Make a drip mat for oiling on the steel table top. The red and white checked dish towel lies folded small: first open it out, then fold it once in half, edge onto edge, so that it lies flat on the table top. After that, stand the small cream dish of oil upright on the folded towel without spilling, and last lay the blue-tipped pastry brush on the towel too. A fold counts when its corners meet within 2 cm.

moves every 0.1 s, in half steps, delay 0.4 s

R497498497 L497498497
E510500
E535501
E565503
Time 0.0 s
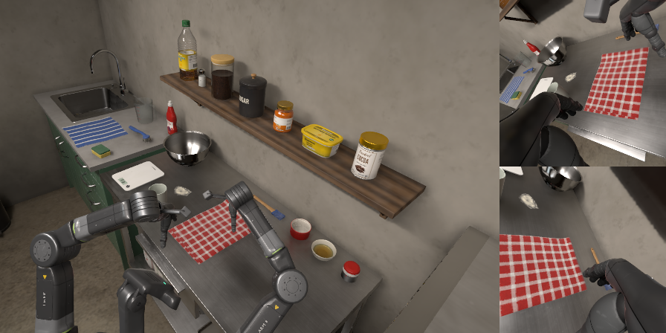C534 R499706473500600500506500600096t515488623i521606624m504606625r487607622l472604602e541702400 L446691438500600500494500400096t515512623i521394624m504394625r487393622l472396602e375679407

E586504
E586503
E564502
hold
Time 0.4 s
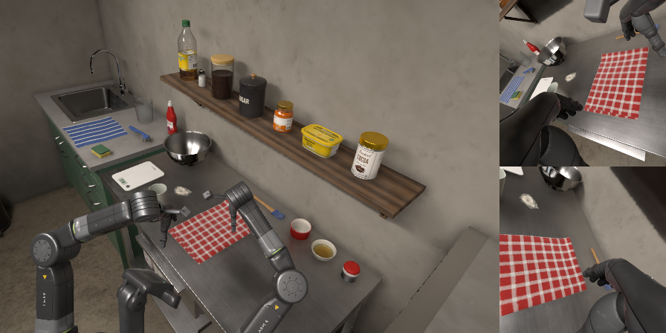C534 R499706472500600500506500600096t515488623i521606624m504606625r487607622l472604602e541702400 L446691438500600500494500400096t515512623i521394624m504394625r487393622l472396602e375679407

hold
hold
hold
R498496499
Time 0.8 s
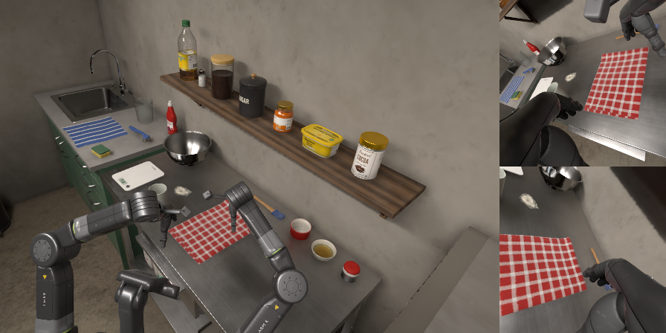C534 R499706472500600500506500600096t515488623i521606624m504606625r487607622l472604602e541702400 L446691438500600500494500400096t515512623i521394624m504394625r487393622l472396602e375679407

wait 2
R498488494 L496490495e505504511
R497470490502500499500e495490505 L497472490502500499500e512500522
R497450488e491478507 L499454488e517490524
R497442490502500499500e488462501 L497444490502500499500e516476514
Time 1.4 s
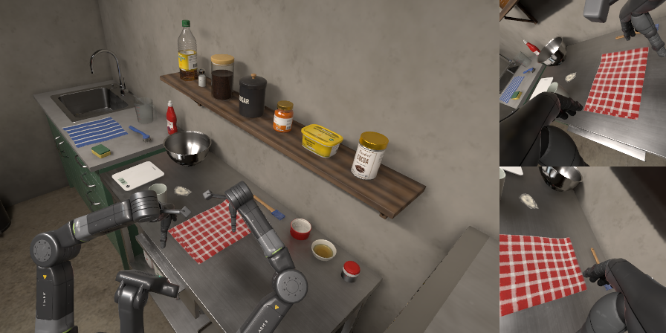C534 R499706473500600500506500600096t515488623i521606624m504606625r487607622l472604602e541702400 L446691438500600500494500400096t515512623i521394624m504394625r487393622l472396602e375679407

R496442495e485458498 L497444497e513468503
R496456501e487462499 L498456501e508468498
R497466505e489464497 L497464505e503468497
R500470506e491468498 L498468507e504470499
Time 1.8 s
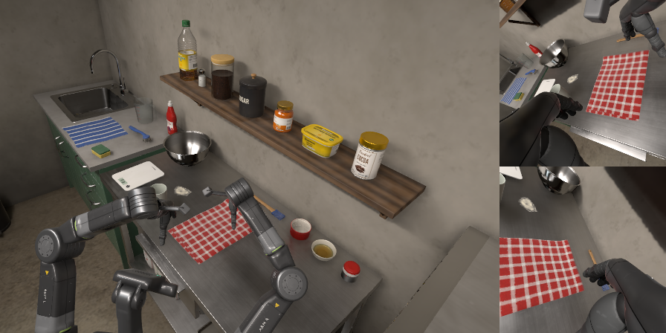C534 R499700471500600501506499600096t515488623i521606624m504606625r487607622l472604602e540699400 L446685436500600501494501400096t515512623i521394624m504394625r487393622l472396602e377678409

R499476504498500501500e493472498 L498474507498500501500e501474502
R497492505e498486501 L497492505e497486505
R497502503
hold
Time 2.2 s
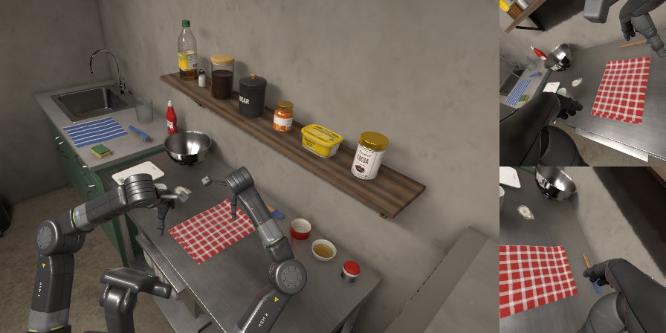C534 R499689471500600501506499600096t515488623i521606624m504606625r487607622l472604602e538690399 L446675436500600501494501400096t515512623i521394624m504394625r487393622l472396602e379671409

hold
hold
hold
R496496495
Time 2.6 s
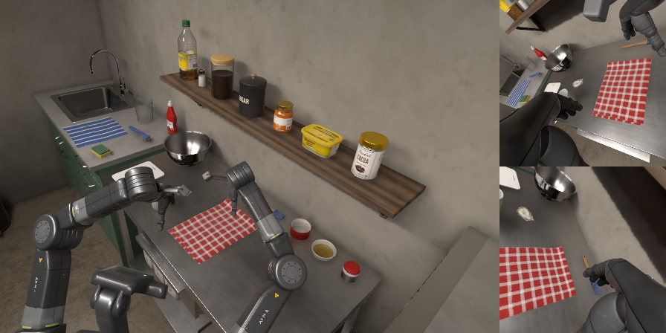C534 R499688472500600500506500600096t515488623i521606624m504606625r487607622l472604602e537686399 L446672438499600500494500400096t515512623i521394624m504394625r487393622l472396602e378667409

R491498498501500504500
R484502500500498508500
R475506499499496513500e504502499
R466506497499496519500e507498494 L498498499
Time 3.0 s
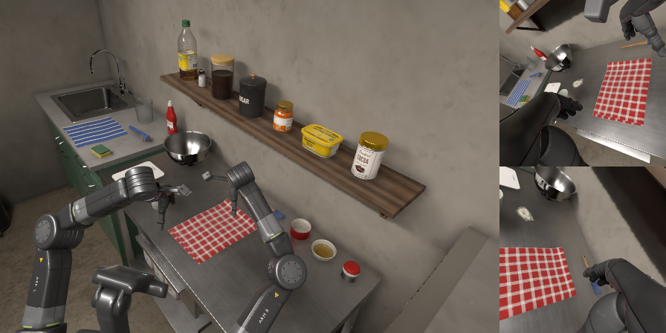C534 R499687473500600500506500600096t515488623i521606624m504606625r487607622l472604602e537686399 L446672438500600500494500400096t515512623i521394624m504394625r487393622l472396602e379667409

R459506493499498525500e507500496
R450510493496498530500e509506495
R443510491494496537500e510506497
R438506486491498542500e513510494
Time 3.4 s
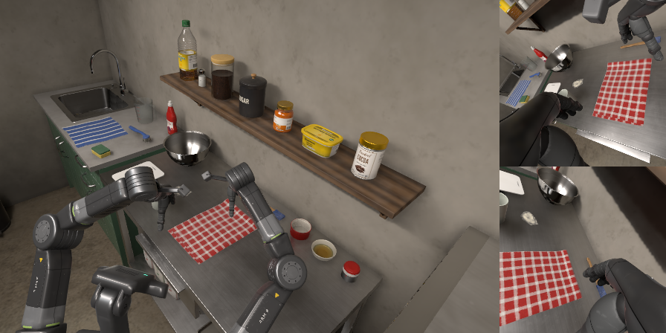C534 R496689473494600500504500600096t515488623i521606624m504606625r487607622l472604602e538687399 L446672438500600500494500400096t515512623i521394624m504394625r487393622l472396602e378667409

R434504481487500549500e515510494
R429500476482502555500e516508491
R430494472475504561500e518510491
R432488471470506564500e518512491
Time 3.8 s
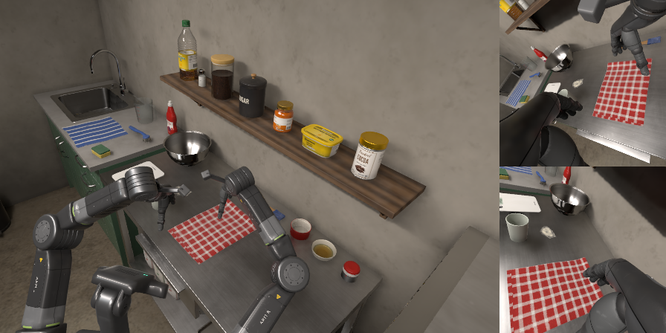C534 R484691472472596497502504600096t515488623i521606624m504606625r487607622l472604602e540687398 L446672438500600500494500400096t515512623i521394624m504394625r487393622l472396602e379667409

R438482472463510567500e518514491
R445472476453514571500e520514488
R455464481446516575500e520514488
R468458488439520577500e521514486
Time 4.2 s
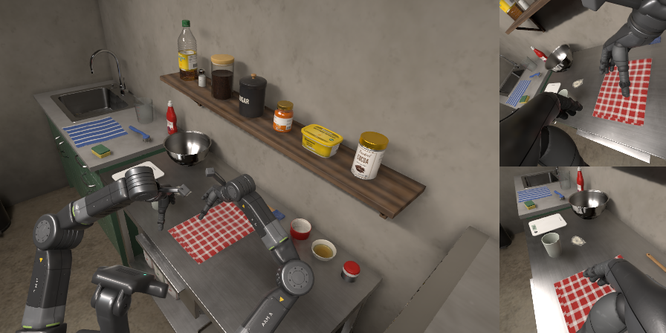C534 R468691467436575487499517599096t515488623i521606624m504606625r487607622l472604602e543689396 L446672438500600500494500400096t515512623i521394624m504394625r487393622l472396602e379667409

R479452500431524580500e518514489
R491444511423524582500e514514492
R502442522414524584500e512512492
R511448532407522584500e509510495
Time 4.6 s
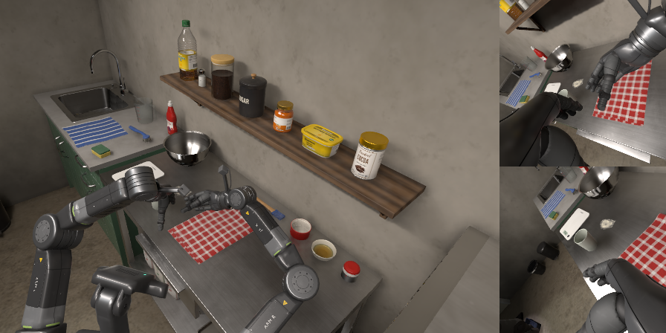C534 R455684463406525478491546589096t515488623i521606624m504606625r487607622l472604602e547692393 L446672438500600500494500400096t515512623i521394624m504394625r487393622l472396602e378667409

R520458540400522588500e507508496
R527474546394520588500
R533500551393516586500
R534522549393516584500
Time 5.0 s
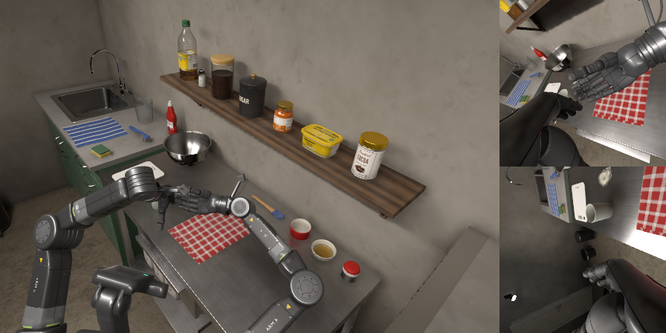C534 R453670466410457502465575556096t515488623i521606624m504606625r487607622l472604602e551694391 L446672438500600500494500400096t515512623i521394624m504394625r487393622l472396602e379667409

R533548543392516582500
R528564534395516579500
R523584525397518577500
R519594509401520569500
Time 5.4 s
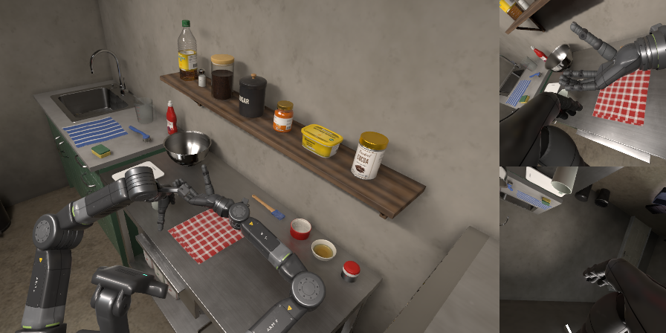C534 R461664479456433560420560508096t515488623i521606624m504606625r487607622l472604602e552696390 L446672438500600500494500400096t515512623i521394624m504394625r487393622l472396602e378667409

R513600494404522564500
R507600481408524559500e501498498
R502596468413526553500e501498498
R499588461420526547500e502504499
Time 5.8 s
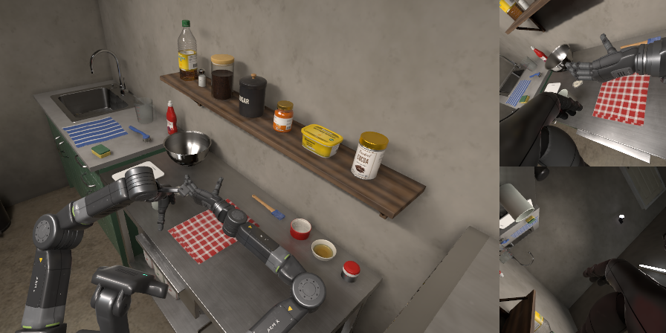C534 R470680488495486599400500495096t515488623i521606624m504606625r487607622l472604602e553697390 L446672438500600500494500400096t515512623i521394624m504394625r487393622l472396602e378667409

R498584455426526539500e501506502
R497574451432526533500
R494562448441524527500e500500500
R494552450448522521500e499494498
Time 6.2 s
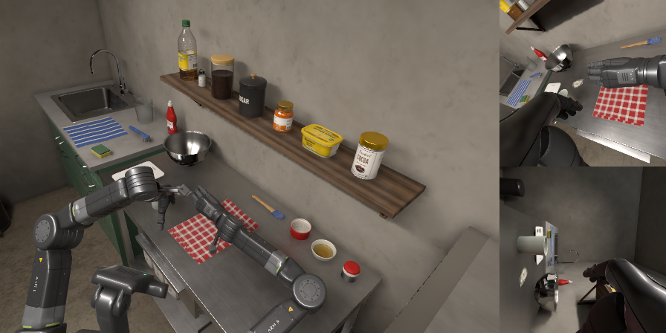C534 R473705485503553585413460528096t515488623i521606624m504606625r487607622l472604602e553698389 L446672438500600500494500400096t515512623i521394624m504394625r487393622l472396602e378667409

R496540455455520517500
R496532462464516512500
R495524468472512510500
R497516476481510505500
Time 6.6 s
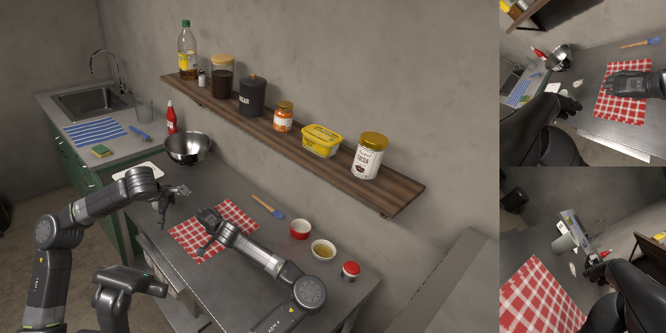C534 R472724473496587548433462564096t515488623i521606624m504606625r487607622l472604602e554699389 L446672438500600500494500400096t515512623i521394624m504394625r487393622l472396602e379667409

R498508486488506503500
R496500493
hold
hold
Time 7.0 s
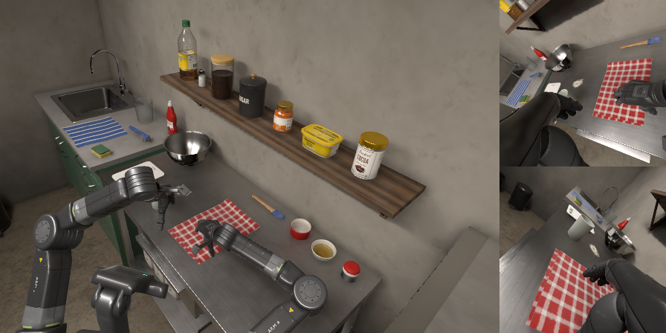C534 R471732464490597523446476581096t515488623i521606624m504606625r487607622l472604602e554699389 L446672438500600500494500400096t515512623i521394624m504394625r487393622l472396602e379667409

hold
hold
hold
R497496497
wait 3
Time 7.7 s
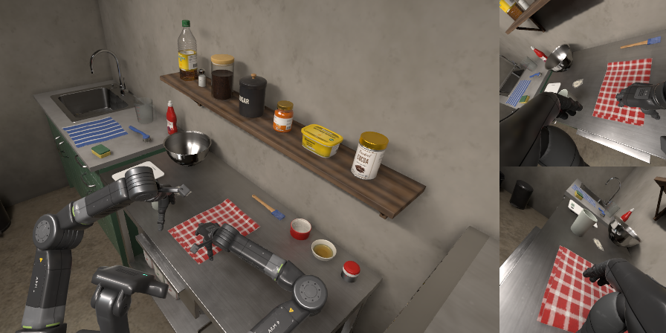C534 R471733462489598518449479583096t515488623i521606624m504606625r487607622l472604602e554699389 L446672438500600500494500400096t515512623i521394624m504394625r487393622l472396602e379667409

hold
Li501500500r500505501
Lm501500500r500528499l501515506
Li502500500m502500500r501560477l505546502
Lr502558452l507563477
Lr505533448l506547454
Ll504518458
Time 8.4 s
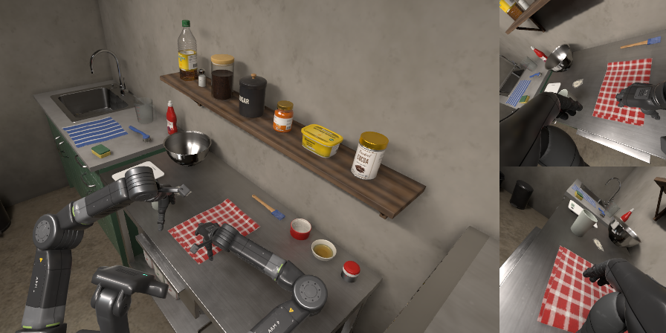C534 R471733462489598518449479583096t515488623i521606624m504606625r487607622l472604602e554699389 L446672438500600500494500400096t515512623i522395624m504394625r488397622l472396602e379667409

Ll500500480
Ll501500496
Rt502501500i500501499 Lr500500499l501500497
Rt527518502i501506497m500506499r500502499 Ll501500498
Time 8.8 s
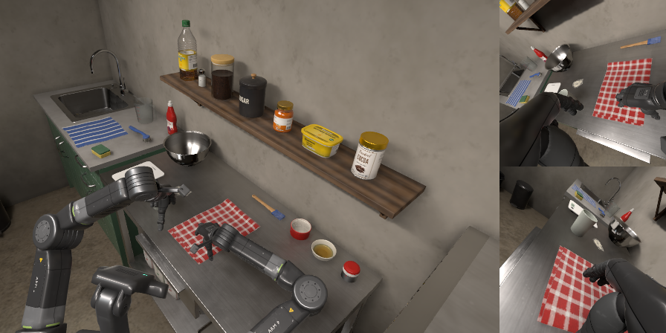C534 R471733462489598518449479583096t515488623i521606624m504606625r487607622l472604602e554699389 L446672438500600500494500400096t515512623i523394624m506394625r490460572l478463573e379667409

Rt554548492i503523488m500519496r499511496l498503498
Rt556576473i504530481m500534487r497525488l495507495 Ll500500499
Rt525588455i504527480m500534484r496528484l491514489
Rt489572459m500526482l490516486
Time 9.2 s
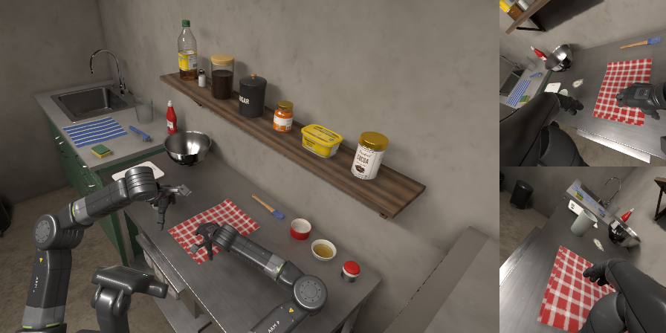C534 R471733462489598518449479583096t517489623i521606624m504606625r487607622l472604602e554699389 L446672438500600500494500400096t515512623i523394624m506394625r490460567l479462561e379667409

Rt478542474m501512489r498510492l493511489
Rt489514491i501502497r499506495l497504495
Rt496499504i502497503m500486511r500498502l499500499
Rt493491512i502487511m500430522r502458519l501485510
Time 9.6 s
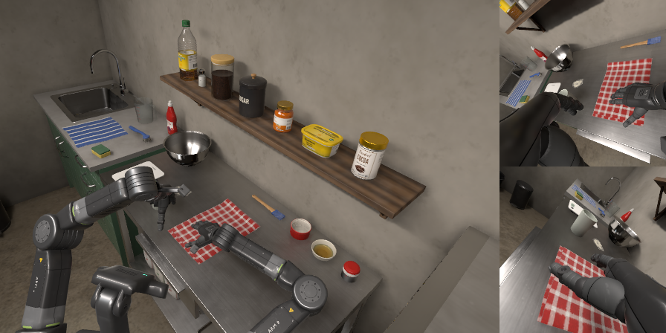C534 R471733462489598518449479583051t578575591i525638604m504644611r484634608l465613596e554699389 L446672438500600500494500400096t515512623i523394624m506394625r490460566l479461560e379667409

Rt484485516i502477516m501395489r506409503l509444511
Rt477480516i502481513m501412450r507406457l516421482
Rt480488507i501488506m501459441r504443438l514440456
R498496499t488494502m500493467r501487454l510476455
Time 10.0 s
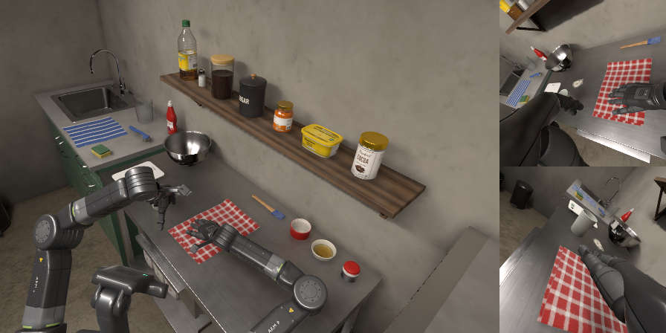C534 R471733462489598518449479583025t561599578i527637604m504642612r483638605l461617592e554699389 L446672438500600500494500400096t515512623i523394624m506394625r490460566l479461560e379667409

Rt496498499i500499500r500501484l503498477
Rt499497500m500500497
Rt499497501i501502499l500501497 L497502503500502500500t500496501i501507501m500504500
R494502500 L496512516501508498500t500490501i501508501m500510500e482504503
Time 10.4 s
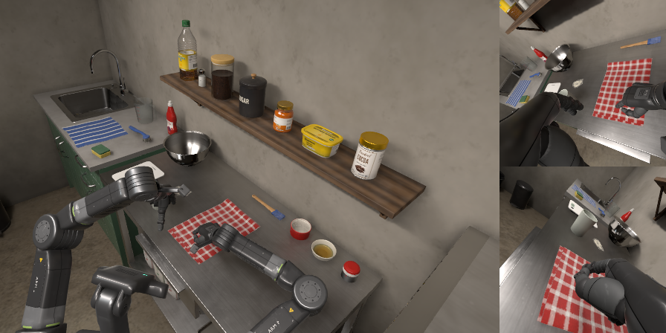C534 R471733462489598518449479583000t535581595i529612622m505540570r490536567l477537569e554699389 L446672438500600500494500400096t515512623i523394624m506394625r490460566l479461560e379667409

R490506501t499499500i501503498 L497526532501514498500t500489501i500507501m500511500e469506502
R487508504 L493542550504520499500t500494500i500505500m500505500e459508503
R485508506 L491554563503526497500t500497500i500502500e456520512
R485510506i500503498 L491558571503530497500t500488501i500507500m500506500r500500498l500499498e459538524
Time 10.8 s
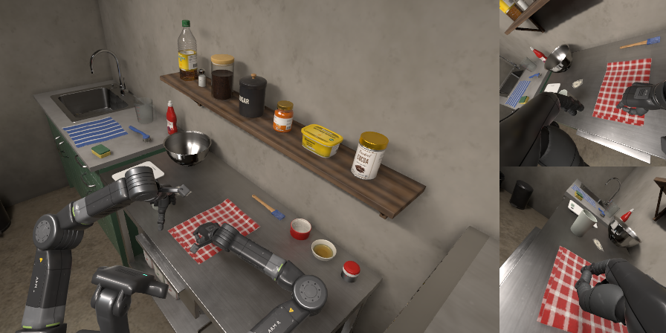C534 R471733462489598518449479583000t533579594i529608623m505540564r490537559l478537555e554699389 L446673439500600500492500400096t515510624i524399625m506396625r490460566l479461560e378667410

R483512505 L492562577505530496500t500499500i500501500m500502500r499500500l500499500
R481512505 L492564577505530496500
R481512505 L492564575505532496500r500500501l500500501
R483512507 L492562575505532496500
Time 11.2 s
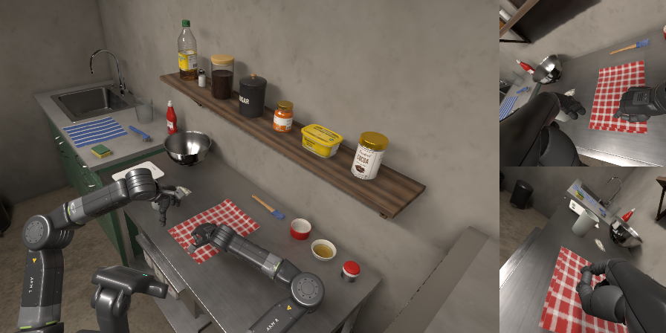C534 R468735463489598518449479583000t532578594i529607624m505540564r490537559l478538555e552699391 L445683451501600502476502403081t515501624i524405625m506404625r490460566l479461560e370670411

R483512507 L491560573505530496500
R483514505 L492562575505530496500e494554524
R481514505 L492564577505530496500
R481512507 L492562575505530496500
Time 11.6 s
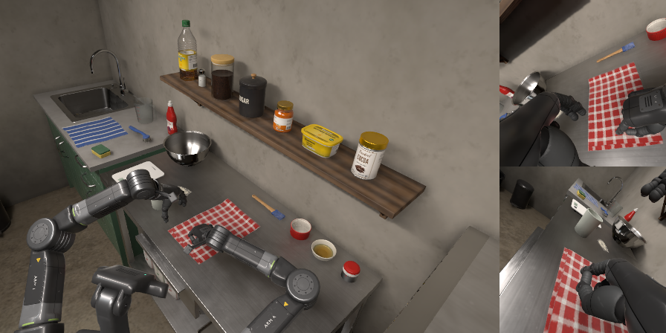C534 R465739465489598518449479583000t532578594i528607624m505540564r490537559l478538555e550699394 L444697468504600504453505412078t515500624i524406626m506406625r490460566l479461560e364683419

R483512507 L494562574505530496500
R483512505 L494564576505532496500
R483512507 L493564571505530496500
R483512507499500498500 L494560560506524498500
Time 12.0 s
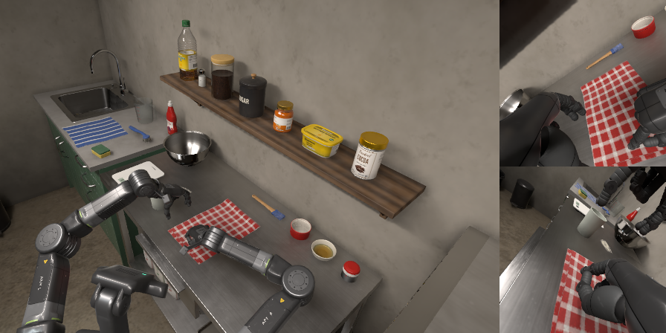C534 R461742467489598518449479583000t532578594i528607624m505540564r490537559l478538555e547700397 L443712486507600506435509425079t515500624i524406626m506406625r490460566l478461560e363695424

R485510504 L495558543504518499500
R487508504 L496558522504510499500
R488508501 L496556509502504499500
R490506501e491498507 L498546501
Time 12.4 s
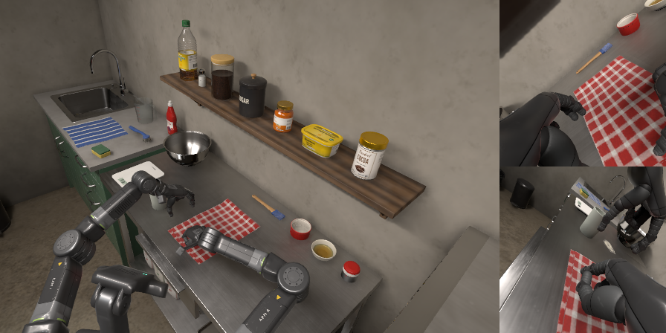C534 R458745469489598518449479583000t532578594i528607624m505540564r490537559l478538555e545701400 L443726502511599506420513442079t515500624i524406626m506406625r490460566l479461560e371707429

R494502502 L499532498e494516502
L499514496e496504499
hold
hold
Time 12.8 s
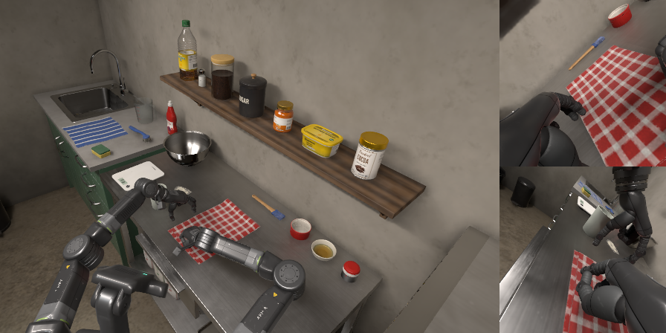C534 R455748470490598517449480583000t532578594i528607624m505540564r490537559l478538555e542702403 L443739508512599507416514448079t515500624i524406626m506406625r490460566l479461560e375714430

hold
hold
hold
L498496494
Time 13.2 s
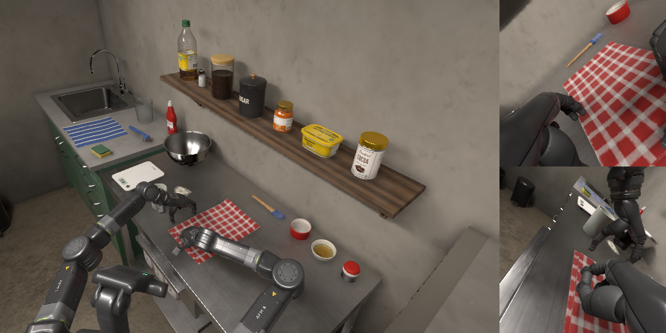C534 R455748471490598517449480583000t532578594i528607624m505540564r490537559l478538555e541701403 L443742507512599507416514448079t515500624i524406626m506406625r490460566l479461560e374716431

L498494494
L497496497
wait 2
R487502512 L505502496
R472506526 L510506493502502499500
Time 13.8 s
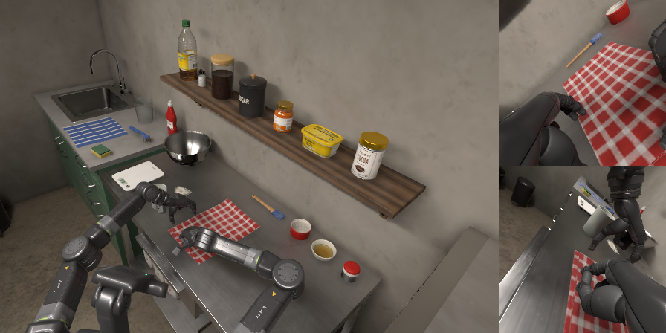C534 R454748471490598517449480583000t532578594i528607624m505540564r490537559l478538555e541701403 L443742507512599507416514448079t515500624i524406626m506406625r490460566l479461560e373716431

R461508538 L510512493
R459508545501500502500 L509512495
R459510545 L509508495
R465510537 L505506495
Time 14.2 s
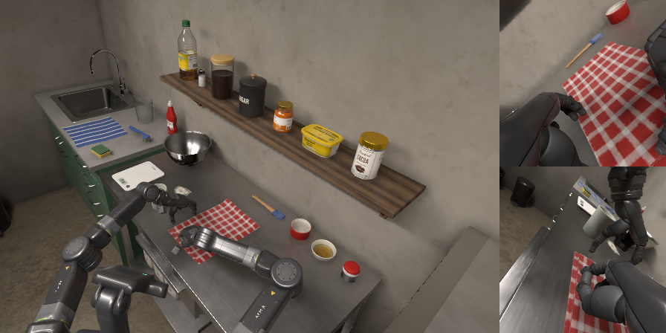C534 R453749473490598517449480583000t532578594i528607624m505540564r490537559l478538555e540701404 L444742507512599507416514448079t515500624i524406626m506406625r490460566l479461560e374716431

R477510523 L501506496
R490512509 L499508496
R497514503 L499508496
R500514500e495504504 L499506498
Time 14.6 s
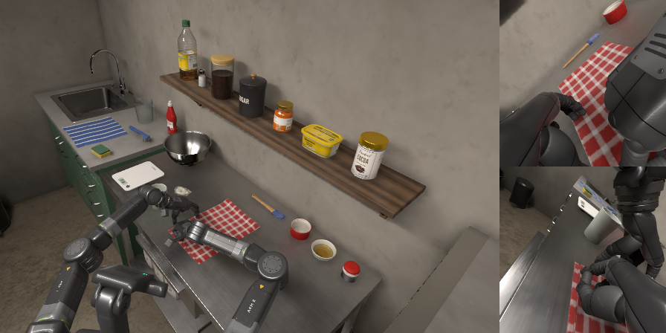C534 R444751483489598517449480583000t532578594i528607624m505540564r490537559l478538555e531703412 L446745506512599507415514449079t515500624i524406626m506406625r490460566l479461560e374718431

R499510498
Ri501504497
Ri501504497
Ri501504496
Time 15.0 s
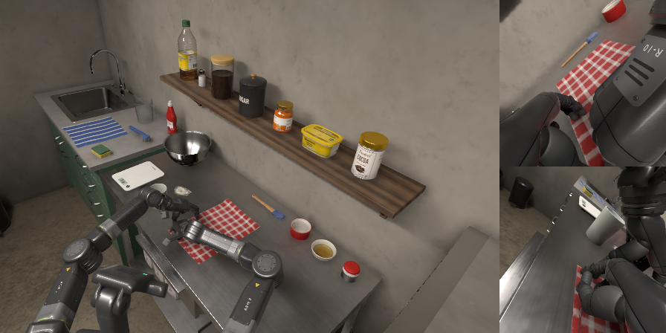C534 R442754486489598517449479583000t532578594i528607624m505540564r490537559l478538555e527706414 L446747506512599507415514449079t515500624i524406626m506406625r490460566l479461560e373720431

hold
Ri501504495
Ri500501497
Ri500499499
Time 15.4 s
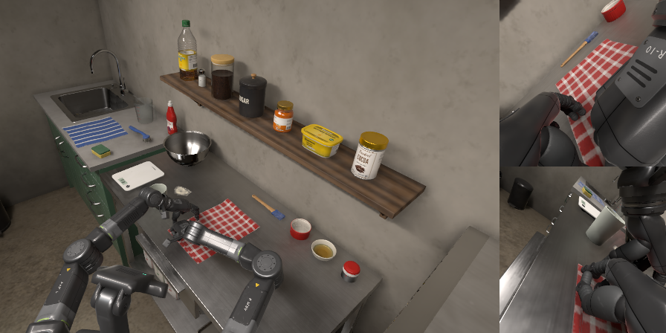C534 R442755486488598518449478583000t532578594i529610622m505540564r490537559l478538555e527705414 L446748506512599507415514449079t515500624i524406626m506406625r490460566l479461560e374720431

Ri500497502 L504498501
Ri500497504 L511498503
Ri500500502 L514498504
Ri499497502 L512498505
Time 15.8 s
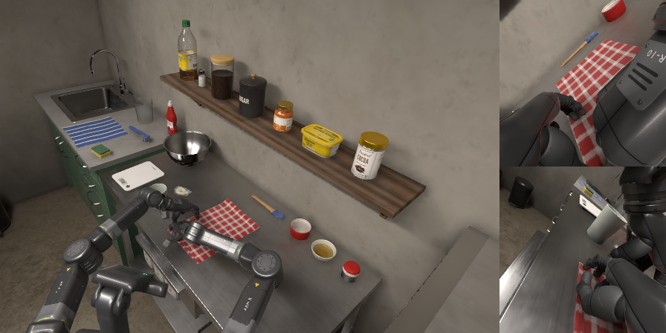C534 R442755486489598517449479583000t532578594i529614617m505540564r490537559l478538555e527706414 L446748506512599507415514449079t515500624i524406626m506406625r490460566l479461560e374720431

Ri499496502 L512498505
L512498507
Ri499496502 L514498506
L512498505
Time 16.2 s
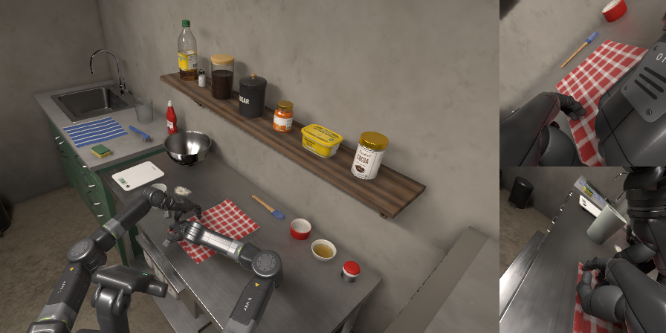C534 R442755485489598518449479583000t532578594i529613620m505540564r490537559l478538555e527705414 L448748508512599507415514449079t515500624i524406626m506406625r490460566l479461560e377719431

hold
Ri500496501 L501496498
hold
hold
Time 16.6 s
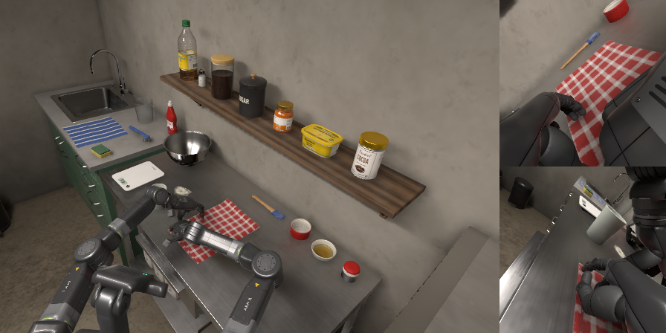C534 R442755486488598518449479583000t532578594i529611621m505540564r490537559l478538555e527705414 L451748510512599507415514449079t515500624i524406626m506406625r490460566l479461560e383718431

R499492498 L492490494
R499484498 L483482490
R497488497i499497501 L472486483
R493498496i500501500 L467496480
R493506496i500502499 L475510484
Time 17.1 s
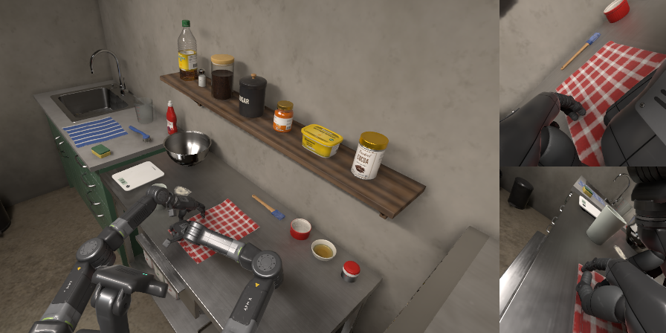C534 R442755486488598518449479583000t532578594i529610621m505540564r490537559l478538555e527705414 L452748510512599507415514449079t515500624i524406626m506406625r490460566l479461560e385718431

R498510499i500503499 L489516491
hold
L499500498
hold
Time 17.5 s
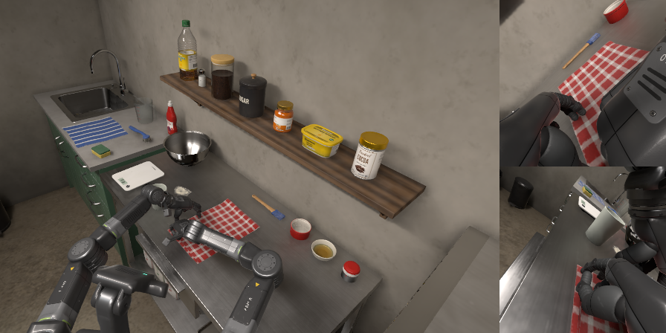C534 R442754485489598517449479583000t532578594i528607622m505540564r490537559l478538555e526705414 L447746507512599508415514449079t515500624i524406626m506406625r490460566l479461560e376719431

hold
Ri500499501
hold
Ri500498501 L502498499
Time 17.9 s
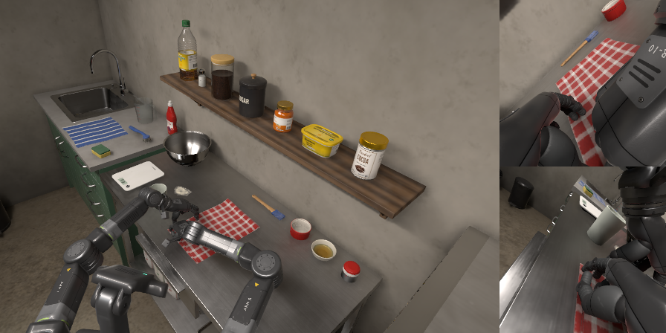C534 R441755485489598518449479583000t532578594i529611621m505540564r490537559l478538555e526706414 L445748507512599508415514449079t515500624i524406626m506406625r490460566l479461560e374721431

L507498502
L512498505
L514498504
R499500496i500498500 L514498504
L512498507
Ri500497501 L512498507
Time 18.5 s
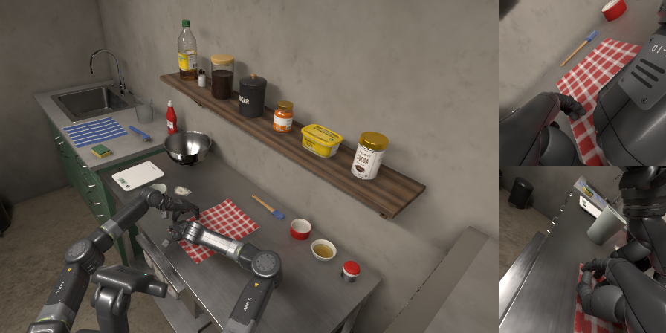C534 R441755485488598518449479583000t532578594i529611621m505540564r490537559l478538555e526706414 L446748507512599507415514449079t515500624i524406626m506406625r490460566l479461560e375720431

Ri500497501 L512496505
L509496504
L504498501
hold
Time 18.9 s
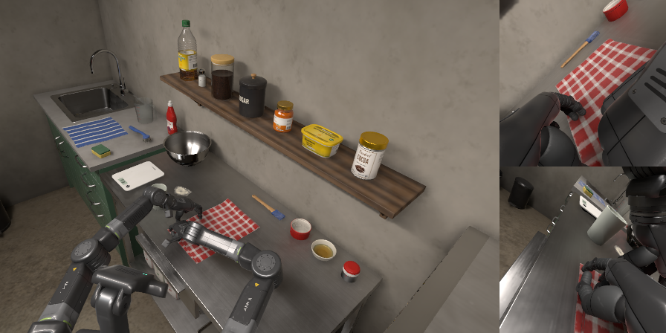C534 R441755485489598518449479583000t532578594i529611621m505540564r490537559l478538555e526706414 L449748509512599507415514449079t515500624i524406626m506406625r490460566l479461560e381719431

hold
L496500495501500502500t500496500i500502500m500503500
L494500493499500502500t500494500i500504500m500505500
L494500493497500505500t500494500i500504500
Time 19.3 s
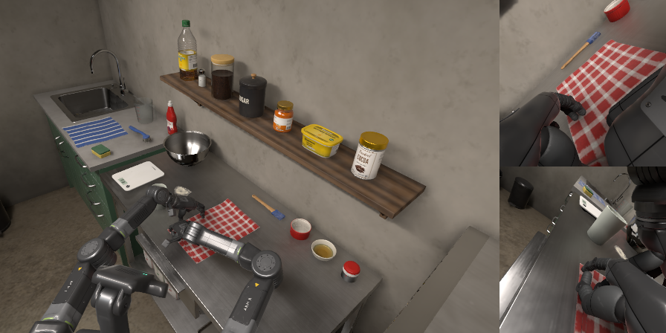C534 R441755485488598518449479583000t532578594i529610621m505540564r490537559l478538555e526706414 L451748510512599507415514449079t515500624i524406626m506406625r490460566l479461560e386718431

Ri500497502 L494500493495500505500t500494500i500504500m500505500
L496500493496500507500t499494500i500504500m500505500
L496500493498500507500t499495500i500505500m500505500
L494500493499500502500t500495500i500505500m501505500
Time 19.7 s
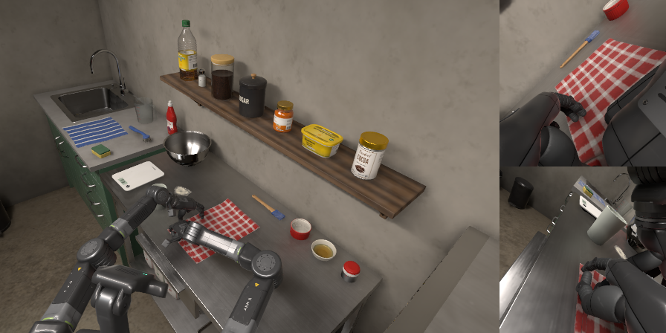C534 R441755485488598518449479583000t532578594i529610621m505540564r490537559l478538555e526706414 L451749510511599507415513449072t515497624i524409626m506409625r490460566l479461560e385718431

L492500494t500495500i500505500m501505500
L492500494i500505500m500505500
Ri500497500 L492498494501500498500t500496500i500505500m500505500
L492498494t500496500i500505500m500505500
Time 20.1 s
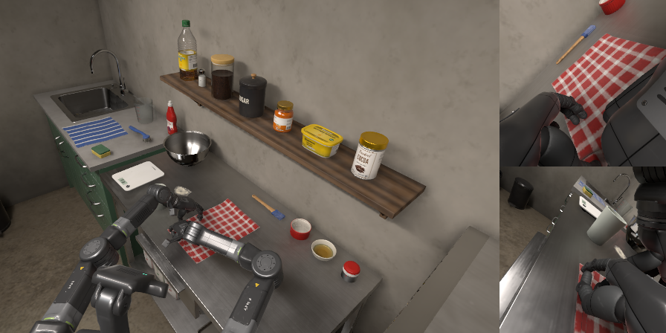C534 R441755485488598518449479583000t532578594i529610622m505540564r490537559l478538555e526706414 L450749509506600504415507448061t515490624i524414625m506415625r490460566l479461560e388717430

L492498492t500496500i500505500m500505500
L493498491501500498500t500496500i500505500m500505500
L492498494t500497500i500505500m500505500e482500497
L492498494501500498500t500497500i500505500m500505500
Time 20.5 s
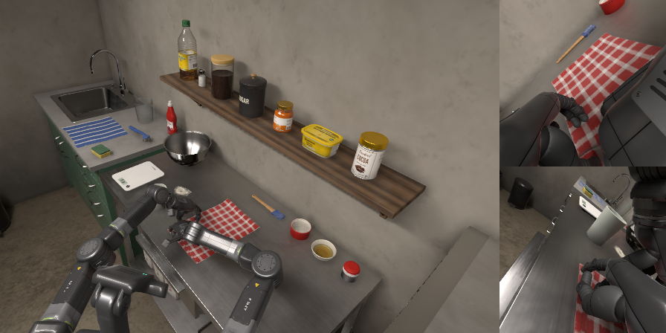C534 R441755485488598518449479583000t532578594i529610621m505540564r490537559l478538555e526706414 L448749509507600504415508448049t515485624i524421626m506421625r490460566l479461560e385718431

L494496493503500497500t500497500i500505500m500505500
L494498493t500497500i500506500m500505500
L492498492501500498500t500497500i500506500m500505500
L492498492503500495500t500497500i500506500m500505500
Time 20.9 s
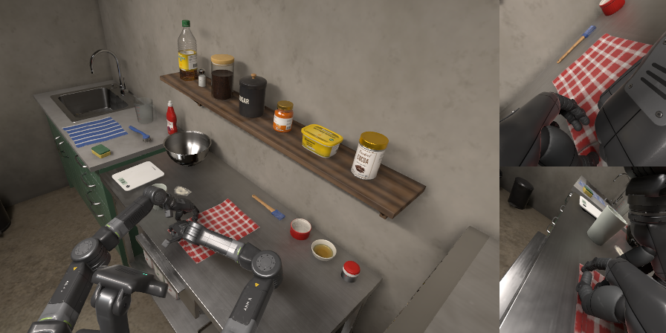C534 R441755485488598518449479583000t532578594i529610621m505540564r490537559l478538555e526706414 L447749508508600505415510448038t515480624i524427626m506428625r490460566l479461560e380718431

Ri500498502 L492498494503500495500t500497500i500506500m500505500
L492498494503500495500t500497500i500506500m500505500
L494498493504500493500t499497501i500506500m500505500
L492500494504500493500t499497501i500506500m500505500
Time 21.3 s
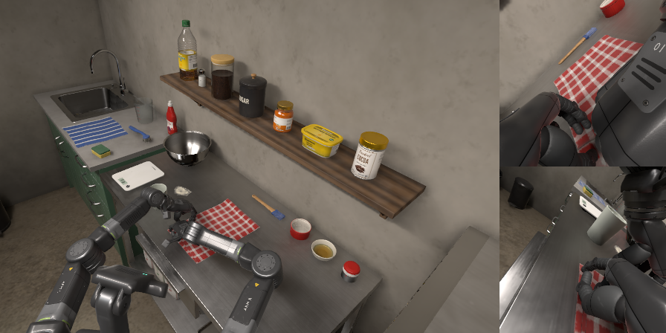C534 R441755485488598518449479583000t532578594i529610621m505540564r490537559l478538555e526706414 L446749507510599507415512448027t516476624i524434626m506434625r490460566l479461560e376719431

L492500494506500490500t500496500i500506500m500505500
Ri500497500 L492500492507500488500t500494500i500506500m500505500
L492500492509500487500t500494500i500506500m500506500
L495500495t500495500i500507499m500506500
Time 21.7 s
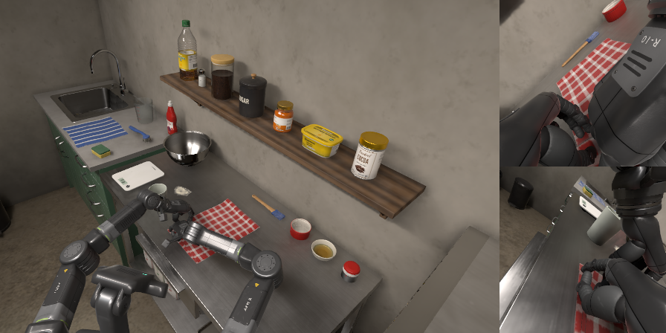C534 R441755485488598518449479583000t532578594i529610622m505540564r490537559l478538555e526706414 L445749506515598510416518449016t515472624i524441626m506440625r490460566l479461560e371722431

L497500497501500498500t500494500m500506500
L501500498t499494499i499505498m500507499
Lt500492500
Lt500494498m499504497
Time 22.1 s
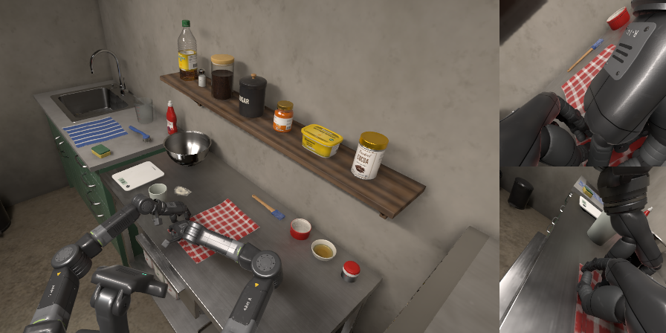C534 R441755485488598518449479583000t532578594i529610621m505540564r490537559l478538555e526706414 L443749505523596515418527450004t515466625i524448626m506446626r490460566l479461560e364726429

Lt500489497i499504499m499506497r500500499l500500499
Ri499497501 Lt501485495i498507498m498509495r500500497l501500497
Lt501484495m499510496
Lr500500497
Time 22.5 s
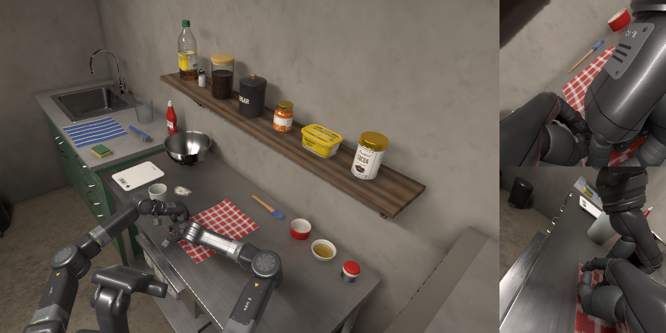C534 R441755485488598518449479583000t532578594i529610621m505540564r490537559l478538555e526706414 L443749505523596515418528450000t515465626i524452625m507449627r490460566l479461560e363726429

Lr500500497l501500498
Li498505498l500500498
Ri500498502 Lt501482494i497506498m498509495r500500497l500500498
L502492499t502475491i496509496m498512493r500500497l500500498
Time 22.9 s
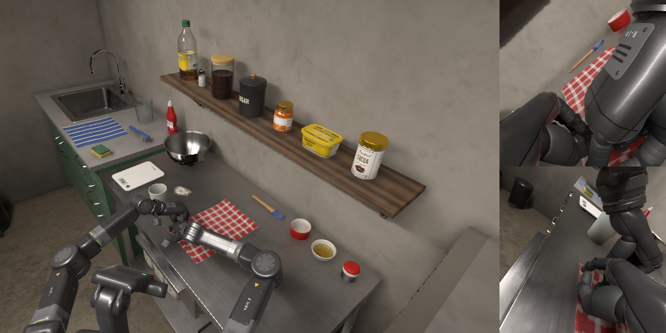C534 R441755485488598518449479583000t532578594i529610621m505540564r490537559l478538555e526706414 L443749505523596515418528450000t515465626i524453624m507450627r490460563l479461557e363726429

L505482503t502473490m498513493l500499498
Ri500497501 L507474504i496511495m500512493r500499497l500499498
L507470502l500499498
L505466503
L506466500503498497500t504476490r499499499l500499499
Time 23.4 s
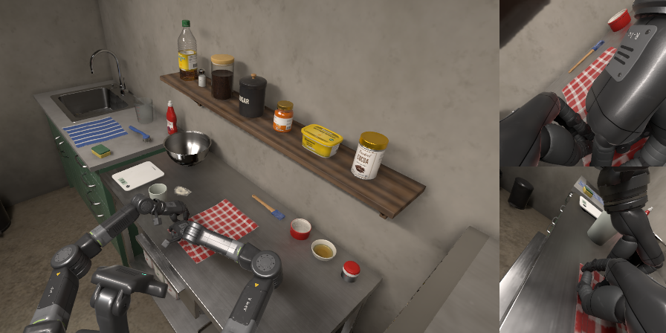C534 R441755485488598518449479583000t532578594i529610622m505540564r490537559l478538555e526706414 L443748505523596514418527450000t515463625i523452625m504454625r490460559l479460554e363726429

Ri500497500 L508462498507496490500
L505456496510494485500r499499499
L507454496514492482500r500498499e476498494
L507452496514492482500
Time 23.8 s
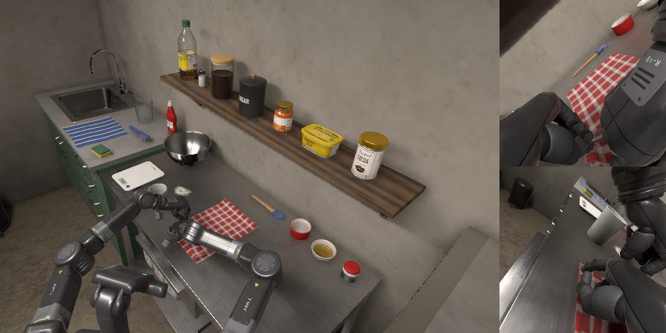C534 R441755485488598518449479583000t532578594i529610622m505540564r490537559l478538555e526706414 L445742507524596515418528450000t513462625i520451625m505455624r490459557l478459552e366723430

L507458494512494482500
L505468495508494485500
L505482496506496492500
L501490498
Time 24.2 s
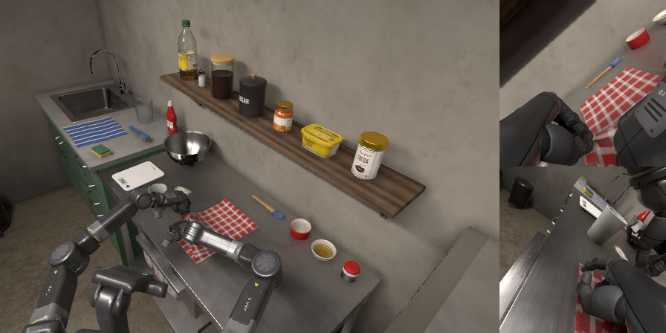C534 R441755485488598518449479583000t532578594i529610621m505540564r490537559l478538555e526706414 L447733507534591524425541449000t513462625i520451625m505455624r490457556l478458551e362722429

Ri500498502
hold
hold
L503480495503498495500
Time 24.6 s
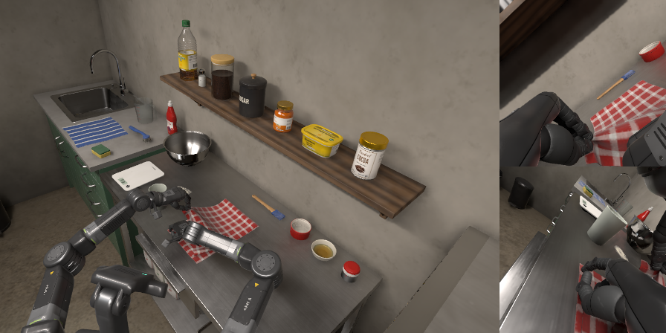C534 R441755485488598518449479583000t532578594i529610621m505540564r490537559l478538555e526706414 L448727506540586530430550449000t513462625i520451625m505455624r490457556l478458551e359722428

L507458490508496492500
Ri499497500 L510434485511494489500
L512422484515492486500
L514414484516492483500e493472496
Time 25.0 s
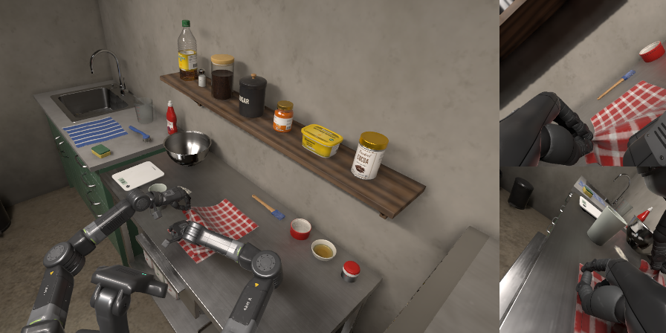C534 R441755485488598518449479583000t532578594i529610622m505540564r490537559l478538555e526706414 L448726506541586530431551449000t513462625i520451625m505455624r490457556l478458551e359722428

L514412482516492483500
L514412482516490483500
L514414482516490483500
L515412481516492483500
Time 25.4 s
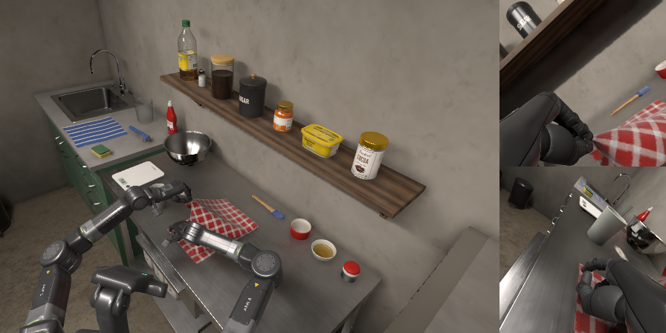C534 R441755485488598518449479583000t532578594i529610621m505540564r490537559l478538555e526706414 L451712504547579540439562450000t513463625i520451625m505456624r490457556l478458551e357719428

R499496498 L514412482516492483500
R496484495i500497501 L507410481515492486500m500507496
R491468490501500498500 L501414483513494488500e510472499
R485456483504498493500i500500501 L493412483511496489500
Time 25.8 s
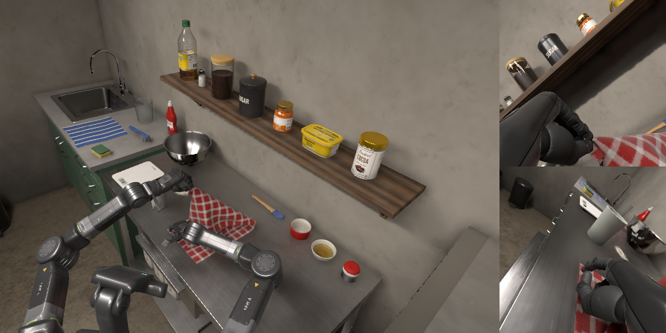C534 R441755485488598518449479583000t532578594i528610621m505540564r490537559l478538555e526706414 L454692501553567552451574455000t513463625i520451625m505456624r490457556l478458551e357713427

R478452475507496488500i500502500e481462497 L486410481510496491500
R472456466511494480500e468454498 L484408482510496491500
R470464461515494473500i500501499e465452500 L484410482510496491500
R470470461517492470500e458454497 L485416483508498492500
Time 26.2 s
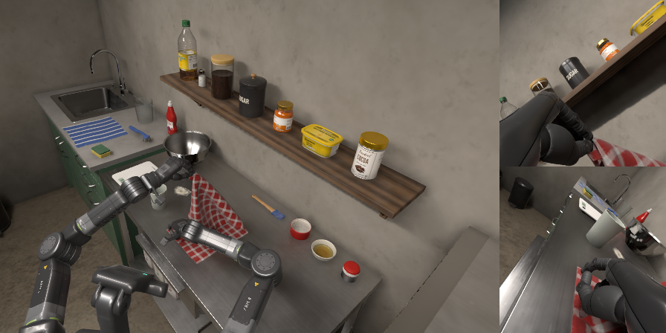C534 R440751484490598518448479583000t532578594i528607622m505540564r490537559l478538555e526704414 L455673498557555561462583460000t513463625i520451625m505456623r490457556l478458551e359708427

R469466463517492470500 L485412483509498493500
R470468461517492470500 L485412483510496493500
R470468459517492470500 L484412482510496493500
R470468459517492470500 L484410482510498491500
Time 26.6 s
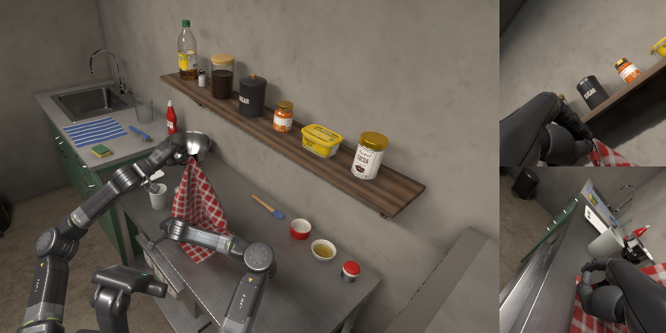C534 R435743478505596527442481579000t532578594i528609622m505540564r490537559l478538555e520695414 L452653495559547566468588465000t513463625i520451625m505456623r490457556l478458551e360700425

R470466461517492470500 L486412481508498492500
R473466464519496470500 L487412483509496493500
R478464465519500472500 L487412483510496493500
R481460468522504475500 L485412483510496491500e523452477
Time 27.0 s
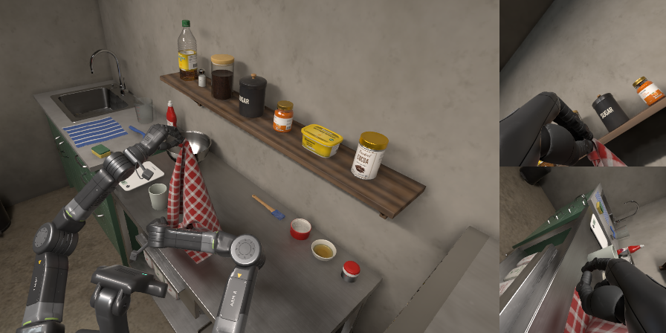C534 R429735470524589539433486573000t532578594i528609621m505540564r490537559l478538555e510685412 L449634492560539570474592471000t513463625i520451625m505456623r490457556l478458551e363692423

R484458473525508478500e442460471 L487418483508496492500e527456476
R488458478526510480500 L490434486507498494500e526468482
R491458482526512480500e449480481 L495454491505498496500
R494460485526514482500e455498494 L498474494
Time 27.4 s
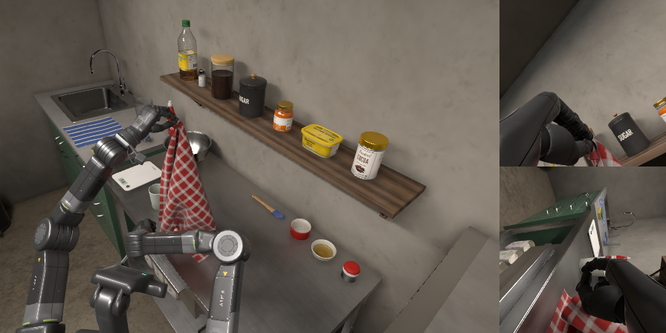C534 R423728463542575551429492570000t532578594i528609621m505540564r490537559l478538555e498675409 L445615489561531573480595476000t513463625i520451625m505456623r490457556l478458551e368683420

R494464485527512484500e458506499
R494470487521510486500e468504498 L502498499502500499500
R497476490514508490500e477504498
R500486494507504496500e487504499
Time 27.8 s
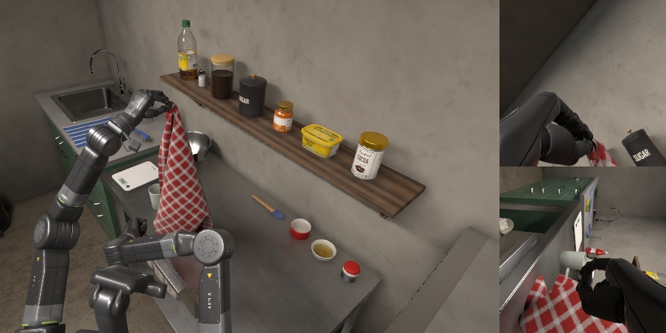C534 R421718459557557560434489574000t532578594i528609621m505540564r490537559l478538555e486668403 L443602487560526575484597480000t513463625i520451625m505456623r490457556l478458551e373674415

hold
hold
hold
hold
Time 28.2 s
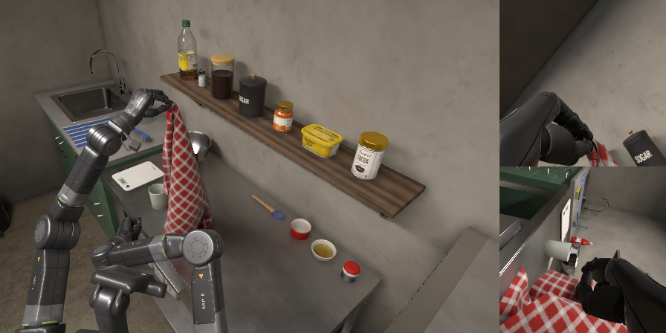C534 R420712457565543562437484576000t532578594i528609621m505540564r490537559l478538555e479669403 L443602487560525576484597480000t513463625i520451625m505456623r490457556l478458551e373674415

hold
R503500497 L503498497
R506500498 L505498496
hold
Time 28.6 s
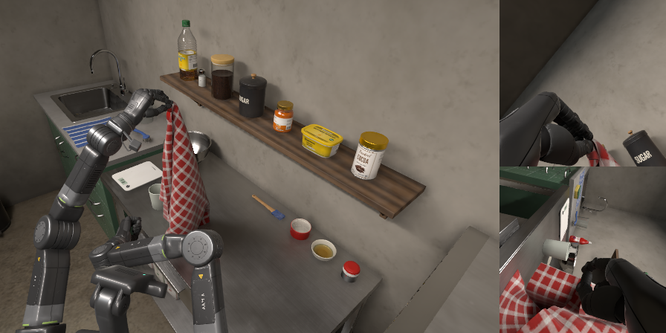C534 R420712457565543562438484576000t532578594i528609621m505540564r490537559l478538555e479669403 L443602487560525576484597480000t513463625i520451625m505456623r490457556l478458551e373674415

hold
hold
hold
hold
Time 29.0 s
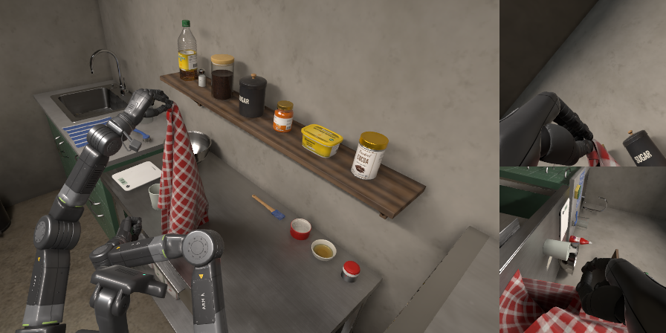C534 R421712457565543562437484576000t532578594i528609621m505540564r490537559l478538555e479669403 L443602487560525576484597480000t513463625i520451625m505456623r490457556l478458551e373674415

hold
hold
Rt500500501
Rt500490511i499500501m500499506
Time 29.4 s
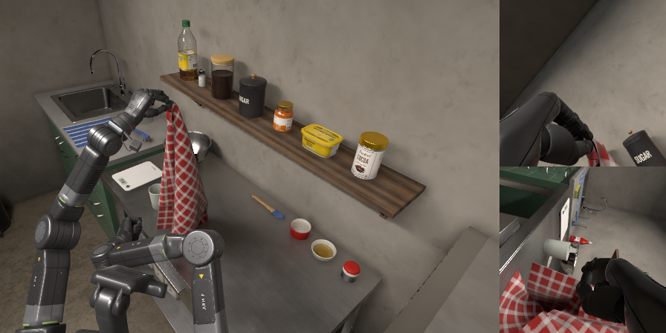C534 R421712457565543562437484576000t532578594i528609621m505540564r490537559l478538555e479669403 L443602487560525576484597480000t513463625i520451625m505456623r490457556l478458551e374674415

Rt496463528i497498502m500503529r500501501
Rt490435530i496495503m500527553r500500502l501500502
Rt486425518i496496503m501559552r500501504
Rt486443502i498498501m501556530r500501504l501501504
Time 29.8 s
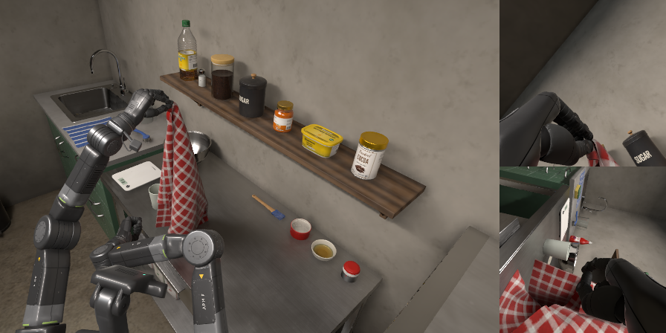C534 R421712457565543562437484576000t532578595i528609621m505540565r490537559l478538555e479669403 L443602487560525576484597480000t513463625i520451625m505456623r490457556l478458551e374674415

Rt491469496m501537507
Rm501518500
Rt499496499r500501501
Rm500505500r500501501l500500501
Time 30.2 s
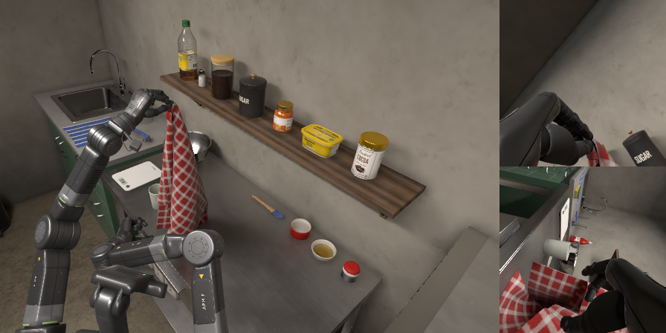C534 R421712457565543562437484576069t521508627i524606624m505578624r490538562l479538557e479669403 L443602487560525576484597480000t513463625i520451625m505456623r490457556l478458551e374674415

Rr500501501
Rr500501502
hold
hold
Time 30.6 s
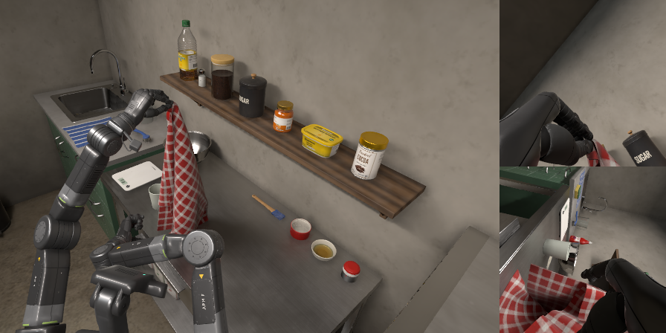C534 R421712457565543562437484576096t515488623i523602626m507606626r490539564l479539559e479669403 L443602487560525576484597480000t513463625i520451625m505456623r490457556l478458551e374674415

hold
hold
hold
hold
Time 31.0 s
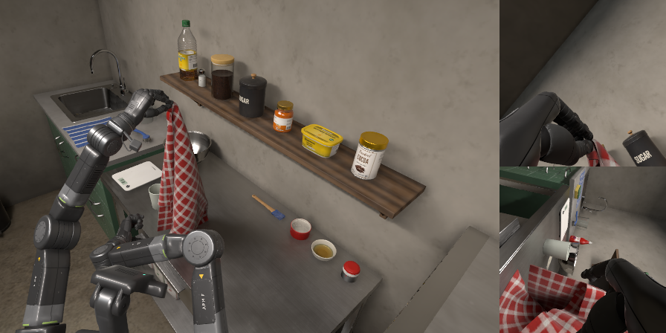C534 R421712457565543562437484576096t515488623i523602626m506606625r490540566l478539560e479669403 L443602487560525576484597480000t513463625i520451625m505456623r490457556l478458551e374674415

hold
hold
hold
hold
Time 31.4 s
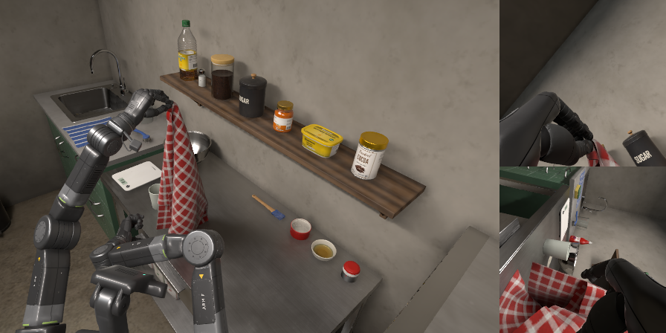C534 R421712457565543562437484576096t515488623i523602626m506606625r490540566l478539560e479669403 L443602487560525576484597480000t513463625i520451625m505456623r490457556l478458551e374674415

hold
hold
hold
hold
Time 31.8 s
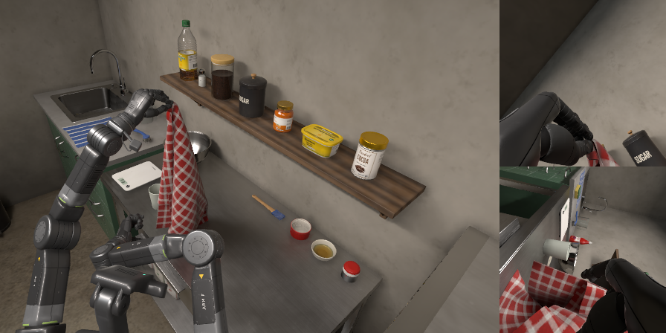C534 R421712457565543562437484576096t515488623i523602626m506606625r490540566l478539560e479669403 L443602487560525576484597480000t513463625i520451625m505456623r490457556l478458551e374674415

hold
hold
hold
R505500496502494499500t500503501i500499500m500497500e512504507
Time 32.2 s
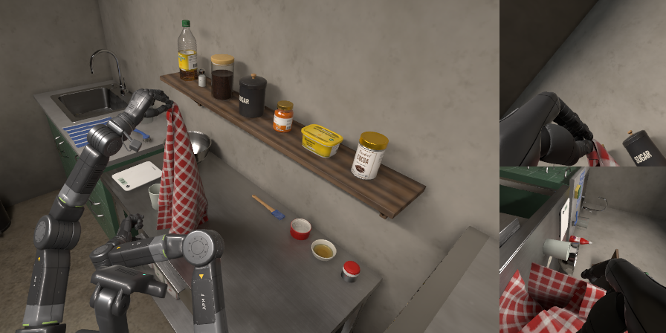C534 R421712457565543562437484576096t515488623i523602626m506606625r490540566l478539560e479669403 L443602487560525576484597480000t513463625i520451625m505456623r490457556l478458551e374674415

R511504495503486497500t500508502i500493500m500491500e529510515
R514506492505476496500t500511501i500491500m500488500e547516520
R518508491508470498500t500512501m500488500e561512516
R521510492510468497500t500510500i500493499m500488500
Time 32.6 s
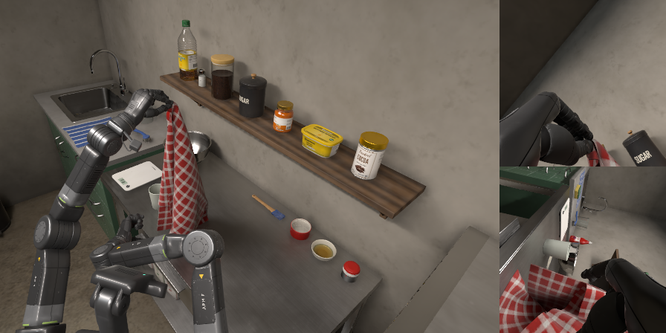C534 R421712457565542563437484576096t515488623i523602626m506606625r490540566l478539560e479669403 L443602487560525576484597480000t513463625i520451625m505456623r490457556l478458551e374674415

R521510492509466495500t500510500i500491500m500488500
R518512491507466496500t500510500i500490500m500488500
R519512493507466496500t500509500i500489500m500488500
R521510494508466498500t500509500i500489500m500489500
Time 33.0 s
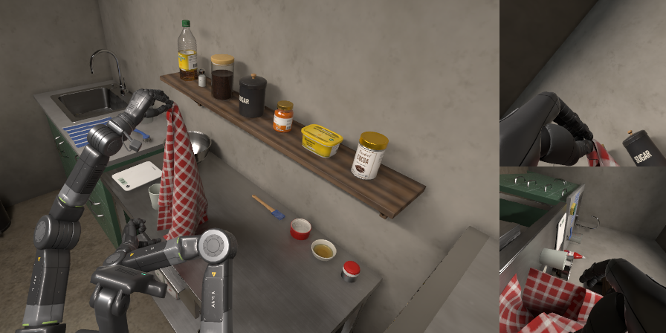C534 R423714457553538576423482562076t515501625i523592626m506592625r490540566l478539560e489671406 L443602487560525576484597480000t513463625i520451625m505456623r490457556l478458551e373674415

R521510494508466498500t500509500i500495500m500495500e574520496
R519510493507468496500t500508500i500495500m500496500e569520493
R517510493507470496500t500507499i500493499m500494499r500500499l501500499e567524494
R513508494506476498500t500501500i500497500m500499500r500499500l501500500e552522494
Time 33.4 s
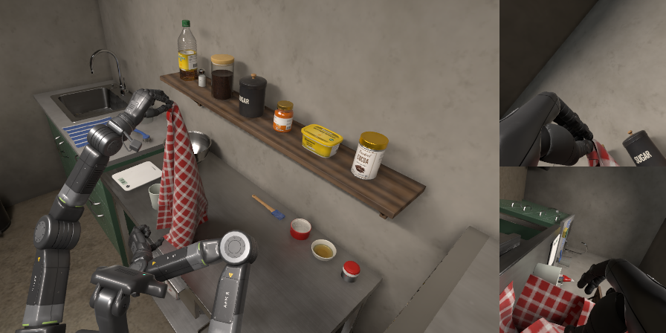C534 R426716456532531590409482539051t515512625i523579626m506577626r490540566l478539560e503673407 L443602487560525576484597480000t513463625i520451625m505456623r490457556l478458551e373674415

R510504497504484499500t500501500r500499500e534518495
Rm500502500r500500501
Rr500501500
hold
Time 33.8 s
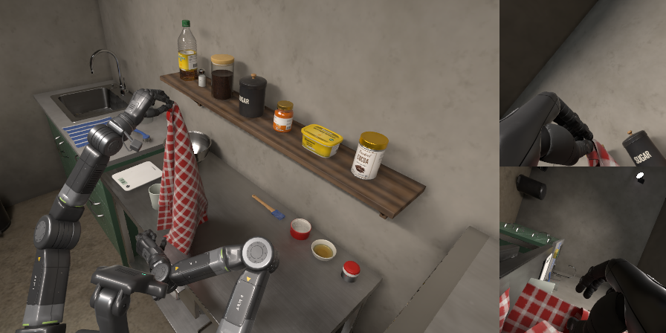C534 R429719455511525596403483515033t515522624i523570625m506570625r490540566l479539559e519678405 L444602487560525576484597480000t513463625i520451625m505456623r490457556l478458551e373674415

hold
R501498498
hold
hold
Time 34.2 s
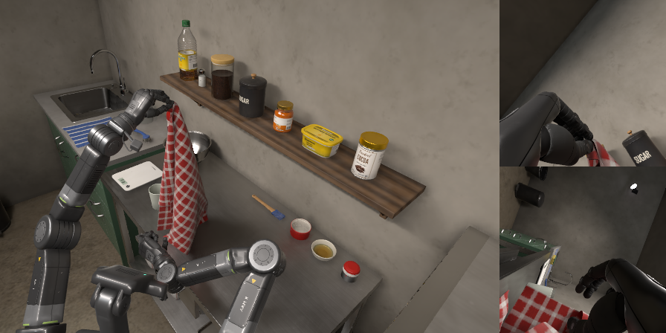C534 R430719455506524597402483510035t515522625i523571626m506571625r490540566l479539560e524680404 L444602487560525576484597480000t513463625i520451625m505456623r490457556l478458551e373674415

L499498496
hold
hold
hold
hold
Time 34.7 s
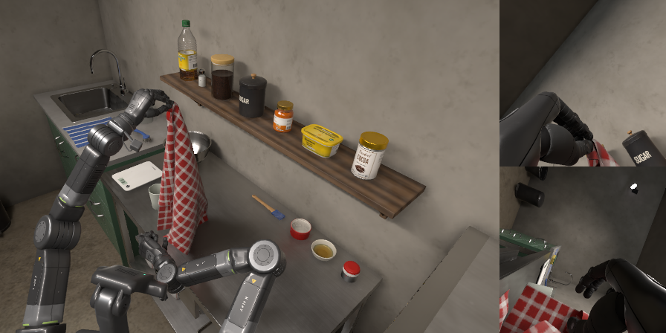C534 R430719455506524597402483510035t515522625i523571626m506571625r490540566l479539560e524680404 L444602487560525576484597480000t513463625i520451625m505456623r490457556l478458551e373674415

hold
R495488504500508500500t500503499i500496499m500498500
R491478513500516500500t500506499i500494499m500495500
R487470520498526499500i500495500
R484464525496532499500t500504500m500496500
R480460526496536499500t500507499i500497499m500497499r500500499l500500499
R483460528496536499500t500499500i500499500m500499500r500499500l500501500e425468492
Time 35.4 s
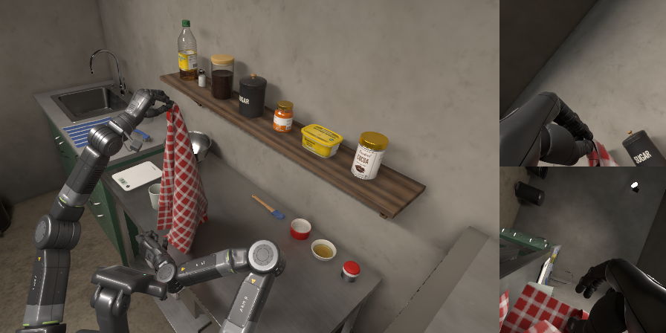C534 R430718455508524597402483513034t515522625i523571626m506571625r490540566l479539560e522679404 L444602487560525576484597480000t513463625i520451625m505456623r490457556l478458551e373674415

R483460528496536499500t500504499i500497499m500497499r500500499e427472491
R487462528496534499500t501513497i499493499m500493498r500500498l500501498e432482494
R494466531498532501500t500501500i500499500m500499500r500501500l500499500
R503476532498526501500t499495502i501504501m500503502r500500501l500499501
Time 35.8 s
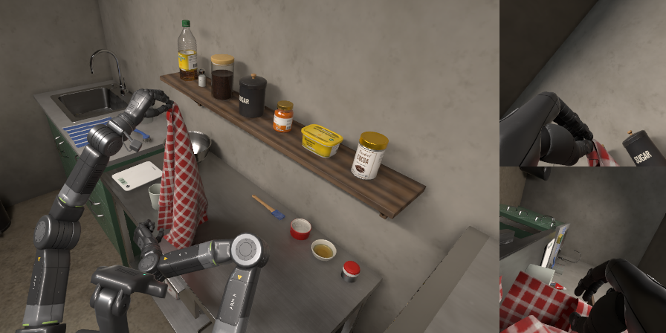C534 R428712461530527591408484535022t515529624i523565625m506566625r490540566l479539560e509672404 L443602487560525576484597480000t513463625i520451625m505456623r490457556l478458551e373674415

R514488534498516501500m500505502
R523498531500508500500
R528504527
R527504522
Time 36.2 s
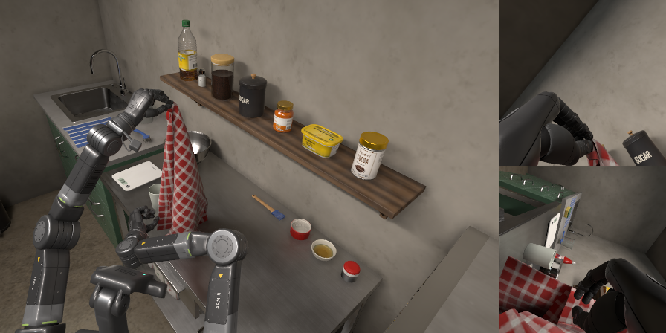C534 R426704468553530580420486558008t516537622i523560624m506561623r490540565l479540558e494668403 L443602487560525576484597480000t513463625i520451625m505456623r490457556l478458551e373674415

R517502510
hold
hold
hold
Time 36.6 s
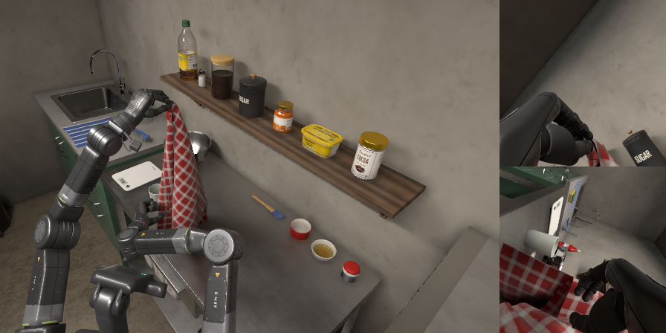C534 R430703475559531574425487565022t515528625i524566625m506566626r490540566l479539560e494670405 L443602487560525576484597480000t513463625i520451625m505456623r490457556l478458551e373674415

hold
hold
hold
hold
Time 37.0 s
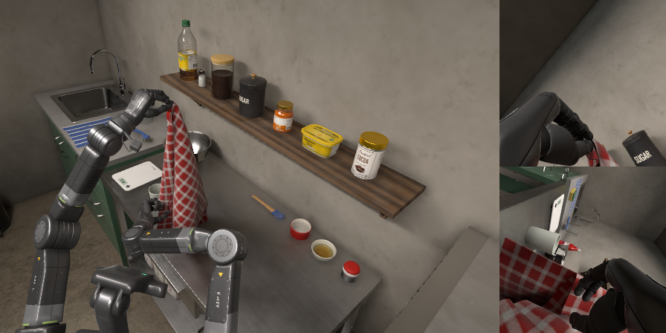C534 R432704476559530575425487565022t515528625i524566625m506566626r490540566l479539560e496670405 L443602487560525576484597480000t513463625i520451625m505456623r490457556l478458551e373674415

hold
hold
hold
hold
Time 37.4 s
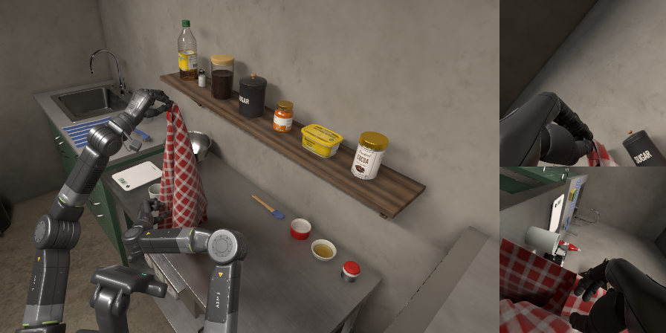C534 R432704476559530575425487565022t515528625i524566625m506566626r490540566l479539560e496670405 L443602487560525576484597480000t513463625i520451625m505456623r490457556l478458551e373674415

hold
hold
hold
hold
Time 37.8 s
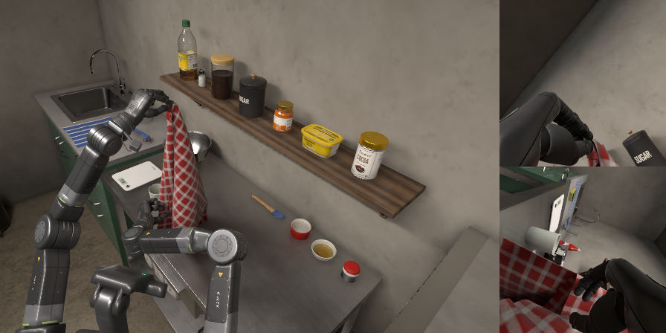C534 R432704476559530575425487565022t515528625i524566625m506566626r490540566l479539560e496670405 L443602487560525576484597480000t513463625i520451625m505456623r490457556l478458551e373674415

R505498505
R511500511
R514502515
R516502514e507504502
R516502512e508502500
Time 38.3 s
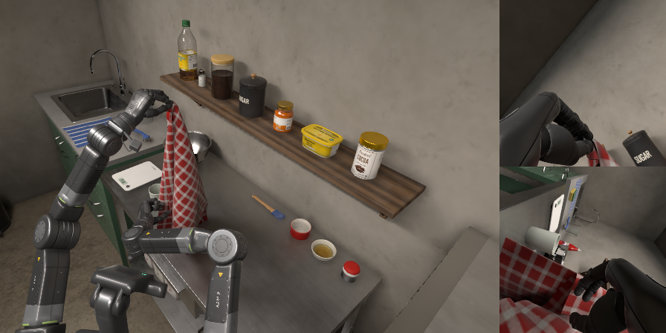C534 R432704476559530575425487565022t515528625i524566625m506566626r490540566l479539560e496670405 L443602487560525576484597480000t513463625i520451625m505456623r490457556l478458551e373674415

R514500513498500501500
R512500513
R511502511
R507502504
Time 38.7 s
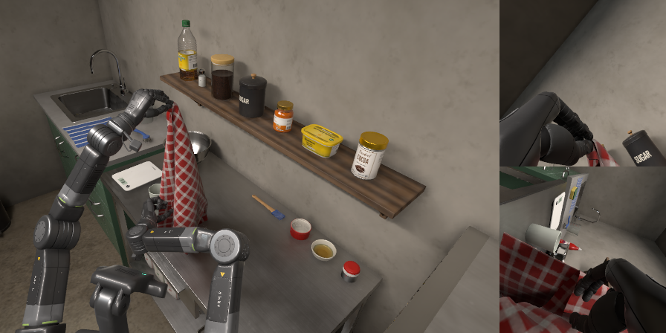C534 R435705480559530575425487565022t515528625i524566625m506566626r490540566l479539560e497671406 L443602487560525576484597480000t513463625i520451625m505456623r490457556l478458551e373674415

hold
R501498498
hold
hold
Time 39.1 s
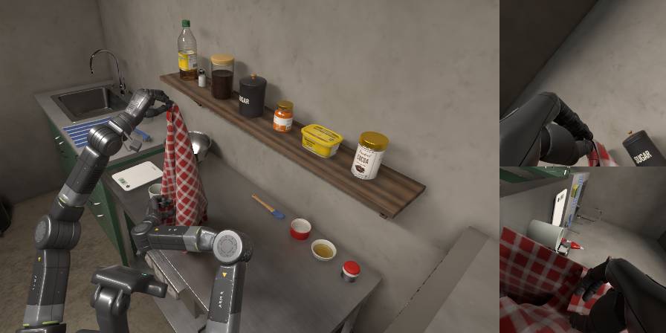C534 R438706483559531574425487565022t515528625i524566625m506566626r490540566l479539560e499672406 L443602487560525576484597480000t513463625i520451625m505456623r490457556l478458551e373674415

hold
hold
hold
hold
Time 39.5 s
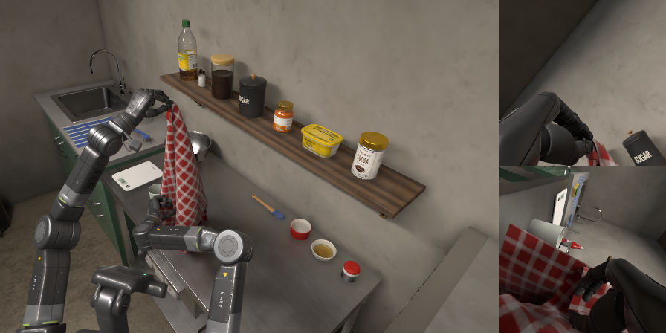C534 R438706483559531574425487565022t515528625i524566625m506566626r490540566l479539560e500672406 L443602487560525576484597480000t513463625i520451625m505456623r490457556l478458551e373674415

hold
hold
hold
Rt500502500i500499500m500499500
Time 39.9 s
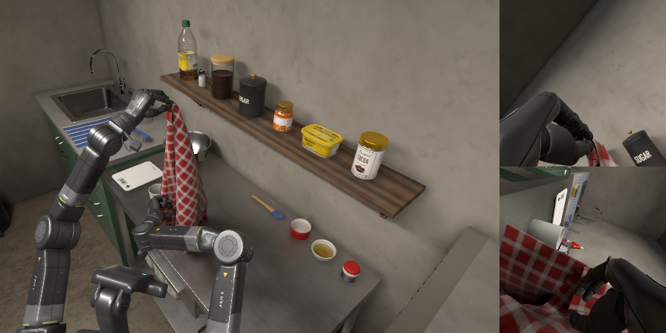C534 R438706483559531574425487565022t515528625i524566625m506566626r490540566l479539560e500672406 L443602487560525576484597480000t513463625i520451625m505456623r490457556l478458551e373674415

Rt500507500i500495500m500495500
hold
Rt500506500i500494500m500494500
Rt500506500i500494500m500494500
Rt500506500i500494500m500494500
Rt500506500i500494500m500494500
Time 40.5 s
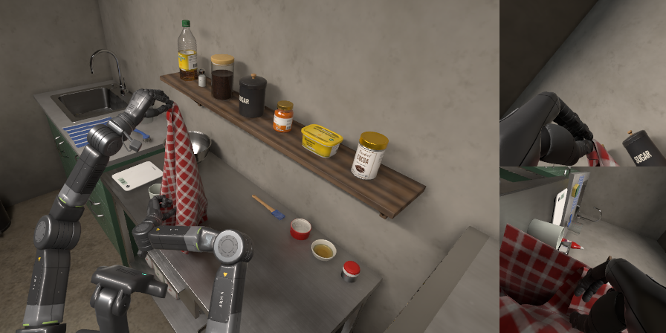C534 R438706483559531574425487565019t515530625i524564626m506564626r490540566l479539560e500672406 L443602487560525576484597480000t513463625i520451625m505456623r490457556l478458551e373674415

Rt500507500i500494500m500494500
Rt500506499i499494499m500494499
Rt500507499i499493499m500493499
Rt501508497i499496498m500495497l500500499
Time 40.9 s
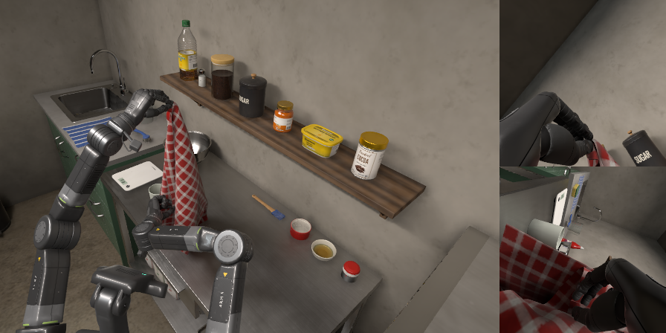C534 R438706483559531574425487565003t515538625i524557626m506556626r490540566l479539560e500672406 L443602487560525576484597480000t513463625i520451625m505456623r490457556l478458551e373674415

Rt502518494i498492497m499490495r500500498l500501498
Rt503528489i496488495m498486492r500500497l501500497
Rt503529489i496487495m498485493l501501497
Rr500500497
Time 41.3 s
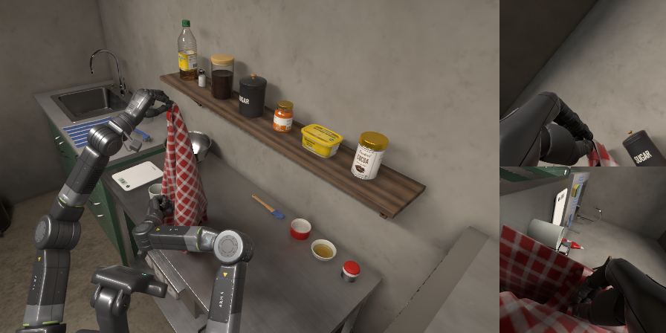C534 R438706483559531574425487565000t515540626i524552626m507553627r490540566l479539560e500672406 L443602487560525576484597480000t513463625i520451625m505456623r490457556l478458551e373674415

Rr500500497l501500498
Rr500500497l500500498
Rr500500497l500500498
Rr500500497l500500498
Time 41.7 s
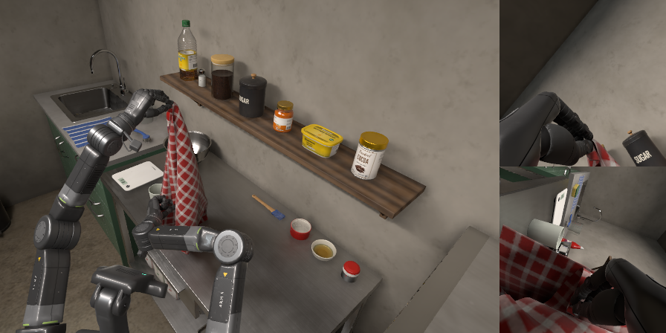C534 R438706483559531574425487565000t515542625i524551626m503550625r490540563l479539557e500672406 L443602487560525576484597480000t513463625i520451625m505456623r490457556l478458551e373674415

Rl500501498
Rr500501498l500501498
hold
Rl500501499
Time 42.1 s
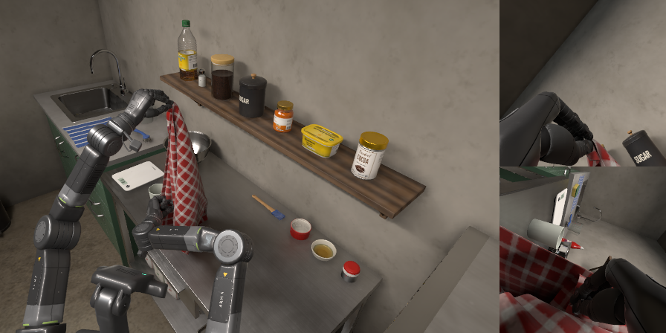C534 R438706483559531574425487565000t516543626i525551626m504550626r490540560l479540554e500672406 L443602487560525576484597480000t513463625i520451625m505456623r490457556l478458551e373674415

Rr499501499l500501499
hold
Rr499501499
Rr500501499
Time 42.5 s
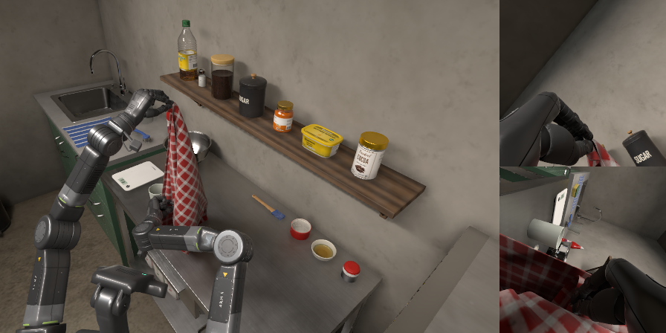C534 R438706483559531574425487565000t516543626i525551626m504550626r491541557l479541552e500672406 L443602487560525576484597480000t513463625i520451625m505456623r490457556l478458551e373674415

Rr500502499
hold
hold
hold
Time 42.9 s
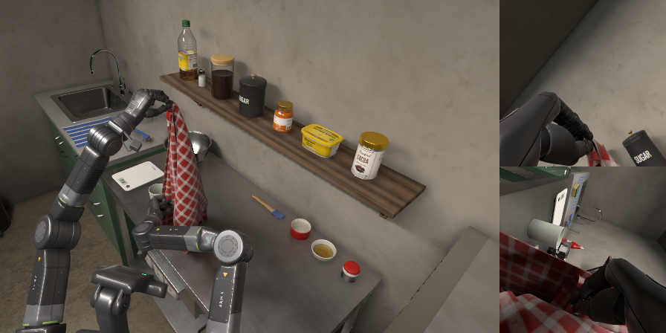C534 R438706483559531574425487565000t516543626i525551626m504550626r490542556l478542551e500672406 L443602487560525576484597480000t513463625i520451625m505456623r490457556l478458551e373674415

hold
R492492486500498500500
R480486472500494500500
R474484466500494500500
R474482466501494502500
R477484469500494500500
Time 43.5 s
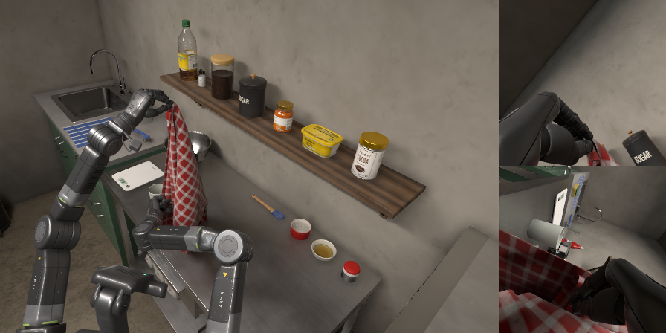C534 R438706483559531574425487565000t516543626i525551626m504550626r490543556l478542551e500672406 L443602487560525576484597480000t513463625i520451625m505456623r490457556l478458551e373674415

R482488472500494500500e493486490
R489492482e494490493
hold
hold
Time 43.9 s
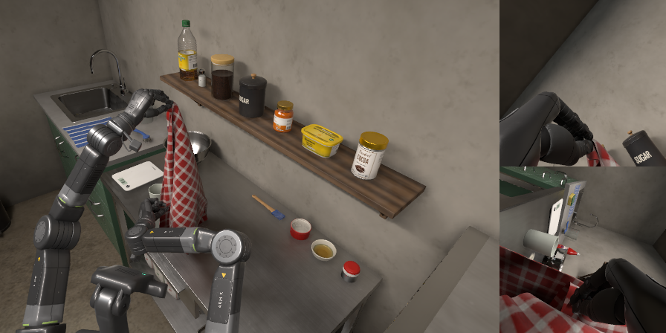C534 R432703476555531577422487561000t516543626i525550626m504550626r490543556l478542551e498670405 L443602487560525576484597480000t513463625i520451625m505456623r490457556l478458551e373674415

hold
hold
hold
hold
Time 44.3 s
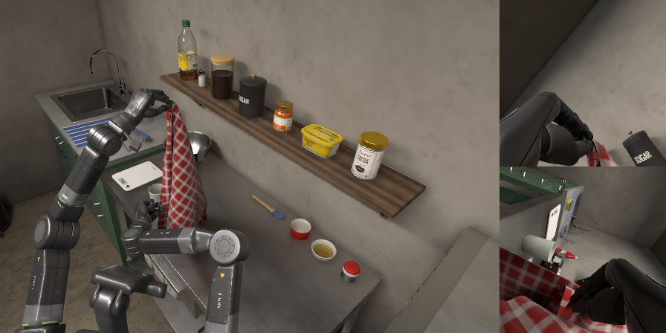C534 R429702473554531578421487560000t516543626i525550626m504550626r490543556l478542551e497668403 L443602487560525576484597480000t513463625i520451625m505456623r490457556l478458551e373674415

hold
hold
hold
hold
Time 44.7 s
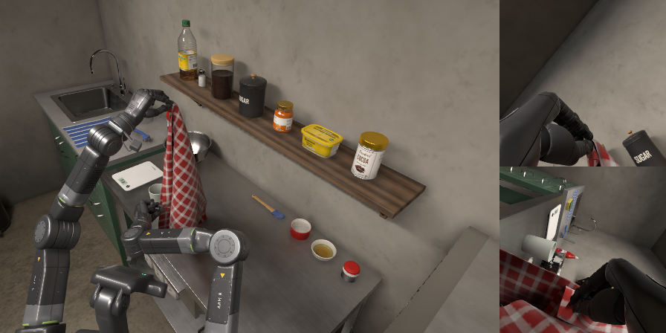C534 R430702474554531578421487560000t516543626i525550626m504550626r490543556l478542551e497668403 L443602487560525576484597480000t513463625i520451625m505456623r490457556l478458551e373674415

hold
hold
hold
hold
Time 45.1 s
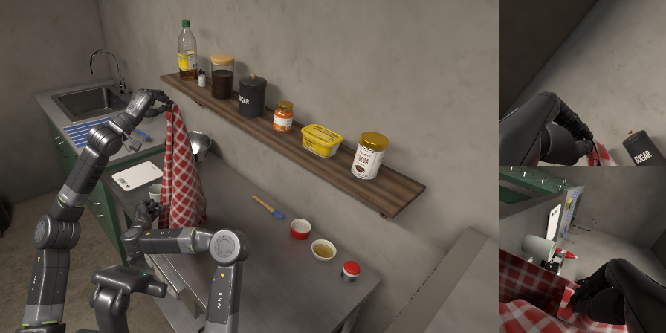C534 R430702474554531578421487560000t516543626i525550626m504550626r490543556l478542551e497668403 L443602487560525576484597480000t513463625i520451625m505456623r490457556l478458551e373674415

hold
hold
hold
hold
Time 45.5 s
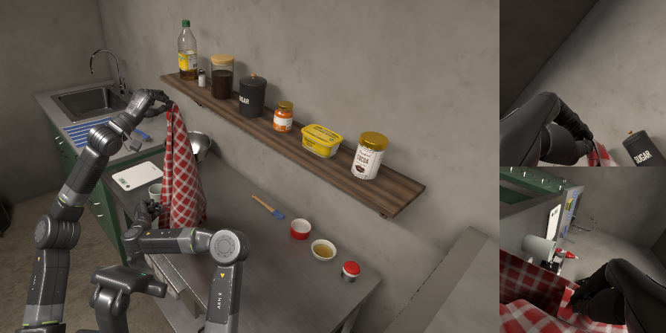C534 R430702474554531578421487560000t516543626i525550626m504550626r490543556l478542551e497668403 L443602487560525576484597480000t513463625i520451625m505456623r490457556l478458551e373674415

hold
hold
hold
hold
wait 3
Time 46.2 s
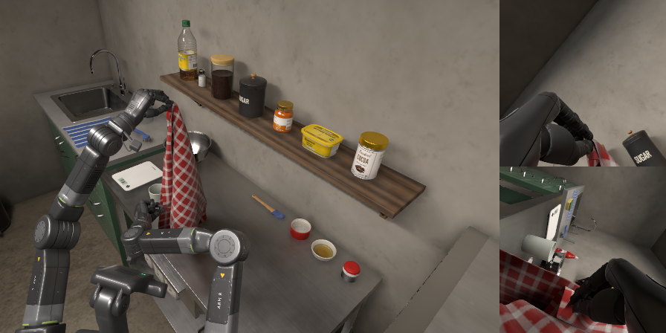C534 R430702474554531578421487560000t516543626i525550626m504550626r490543556l478542551e497668403 L443602487560525576484597480000t513463625i520451625m505456623r490457556l478458551e373674415

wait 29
R513486486501496498500 L501496496496502495500
R526474474503492495500 L502496493492502488500
R541460462502490493500 L504496493486504479500
R551452453502488491500 L504498493482506474500
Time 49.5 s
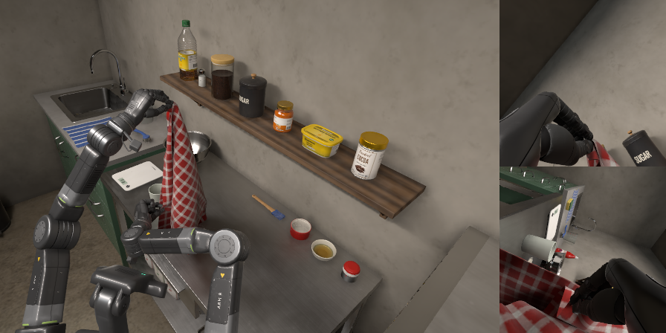C534 R430702474554531578421487560000t516543626i525550626m504550626r490543556l478542551e497668403 L443602487560525576484597480000t513463625i520451625m505456623r490457556l478458551e373674415

R556450449501486489500 L504498491482506472500
R556450449501486489500 L502498491482504472500
R556448449503486489500e582504460 L502496493482506472500
R555446453503486487500e582524475 L504496491482506472500
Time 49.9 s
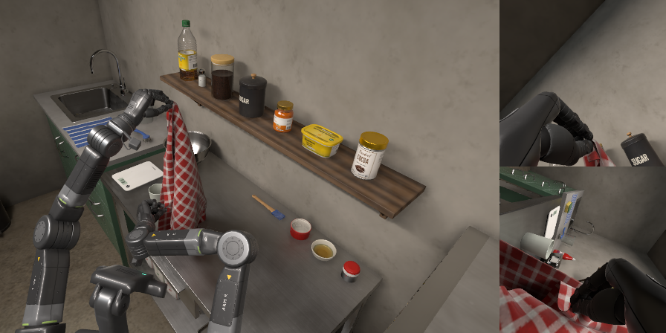C534 R434697469551529581418489555000t516543626i525550626m504550626r490543556l478542551e505666400 L443602487564525573492596474000t513463625i520451625m505456623r490457556l478458551e373675415

R562442462500490484500e578528476 L502498493479506470500
R567438473499494482500e568526475 L504498491482508472500
R572434482500496479500e557524474 L503498487482508472500
R575432492501498475500e548524478 L504496484480508472500
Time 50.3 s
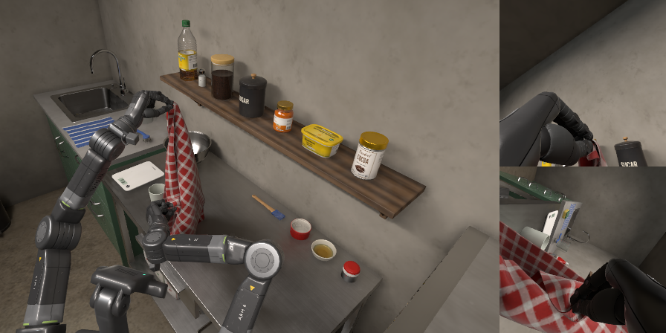C534 R446686458544523587411495546000t516543626i525550626m504550626r490543556l478542551e522664390 L444601485572520566511591460000t513463625i520451625m505456623r490457556l478458551e373677416

R576428497501500473500e538520481 L506496484480510472500
R577430499501502473500e530514479 L507498481480512474500
R576428497501502473500e523516487 L510500476480514474500
R576428497501502473500e520512488 L512498470480516474500
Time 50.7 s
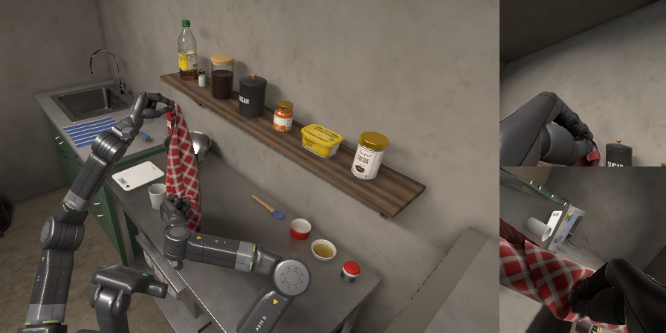C534 R460673451541517590409508540000t515543626i525550626m504550626r490543556l478542551e538670384 L445601483579514560527580446000t513463625i520452625m505456623r490457556l478458551e374679418

R578428497501502473500 L514496461481520476500
R578426495503500472500e513504486 L519496455482522480500
R576428496503500472500e507506496 L522498452484524482500
R574430498501502473500 L524498452484524480500
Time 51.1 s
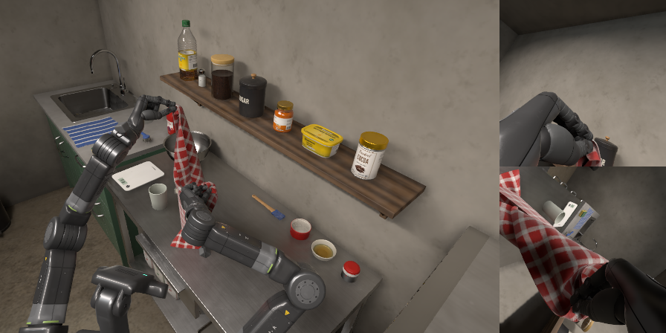C534 R478657451543509590412526540000t515543626i525550626m504550626r490543556l478542551e545674379 L447601479586506551536563431000t513463625i520452625m505456624r490457556l478458551e376680419

R576430497501502473500e499494496 L523498454482524480500e505508505
R575432494501502475500e496496501 L522498452484526482500e505508505
R571442493501504475500 L521498450484526482500
R564450490502506477500 L522500452483526482500
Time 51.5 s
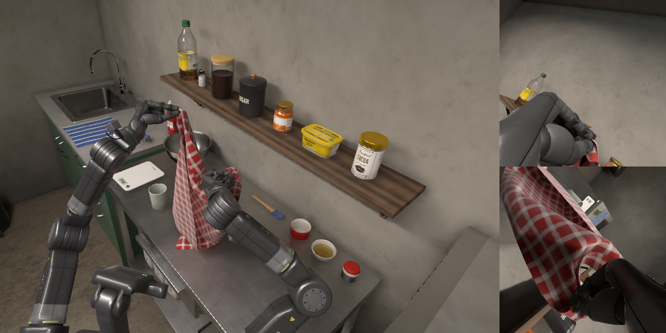C534 R495641450544500590419543540000t515543625i525550626m504550626r490543556l478542551e548675376 L452600470593498536533547418000t513463625i520452625m505456624r490457556l478458551e377682420

R563454487502506479500 L525496447483526482500
R564456484500508479500e495492497 L528498444483526482500e509504504
R564458484500508479500e494492500 L533498439483526484500e502498499
R561462487500508479500e495490491 L534498435482526486500e498490494
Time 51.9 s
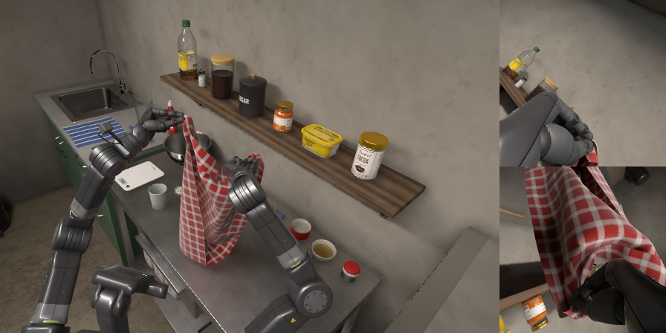C534 R513627449545492589429558541000t515544625i525550626m504550626r490543556l478542551e547674376 L457600459597487519522531408000t513463625i520452625m505456624r490457556l478458551e379684421

R564460484500508479500 L539500431483528490500e504486493
R564458482500508479500 L540500429484526494500e512486492
R566458484500508479500 L544498426482526495500e509478487
R565460486498508480500e488488501 L542498428482526495500e513482488
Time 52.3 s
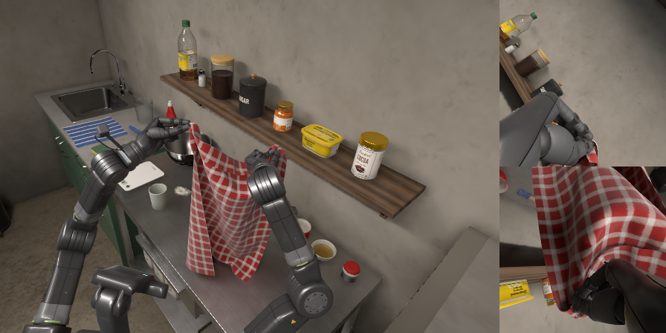C534 R527618446547485587441568544000t515544625i525550626m504550626r490543556l478542551e547672374 L464600447597476502506516402000t513463625i520452625m505456624r490457556l478458551e381685422

R562462485498508480500 L540498429484526494500e525490493
R561468487501508481500 L541500430484526494500
R556474484502508485500 L542500428484526496500e528488490
R546480485501506487500 L544498426484526496500e510476483
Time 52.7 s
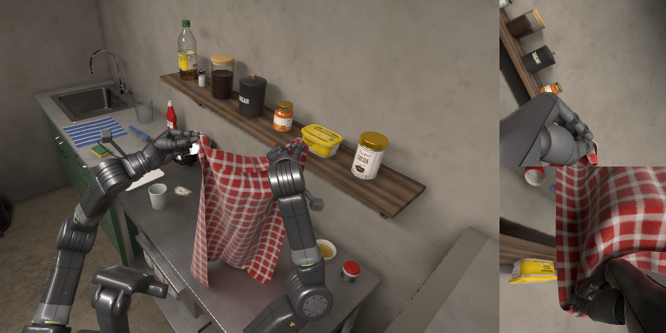C534 R542609443549478584455576546000t515544625i525550626m504550626r490543556l478542551e545668370 L473600430594470487487502401000t513463625i520452625m505456624r490457556l478458551e382681419

R537484485499504490500 L541498424484528494500e505472480
R536488486500504492500 L540500427482528495500e504470478
R538490487500504494500 L541502430482526495500e503468474
R540492487501504496500 L544500427484526494500e504462470
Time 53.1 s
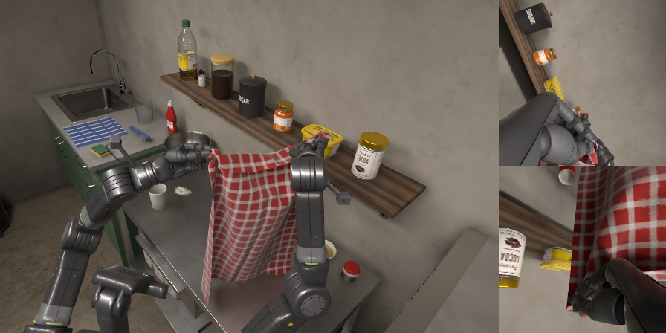C534 R557603440550472582468582548000t515544625i525550626m504550626r490543556l478542551e543666369 L483600415589464473468491406000t513462625i520452625m505455624r490457556l478458551e388678417

R539494485501504496500 L544500426484526494500e507462467
R539492485500504494500 L544498426482526497500e510460462
R539494485500504494500 L540500429482526497500e528478474
R537492485500504494500 L537500433486524496500e562514499
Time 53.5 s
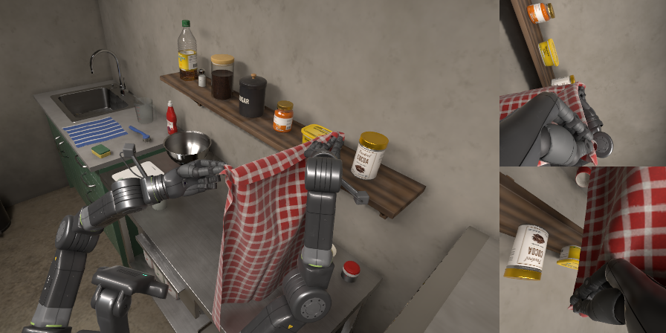C534 R566600437550469581475584548000t515544625i525550626m504550626r490543556l478542551e543665367 L492600398581456461449480416000t513462625i520452625m505455624r490457556l478458551e389672412

R537494490 L531502448488518495500e574534513
R529494492499504496500 L521500465491512496500e563532509
R514496492 L507496479495508497500e535518505
hold
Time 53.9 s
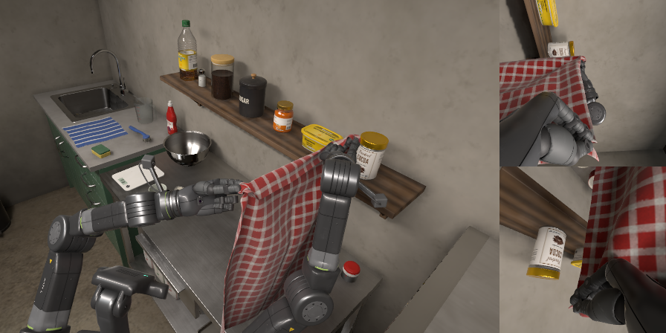C534 R575599434551467579480585549000t515544625i525550626m504550626r490543556l478542551e544664366 L502600382571448453433472431000t513462625i520452625m505455624r490457556l478458551e391664405

R495496497
Lm500508495
hold
hold
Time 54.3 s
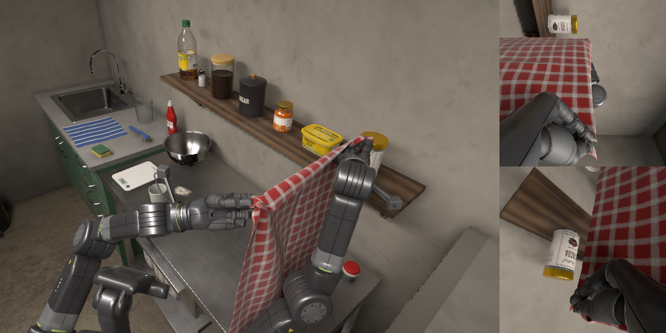C534 R582599432552466578483586548000t515544625i525550625m504550626r490543556l478542551e543663364 L507600374565443449426469441000t513463625i520452625m505455624r490457556l478458551e403670407

L495500497
R495496497
R493496498 L493498498
hold
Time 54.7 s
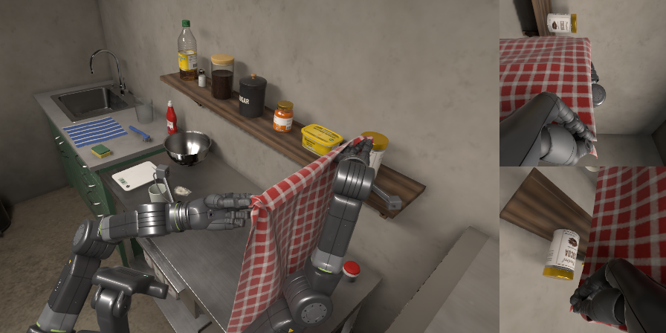C534 R582599432552466578483586548000t515544625i525550625m504550626r490543556l478542551e543663364 L507600373564443449426469441000t513463625i520452625m506455624r490457556l478458551e404670407

hold
hold
hold
hold
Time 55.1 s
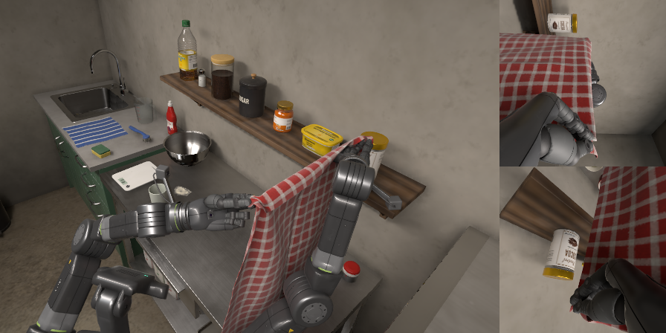C534 R581599432552466578483586548000t515544625i525550625m504550626r490543556l478542551e543663364 L506600373564443449425469441000t513463625i520452625m506455624r490457556l478458551e403670407

hold
hold
E492500
E469500
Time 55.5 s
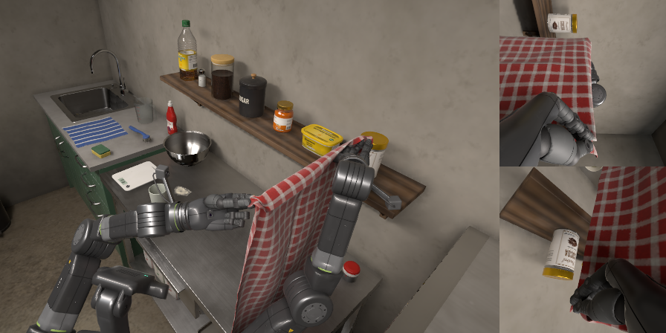C534 R581599432552466578483586548000t515544625i525550625m504550626r490543556l478542551e543663364 L506600373564443449426469441000t513463625i520452625m506455624r490457556l478458551e403670407

E440500
E422500
E426500
E450500
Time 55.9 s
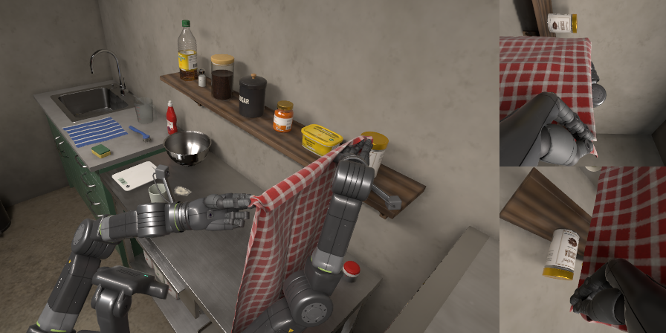C534 R581599432552466578483586548000t515544625i525550625m504550626r490543556l478542551e543663364 L506600373564443449426469441000t513463625i520452625m506455624r490457556l478458551e403670407

hold
hold
hold
hold
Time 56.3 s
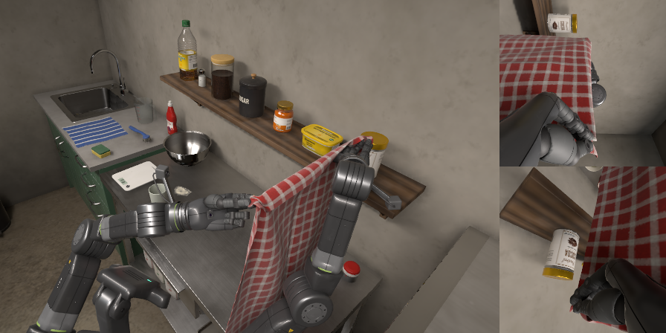C534 R581599432552466578483586548000t515544625i525550625m504550626r490543556l478542551e543663364 L506600373564443449426469441000t513463625i520452625m506455624r490457556l478458551e403670407

hold
hold
hold
hold
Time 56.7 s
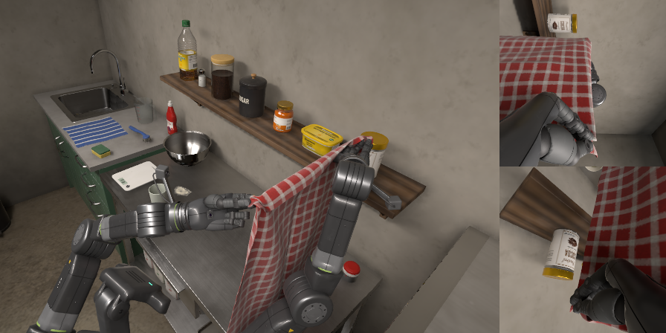C534 R581599432552466578483586548000t515544625i525550625m504550626r490543556l478542551e543663364 L506600373564443449426469441000t513463625i520452625m506455624r490457556l478458551e403670407

hold
hold
hold
hold
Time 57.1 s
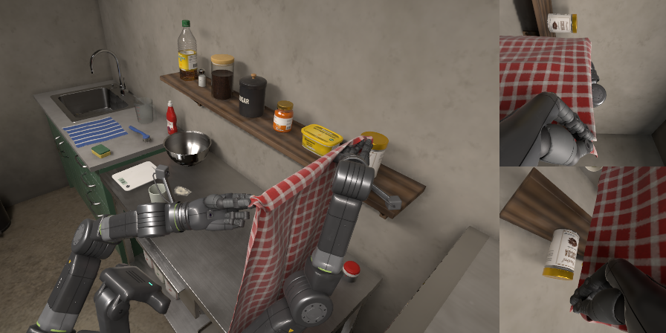C534 R581599432552466578483586548000t515544625i525550625m504550626r490543556l478542551e543663364 L506600373564443449426469441000t513463625i520452625m506455624r490457556l478458551e403670407

hold
hold
hold
R496498498 L496500498
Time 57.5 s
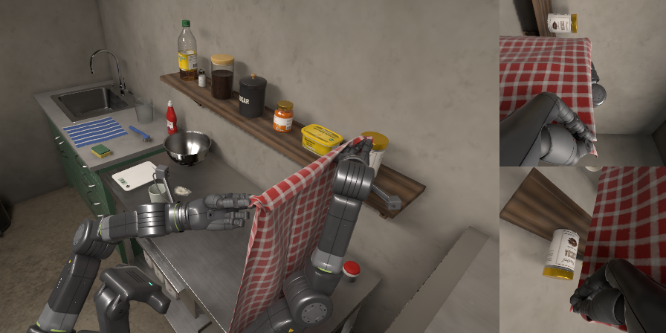C534 R581599432552466578483586548000t515544625i525550625m504550626r490543556l478542551e543663364 L506600373564443449426469441000t513463625i520452625m506455624r490457556l478458551e403670407

R489506506 L488512504503496500500e511522514
R484516515501498502500 L481524512503494500500e515540526
R479524521500498503500 L477530520503494500500e510544530
R477526523e519528521 L476532521503494500500e504542532
R474526522500500503500 L473534521503494500500e496540528
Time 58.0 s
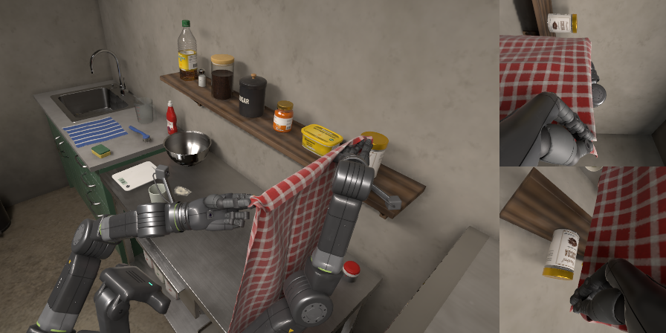C534 R581599432552466578483586548000t515544625i525550625m504550626r490543556l478542551e543663364 L506600373564443449425469441000t513463625i520452625m506455624r490457556l478458551e403670408

R474528525498498504500 L471534522503494500500e486538528
R471528525499498506500 L470534523506492501500e484534525
R468532527499498508500 L468536524507488502500e480532523
R467536533497498510500 L466538528508484504500
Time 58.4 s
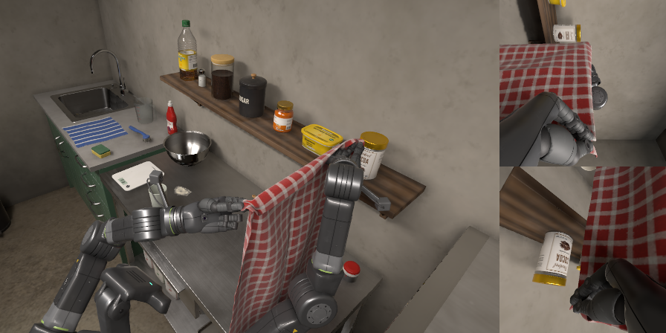C534 R578604437552467579481586548000t515544625i525550625m504550626r490543556l478542551e547669367 L502607378567444451429470436000t513463625i520452625m506455624r490457556l478458551e404680414

R464536535497498510500 L461540532511482504500
R459538536497496512500 L458542534511482504500
R459542539495496514500 L458542537509482506500
R459544542497498515500 L456542538510480507500
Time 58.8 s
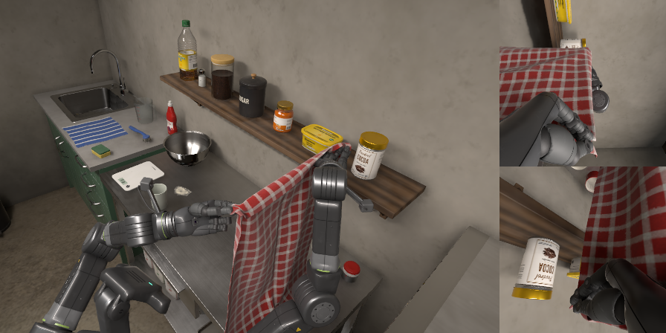C534 R572611443553470579477585547000t515544625i525550625m504550626r490543556l478542551e550674371 L496615384571447454434472431000t513463625i520452625m506455624r490457556l478458551e400688420

R457546543498498517500 L453544538512478509500
R454544542496498518500 L453546538511478512500e439512506
R453548544496498521500 L452548539511476514500e433506501
R450548546497500522500 L449548539509474516500
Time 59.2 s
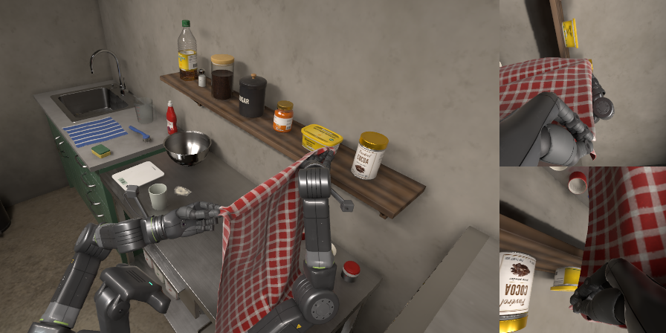C534 R564621452553477581469584545000t515544625i525550625m504549626r490543556l478542551e552678375 L489625392579452461445475420000t513463625i520452625m506455624r490457556l478458551e391693425

R449552549497500522500 L450550540509474516500
R448554550497498522500 L450552543512476516500e462542509
R448554550497498522500 L447552543512476516500e491562514
R449554552497498522500 L449552542509476516500e497568515
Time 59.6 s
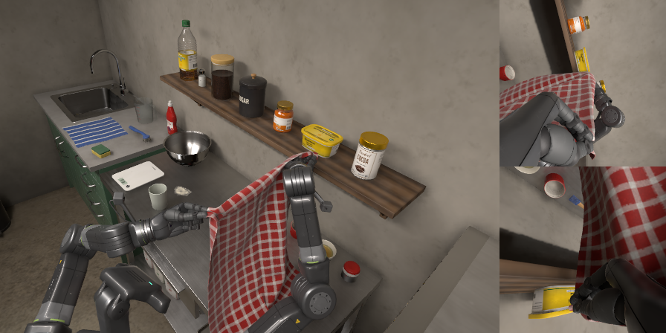C534 R555632462555486582457579543000t515544625i525550625m504549626r490543556l478542551e552682380 L479636402588462472462479410000t514463625i520452625m506455624r490457556l478458551e377696427

R446552551497498522500 L449550539511476514500e478550504
R446554548497500522500 L449552539511476514500e454534495
R446554548497500522500 L447554540511474514500
R448556550497498522500 L449556542511474514500
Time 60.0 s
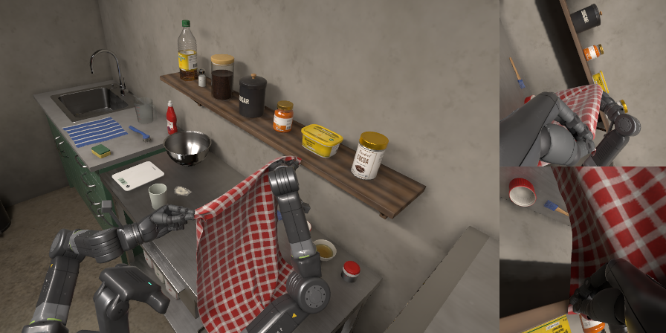C534 R544645474557497582444572541000t516544625i525550626m504549626r490543556l478542551e550687386 L469649413596475487482483403000t516463625i520452625m506456624r490457556l478458551e369705428

R449558552497498522500 L450556540511476514500
R450558550497500522500 L452556539509476516500
R452556546497500522500e482518526 L452556536508476514500e450524480
R454556545496502521500 L454556535502478513500e451522479
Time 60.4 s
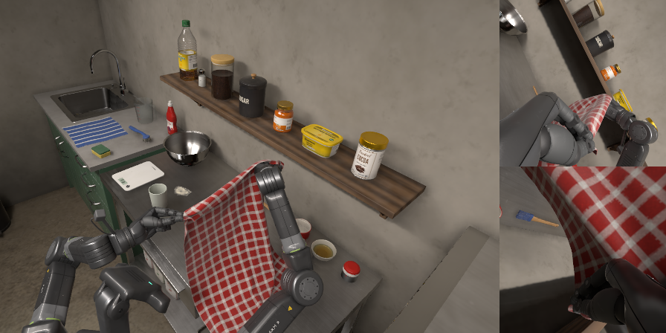C534 R533658486556508583432562540000t516544625i525550626m504549626r490543556l478542551e547691393 L458661424599486504503490401000t516463625i520452625m506456624r490457556l478458551e360714428

R456554544497504520500 L454554535495480514500
R454558548496504521500 L454556535492482513500
R456558548495504519500 L455558537493482513500
R456560548495506519500 L455560537493482513500
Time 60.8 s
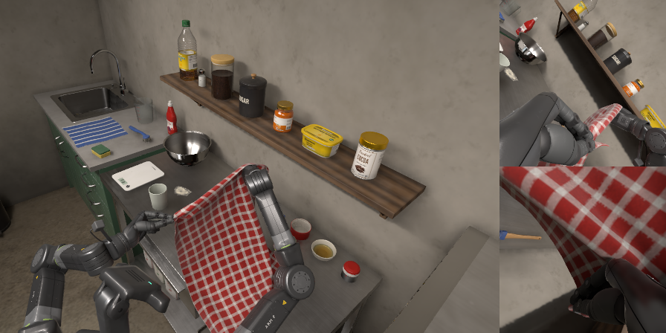C534 R522672498553519583422550538000t516544625i525550626m504549626r490543556l478542551e544697400 L448675434598496522522499402000t517463625i520452625m506456624r490457556l478458551e349721425

R458560550496506521500 L454560535493482513500e459520473
R459562549494506522500 L454560535492482513500
R461560547494506522500 L454560532493482513500
R464562548494506522500 L456560531491482514500
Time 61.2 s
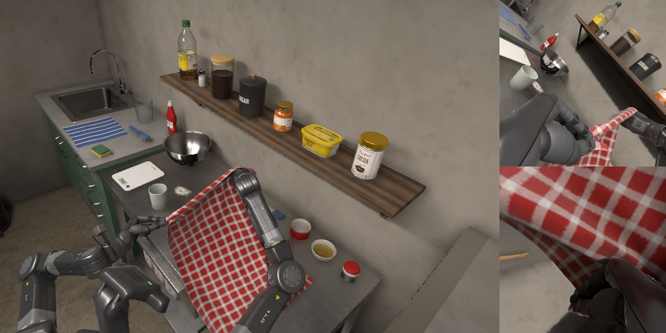C534 R511686508552528581417540539000t516544625i525551626m504549626r490543556l478542551e538702406 L439688444593506536536498407000t518462625i520451625m506456624r490457556l478458551e340726421

R468560547493508523500 L457560530491480514500
R474556545494508525500 L459560529493480513500e479514483
R472556542494506525500 L461556527493482513500m499505497e481512482
R464554535494504522500 L467554530493482513500e493512490
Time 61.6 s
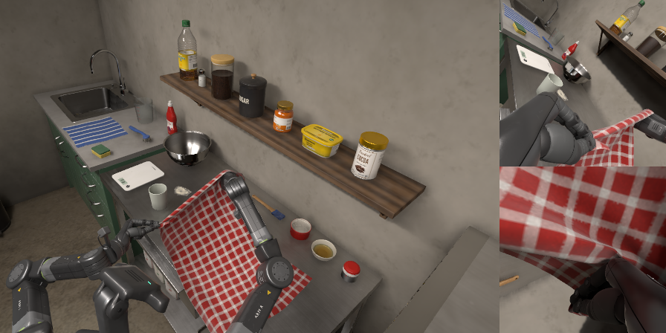C534 R500700518550535579414530541000t516545625i525551626m504549626r490543556l478542551e531708412 L430702453586517547548498412000t519461625i520451625m506455624r490457556l478458551e333731416

R466550531495504519500 L471552527491482512500
R469554529495504516500 L472552526493484510500t499487495i502508497m500496501
R472548526498504514500 L474550525493486510500m500496500r500501501
R474550525498502511500 L474550522493488508500t499485494i501510496m500498500l501500501
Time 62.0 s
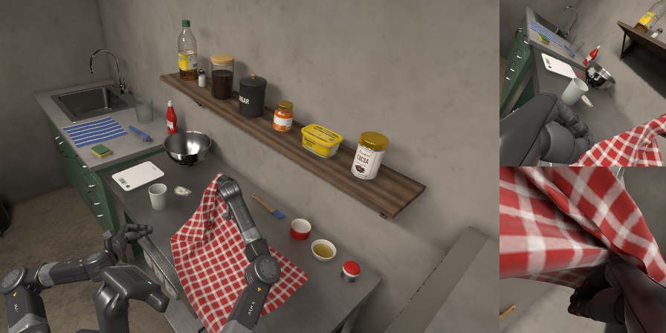C534 R493714529547545576412517544000t516545625i525551626m504549626r490543556l478542551e522714418 L421715461577529558560499420000t518458624i520449626m505460622r490457556l478458551e329735412

R475548524497502510500 L476548521494488505500t499485493m500500499r500500499l500499500e493514490
R476548521496502508500 L477546520494490505500t498494498i499506498m501497502r500499498l500499498e496510491
R479542519498502507500 L481542517495490506500t498501500i499503499m501495503r500499499l500500499e498512494
R484536512499502508500 L485538514495490506500i499503499r500501502l501501501
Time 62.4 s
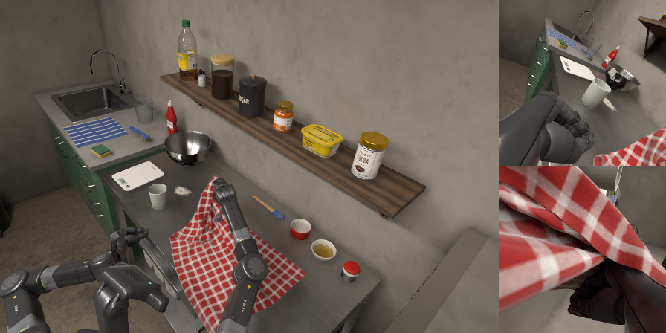C534 R486727536543554573412507547000t516545625i525551626m504549626r490543556l478542551e512718421 L414728468566538564570500428000t518457624i523448626m505457622r490457556l478458551e328738411

R489534506498502507500 L490534510494492505500r500501503l501502503
R495530504 L492528506495496504500r500501503l501501503
R494524502500500503500 L494526505497498502500r500501503
R496520498498500501500 L495522504497498502500m500496502l500500502
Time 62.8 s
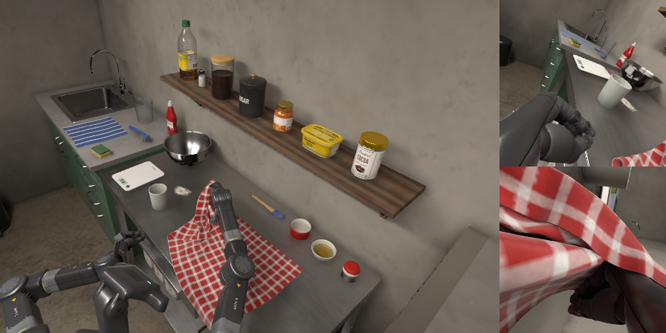C534 R480737542540558571412503548000t516545625i525551626m504549626r490543556l478542551e501720424 L408739473559544568575500434000t517456623i525448626m506455622r490457555l478458550e326741409

R498516497 L498516501497498502500t498500499
R502508496 L500508500
hold
L500498497
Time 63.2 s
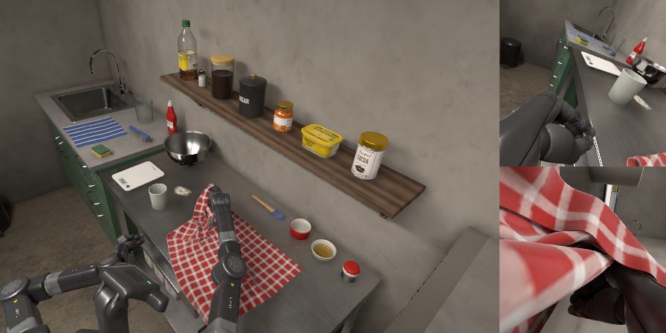C534 R478745544539560569413500549000t516545625i525551626m504549626r490543556l478542551e495722424 L406746475555548568578500437000t517457623i525448626m506455623r490458559l479459553e326744408

hold
hold
R501498494
L504498499i499503499
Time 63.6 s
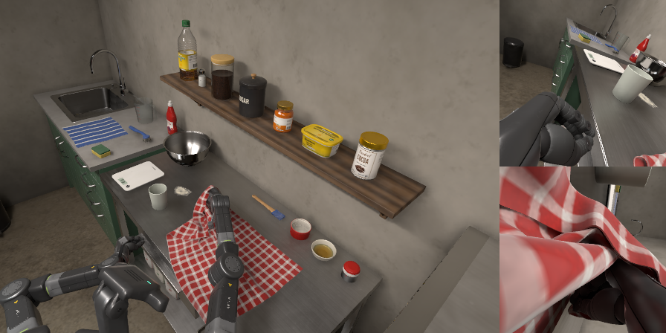C534 R478747544539561569413500549000t516545625i525551626m504549626r490543556l478542551e494722424 L405749476554550568578500438000t517458623i525449626m506454623r490459560l478459555e327745408

L504496499t498498500
Lm500499500
hold
hold
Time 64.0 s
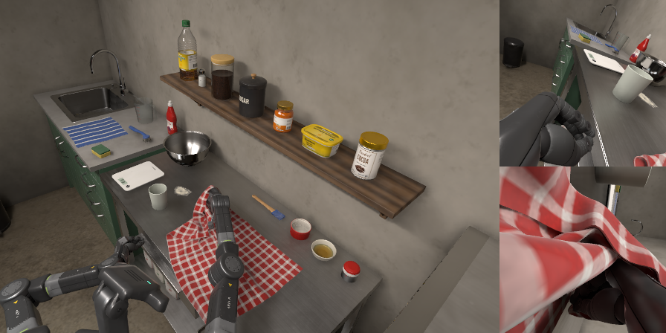C534 R478747544539561569413501549000t516545625i525551626m504549626r490543556l478542551e494722424 L405749475554550568578500438000t517458623i525449626m506453624r490459560l478459555e326745408

L503498498
Li498503499
R502496493498500501500 L503496498500500503500i499502499
R507486487494498502500 L510484503500508513500t499505501i501494501m501492502r500500502l500501501
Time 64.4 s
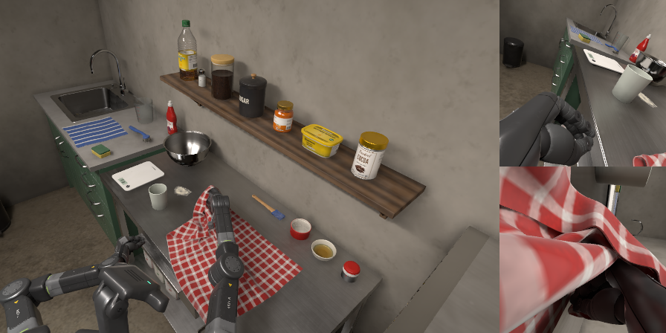C534 R478747544539561569413501549000t516545625i525551626m504549626r490543556l478542551e494722424 L406749476554550568578500438000t517458623i525449626m506452624r490459560l478459555e327745408

R511478479490494503500 L519472505500518523500t498518501i502484501m501479502r500502503l500500502e503468513
R515476473487492503500 L524464505499520526500t499527501i501475500m500476502r500502504l500500503
R517476472487492502500 L522464506499520526500t499523500i499481500m500477500
R516474475487492502500 L523468507498522527500i498486499r500500502
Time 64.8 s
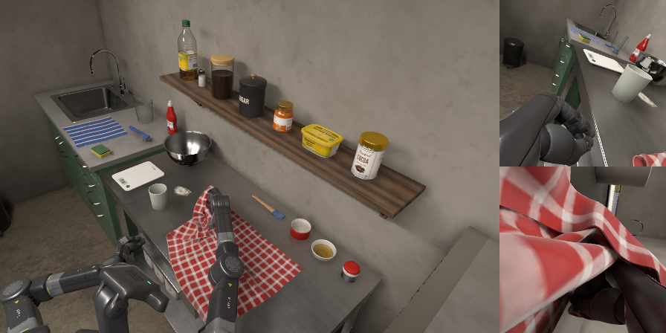C534 R478747544539561569413501549000t516545625i525551626m504549626r490543556l478542551e494722424 L406749475554550568578500438000t516458624i524449626m506452624r490459560l478459555e327745408

R515476476487492503500 L523470507498522527500r500499502l501501502
R513476475487492503500e464450499 L523470507499522526500m500497500
R512480473487492503500e455446494 L525472506499522526500m500499500
R503488478e472468499 L523474507498520527500
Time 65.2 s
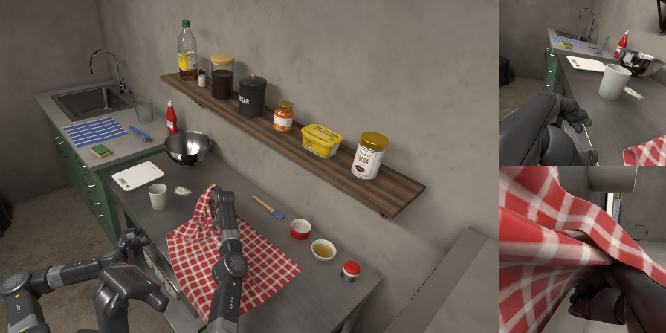C534 R480743540534568565410503544000t516545625i525551626m504549626r490543556l478542551e497719424 L410743477553560560567513427039t515481625i525427626m506428626r490461564l478460558e328738411

Re491492502 L522478506499520526500
L515486503499512516500
L504496499499504506500
R502498493 L500496497
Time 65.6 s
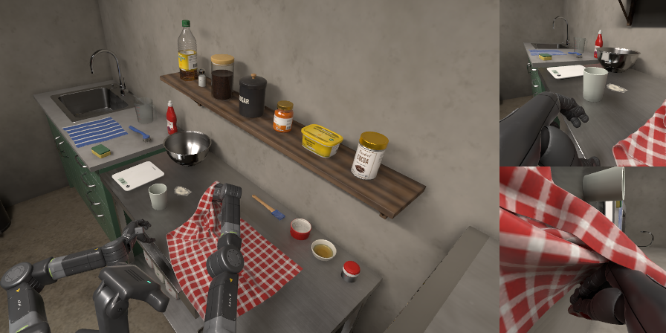C534 R482739535529575560408505538000t516545625i525551626m504549626r490543556l478542551e492709423 L415737478549571551551525417051t515487624i524421626m506420625r490460566l479461559e331731414

L500496497502500499500
hold
hold
hold
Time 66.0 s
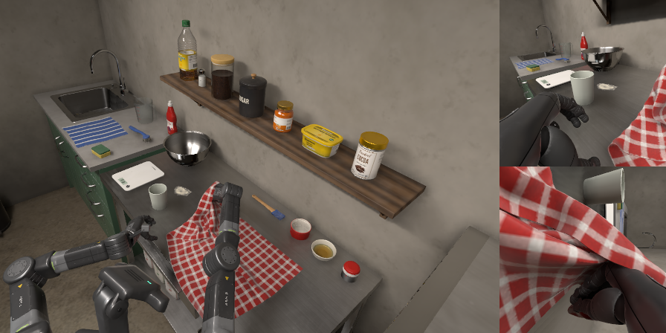C534 R483739535529575559408506538000t516545625i525551626m504549626r490543556l478542551e490707423 L418735479544577546539529413051t515487624i524421626m506420625r490460566l479461559e333727416

hold
L507498500502506503500
L514500502502514506500
L521500504504524509500
L526500508506530511500
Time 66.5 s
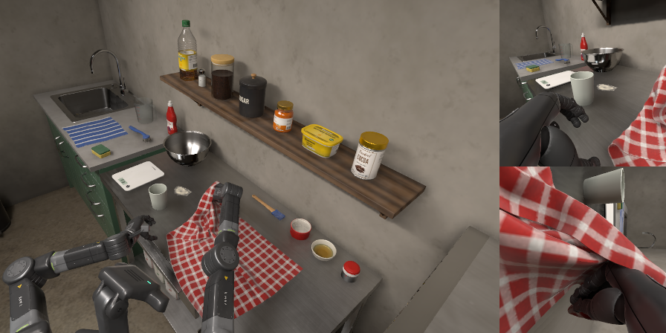C534 R483739535529575559408506538000t516545625i525551626m504549626r490543556l478542551e489707423 L418735479544577546539530413051t515487624i524421626m506420625r490460566l479461559e333728416

L527500509504532512500e497494500
L529500508505532514500e498490501
L529500508507532512500e501494502
L530500507506532511500e502496503
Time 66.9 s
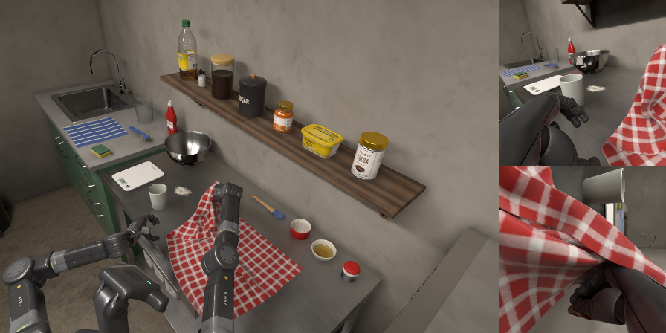C534 R483739535529575559408506538000t516545625i525551626m504549626r490543556l478542551e489707423 L421736480546578542525534409051t515487624i524421626m506420625r490460566l479461559e332728416

L530502507506534511500e506494505
L530502507507532512500
L530500507507532512500
L530500507505532514500
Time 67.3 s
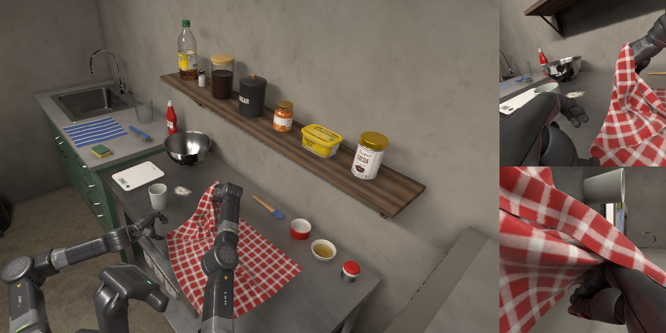C534 R483739535529575559408506538000t516545625i525551626m504549626r490543556l478542551e489707423 L428736482548581534499539408051t515487624i524421626m506420625r490460566l479461559e332726416

L529500508505532514500
L529500508506532511500
L528502507506532511500
L530502507507532512500
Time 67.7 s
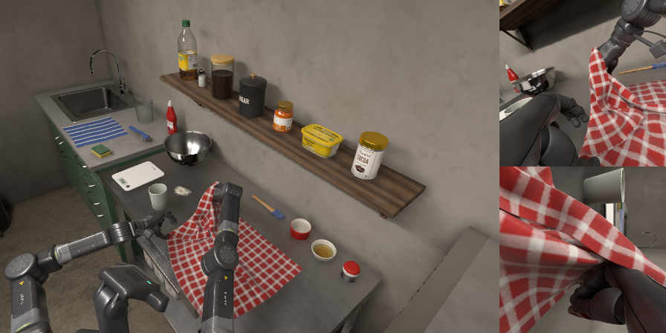C534 R483739535529575559408506538000t516545625i525551626m504549626r490543556l478542551e489707423 L434737484547585525473541413051t515487624i524421626m506420625r490460566l479461559e334724417

L530500507507534512500e535488519
L530500507507534512500
L530500507507532512500
L530502507505532514500
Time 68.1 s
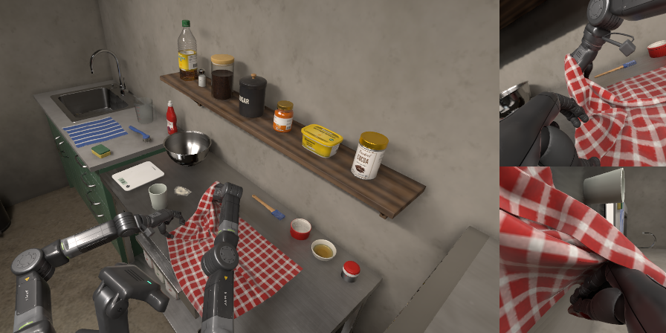C534 R483739535529575559408506538000t516545625i525551626m504549626r490543556l478542551e489707423 L440738486544588518449541425051t515487624i524421626m506420625r490460566l479461559e338722420

L530500507505532514500
L530502507507532512500
L530502507507532512500
L530502507507534512500
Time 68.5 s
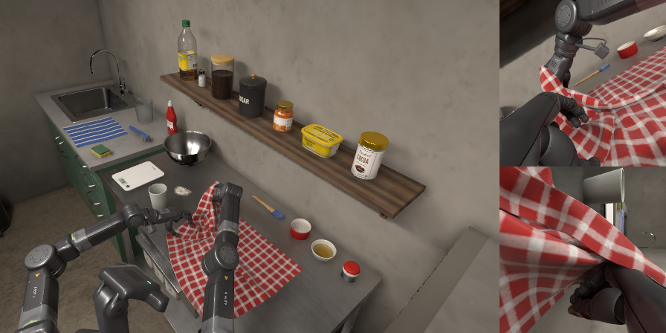C534 R483739535529575559408506538000t516545625i525551626m504549626r490543556l478542551e489707423 L447739488539591511428538442051t515487624i524421626m506420625r490460566l479461559e346720424

L530500507507532512500
L529500505507530512500
L522498503504524509500
L516500501503516508500
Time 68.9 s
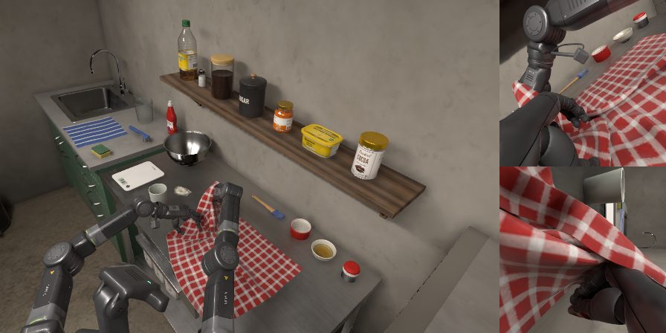C534 R483739535529575559408506538000t516545625i525551626m504549626r490543556l478542551e489707423 L453740489533594506413533463051t515487624i524421626m506420625r490460566l479461559e359722428

L506500498502508503500
hold
hold
L499496498
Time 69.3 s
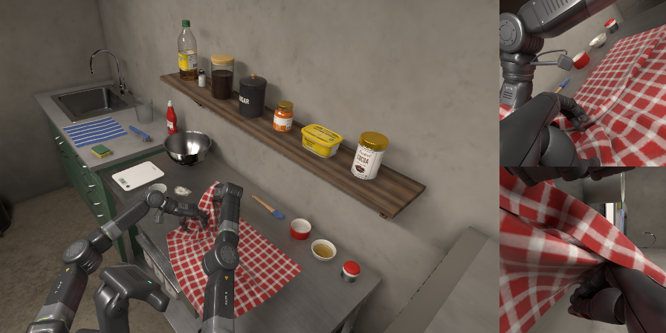C534 R483739535529575559408506538000t516545625i525551626m504549626r490543556l478542551e489707423 L459741491526596503405527483051t515487624i524421626m506420625r490460566l479461559e373720431

hold
hold
L500502500499502506500t500499500i500501500m500501500
L501508504498508511500
L502512506499512516500
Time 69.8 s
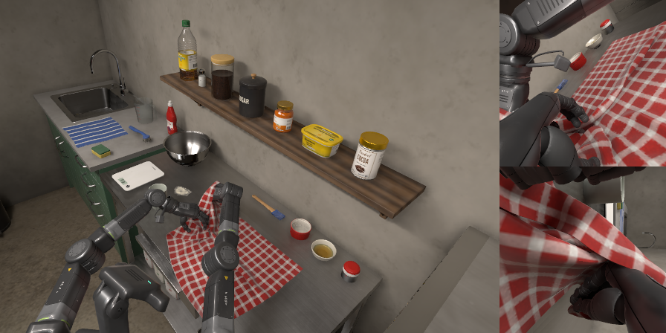C534 R483739535529575559408506538000t516545625i525551626m504549626r490543556l478542551e489707423 L459741491526597504405526486051t515487624i524421626m506420625r490460566l479461559e375720431

L502516506499514518500
L501518504499512516500
L501518502500508510500
L499520498500504507500e528494497
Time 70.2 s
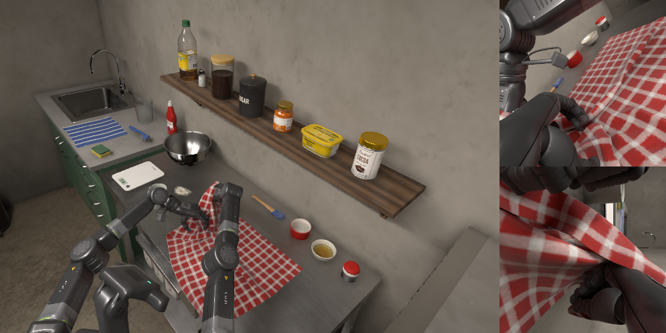C534 R483738535529575559408506538000t516545625i525551626m504549626r490543556l478542551e489707423 L459742492521598502403521489050t515486624i524421626m506421625r490460566l479461559e379718431

L498518497e507498500
L495508496
hold
hold
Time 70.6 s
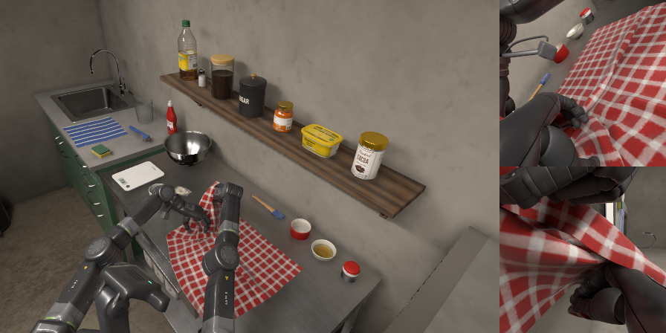C534 R483739535529575559408506538000t516545625i525551626m504549626r490543556l478542551e489707423 L460747493511599500401511497050t515486624i524421626m506421625r490460566l479461559e392715430

hold
hold
hold
L498498494
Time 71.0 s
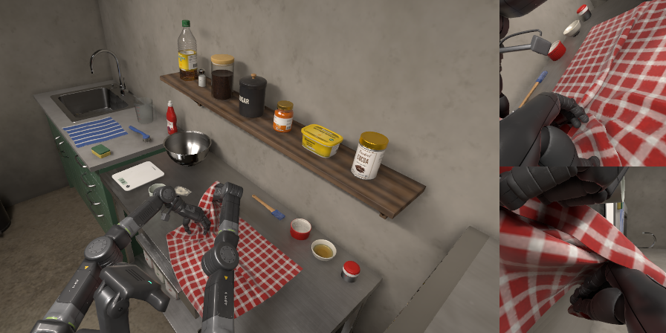C534 R483739535529575559408506538000t516545625i525551626m504549626r490543556l478542551e489707423 L459749493510600500401510497050t515486624i524421626m506421625r490460566l479461559e392715430

L497500492
hold
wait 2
Lt500495500i500506500m500505500
hold
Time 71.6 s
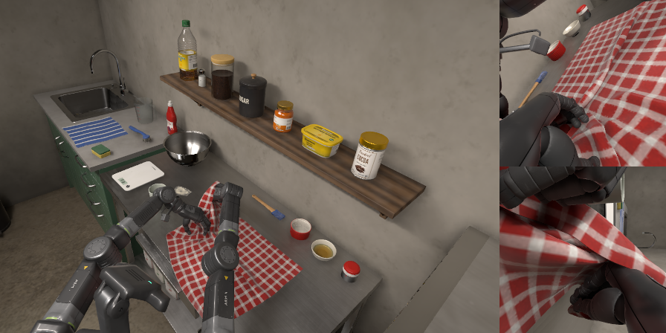C534 R483739535529575559408506538000t516545625i525551626m504549626r490543556l478542551e489707423 L459749493510600500401510497050t515486624i524421626m506421625r490460566l479461559e391715430

Lt500495500i500506500m500505500
Lt500496500i500507500m500505500
Lt500496500i500507500m500505500
Lt500496500i500507500m500505500
Lt500496500i500507500m500505500
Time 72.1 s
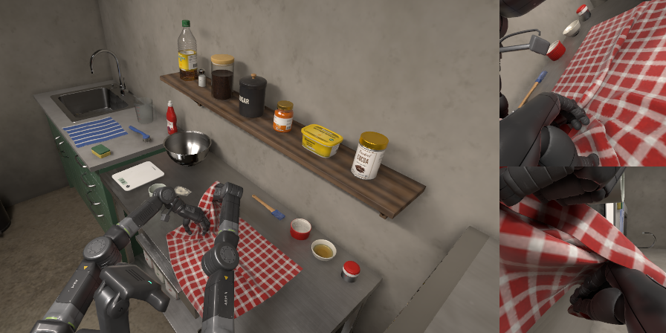C534 R483739535529575559408506538000t516545625i525551626m504549626r490543556l478542551e489707423 L459749493510600500401510497041t515482624i524427626m506426625r490460566l479461559e391715430

Lt500496500i500507500m500505500
Lt500495500i500507500m500505500
Lt500495500i500507499m500505500
Lt500495500i500507499m500505500
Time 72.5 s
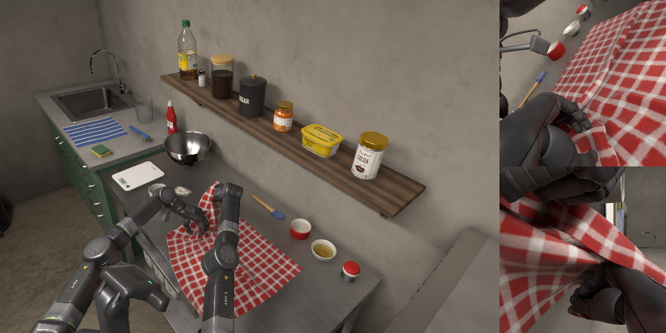C534 R483739535529575559408506538000t516545625i525551626m504549626r490543556l478542551e489707423 L459749493510600500401510497029t515477624i524435626m506431625r490460566l479461559e391715430

Lt500495500i500506500m500505500
Lt500495500i500505500m500505500
Lt500495500i500506500m500506500
Lt500495500i500506499m500506500
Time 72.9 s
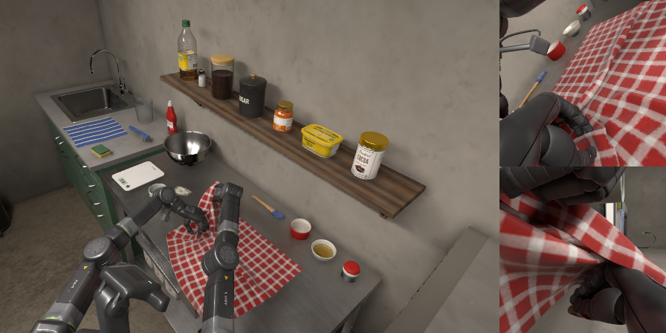C534 R483739535529575559408506538000t516545625i525551626m504549626r490543556l478542551e489707423 L459749493510600500401510497016t515472624i524444626m506438626r490460566l479461559e391715430

Lt500495500m500506500
Lt500494500m500506500
Lt500493499m500506499
Lt500492499m500506499
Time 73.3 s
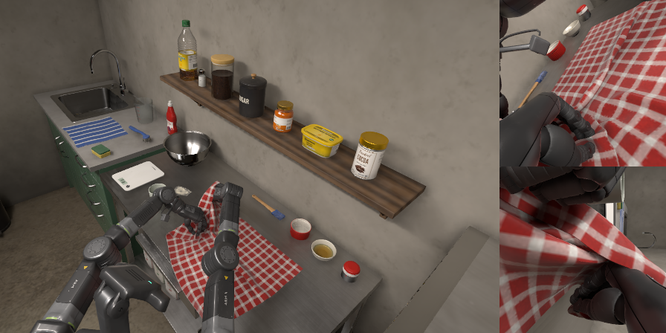C534 R483739535529575559408506538000t516545625i525551626m504549626r490543556l478542551e489707423 L459749493510600500401510497004t515466625i524450626m506444626r490460566l479461559e391715430

Lt501492498i498502499m500504498
Lt502484495i497506498m499507496r500500498l500500498
Lt503476491i496510496m498511493r500500497
Lt504474490i496512495m498513493l501500497
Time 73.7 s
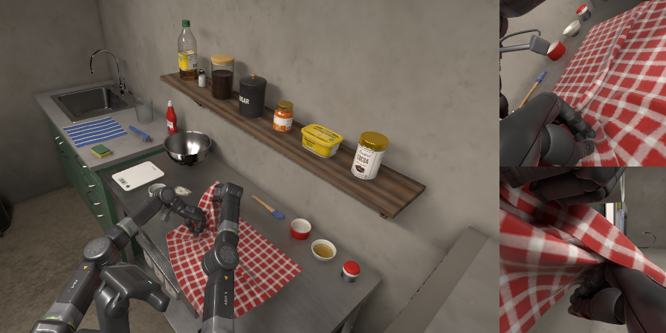C534 R483739535529575559408506538000t516545625i525551626m504549626r490543556l478542551e489707423 L459749493510600500401510497000t514464625i525451625m507450627r490460566l479461559e391715430

Lr500500497
Lr500500497l501500498
L499500496l500500498
Lr500500497l500500498
Ll500500498
Lr499500497l500499498
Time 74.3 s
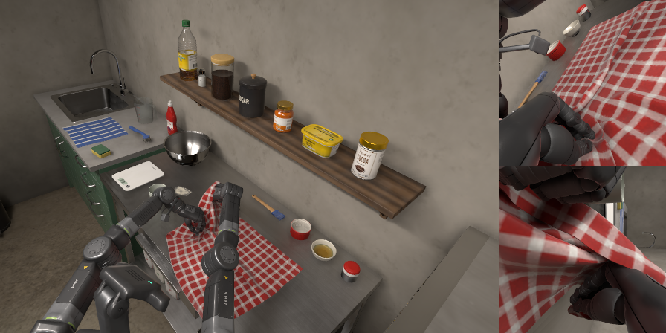C534 R483739535529575559408506538000t516545625i525551626m504549626r490543556l478542551e489707423 L459749493510600500401510497000t513462625i524452625m505450626r491460562l480461556e391715430

Ll500499498
Lr500499498l500499498
hold
Ll500499499
Lr499499499
hold
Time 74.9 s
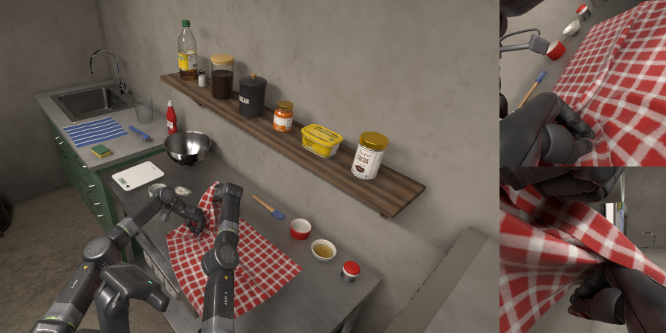C534 R483739535529575559408506538000t516545625i525551626m504549626r490543556l478542551e489707423 L459750493510600500401510497000t513462625i524452625m505450626r490460558l479460552e391715430

Lr499498499
hold
L495494496500500497500
L489484496501500492500
L485478494500500490500
L485476494500500490500
L484474495502498489500
L478474494502498486500
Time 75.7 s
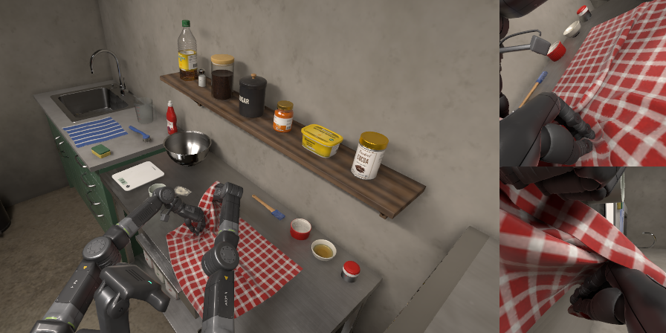C534 R483739535529575559408506538000t516545625i525551626m504549626r490543556l478542551e489707423 L459749493511599500401511497000t513462625i524452625m505450626r490457556l478458551e390715430

L474476492501498484500
L471476495501498484500
L471476495501498484500
L472478493502496486500
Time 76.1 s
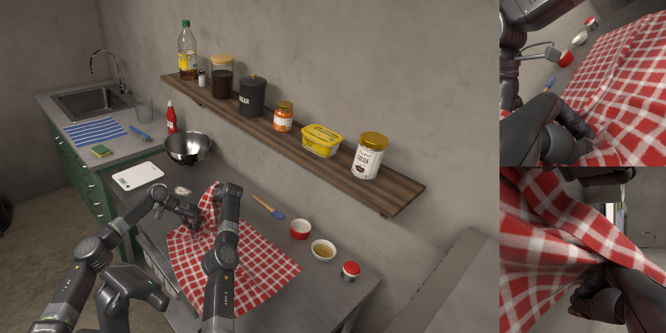C534 R483739535529575559408506538000t516545625i525551626m504549626r490543556l478542551e489707423 L456744493520598501402520496000t513462625i524452625m505450626r490457556l478458551e383716431

L481484495500496490500
L492492496
hold
L500498497
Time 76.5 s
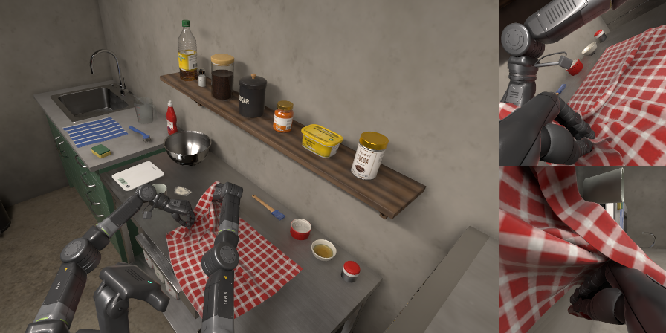C534 R483739535529575559408506538000t516545625i525551626m504549626r490543556l478542551e489707423 L450739492531595502405531495000t513462625i524452625m505450626r490457556l478458551e372719431

hold
hold
hold
L502496499
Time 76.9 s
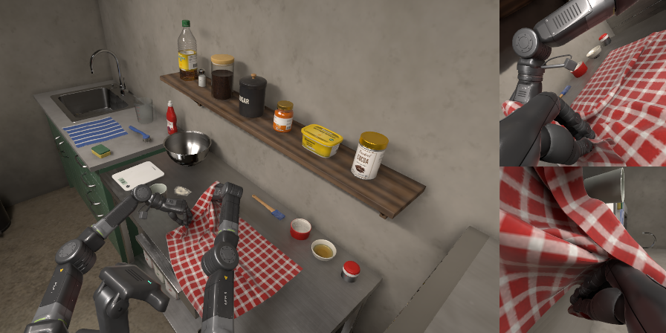C534 R483739535529575559408506538000t516545625i525551626m504549626r490543556l478542551e489707423 L448738492534594502406534493000t513462625i524452625m505450626r490457556l478458551e368720430

hold
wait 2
R503488488500496497500e563536507 L498492491502502499500
R505484476500492493500e602556505 L496486485500504497500
R510490467500490493500 L498484484500506497500
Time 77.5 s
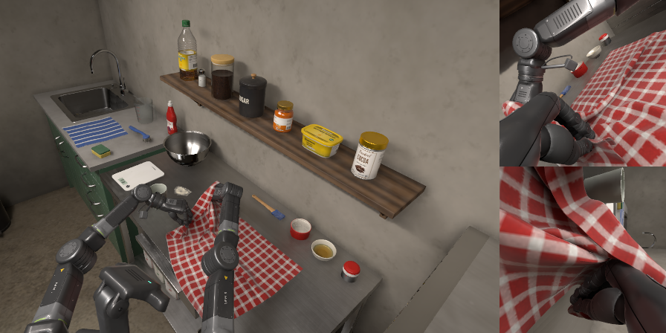C534 R483739535529575559408506538000t516545625i525551626m504549626r490543556l478542551e489707423 L448737492534594502406534494000t513462625i524452625m505450626r490457556l478458551e368720430

R507490470500490493500 L498484484
R505482474500492493500 L495480484500504497500
R506480468497488490500 L494478479499506496500e493490498
R510472454498480484500 L495470471499510496500
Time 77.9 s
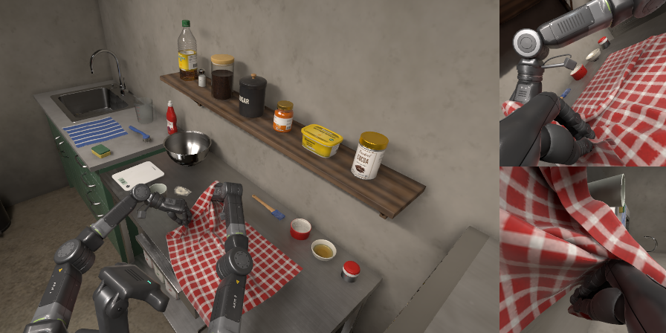C534 R483737533529574560406509534000t516545625i525551626m504549626r490543556l478542551e500713423 L448736491535594502406535495000t513462625i524452625m505450626r490457556l478458551e367720430

R514460446499476478500 L498460464499512496500
R517456447500474477500 L498460461501512494500
R515454451499474476500 L495458461500512493500
R516454455499476476500 L497460462498512494500
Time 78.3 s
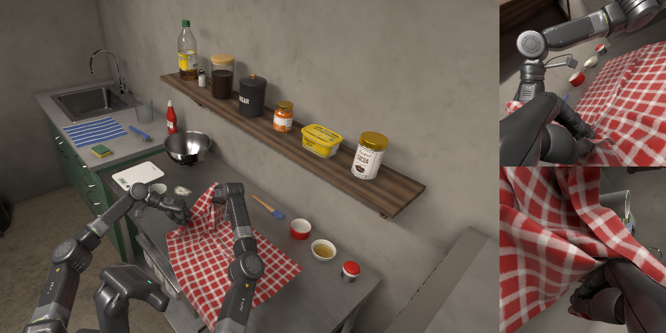C534 R485733526529573562405517525000t516545625i525551626m504549626r490543556l478542551e510716422 L447732487537593500407537500000t513462625i524452625m505450626r490457556l478458551e365719430

R515452461501476474500 L497460462499510496500t505475490
R518450461501480472500 L501460462500508497500
R517450462504482469500 L503460460500508497500
R516450465507484470500 L505462461499508498500
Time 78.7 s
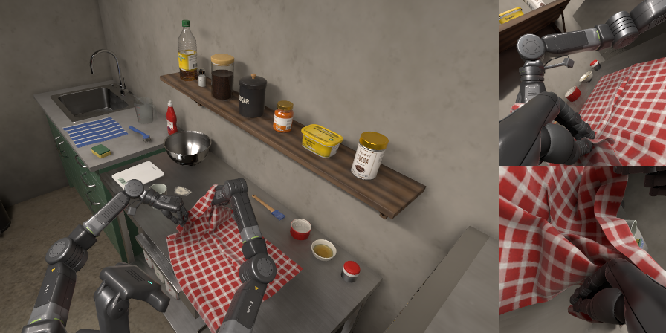C534 R488724516529567568406534507000t516546625i525550626m504549626r490543556l478542551e519714419 L447723479541591496409541508000t513462625i524452625m505450626r490457556l478458551e362717429

R519450465505484471500t501521491 L508462464499508498500
R520446467505484471500e510464487 L512460463500508497500e504482499
R520448470507484470500e507464487 L514462462500508497500e500480497
R518446471507484470500e505466486 L514462462498506497500e504484499
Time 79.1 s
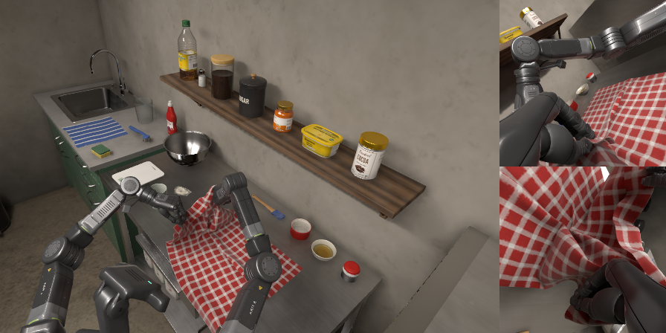C534 R492713508532559574416554494000t516548624i525549625m504550626r490543556l478542551e523708416 L447715471543590494411543514000t513462625i523452625m505450626r490457556l478458551e360715428

R519444473504484469500 L517464462498506497500
R522444476504484469500 L519464463500508497500
R521444479507484470500 L521464461500508497500
R522442483507484470500 L521464461499508498500
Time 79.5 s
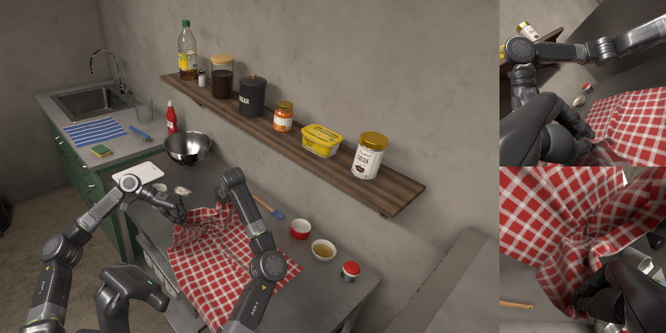C534 R497702502535547581431572488000t516549624i525550625m504550626r490543556l478542551e526701413 L450706463544590491412545519000t513462625i523452625m505450626r490457556l478458551e360711428

R519450485506486475500 L517470469499506498500
R508472491502494486500 L509482483
hold
R497498500500500500500
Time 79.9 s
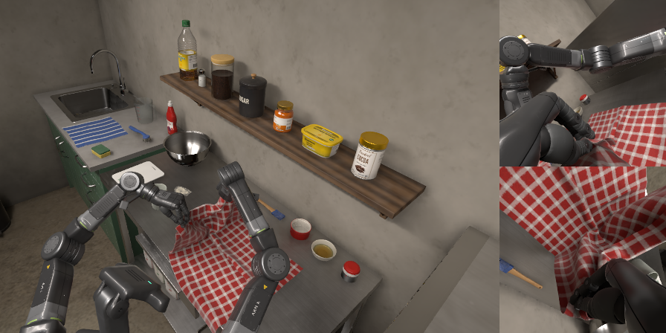C534 R501689497534536587452586484000t516549624i525550625m504550626r490543556l478542551e527694410 L454699455545589488414546523000t512462625i523452625m505450626r490457556l478458551e362708428

hold
hold
hold
R499496496
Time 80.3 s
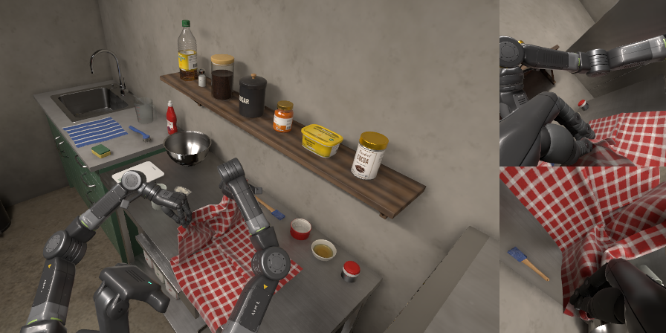C534 R503684496533532589461590483000t516549624i525550626m504550626r490543556l478542551e527691409 L456696452545588487415547525000t512462625i523452625m505450626r490457556l478458551e364707428

R498496497
hold
hold
hold
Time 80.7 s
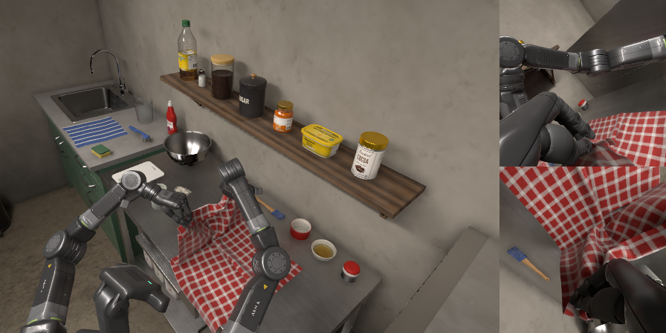C534 R503684496533532589461590483000t516549624i525550626m504550626r490543556l478542551e527691409 L456696452545588487415547524000t512462625i523452625m505450626r490457556l478458551e364707428

hold
hold
hold
R505494496501500502500 L500494493502502499500
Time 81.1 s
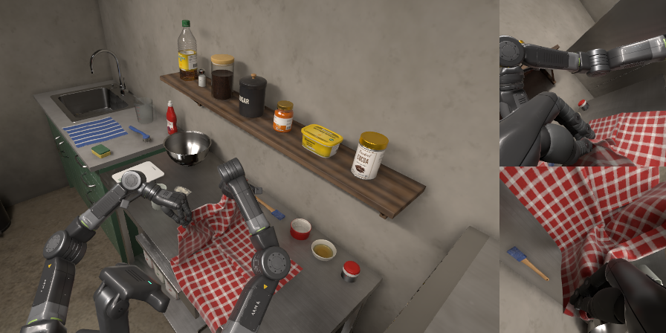C534 R503684496533532589460590483000t516549624i525550626m504550626r490543556l478542551e527691409 L456696452545588487415547524000t512462625i523452625m505450626r490457556l478458551e364707428

R539478495500506513500 L508474471499508496500
R576460495498512524500 L520454447497516492500
R588460493498514527500 L527452439498520491500e527484502
R582474493499514528500 L526466442498520491500e525490503
R568488493501516527500 L525486451497514492500e519502505
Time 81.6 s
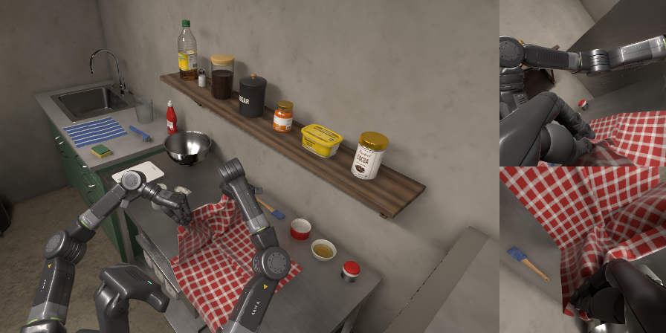C534 R504684496533532589460590483000t516549624i525550626m504550626r490543556l478542551e527691408 L456696452545588487415547525000t512462625i523452625m505450626r490457556l478458551e364707428

R557502492501518527500 L529502455496510495500
R553518484501518527500 L531518459498506497500
R552532476502520529500 L534532456499504498500
R550544470502520529500e569552468 L539546455499504498500
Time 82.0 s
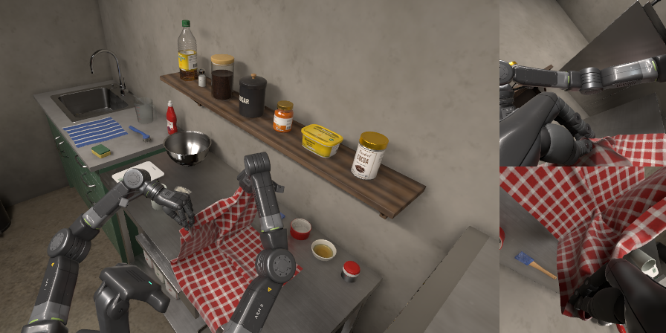C534 R521677495534539585441580487000t516549624i525550626m504550626r490543556l478542551e530688405 L461687440548585479422552535000t512462625i523452625m505450626r490457556l478458551e368704428

R547554466502518529500 L538554458500504497500
R540562467502518529500 L533560465500504497500
R534568469502520529500 L530564470499504498500e506540505
R527572472502520529500 L523566475498504497500e505540504
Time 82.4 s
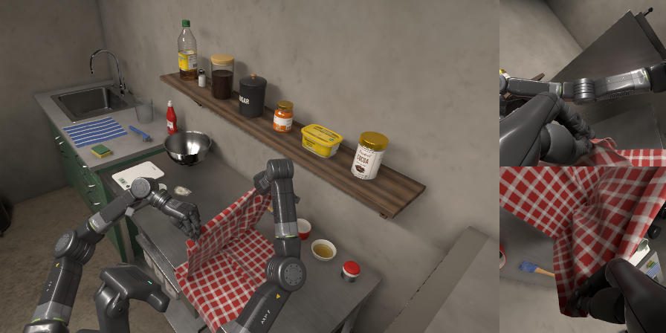C534 R534682491537546581424565497000t516549624i525550626m504550626r490543556l478542551e539693402 L468691430548584475425555538000t512462625i523452625m505450626r490457556l478458551e370708429

R520570480502518529500 L518566481
R508570491502520529500 L507566490500502500500
R498572504501520527500 L496564501
R484576525499520526500m501488493 L479566519501502502500
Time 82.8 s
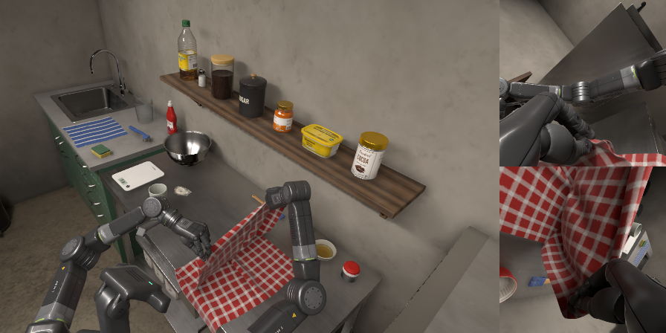C534 R544696484538553576412547510000t516550624i525550626m504550626r490543556l478542551e554707392 L477704422549583473427556540000t512462625i523452625m505450626r490457556l478458551e372716430

R471582545499522526500 L464568532e475540494
R459582562499522526500 L456568544501500502500e470536493
R455574567501520524500i494486494 L452562549501500504500
R457560566502518519500e472522539 L452548546501500504500
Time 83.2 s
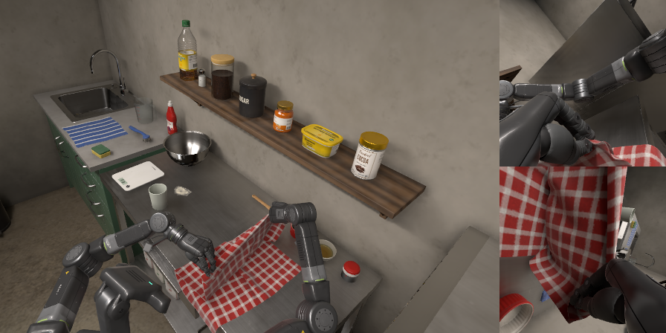C534 R546712482536560572407528524000t516550624i525550625m504550627r490543556l478542551e562719384 L479719420549582472429557541000t512462625i523452625m505450626r490457556l478458551e372726431

R459544562503514513500 L453534544502500503500
R460532556502510509500 L452526539502500503500
R461530557 L452526539502500506500
R462526559501506502500 L453522541
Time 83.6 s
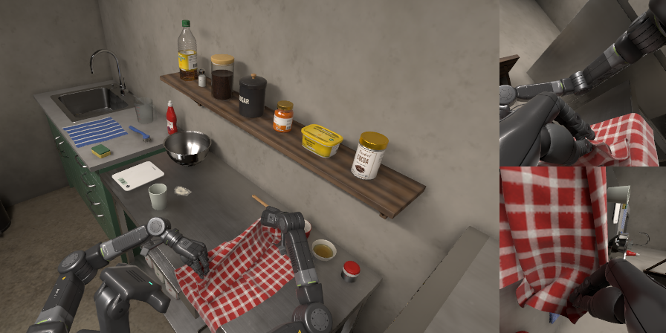C534 R538730493535567566408511538000t520551624i527553626m508552628r490543556l478542551e559727387 L472733430548583472428555542000t512462625i523452625m505450626r490457556l478458551e366734429

R460524560 L452520542501500504500
R459522559501506502500 L450518540499500506500
R458518560502506503500 L447516540500500507500e489492498
R458516560 L447514543e490488500
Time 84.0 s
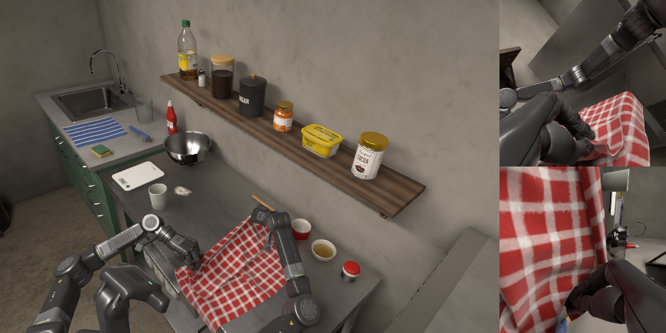C534 R529739506534568565410504543000t520551624i528553626m509553628r490543556l478542551e552730396 L463740441547585475427553542000t512462625i523452625m505450626r490457556l478458551e362737428

R458514560501508502500 L447512543501500504500
R454510562 L446510544501498504500
R453504564502506503500 L446506544502500506500
R453500561502506503500 L446504544501500504500
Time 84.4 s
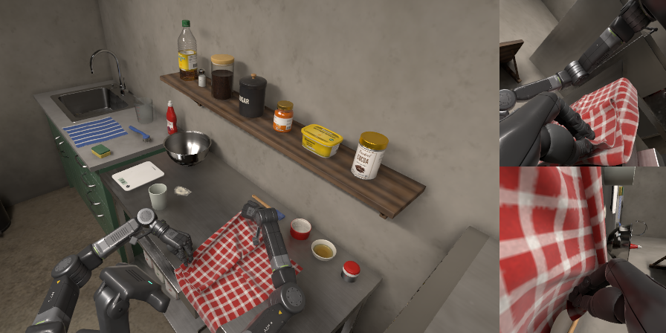C534 R519744518534568565410503544000t520551623i528553626m509553628r490543556l478542551e542731406 L454744451545586476425551542000t512462625i523452625m505450627r490457556l478458551e361737428

R457500556501508502500 L448502540501500504500
R474498535 L463500523
R495498514 L480500503
hold
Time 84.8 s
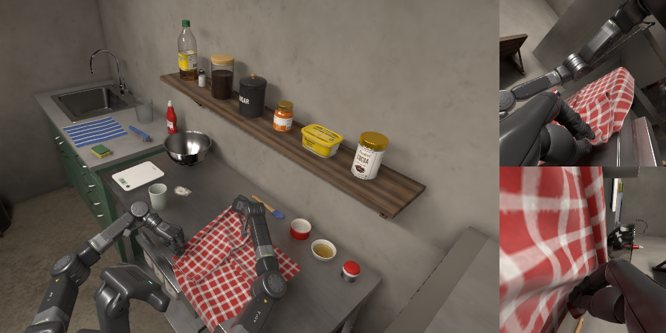C534 R508748531534567566411501545000t520551623i528553626m509553628r490543556l478542551e527729416 L444747463543587478423549542000t512462625i523452625m505449627r490457556l478458551e361735428

hold
hold
hold
hold
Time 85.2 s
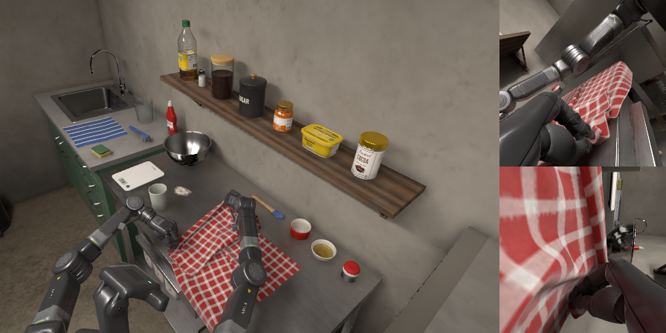C534 R500748539534567566411501546000t520551623i528553627m509554628r490543556l478542551e512725422 L438747470543588479423548542000t512462625i523452625m505449627r490457556l478458551e363732429

hold
hold
hold
hold
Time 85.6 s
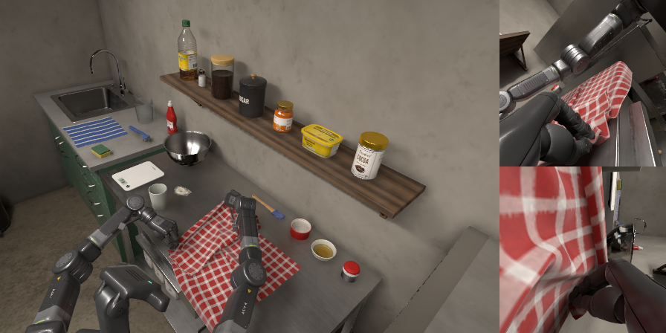C534 R501748539534567566411500545000t520551623i528554627m509554628r490543556l478542551e512725422 L438747470542588479423547542000t512462625i523452625m505449627r490457556l478458551e363732429

hold
Rt498519491
R509494498
hold
Rt498516493i494487495m496486493 Lt505477491i497509496m500512493
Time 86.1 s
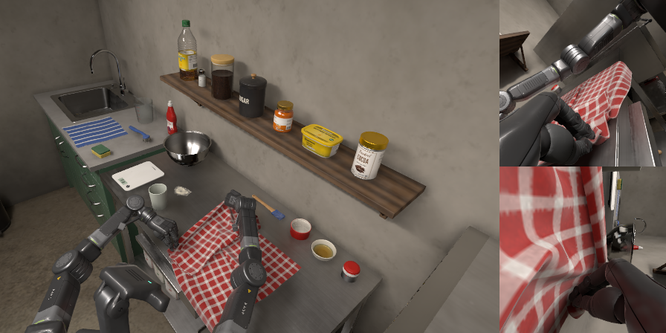C534 R501748539534567566411500546000t520550624i528553626m509554628r490543556l478542551e512725422 L438747470542588479423547542000t512462625i523452625m505449627r490457556l478458551e363732429

Rt497497499i497500499m497501497r500498503l501499502 Lt504490496i500498500m501501497r500501502l500500501
Rt496475502i498519501m499520499r500498507l501498505 Lt503507499i501485502m502485499r500502506l501502506
Rt496460502i498529500m498530499r500498506 Lt503517499i501478500m501483499r500502509l501502505
Rt498462501i498527499m498523498l500499503 Lt503520501i500479500m500482499l500501503
Rt499476498i498517498m498516498r500500502l500500502 Lt501512501i499488499m500490500r500500504l500500502
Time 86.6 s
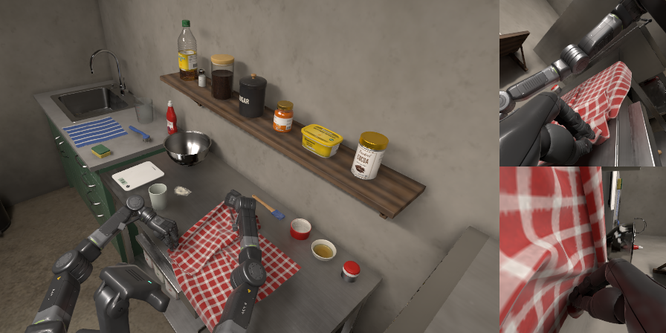C534 R501748539534567566411500546000t519550624i528552626m510554628r490543556l478542551e512725422 L438747470542588479423547542000t512462625i524452625m505449627r490457556l478458551e363732429

Rt499490499i498507499m499506499r500500502l500500502 L499496498t500504500m500496500
Rt499497499r500500502
Ri499501500r500500502l500500502 Ll500500502
Lm500501500
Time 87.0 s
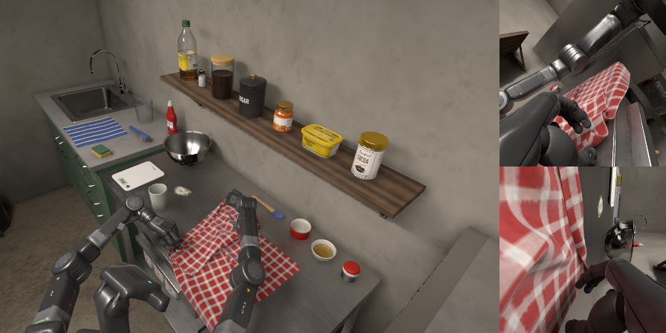C534 R502748539535567565412500548053t516513625i525581626m507582626r490541562l479539556e511724422 L437748469541588478422547542032t515477624i524430626m506430625r490460565l478460556e362733429

hold
Rr500499501
Ll501501501
hold
R500492493 L499494498
R500482493 L496482501
R502472493 L495472504
R500468490 L495470506500498500500
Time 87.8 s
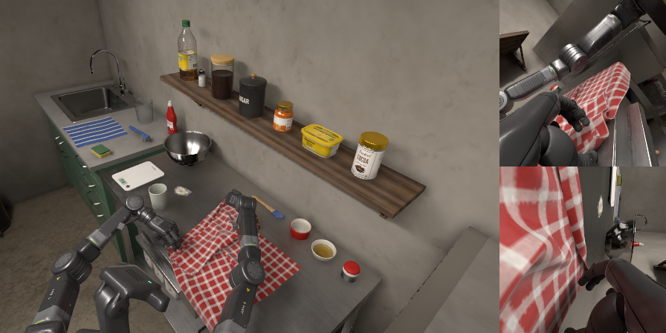C534 R502748539535567565412500548063t515508624i523586625m506586625r490540566l478540559e511724422 L437748469541588478422547542035t515478624i523428625m506429625r490460566l478461560e362733429

R502466483501504502500 L498472511500492500500
R505458474501512504500 L504472522501484502500
R505456464499518506500e548492484 L510472530500476503500e504476502
R505452454499522506500 L515474536498470501500e503478500
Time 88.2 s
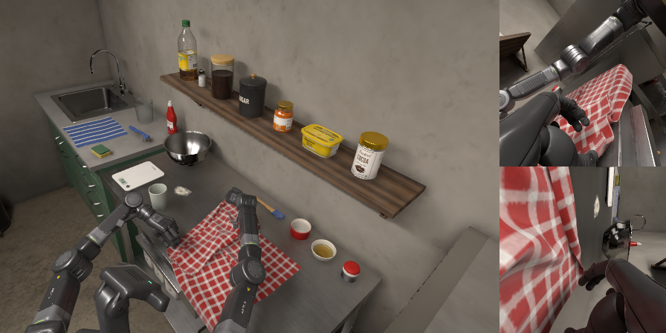C534 R502744539535567565412500548063t515508624i523586625m506586625r490540566l478540559e511723422 L436744470541588478422547542035t515478624i523428625m506429625r490460566l479461560e363731429

R503454448500526507500 L520478540500466500500
R499464443499530508500 L533488540501464502500i500501500
R498474441496532508500 L543496537501464502500
R497482440496534508500 L549502535501466502500
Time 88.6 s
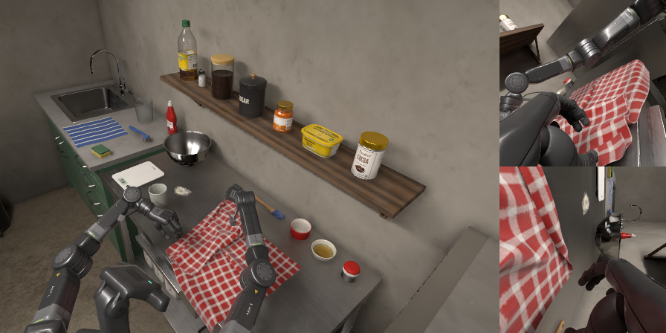C534 R503736533540568561417498556063t515508624i523586625m506586625r490540566l478540559e520722419 L438738476543589483417546530035t515478624i523428625m506429625r490460566l479461560e364727429

R496490438496534508500 L551504537502466503500
R493496438495536506500 L552504536501466504500
R494498439495536506500 L554506534501466502500
R492496440495534506500 L554508534501466502500e528486504
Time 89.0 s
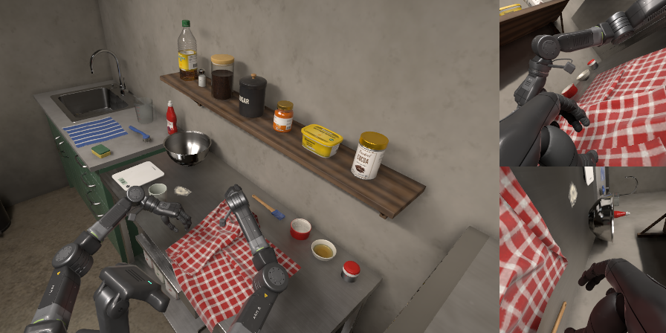C534 R504729521549571551432494573063t515508624i523586625m506586625r490540566l478540559e530720414 L446736486545589495411545507035t515478624i523429625m506429625r490460566l479461560e364724430

R492496440495534506500e495488504 L554506534501466502500
R494498442494534505500e494486502 L553504533502466503500
R494498446494532505500 L549504531502468503500
R494496456495524504500 L539502525501474502500
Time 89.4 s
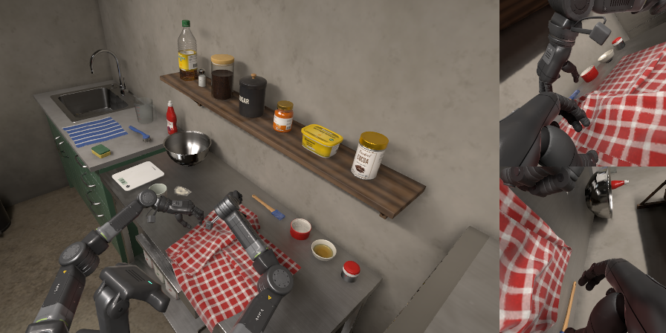C534 R503729507556575535454493589063t515508624i523586625m506586625r490540566l478540559e534719412 L458738494542590506411543484035t515478624i523429625m506429625r490460566l479461560e370723430

R495498471497516502500 L525504516501484502500
R495498486 L509500506503492500500
hold
hold
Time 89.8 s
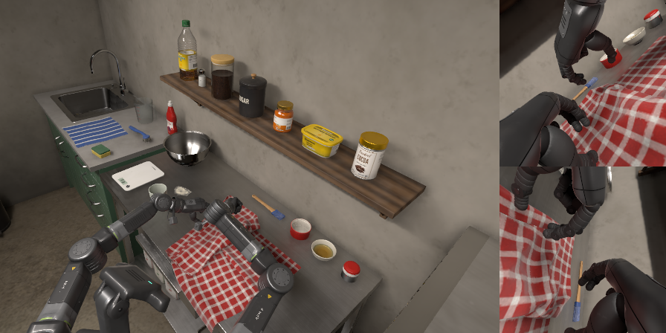C534 R502728494559578519477494597063t515508624i523586625m506586625r490540566l478540559e534717412 L469740502538591516416541464035t515478624i523429625m506429625r490460566l479461560e378719431

hold
hold
hold
hold
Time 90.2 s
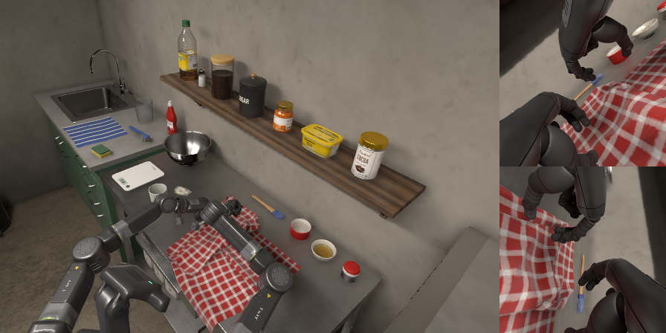C534 R501729492559579515482495598063t515508624i523586625m506586625r490540566l478540559e533717413 L472740504536591519418541460035t515478624i523429625m506429625r490460566l479461560e381718431

hold
R502500486500502503500 L488500484497502502500t500505500i500495500m500495500
R507502472499504506500 L478502471496504505500t500508500i500491500m500492500
R513502458499506506500 L468504461496506508500
R517502447499506506500 L463504455496508511500m500496500
R519502443499506508500 L462504453496508511500
R519502443497508510500 L463506455494506509500
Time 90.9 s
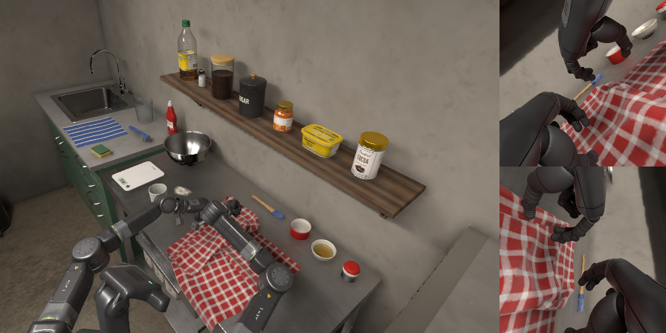C534 R501729491559580515483495598063t515508624i523586625m506586625r490540566l478540559e533717412 L471741503536592518418540460036t515479624i523428625m506428625r490460566l479461560e379717431

R519504443497508510500 L471508465496506508500
R519504443497508510500 L479512476496504505500
R519504443497508510500e534506472 L488514484497502502500
R517504447499506508500e531500471 L494516492e497502500
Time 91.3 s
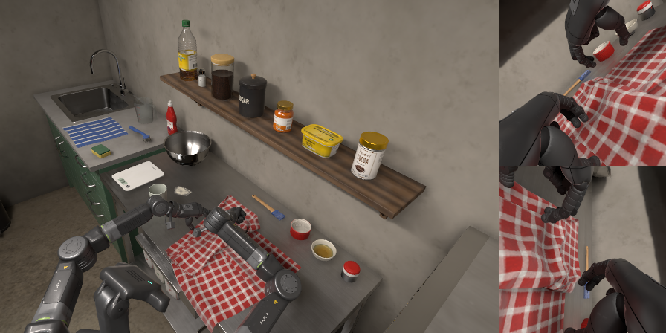C534 R505730480555583512487494599063t515508624i523586625m506586625r490540566l478540559e541720408 L463742494530594514413533463051t515486624i523420625m506421626r490460566l479461560e369716430

R513502458499506506500e525498476 L498516497
R509500468498504504500e517494482 L498514497
R503500485 L498512497
hold
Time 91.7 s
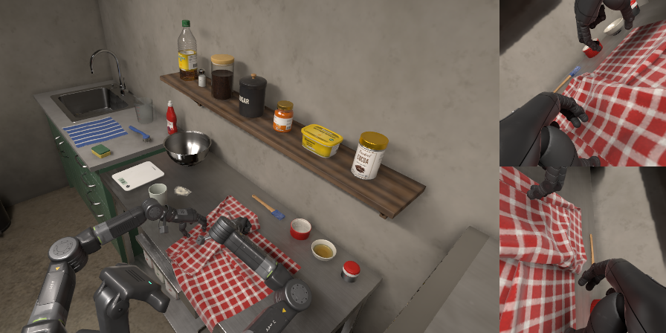C534 R509732468549587508493495600063t515508624i523586625m506586625r490540566l478540559e548722401 L458745489526596511411528465051t515486624i523420625m506420626r490460566l479461560e363717429

L497500500
hold
R496496498
R493498498500502500500
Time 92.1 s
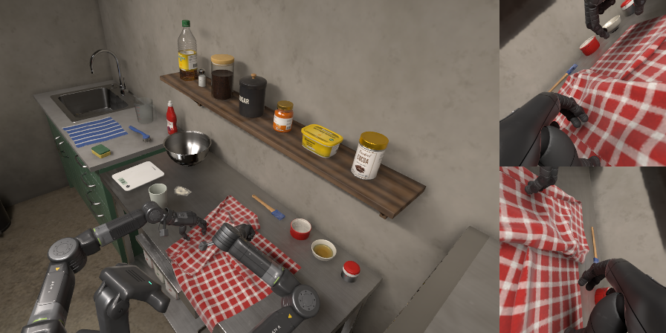C534 R511732461546588507496494600063t515508624i523586625m506586625r490540566l478540559e552721397 L458748488526596510411528465051t515486624i523420625m506420626r490460566l479461560e362717429

R487502500500502503500e495490504 Lt499501501
R477508500498504507500e492482506
R467510500496508508500e487474512
R460516500494512509500e481468517
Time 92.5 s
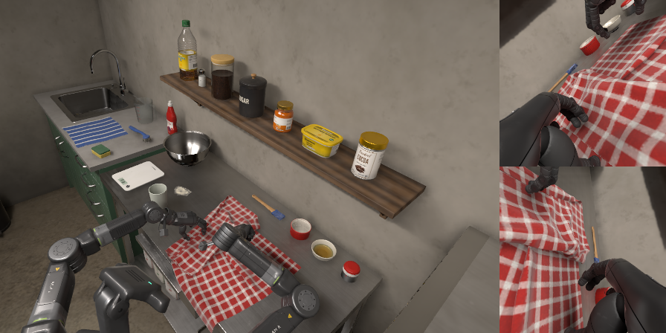C534 R511732461546588506496495600063t515508624i523586625m506586625r490540566l478540559e552721397 L458749488526596510411528465050t515486624i523420625m506420626r490460566l479461560e362717429

R454520500493516510500e479458516
R458520497493522510500e475448514
R466522495494528509500e473440511 Lt499502500
R475520494497532510500e470438507
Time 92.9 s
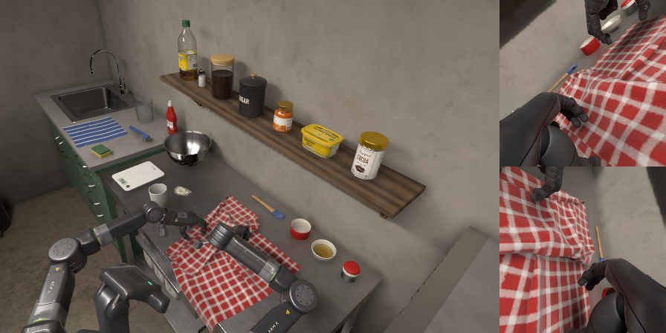C534 R505735461542591502501497600063t515508624i523586625m506586625r490540566l478540559e550717399 L458748488526596510411528465050t515486625i523420625m506420626r490460566l479461560e362717429

R487518493499538508500e471440505 Lt499502499
R499512496501542504500e467438500
R509508496504544502500e471436495
R518502497507542502500e472446493
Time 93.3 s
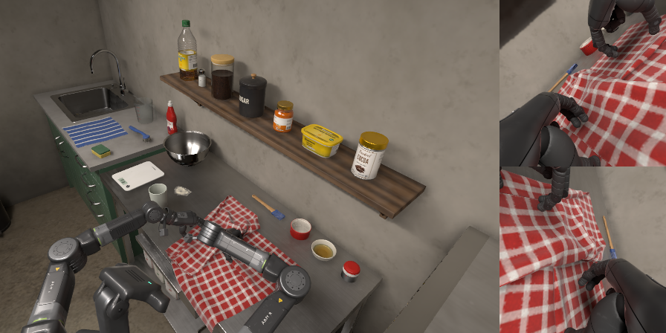C534 R497741461534593491520503598063t515508624i523586625m506586625r490540566l478540559e545706402 L458748488526596510411528465050t515485625i523420625m506420626r490460566l479461560e362717429

R522496499508540501500e476452491 Lt499503500
R523494497508536501500e477460493
R519492498507528500500e483466491
R516494498506520498500e488478494 Lt500502501
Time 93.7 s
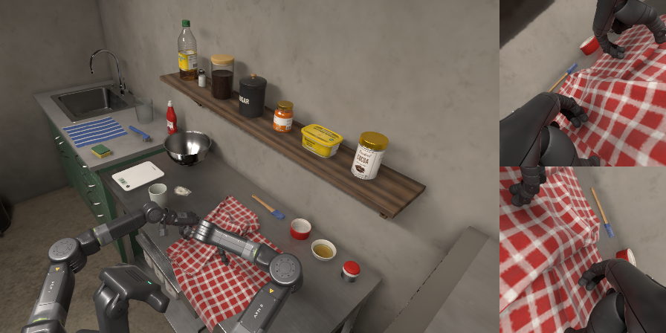C534 R497744460527595483549502587063t515508624i523586625m506586625r490540566l478540559e538692402 L458749488526596510411528465050t515486624i523420625m506420626r490460566l479461560e362717429

R508494497504510499500e493490498
R502496499
R499498498
hold
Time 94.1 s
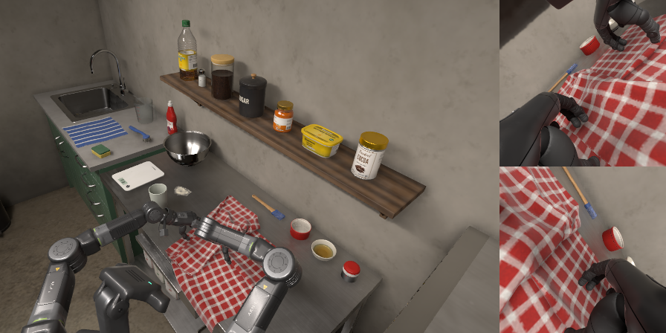C534 R502743459522596482569498572063t515508624i523586625m506586625r490540566l478540559e534683399 L458749488526596510411528465051t515486624i523420625m506420626r490460566l479461560e362717429

Lt500503500
R498502497
R496514495502500499500
R495524494502500496500 L499502498
R494526495502500496500
R495522496503500498500 L499504498
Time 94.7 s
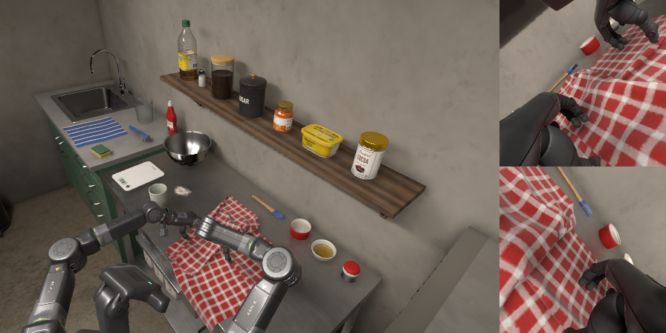C534 R503743459521596483571497570063t515508624i523586625m506586625r490540566l478540559e534682399 L458748488526596510411528465051t515486625i523420625m506420626r490460566l479461560e362717429

R498520497
R499514498
R500506500
Rt501500501
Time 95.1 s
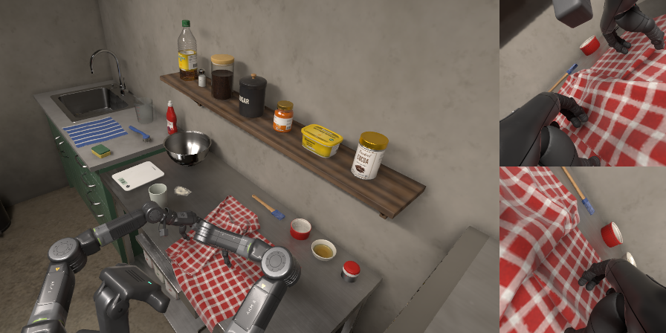C534 R502748459523596484571495570063t515508624i523586625m506586625r490540566l478540559e533683400 L458748488526596510411528465051t515486624i523420625m506420626r490460566l479461560e362717429

Rt502500501
hold
R504504495t503496500i500504500m500503500 L497504500
R514504489t503489500i500509500m500509500 L492504503t500504500
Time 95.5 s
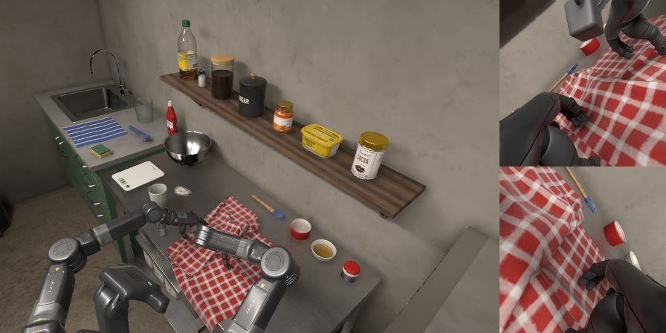C534 R502751459523596485571494570063t513508624i523586625m506586625r490540566l478540559e533685401 L458748488526596510411528465050t515486624i523420625m506420626r490460566l479461560e363717429

R527504482t503487500 L487504510
R531506479499498498500t501488500i500505500e527498479 L484504512
R533504477t501493499 L483504511
R533504477 L483504511
R534502479502498499500t500501500 L484504512t498505500
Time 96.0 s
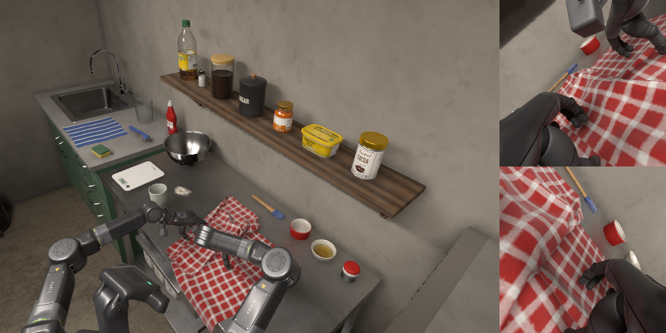C534 R503750458523596484571494570069t516505625i524590626m507590625r490540566l478540559e534685400 L457749489526596510411528465050t516485624i523420625m506420626r490460566l479461560e362718429

R533502480t500504501 L484504512
R533502480500498497500t500506501 L484504512t497505500
R533502480500498497500t500507501 L481504512
R533502480t500508501 L483504511
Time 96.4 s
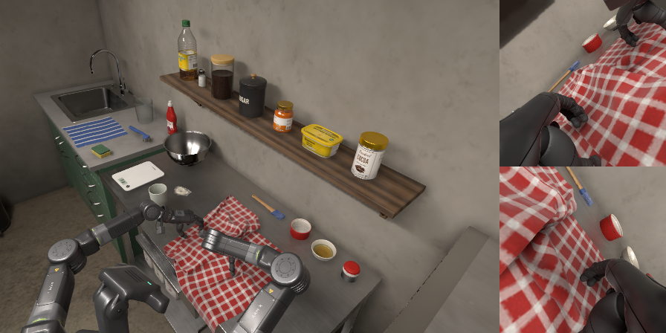C534 R510751454523596484571495571089t516491623i524595626m507595625r490540566l478540559e541685395 L454749491526596510411528465050t516485624i523420625m506420626r490460566l479461560e362718429

R534502479t501507501 L484504512
R533502477500498497500t501507501e525504471 L484504512t498504501
R534502479 L484504512
R534502479t501506501 L481504512
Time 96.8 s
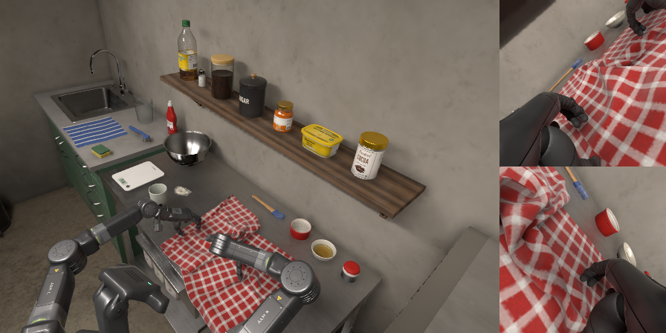C534 R517751450523596485570495572086t515494624i524595626m507595625r490540566l478540559e547686390 L451749494526596510411528465051t515486624i523420625m506420626r490460566l479461560e362719429

R534502479500498500500 L484504512
R531502479 L484504512
R534502479500498497500e530526470 L484504512
R531502479500498497500t500503500e529534473 L481504512t498505500
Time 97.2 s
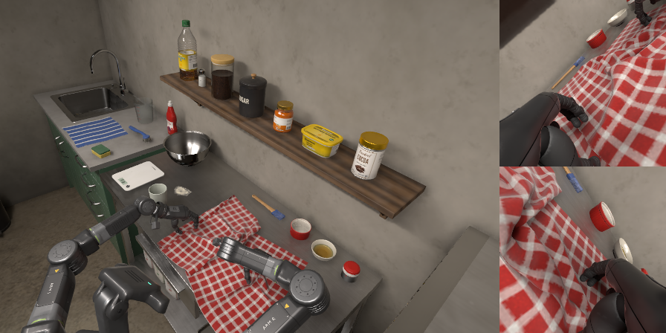C534 R524751446523596485569495572082t515498624i524595626m507595625r490540566l478540559e553688383 L448748497526596510411528465051t515486625i523420625m506420626r490460566l479461560e362720429

R530504480t499502500 L481504512
R525504483500498497500t497502500 L484504509
R516504488 L491504504t497505499
Rt494502500
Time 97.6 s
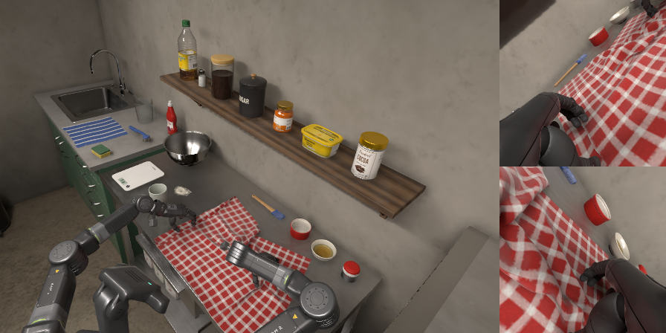C534 R531750442523596485568495573080t517500625i524595626m507595625r490540566l478540559e559692376 L445748500526596510411528465051t515486625i523420625m506420626r490460566l479461560e363720429

L496504501t497506499
Rt493502500
R502504496t492502500
Lt496506500
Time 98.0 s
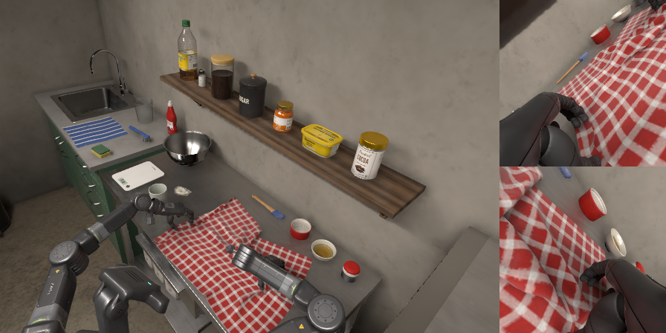C534 R535750439523596485568495573080t519499624i524595626m507595625r490540566l478540559e563696371 L443748502526596510411528464050t516485625i523420625m506420626r490460566l479461560e363721429

Rt492502500 L497502500
hold
Lt496506501
Rt494501500
R502500496t497504500i500498500m500496500 L497500500
R502486496t500505500i500496500m500495500 L497490500
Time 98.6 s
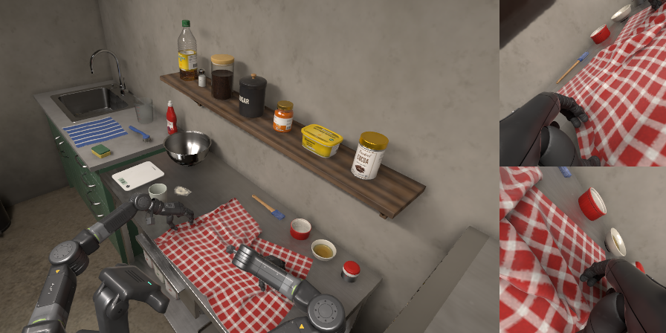C534 R535750439523596485568495573081t515499624i524595626m507595625r490540566l478540559e563696371 L443749502526596510411528464051t515486624i523420625m506420626r490460566l479461560e363721429

R503472498t500504500i500496500m500495500 L496480498
R506464505499496498500t502504500i500496500m500495500 L494472489
R511466512498494497500t501504500i500496500m500495500 L491474479t502497500
R521482521498492494500i500496500 L486486468t503495500e464488489
R527494529498490494500i500499500 L484494459e458492487
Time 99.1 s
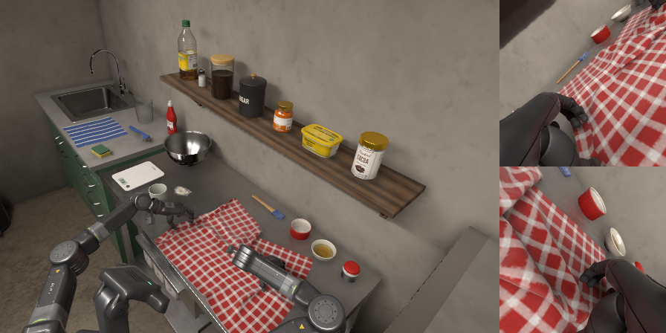C534 R536750439524596485568495573075t513502625i524593626m506592625r490540566l478540559e563696371 L443748502526596510411528464054t513489625i523420625m506420626r490460566l479461560e363721429

R530500533496490495500t500510500i500496500m500495500r500500498l501500499 L483498458
R531502531497490492500t500502500i500499500m500499500r500501500l501500500 L484500457
R531504531497490492500t500509500i500494500m500496500r500500499l500500499e501518512 L482500456
R527502529498490494500t500496500i500501500m500503500r500500501l500499501 L484500459
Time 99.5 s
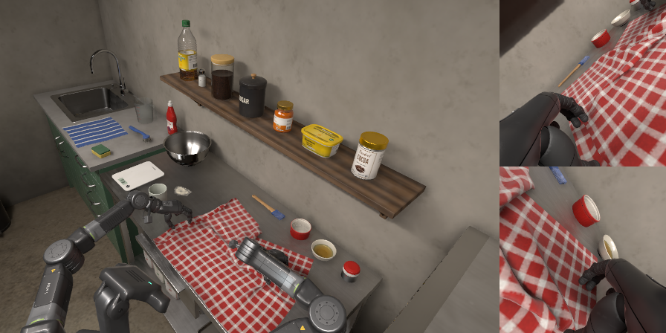C534 R539744442527595485565494576065t515506625i523588626m506586625r490540566l478540559e563695370 L441744498526596510411528465054t513489625i523420625m506420626r490460566l479461560e358718428

R520508520498492497500i500501500 L487506467
R511512512500496497500t500494500l500500501 L491510479
R504516505 L493514488
R500518500 L498516494
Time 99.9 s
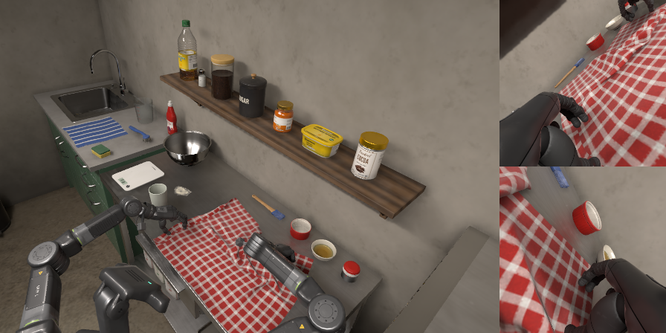C534 R547745449532593484558494581057t515512625i523585626m506583625r490540565l479540559e563697372 L438744489526596511411528465051t515487625i523420625m506420626r490460566l479461560e348718424

R499518498 L499516498
R499516498 L499514498
L498508497
hold
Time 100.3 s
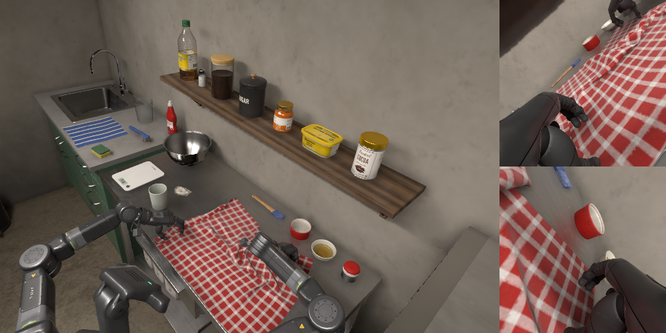C534 R550747452534593484555494583062t515508625i523586626m506586625r490540566l478539560e563699373 L436746485526596510411528465051t515487625i523420625m506420626r490460566l479461560e343719422

Lt501501500
hold
hold
R500502497496500501500t502499500 Lt501502500
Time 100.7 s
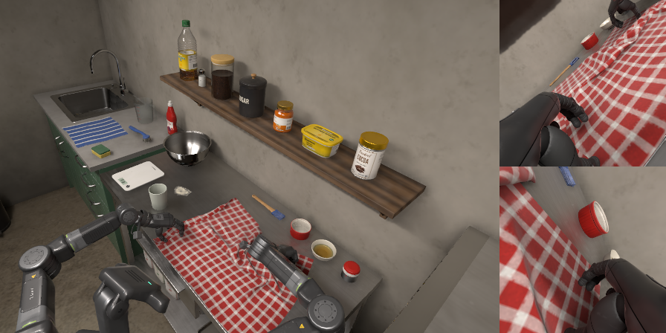C534 R550750452534593484555494583062t514508625i523586626m506586625r490540566l478539560e563700373 L436748484526596511411528465050t514485625i523420625m506420626r490460566l479461560e343720422

R500502497494500502500
R508500497497506502500 L499504498500500500500t502503500
R515500493498512501500
R518502491500514500500
R520502493500516500500t499500500 L497504500
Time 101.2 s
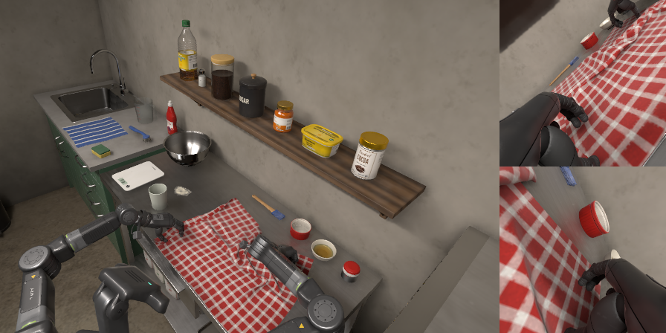C534 R550751452534593483555495583062t514508625i523586626m506586625r490540566l478539560e563700373 L435749484526596510411528465050t514485624i523420625m506420626r490460566l479461560e343720422

R521502491498516501500i501500500 L492504506
R521500491497516500500 L485504514t501504500
R523502490499518498500 L481504517
R521502491500518500500e497494502 L481504517e501500502
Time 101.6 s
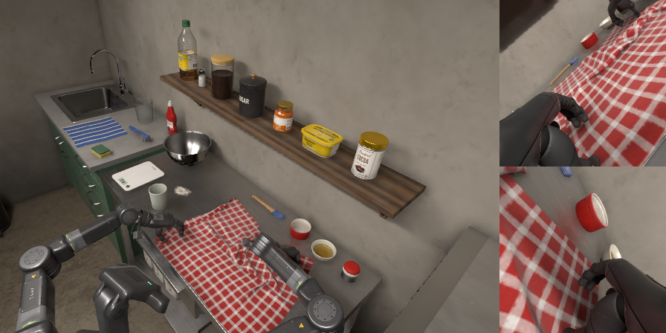C534 R553751452532593480561496579064t516507625i523586626m506586625r490540566l478539560e563700373 L435749484526596510411528465050t515485624i523420625m506420626r490460566l479461560e343720422

R521502491498518501500 L481502517t498504500
R521502491498516501500 L481502517t497505501
R521502491497516500500 L481502517
R523502490497518500500i500501500 L479502516t497504501
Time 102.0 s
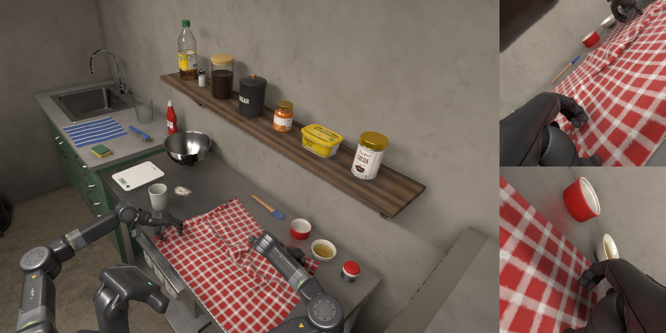C534 R557751450529593476570496571063t515507625i524586625m506586625r490540566l478539560e563700374 L433749487526596510411528465050t517485624i523420625m506420626r490460566l479461560e343721423

R520502493498516501500 L479504516
R515502493498512501500 L481504517t497503500
L481504517
Ri500501500 L481504517
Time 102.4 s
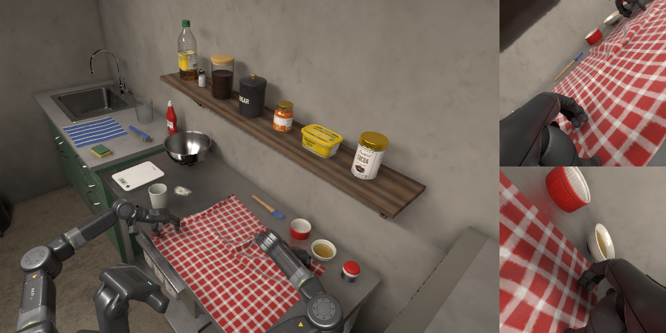C534 R562751449526593473578496563063t515507625i524585625m506586625r490540566l478539560e563699374 L429748491526596510411528465051t516487625i523420625m506420626r490460566l479461560e344721423

L481504517
L481504517
Ri500502500 L481502517
R500498497 L483500513t498504499
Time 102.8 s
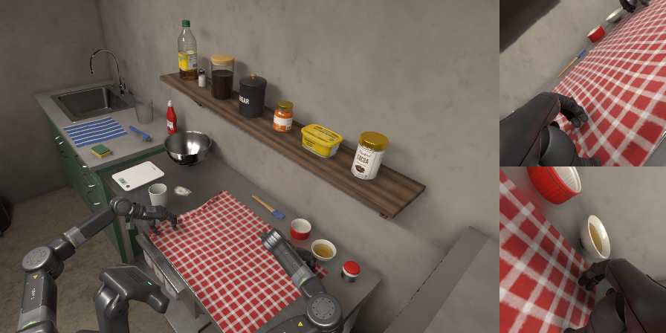C534 R565751448523593471583497556063t515507625i524585625m506586625r490540566l478539560e563700374 L426748495526596510411528465051t515486625i523420625m506420626r490460566l479461560e344722423

R497484500 L491486504
R492468503500502500500 L500470497
R489454506i500499500 L504456492t501500500
R489452506 L504452489t502497501e506472501
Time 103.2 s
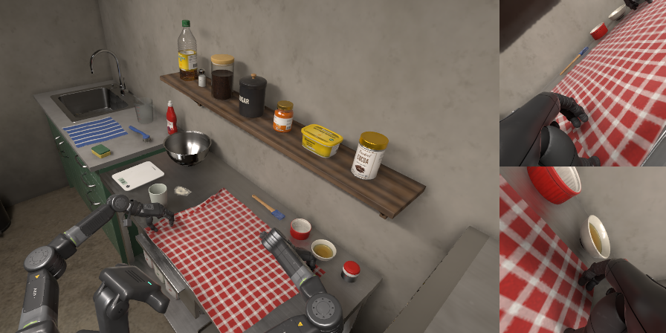C534 R565751448523593471583497556063t515507625i524585625m506586625r490540566l478539560e563700374 L422748499526596510411528465051t515486625i523420625m506420626r490460566l479461560e346722424

R489458506 L504456489e506472501
R492466506 L502466493t501498500
R494482502 L500484497
R497492500
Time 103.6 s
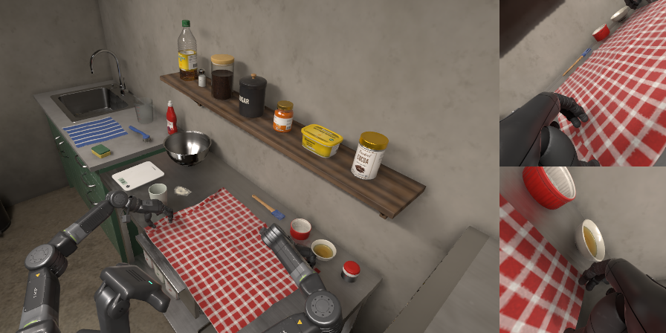C534 R564745449523593471583497555064t515507625i524587625m506586625r490540566l478539560e562698375 L422743500526596510411528465054t513489624i523420625m506420626r490460566l479461560e347720424

hold
L498498497
hold
hold
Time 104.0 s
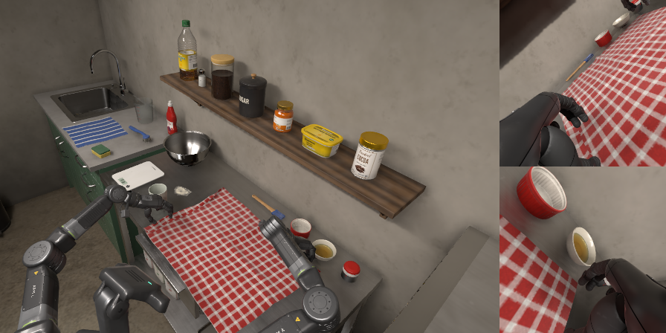C534 R563739450523593470583497555064t515507625i524586625m506586625r490540566l478539560e560695377 L422737498526596510411528465051t515486624i523420625m506420626r490460566l479461560e347716424

hold
L496500498
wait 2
R494498499500498500500 Lm500501500
R478498497501494502500 L496498498500492500500t500495500i500505500m500505500
R458498494502488503500 L493500498502484499500
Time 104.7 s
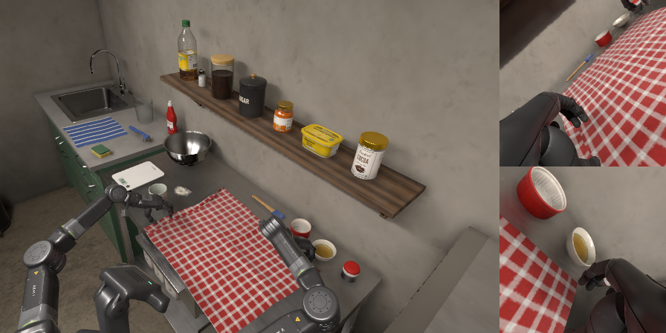C534 R563739450523593470583497555064t515507625i524586625m506586625r490540566l478539560e560695377 L422737498526596510411528465051t515486624i523420625m506420626r490460566l479461560e347716424

R434496493505478506500e499492496 L489502498504476499500i500505500m500505500
R414496493507472510500e499492496 L487502500504468499500t500496500i500505500m500504500
R404498490507470510500e497494500 L489502498503466498500t500496500
R402502490507468510500e497496502 L489504498503466498500t500500501i501500500m500501500
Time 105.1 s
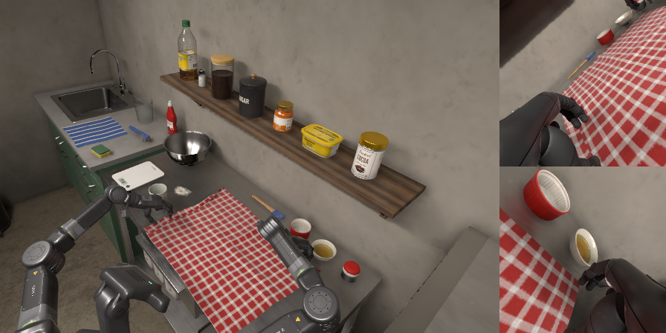C534 R560739450523593472582497558064t515507625i524586625m506586625r490540566l478539560e560695377 L422737499525596511412528461046t515484624i523422625m506423626r490460566l479461560e346716424

R398500492508466511500e495496506 L490504500503464498500t500494499i500502500m500504499r500500499l500500499
R398498492508466511500e490490510 L490500500503464498500t500499500i500501500m500501500r500500501
R400500491507468510500 L489502498503464498500t500494499i500503500m500502499r501500500
R400500491507466510500 L489504498503464498500t500501500i500499500m500498500r500500501
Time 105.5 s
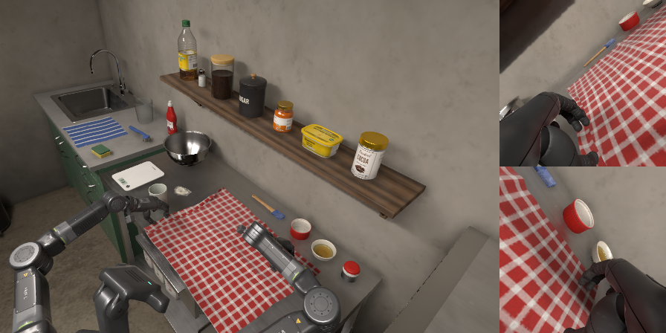C534 R541739450523596481568498574064t515507625i524586625m506586625r490540566l478539560e560694376 L420738499523595519424530443036t515479624i523428625m506428625r490460566l479461560e339713420

R400500491507466512500 L489504498504464499500i500499500
R401500492507468512500e483490521 L490504500504464499500e504484499
R400500491508466511500e480490523 L492502499503464498500
R401500492508466511500e478490524 L492502499503464498500
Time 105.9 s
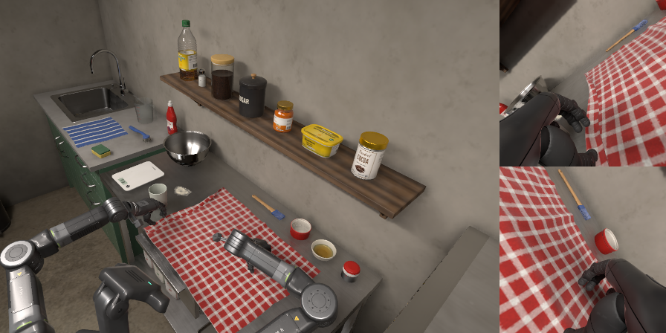C534 R519739449519598493547497588064t515507625i524586625m506586625r490540566l478539560e558692377 L417739500518594528443533425031t515476624i524430625m506430625r490460566l479461559e336708417

R403500491508468511500 L490504500503464498500
R401500492508468511500 L491502502503464498500
R404500493507468510500 L491504502504464499500
R414502493507470510500e473498531 L490504500504464499500
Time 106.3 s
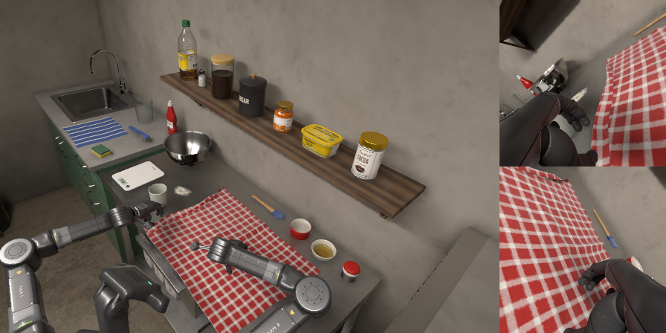C534 R496740448512599503523494597064t515507625i524586625m506586625r490540566l478539560e555690382 L415740500511593534465535413034t515478624i524428625m506428625r490460566l479461559e336705416

R434506493506476508500e480500523 L490504500502464499500
R452512494505484506500e485504519 L493502500503464498500
R475518497502492503500e491506514 L494508499504470499500
R489522498500496503500 L494514499503476500500
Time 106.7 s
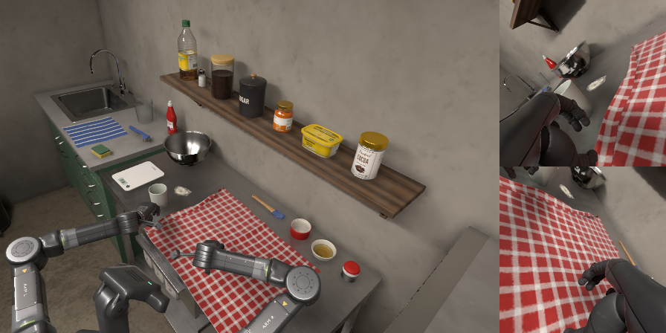C534 R475740448504599511499490599064t515507625i524586625m506586625r490540566l478539560e549688389 L412741501502592538491539408035t515478624i524428625m506428625r490460566l479461559e340705419

R496522498 L496516501500486500500
R499524498 L499520498500494500500
R500524497 L499518498
R500522497 L499518498
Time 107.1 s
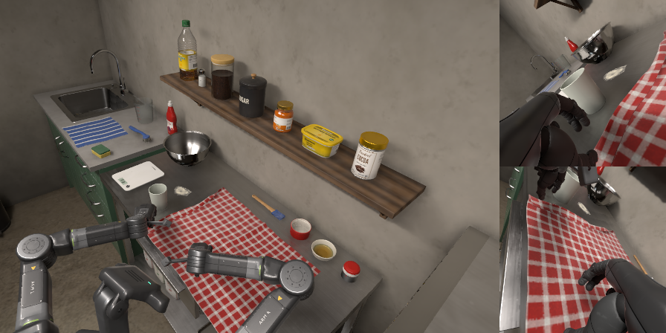C534 R466744447499599513489487599064t515507625i524586625m506586625r490540566l478539560e545689394 L410743502494591540514541410035t515478624i524428625m506428625r490460566l479461559e346705422

L499510498
R500506497
R500506500
R500506500502500499500
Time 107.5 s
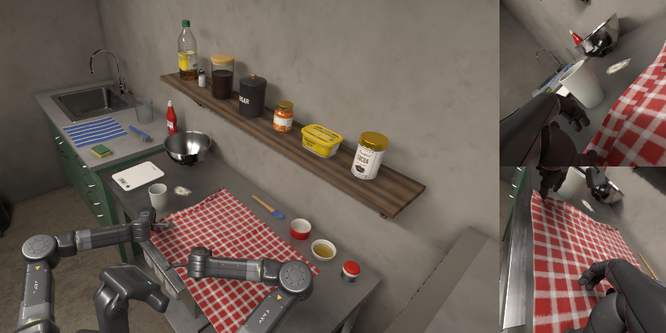C534 R465750447498599513489487598064t515507625i524586625m506586625r490540566l478539560e545691395 L410748502492591540518541411035t515478624i524428625m506428625r490460566l479461559e348707423

Rt501500500 Lt500501501
hold
hold
hold
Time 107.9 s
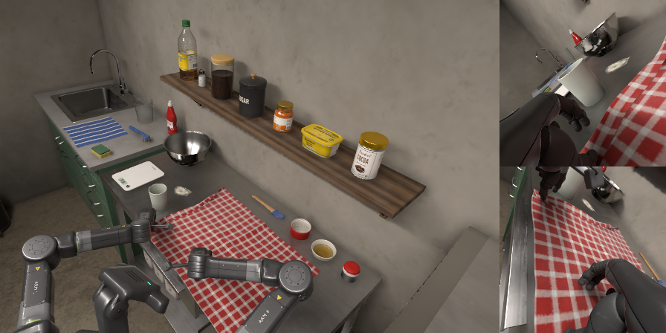C534 R465750447498599513489487599064t514507624i524586625m506586625r490540566l478539560e545692396 L410748502492591540518541411034t515477624i524428625m506428625r490460566l479461559e348708423

L499500498
L497500500t499502500
Rt502501500 L492500506
L485500514t499503500e499494498
L481500517e496498498
Rt502501501 L479502516e493504498
L479502516
L478502517
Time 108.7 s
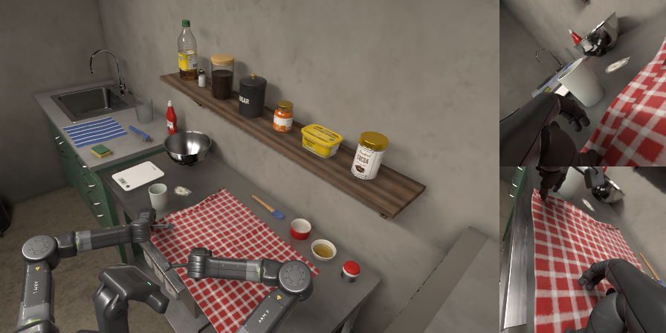C534 R465750447498599513489487599064t515507624i524586625m506586625r490540566l478539560e545692396 L409748502492591540518541410034t515477624i524428625m506428625r490460566l479461559e347708423

L479502519
L481502517
L479502516
Rt500499500 L479504516
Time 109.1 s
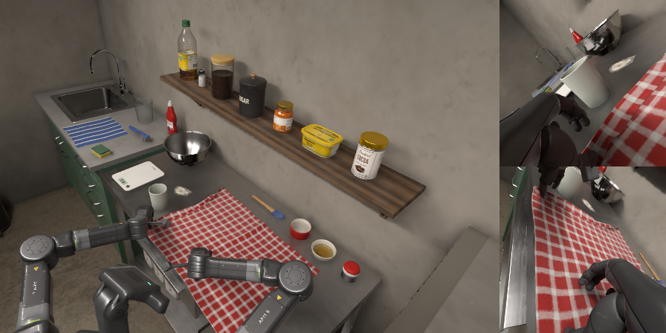C534 R465750447498599513489487599063t516508624i524586625m506586625r490540566l478539560e545692396 L406748506492591540518541410035t515479624i524428625m506428625r490460566l479461559e346708422

L479504519t499500500
L479504519
L476504518
Rt498496500 L476504518
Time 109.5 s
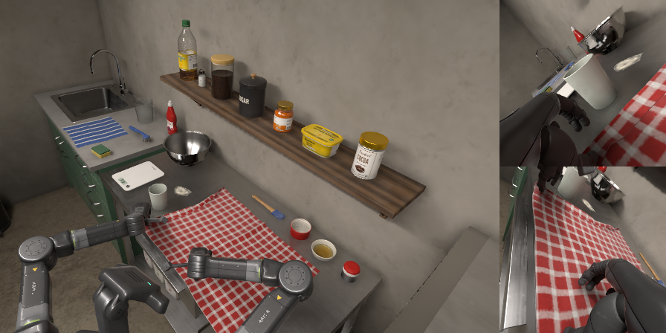C534 R465750447498599513489487599063t516508625i524586625m506586625r490540566l478539560e545692396 L402748510492591540518540410036t515479624i524428625m506428625r490460566l479461559e345709422

Rt497494500 L478502517t496498500
Rt496492500 L478496514t495497500
Rt495491499 L486482505t495497500
Rt495490499 L493468498t495495499e499480496
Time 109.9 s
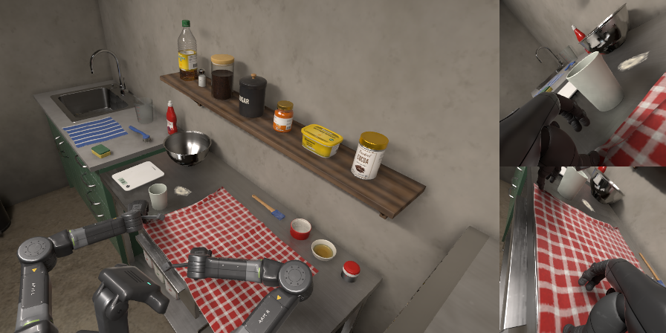C534 R465750447498599513489487598059t518512625i524586625m506586625r490540566l478539560e545692396 L399748513493592540518540410037t517480625i524428625m506428625r490460566l479461559e344709422

Rt496491499 L502458493t501499500
L504462492
Rt498495500 L502478493
hold
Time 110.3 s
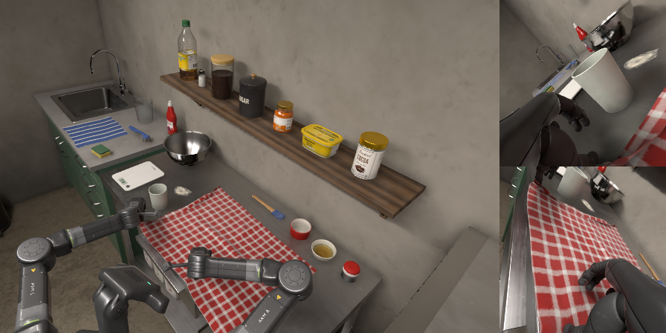C534 R465750448498599513489487599060t516511624i524586625m506586625r490540566l478539560e545692396 L395747516492592539518540410035t514479625i524428625m506428625r490460566l479461559e344709422

Rt500497501
Rt500498501 L500498500
hold
R502504496t501500500i500497500m500497500 L502498496t501503500i500498500m500497500
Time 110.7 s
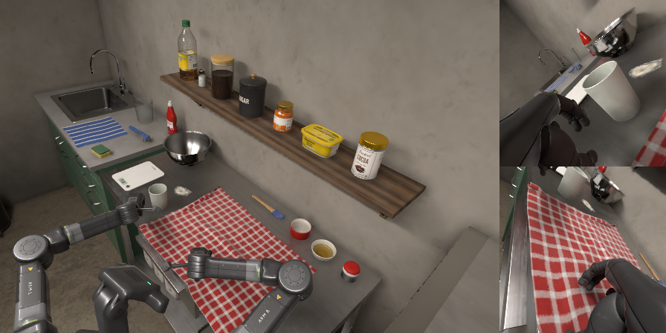C534 R465750447498599513489487598066t513505624i524586625m506586625r490540566l478539560e545692396 L395740515492591540518541410034t514478625i524428625m506428625r490460566l479461559e343706421

R503494498t502502500i500495500m500495500 L507496487498508501500t501509500i500492500m500492500
R502482499t502502500 L513492478497518500500t500509500i500491500m500491500
R502468499t501503500 L519486468496528501500m500494500
R503460500t500503500i500499500 L524484459496534501500
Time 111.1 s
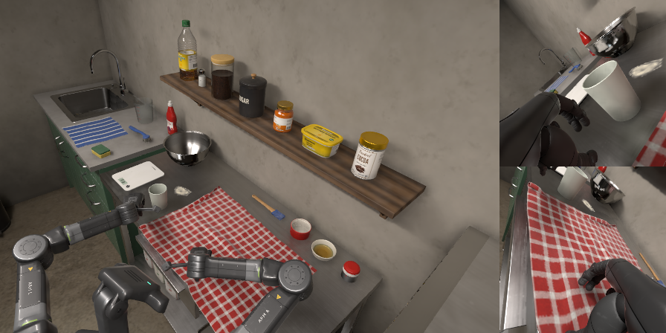C534 R465750447498599513489487599066t513505625i524586625m506586625r490540566l478539560e545692396 L395740515492591540518541410034t514478625i524428625m506428625r490460566l479461559e343706421

R510464510502496499500t500504500 L527484457496536501500
R520472523500494497500t500504500e511494484 L527486457493536500500e474492479
R531482534499492496500t500502500i500498500m500498500 L528488458493536500500e479490483
R540490542501490494500t501509499i500495500m500495499r500500498l501500498 L528488458494538499500e479494483
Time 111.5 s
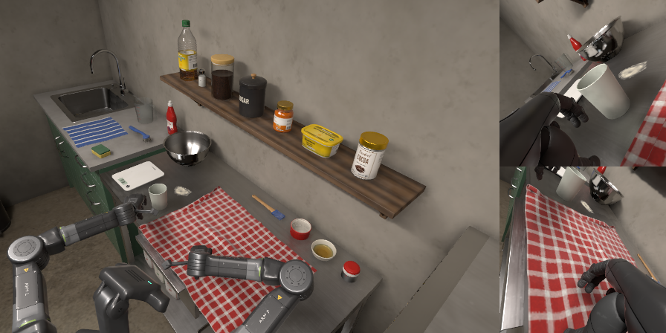C534 R466746447499599513489487598059t515507625i524581625m506581625r490540566l478539560e545691395 L398739511496592539506539408051t515486625i524420625m506420625r490460566l479461559e340705418

R542496546501490494500t500502500i500499500m500499500r499500500l501500500 L527488459496538501500
R542496546501490494500i500502500m500502500r500500501 L528488461494538502500
R544496547501490494500t500497500i500503500r500500501l500500501 L526492465494536502500
R544494547501488494500t500498500 L526494468495536504500
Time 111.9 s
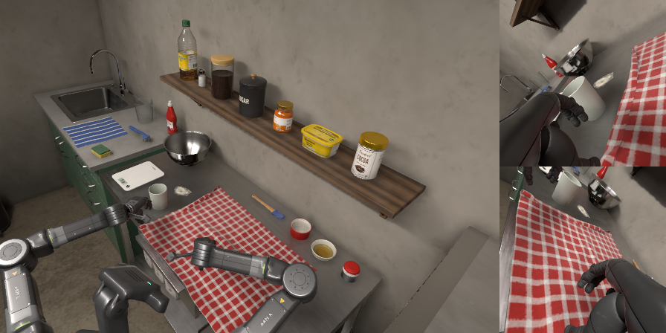C534 R470740452500599513484487598054t515511625i524581625m506581625r490540566l478539560e547689392 L404736502506594534481535408053t515487625i524419625m506419625r490460566l479461559e333704414

R542494546501488494500 L526498468495538504500
R542494546504490495500 L526498468495538504500
R542494546504490495500 L524498472496536505500
R542494546501490494500 L527498472498538504500
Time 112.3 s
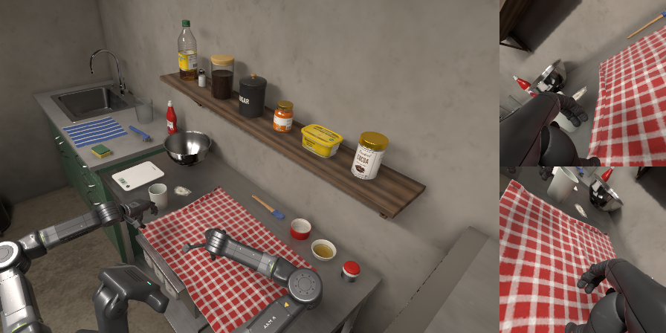C534 R479740463503599513476488596052t515514625i524580625m506581625r490540566l479539559e551693390 L410734493513595528455531416053t515487625i524419625m506419625r490460566l479461559e330703411

R541494547501490494500 L527500472498538504500
R541496547501490494500e493504510 L525502473496536505500
R542494546501488494500 L525502473498536507500
R544494547502488493500 L525500473498538507500e519508515
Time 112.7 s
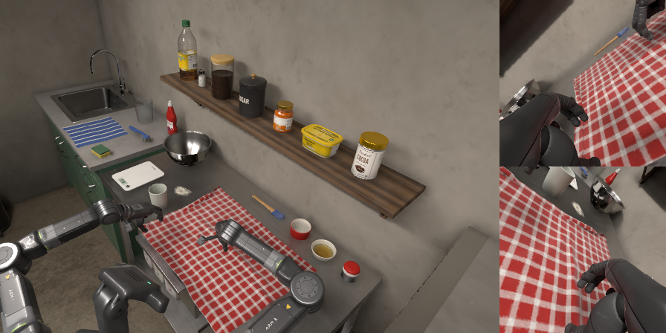C534 R489739473506599515467488594053t515513624i524581625m506581625r490540566l479539560e553696389 L416734486517596521432527431053t515487625i524419625m506419625r490460566l479461559e330705412

R542494546502490493500 L525498473496538505500e523506517
R542494546501490494500 L525500473496536505500
R541494547501490494500 L527502472498536504500
R540498545502490493500 L525500473498536504500
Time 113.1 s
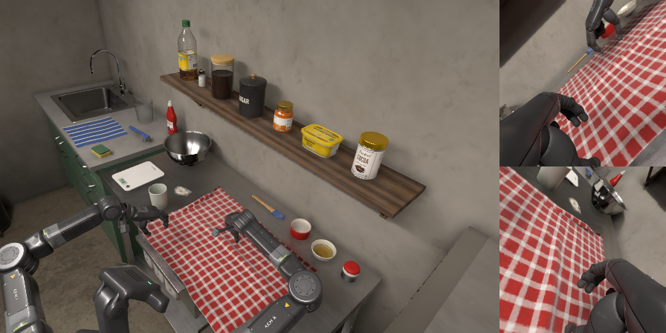C534 R499738484509598515459490591053t515513624i524581625m506581625r490540566l479539560e552698391 L422735480518597514415522453053t515487625i524419625m506419625r490460566l479461559e333708415

R534502542504490495500 L525500473498538507500
R528506537502490496500 L525500473498538507500
R525508533501490494500 L527500472496536505500
R523510533501492494500 L525502473496536505500e541500517
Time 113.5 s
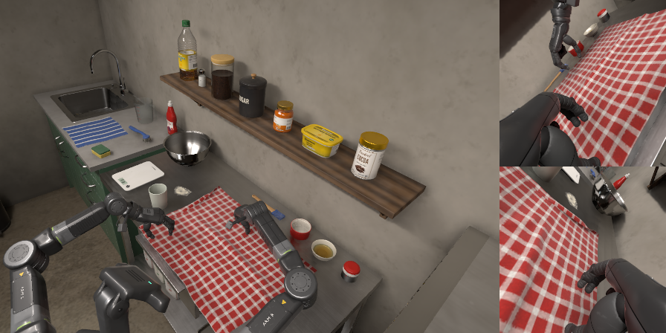C534 R509737494512598516452492587053t515513624i524581625m506581625r490540566l479539560e549700396 L428735474517598508404518478053t515487625i524419625m506419625r490460566l479461559e338710419

R520512533502492496500 L523502475499536506500e543498517
R520514533500492497500 L523502475499536506500e545500516
R517510525500494497500 L522506476499536506500e548502516
R511508517502496499500 L521508479501538504500e549502515
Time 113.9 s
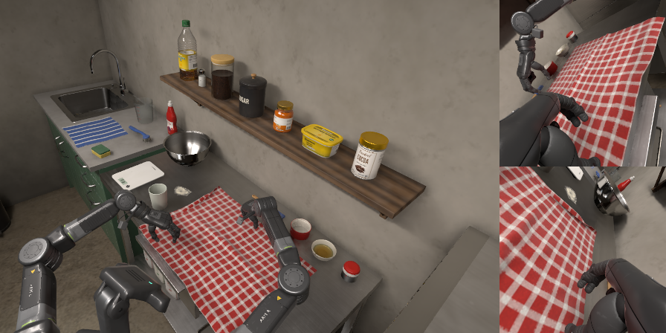C534 R516739503515597518445493583053t515513624i524581625m506581625r490540566l479539560e544704401 L433736469514599501401514506053t515487625i524419625m506419625r490460566l479461559e347712423

R506502508502498499500 L521508479501536504500
L520508477502536506500
R498496497 L517508479504536505500
L518510481504538505500
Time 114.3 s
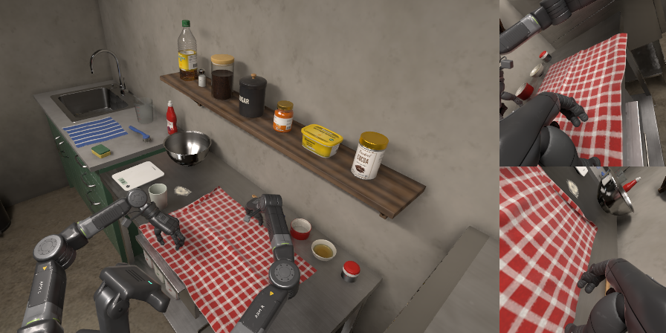C534 R521742511516597518440495580053t515513624i524581625m506581625r490540566l479539560e538707407 L438737463510600497406510533053t515487625i524419625m506419625r490460566l479461559e356711427

L518512481504536505500
L517510482502534503500
L512508486502526503500
L509504488502518503500
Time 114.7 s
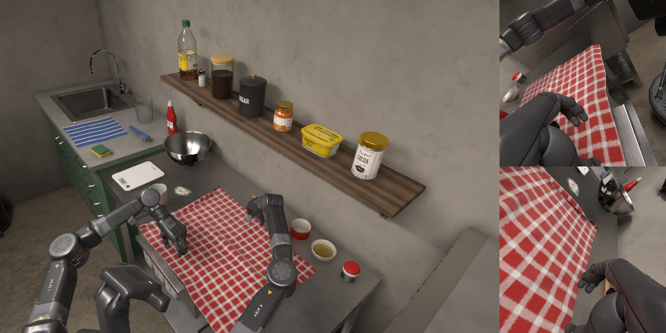C534 R522743512516597519439494579053t515513624i524581625m506581625r490540566l479539560e537708409 L443739459505600497419506558053t515487625i524419625m506419625r490460566l479461559e366712429

L502500493501510502500
hold
hold
hold
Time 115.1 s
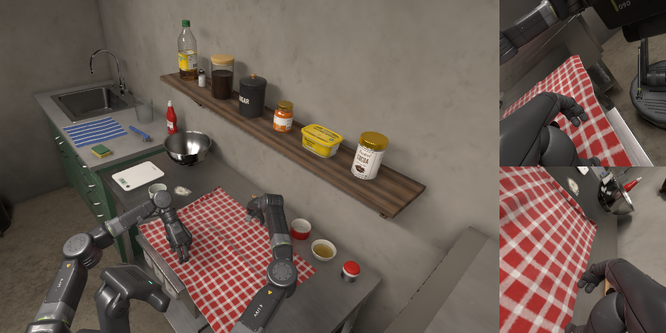C534 R522743512516597519439494579053t515513624i524581625m506581625r490540566l479539560e537708408 L447742456502600498436502576053t515487625i524419625m506419625r490460566l479461559e376712430

R496508498500498500500 L502510493500496500500e497500500
R496518498498496501500 L505520486
R496522498 L505524486500496500500
R496522498497498500500 L505524486500494500500
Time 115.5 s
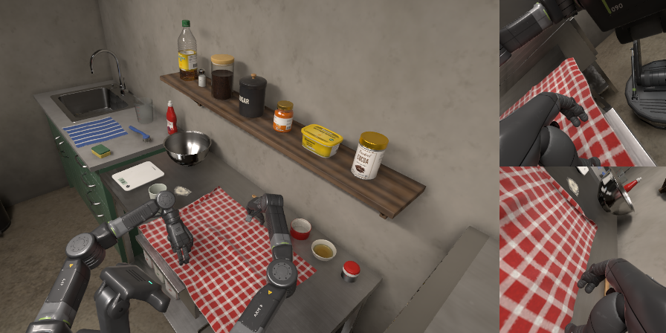C534 R522743512516597519439495579053t515513624i524581625m506581625r490540566l479539560e537707408 L447742455501600499439502579053t515487625i524419625m506419625r490460566l479461559e378712430

R498516497 L503520490
R498512497498498501500 L501516494
R498510497 L499514496
R498510497 L498512497
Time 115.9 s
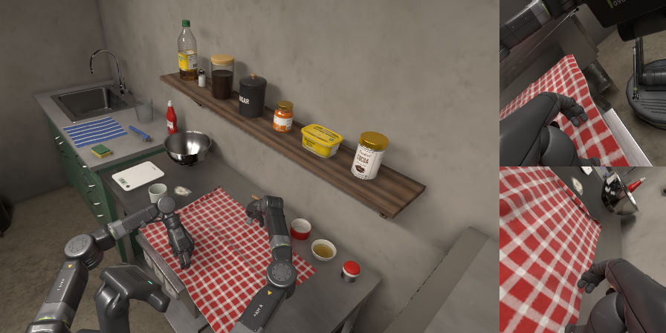C534 R522747512515597518438495578053t515513624i524581625m506581625r490540566l479539560e537709409 L449747453501600499437501577053t515487625i524419625m506419625r490460566l479461559e376713430

R499504498
hold
hold
L499502498t501501500
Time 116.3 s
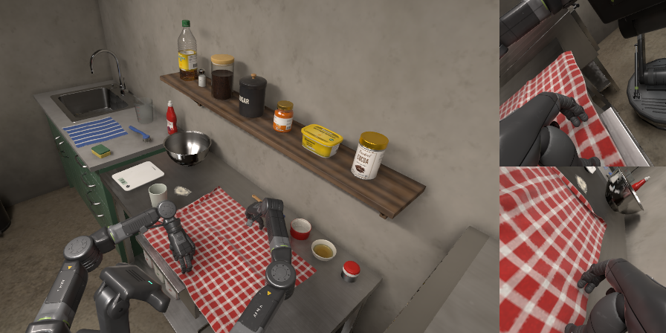C534 R521750512514597517437496577053t515513624i524581625m506581625r490540566l479539560e536711410 L449751452501600499436501577053t515487625i524419625m506419625r490460566l479461559e374716431

Rt500503500i500497500m500497500 L499502498499498498500t501496500i500503500m500502500
Rt500505500i500495500m500495500 Lt501494500i500505500m500505500
Ri500495500 L497504500i500505500
R499502498503500500500t501505500i500495500m500495500 L499504498498500497500i500505500m500505500
Rt501505500i500495500m500495500 Lt501496500i500505500m500505500
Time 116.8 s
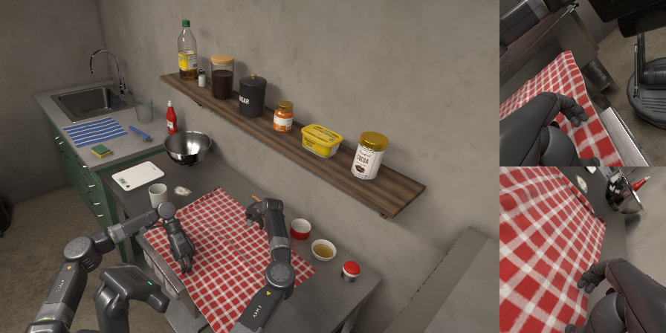C534 R521751512515597517437496577053t515512624i524581625m506581625r490540566l479539560e536712410 L449751452501600499436501577053t514487624i524419625m506419625r490460566l479461559e374716431

Ri500495500 Lt501495500i500505500
R499502498501500502500t501505500i500495500m500495500 Li500505500m500505500
Rt501505500i500495500m500496500 Li500505500m500504500
R498502497501500502500i500495500m500496500 L499504498497502500500t500494500i500505500m500504500
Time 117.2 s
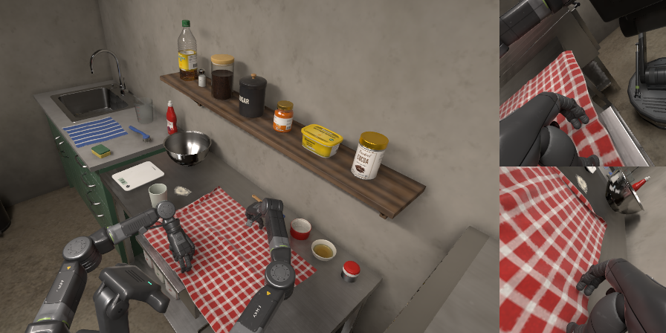C534 R521751512515597518437495577045t514515624i524575625m506576625r490540566l479539560e536712410 L449751452502600499435502576045t514484624i524424625m506424625r490460566l479461559e374717431

Rt502505500i500495500m500495500 Li500505500m500505500
R499502498502500503500t502505500i500495500 L500504497496500498500t500494500i500505500
Rt502505500i500495500m500495500 Lt501494500i500505500m500504500
R499504498504500502500t502505500i500495500m500495500 L498506497t501494500i500505500m500505500
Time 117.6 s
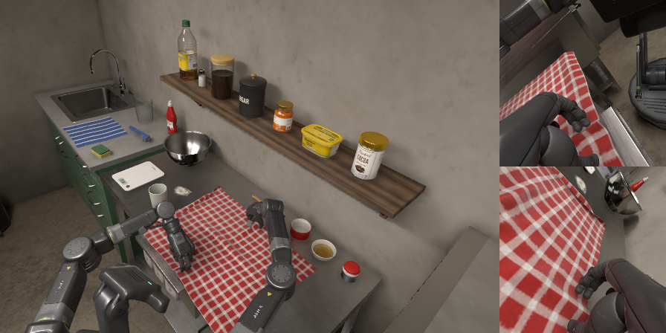C534 R522751512514597518437495577035t513519624i524569625m506570625r490540566l479539560e537712409 L449751452502600499435502576037t515483625i524431625m506430625r490460566l479461559e374717431

R499504498504500502500t502505500i500495500m500495500 L498506497498500497500t501493500i500505500
R499504496502500503500t502505500i500495500m500495500 Lt501493500i500505500m500505500
R498504497502500503500t501506500i500495500m500495500 L499506498496500498500t501492499i500505500m500505500
R499504498505500504500t502506500i500495500m500495500e510500493 L499506498496500498500t501492499i500506500m500505500
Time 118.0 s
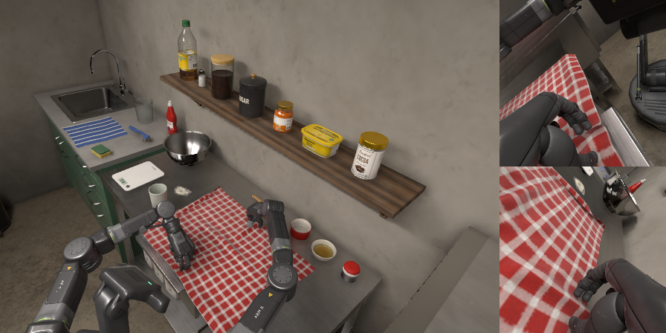C534 R521750512513597520437493577025t513523624i524563625m506564625r490540566l479539560e538712409 L449751452502600497435504576028t514479625i524437625m506435625r490460566l479461559e374717431

Rt502506500i500494500m500495500 L500506497496500498500t501492499i500506500m500505500
R500502497t502505500i500494500m500495500 Li500506500m500505500
R499502498t501505500i500494499m500495500 L498504497t500494500i500506499m500505500
Rt501505500i500495499m500495500 L498504497t500494500i500506499m500505500
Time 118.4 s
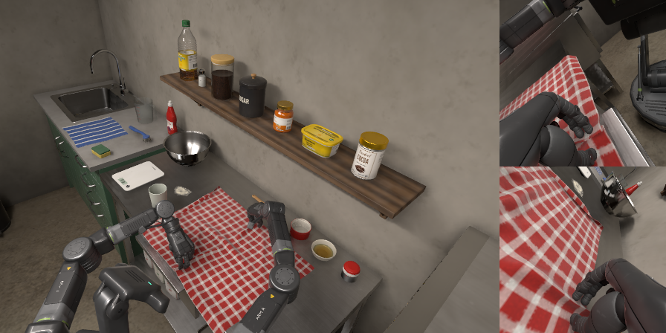C534 R521750512511597522437490577014t513528624i524557626m506558625r490540566l479539560e539713408 L449751453504600496435505576017t514474625i524443626m506441625r490460566l479461559e374718431

Rt501505500m500495500 Lt500494500m500506500
Rt501507500i499497499 Lt501492499m500506499
Rt501504499m500498499 Lt501491499m500505499
Rt502513496i498494498m499493496r500500499l500500499 Lt501492498i499502499
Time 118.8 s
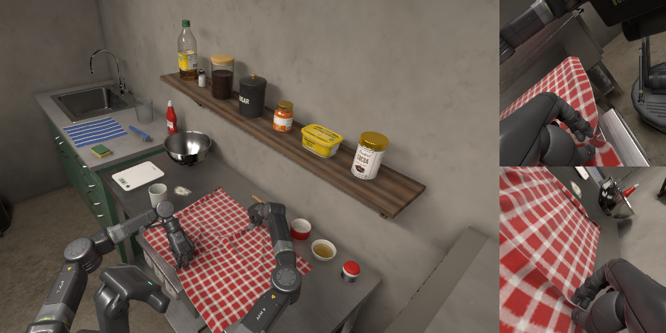C534 R522750512510597524437488577002t514534624i524550626m506552625r490540566l479539560e541712407 L449751452504600495435507576006t515469625i524449626m506446626r490460566l479461559e374718431

Rt503521493i496490496m498489494r500500497l500500497 Lt502484495i498505498m499507496r500500498l500499499
Rt504526490i495488495m498486493l501500497 Lt503476491i496508496m498511494r500500497l501500497
Rr500500497 Lt503473490i496509496m498512493l501499497
Rr500500497l501501498 Lr500500497
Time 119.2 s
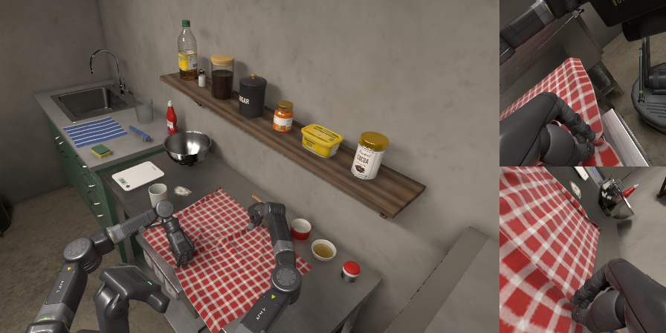C534 R521750512510597524437488577000t514535626i525549625m507551627r490540566l479539560e541712407 L449751452504600495435507576000t514467626i524453625m507451626r490460566l479461559e374718431

Ri499487495l501500498 Lr500500497l501499498
Rr500500497l500500498 Ll500500498
Rr500500497l500500498 Lr500500497l500500498
Ri494491496l500500498 Ll500500498
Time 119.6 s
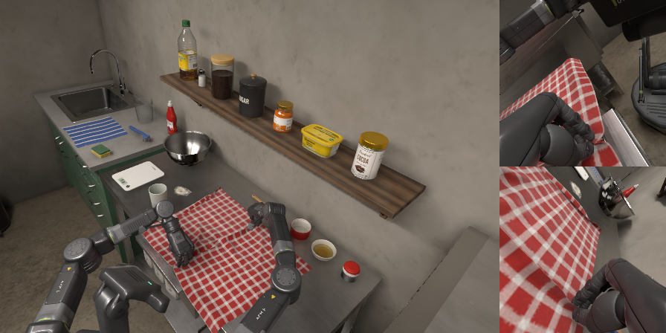C534 R521750512510597524437488577000t513535625i521549625m506549626r490540563l479539557e541712407 L449751452504600495435507576000t513466625i522453625m505452625r490460564l479461557e374718431

Rm499488493r500501497l500501498 Lr500499497l500499498
Rl500501498 Lr500499497l500499498
hold
Ri497491496r500501499l500501499 Lr500499498l500499499
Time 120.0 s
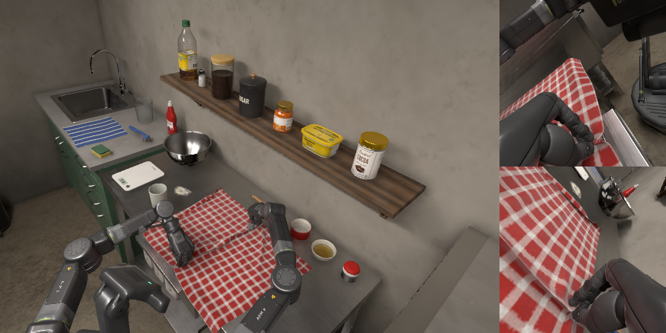C534 R521750512510597524437488577000t512536625i525545624m506549626r490540560l479540554e541712407 L449751452504600495435507576000t514466625i521453624m507452625r490460561l479460554e374718431

Ll500499499
R500490497500500497500r499502499 L498494497499500498500r500499499
R499476496501500494500 L499478496r500498499
R501462494502500493500t505521492i497494497m501490494 L501462494499500496500e504480499
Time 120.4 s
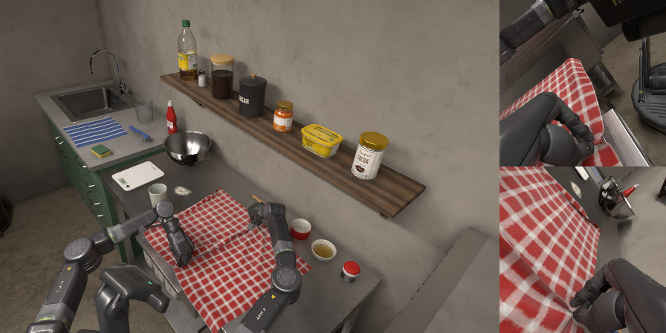C534 R521751512510597524437488577000t512536625i523546624m505549626r490541557l478541551e541712407 L449751452505600495435507576000t514466625i521453624m507452625r490459557l478459552e374718431

R503454490504500492500t504514495i498496498m501493496 L504456492499500496500e509476498
R504452489504500489500t504513496i498497499 L506454491498500494500e510480500
R504452489504500489500m497494497 L507450490496500495500
R509448486507500487500 L510446487494500492500
R514440479511502484500 L514440479493500488500
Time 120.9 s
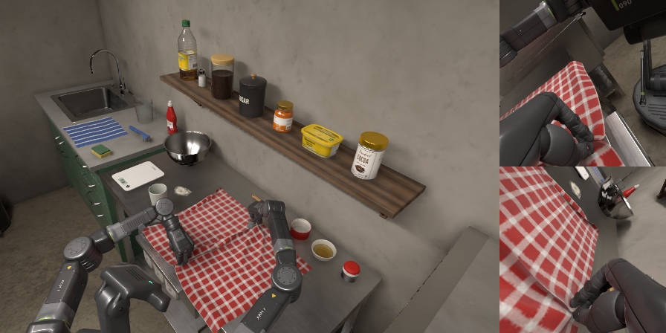C534 R522747512513596524437489577000t512536625i524545624m506549626r490543556l478542551e541710406 L450747452506600494435508576000t515464625i521456623m507452625r490457556l478458551e374716431

R520434470511502484500 L521436469493498488500
R523430465511500484500t504515495i499496498m500493496 L528432464493498488500
R530428460512500483500t504514496e525468461 L534428459490498487500e514476495
R532426456511500482500 L536426455490498487500
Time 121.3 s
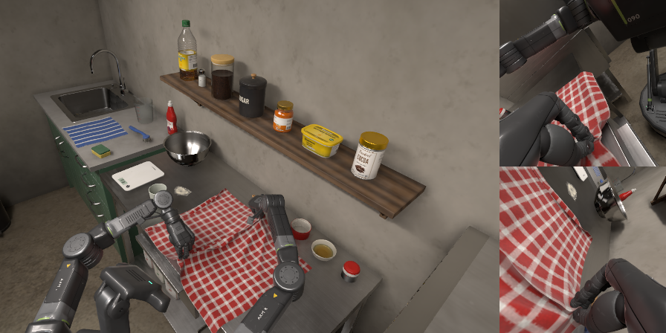C534 R524736510522593528436492576000t512536625i523545624m506549626r490543556l478542551e542704403 L452736450510599491436513575000t515464625i521456623m507452625r490457556l478458551e375712430

R532424453511500482500t504515496 L536424452492498486500
R532426453511500484500t504518494i498496498m498492495 L535426453492498486500
R530428454511500484500t504520493i498495498m498491495 L533428455492500486500e522476496
R527430457511500484500t505522492i498494497m499490494 L532430456492500486500e518476494
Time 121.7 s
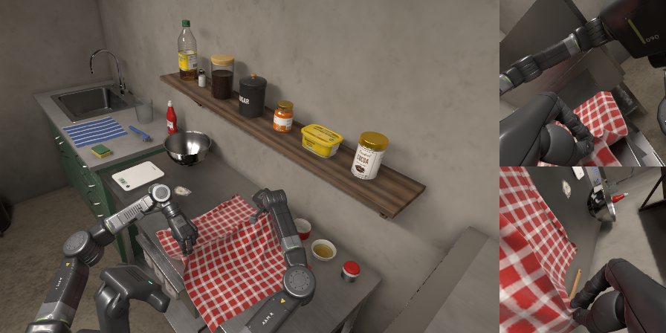C534 R530721503533587536435493576000t512535625i523545624m507549626r490543556l478542551e548698395 L458721443520597485437524573000t515464625i521456623m507452625r490457556l478458551e377708430

R524432459511500484500t505518494i498495498m500491495 L528432461490498487500e518480494
R522436463509502486500t504513496i498497499m500493497e508482471 L523436465492498489500e518482491
R520438467508500487500i498497499e506482475 L520440467492498489500e515482493
R519440468507500487500e506488478 L520442467492498489500
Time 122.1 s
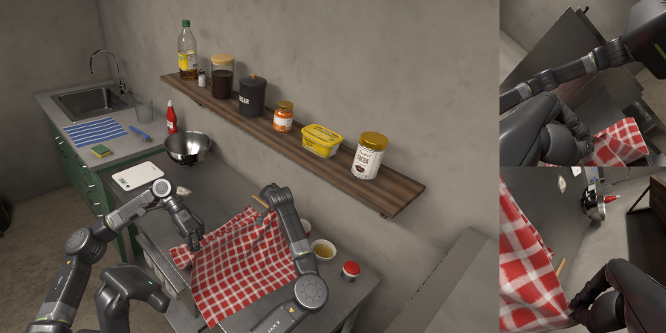C534 R538705493544579543435495576000t511536625i523545624m505549626r490543556l478542551e554693386 L467705432529593480439535571000t515464625i521456623m507452625r490457556l478458551e381702428

R517444469509500488500e505490481 L519444468492498489500
R517444469509500488500 L518444471492498489500e526496498
R516444468507500490500 L515444471492498489500e523500497
R514444469507500490500 L515446471492496489500
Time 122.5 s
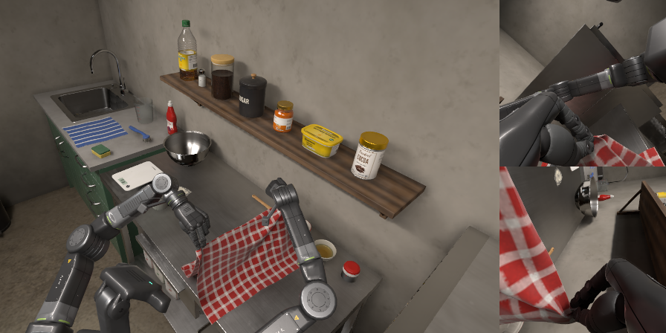C534 R544691486552570549434497575000t512536625i523545624m507549626r490543556l478542551e556689379 L473691424537589474441544568000t515464625i521456623m507452625r490457556l478458551e384698427

R513444470508500487500 L515446471492498489500
R513448470507500487500 L514448472492498489500
R512448473509498488500e501498494 L511450474492498489500e507480492
R512452473509500488500e502494486 L511452474493498490500e502474489
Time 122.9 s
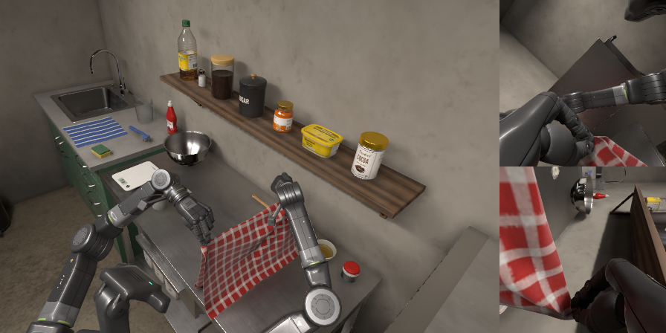C534 R548679479558562553434498575000t512536625i523545624m507549626r490543556l478542551e557687374 L478679418544584469444553564000t515464625i521456623m507452625r490457556l478458551e388696426

R507464480507500492500 L507466482494498492500e502484493
L502484489e503496498
Le503502500
hold
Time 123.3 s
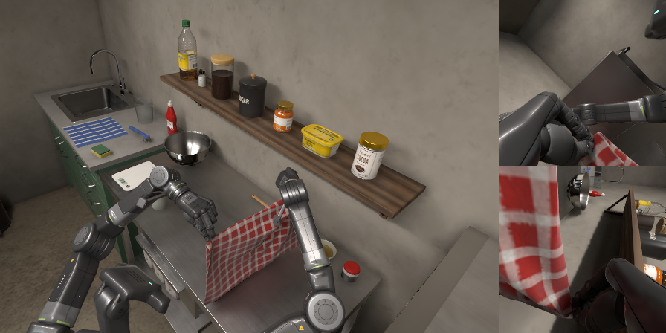C534 R552667473563554556433500575000t512536625i523545624m507549626r490543556l478542551e558685371 L482667412551578464447561559000t514464625i521456623m507452625r490457556l478458551e390692424

hold
hold
hold
R498496497
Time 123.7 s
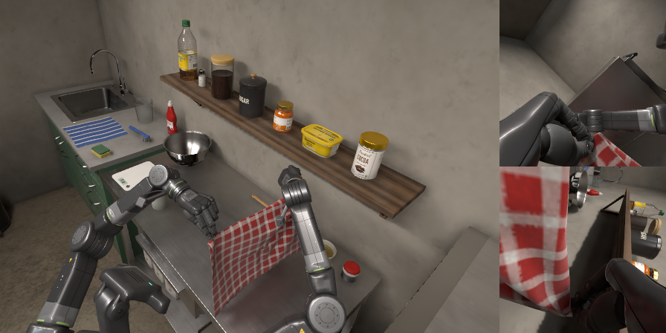C534 R553663471565550558433500575000t512536625i523545624m507549626r490543556l478542551e558685370 L483663409554575463449565557000t514464625i521456623m507452625r490457556l478458551e390690423

R498496497 L496498498
hold
hold
hold
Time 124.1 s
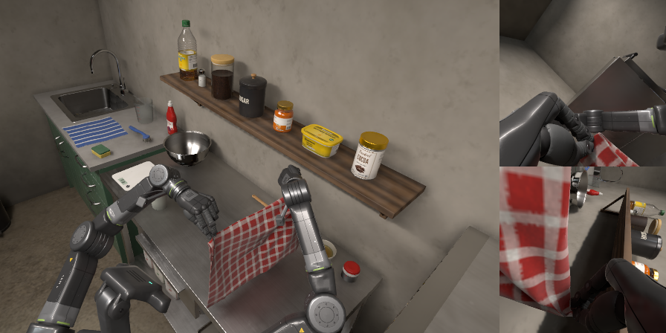C534 R553663471565550558433500575000t512536625i523545624m507549626r490543556l478542551e558685370 L483663409554575463449565557000t514464625i521456623m507452625r490457556l478458551e390690423

hold
hold
hold
hold
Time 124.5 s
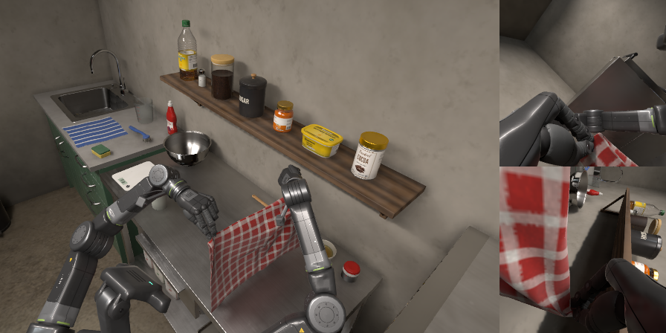C534 R553663471565550558433500575000t512536625i523545624m507549626r490543556l478542551e558685370 L483663410554575463449565557000t514464625i521456623m507452625r490457556l478458551e390690423

hold
hold
hold
hold
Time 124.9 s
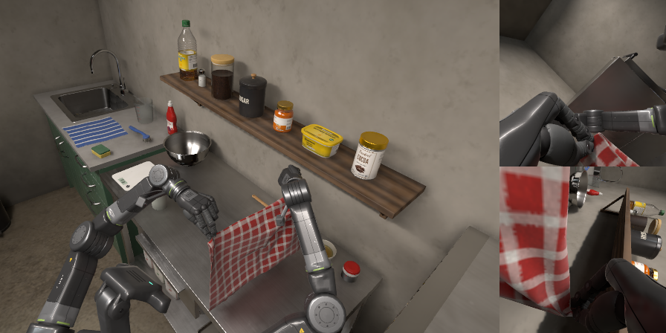C534 R553663471565550558433500575000t512536625i523545624m507549626r490543556l478542551e558685370 L483663409554575463449565557000t514464625i521456623m507452625r490457556l478458551e390690423

hold
hold
hold
hold
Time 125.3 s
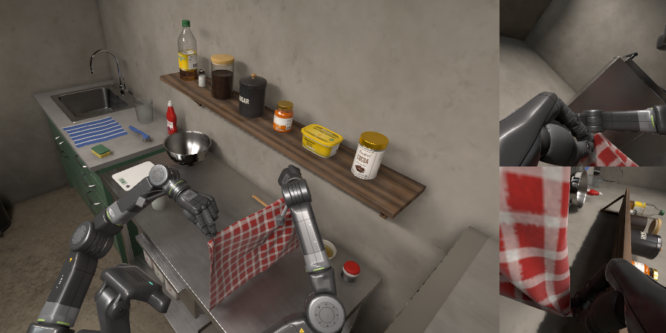C534 R553663471565550558433500575000t512536625i523545624m507549626r490543556l478542551e558685370 L483663409554575463449565557000t514464625i521456623m507452625r490457556l478458551e390690423

hold
hold
hold
hold
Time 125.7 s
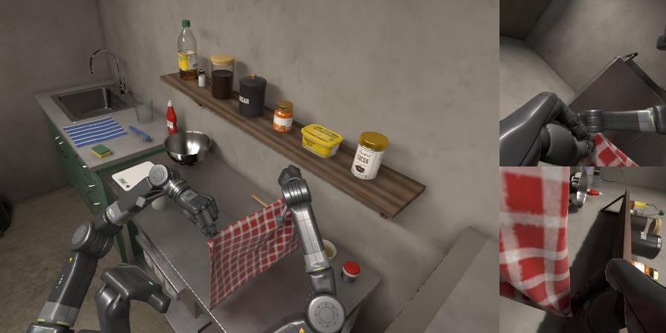C534 R553663471565550558433500575000t512536625i523545624m507549626r490543556l478542551e558685370 L483663409554575463449565557000t514464625i521456623m507452625r490457556l478458551e390690423

hold
hold
hold
hold
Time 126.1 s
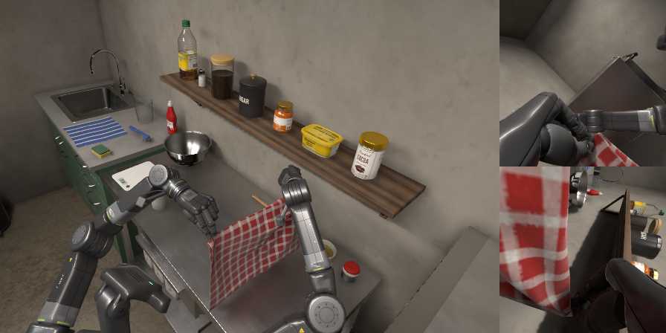C534 R553663471565550558433500575000t512536625i523545624m507549626r490543556l478542551e558685370 L483663409554575463449565557000t514464625i521456623m507452625r490457556l478458551e390690423

hold
L498498497
R502500496 L504500495
R509502496 L508504494e506496498
R514504495 L510506493e503494498
R514504495 L508504491497502500500e502492496
R511506494 L510506493e509496498
R512506496 L509504496e509500498
R512504496 L511504494499500498500e505494496
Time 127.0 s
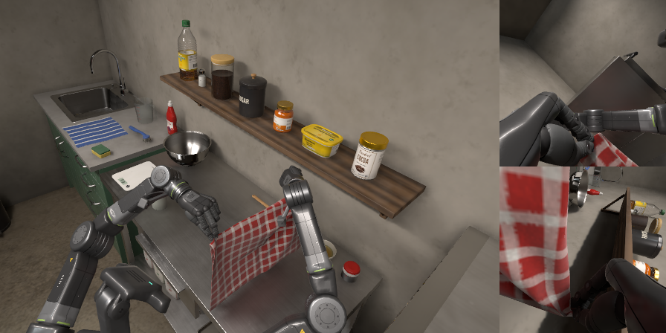C534 R555663471565550558433500575000t512536625i523545624m507549626r490543556l478542551e558685369 L484664409554575463449565557000t514464625i521456623m507452625r490457556l478458551e391690423

R512504496 L510506493497500500500e506494498
R511502494 L508506491e506496498
R514504495 L510506493497502500500e508498497
R514504495 L510504493
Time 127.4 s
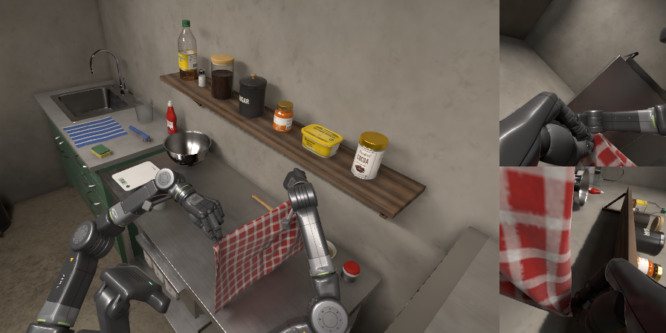C534 R558665470565550558433500575000t512536625i523545624m507549626r490543556l478542551e560687368 L487665408554575461450566556000t514464625i521456623m507452625r490457556l478458551e391689423

R512502496 L510504493
R506500495
hold
R496496498 Li499508496
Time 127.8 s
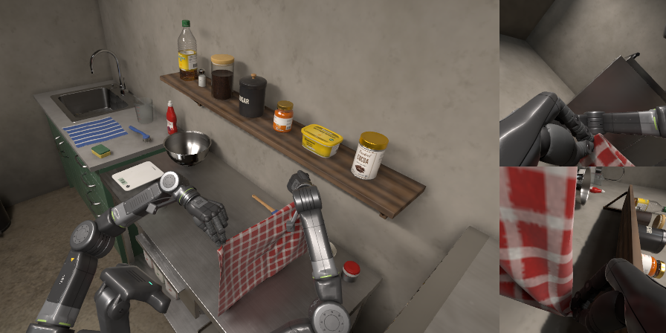C534 R561667469564550558433500575000t512536625i523545624m507549626r490543556l478542551e561688367 L490667407553574459450567555000t514464625i521456623m507452625r490457556l478458551e392688422

hold
hold
Lt503481493i499503498m499503497
L499498498i499504498r499500501
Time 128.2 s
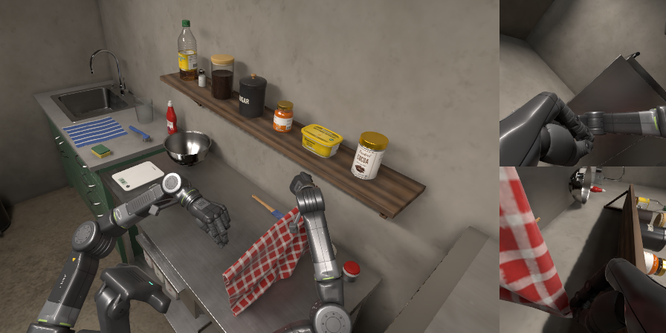C534 R563668469564550558433500575000t512536625i523546624m507549626r490543556l478542551e562689366 L491667406553574459450567555000t514462624i521455624m506455624r490457556l478458551e393688422

R497496500 L499498498t503479491i499506497m499505496
Lt502487495i499503498m500503498r499499498l500499499
Lt501497499i500499500m500499500r500499498l500499498
Lt501499499i500498500m499498500r500501500l501500500
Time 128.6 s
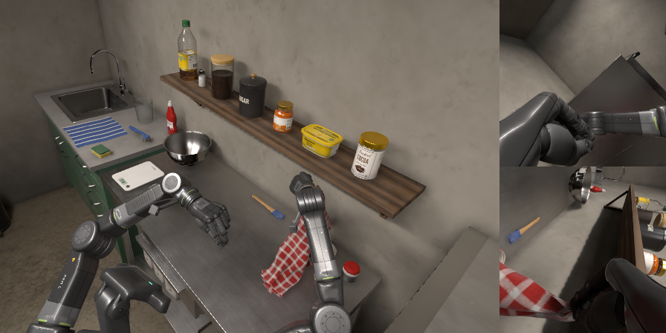C534 R563668469565550558433500575000t512536625i523546624m507549626r490543556l478542551e562689366 L491667406553574459450567555000t514460624i522454624m506454624r490457556l478458551e393688422

Lm499499500r500502503l501502503
Lr500502504l501502504
Li500501500r500501503
Lt500497500i499501500m500501500r500500502l501501502
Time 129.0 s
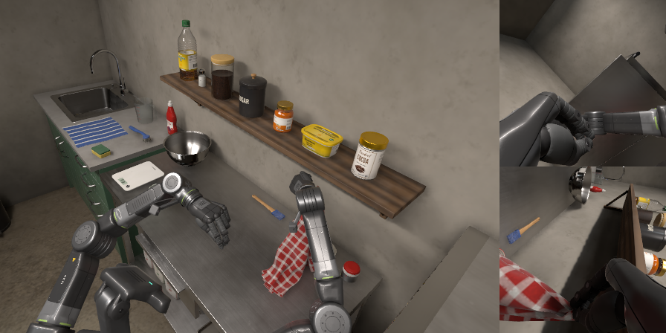C534 R563667469565550558433500575000t512536625i523546624m507549626r490543556l478542551e562689367 L491667406553574459450567555000t515460624i523451625m506451624r490456555l478457550e393688422

hold
Lt501497499r500500501
Lt501497499i500502500
hold
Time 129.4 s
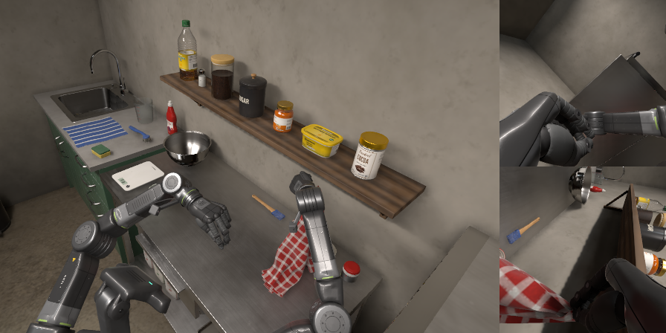C534 R563667469565550558433500575000t512536625i523546624m507549626r490543556l478542551e562689367 L491667406553574459450567555000t515460623i524450625m506451624r490458559l478459553e393688422

hold
hold
hold
hold
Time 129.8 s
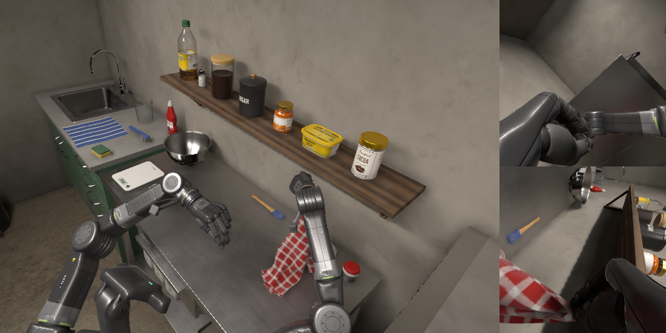C534 R563667469565550558433500575000t512536625i523546624m507549626r490543556l478542551e562689367 L491667406553574459450567555000t515460624i524450625m506451625r490458560l479460554e393688422

hold
hold
hold
hold
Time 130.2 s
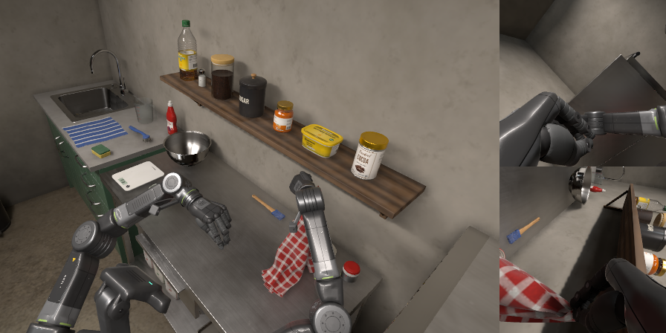C534 R563667469565550558433500575000t512536625i523546624m507549626r490543556l478542551e562689367 L491667406553574459450567555000t515460624i524451625m506451625r490458560l479460554e393688422

hold
hold
hold
hold
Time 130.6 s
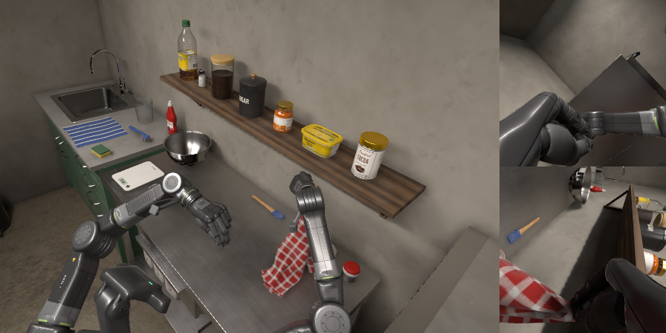C534 R563667469565550558433500575000t512536625i523546624m507549626r490543556l478542551e562689367 L491667406553574459450567555000t515460624i524451625m506451625r490458560l479460554e393688422

hold
hold
L499514506504500502500i499501499l500500501
L504532515508498504500t500504500i501494501m501493501r500501501
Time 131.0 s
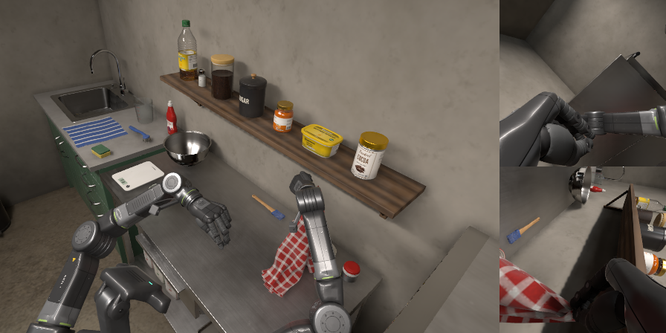C534 R563667469565550558433500575000t512536625i523546624m507549626r490543556l478542551e562689367 L491667406553574459450567555000t515460624i524451625m506451625r490458560l479460554e393688422

L507550525510496507500t500518501i503478503m501483502r500502503l500500503e505508504
L509562531514496509500t500529501i502471501m501472502r500502504l500501504e502500499
L509568536517496509500t500525500i499474499m500473500l500501504e503498498
L508570537518496511500i498484498m500481499r500500502l500500502e510502500
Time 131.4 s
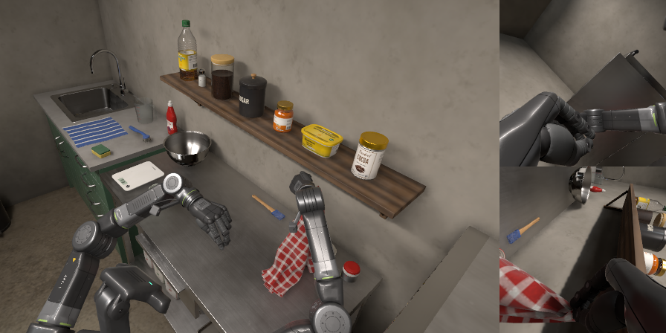C534 R563667469565550558433500575000t512536625i523546624m507549626r490543556l478542551e562689367 L492670408553575461449565557000t515460624i524451625m506451625r490458560l479460555e393688422

L509572536520494510500r500500502l501500501
L511572534520494510500t500502500r500499501
L514570532519494508500r500499501
L518566527520496507500
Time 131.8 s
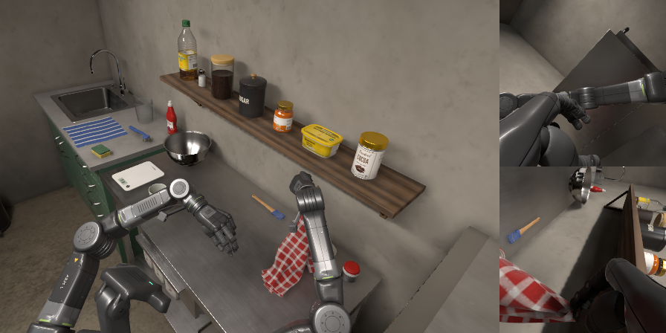C534 R563667469565550558433500575000t512536625i523546624m507549626r490543556l478542551e562689367 L494684416549582471444555562051t515487625i525421626m507421626r490461564l478461559e393689422

L520562520522496503500
L524556515524496502500
L524556512524494502500
L527556512523494500500e516508501
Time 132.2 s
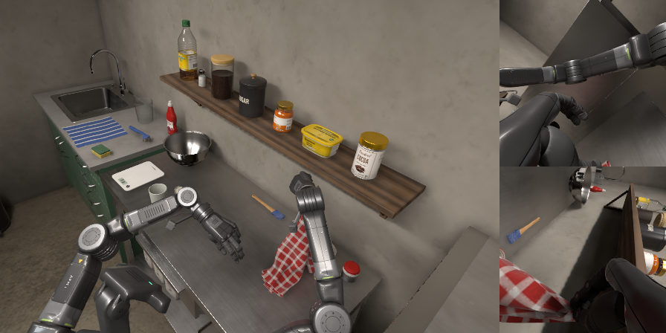C534 R563668469565550558433500575000t512536625i523546624m507549626r490543556l478542551e562689366 L498701424544589485438542566059t515490624i524417626m507416626r490460566l479461560e395692424

L527556512523496500500e516504498
L527556512526496501500e519506498
L528556511526496501500e520506497
L527554509523496500500e520508497
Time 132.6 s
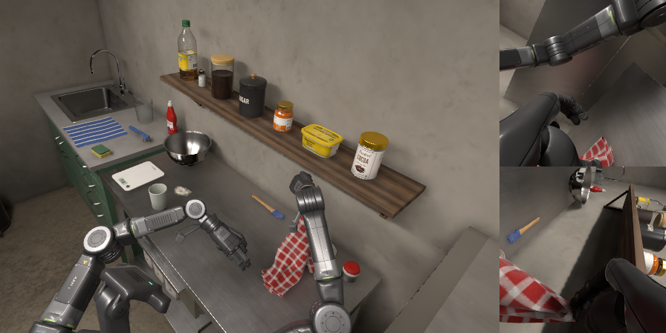C534 R563667469565550558433500575000t512536625i523546624m507549626r490543556l478542551e562689366 L503714428542591502435529570059t515490625i524416626m507416626r490460566l479461560e398695424

L520546510520496500500e516508498
L515534506514498499500e513506497
L507516502509498498500e509502498
hold
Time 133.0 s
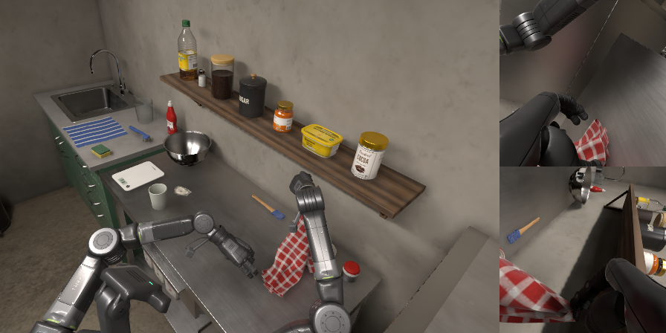C534 R563667469565550558433500575000t512536625i523546624m507549626r490543556l478542551e562689367 L510728432542589520433515572059t515490625i524416626m507416626r490460566l479461560e401696424

hold
hold
hold
hold
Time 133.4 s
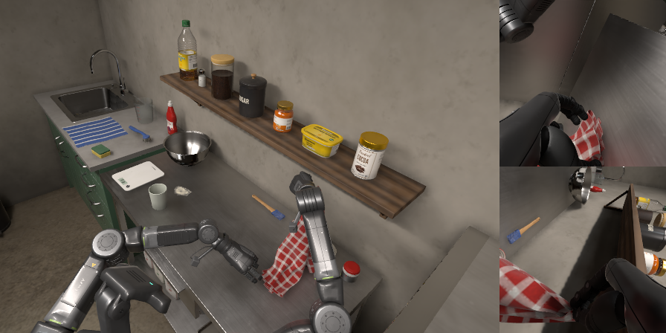C534 R563668469565550558433500575000t512536625i523546624m507549626r490543556l478542551e562689367 L514734434542586529431509572059t515490625i524416626m507416626r490460566l479461560e403697423

R498498497
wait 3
L505504496495500494500
L513510497492500486500
L522518496488498481500
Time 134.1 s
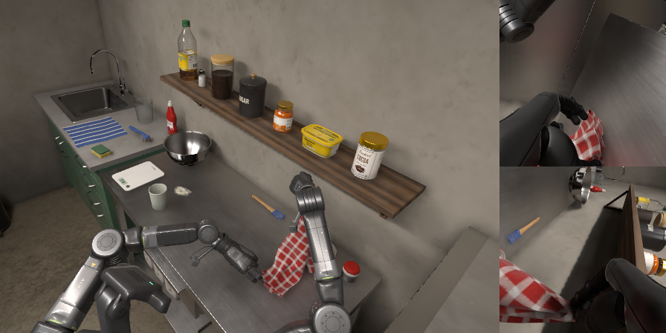C534 R563668469565550558433500575000t512536625i523546624m507549626r490543556l478542551e562689367 L513734434542586529431509572059t515490625i524416626m507416626r490460566l479461560e403697423

L528524494485498477500
L531528494482498473500
L532526496484498472500
L529522495487498477500
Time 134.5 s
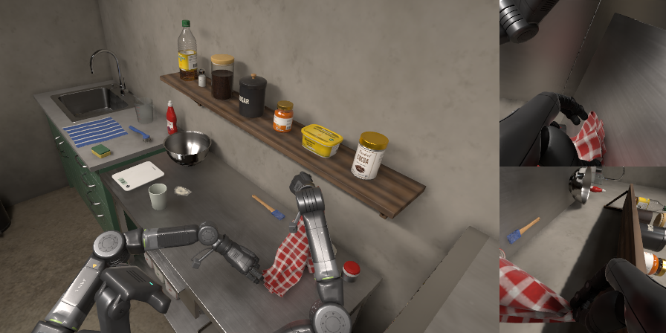C534 R563668469565550558433500575000t512536625i523546624m507549626r490543556l478542551e562689367 L516736434547584525432517571059t515490625i524416626m507416626r490460566l479461560e403701425

L525518496489498483500
L521512501494500489500
L520508503498500494500
L518506504e527506489
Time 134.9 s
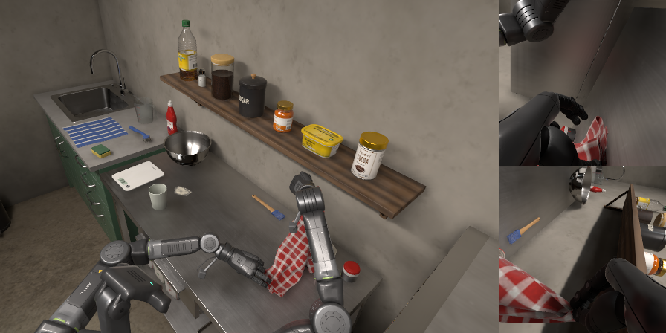C534 R563668469565550558433500575000t512536625i523546624m507549626r490543556l478542551e562689367 L524742432562577515436538567059t515490625i524416626m507416626r490460566l479461560e404716427

L518506507
L518504507500500500500
L514506505
L511506504
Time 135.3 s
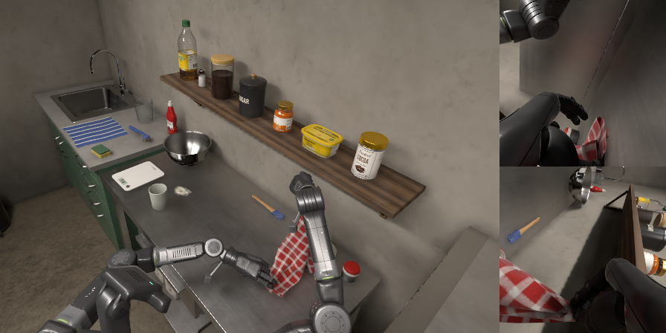C534 R563668469565550558433500575000t512536625i523546624m507549626r490543556l478542551e562689367 L529745433567573512439546565059t515490625i524416626m507416626r490460566l479461560e408725426

L508506504
L504504502
hold
Lt501502500
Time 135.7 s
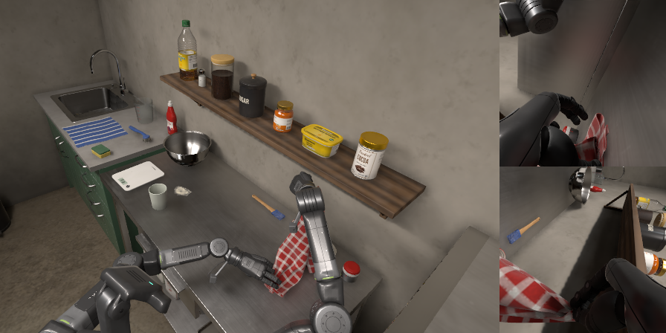C534 R563668469565550558433500575000t512536625i523546624m507549626r490543556l478542551e562689366 L533747435567573512439546564059t515490625i524416626m507416626r490460566l479461560e413726424

Lt502503500
hold
hold
L483500501t502504500
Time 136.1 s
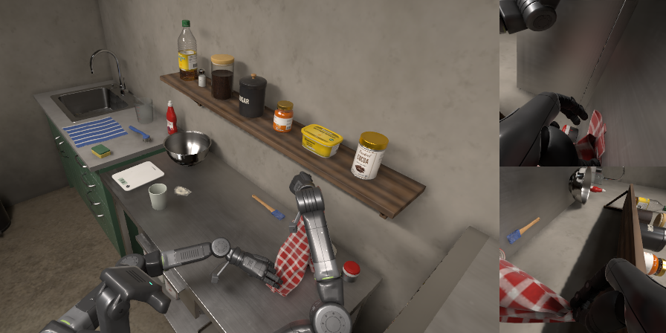C534 R563668469565550558433500575000t512536625i523546624m507549626r490543556l478542551e562689367 L534747435567573512439546565057t514488624i524416626m507416626r490460566l479461560e415727423

L469502506t503504500
L461502517498496501500
L459502529497494502500t503505500
L458502534496494505500t504506500
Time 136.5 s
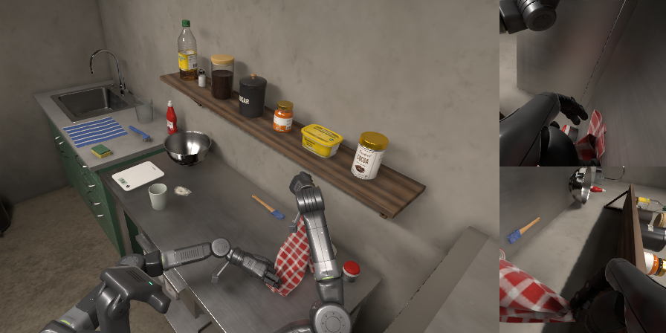C534 R563668469565550558433500575000t512536625i523546624m507549626r490543556l478542551e562689367 L534747435567573512439545565058t514489624i524416626m507416626r490460566l479461560e415727423

L459502536496494505500e476490508
L459502539496492505500
L459502539496492505500t504507501
L463502533495494504500
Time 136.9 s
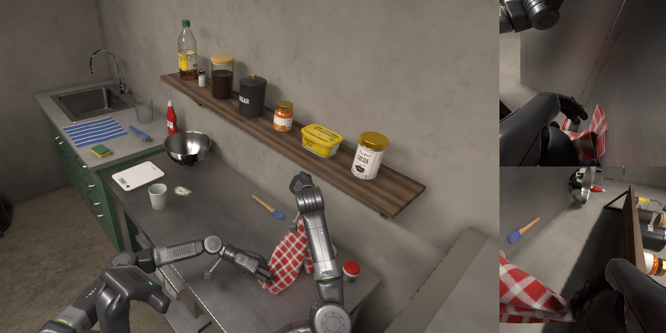C534 R563668469565550558433500575000t512536625i523546624m507549626r490543556l478542551e562689367 L526747440566574514436545562057t514488624i524416626m507416626r490460566l479461560e408727426

L469502529495494504500t504507500
L481504515t505507500
L491504504t505508500
L496504501t505508500
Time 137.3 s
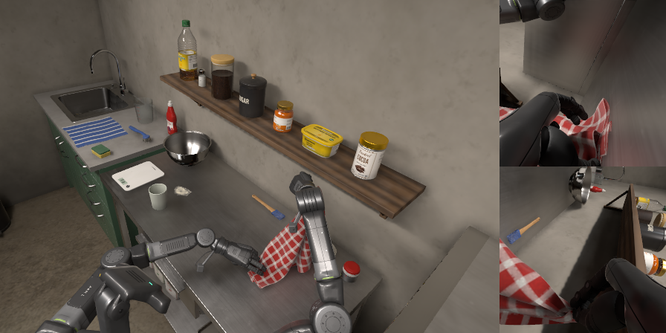C534 R563668469565550558433500575000t512536625i523546624m507549626r490543556l478542551e562689366 L519747448562577515432544558057t514488624i524416626m507416626r490460566l479461560e403725428

hold
Lt505508500
hold
Lt505509500
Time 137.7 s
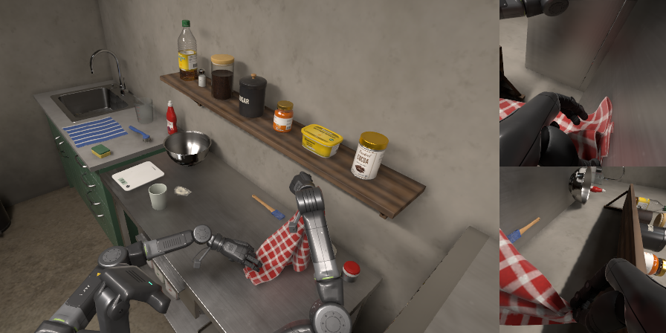C534 R563668469565550558433500575000t512536625i523546624m507549626r490543556l478542551e562689366 L516747451561578515430544556058t514489624i524416626m507416626r490460566l479461560e400724428

hold
hold
hold
hold
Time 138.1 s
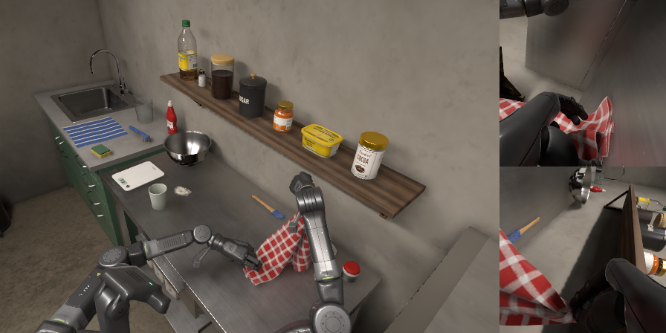C534 R563668469565550558433500575000t512536625i523546624m507549626r490543556l478542551e562689367 L516747452561578515430544556058t515489624i524416626m507416626r490460566l479461560e400724428

Lt505509499
hold
hold
Lt505509500
hold
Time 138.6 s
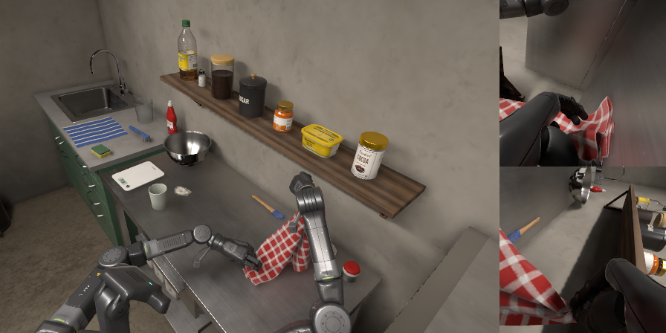C534 R563668469565550558433500575000t512536625i523546624m507549626r490543556l478542551e562689367 L516747452561578515430544556058t515490625i524416626m507416626r490460566l479461560e400724428

R492492493 L494504499
R479484483498500501500 L490506503498498501500
R468474474e497498502 L488506507497496502500
R461470469498500501500e495496506 L484504509496496501500
R461476469497500502500e495496506 L483504511496496501500
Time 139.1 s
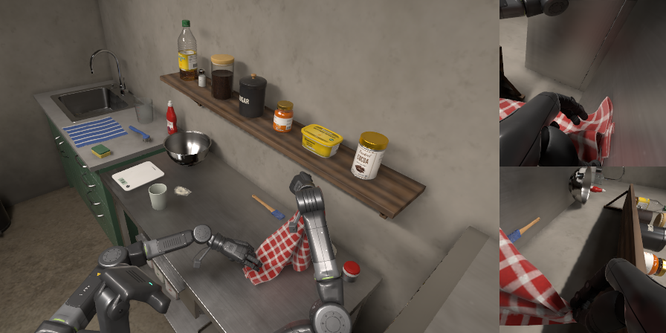C534 R563668469565550558433500575000t512536625i523546624m507549626r490543556l478542551e562689367 L516747452561578516430544556060t515491624i524416626m507416626r490460566l479461560e400724428

R461476469497500502500e495494506 L480506510497496502500
R459478469497500502500 L478506511497496502500t505508500
R456480468496500505500 L477506513495494504500
R454482470495500506500 L475506514494494505500
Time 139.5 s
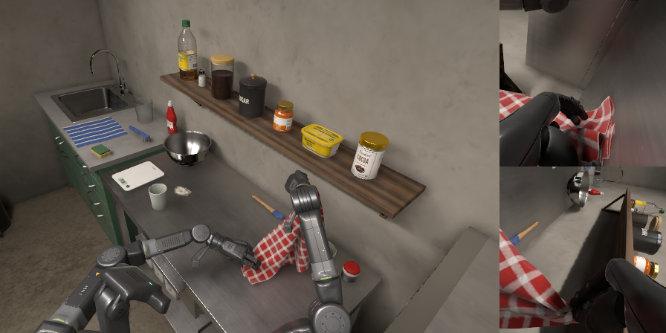C534 R557664465564551557433500575000t512536625i524546624m507549627r490543556l478542551e561688367 L514747453560578516428544554060t515491624i524416626m507416626r490460566l479461560e399724429

R454482470492500506500e488490514 L473506518495492504500
R454484470492500506500e488488514 L470506520494492502500t505507501
R453488471493500508500 L469506519492494503500
R450486468495500506500 L466506521494492505500e482492503
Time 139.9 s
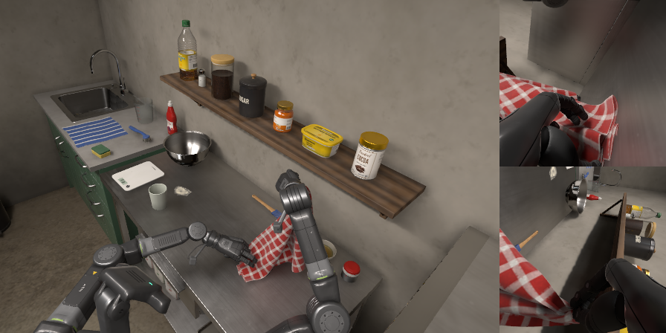C534 R548659458562554556433500574000t512536625i524546624m507549627r490543556l478542551e560686368 L510747456558580516426544551060t515491624i524416626m507416626r490460566l479461560e396723429

R449488469494500505500t504516495i498495498m498492495 L465508524495492504500t504509500e480494503
R454490472494500505500t504518494i498494497m498491495 L467508523495494504500t501498499i499503499m500504499r500500499l500500499
R471494485t504520493i497493497m499490494 L480508513t500488498i499507499m499508498r500500497l500500498
Rt505522492i496492496m499489494 L492506503t501481497i499511499m499511498l501500497
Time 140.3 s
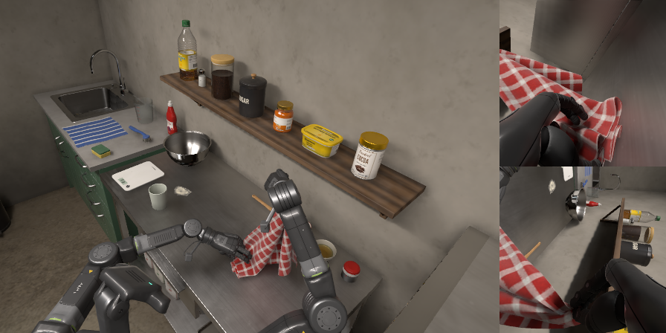C534 R538657452559560554433500574000t513536625i524546624m507549627r490543556l478542551e557683370 L505747460555582516422543545059t516490625i524416626m507416626r490460566l479461560e392722430

Rt504524491i496491496m498488493 Lt501487498i500509499m500509499r500500497
Ri497490495 Lt500495499i500507500m500506500r500500497l501499497
Ri497489495 Lt499502501m500504501
Lt499504501r500500497l500500498
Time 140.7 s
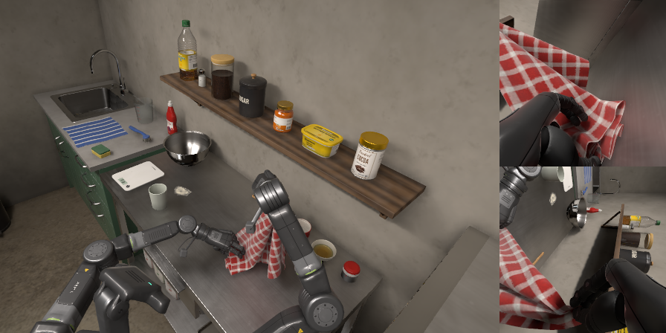C534 R529655447557564551433500574000t513537625i524546624m506549626r490543556l478542551e555680370 L499747464552584516419542541050t515484624i523420625m506419625r490460565l479461559e389720431

Ri495491496 L496496498m500502501r500499498l500500498
R496498498 Li500501500l500499499
Lt500502500r500499501l500499500
Lt500502501r500500502l500500502
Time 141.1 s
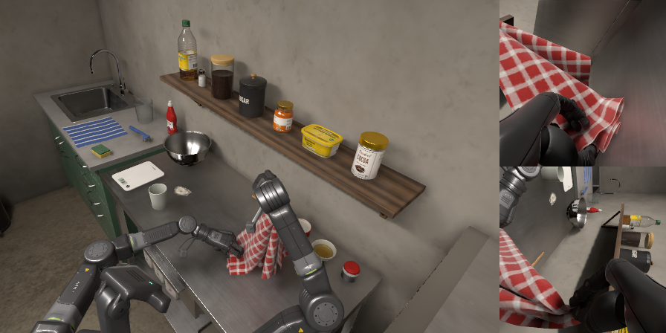C534 R530656447557564551433500574000t514537625i525546624m509549626r490543556l478542551e555680370 L499748464552584516419542541029t516473623i523430625m506428624r490460561l479460555e388720431

Lr500500503
Ll500501502
Lr500500502l500501502
Li501500501r500500502
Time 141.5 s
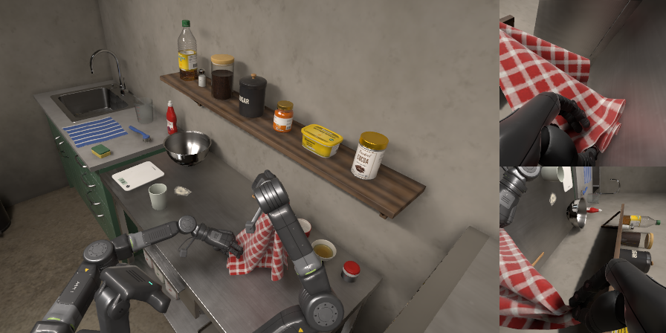C534 R529656447557564551433500574000t514537625i525546624m508549626r490543556l478542551e555680370 L499748464552584516419542541031t515476623i523431625m506430625r490459559l479460554e388720431

Ll501500502
Lm500501500
Lt500499500i500501500
Lr500500501
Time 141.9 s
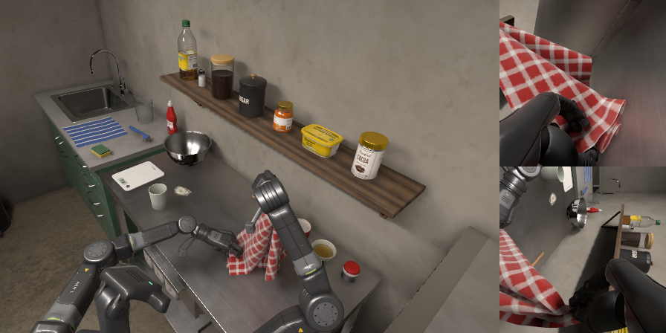C534 R529656447557564551433500574000t514537625i525546624m508549626r490543556l478542551e555680370 L499748464552584516419542541032t515478624i523431625m506430625r490459562l478461556e388720431

Lm500501500
Li500501500
Lm500501500
R498496497
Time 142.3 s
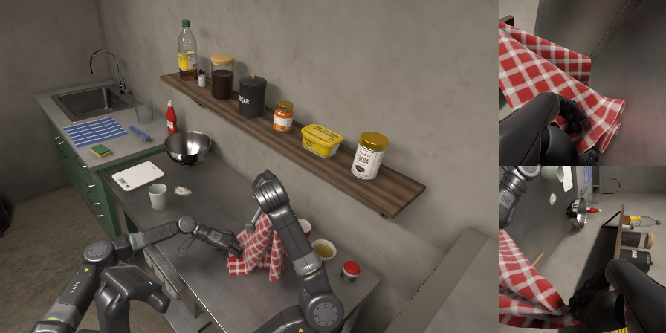C534 R529656447557564551433500574000t514537625i525546624m508549626r490543556l478542551e555680370 L499748464552584516419542541032t515478624i524431626m506431625r490459564l479461558e388720431

Lt500499500m500501500
hold
Li500501500
Lm500501500
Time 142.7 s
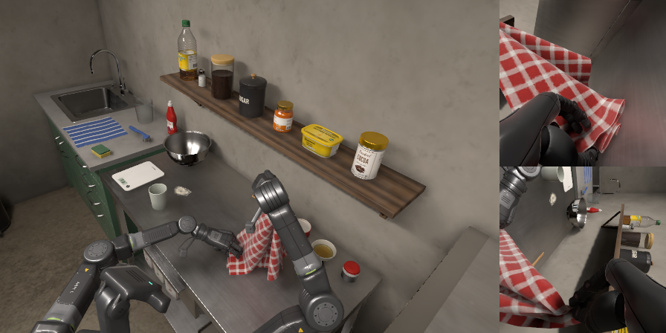C534 R529656447557564551433500574000t514537625i525546624m508549626r490543556l478542551e555680370 L499748464552584516419542541030t515477624i524432626m506431625r490459565l479461558e388720431

hold
Lt500499500m500501500
hold
Lm500501500
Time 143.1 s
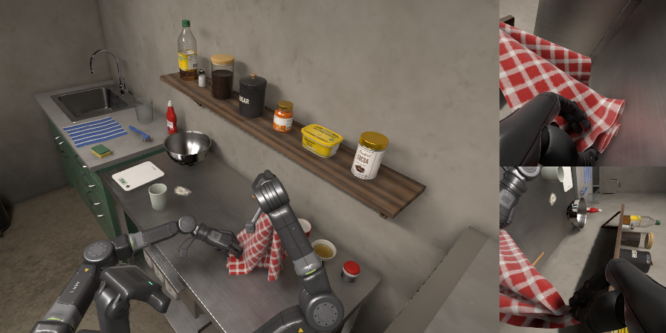C534 R530655447557564551433500574000t514537625i525546624m508549626r490543556l478542551e555680370 L499748464552584516419542541029t515476624i524433626m506432625r490459565l479461558e388720431

Li500501500
Lm500501500
Lt500499500
Lm500501500
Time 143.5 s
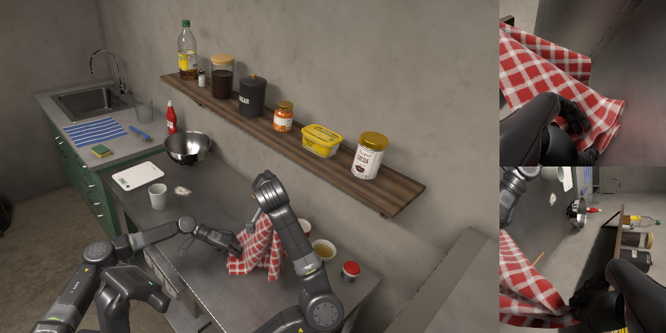C534 R529655447557564551433500574000t514537625i525546624m508549626r490543556l478542551e555680370 L499748464552584516419542541028t515476624i524433626m506433625r490459565l479461558e388720431

hold
R499498498 L498498497499500498500i500501500
R506502508502500499500 L500496500494500495500t500501500i500499500m500499500
R513504517505500496500i495492496 L504494502487500490500t500503500i500495500m500496500r500501501l500500501
R518506524506500495500 L506494505486502488500t500505500i500492500m500493500
R518510524505500494500 L508492507485502487500
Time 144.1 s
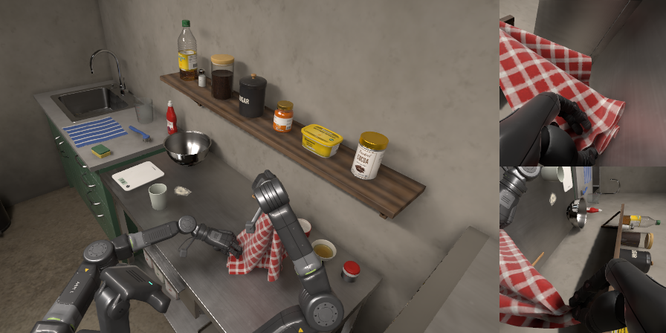C534 R529655447557564551433500574000t514537625i525546624m508549626r490543556l478542551e555680370 L499748464552584516419542541026t515475625i524434626m506434625r490459565l479461558e388720431

R518510524505500494500i495491496 L503494508485502487500
R517508522505500494500 L499496508486502488500
R515510523 L500496510488500491500
R515512523e504508499 L498496511491500494500
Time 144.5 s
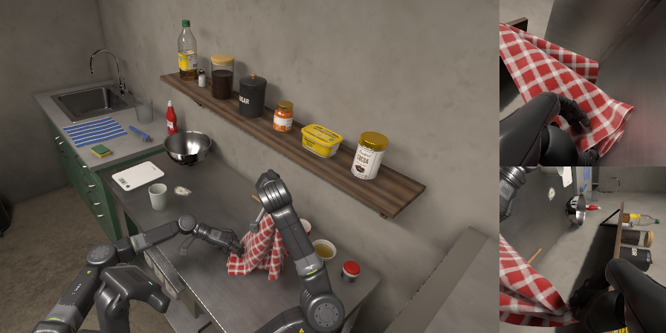C534 R533657451559561553433500574000t514537625i525546624m508549626r490543556l478542551e556682371 L500747465558581507423552537035t515478625i524429626m506429625r490460566l479461559e390724430

R517512522502500499500 L498496514492500496500
R516512521 L499496518493498498500
R514514522t504521492i497491496m497489494 L497496522493498498500
R513514520t503515495i498494497m497492495 L496496521493498498500
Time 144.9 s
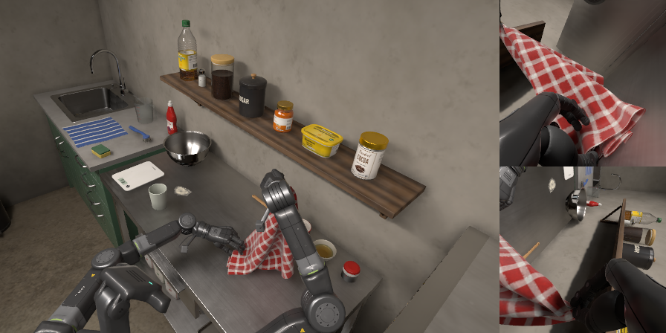C534 R538660457561558554433500574000t513537625i523547625m508549626r490543556l478542551e557684372 L501746467564577499427561531038t515480625i524427626m506427625r490460566l479461559e394729430

R507508512t503512496i499495498m497493496 L496498511
hold
hold
hold
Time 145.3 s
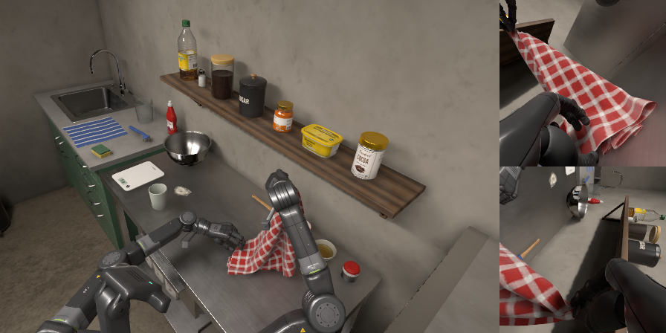C534 R542664463561557555433500575000t513537625i523547625m508549626r490543556l478542551e558686372 L501746472565575495428564527038t515480625i524427626m506427625r490460566l479461559e400729428

hold
R499498498
hold
hold
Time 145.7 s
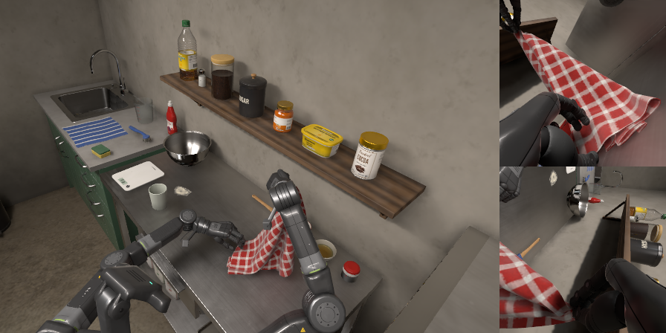C534 R543664464561557555433500574000t513537625i524547625m506549626r490543556l478542551e558687372 L501746473566575494428565526038t515480625i524427626m506427625r490460566l479461559e402729428

hold
hold
hold
hold
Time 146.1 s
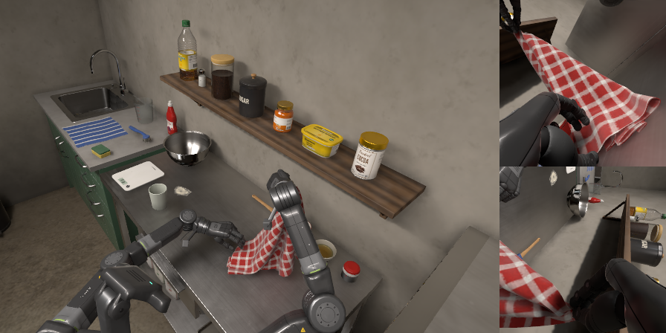C534 R543665464561557555433500575000t513537625i524547625m506549626r490543556l478542551e558687372 L501746473566575494428564526038t515480625i524427626m506427625r490460566l479461559e402729428

hold
hold
hold
hold
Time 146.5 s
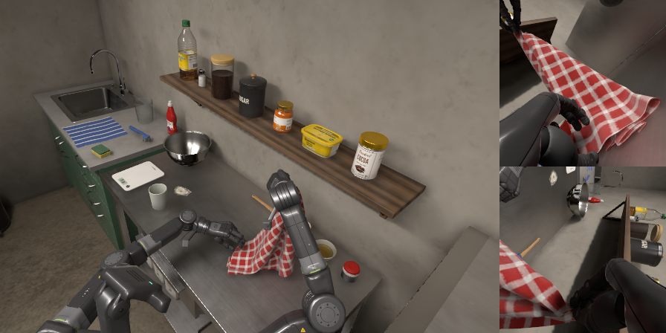C534 R543665464561557555433500575000t513537625i524547625m506549626r490543556l478542551e558687372 L501746473566575494428564526038t515480625i524427626m506427625r490460566l479461559e402729428

hold
hold
hold
hold
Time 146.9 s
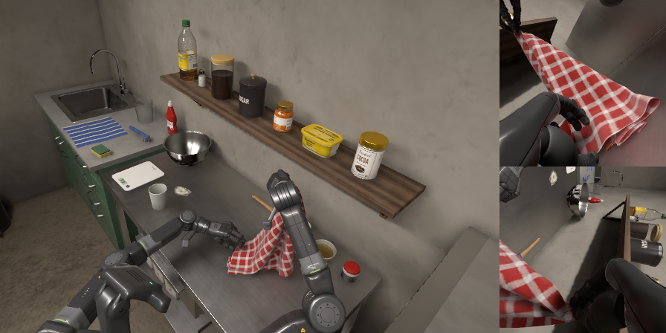C534 R543665464561557555433500575000t513537625i524547625m506549626r490543556l478542551e558687372 L501746473566575494428564526038t515480625i524427626m506427625r490460566l479461559e402729428

hold
hold
hold
hold
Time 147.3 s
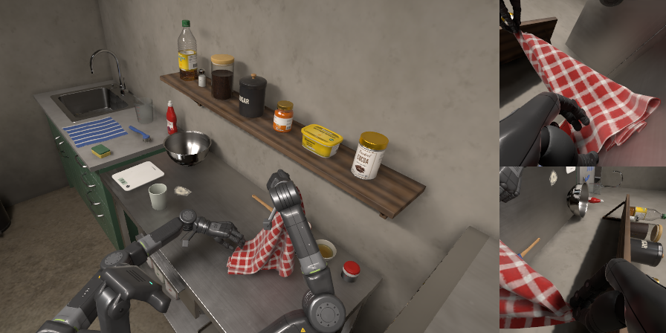C534 R543665464561557555433500575000t513537625i524547625m506549626r490543556l478542551e558687372 L501746473566575494428564526038t515480625i524427626m506427625r490460566l479461559e402729428

hold
hold
hold
hold
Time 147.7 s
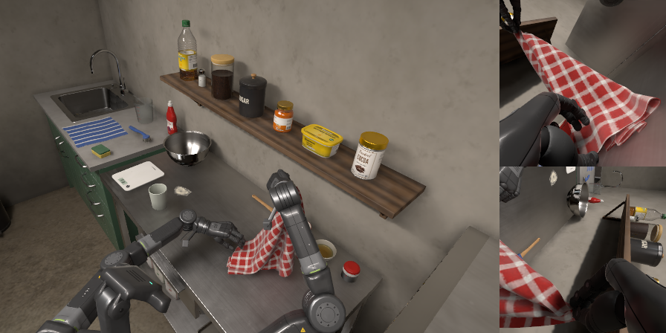C534 R543665464561557555433500575000t513537625i524547625m506549626r490543556l478542551e558687372 L501746473566575494428564526038t515480625i524427626m506427625r490460566l479461559e402729428

hold
hold
hold
L493488498500498507500t500503500i500498500m500497500
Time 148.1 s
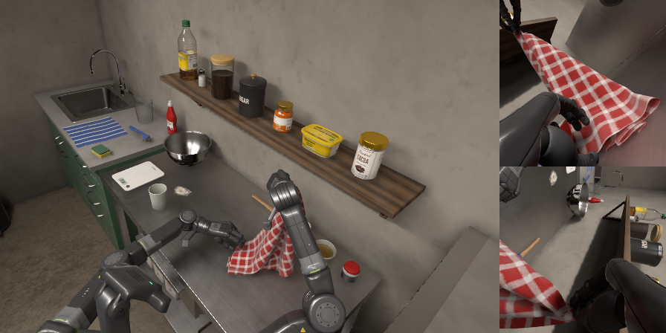C534 R543665464561557555433500575000t513537625i524547625m506549626r490543556l478542551e558687372 L501746473566575494428564526038t515480625i524427626m506427625r490460566l479461559e402729428

L489480498499494516500t500508500i500492500m500492500
L483470498498488524500t500513500i500487500m500487500
L480466497496486528500
L483464498495484529500
L489468498493480528500
L492474499493474523500
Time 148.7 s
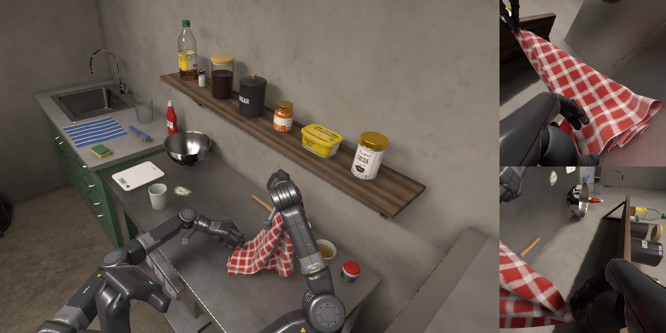C534 R543665464561557555433500575000t513537625i524547625m506549626r490543556l478542551e558687372 L500744473561579496424560525044t515482625i524424626m506423625r490460566l479461559e401726428

L494480499490472520500
L499482498489472516500
L502486499488470514500
L502490499490468513500e508474494
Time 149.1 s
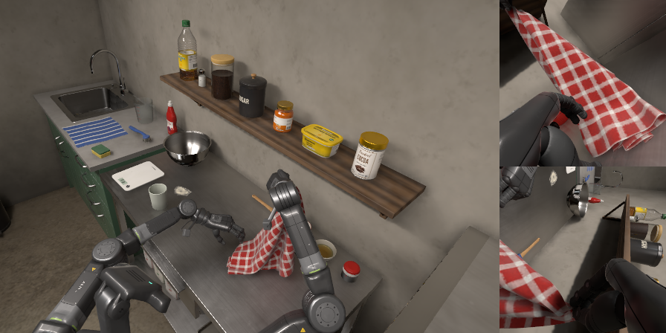C534 R543665464561557555433500574000t513537625i524547625m506549626r490543556l478542551e558687372 L497738474543590499411543512064t515493625i524413626m506413625r490460566l479461559e397714429

L503490498488468511500e510480493
L503490498489468508500e511484494
L504492499489466508500e514484492
L506492498489466506500e515486493
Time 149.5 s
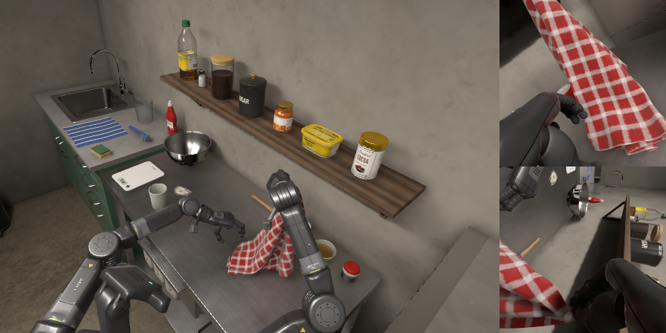C534 R543665464561557555433500575000t513537625i524547625m506549626r490543556l478542551e558687372 L496735474531595500405530489065t515493625i524413626m506413625r490460566l479461559e397705427

L506494498489466506500e520486493
L507498500490466503500
L509498498492466499500e511494494
L508500497492466496500e509498498
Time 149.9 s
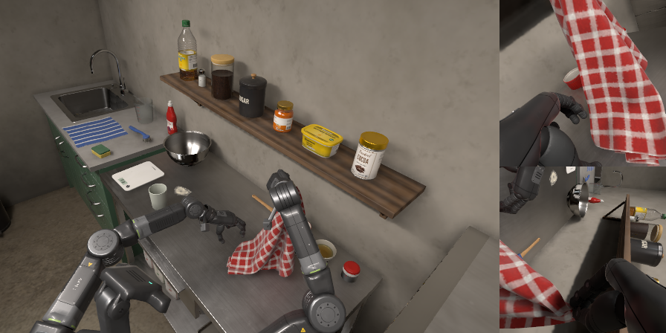C534 R543665464561557555433500574000t513537625i524547625m506549626r490543556l478542551e558687372 L497734474523597498409521463065t515493625i524413626m506413625r490460566l479461559e398701426

L509500498491464494500e512498496
L510504497491464492500e508500497
L512502496494466489500e505498496
L512508496496468488500e504506499
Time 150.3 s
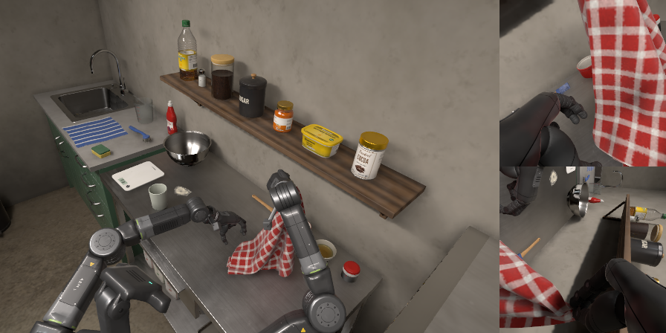C534 R543665464561557555433500574000t513537625i524547625m506549626r490543556l478542551e558687372 L499734474522598496421515440065t515493625i524413626m506413625r490460566l479461559e400698424

L513506497497468487500e510508500
L512508496496466485500e514512502
L512508496496466485500e517516502
L512508496497468487500e518518501
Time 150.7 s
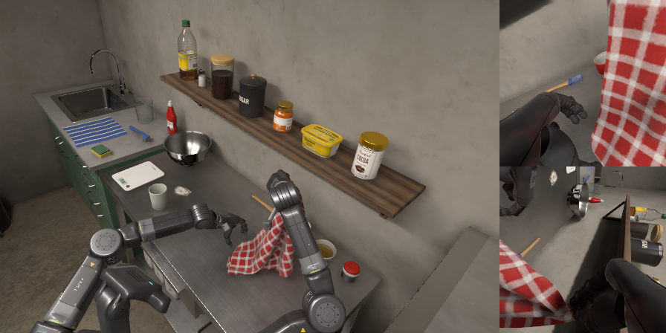C534 R543665464561557555433500575000t513537625i524547625m506549626r490543556l478542551e558687373 L502735474528596497441515421065t515493625i524413626m506413625r490460566l479461559e401697424

L512506496497470487500e520518500
L509504496497476490500e517520499
L505502496498484494500e514518499
L500500497499492496500
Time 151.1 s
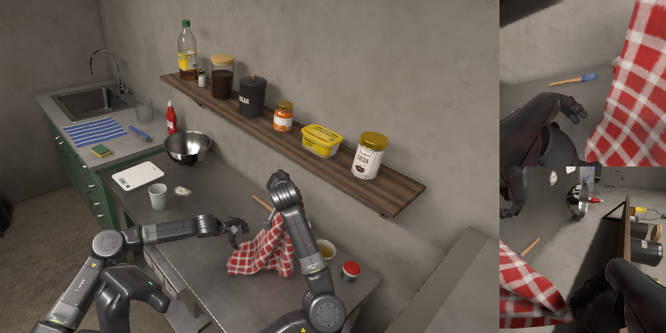C534 R543665464561557555433500575000t513537625i524547625m506549626r490543556l478542551e558687372 L506737474538592503464517408065t515493625i524413626m506413625r490460566l479461559e402699424

hold
hold
hold
hold
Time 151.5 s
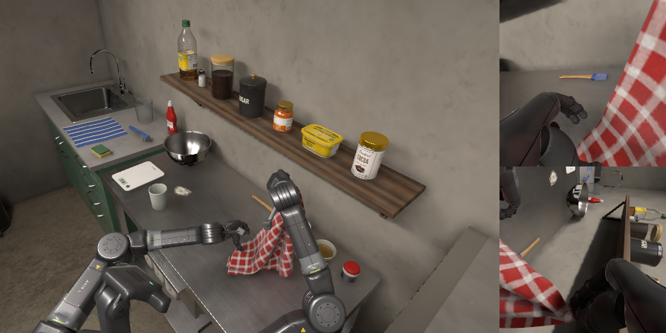C534 R543664464561557555433500574000t513537625i524547625m506549626r490543556l478542551e558687372 L508738474544589508483517403065t515493625i524413626m506413625r490460566l479461559e405703424

hold
hold
hold
hold
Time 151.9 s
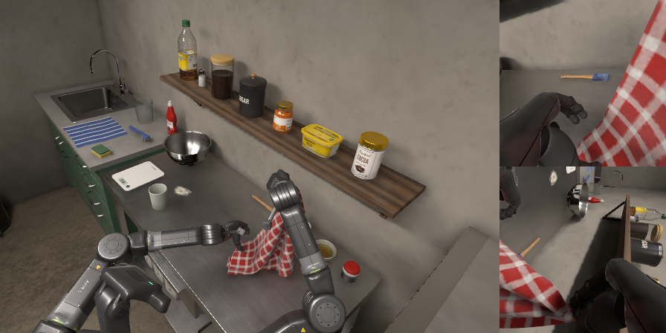C534 R543665464561557555433500575000t513537625i524547625m506549626r490543556l478542551e558687372 L508738474545589509484518403065t515493625i524413626m506413625r490460566l479461559e405703424

hold
hold
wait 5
L502510499
L504522499
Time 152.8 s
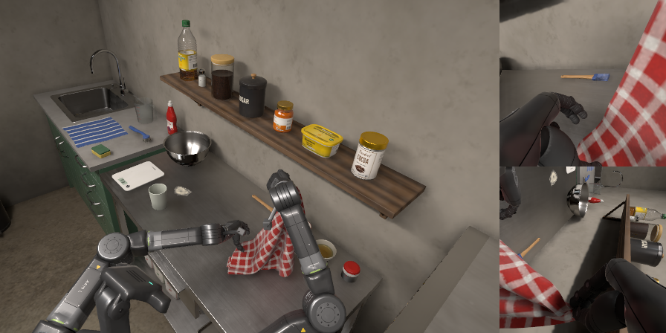C534 R543665464561557555433500575000t513537625i524547625m506549626r490543556l478542551e558687372 L508738474545589509484518403065t515493625i524413626m506413625r490460566l479461559e405703424

L504528499498500501500e512532503
L503526498e511534504
L502524496
L500516497
L499514498
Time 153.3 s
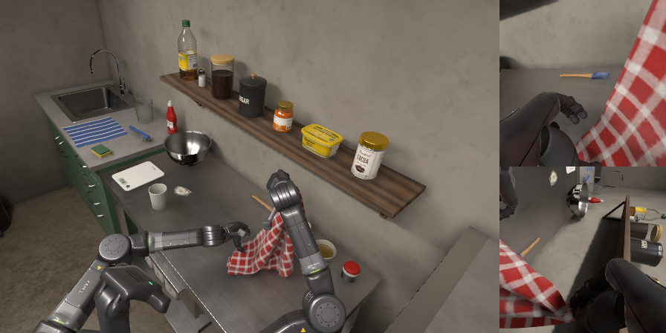C534 R543665464561557555433500575000t513537625i524547625m506549626r490543556l478542551e558687372 L509741474545589509484517403065t515493625i524413626m506413625r490460566l479461559e406705424

L498512497
L498506497
Lt499501500
L499502498
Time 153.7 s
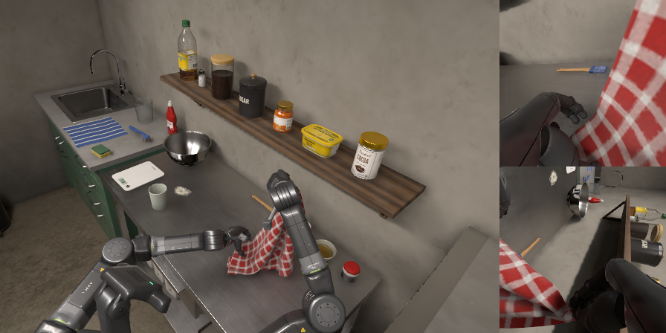C534 R543665464561557555433500575000t513537625i524547625m506549626r490543556l478542551e558687373 L510747474544589508484517403065t515493625i524413626m506413625r490460566l479461559e407710425

L499502498t498502500
Lt497502500
hold
hold
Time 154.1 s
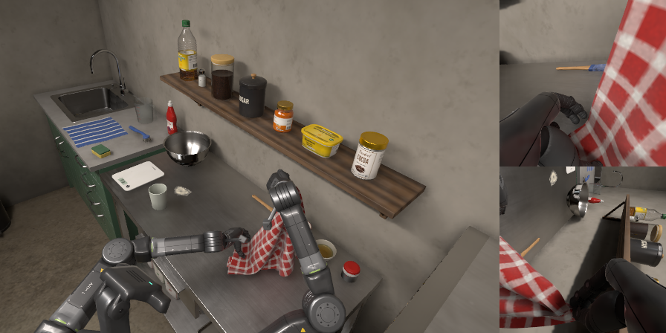C534 R543665464561557555433500574000t513537625i524547625m506549626r490543556l478542551e558687373 L510748474544589508484517403064t516492625i524413626m506413625r490460566l479461559e407711425

hold
Lt497502499
Lt496502499
hold
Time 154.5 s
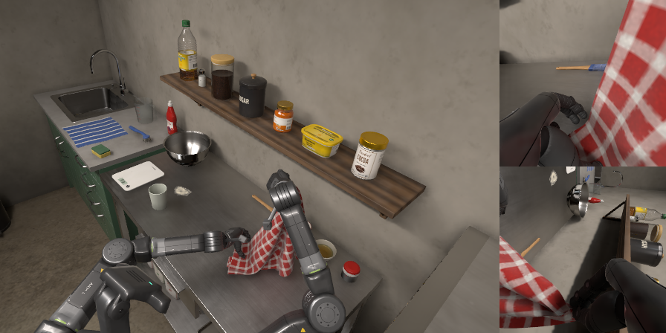C534 R543665464561557555433500575000t513537625i524547625m506549626r490543556l478542551e558687373 L510748474544589508484516403064t516493625i524413626m506413625r490460566l479461559e407711425

hold
hold
L496502495503500500500t498496501i500503500m500503500
L497502492t499490501i500508500m500509500
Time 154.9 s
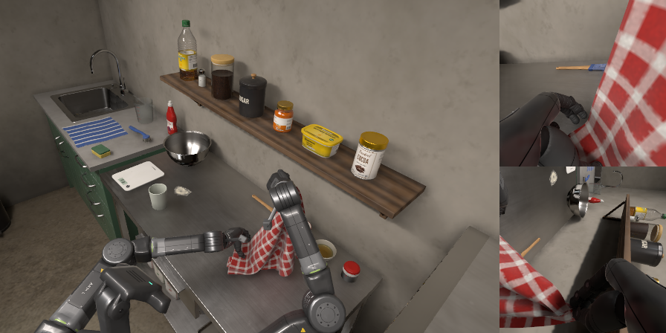C534 R543665464561557555433500575000t513537625i524547625m506549626r490543556l478542551e558687373 L510748474544589508484516403064t516493624i524413626m506413625r490460566l479461559e407711425

L497502492503500500500t499487500i500511500m500512500
L497502492i500512500m500512500
L497502492503500500500t499491500i500511500m500507500
L497500492504500499500t499495499i499504499m500504499
L497500492t500486497i499507498m500507498r500500497l500500497
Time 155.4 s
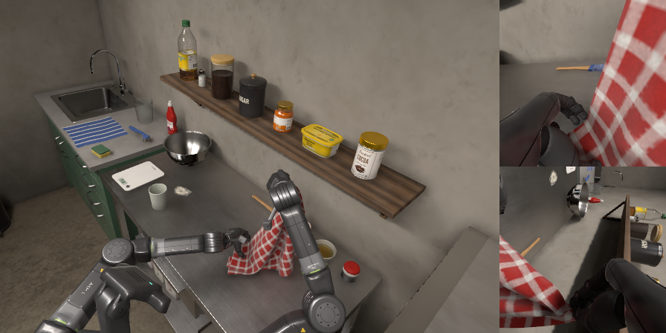C534 R543665464561557555433500575000t513537625i524547625m506549626r490543556l478542551e558687373 L510748474544589508484517403058t516489625i524417626m506417625r490460566l479461559e407711425

L497500492503500500500t500480495i499510498m500511497
L495500494r500500497
L497498492t500489497i500507499m500507498r500500497l501499498e498512501
L497496492502500499500t500499500i500503500m500504500l501499498e501514502
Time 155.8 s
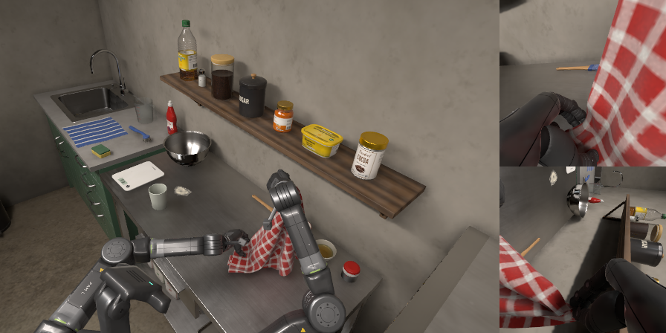C534 R543665464561557555433500575000t513537625i524547625m506549626r490543556l478542551e558687373 L510749472544589510484519403033t517477624i524430625m506428625r490460566l479461559e406711426

L497498492t499504502i500500501m500501501r500500497l501499498e501514502
L497498492503500500500t499507503m500500502r500500497l500500498e501512502
L498500491503500500500t499506503l500500498e500506500
L498498494t499505502r499499499
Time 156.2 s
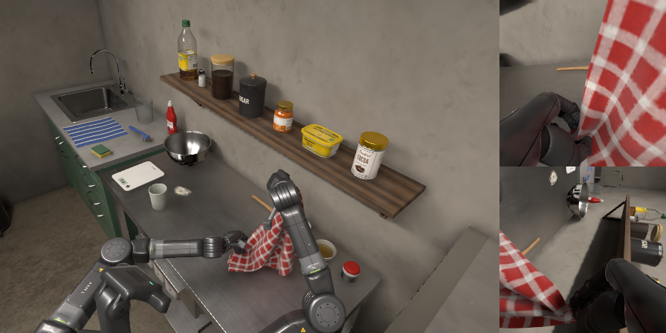C534 R543665464561557555433500574000t513537625i524547625m506549626r490543556l478542551e558687373 L509749471544589511484520403004t517458620i523440623m506439622r491460562l479460556e405711426

Lm500500501r499498500
Lt500503501i501500501r499499502l500500502
Lr500499503
Lr500500503l500501503
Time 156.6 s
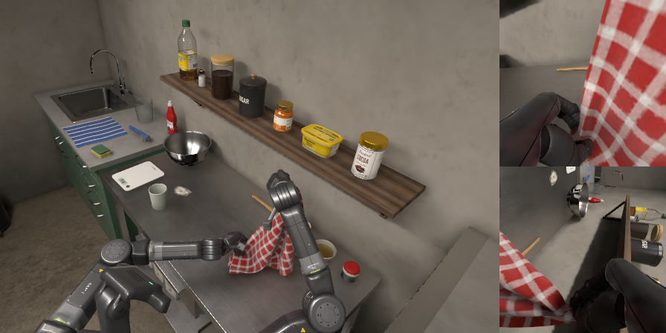C534 R543665464561557555433500575000t513537625i524547625m506549626r490543556l478542551e558687373 L509749470544589512484521404008t516463622i523440624m506440624r491460559l479460553e405713427

Lt499502501r500500503
Ll500501502
L499500498
Lr500500501l501500502
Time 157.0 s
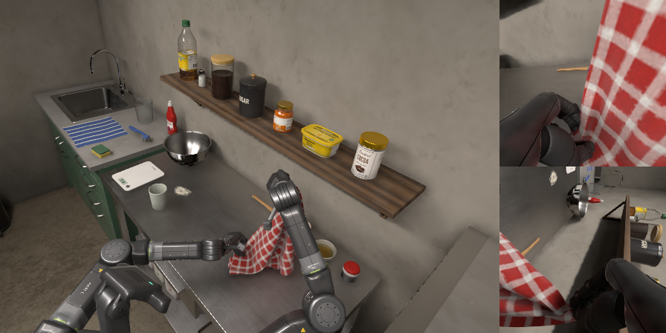C534 R543665464561557555433500574000t513537625i524547625m506549626r490543556l478542551e558687372 L509749470544589512484522404011t516466623i524439625m506440625r490459560l479460554e405713427

hold
Li500501500r500500501
hold
hold
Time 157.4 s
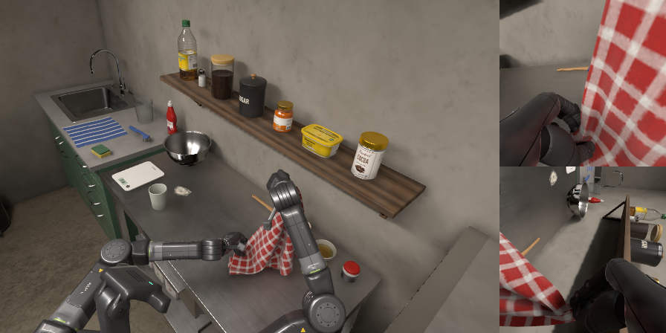C534 R543665464561557555433500575000t513537625i524547625m506549626r490543556l478542551e558687373 L509749470544589512484522404011t516466624i524439625m506440625r490459563l479461558e405713427

Lm500500501
L499498498t500497499i499502499m500503499
Lt500490497i499506498m500506498r500500499l500500499
L499496498t501483494i498509497m500509496r500500497l500500497
L498494497t501484494i499508497
Lm499507497r500500497
Lt501486494i499507497r500500497l501499498
L497496500l501499498
Lt501486494i499508497r500499497l500499498
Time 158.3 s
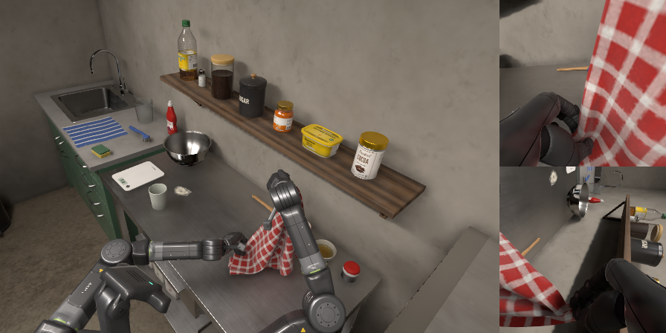C534 R543665464561557555433500575000t513537625i524547625m506549626r490543556l478542551e558687373 L509749470544589512484521404001t516460622i523444624m506445623r490459563l479461557e405713426

Ll500500498
Lr500499498l500500498
Lt501485494r500499498l500499498
Lm500507497
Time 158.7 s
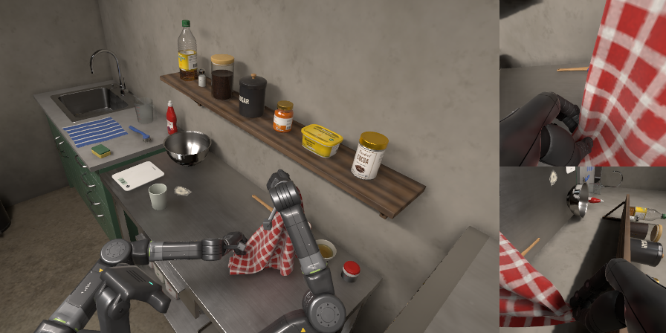C534 R543665464561557555433500575000t513537625i524547625m506549626r490543556l478542551e558687372 L509749470544589512484522404000t516460622i523444624m505445623r490459559l479460554e405713427

Lr499499499
L498492497
L498480497i498509497
L499472498
L497470500
L493470498503500500500
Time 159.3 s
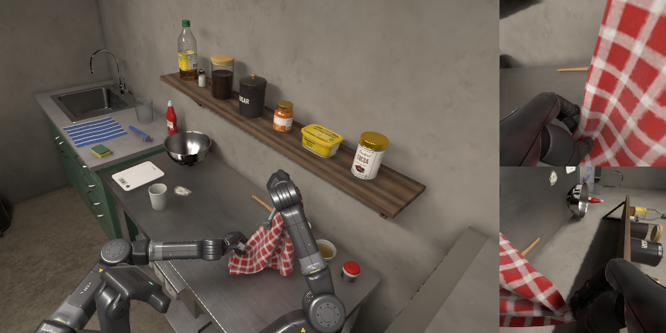C534 R543665464561557555433500574000t513537625i524547625m506549626r490543556l478542551e558687372 L509749470544589512484522404000t517460622i524444624m505446624r490458556l478459551e405713426

L487468500505502504500
L481466502508502507500
L475466504509502508500
L469466506512504509500e482470499
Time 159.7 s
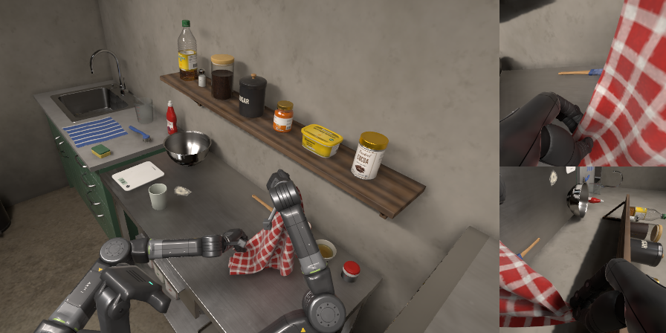C534 R543665464561557555433500574000t513537625i524547625m506549626r490543556l478542551e558687372 L509744470544589512484521404000t517460622i524444624m506446624r490457556l478458551e405711426

L466464505513504510500
L466464505512504513500
L468466507511502512500
L469468506513502510500
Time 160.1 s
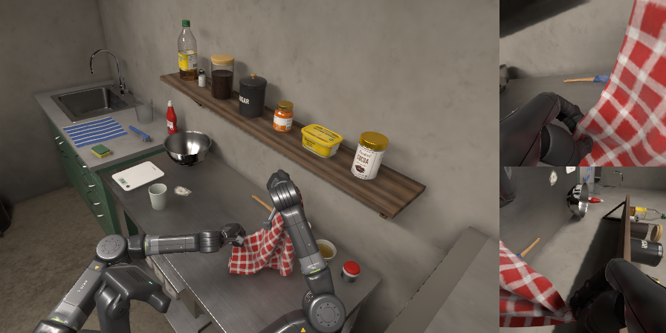C534 R543665464561557555433500575000t513537625i524547625m506549626r490543556l478542551e558687372 L506738471541590517482526405000t517460622i524444624m506446624r490457556l478458551e402707426

L472472503512504509500
L481480502506502505500
L490490500502500503500
hold
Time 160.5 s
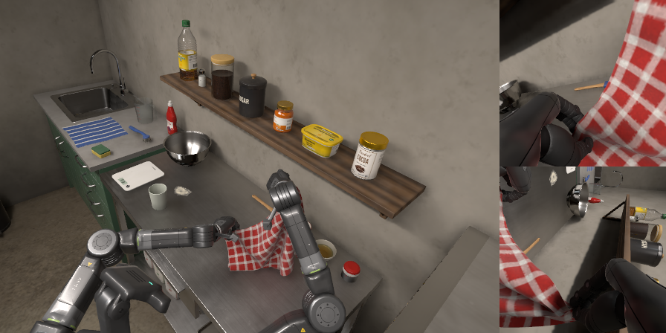C534 R543665464561557555433500574000t513537625i524547625m506549626r490543556l478542551e558687372 L499730473533591524477533409000t517460622i524444625m506446624r490457556l478458551e397700426

hold
hold
hold
hold
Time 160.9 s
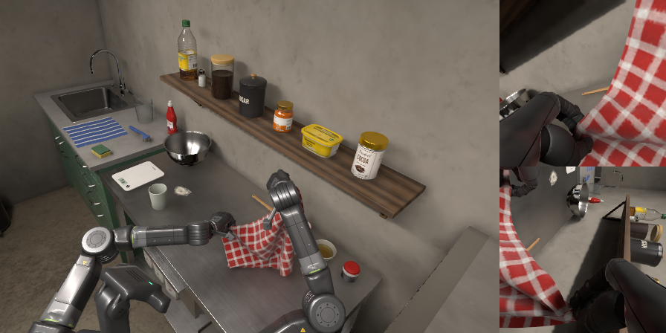C534 R543665464561557555433500574000t513537625i524547625m506549626r490543556l478542551e558687372 L495727474530591529474537411000t517460622i524444625m506446624r490457556l478458551e395698426

hold
R499496496501514504500 L492476516509502498500
R501496494501526512500 L485456537517504499500
R499496496502530513500 L483448543520504500500
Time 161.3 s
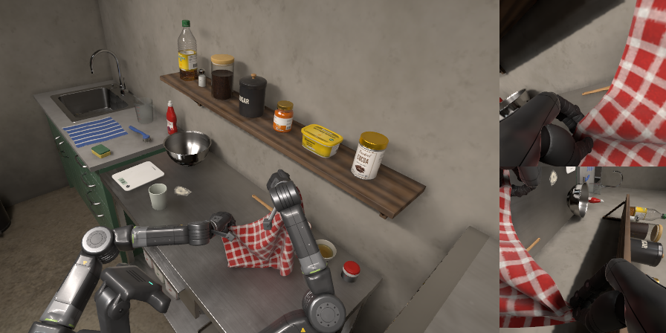C534 R543665464561557555433500575000t513537625i524547625m506549626r490543556l478542551e558687372 L495727474529591529474537411000t517460622i524444625m506446624r490457556l478458551e395698426

R501496494501532512500 L483448541520504500500e495486496
R504498495501532512500 L483450538520504500500e495486496
R504496495501532512500 L485450539522504499500e493492498
R501496494501532512500 L485452537520504500500e496494498
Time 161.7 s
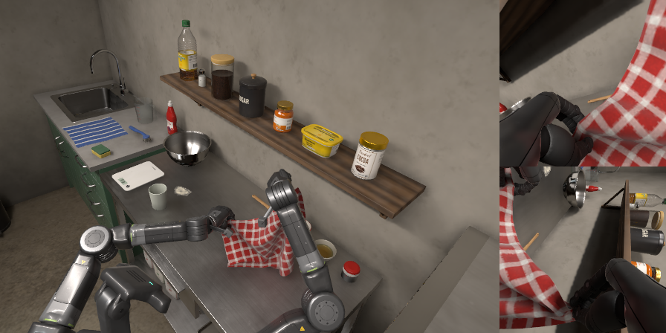C534 R543665463564560547443496582000t513537625i524547625m506549626r490543556l478542551e557686373 L493721480530588536472544415000t517460622i524444625m506446624r490457556l478458551e393697426

R501496494503532510500 L487450535521504501500m500507497e496492495
R502496496503530510500 L487452532520504500500
R504496495503530513500 L489454531522504499500
R504496495502532513500 L490452530522504499500
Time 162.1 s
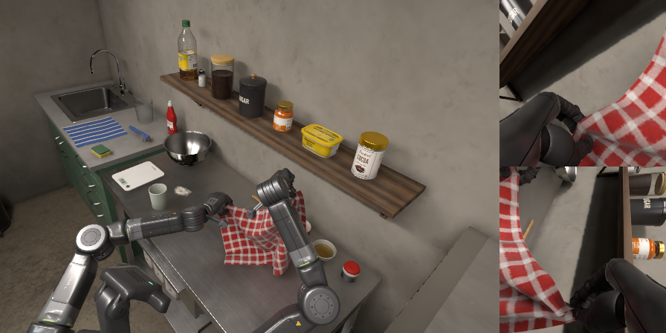C534 R545665462568566532466491593000t513537625i524547625m506549626r490543556l478542551e555683375 L490710490532582548470557423000t517460622i524444625m506446624r490457556l478458551e391694425

R502496496503530510500 L491452527520504497500
R501496494506530508500 L489452526521504494500
R502496493508530507500e486488505 L489454526520504493500
R502498493508530507500 L491454524518504491500
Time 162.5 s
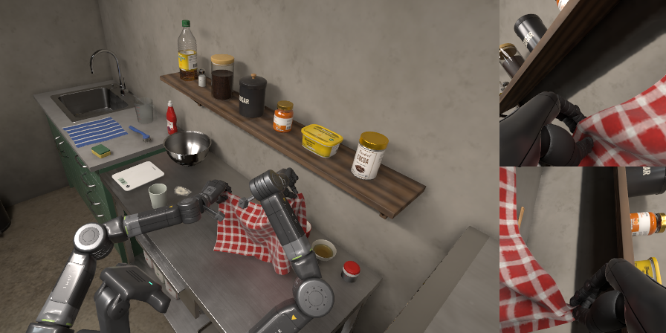C534 R546665461567572517490486599000t513537625i524547625m506549626r490543556l478542551e551680378 L488700498533574559467568434000t517460622i524444625m506446624r490457556l478458551e391693425

R502496493508528507500 L493454523520504490500
R504498495508528507500 L493456523520504490500
R504496495509528508500 L493456523518504491500e514506502
R502496493509528508500 L491456522518504491500e514510502
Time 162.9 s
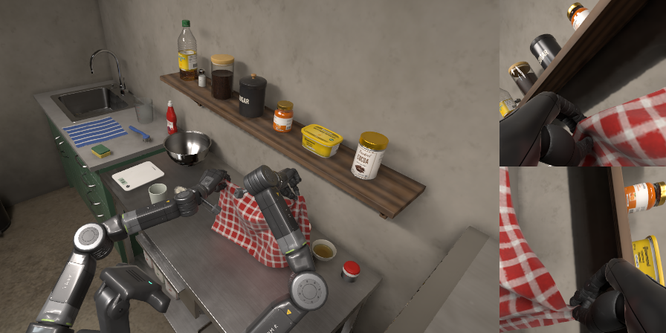C534 R547665460565576505513482597000t513537625i524547625m506549626r490543556l478542551e547677380 L487689505538563568468578446000t517460622i524444625m506446624r490457556l478458551e390693425

R504496492508530507500 L493454520521502491500e518514501
R502496493508530507500 L493456518520502490500
R502496493508528507500 L495456516520504490500i498509497
R502496493508528507500 L495456516520504490500
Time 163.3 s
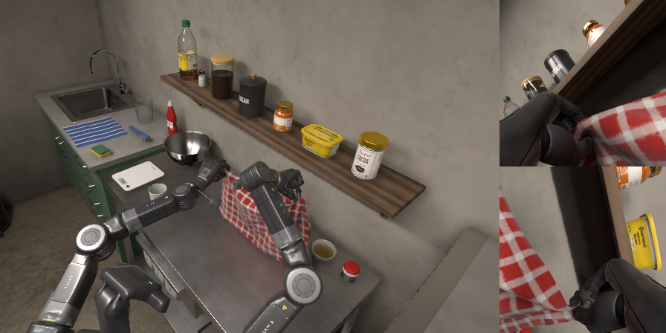C534 R548665459560580497535477591000t513537625i524547625m506549626r490543556l478542551e544675382 L486680511544550574473586458000t517460622i524444625m506446624r490457556l478458551e392695425

R504496492508528507500 L495460514518504491500e532516499
R501496494505516504500 L495476506t501484494e520502497
L496488501504500499500
hold
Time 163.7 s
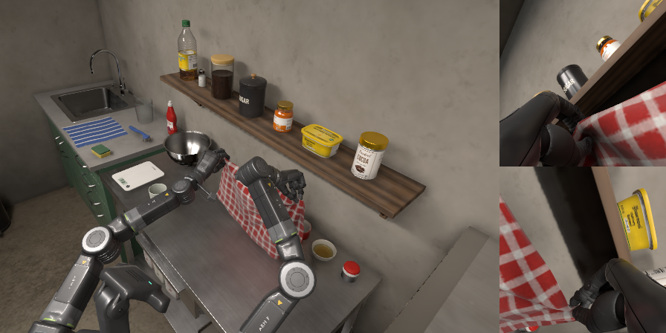C534 R549665457554584489555475579000t513537625i525547625m506549626r490543556l478542551e541673385 L486670516549536580478593472000t517460622i523444625m506446624r490457556l478458551e395698425

R498498497500500500500 L498496494502500499500m500507497
Lt501484493i498510496
Lm499508496
Lt501483493
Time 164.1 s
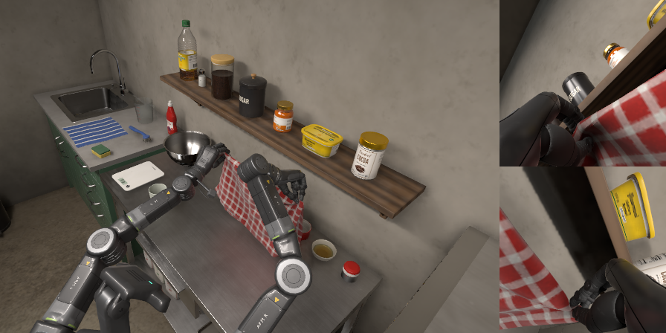C534 R549665456550585486564474573000t513537625i525547625m506549626r490543556l478542551e538673387 L486665518551529581480596478000t517460623i523444625m506446624r490457556l478458551e399699425

hold
hold
R498496497 L494496495
hold
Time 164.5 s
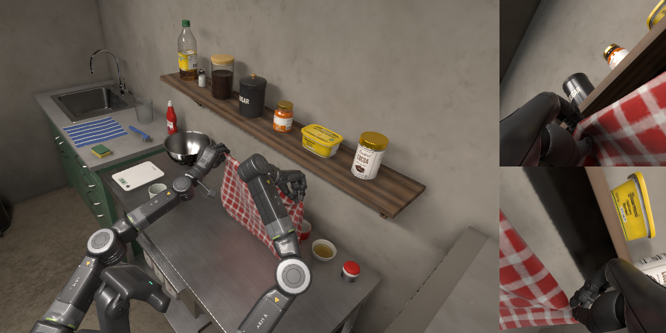C534 R550665457550585486564474572000t513537625i525547625m506549626r490543556l478542551e538673387 L486666518551529581480596479000t517460623i523444625m506446624r490457556l478458551e399699425

hold
hold
hold
hold
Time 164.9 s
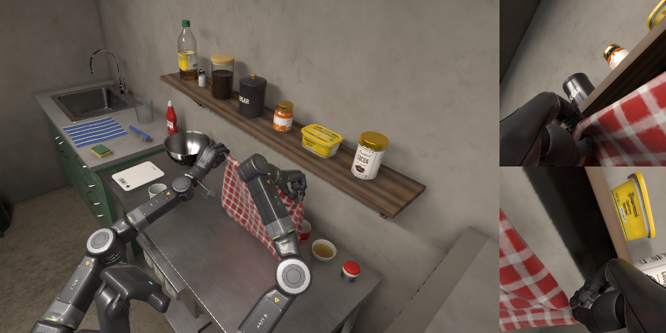C534 R550665456550585486564474573000t513537625i525547625m506549626r490543556l478542551e538673387 L486665517551529581481596479000t516460623i523444625m505446624r490457556l478458551e399699425

hold
hold
hold
hold
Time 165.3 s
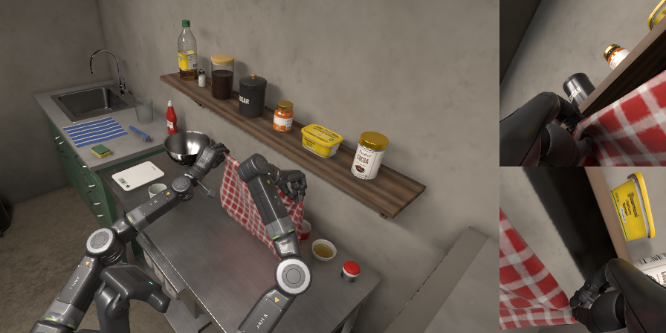C534 R550665457550585486564474573000t513537625i525547625m506549626r490543556l478542551e538673387 L486665517551529581481596479000t516460623i523444625m505446624r490457556l478458551e399699425

hold
hold
hold
hold
hold
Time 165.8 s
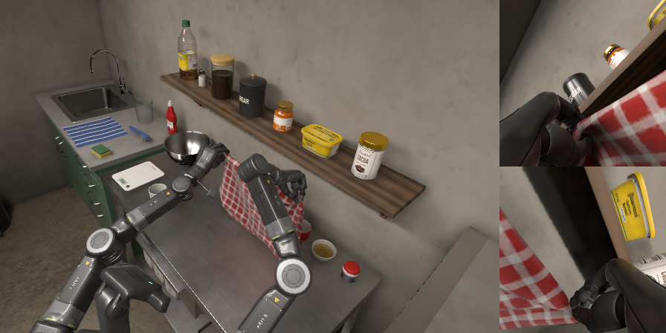C534 R550665457550585486564474573000t513537625i525547625m506549626r490543556l478542551e538673387 L486665517551529581481596479000t516460623i523444625m505446624r490457556l478458551e399699425

hold
hold
R505500504 L510504507500502500500
R513504507 L522512519
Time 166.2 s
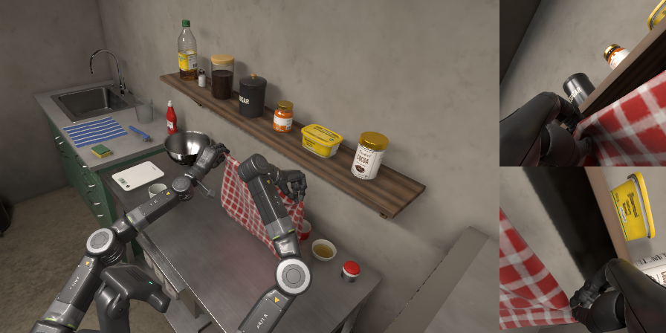C534 R550665457550585486564474573000t513537625i525547625m506549626r490543556l478542551e538673387 L486665517551529581481596479000t516460623i523444625m505446624r490457556l478458551e399699425

R513510507 L523520517499504498500
R507514502 L514522509499504498500
R496516495497502502500 L498522497497504500500
R486518488495502504500 L485522487495504504500
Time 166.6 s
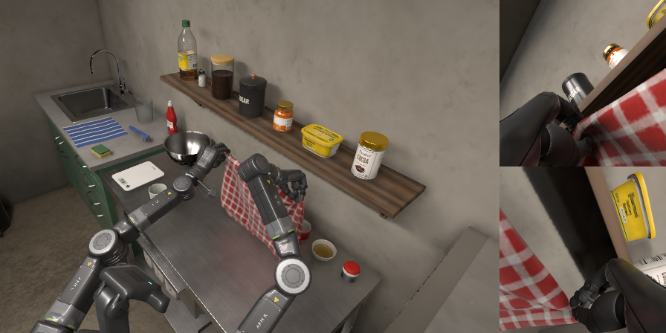C534 R550665457550585486564474573000t513537625i525547625m506549626r490543556l478542551e538673387 L487666519552529581480596479000t516460623i523444625m505446624r490457556l478458551e401700425

R474524479494502505500e508500491 L473526481494504505500
R468532471494502505500e509488476 L468530474492504503500e422488517
R466536465495502506500t503513496m500492496e507478467 L466534468491504504500e418488512
R463540461493504508500t503515495i497494497e503476465 L463538465492506506500e420494508
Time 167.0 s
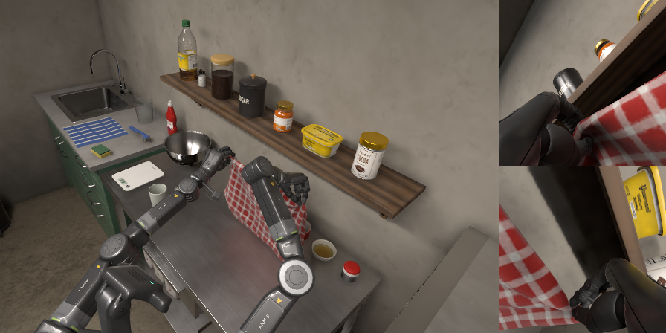C534 R552670458549586484565476572000t513537625i525547625m506549626r490543556l478542551e540675387 L491672521554530578479595477000t516460623i523444625m505446624r490457556l478458551e409704423

R463540461492504506500t503517494i497493497m499490495e501478469 L462540466492506506500e428496505
R462542463492502506500t503519493i496492496e501482474 L460542467490504507500e434496500
R461544465492502503500t503521492i496490496m498488494e500484480 L463540468489504508500e439492496
R461546465491502502500t504523491i496489495m499488493e496486485 L463542468489504508500e444488492
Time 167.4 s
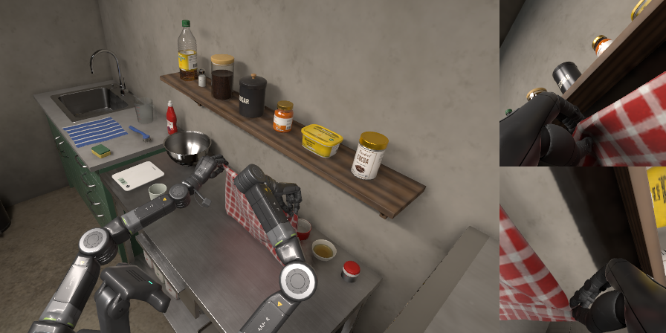C534 R545677452545587480567482572000t514537625i525547625m507549626r490543556l478542551e542673382 L484680515555537575475593473000t516460623i523444625m505446624r490457556l478458551e391702428

R461548465491504502500e493488488 L462544466489504508500
R461550465491504502500i495491496e494490492 L462546466489504508500
R458550464493502500500e494492495 L462548466489504508500
R458550464493502500500e492492499 L461546465489502508500
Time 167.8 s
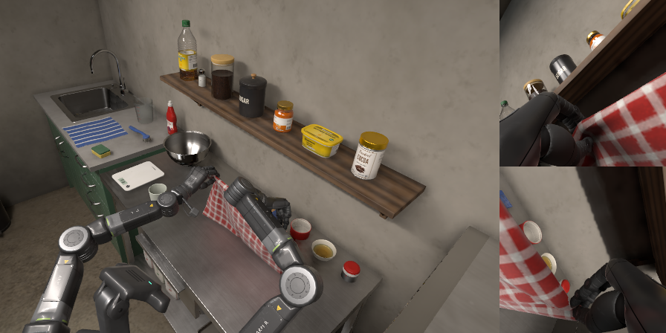C534 R537688444543587474568488572000t514538625i524547625m507549626r490543556l478542551e542668376 L476690508555545570469589467000t516460623i523444625m505446624r490457556l478458551e375701428

R459552463491502502500e491494504 L461548465487502510500
R459550463491502502500i496490496e490496507 L462546466487504510500
R461550465492502503500e493500510 L463548468489504508500
R462550466492500503500 L463548468489504508500
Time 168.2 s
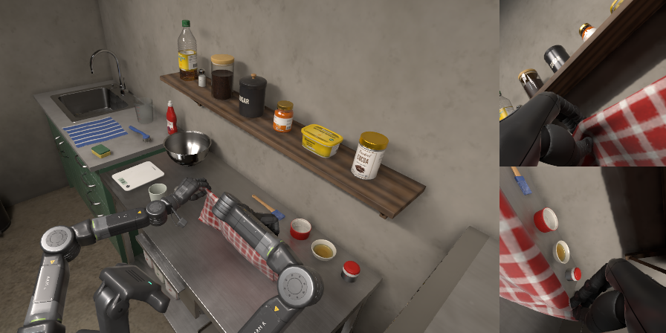C534 R528700436542585468570492571000t513538624i524546624m505549626r490543556l478542551e541666373 L468701501554553565463584461000t516460623i523444625m505446624r490457556l478458551e363700426

R462548466494500505500 L463546468489504508500
R463548465494500505500t504521492i496493497 L466544468489504508500
R465548467494498505500t504523491i495492496 L466546468489504508500
R466548468494498505500t504520492i496493497m500489494 L465544471489504508500
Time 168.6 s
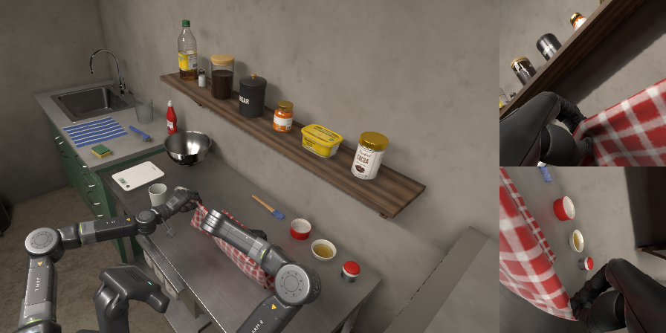C534 R519711429540584463571497571000t513538625i525545624m505549626r490543556l478542551e539665374 L459712494551562559457578455000t516460623i523444625m505446624r490457556l478458551e353699423

R466546468494498505500t504518494i497493497m500490495 L467542473489504508500
R467544470494498505500t505520493i497491496m501489494e487500515 L469542473489504508500
R471540472494498505500t505522492i496491496e487500515 L472538473489504508500
R472538473495500506500t504520492i497492496e489504518 L473534475489504508500
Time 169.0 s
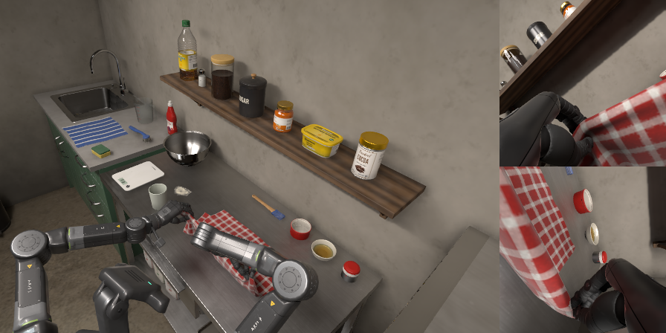C534 R511723421538583460570503571000t513538624i523547625m505549626r490543556l478542551e539666377 L451723487549570552450571451000t516460623i523444625m505446624r490457556l478458551e345699419

R476534475495500506500t504522491i497490496m499488493e491504517 L476530478492504506500
R477532477496500505500 L480530480494504505500
R479528479499502506500t504519492i496491496m500489493 L481528482495502504500
R480526480500502507500t503513496i497495498m502493496 L481524482497502502500
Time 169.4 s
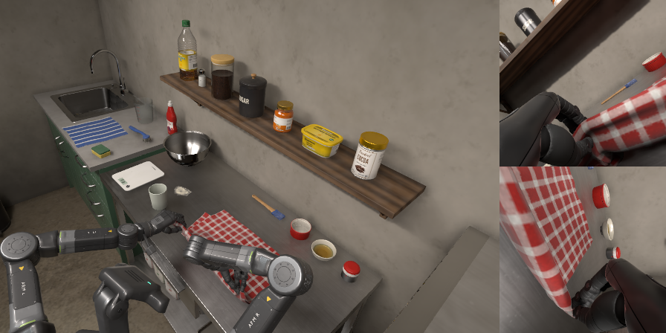C534 R504733415536583456569509572000t513538625i523547624m506549626r490543556l478542551e536666381 L445733482545577545445564447000t516460623i523444625m505447624r490457556l478458551e339698416

R481526482500502507500t503511497i497496498m503494497 L481524482495502504500
R484524482499502506500 L485524484496502505500
R485524484499502506500 L486522485498502504500e492498493
R485522484499502506500 L486520485497502502500e491494492
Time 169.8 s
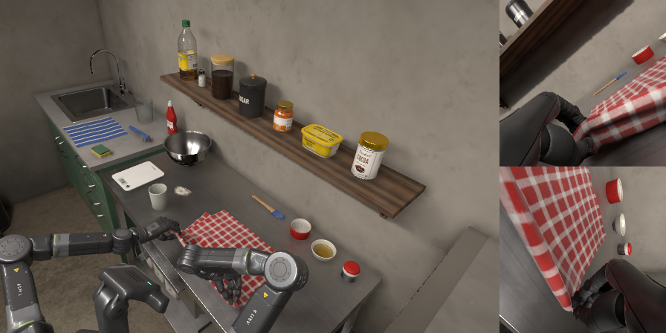C534 R499740411532583455569513571000t513538624i525546624m502548626r490543556l478542551e534667384 L440740478544580541442560445000t516460623i523444625m505447624r490457556l478458551e335698413

R488518484499500506500 L488514487495502504500e496498495
R490514487501500504500 L492510489e498498497
R494508492 L495508494497502502500e499498498
Le499496498
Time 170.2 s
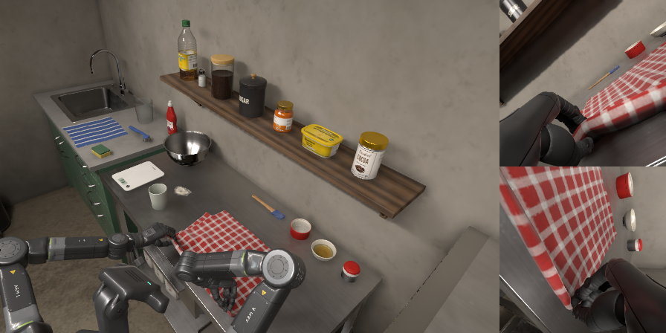C534 R495746407528584454569516571000t514539625i524549625m506549627r490543556l478542551e533668387 L436746474542582538439557445000t516460623i523444625m505447624r490457556l478458551e332699412

L500496500500500500500
hold
hold
L500498497
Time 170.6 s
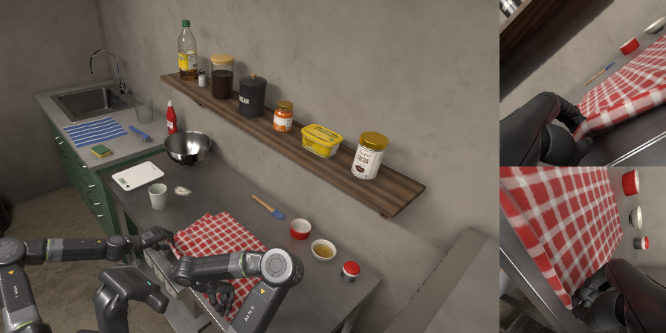C534 R493749406526585454569517570000t514539625i524549625m506549627r490543556l478542551e532669389 L434748473541584535437554444000t516460623i523444625m505447624r490457556l478458551e331699411

R502500499 L503498498
R504500499 L504500499
R504500499
hold
hold
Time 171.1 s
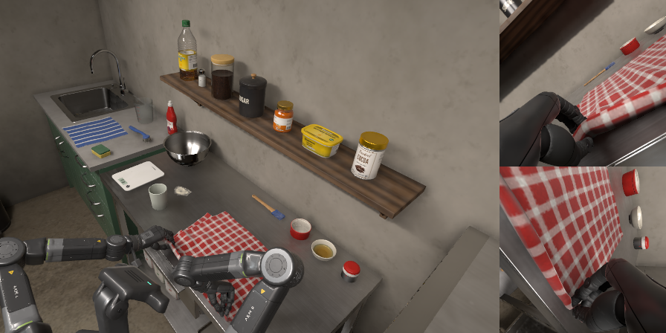C534 R493749406525585454569517570000t514539625i524549625m506549627r490543556l478542551e532669389 L435748473541584536437554444000t516460623i523444625m505447624r490457556l478458551e331699411

Rt502510496m500493496
Rt502506497i499498499m501498497r500500501l500500501 Lt500490496i500505498m501502498r500500501l500500501
Rt501495499i501510501m501510499r501497503l500499503 Lt499506500i501493500m501490501r500500503l501502503
Rt501486500i500518501m500516499r500498506l501498507 Lt499519502i501483501m501480502r500501506l501502505
Rt500484501i501520501m499518500r500499508 Lt498523502i500480501m500479502r500502508l501502507
Ri499514500m500513500 Lt499517501i500487500
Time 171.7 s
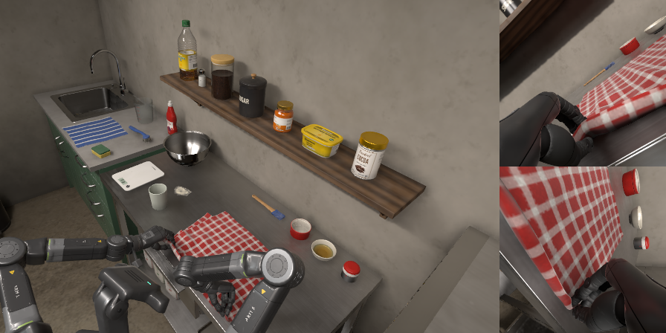C534 R494749406525585454569517570000t514539625i524549625m506549626r490543556l478542551e532669389 L435748473541584536437554444000t516460623i523444625m505447624r490457556l478458551e332699411

Rt500495500i499509499m500507500r500500504l500500502 Lm500495500r500502503
Ri499506499 Lt500506500i500499500r500500502l500500501
Ri499504500 Lt500506500r500500501l500500501
Ri500503500l500500501 Lt500507501
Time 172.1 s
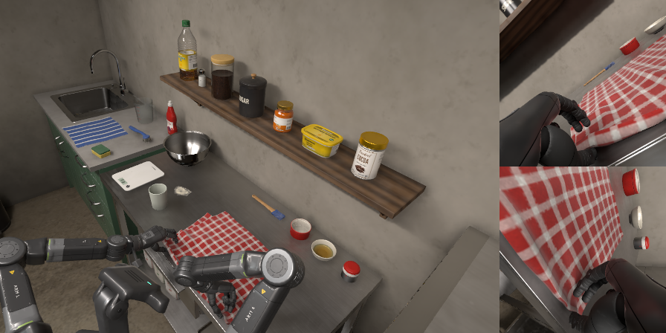C534 R494749406525585454569517570025t515526624i524565626m506566625r490540563l479539558e532669389 L435748473541584536437554444035t515476624i524427626m506426626r490459563l479461557e332699411

Lt500507501
R498498497i501501500 L498500494500500503500t500508501
R494496495498500501500 L493500490496500505500t500508501
R491496492i501500501 L489498488495500506500t500508501
R491496492i500499501 L488498487495500506500t500508501
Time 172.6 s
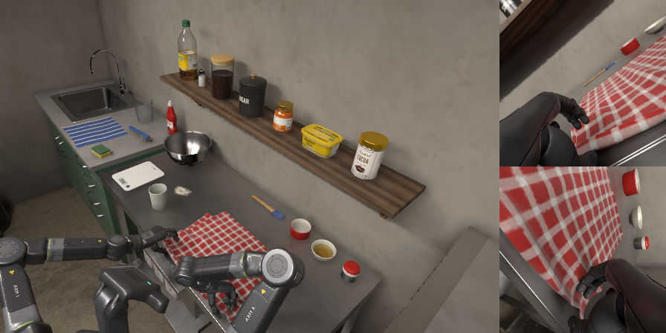C534 R494749406525585454569517570033t515523624i523572625m506571625r490540566l478539559e532669389 L435748473541584536437554444040t515479623i524424626m506424626r490460566l478461560e332699411

R491494492i500498500 L489500486495500506500
R491494494500500503500i500498500 L490498487493500508500
R493486500500498503500 L490494490495500506500
R493474508500494500500 L491484492496498505500t500497500
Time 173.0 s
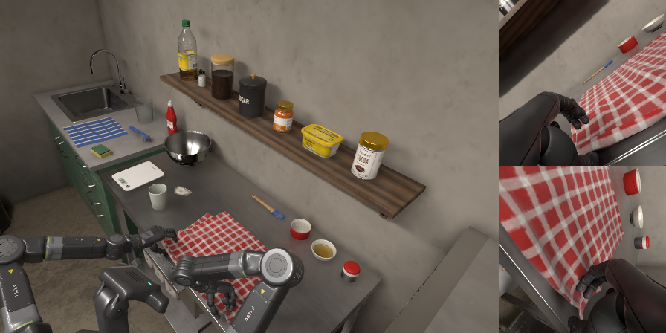C534 R493749405525585453569518570034t515523624i524573625m506571625r490540566l478539560e532669389 L434748472538586534436551443042t515481624i524424626m506424626r490460566l478461560e332694410

R492460516502490499500 L492470496495496504500t500495500
R493452523502486499500 L495452504497496502500
R494450532503484500500 L501446517497494502500
R496456541504484502500e502492489 L506450531498492504500
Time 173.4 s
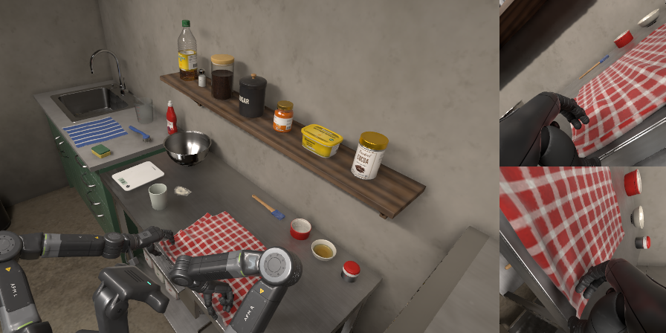C534 R491747405524585453568519571033t515523624i524571625m506571625r490540566l478539560e531668389 L431747470534589531434546441048t515488625i524424626m506424626r490460566l478461560e334687407

R501466557508480504500 L516468548496490505500
R503474576512476506500 L524488562494490505500
R505484566510482507500 L523500553495492504500
R504492542508488507500 L514502532500494503500
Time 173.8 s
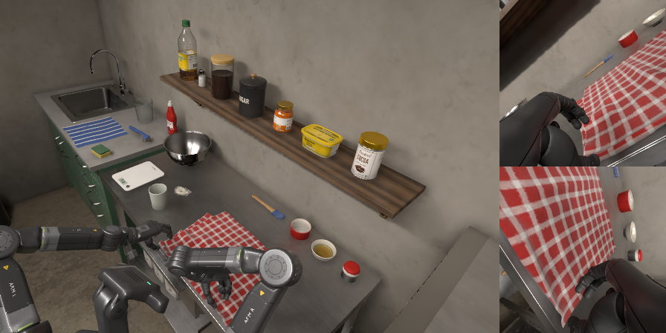C534 R489738410529586457561518577033t515523624i524571626m506571625r490540566l478539560e531666386 L430739471531591529435542437044t515483625i524424626m506424626r490460566l478461560e340674402

R501494524505492504500 L507500520e514508515
R499494521507492502500 L505498516500496500500e505514516
R500494523507492502500 L505500516e503516518
R502496526504494502500 L509502518498498501500e500522520
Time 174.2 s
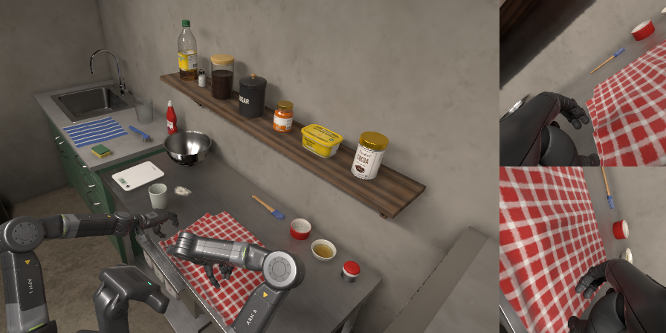C534 R490732425531589467548515586033t515523624i524571626m506571625r490540566l478539560e533668386 L434736483526593527438538432044t515483625i524424626m506424626r490460566l478461560e358665403

R502494526505494504500 L509500518
R502494536506490505500 L512502526498498501500
R504488565510482507500e511512504 L521502547498494504500e501558547
R506486591514476509500e514518509 L526508563495490504500e515574559
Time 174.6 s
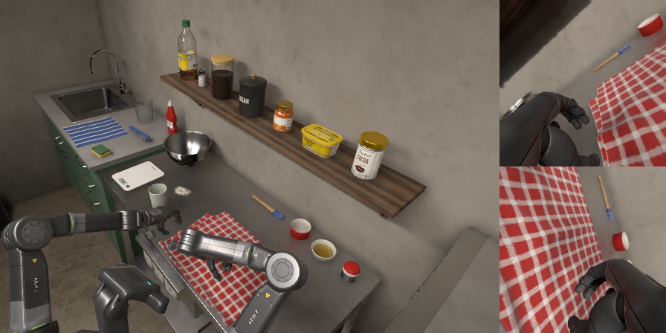C534 R491731431531591473542512590033t515523624i524571626m506571625r490540566l478539560e535669386 L436736487525593528439537430044t515483625i524424626m506424626r490460566l478461560e360667406

R508486600516474511500e517526512 L528512567495490504500e531570554
R510488598517472512500e518530514 L526514558497492502500e543554540
R508490597517472512500e517532515 L526518541498496501500e542538528
R507494592517472512500e513534518 L524518525e534532522
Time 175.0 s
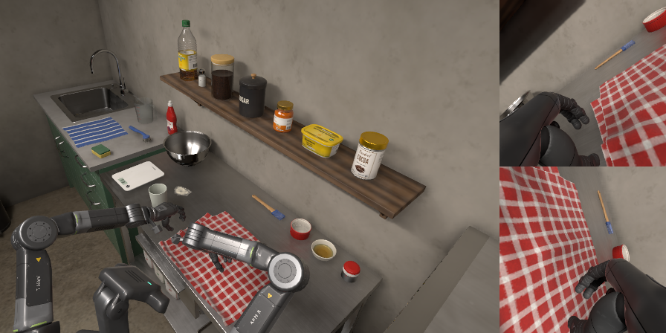C534 R492730441530593480534509594033t515523624i524571626m506571625r490540566l478539560e536672387 L439737494522594527440535428044t515483625i524424626m506424626r490460566l478461560e359676413

R504504585514474512500e512536519 L519524518e523538520
R503514576511476512500e507536522 L512520513e515534516
R501522574510476513500 L505510506e510520510
R502526569508474514500 Le506508505
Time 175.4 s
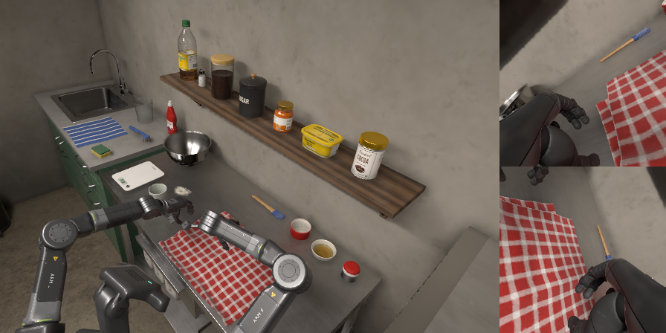C534 R494728464524597496514500599033t515523624i524571626m506571625r490540566l478539560e540677390 L445741507519595524444531423044t515483625i524424626m506424626r490460566l478461560e367688422

R502530569508474514500 L499496496501500502500
R502530569507476512500 L499496496
R501532570507476512500
R499532568508474514500
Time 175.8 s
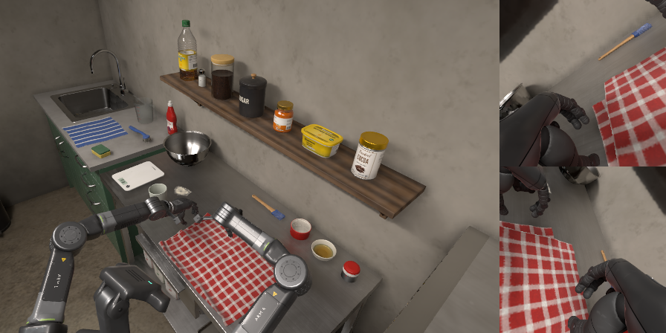C534 R495731483515599508495493600033t515523624i524571626m506571625r490540566l478539560e542685395 L449745510519595524444531423044t515483625i524424626m506424626r490460566l478461560e371694425

R501532567507474512500
R499528561507478512500
R498520547507484510500
R499514531505488506500
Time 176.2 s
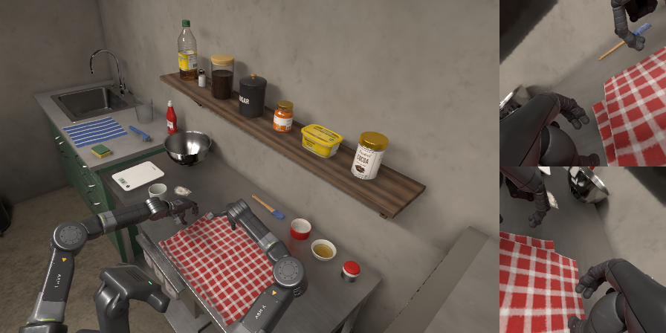C534 R496738499504599514477487597033t515523624i524571626m506571625r490540566l478539560e541695401 L449745510518595525444531423044t515483625i524424626m506424626r490460566l478461560e371693425

R498504514
hold
hold
hold
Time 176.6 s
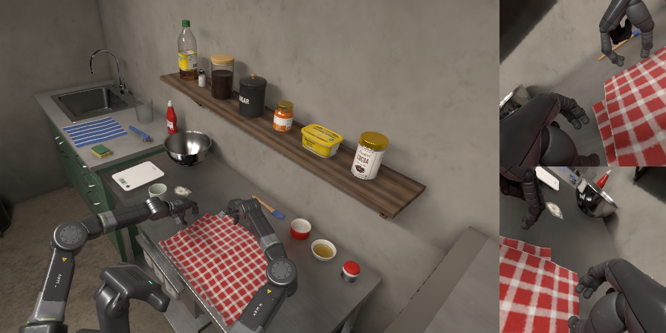C534 R496745512493598518463481591033t515523624i524571626m506571625r490540566l478539560e537707408 L449745510518595525444531423044t515483625i524424626m506424626r490460566l478461560e371693425

hold
hold
R496498498 L496498498
R495496496
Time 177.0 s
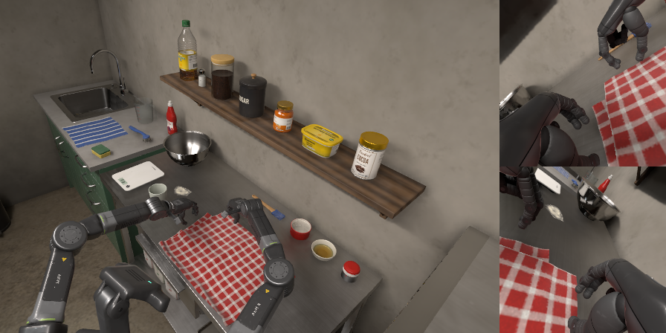C534 R496745514491598519461479590033t515523624i524571626m506571625r490540566l478539560e535709410 L449745510518595525444531423044t515483625i524424626m506424626r490460566l478461560e371693425

hold
hold
hold
Lt502498500i500498500
Lt523487499i501488500m500491502r500501504
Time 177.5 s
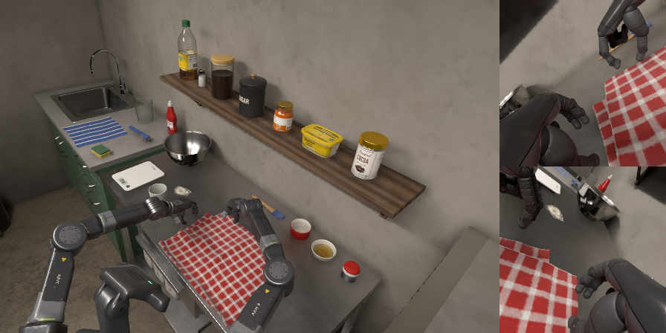C534 R496745514491598519461479590033t515523624i524571626m506571625r490540566l478539560e535709410 L449745510518595525444531423044t515483625i524424626m506424626r490460566l478461560e371693425

Lt546466488i502460492m500466501r499496528l500501509
Lt550446472i502447482m499445492r495459553l494484537
Lt527436458i502449473m498442481r493406534l484445541
Lt494443459m498461480r494403502l480421516
Lt489468475m499481486r497442483l485434489
Lt491488491i500498497m499494495l493471486
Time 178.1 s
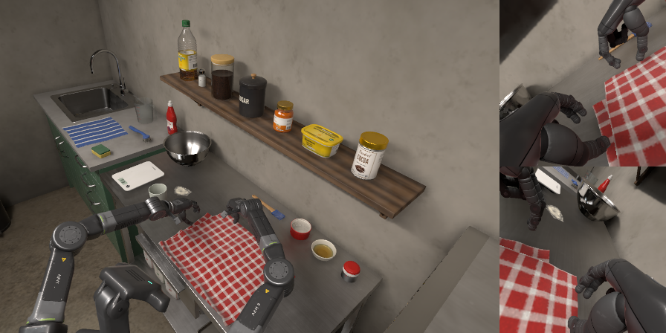C534 R496745514491598519461479590033t515523624i524571626m506571625r490540566l478539560e535709410 L449745510518595525444531423048t551462620i525398623m507402628r489460584l479462566e371693425

Lt497502503i501506506m500515510r500504503l497494495
Lt493510513i502515513m500566519r502543518l501516511
Lt485516517i502521517m501602487r506590498l511554513
Lt477517514i501522515m501586446r507591459l520578483
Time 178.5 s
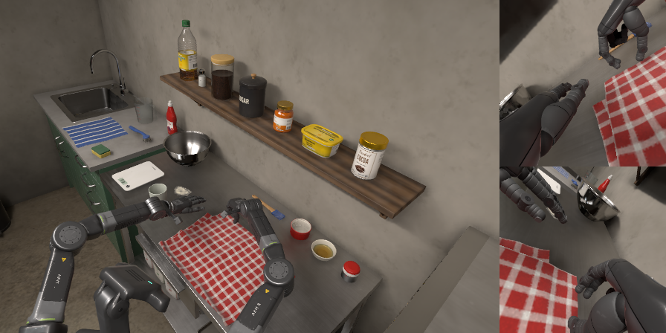C534 R496745514491598519461479590033t515523624i524571626m506571625r490540566l478539560e535709410 L449745510518595525444531423030t561400576i527358599m505352607r483362604l459384591e371693425

Lt480511507m501541441r505555441l516560456
Lt487507502i500509505r502514460l512526457
Lt495503500i500506502
Lt499502499m500500497r500499494l501500494
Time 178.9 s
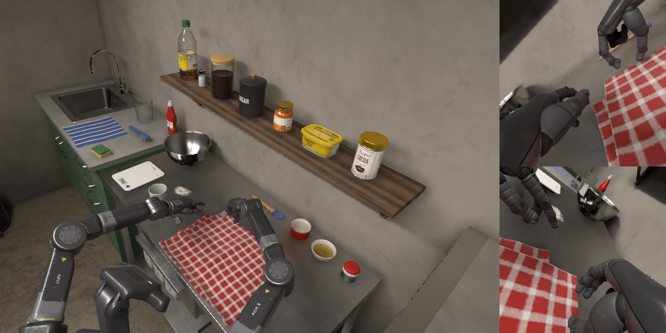C534 R496745514491598519461479590033t515523624i524571626m506571625r490540566l478539560e535709410 L449745510518595525444531423000t549411591i529376614m504440613r488432616l464419605e371693425

Rt502501500i500502500 Lt500502500i500502501r500499495l500499496
Rt523512499i501515501m500509503r500499504 Lr500499496l500499496
Rt545532488i503545492m500530504r499504528l500499511 Ll500500498
Rt549551472i502556482m499561492r495541552l495514535 Ll500500499
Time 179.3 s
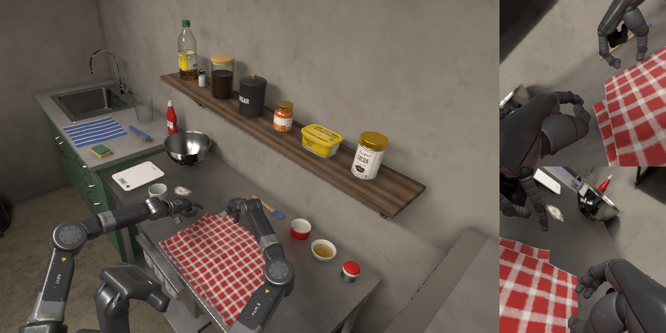C534 R496745514491598519461479590033t515523624i524571626m506571625r490540566l478539560e535709410 L449745510518595525444531423000t532420595i529389621m505460565r491464563l479464559e371693425

Rt527560458i501551474m498564481r493594534l484554541
Rt495554460i500527482m498544479r494597502l478579516
Rt490530475i500510492m499519486r498559483l485563494
Rt492511491i500503498r500514491l496528486
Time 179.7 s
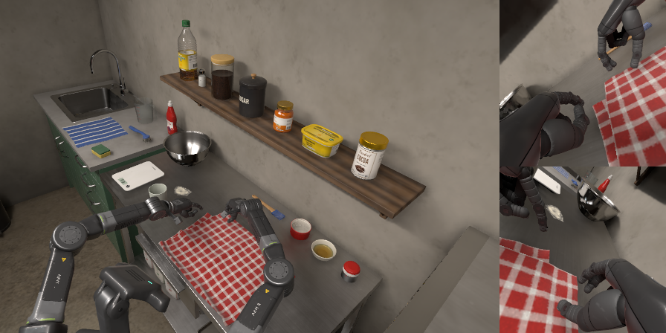C534 R496745514491598519461479590040t550542620i526601624m506591630r490540584l479538567e535709410 L449745510518595525444531423000t532422595i529390622m505460564r491463559l478463555e371693425

Rt498497504i501496504m500484510r500496504l502505495
Rt494490513i502489509m500435518r502457518l503485509
Rt485484517i502478516m500399486r506411497l510445510
Rt476482514i502477515m501416445r507409458l516423479
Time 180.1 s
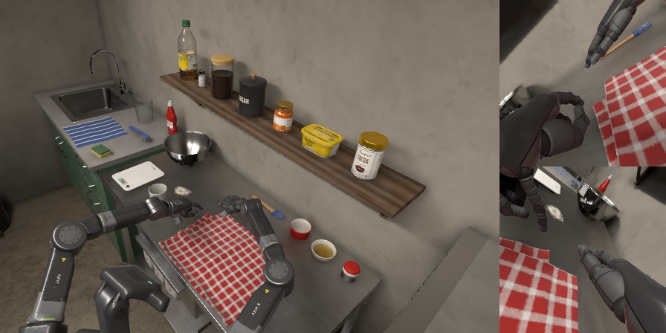C534 R496745514491598519461479590027t561601575i526639602m505647608r483639603l459615593e535709410 L449745510518595525444531423000t532422595i529390622m505460564r491463559l478463554e371693425

Rt480488507i501483510m500459441r504445441l514441455
Rt489492505i500491504r501486460l509477456
Rt497498500m500500491l503499479
Rt499498500m500500497r500501494l501501493
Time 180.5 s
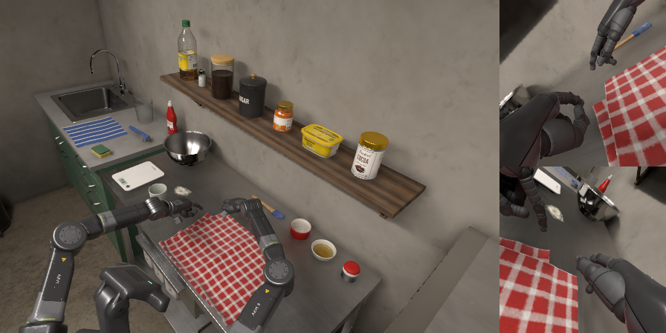C534 R496745514491598519461479590000t550589590i528623614m505560613r489568616l466579604e535709410 L449745510518595525444531423000t532422595i529390622m505460564r491463559l478463554e371693425

R498502501r500501495 L503504500
R499516508r500501496e487506510 L514522505503498498500e516530511
R498526511t500499500 L523536510505496496500e521540517
R500526510502500499500t499499500 L518538511503496498500e521542517
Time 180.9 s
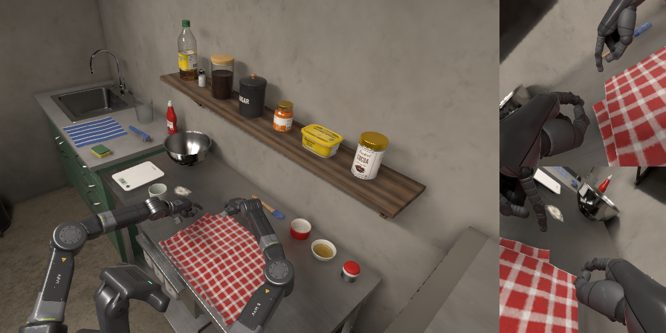C534 R496745514491598519461479590000t534580595i529610621m505540565r490536563l478537556e535709410 L449745510518595525444531423000t532422595i529390622m505460564r491463559l478463554e371693425

R499522506 L513528507503496498500e513534510
R499520498 L507526502e508528507
R499518498 L503520500e505520504
R499514498 L500514497502500499500e504516505
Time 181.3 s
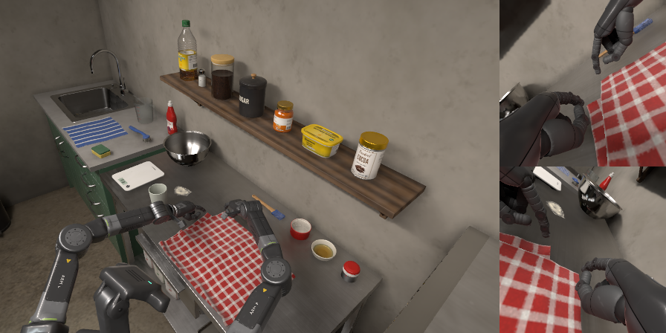C534 R496750516491598519461479590000t533578595i529610621m505540564r490537559l478537554e534710411 L452751512519595527445533423000t532422595i529390622m505460564r491463559l478463554e373698427

R498512497 L500510497e502514503
L498504497e502510503
L498500497e501508502
Ri500498501 Li500501500
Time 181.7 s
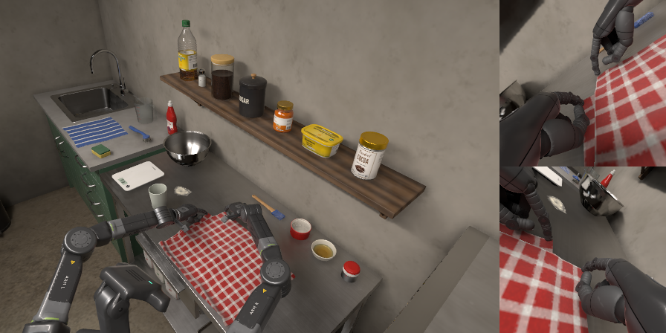C534 R496755517492598519461479590000t532578595i529610621m505540564r490537559l478537554e533712412 L454757513519594528447534422000t532422595i529390622m505460564r491463559l478463554e375703428

hold
L499500498
R497502500 L503500500
Ri500497501 L507500502
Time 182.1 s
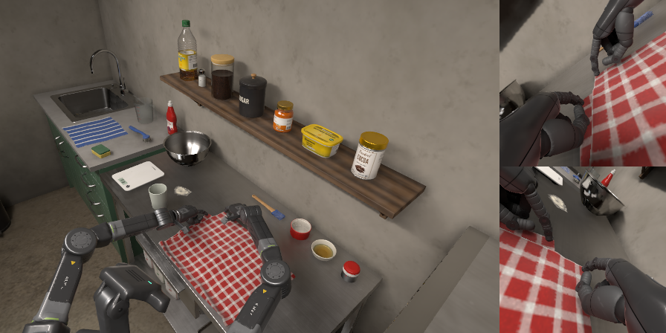C534 R496756517491598520461479590000t532578595i529611621m505540564r490537559l478537554e534713412 L454758513520594528447535423000t532422595i529389621m505460564r491463559l478463554e375704429

L509502506
R496502498 L510500507i500502500
R496502501 L512500506
R496502501i500497501 L513500507
R494502499i500497501 L513500510i500502501
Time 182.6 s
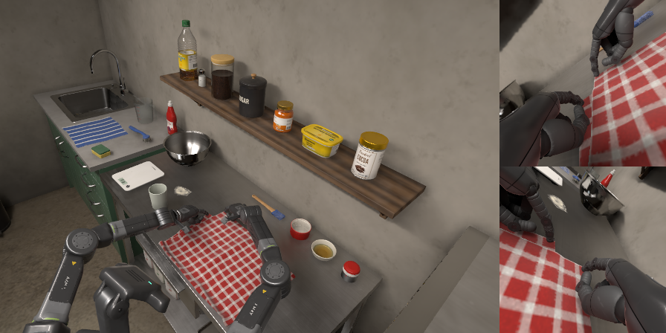C534 R496756517491598520461478590000t532578595i529611621m505540564r490537559l478537554e533713412 L455758514520594528447535423000t532422595i529390621m505460564r491463559l478463554e376705429

R494502499 L513500510
R496502501i500497502 L514498512
R496502501 L514498512
R493502500 L515500513
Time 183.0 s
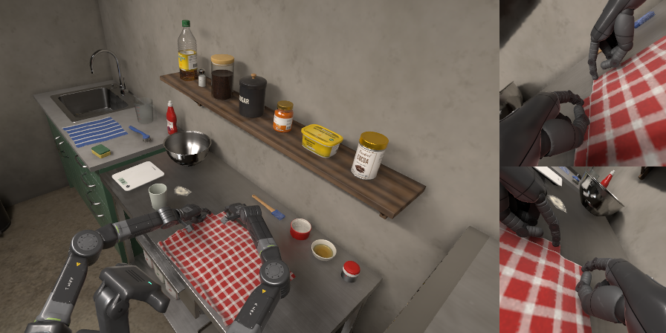C534 R496756518491598520461478590000t532578595i529611621m505540564r490537559l478537554e533713412 L458758516520594528447535423000t532422595i529390621m505460564r491463559l478463554e380708430

R493502500i499496501 L517498515i500502501
R493502500 L518498517
Ri500496501 L512500513
R497502500 L505502504i499501501
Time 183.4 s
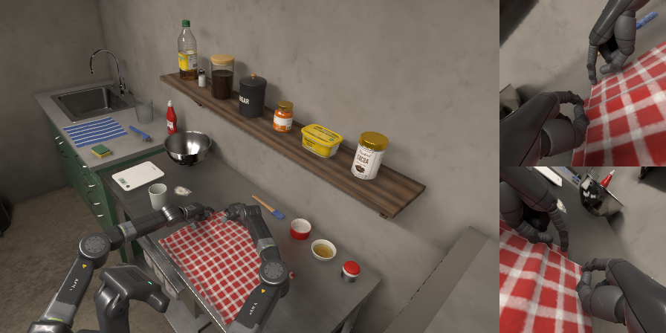C534 R496756518491597520461478590000t532578595i529611621m505540564r490537559l478537554e532714413 L462758519520594528447535423000t532422595i529390621m505460564r491463559l478463554e385711430

hold
Ri500497501
L498500497
hold
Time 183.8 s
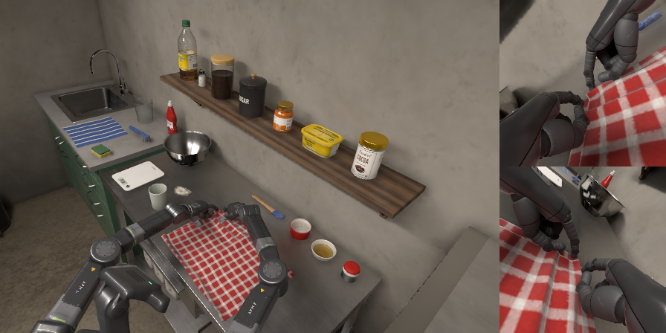C534 R495756519491597520461478590000t532578595i528610621m505540564r490537559l478537554e531714413 L466758523520594528447535423000t532422595i529390621m505460564r491463559l478463554e393716430

L498494497
L495480496
L491464494e493494500
Ri500498501 L484456489
R498498497 L476460478i501499499
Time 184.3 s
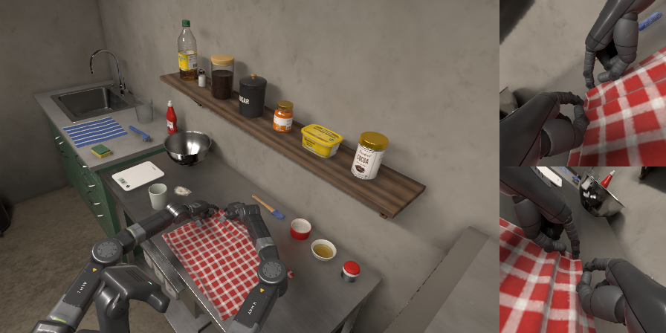C534 R495756519491598520461478590000t532578595i529609622m505540564r490537559l478537554e531714413 L466758523520594529447535423000t532422595i528390621m505460564r491463559l478463554e394717430

R498488497 L465466461
R499478498 L456472446
R499470498i500499500 L452478436
R496468498i500502499 L455482431496502501500e427456483
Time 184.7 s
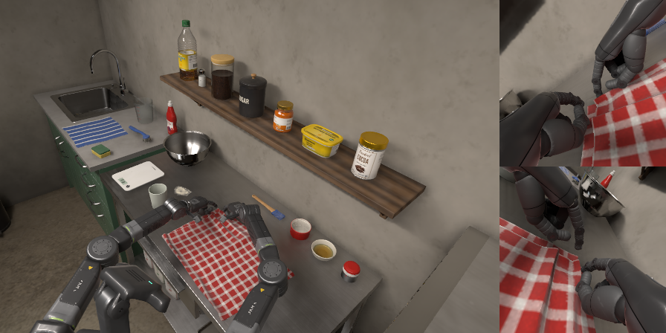C534 R495756519491598520461478590000t532578595i529610621m505540564r490537559l478537554e531714413 L464751522520594528447534423000t532422595i528392622m505460564r491463559l478463554e391714430

R492470499 L463490432492504503500
R484476502 L469498433492506506500
R475488504 L473508435489508508500
R470496503 L476510435489508508500
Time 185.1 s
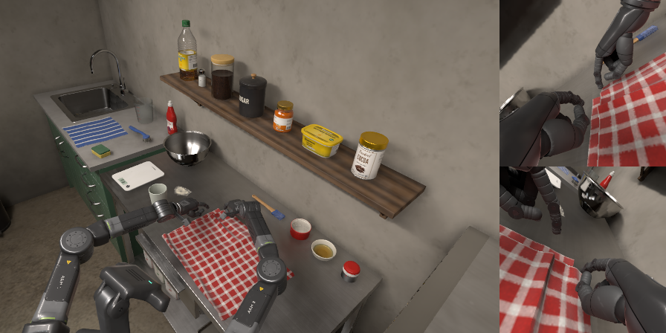C534 R495751520492598519461479590000t532578595i529607622m505540564r490537559l478537554e530712414 L454746511520594529447535423000t532422595i529391621m505460564r491463559l478463554e373704429

R468498501 L477510434488508507500
R474498499 L477508437488508507500e469488486
L482504451490506507500
L488504464494506505500
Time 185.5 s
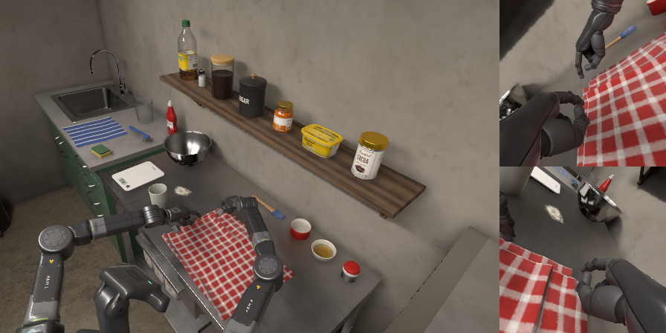C534 R491748521492598519461479590000t532578595i529609621m505540564r490537559l478537554e527710415 L448747497516596522442527423000t532422595i529391621m505460564r491463559l478463554e361698425

L494502482
hold
hold
hold
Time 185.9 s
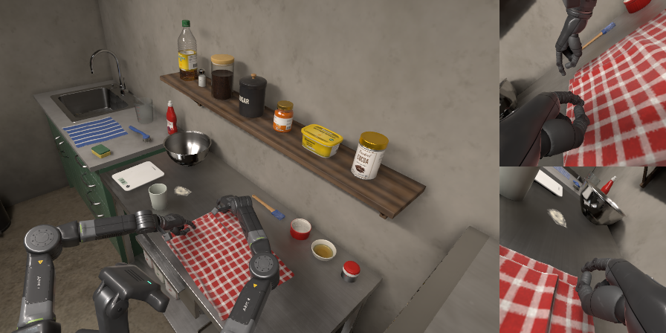C534 R487748521492598519461479590000t532578595i529610621m505540564r490537559l478537554e525710416 L443748485512598514437519425000t532422595i529391621m505460564r491463559l478463554e354695422

hold
hold
R500496497
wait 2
R498514497 L502510499
R496532498500498500500 L502522499498498501500
R497534500 L502524499
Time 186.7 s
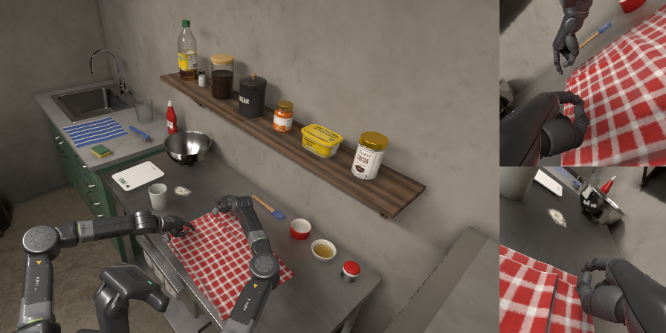C534 R487748521492598519461479590000t532578595i529610621m505540564r490537559l478537554e525710416 L443749484512598513436518425000t532422595i529391621m505460564r491463559l478463554e352695421

R499524498 L499518498501500502500
R499516496 L498514497
R499510496 L498508497
R498506497 L500502497
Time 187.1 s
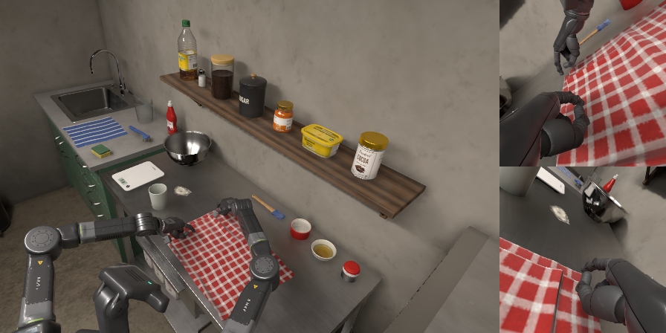C534 R487753521491598519461479589000t532578595i529610621m505540564r490537559l478537554e525712416 L443752484511599513437517425000t532422595i529391621m505460564r491463559l478463554e353696422

R498504497499500498500
hold
Ri500498501
L499500498
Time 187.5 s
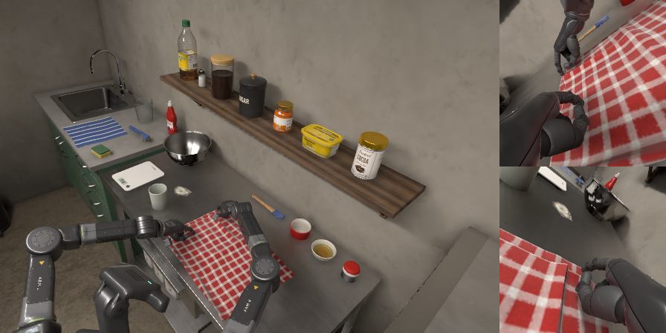C534 R487756521491598520460479589000t532578595i529611621m505540564r490537559l478537554e525714416 L443755484511599513436517425000t532422595i529390621m505460564r491463559l478463554e353698422

Ri500497501 L495500496
L491500492i499500501
L487500490i499501501
Ri500496502 L486498488
L484498489e490492493
L486500488i500504501
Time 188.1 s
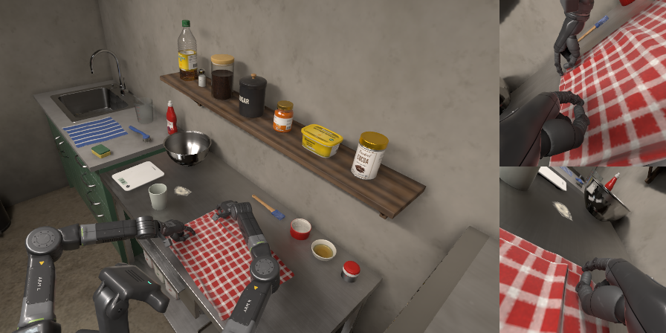C534 R487756521491598520460478589000t532578595i529612621m505540564r490537559l478537554e525714416 L443755484511598513436517425000t532422595i529389621m505460564r491463559l478463554e353698422

Ri499496502 L486500488
L487498490
Ri499495501 L487498490i500504501
R500504497 L487500490
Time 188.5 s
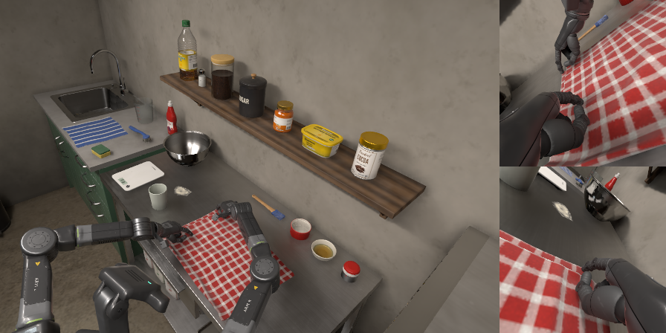C534 R487756521491598520460478589000t532578595i529611621m505540564r490537559l478537554e525714416 L440755482511598514436518425000t532422595i529388621m505460564r491463559l478463554e350697421

hold
L496500495
Li499503502
L499498498
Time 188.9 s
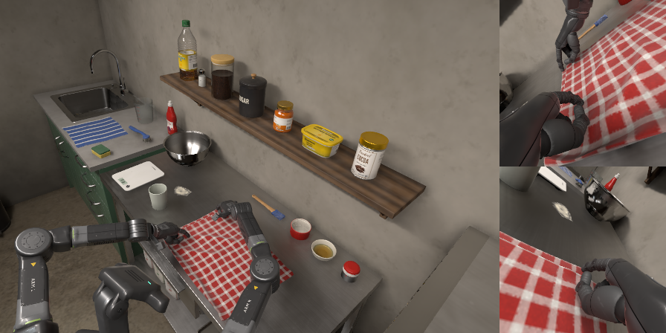C534 R487756521491598520460478589000t532578595i529611621m505540564r490537559l478537554e525714416 L437755480511598514436518425000t532422595i529390621m505460564r491463559l478463554e347697420

Li499504502
R500502497i499496502
R500492497
R500480497 L500502497
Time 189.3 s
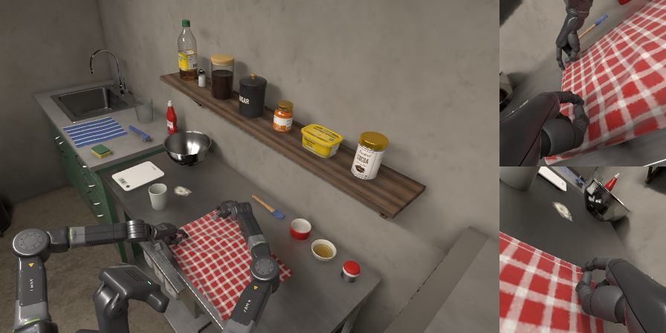C534 R487756521491598520460478589000t532578595i529610621m505540564r490537559l478537554e525714416 L436755479511598514436518425000t532422595i529389621m505460564r491463559l478463554e346697419

R506476498
R514476495i500502499e500486500 L499502498
R524482495i501503499
R529490495i501503499
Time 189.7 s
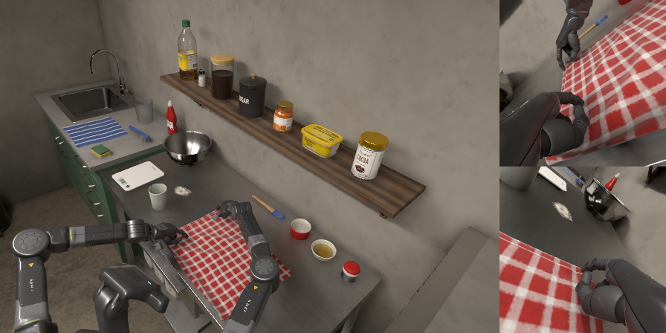C534 R487755521491598519460479589000t532578595i529608622m505540564r490537559l478537554e525714416 L436755479511598514436518425000t532422595i529390622m505460564r491463559l478463554e346697419

R530496497
R528496497
R515498496
Li499503500
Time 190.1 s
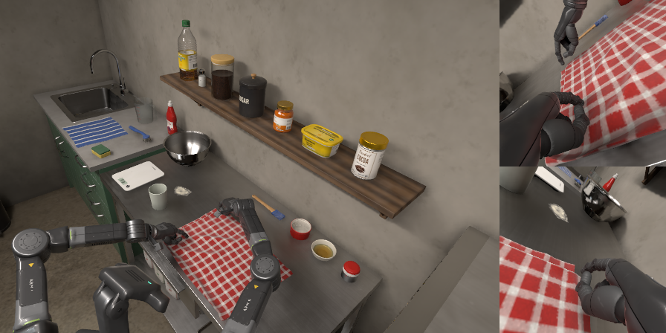C534 R490751521492598519460479589000t532578595i528608622m505540564r490537559l478537554e526712416 L436755479512598514436518425000t532422595i529390622m505460564r491463559l478463554e346697419

hold
hold
hold
R495506494
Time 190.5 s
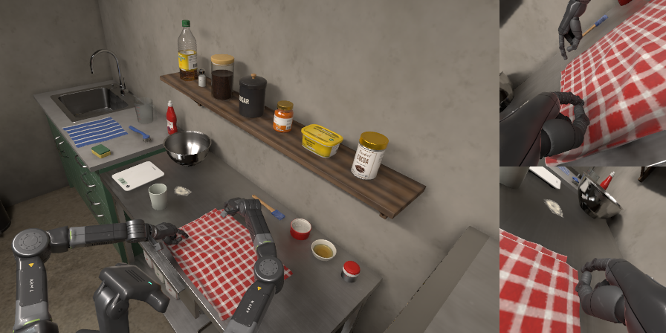C534 R495751521492598519460479589000t532578595i529609622m505540564r490537559l478537554e528712415 L436755479511598514436518425000t532422595i529390622m505460564r491463559l478463554e346697419

R490516490
R491518492 Li500503502
R495514496
R494510499
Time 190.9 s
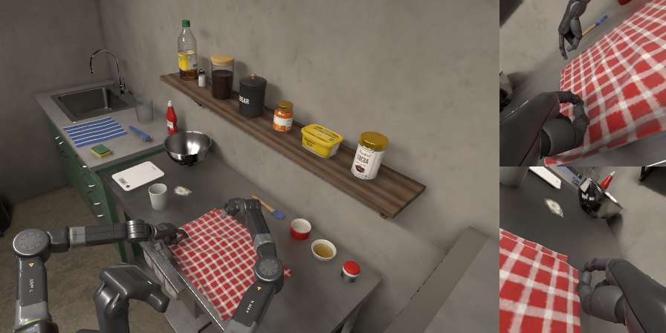C534 R495751521492598519460479589000t532578595i529609622m505540564r490537559l478537554e528712415 L436755479511598514436518425000t532422595i529390621m505460564r491463559l478463554e346697419

R494508502
R491504504
R488502507 L499500498
R489494506 L499490498
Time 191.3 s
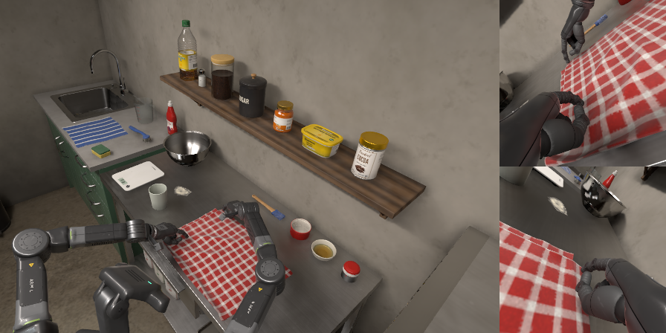C534 R494755520492598519460479589000t532578595i529609622m505540564r490537559l478537554e529714414 L436755479511598514436518425000t532422595i529390621m505460564r491463559l478463554e346697419

R491486502 L497480500
R489478498 L493474500i500501500
R484474495 L486476501i500498499
R475482494 L474486502i500497499
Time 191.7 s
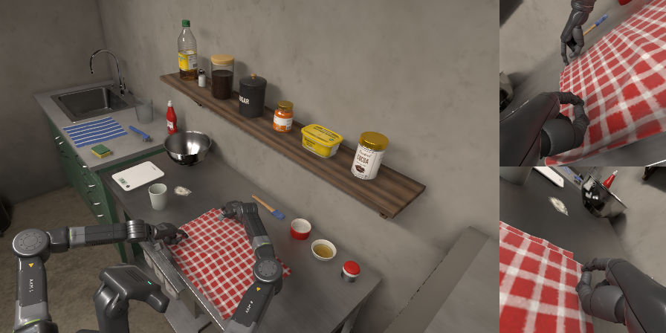C534 R492755521492598519461479589000t532578595i529610621m505540564r490537559l478537554e527715416 L436755479511598514436518425000t532422595i529390622m505460564r491463559l478463554e346697419

R471492495e485490504 L468494504
R470498493 L469500506
R472498493 L472500506
R484498495 L484500502
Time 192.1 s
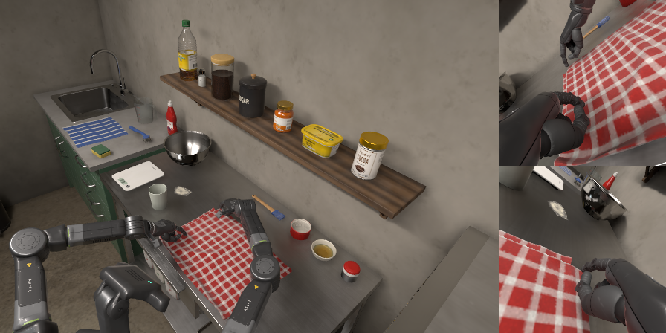C534 R490752522492598519460479589000t532578595i529610622m505540564r490537559l478537554e525713416 L434751480511599513436517425000t532422595i529393622m505460564r491463559l478463554e344695418

L494498499
hold
hold
hold
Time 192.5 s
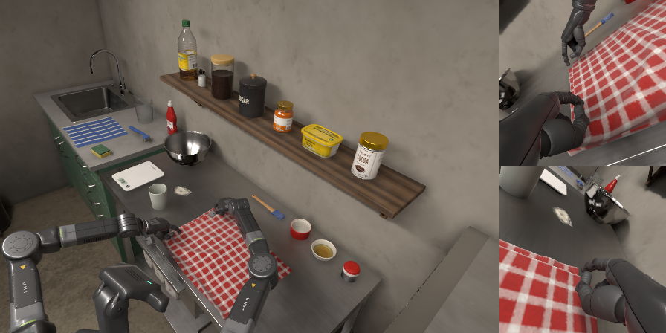C534 R483752521492598519460480589000t532578595i529610622m505540564r490537559l478537554e523711417 L428751481511599513436517425000t532422595i529390621m505460564r491463559l478463554e340697416

L500498497
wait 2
R494504495 L490502490e492498493
R488508494 L478506484e484500489
R490510493 L479508486
R494512495 L487510493
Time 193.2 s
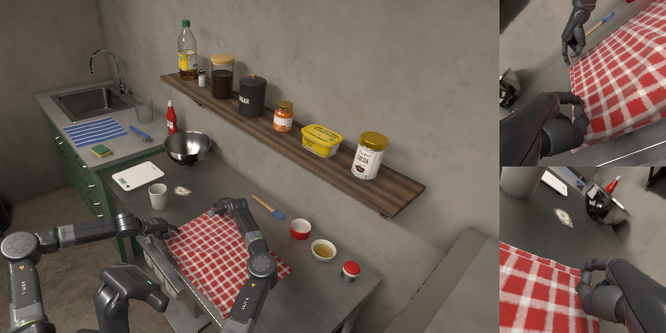C534 R483752521492598519460480589000t532578595i529610622m505540564r490537559l478537554e523711417 L427751482511599513436517425000t532422595i529390622m505460564r491463559l478463554e339697416

R499514498 L495512496
R500516497 L499514498
R500508497 L499508498
Ri500499500
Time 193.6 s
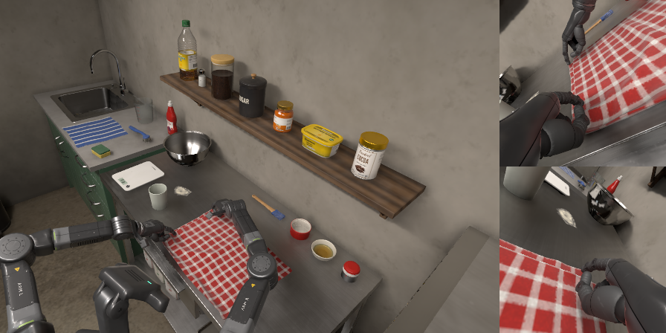C534 R481754520492598519460479589000t532578595i529610622m505540564r490537559l478537554e523711417 L423753479511598513436517425000t532422595i529390622m505460564r491463559l478463554e336697414

hold
hold
Ri499498501 L500500497i500501500
hold
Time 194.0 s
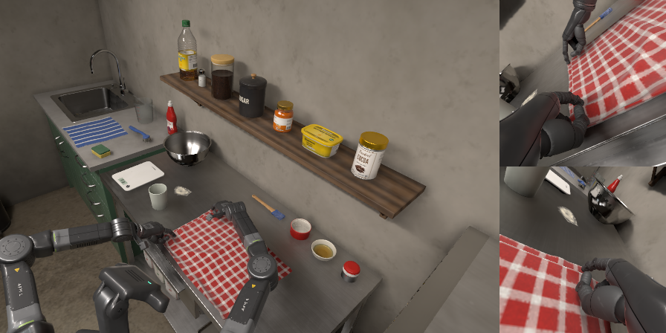C534 R481756520492598519460479589000t532578595i529611621m505540564r490537559l478537554e524713417 L423755479511598514436517425000t532422595i529390621m505460564r491463559l478463554e336698414

R502504499i499497501
R507504502 L498500497i500502501
R511504504i499496502 L494498495
R512502506 L494498495
R512502506 L495498494i500503501
R515504506 L495498494i500503501
R515504506i499496501 L496498495
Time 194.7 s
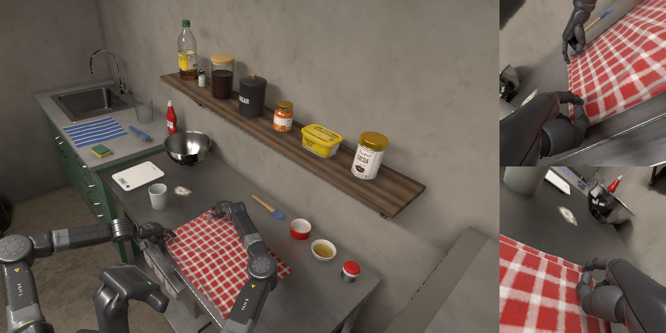C534 R481756521491598520460478589000t532578595i529611620m505540564r490537559l478537554e523713417 L423755479511598514436517425000t532422595i529389621m505460564r491463559l478463554e335699414

R515504506 L496498495i500503501
R514506505 L494498495
R514506505i498497501 L494498495
R512504503 L496500495
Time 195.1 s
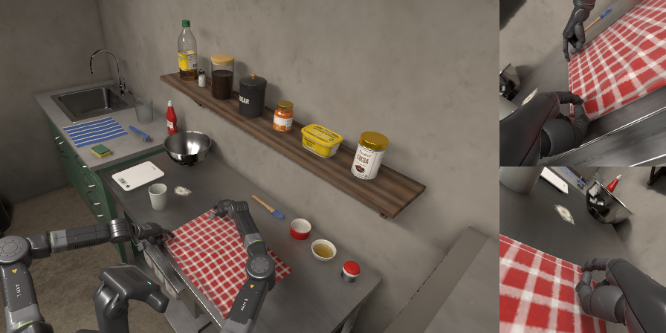C534 R484756523491598520460478589000t532578595i529611621m505540564r490537559l478537554e522715418 L421755478511598513436517425000t532422595i529390621m505460564r491463559l478463554e334699413

hold
R504504499i497497502 Li499503501
Li499503501
hold
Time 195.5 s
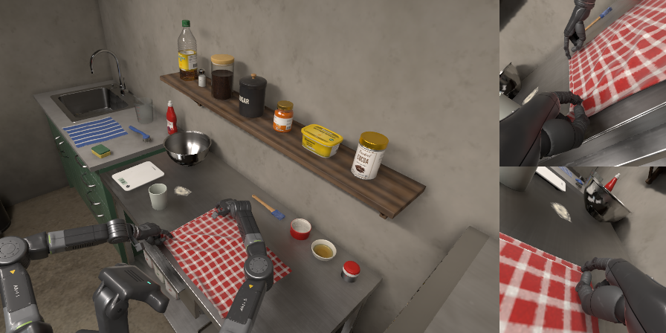C534 R486756525491598520460478589000t532578595i530610621m505540564r490537559l478537554e520716419 L420755478511598514436517425000t532422595i529390621m505460564r491463559l478463554e333699412

hold
hold
hold
Ri498497500 L500490497
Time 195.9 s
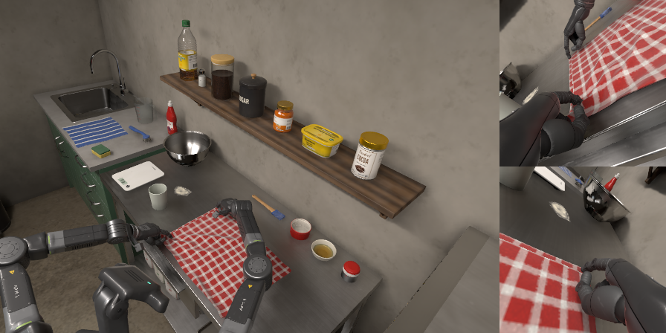C534 R486756525491598520460478589000t532578595i529610622m505540564r490537559l478537554e520716419 L420755477511598514436518425000t532422595i529390621m505460564r491463559l478463554e333699412

L500480497
L502470499
L502464499i500499500e505482496
Ri499498501 L502462499i500498499
L502464499
L500478497
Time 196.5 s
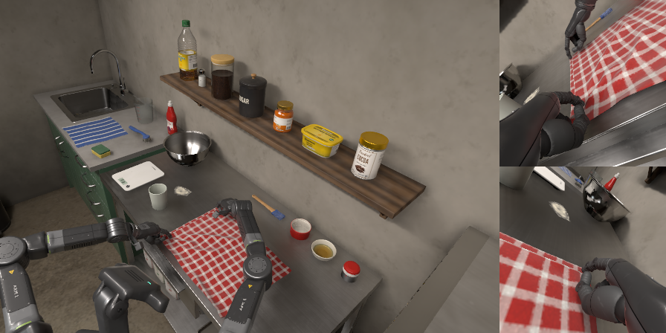C534 R487756525491598520460478589000t532578595i528610621m505540564r490537559l478537554e520716419 L420753477511599513436517425000t532422595i528392622m505460564r491463559l478463554e332698412

Ri500497502
hold
L500498500
L501500502
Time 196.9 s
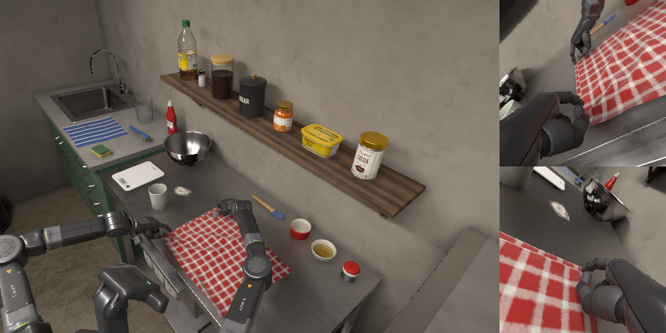C534 R487756525491598520460478589000t532578595i528610621m505540564r490537559l478537554e519716419 L420745477511598513436517425000t532422595i528391621m505460564r491463559l478463554e333695411

Ri500497501 L506508508
L509516516
L512522519
Ri501497501 L512524519
L508518511
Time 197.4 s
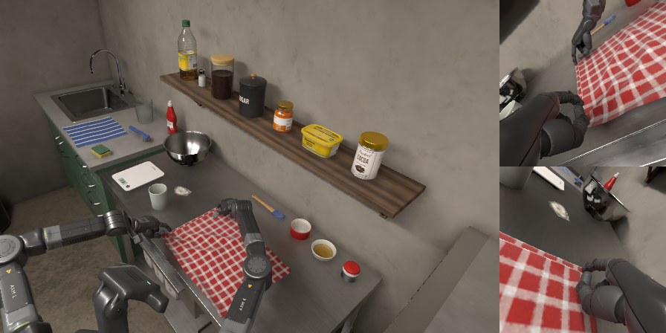C534 R487756525491598520460478589000t532578595i528610622m505540564r490537559l478537554e519716419 L420745477511599513436517425000t532422595i528391621m505460564r491463559l478463554e333695410

L504514505
Ri500496501 L502512499
L502512499
L500512500
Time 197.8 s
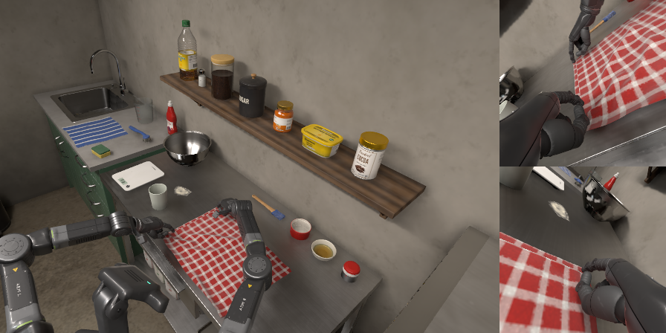C534 R487756525491598520460478589000t532578595i528610621m505540564r490537559l478537554e519716419 L422750481511599513436517425000t532422595i528391621m505460564r491463559l478463554e336697414

L499512498e502502503
L500508497e504498502
L500502497
L496500495
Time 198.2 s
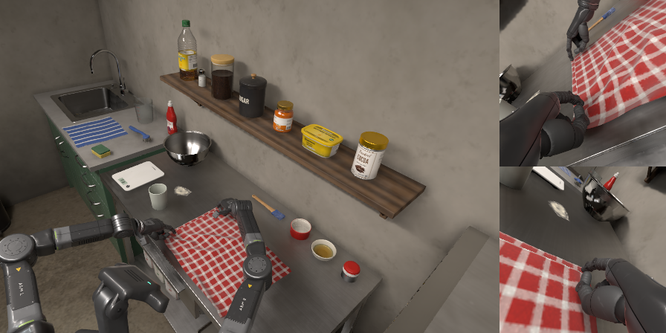C534 R487756525491598520460478589000t532578595i529610621m505540564r490537559l478537554e519716419 L423753482511599513436517425000t532422595i528391621m505460564r491463559l478463554e337699415

L491500492
L490500490i501501501
L490498493
Ri500496502 L490498493i500503502
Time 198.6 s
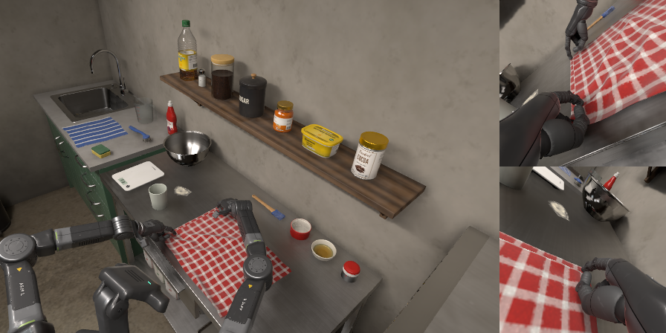C534 R487756525491598520461478589000t532578595i529610621m505540564r490537559l478537554e520716419 L423755482511598514436518425000t532422595i528390621m505460564r491463559l478463554e337699415

L490498490
L490500490i499504502
L491500492
hold
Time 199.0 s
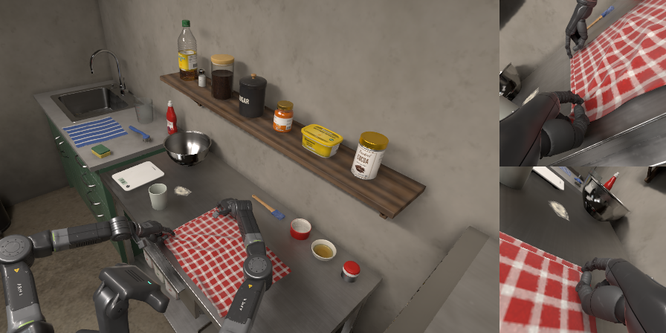C534 R487756525491598520461478589000t532578595i529610621m505540564r490537559l478537554e520716419 L421755481511598514436517425000t532422595i530388620m505460564r491463559l478463554e335699413

L498498497i499504501
L499490498i499505501
Ri499496501 L499482498
L502472499
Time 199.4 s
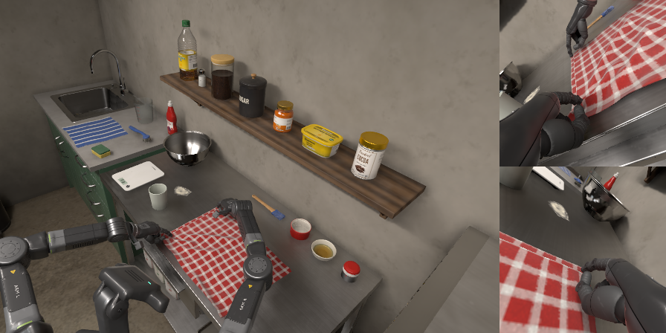C534 R487756525491598520461478589000t532578595i529610622m505540564r490537559l478537554e520716419 L419755480511598514436518425000t532422595i529389621m505460564r491463559l478463554e333699412

L502464499i500498499
L502460499i500497499
L502464499
L502478499
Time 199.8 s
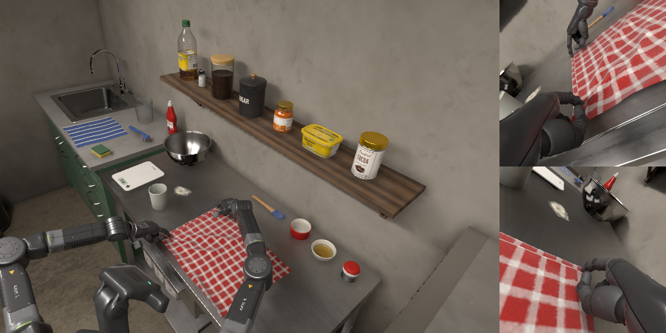C534 R487756525491598520461478589000t532578595i529610622m505540564r490537559l478537554e520716419 L418753479511599513436517425000t532422595i528393622m505460564r491463559l478463554e332699412

hold
hold
hold
hold
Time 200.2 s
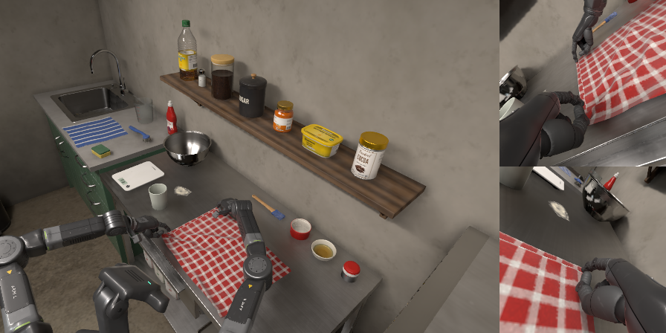C534 R487756525491598520460478589000t532578595i529610621m505540564r490537559l478537554e520716419 L418746479511598513436517425000t532422595i528391621m505460564r491463559l478463554e332696411

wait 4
R502496496
R504484495
R506472491i500497502 L500496497
R509462486i501501500 Le502494499
R513454475499502498500i501503499
R515450461498504497500e536460478
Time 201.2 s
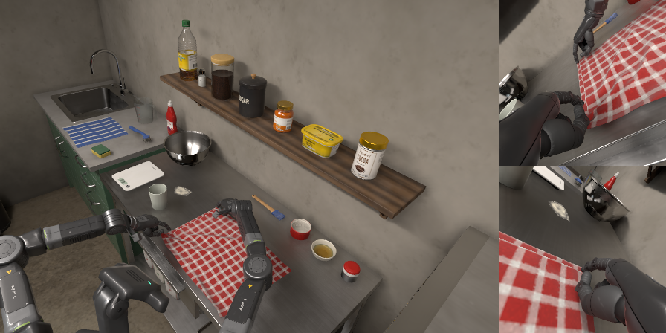C534 R487755525491598520460479589000t532578595i529609621m505540564r490537559l478537554e520716419 L418745479511599513436517425000t532422595i528391621m505460564r491463559l478463554e332696411

R511464439494512495500i500502499e552450466
R503478418490518493500e554444459
R499488403487522493500e549440452
R498490396486526491500
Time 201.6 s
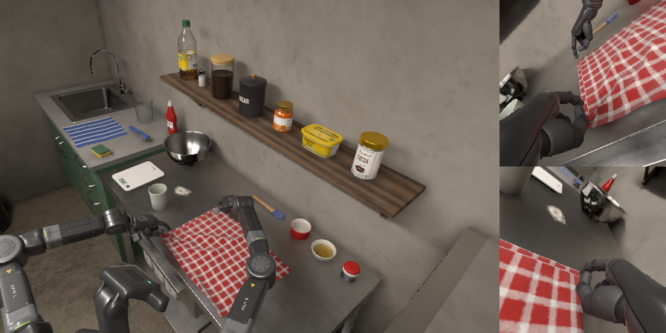C534 R489748523492598519461480590000t532578595i529608622m505540564r490537559l478537554e523711417 L418745479511598513436517425000t532422595i528391621m505460564r491463559l478463554e333695410

R499492393484526489500
R497494394482526489500
R497494397482526489500e511460469
R497492397484524489500e507460470 L503500500
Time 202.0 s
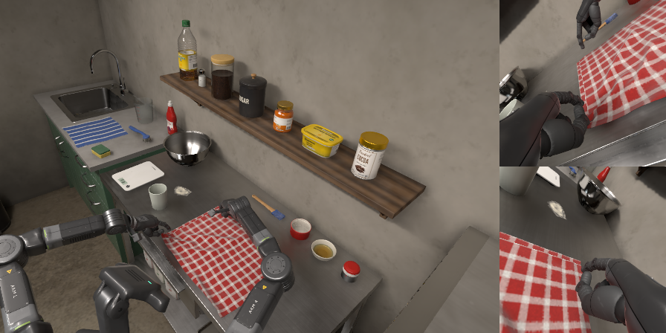C534 R490743506499599513471487595000t532578595i529610621m505540564r490537559l478537554e535699407 L419745479511599513436517425000t532422595i528391621m505460564r491463559l478463554e333695410

R497490397484524489500e504464472 L516500508502500499500
R498492396482526489500e499466476 L534502515
R500492397482526489500e496466478 L548504524503500498500
R498492396484526489500e494468479 L559506528505500496500
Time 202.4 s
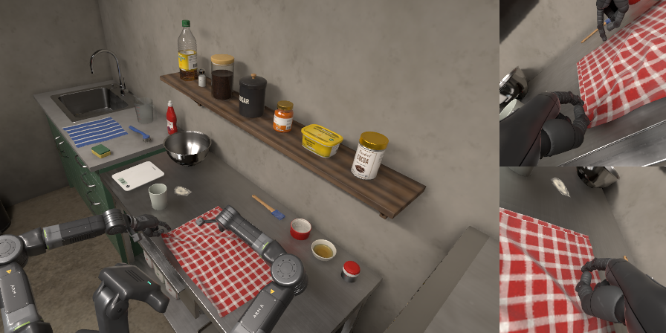C534 R489742483508600501490500600000t532578595i529610621m505540564r490537559l478537554e541689398 L419745479511599513436517425000t532422595i528391621m505460564r491463559l478463554e333695410

R497492397484526489500e493470480 L562506528505500496500
R497494397482524489500e489472483 L560506530505500496500
R497492397482524489500e488472484 L560506530505500496500
R497492397483526488500e488472484 L560506530505500496500
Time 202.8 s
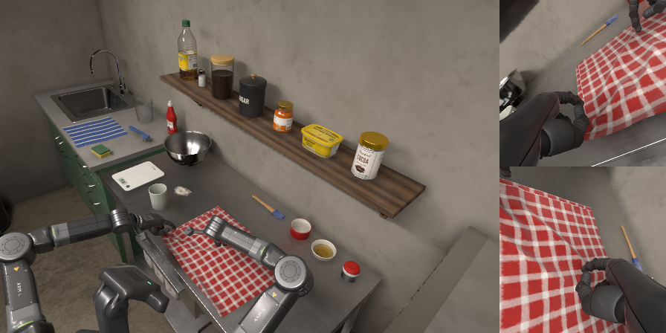C534 R489741460514598488510511599000t532578595i529610621m505540564r490537559l478537554e542681391 L425746483512598514436519425000t532422595i528391621m505460564r491463559l478463554e338695414

R497492397484526489500e486474485 L561504531505500496500
R496492400483524491500e486476485 L560508530505500496500
R497494414484520492500e487480490 L560504530506500495500
R498500431487516492500e488486494 L560506530506500495500
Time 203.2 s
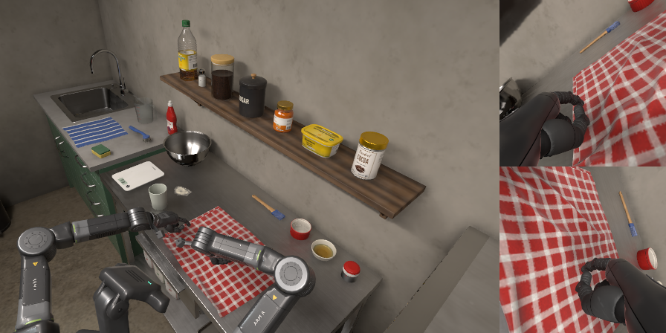C534 R489740437518595474530520593000t532578595i529610621m505540564r490537559l478537554e541674386 L439748490514598517437522426000t532422595i528391621m505460564r491463559l478463554e351697421

R496508455491510494500 L560504530
R496516475 L557508529505498496500
R497520490497502500500 L549504525505498496500
R496522495 L535502516503500498500
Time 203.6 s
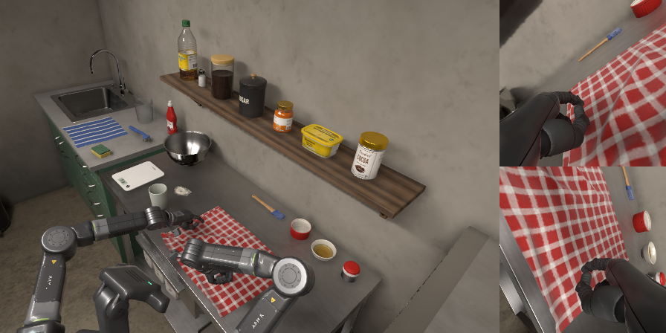C534 R488739416518590461547527584000t532578595i529610621m505540564r490537559l478537554e538669382 L453750496517597520437526427000t532422595i528391621m505460564r491463559l478463554e364700426

R498524497 L518498507
R498520497 L503498500
R496510498
hold
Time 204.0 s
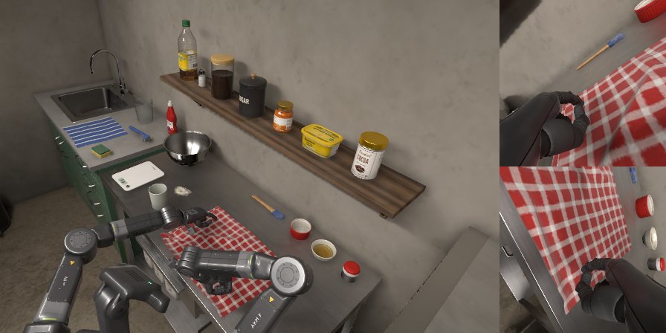C534 R488742409518588457552529580000t532578595i529610621m505540564r490537559l478537554e537669383 L466752503519596522438529427000t532422595i528391621m505460564r491463559l478463554e378704429

R499502498
hold
hold
hold
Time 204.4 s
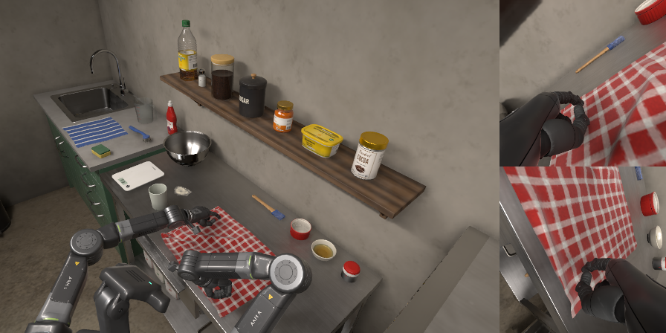C534 R488746409518588457552529580000t532578595i528610621m505540564r490537559l478537554e537670385 L469752504520595523438530427000t532422595i528391621m505460564r491463559l478463554e380706429

Ri502500500
L497496500
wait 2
Ri502500500
hold
Ri503501500 L499502498
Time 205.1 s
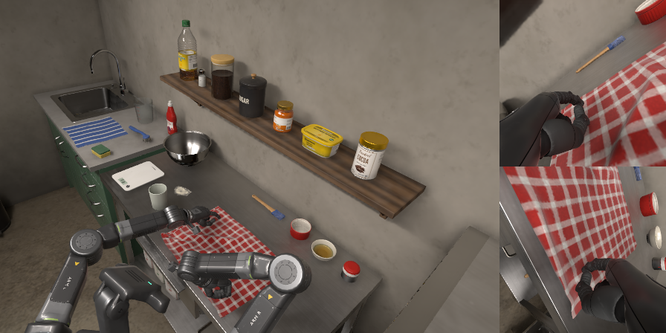C534 R488746409518588457552528580000t532578595i528610621m505540564r490537559l478537554e537670385 L468751504520595523438530427000t532422595i528391621m505460564r491463559l478463554e380706429

R499504498 L499510498e504498499
L499514498e502502499
Ri503501499 L499514498
L499516498
L499516498
L500512497
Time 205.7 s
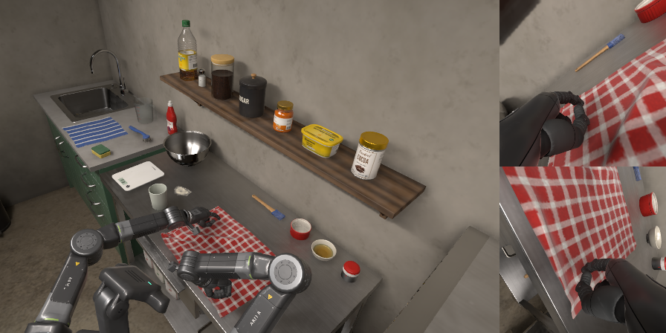C534 R488746409518589457553528580000t532578595i528609622m505540564r490537559l478537554e537670385 L468753504520595523438530427000t532422595i528391621m505460564r491463559l478463554e381706429

hold
Ri504502499
L499500498i501500500
hold
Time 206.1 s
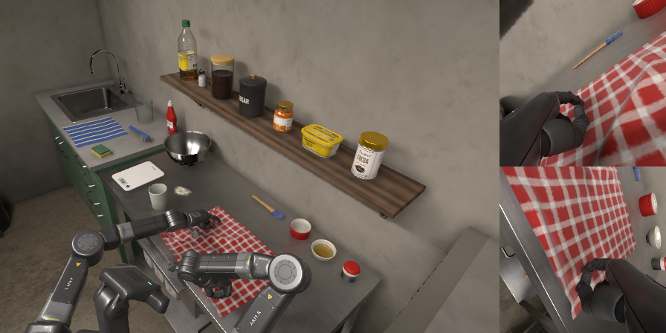C534 R488747409518589458553528580000t532578595i528609622m505540564r490537559l478537554e536670385 L468757504520595523438530427000t532422595i528390621m505460564r491463559l478463554e381707430

Li501501501
hold
L496498505i500502501
L495500514i500503501
L495500516
Ri503501500 L494500515
L494500515i499502501
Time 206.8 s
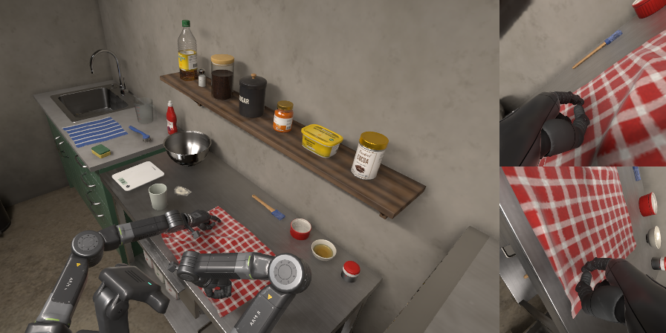C534 R488747409518589458553527580000t532578595i529610621m505540564r490537559l478537554e536670385 L468757504520595523438531427000t532422595i529389621m505460564r491463559l478463554e381708430

L495500516
L495500516i498502500
L495500516
L493500518
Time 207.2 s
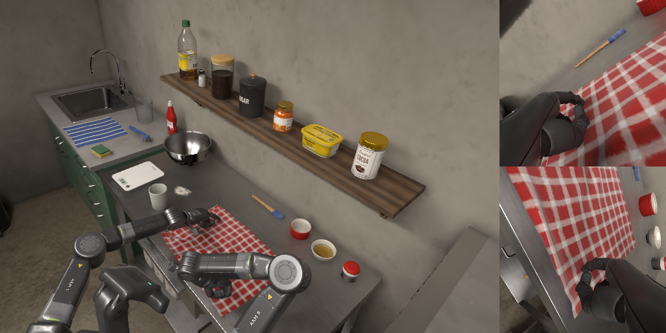C534 R488747409518589458553527580000t532578595i529610621m505540564r490537559l478537554e536670385 L468757508520595523438531428000t532422595i530390621m505460564r491463559l478463554e382710430

Ri502499500 L493500518
L493500518i498501501
R499504496 L494500515
Ri502498501 L496500508i498501501
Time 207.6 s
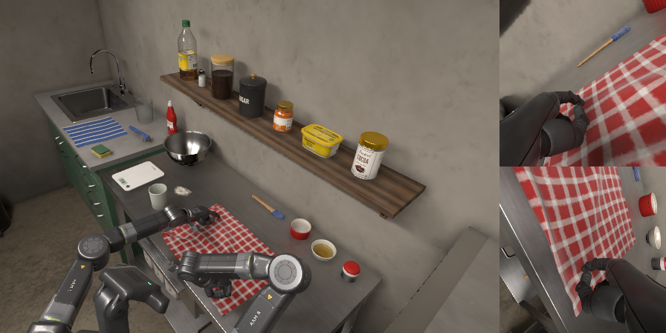C534 R488746409518589458553527581000t532578595i529611621m505540564r490537559l478537554e536670385 L467757512520595523438531428000t532422595i529391621m505460564r491463559l478463554e384713430

hold
hold
hold
Ri501497501 L497492500i499501500
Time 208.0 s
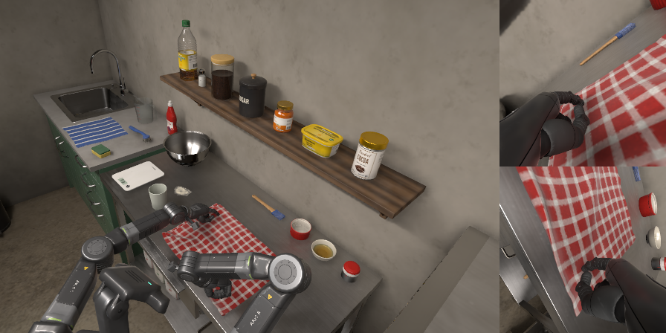C534 R488747409518589458553527581000t532578595i529611621m505540564r490537559l478537554e536670385 L466757515520595523438531428000t532422595i529391621m505460564r491463559l478463554e387715430

L497484500
Ri501497501 L496478498i499500500
Ri502497501 L491476492i501499500
L476476485i501499500e469474499
L464476479
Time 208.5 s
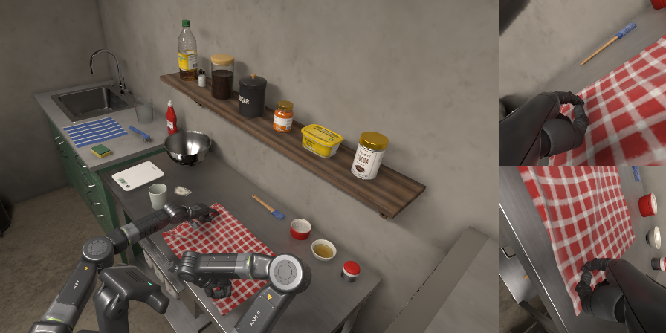C534 R488747409518589458553527581000t532578595i529611621m505540564r490537559l478537554e537670385 L466757516520595523438531428000t532422595i528391622m505460564r491463559l478463554e387716430

Ri501497501 L453472475
L451474472
Ri501496501 L451474472500500500500
L452474474
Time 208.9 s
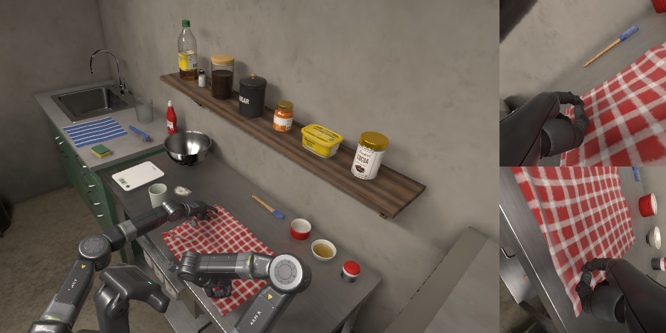C534 R488747409518589458553527581000t532578595i529610621m505540564r490537559l478537554e537670385 L464753515520595523438530427000t532422595i528390622m505460564r491463559l478463554e384712430

L460478477
L472484483
L487490490
hold
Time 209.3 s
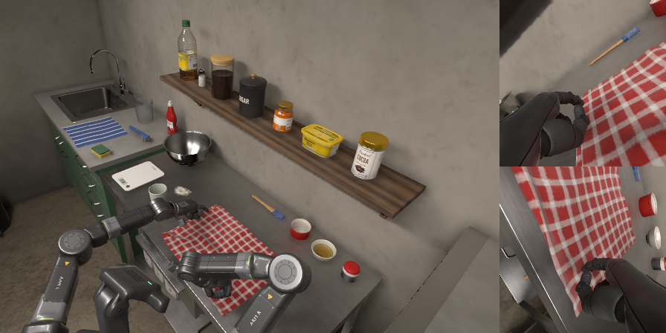C534 R488747409518589458553527581000t532578595i529611621m505540564r490537559l478537554e537670385 L453747509520595524439531427000t532422595i528390622m505460564r491463559l478463554e370705429

hold
hold
Ri501497502
hold
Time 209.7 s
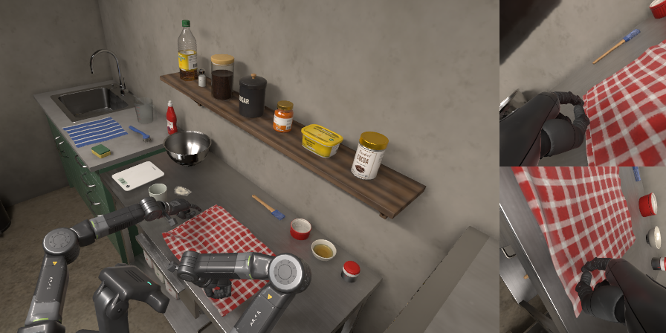C534 R488747409518589458553527581000t532578595i529610621m505540564r490537559l478537554e537670385 L447744506520595524439531427000t532422595i528390622m505460564r491463559l478463554e362703427

hold
hold
R499494496 L501508512e512504503
R500484497 L501518524
R500472507i500499500 L501522532
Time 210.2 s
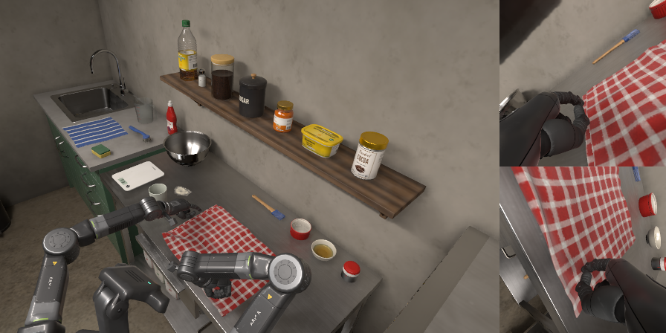C534 R488746409518589458553527581000t532578595i529610622m505540564r490537559l478537554e537670385 L447744506520595523438530427000t532422595i528390622m505460564r491463559l478463554e363703427

R499464518i499502499 L500522533
R500458533500498500500 L501522534
R500458546503496500500i499502499 L500522533
R500474566508490504500e498504507 L501522524
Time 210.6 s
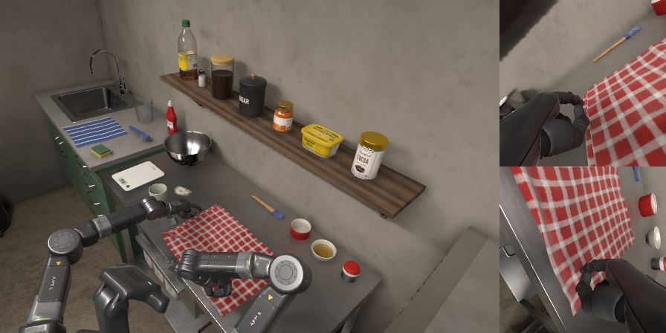C534 R488744409518588457552529580000t532578595i530607623m505540564r490537559l478537554e537669384 L448747510520595523438530427000t532422595i528390622m505460564r491463559l478463554e365704428

R500492583512484506500e501512514 L501520514
R502504594516480508500e506522521 L499516506
R502508602517476509500e510528523 L498514501
R502512602518476511500e510530523 L499516498
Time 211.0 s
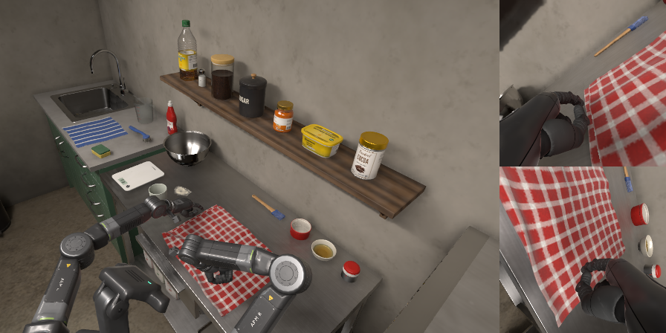C534 R488736418518589458550528582000t532578595i529609622m505540564r490537559l478537554e537669384 L448752518520595523438530427000t532422595i528390622m505460564r491463559l478463554e372711430

R503512603520476510500e508530524 L499514498
R503512603520476510500e507532525 L499506496
R503512603520476510500e507536525 L499504496
R503512603520476510500e505538526
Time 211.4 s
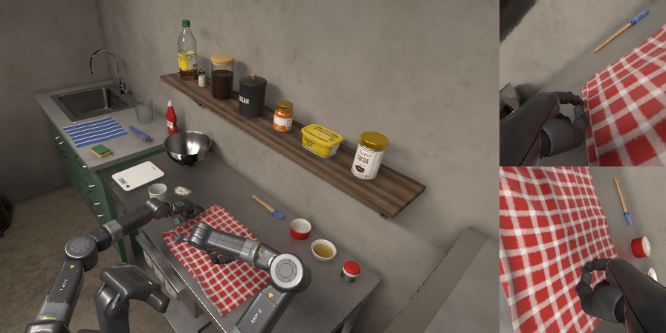C534 R489737440518594471535521591000t532578595i528609622m505540564r490537559l478537554e538673388 L448756519520595523438530427000t532422595i528390622m505460564r491463559l478463554e374715430

R500512603520476510500e502536526
R502512604521476511500e499538528 Li500503501
R502512604520476510500e496542531 Li500504501
R503512603520474510500e489544536
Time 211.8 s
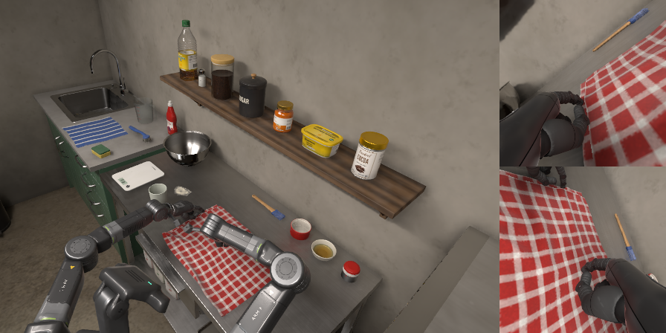C534 R491740464515598487517511598000t532578595i528609622m505540564r490537559l478537554e539680393 L449758519520595524439531427000t532422595i529388621m505460564r491463559l478463554e374716431

R503512603520474510500e487546535
R503512603520476513500e482552539 Li500504502
R502510604520476513500 Li500505502
R500512598520478510500
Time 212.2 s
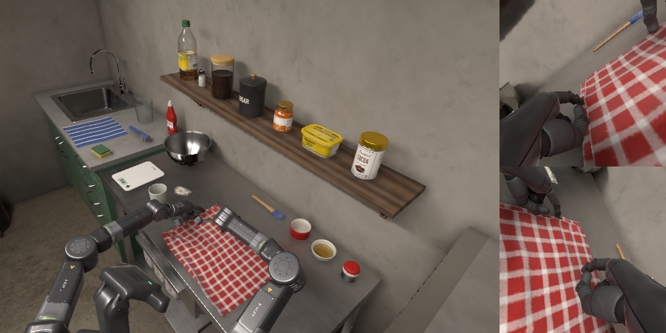C534 R492743487509600502499498600000t532578595i528609622m505540564r490537559l478537554e538688399 L449758519520595524439531428000t532422595i529389620m505460564r491463559l478463554e374716431

R501510590519480508500
R501508570515484506500 Li500505502
R500504546510490507500
R499500521506494505500 Li500505502
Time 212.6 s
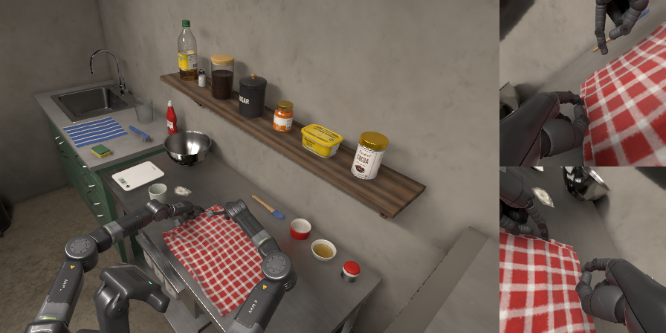C534 R493746511499599516481484597000t532578595i528609622m505540564r490537559l478537554e534698407 L449758519520595524439531427000t532422595i529389621m505460564r491463559l478463554e373716431

hold
R496498498502500499500
Li500506502
hold
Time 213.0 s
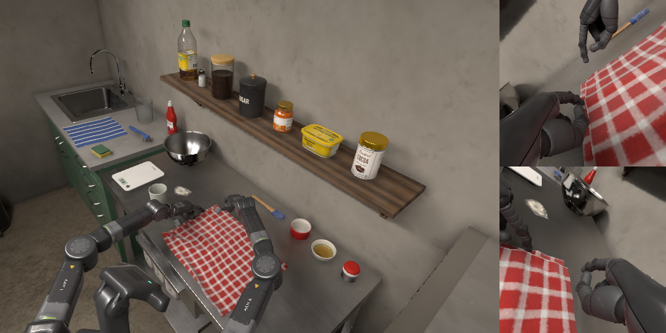C534 R494748525493597524473475593000t532578595i528609622m505540564r490537559l478537554e526709415 L449757520520595524439531428000t532422595i529389621m505460564r491463559l478463554e373716431

hold
hold
hold
R496498498
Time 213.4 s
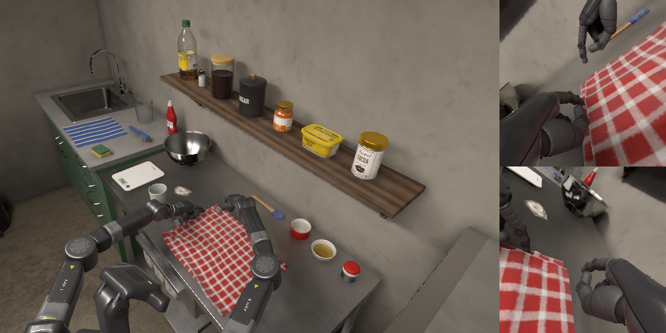C534 R494748525493597525472474593000t532578595i528609622m505540564r490537559l478537554e526710416 L449757520520595524439531428000t532422595i529390621m505460564r491463559l478463554e373716431

Li499506502
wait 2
R492508493
R486520491
R486524491
R488520491e498504501
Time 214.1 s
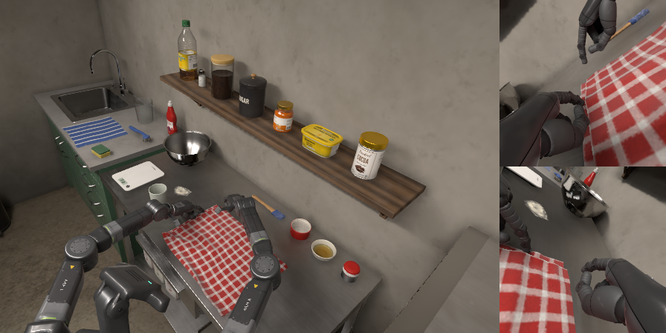C534 R493748525493597525472474593000t532578595i528609622m505540564r490537559l478537554e525710416 L449757520520595524439532428000t532422595i529390621m505460564r491463559l478463554e373716430

R492516493e498502501
R496512495
R498514497
R499510498
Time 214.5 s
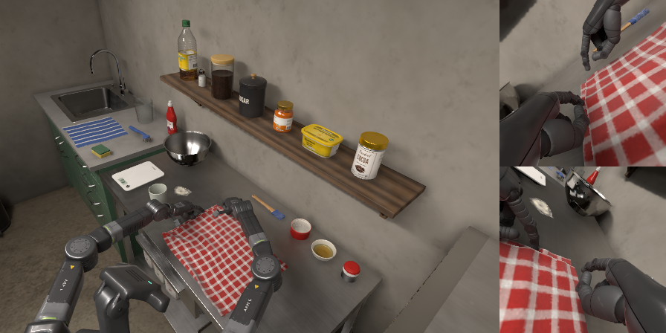C534 R491753524493597525472474593000t532578595i528609622m505540564r490537559l478537554e526711416 L449757519520595524439532428000t532422595i529390621m505460564r491463559l478463554e373716430

R499506498
hold
R496502501i500499500 Li499505502
R494500505
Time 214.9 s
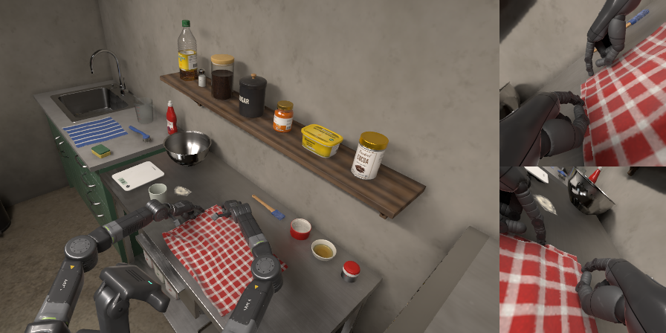C534 R490756524493597525472474592000t532578595i529610621m505540564r490537559l478537554e527712415 L449757519521595524439532428000t532422595i529390621m505460564r491463559l478463554e373716431

R492500506
R489500506 Li500505502
R489500506
R492500506i500498501
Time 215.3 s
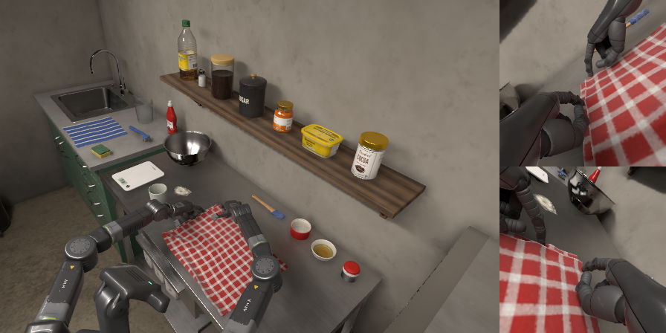C534 R490756524493597525472474592000t532578595i529611621m505540564r490537559l478537554e526713416 L449757519520595524439532428000t532422595i529390621m505460564r491463559l478463554e373716431

R492500506
R491500504
R491500504
R492500506i501498501
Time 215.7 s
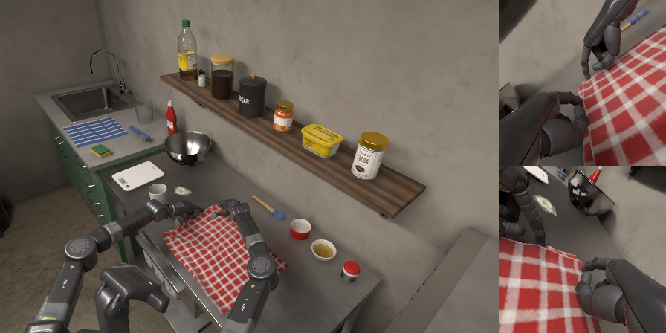C534 R489756526493597525472474592000t532578595i529611621m505540564r490537559l478537554e523714417 L449757519521595524439532428000t532422595i529390622m505460564r491463559l478463554e373716431

R492500503 Li500504501
hold
hold
hold
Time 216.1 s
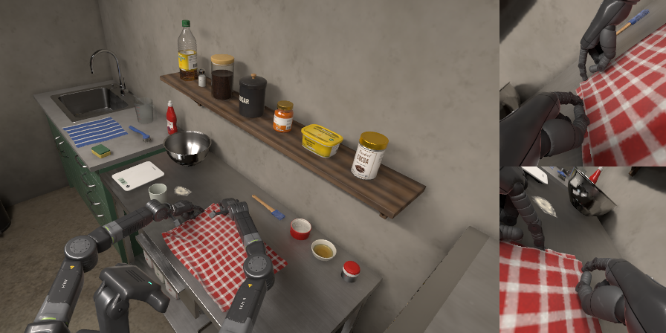C534 R487756528492597525472474592000t532578595i529610621m505540564r490537559l478537554e521714418 L449757519521595524439532428000t532422595i529390622m505460564r491463559l478463554e373716431

Ri500497501
L498498497
Ri499497501 L498488497i499504502
L496480495
L494476489
L487478480i500498499
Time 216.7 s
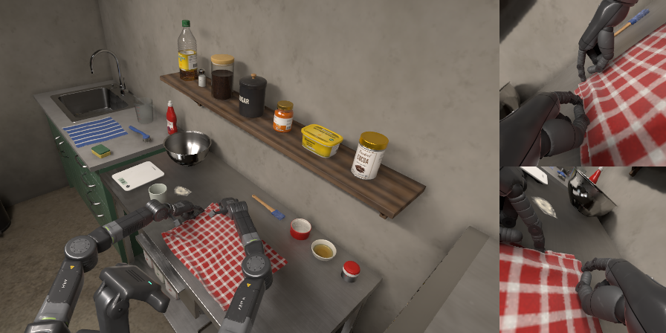C534 R487756529492596525472474592000t532578595i529610621m505540564r490537559l478537554e519715419 L449757519520595524439532428000t532422595i529390621m505460564r491463559l478463554e373716431

L480484467i501497498
R499496496 L475488461i501497498e452476486
R499488496 L474490457e453472485
R499480498 L474490457i500499500e456478486
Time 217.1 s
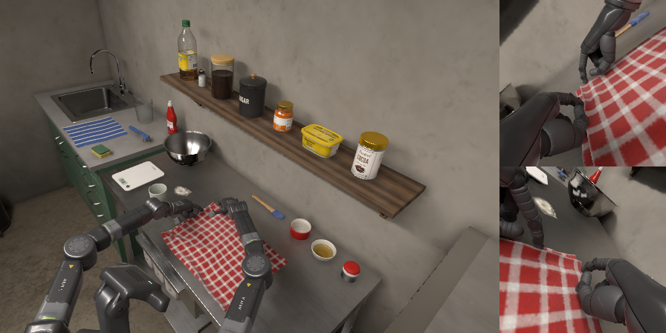C534 R486756529492596525472474592000t532578595i529610621m505540564r490537559l478537554e519715419 L448754519520595524438531427000t532422595i528394623m505460564r491463559l478463554e372714430

R498472501i500500501 L476492458e458484484
R498470504i500502500 L478492461e463488485
R499472506i500502499 L480492467e469490486
R500478503 L486494475e481494492
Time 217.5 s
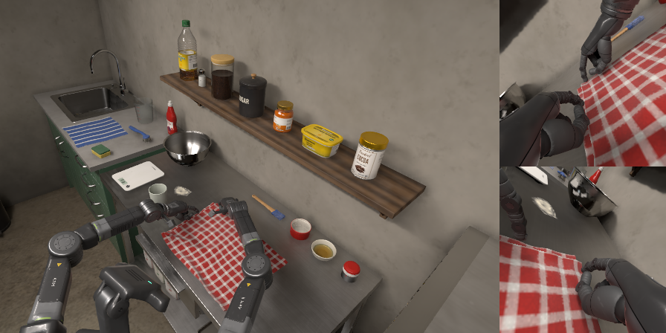C534 R486756529493597525472474592000t532578595i529608622m505540564r490537559l478537554e519714419 L443752511520595524439531427000t532422595i529391621m505460564r491463559l478463554e362708428

Le492500496
R500496497 L499498496
R500498497
hold
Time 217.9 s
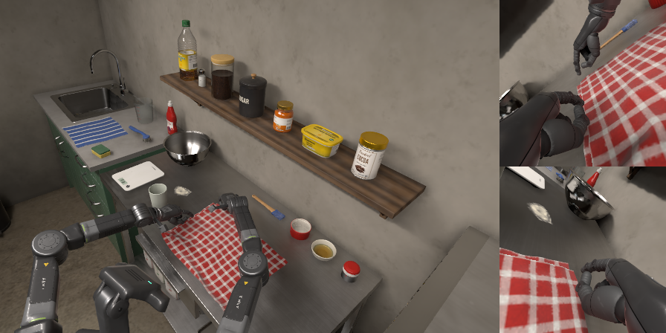C534 R486750530493597525472474593000t532578595i529609622m505540564r490537559l478537554e516712420 L438750504520595524439531427000t532422595i529390621m505460564r491463559l478463554e353704424

R494502495 L493498490498500501500
R482508493504502502500 L482498476495500504500
R472514493506504501500 L471498465492500506500
R468514494506504501500 L464498457489500508500
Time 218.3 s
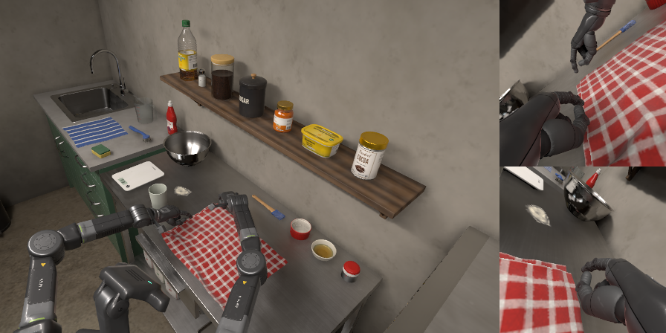C534 R486749531493597525472474593000t532578595i529610621m505540564r490537559l478537554e515712420 L437750502520595523438530427000t532422595i529390621m505460564r491463559l478463554e352703424

R468516494504502502500 L466500458489500508500e475486484
R475518494504502502500 L472504463490500507500
R485516497 L483508475494500505500
R495514496 L492512486495500504500
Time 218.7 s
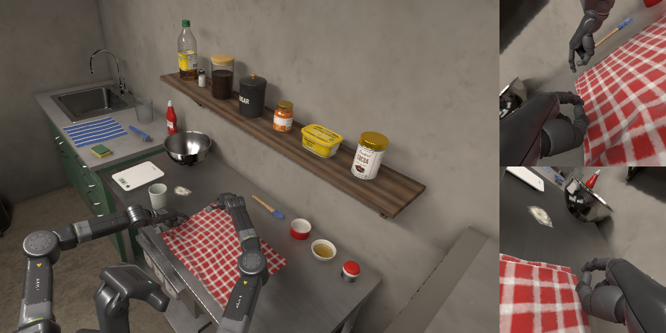C534 R483751530493596527474472592000t532578595i529610621m505540564r490537559l478537554e516712420 L434750498517596520438526426000t532422595i529390621m505460564r491463559l478463554e348702422

R498514497 L495514494
R500512497 L500516497
R499508496 L500512497
hold
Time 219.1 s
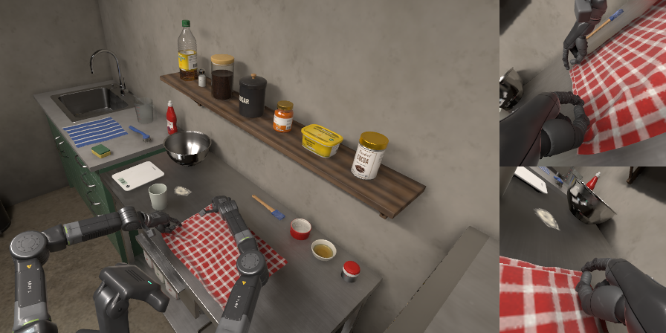C534 R478755530492595529475470592000t532578595i529610621m505540564r490537559l478537554e515713420 L427752491512598514437518425000t532422595i529390621m505460564r491463559l478463554e343700419

Ri500498501 L498502497
Ri500497501 L495500494
R500502497 L492500489
Ri500496502e492496499 L490500487
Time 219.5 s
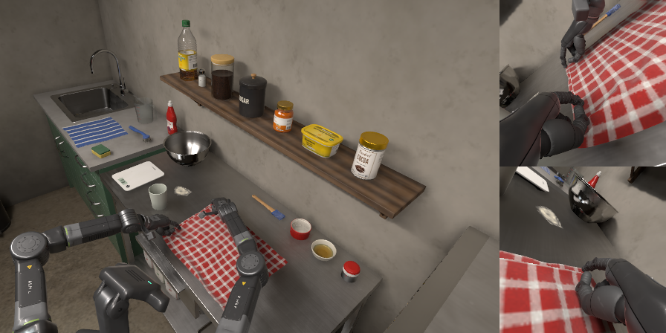C534 R477757530492595530475469592000t532578595i528612621m505540564r490537559l478537554e516714420 L427755490511599513437517425000t532422595i529390621m505460564r491463559l478463554e343701419

L492500489i500502501
Ri500495502 L492498489i500503501
R500504497499502498500 L492500489
L492498486i499504501
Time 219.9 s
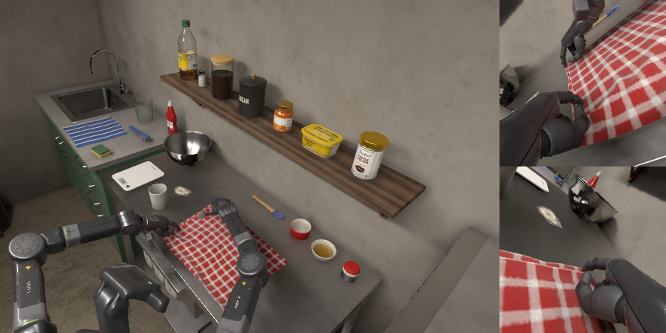C534 R477758530492595530475469592000t532578595i529612620m505540564r490537559l478537554e516714420 L425755489511598513437517425000t532422595i529389621m505460564r491463559l478463554e341701418

R501502494499500498500i500495502 L492498486
L492498489
R502504496 L494498492i500503502
Li500504502
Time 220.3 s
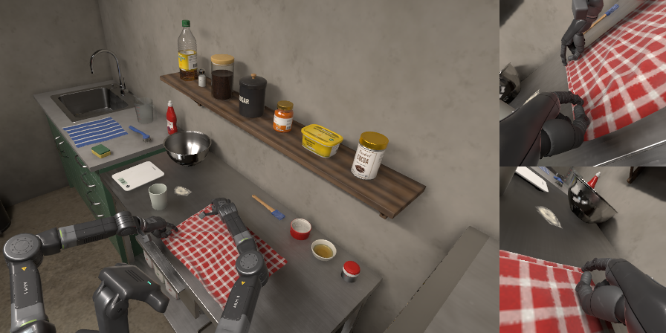C534 R477758530492595531476468592000t532578595i529611621m505540564r490537559l478537554e515713420 L423755487511598513437517425000t532422595i529389621m505460564r491463559l478463554e339701417

Ri499495501
L500500497
Ri498495501
Ri498495502
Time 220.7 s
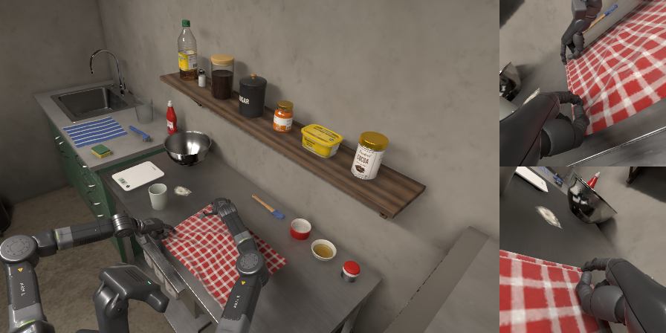C534 R477757530492595531476468592000t532578595i530611621m505540564r490537559l478537554e515713420 L422755485511598513437517425000t532422595i529389621m505460564r491463559l478463554e337701416

L499498496i500504501
L496498491
L492496489i500504501
L489496486
L488496484
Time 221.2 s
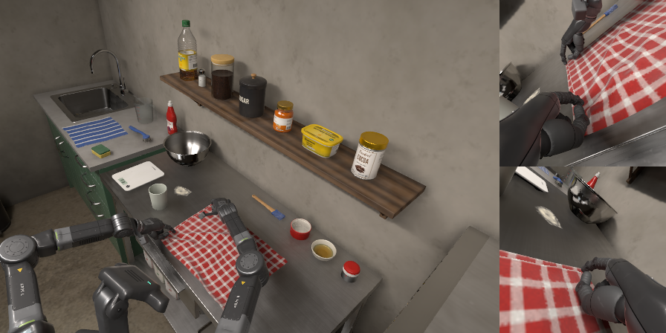C534 R477758530492595531476468592000t532578595i529610621m505540564r490537559l478537554e515713420 L422755485511598513437517425000t532422595i529390621m505460564r491463559l478463554e337701415

L487498483
L485498484i499501501
L485498484e486496488
L487498483e486492488
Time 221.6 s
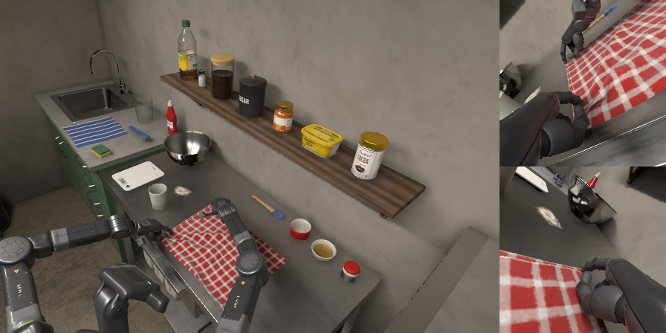C534 R477757530492595531476468592000t532578595i529610621m505540564r490537559l478537554e515713420 L419755483511599513437517425000t532422595i529392622m505460564r491463559l478463554e335701414

R502504496 L485498481i500501500
L485500481
L484500482
Ri499496502 L485498484i500501500
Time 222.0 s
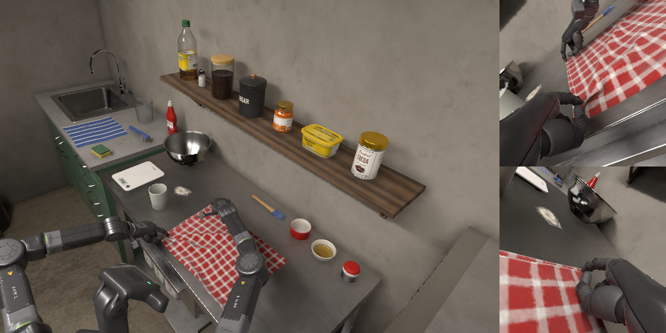C534 R477757530492595531476468592000t532578595i529610621m505540564r490537559l478537554e515713420 L416754479511598513437517425000t532422595i528391622m505460564r491463559l478463554e331700411

L487498483i500501500
L485498481
L485496481
L489486486i500502501
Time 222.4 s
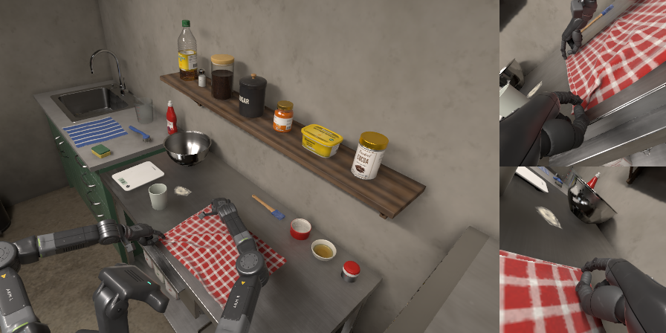C534 R477757530492595531476468592000t532578595i529610621m505540564r490537559l478537554e515713420 L412755476511598513437517425000t532422595i529390621m505460564r491463559l478463554e327700408

L496470488
L499460488
L500458490i500499500
L501470492
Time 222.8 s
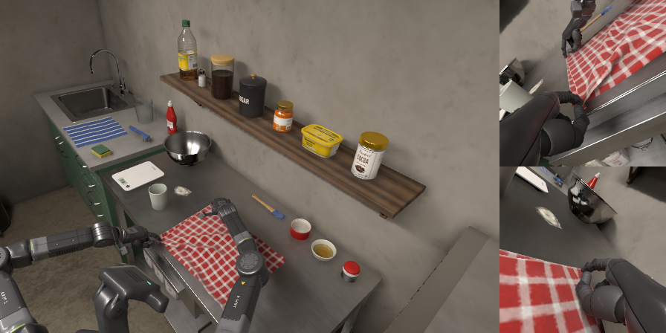C534 R477757530492595531476468592000t532578595i529609622m505540564r490537559l478537554e515713420 L409754472511599513437517425000t532422595i529390621m505460564r491463559l478463554e323701405

L502486496
hold
Ri499497501
hold
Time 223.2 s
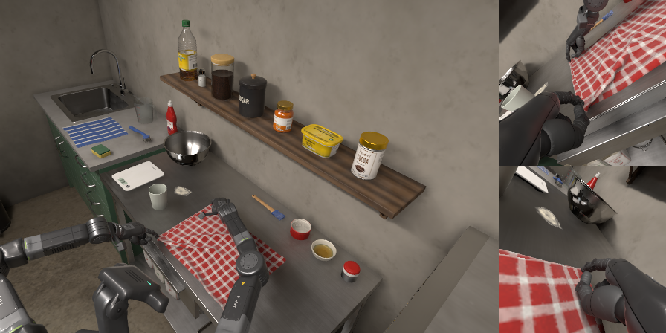C534 R477757530492595531476468592000t532578595i529610622m505540564r490537559l478537554e515713420 L408746470511599513437517425000t532422595i529390622m505460564r491463559l478463554e322699402

hold
hold
L502498499
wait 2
Ri500497501 L508500514
R502502496 L516504531e527494525
R502494496 L523506543e533492530
R502484496 L524506547
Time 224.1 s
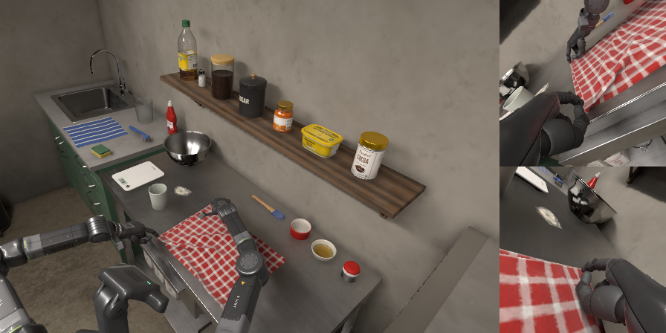C534 R477757530492595531476468592000t532578595i528610622m505540564r490537559l478537554e515713420 L409746470511599513437517425000t532422595i529390621m505460564r491463559l478463554e322698402

R501478494i500497500 L523506550
R499474488i500500499 L524504547
R497478477497498500500i500503499 L524504547
R495486466494498499500 L522508546
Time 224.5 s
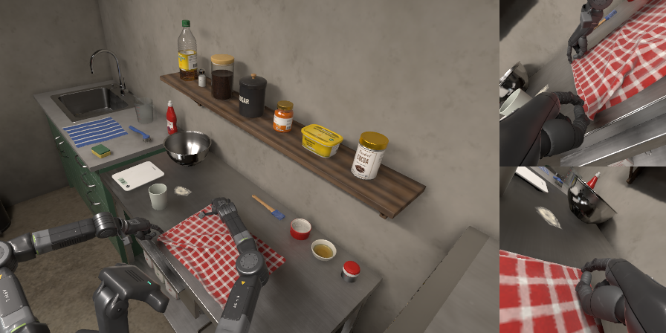C534 R477757530492595530476469592000t532578595i529608622m505540564r490537559l478537554e515713420 L412747478511599513436517425000t532422595i529390621m505460564r491463559l478463554e326697406

R493494460494496499500 L518510537
R493496458496496498500 L513510523
R494500462496498498500 L507512510
R495502471497498500500 L504514499
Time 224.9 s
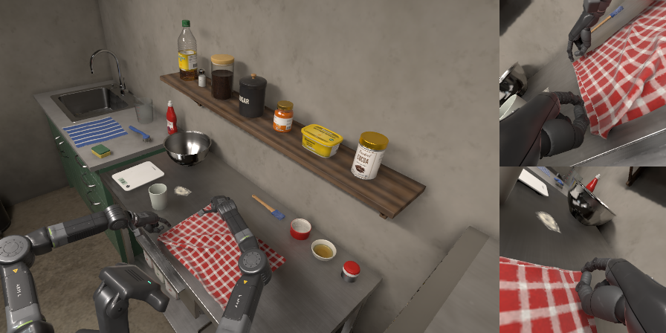C534 R477753527492596529475470592000t532578595i529609621m505540564r490537559l478537554e517710419 L417749489511599512436516425000t532422595i529390621m505460564r491463559l478463554e335699414

R497510482497498500500 L502516496e504500502
R497512492 L502514496
R499514496 L502512496
R500514497 L501516494
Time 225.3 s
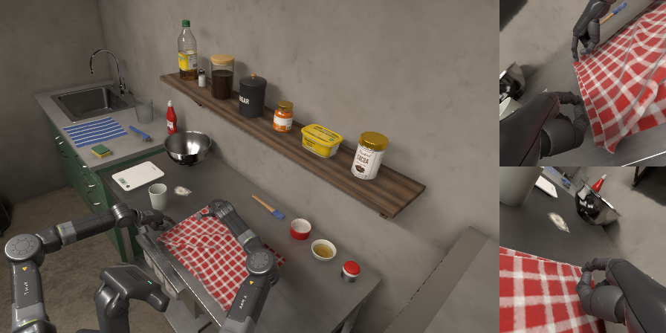C534 R475753519493596526473473592000t532578595i528610621m505540564r490537559l478537554e523706416 L420752493511599513436517425000t532422595i529390621m505460564r491463559l478463554e340702417

R502508499 L502508496
hold
R505502504 Li500502501
R509500508 Li500503501
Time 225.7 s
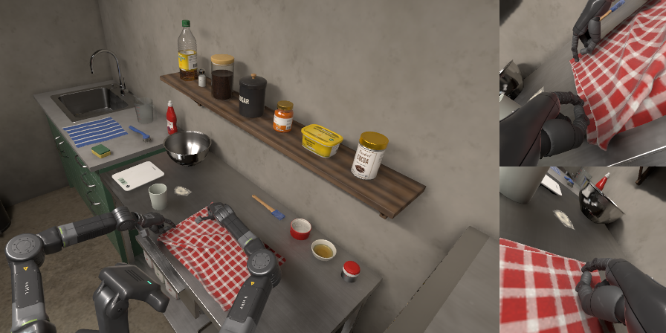C534 R475756518493597525472474592000t532578595i528610621m505540564r490537559l478537554e524706415 L420755493511599513437517425000t532422595i529389621m505460564r491463559l478463554e340702418

R510500510 Li500504501
R510500510i500498501
R510500510 Li500504501
R510500510 Li500505502
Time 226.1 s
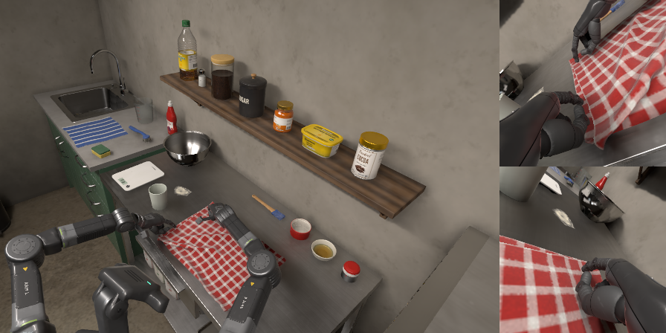C534 R475756519493596525472474592000t532578595i529611621m505540564r490537559l478537554e524707416 L420755493512598513437518425000t532422595i529388621m505460564r491463559l478463554e340702418

R509500508i499498501
R512500509i499498501 Li500505502
R512500509 Li500506502
R510500510i498498501
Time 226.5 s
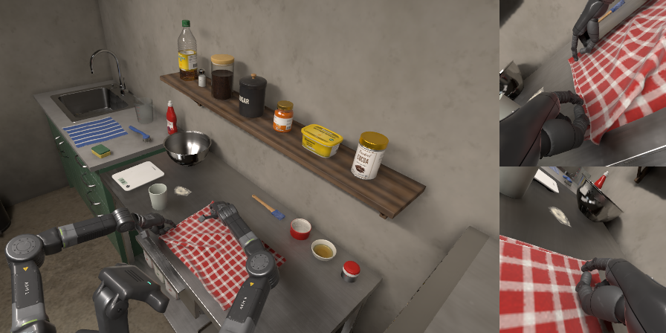C534 R478756521492596525472474592000t532578595i530611621m505540564r490537559l478537554e523709416 L421756493512598513437518425000t532422595i529388620m505460564r491463559l478463554e340702418

R511500512
R512502509 Li500506502
R506500505i498498500
Li499506503
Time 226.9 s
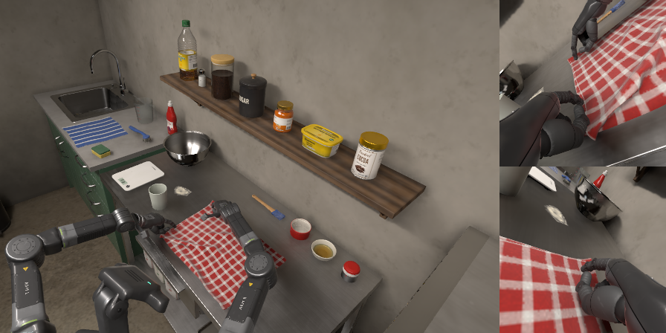C534 R480756524492596525472474592000t532578595i530610621m505540564r490537559l478537554e522711417 L421755493512598513437518425000t532422595i529389621m505460564r491463559l478463554e340702418

Ri498498500
Li499507503
Ri499498501
hold
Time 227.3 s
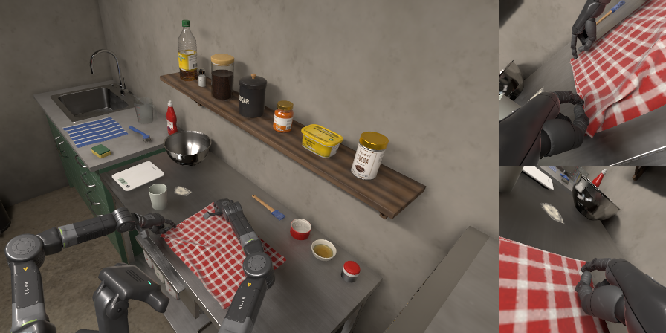C534 R481756526492596525472474592000t532578595i529610621m505540564r490537559l478537554e521712418 L421755493512598514437518425000t532422595i529389621m505460564r491463559l478463554e340702418

R500492497
R503482498 Li499506502
R507476500
R513476500i501501500 L498502497i499506501
R524476502e498494501 L498494497
R536476505e498496501 L498486497
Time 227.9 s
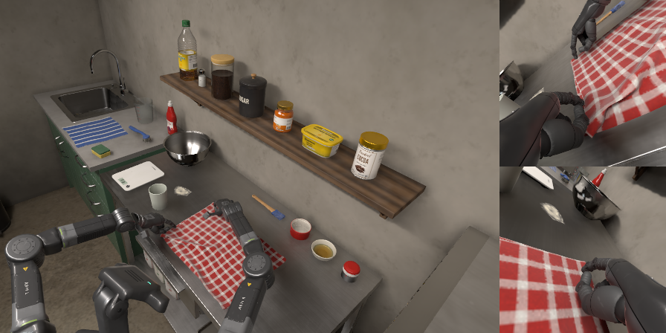C534 R481756526493597525472474592000t532578595i528609621m505540564r490537559l478537554e520712418 L421755493512598514437518425000t532422595i529390622m505460564r491463559l478463554e340702418

R538476507i500501500 L499478498i500503501
R531482504 L497472500i501498500
R517490499 L490468503i501495499
L483464508
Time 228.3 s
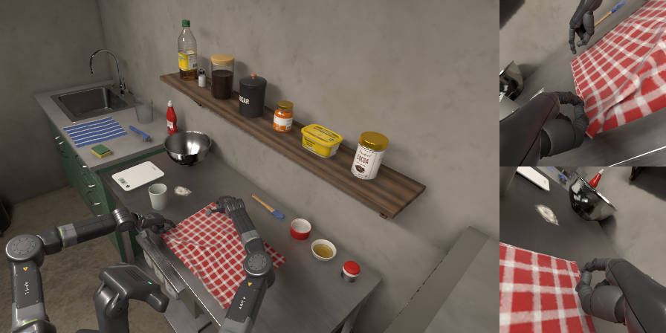C534 R485752526493597525472474592000t532578595i528609622m505540564r490537559l478537554e521711418 L421755493512598513437518425000t532422595i528393622m505460564r491463559l478463554e340702418

L482466509i500497499
L485472507
L492484503
hold
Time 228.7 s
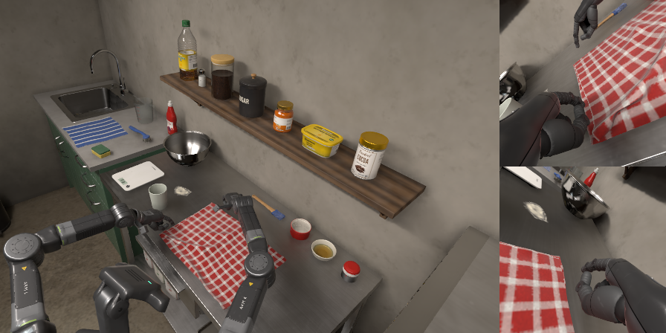C534 R491748528493597525472474593000t532578595i529610622m505540564r490537559l478537554e521711418 L419750493511599513437517425000t532422595i529393622m505460564r491463559l478463554e339701417

hold
hold
hold
hold
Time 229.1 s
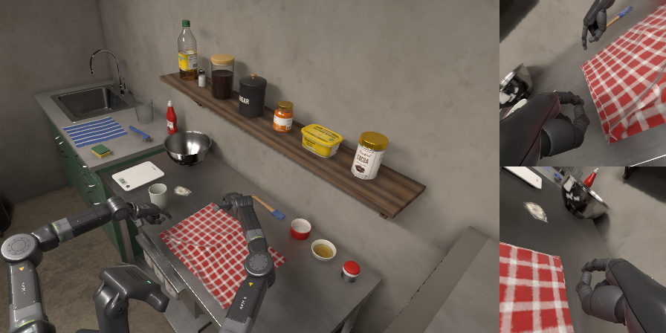C534 R491748528493597525472474592000t532578595i529610622m505540564r490537559l478537554e521711418 L416744495511599513437517425000t532422595i529390621m505460564r491463559l478463554e339700416

R502498496 L499498496
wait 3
R504498482 L509496483498500501500
R509500463 L519494465498500504500e506480498
R517502447 L531492449496500505500
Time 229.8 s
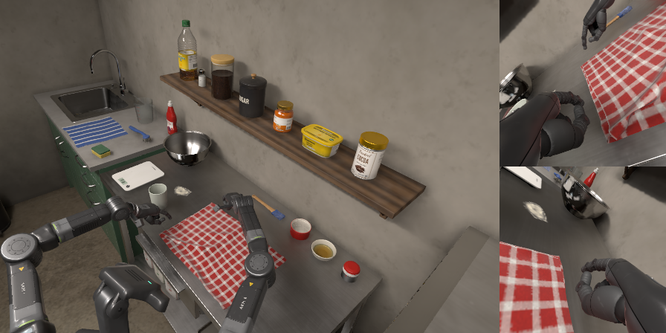C534 R491748528493597525472474592000t532578595i529610622m505540564r490537559l478537554e521711418 L416744495511599513436517425000t532422595i529390621m505460564r491463559l478463554e339700416

R518502438 L539490435494500505500
R519508435 L542494430492500506500
R517506437 L542492430490500507500e522468499
R517506439e547486462 L542492430490500507500e522466496
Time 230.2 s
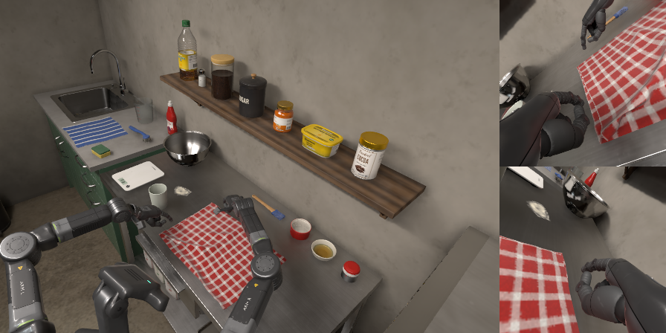C534 R493748523493597525472474592000t532578595i529610622m505540564r490537559l478537554e526709415 L419744490509599512436515424000t532422595i529390621m505460564r491463559l478463554e339698416

R513506445e537486467 L541492428492500506500e523470497
R508506461 L537492434492500506500e523476500
R505512476 L535496443494500505500e522482503
R502518489 L525510463495502504500e519490505
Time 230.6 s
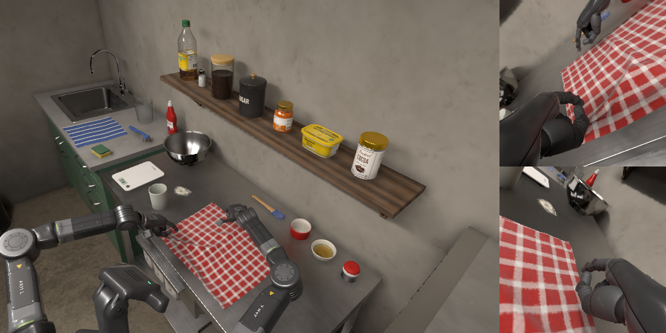C534 R496750509493596525472474592000t532578595i529610622m505540564r490537559l478537554e540706405 L428743475504600506436507424000t532422595i529390621m505460564r491463559l478463554e341691414

R499520496 L514524482e516500508
R499518498 L508528497
R498516497 L504528502
R498506497 L503524500
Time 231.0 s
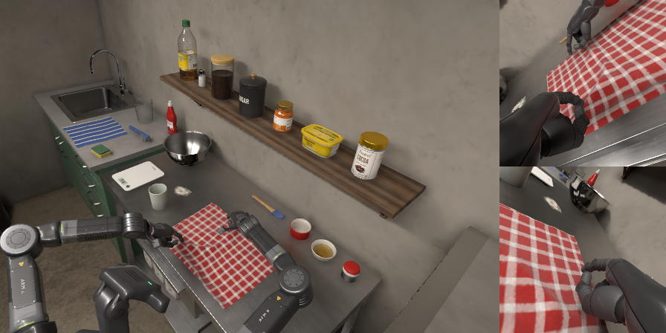C534 R498753502493597525472474592000t532578595i529610622m505540564r490537559l478537554e547703399 L436742461500600501436501424000t532422595i529390621m505460564r491463559l478463554e345685414

Ri500498500 L502520499
L501516502
L501516502
R499502498i501496501 L500508500
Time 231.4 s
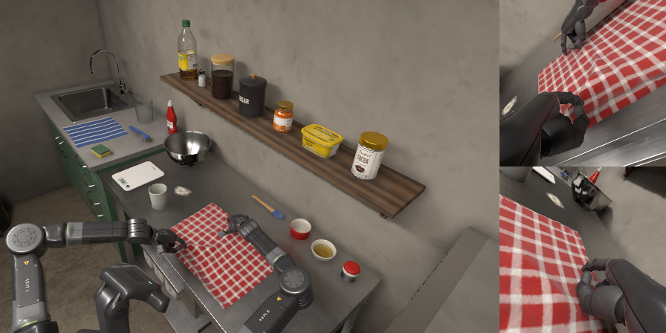C534 R498756502492596525472474592000t532578595i528612621m505540564r490537559l478537554e547705399 L437748461500600500435500424000t532422595i529390621m505460564r491463559l478463554e348686415

hold
R500502500i501495502 L494500495
R501502502 L490500490
R503502500i499495502 L486498488
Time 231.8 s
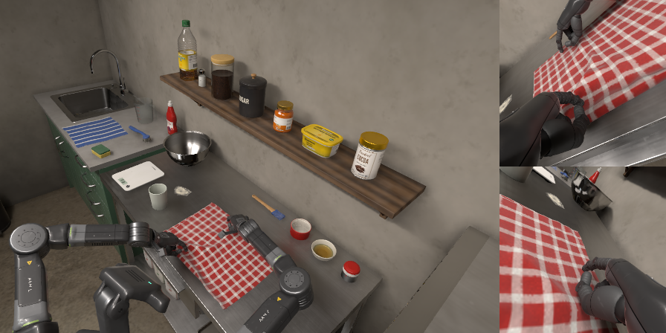C534 R498757502492596525472473592000t532578595i528612620m505540564r490537559l478537554e547706399 L438752461500600500435500424000t532422595i529390621m505460564r491463559l478463554e349688417

R503502500 L488498487i500502501
R504504502i498496502 L488498487
R504504502 L488498487i500503501
L488500487
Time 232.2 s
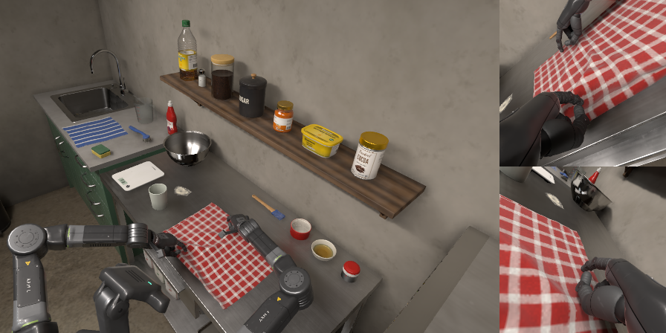C534 R499756502492596526472473592000t532578595i530610621m505540564r490537559l478537554e547706399 L437752460500600500435500424000t532422595i529389621m505460564r491463559l478463554e348688416

R504504502 L489500488
R505504504i498497501 L489500488
R505504504i497497501 L488498487
R504504502 L488498487i499503501e491494492
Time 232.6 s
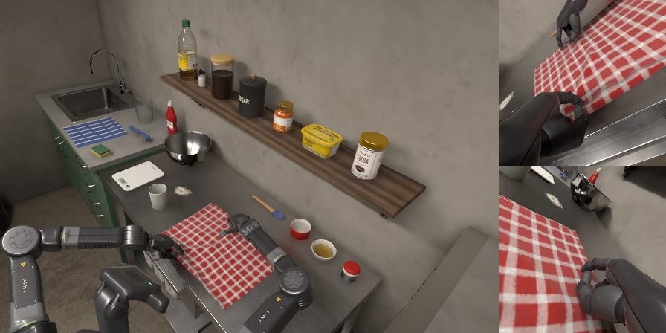C534 R499756503492596526472473592000t532578595i530610621m505540564r490537559l478537554e547706400 L434752458500600500435500424000t532422595i529390621m505460564r491463559l478463554e345688415

R506504501 L488498487
R507504502 L489498488
L489500488i500503501
R503504500
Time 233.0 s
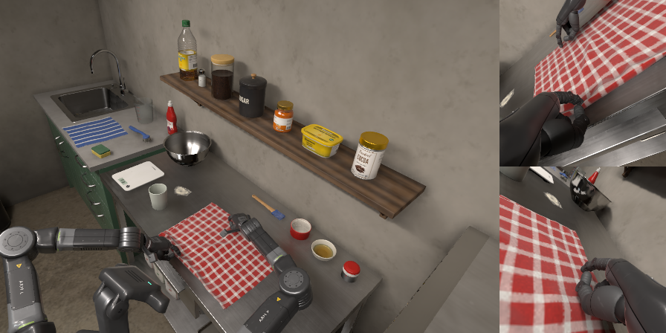C534 R500756504492596526472473592000t532578595i530609621m505540564r490537559l478537554e547706400 L432752455500600500435500424000t532422595i529389621m505460564r491463559l478463554e342688413

hold
Li500499500
hold
L499496498
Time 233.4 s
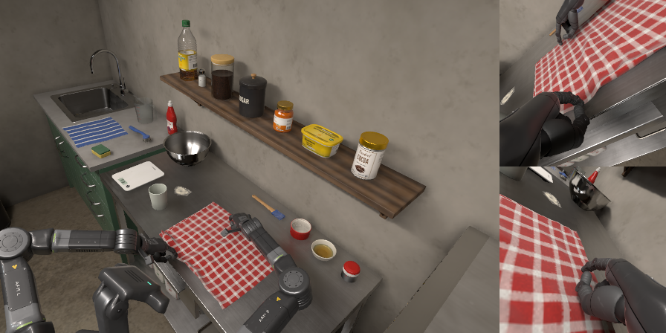C534 R501756504492596526472473592000t532578595i529610621m505540564r490537559l478537554e547707400 L429752453500600500435500424000t532422595i528391622m505460564r491463559l478463554e340688411

L498484497
L496470495i500499500
L494464499
L490466507
L482476529
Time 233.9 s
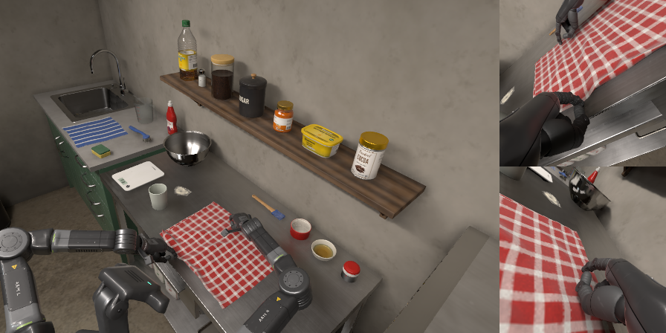C534 R501756504492596526472473592000t532578595i528610621m505540564r490537559l478537554e547707400 L429752453500600500435500424000t532422595i529391622m505460564r491463559l478463554e339688411

L475484549e497508502
Ri500496502 L468488564e499512506
L467488568e499516508
L465490569
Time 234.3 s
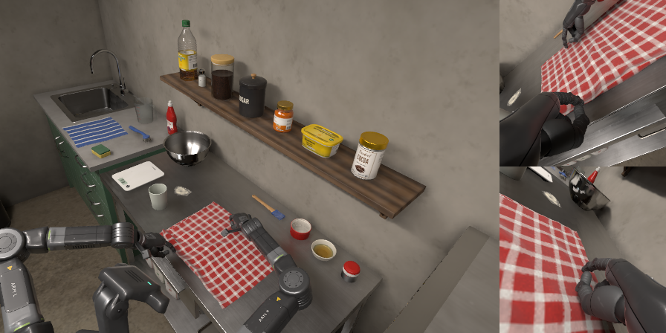C534 R501756504492596526472473592000t532578595i528610621m505540564r490537559l478537554e547707400 L428745454500600500435500424000t532422595i529390622m505460564r491463559l478463554e338686409

L465488569
L464490568
L467490565
Ri500496501 L473492553
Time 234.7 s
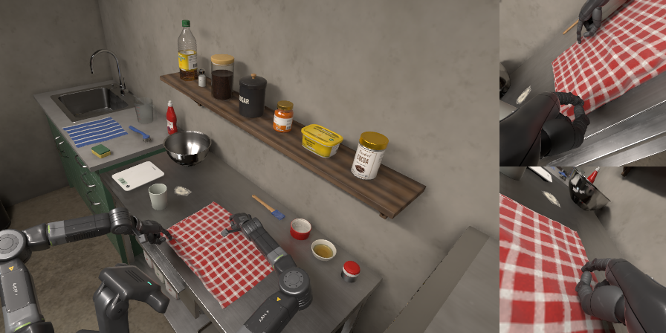C534 R501756504492596526472473592000t532578595i529610622m505540564r490537559l478537554e547707400 L421743469500600500435500424000t532422595i529390622m505460564r491463559l478463554e337689410

L479492539e515506513
L490494520
hold
L500498497
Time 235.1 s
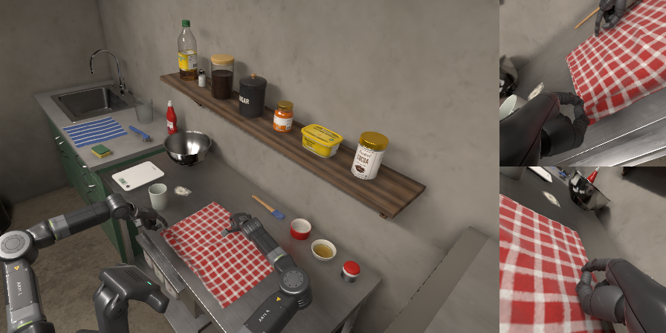C534 R501756504492596526472473592000t532578595i529610622m505540564r490537559l478537554e547707400 L414741484500600500435500424000t532422595i529390622m505460564r491463559l478463554e339693414

hold
R499502498
R499492498
R499480498 L502498499
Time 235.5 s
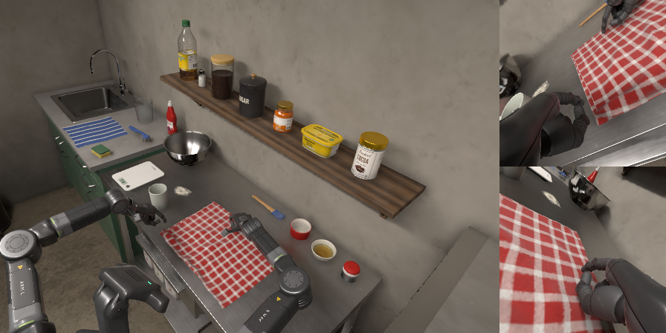C534 R501756504492596526472473592000t532578595i529610621m505540564r490537559l478537554e547707400 L412740488500600500435500424000t532422595i529390622m505460564r491463559l478463554e340694415

R496472501 L514502495
R486472505i500501499 L528506491
R472482516i500503499 L538512491
R460492530 L537516492
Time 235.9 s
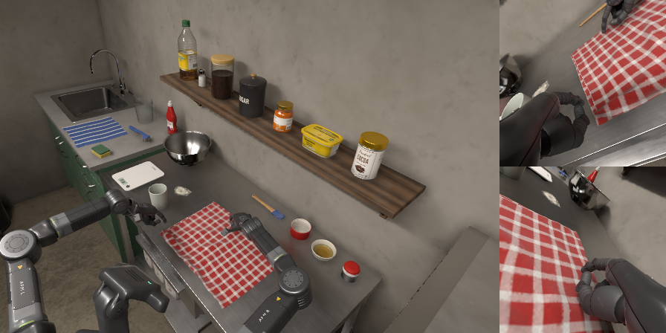C534 R501756504492596525472474592000t532578595i529608622m505540564r490537559l478537554e547706400 L412740488500600500435500424000t532422595i529390622m505460564r491463559l478463554e340694415

R449498539 L525516493
R443498541e440504543 L514514495
R442498539e436502541 L504512495
R445500537 L499514496e503498500
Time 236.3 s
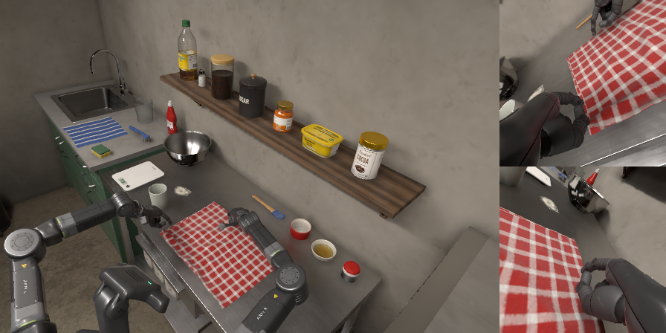C534 R497751507493597525472474592000t532578595i529609622m505540564r490537559l478537554e544705402 L419742487500600500435500424000t532422595i529390622m505460564r491463559l478463554e343694417

R459502529 L498514497e501502502
R473506518 L499512496e501508504
R486514508 L499516496
R494516502 L499514496
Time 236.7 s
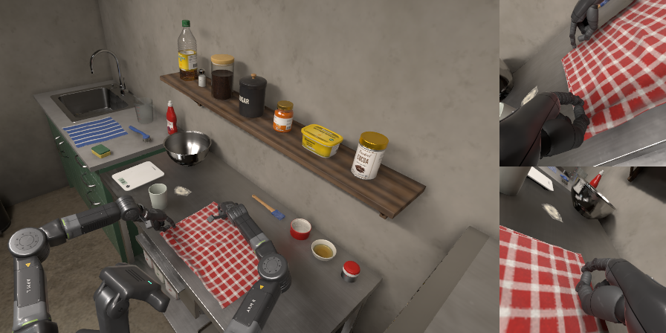C534 R485752517493597524472475593000t532578595i529609622m505540564r490537559l478537554e532705411 L422746486500600500435500424000t532422595i529390622m505460564r491463559l478463554e345695418

R500516500 L498514497
R500516497 L498512497
L499506498
R502504496 L500502497
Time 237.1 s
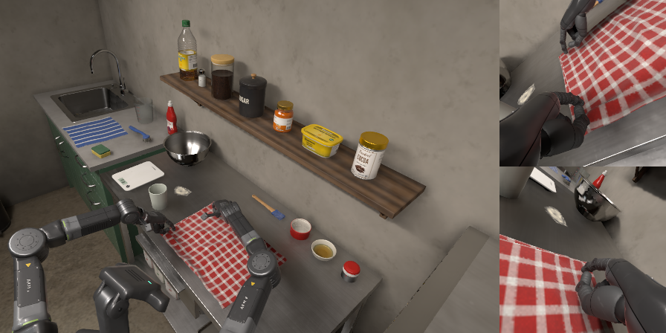C534 R480754521493597524472475593000t532578595i529609622m505540564r490537559l478537554e524708416 L421750486500600500435500424000t532422595i529390622m505460564r491463559l478463554e345695418

R500504497 L494500492
L489500486i500501500
L485498484i500502500
Ri500497501 L485498484
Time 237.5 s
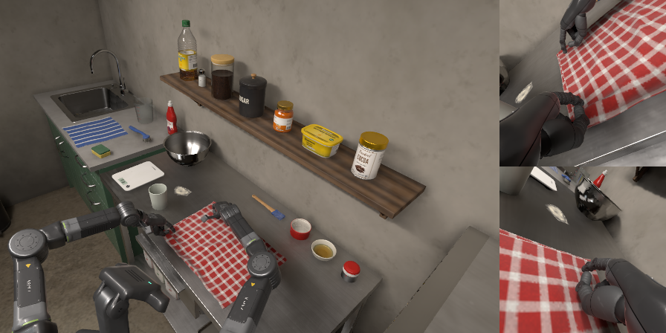C534 R480756521493596525472474592000t532578595i529611621m505540564r490537559l478537554e524709416 L421752486500600500435500424000t532422595i529389622m505460564r491463559l478463554e344696418

L485498484i500502500
L486498485
Ri500497501 L486498485
Ri500496501 L488498484
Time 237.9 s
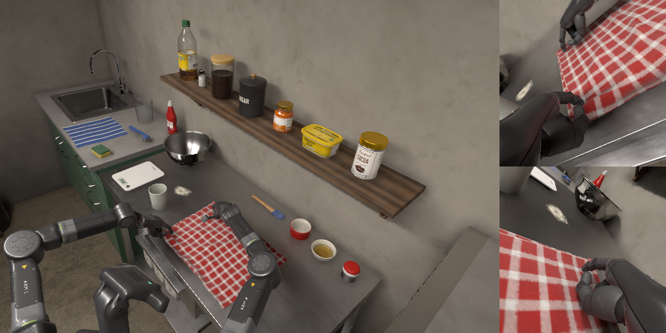C534 R480756521492596526472473592000t532578595i529611621m505540564r490537559l478537554e524709416 L419752483500600500435500424000t532422595i529389621m505460564r491463559l478463554e341696417

L487498483
Ri500496502 L485498484e489492488
L487498483i500501501e490494490
L487498482
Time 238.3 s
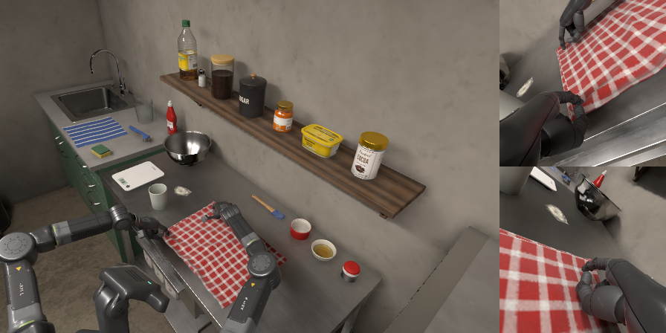C534 R480756521492596526472473592000t532578595i529611621m505540564r490537559l478537554e524709416 L416752480500600500435500424000t532422595i529390621m505460564r491463559l478463554e338696414

L488500484
Ri499495502 L486498485i500503501
L485500484i500503501
L486498485
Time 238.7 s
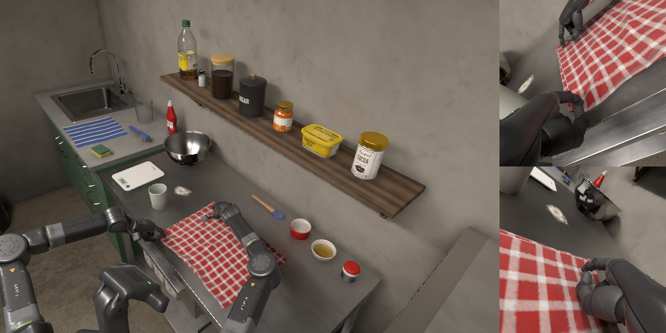C534 R480756521492596526472473592000t532578595i529611621m505540564r490537559l478537554e524709416 L413752477500600500435500424000t532422595i529389621m505460564r491463559l478463554e334695412

L490488487i499500500
L493476490i500499500
L494464492i500498499
L495458494
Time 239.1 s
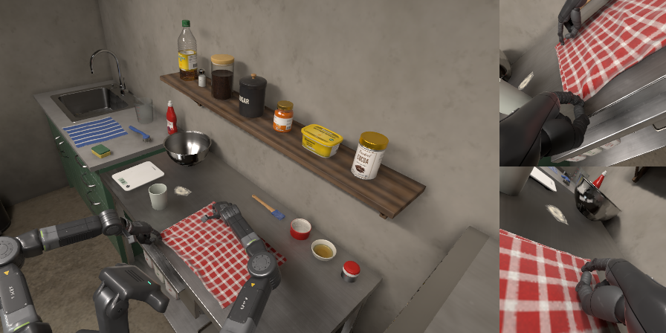C534 R480756521492596526472473592000t532578595i529610621m505540564r490537559l478537554e524709416 L409752474500600500435500424000t532422595i529392622m505460564r491463559l478463554e331696409

Ri500495501 L496458495
L499464496e505484496
L500478497
hold
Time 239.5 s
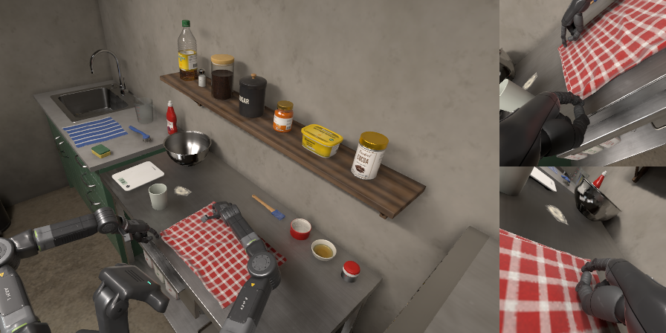C534 R480756521492596526472473592000t532578595i529610621m505540564r490537559l478537554e524709416 L407747472500600500435500424000t532422595i529391621m505460564r491463559l478463554e329695407

hold
L502498499
hold
hold
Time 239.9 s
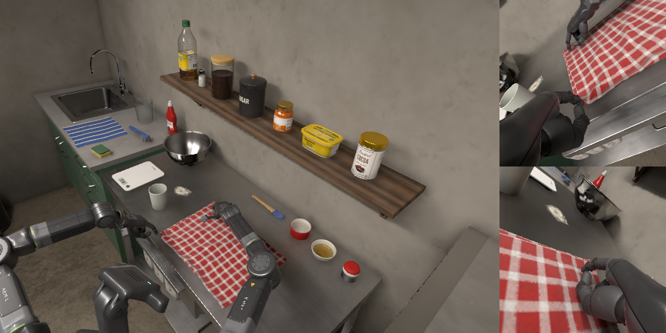C534 R480756521492596526472473592000t532578595i529610621m505540564r490537559l478537554e524709416 L407741472500600500435500424000t532422595i529390621m505460564r491463559l478463554e329692406

R502492496 L493490508
R504482495 L486484518503500498500
R506472491 L481480525
R512464483499502498500i500502500 L478478527503500498500
R524452472497506500500i500504499 L476476528505500496500
R532444463497508500500 L476476528505498496500
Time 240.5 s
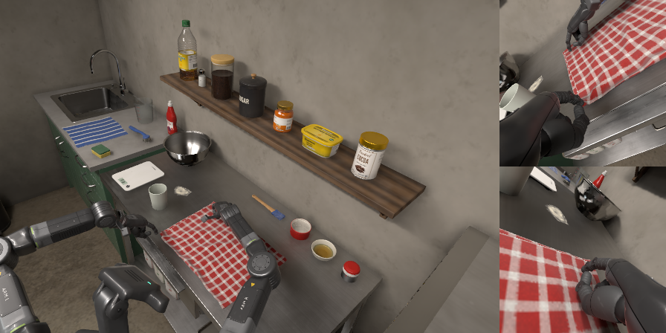C534 R480756521492596525472473592000t532578595i529609621m505540564r490537559l478537554e524709416 L407740473500600500435500424000t532422595i529390621m505460564r491463559l478463554e329692406

R543444457496512498500e536460468 L478476527505498496500
R553450454494516499500e536456465 L481476527505500496500
R568460453492520499500 L481480525
R580468449490526497500 L485486519503500498500
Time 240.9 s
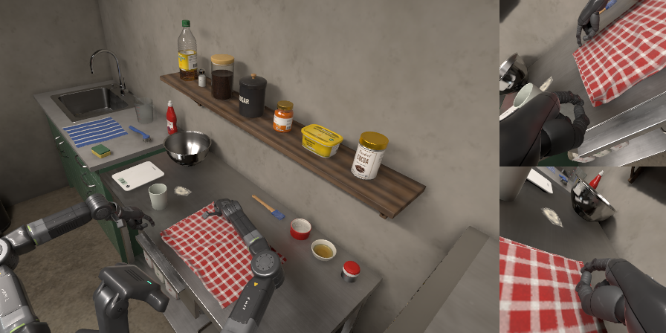C534 R483749518493597524474475593000t532578595i529608622m505540564r490537559l478537554e528704413 L402736479502600503435504424000t532422595i529390621m505460564r491463559l478463554e328694406

R585472450489530496500 L493490510
R585476450489530496500e531476461
R585476450488530497500e528478461
R585476450489530498500e528484464
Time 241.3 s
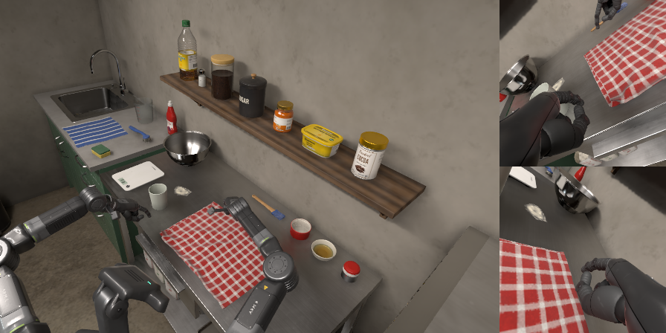C534 R494738508497598521485479597000t532578595i529610621m505540564r490537559l478537554e537695405 L397731486505600505436507424000t532422595i529390621m505460564r491463559l478463554e328695406

R586476452490530497500e526488465 L499498498
R585476453489528496500e521490469
R586480455489526496500e521494469
R587480456490524497500e523498467
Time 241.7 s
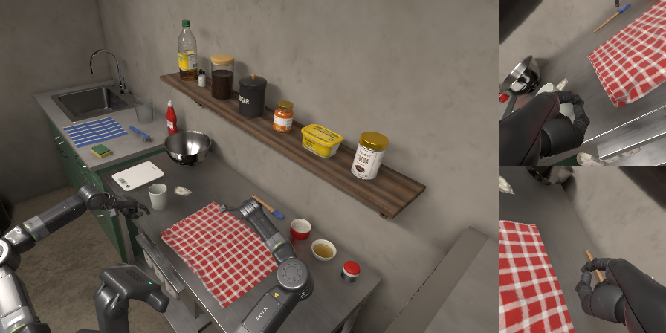C534 R513733497503599514507486599000t532578595i529610621m505540564r490537559l478537554e545690395 L397730487506600506436509424000t532422595i529390621m505460564r491463559l478463554e328695407

R586484457493522498500e523502470
R587486462493518498500e521504471
R586490465493514498500e522512476
R585494466496512498500e526526478
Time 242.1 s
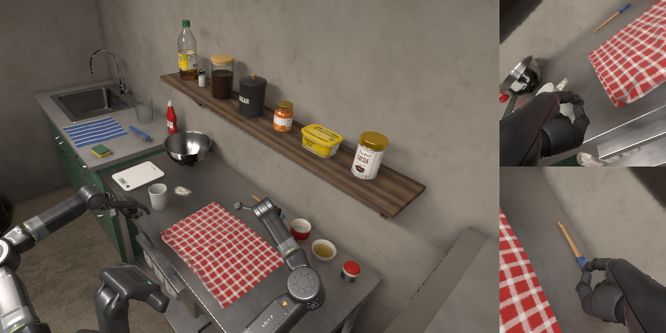C534 R532728486507600505528493596000t532578595i529610621m505540564r490537559l478537554e551688386 L396730487506600507436509424000t532422595i529390621m505460564r491463559l478463554e328695407

R586496467496510498500
R585498470496508498500
R584494471499508498500
R575496473499508498500
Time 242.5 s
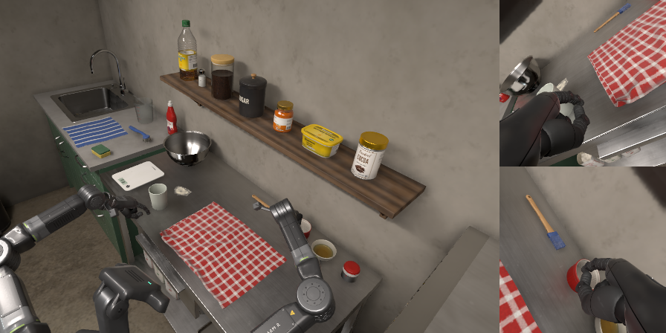C534 R552726477508600499541497591000t532578595i529610621m505540564r490537559l478537554e556690379 L397730487506600507436509424000t532422595i529390621m505460564r491463559l478463554e328695407

R557496479
R539498485499504498500
R517498492
hold
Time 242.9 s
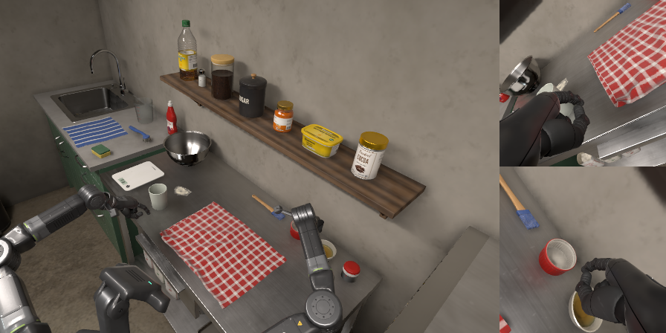C534 R571726470509600496548499588000t532578595i529610621m505540564r490537559l478537554e561695373 L397730487506600507436509424000t532422595i529390621m505460564r491463559l478463554e328695407

R498496497
hold
hold
hold
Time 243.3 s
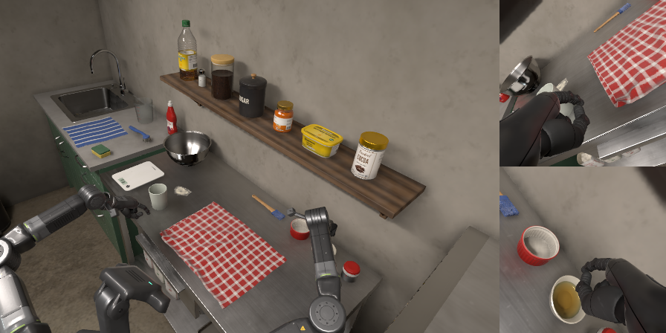C534 R580726467509599495550500586000t532578595i529610621m505540564r490537559l478537554e563697371 L397730487506600507436509424000t532422595i529390621m505460564r491463559l478463554e328695407

hold
R497496500 L496498498
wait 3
Rt500498503i500502500m500500501
Rt501482518i498507496m500502513r500500505l500500501
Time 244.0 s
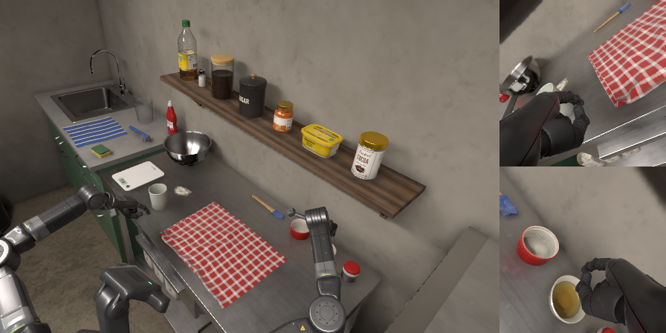C534 R580726467509599495550500586000t532578595i529610621m505540564r490537559l478537554e563697371 L396730487506600507436509424000t532422595i529390621m505460564r491463559l478463554e328695407

Rt496441532i495513491m500521540r499506531l501497514
Rt486404517i493513490m499560549r497540554l498516544
Rt483408494i495514489m499580531r496586541l493560546
Rt487440481m499565506r499582516l490586516
Rt494474484m499533494l494569488
Rt499492494m500515494r501516493l498533479
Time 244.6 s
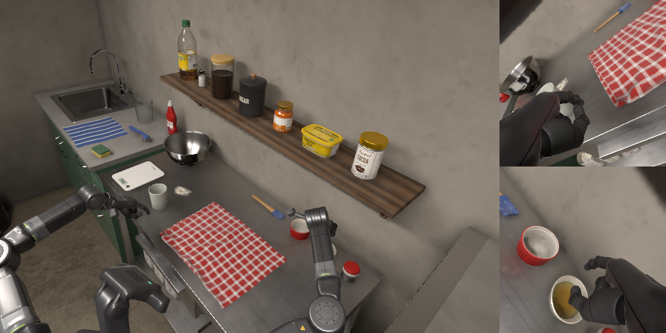C534 R580726467509599495550500586025t532543622i525619616m505548593r490537578l479534563e563697371 L396730487506600507436509424000t532422595i529390621m505460564r491463559l478463554e328695407

Rt500498498r500509495l500510489
Rt501499499l500505495
Rl500502498
Rt497500498
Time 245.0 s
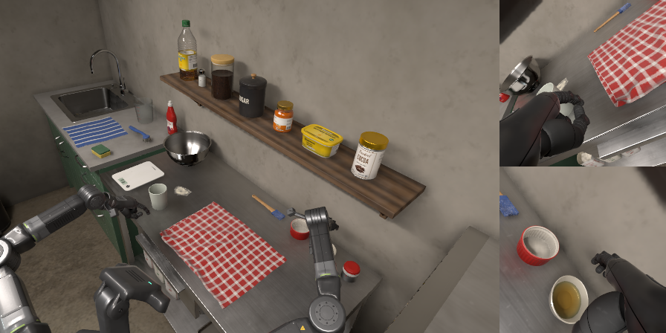C534 R580726467509599495550500586096t516465608i522630607m504624611r488624608l469618591e563697371 L396730487506600507436509424000t532422595i529390621m505460564r491463559l478463554e328695407

R502502503501500502500t498506505i500494505m500494505r500494505l501496505
R512508513501500504500t499512509i500488509m500489509r500488510l502491510
R520514520503500508500t501511509i500488509m500489509l502491510
R525518523506500508500t501503503i499500500m500500499r500495504l501496504 L499498498
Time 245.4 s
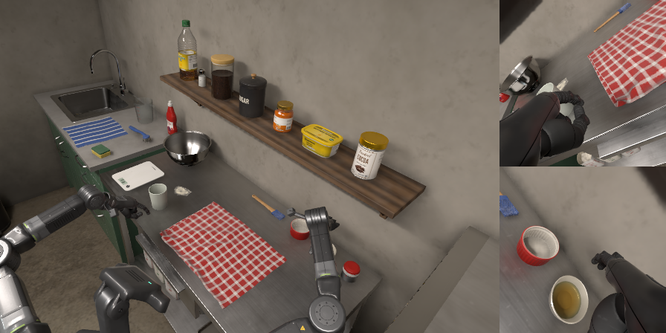C534 R580726467509599495550500586096t517463607i522630607m504630609r487631605l469625583e563697371 L396730487506600507436509424000t532422595i529390621m505460564r491463559l478463554e328695407

R524518522506500508500t500504502i499499500m500500499r500497502l501498502e493504520
R520514520505500506500t500497498i500498502m500498502
R515508513504500505500t500500499i500497503m500496504
Rt500501501i500497503
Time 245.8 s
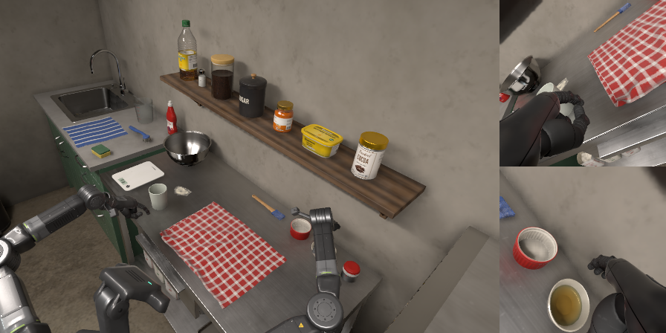C534 R583729471505600497550500586096t515474615i521619616m504620617r488620614l471616593e562697374 L396730487506600507436509424000t532422595i529390621m505460564r491463559l478463554e328695407

Rt500503501i500498501
Rt500510505i500493503m500496501
Rt500501501i501500500m500499500
Ri500502499m500501500
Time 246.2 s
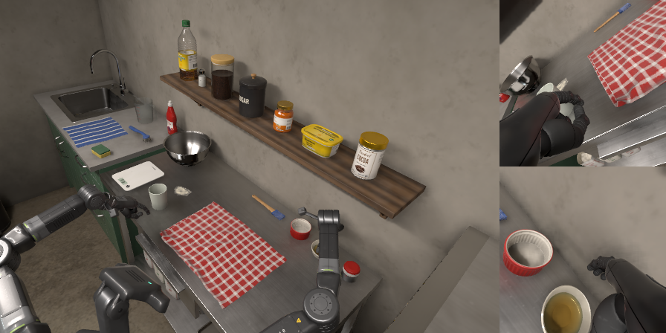C534 R588732475500600499550501586096t515474615i521619616m504619618r488618615l472615594e561699378 L396730487506600507436509424000t532422595i529390621m505460564r491463559l478463554e328695407

hold
R497506500m500501500
R497520500
R499530498
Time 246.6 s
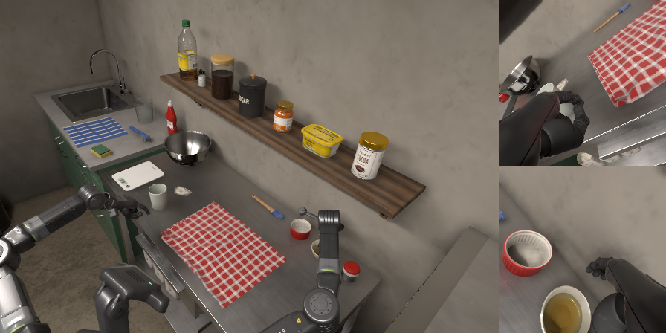C534 R588732475500600500550500586096t515479618i521615618m504616619r488618615l472615594e561699378 L396730487506600507436509424000t532422595i529390621m505460564r491463559l478463554e328695407

R499534498
R499532498
R499528498
R499524498
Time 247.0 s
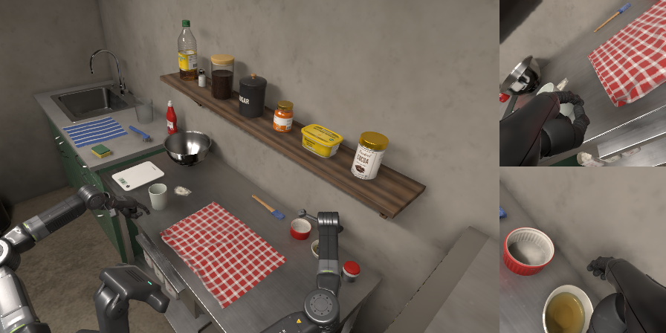C534 R588735475500600500550500586096t515477617i521618617m504618619r488618615l472615594e561700378 L396730487506600507436509424000t532422595i529390621m505460564r491463559l478463554e328695407

R496522498
R498516497
hold
hold
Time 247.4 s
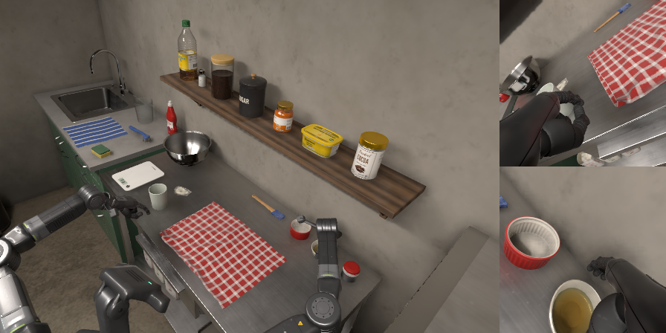C534 R588743475500600500550500586096t515477617i521618617m504618619r488618615l472615594e563703377 L396730487506600507436509424000t532422595i529390621m505460564r491463559l478463554e328695407

hold
Rt500505503i500495503m500494503r500495503l500495504
hold
Ri500496503m500495503r500495503l500495504
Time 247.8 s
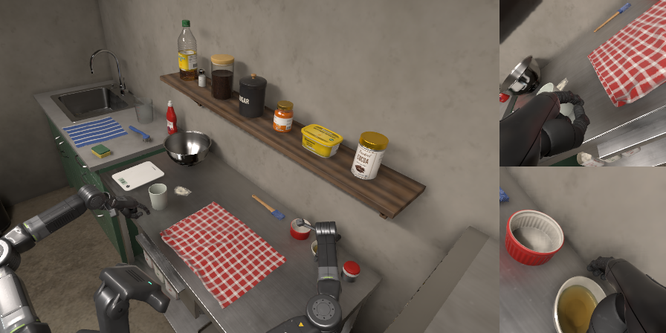C534 R588746475500600500550500586096t515477617i521618617m504618619r488618615l472615594e563704376 L396730487506600507436509424000t532422595i529390621m505460564r491463559l478463554e328695407

Ri500496503m500496503r500495503l500495503
Ri500496503m500496503r500496503l500496503
Rt500502501i500494504m500495503r500495503l500496503
Rt500505503i500493503m500494502r500495502l500496503
Rt500505503i500493503m500494501r500494501l500495503
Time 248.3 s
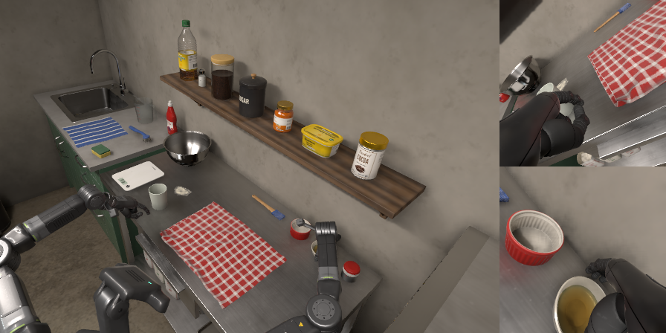C534 R588746475500600500550500586096t515481620i521613620m504612622r488613618l472610598e563704376 L396730487506600507436509424000t532422595i529390621m505460564r491463559l478463554e328695407

Rt500505502i500495501m500495500r500495500l500496502
Ri500496500m500495500r500495500
Rt500502501i500495500m500495500r500495500
Ri500495500m500495500r500495500l500502499
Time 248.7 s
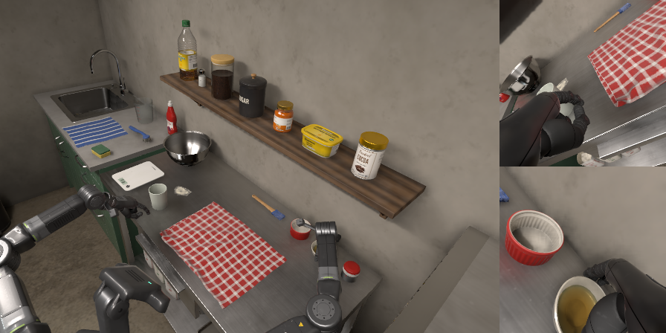C534 R588746475500600500550500586096t515484622i521604625m504606625r488606622l472604602e563704376 L396730487506600507436509424000t532422595i529390621m505460564r491463559l478463554e328695407

Ri500499500m500495500r500495500
Rm500495500r500495500
Rt500502501i500498500m499500500r500495500
Rt500508502i500495501m500499500r500496500l500495503
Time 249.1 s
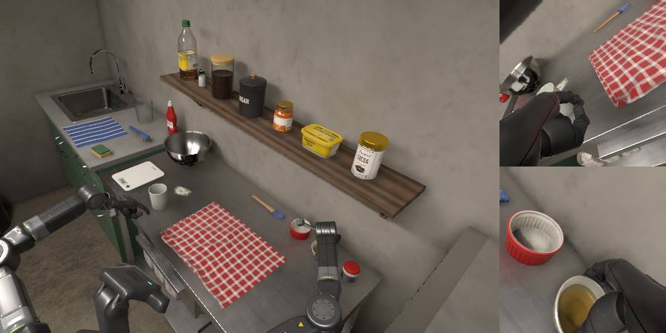C534 R588746475500600500550500586096t515486622i521599625m504599625r488600622l472601604e563704376 L396730487506600507436509424000t532422595i529390621m505460564r491463559l478463554e328695407

Rt500514504i500492501m500498500l500491505
Rt500518504i500492501m500496500l501491504
hold
Rm500495500
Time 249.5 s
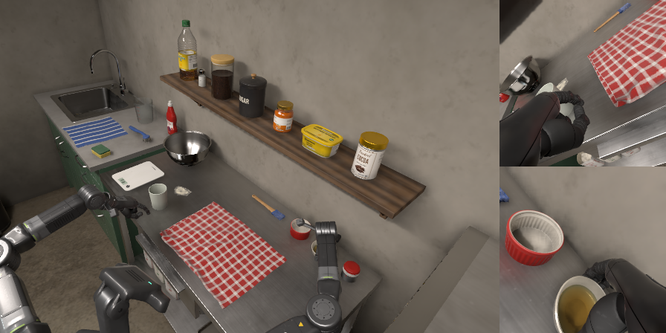C534 R588746475500600500550500586096t515486622i521597625m504597625r488594622l472603603e563704376 L396730487506600507436509424000t532422595i529390621m505460564r491463559l478463554e328695407

Rt499514503i500492501r500497500
Rt499513503
hold
R499492498
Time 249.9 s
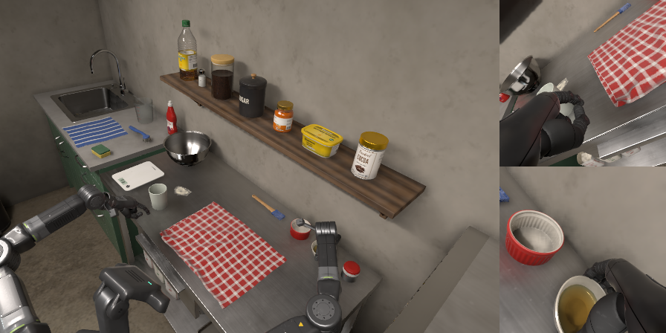C534 R588746475500600499550500586092t515489623i521596625m504597625r488594621l473593608e563704376 L396730487506600507436509424000t532422595i529390621m505460564r491463559l478463554e328695407

R499484498
R496476498
R495472496e494484502
R494470495
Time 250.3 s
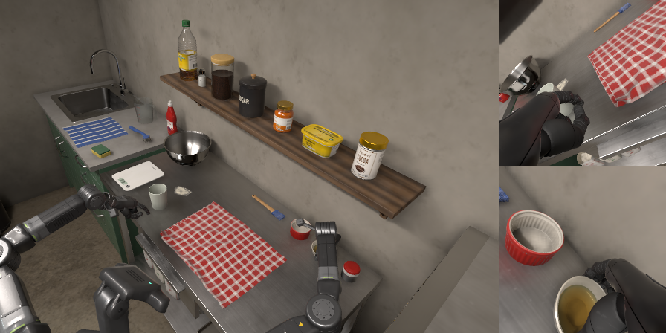C534 R588746475500600499550500586092t515489623i521595625m504596625r488593621l473593608e563704376 L396730487506600507436509424000t532422595i529390621m505460564r491463559l478463554e328695407

R492468493
R490470493
R488472491
R491480492
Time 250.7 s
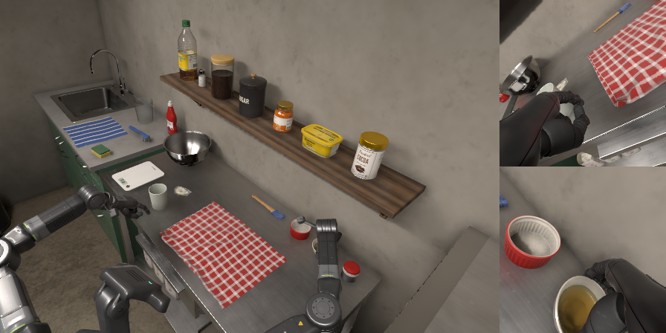C534 R588742475500600500550500586092t515489623i521595625m504596625r488593621l473593608e563703376 L397730487506600507436509424000t532422595i529390621m505460564r491463559l478463554e328695407

R496488495
hold
hold
hold
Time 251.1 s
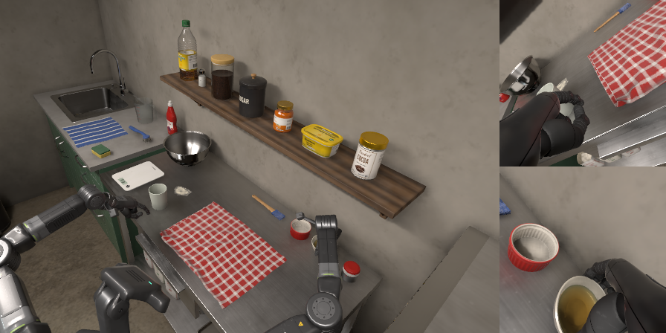C534 R586737474500600500550500586092t515489623i521595625m504596625r488593621l473593608e563701375 L396730487506600507436509424000t532422595i529390621m505460564r491463559l478463554e328695407

Rt498513503r500497500
hold
hold
hold
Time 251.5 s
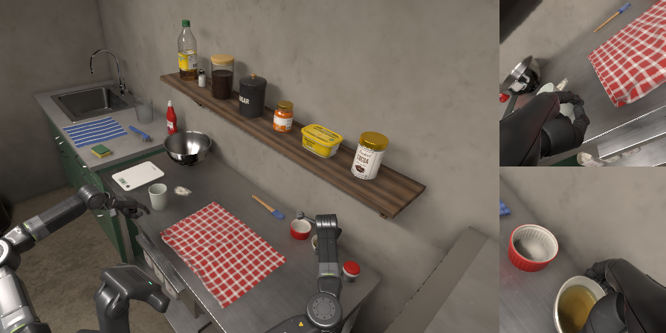C534 R586736474500600500550500586092t515489623i521595625m504596625r488593621l473593608e563700375 L396730487506600507436509424000t532422595i529390621m505460564r491463559l478463554e328695407

hold
hold
hold
hold
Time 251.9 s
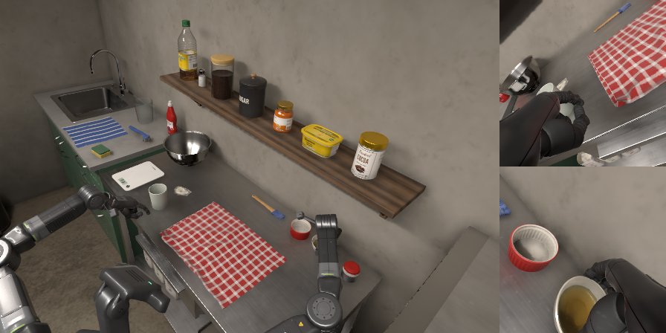C534 R586736474500600500550500586092t514488623i521595625m504596625r487593621l473593608e563700375 L396730487506600507436509424000t532422595i529390621m505460564r491463559l478463554e328695407

hold
hold
hold
R485494497500502500500
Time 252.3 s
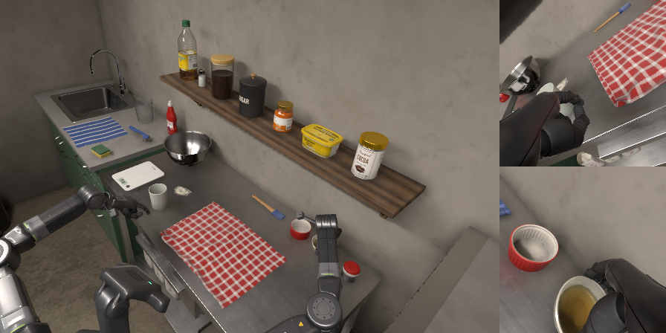C534 R586736474500600500550500586092t514488623i521595625m504596625r487593621l473593608e563700375 L396730487506600507436509424000t532422595i529390621m505460564r491463559l478463554e328695407

R469494496500504500500t501513503i499494501
R454492495500508500500
R444490495500510500500
R436490496500510500500
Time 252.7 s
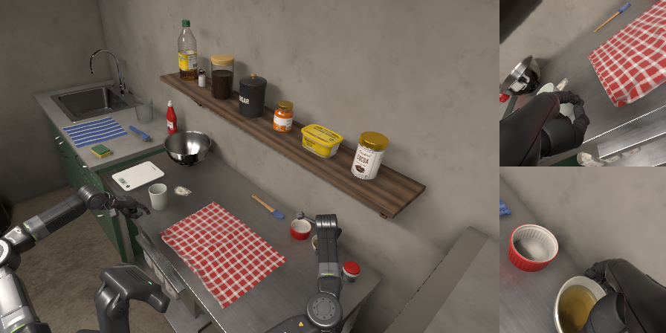C534 R586736474500600500550500586092t514488623i521595625m504596625r487593621l473593608e563700375 L396730487506600507436509424000t532422595i529390621m505460564r491463559l478463554e328695407

R434492495500508500500e492484503
R432492494500508500500e491482504
R434492493500508500500t498512503i500492501r501496501e490484507
R433492491500508500500
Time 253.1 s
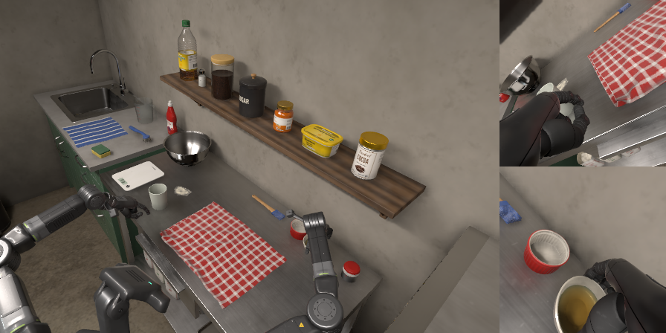C534 R576735473500600500556500583092t515489623i520596625m504596625r487593621l473593608e563699374 L396730487506600507436509424000t532422595i529390621m505460564r491463559l478463554e328695407

R432494489500506500500
R432496489500504500500i500494501r500498500
R430496488
R429498486498502501500e485482514
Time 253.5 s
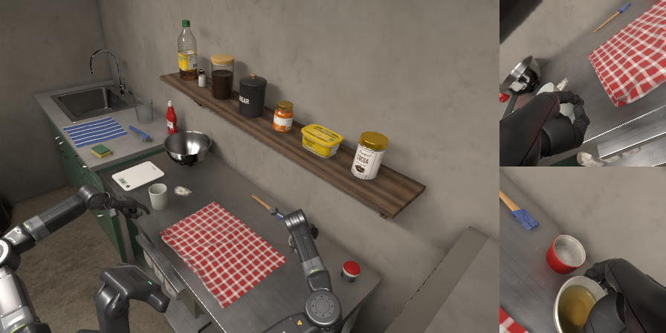C534 R562734473500600500561500579093t515488623i520595625m504596625r488593622l473593608e561696375 L396730487506600507436509424000t532422595i529390621m505460564r491463559l478463554e328695407

R429498486e484482515
R431498485e484484515
R431500485500500500500e482484516
R432500484 Le504490499
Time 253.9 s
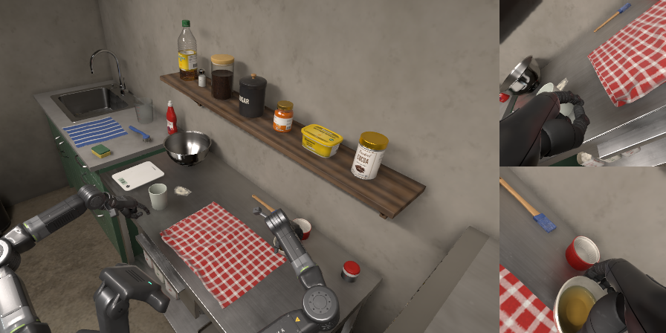C534 R546734471500600500563500578093t514488623i520595625m504596625r488593622l473593608e560694377 L396730487506600507436509424000t532422595i529390621m505460564r491463559l478463554e328695407

R431500485
R433498485
R433500485
R433500485500502500500
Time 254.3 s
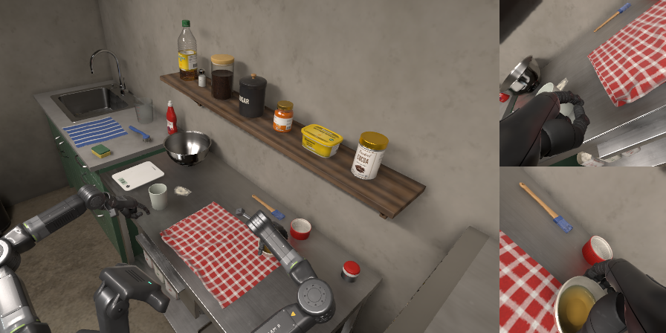C534 R531735468500600500564500577093t514488623i520595625m504596625r488593622l473593608e556690379 L396731487506600506436509424000t532422595i529390621m505460564r491463559l478463554e328695407

R439500486e468478524
R452502489
R463506491
R477514493
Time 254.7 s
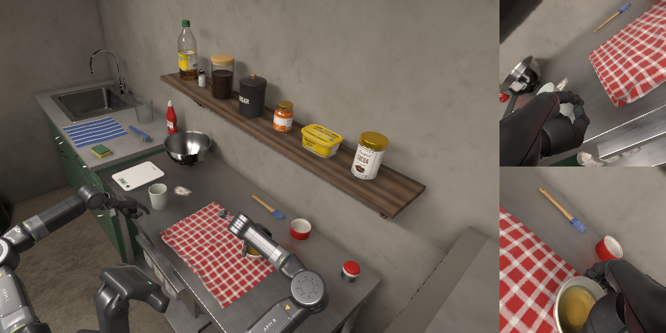C534 R516736466500600500564500577093t514488623i520595625m504596625r488593622l473593608e552687384 L396730487506600507436509424000t532422595i529390621m505460564r491463559l478463554e328694406

R489518496
R498522497
R500522497t500513503
R500518497
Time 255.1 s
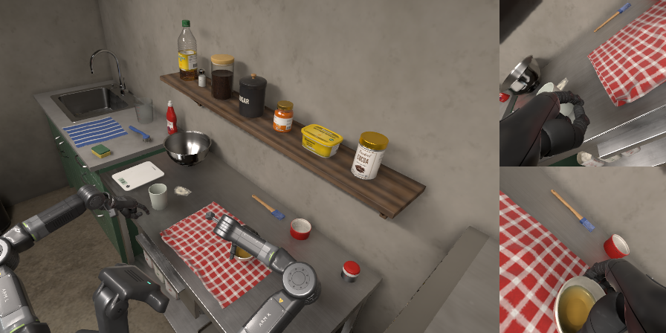C534 R506737464501600500565500576093t514488623i520595625m504596625r488593622l473593608e547684388 L396731487506600507436509424000t532422595i529390621m505460564r491463559l478463554e328694406

R499512498
R499510498
R500510497
hold
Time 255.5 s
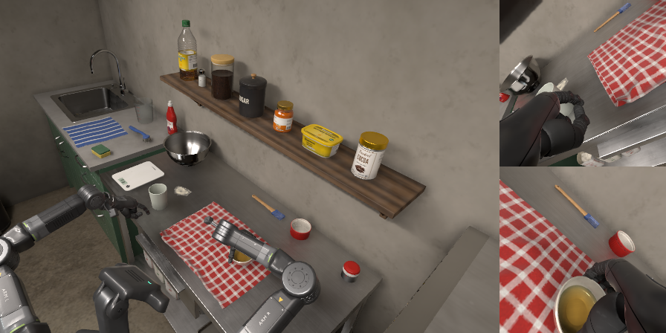C534 R506743464500600500565500576092t515488623i520595625m504596625r488593622l473593608e547686389 L396730487506600507436509424000t532422595i529390621m505460564r491463559l478463554e328694406

hold
hold
hold
hold
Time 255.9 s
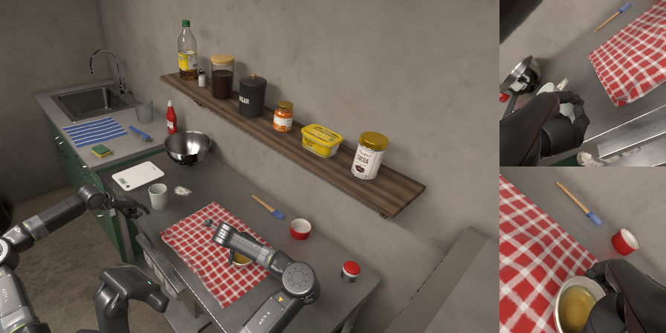C534 R505746464500600500564500577092t515489623i520595625m504596625r488593622l473593608e547687390 L396730487506600507436509424000t532422595i529390621m505460564r491463559l478463554e328694406

R502498499
hold
R502500499
hold
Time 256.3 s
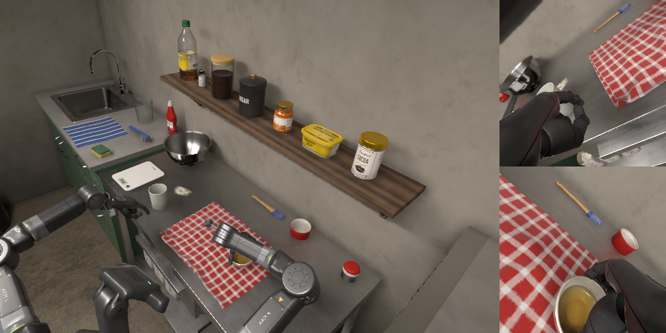C534 R505746464500600500564500576092t515489623i520595625m504596625r488593622l473593608e547687390 L396730487506600507436509424000t532422595i529390621m505460564r491463559l478463554e328694406

hold
Rt500509502i500495501m500497500
Rt500503501i500498500m500499500r500499500
Rt500499500i500501500m500501500r500501500
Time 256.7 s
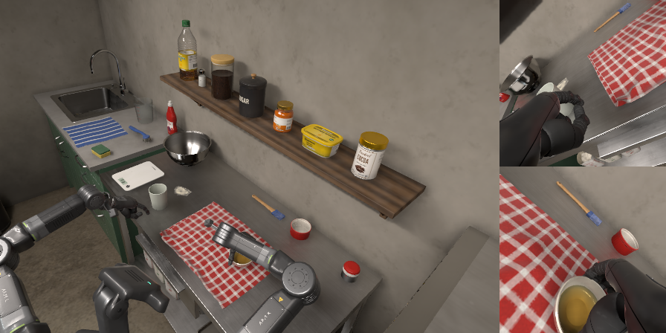C534 R506746464500600500564500576092t515488623i521595625m504596625r488593622l473593608e547687390 L396730487506600507436509424000t532422595i529390621m505460564r491463559l478463554e328694406

Rt500499499i500502500m500502500r500502500l500502500
Rt500499499i500502500m500502500r500503500l500503499
Rt500498498i500502500m500503500r500503500l500503499
Rt500494497i500506500m500507500r500507500l500505498
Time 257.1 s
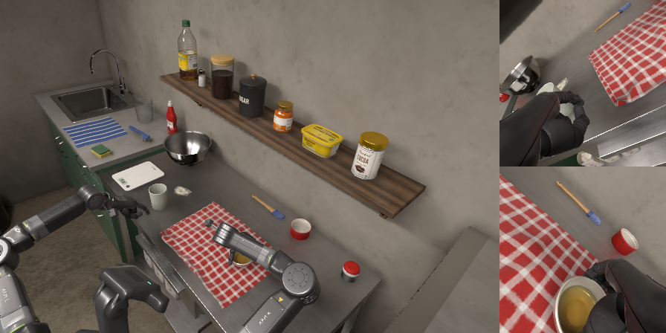C534 R506746464500600500565500576094t515487623i521595625m504596625r488593622l473593608e547687390 L396731487506600507436509424000t532422595i529390621m505460564r491463559l478463554e328694406

Rt500490495i500516495m500516496r500517496l500510495
Rt501487493i500517492m500515494r500521492l500516490
Ri500513493m500513493
Rt499497497i500509495
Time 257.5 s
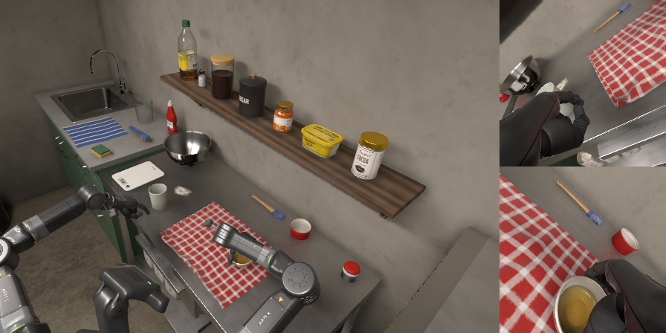C534 R506746464500600500564500576096t515485621i521599625m504599625r487597622l473596607e547687390 L396731487506600507436509424000t532422595i529390621m505460564r491463559l478463554e328694406

Rt499502500i501507495l499505496
Rt499504502i501506496l499504496
Ri501505496
Ri500504496
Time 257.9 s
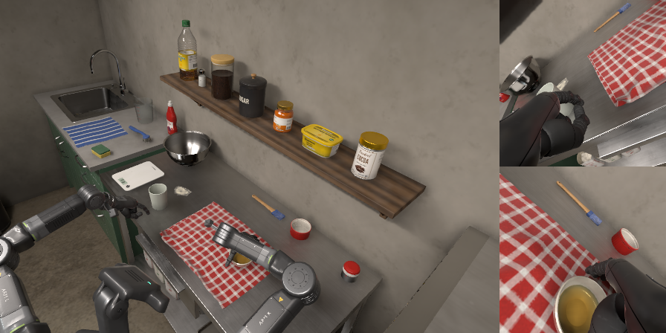C534 R506746464500600500564500576096t516471614i521614621m504616619r487618615l473611598e547687390 L396730487506600507436509424000t532422595i529390621m505460564r491463559l478463554e328694406

hold
hold
Ri500499500
R500494497
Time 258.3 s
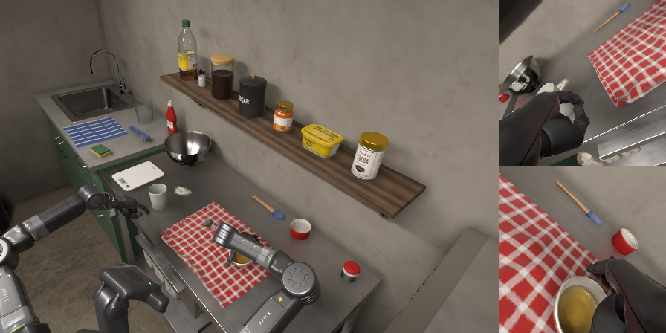C534 R506746464500600500564500576096t515476616i521617619m504618618r487619614l472613596e547687390 L396730487506600507436509424000t532422595i529390621m505460564r491463559l478463554e328694406

R500480497
R500462497e495484494
R500448500e491476492
R502442506500498500500
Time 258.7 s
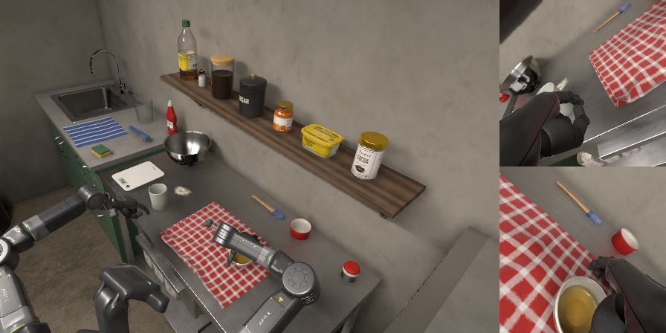C534 R506746464500600500564500576096t515476616i521619616m504618618r487619614l472613596e547687390 L396730487506600507436509424000t532422595i529390621m505460564r491463559l478463554e328694406

R508450524503494498500
R515460546508488497500
R524474567509484496500
R529482578511482494500
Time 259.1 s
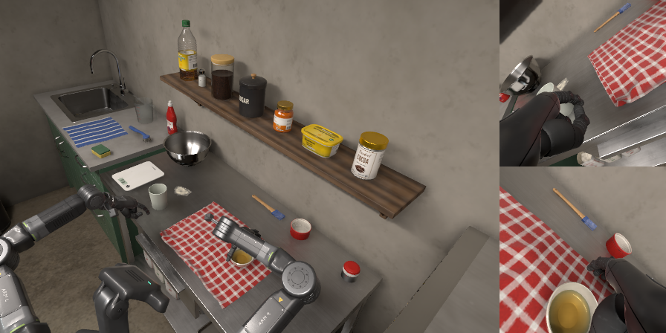C534 R506737464500600500564500577096t515476616i521618617m504618618r487619614l472613596e546684389 L396730487506600507436509424000t532422595i529390621m505460564r491463559l478463554e328694406

R530482583512480493500e486508521
R529482584514480495500
R529480584514480495500
R530484583512480493500
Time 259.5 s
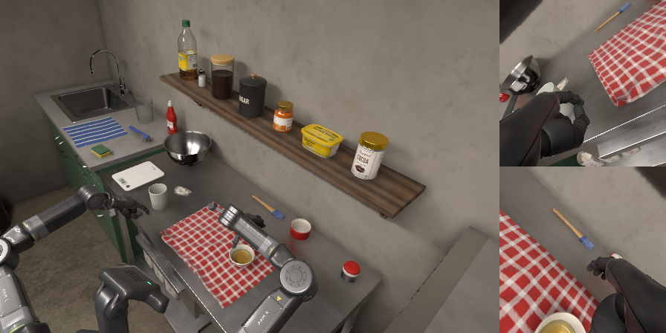C534 R510730476503600505557494582096t515475616i521618617m504618618r487619614l472613596e545684390 L396731487506600507436509424000t532422595i529390621m505460564r491463559l478463554e328694406

R529484581514480495500
R526486573514482495500e476516531
R519486558511486494500
R513488537508492497500
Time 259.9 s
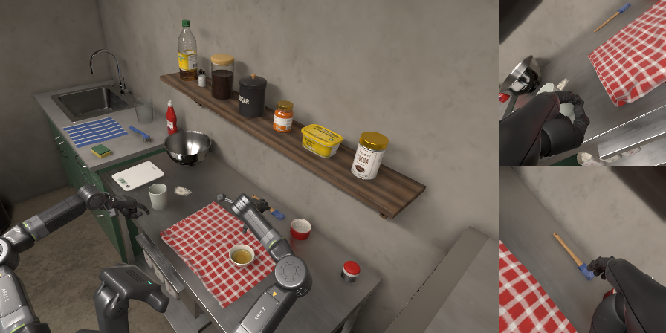C534 R517726495506599514543485589096t515475616i521618617m504618618r487619614l472613596e542687395 L396730487506600507436509424000t532422595i529390621m505460564r491463559l478463554e328694406

R506494518504496499500
hold
hold
hold
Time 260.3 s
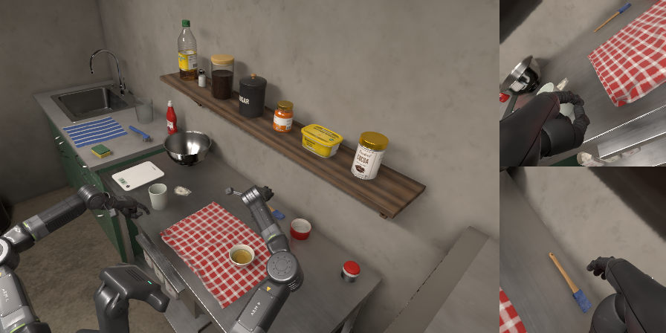C534 R523724510508597521531478592096t515475616i521618617m504618618r487619614l472613596e537690401 L396730487506600507436509424000t532422595i529390621m505460564r491463559l478463554e328694406

hold
R500498497t517511505i501505497m500502500
Rt548539503i502512492m500510499r499505498l499503498
Rt562569488i504518487m500524493r498513494l496504497
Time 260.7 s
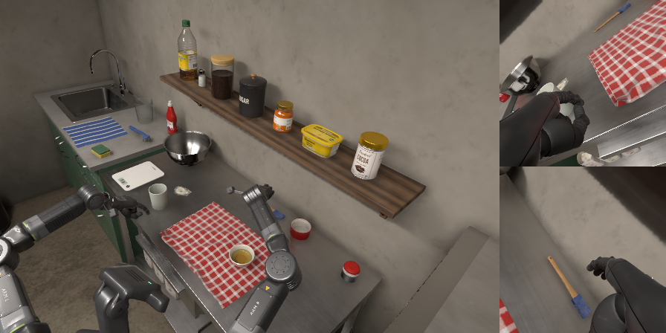C534 R523724512508597522530476592096t515475616i521618617m504618618r487619614l472613596e536691403 L396730487506600507436509424000t532422595i529390621m505460564r491463559l478463554e328694406

Rt545590467i505519484m500527488r496521488l492506494
Rt501591456m500522487r496520486l490507492
Rt481562466i502507493l492505494
Rt475531485m501502498r499503497
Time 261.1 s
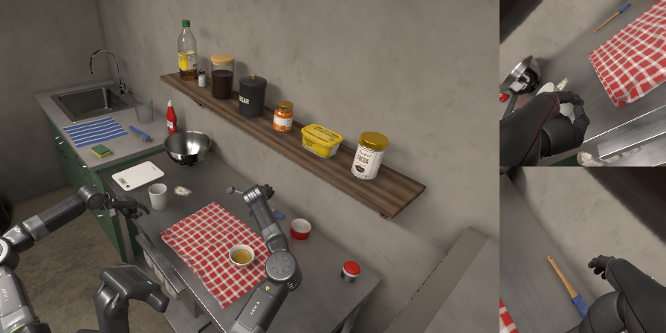C534 R523724512508597523530476592096t548497621i522626612m504625617r487622613l472614595e537691403 L396730487506600507436509424000t532422595i529390621m505460564r491463559l478463554e328694406

Rt487507500i501497503m501491507r500498502
Rt491494511i501488511m500450523r501471519l499494504
Rt488486516i502475520m500403501r505419514l506456516
Rt480481516i501473519m501404459r507399473l515422495
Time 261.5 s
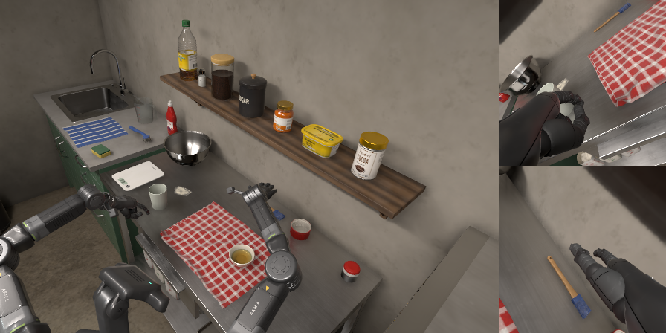C534 R523724512508597523530476592035t568598575i527642598m504652603r483644598l462620589e537691403 L396730487506600507436509424000t532422595i529390621m505460564r491463559l478463554e328694406

Rt479485509m502441443r506428444l516429463
Rt486491503i500490505m501484461l517466450
Rt493497500m500498487
Rt499497502m500500493l499500489
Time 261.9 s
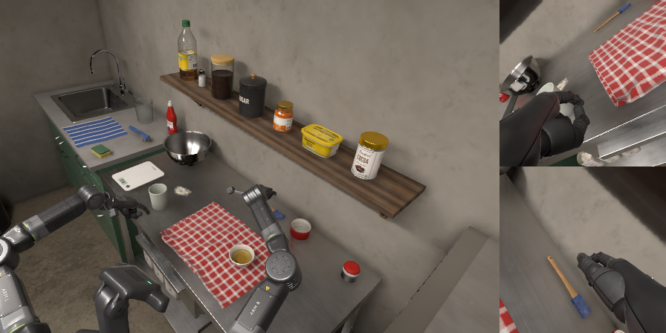C534 R523724512508597523530476592000t552592588i529625613m504573620r486585620l463592605e537691403 L396730487506600507436509424000t532422595i529390621m505460564r491463559l478463554e328694406

R502500499t500498502m500501495r500501495l500500497
R506510508502500499500t500498501
R513522517503498500500t500499499
R523536530504498499500t499499499
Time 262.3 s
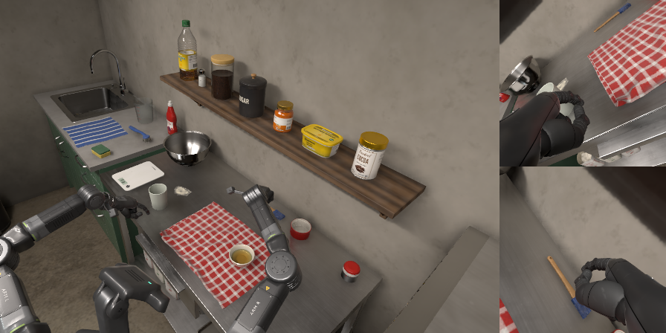C534 R523724512508597523530476592000t533580593i529610621m506539568r490536563l478537556e537691403 L396730487506600507436509424000t532422595i529390621m505460564r491463559l478463554e328694406

R531546537504498499500
R533554543504498499500
R533554543504498499500
R529550538504496499500
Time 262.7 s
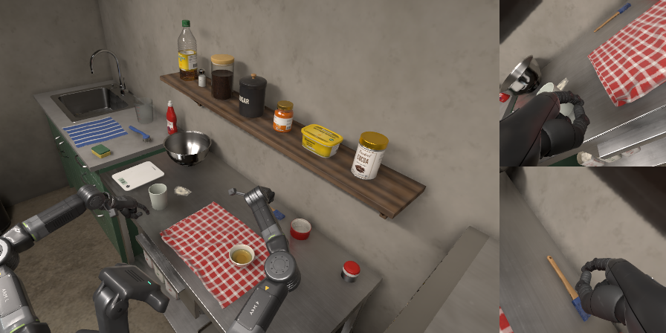C534 R525727515508597524529475592000t534578594i529610621m506540564r490537559l478537555e536693404 L396730487506600507436509424000t532422595i529390621m505460564r491463559l478463554e328694406

R526542531504498499500
R523536523
R516532518
R515530513502500499500
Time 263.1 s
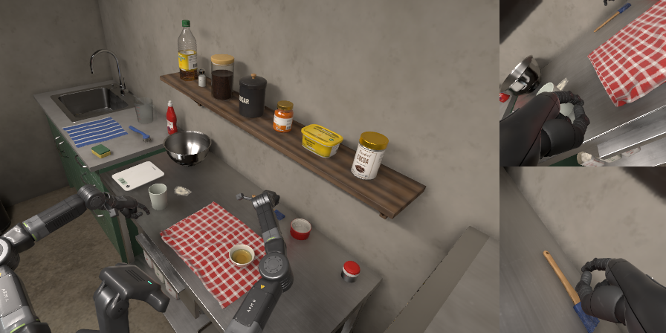C534 R533739525508596526528473592000t533578594i529610621m506540564r490537559l478537555e533702410 L396731487506600507436509424000t532422595i529390621m505460564r491463559l478463554e328694406

R513528510
R508526504
R503524500
R500520497
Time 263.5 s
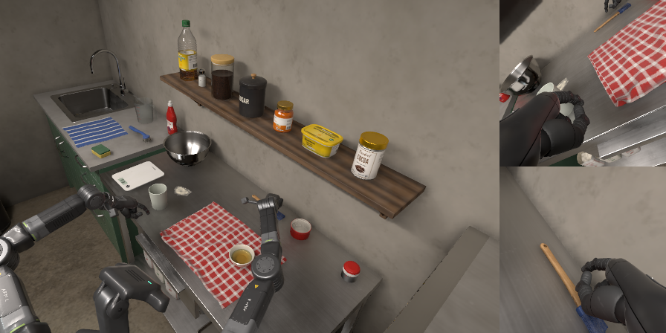C534 R538748530508596527527472592000t533578594i529610621m506540564r490537559l478537555e527710415 L396730487506600507436509424000t532422595i529390621m505460564r491463559l478463554e328694406

R499518496
R501510494
R498500494
R490496487e514486489
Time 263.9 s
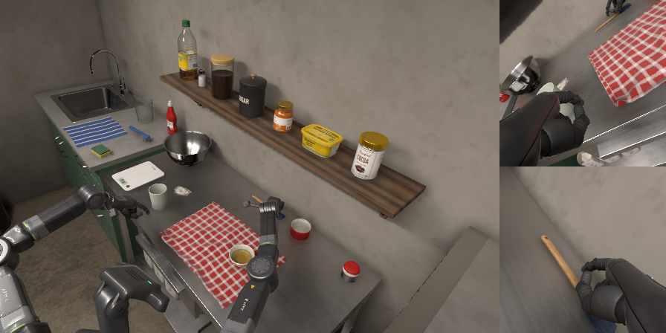C534 R539754532508596528527471592000t533578594i529610621m506540564r490537559l478537555e524715417 L396730487506600507436509424000t532422595i529390621m505460564r491463559l478463554e328694406

R486496478
R484498472
R481498472
R479498473
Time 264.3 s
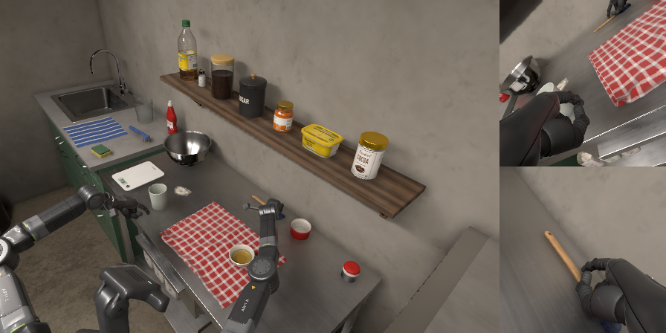C534 R539756532508596528527471592000t533578594i529610621m506540564r490537559l478537555e524717417 L396730487506600507436509424000t532422595i529390621m505460564r491463559l478463554e328694406

R479498473
R479498473
R482498473i500499500
R483496475
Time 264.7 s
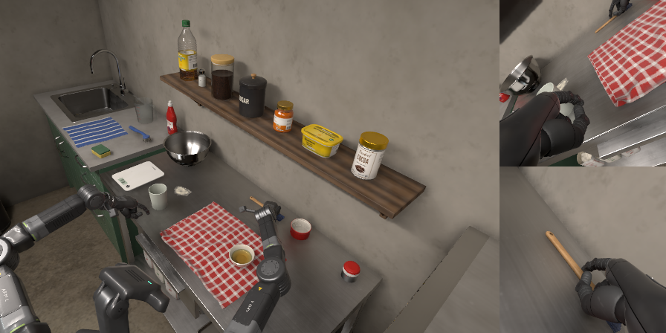C534 R535756527509596528527471592000t533578594i529610621m506540564r490537559l478537555e532711412 L396730487506600507436509424000t532422595i529390621m505460564r491463559l478463554e328694406

R483498478
R489498486
hold
hold
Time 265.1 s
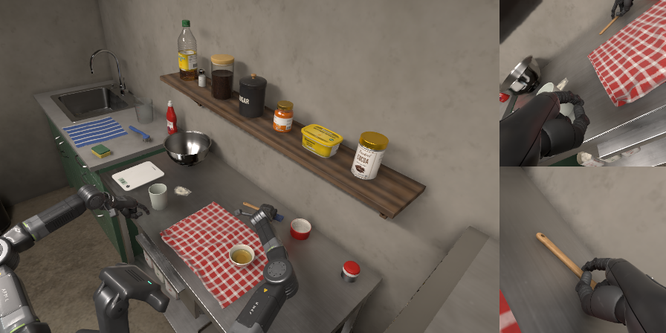C534 R531756522509596528527471592000t533578594i529610621m506540564r490537559l478537555e537708409 L396730487506600507436509424000t532422595i529390621m505460564r491463559l478463554e328694406

hold
R507496500498502501500
R516494501497504502500e491498504
R520494497496504501500
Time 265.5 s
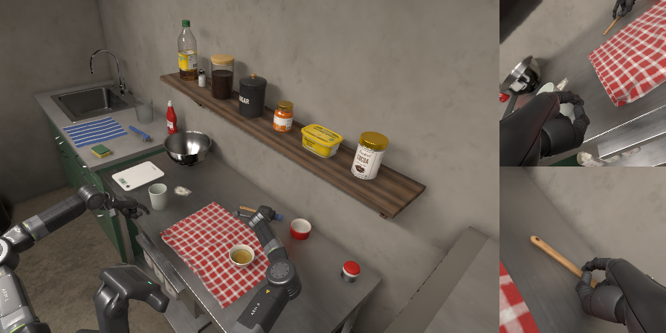C534 R529756520508596528527471592000t533578594i529610621m506540564r490537559l478537555e539707407 L396730487506600507436509424000t532422595i529390621m505460564r491463559l478463554e328694406

R524492495494506499500
R524494495494508502500
R520494493494506502500
R508496484496504501500
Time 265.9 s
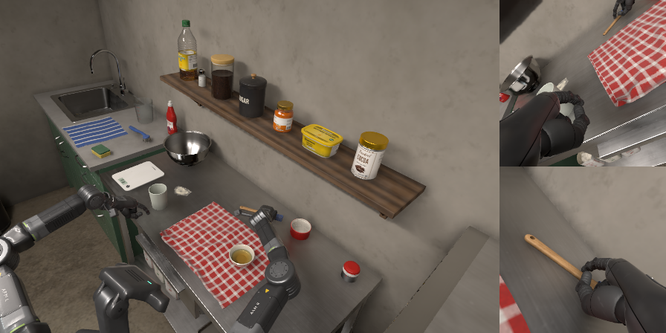C534 R532756520508596526529473592000t533578594i529610621m506540564r490537559l478537555e538707407 L396730487506600507436509424000t532422595i529390621m505460564r491463559l478463554e328694406

R497496477
R494496472
R491496472
R489498473
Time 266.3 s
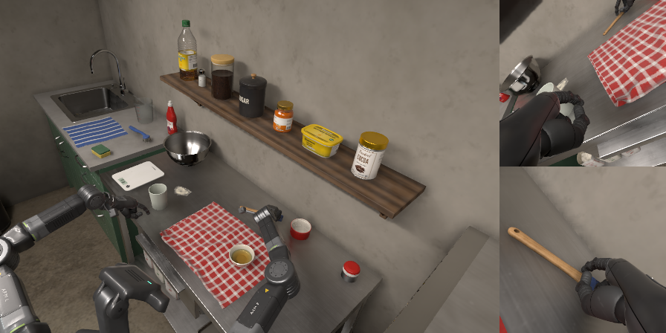C534 R536755518508597521533477592000t533578594i529610621m506540564r490537559l478537555e538706408 L396731487506600507436509424000t532422595i529390621m505460564r491463559l478463554e328694406

R489498473e510488490
R489498473
R488498474
R487498477
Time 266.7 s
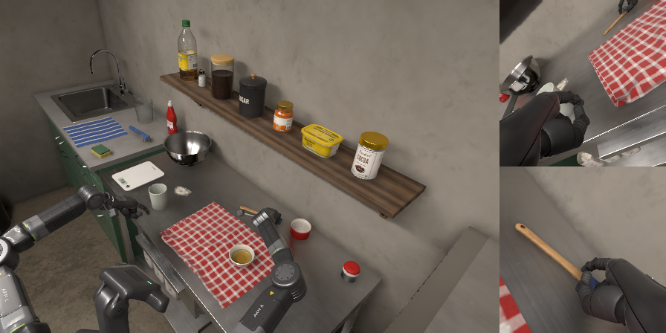C534 R534755513508597521534477591000t533578594i529610621m506540564r490537559l478537555e542704404 L396730487506600507436509424000t532422595i529390621m505460564r491463559l478463554e328694406

R489494478
R496482488
R503466500
R503458510498504504500
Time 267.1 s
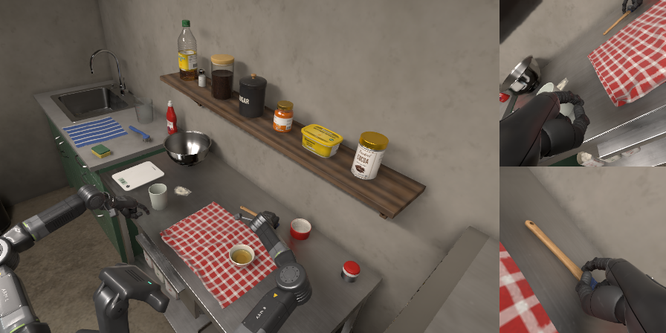C534 R532755508508597521534477591000t533578594i529610621m506540564r490537559l478537555e545702400 L396730487506600507436509424000t532422595i529390621m505460564r491463559l478463554e328694406

R499460516496510508500
R494466525493518513500
R489472531489524518500
R485474534487526520500
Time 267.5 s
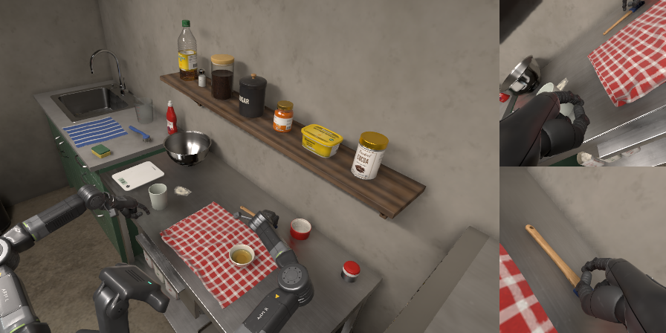C534 R531751507508597521534478591000t533578594i529610621m506540564r490537559l478537555e546701399 L396730487506600507436509424000t532422595i529390621m505460564r491463559l478463554e328694406

R486476531489526518500
R487478522492522516500
R491486514494514512500
R496492505
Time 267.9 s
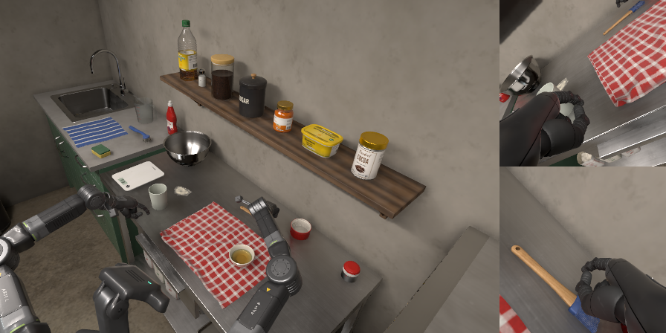C534 R530744513499599514549489586000t533578594i529610621m506540564r490537559l478537555e538700405 L396730487506600507436509424000t532422595i529390621m505460564r491463559l478463554e328694406

R499496498500502500500
hold
hold
hold
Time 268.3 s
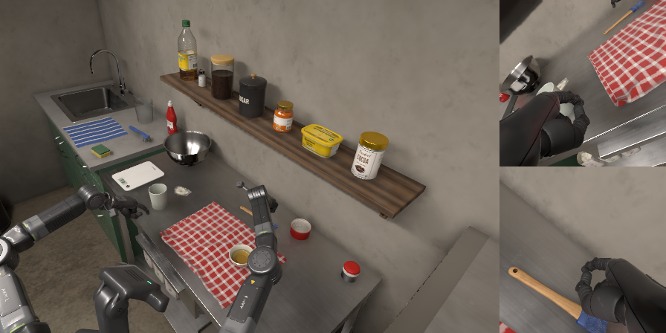C534 R527741518489599509561500579000t533578594i529610621m506540564r490537559l478537555e524701414 L396730487506600507436509424000t532422595i529390621m505460564r491463559l478463554e328694406

Rt500494508i498500501
Rt497470526i494499502m500501503r500501501
R500498497t491441532i491497503m501501505l500501501
Rt487430522i489495502m501503508r500501505l501500501
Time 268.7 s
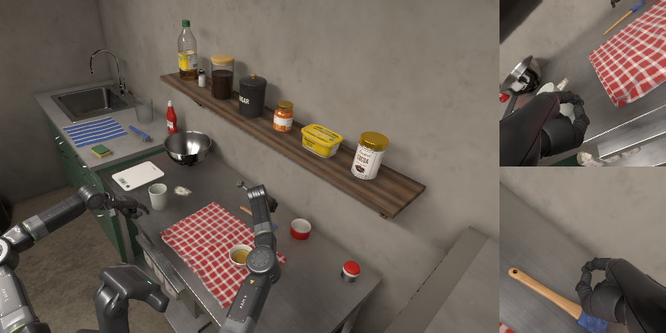C534 R527741518489599509562500579000t533578594i529610621m506540564r490537559l478537555e523701415 L396730487506600507436509424000t532422595i529390621m505460564r491463559l478463554e328694406

Rt485438505m500502506r500501504l501501504
Rt490462496m500502505
Rr500501501
Rr500501501
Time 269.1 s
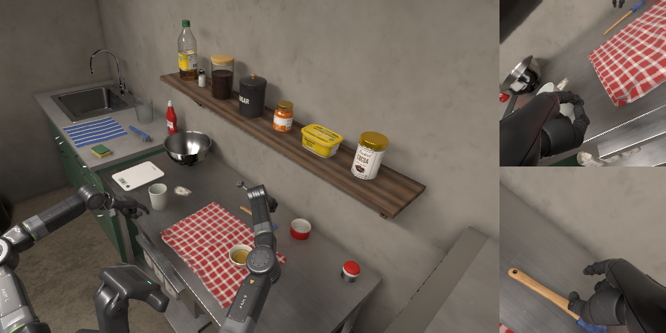C534 R527741518489599509562500579022t528538624i521609623m506541568r491538560l478538555e523701415 L396730487506600507436509424000t532422595i529390621m505460564r491463559l478463554e328694406

Rt499505501i499498501r499501502l500501501
R500502497t500511501i500492501
R502506499500502500500t500512501i500489501
R502506499t500510499i500487499
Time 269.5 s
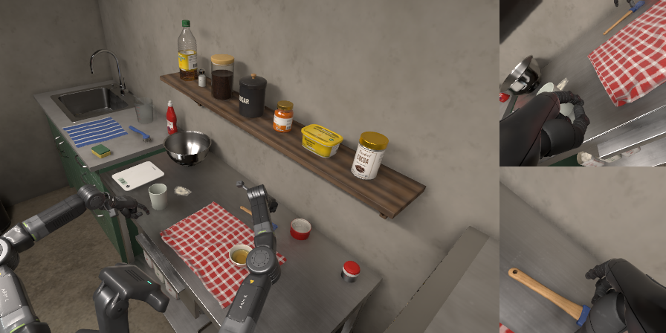C534 R527741518489599509562500579071t516489623i515605624m506543574r491539564l479538559e523701415 L396730487506600507436509424000t532422595i529390621m505460564r491463559l478463554e328694406

R500506500t500510494i500487491
R500506500t500512486i501486484
R502506499500502500500t500511484i501489485
R503506500t500509488i501490491
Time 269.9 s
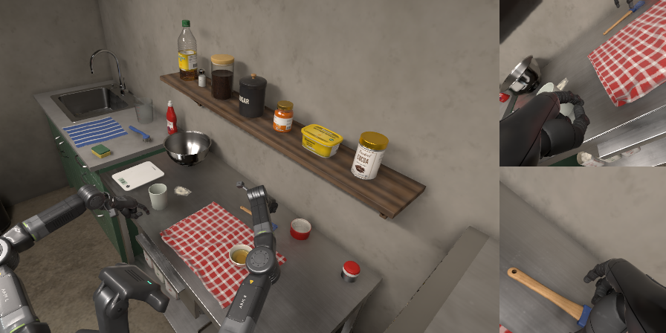C534 R527742518489599509562500578054t516500625i515595625m506543574r490540566l479539560e523702415 L396730487506600507436509424000t532422595i529390621m505460564r491463559l478463554e328694406

R502506499t500505494i500497497
R500506500i500496500
R502506499500502500500t501505499i500497500
R500506500t500502499i500498499
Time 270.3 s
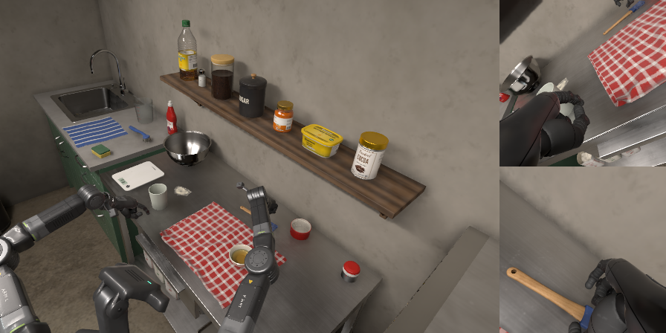C534 R528743519490599509563500578031t516514610i516577609m506543574r490540566l479539560e522703416 L396730487506600507436509424000t532422595i529390621m505460564r491463559l478463554e328694406

R500506500t500501500i500499500
R500506500i500498500
R502506499500502500500t501502500i501495499m500500498r500500499l500500498
R502506499t501501500i500499500m500501500r500500501l501500500
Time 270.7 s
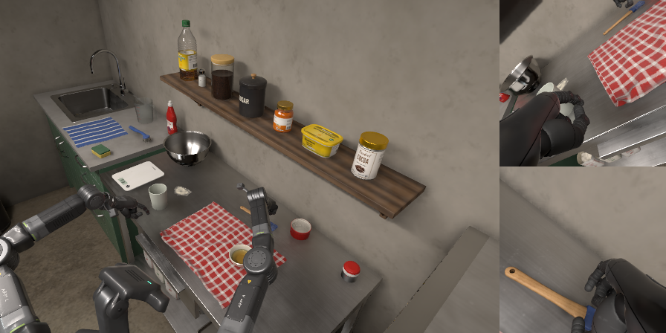C534 R528746519490599508564500577023t516520606i517572608m506543574r490540566l479539560e521704416 L396730487506600507436509424000t532422595i529390621m505460564r491463559l478463554e328694406

R502506499t501502500i500502500m500500501
R502506499t500501500l500500501
R502506499503502500500
hold
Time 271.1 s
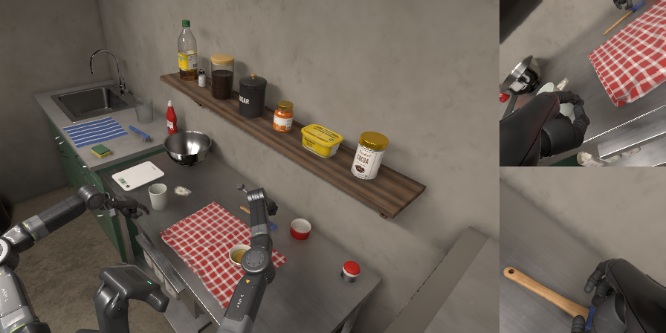C534 R528747520490599508564500577020t516521606i517569607m506543573r490540565l478539559e520706417 L396730487506600507436509424000t532422595i529390621m505460564r491463559l478463554e328694406

hold
hold
R499498496
R499500496
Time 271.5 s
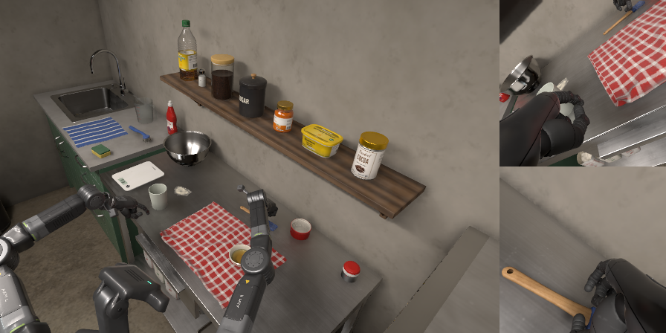C534 R528749521490599509565500576020t517522606i517572607m506543575r490540566l478539560e519707418 L396730487506600507436509424000t532422595i529390621m505460564r491463559l478463554e328694406

R499510496
R499520496
R499522496
R500516497
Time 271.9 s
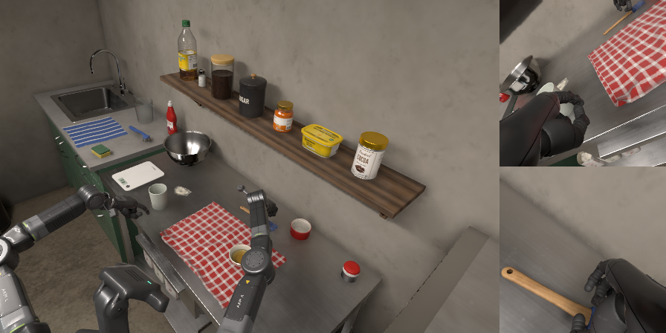C534 R528749521490599510565500576020t517522606i517572607m506543575r490540566l478539560e520707418 L396730487506600507436509424000t532422595i529390621m505460564r491463559l478463554e328694406

R499514496e494504505
R499512496e495502504
R499504496500500500500
hold
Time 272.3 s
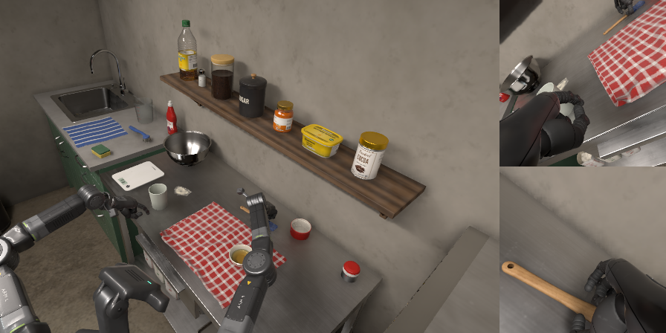C534 R528753521490599510565500576020t517522606i517572607m506543575r490540566l478539560e521708417 L396730487506600507436509424000t532422595i529390621m505460564r491463559l478463554e328694406

hold
hold
hold
hold
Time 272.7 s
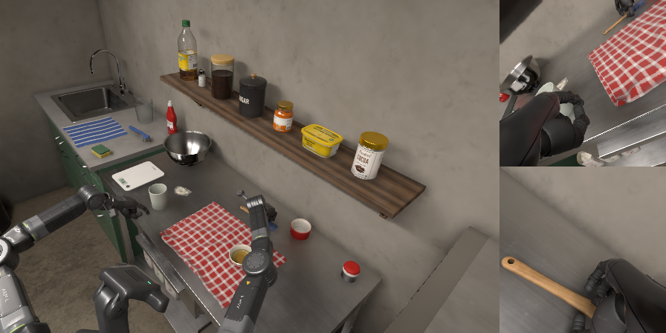C534 R528756521490599509565500576020t517523606i517572607m506543575r490540566l478539560e521709417 L396731487506600507436509424000t532422595i529390621m505460564r491463559l478463554e328694406

hold
R499498496
hold
hold
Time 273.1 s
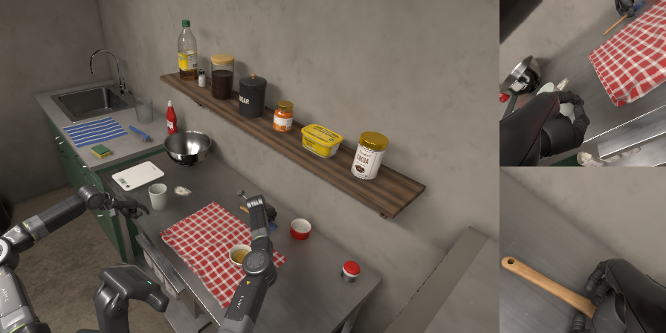C534 R528756521490599509565500576020t517523606i517572607m506543575r490540566l478539560e521709417 L396730487506600507436509424000t532422595i529390621m505460564r491463559l478463554e328694406

Rt500502500i500497500
Rt500505500i500495500
hold
Ri501495500
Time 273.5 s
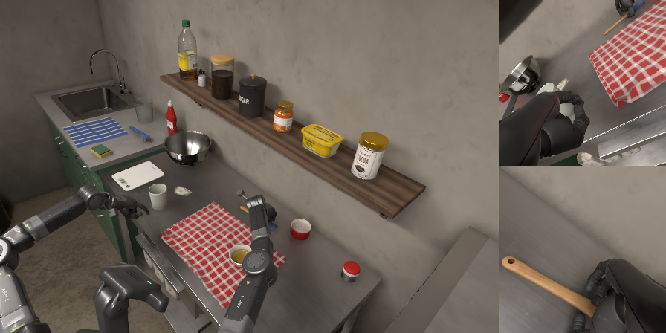C534 R528756521490599509565500576020t517523606i517572607m506543575r490540566l478539560e521709417 L396730487506600507436509424000t532422595i529390621m505460564r491463559l478463554e328694406

Ri501495500
Rt501501500i501495500
Rt501502500i500495500
Rt500501500i500495500
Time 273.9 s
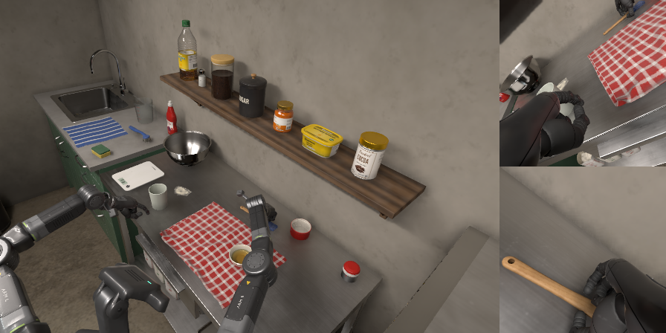C534 R528756521490599509565500576014t517527606i517567607m506543575r490540566l478539560e521709417 L396730487506600507436509424000t532422595i529390621m505460564r491463559l478463554e328694406

Ri500499499m500500499r500500499l501500499
Rt500503499i501497498m500500497r500500497l501500498
Rt500504498l501500497
Rt501505498i501495498m500500497r500500497
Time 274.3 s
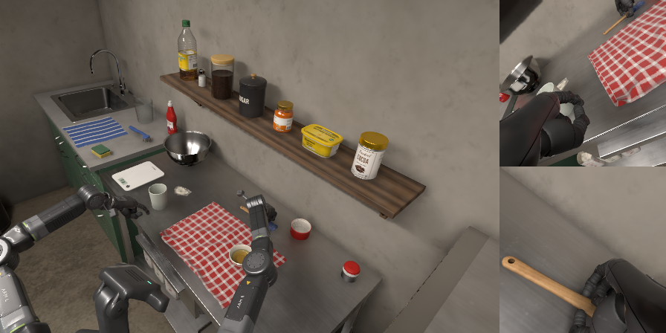C534 R528756521490599509565500576010t517528606i518562608m506543575r490540566l478539560e521709417 L396730487506600507436509424000t532422595i529390621m505460564r491463559l478463554e328694406

Rt500504499m500500497r500500497l501500497
Rm500500497r500500497
Rm500500497r500500497l501500498
Rm500500497r500501497l500500498
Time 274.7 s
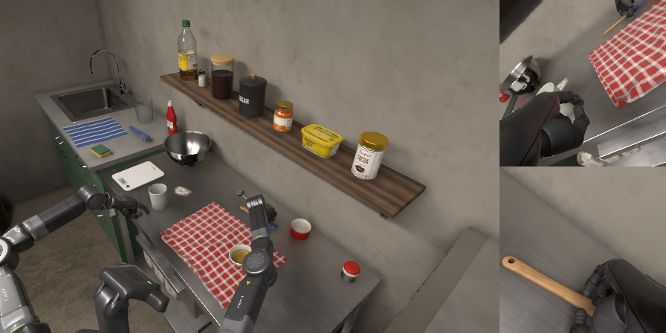C534 R528756521490599509565500576008t517530606i518562608m506543572r490540564l479539558e521709417 L396730487506600507436509424000t532422595i529390621m505460564r491463559l478463554e328694406

R500492497
R499486496m500500497r500501497l500500498
R499480496
R501478494
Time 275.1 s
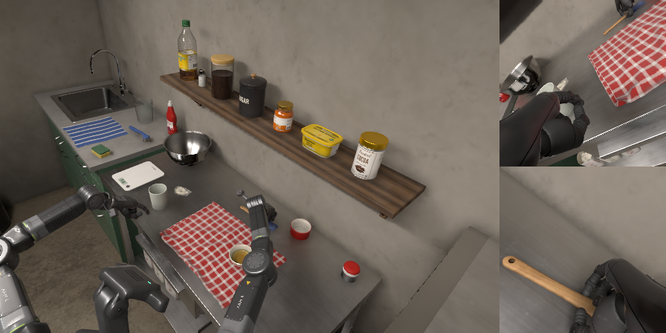C534 R528756521490599509565500576008t518530607i518562608m506543568r490540560l479539555e521709417 L396730487506600507436509424000t532422595i529390621m505460564r491463559l478463554e328694406

R498476494t500503498m500501498r500501499l500501499
R497474492
R494470492
R494468492m500501499r500501499l500501499
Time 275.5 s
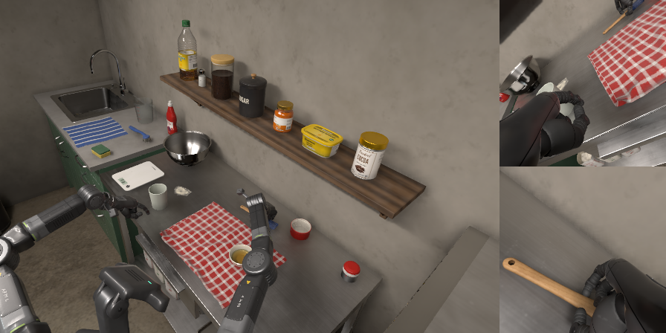C534 R528753521490599509565500576008t517530607i518562608m506543565r490540557l479539553e521708417 L396730487506600507436509424000t532422595i529390621m505460564r491463559l478463554e328694406

R493468490
R494472489
R497484492
R499494496
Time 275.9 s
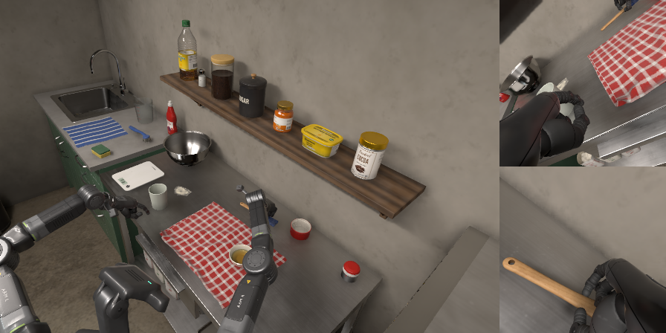C534 R527748520490599509565500576008t517530607i518562608m506544563r490541557l478540552e521705417 L396730487506600507436509424000t532422595i529390621m505460564r491463559l478463554e328694406

hold
hold
R487498490
R471496482
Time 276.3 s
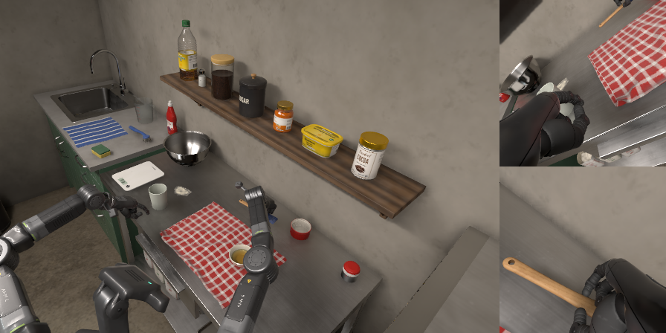C534 R526743519490599509565500576008t517530607i518562608m506545563r490542556l478541551e521703416 L396730487506600507436509424000t532422595i529390621m505460564r491463559l478463554e328694406

R455496474
R445498467500502500500e510474487
R435498464
R432496464498502501500
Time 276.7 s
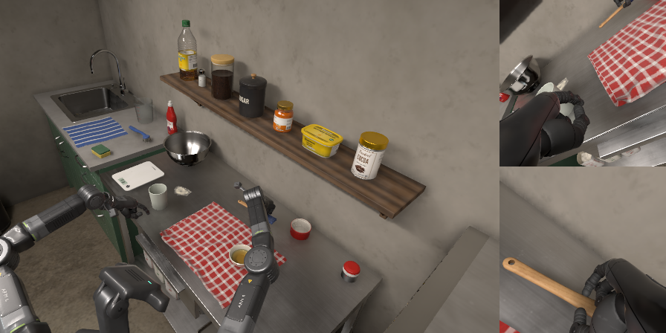C534 R524744518490599509565500576008t517530607i518562608m506545563r490542556l478541551e522702415 L396731487506600506436509424000t532422595i529390621m505460564r491463559l478463554e328694406

R432496464498502501500
R432498464500502500500
R435498464500502500500
R432498464e480480500
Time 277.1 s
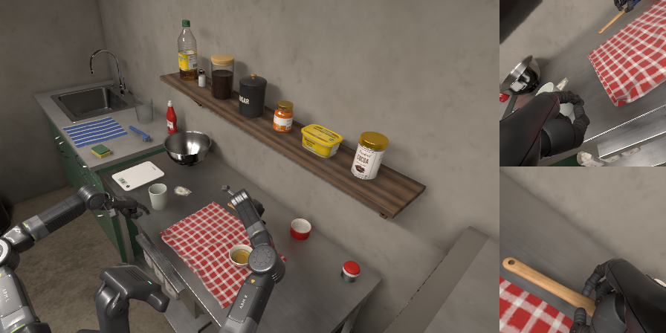C534 R511744512490599510566499575008t517530607i518562608m506545563r490542556l478541551e525697412 L396730487506600507436509424000t532422595i529390621m505460564r491463559l478463554e328694406

R432498464500502500500
R435496464
R443504468498502501500
R452506474
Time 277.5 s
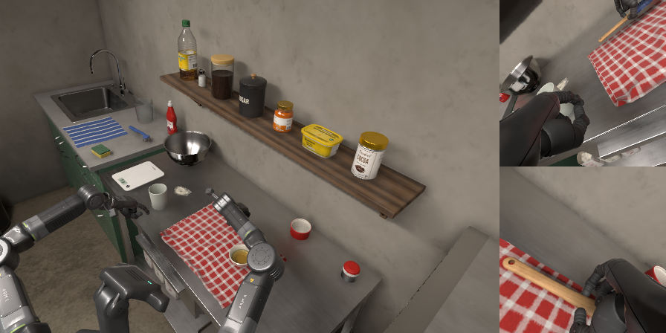C534 R496744504490599510567500574008t517530607i518562608m506545563r490542556l478541551e524693411 L396730487506600506436509424000t532422595i529390621m505460564r491463559l478463554e328694406

R469514479
R481520485
R488526487
R490526487e492502503
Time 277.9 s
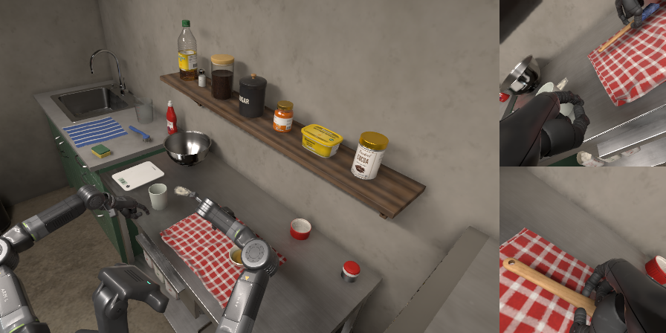C534 R482744498490599510568500573008t517530607i518562608m506545563r490542556l478541551e520689411 L396731487506600506436509424000t532422595i529390621m505460564r491463559l478463554e328694406

R496522491e494504505
R498518494
R500514497
R500516497
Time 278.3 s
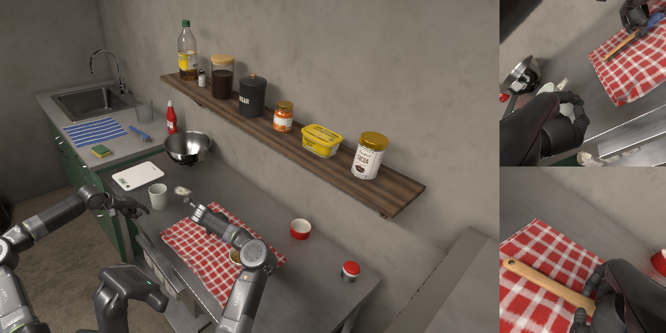C534 R478749495490599510568500573008t517530607i518562608m506545563r490542556l478541551e518690412 L396730487506600507436509424000t532422595i529390621m505460564r491463559l478463554e328693406

R502508499
hold
Rt501504498i501494498r499501500l500501500
hold
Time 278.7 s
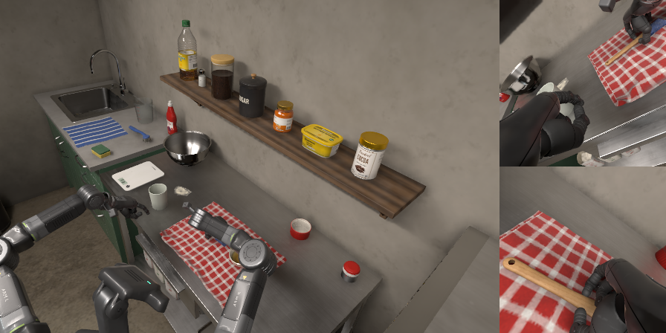C534 R477754494490599510568500573008t517530607i518562608m506545563r490542556l478541551e518691413 L396730487506600507436509424000t532422595i529390621m505460564r491463559l478463554e328694406

hold
hold
hold
R502496499
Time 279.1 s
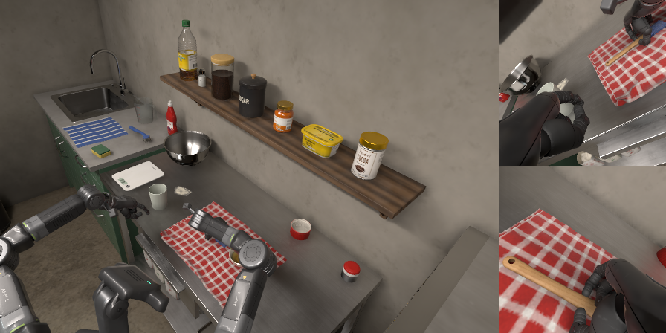C534 R477755494490599510568500573008t518530607i518562608m506545563r490542556l478542551e518692413 L396730487506600507436509424000t532422595i529390621m505460564r491463559l478463554e328694406

hold
hold
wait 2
R502498499t499503498i500495498m500500501l501499500
Rt499498499i499502499m500499505r500498503l501498503
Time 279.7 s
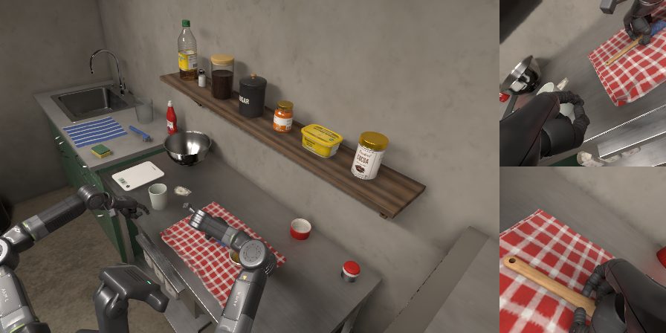C534 R477755494490599510568500573008t518530607i518562608m506545563r490543556l478542551e518692413 L396730487506600507436509424000t532422595i529390621m505460564r491463559l478463554e328694406

Rt499493501i499509500m500498510r500499505l501498506
Rt499491501i499511500m500500508r500498506l501498507
Rt499491501i499510500m500500506
Rt499496499i499505499m500500503r500500502
Ri500501500r500500502l500500502
Rt500500499r500500502
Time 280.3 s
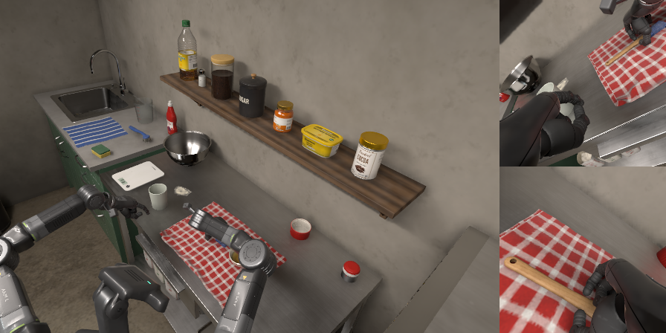C534 R477755494490599510568500573014t517526607i517567608m506543570r490541560l478540555e518692413 L396730487506600507436509424000t532422595i529390621m505460564r491463559l478463554e328694406

Rr500500502
Rr500500502
hold
hold
R502490496
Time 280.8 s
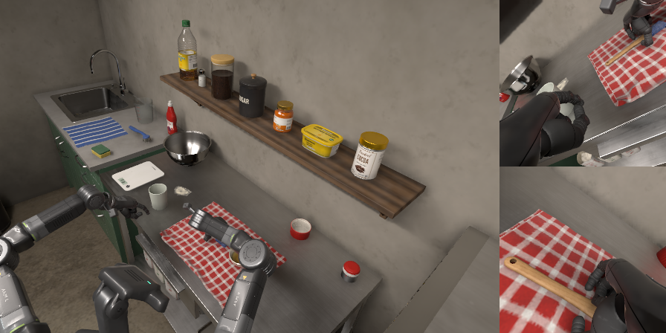C534 R477755494490599510568500573024t516520606i517574608m506544574r490541565l478539560e518692413 L396730487506600507436509424000t532422595i529390621m505460564r491463559l478463554e328694406

R502474496
R502462499
R502456499
R504454495
R507450490e502478489
R515440483e507470482
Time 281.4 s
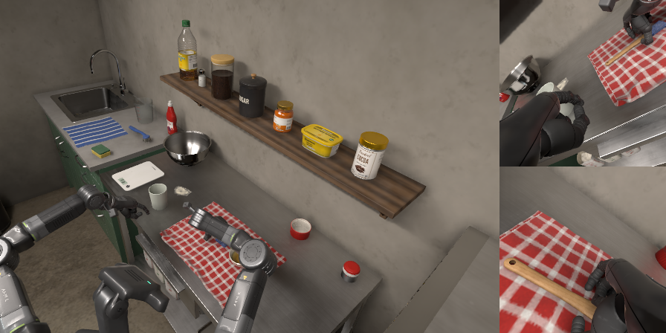C534 R477753494490599509568500573024t516520606i517574608m506544574r490540566l478539560e518691413 L396731487506600507436509424000t532422595i529390621m505460564r491463559l478463554e328694406

R523430477e515468476
R534430472499500498500
R548434471498498497500
R564446472496498495500
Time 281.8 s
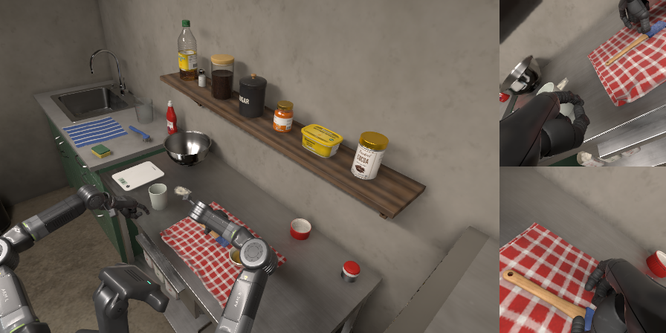C534 R478743494490599510568500573024t516520606i517574608m506544574r490540566l478539560e519687411 L396730487506600507436509424000t532422595i529390621m505460564r491463559l478463554e328694406

R577460472495498494500
R582470473492496493500e546494465
R585472473491496492500e545496463
R585474473494496492500e540498467
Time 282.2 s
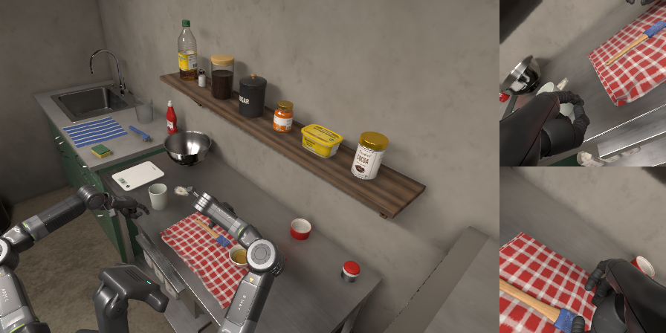C534 R485728488491599509568500573024t516520606i517574608m506544574r490540566l478539560e524680404 L396730487506600507436509424000t532422595i529390621m505460564r491463559l478463554e328694406

R587474472494496492500e540500467
R584472471494496492500e536500468
R582472473494496492500
R581476474493496490500
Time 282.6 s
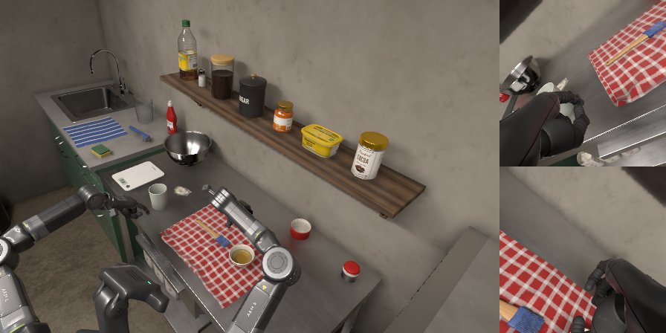C534 R502721482496600504566500575024t516520606i517574608m506544574r490540566l478539560e534679396 L396730487506600507436509424000t532422595i529390621m505460564r491463559l478463554e328694406

R577476476494498492500
R564478479495498494500
R547482482496498495500
R527488489498498497500
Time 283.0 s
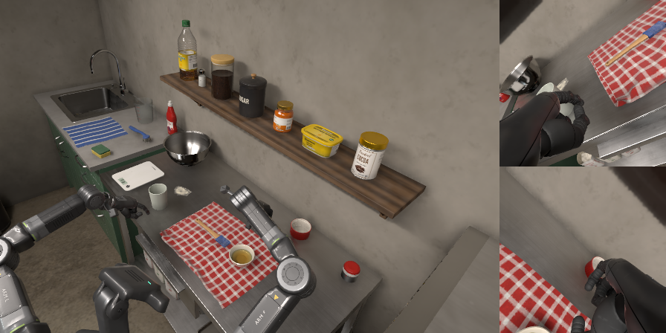C534 R521716476502600499563500577024t516520606i517574608m506544574r490540566l478539560e543679388 L396730487506600507436509424000t532422595i529390621m505460564r491463559l478463554e328694406

R511494494
hold
R499498498
hold
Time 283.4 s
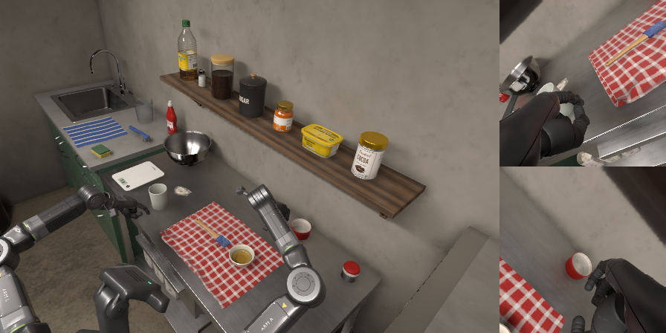C534 R536711471506600495562500579024t516520606i517574608m506544574r490540566l478539560e549681382 L396730487506600507436509424000t532422595i529390621m505460564r491463559l478463554e328694406

hold
hold
R496498498
hold
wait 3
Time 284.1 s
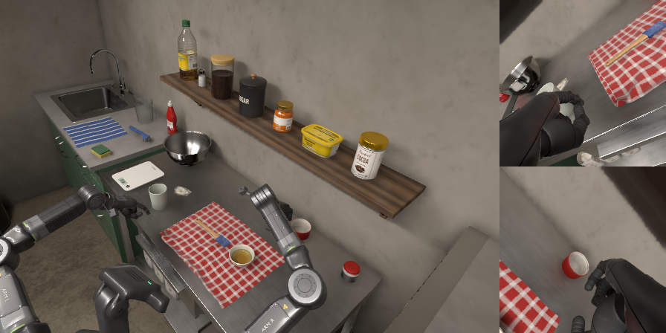C534 R537711471507600495562500579024t516520606i517574608m506544574r490540566l478539560e549681382 L396730487506600507436509424000t532422595i529390621m505460564r491463559l478463554e328694406

hold
hold
hold
hold
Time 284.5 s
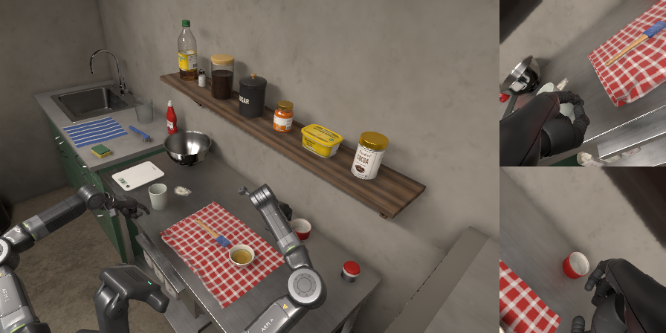C534 R537711471507600495562500579024t516520606i517574608m506544574r490540566l478539560e549681382 L396730487506600507436509424000t532422595i529390621m505460564r491463559l478463554e328694406

hold
hold
hold
hold
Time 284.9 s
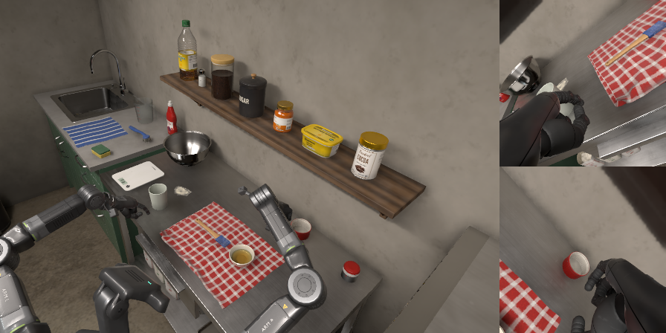C534 R537711471507600495562500579024t516520606i517574608m506544574r490540566l478539560e549681382 L396730487506600507436509424000t532422595i529390621m505460564r491463559l478463554e328694406

done
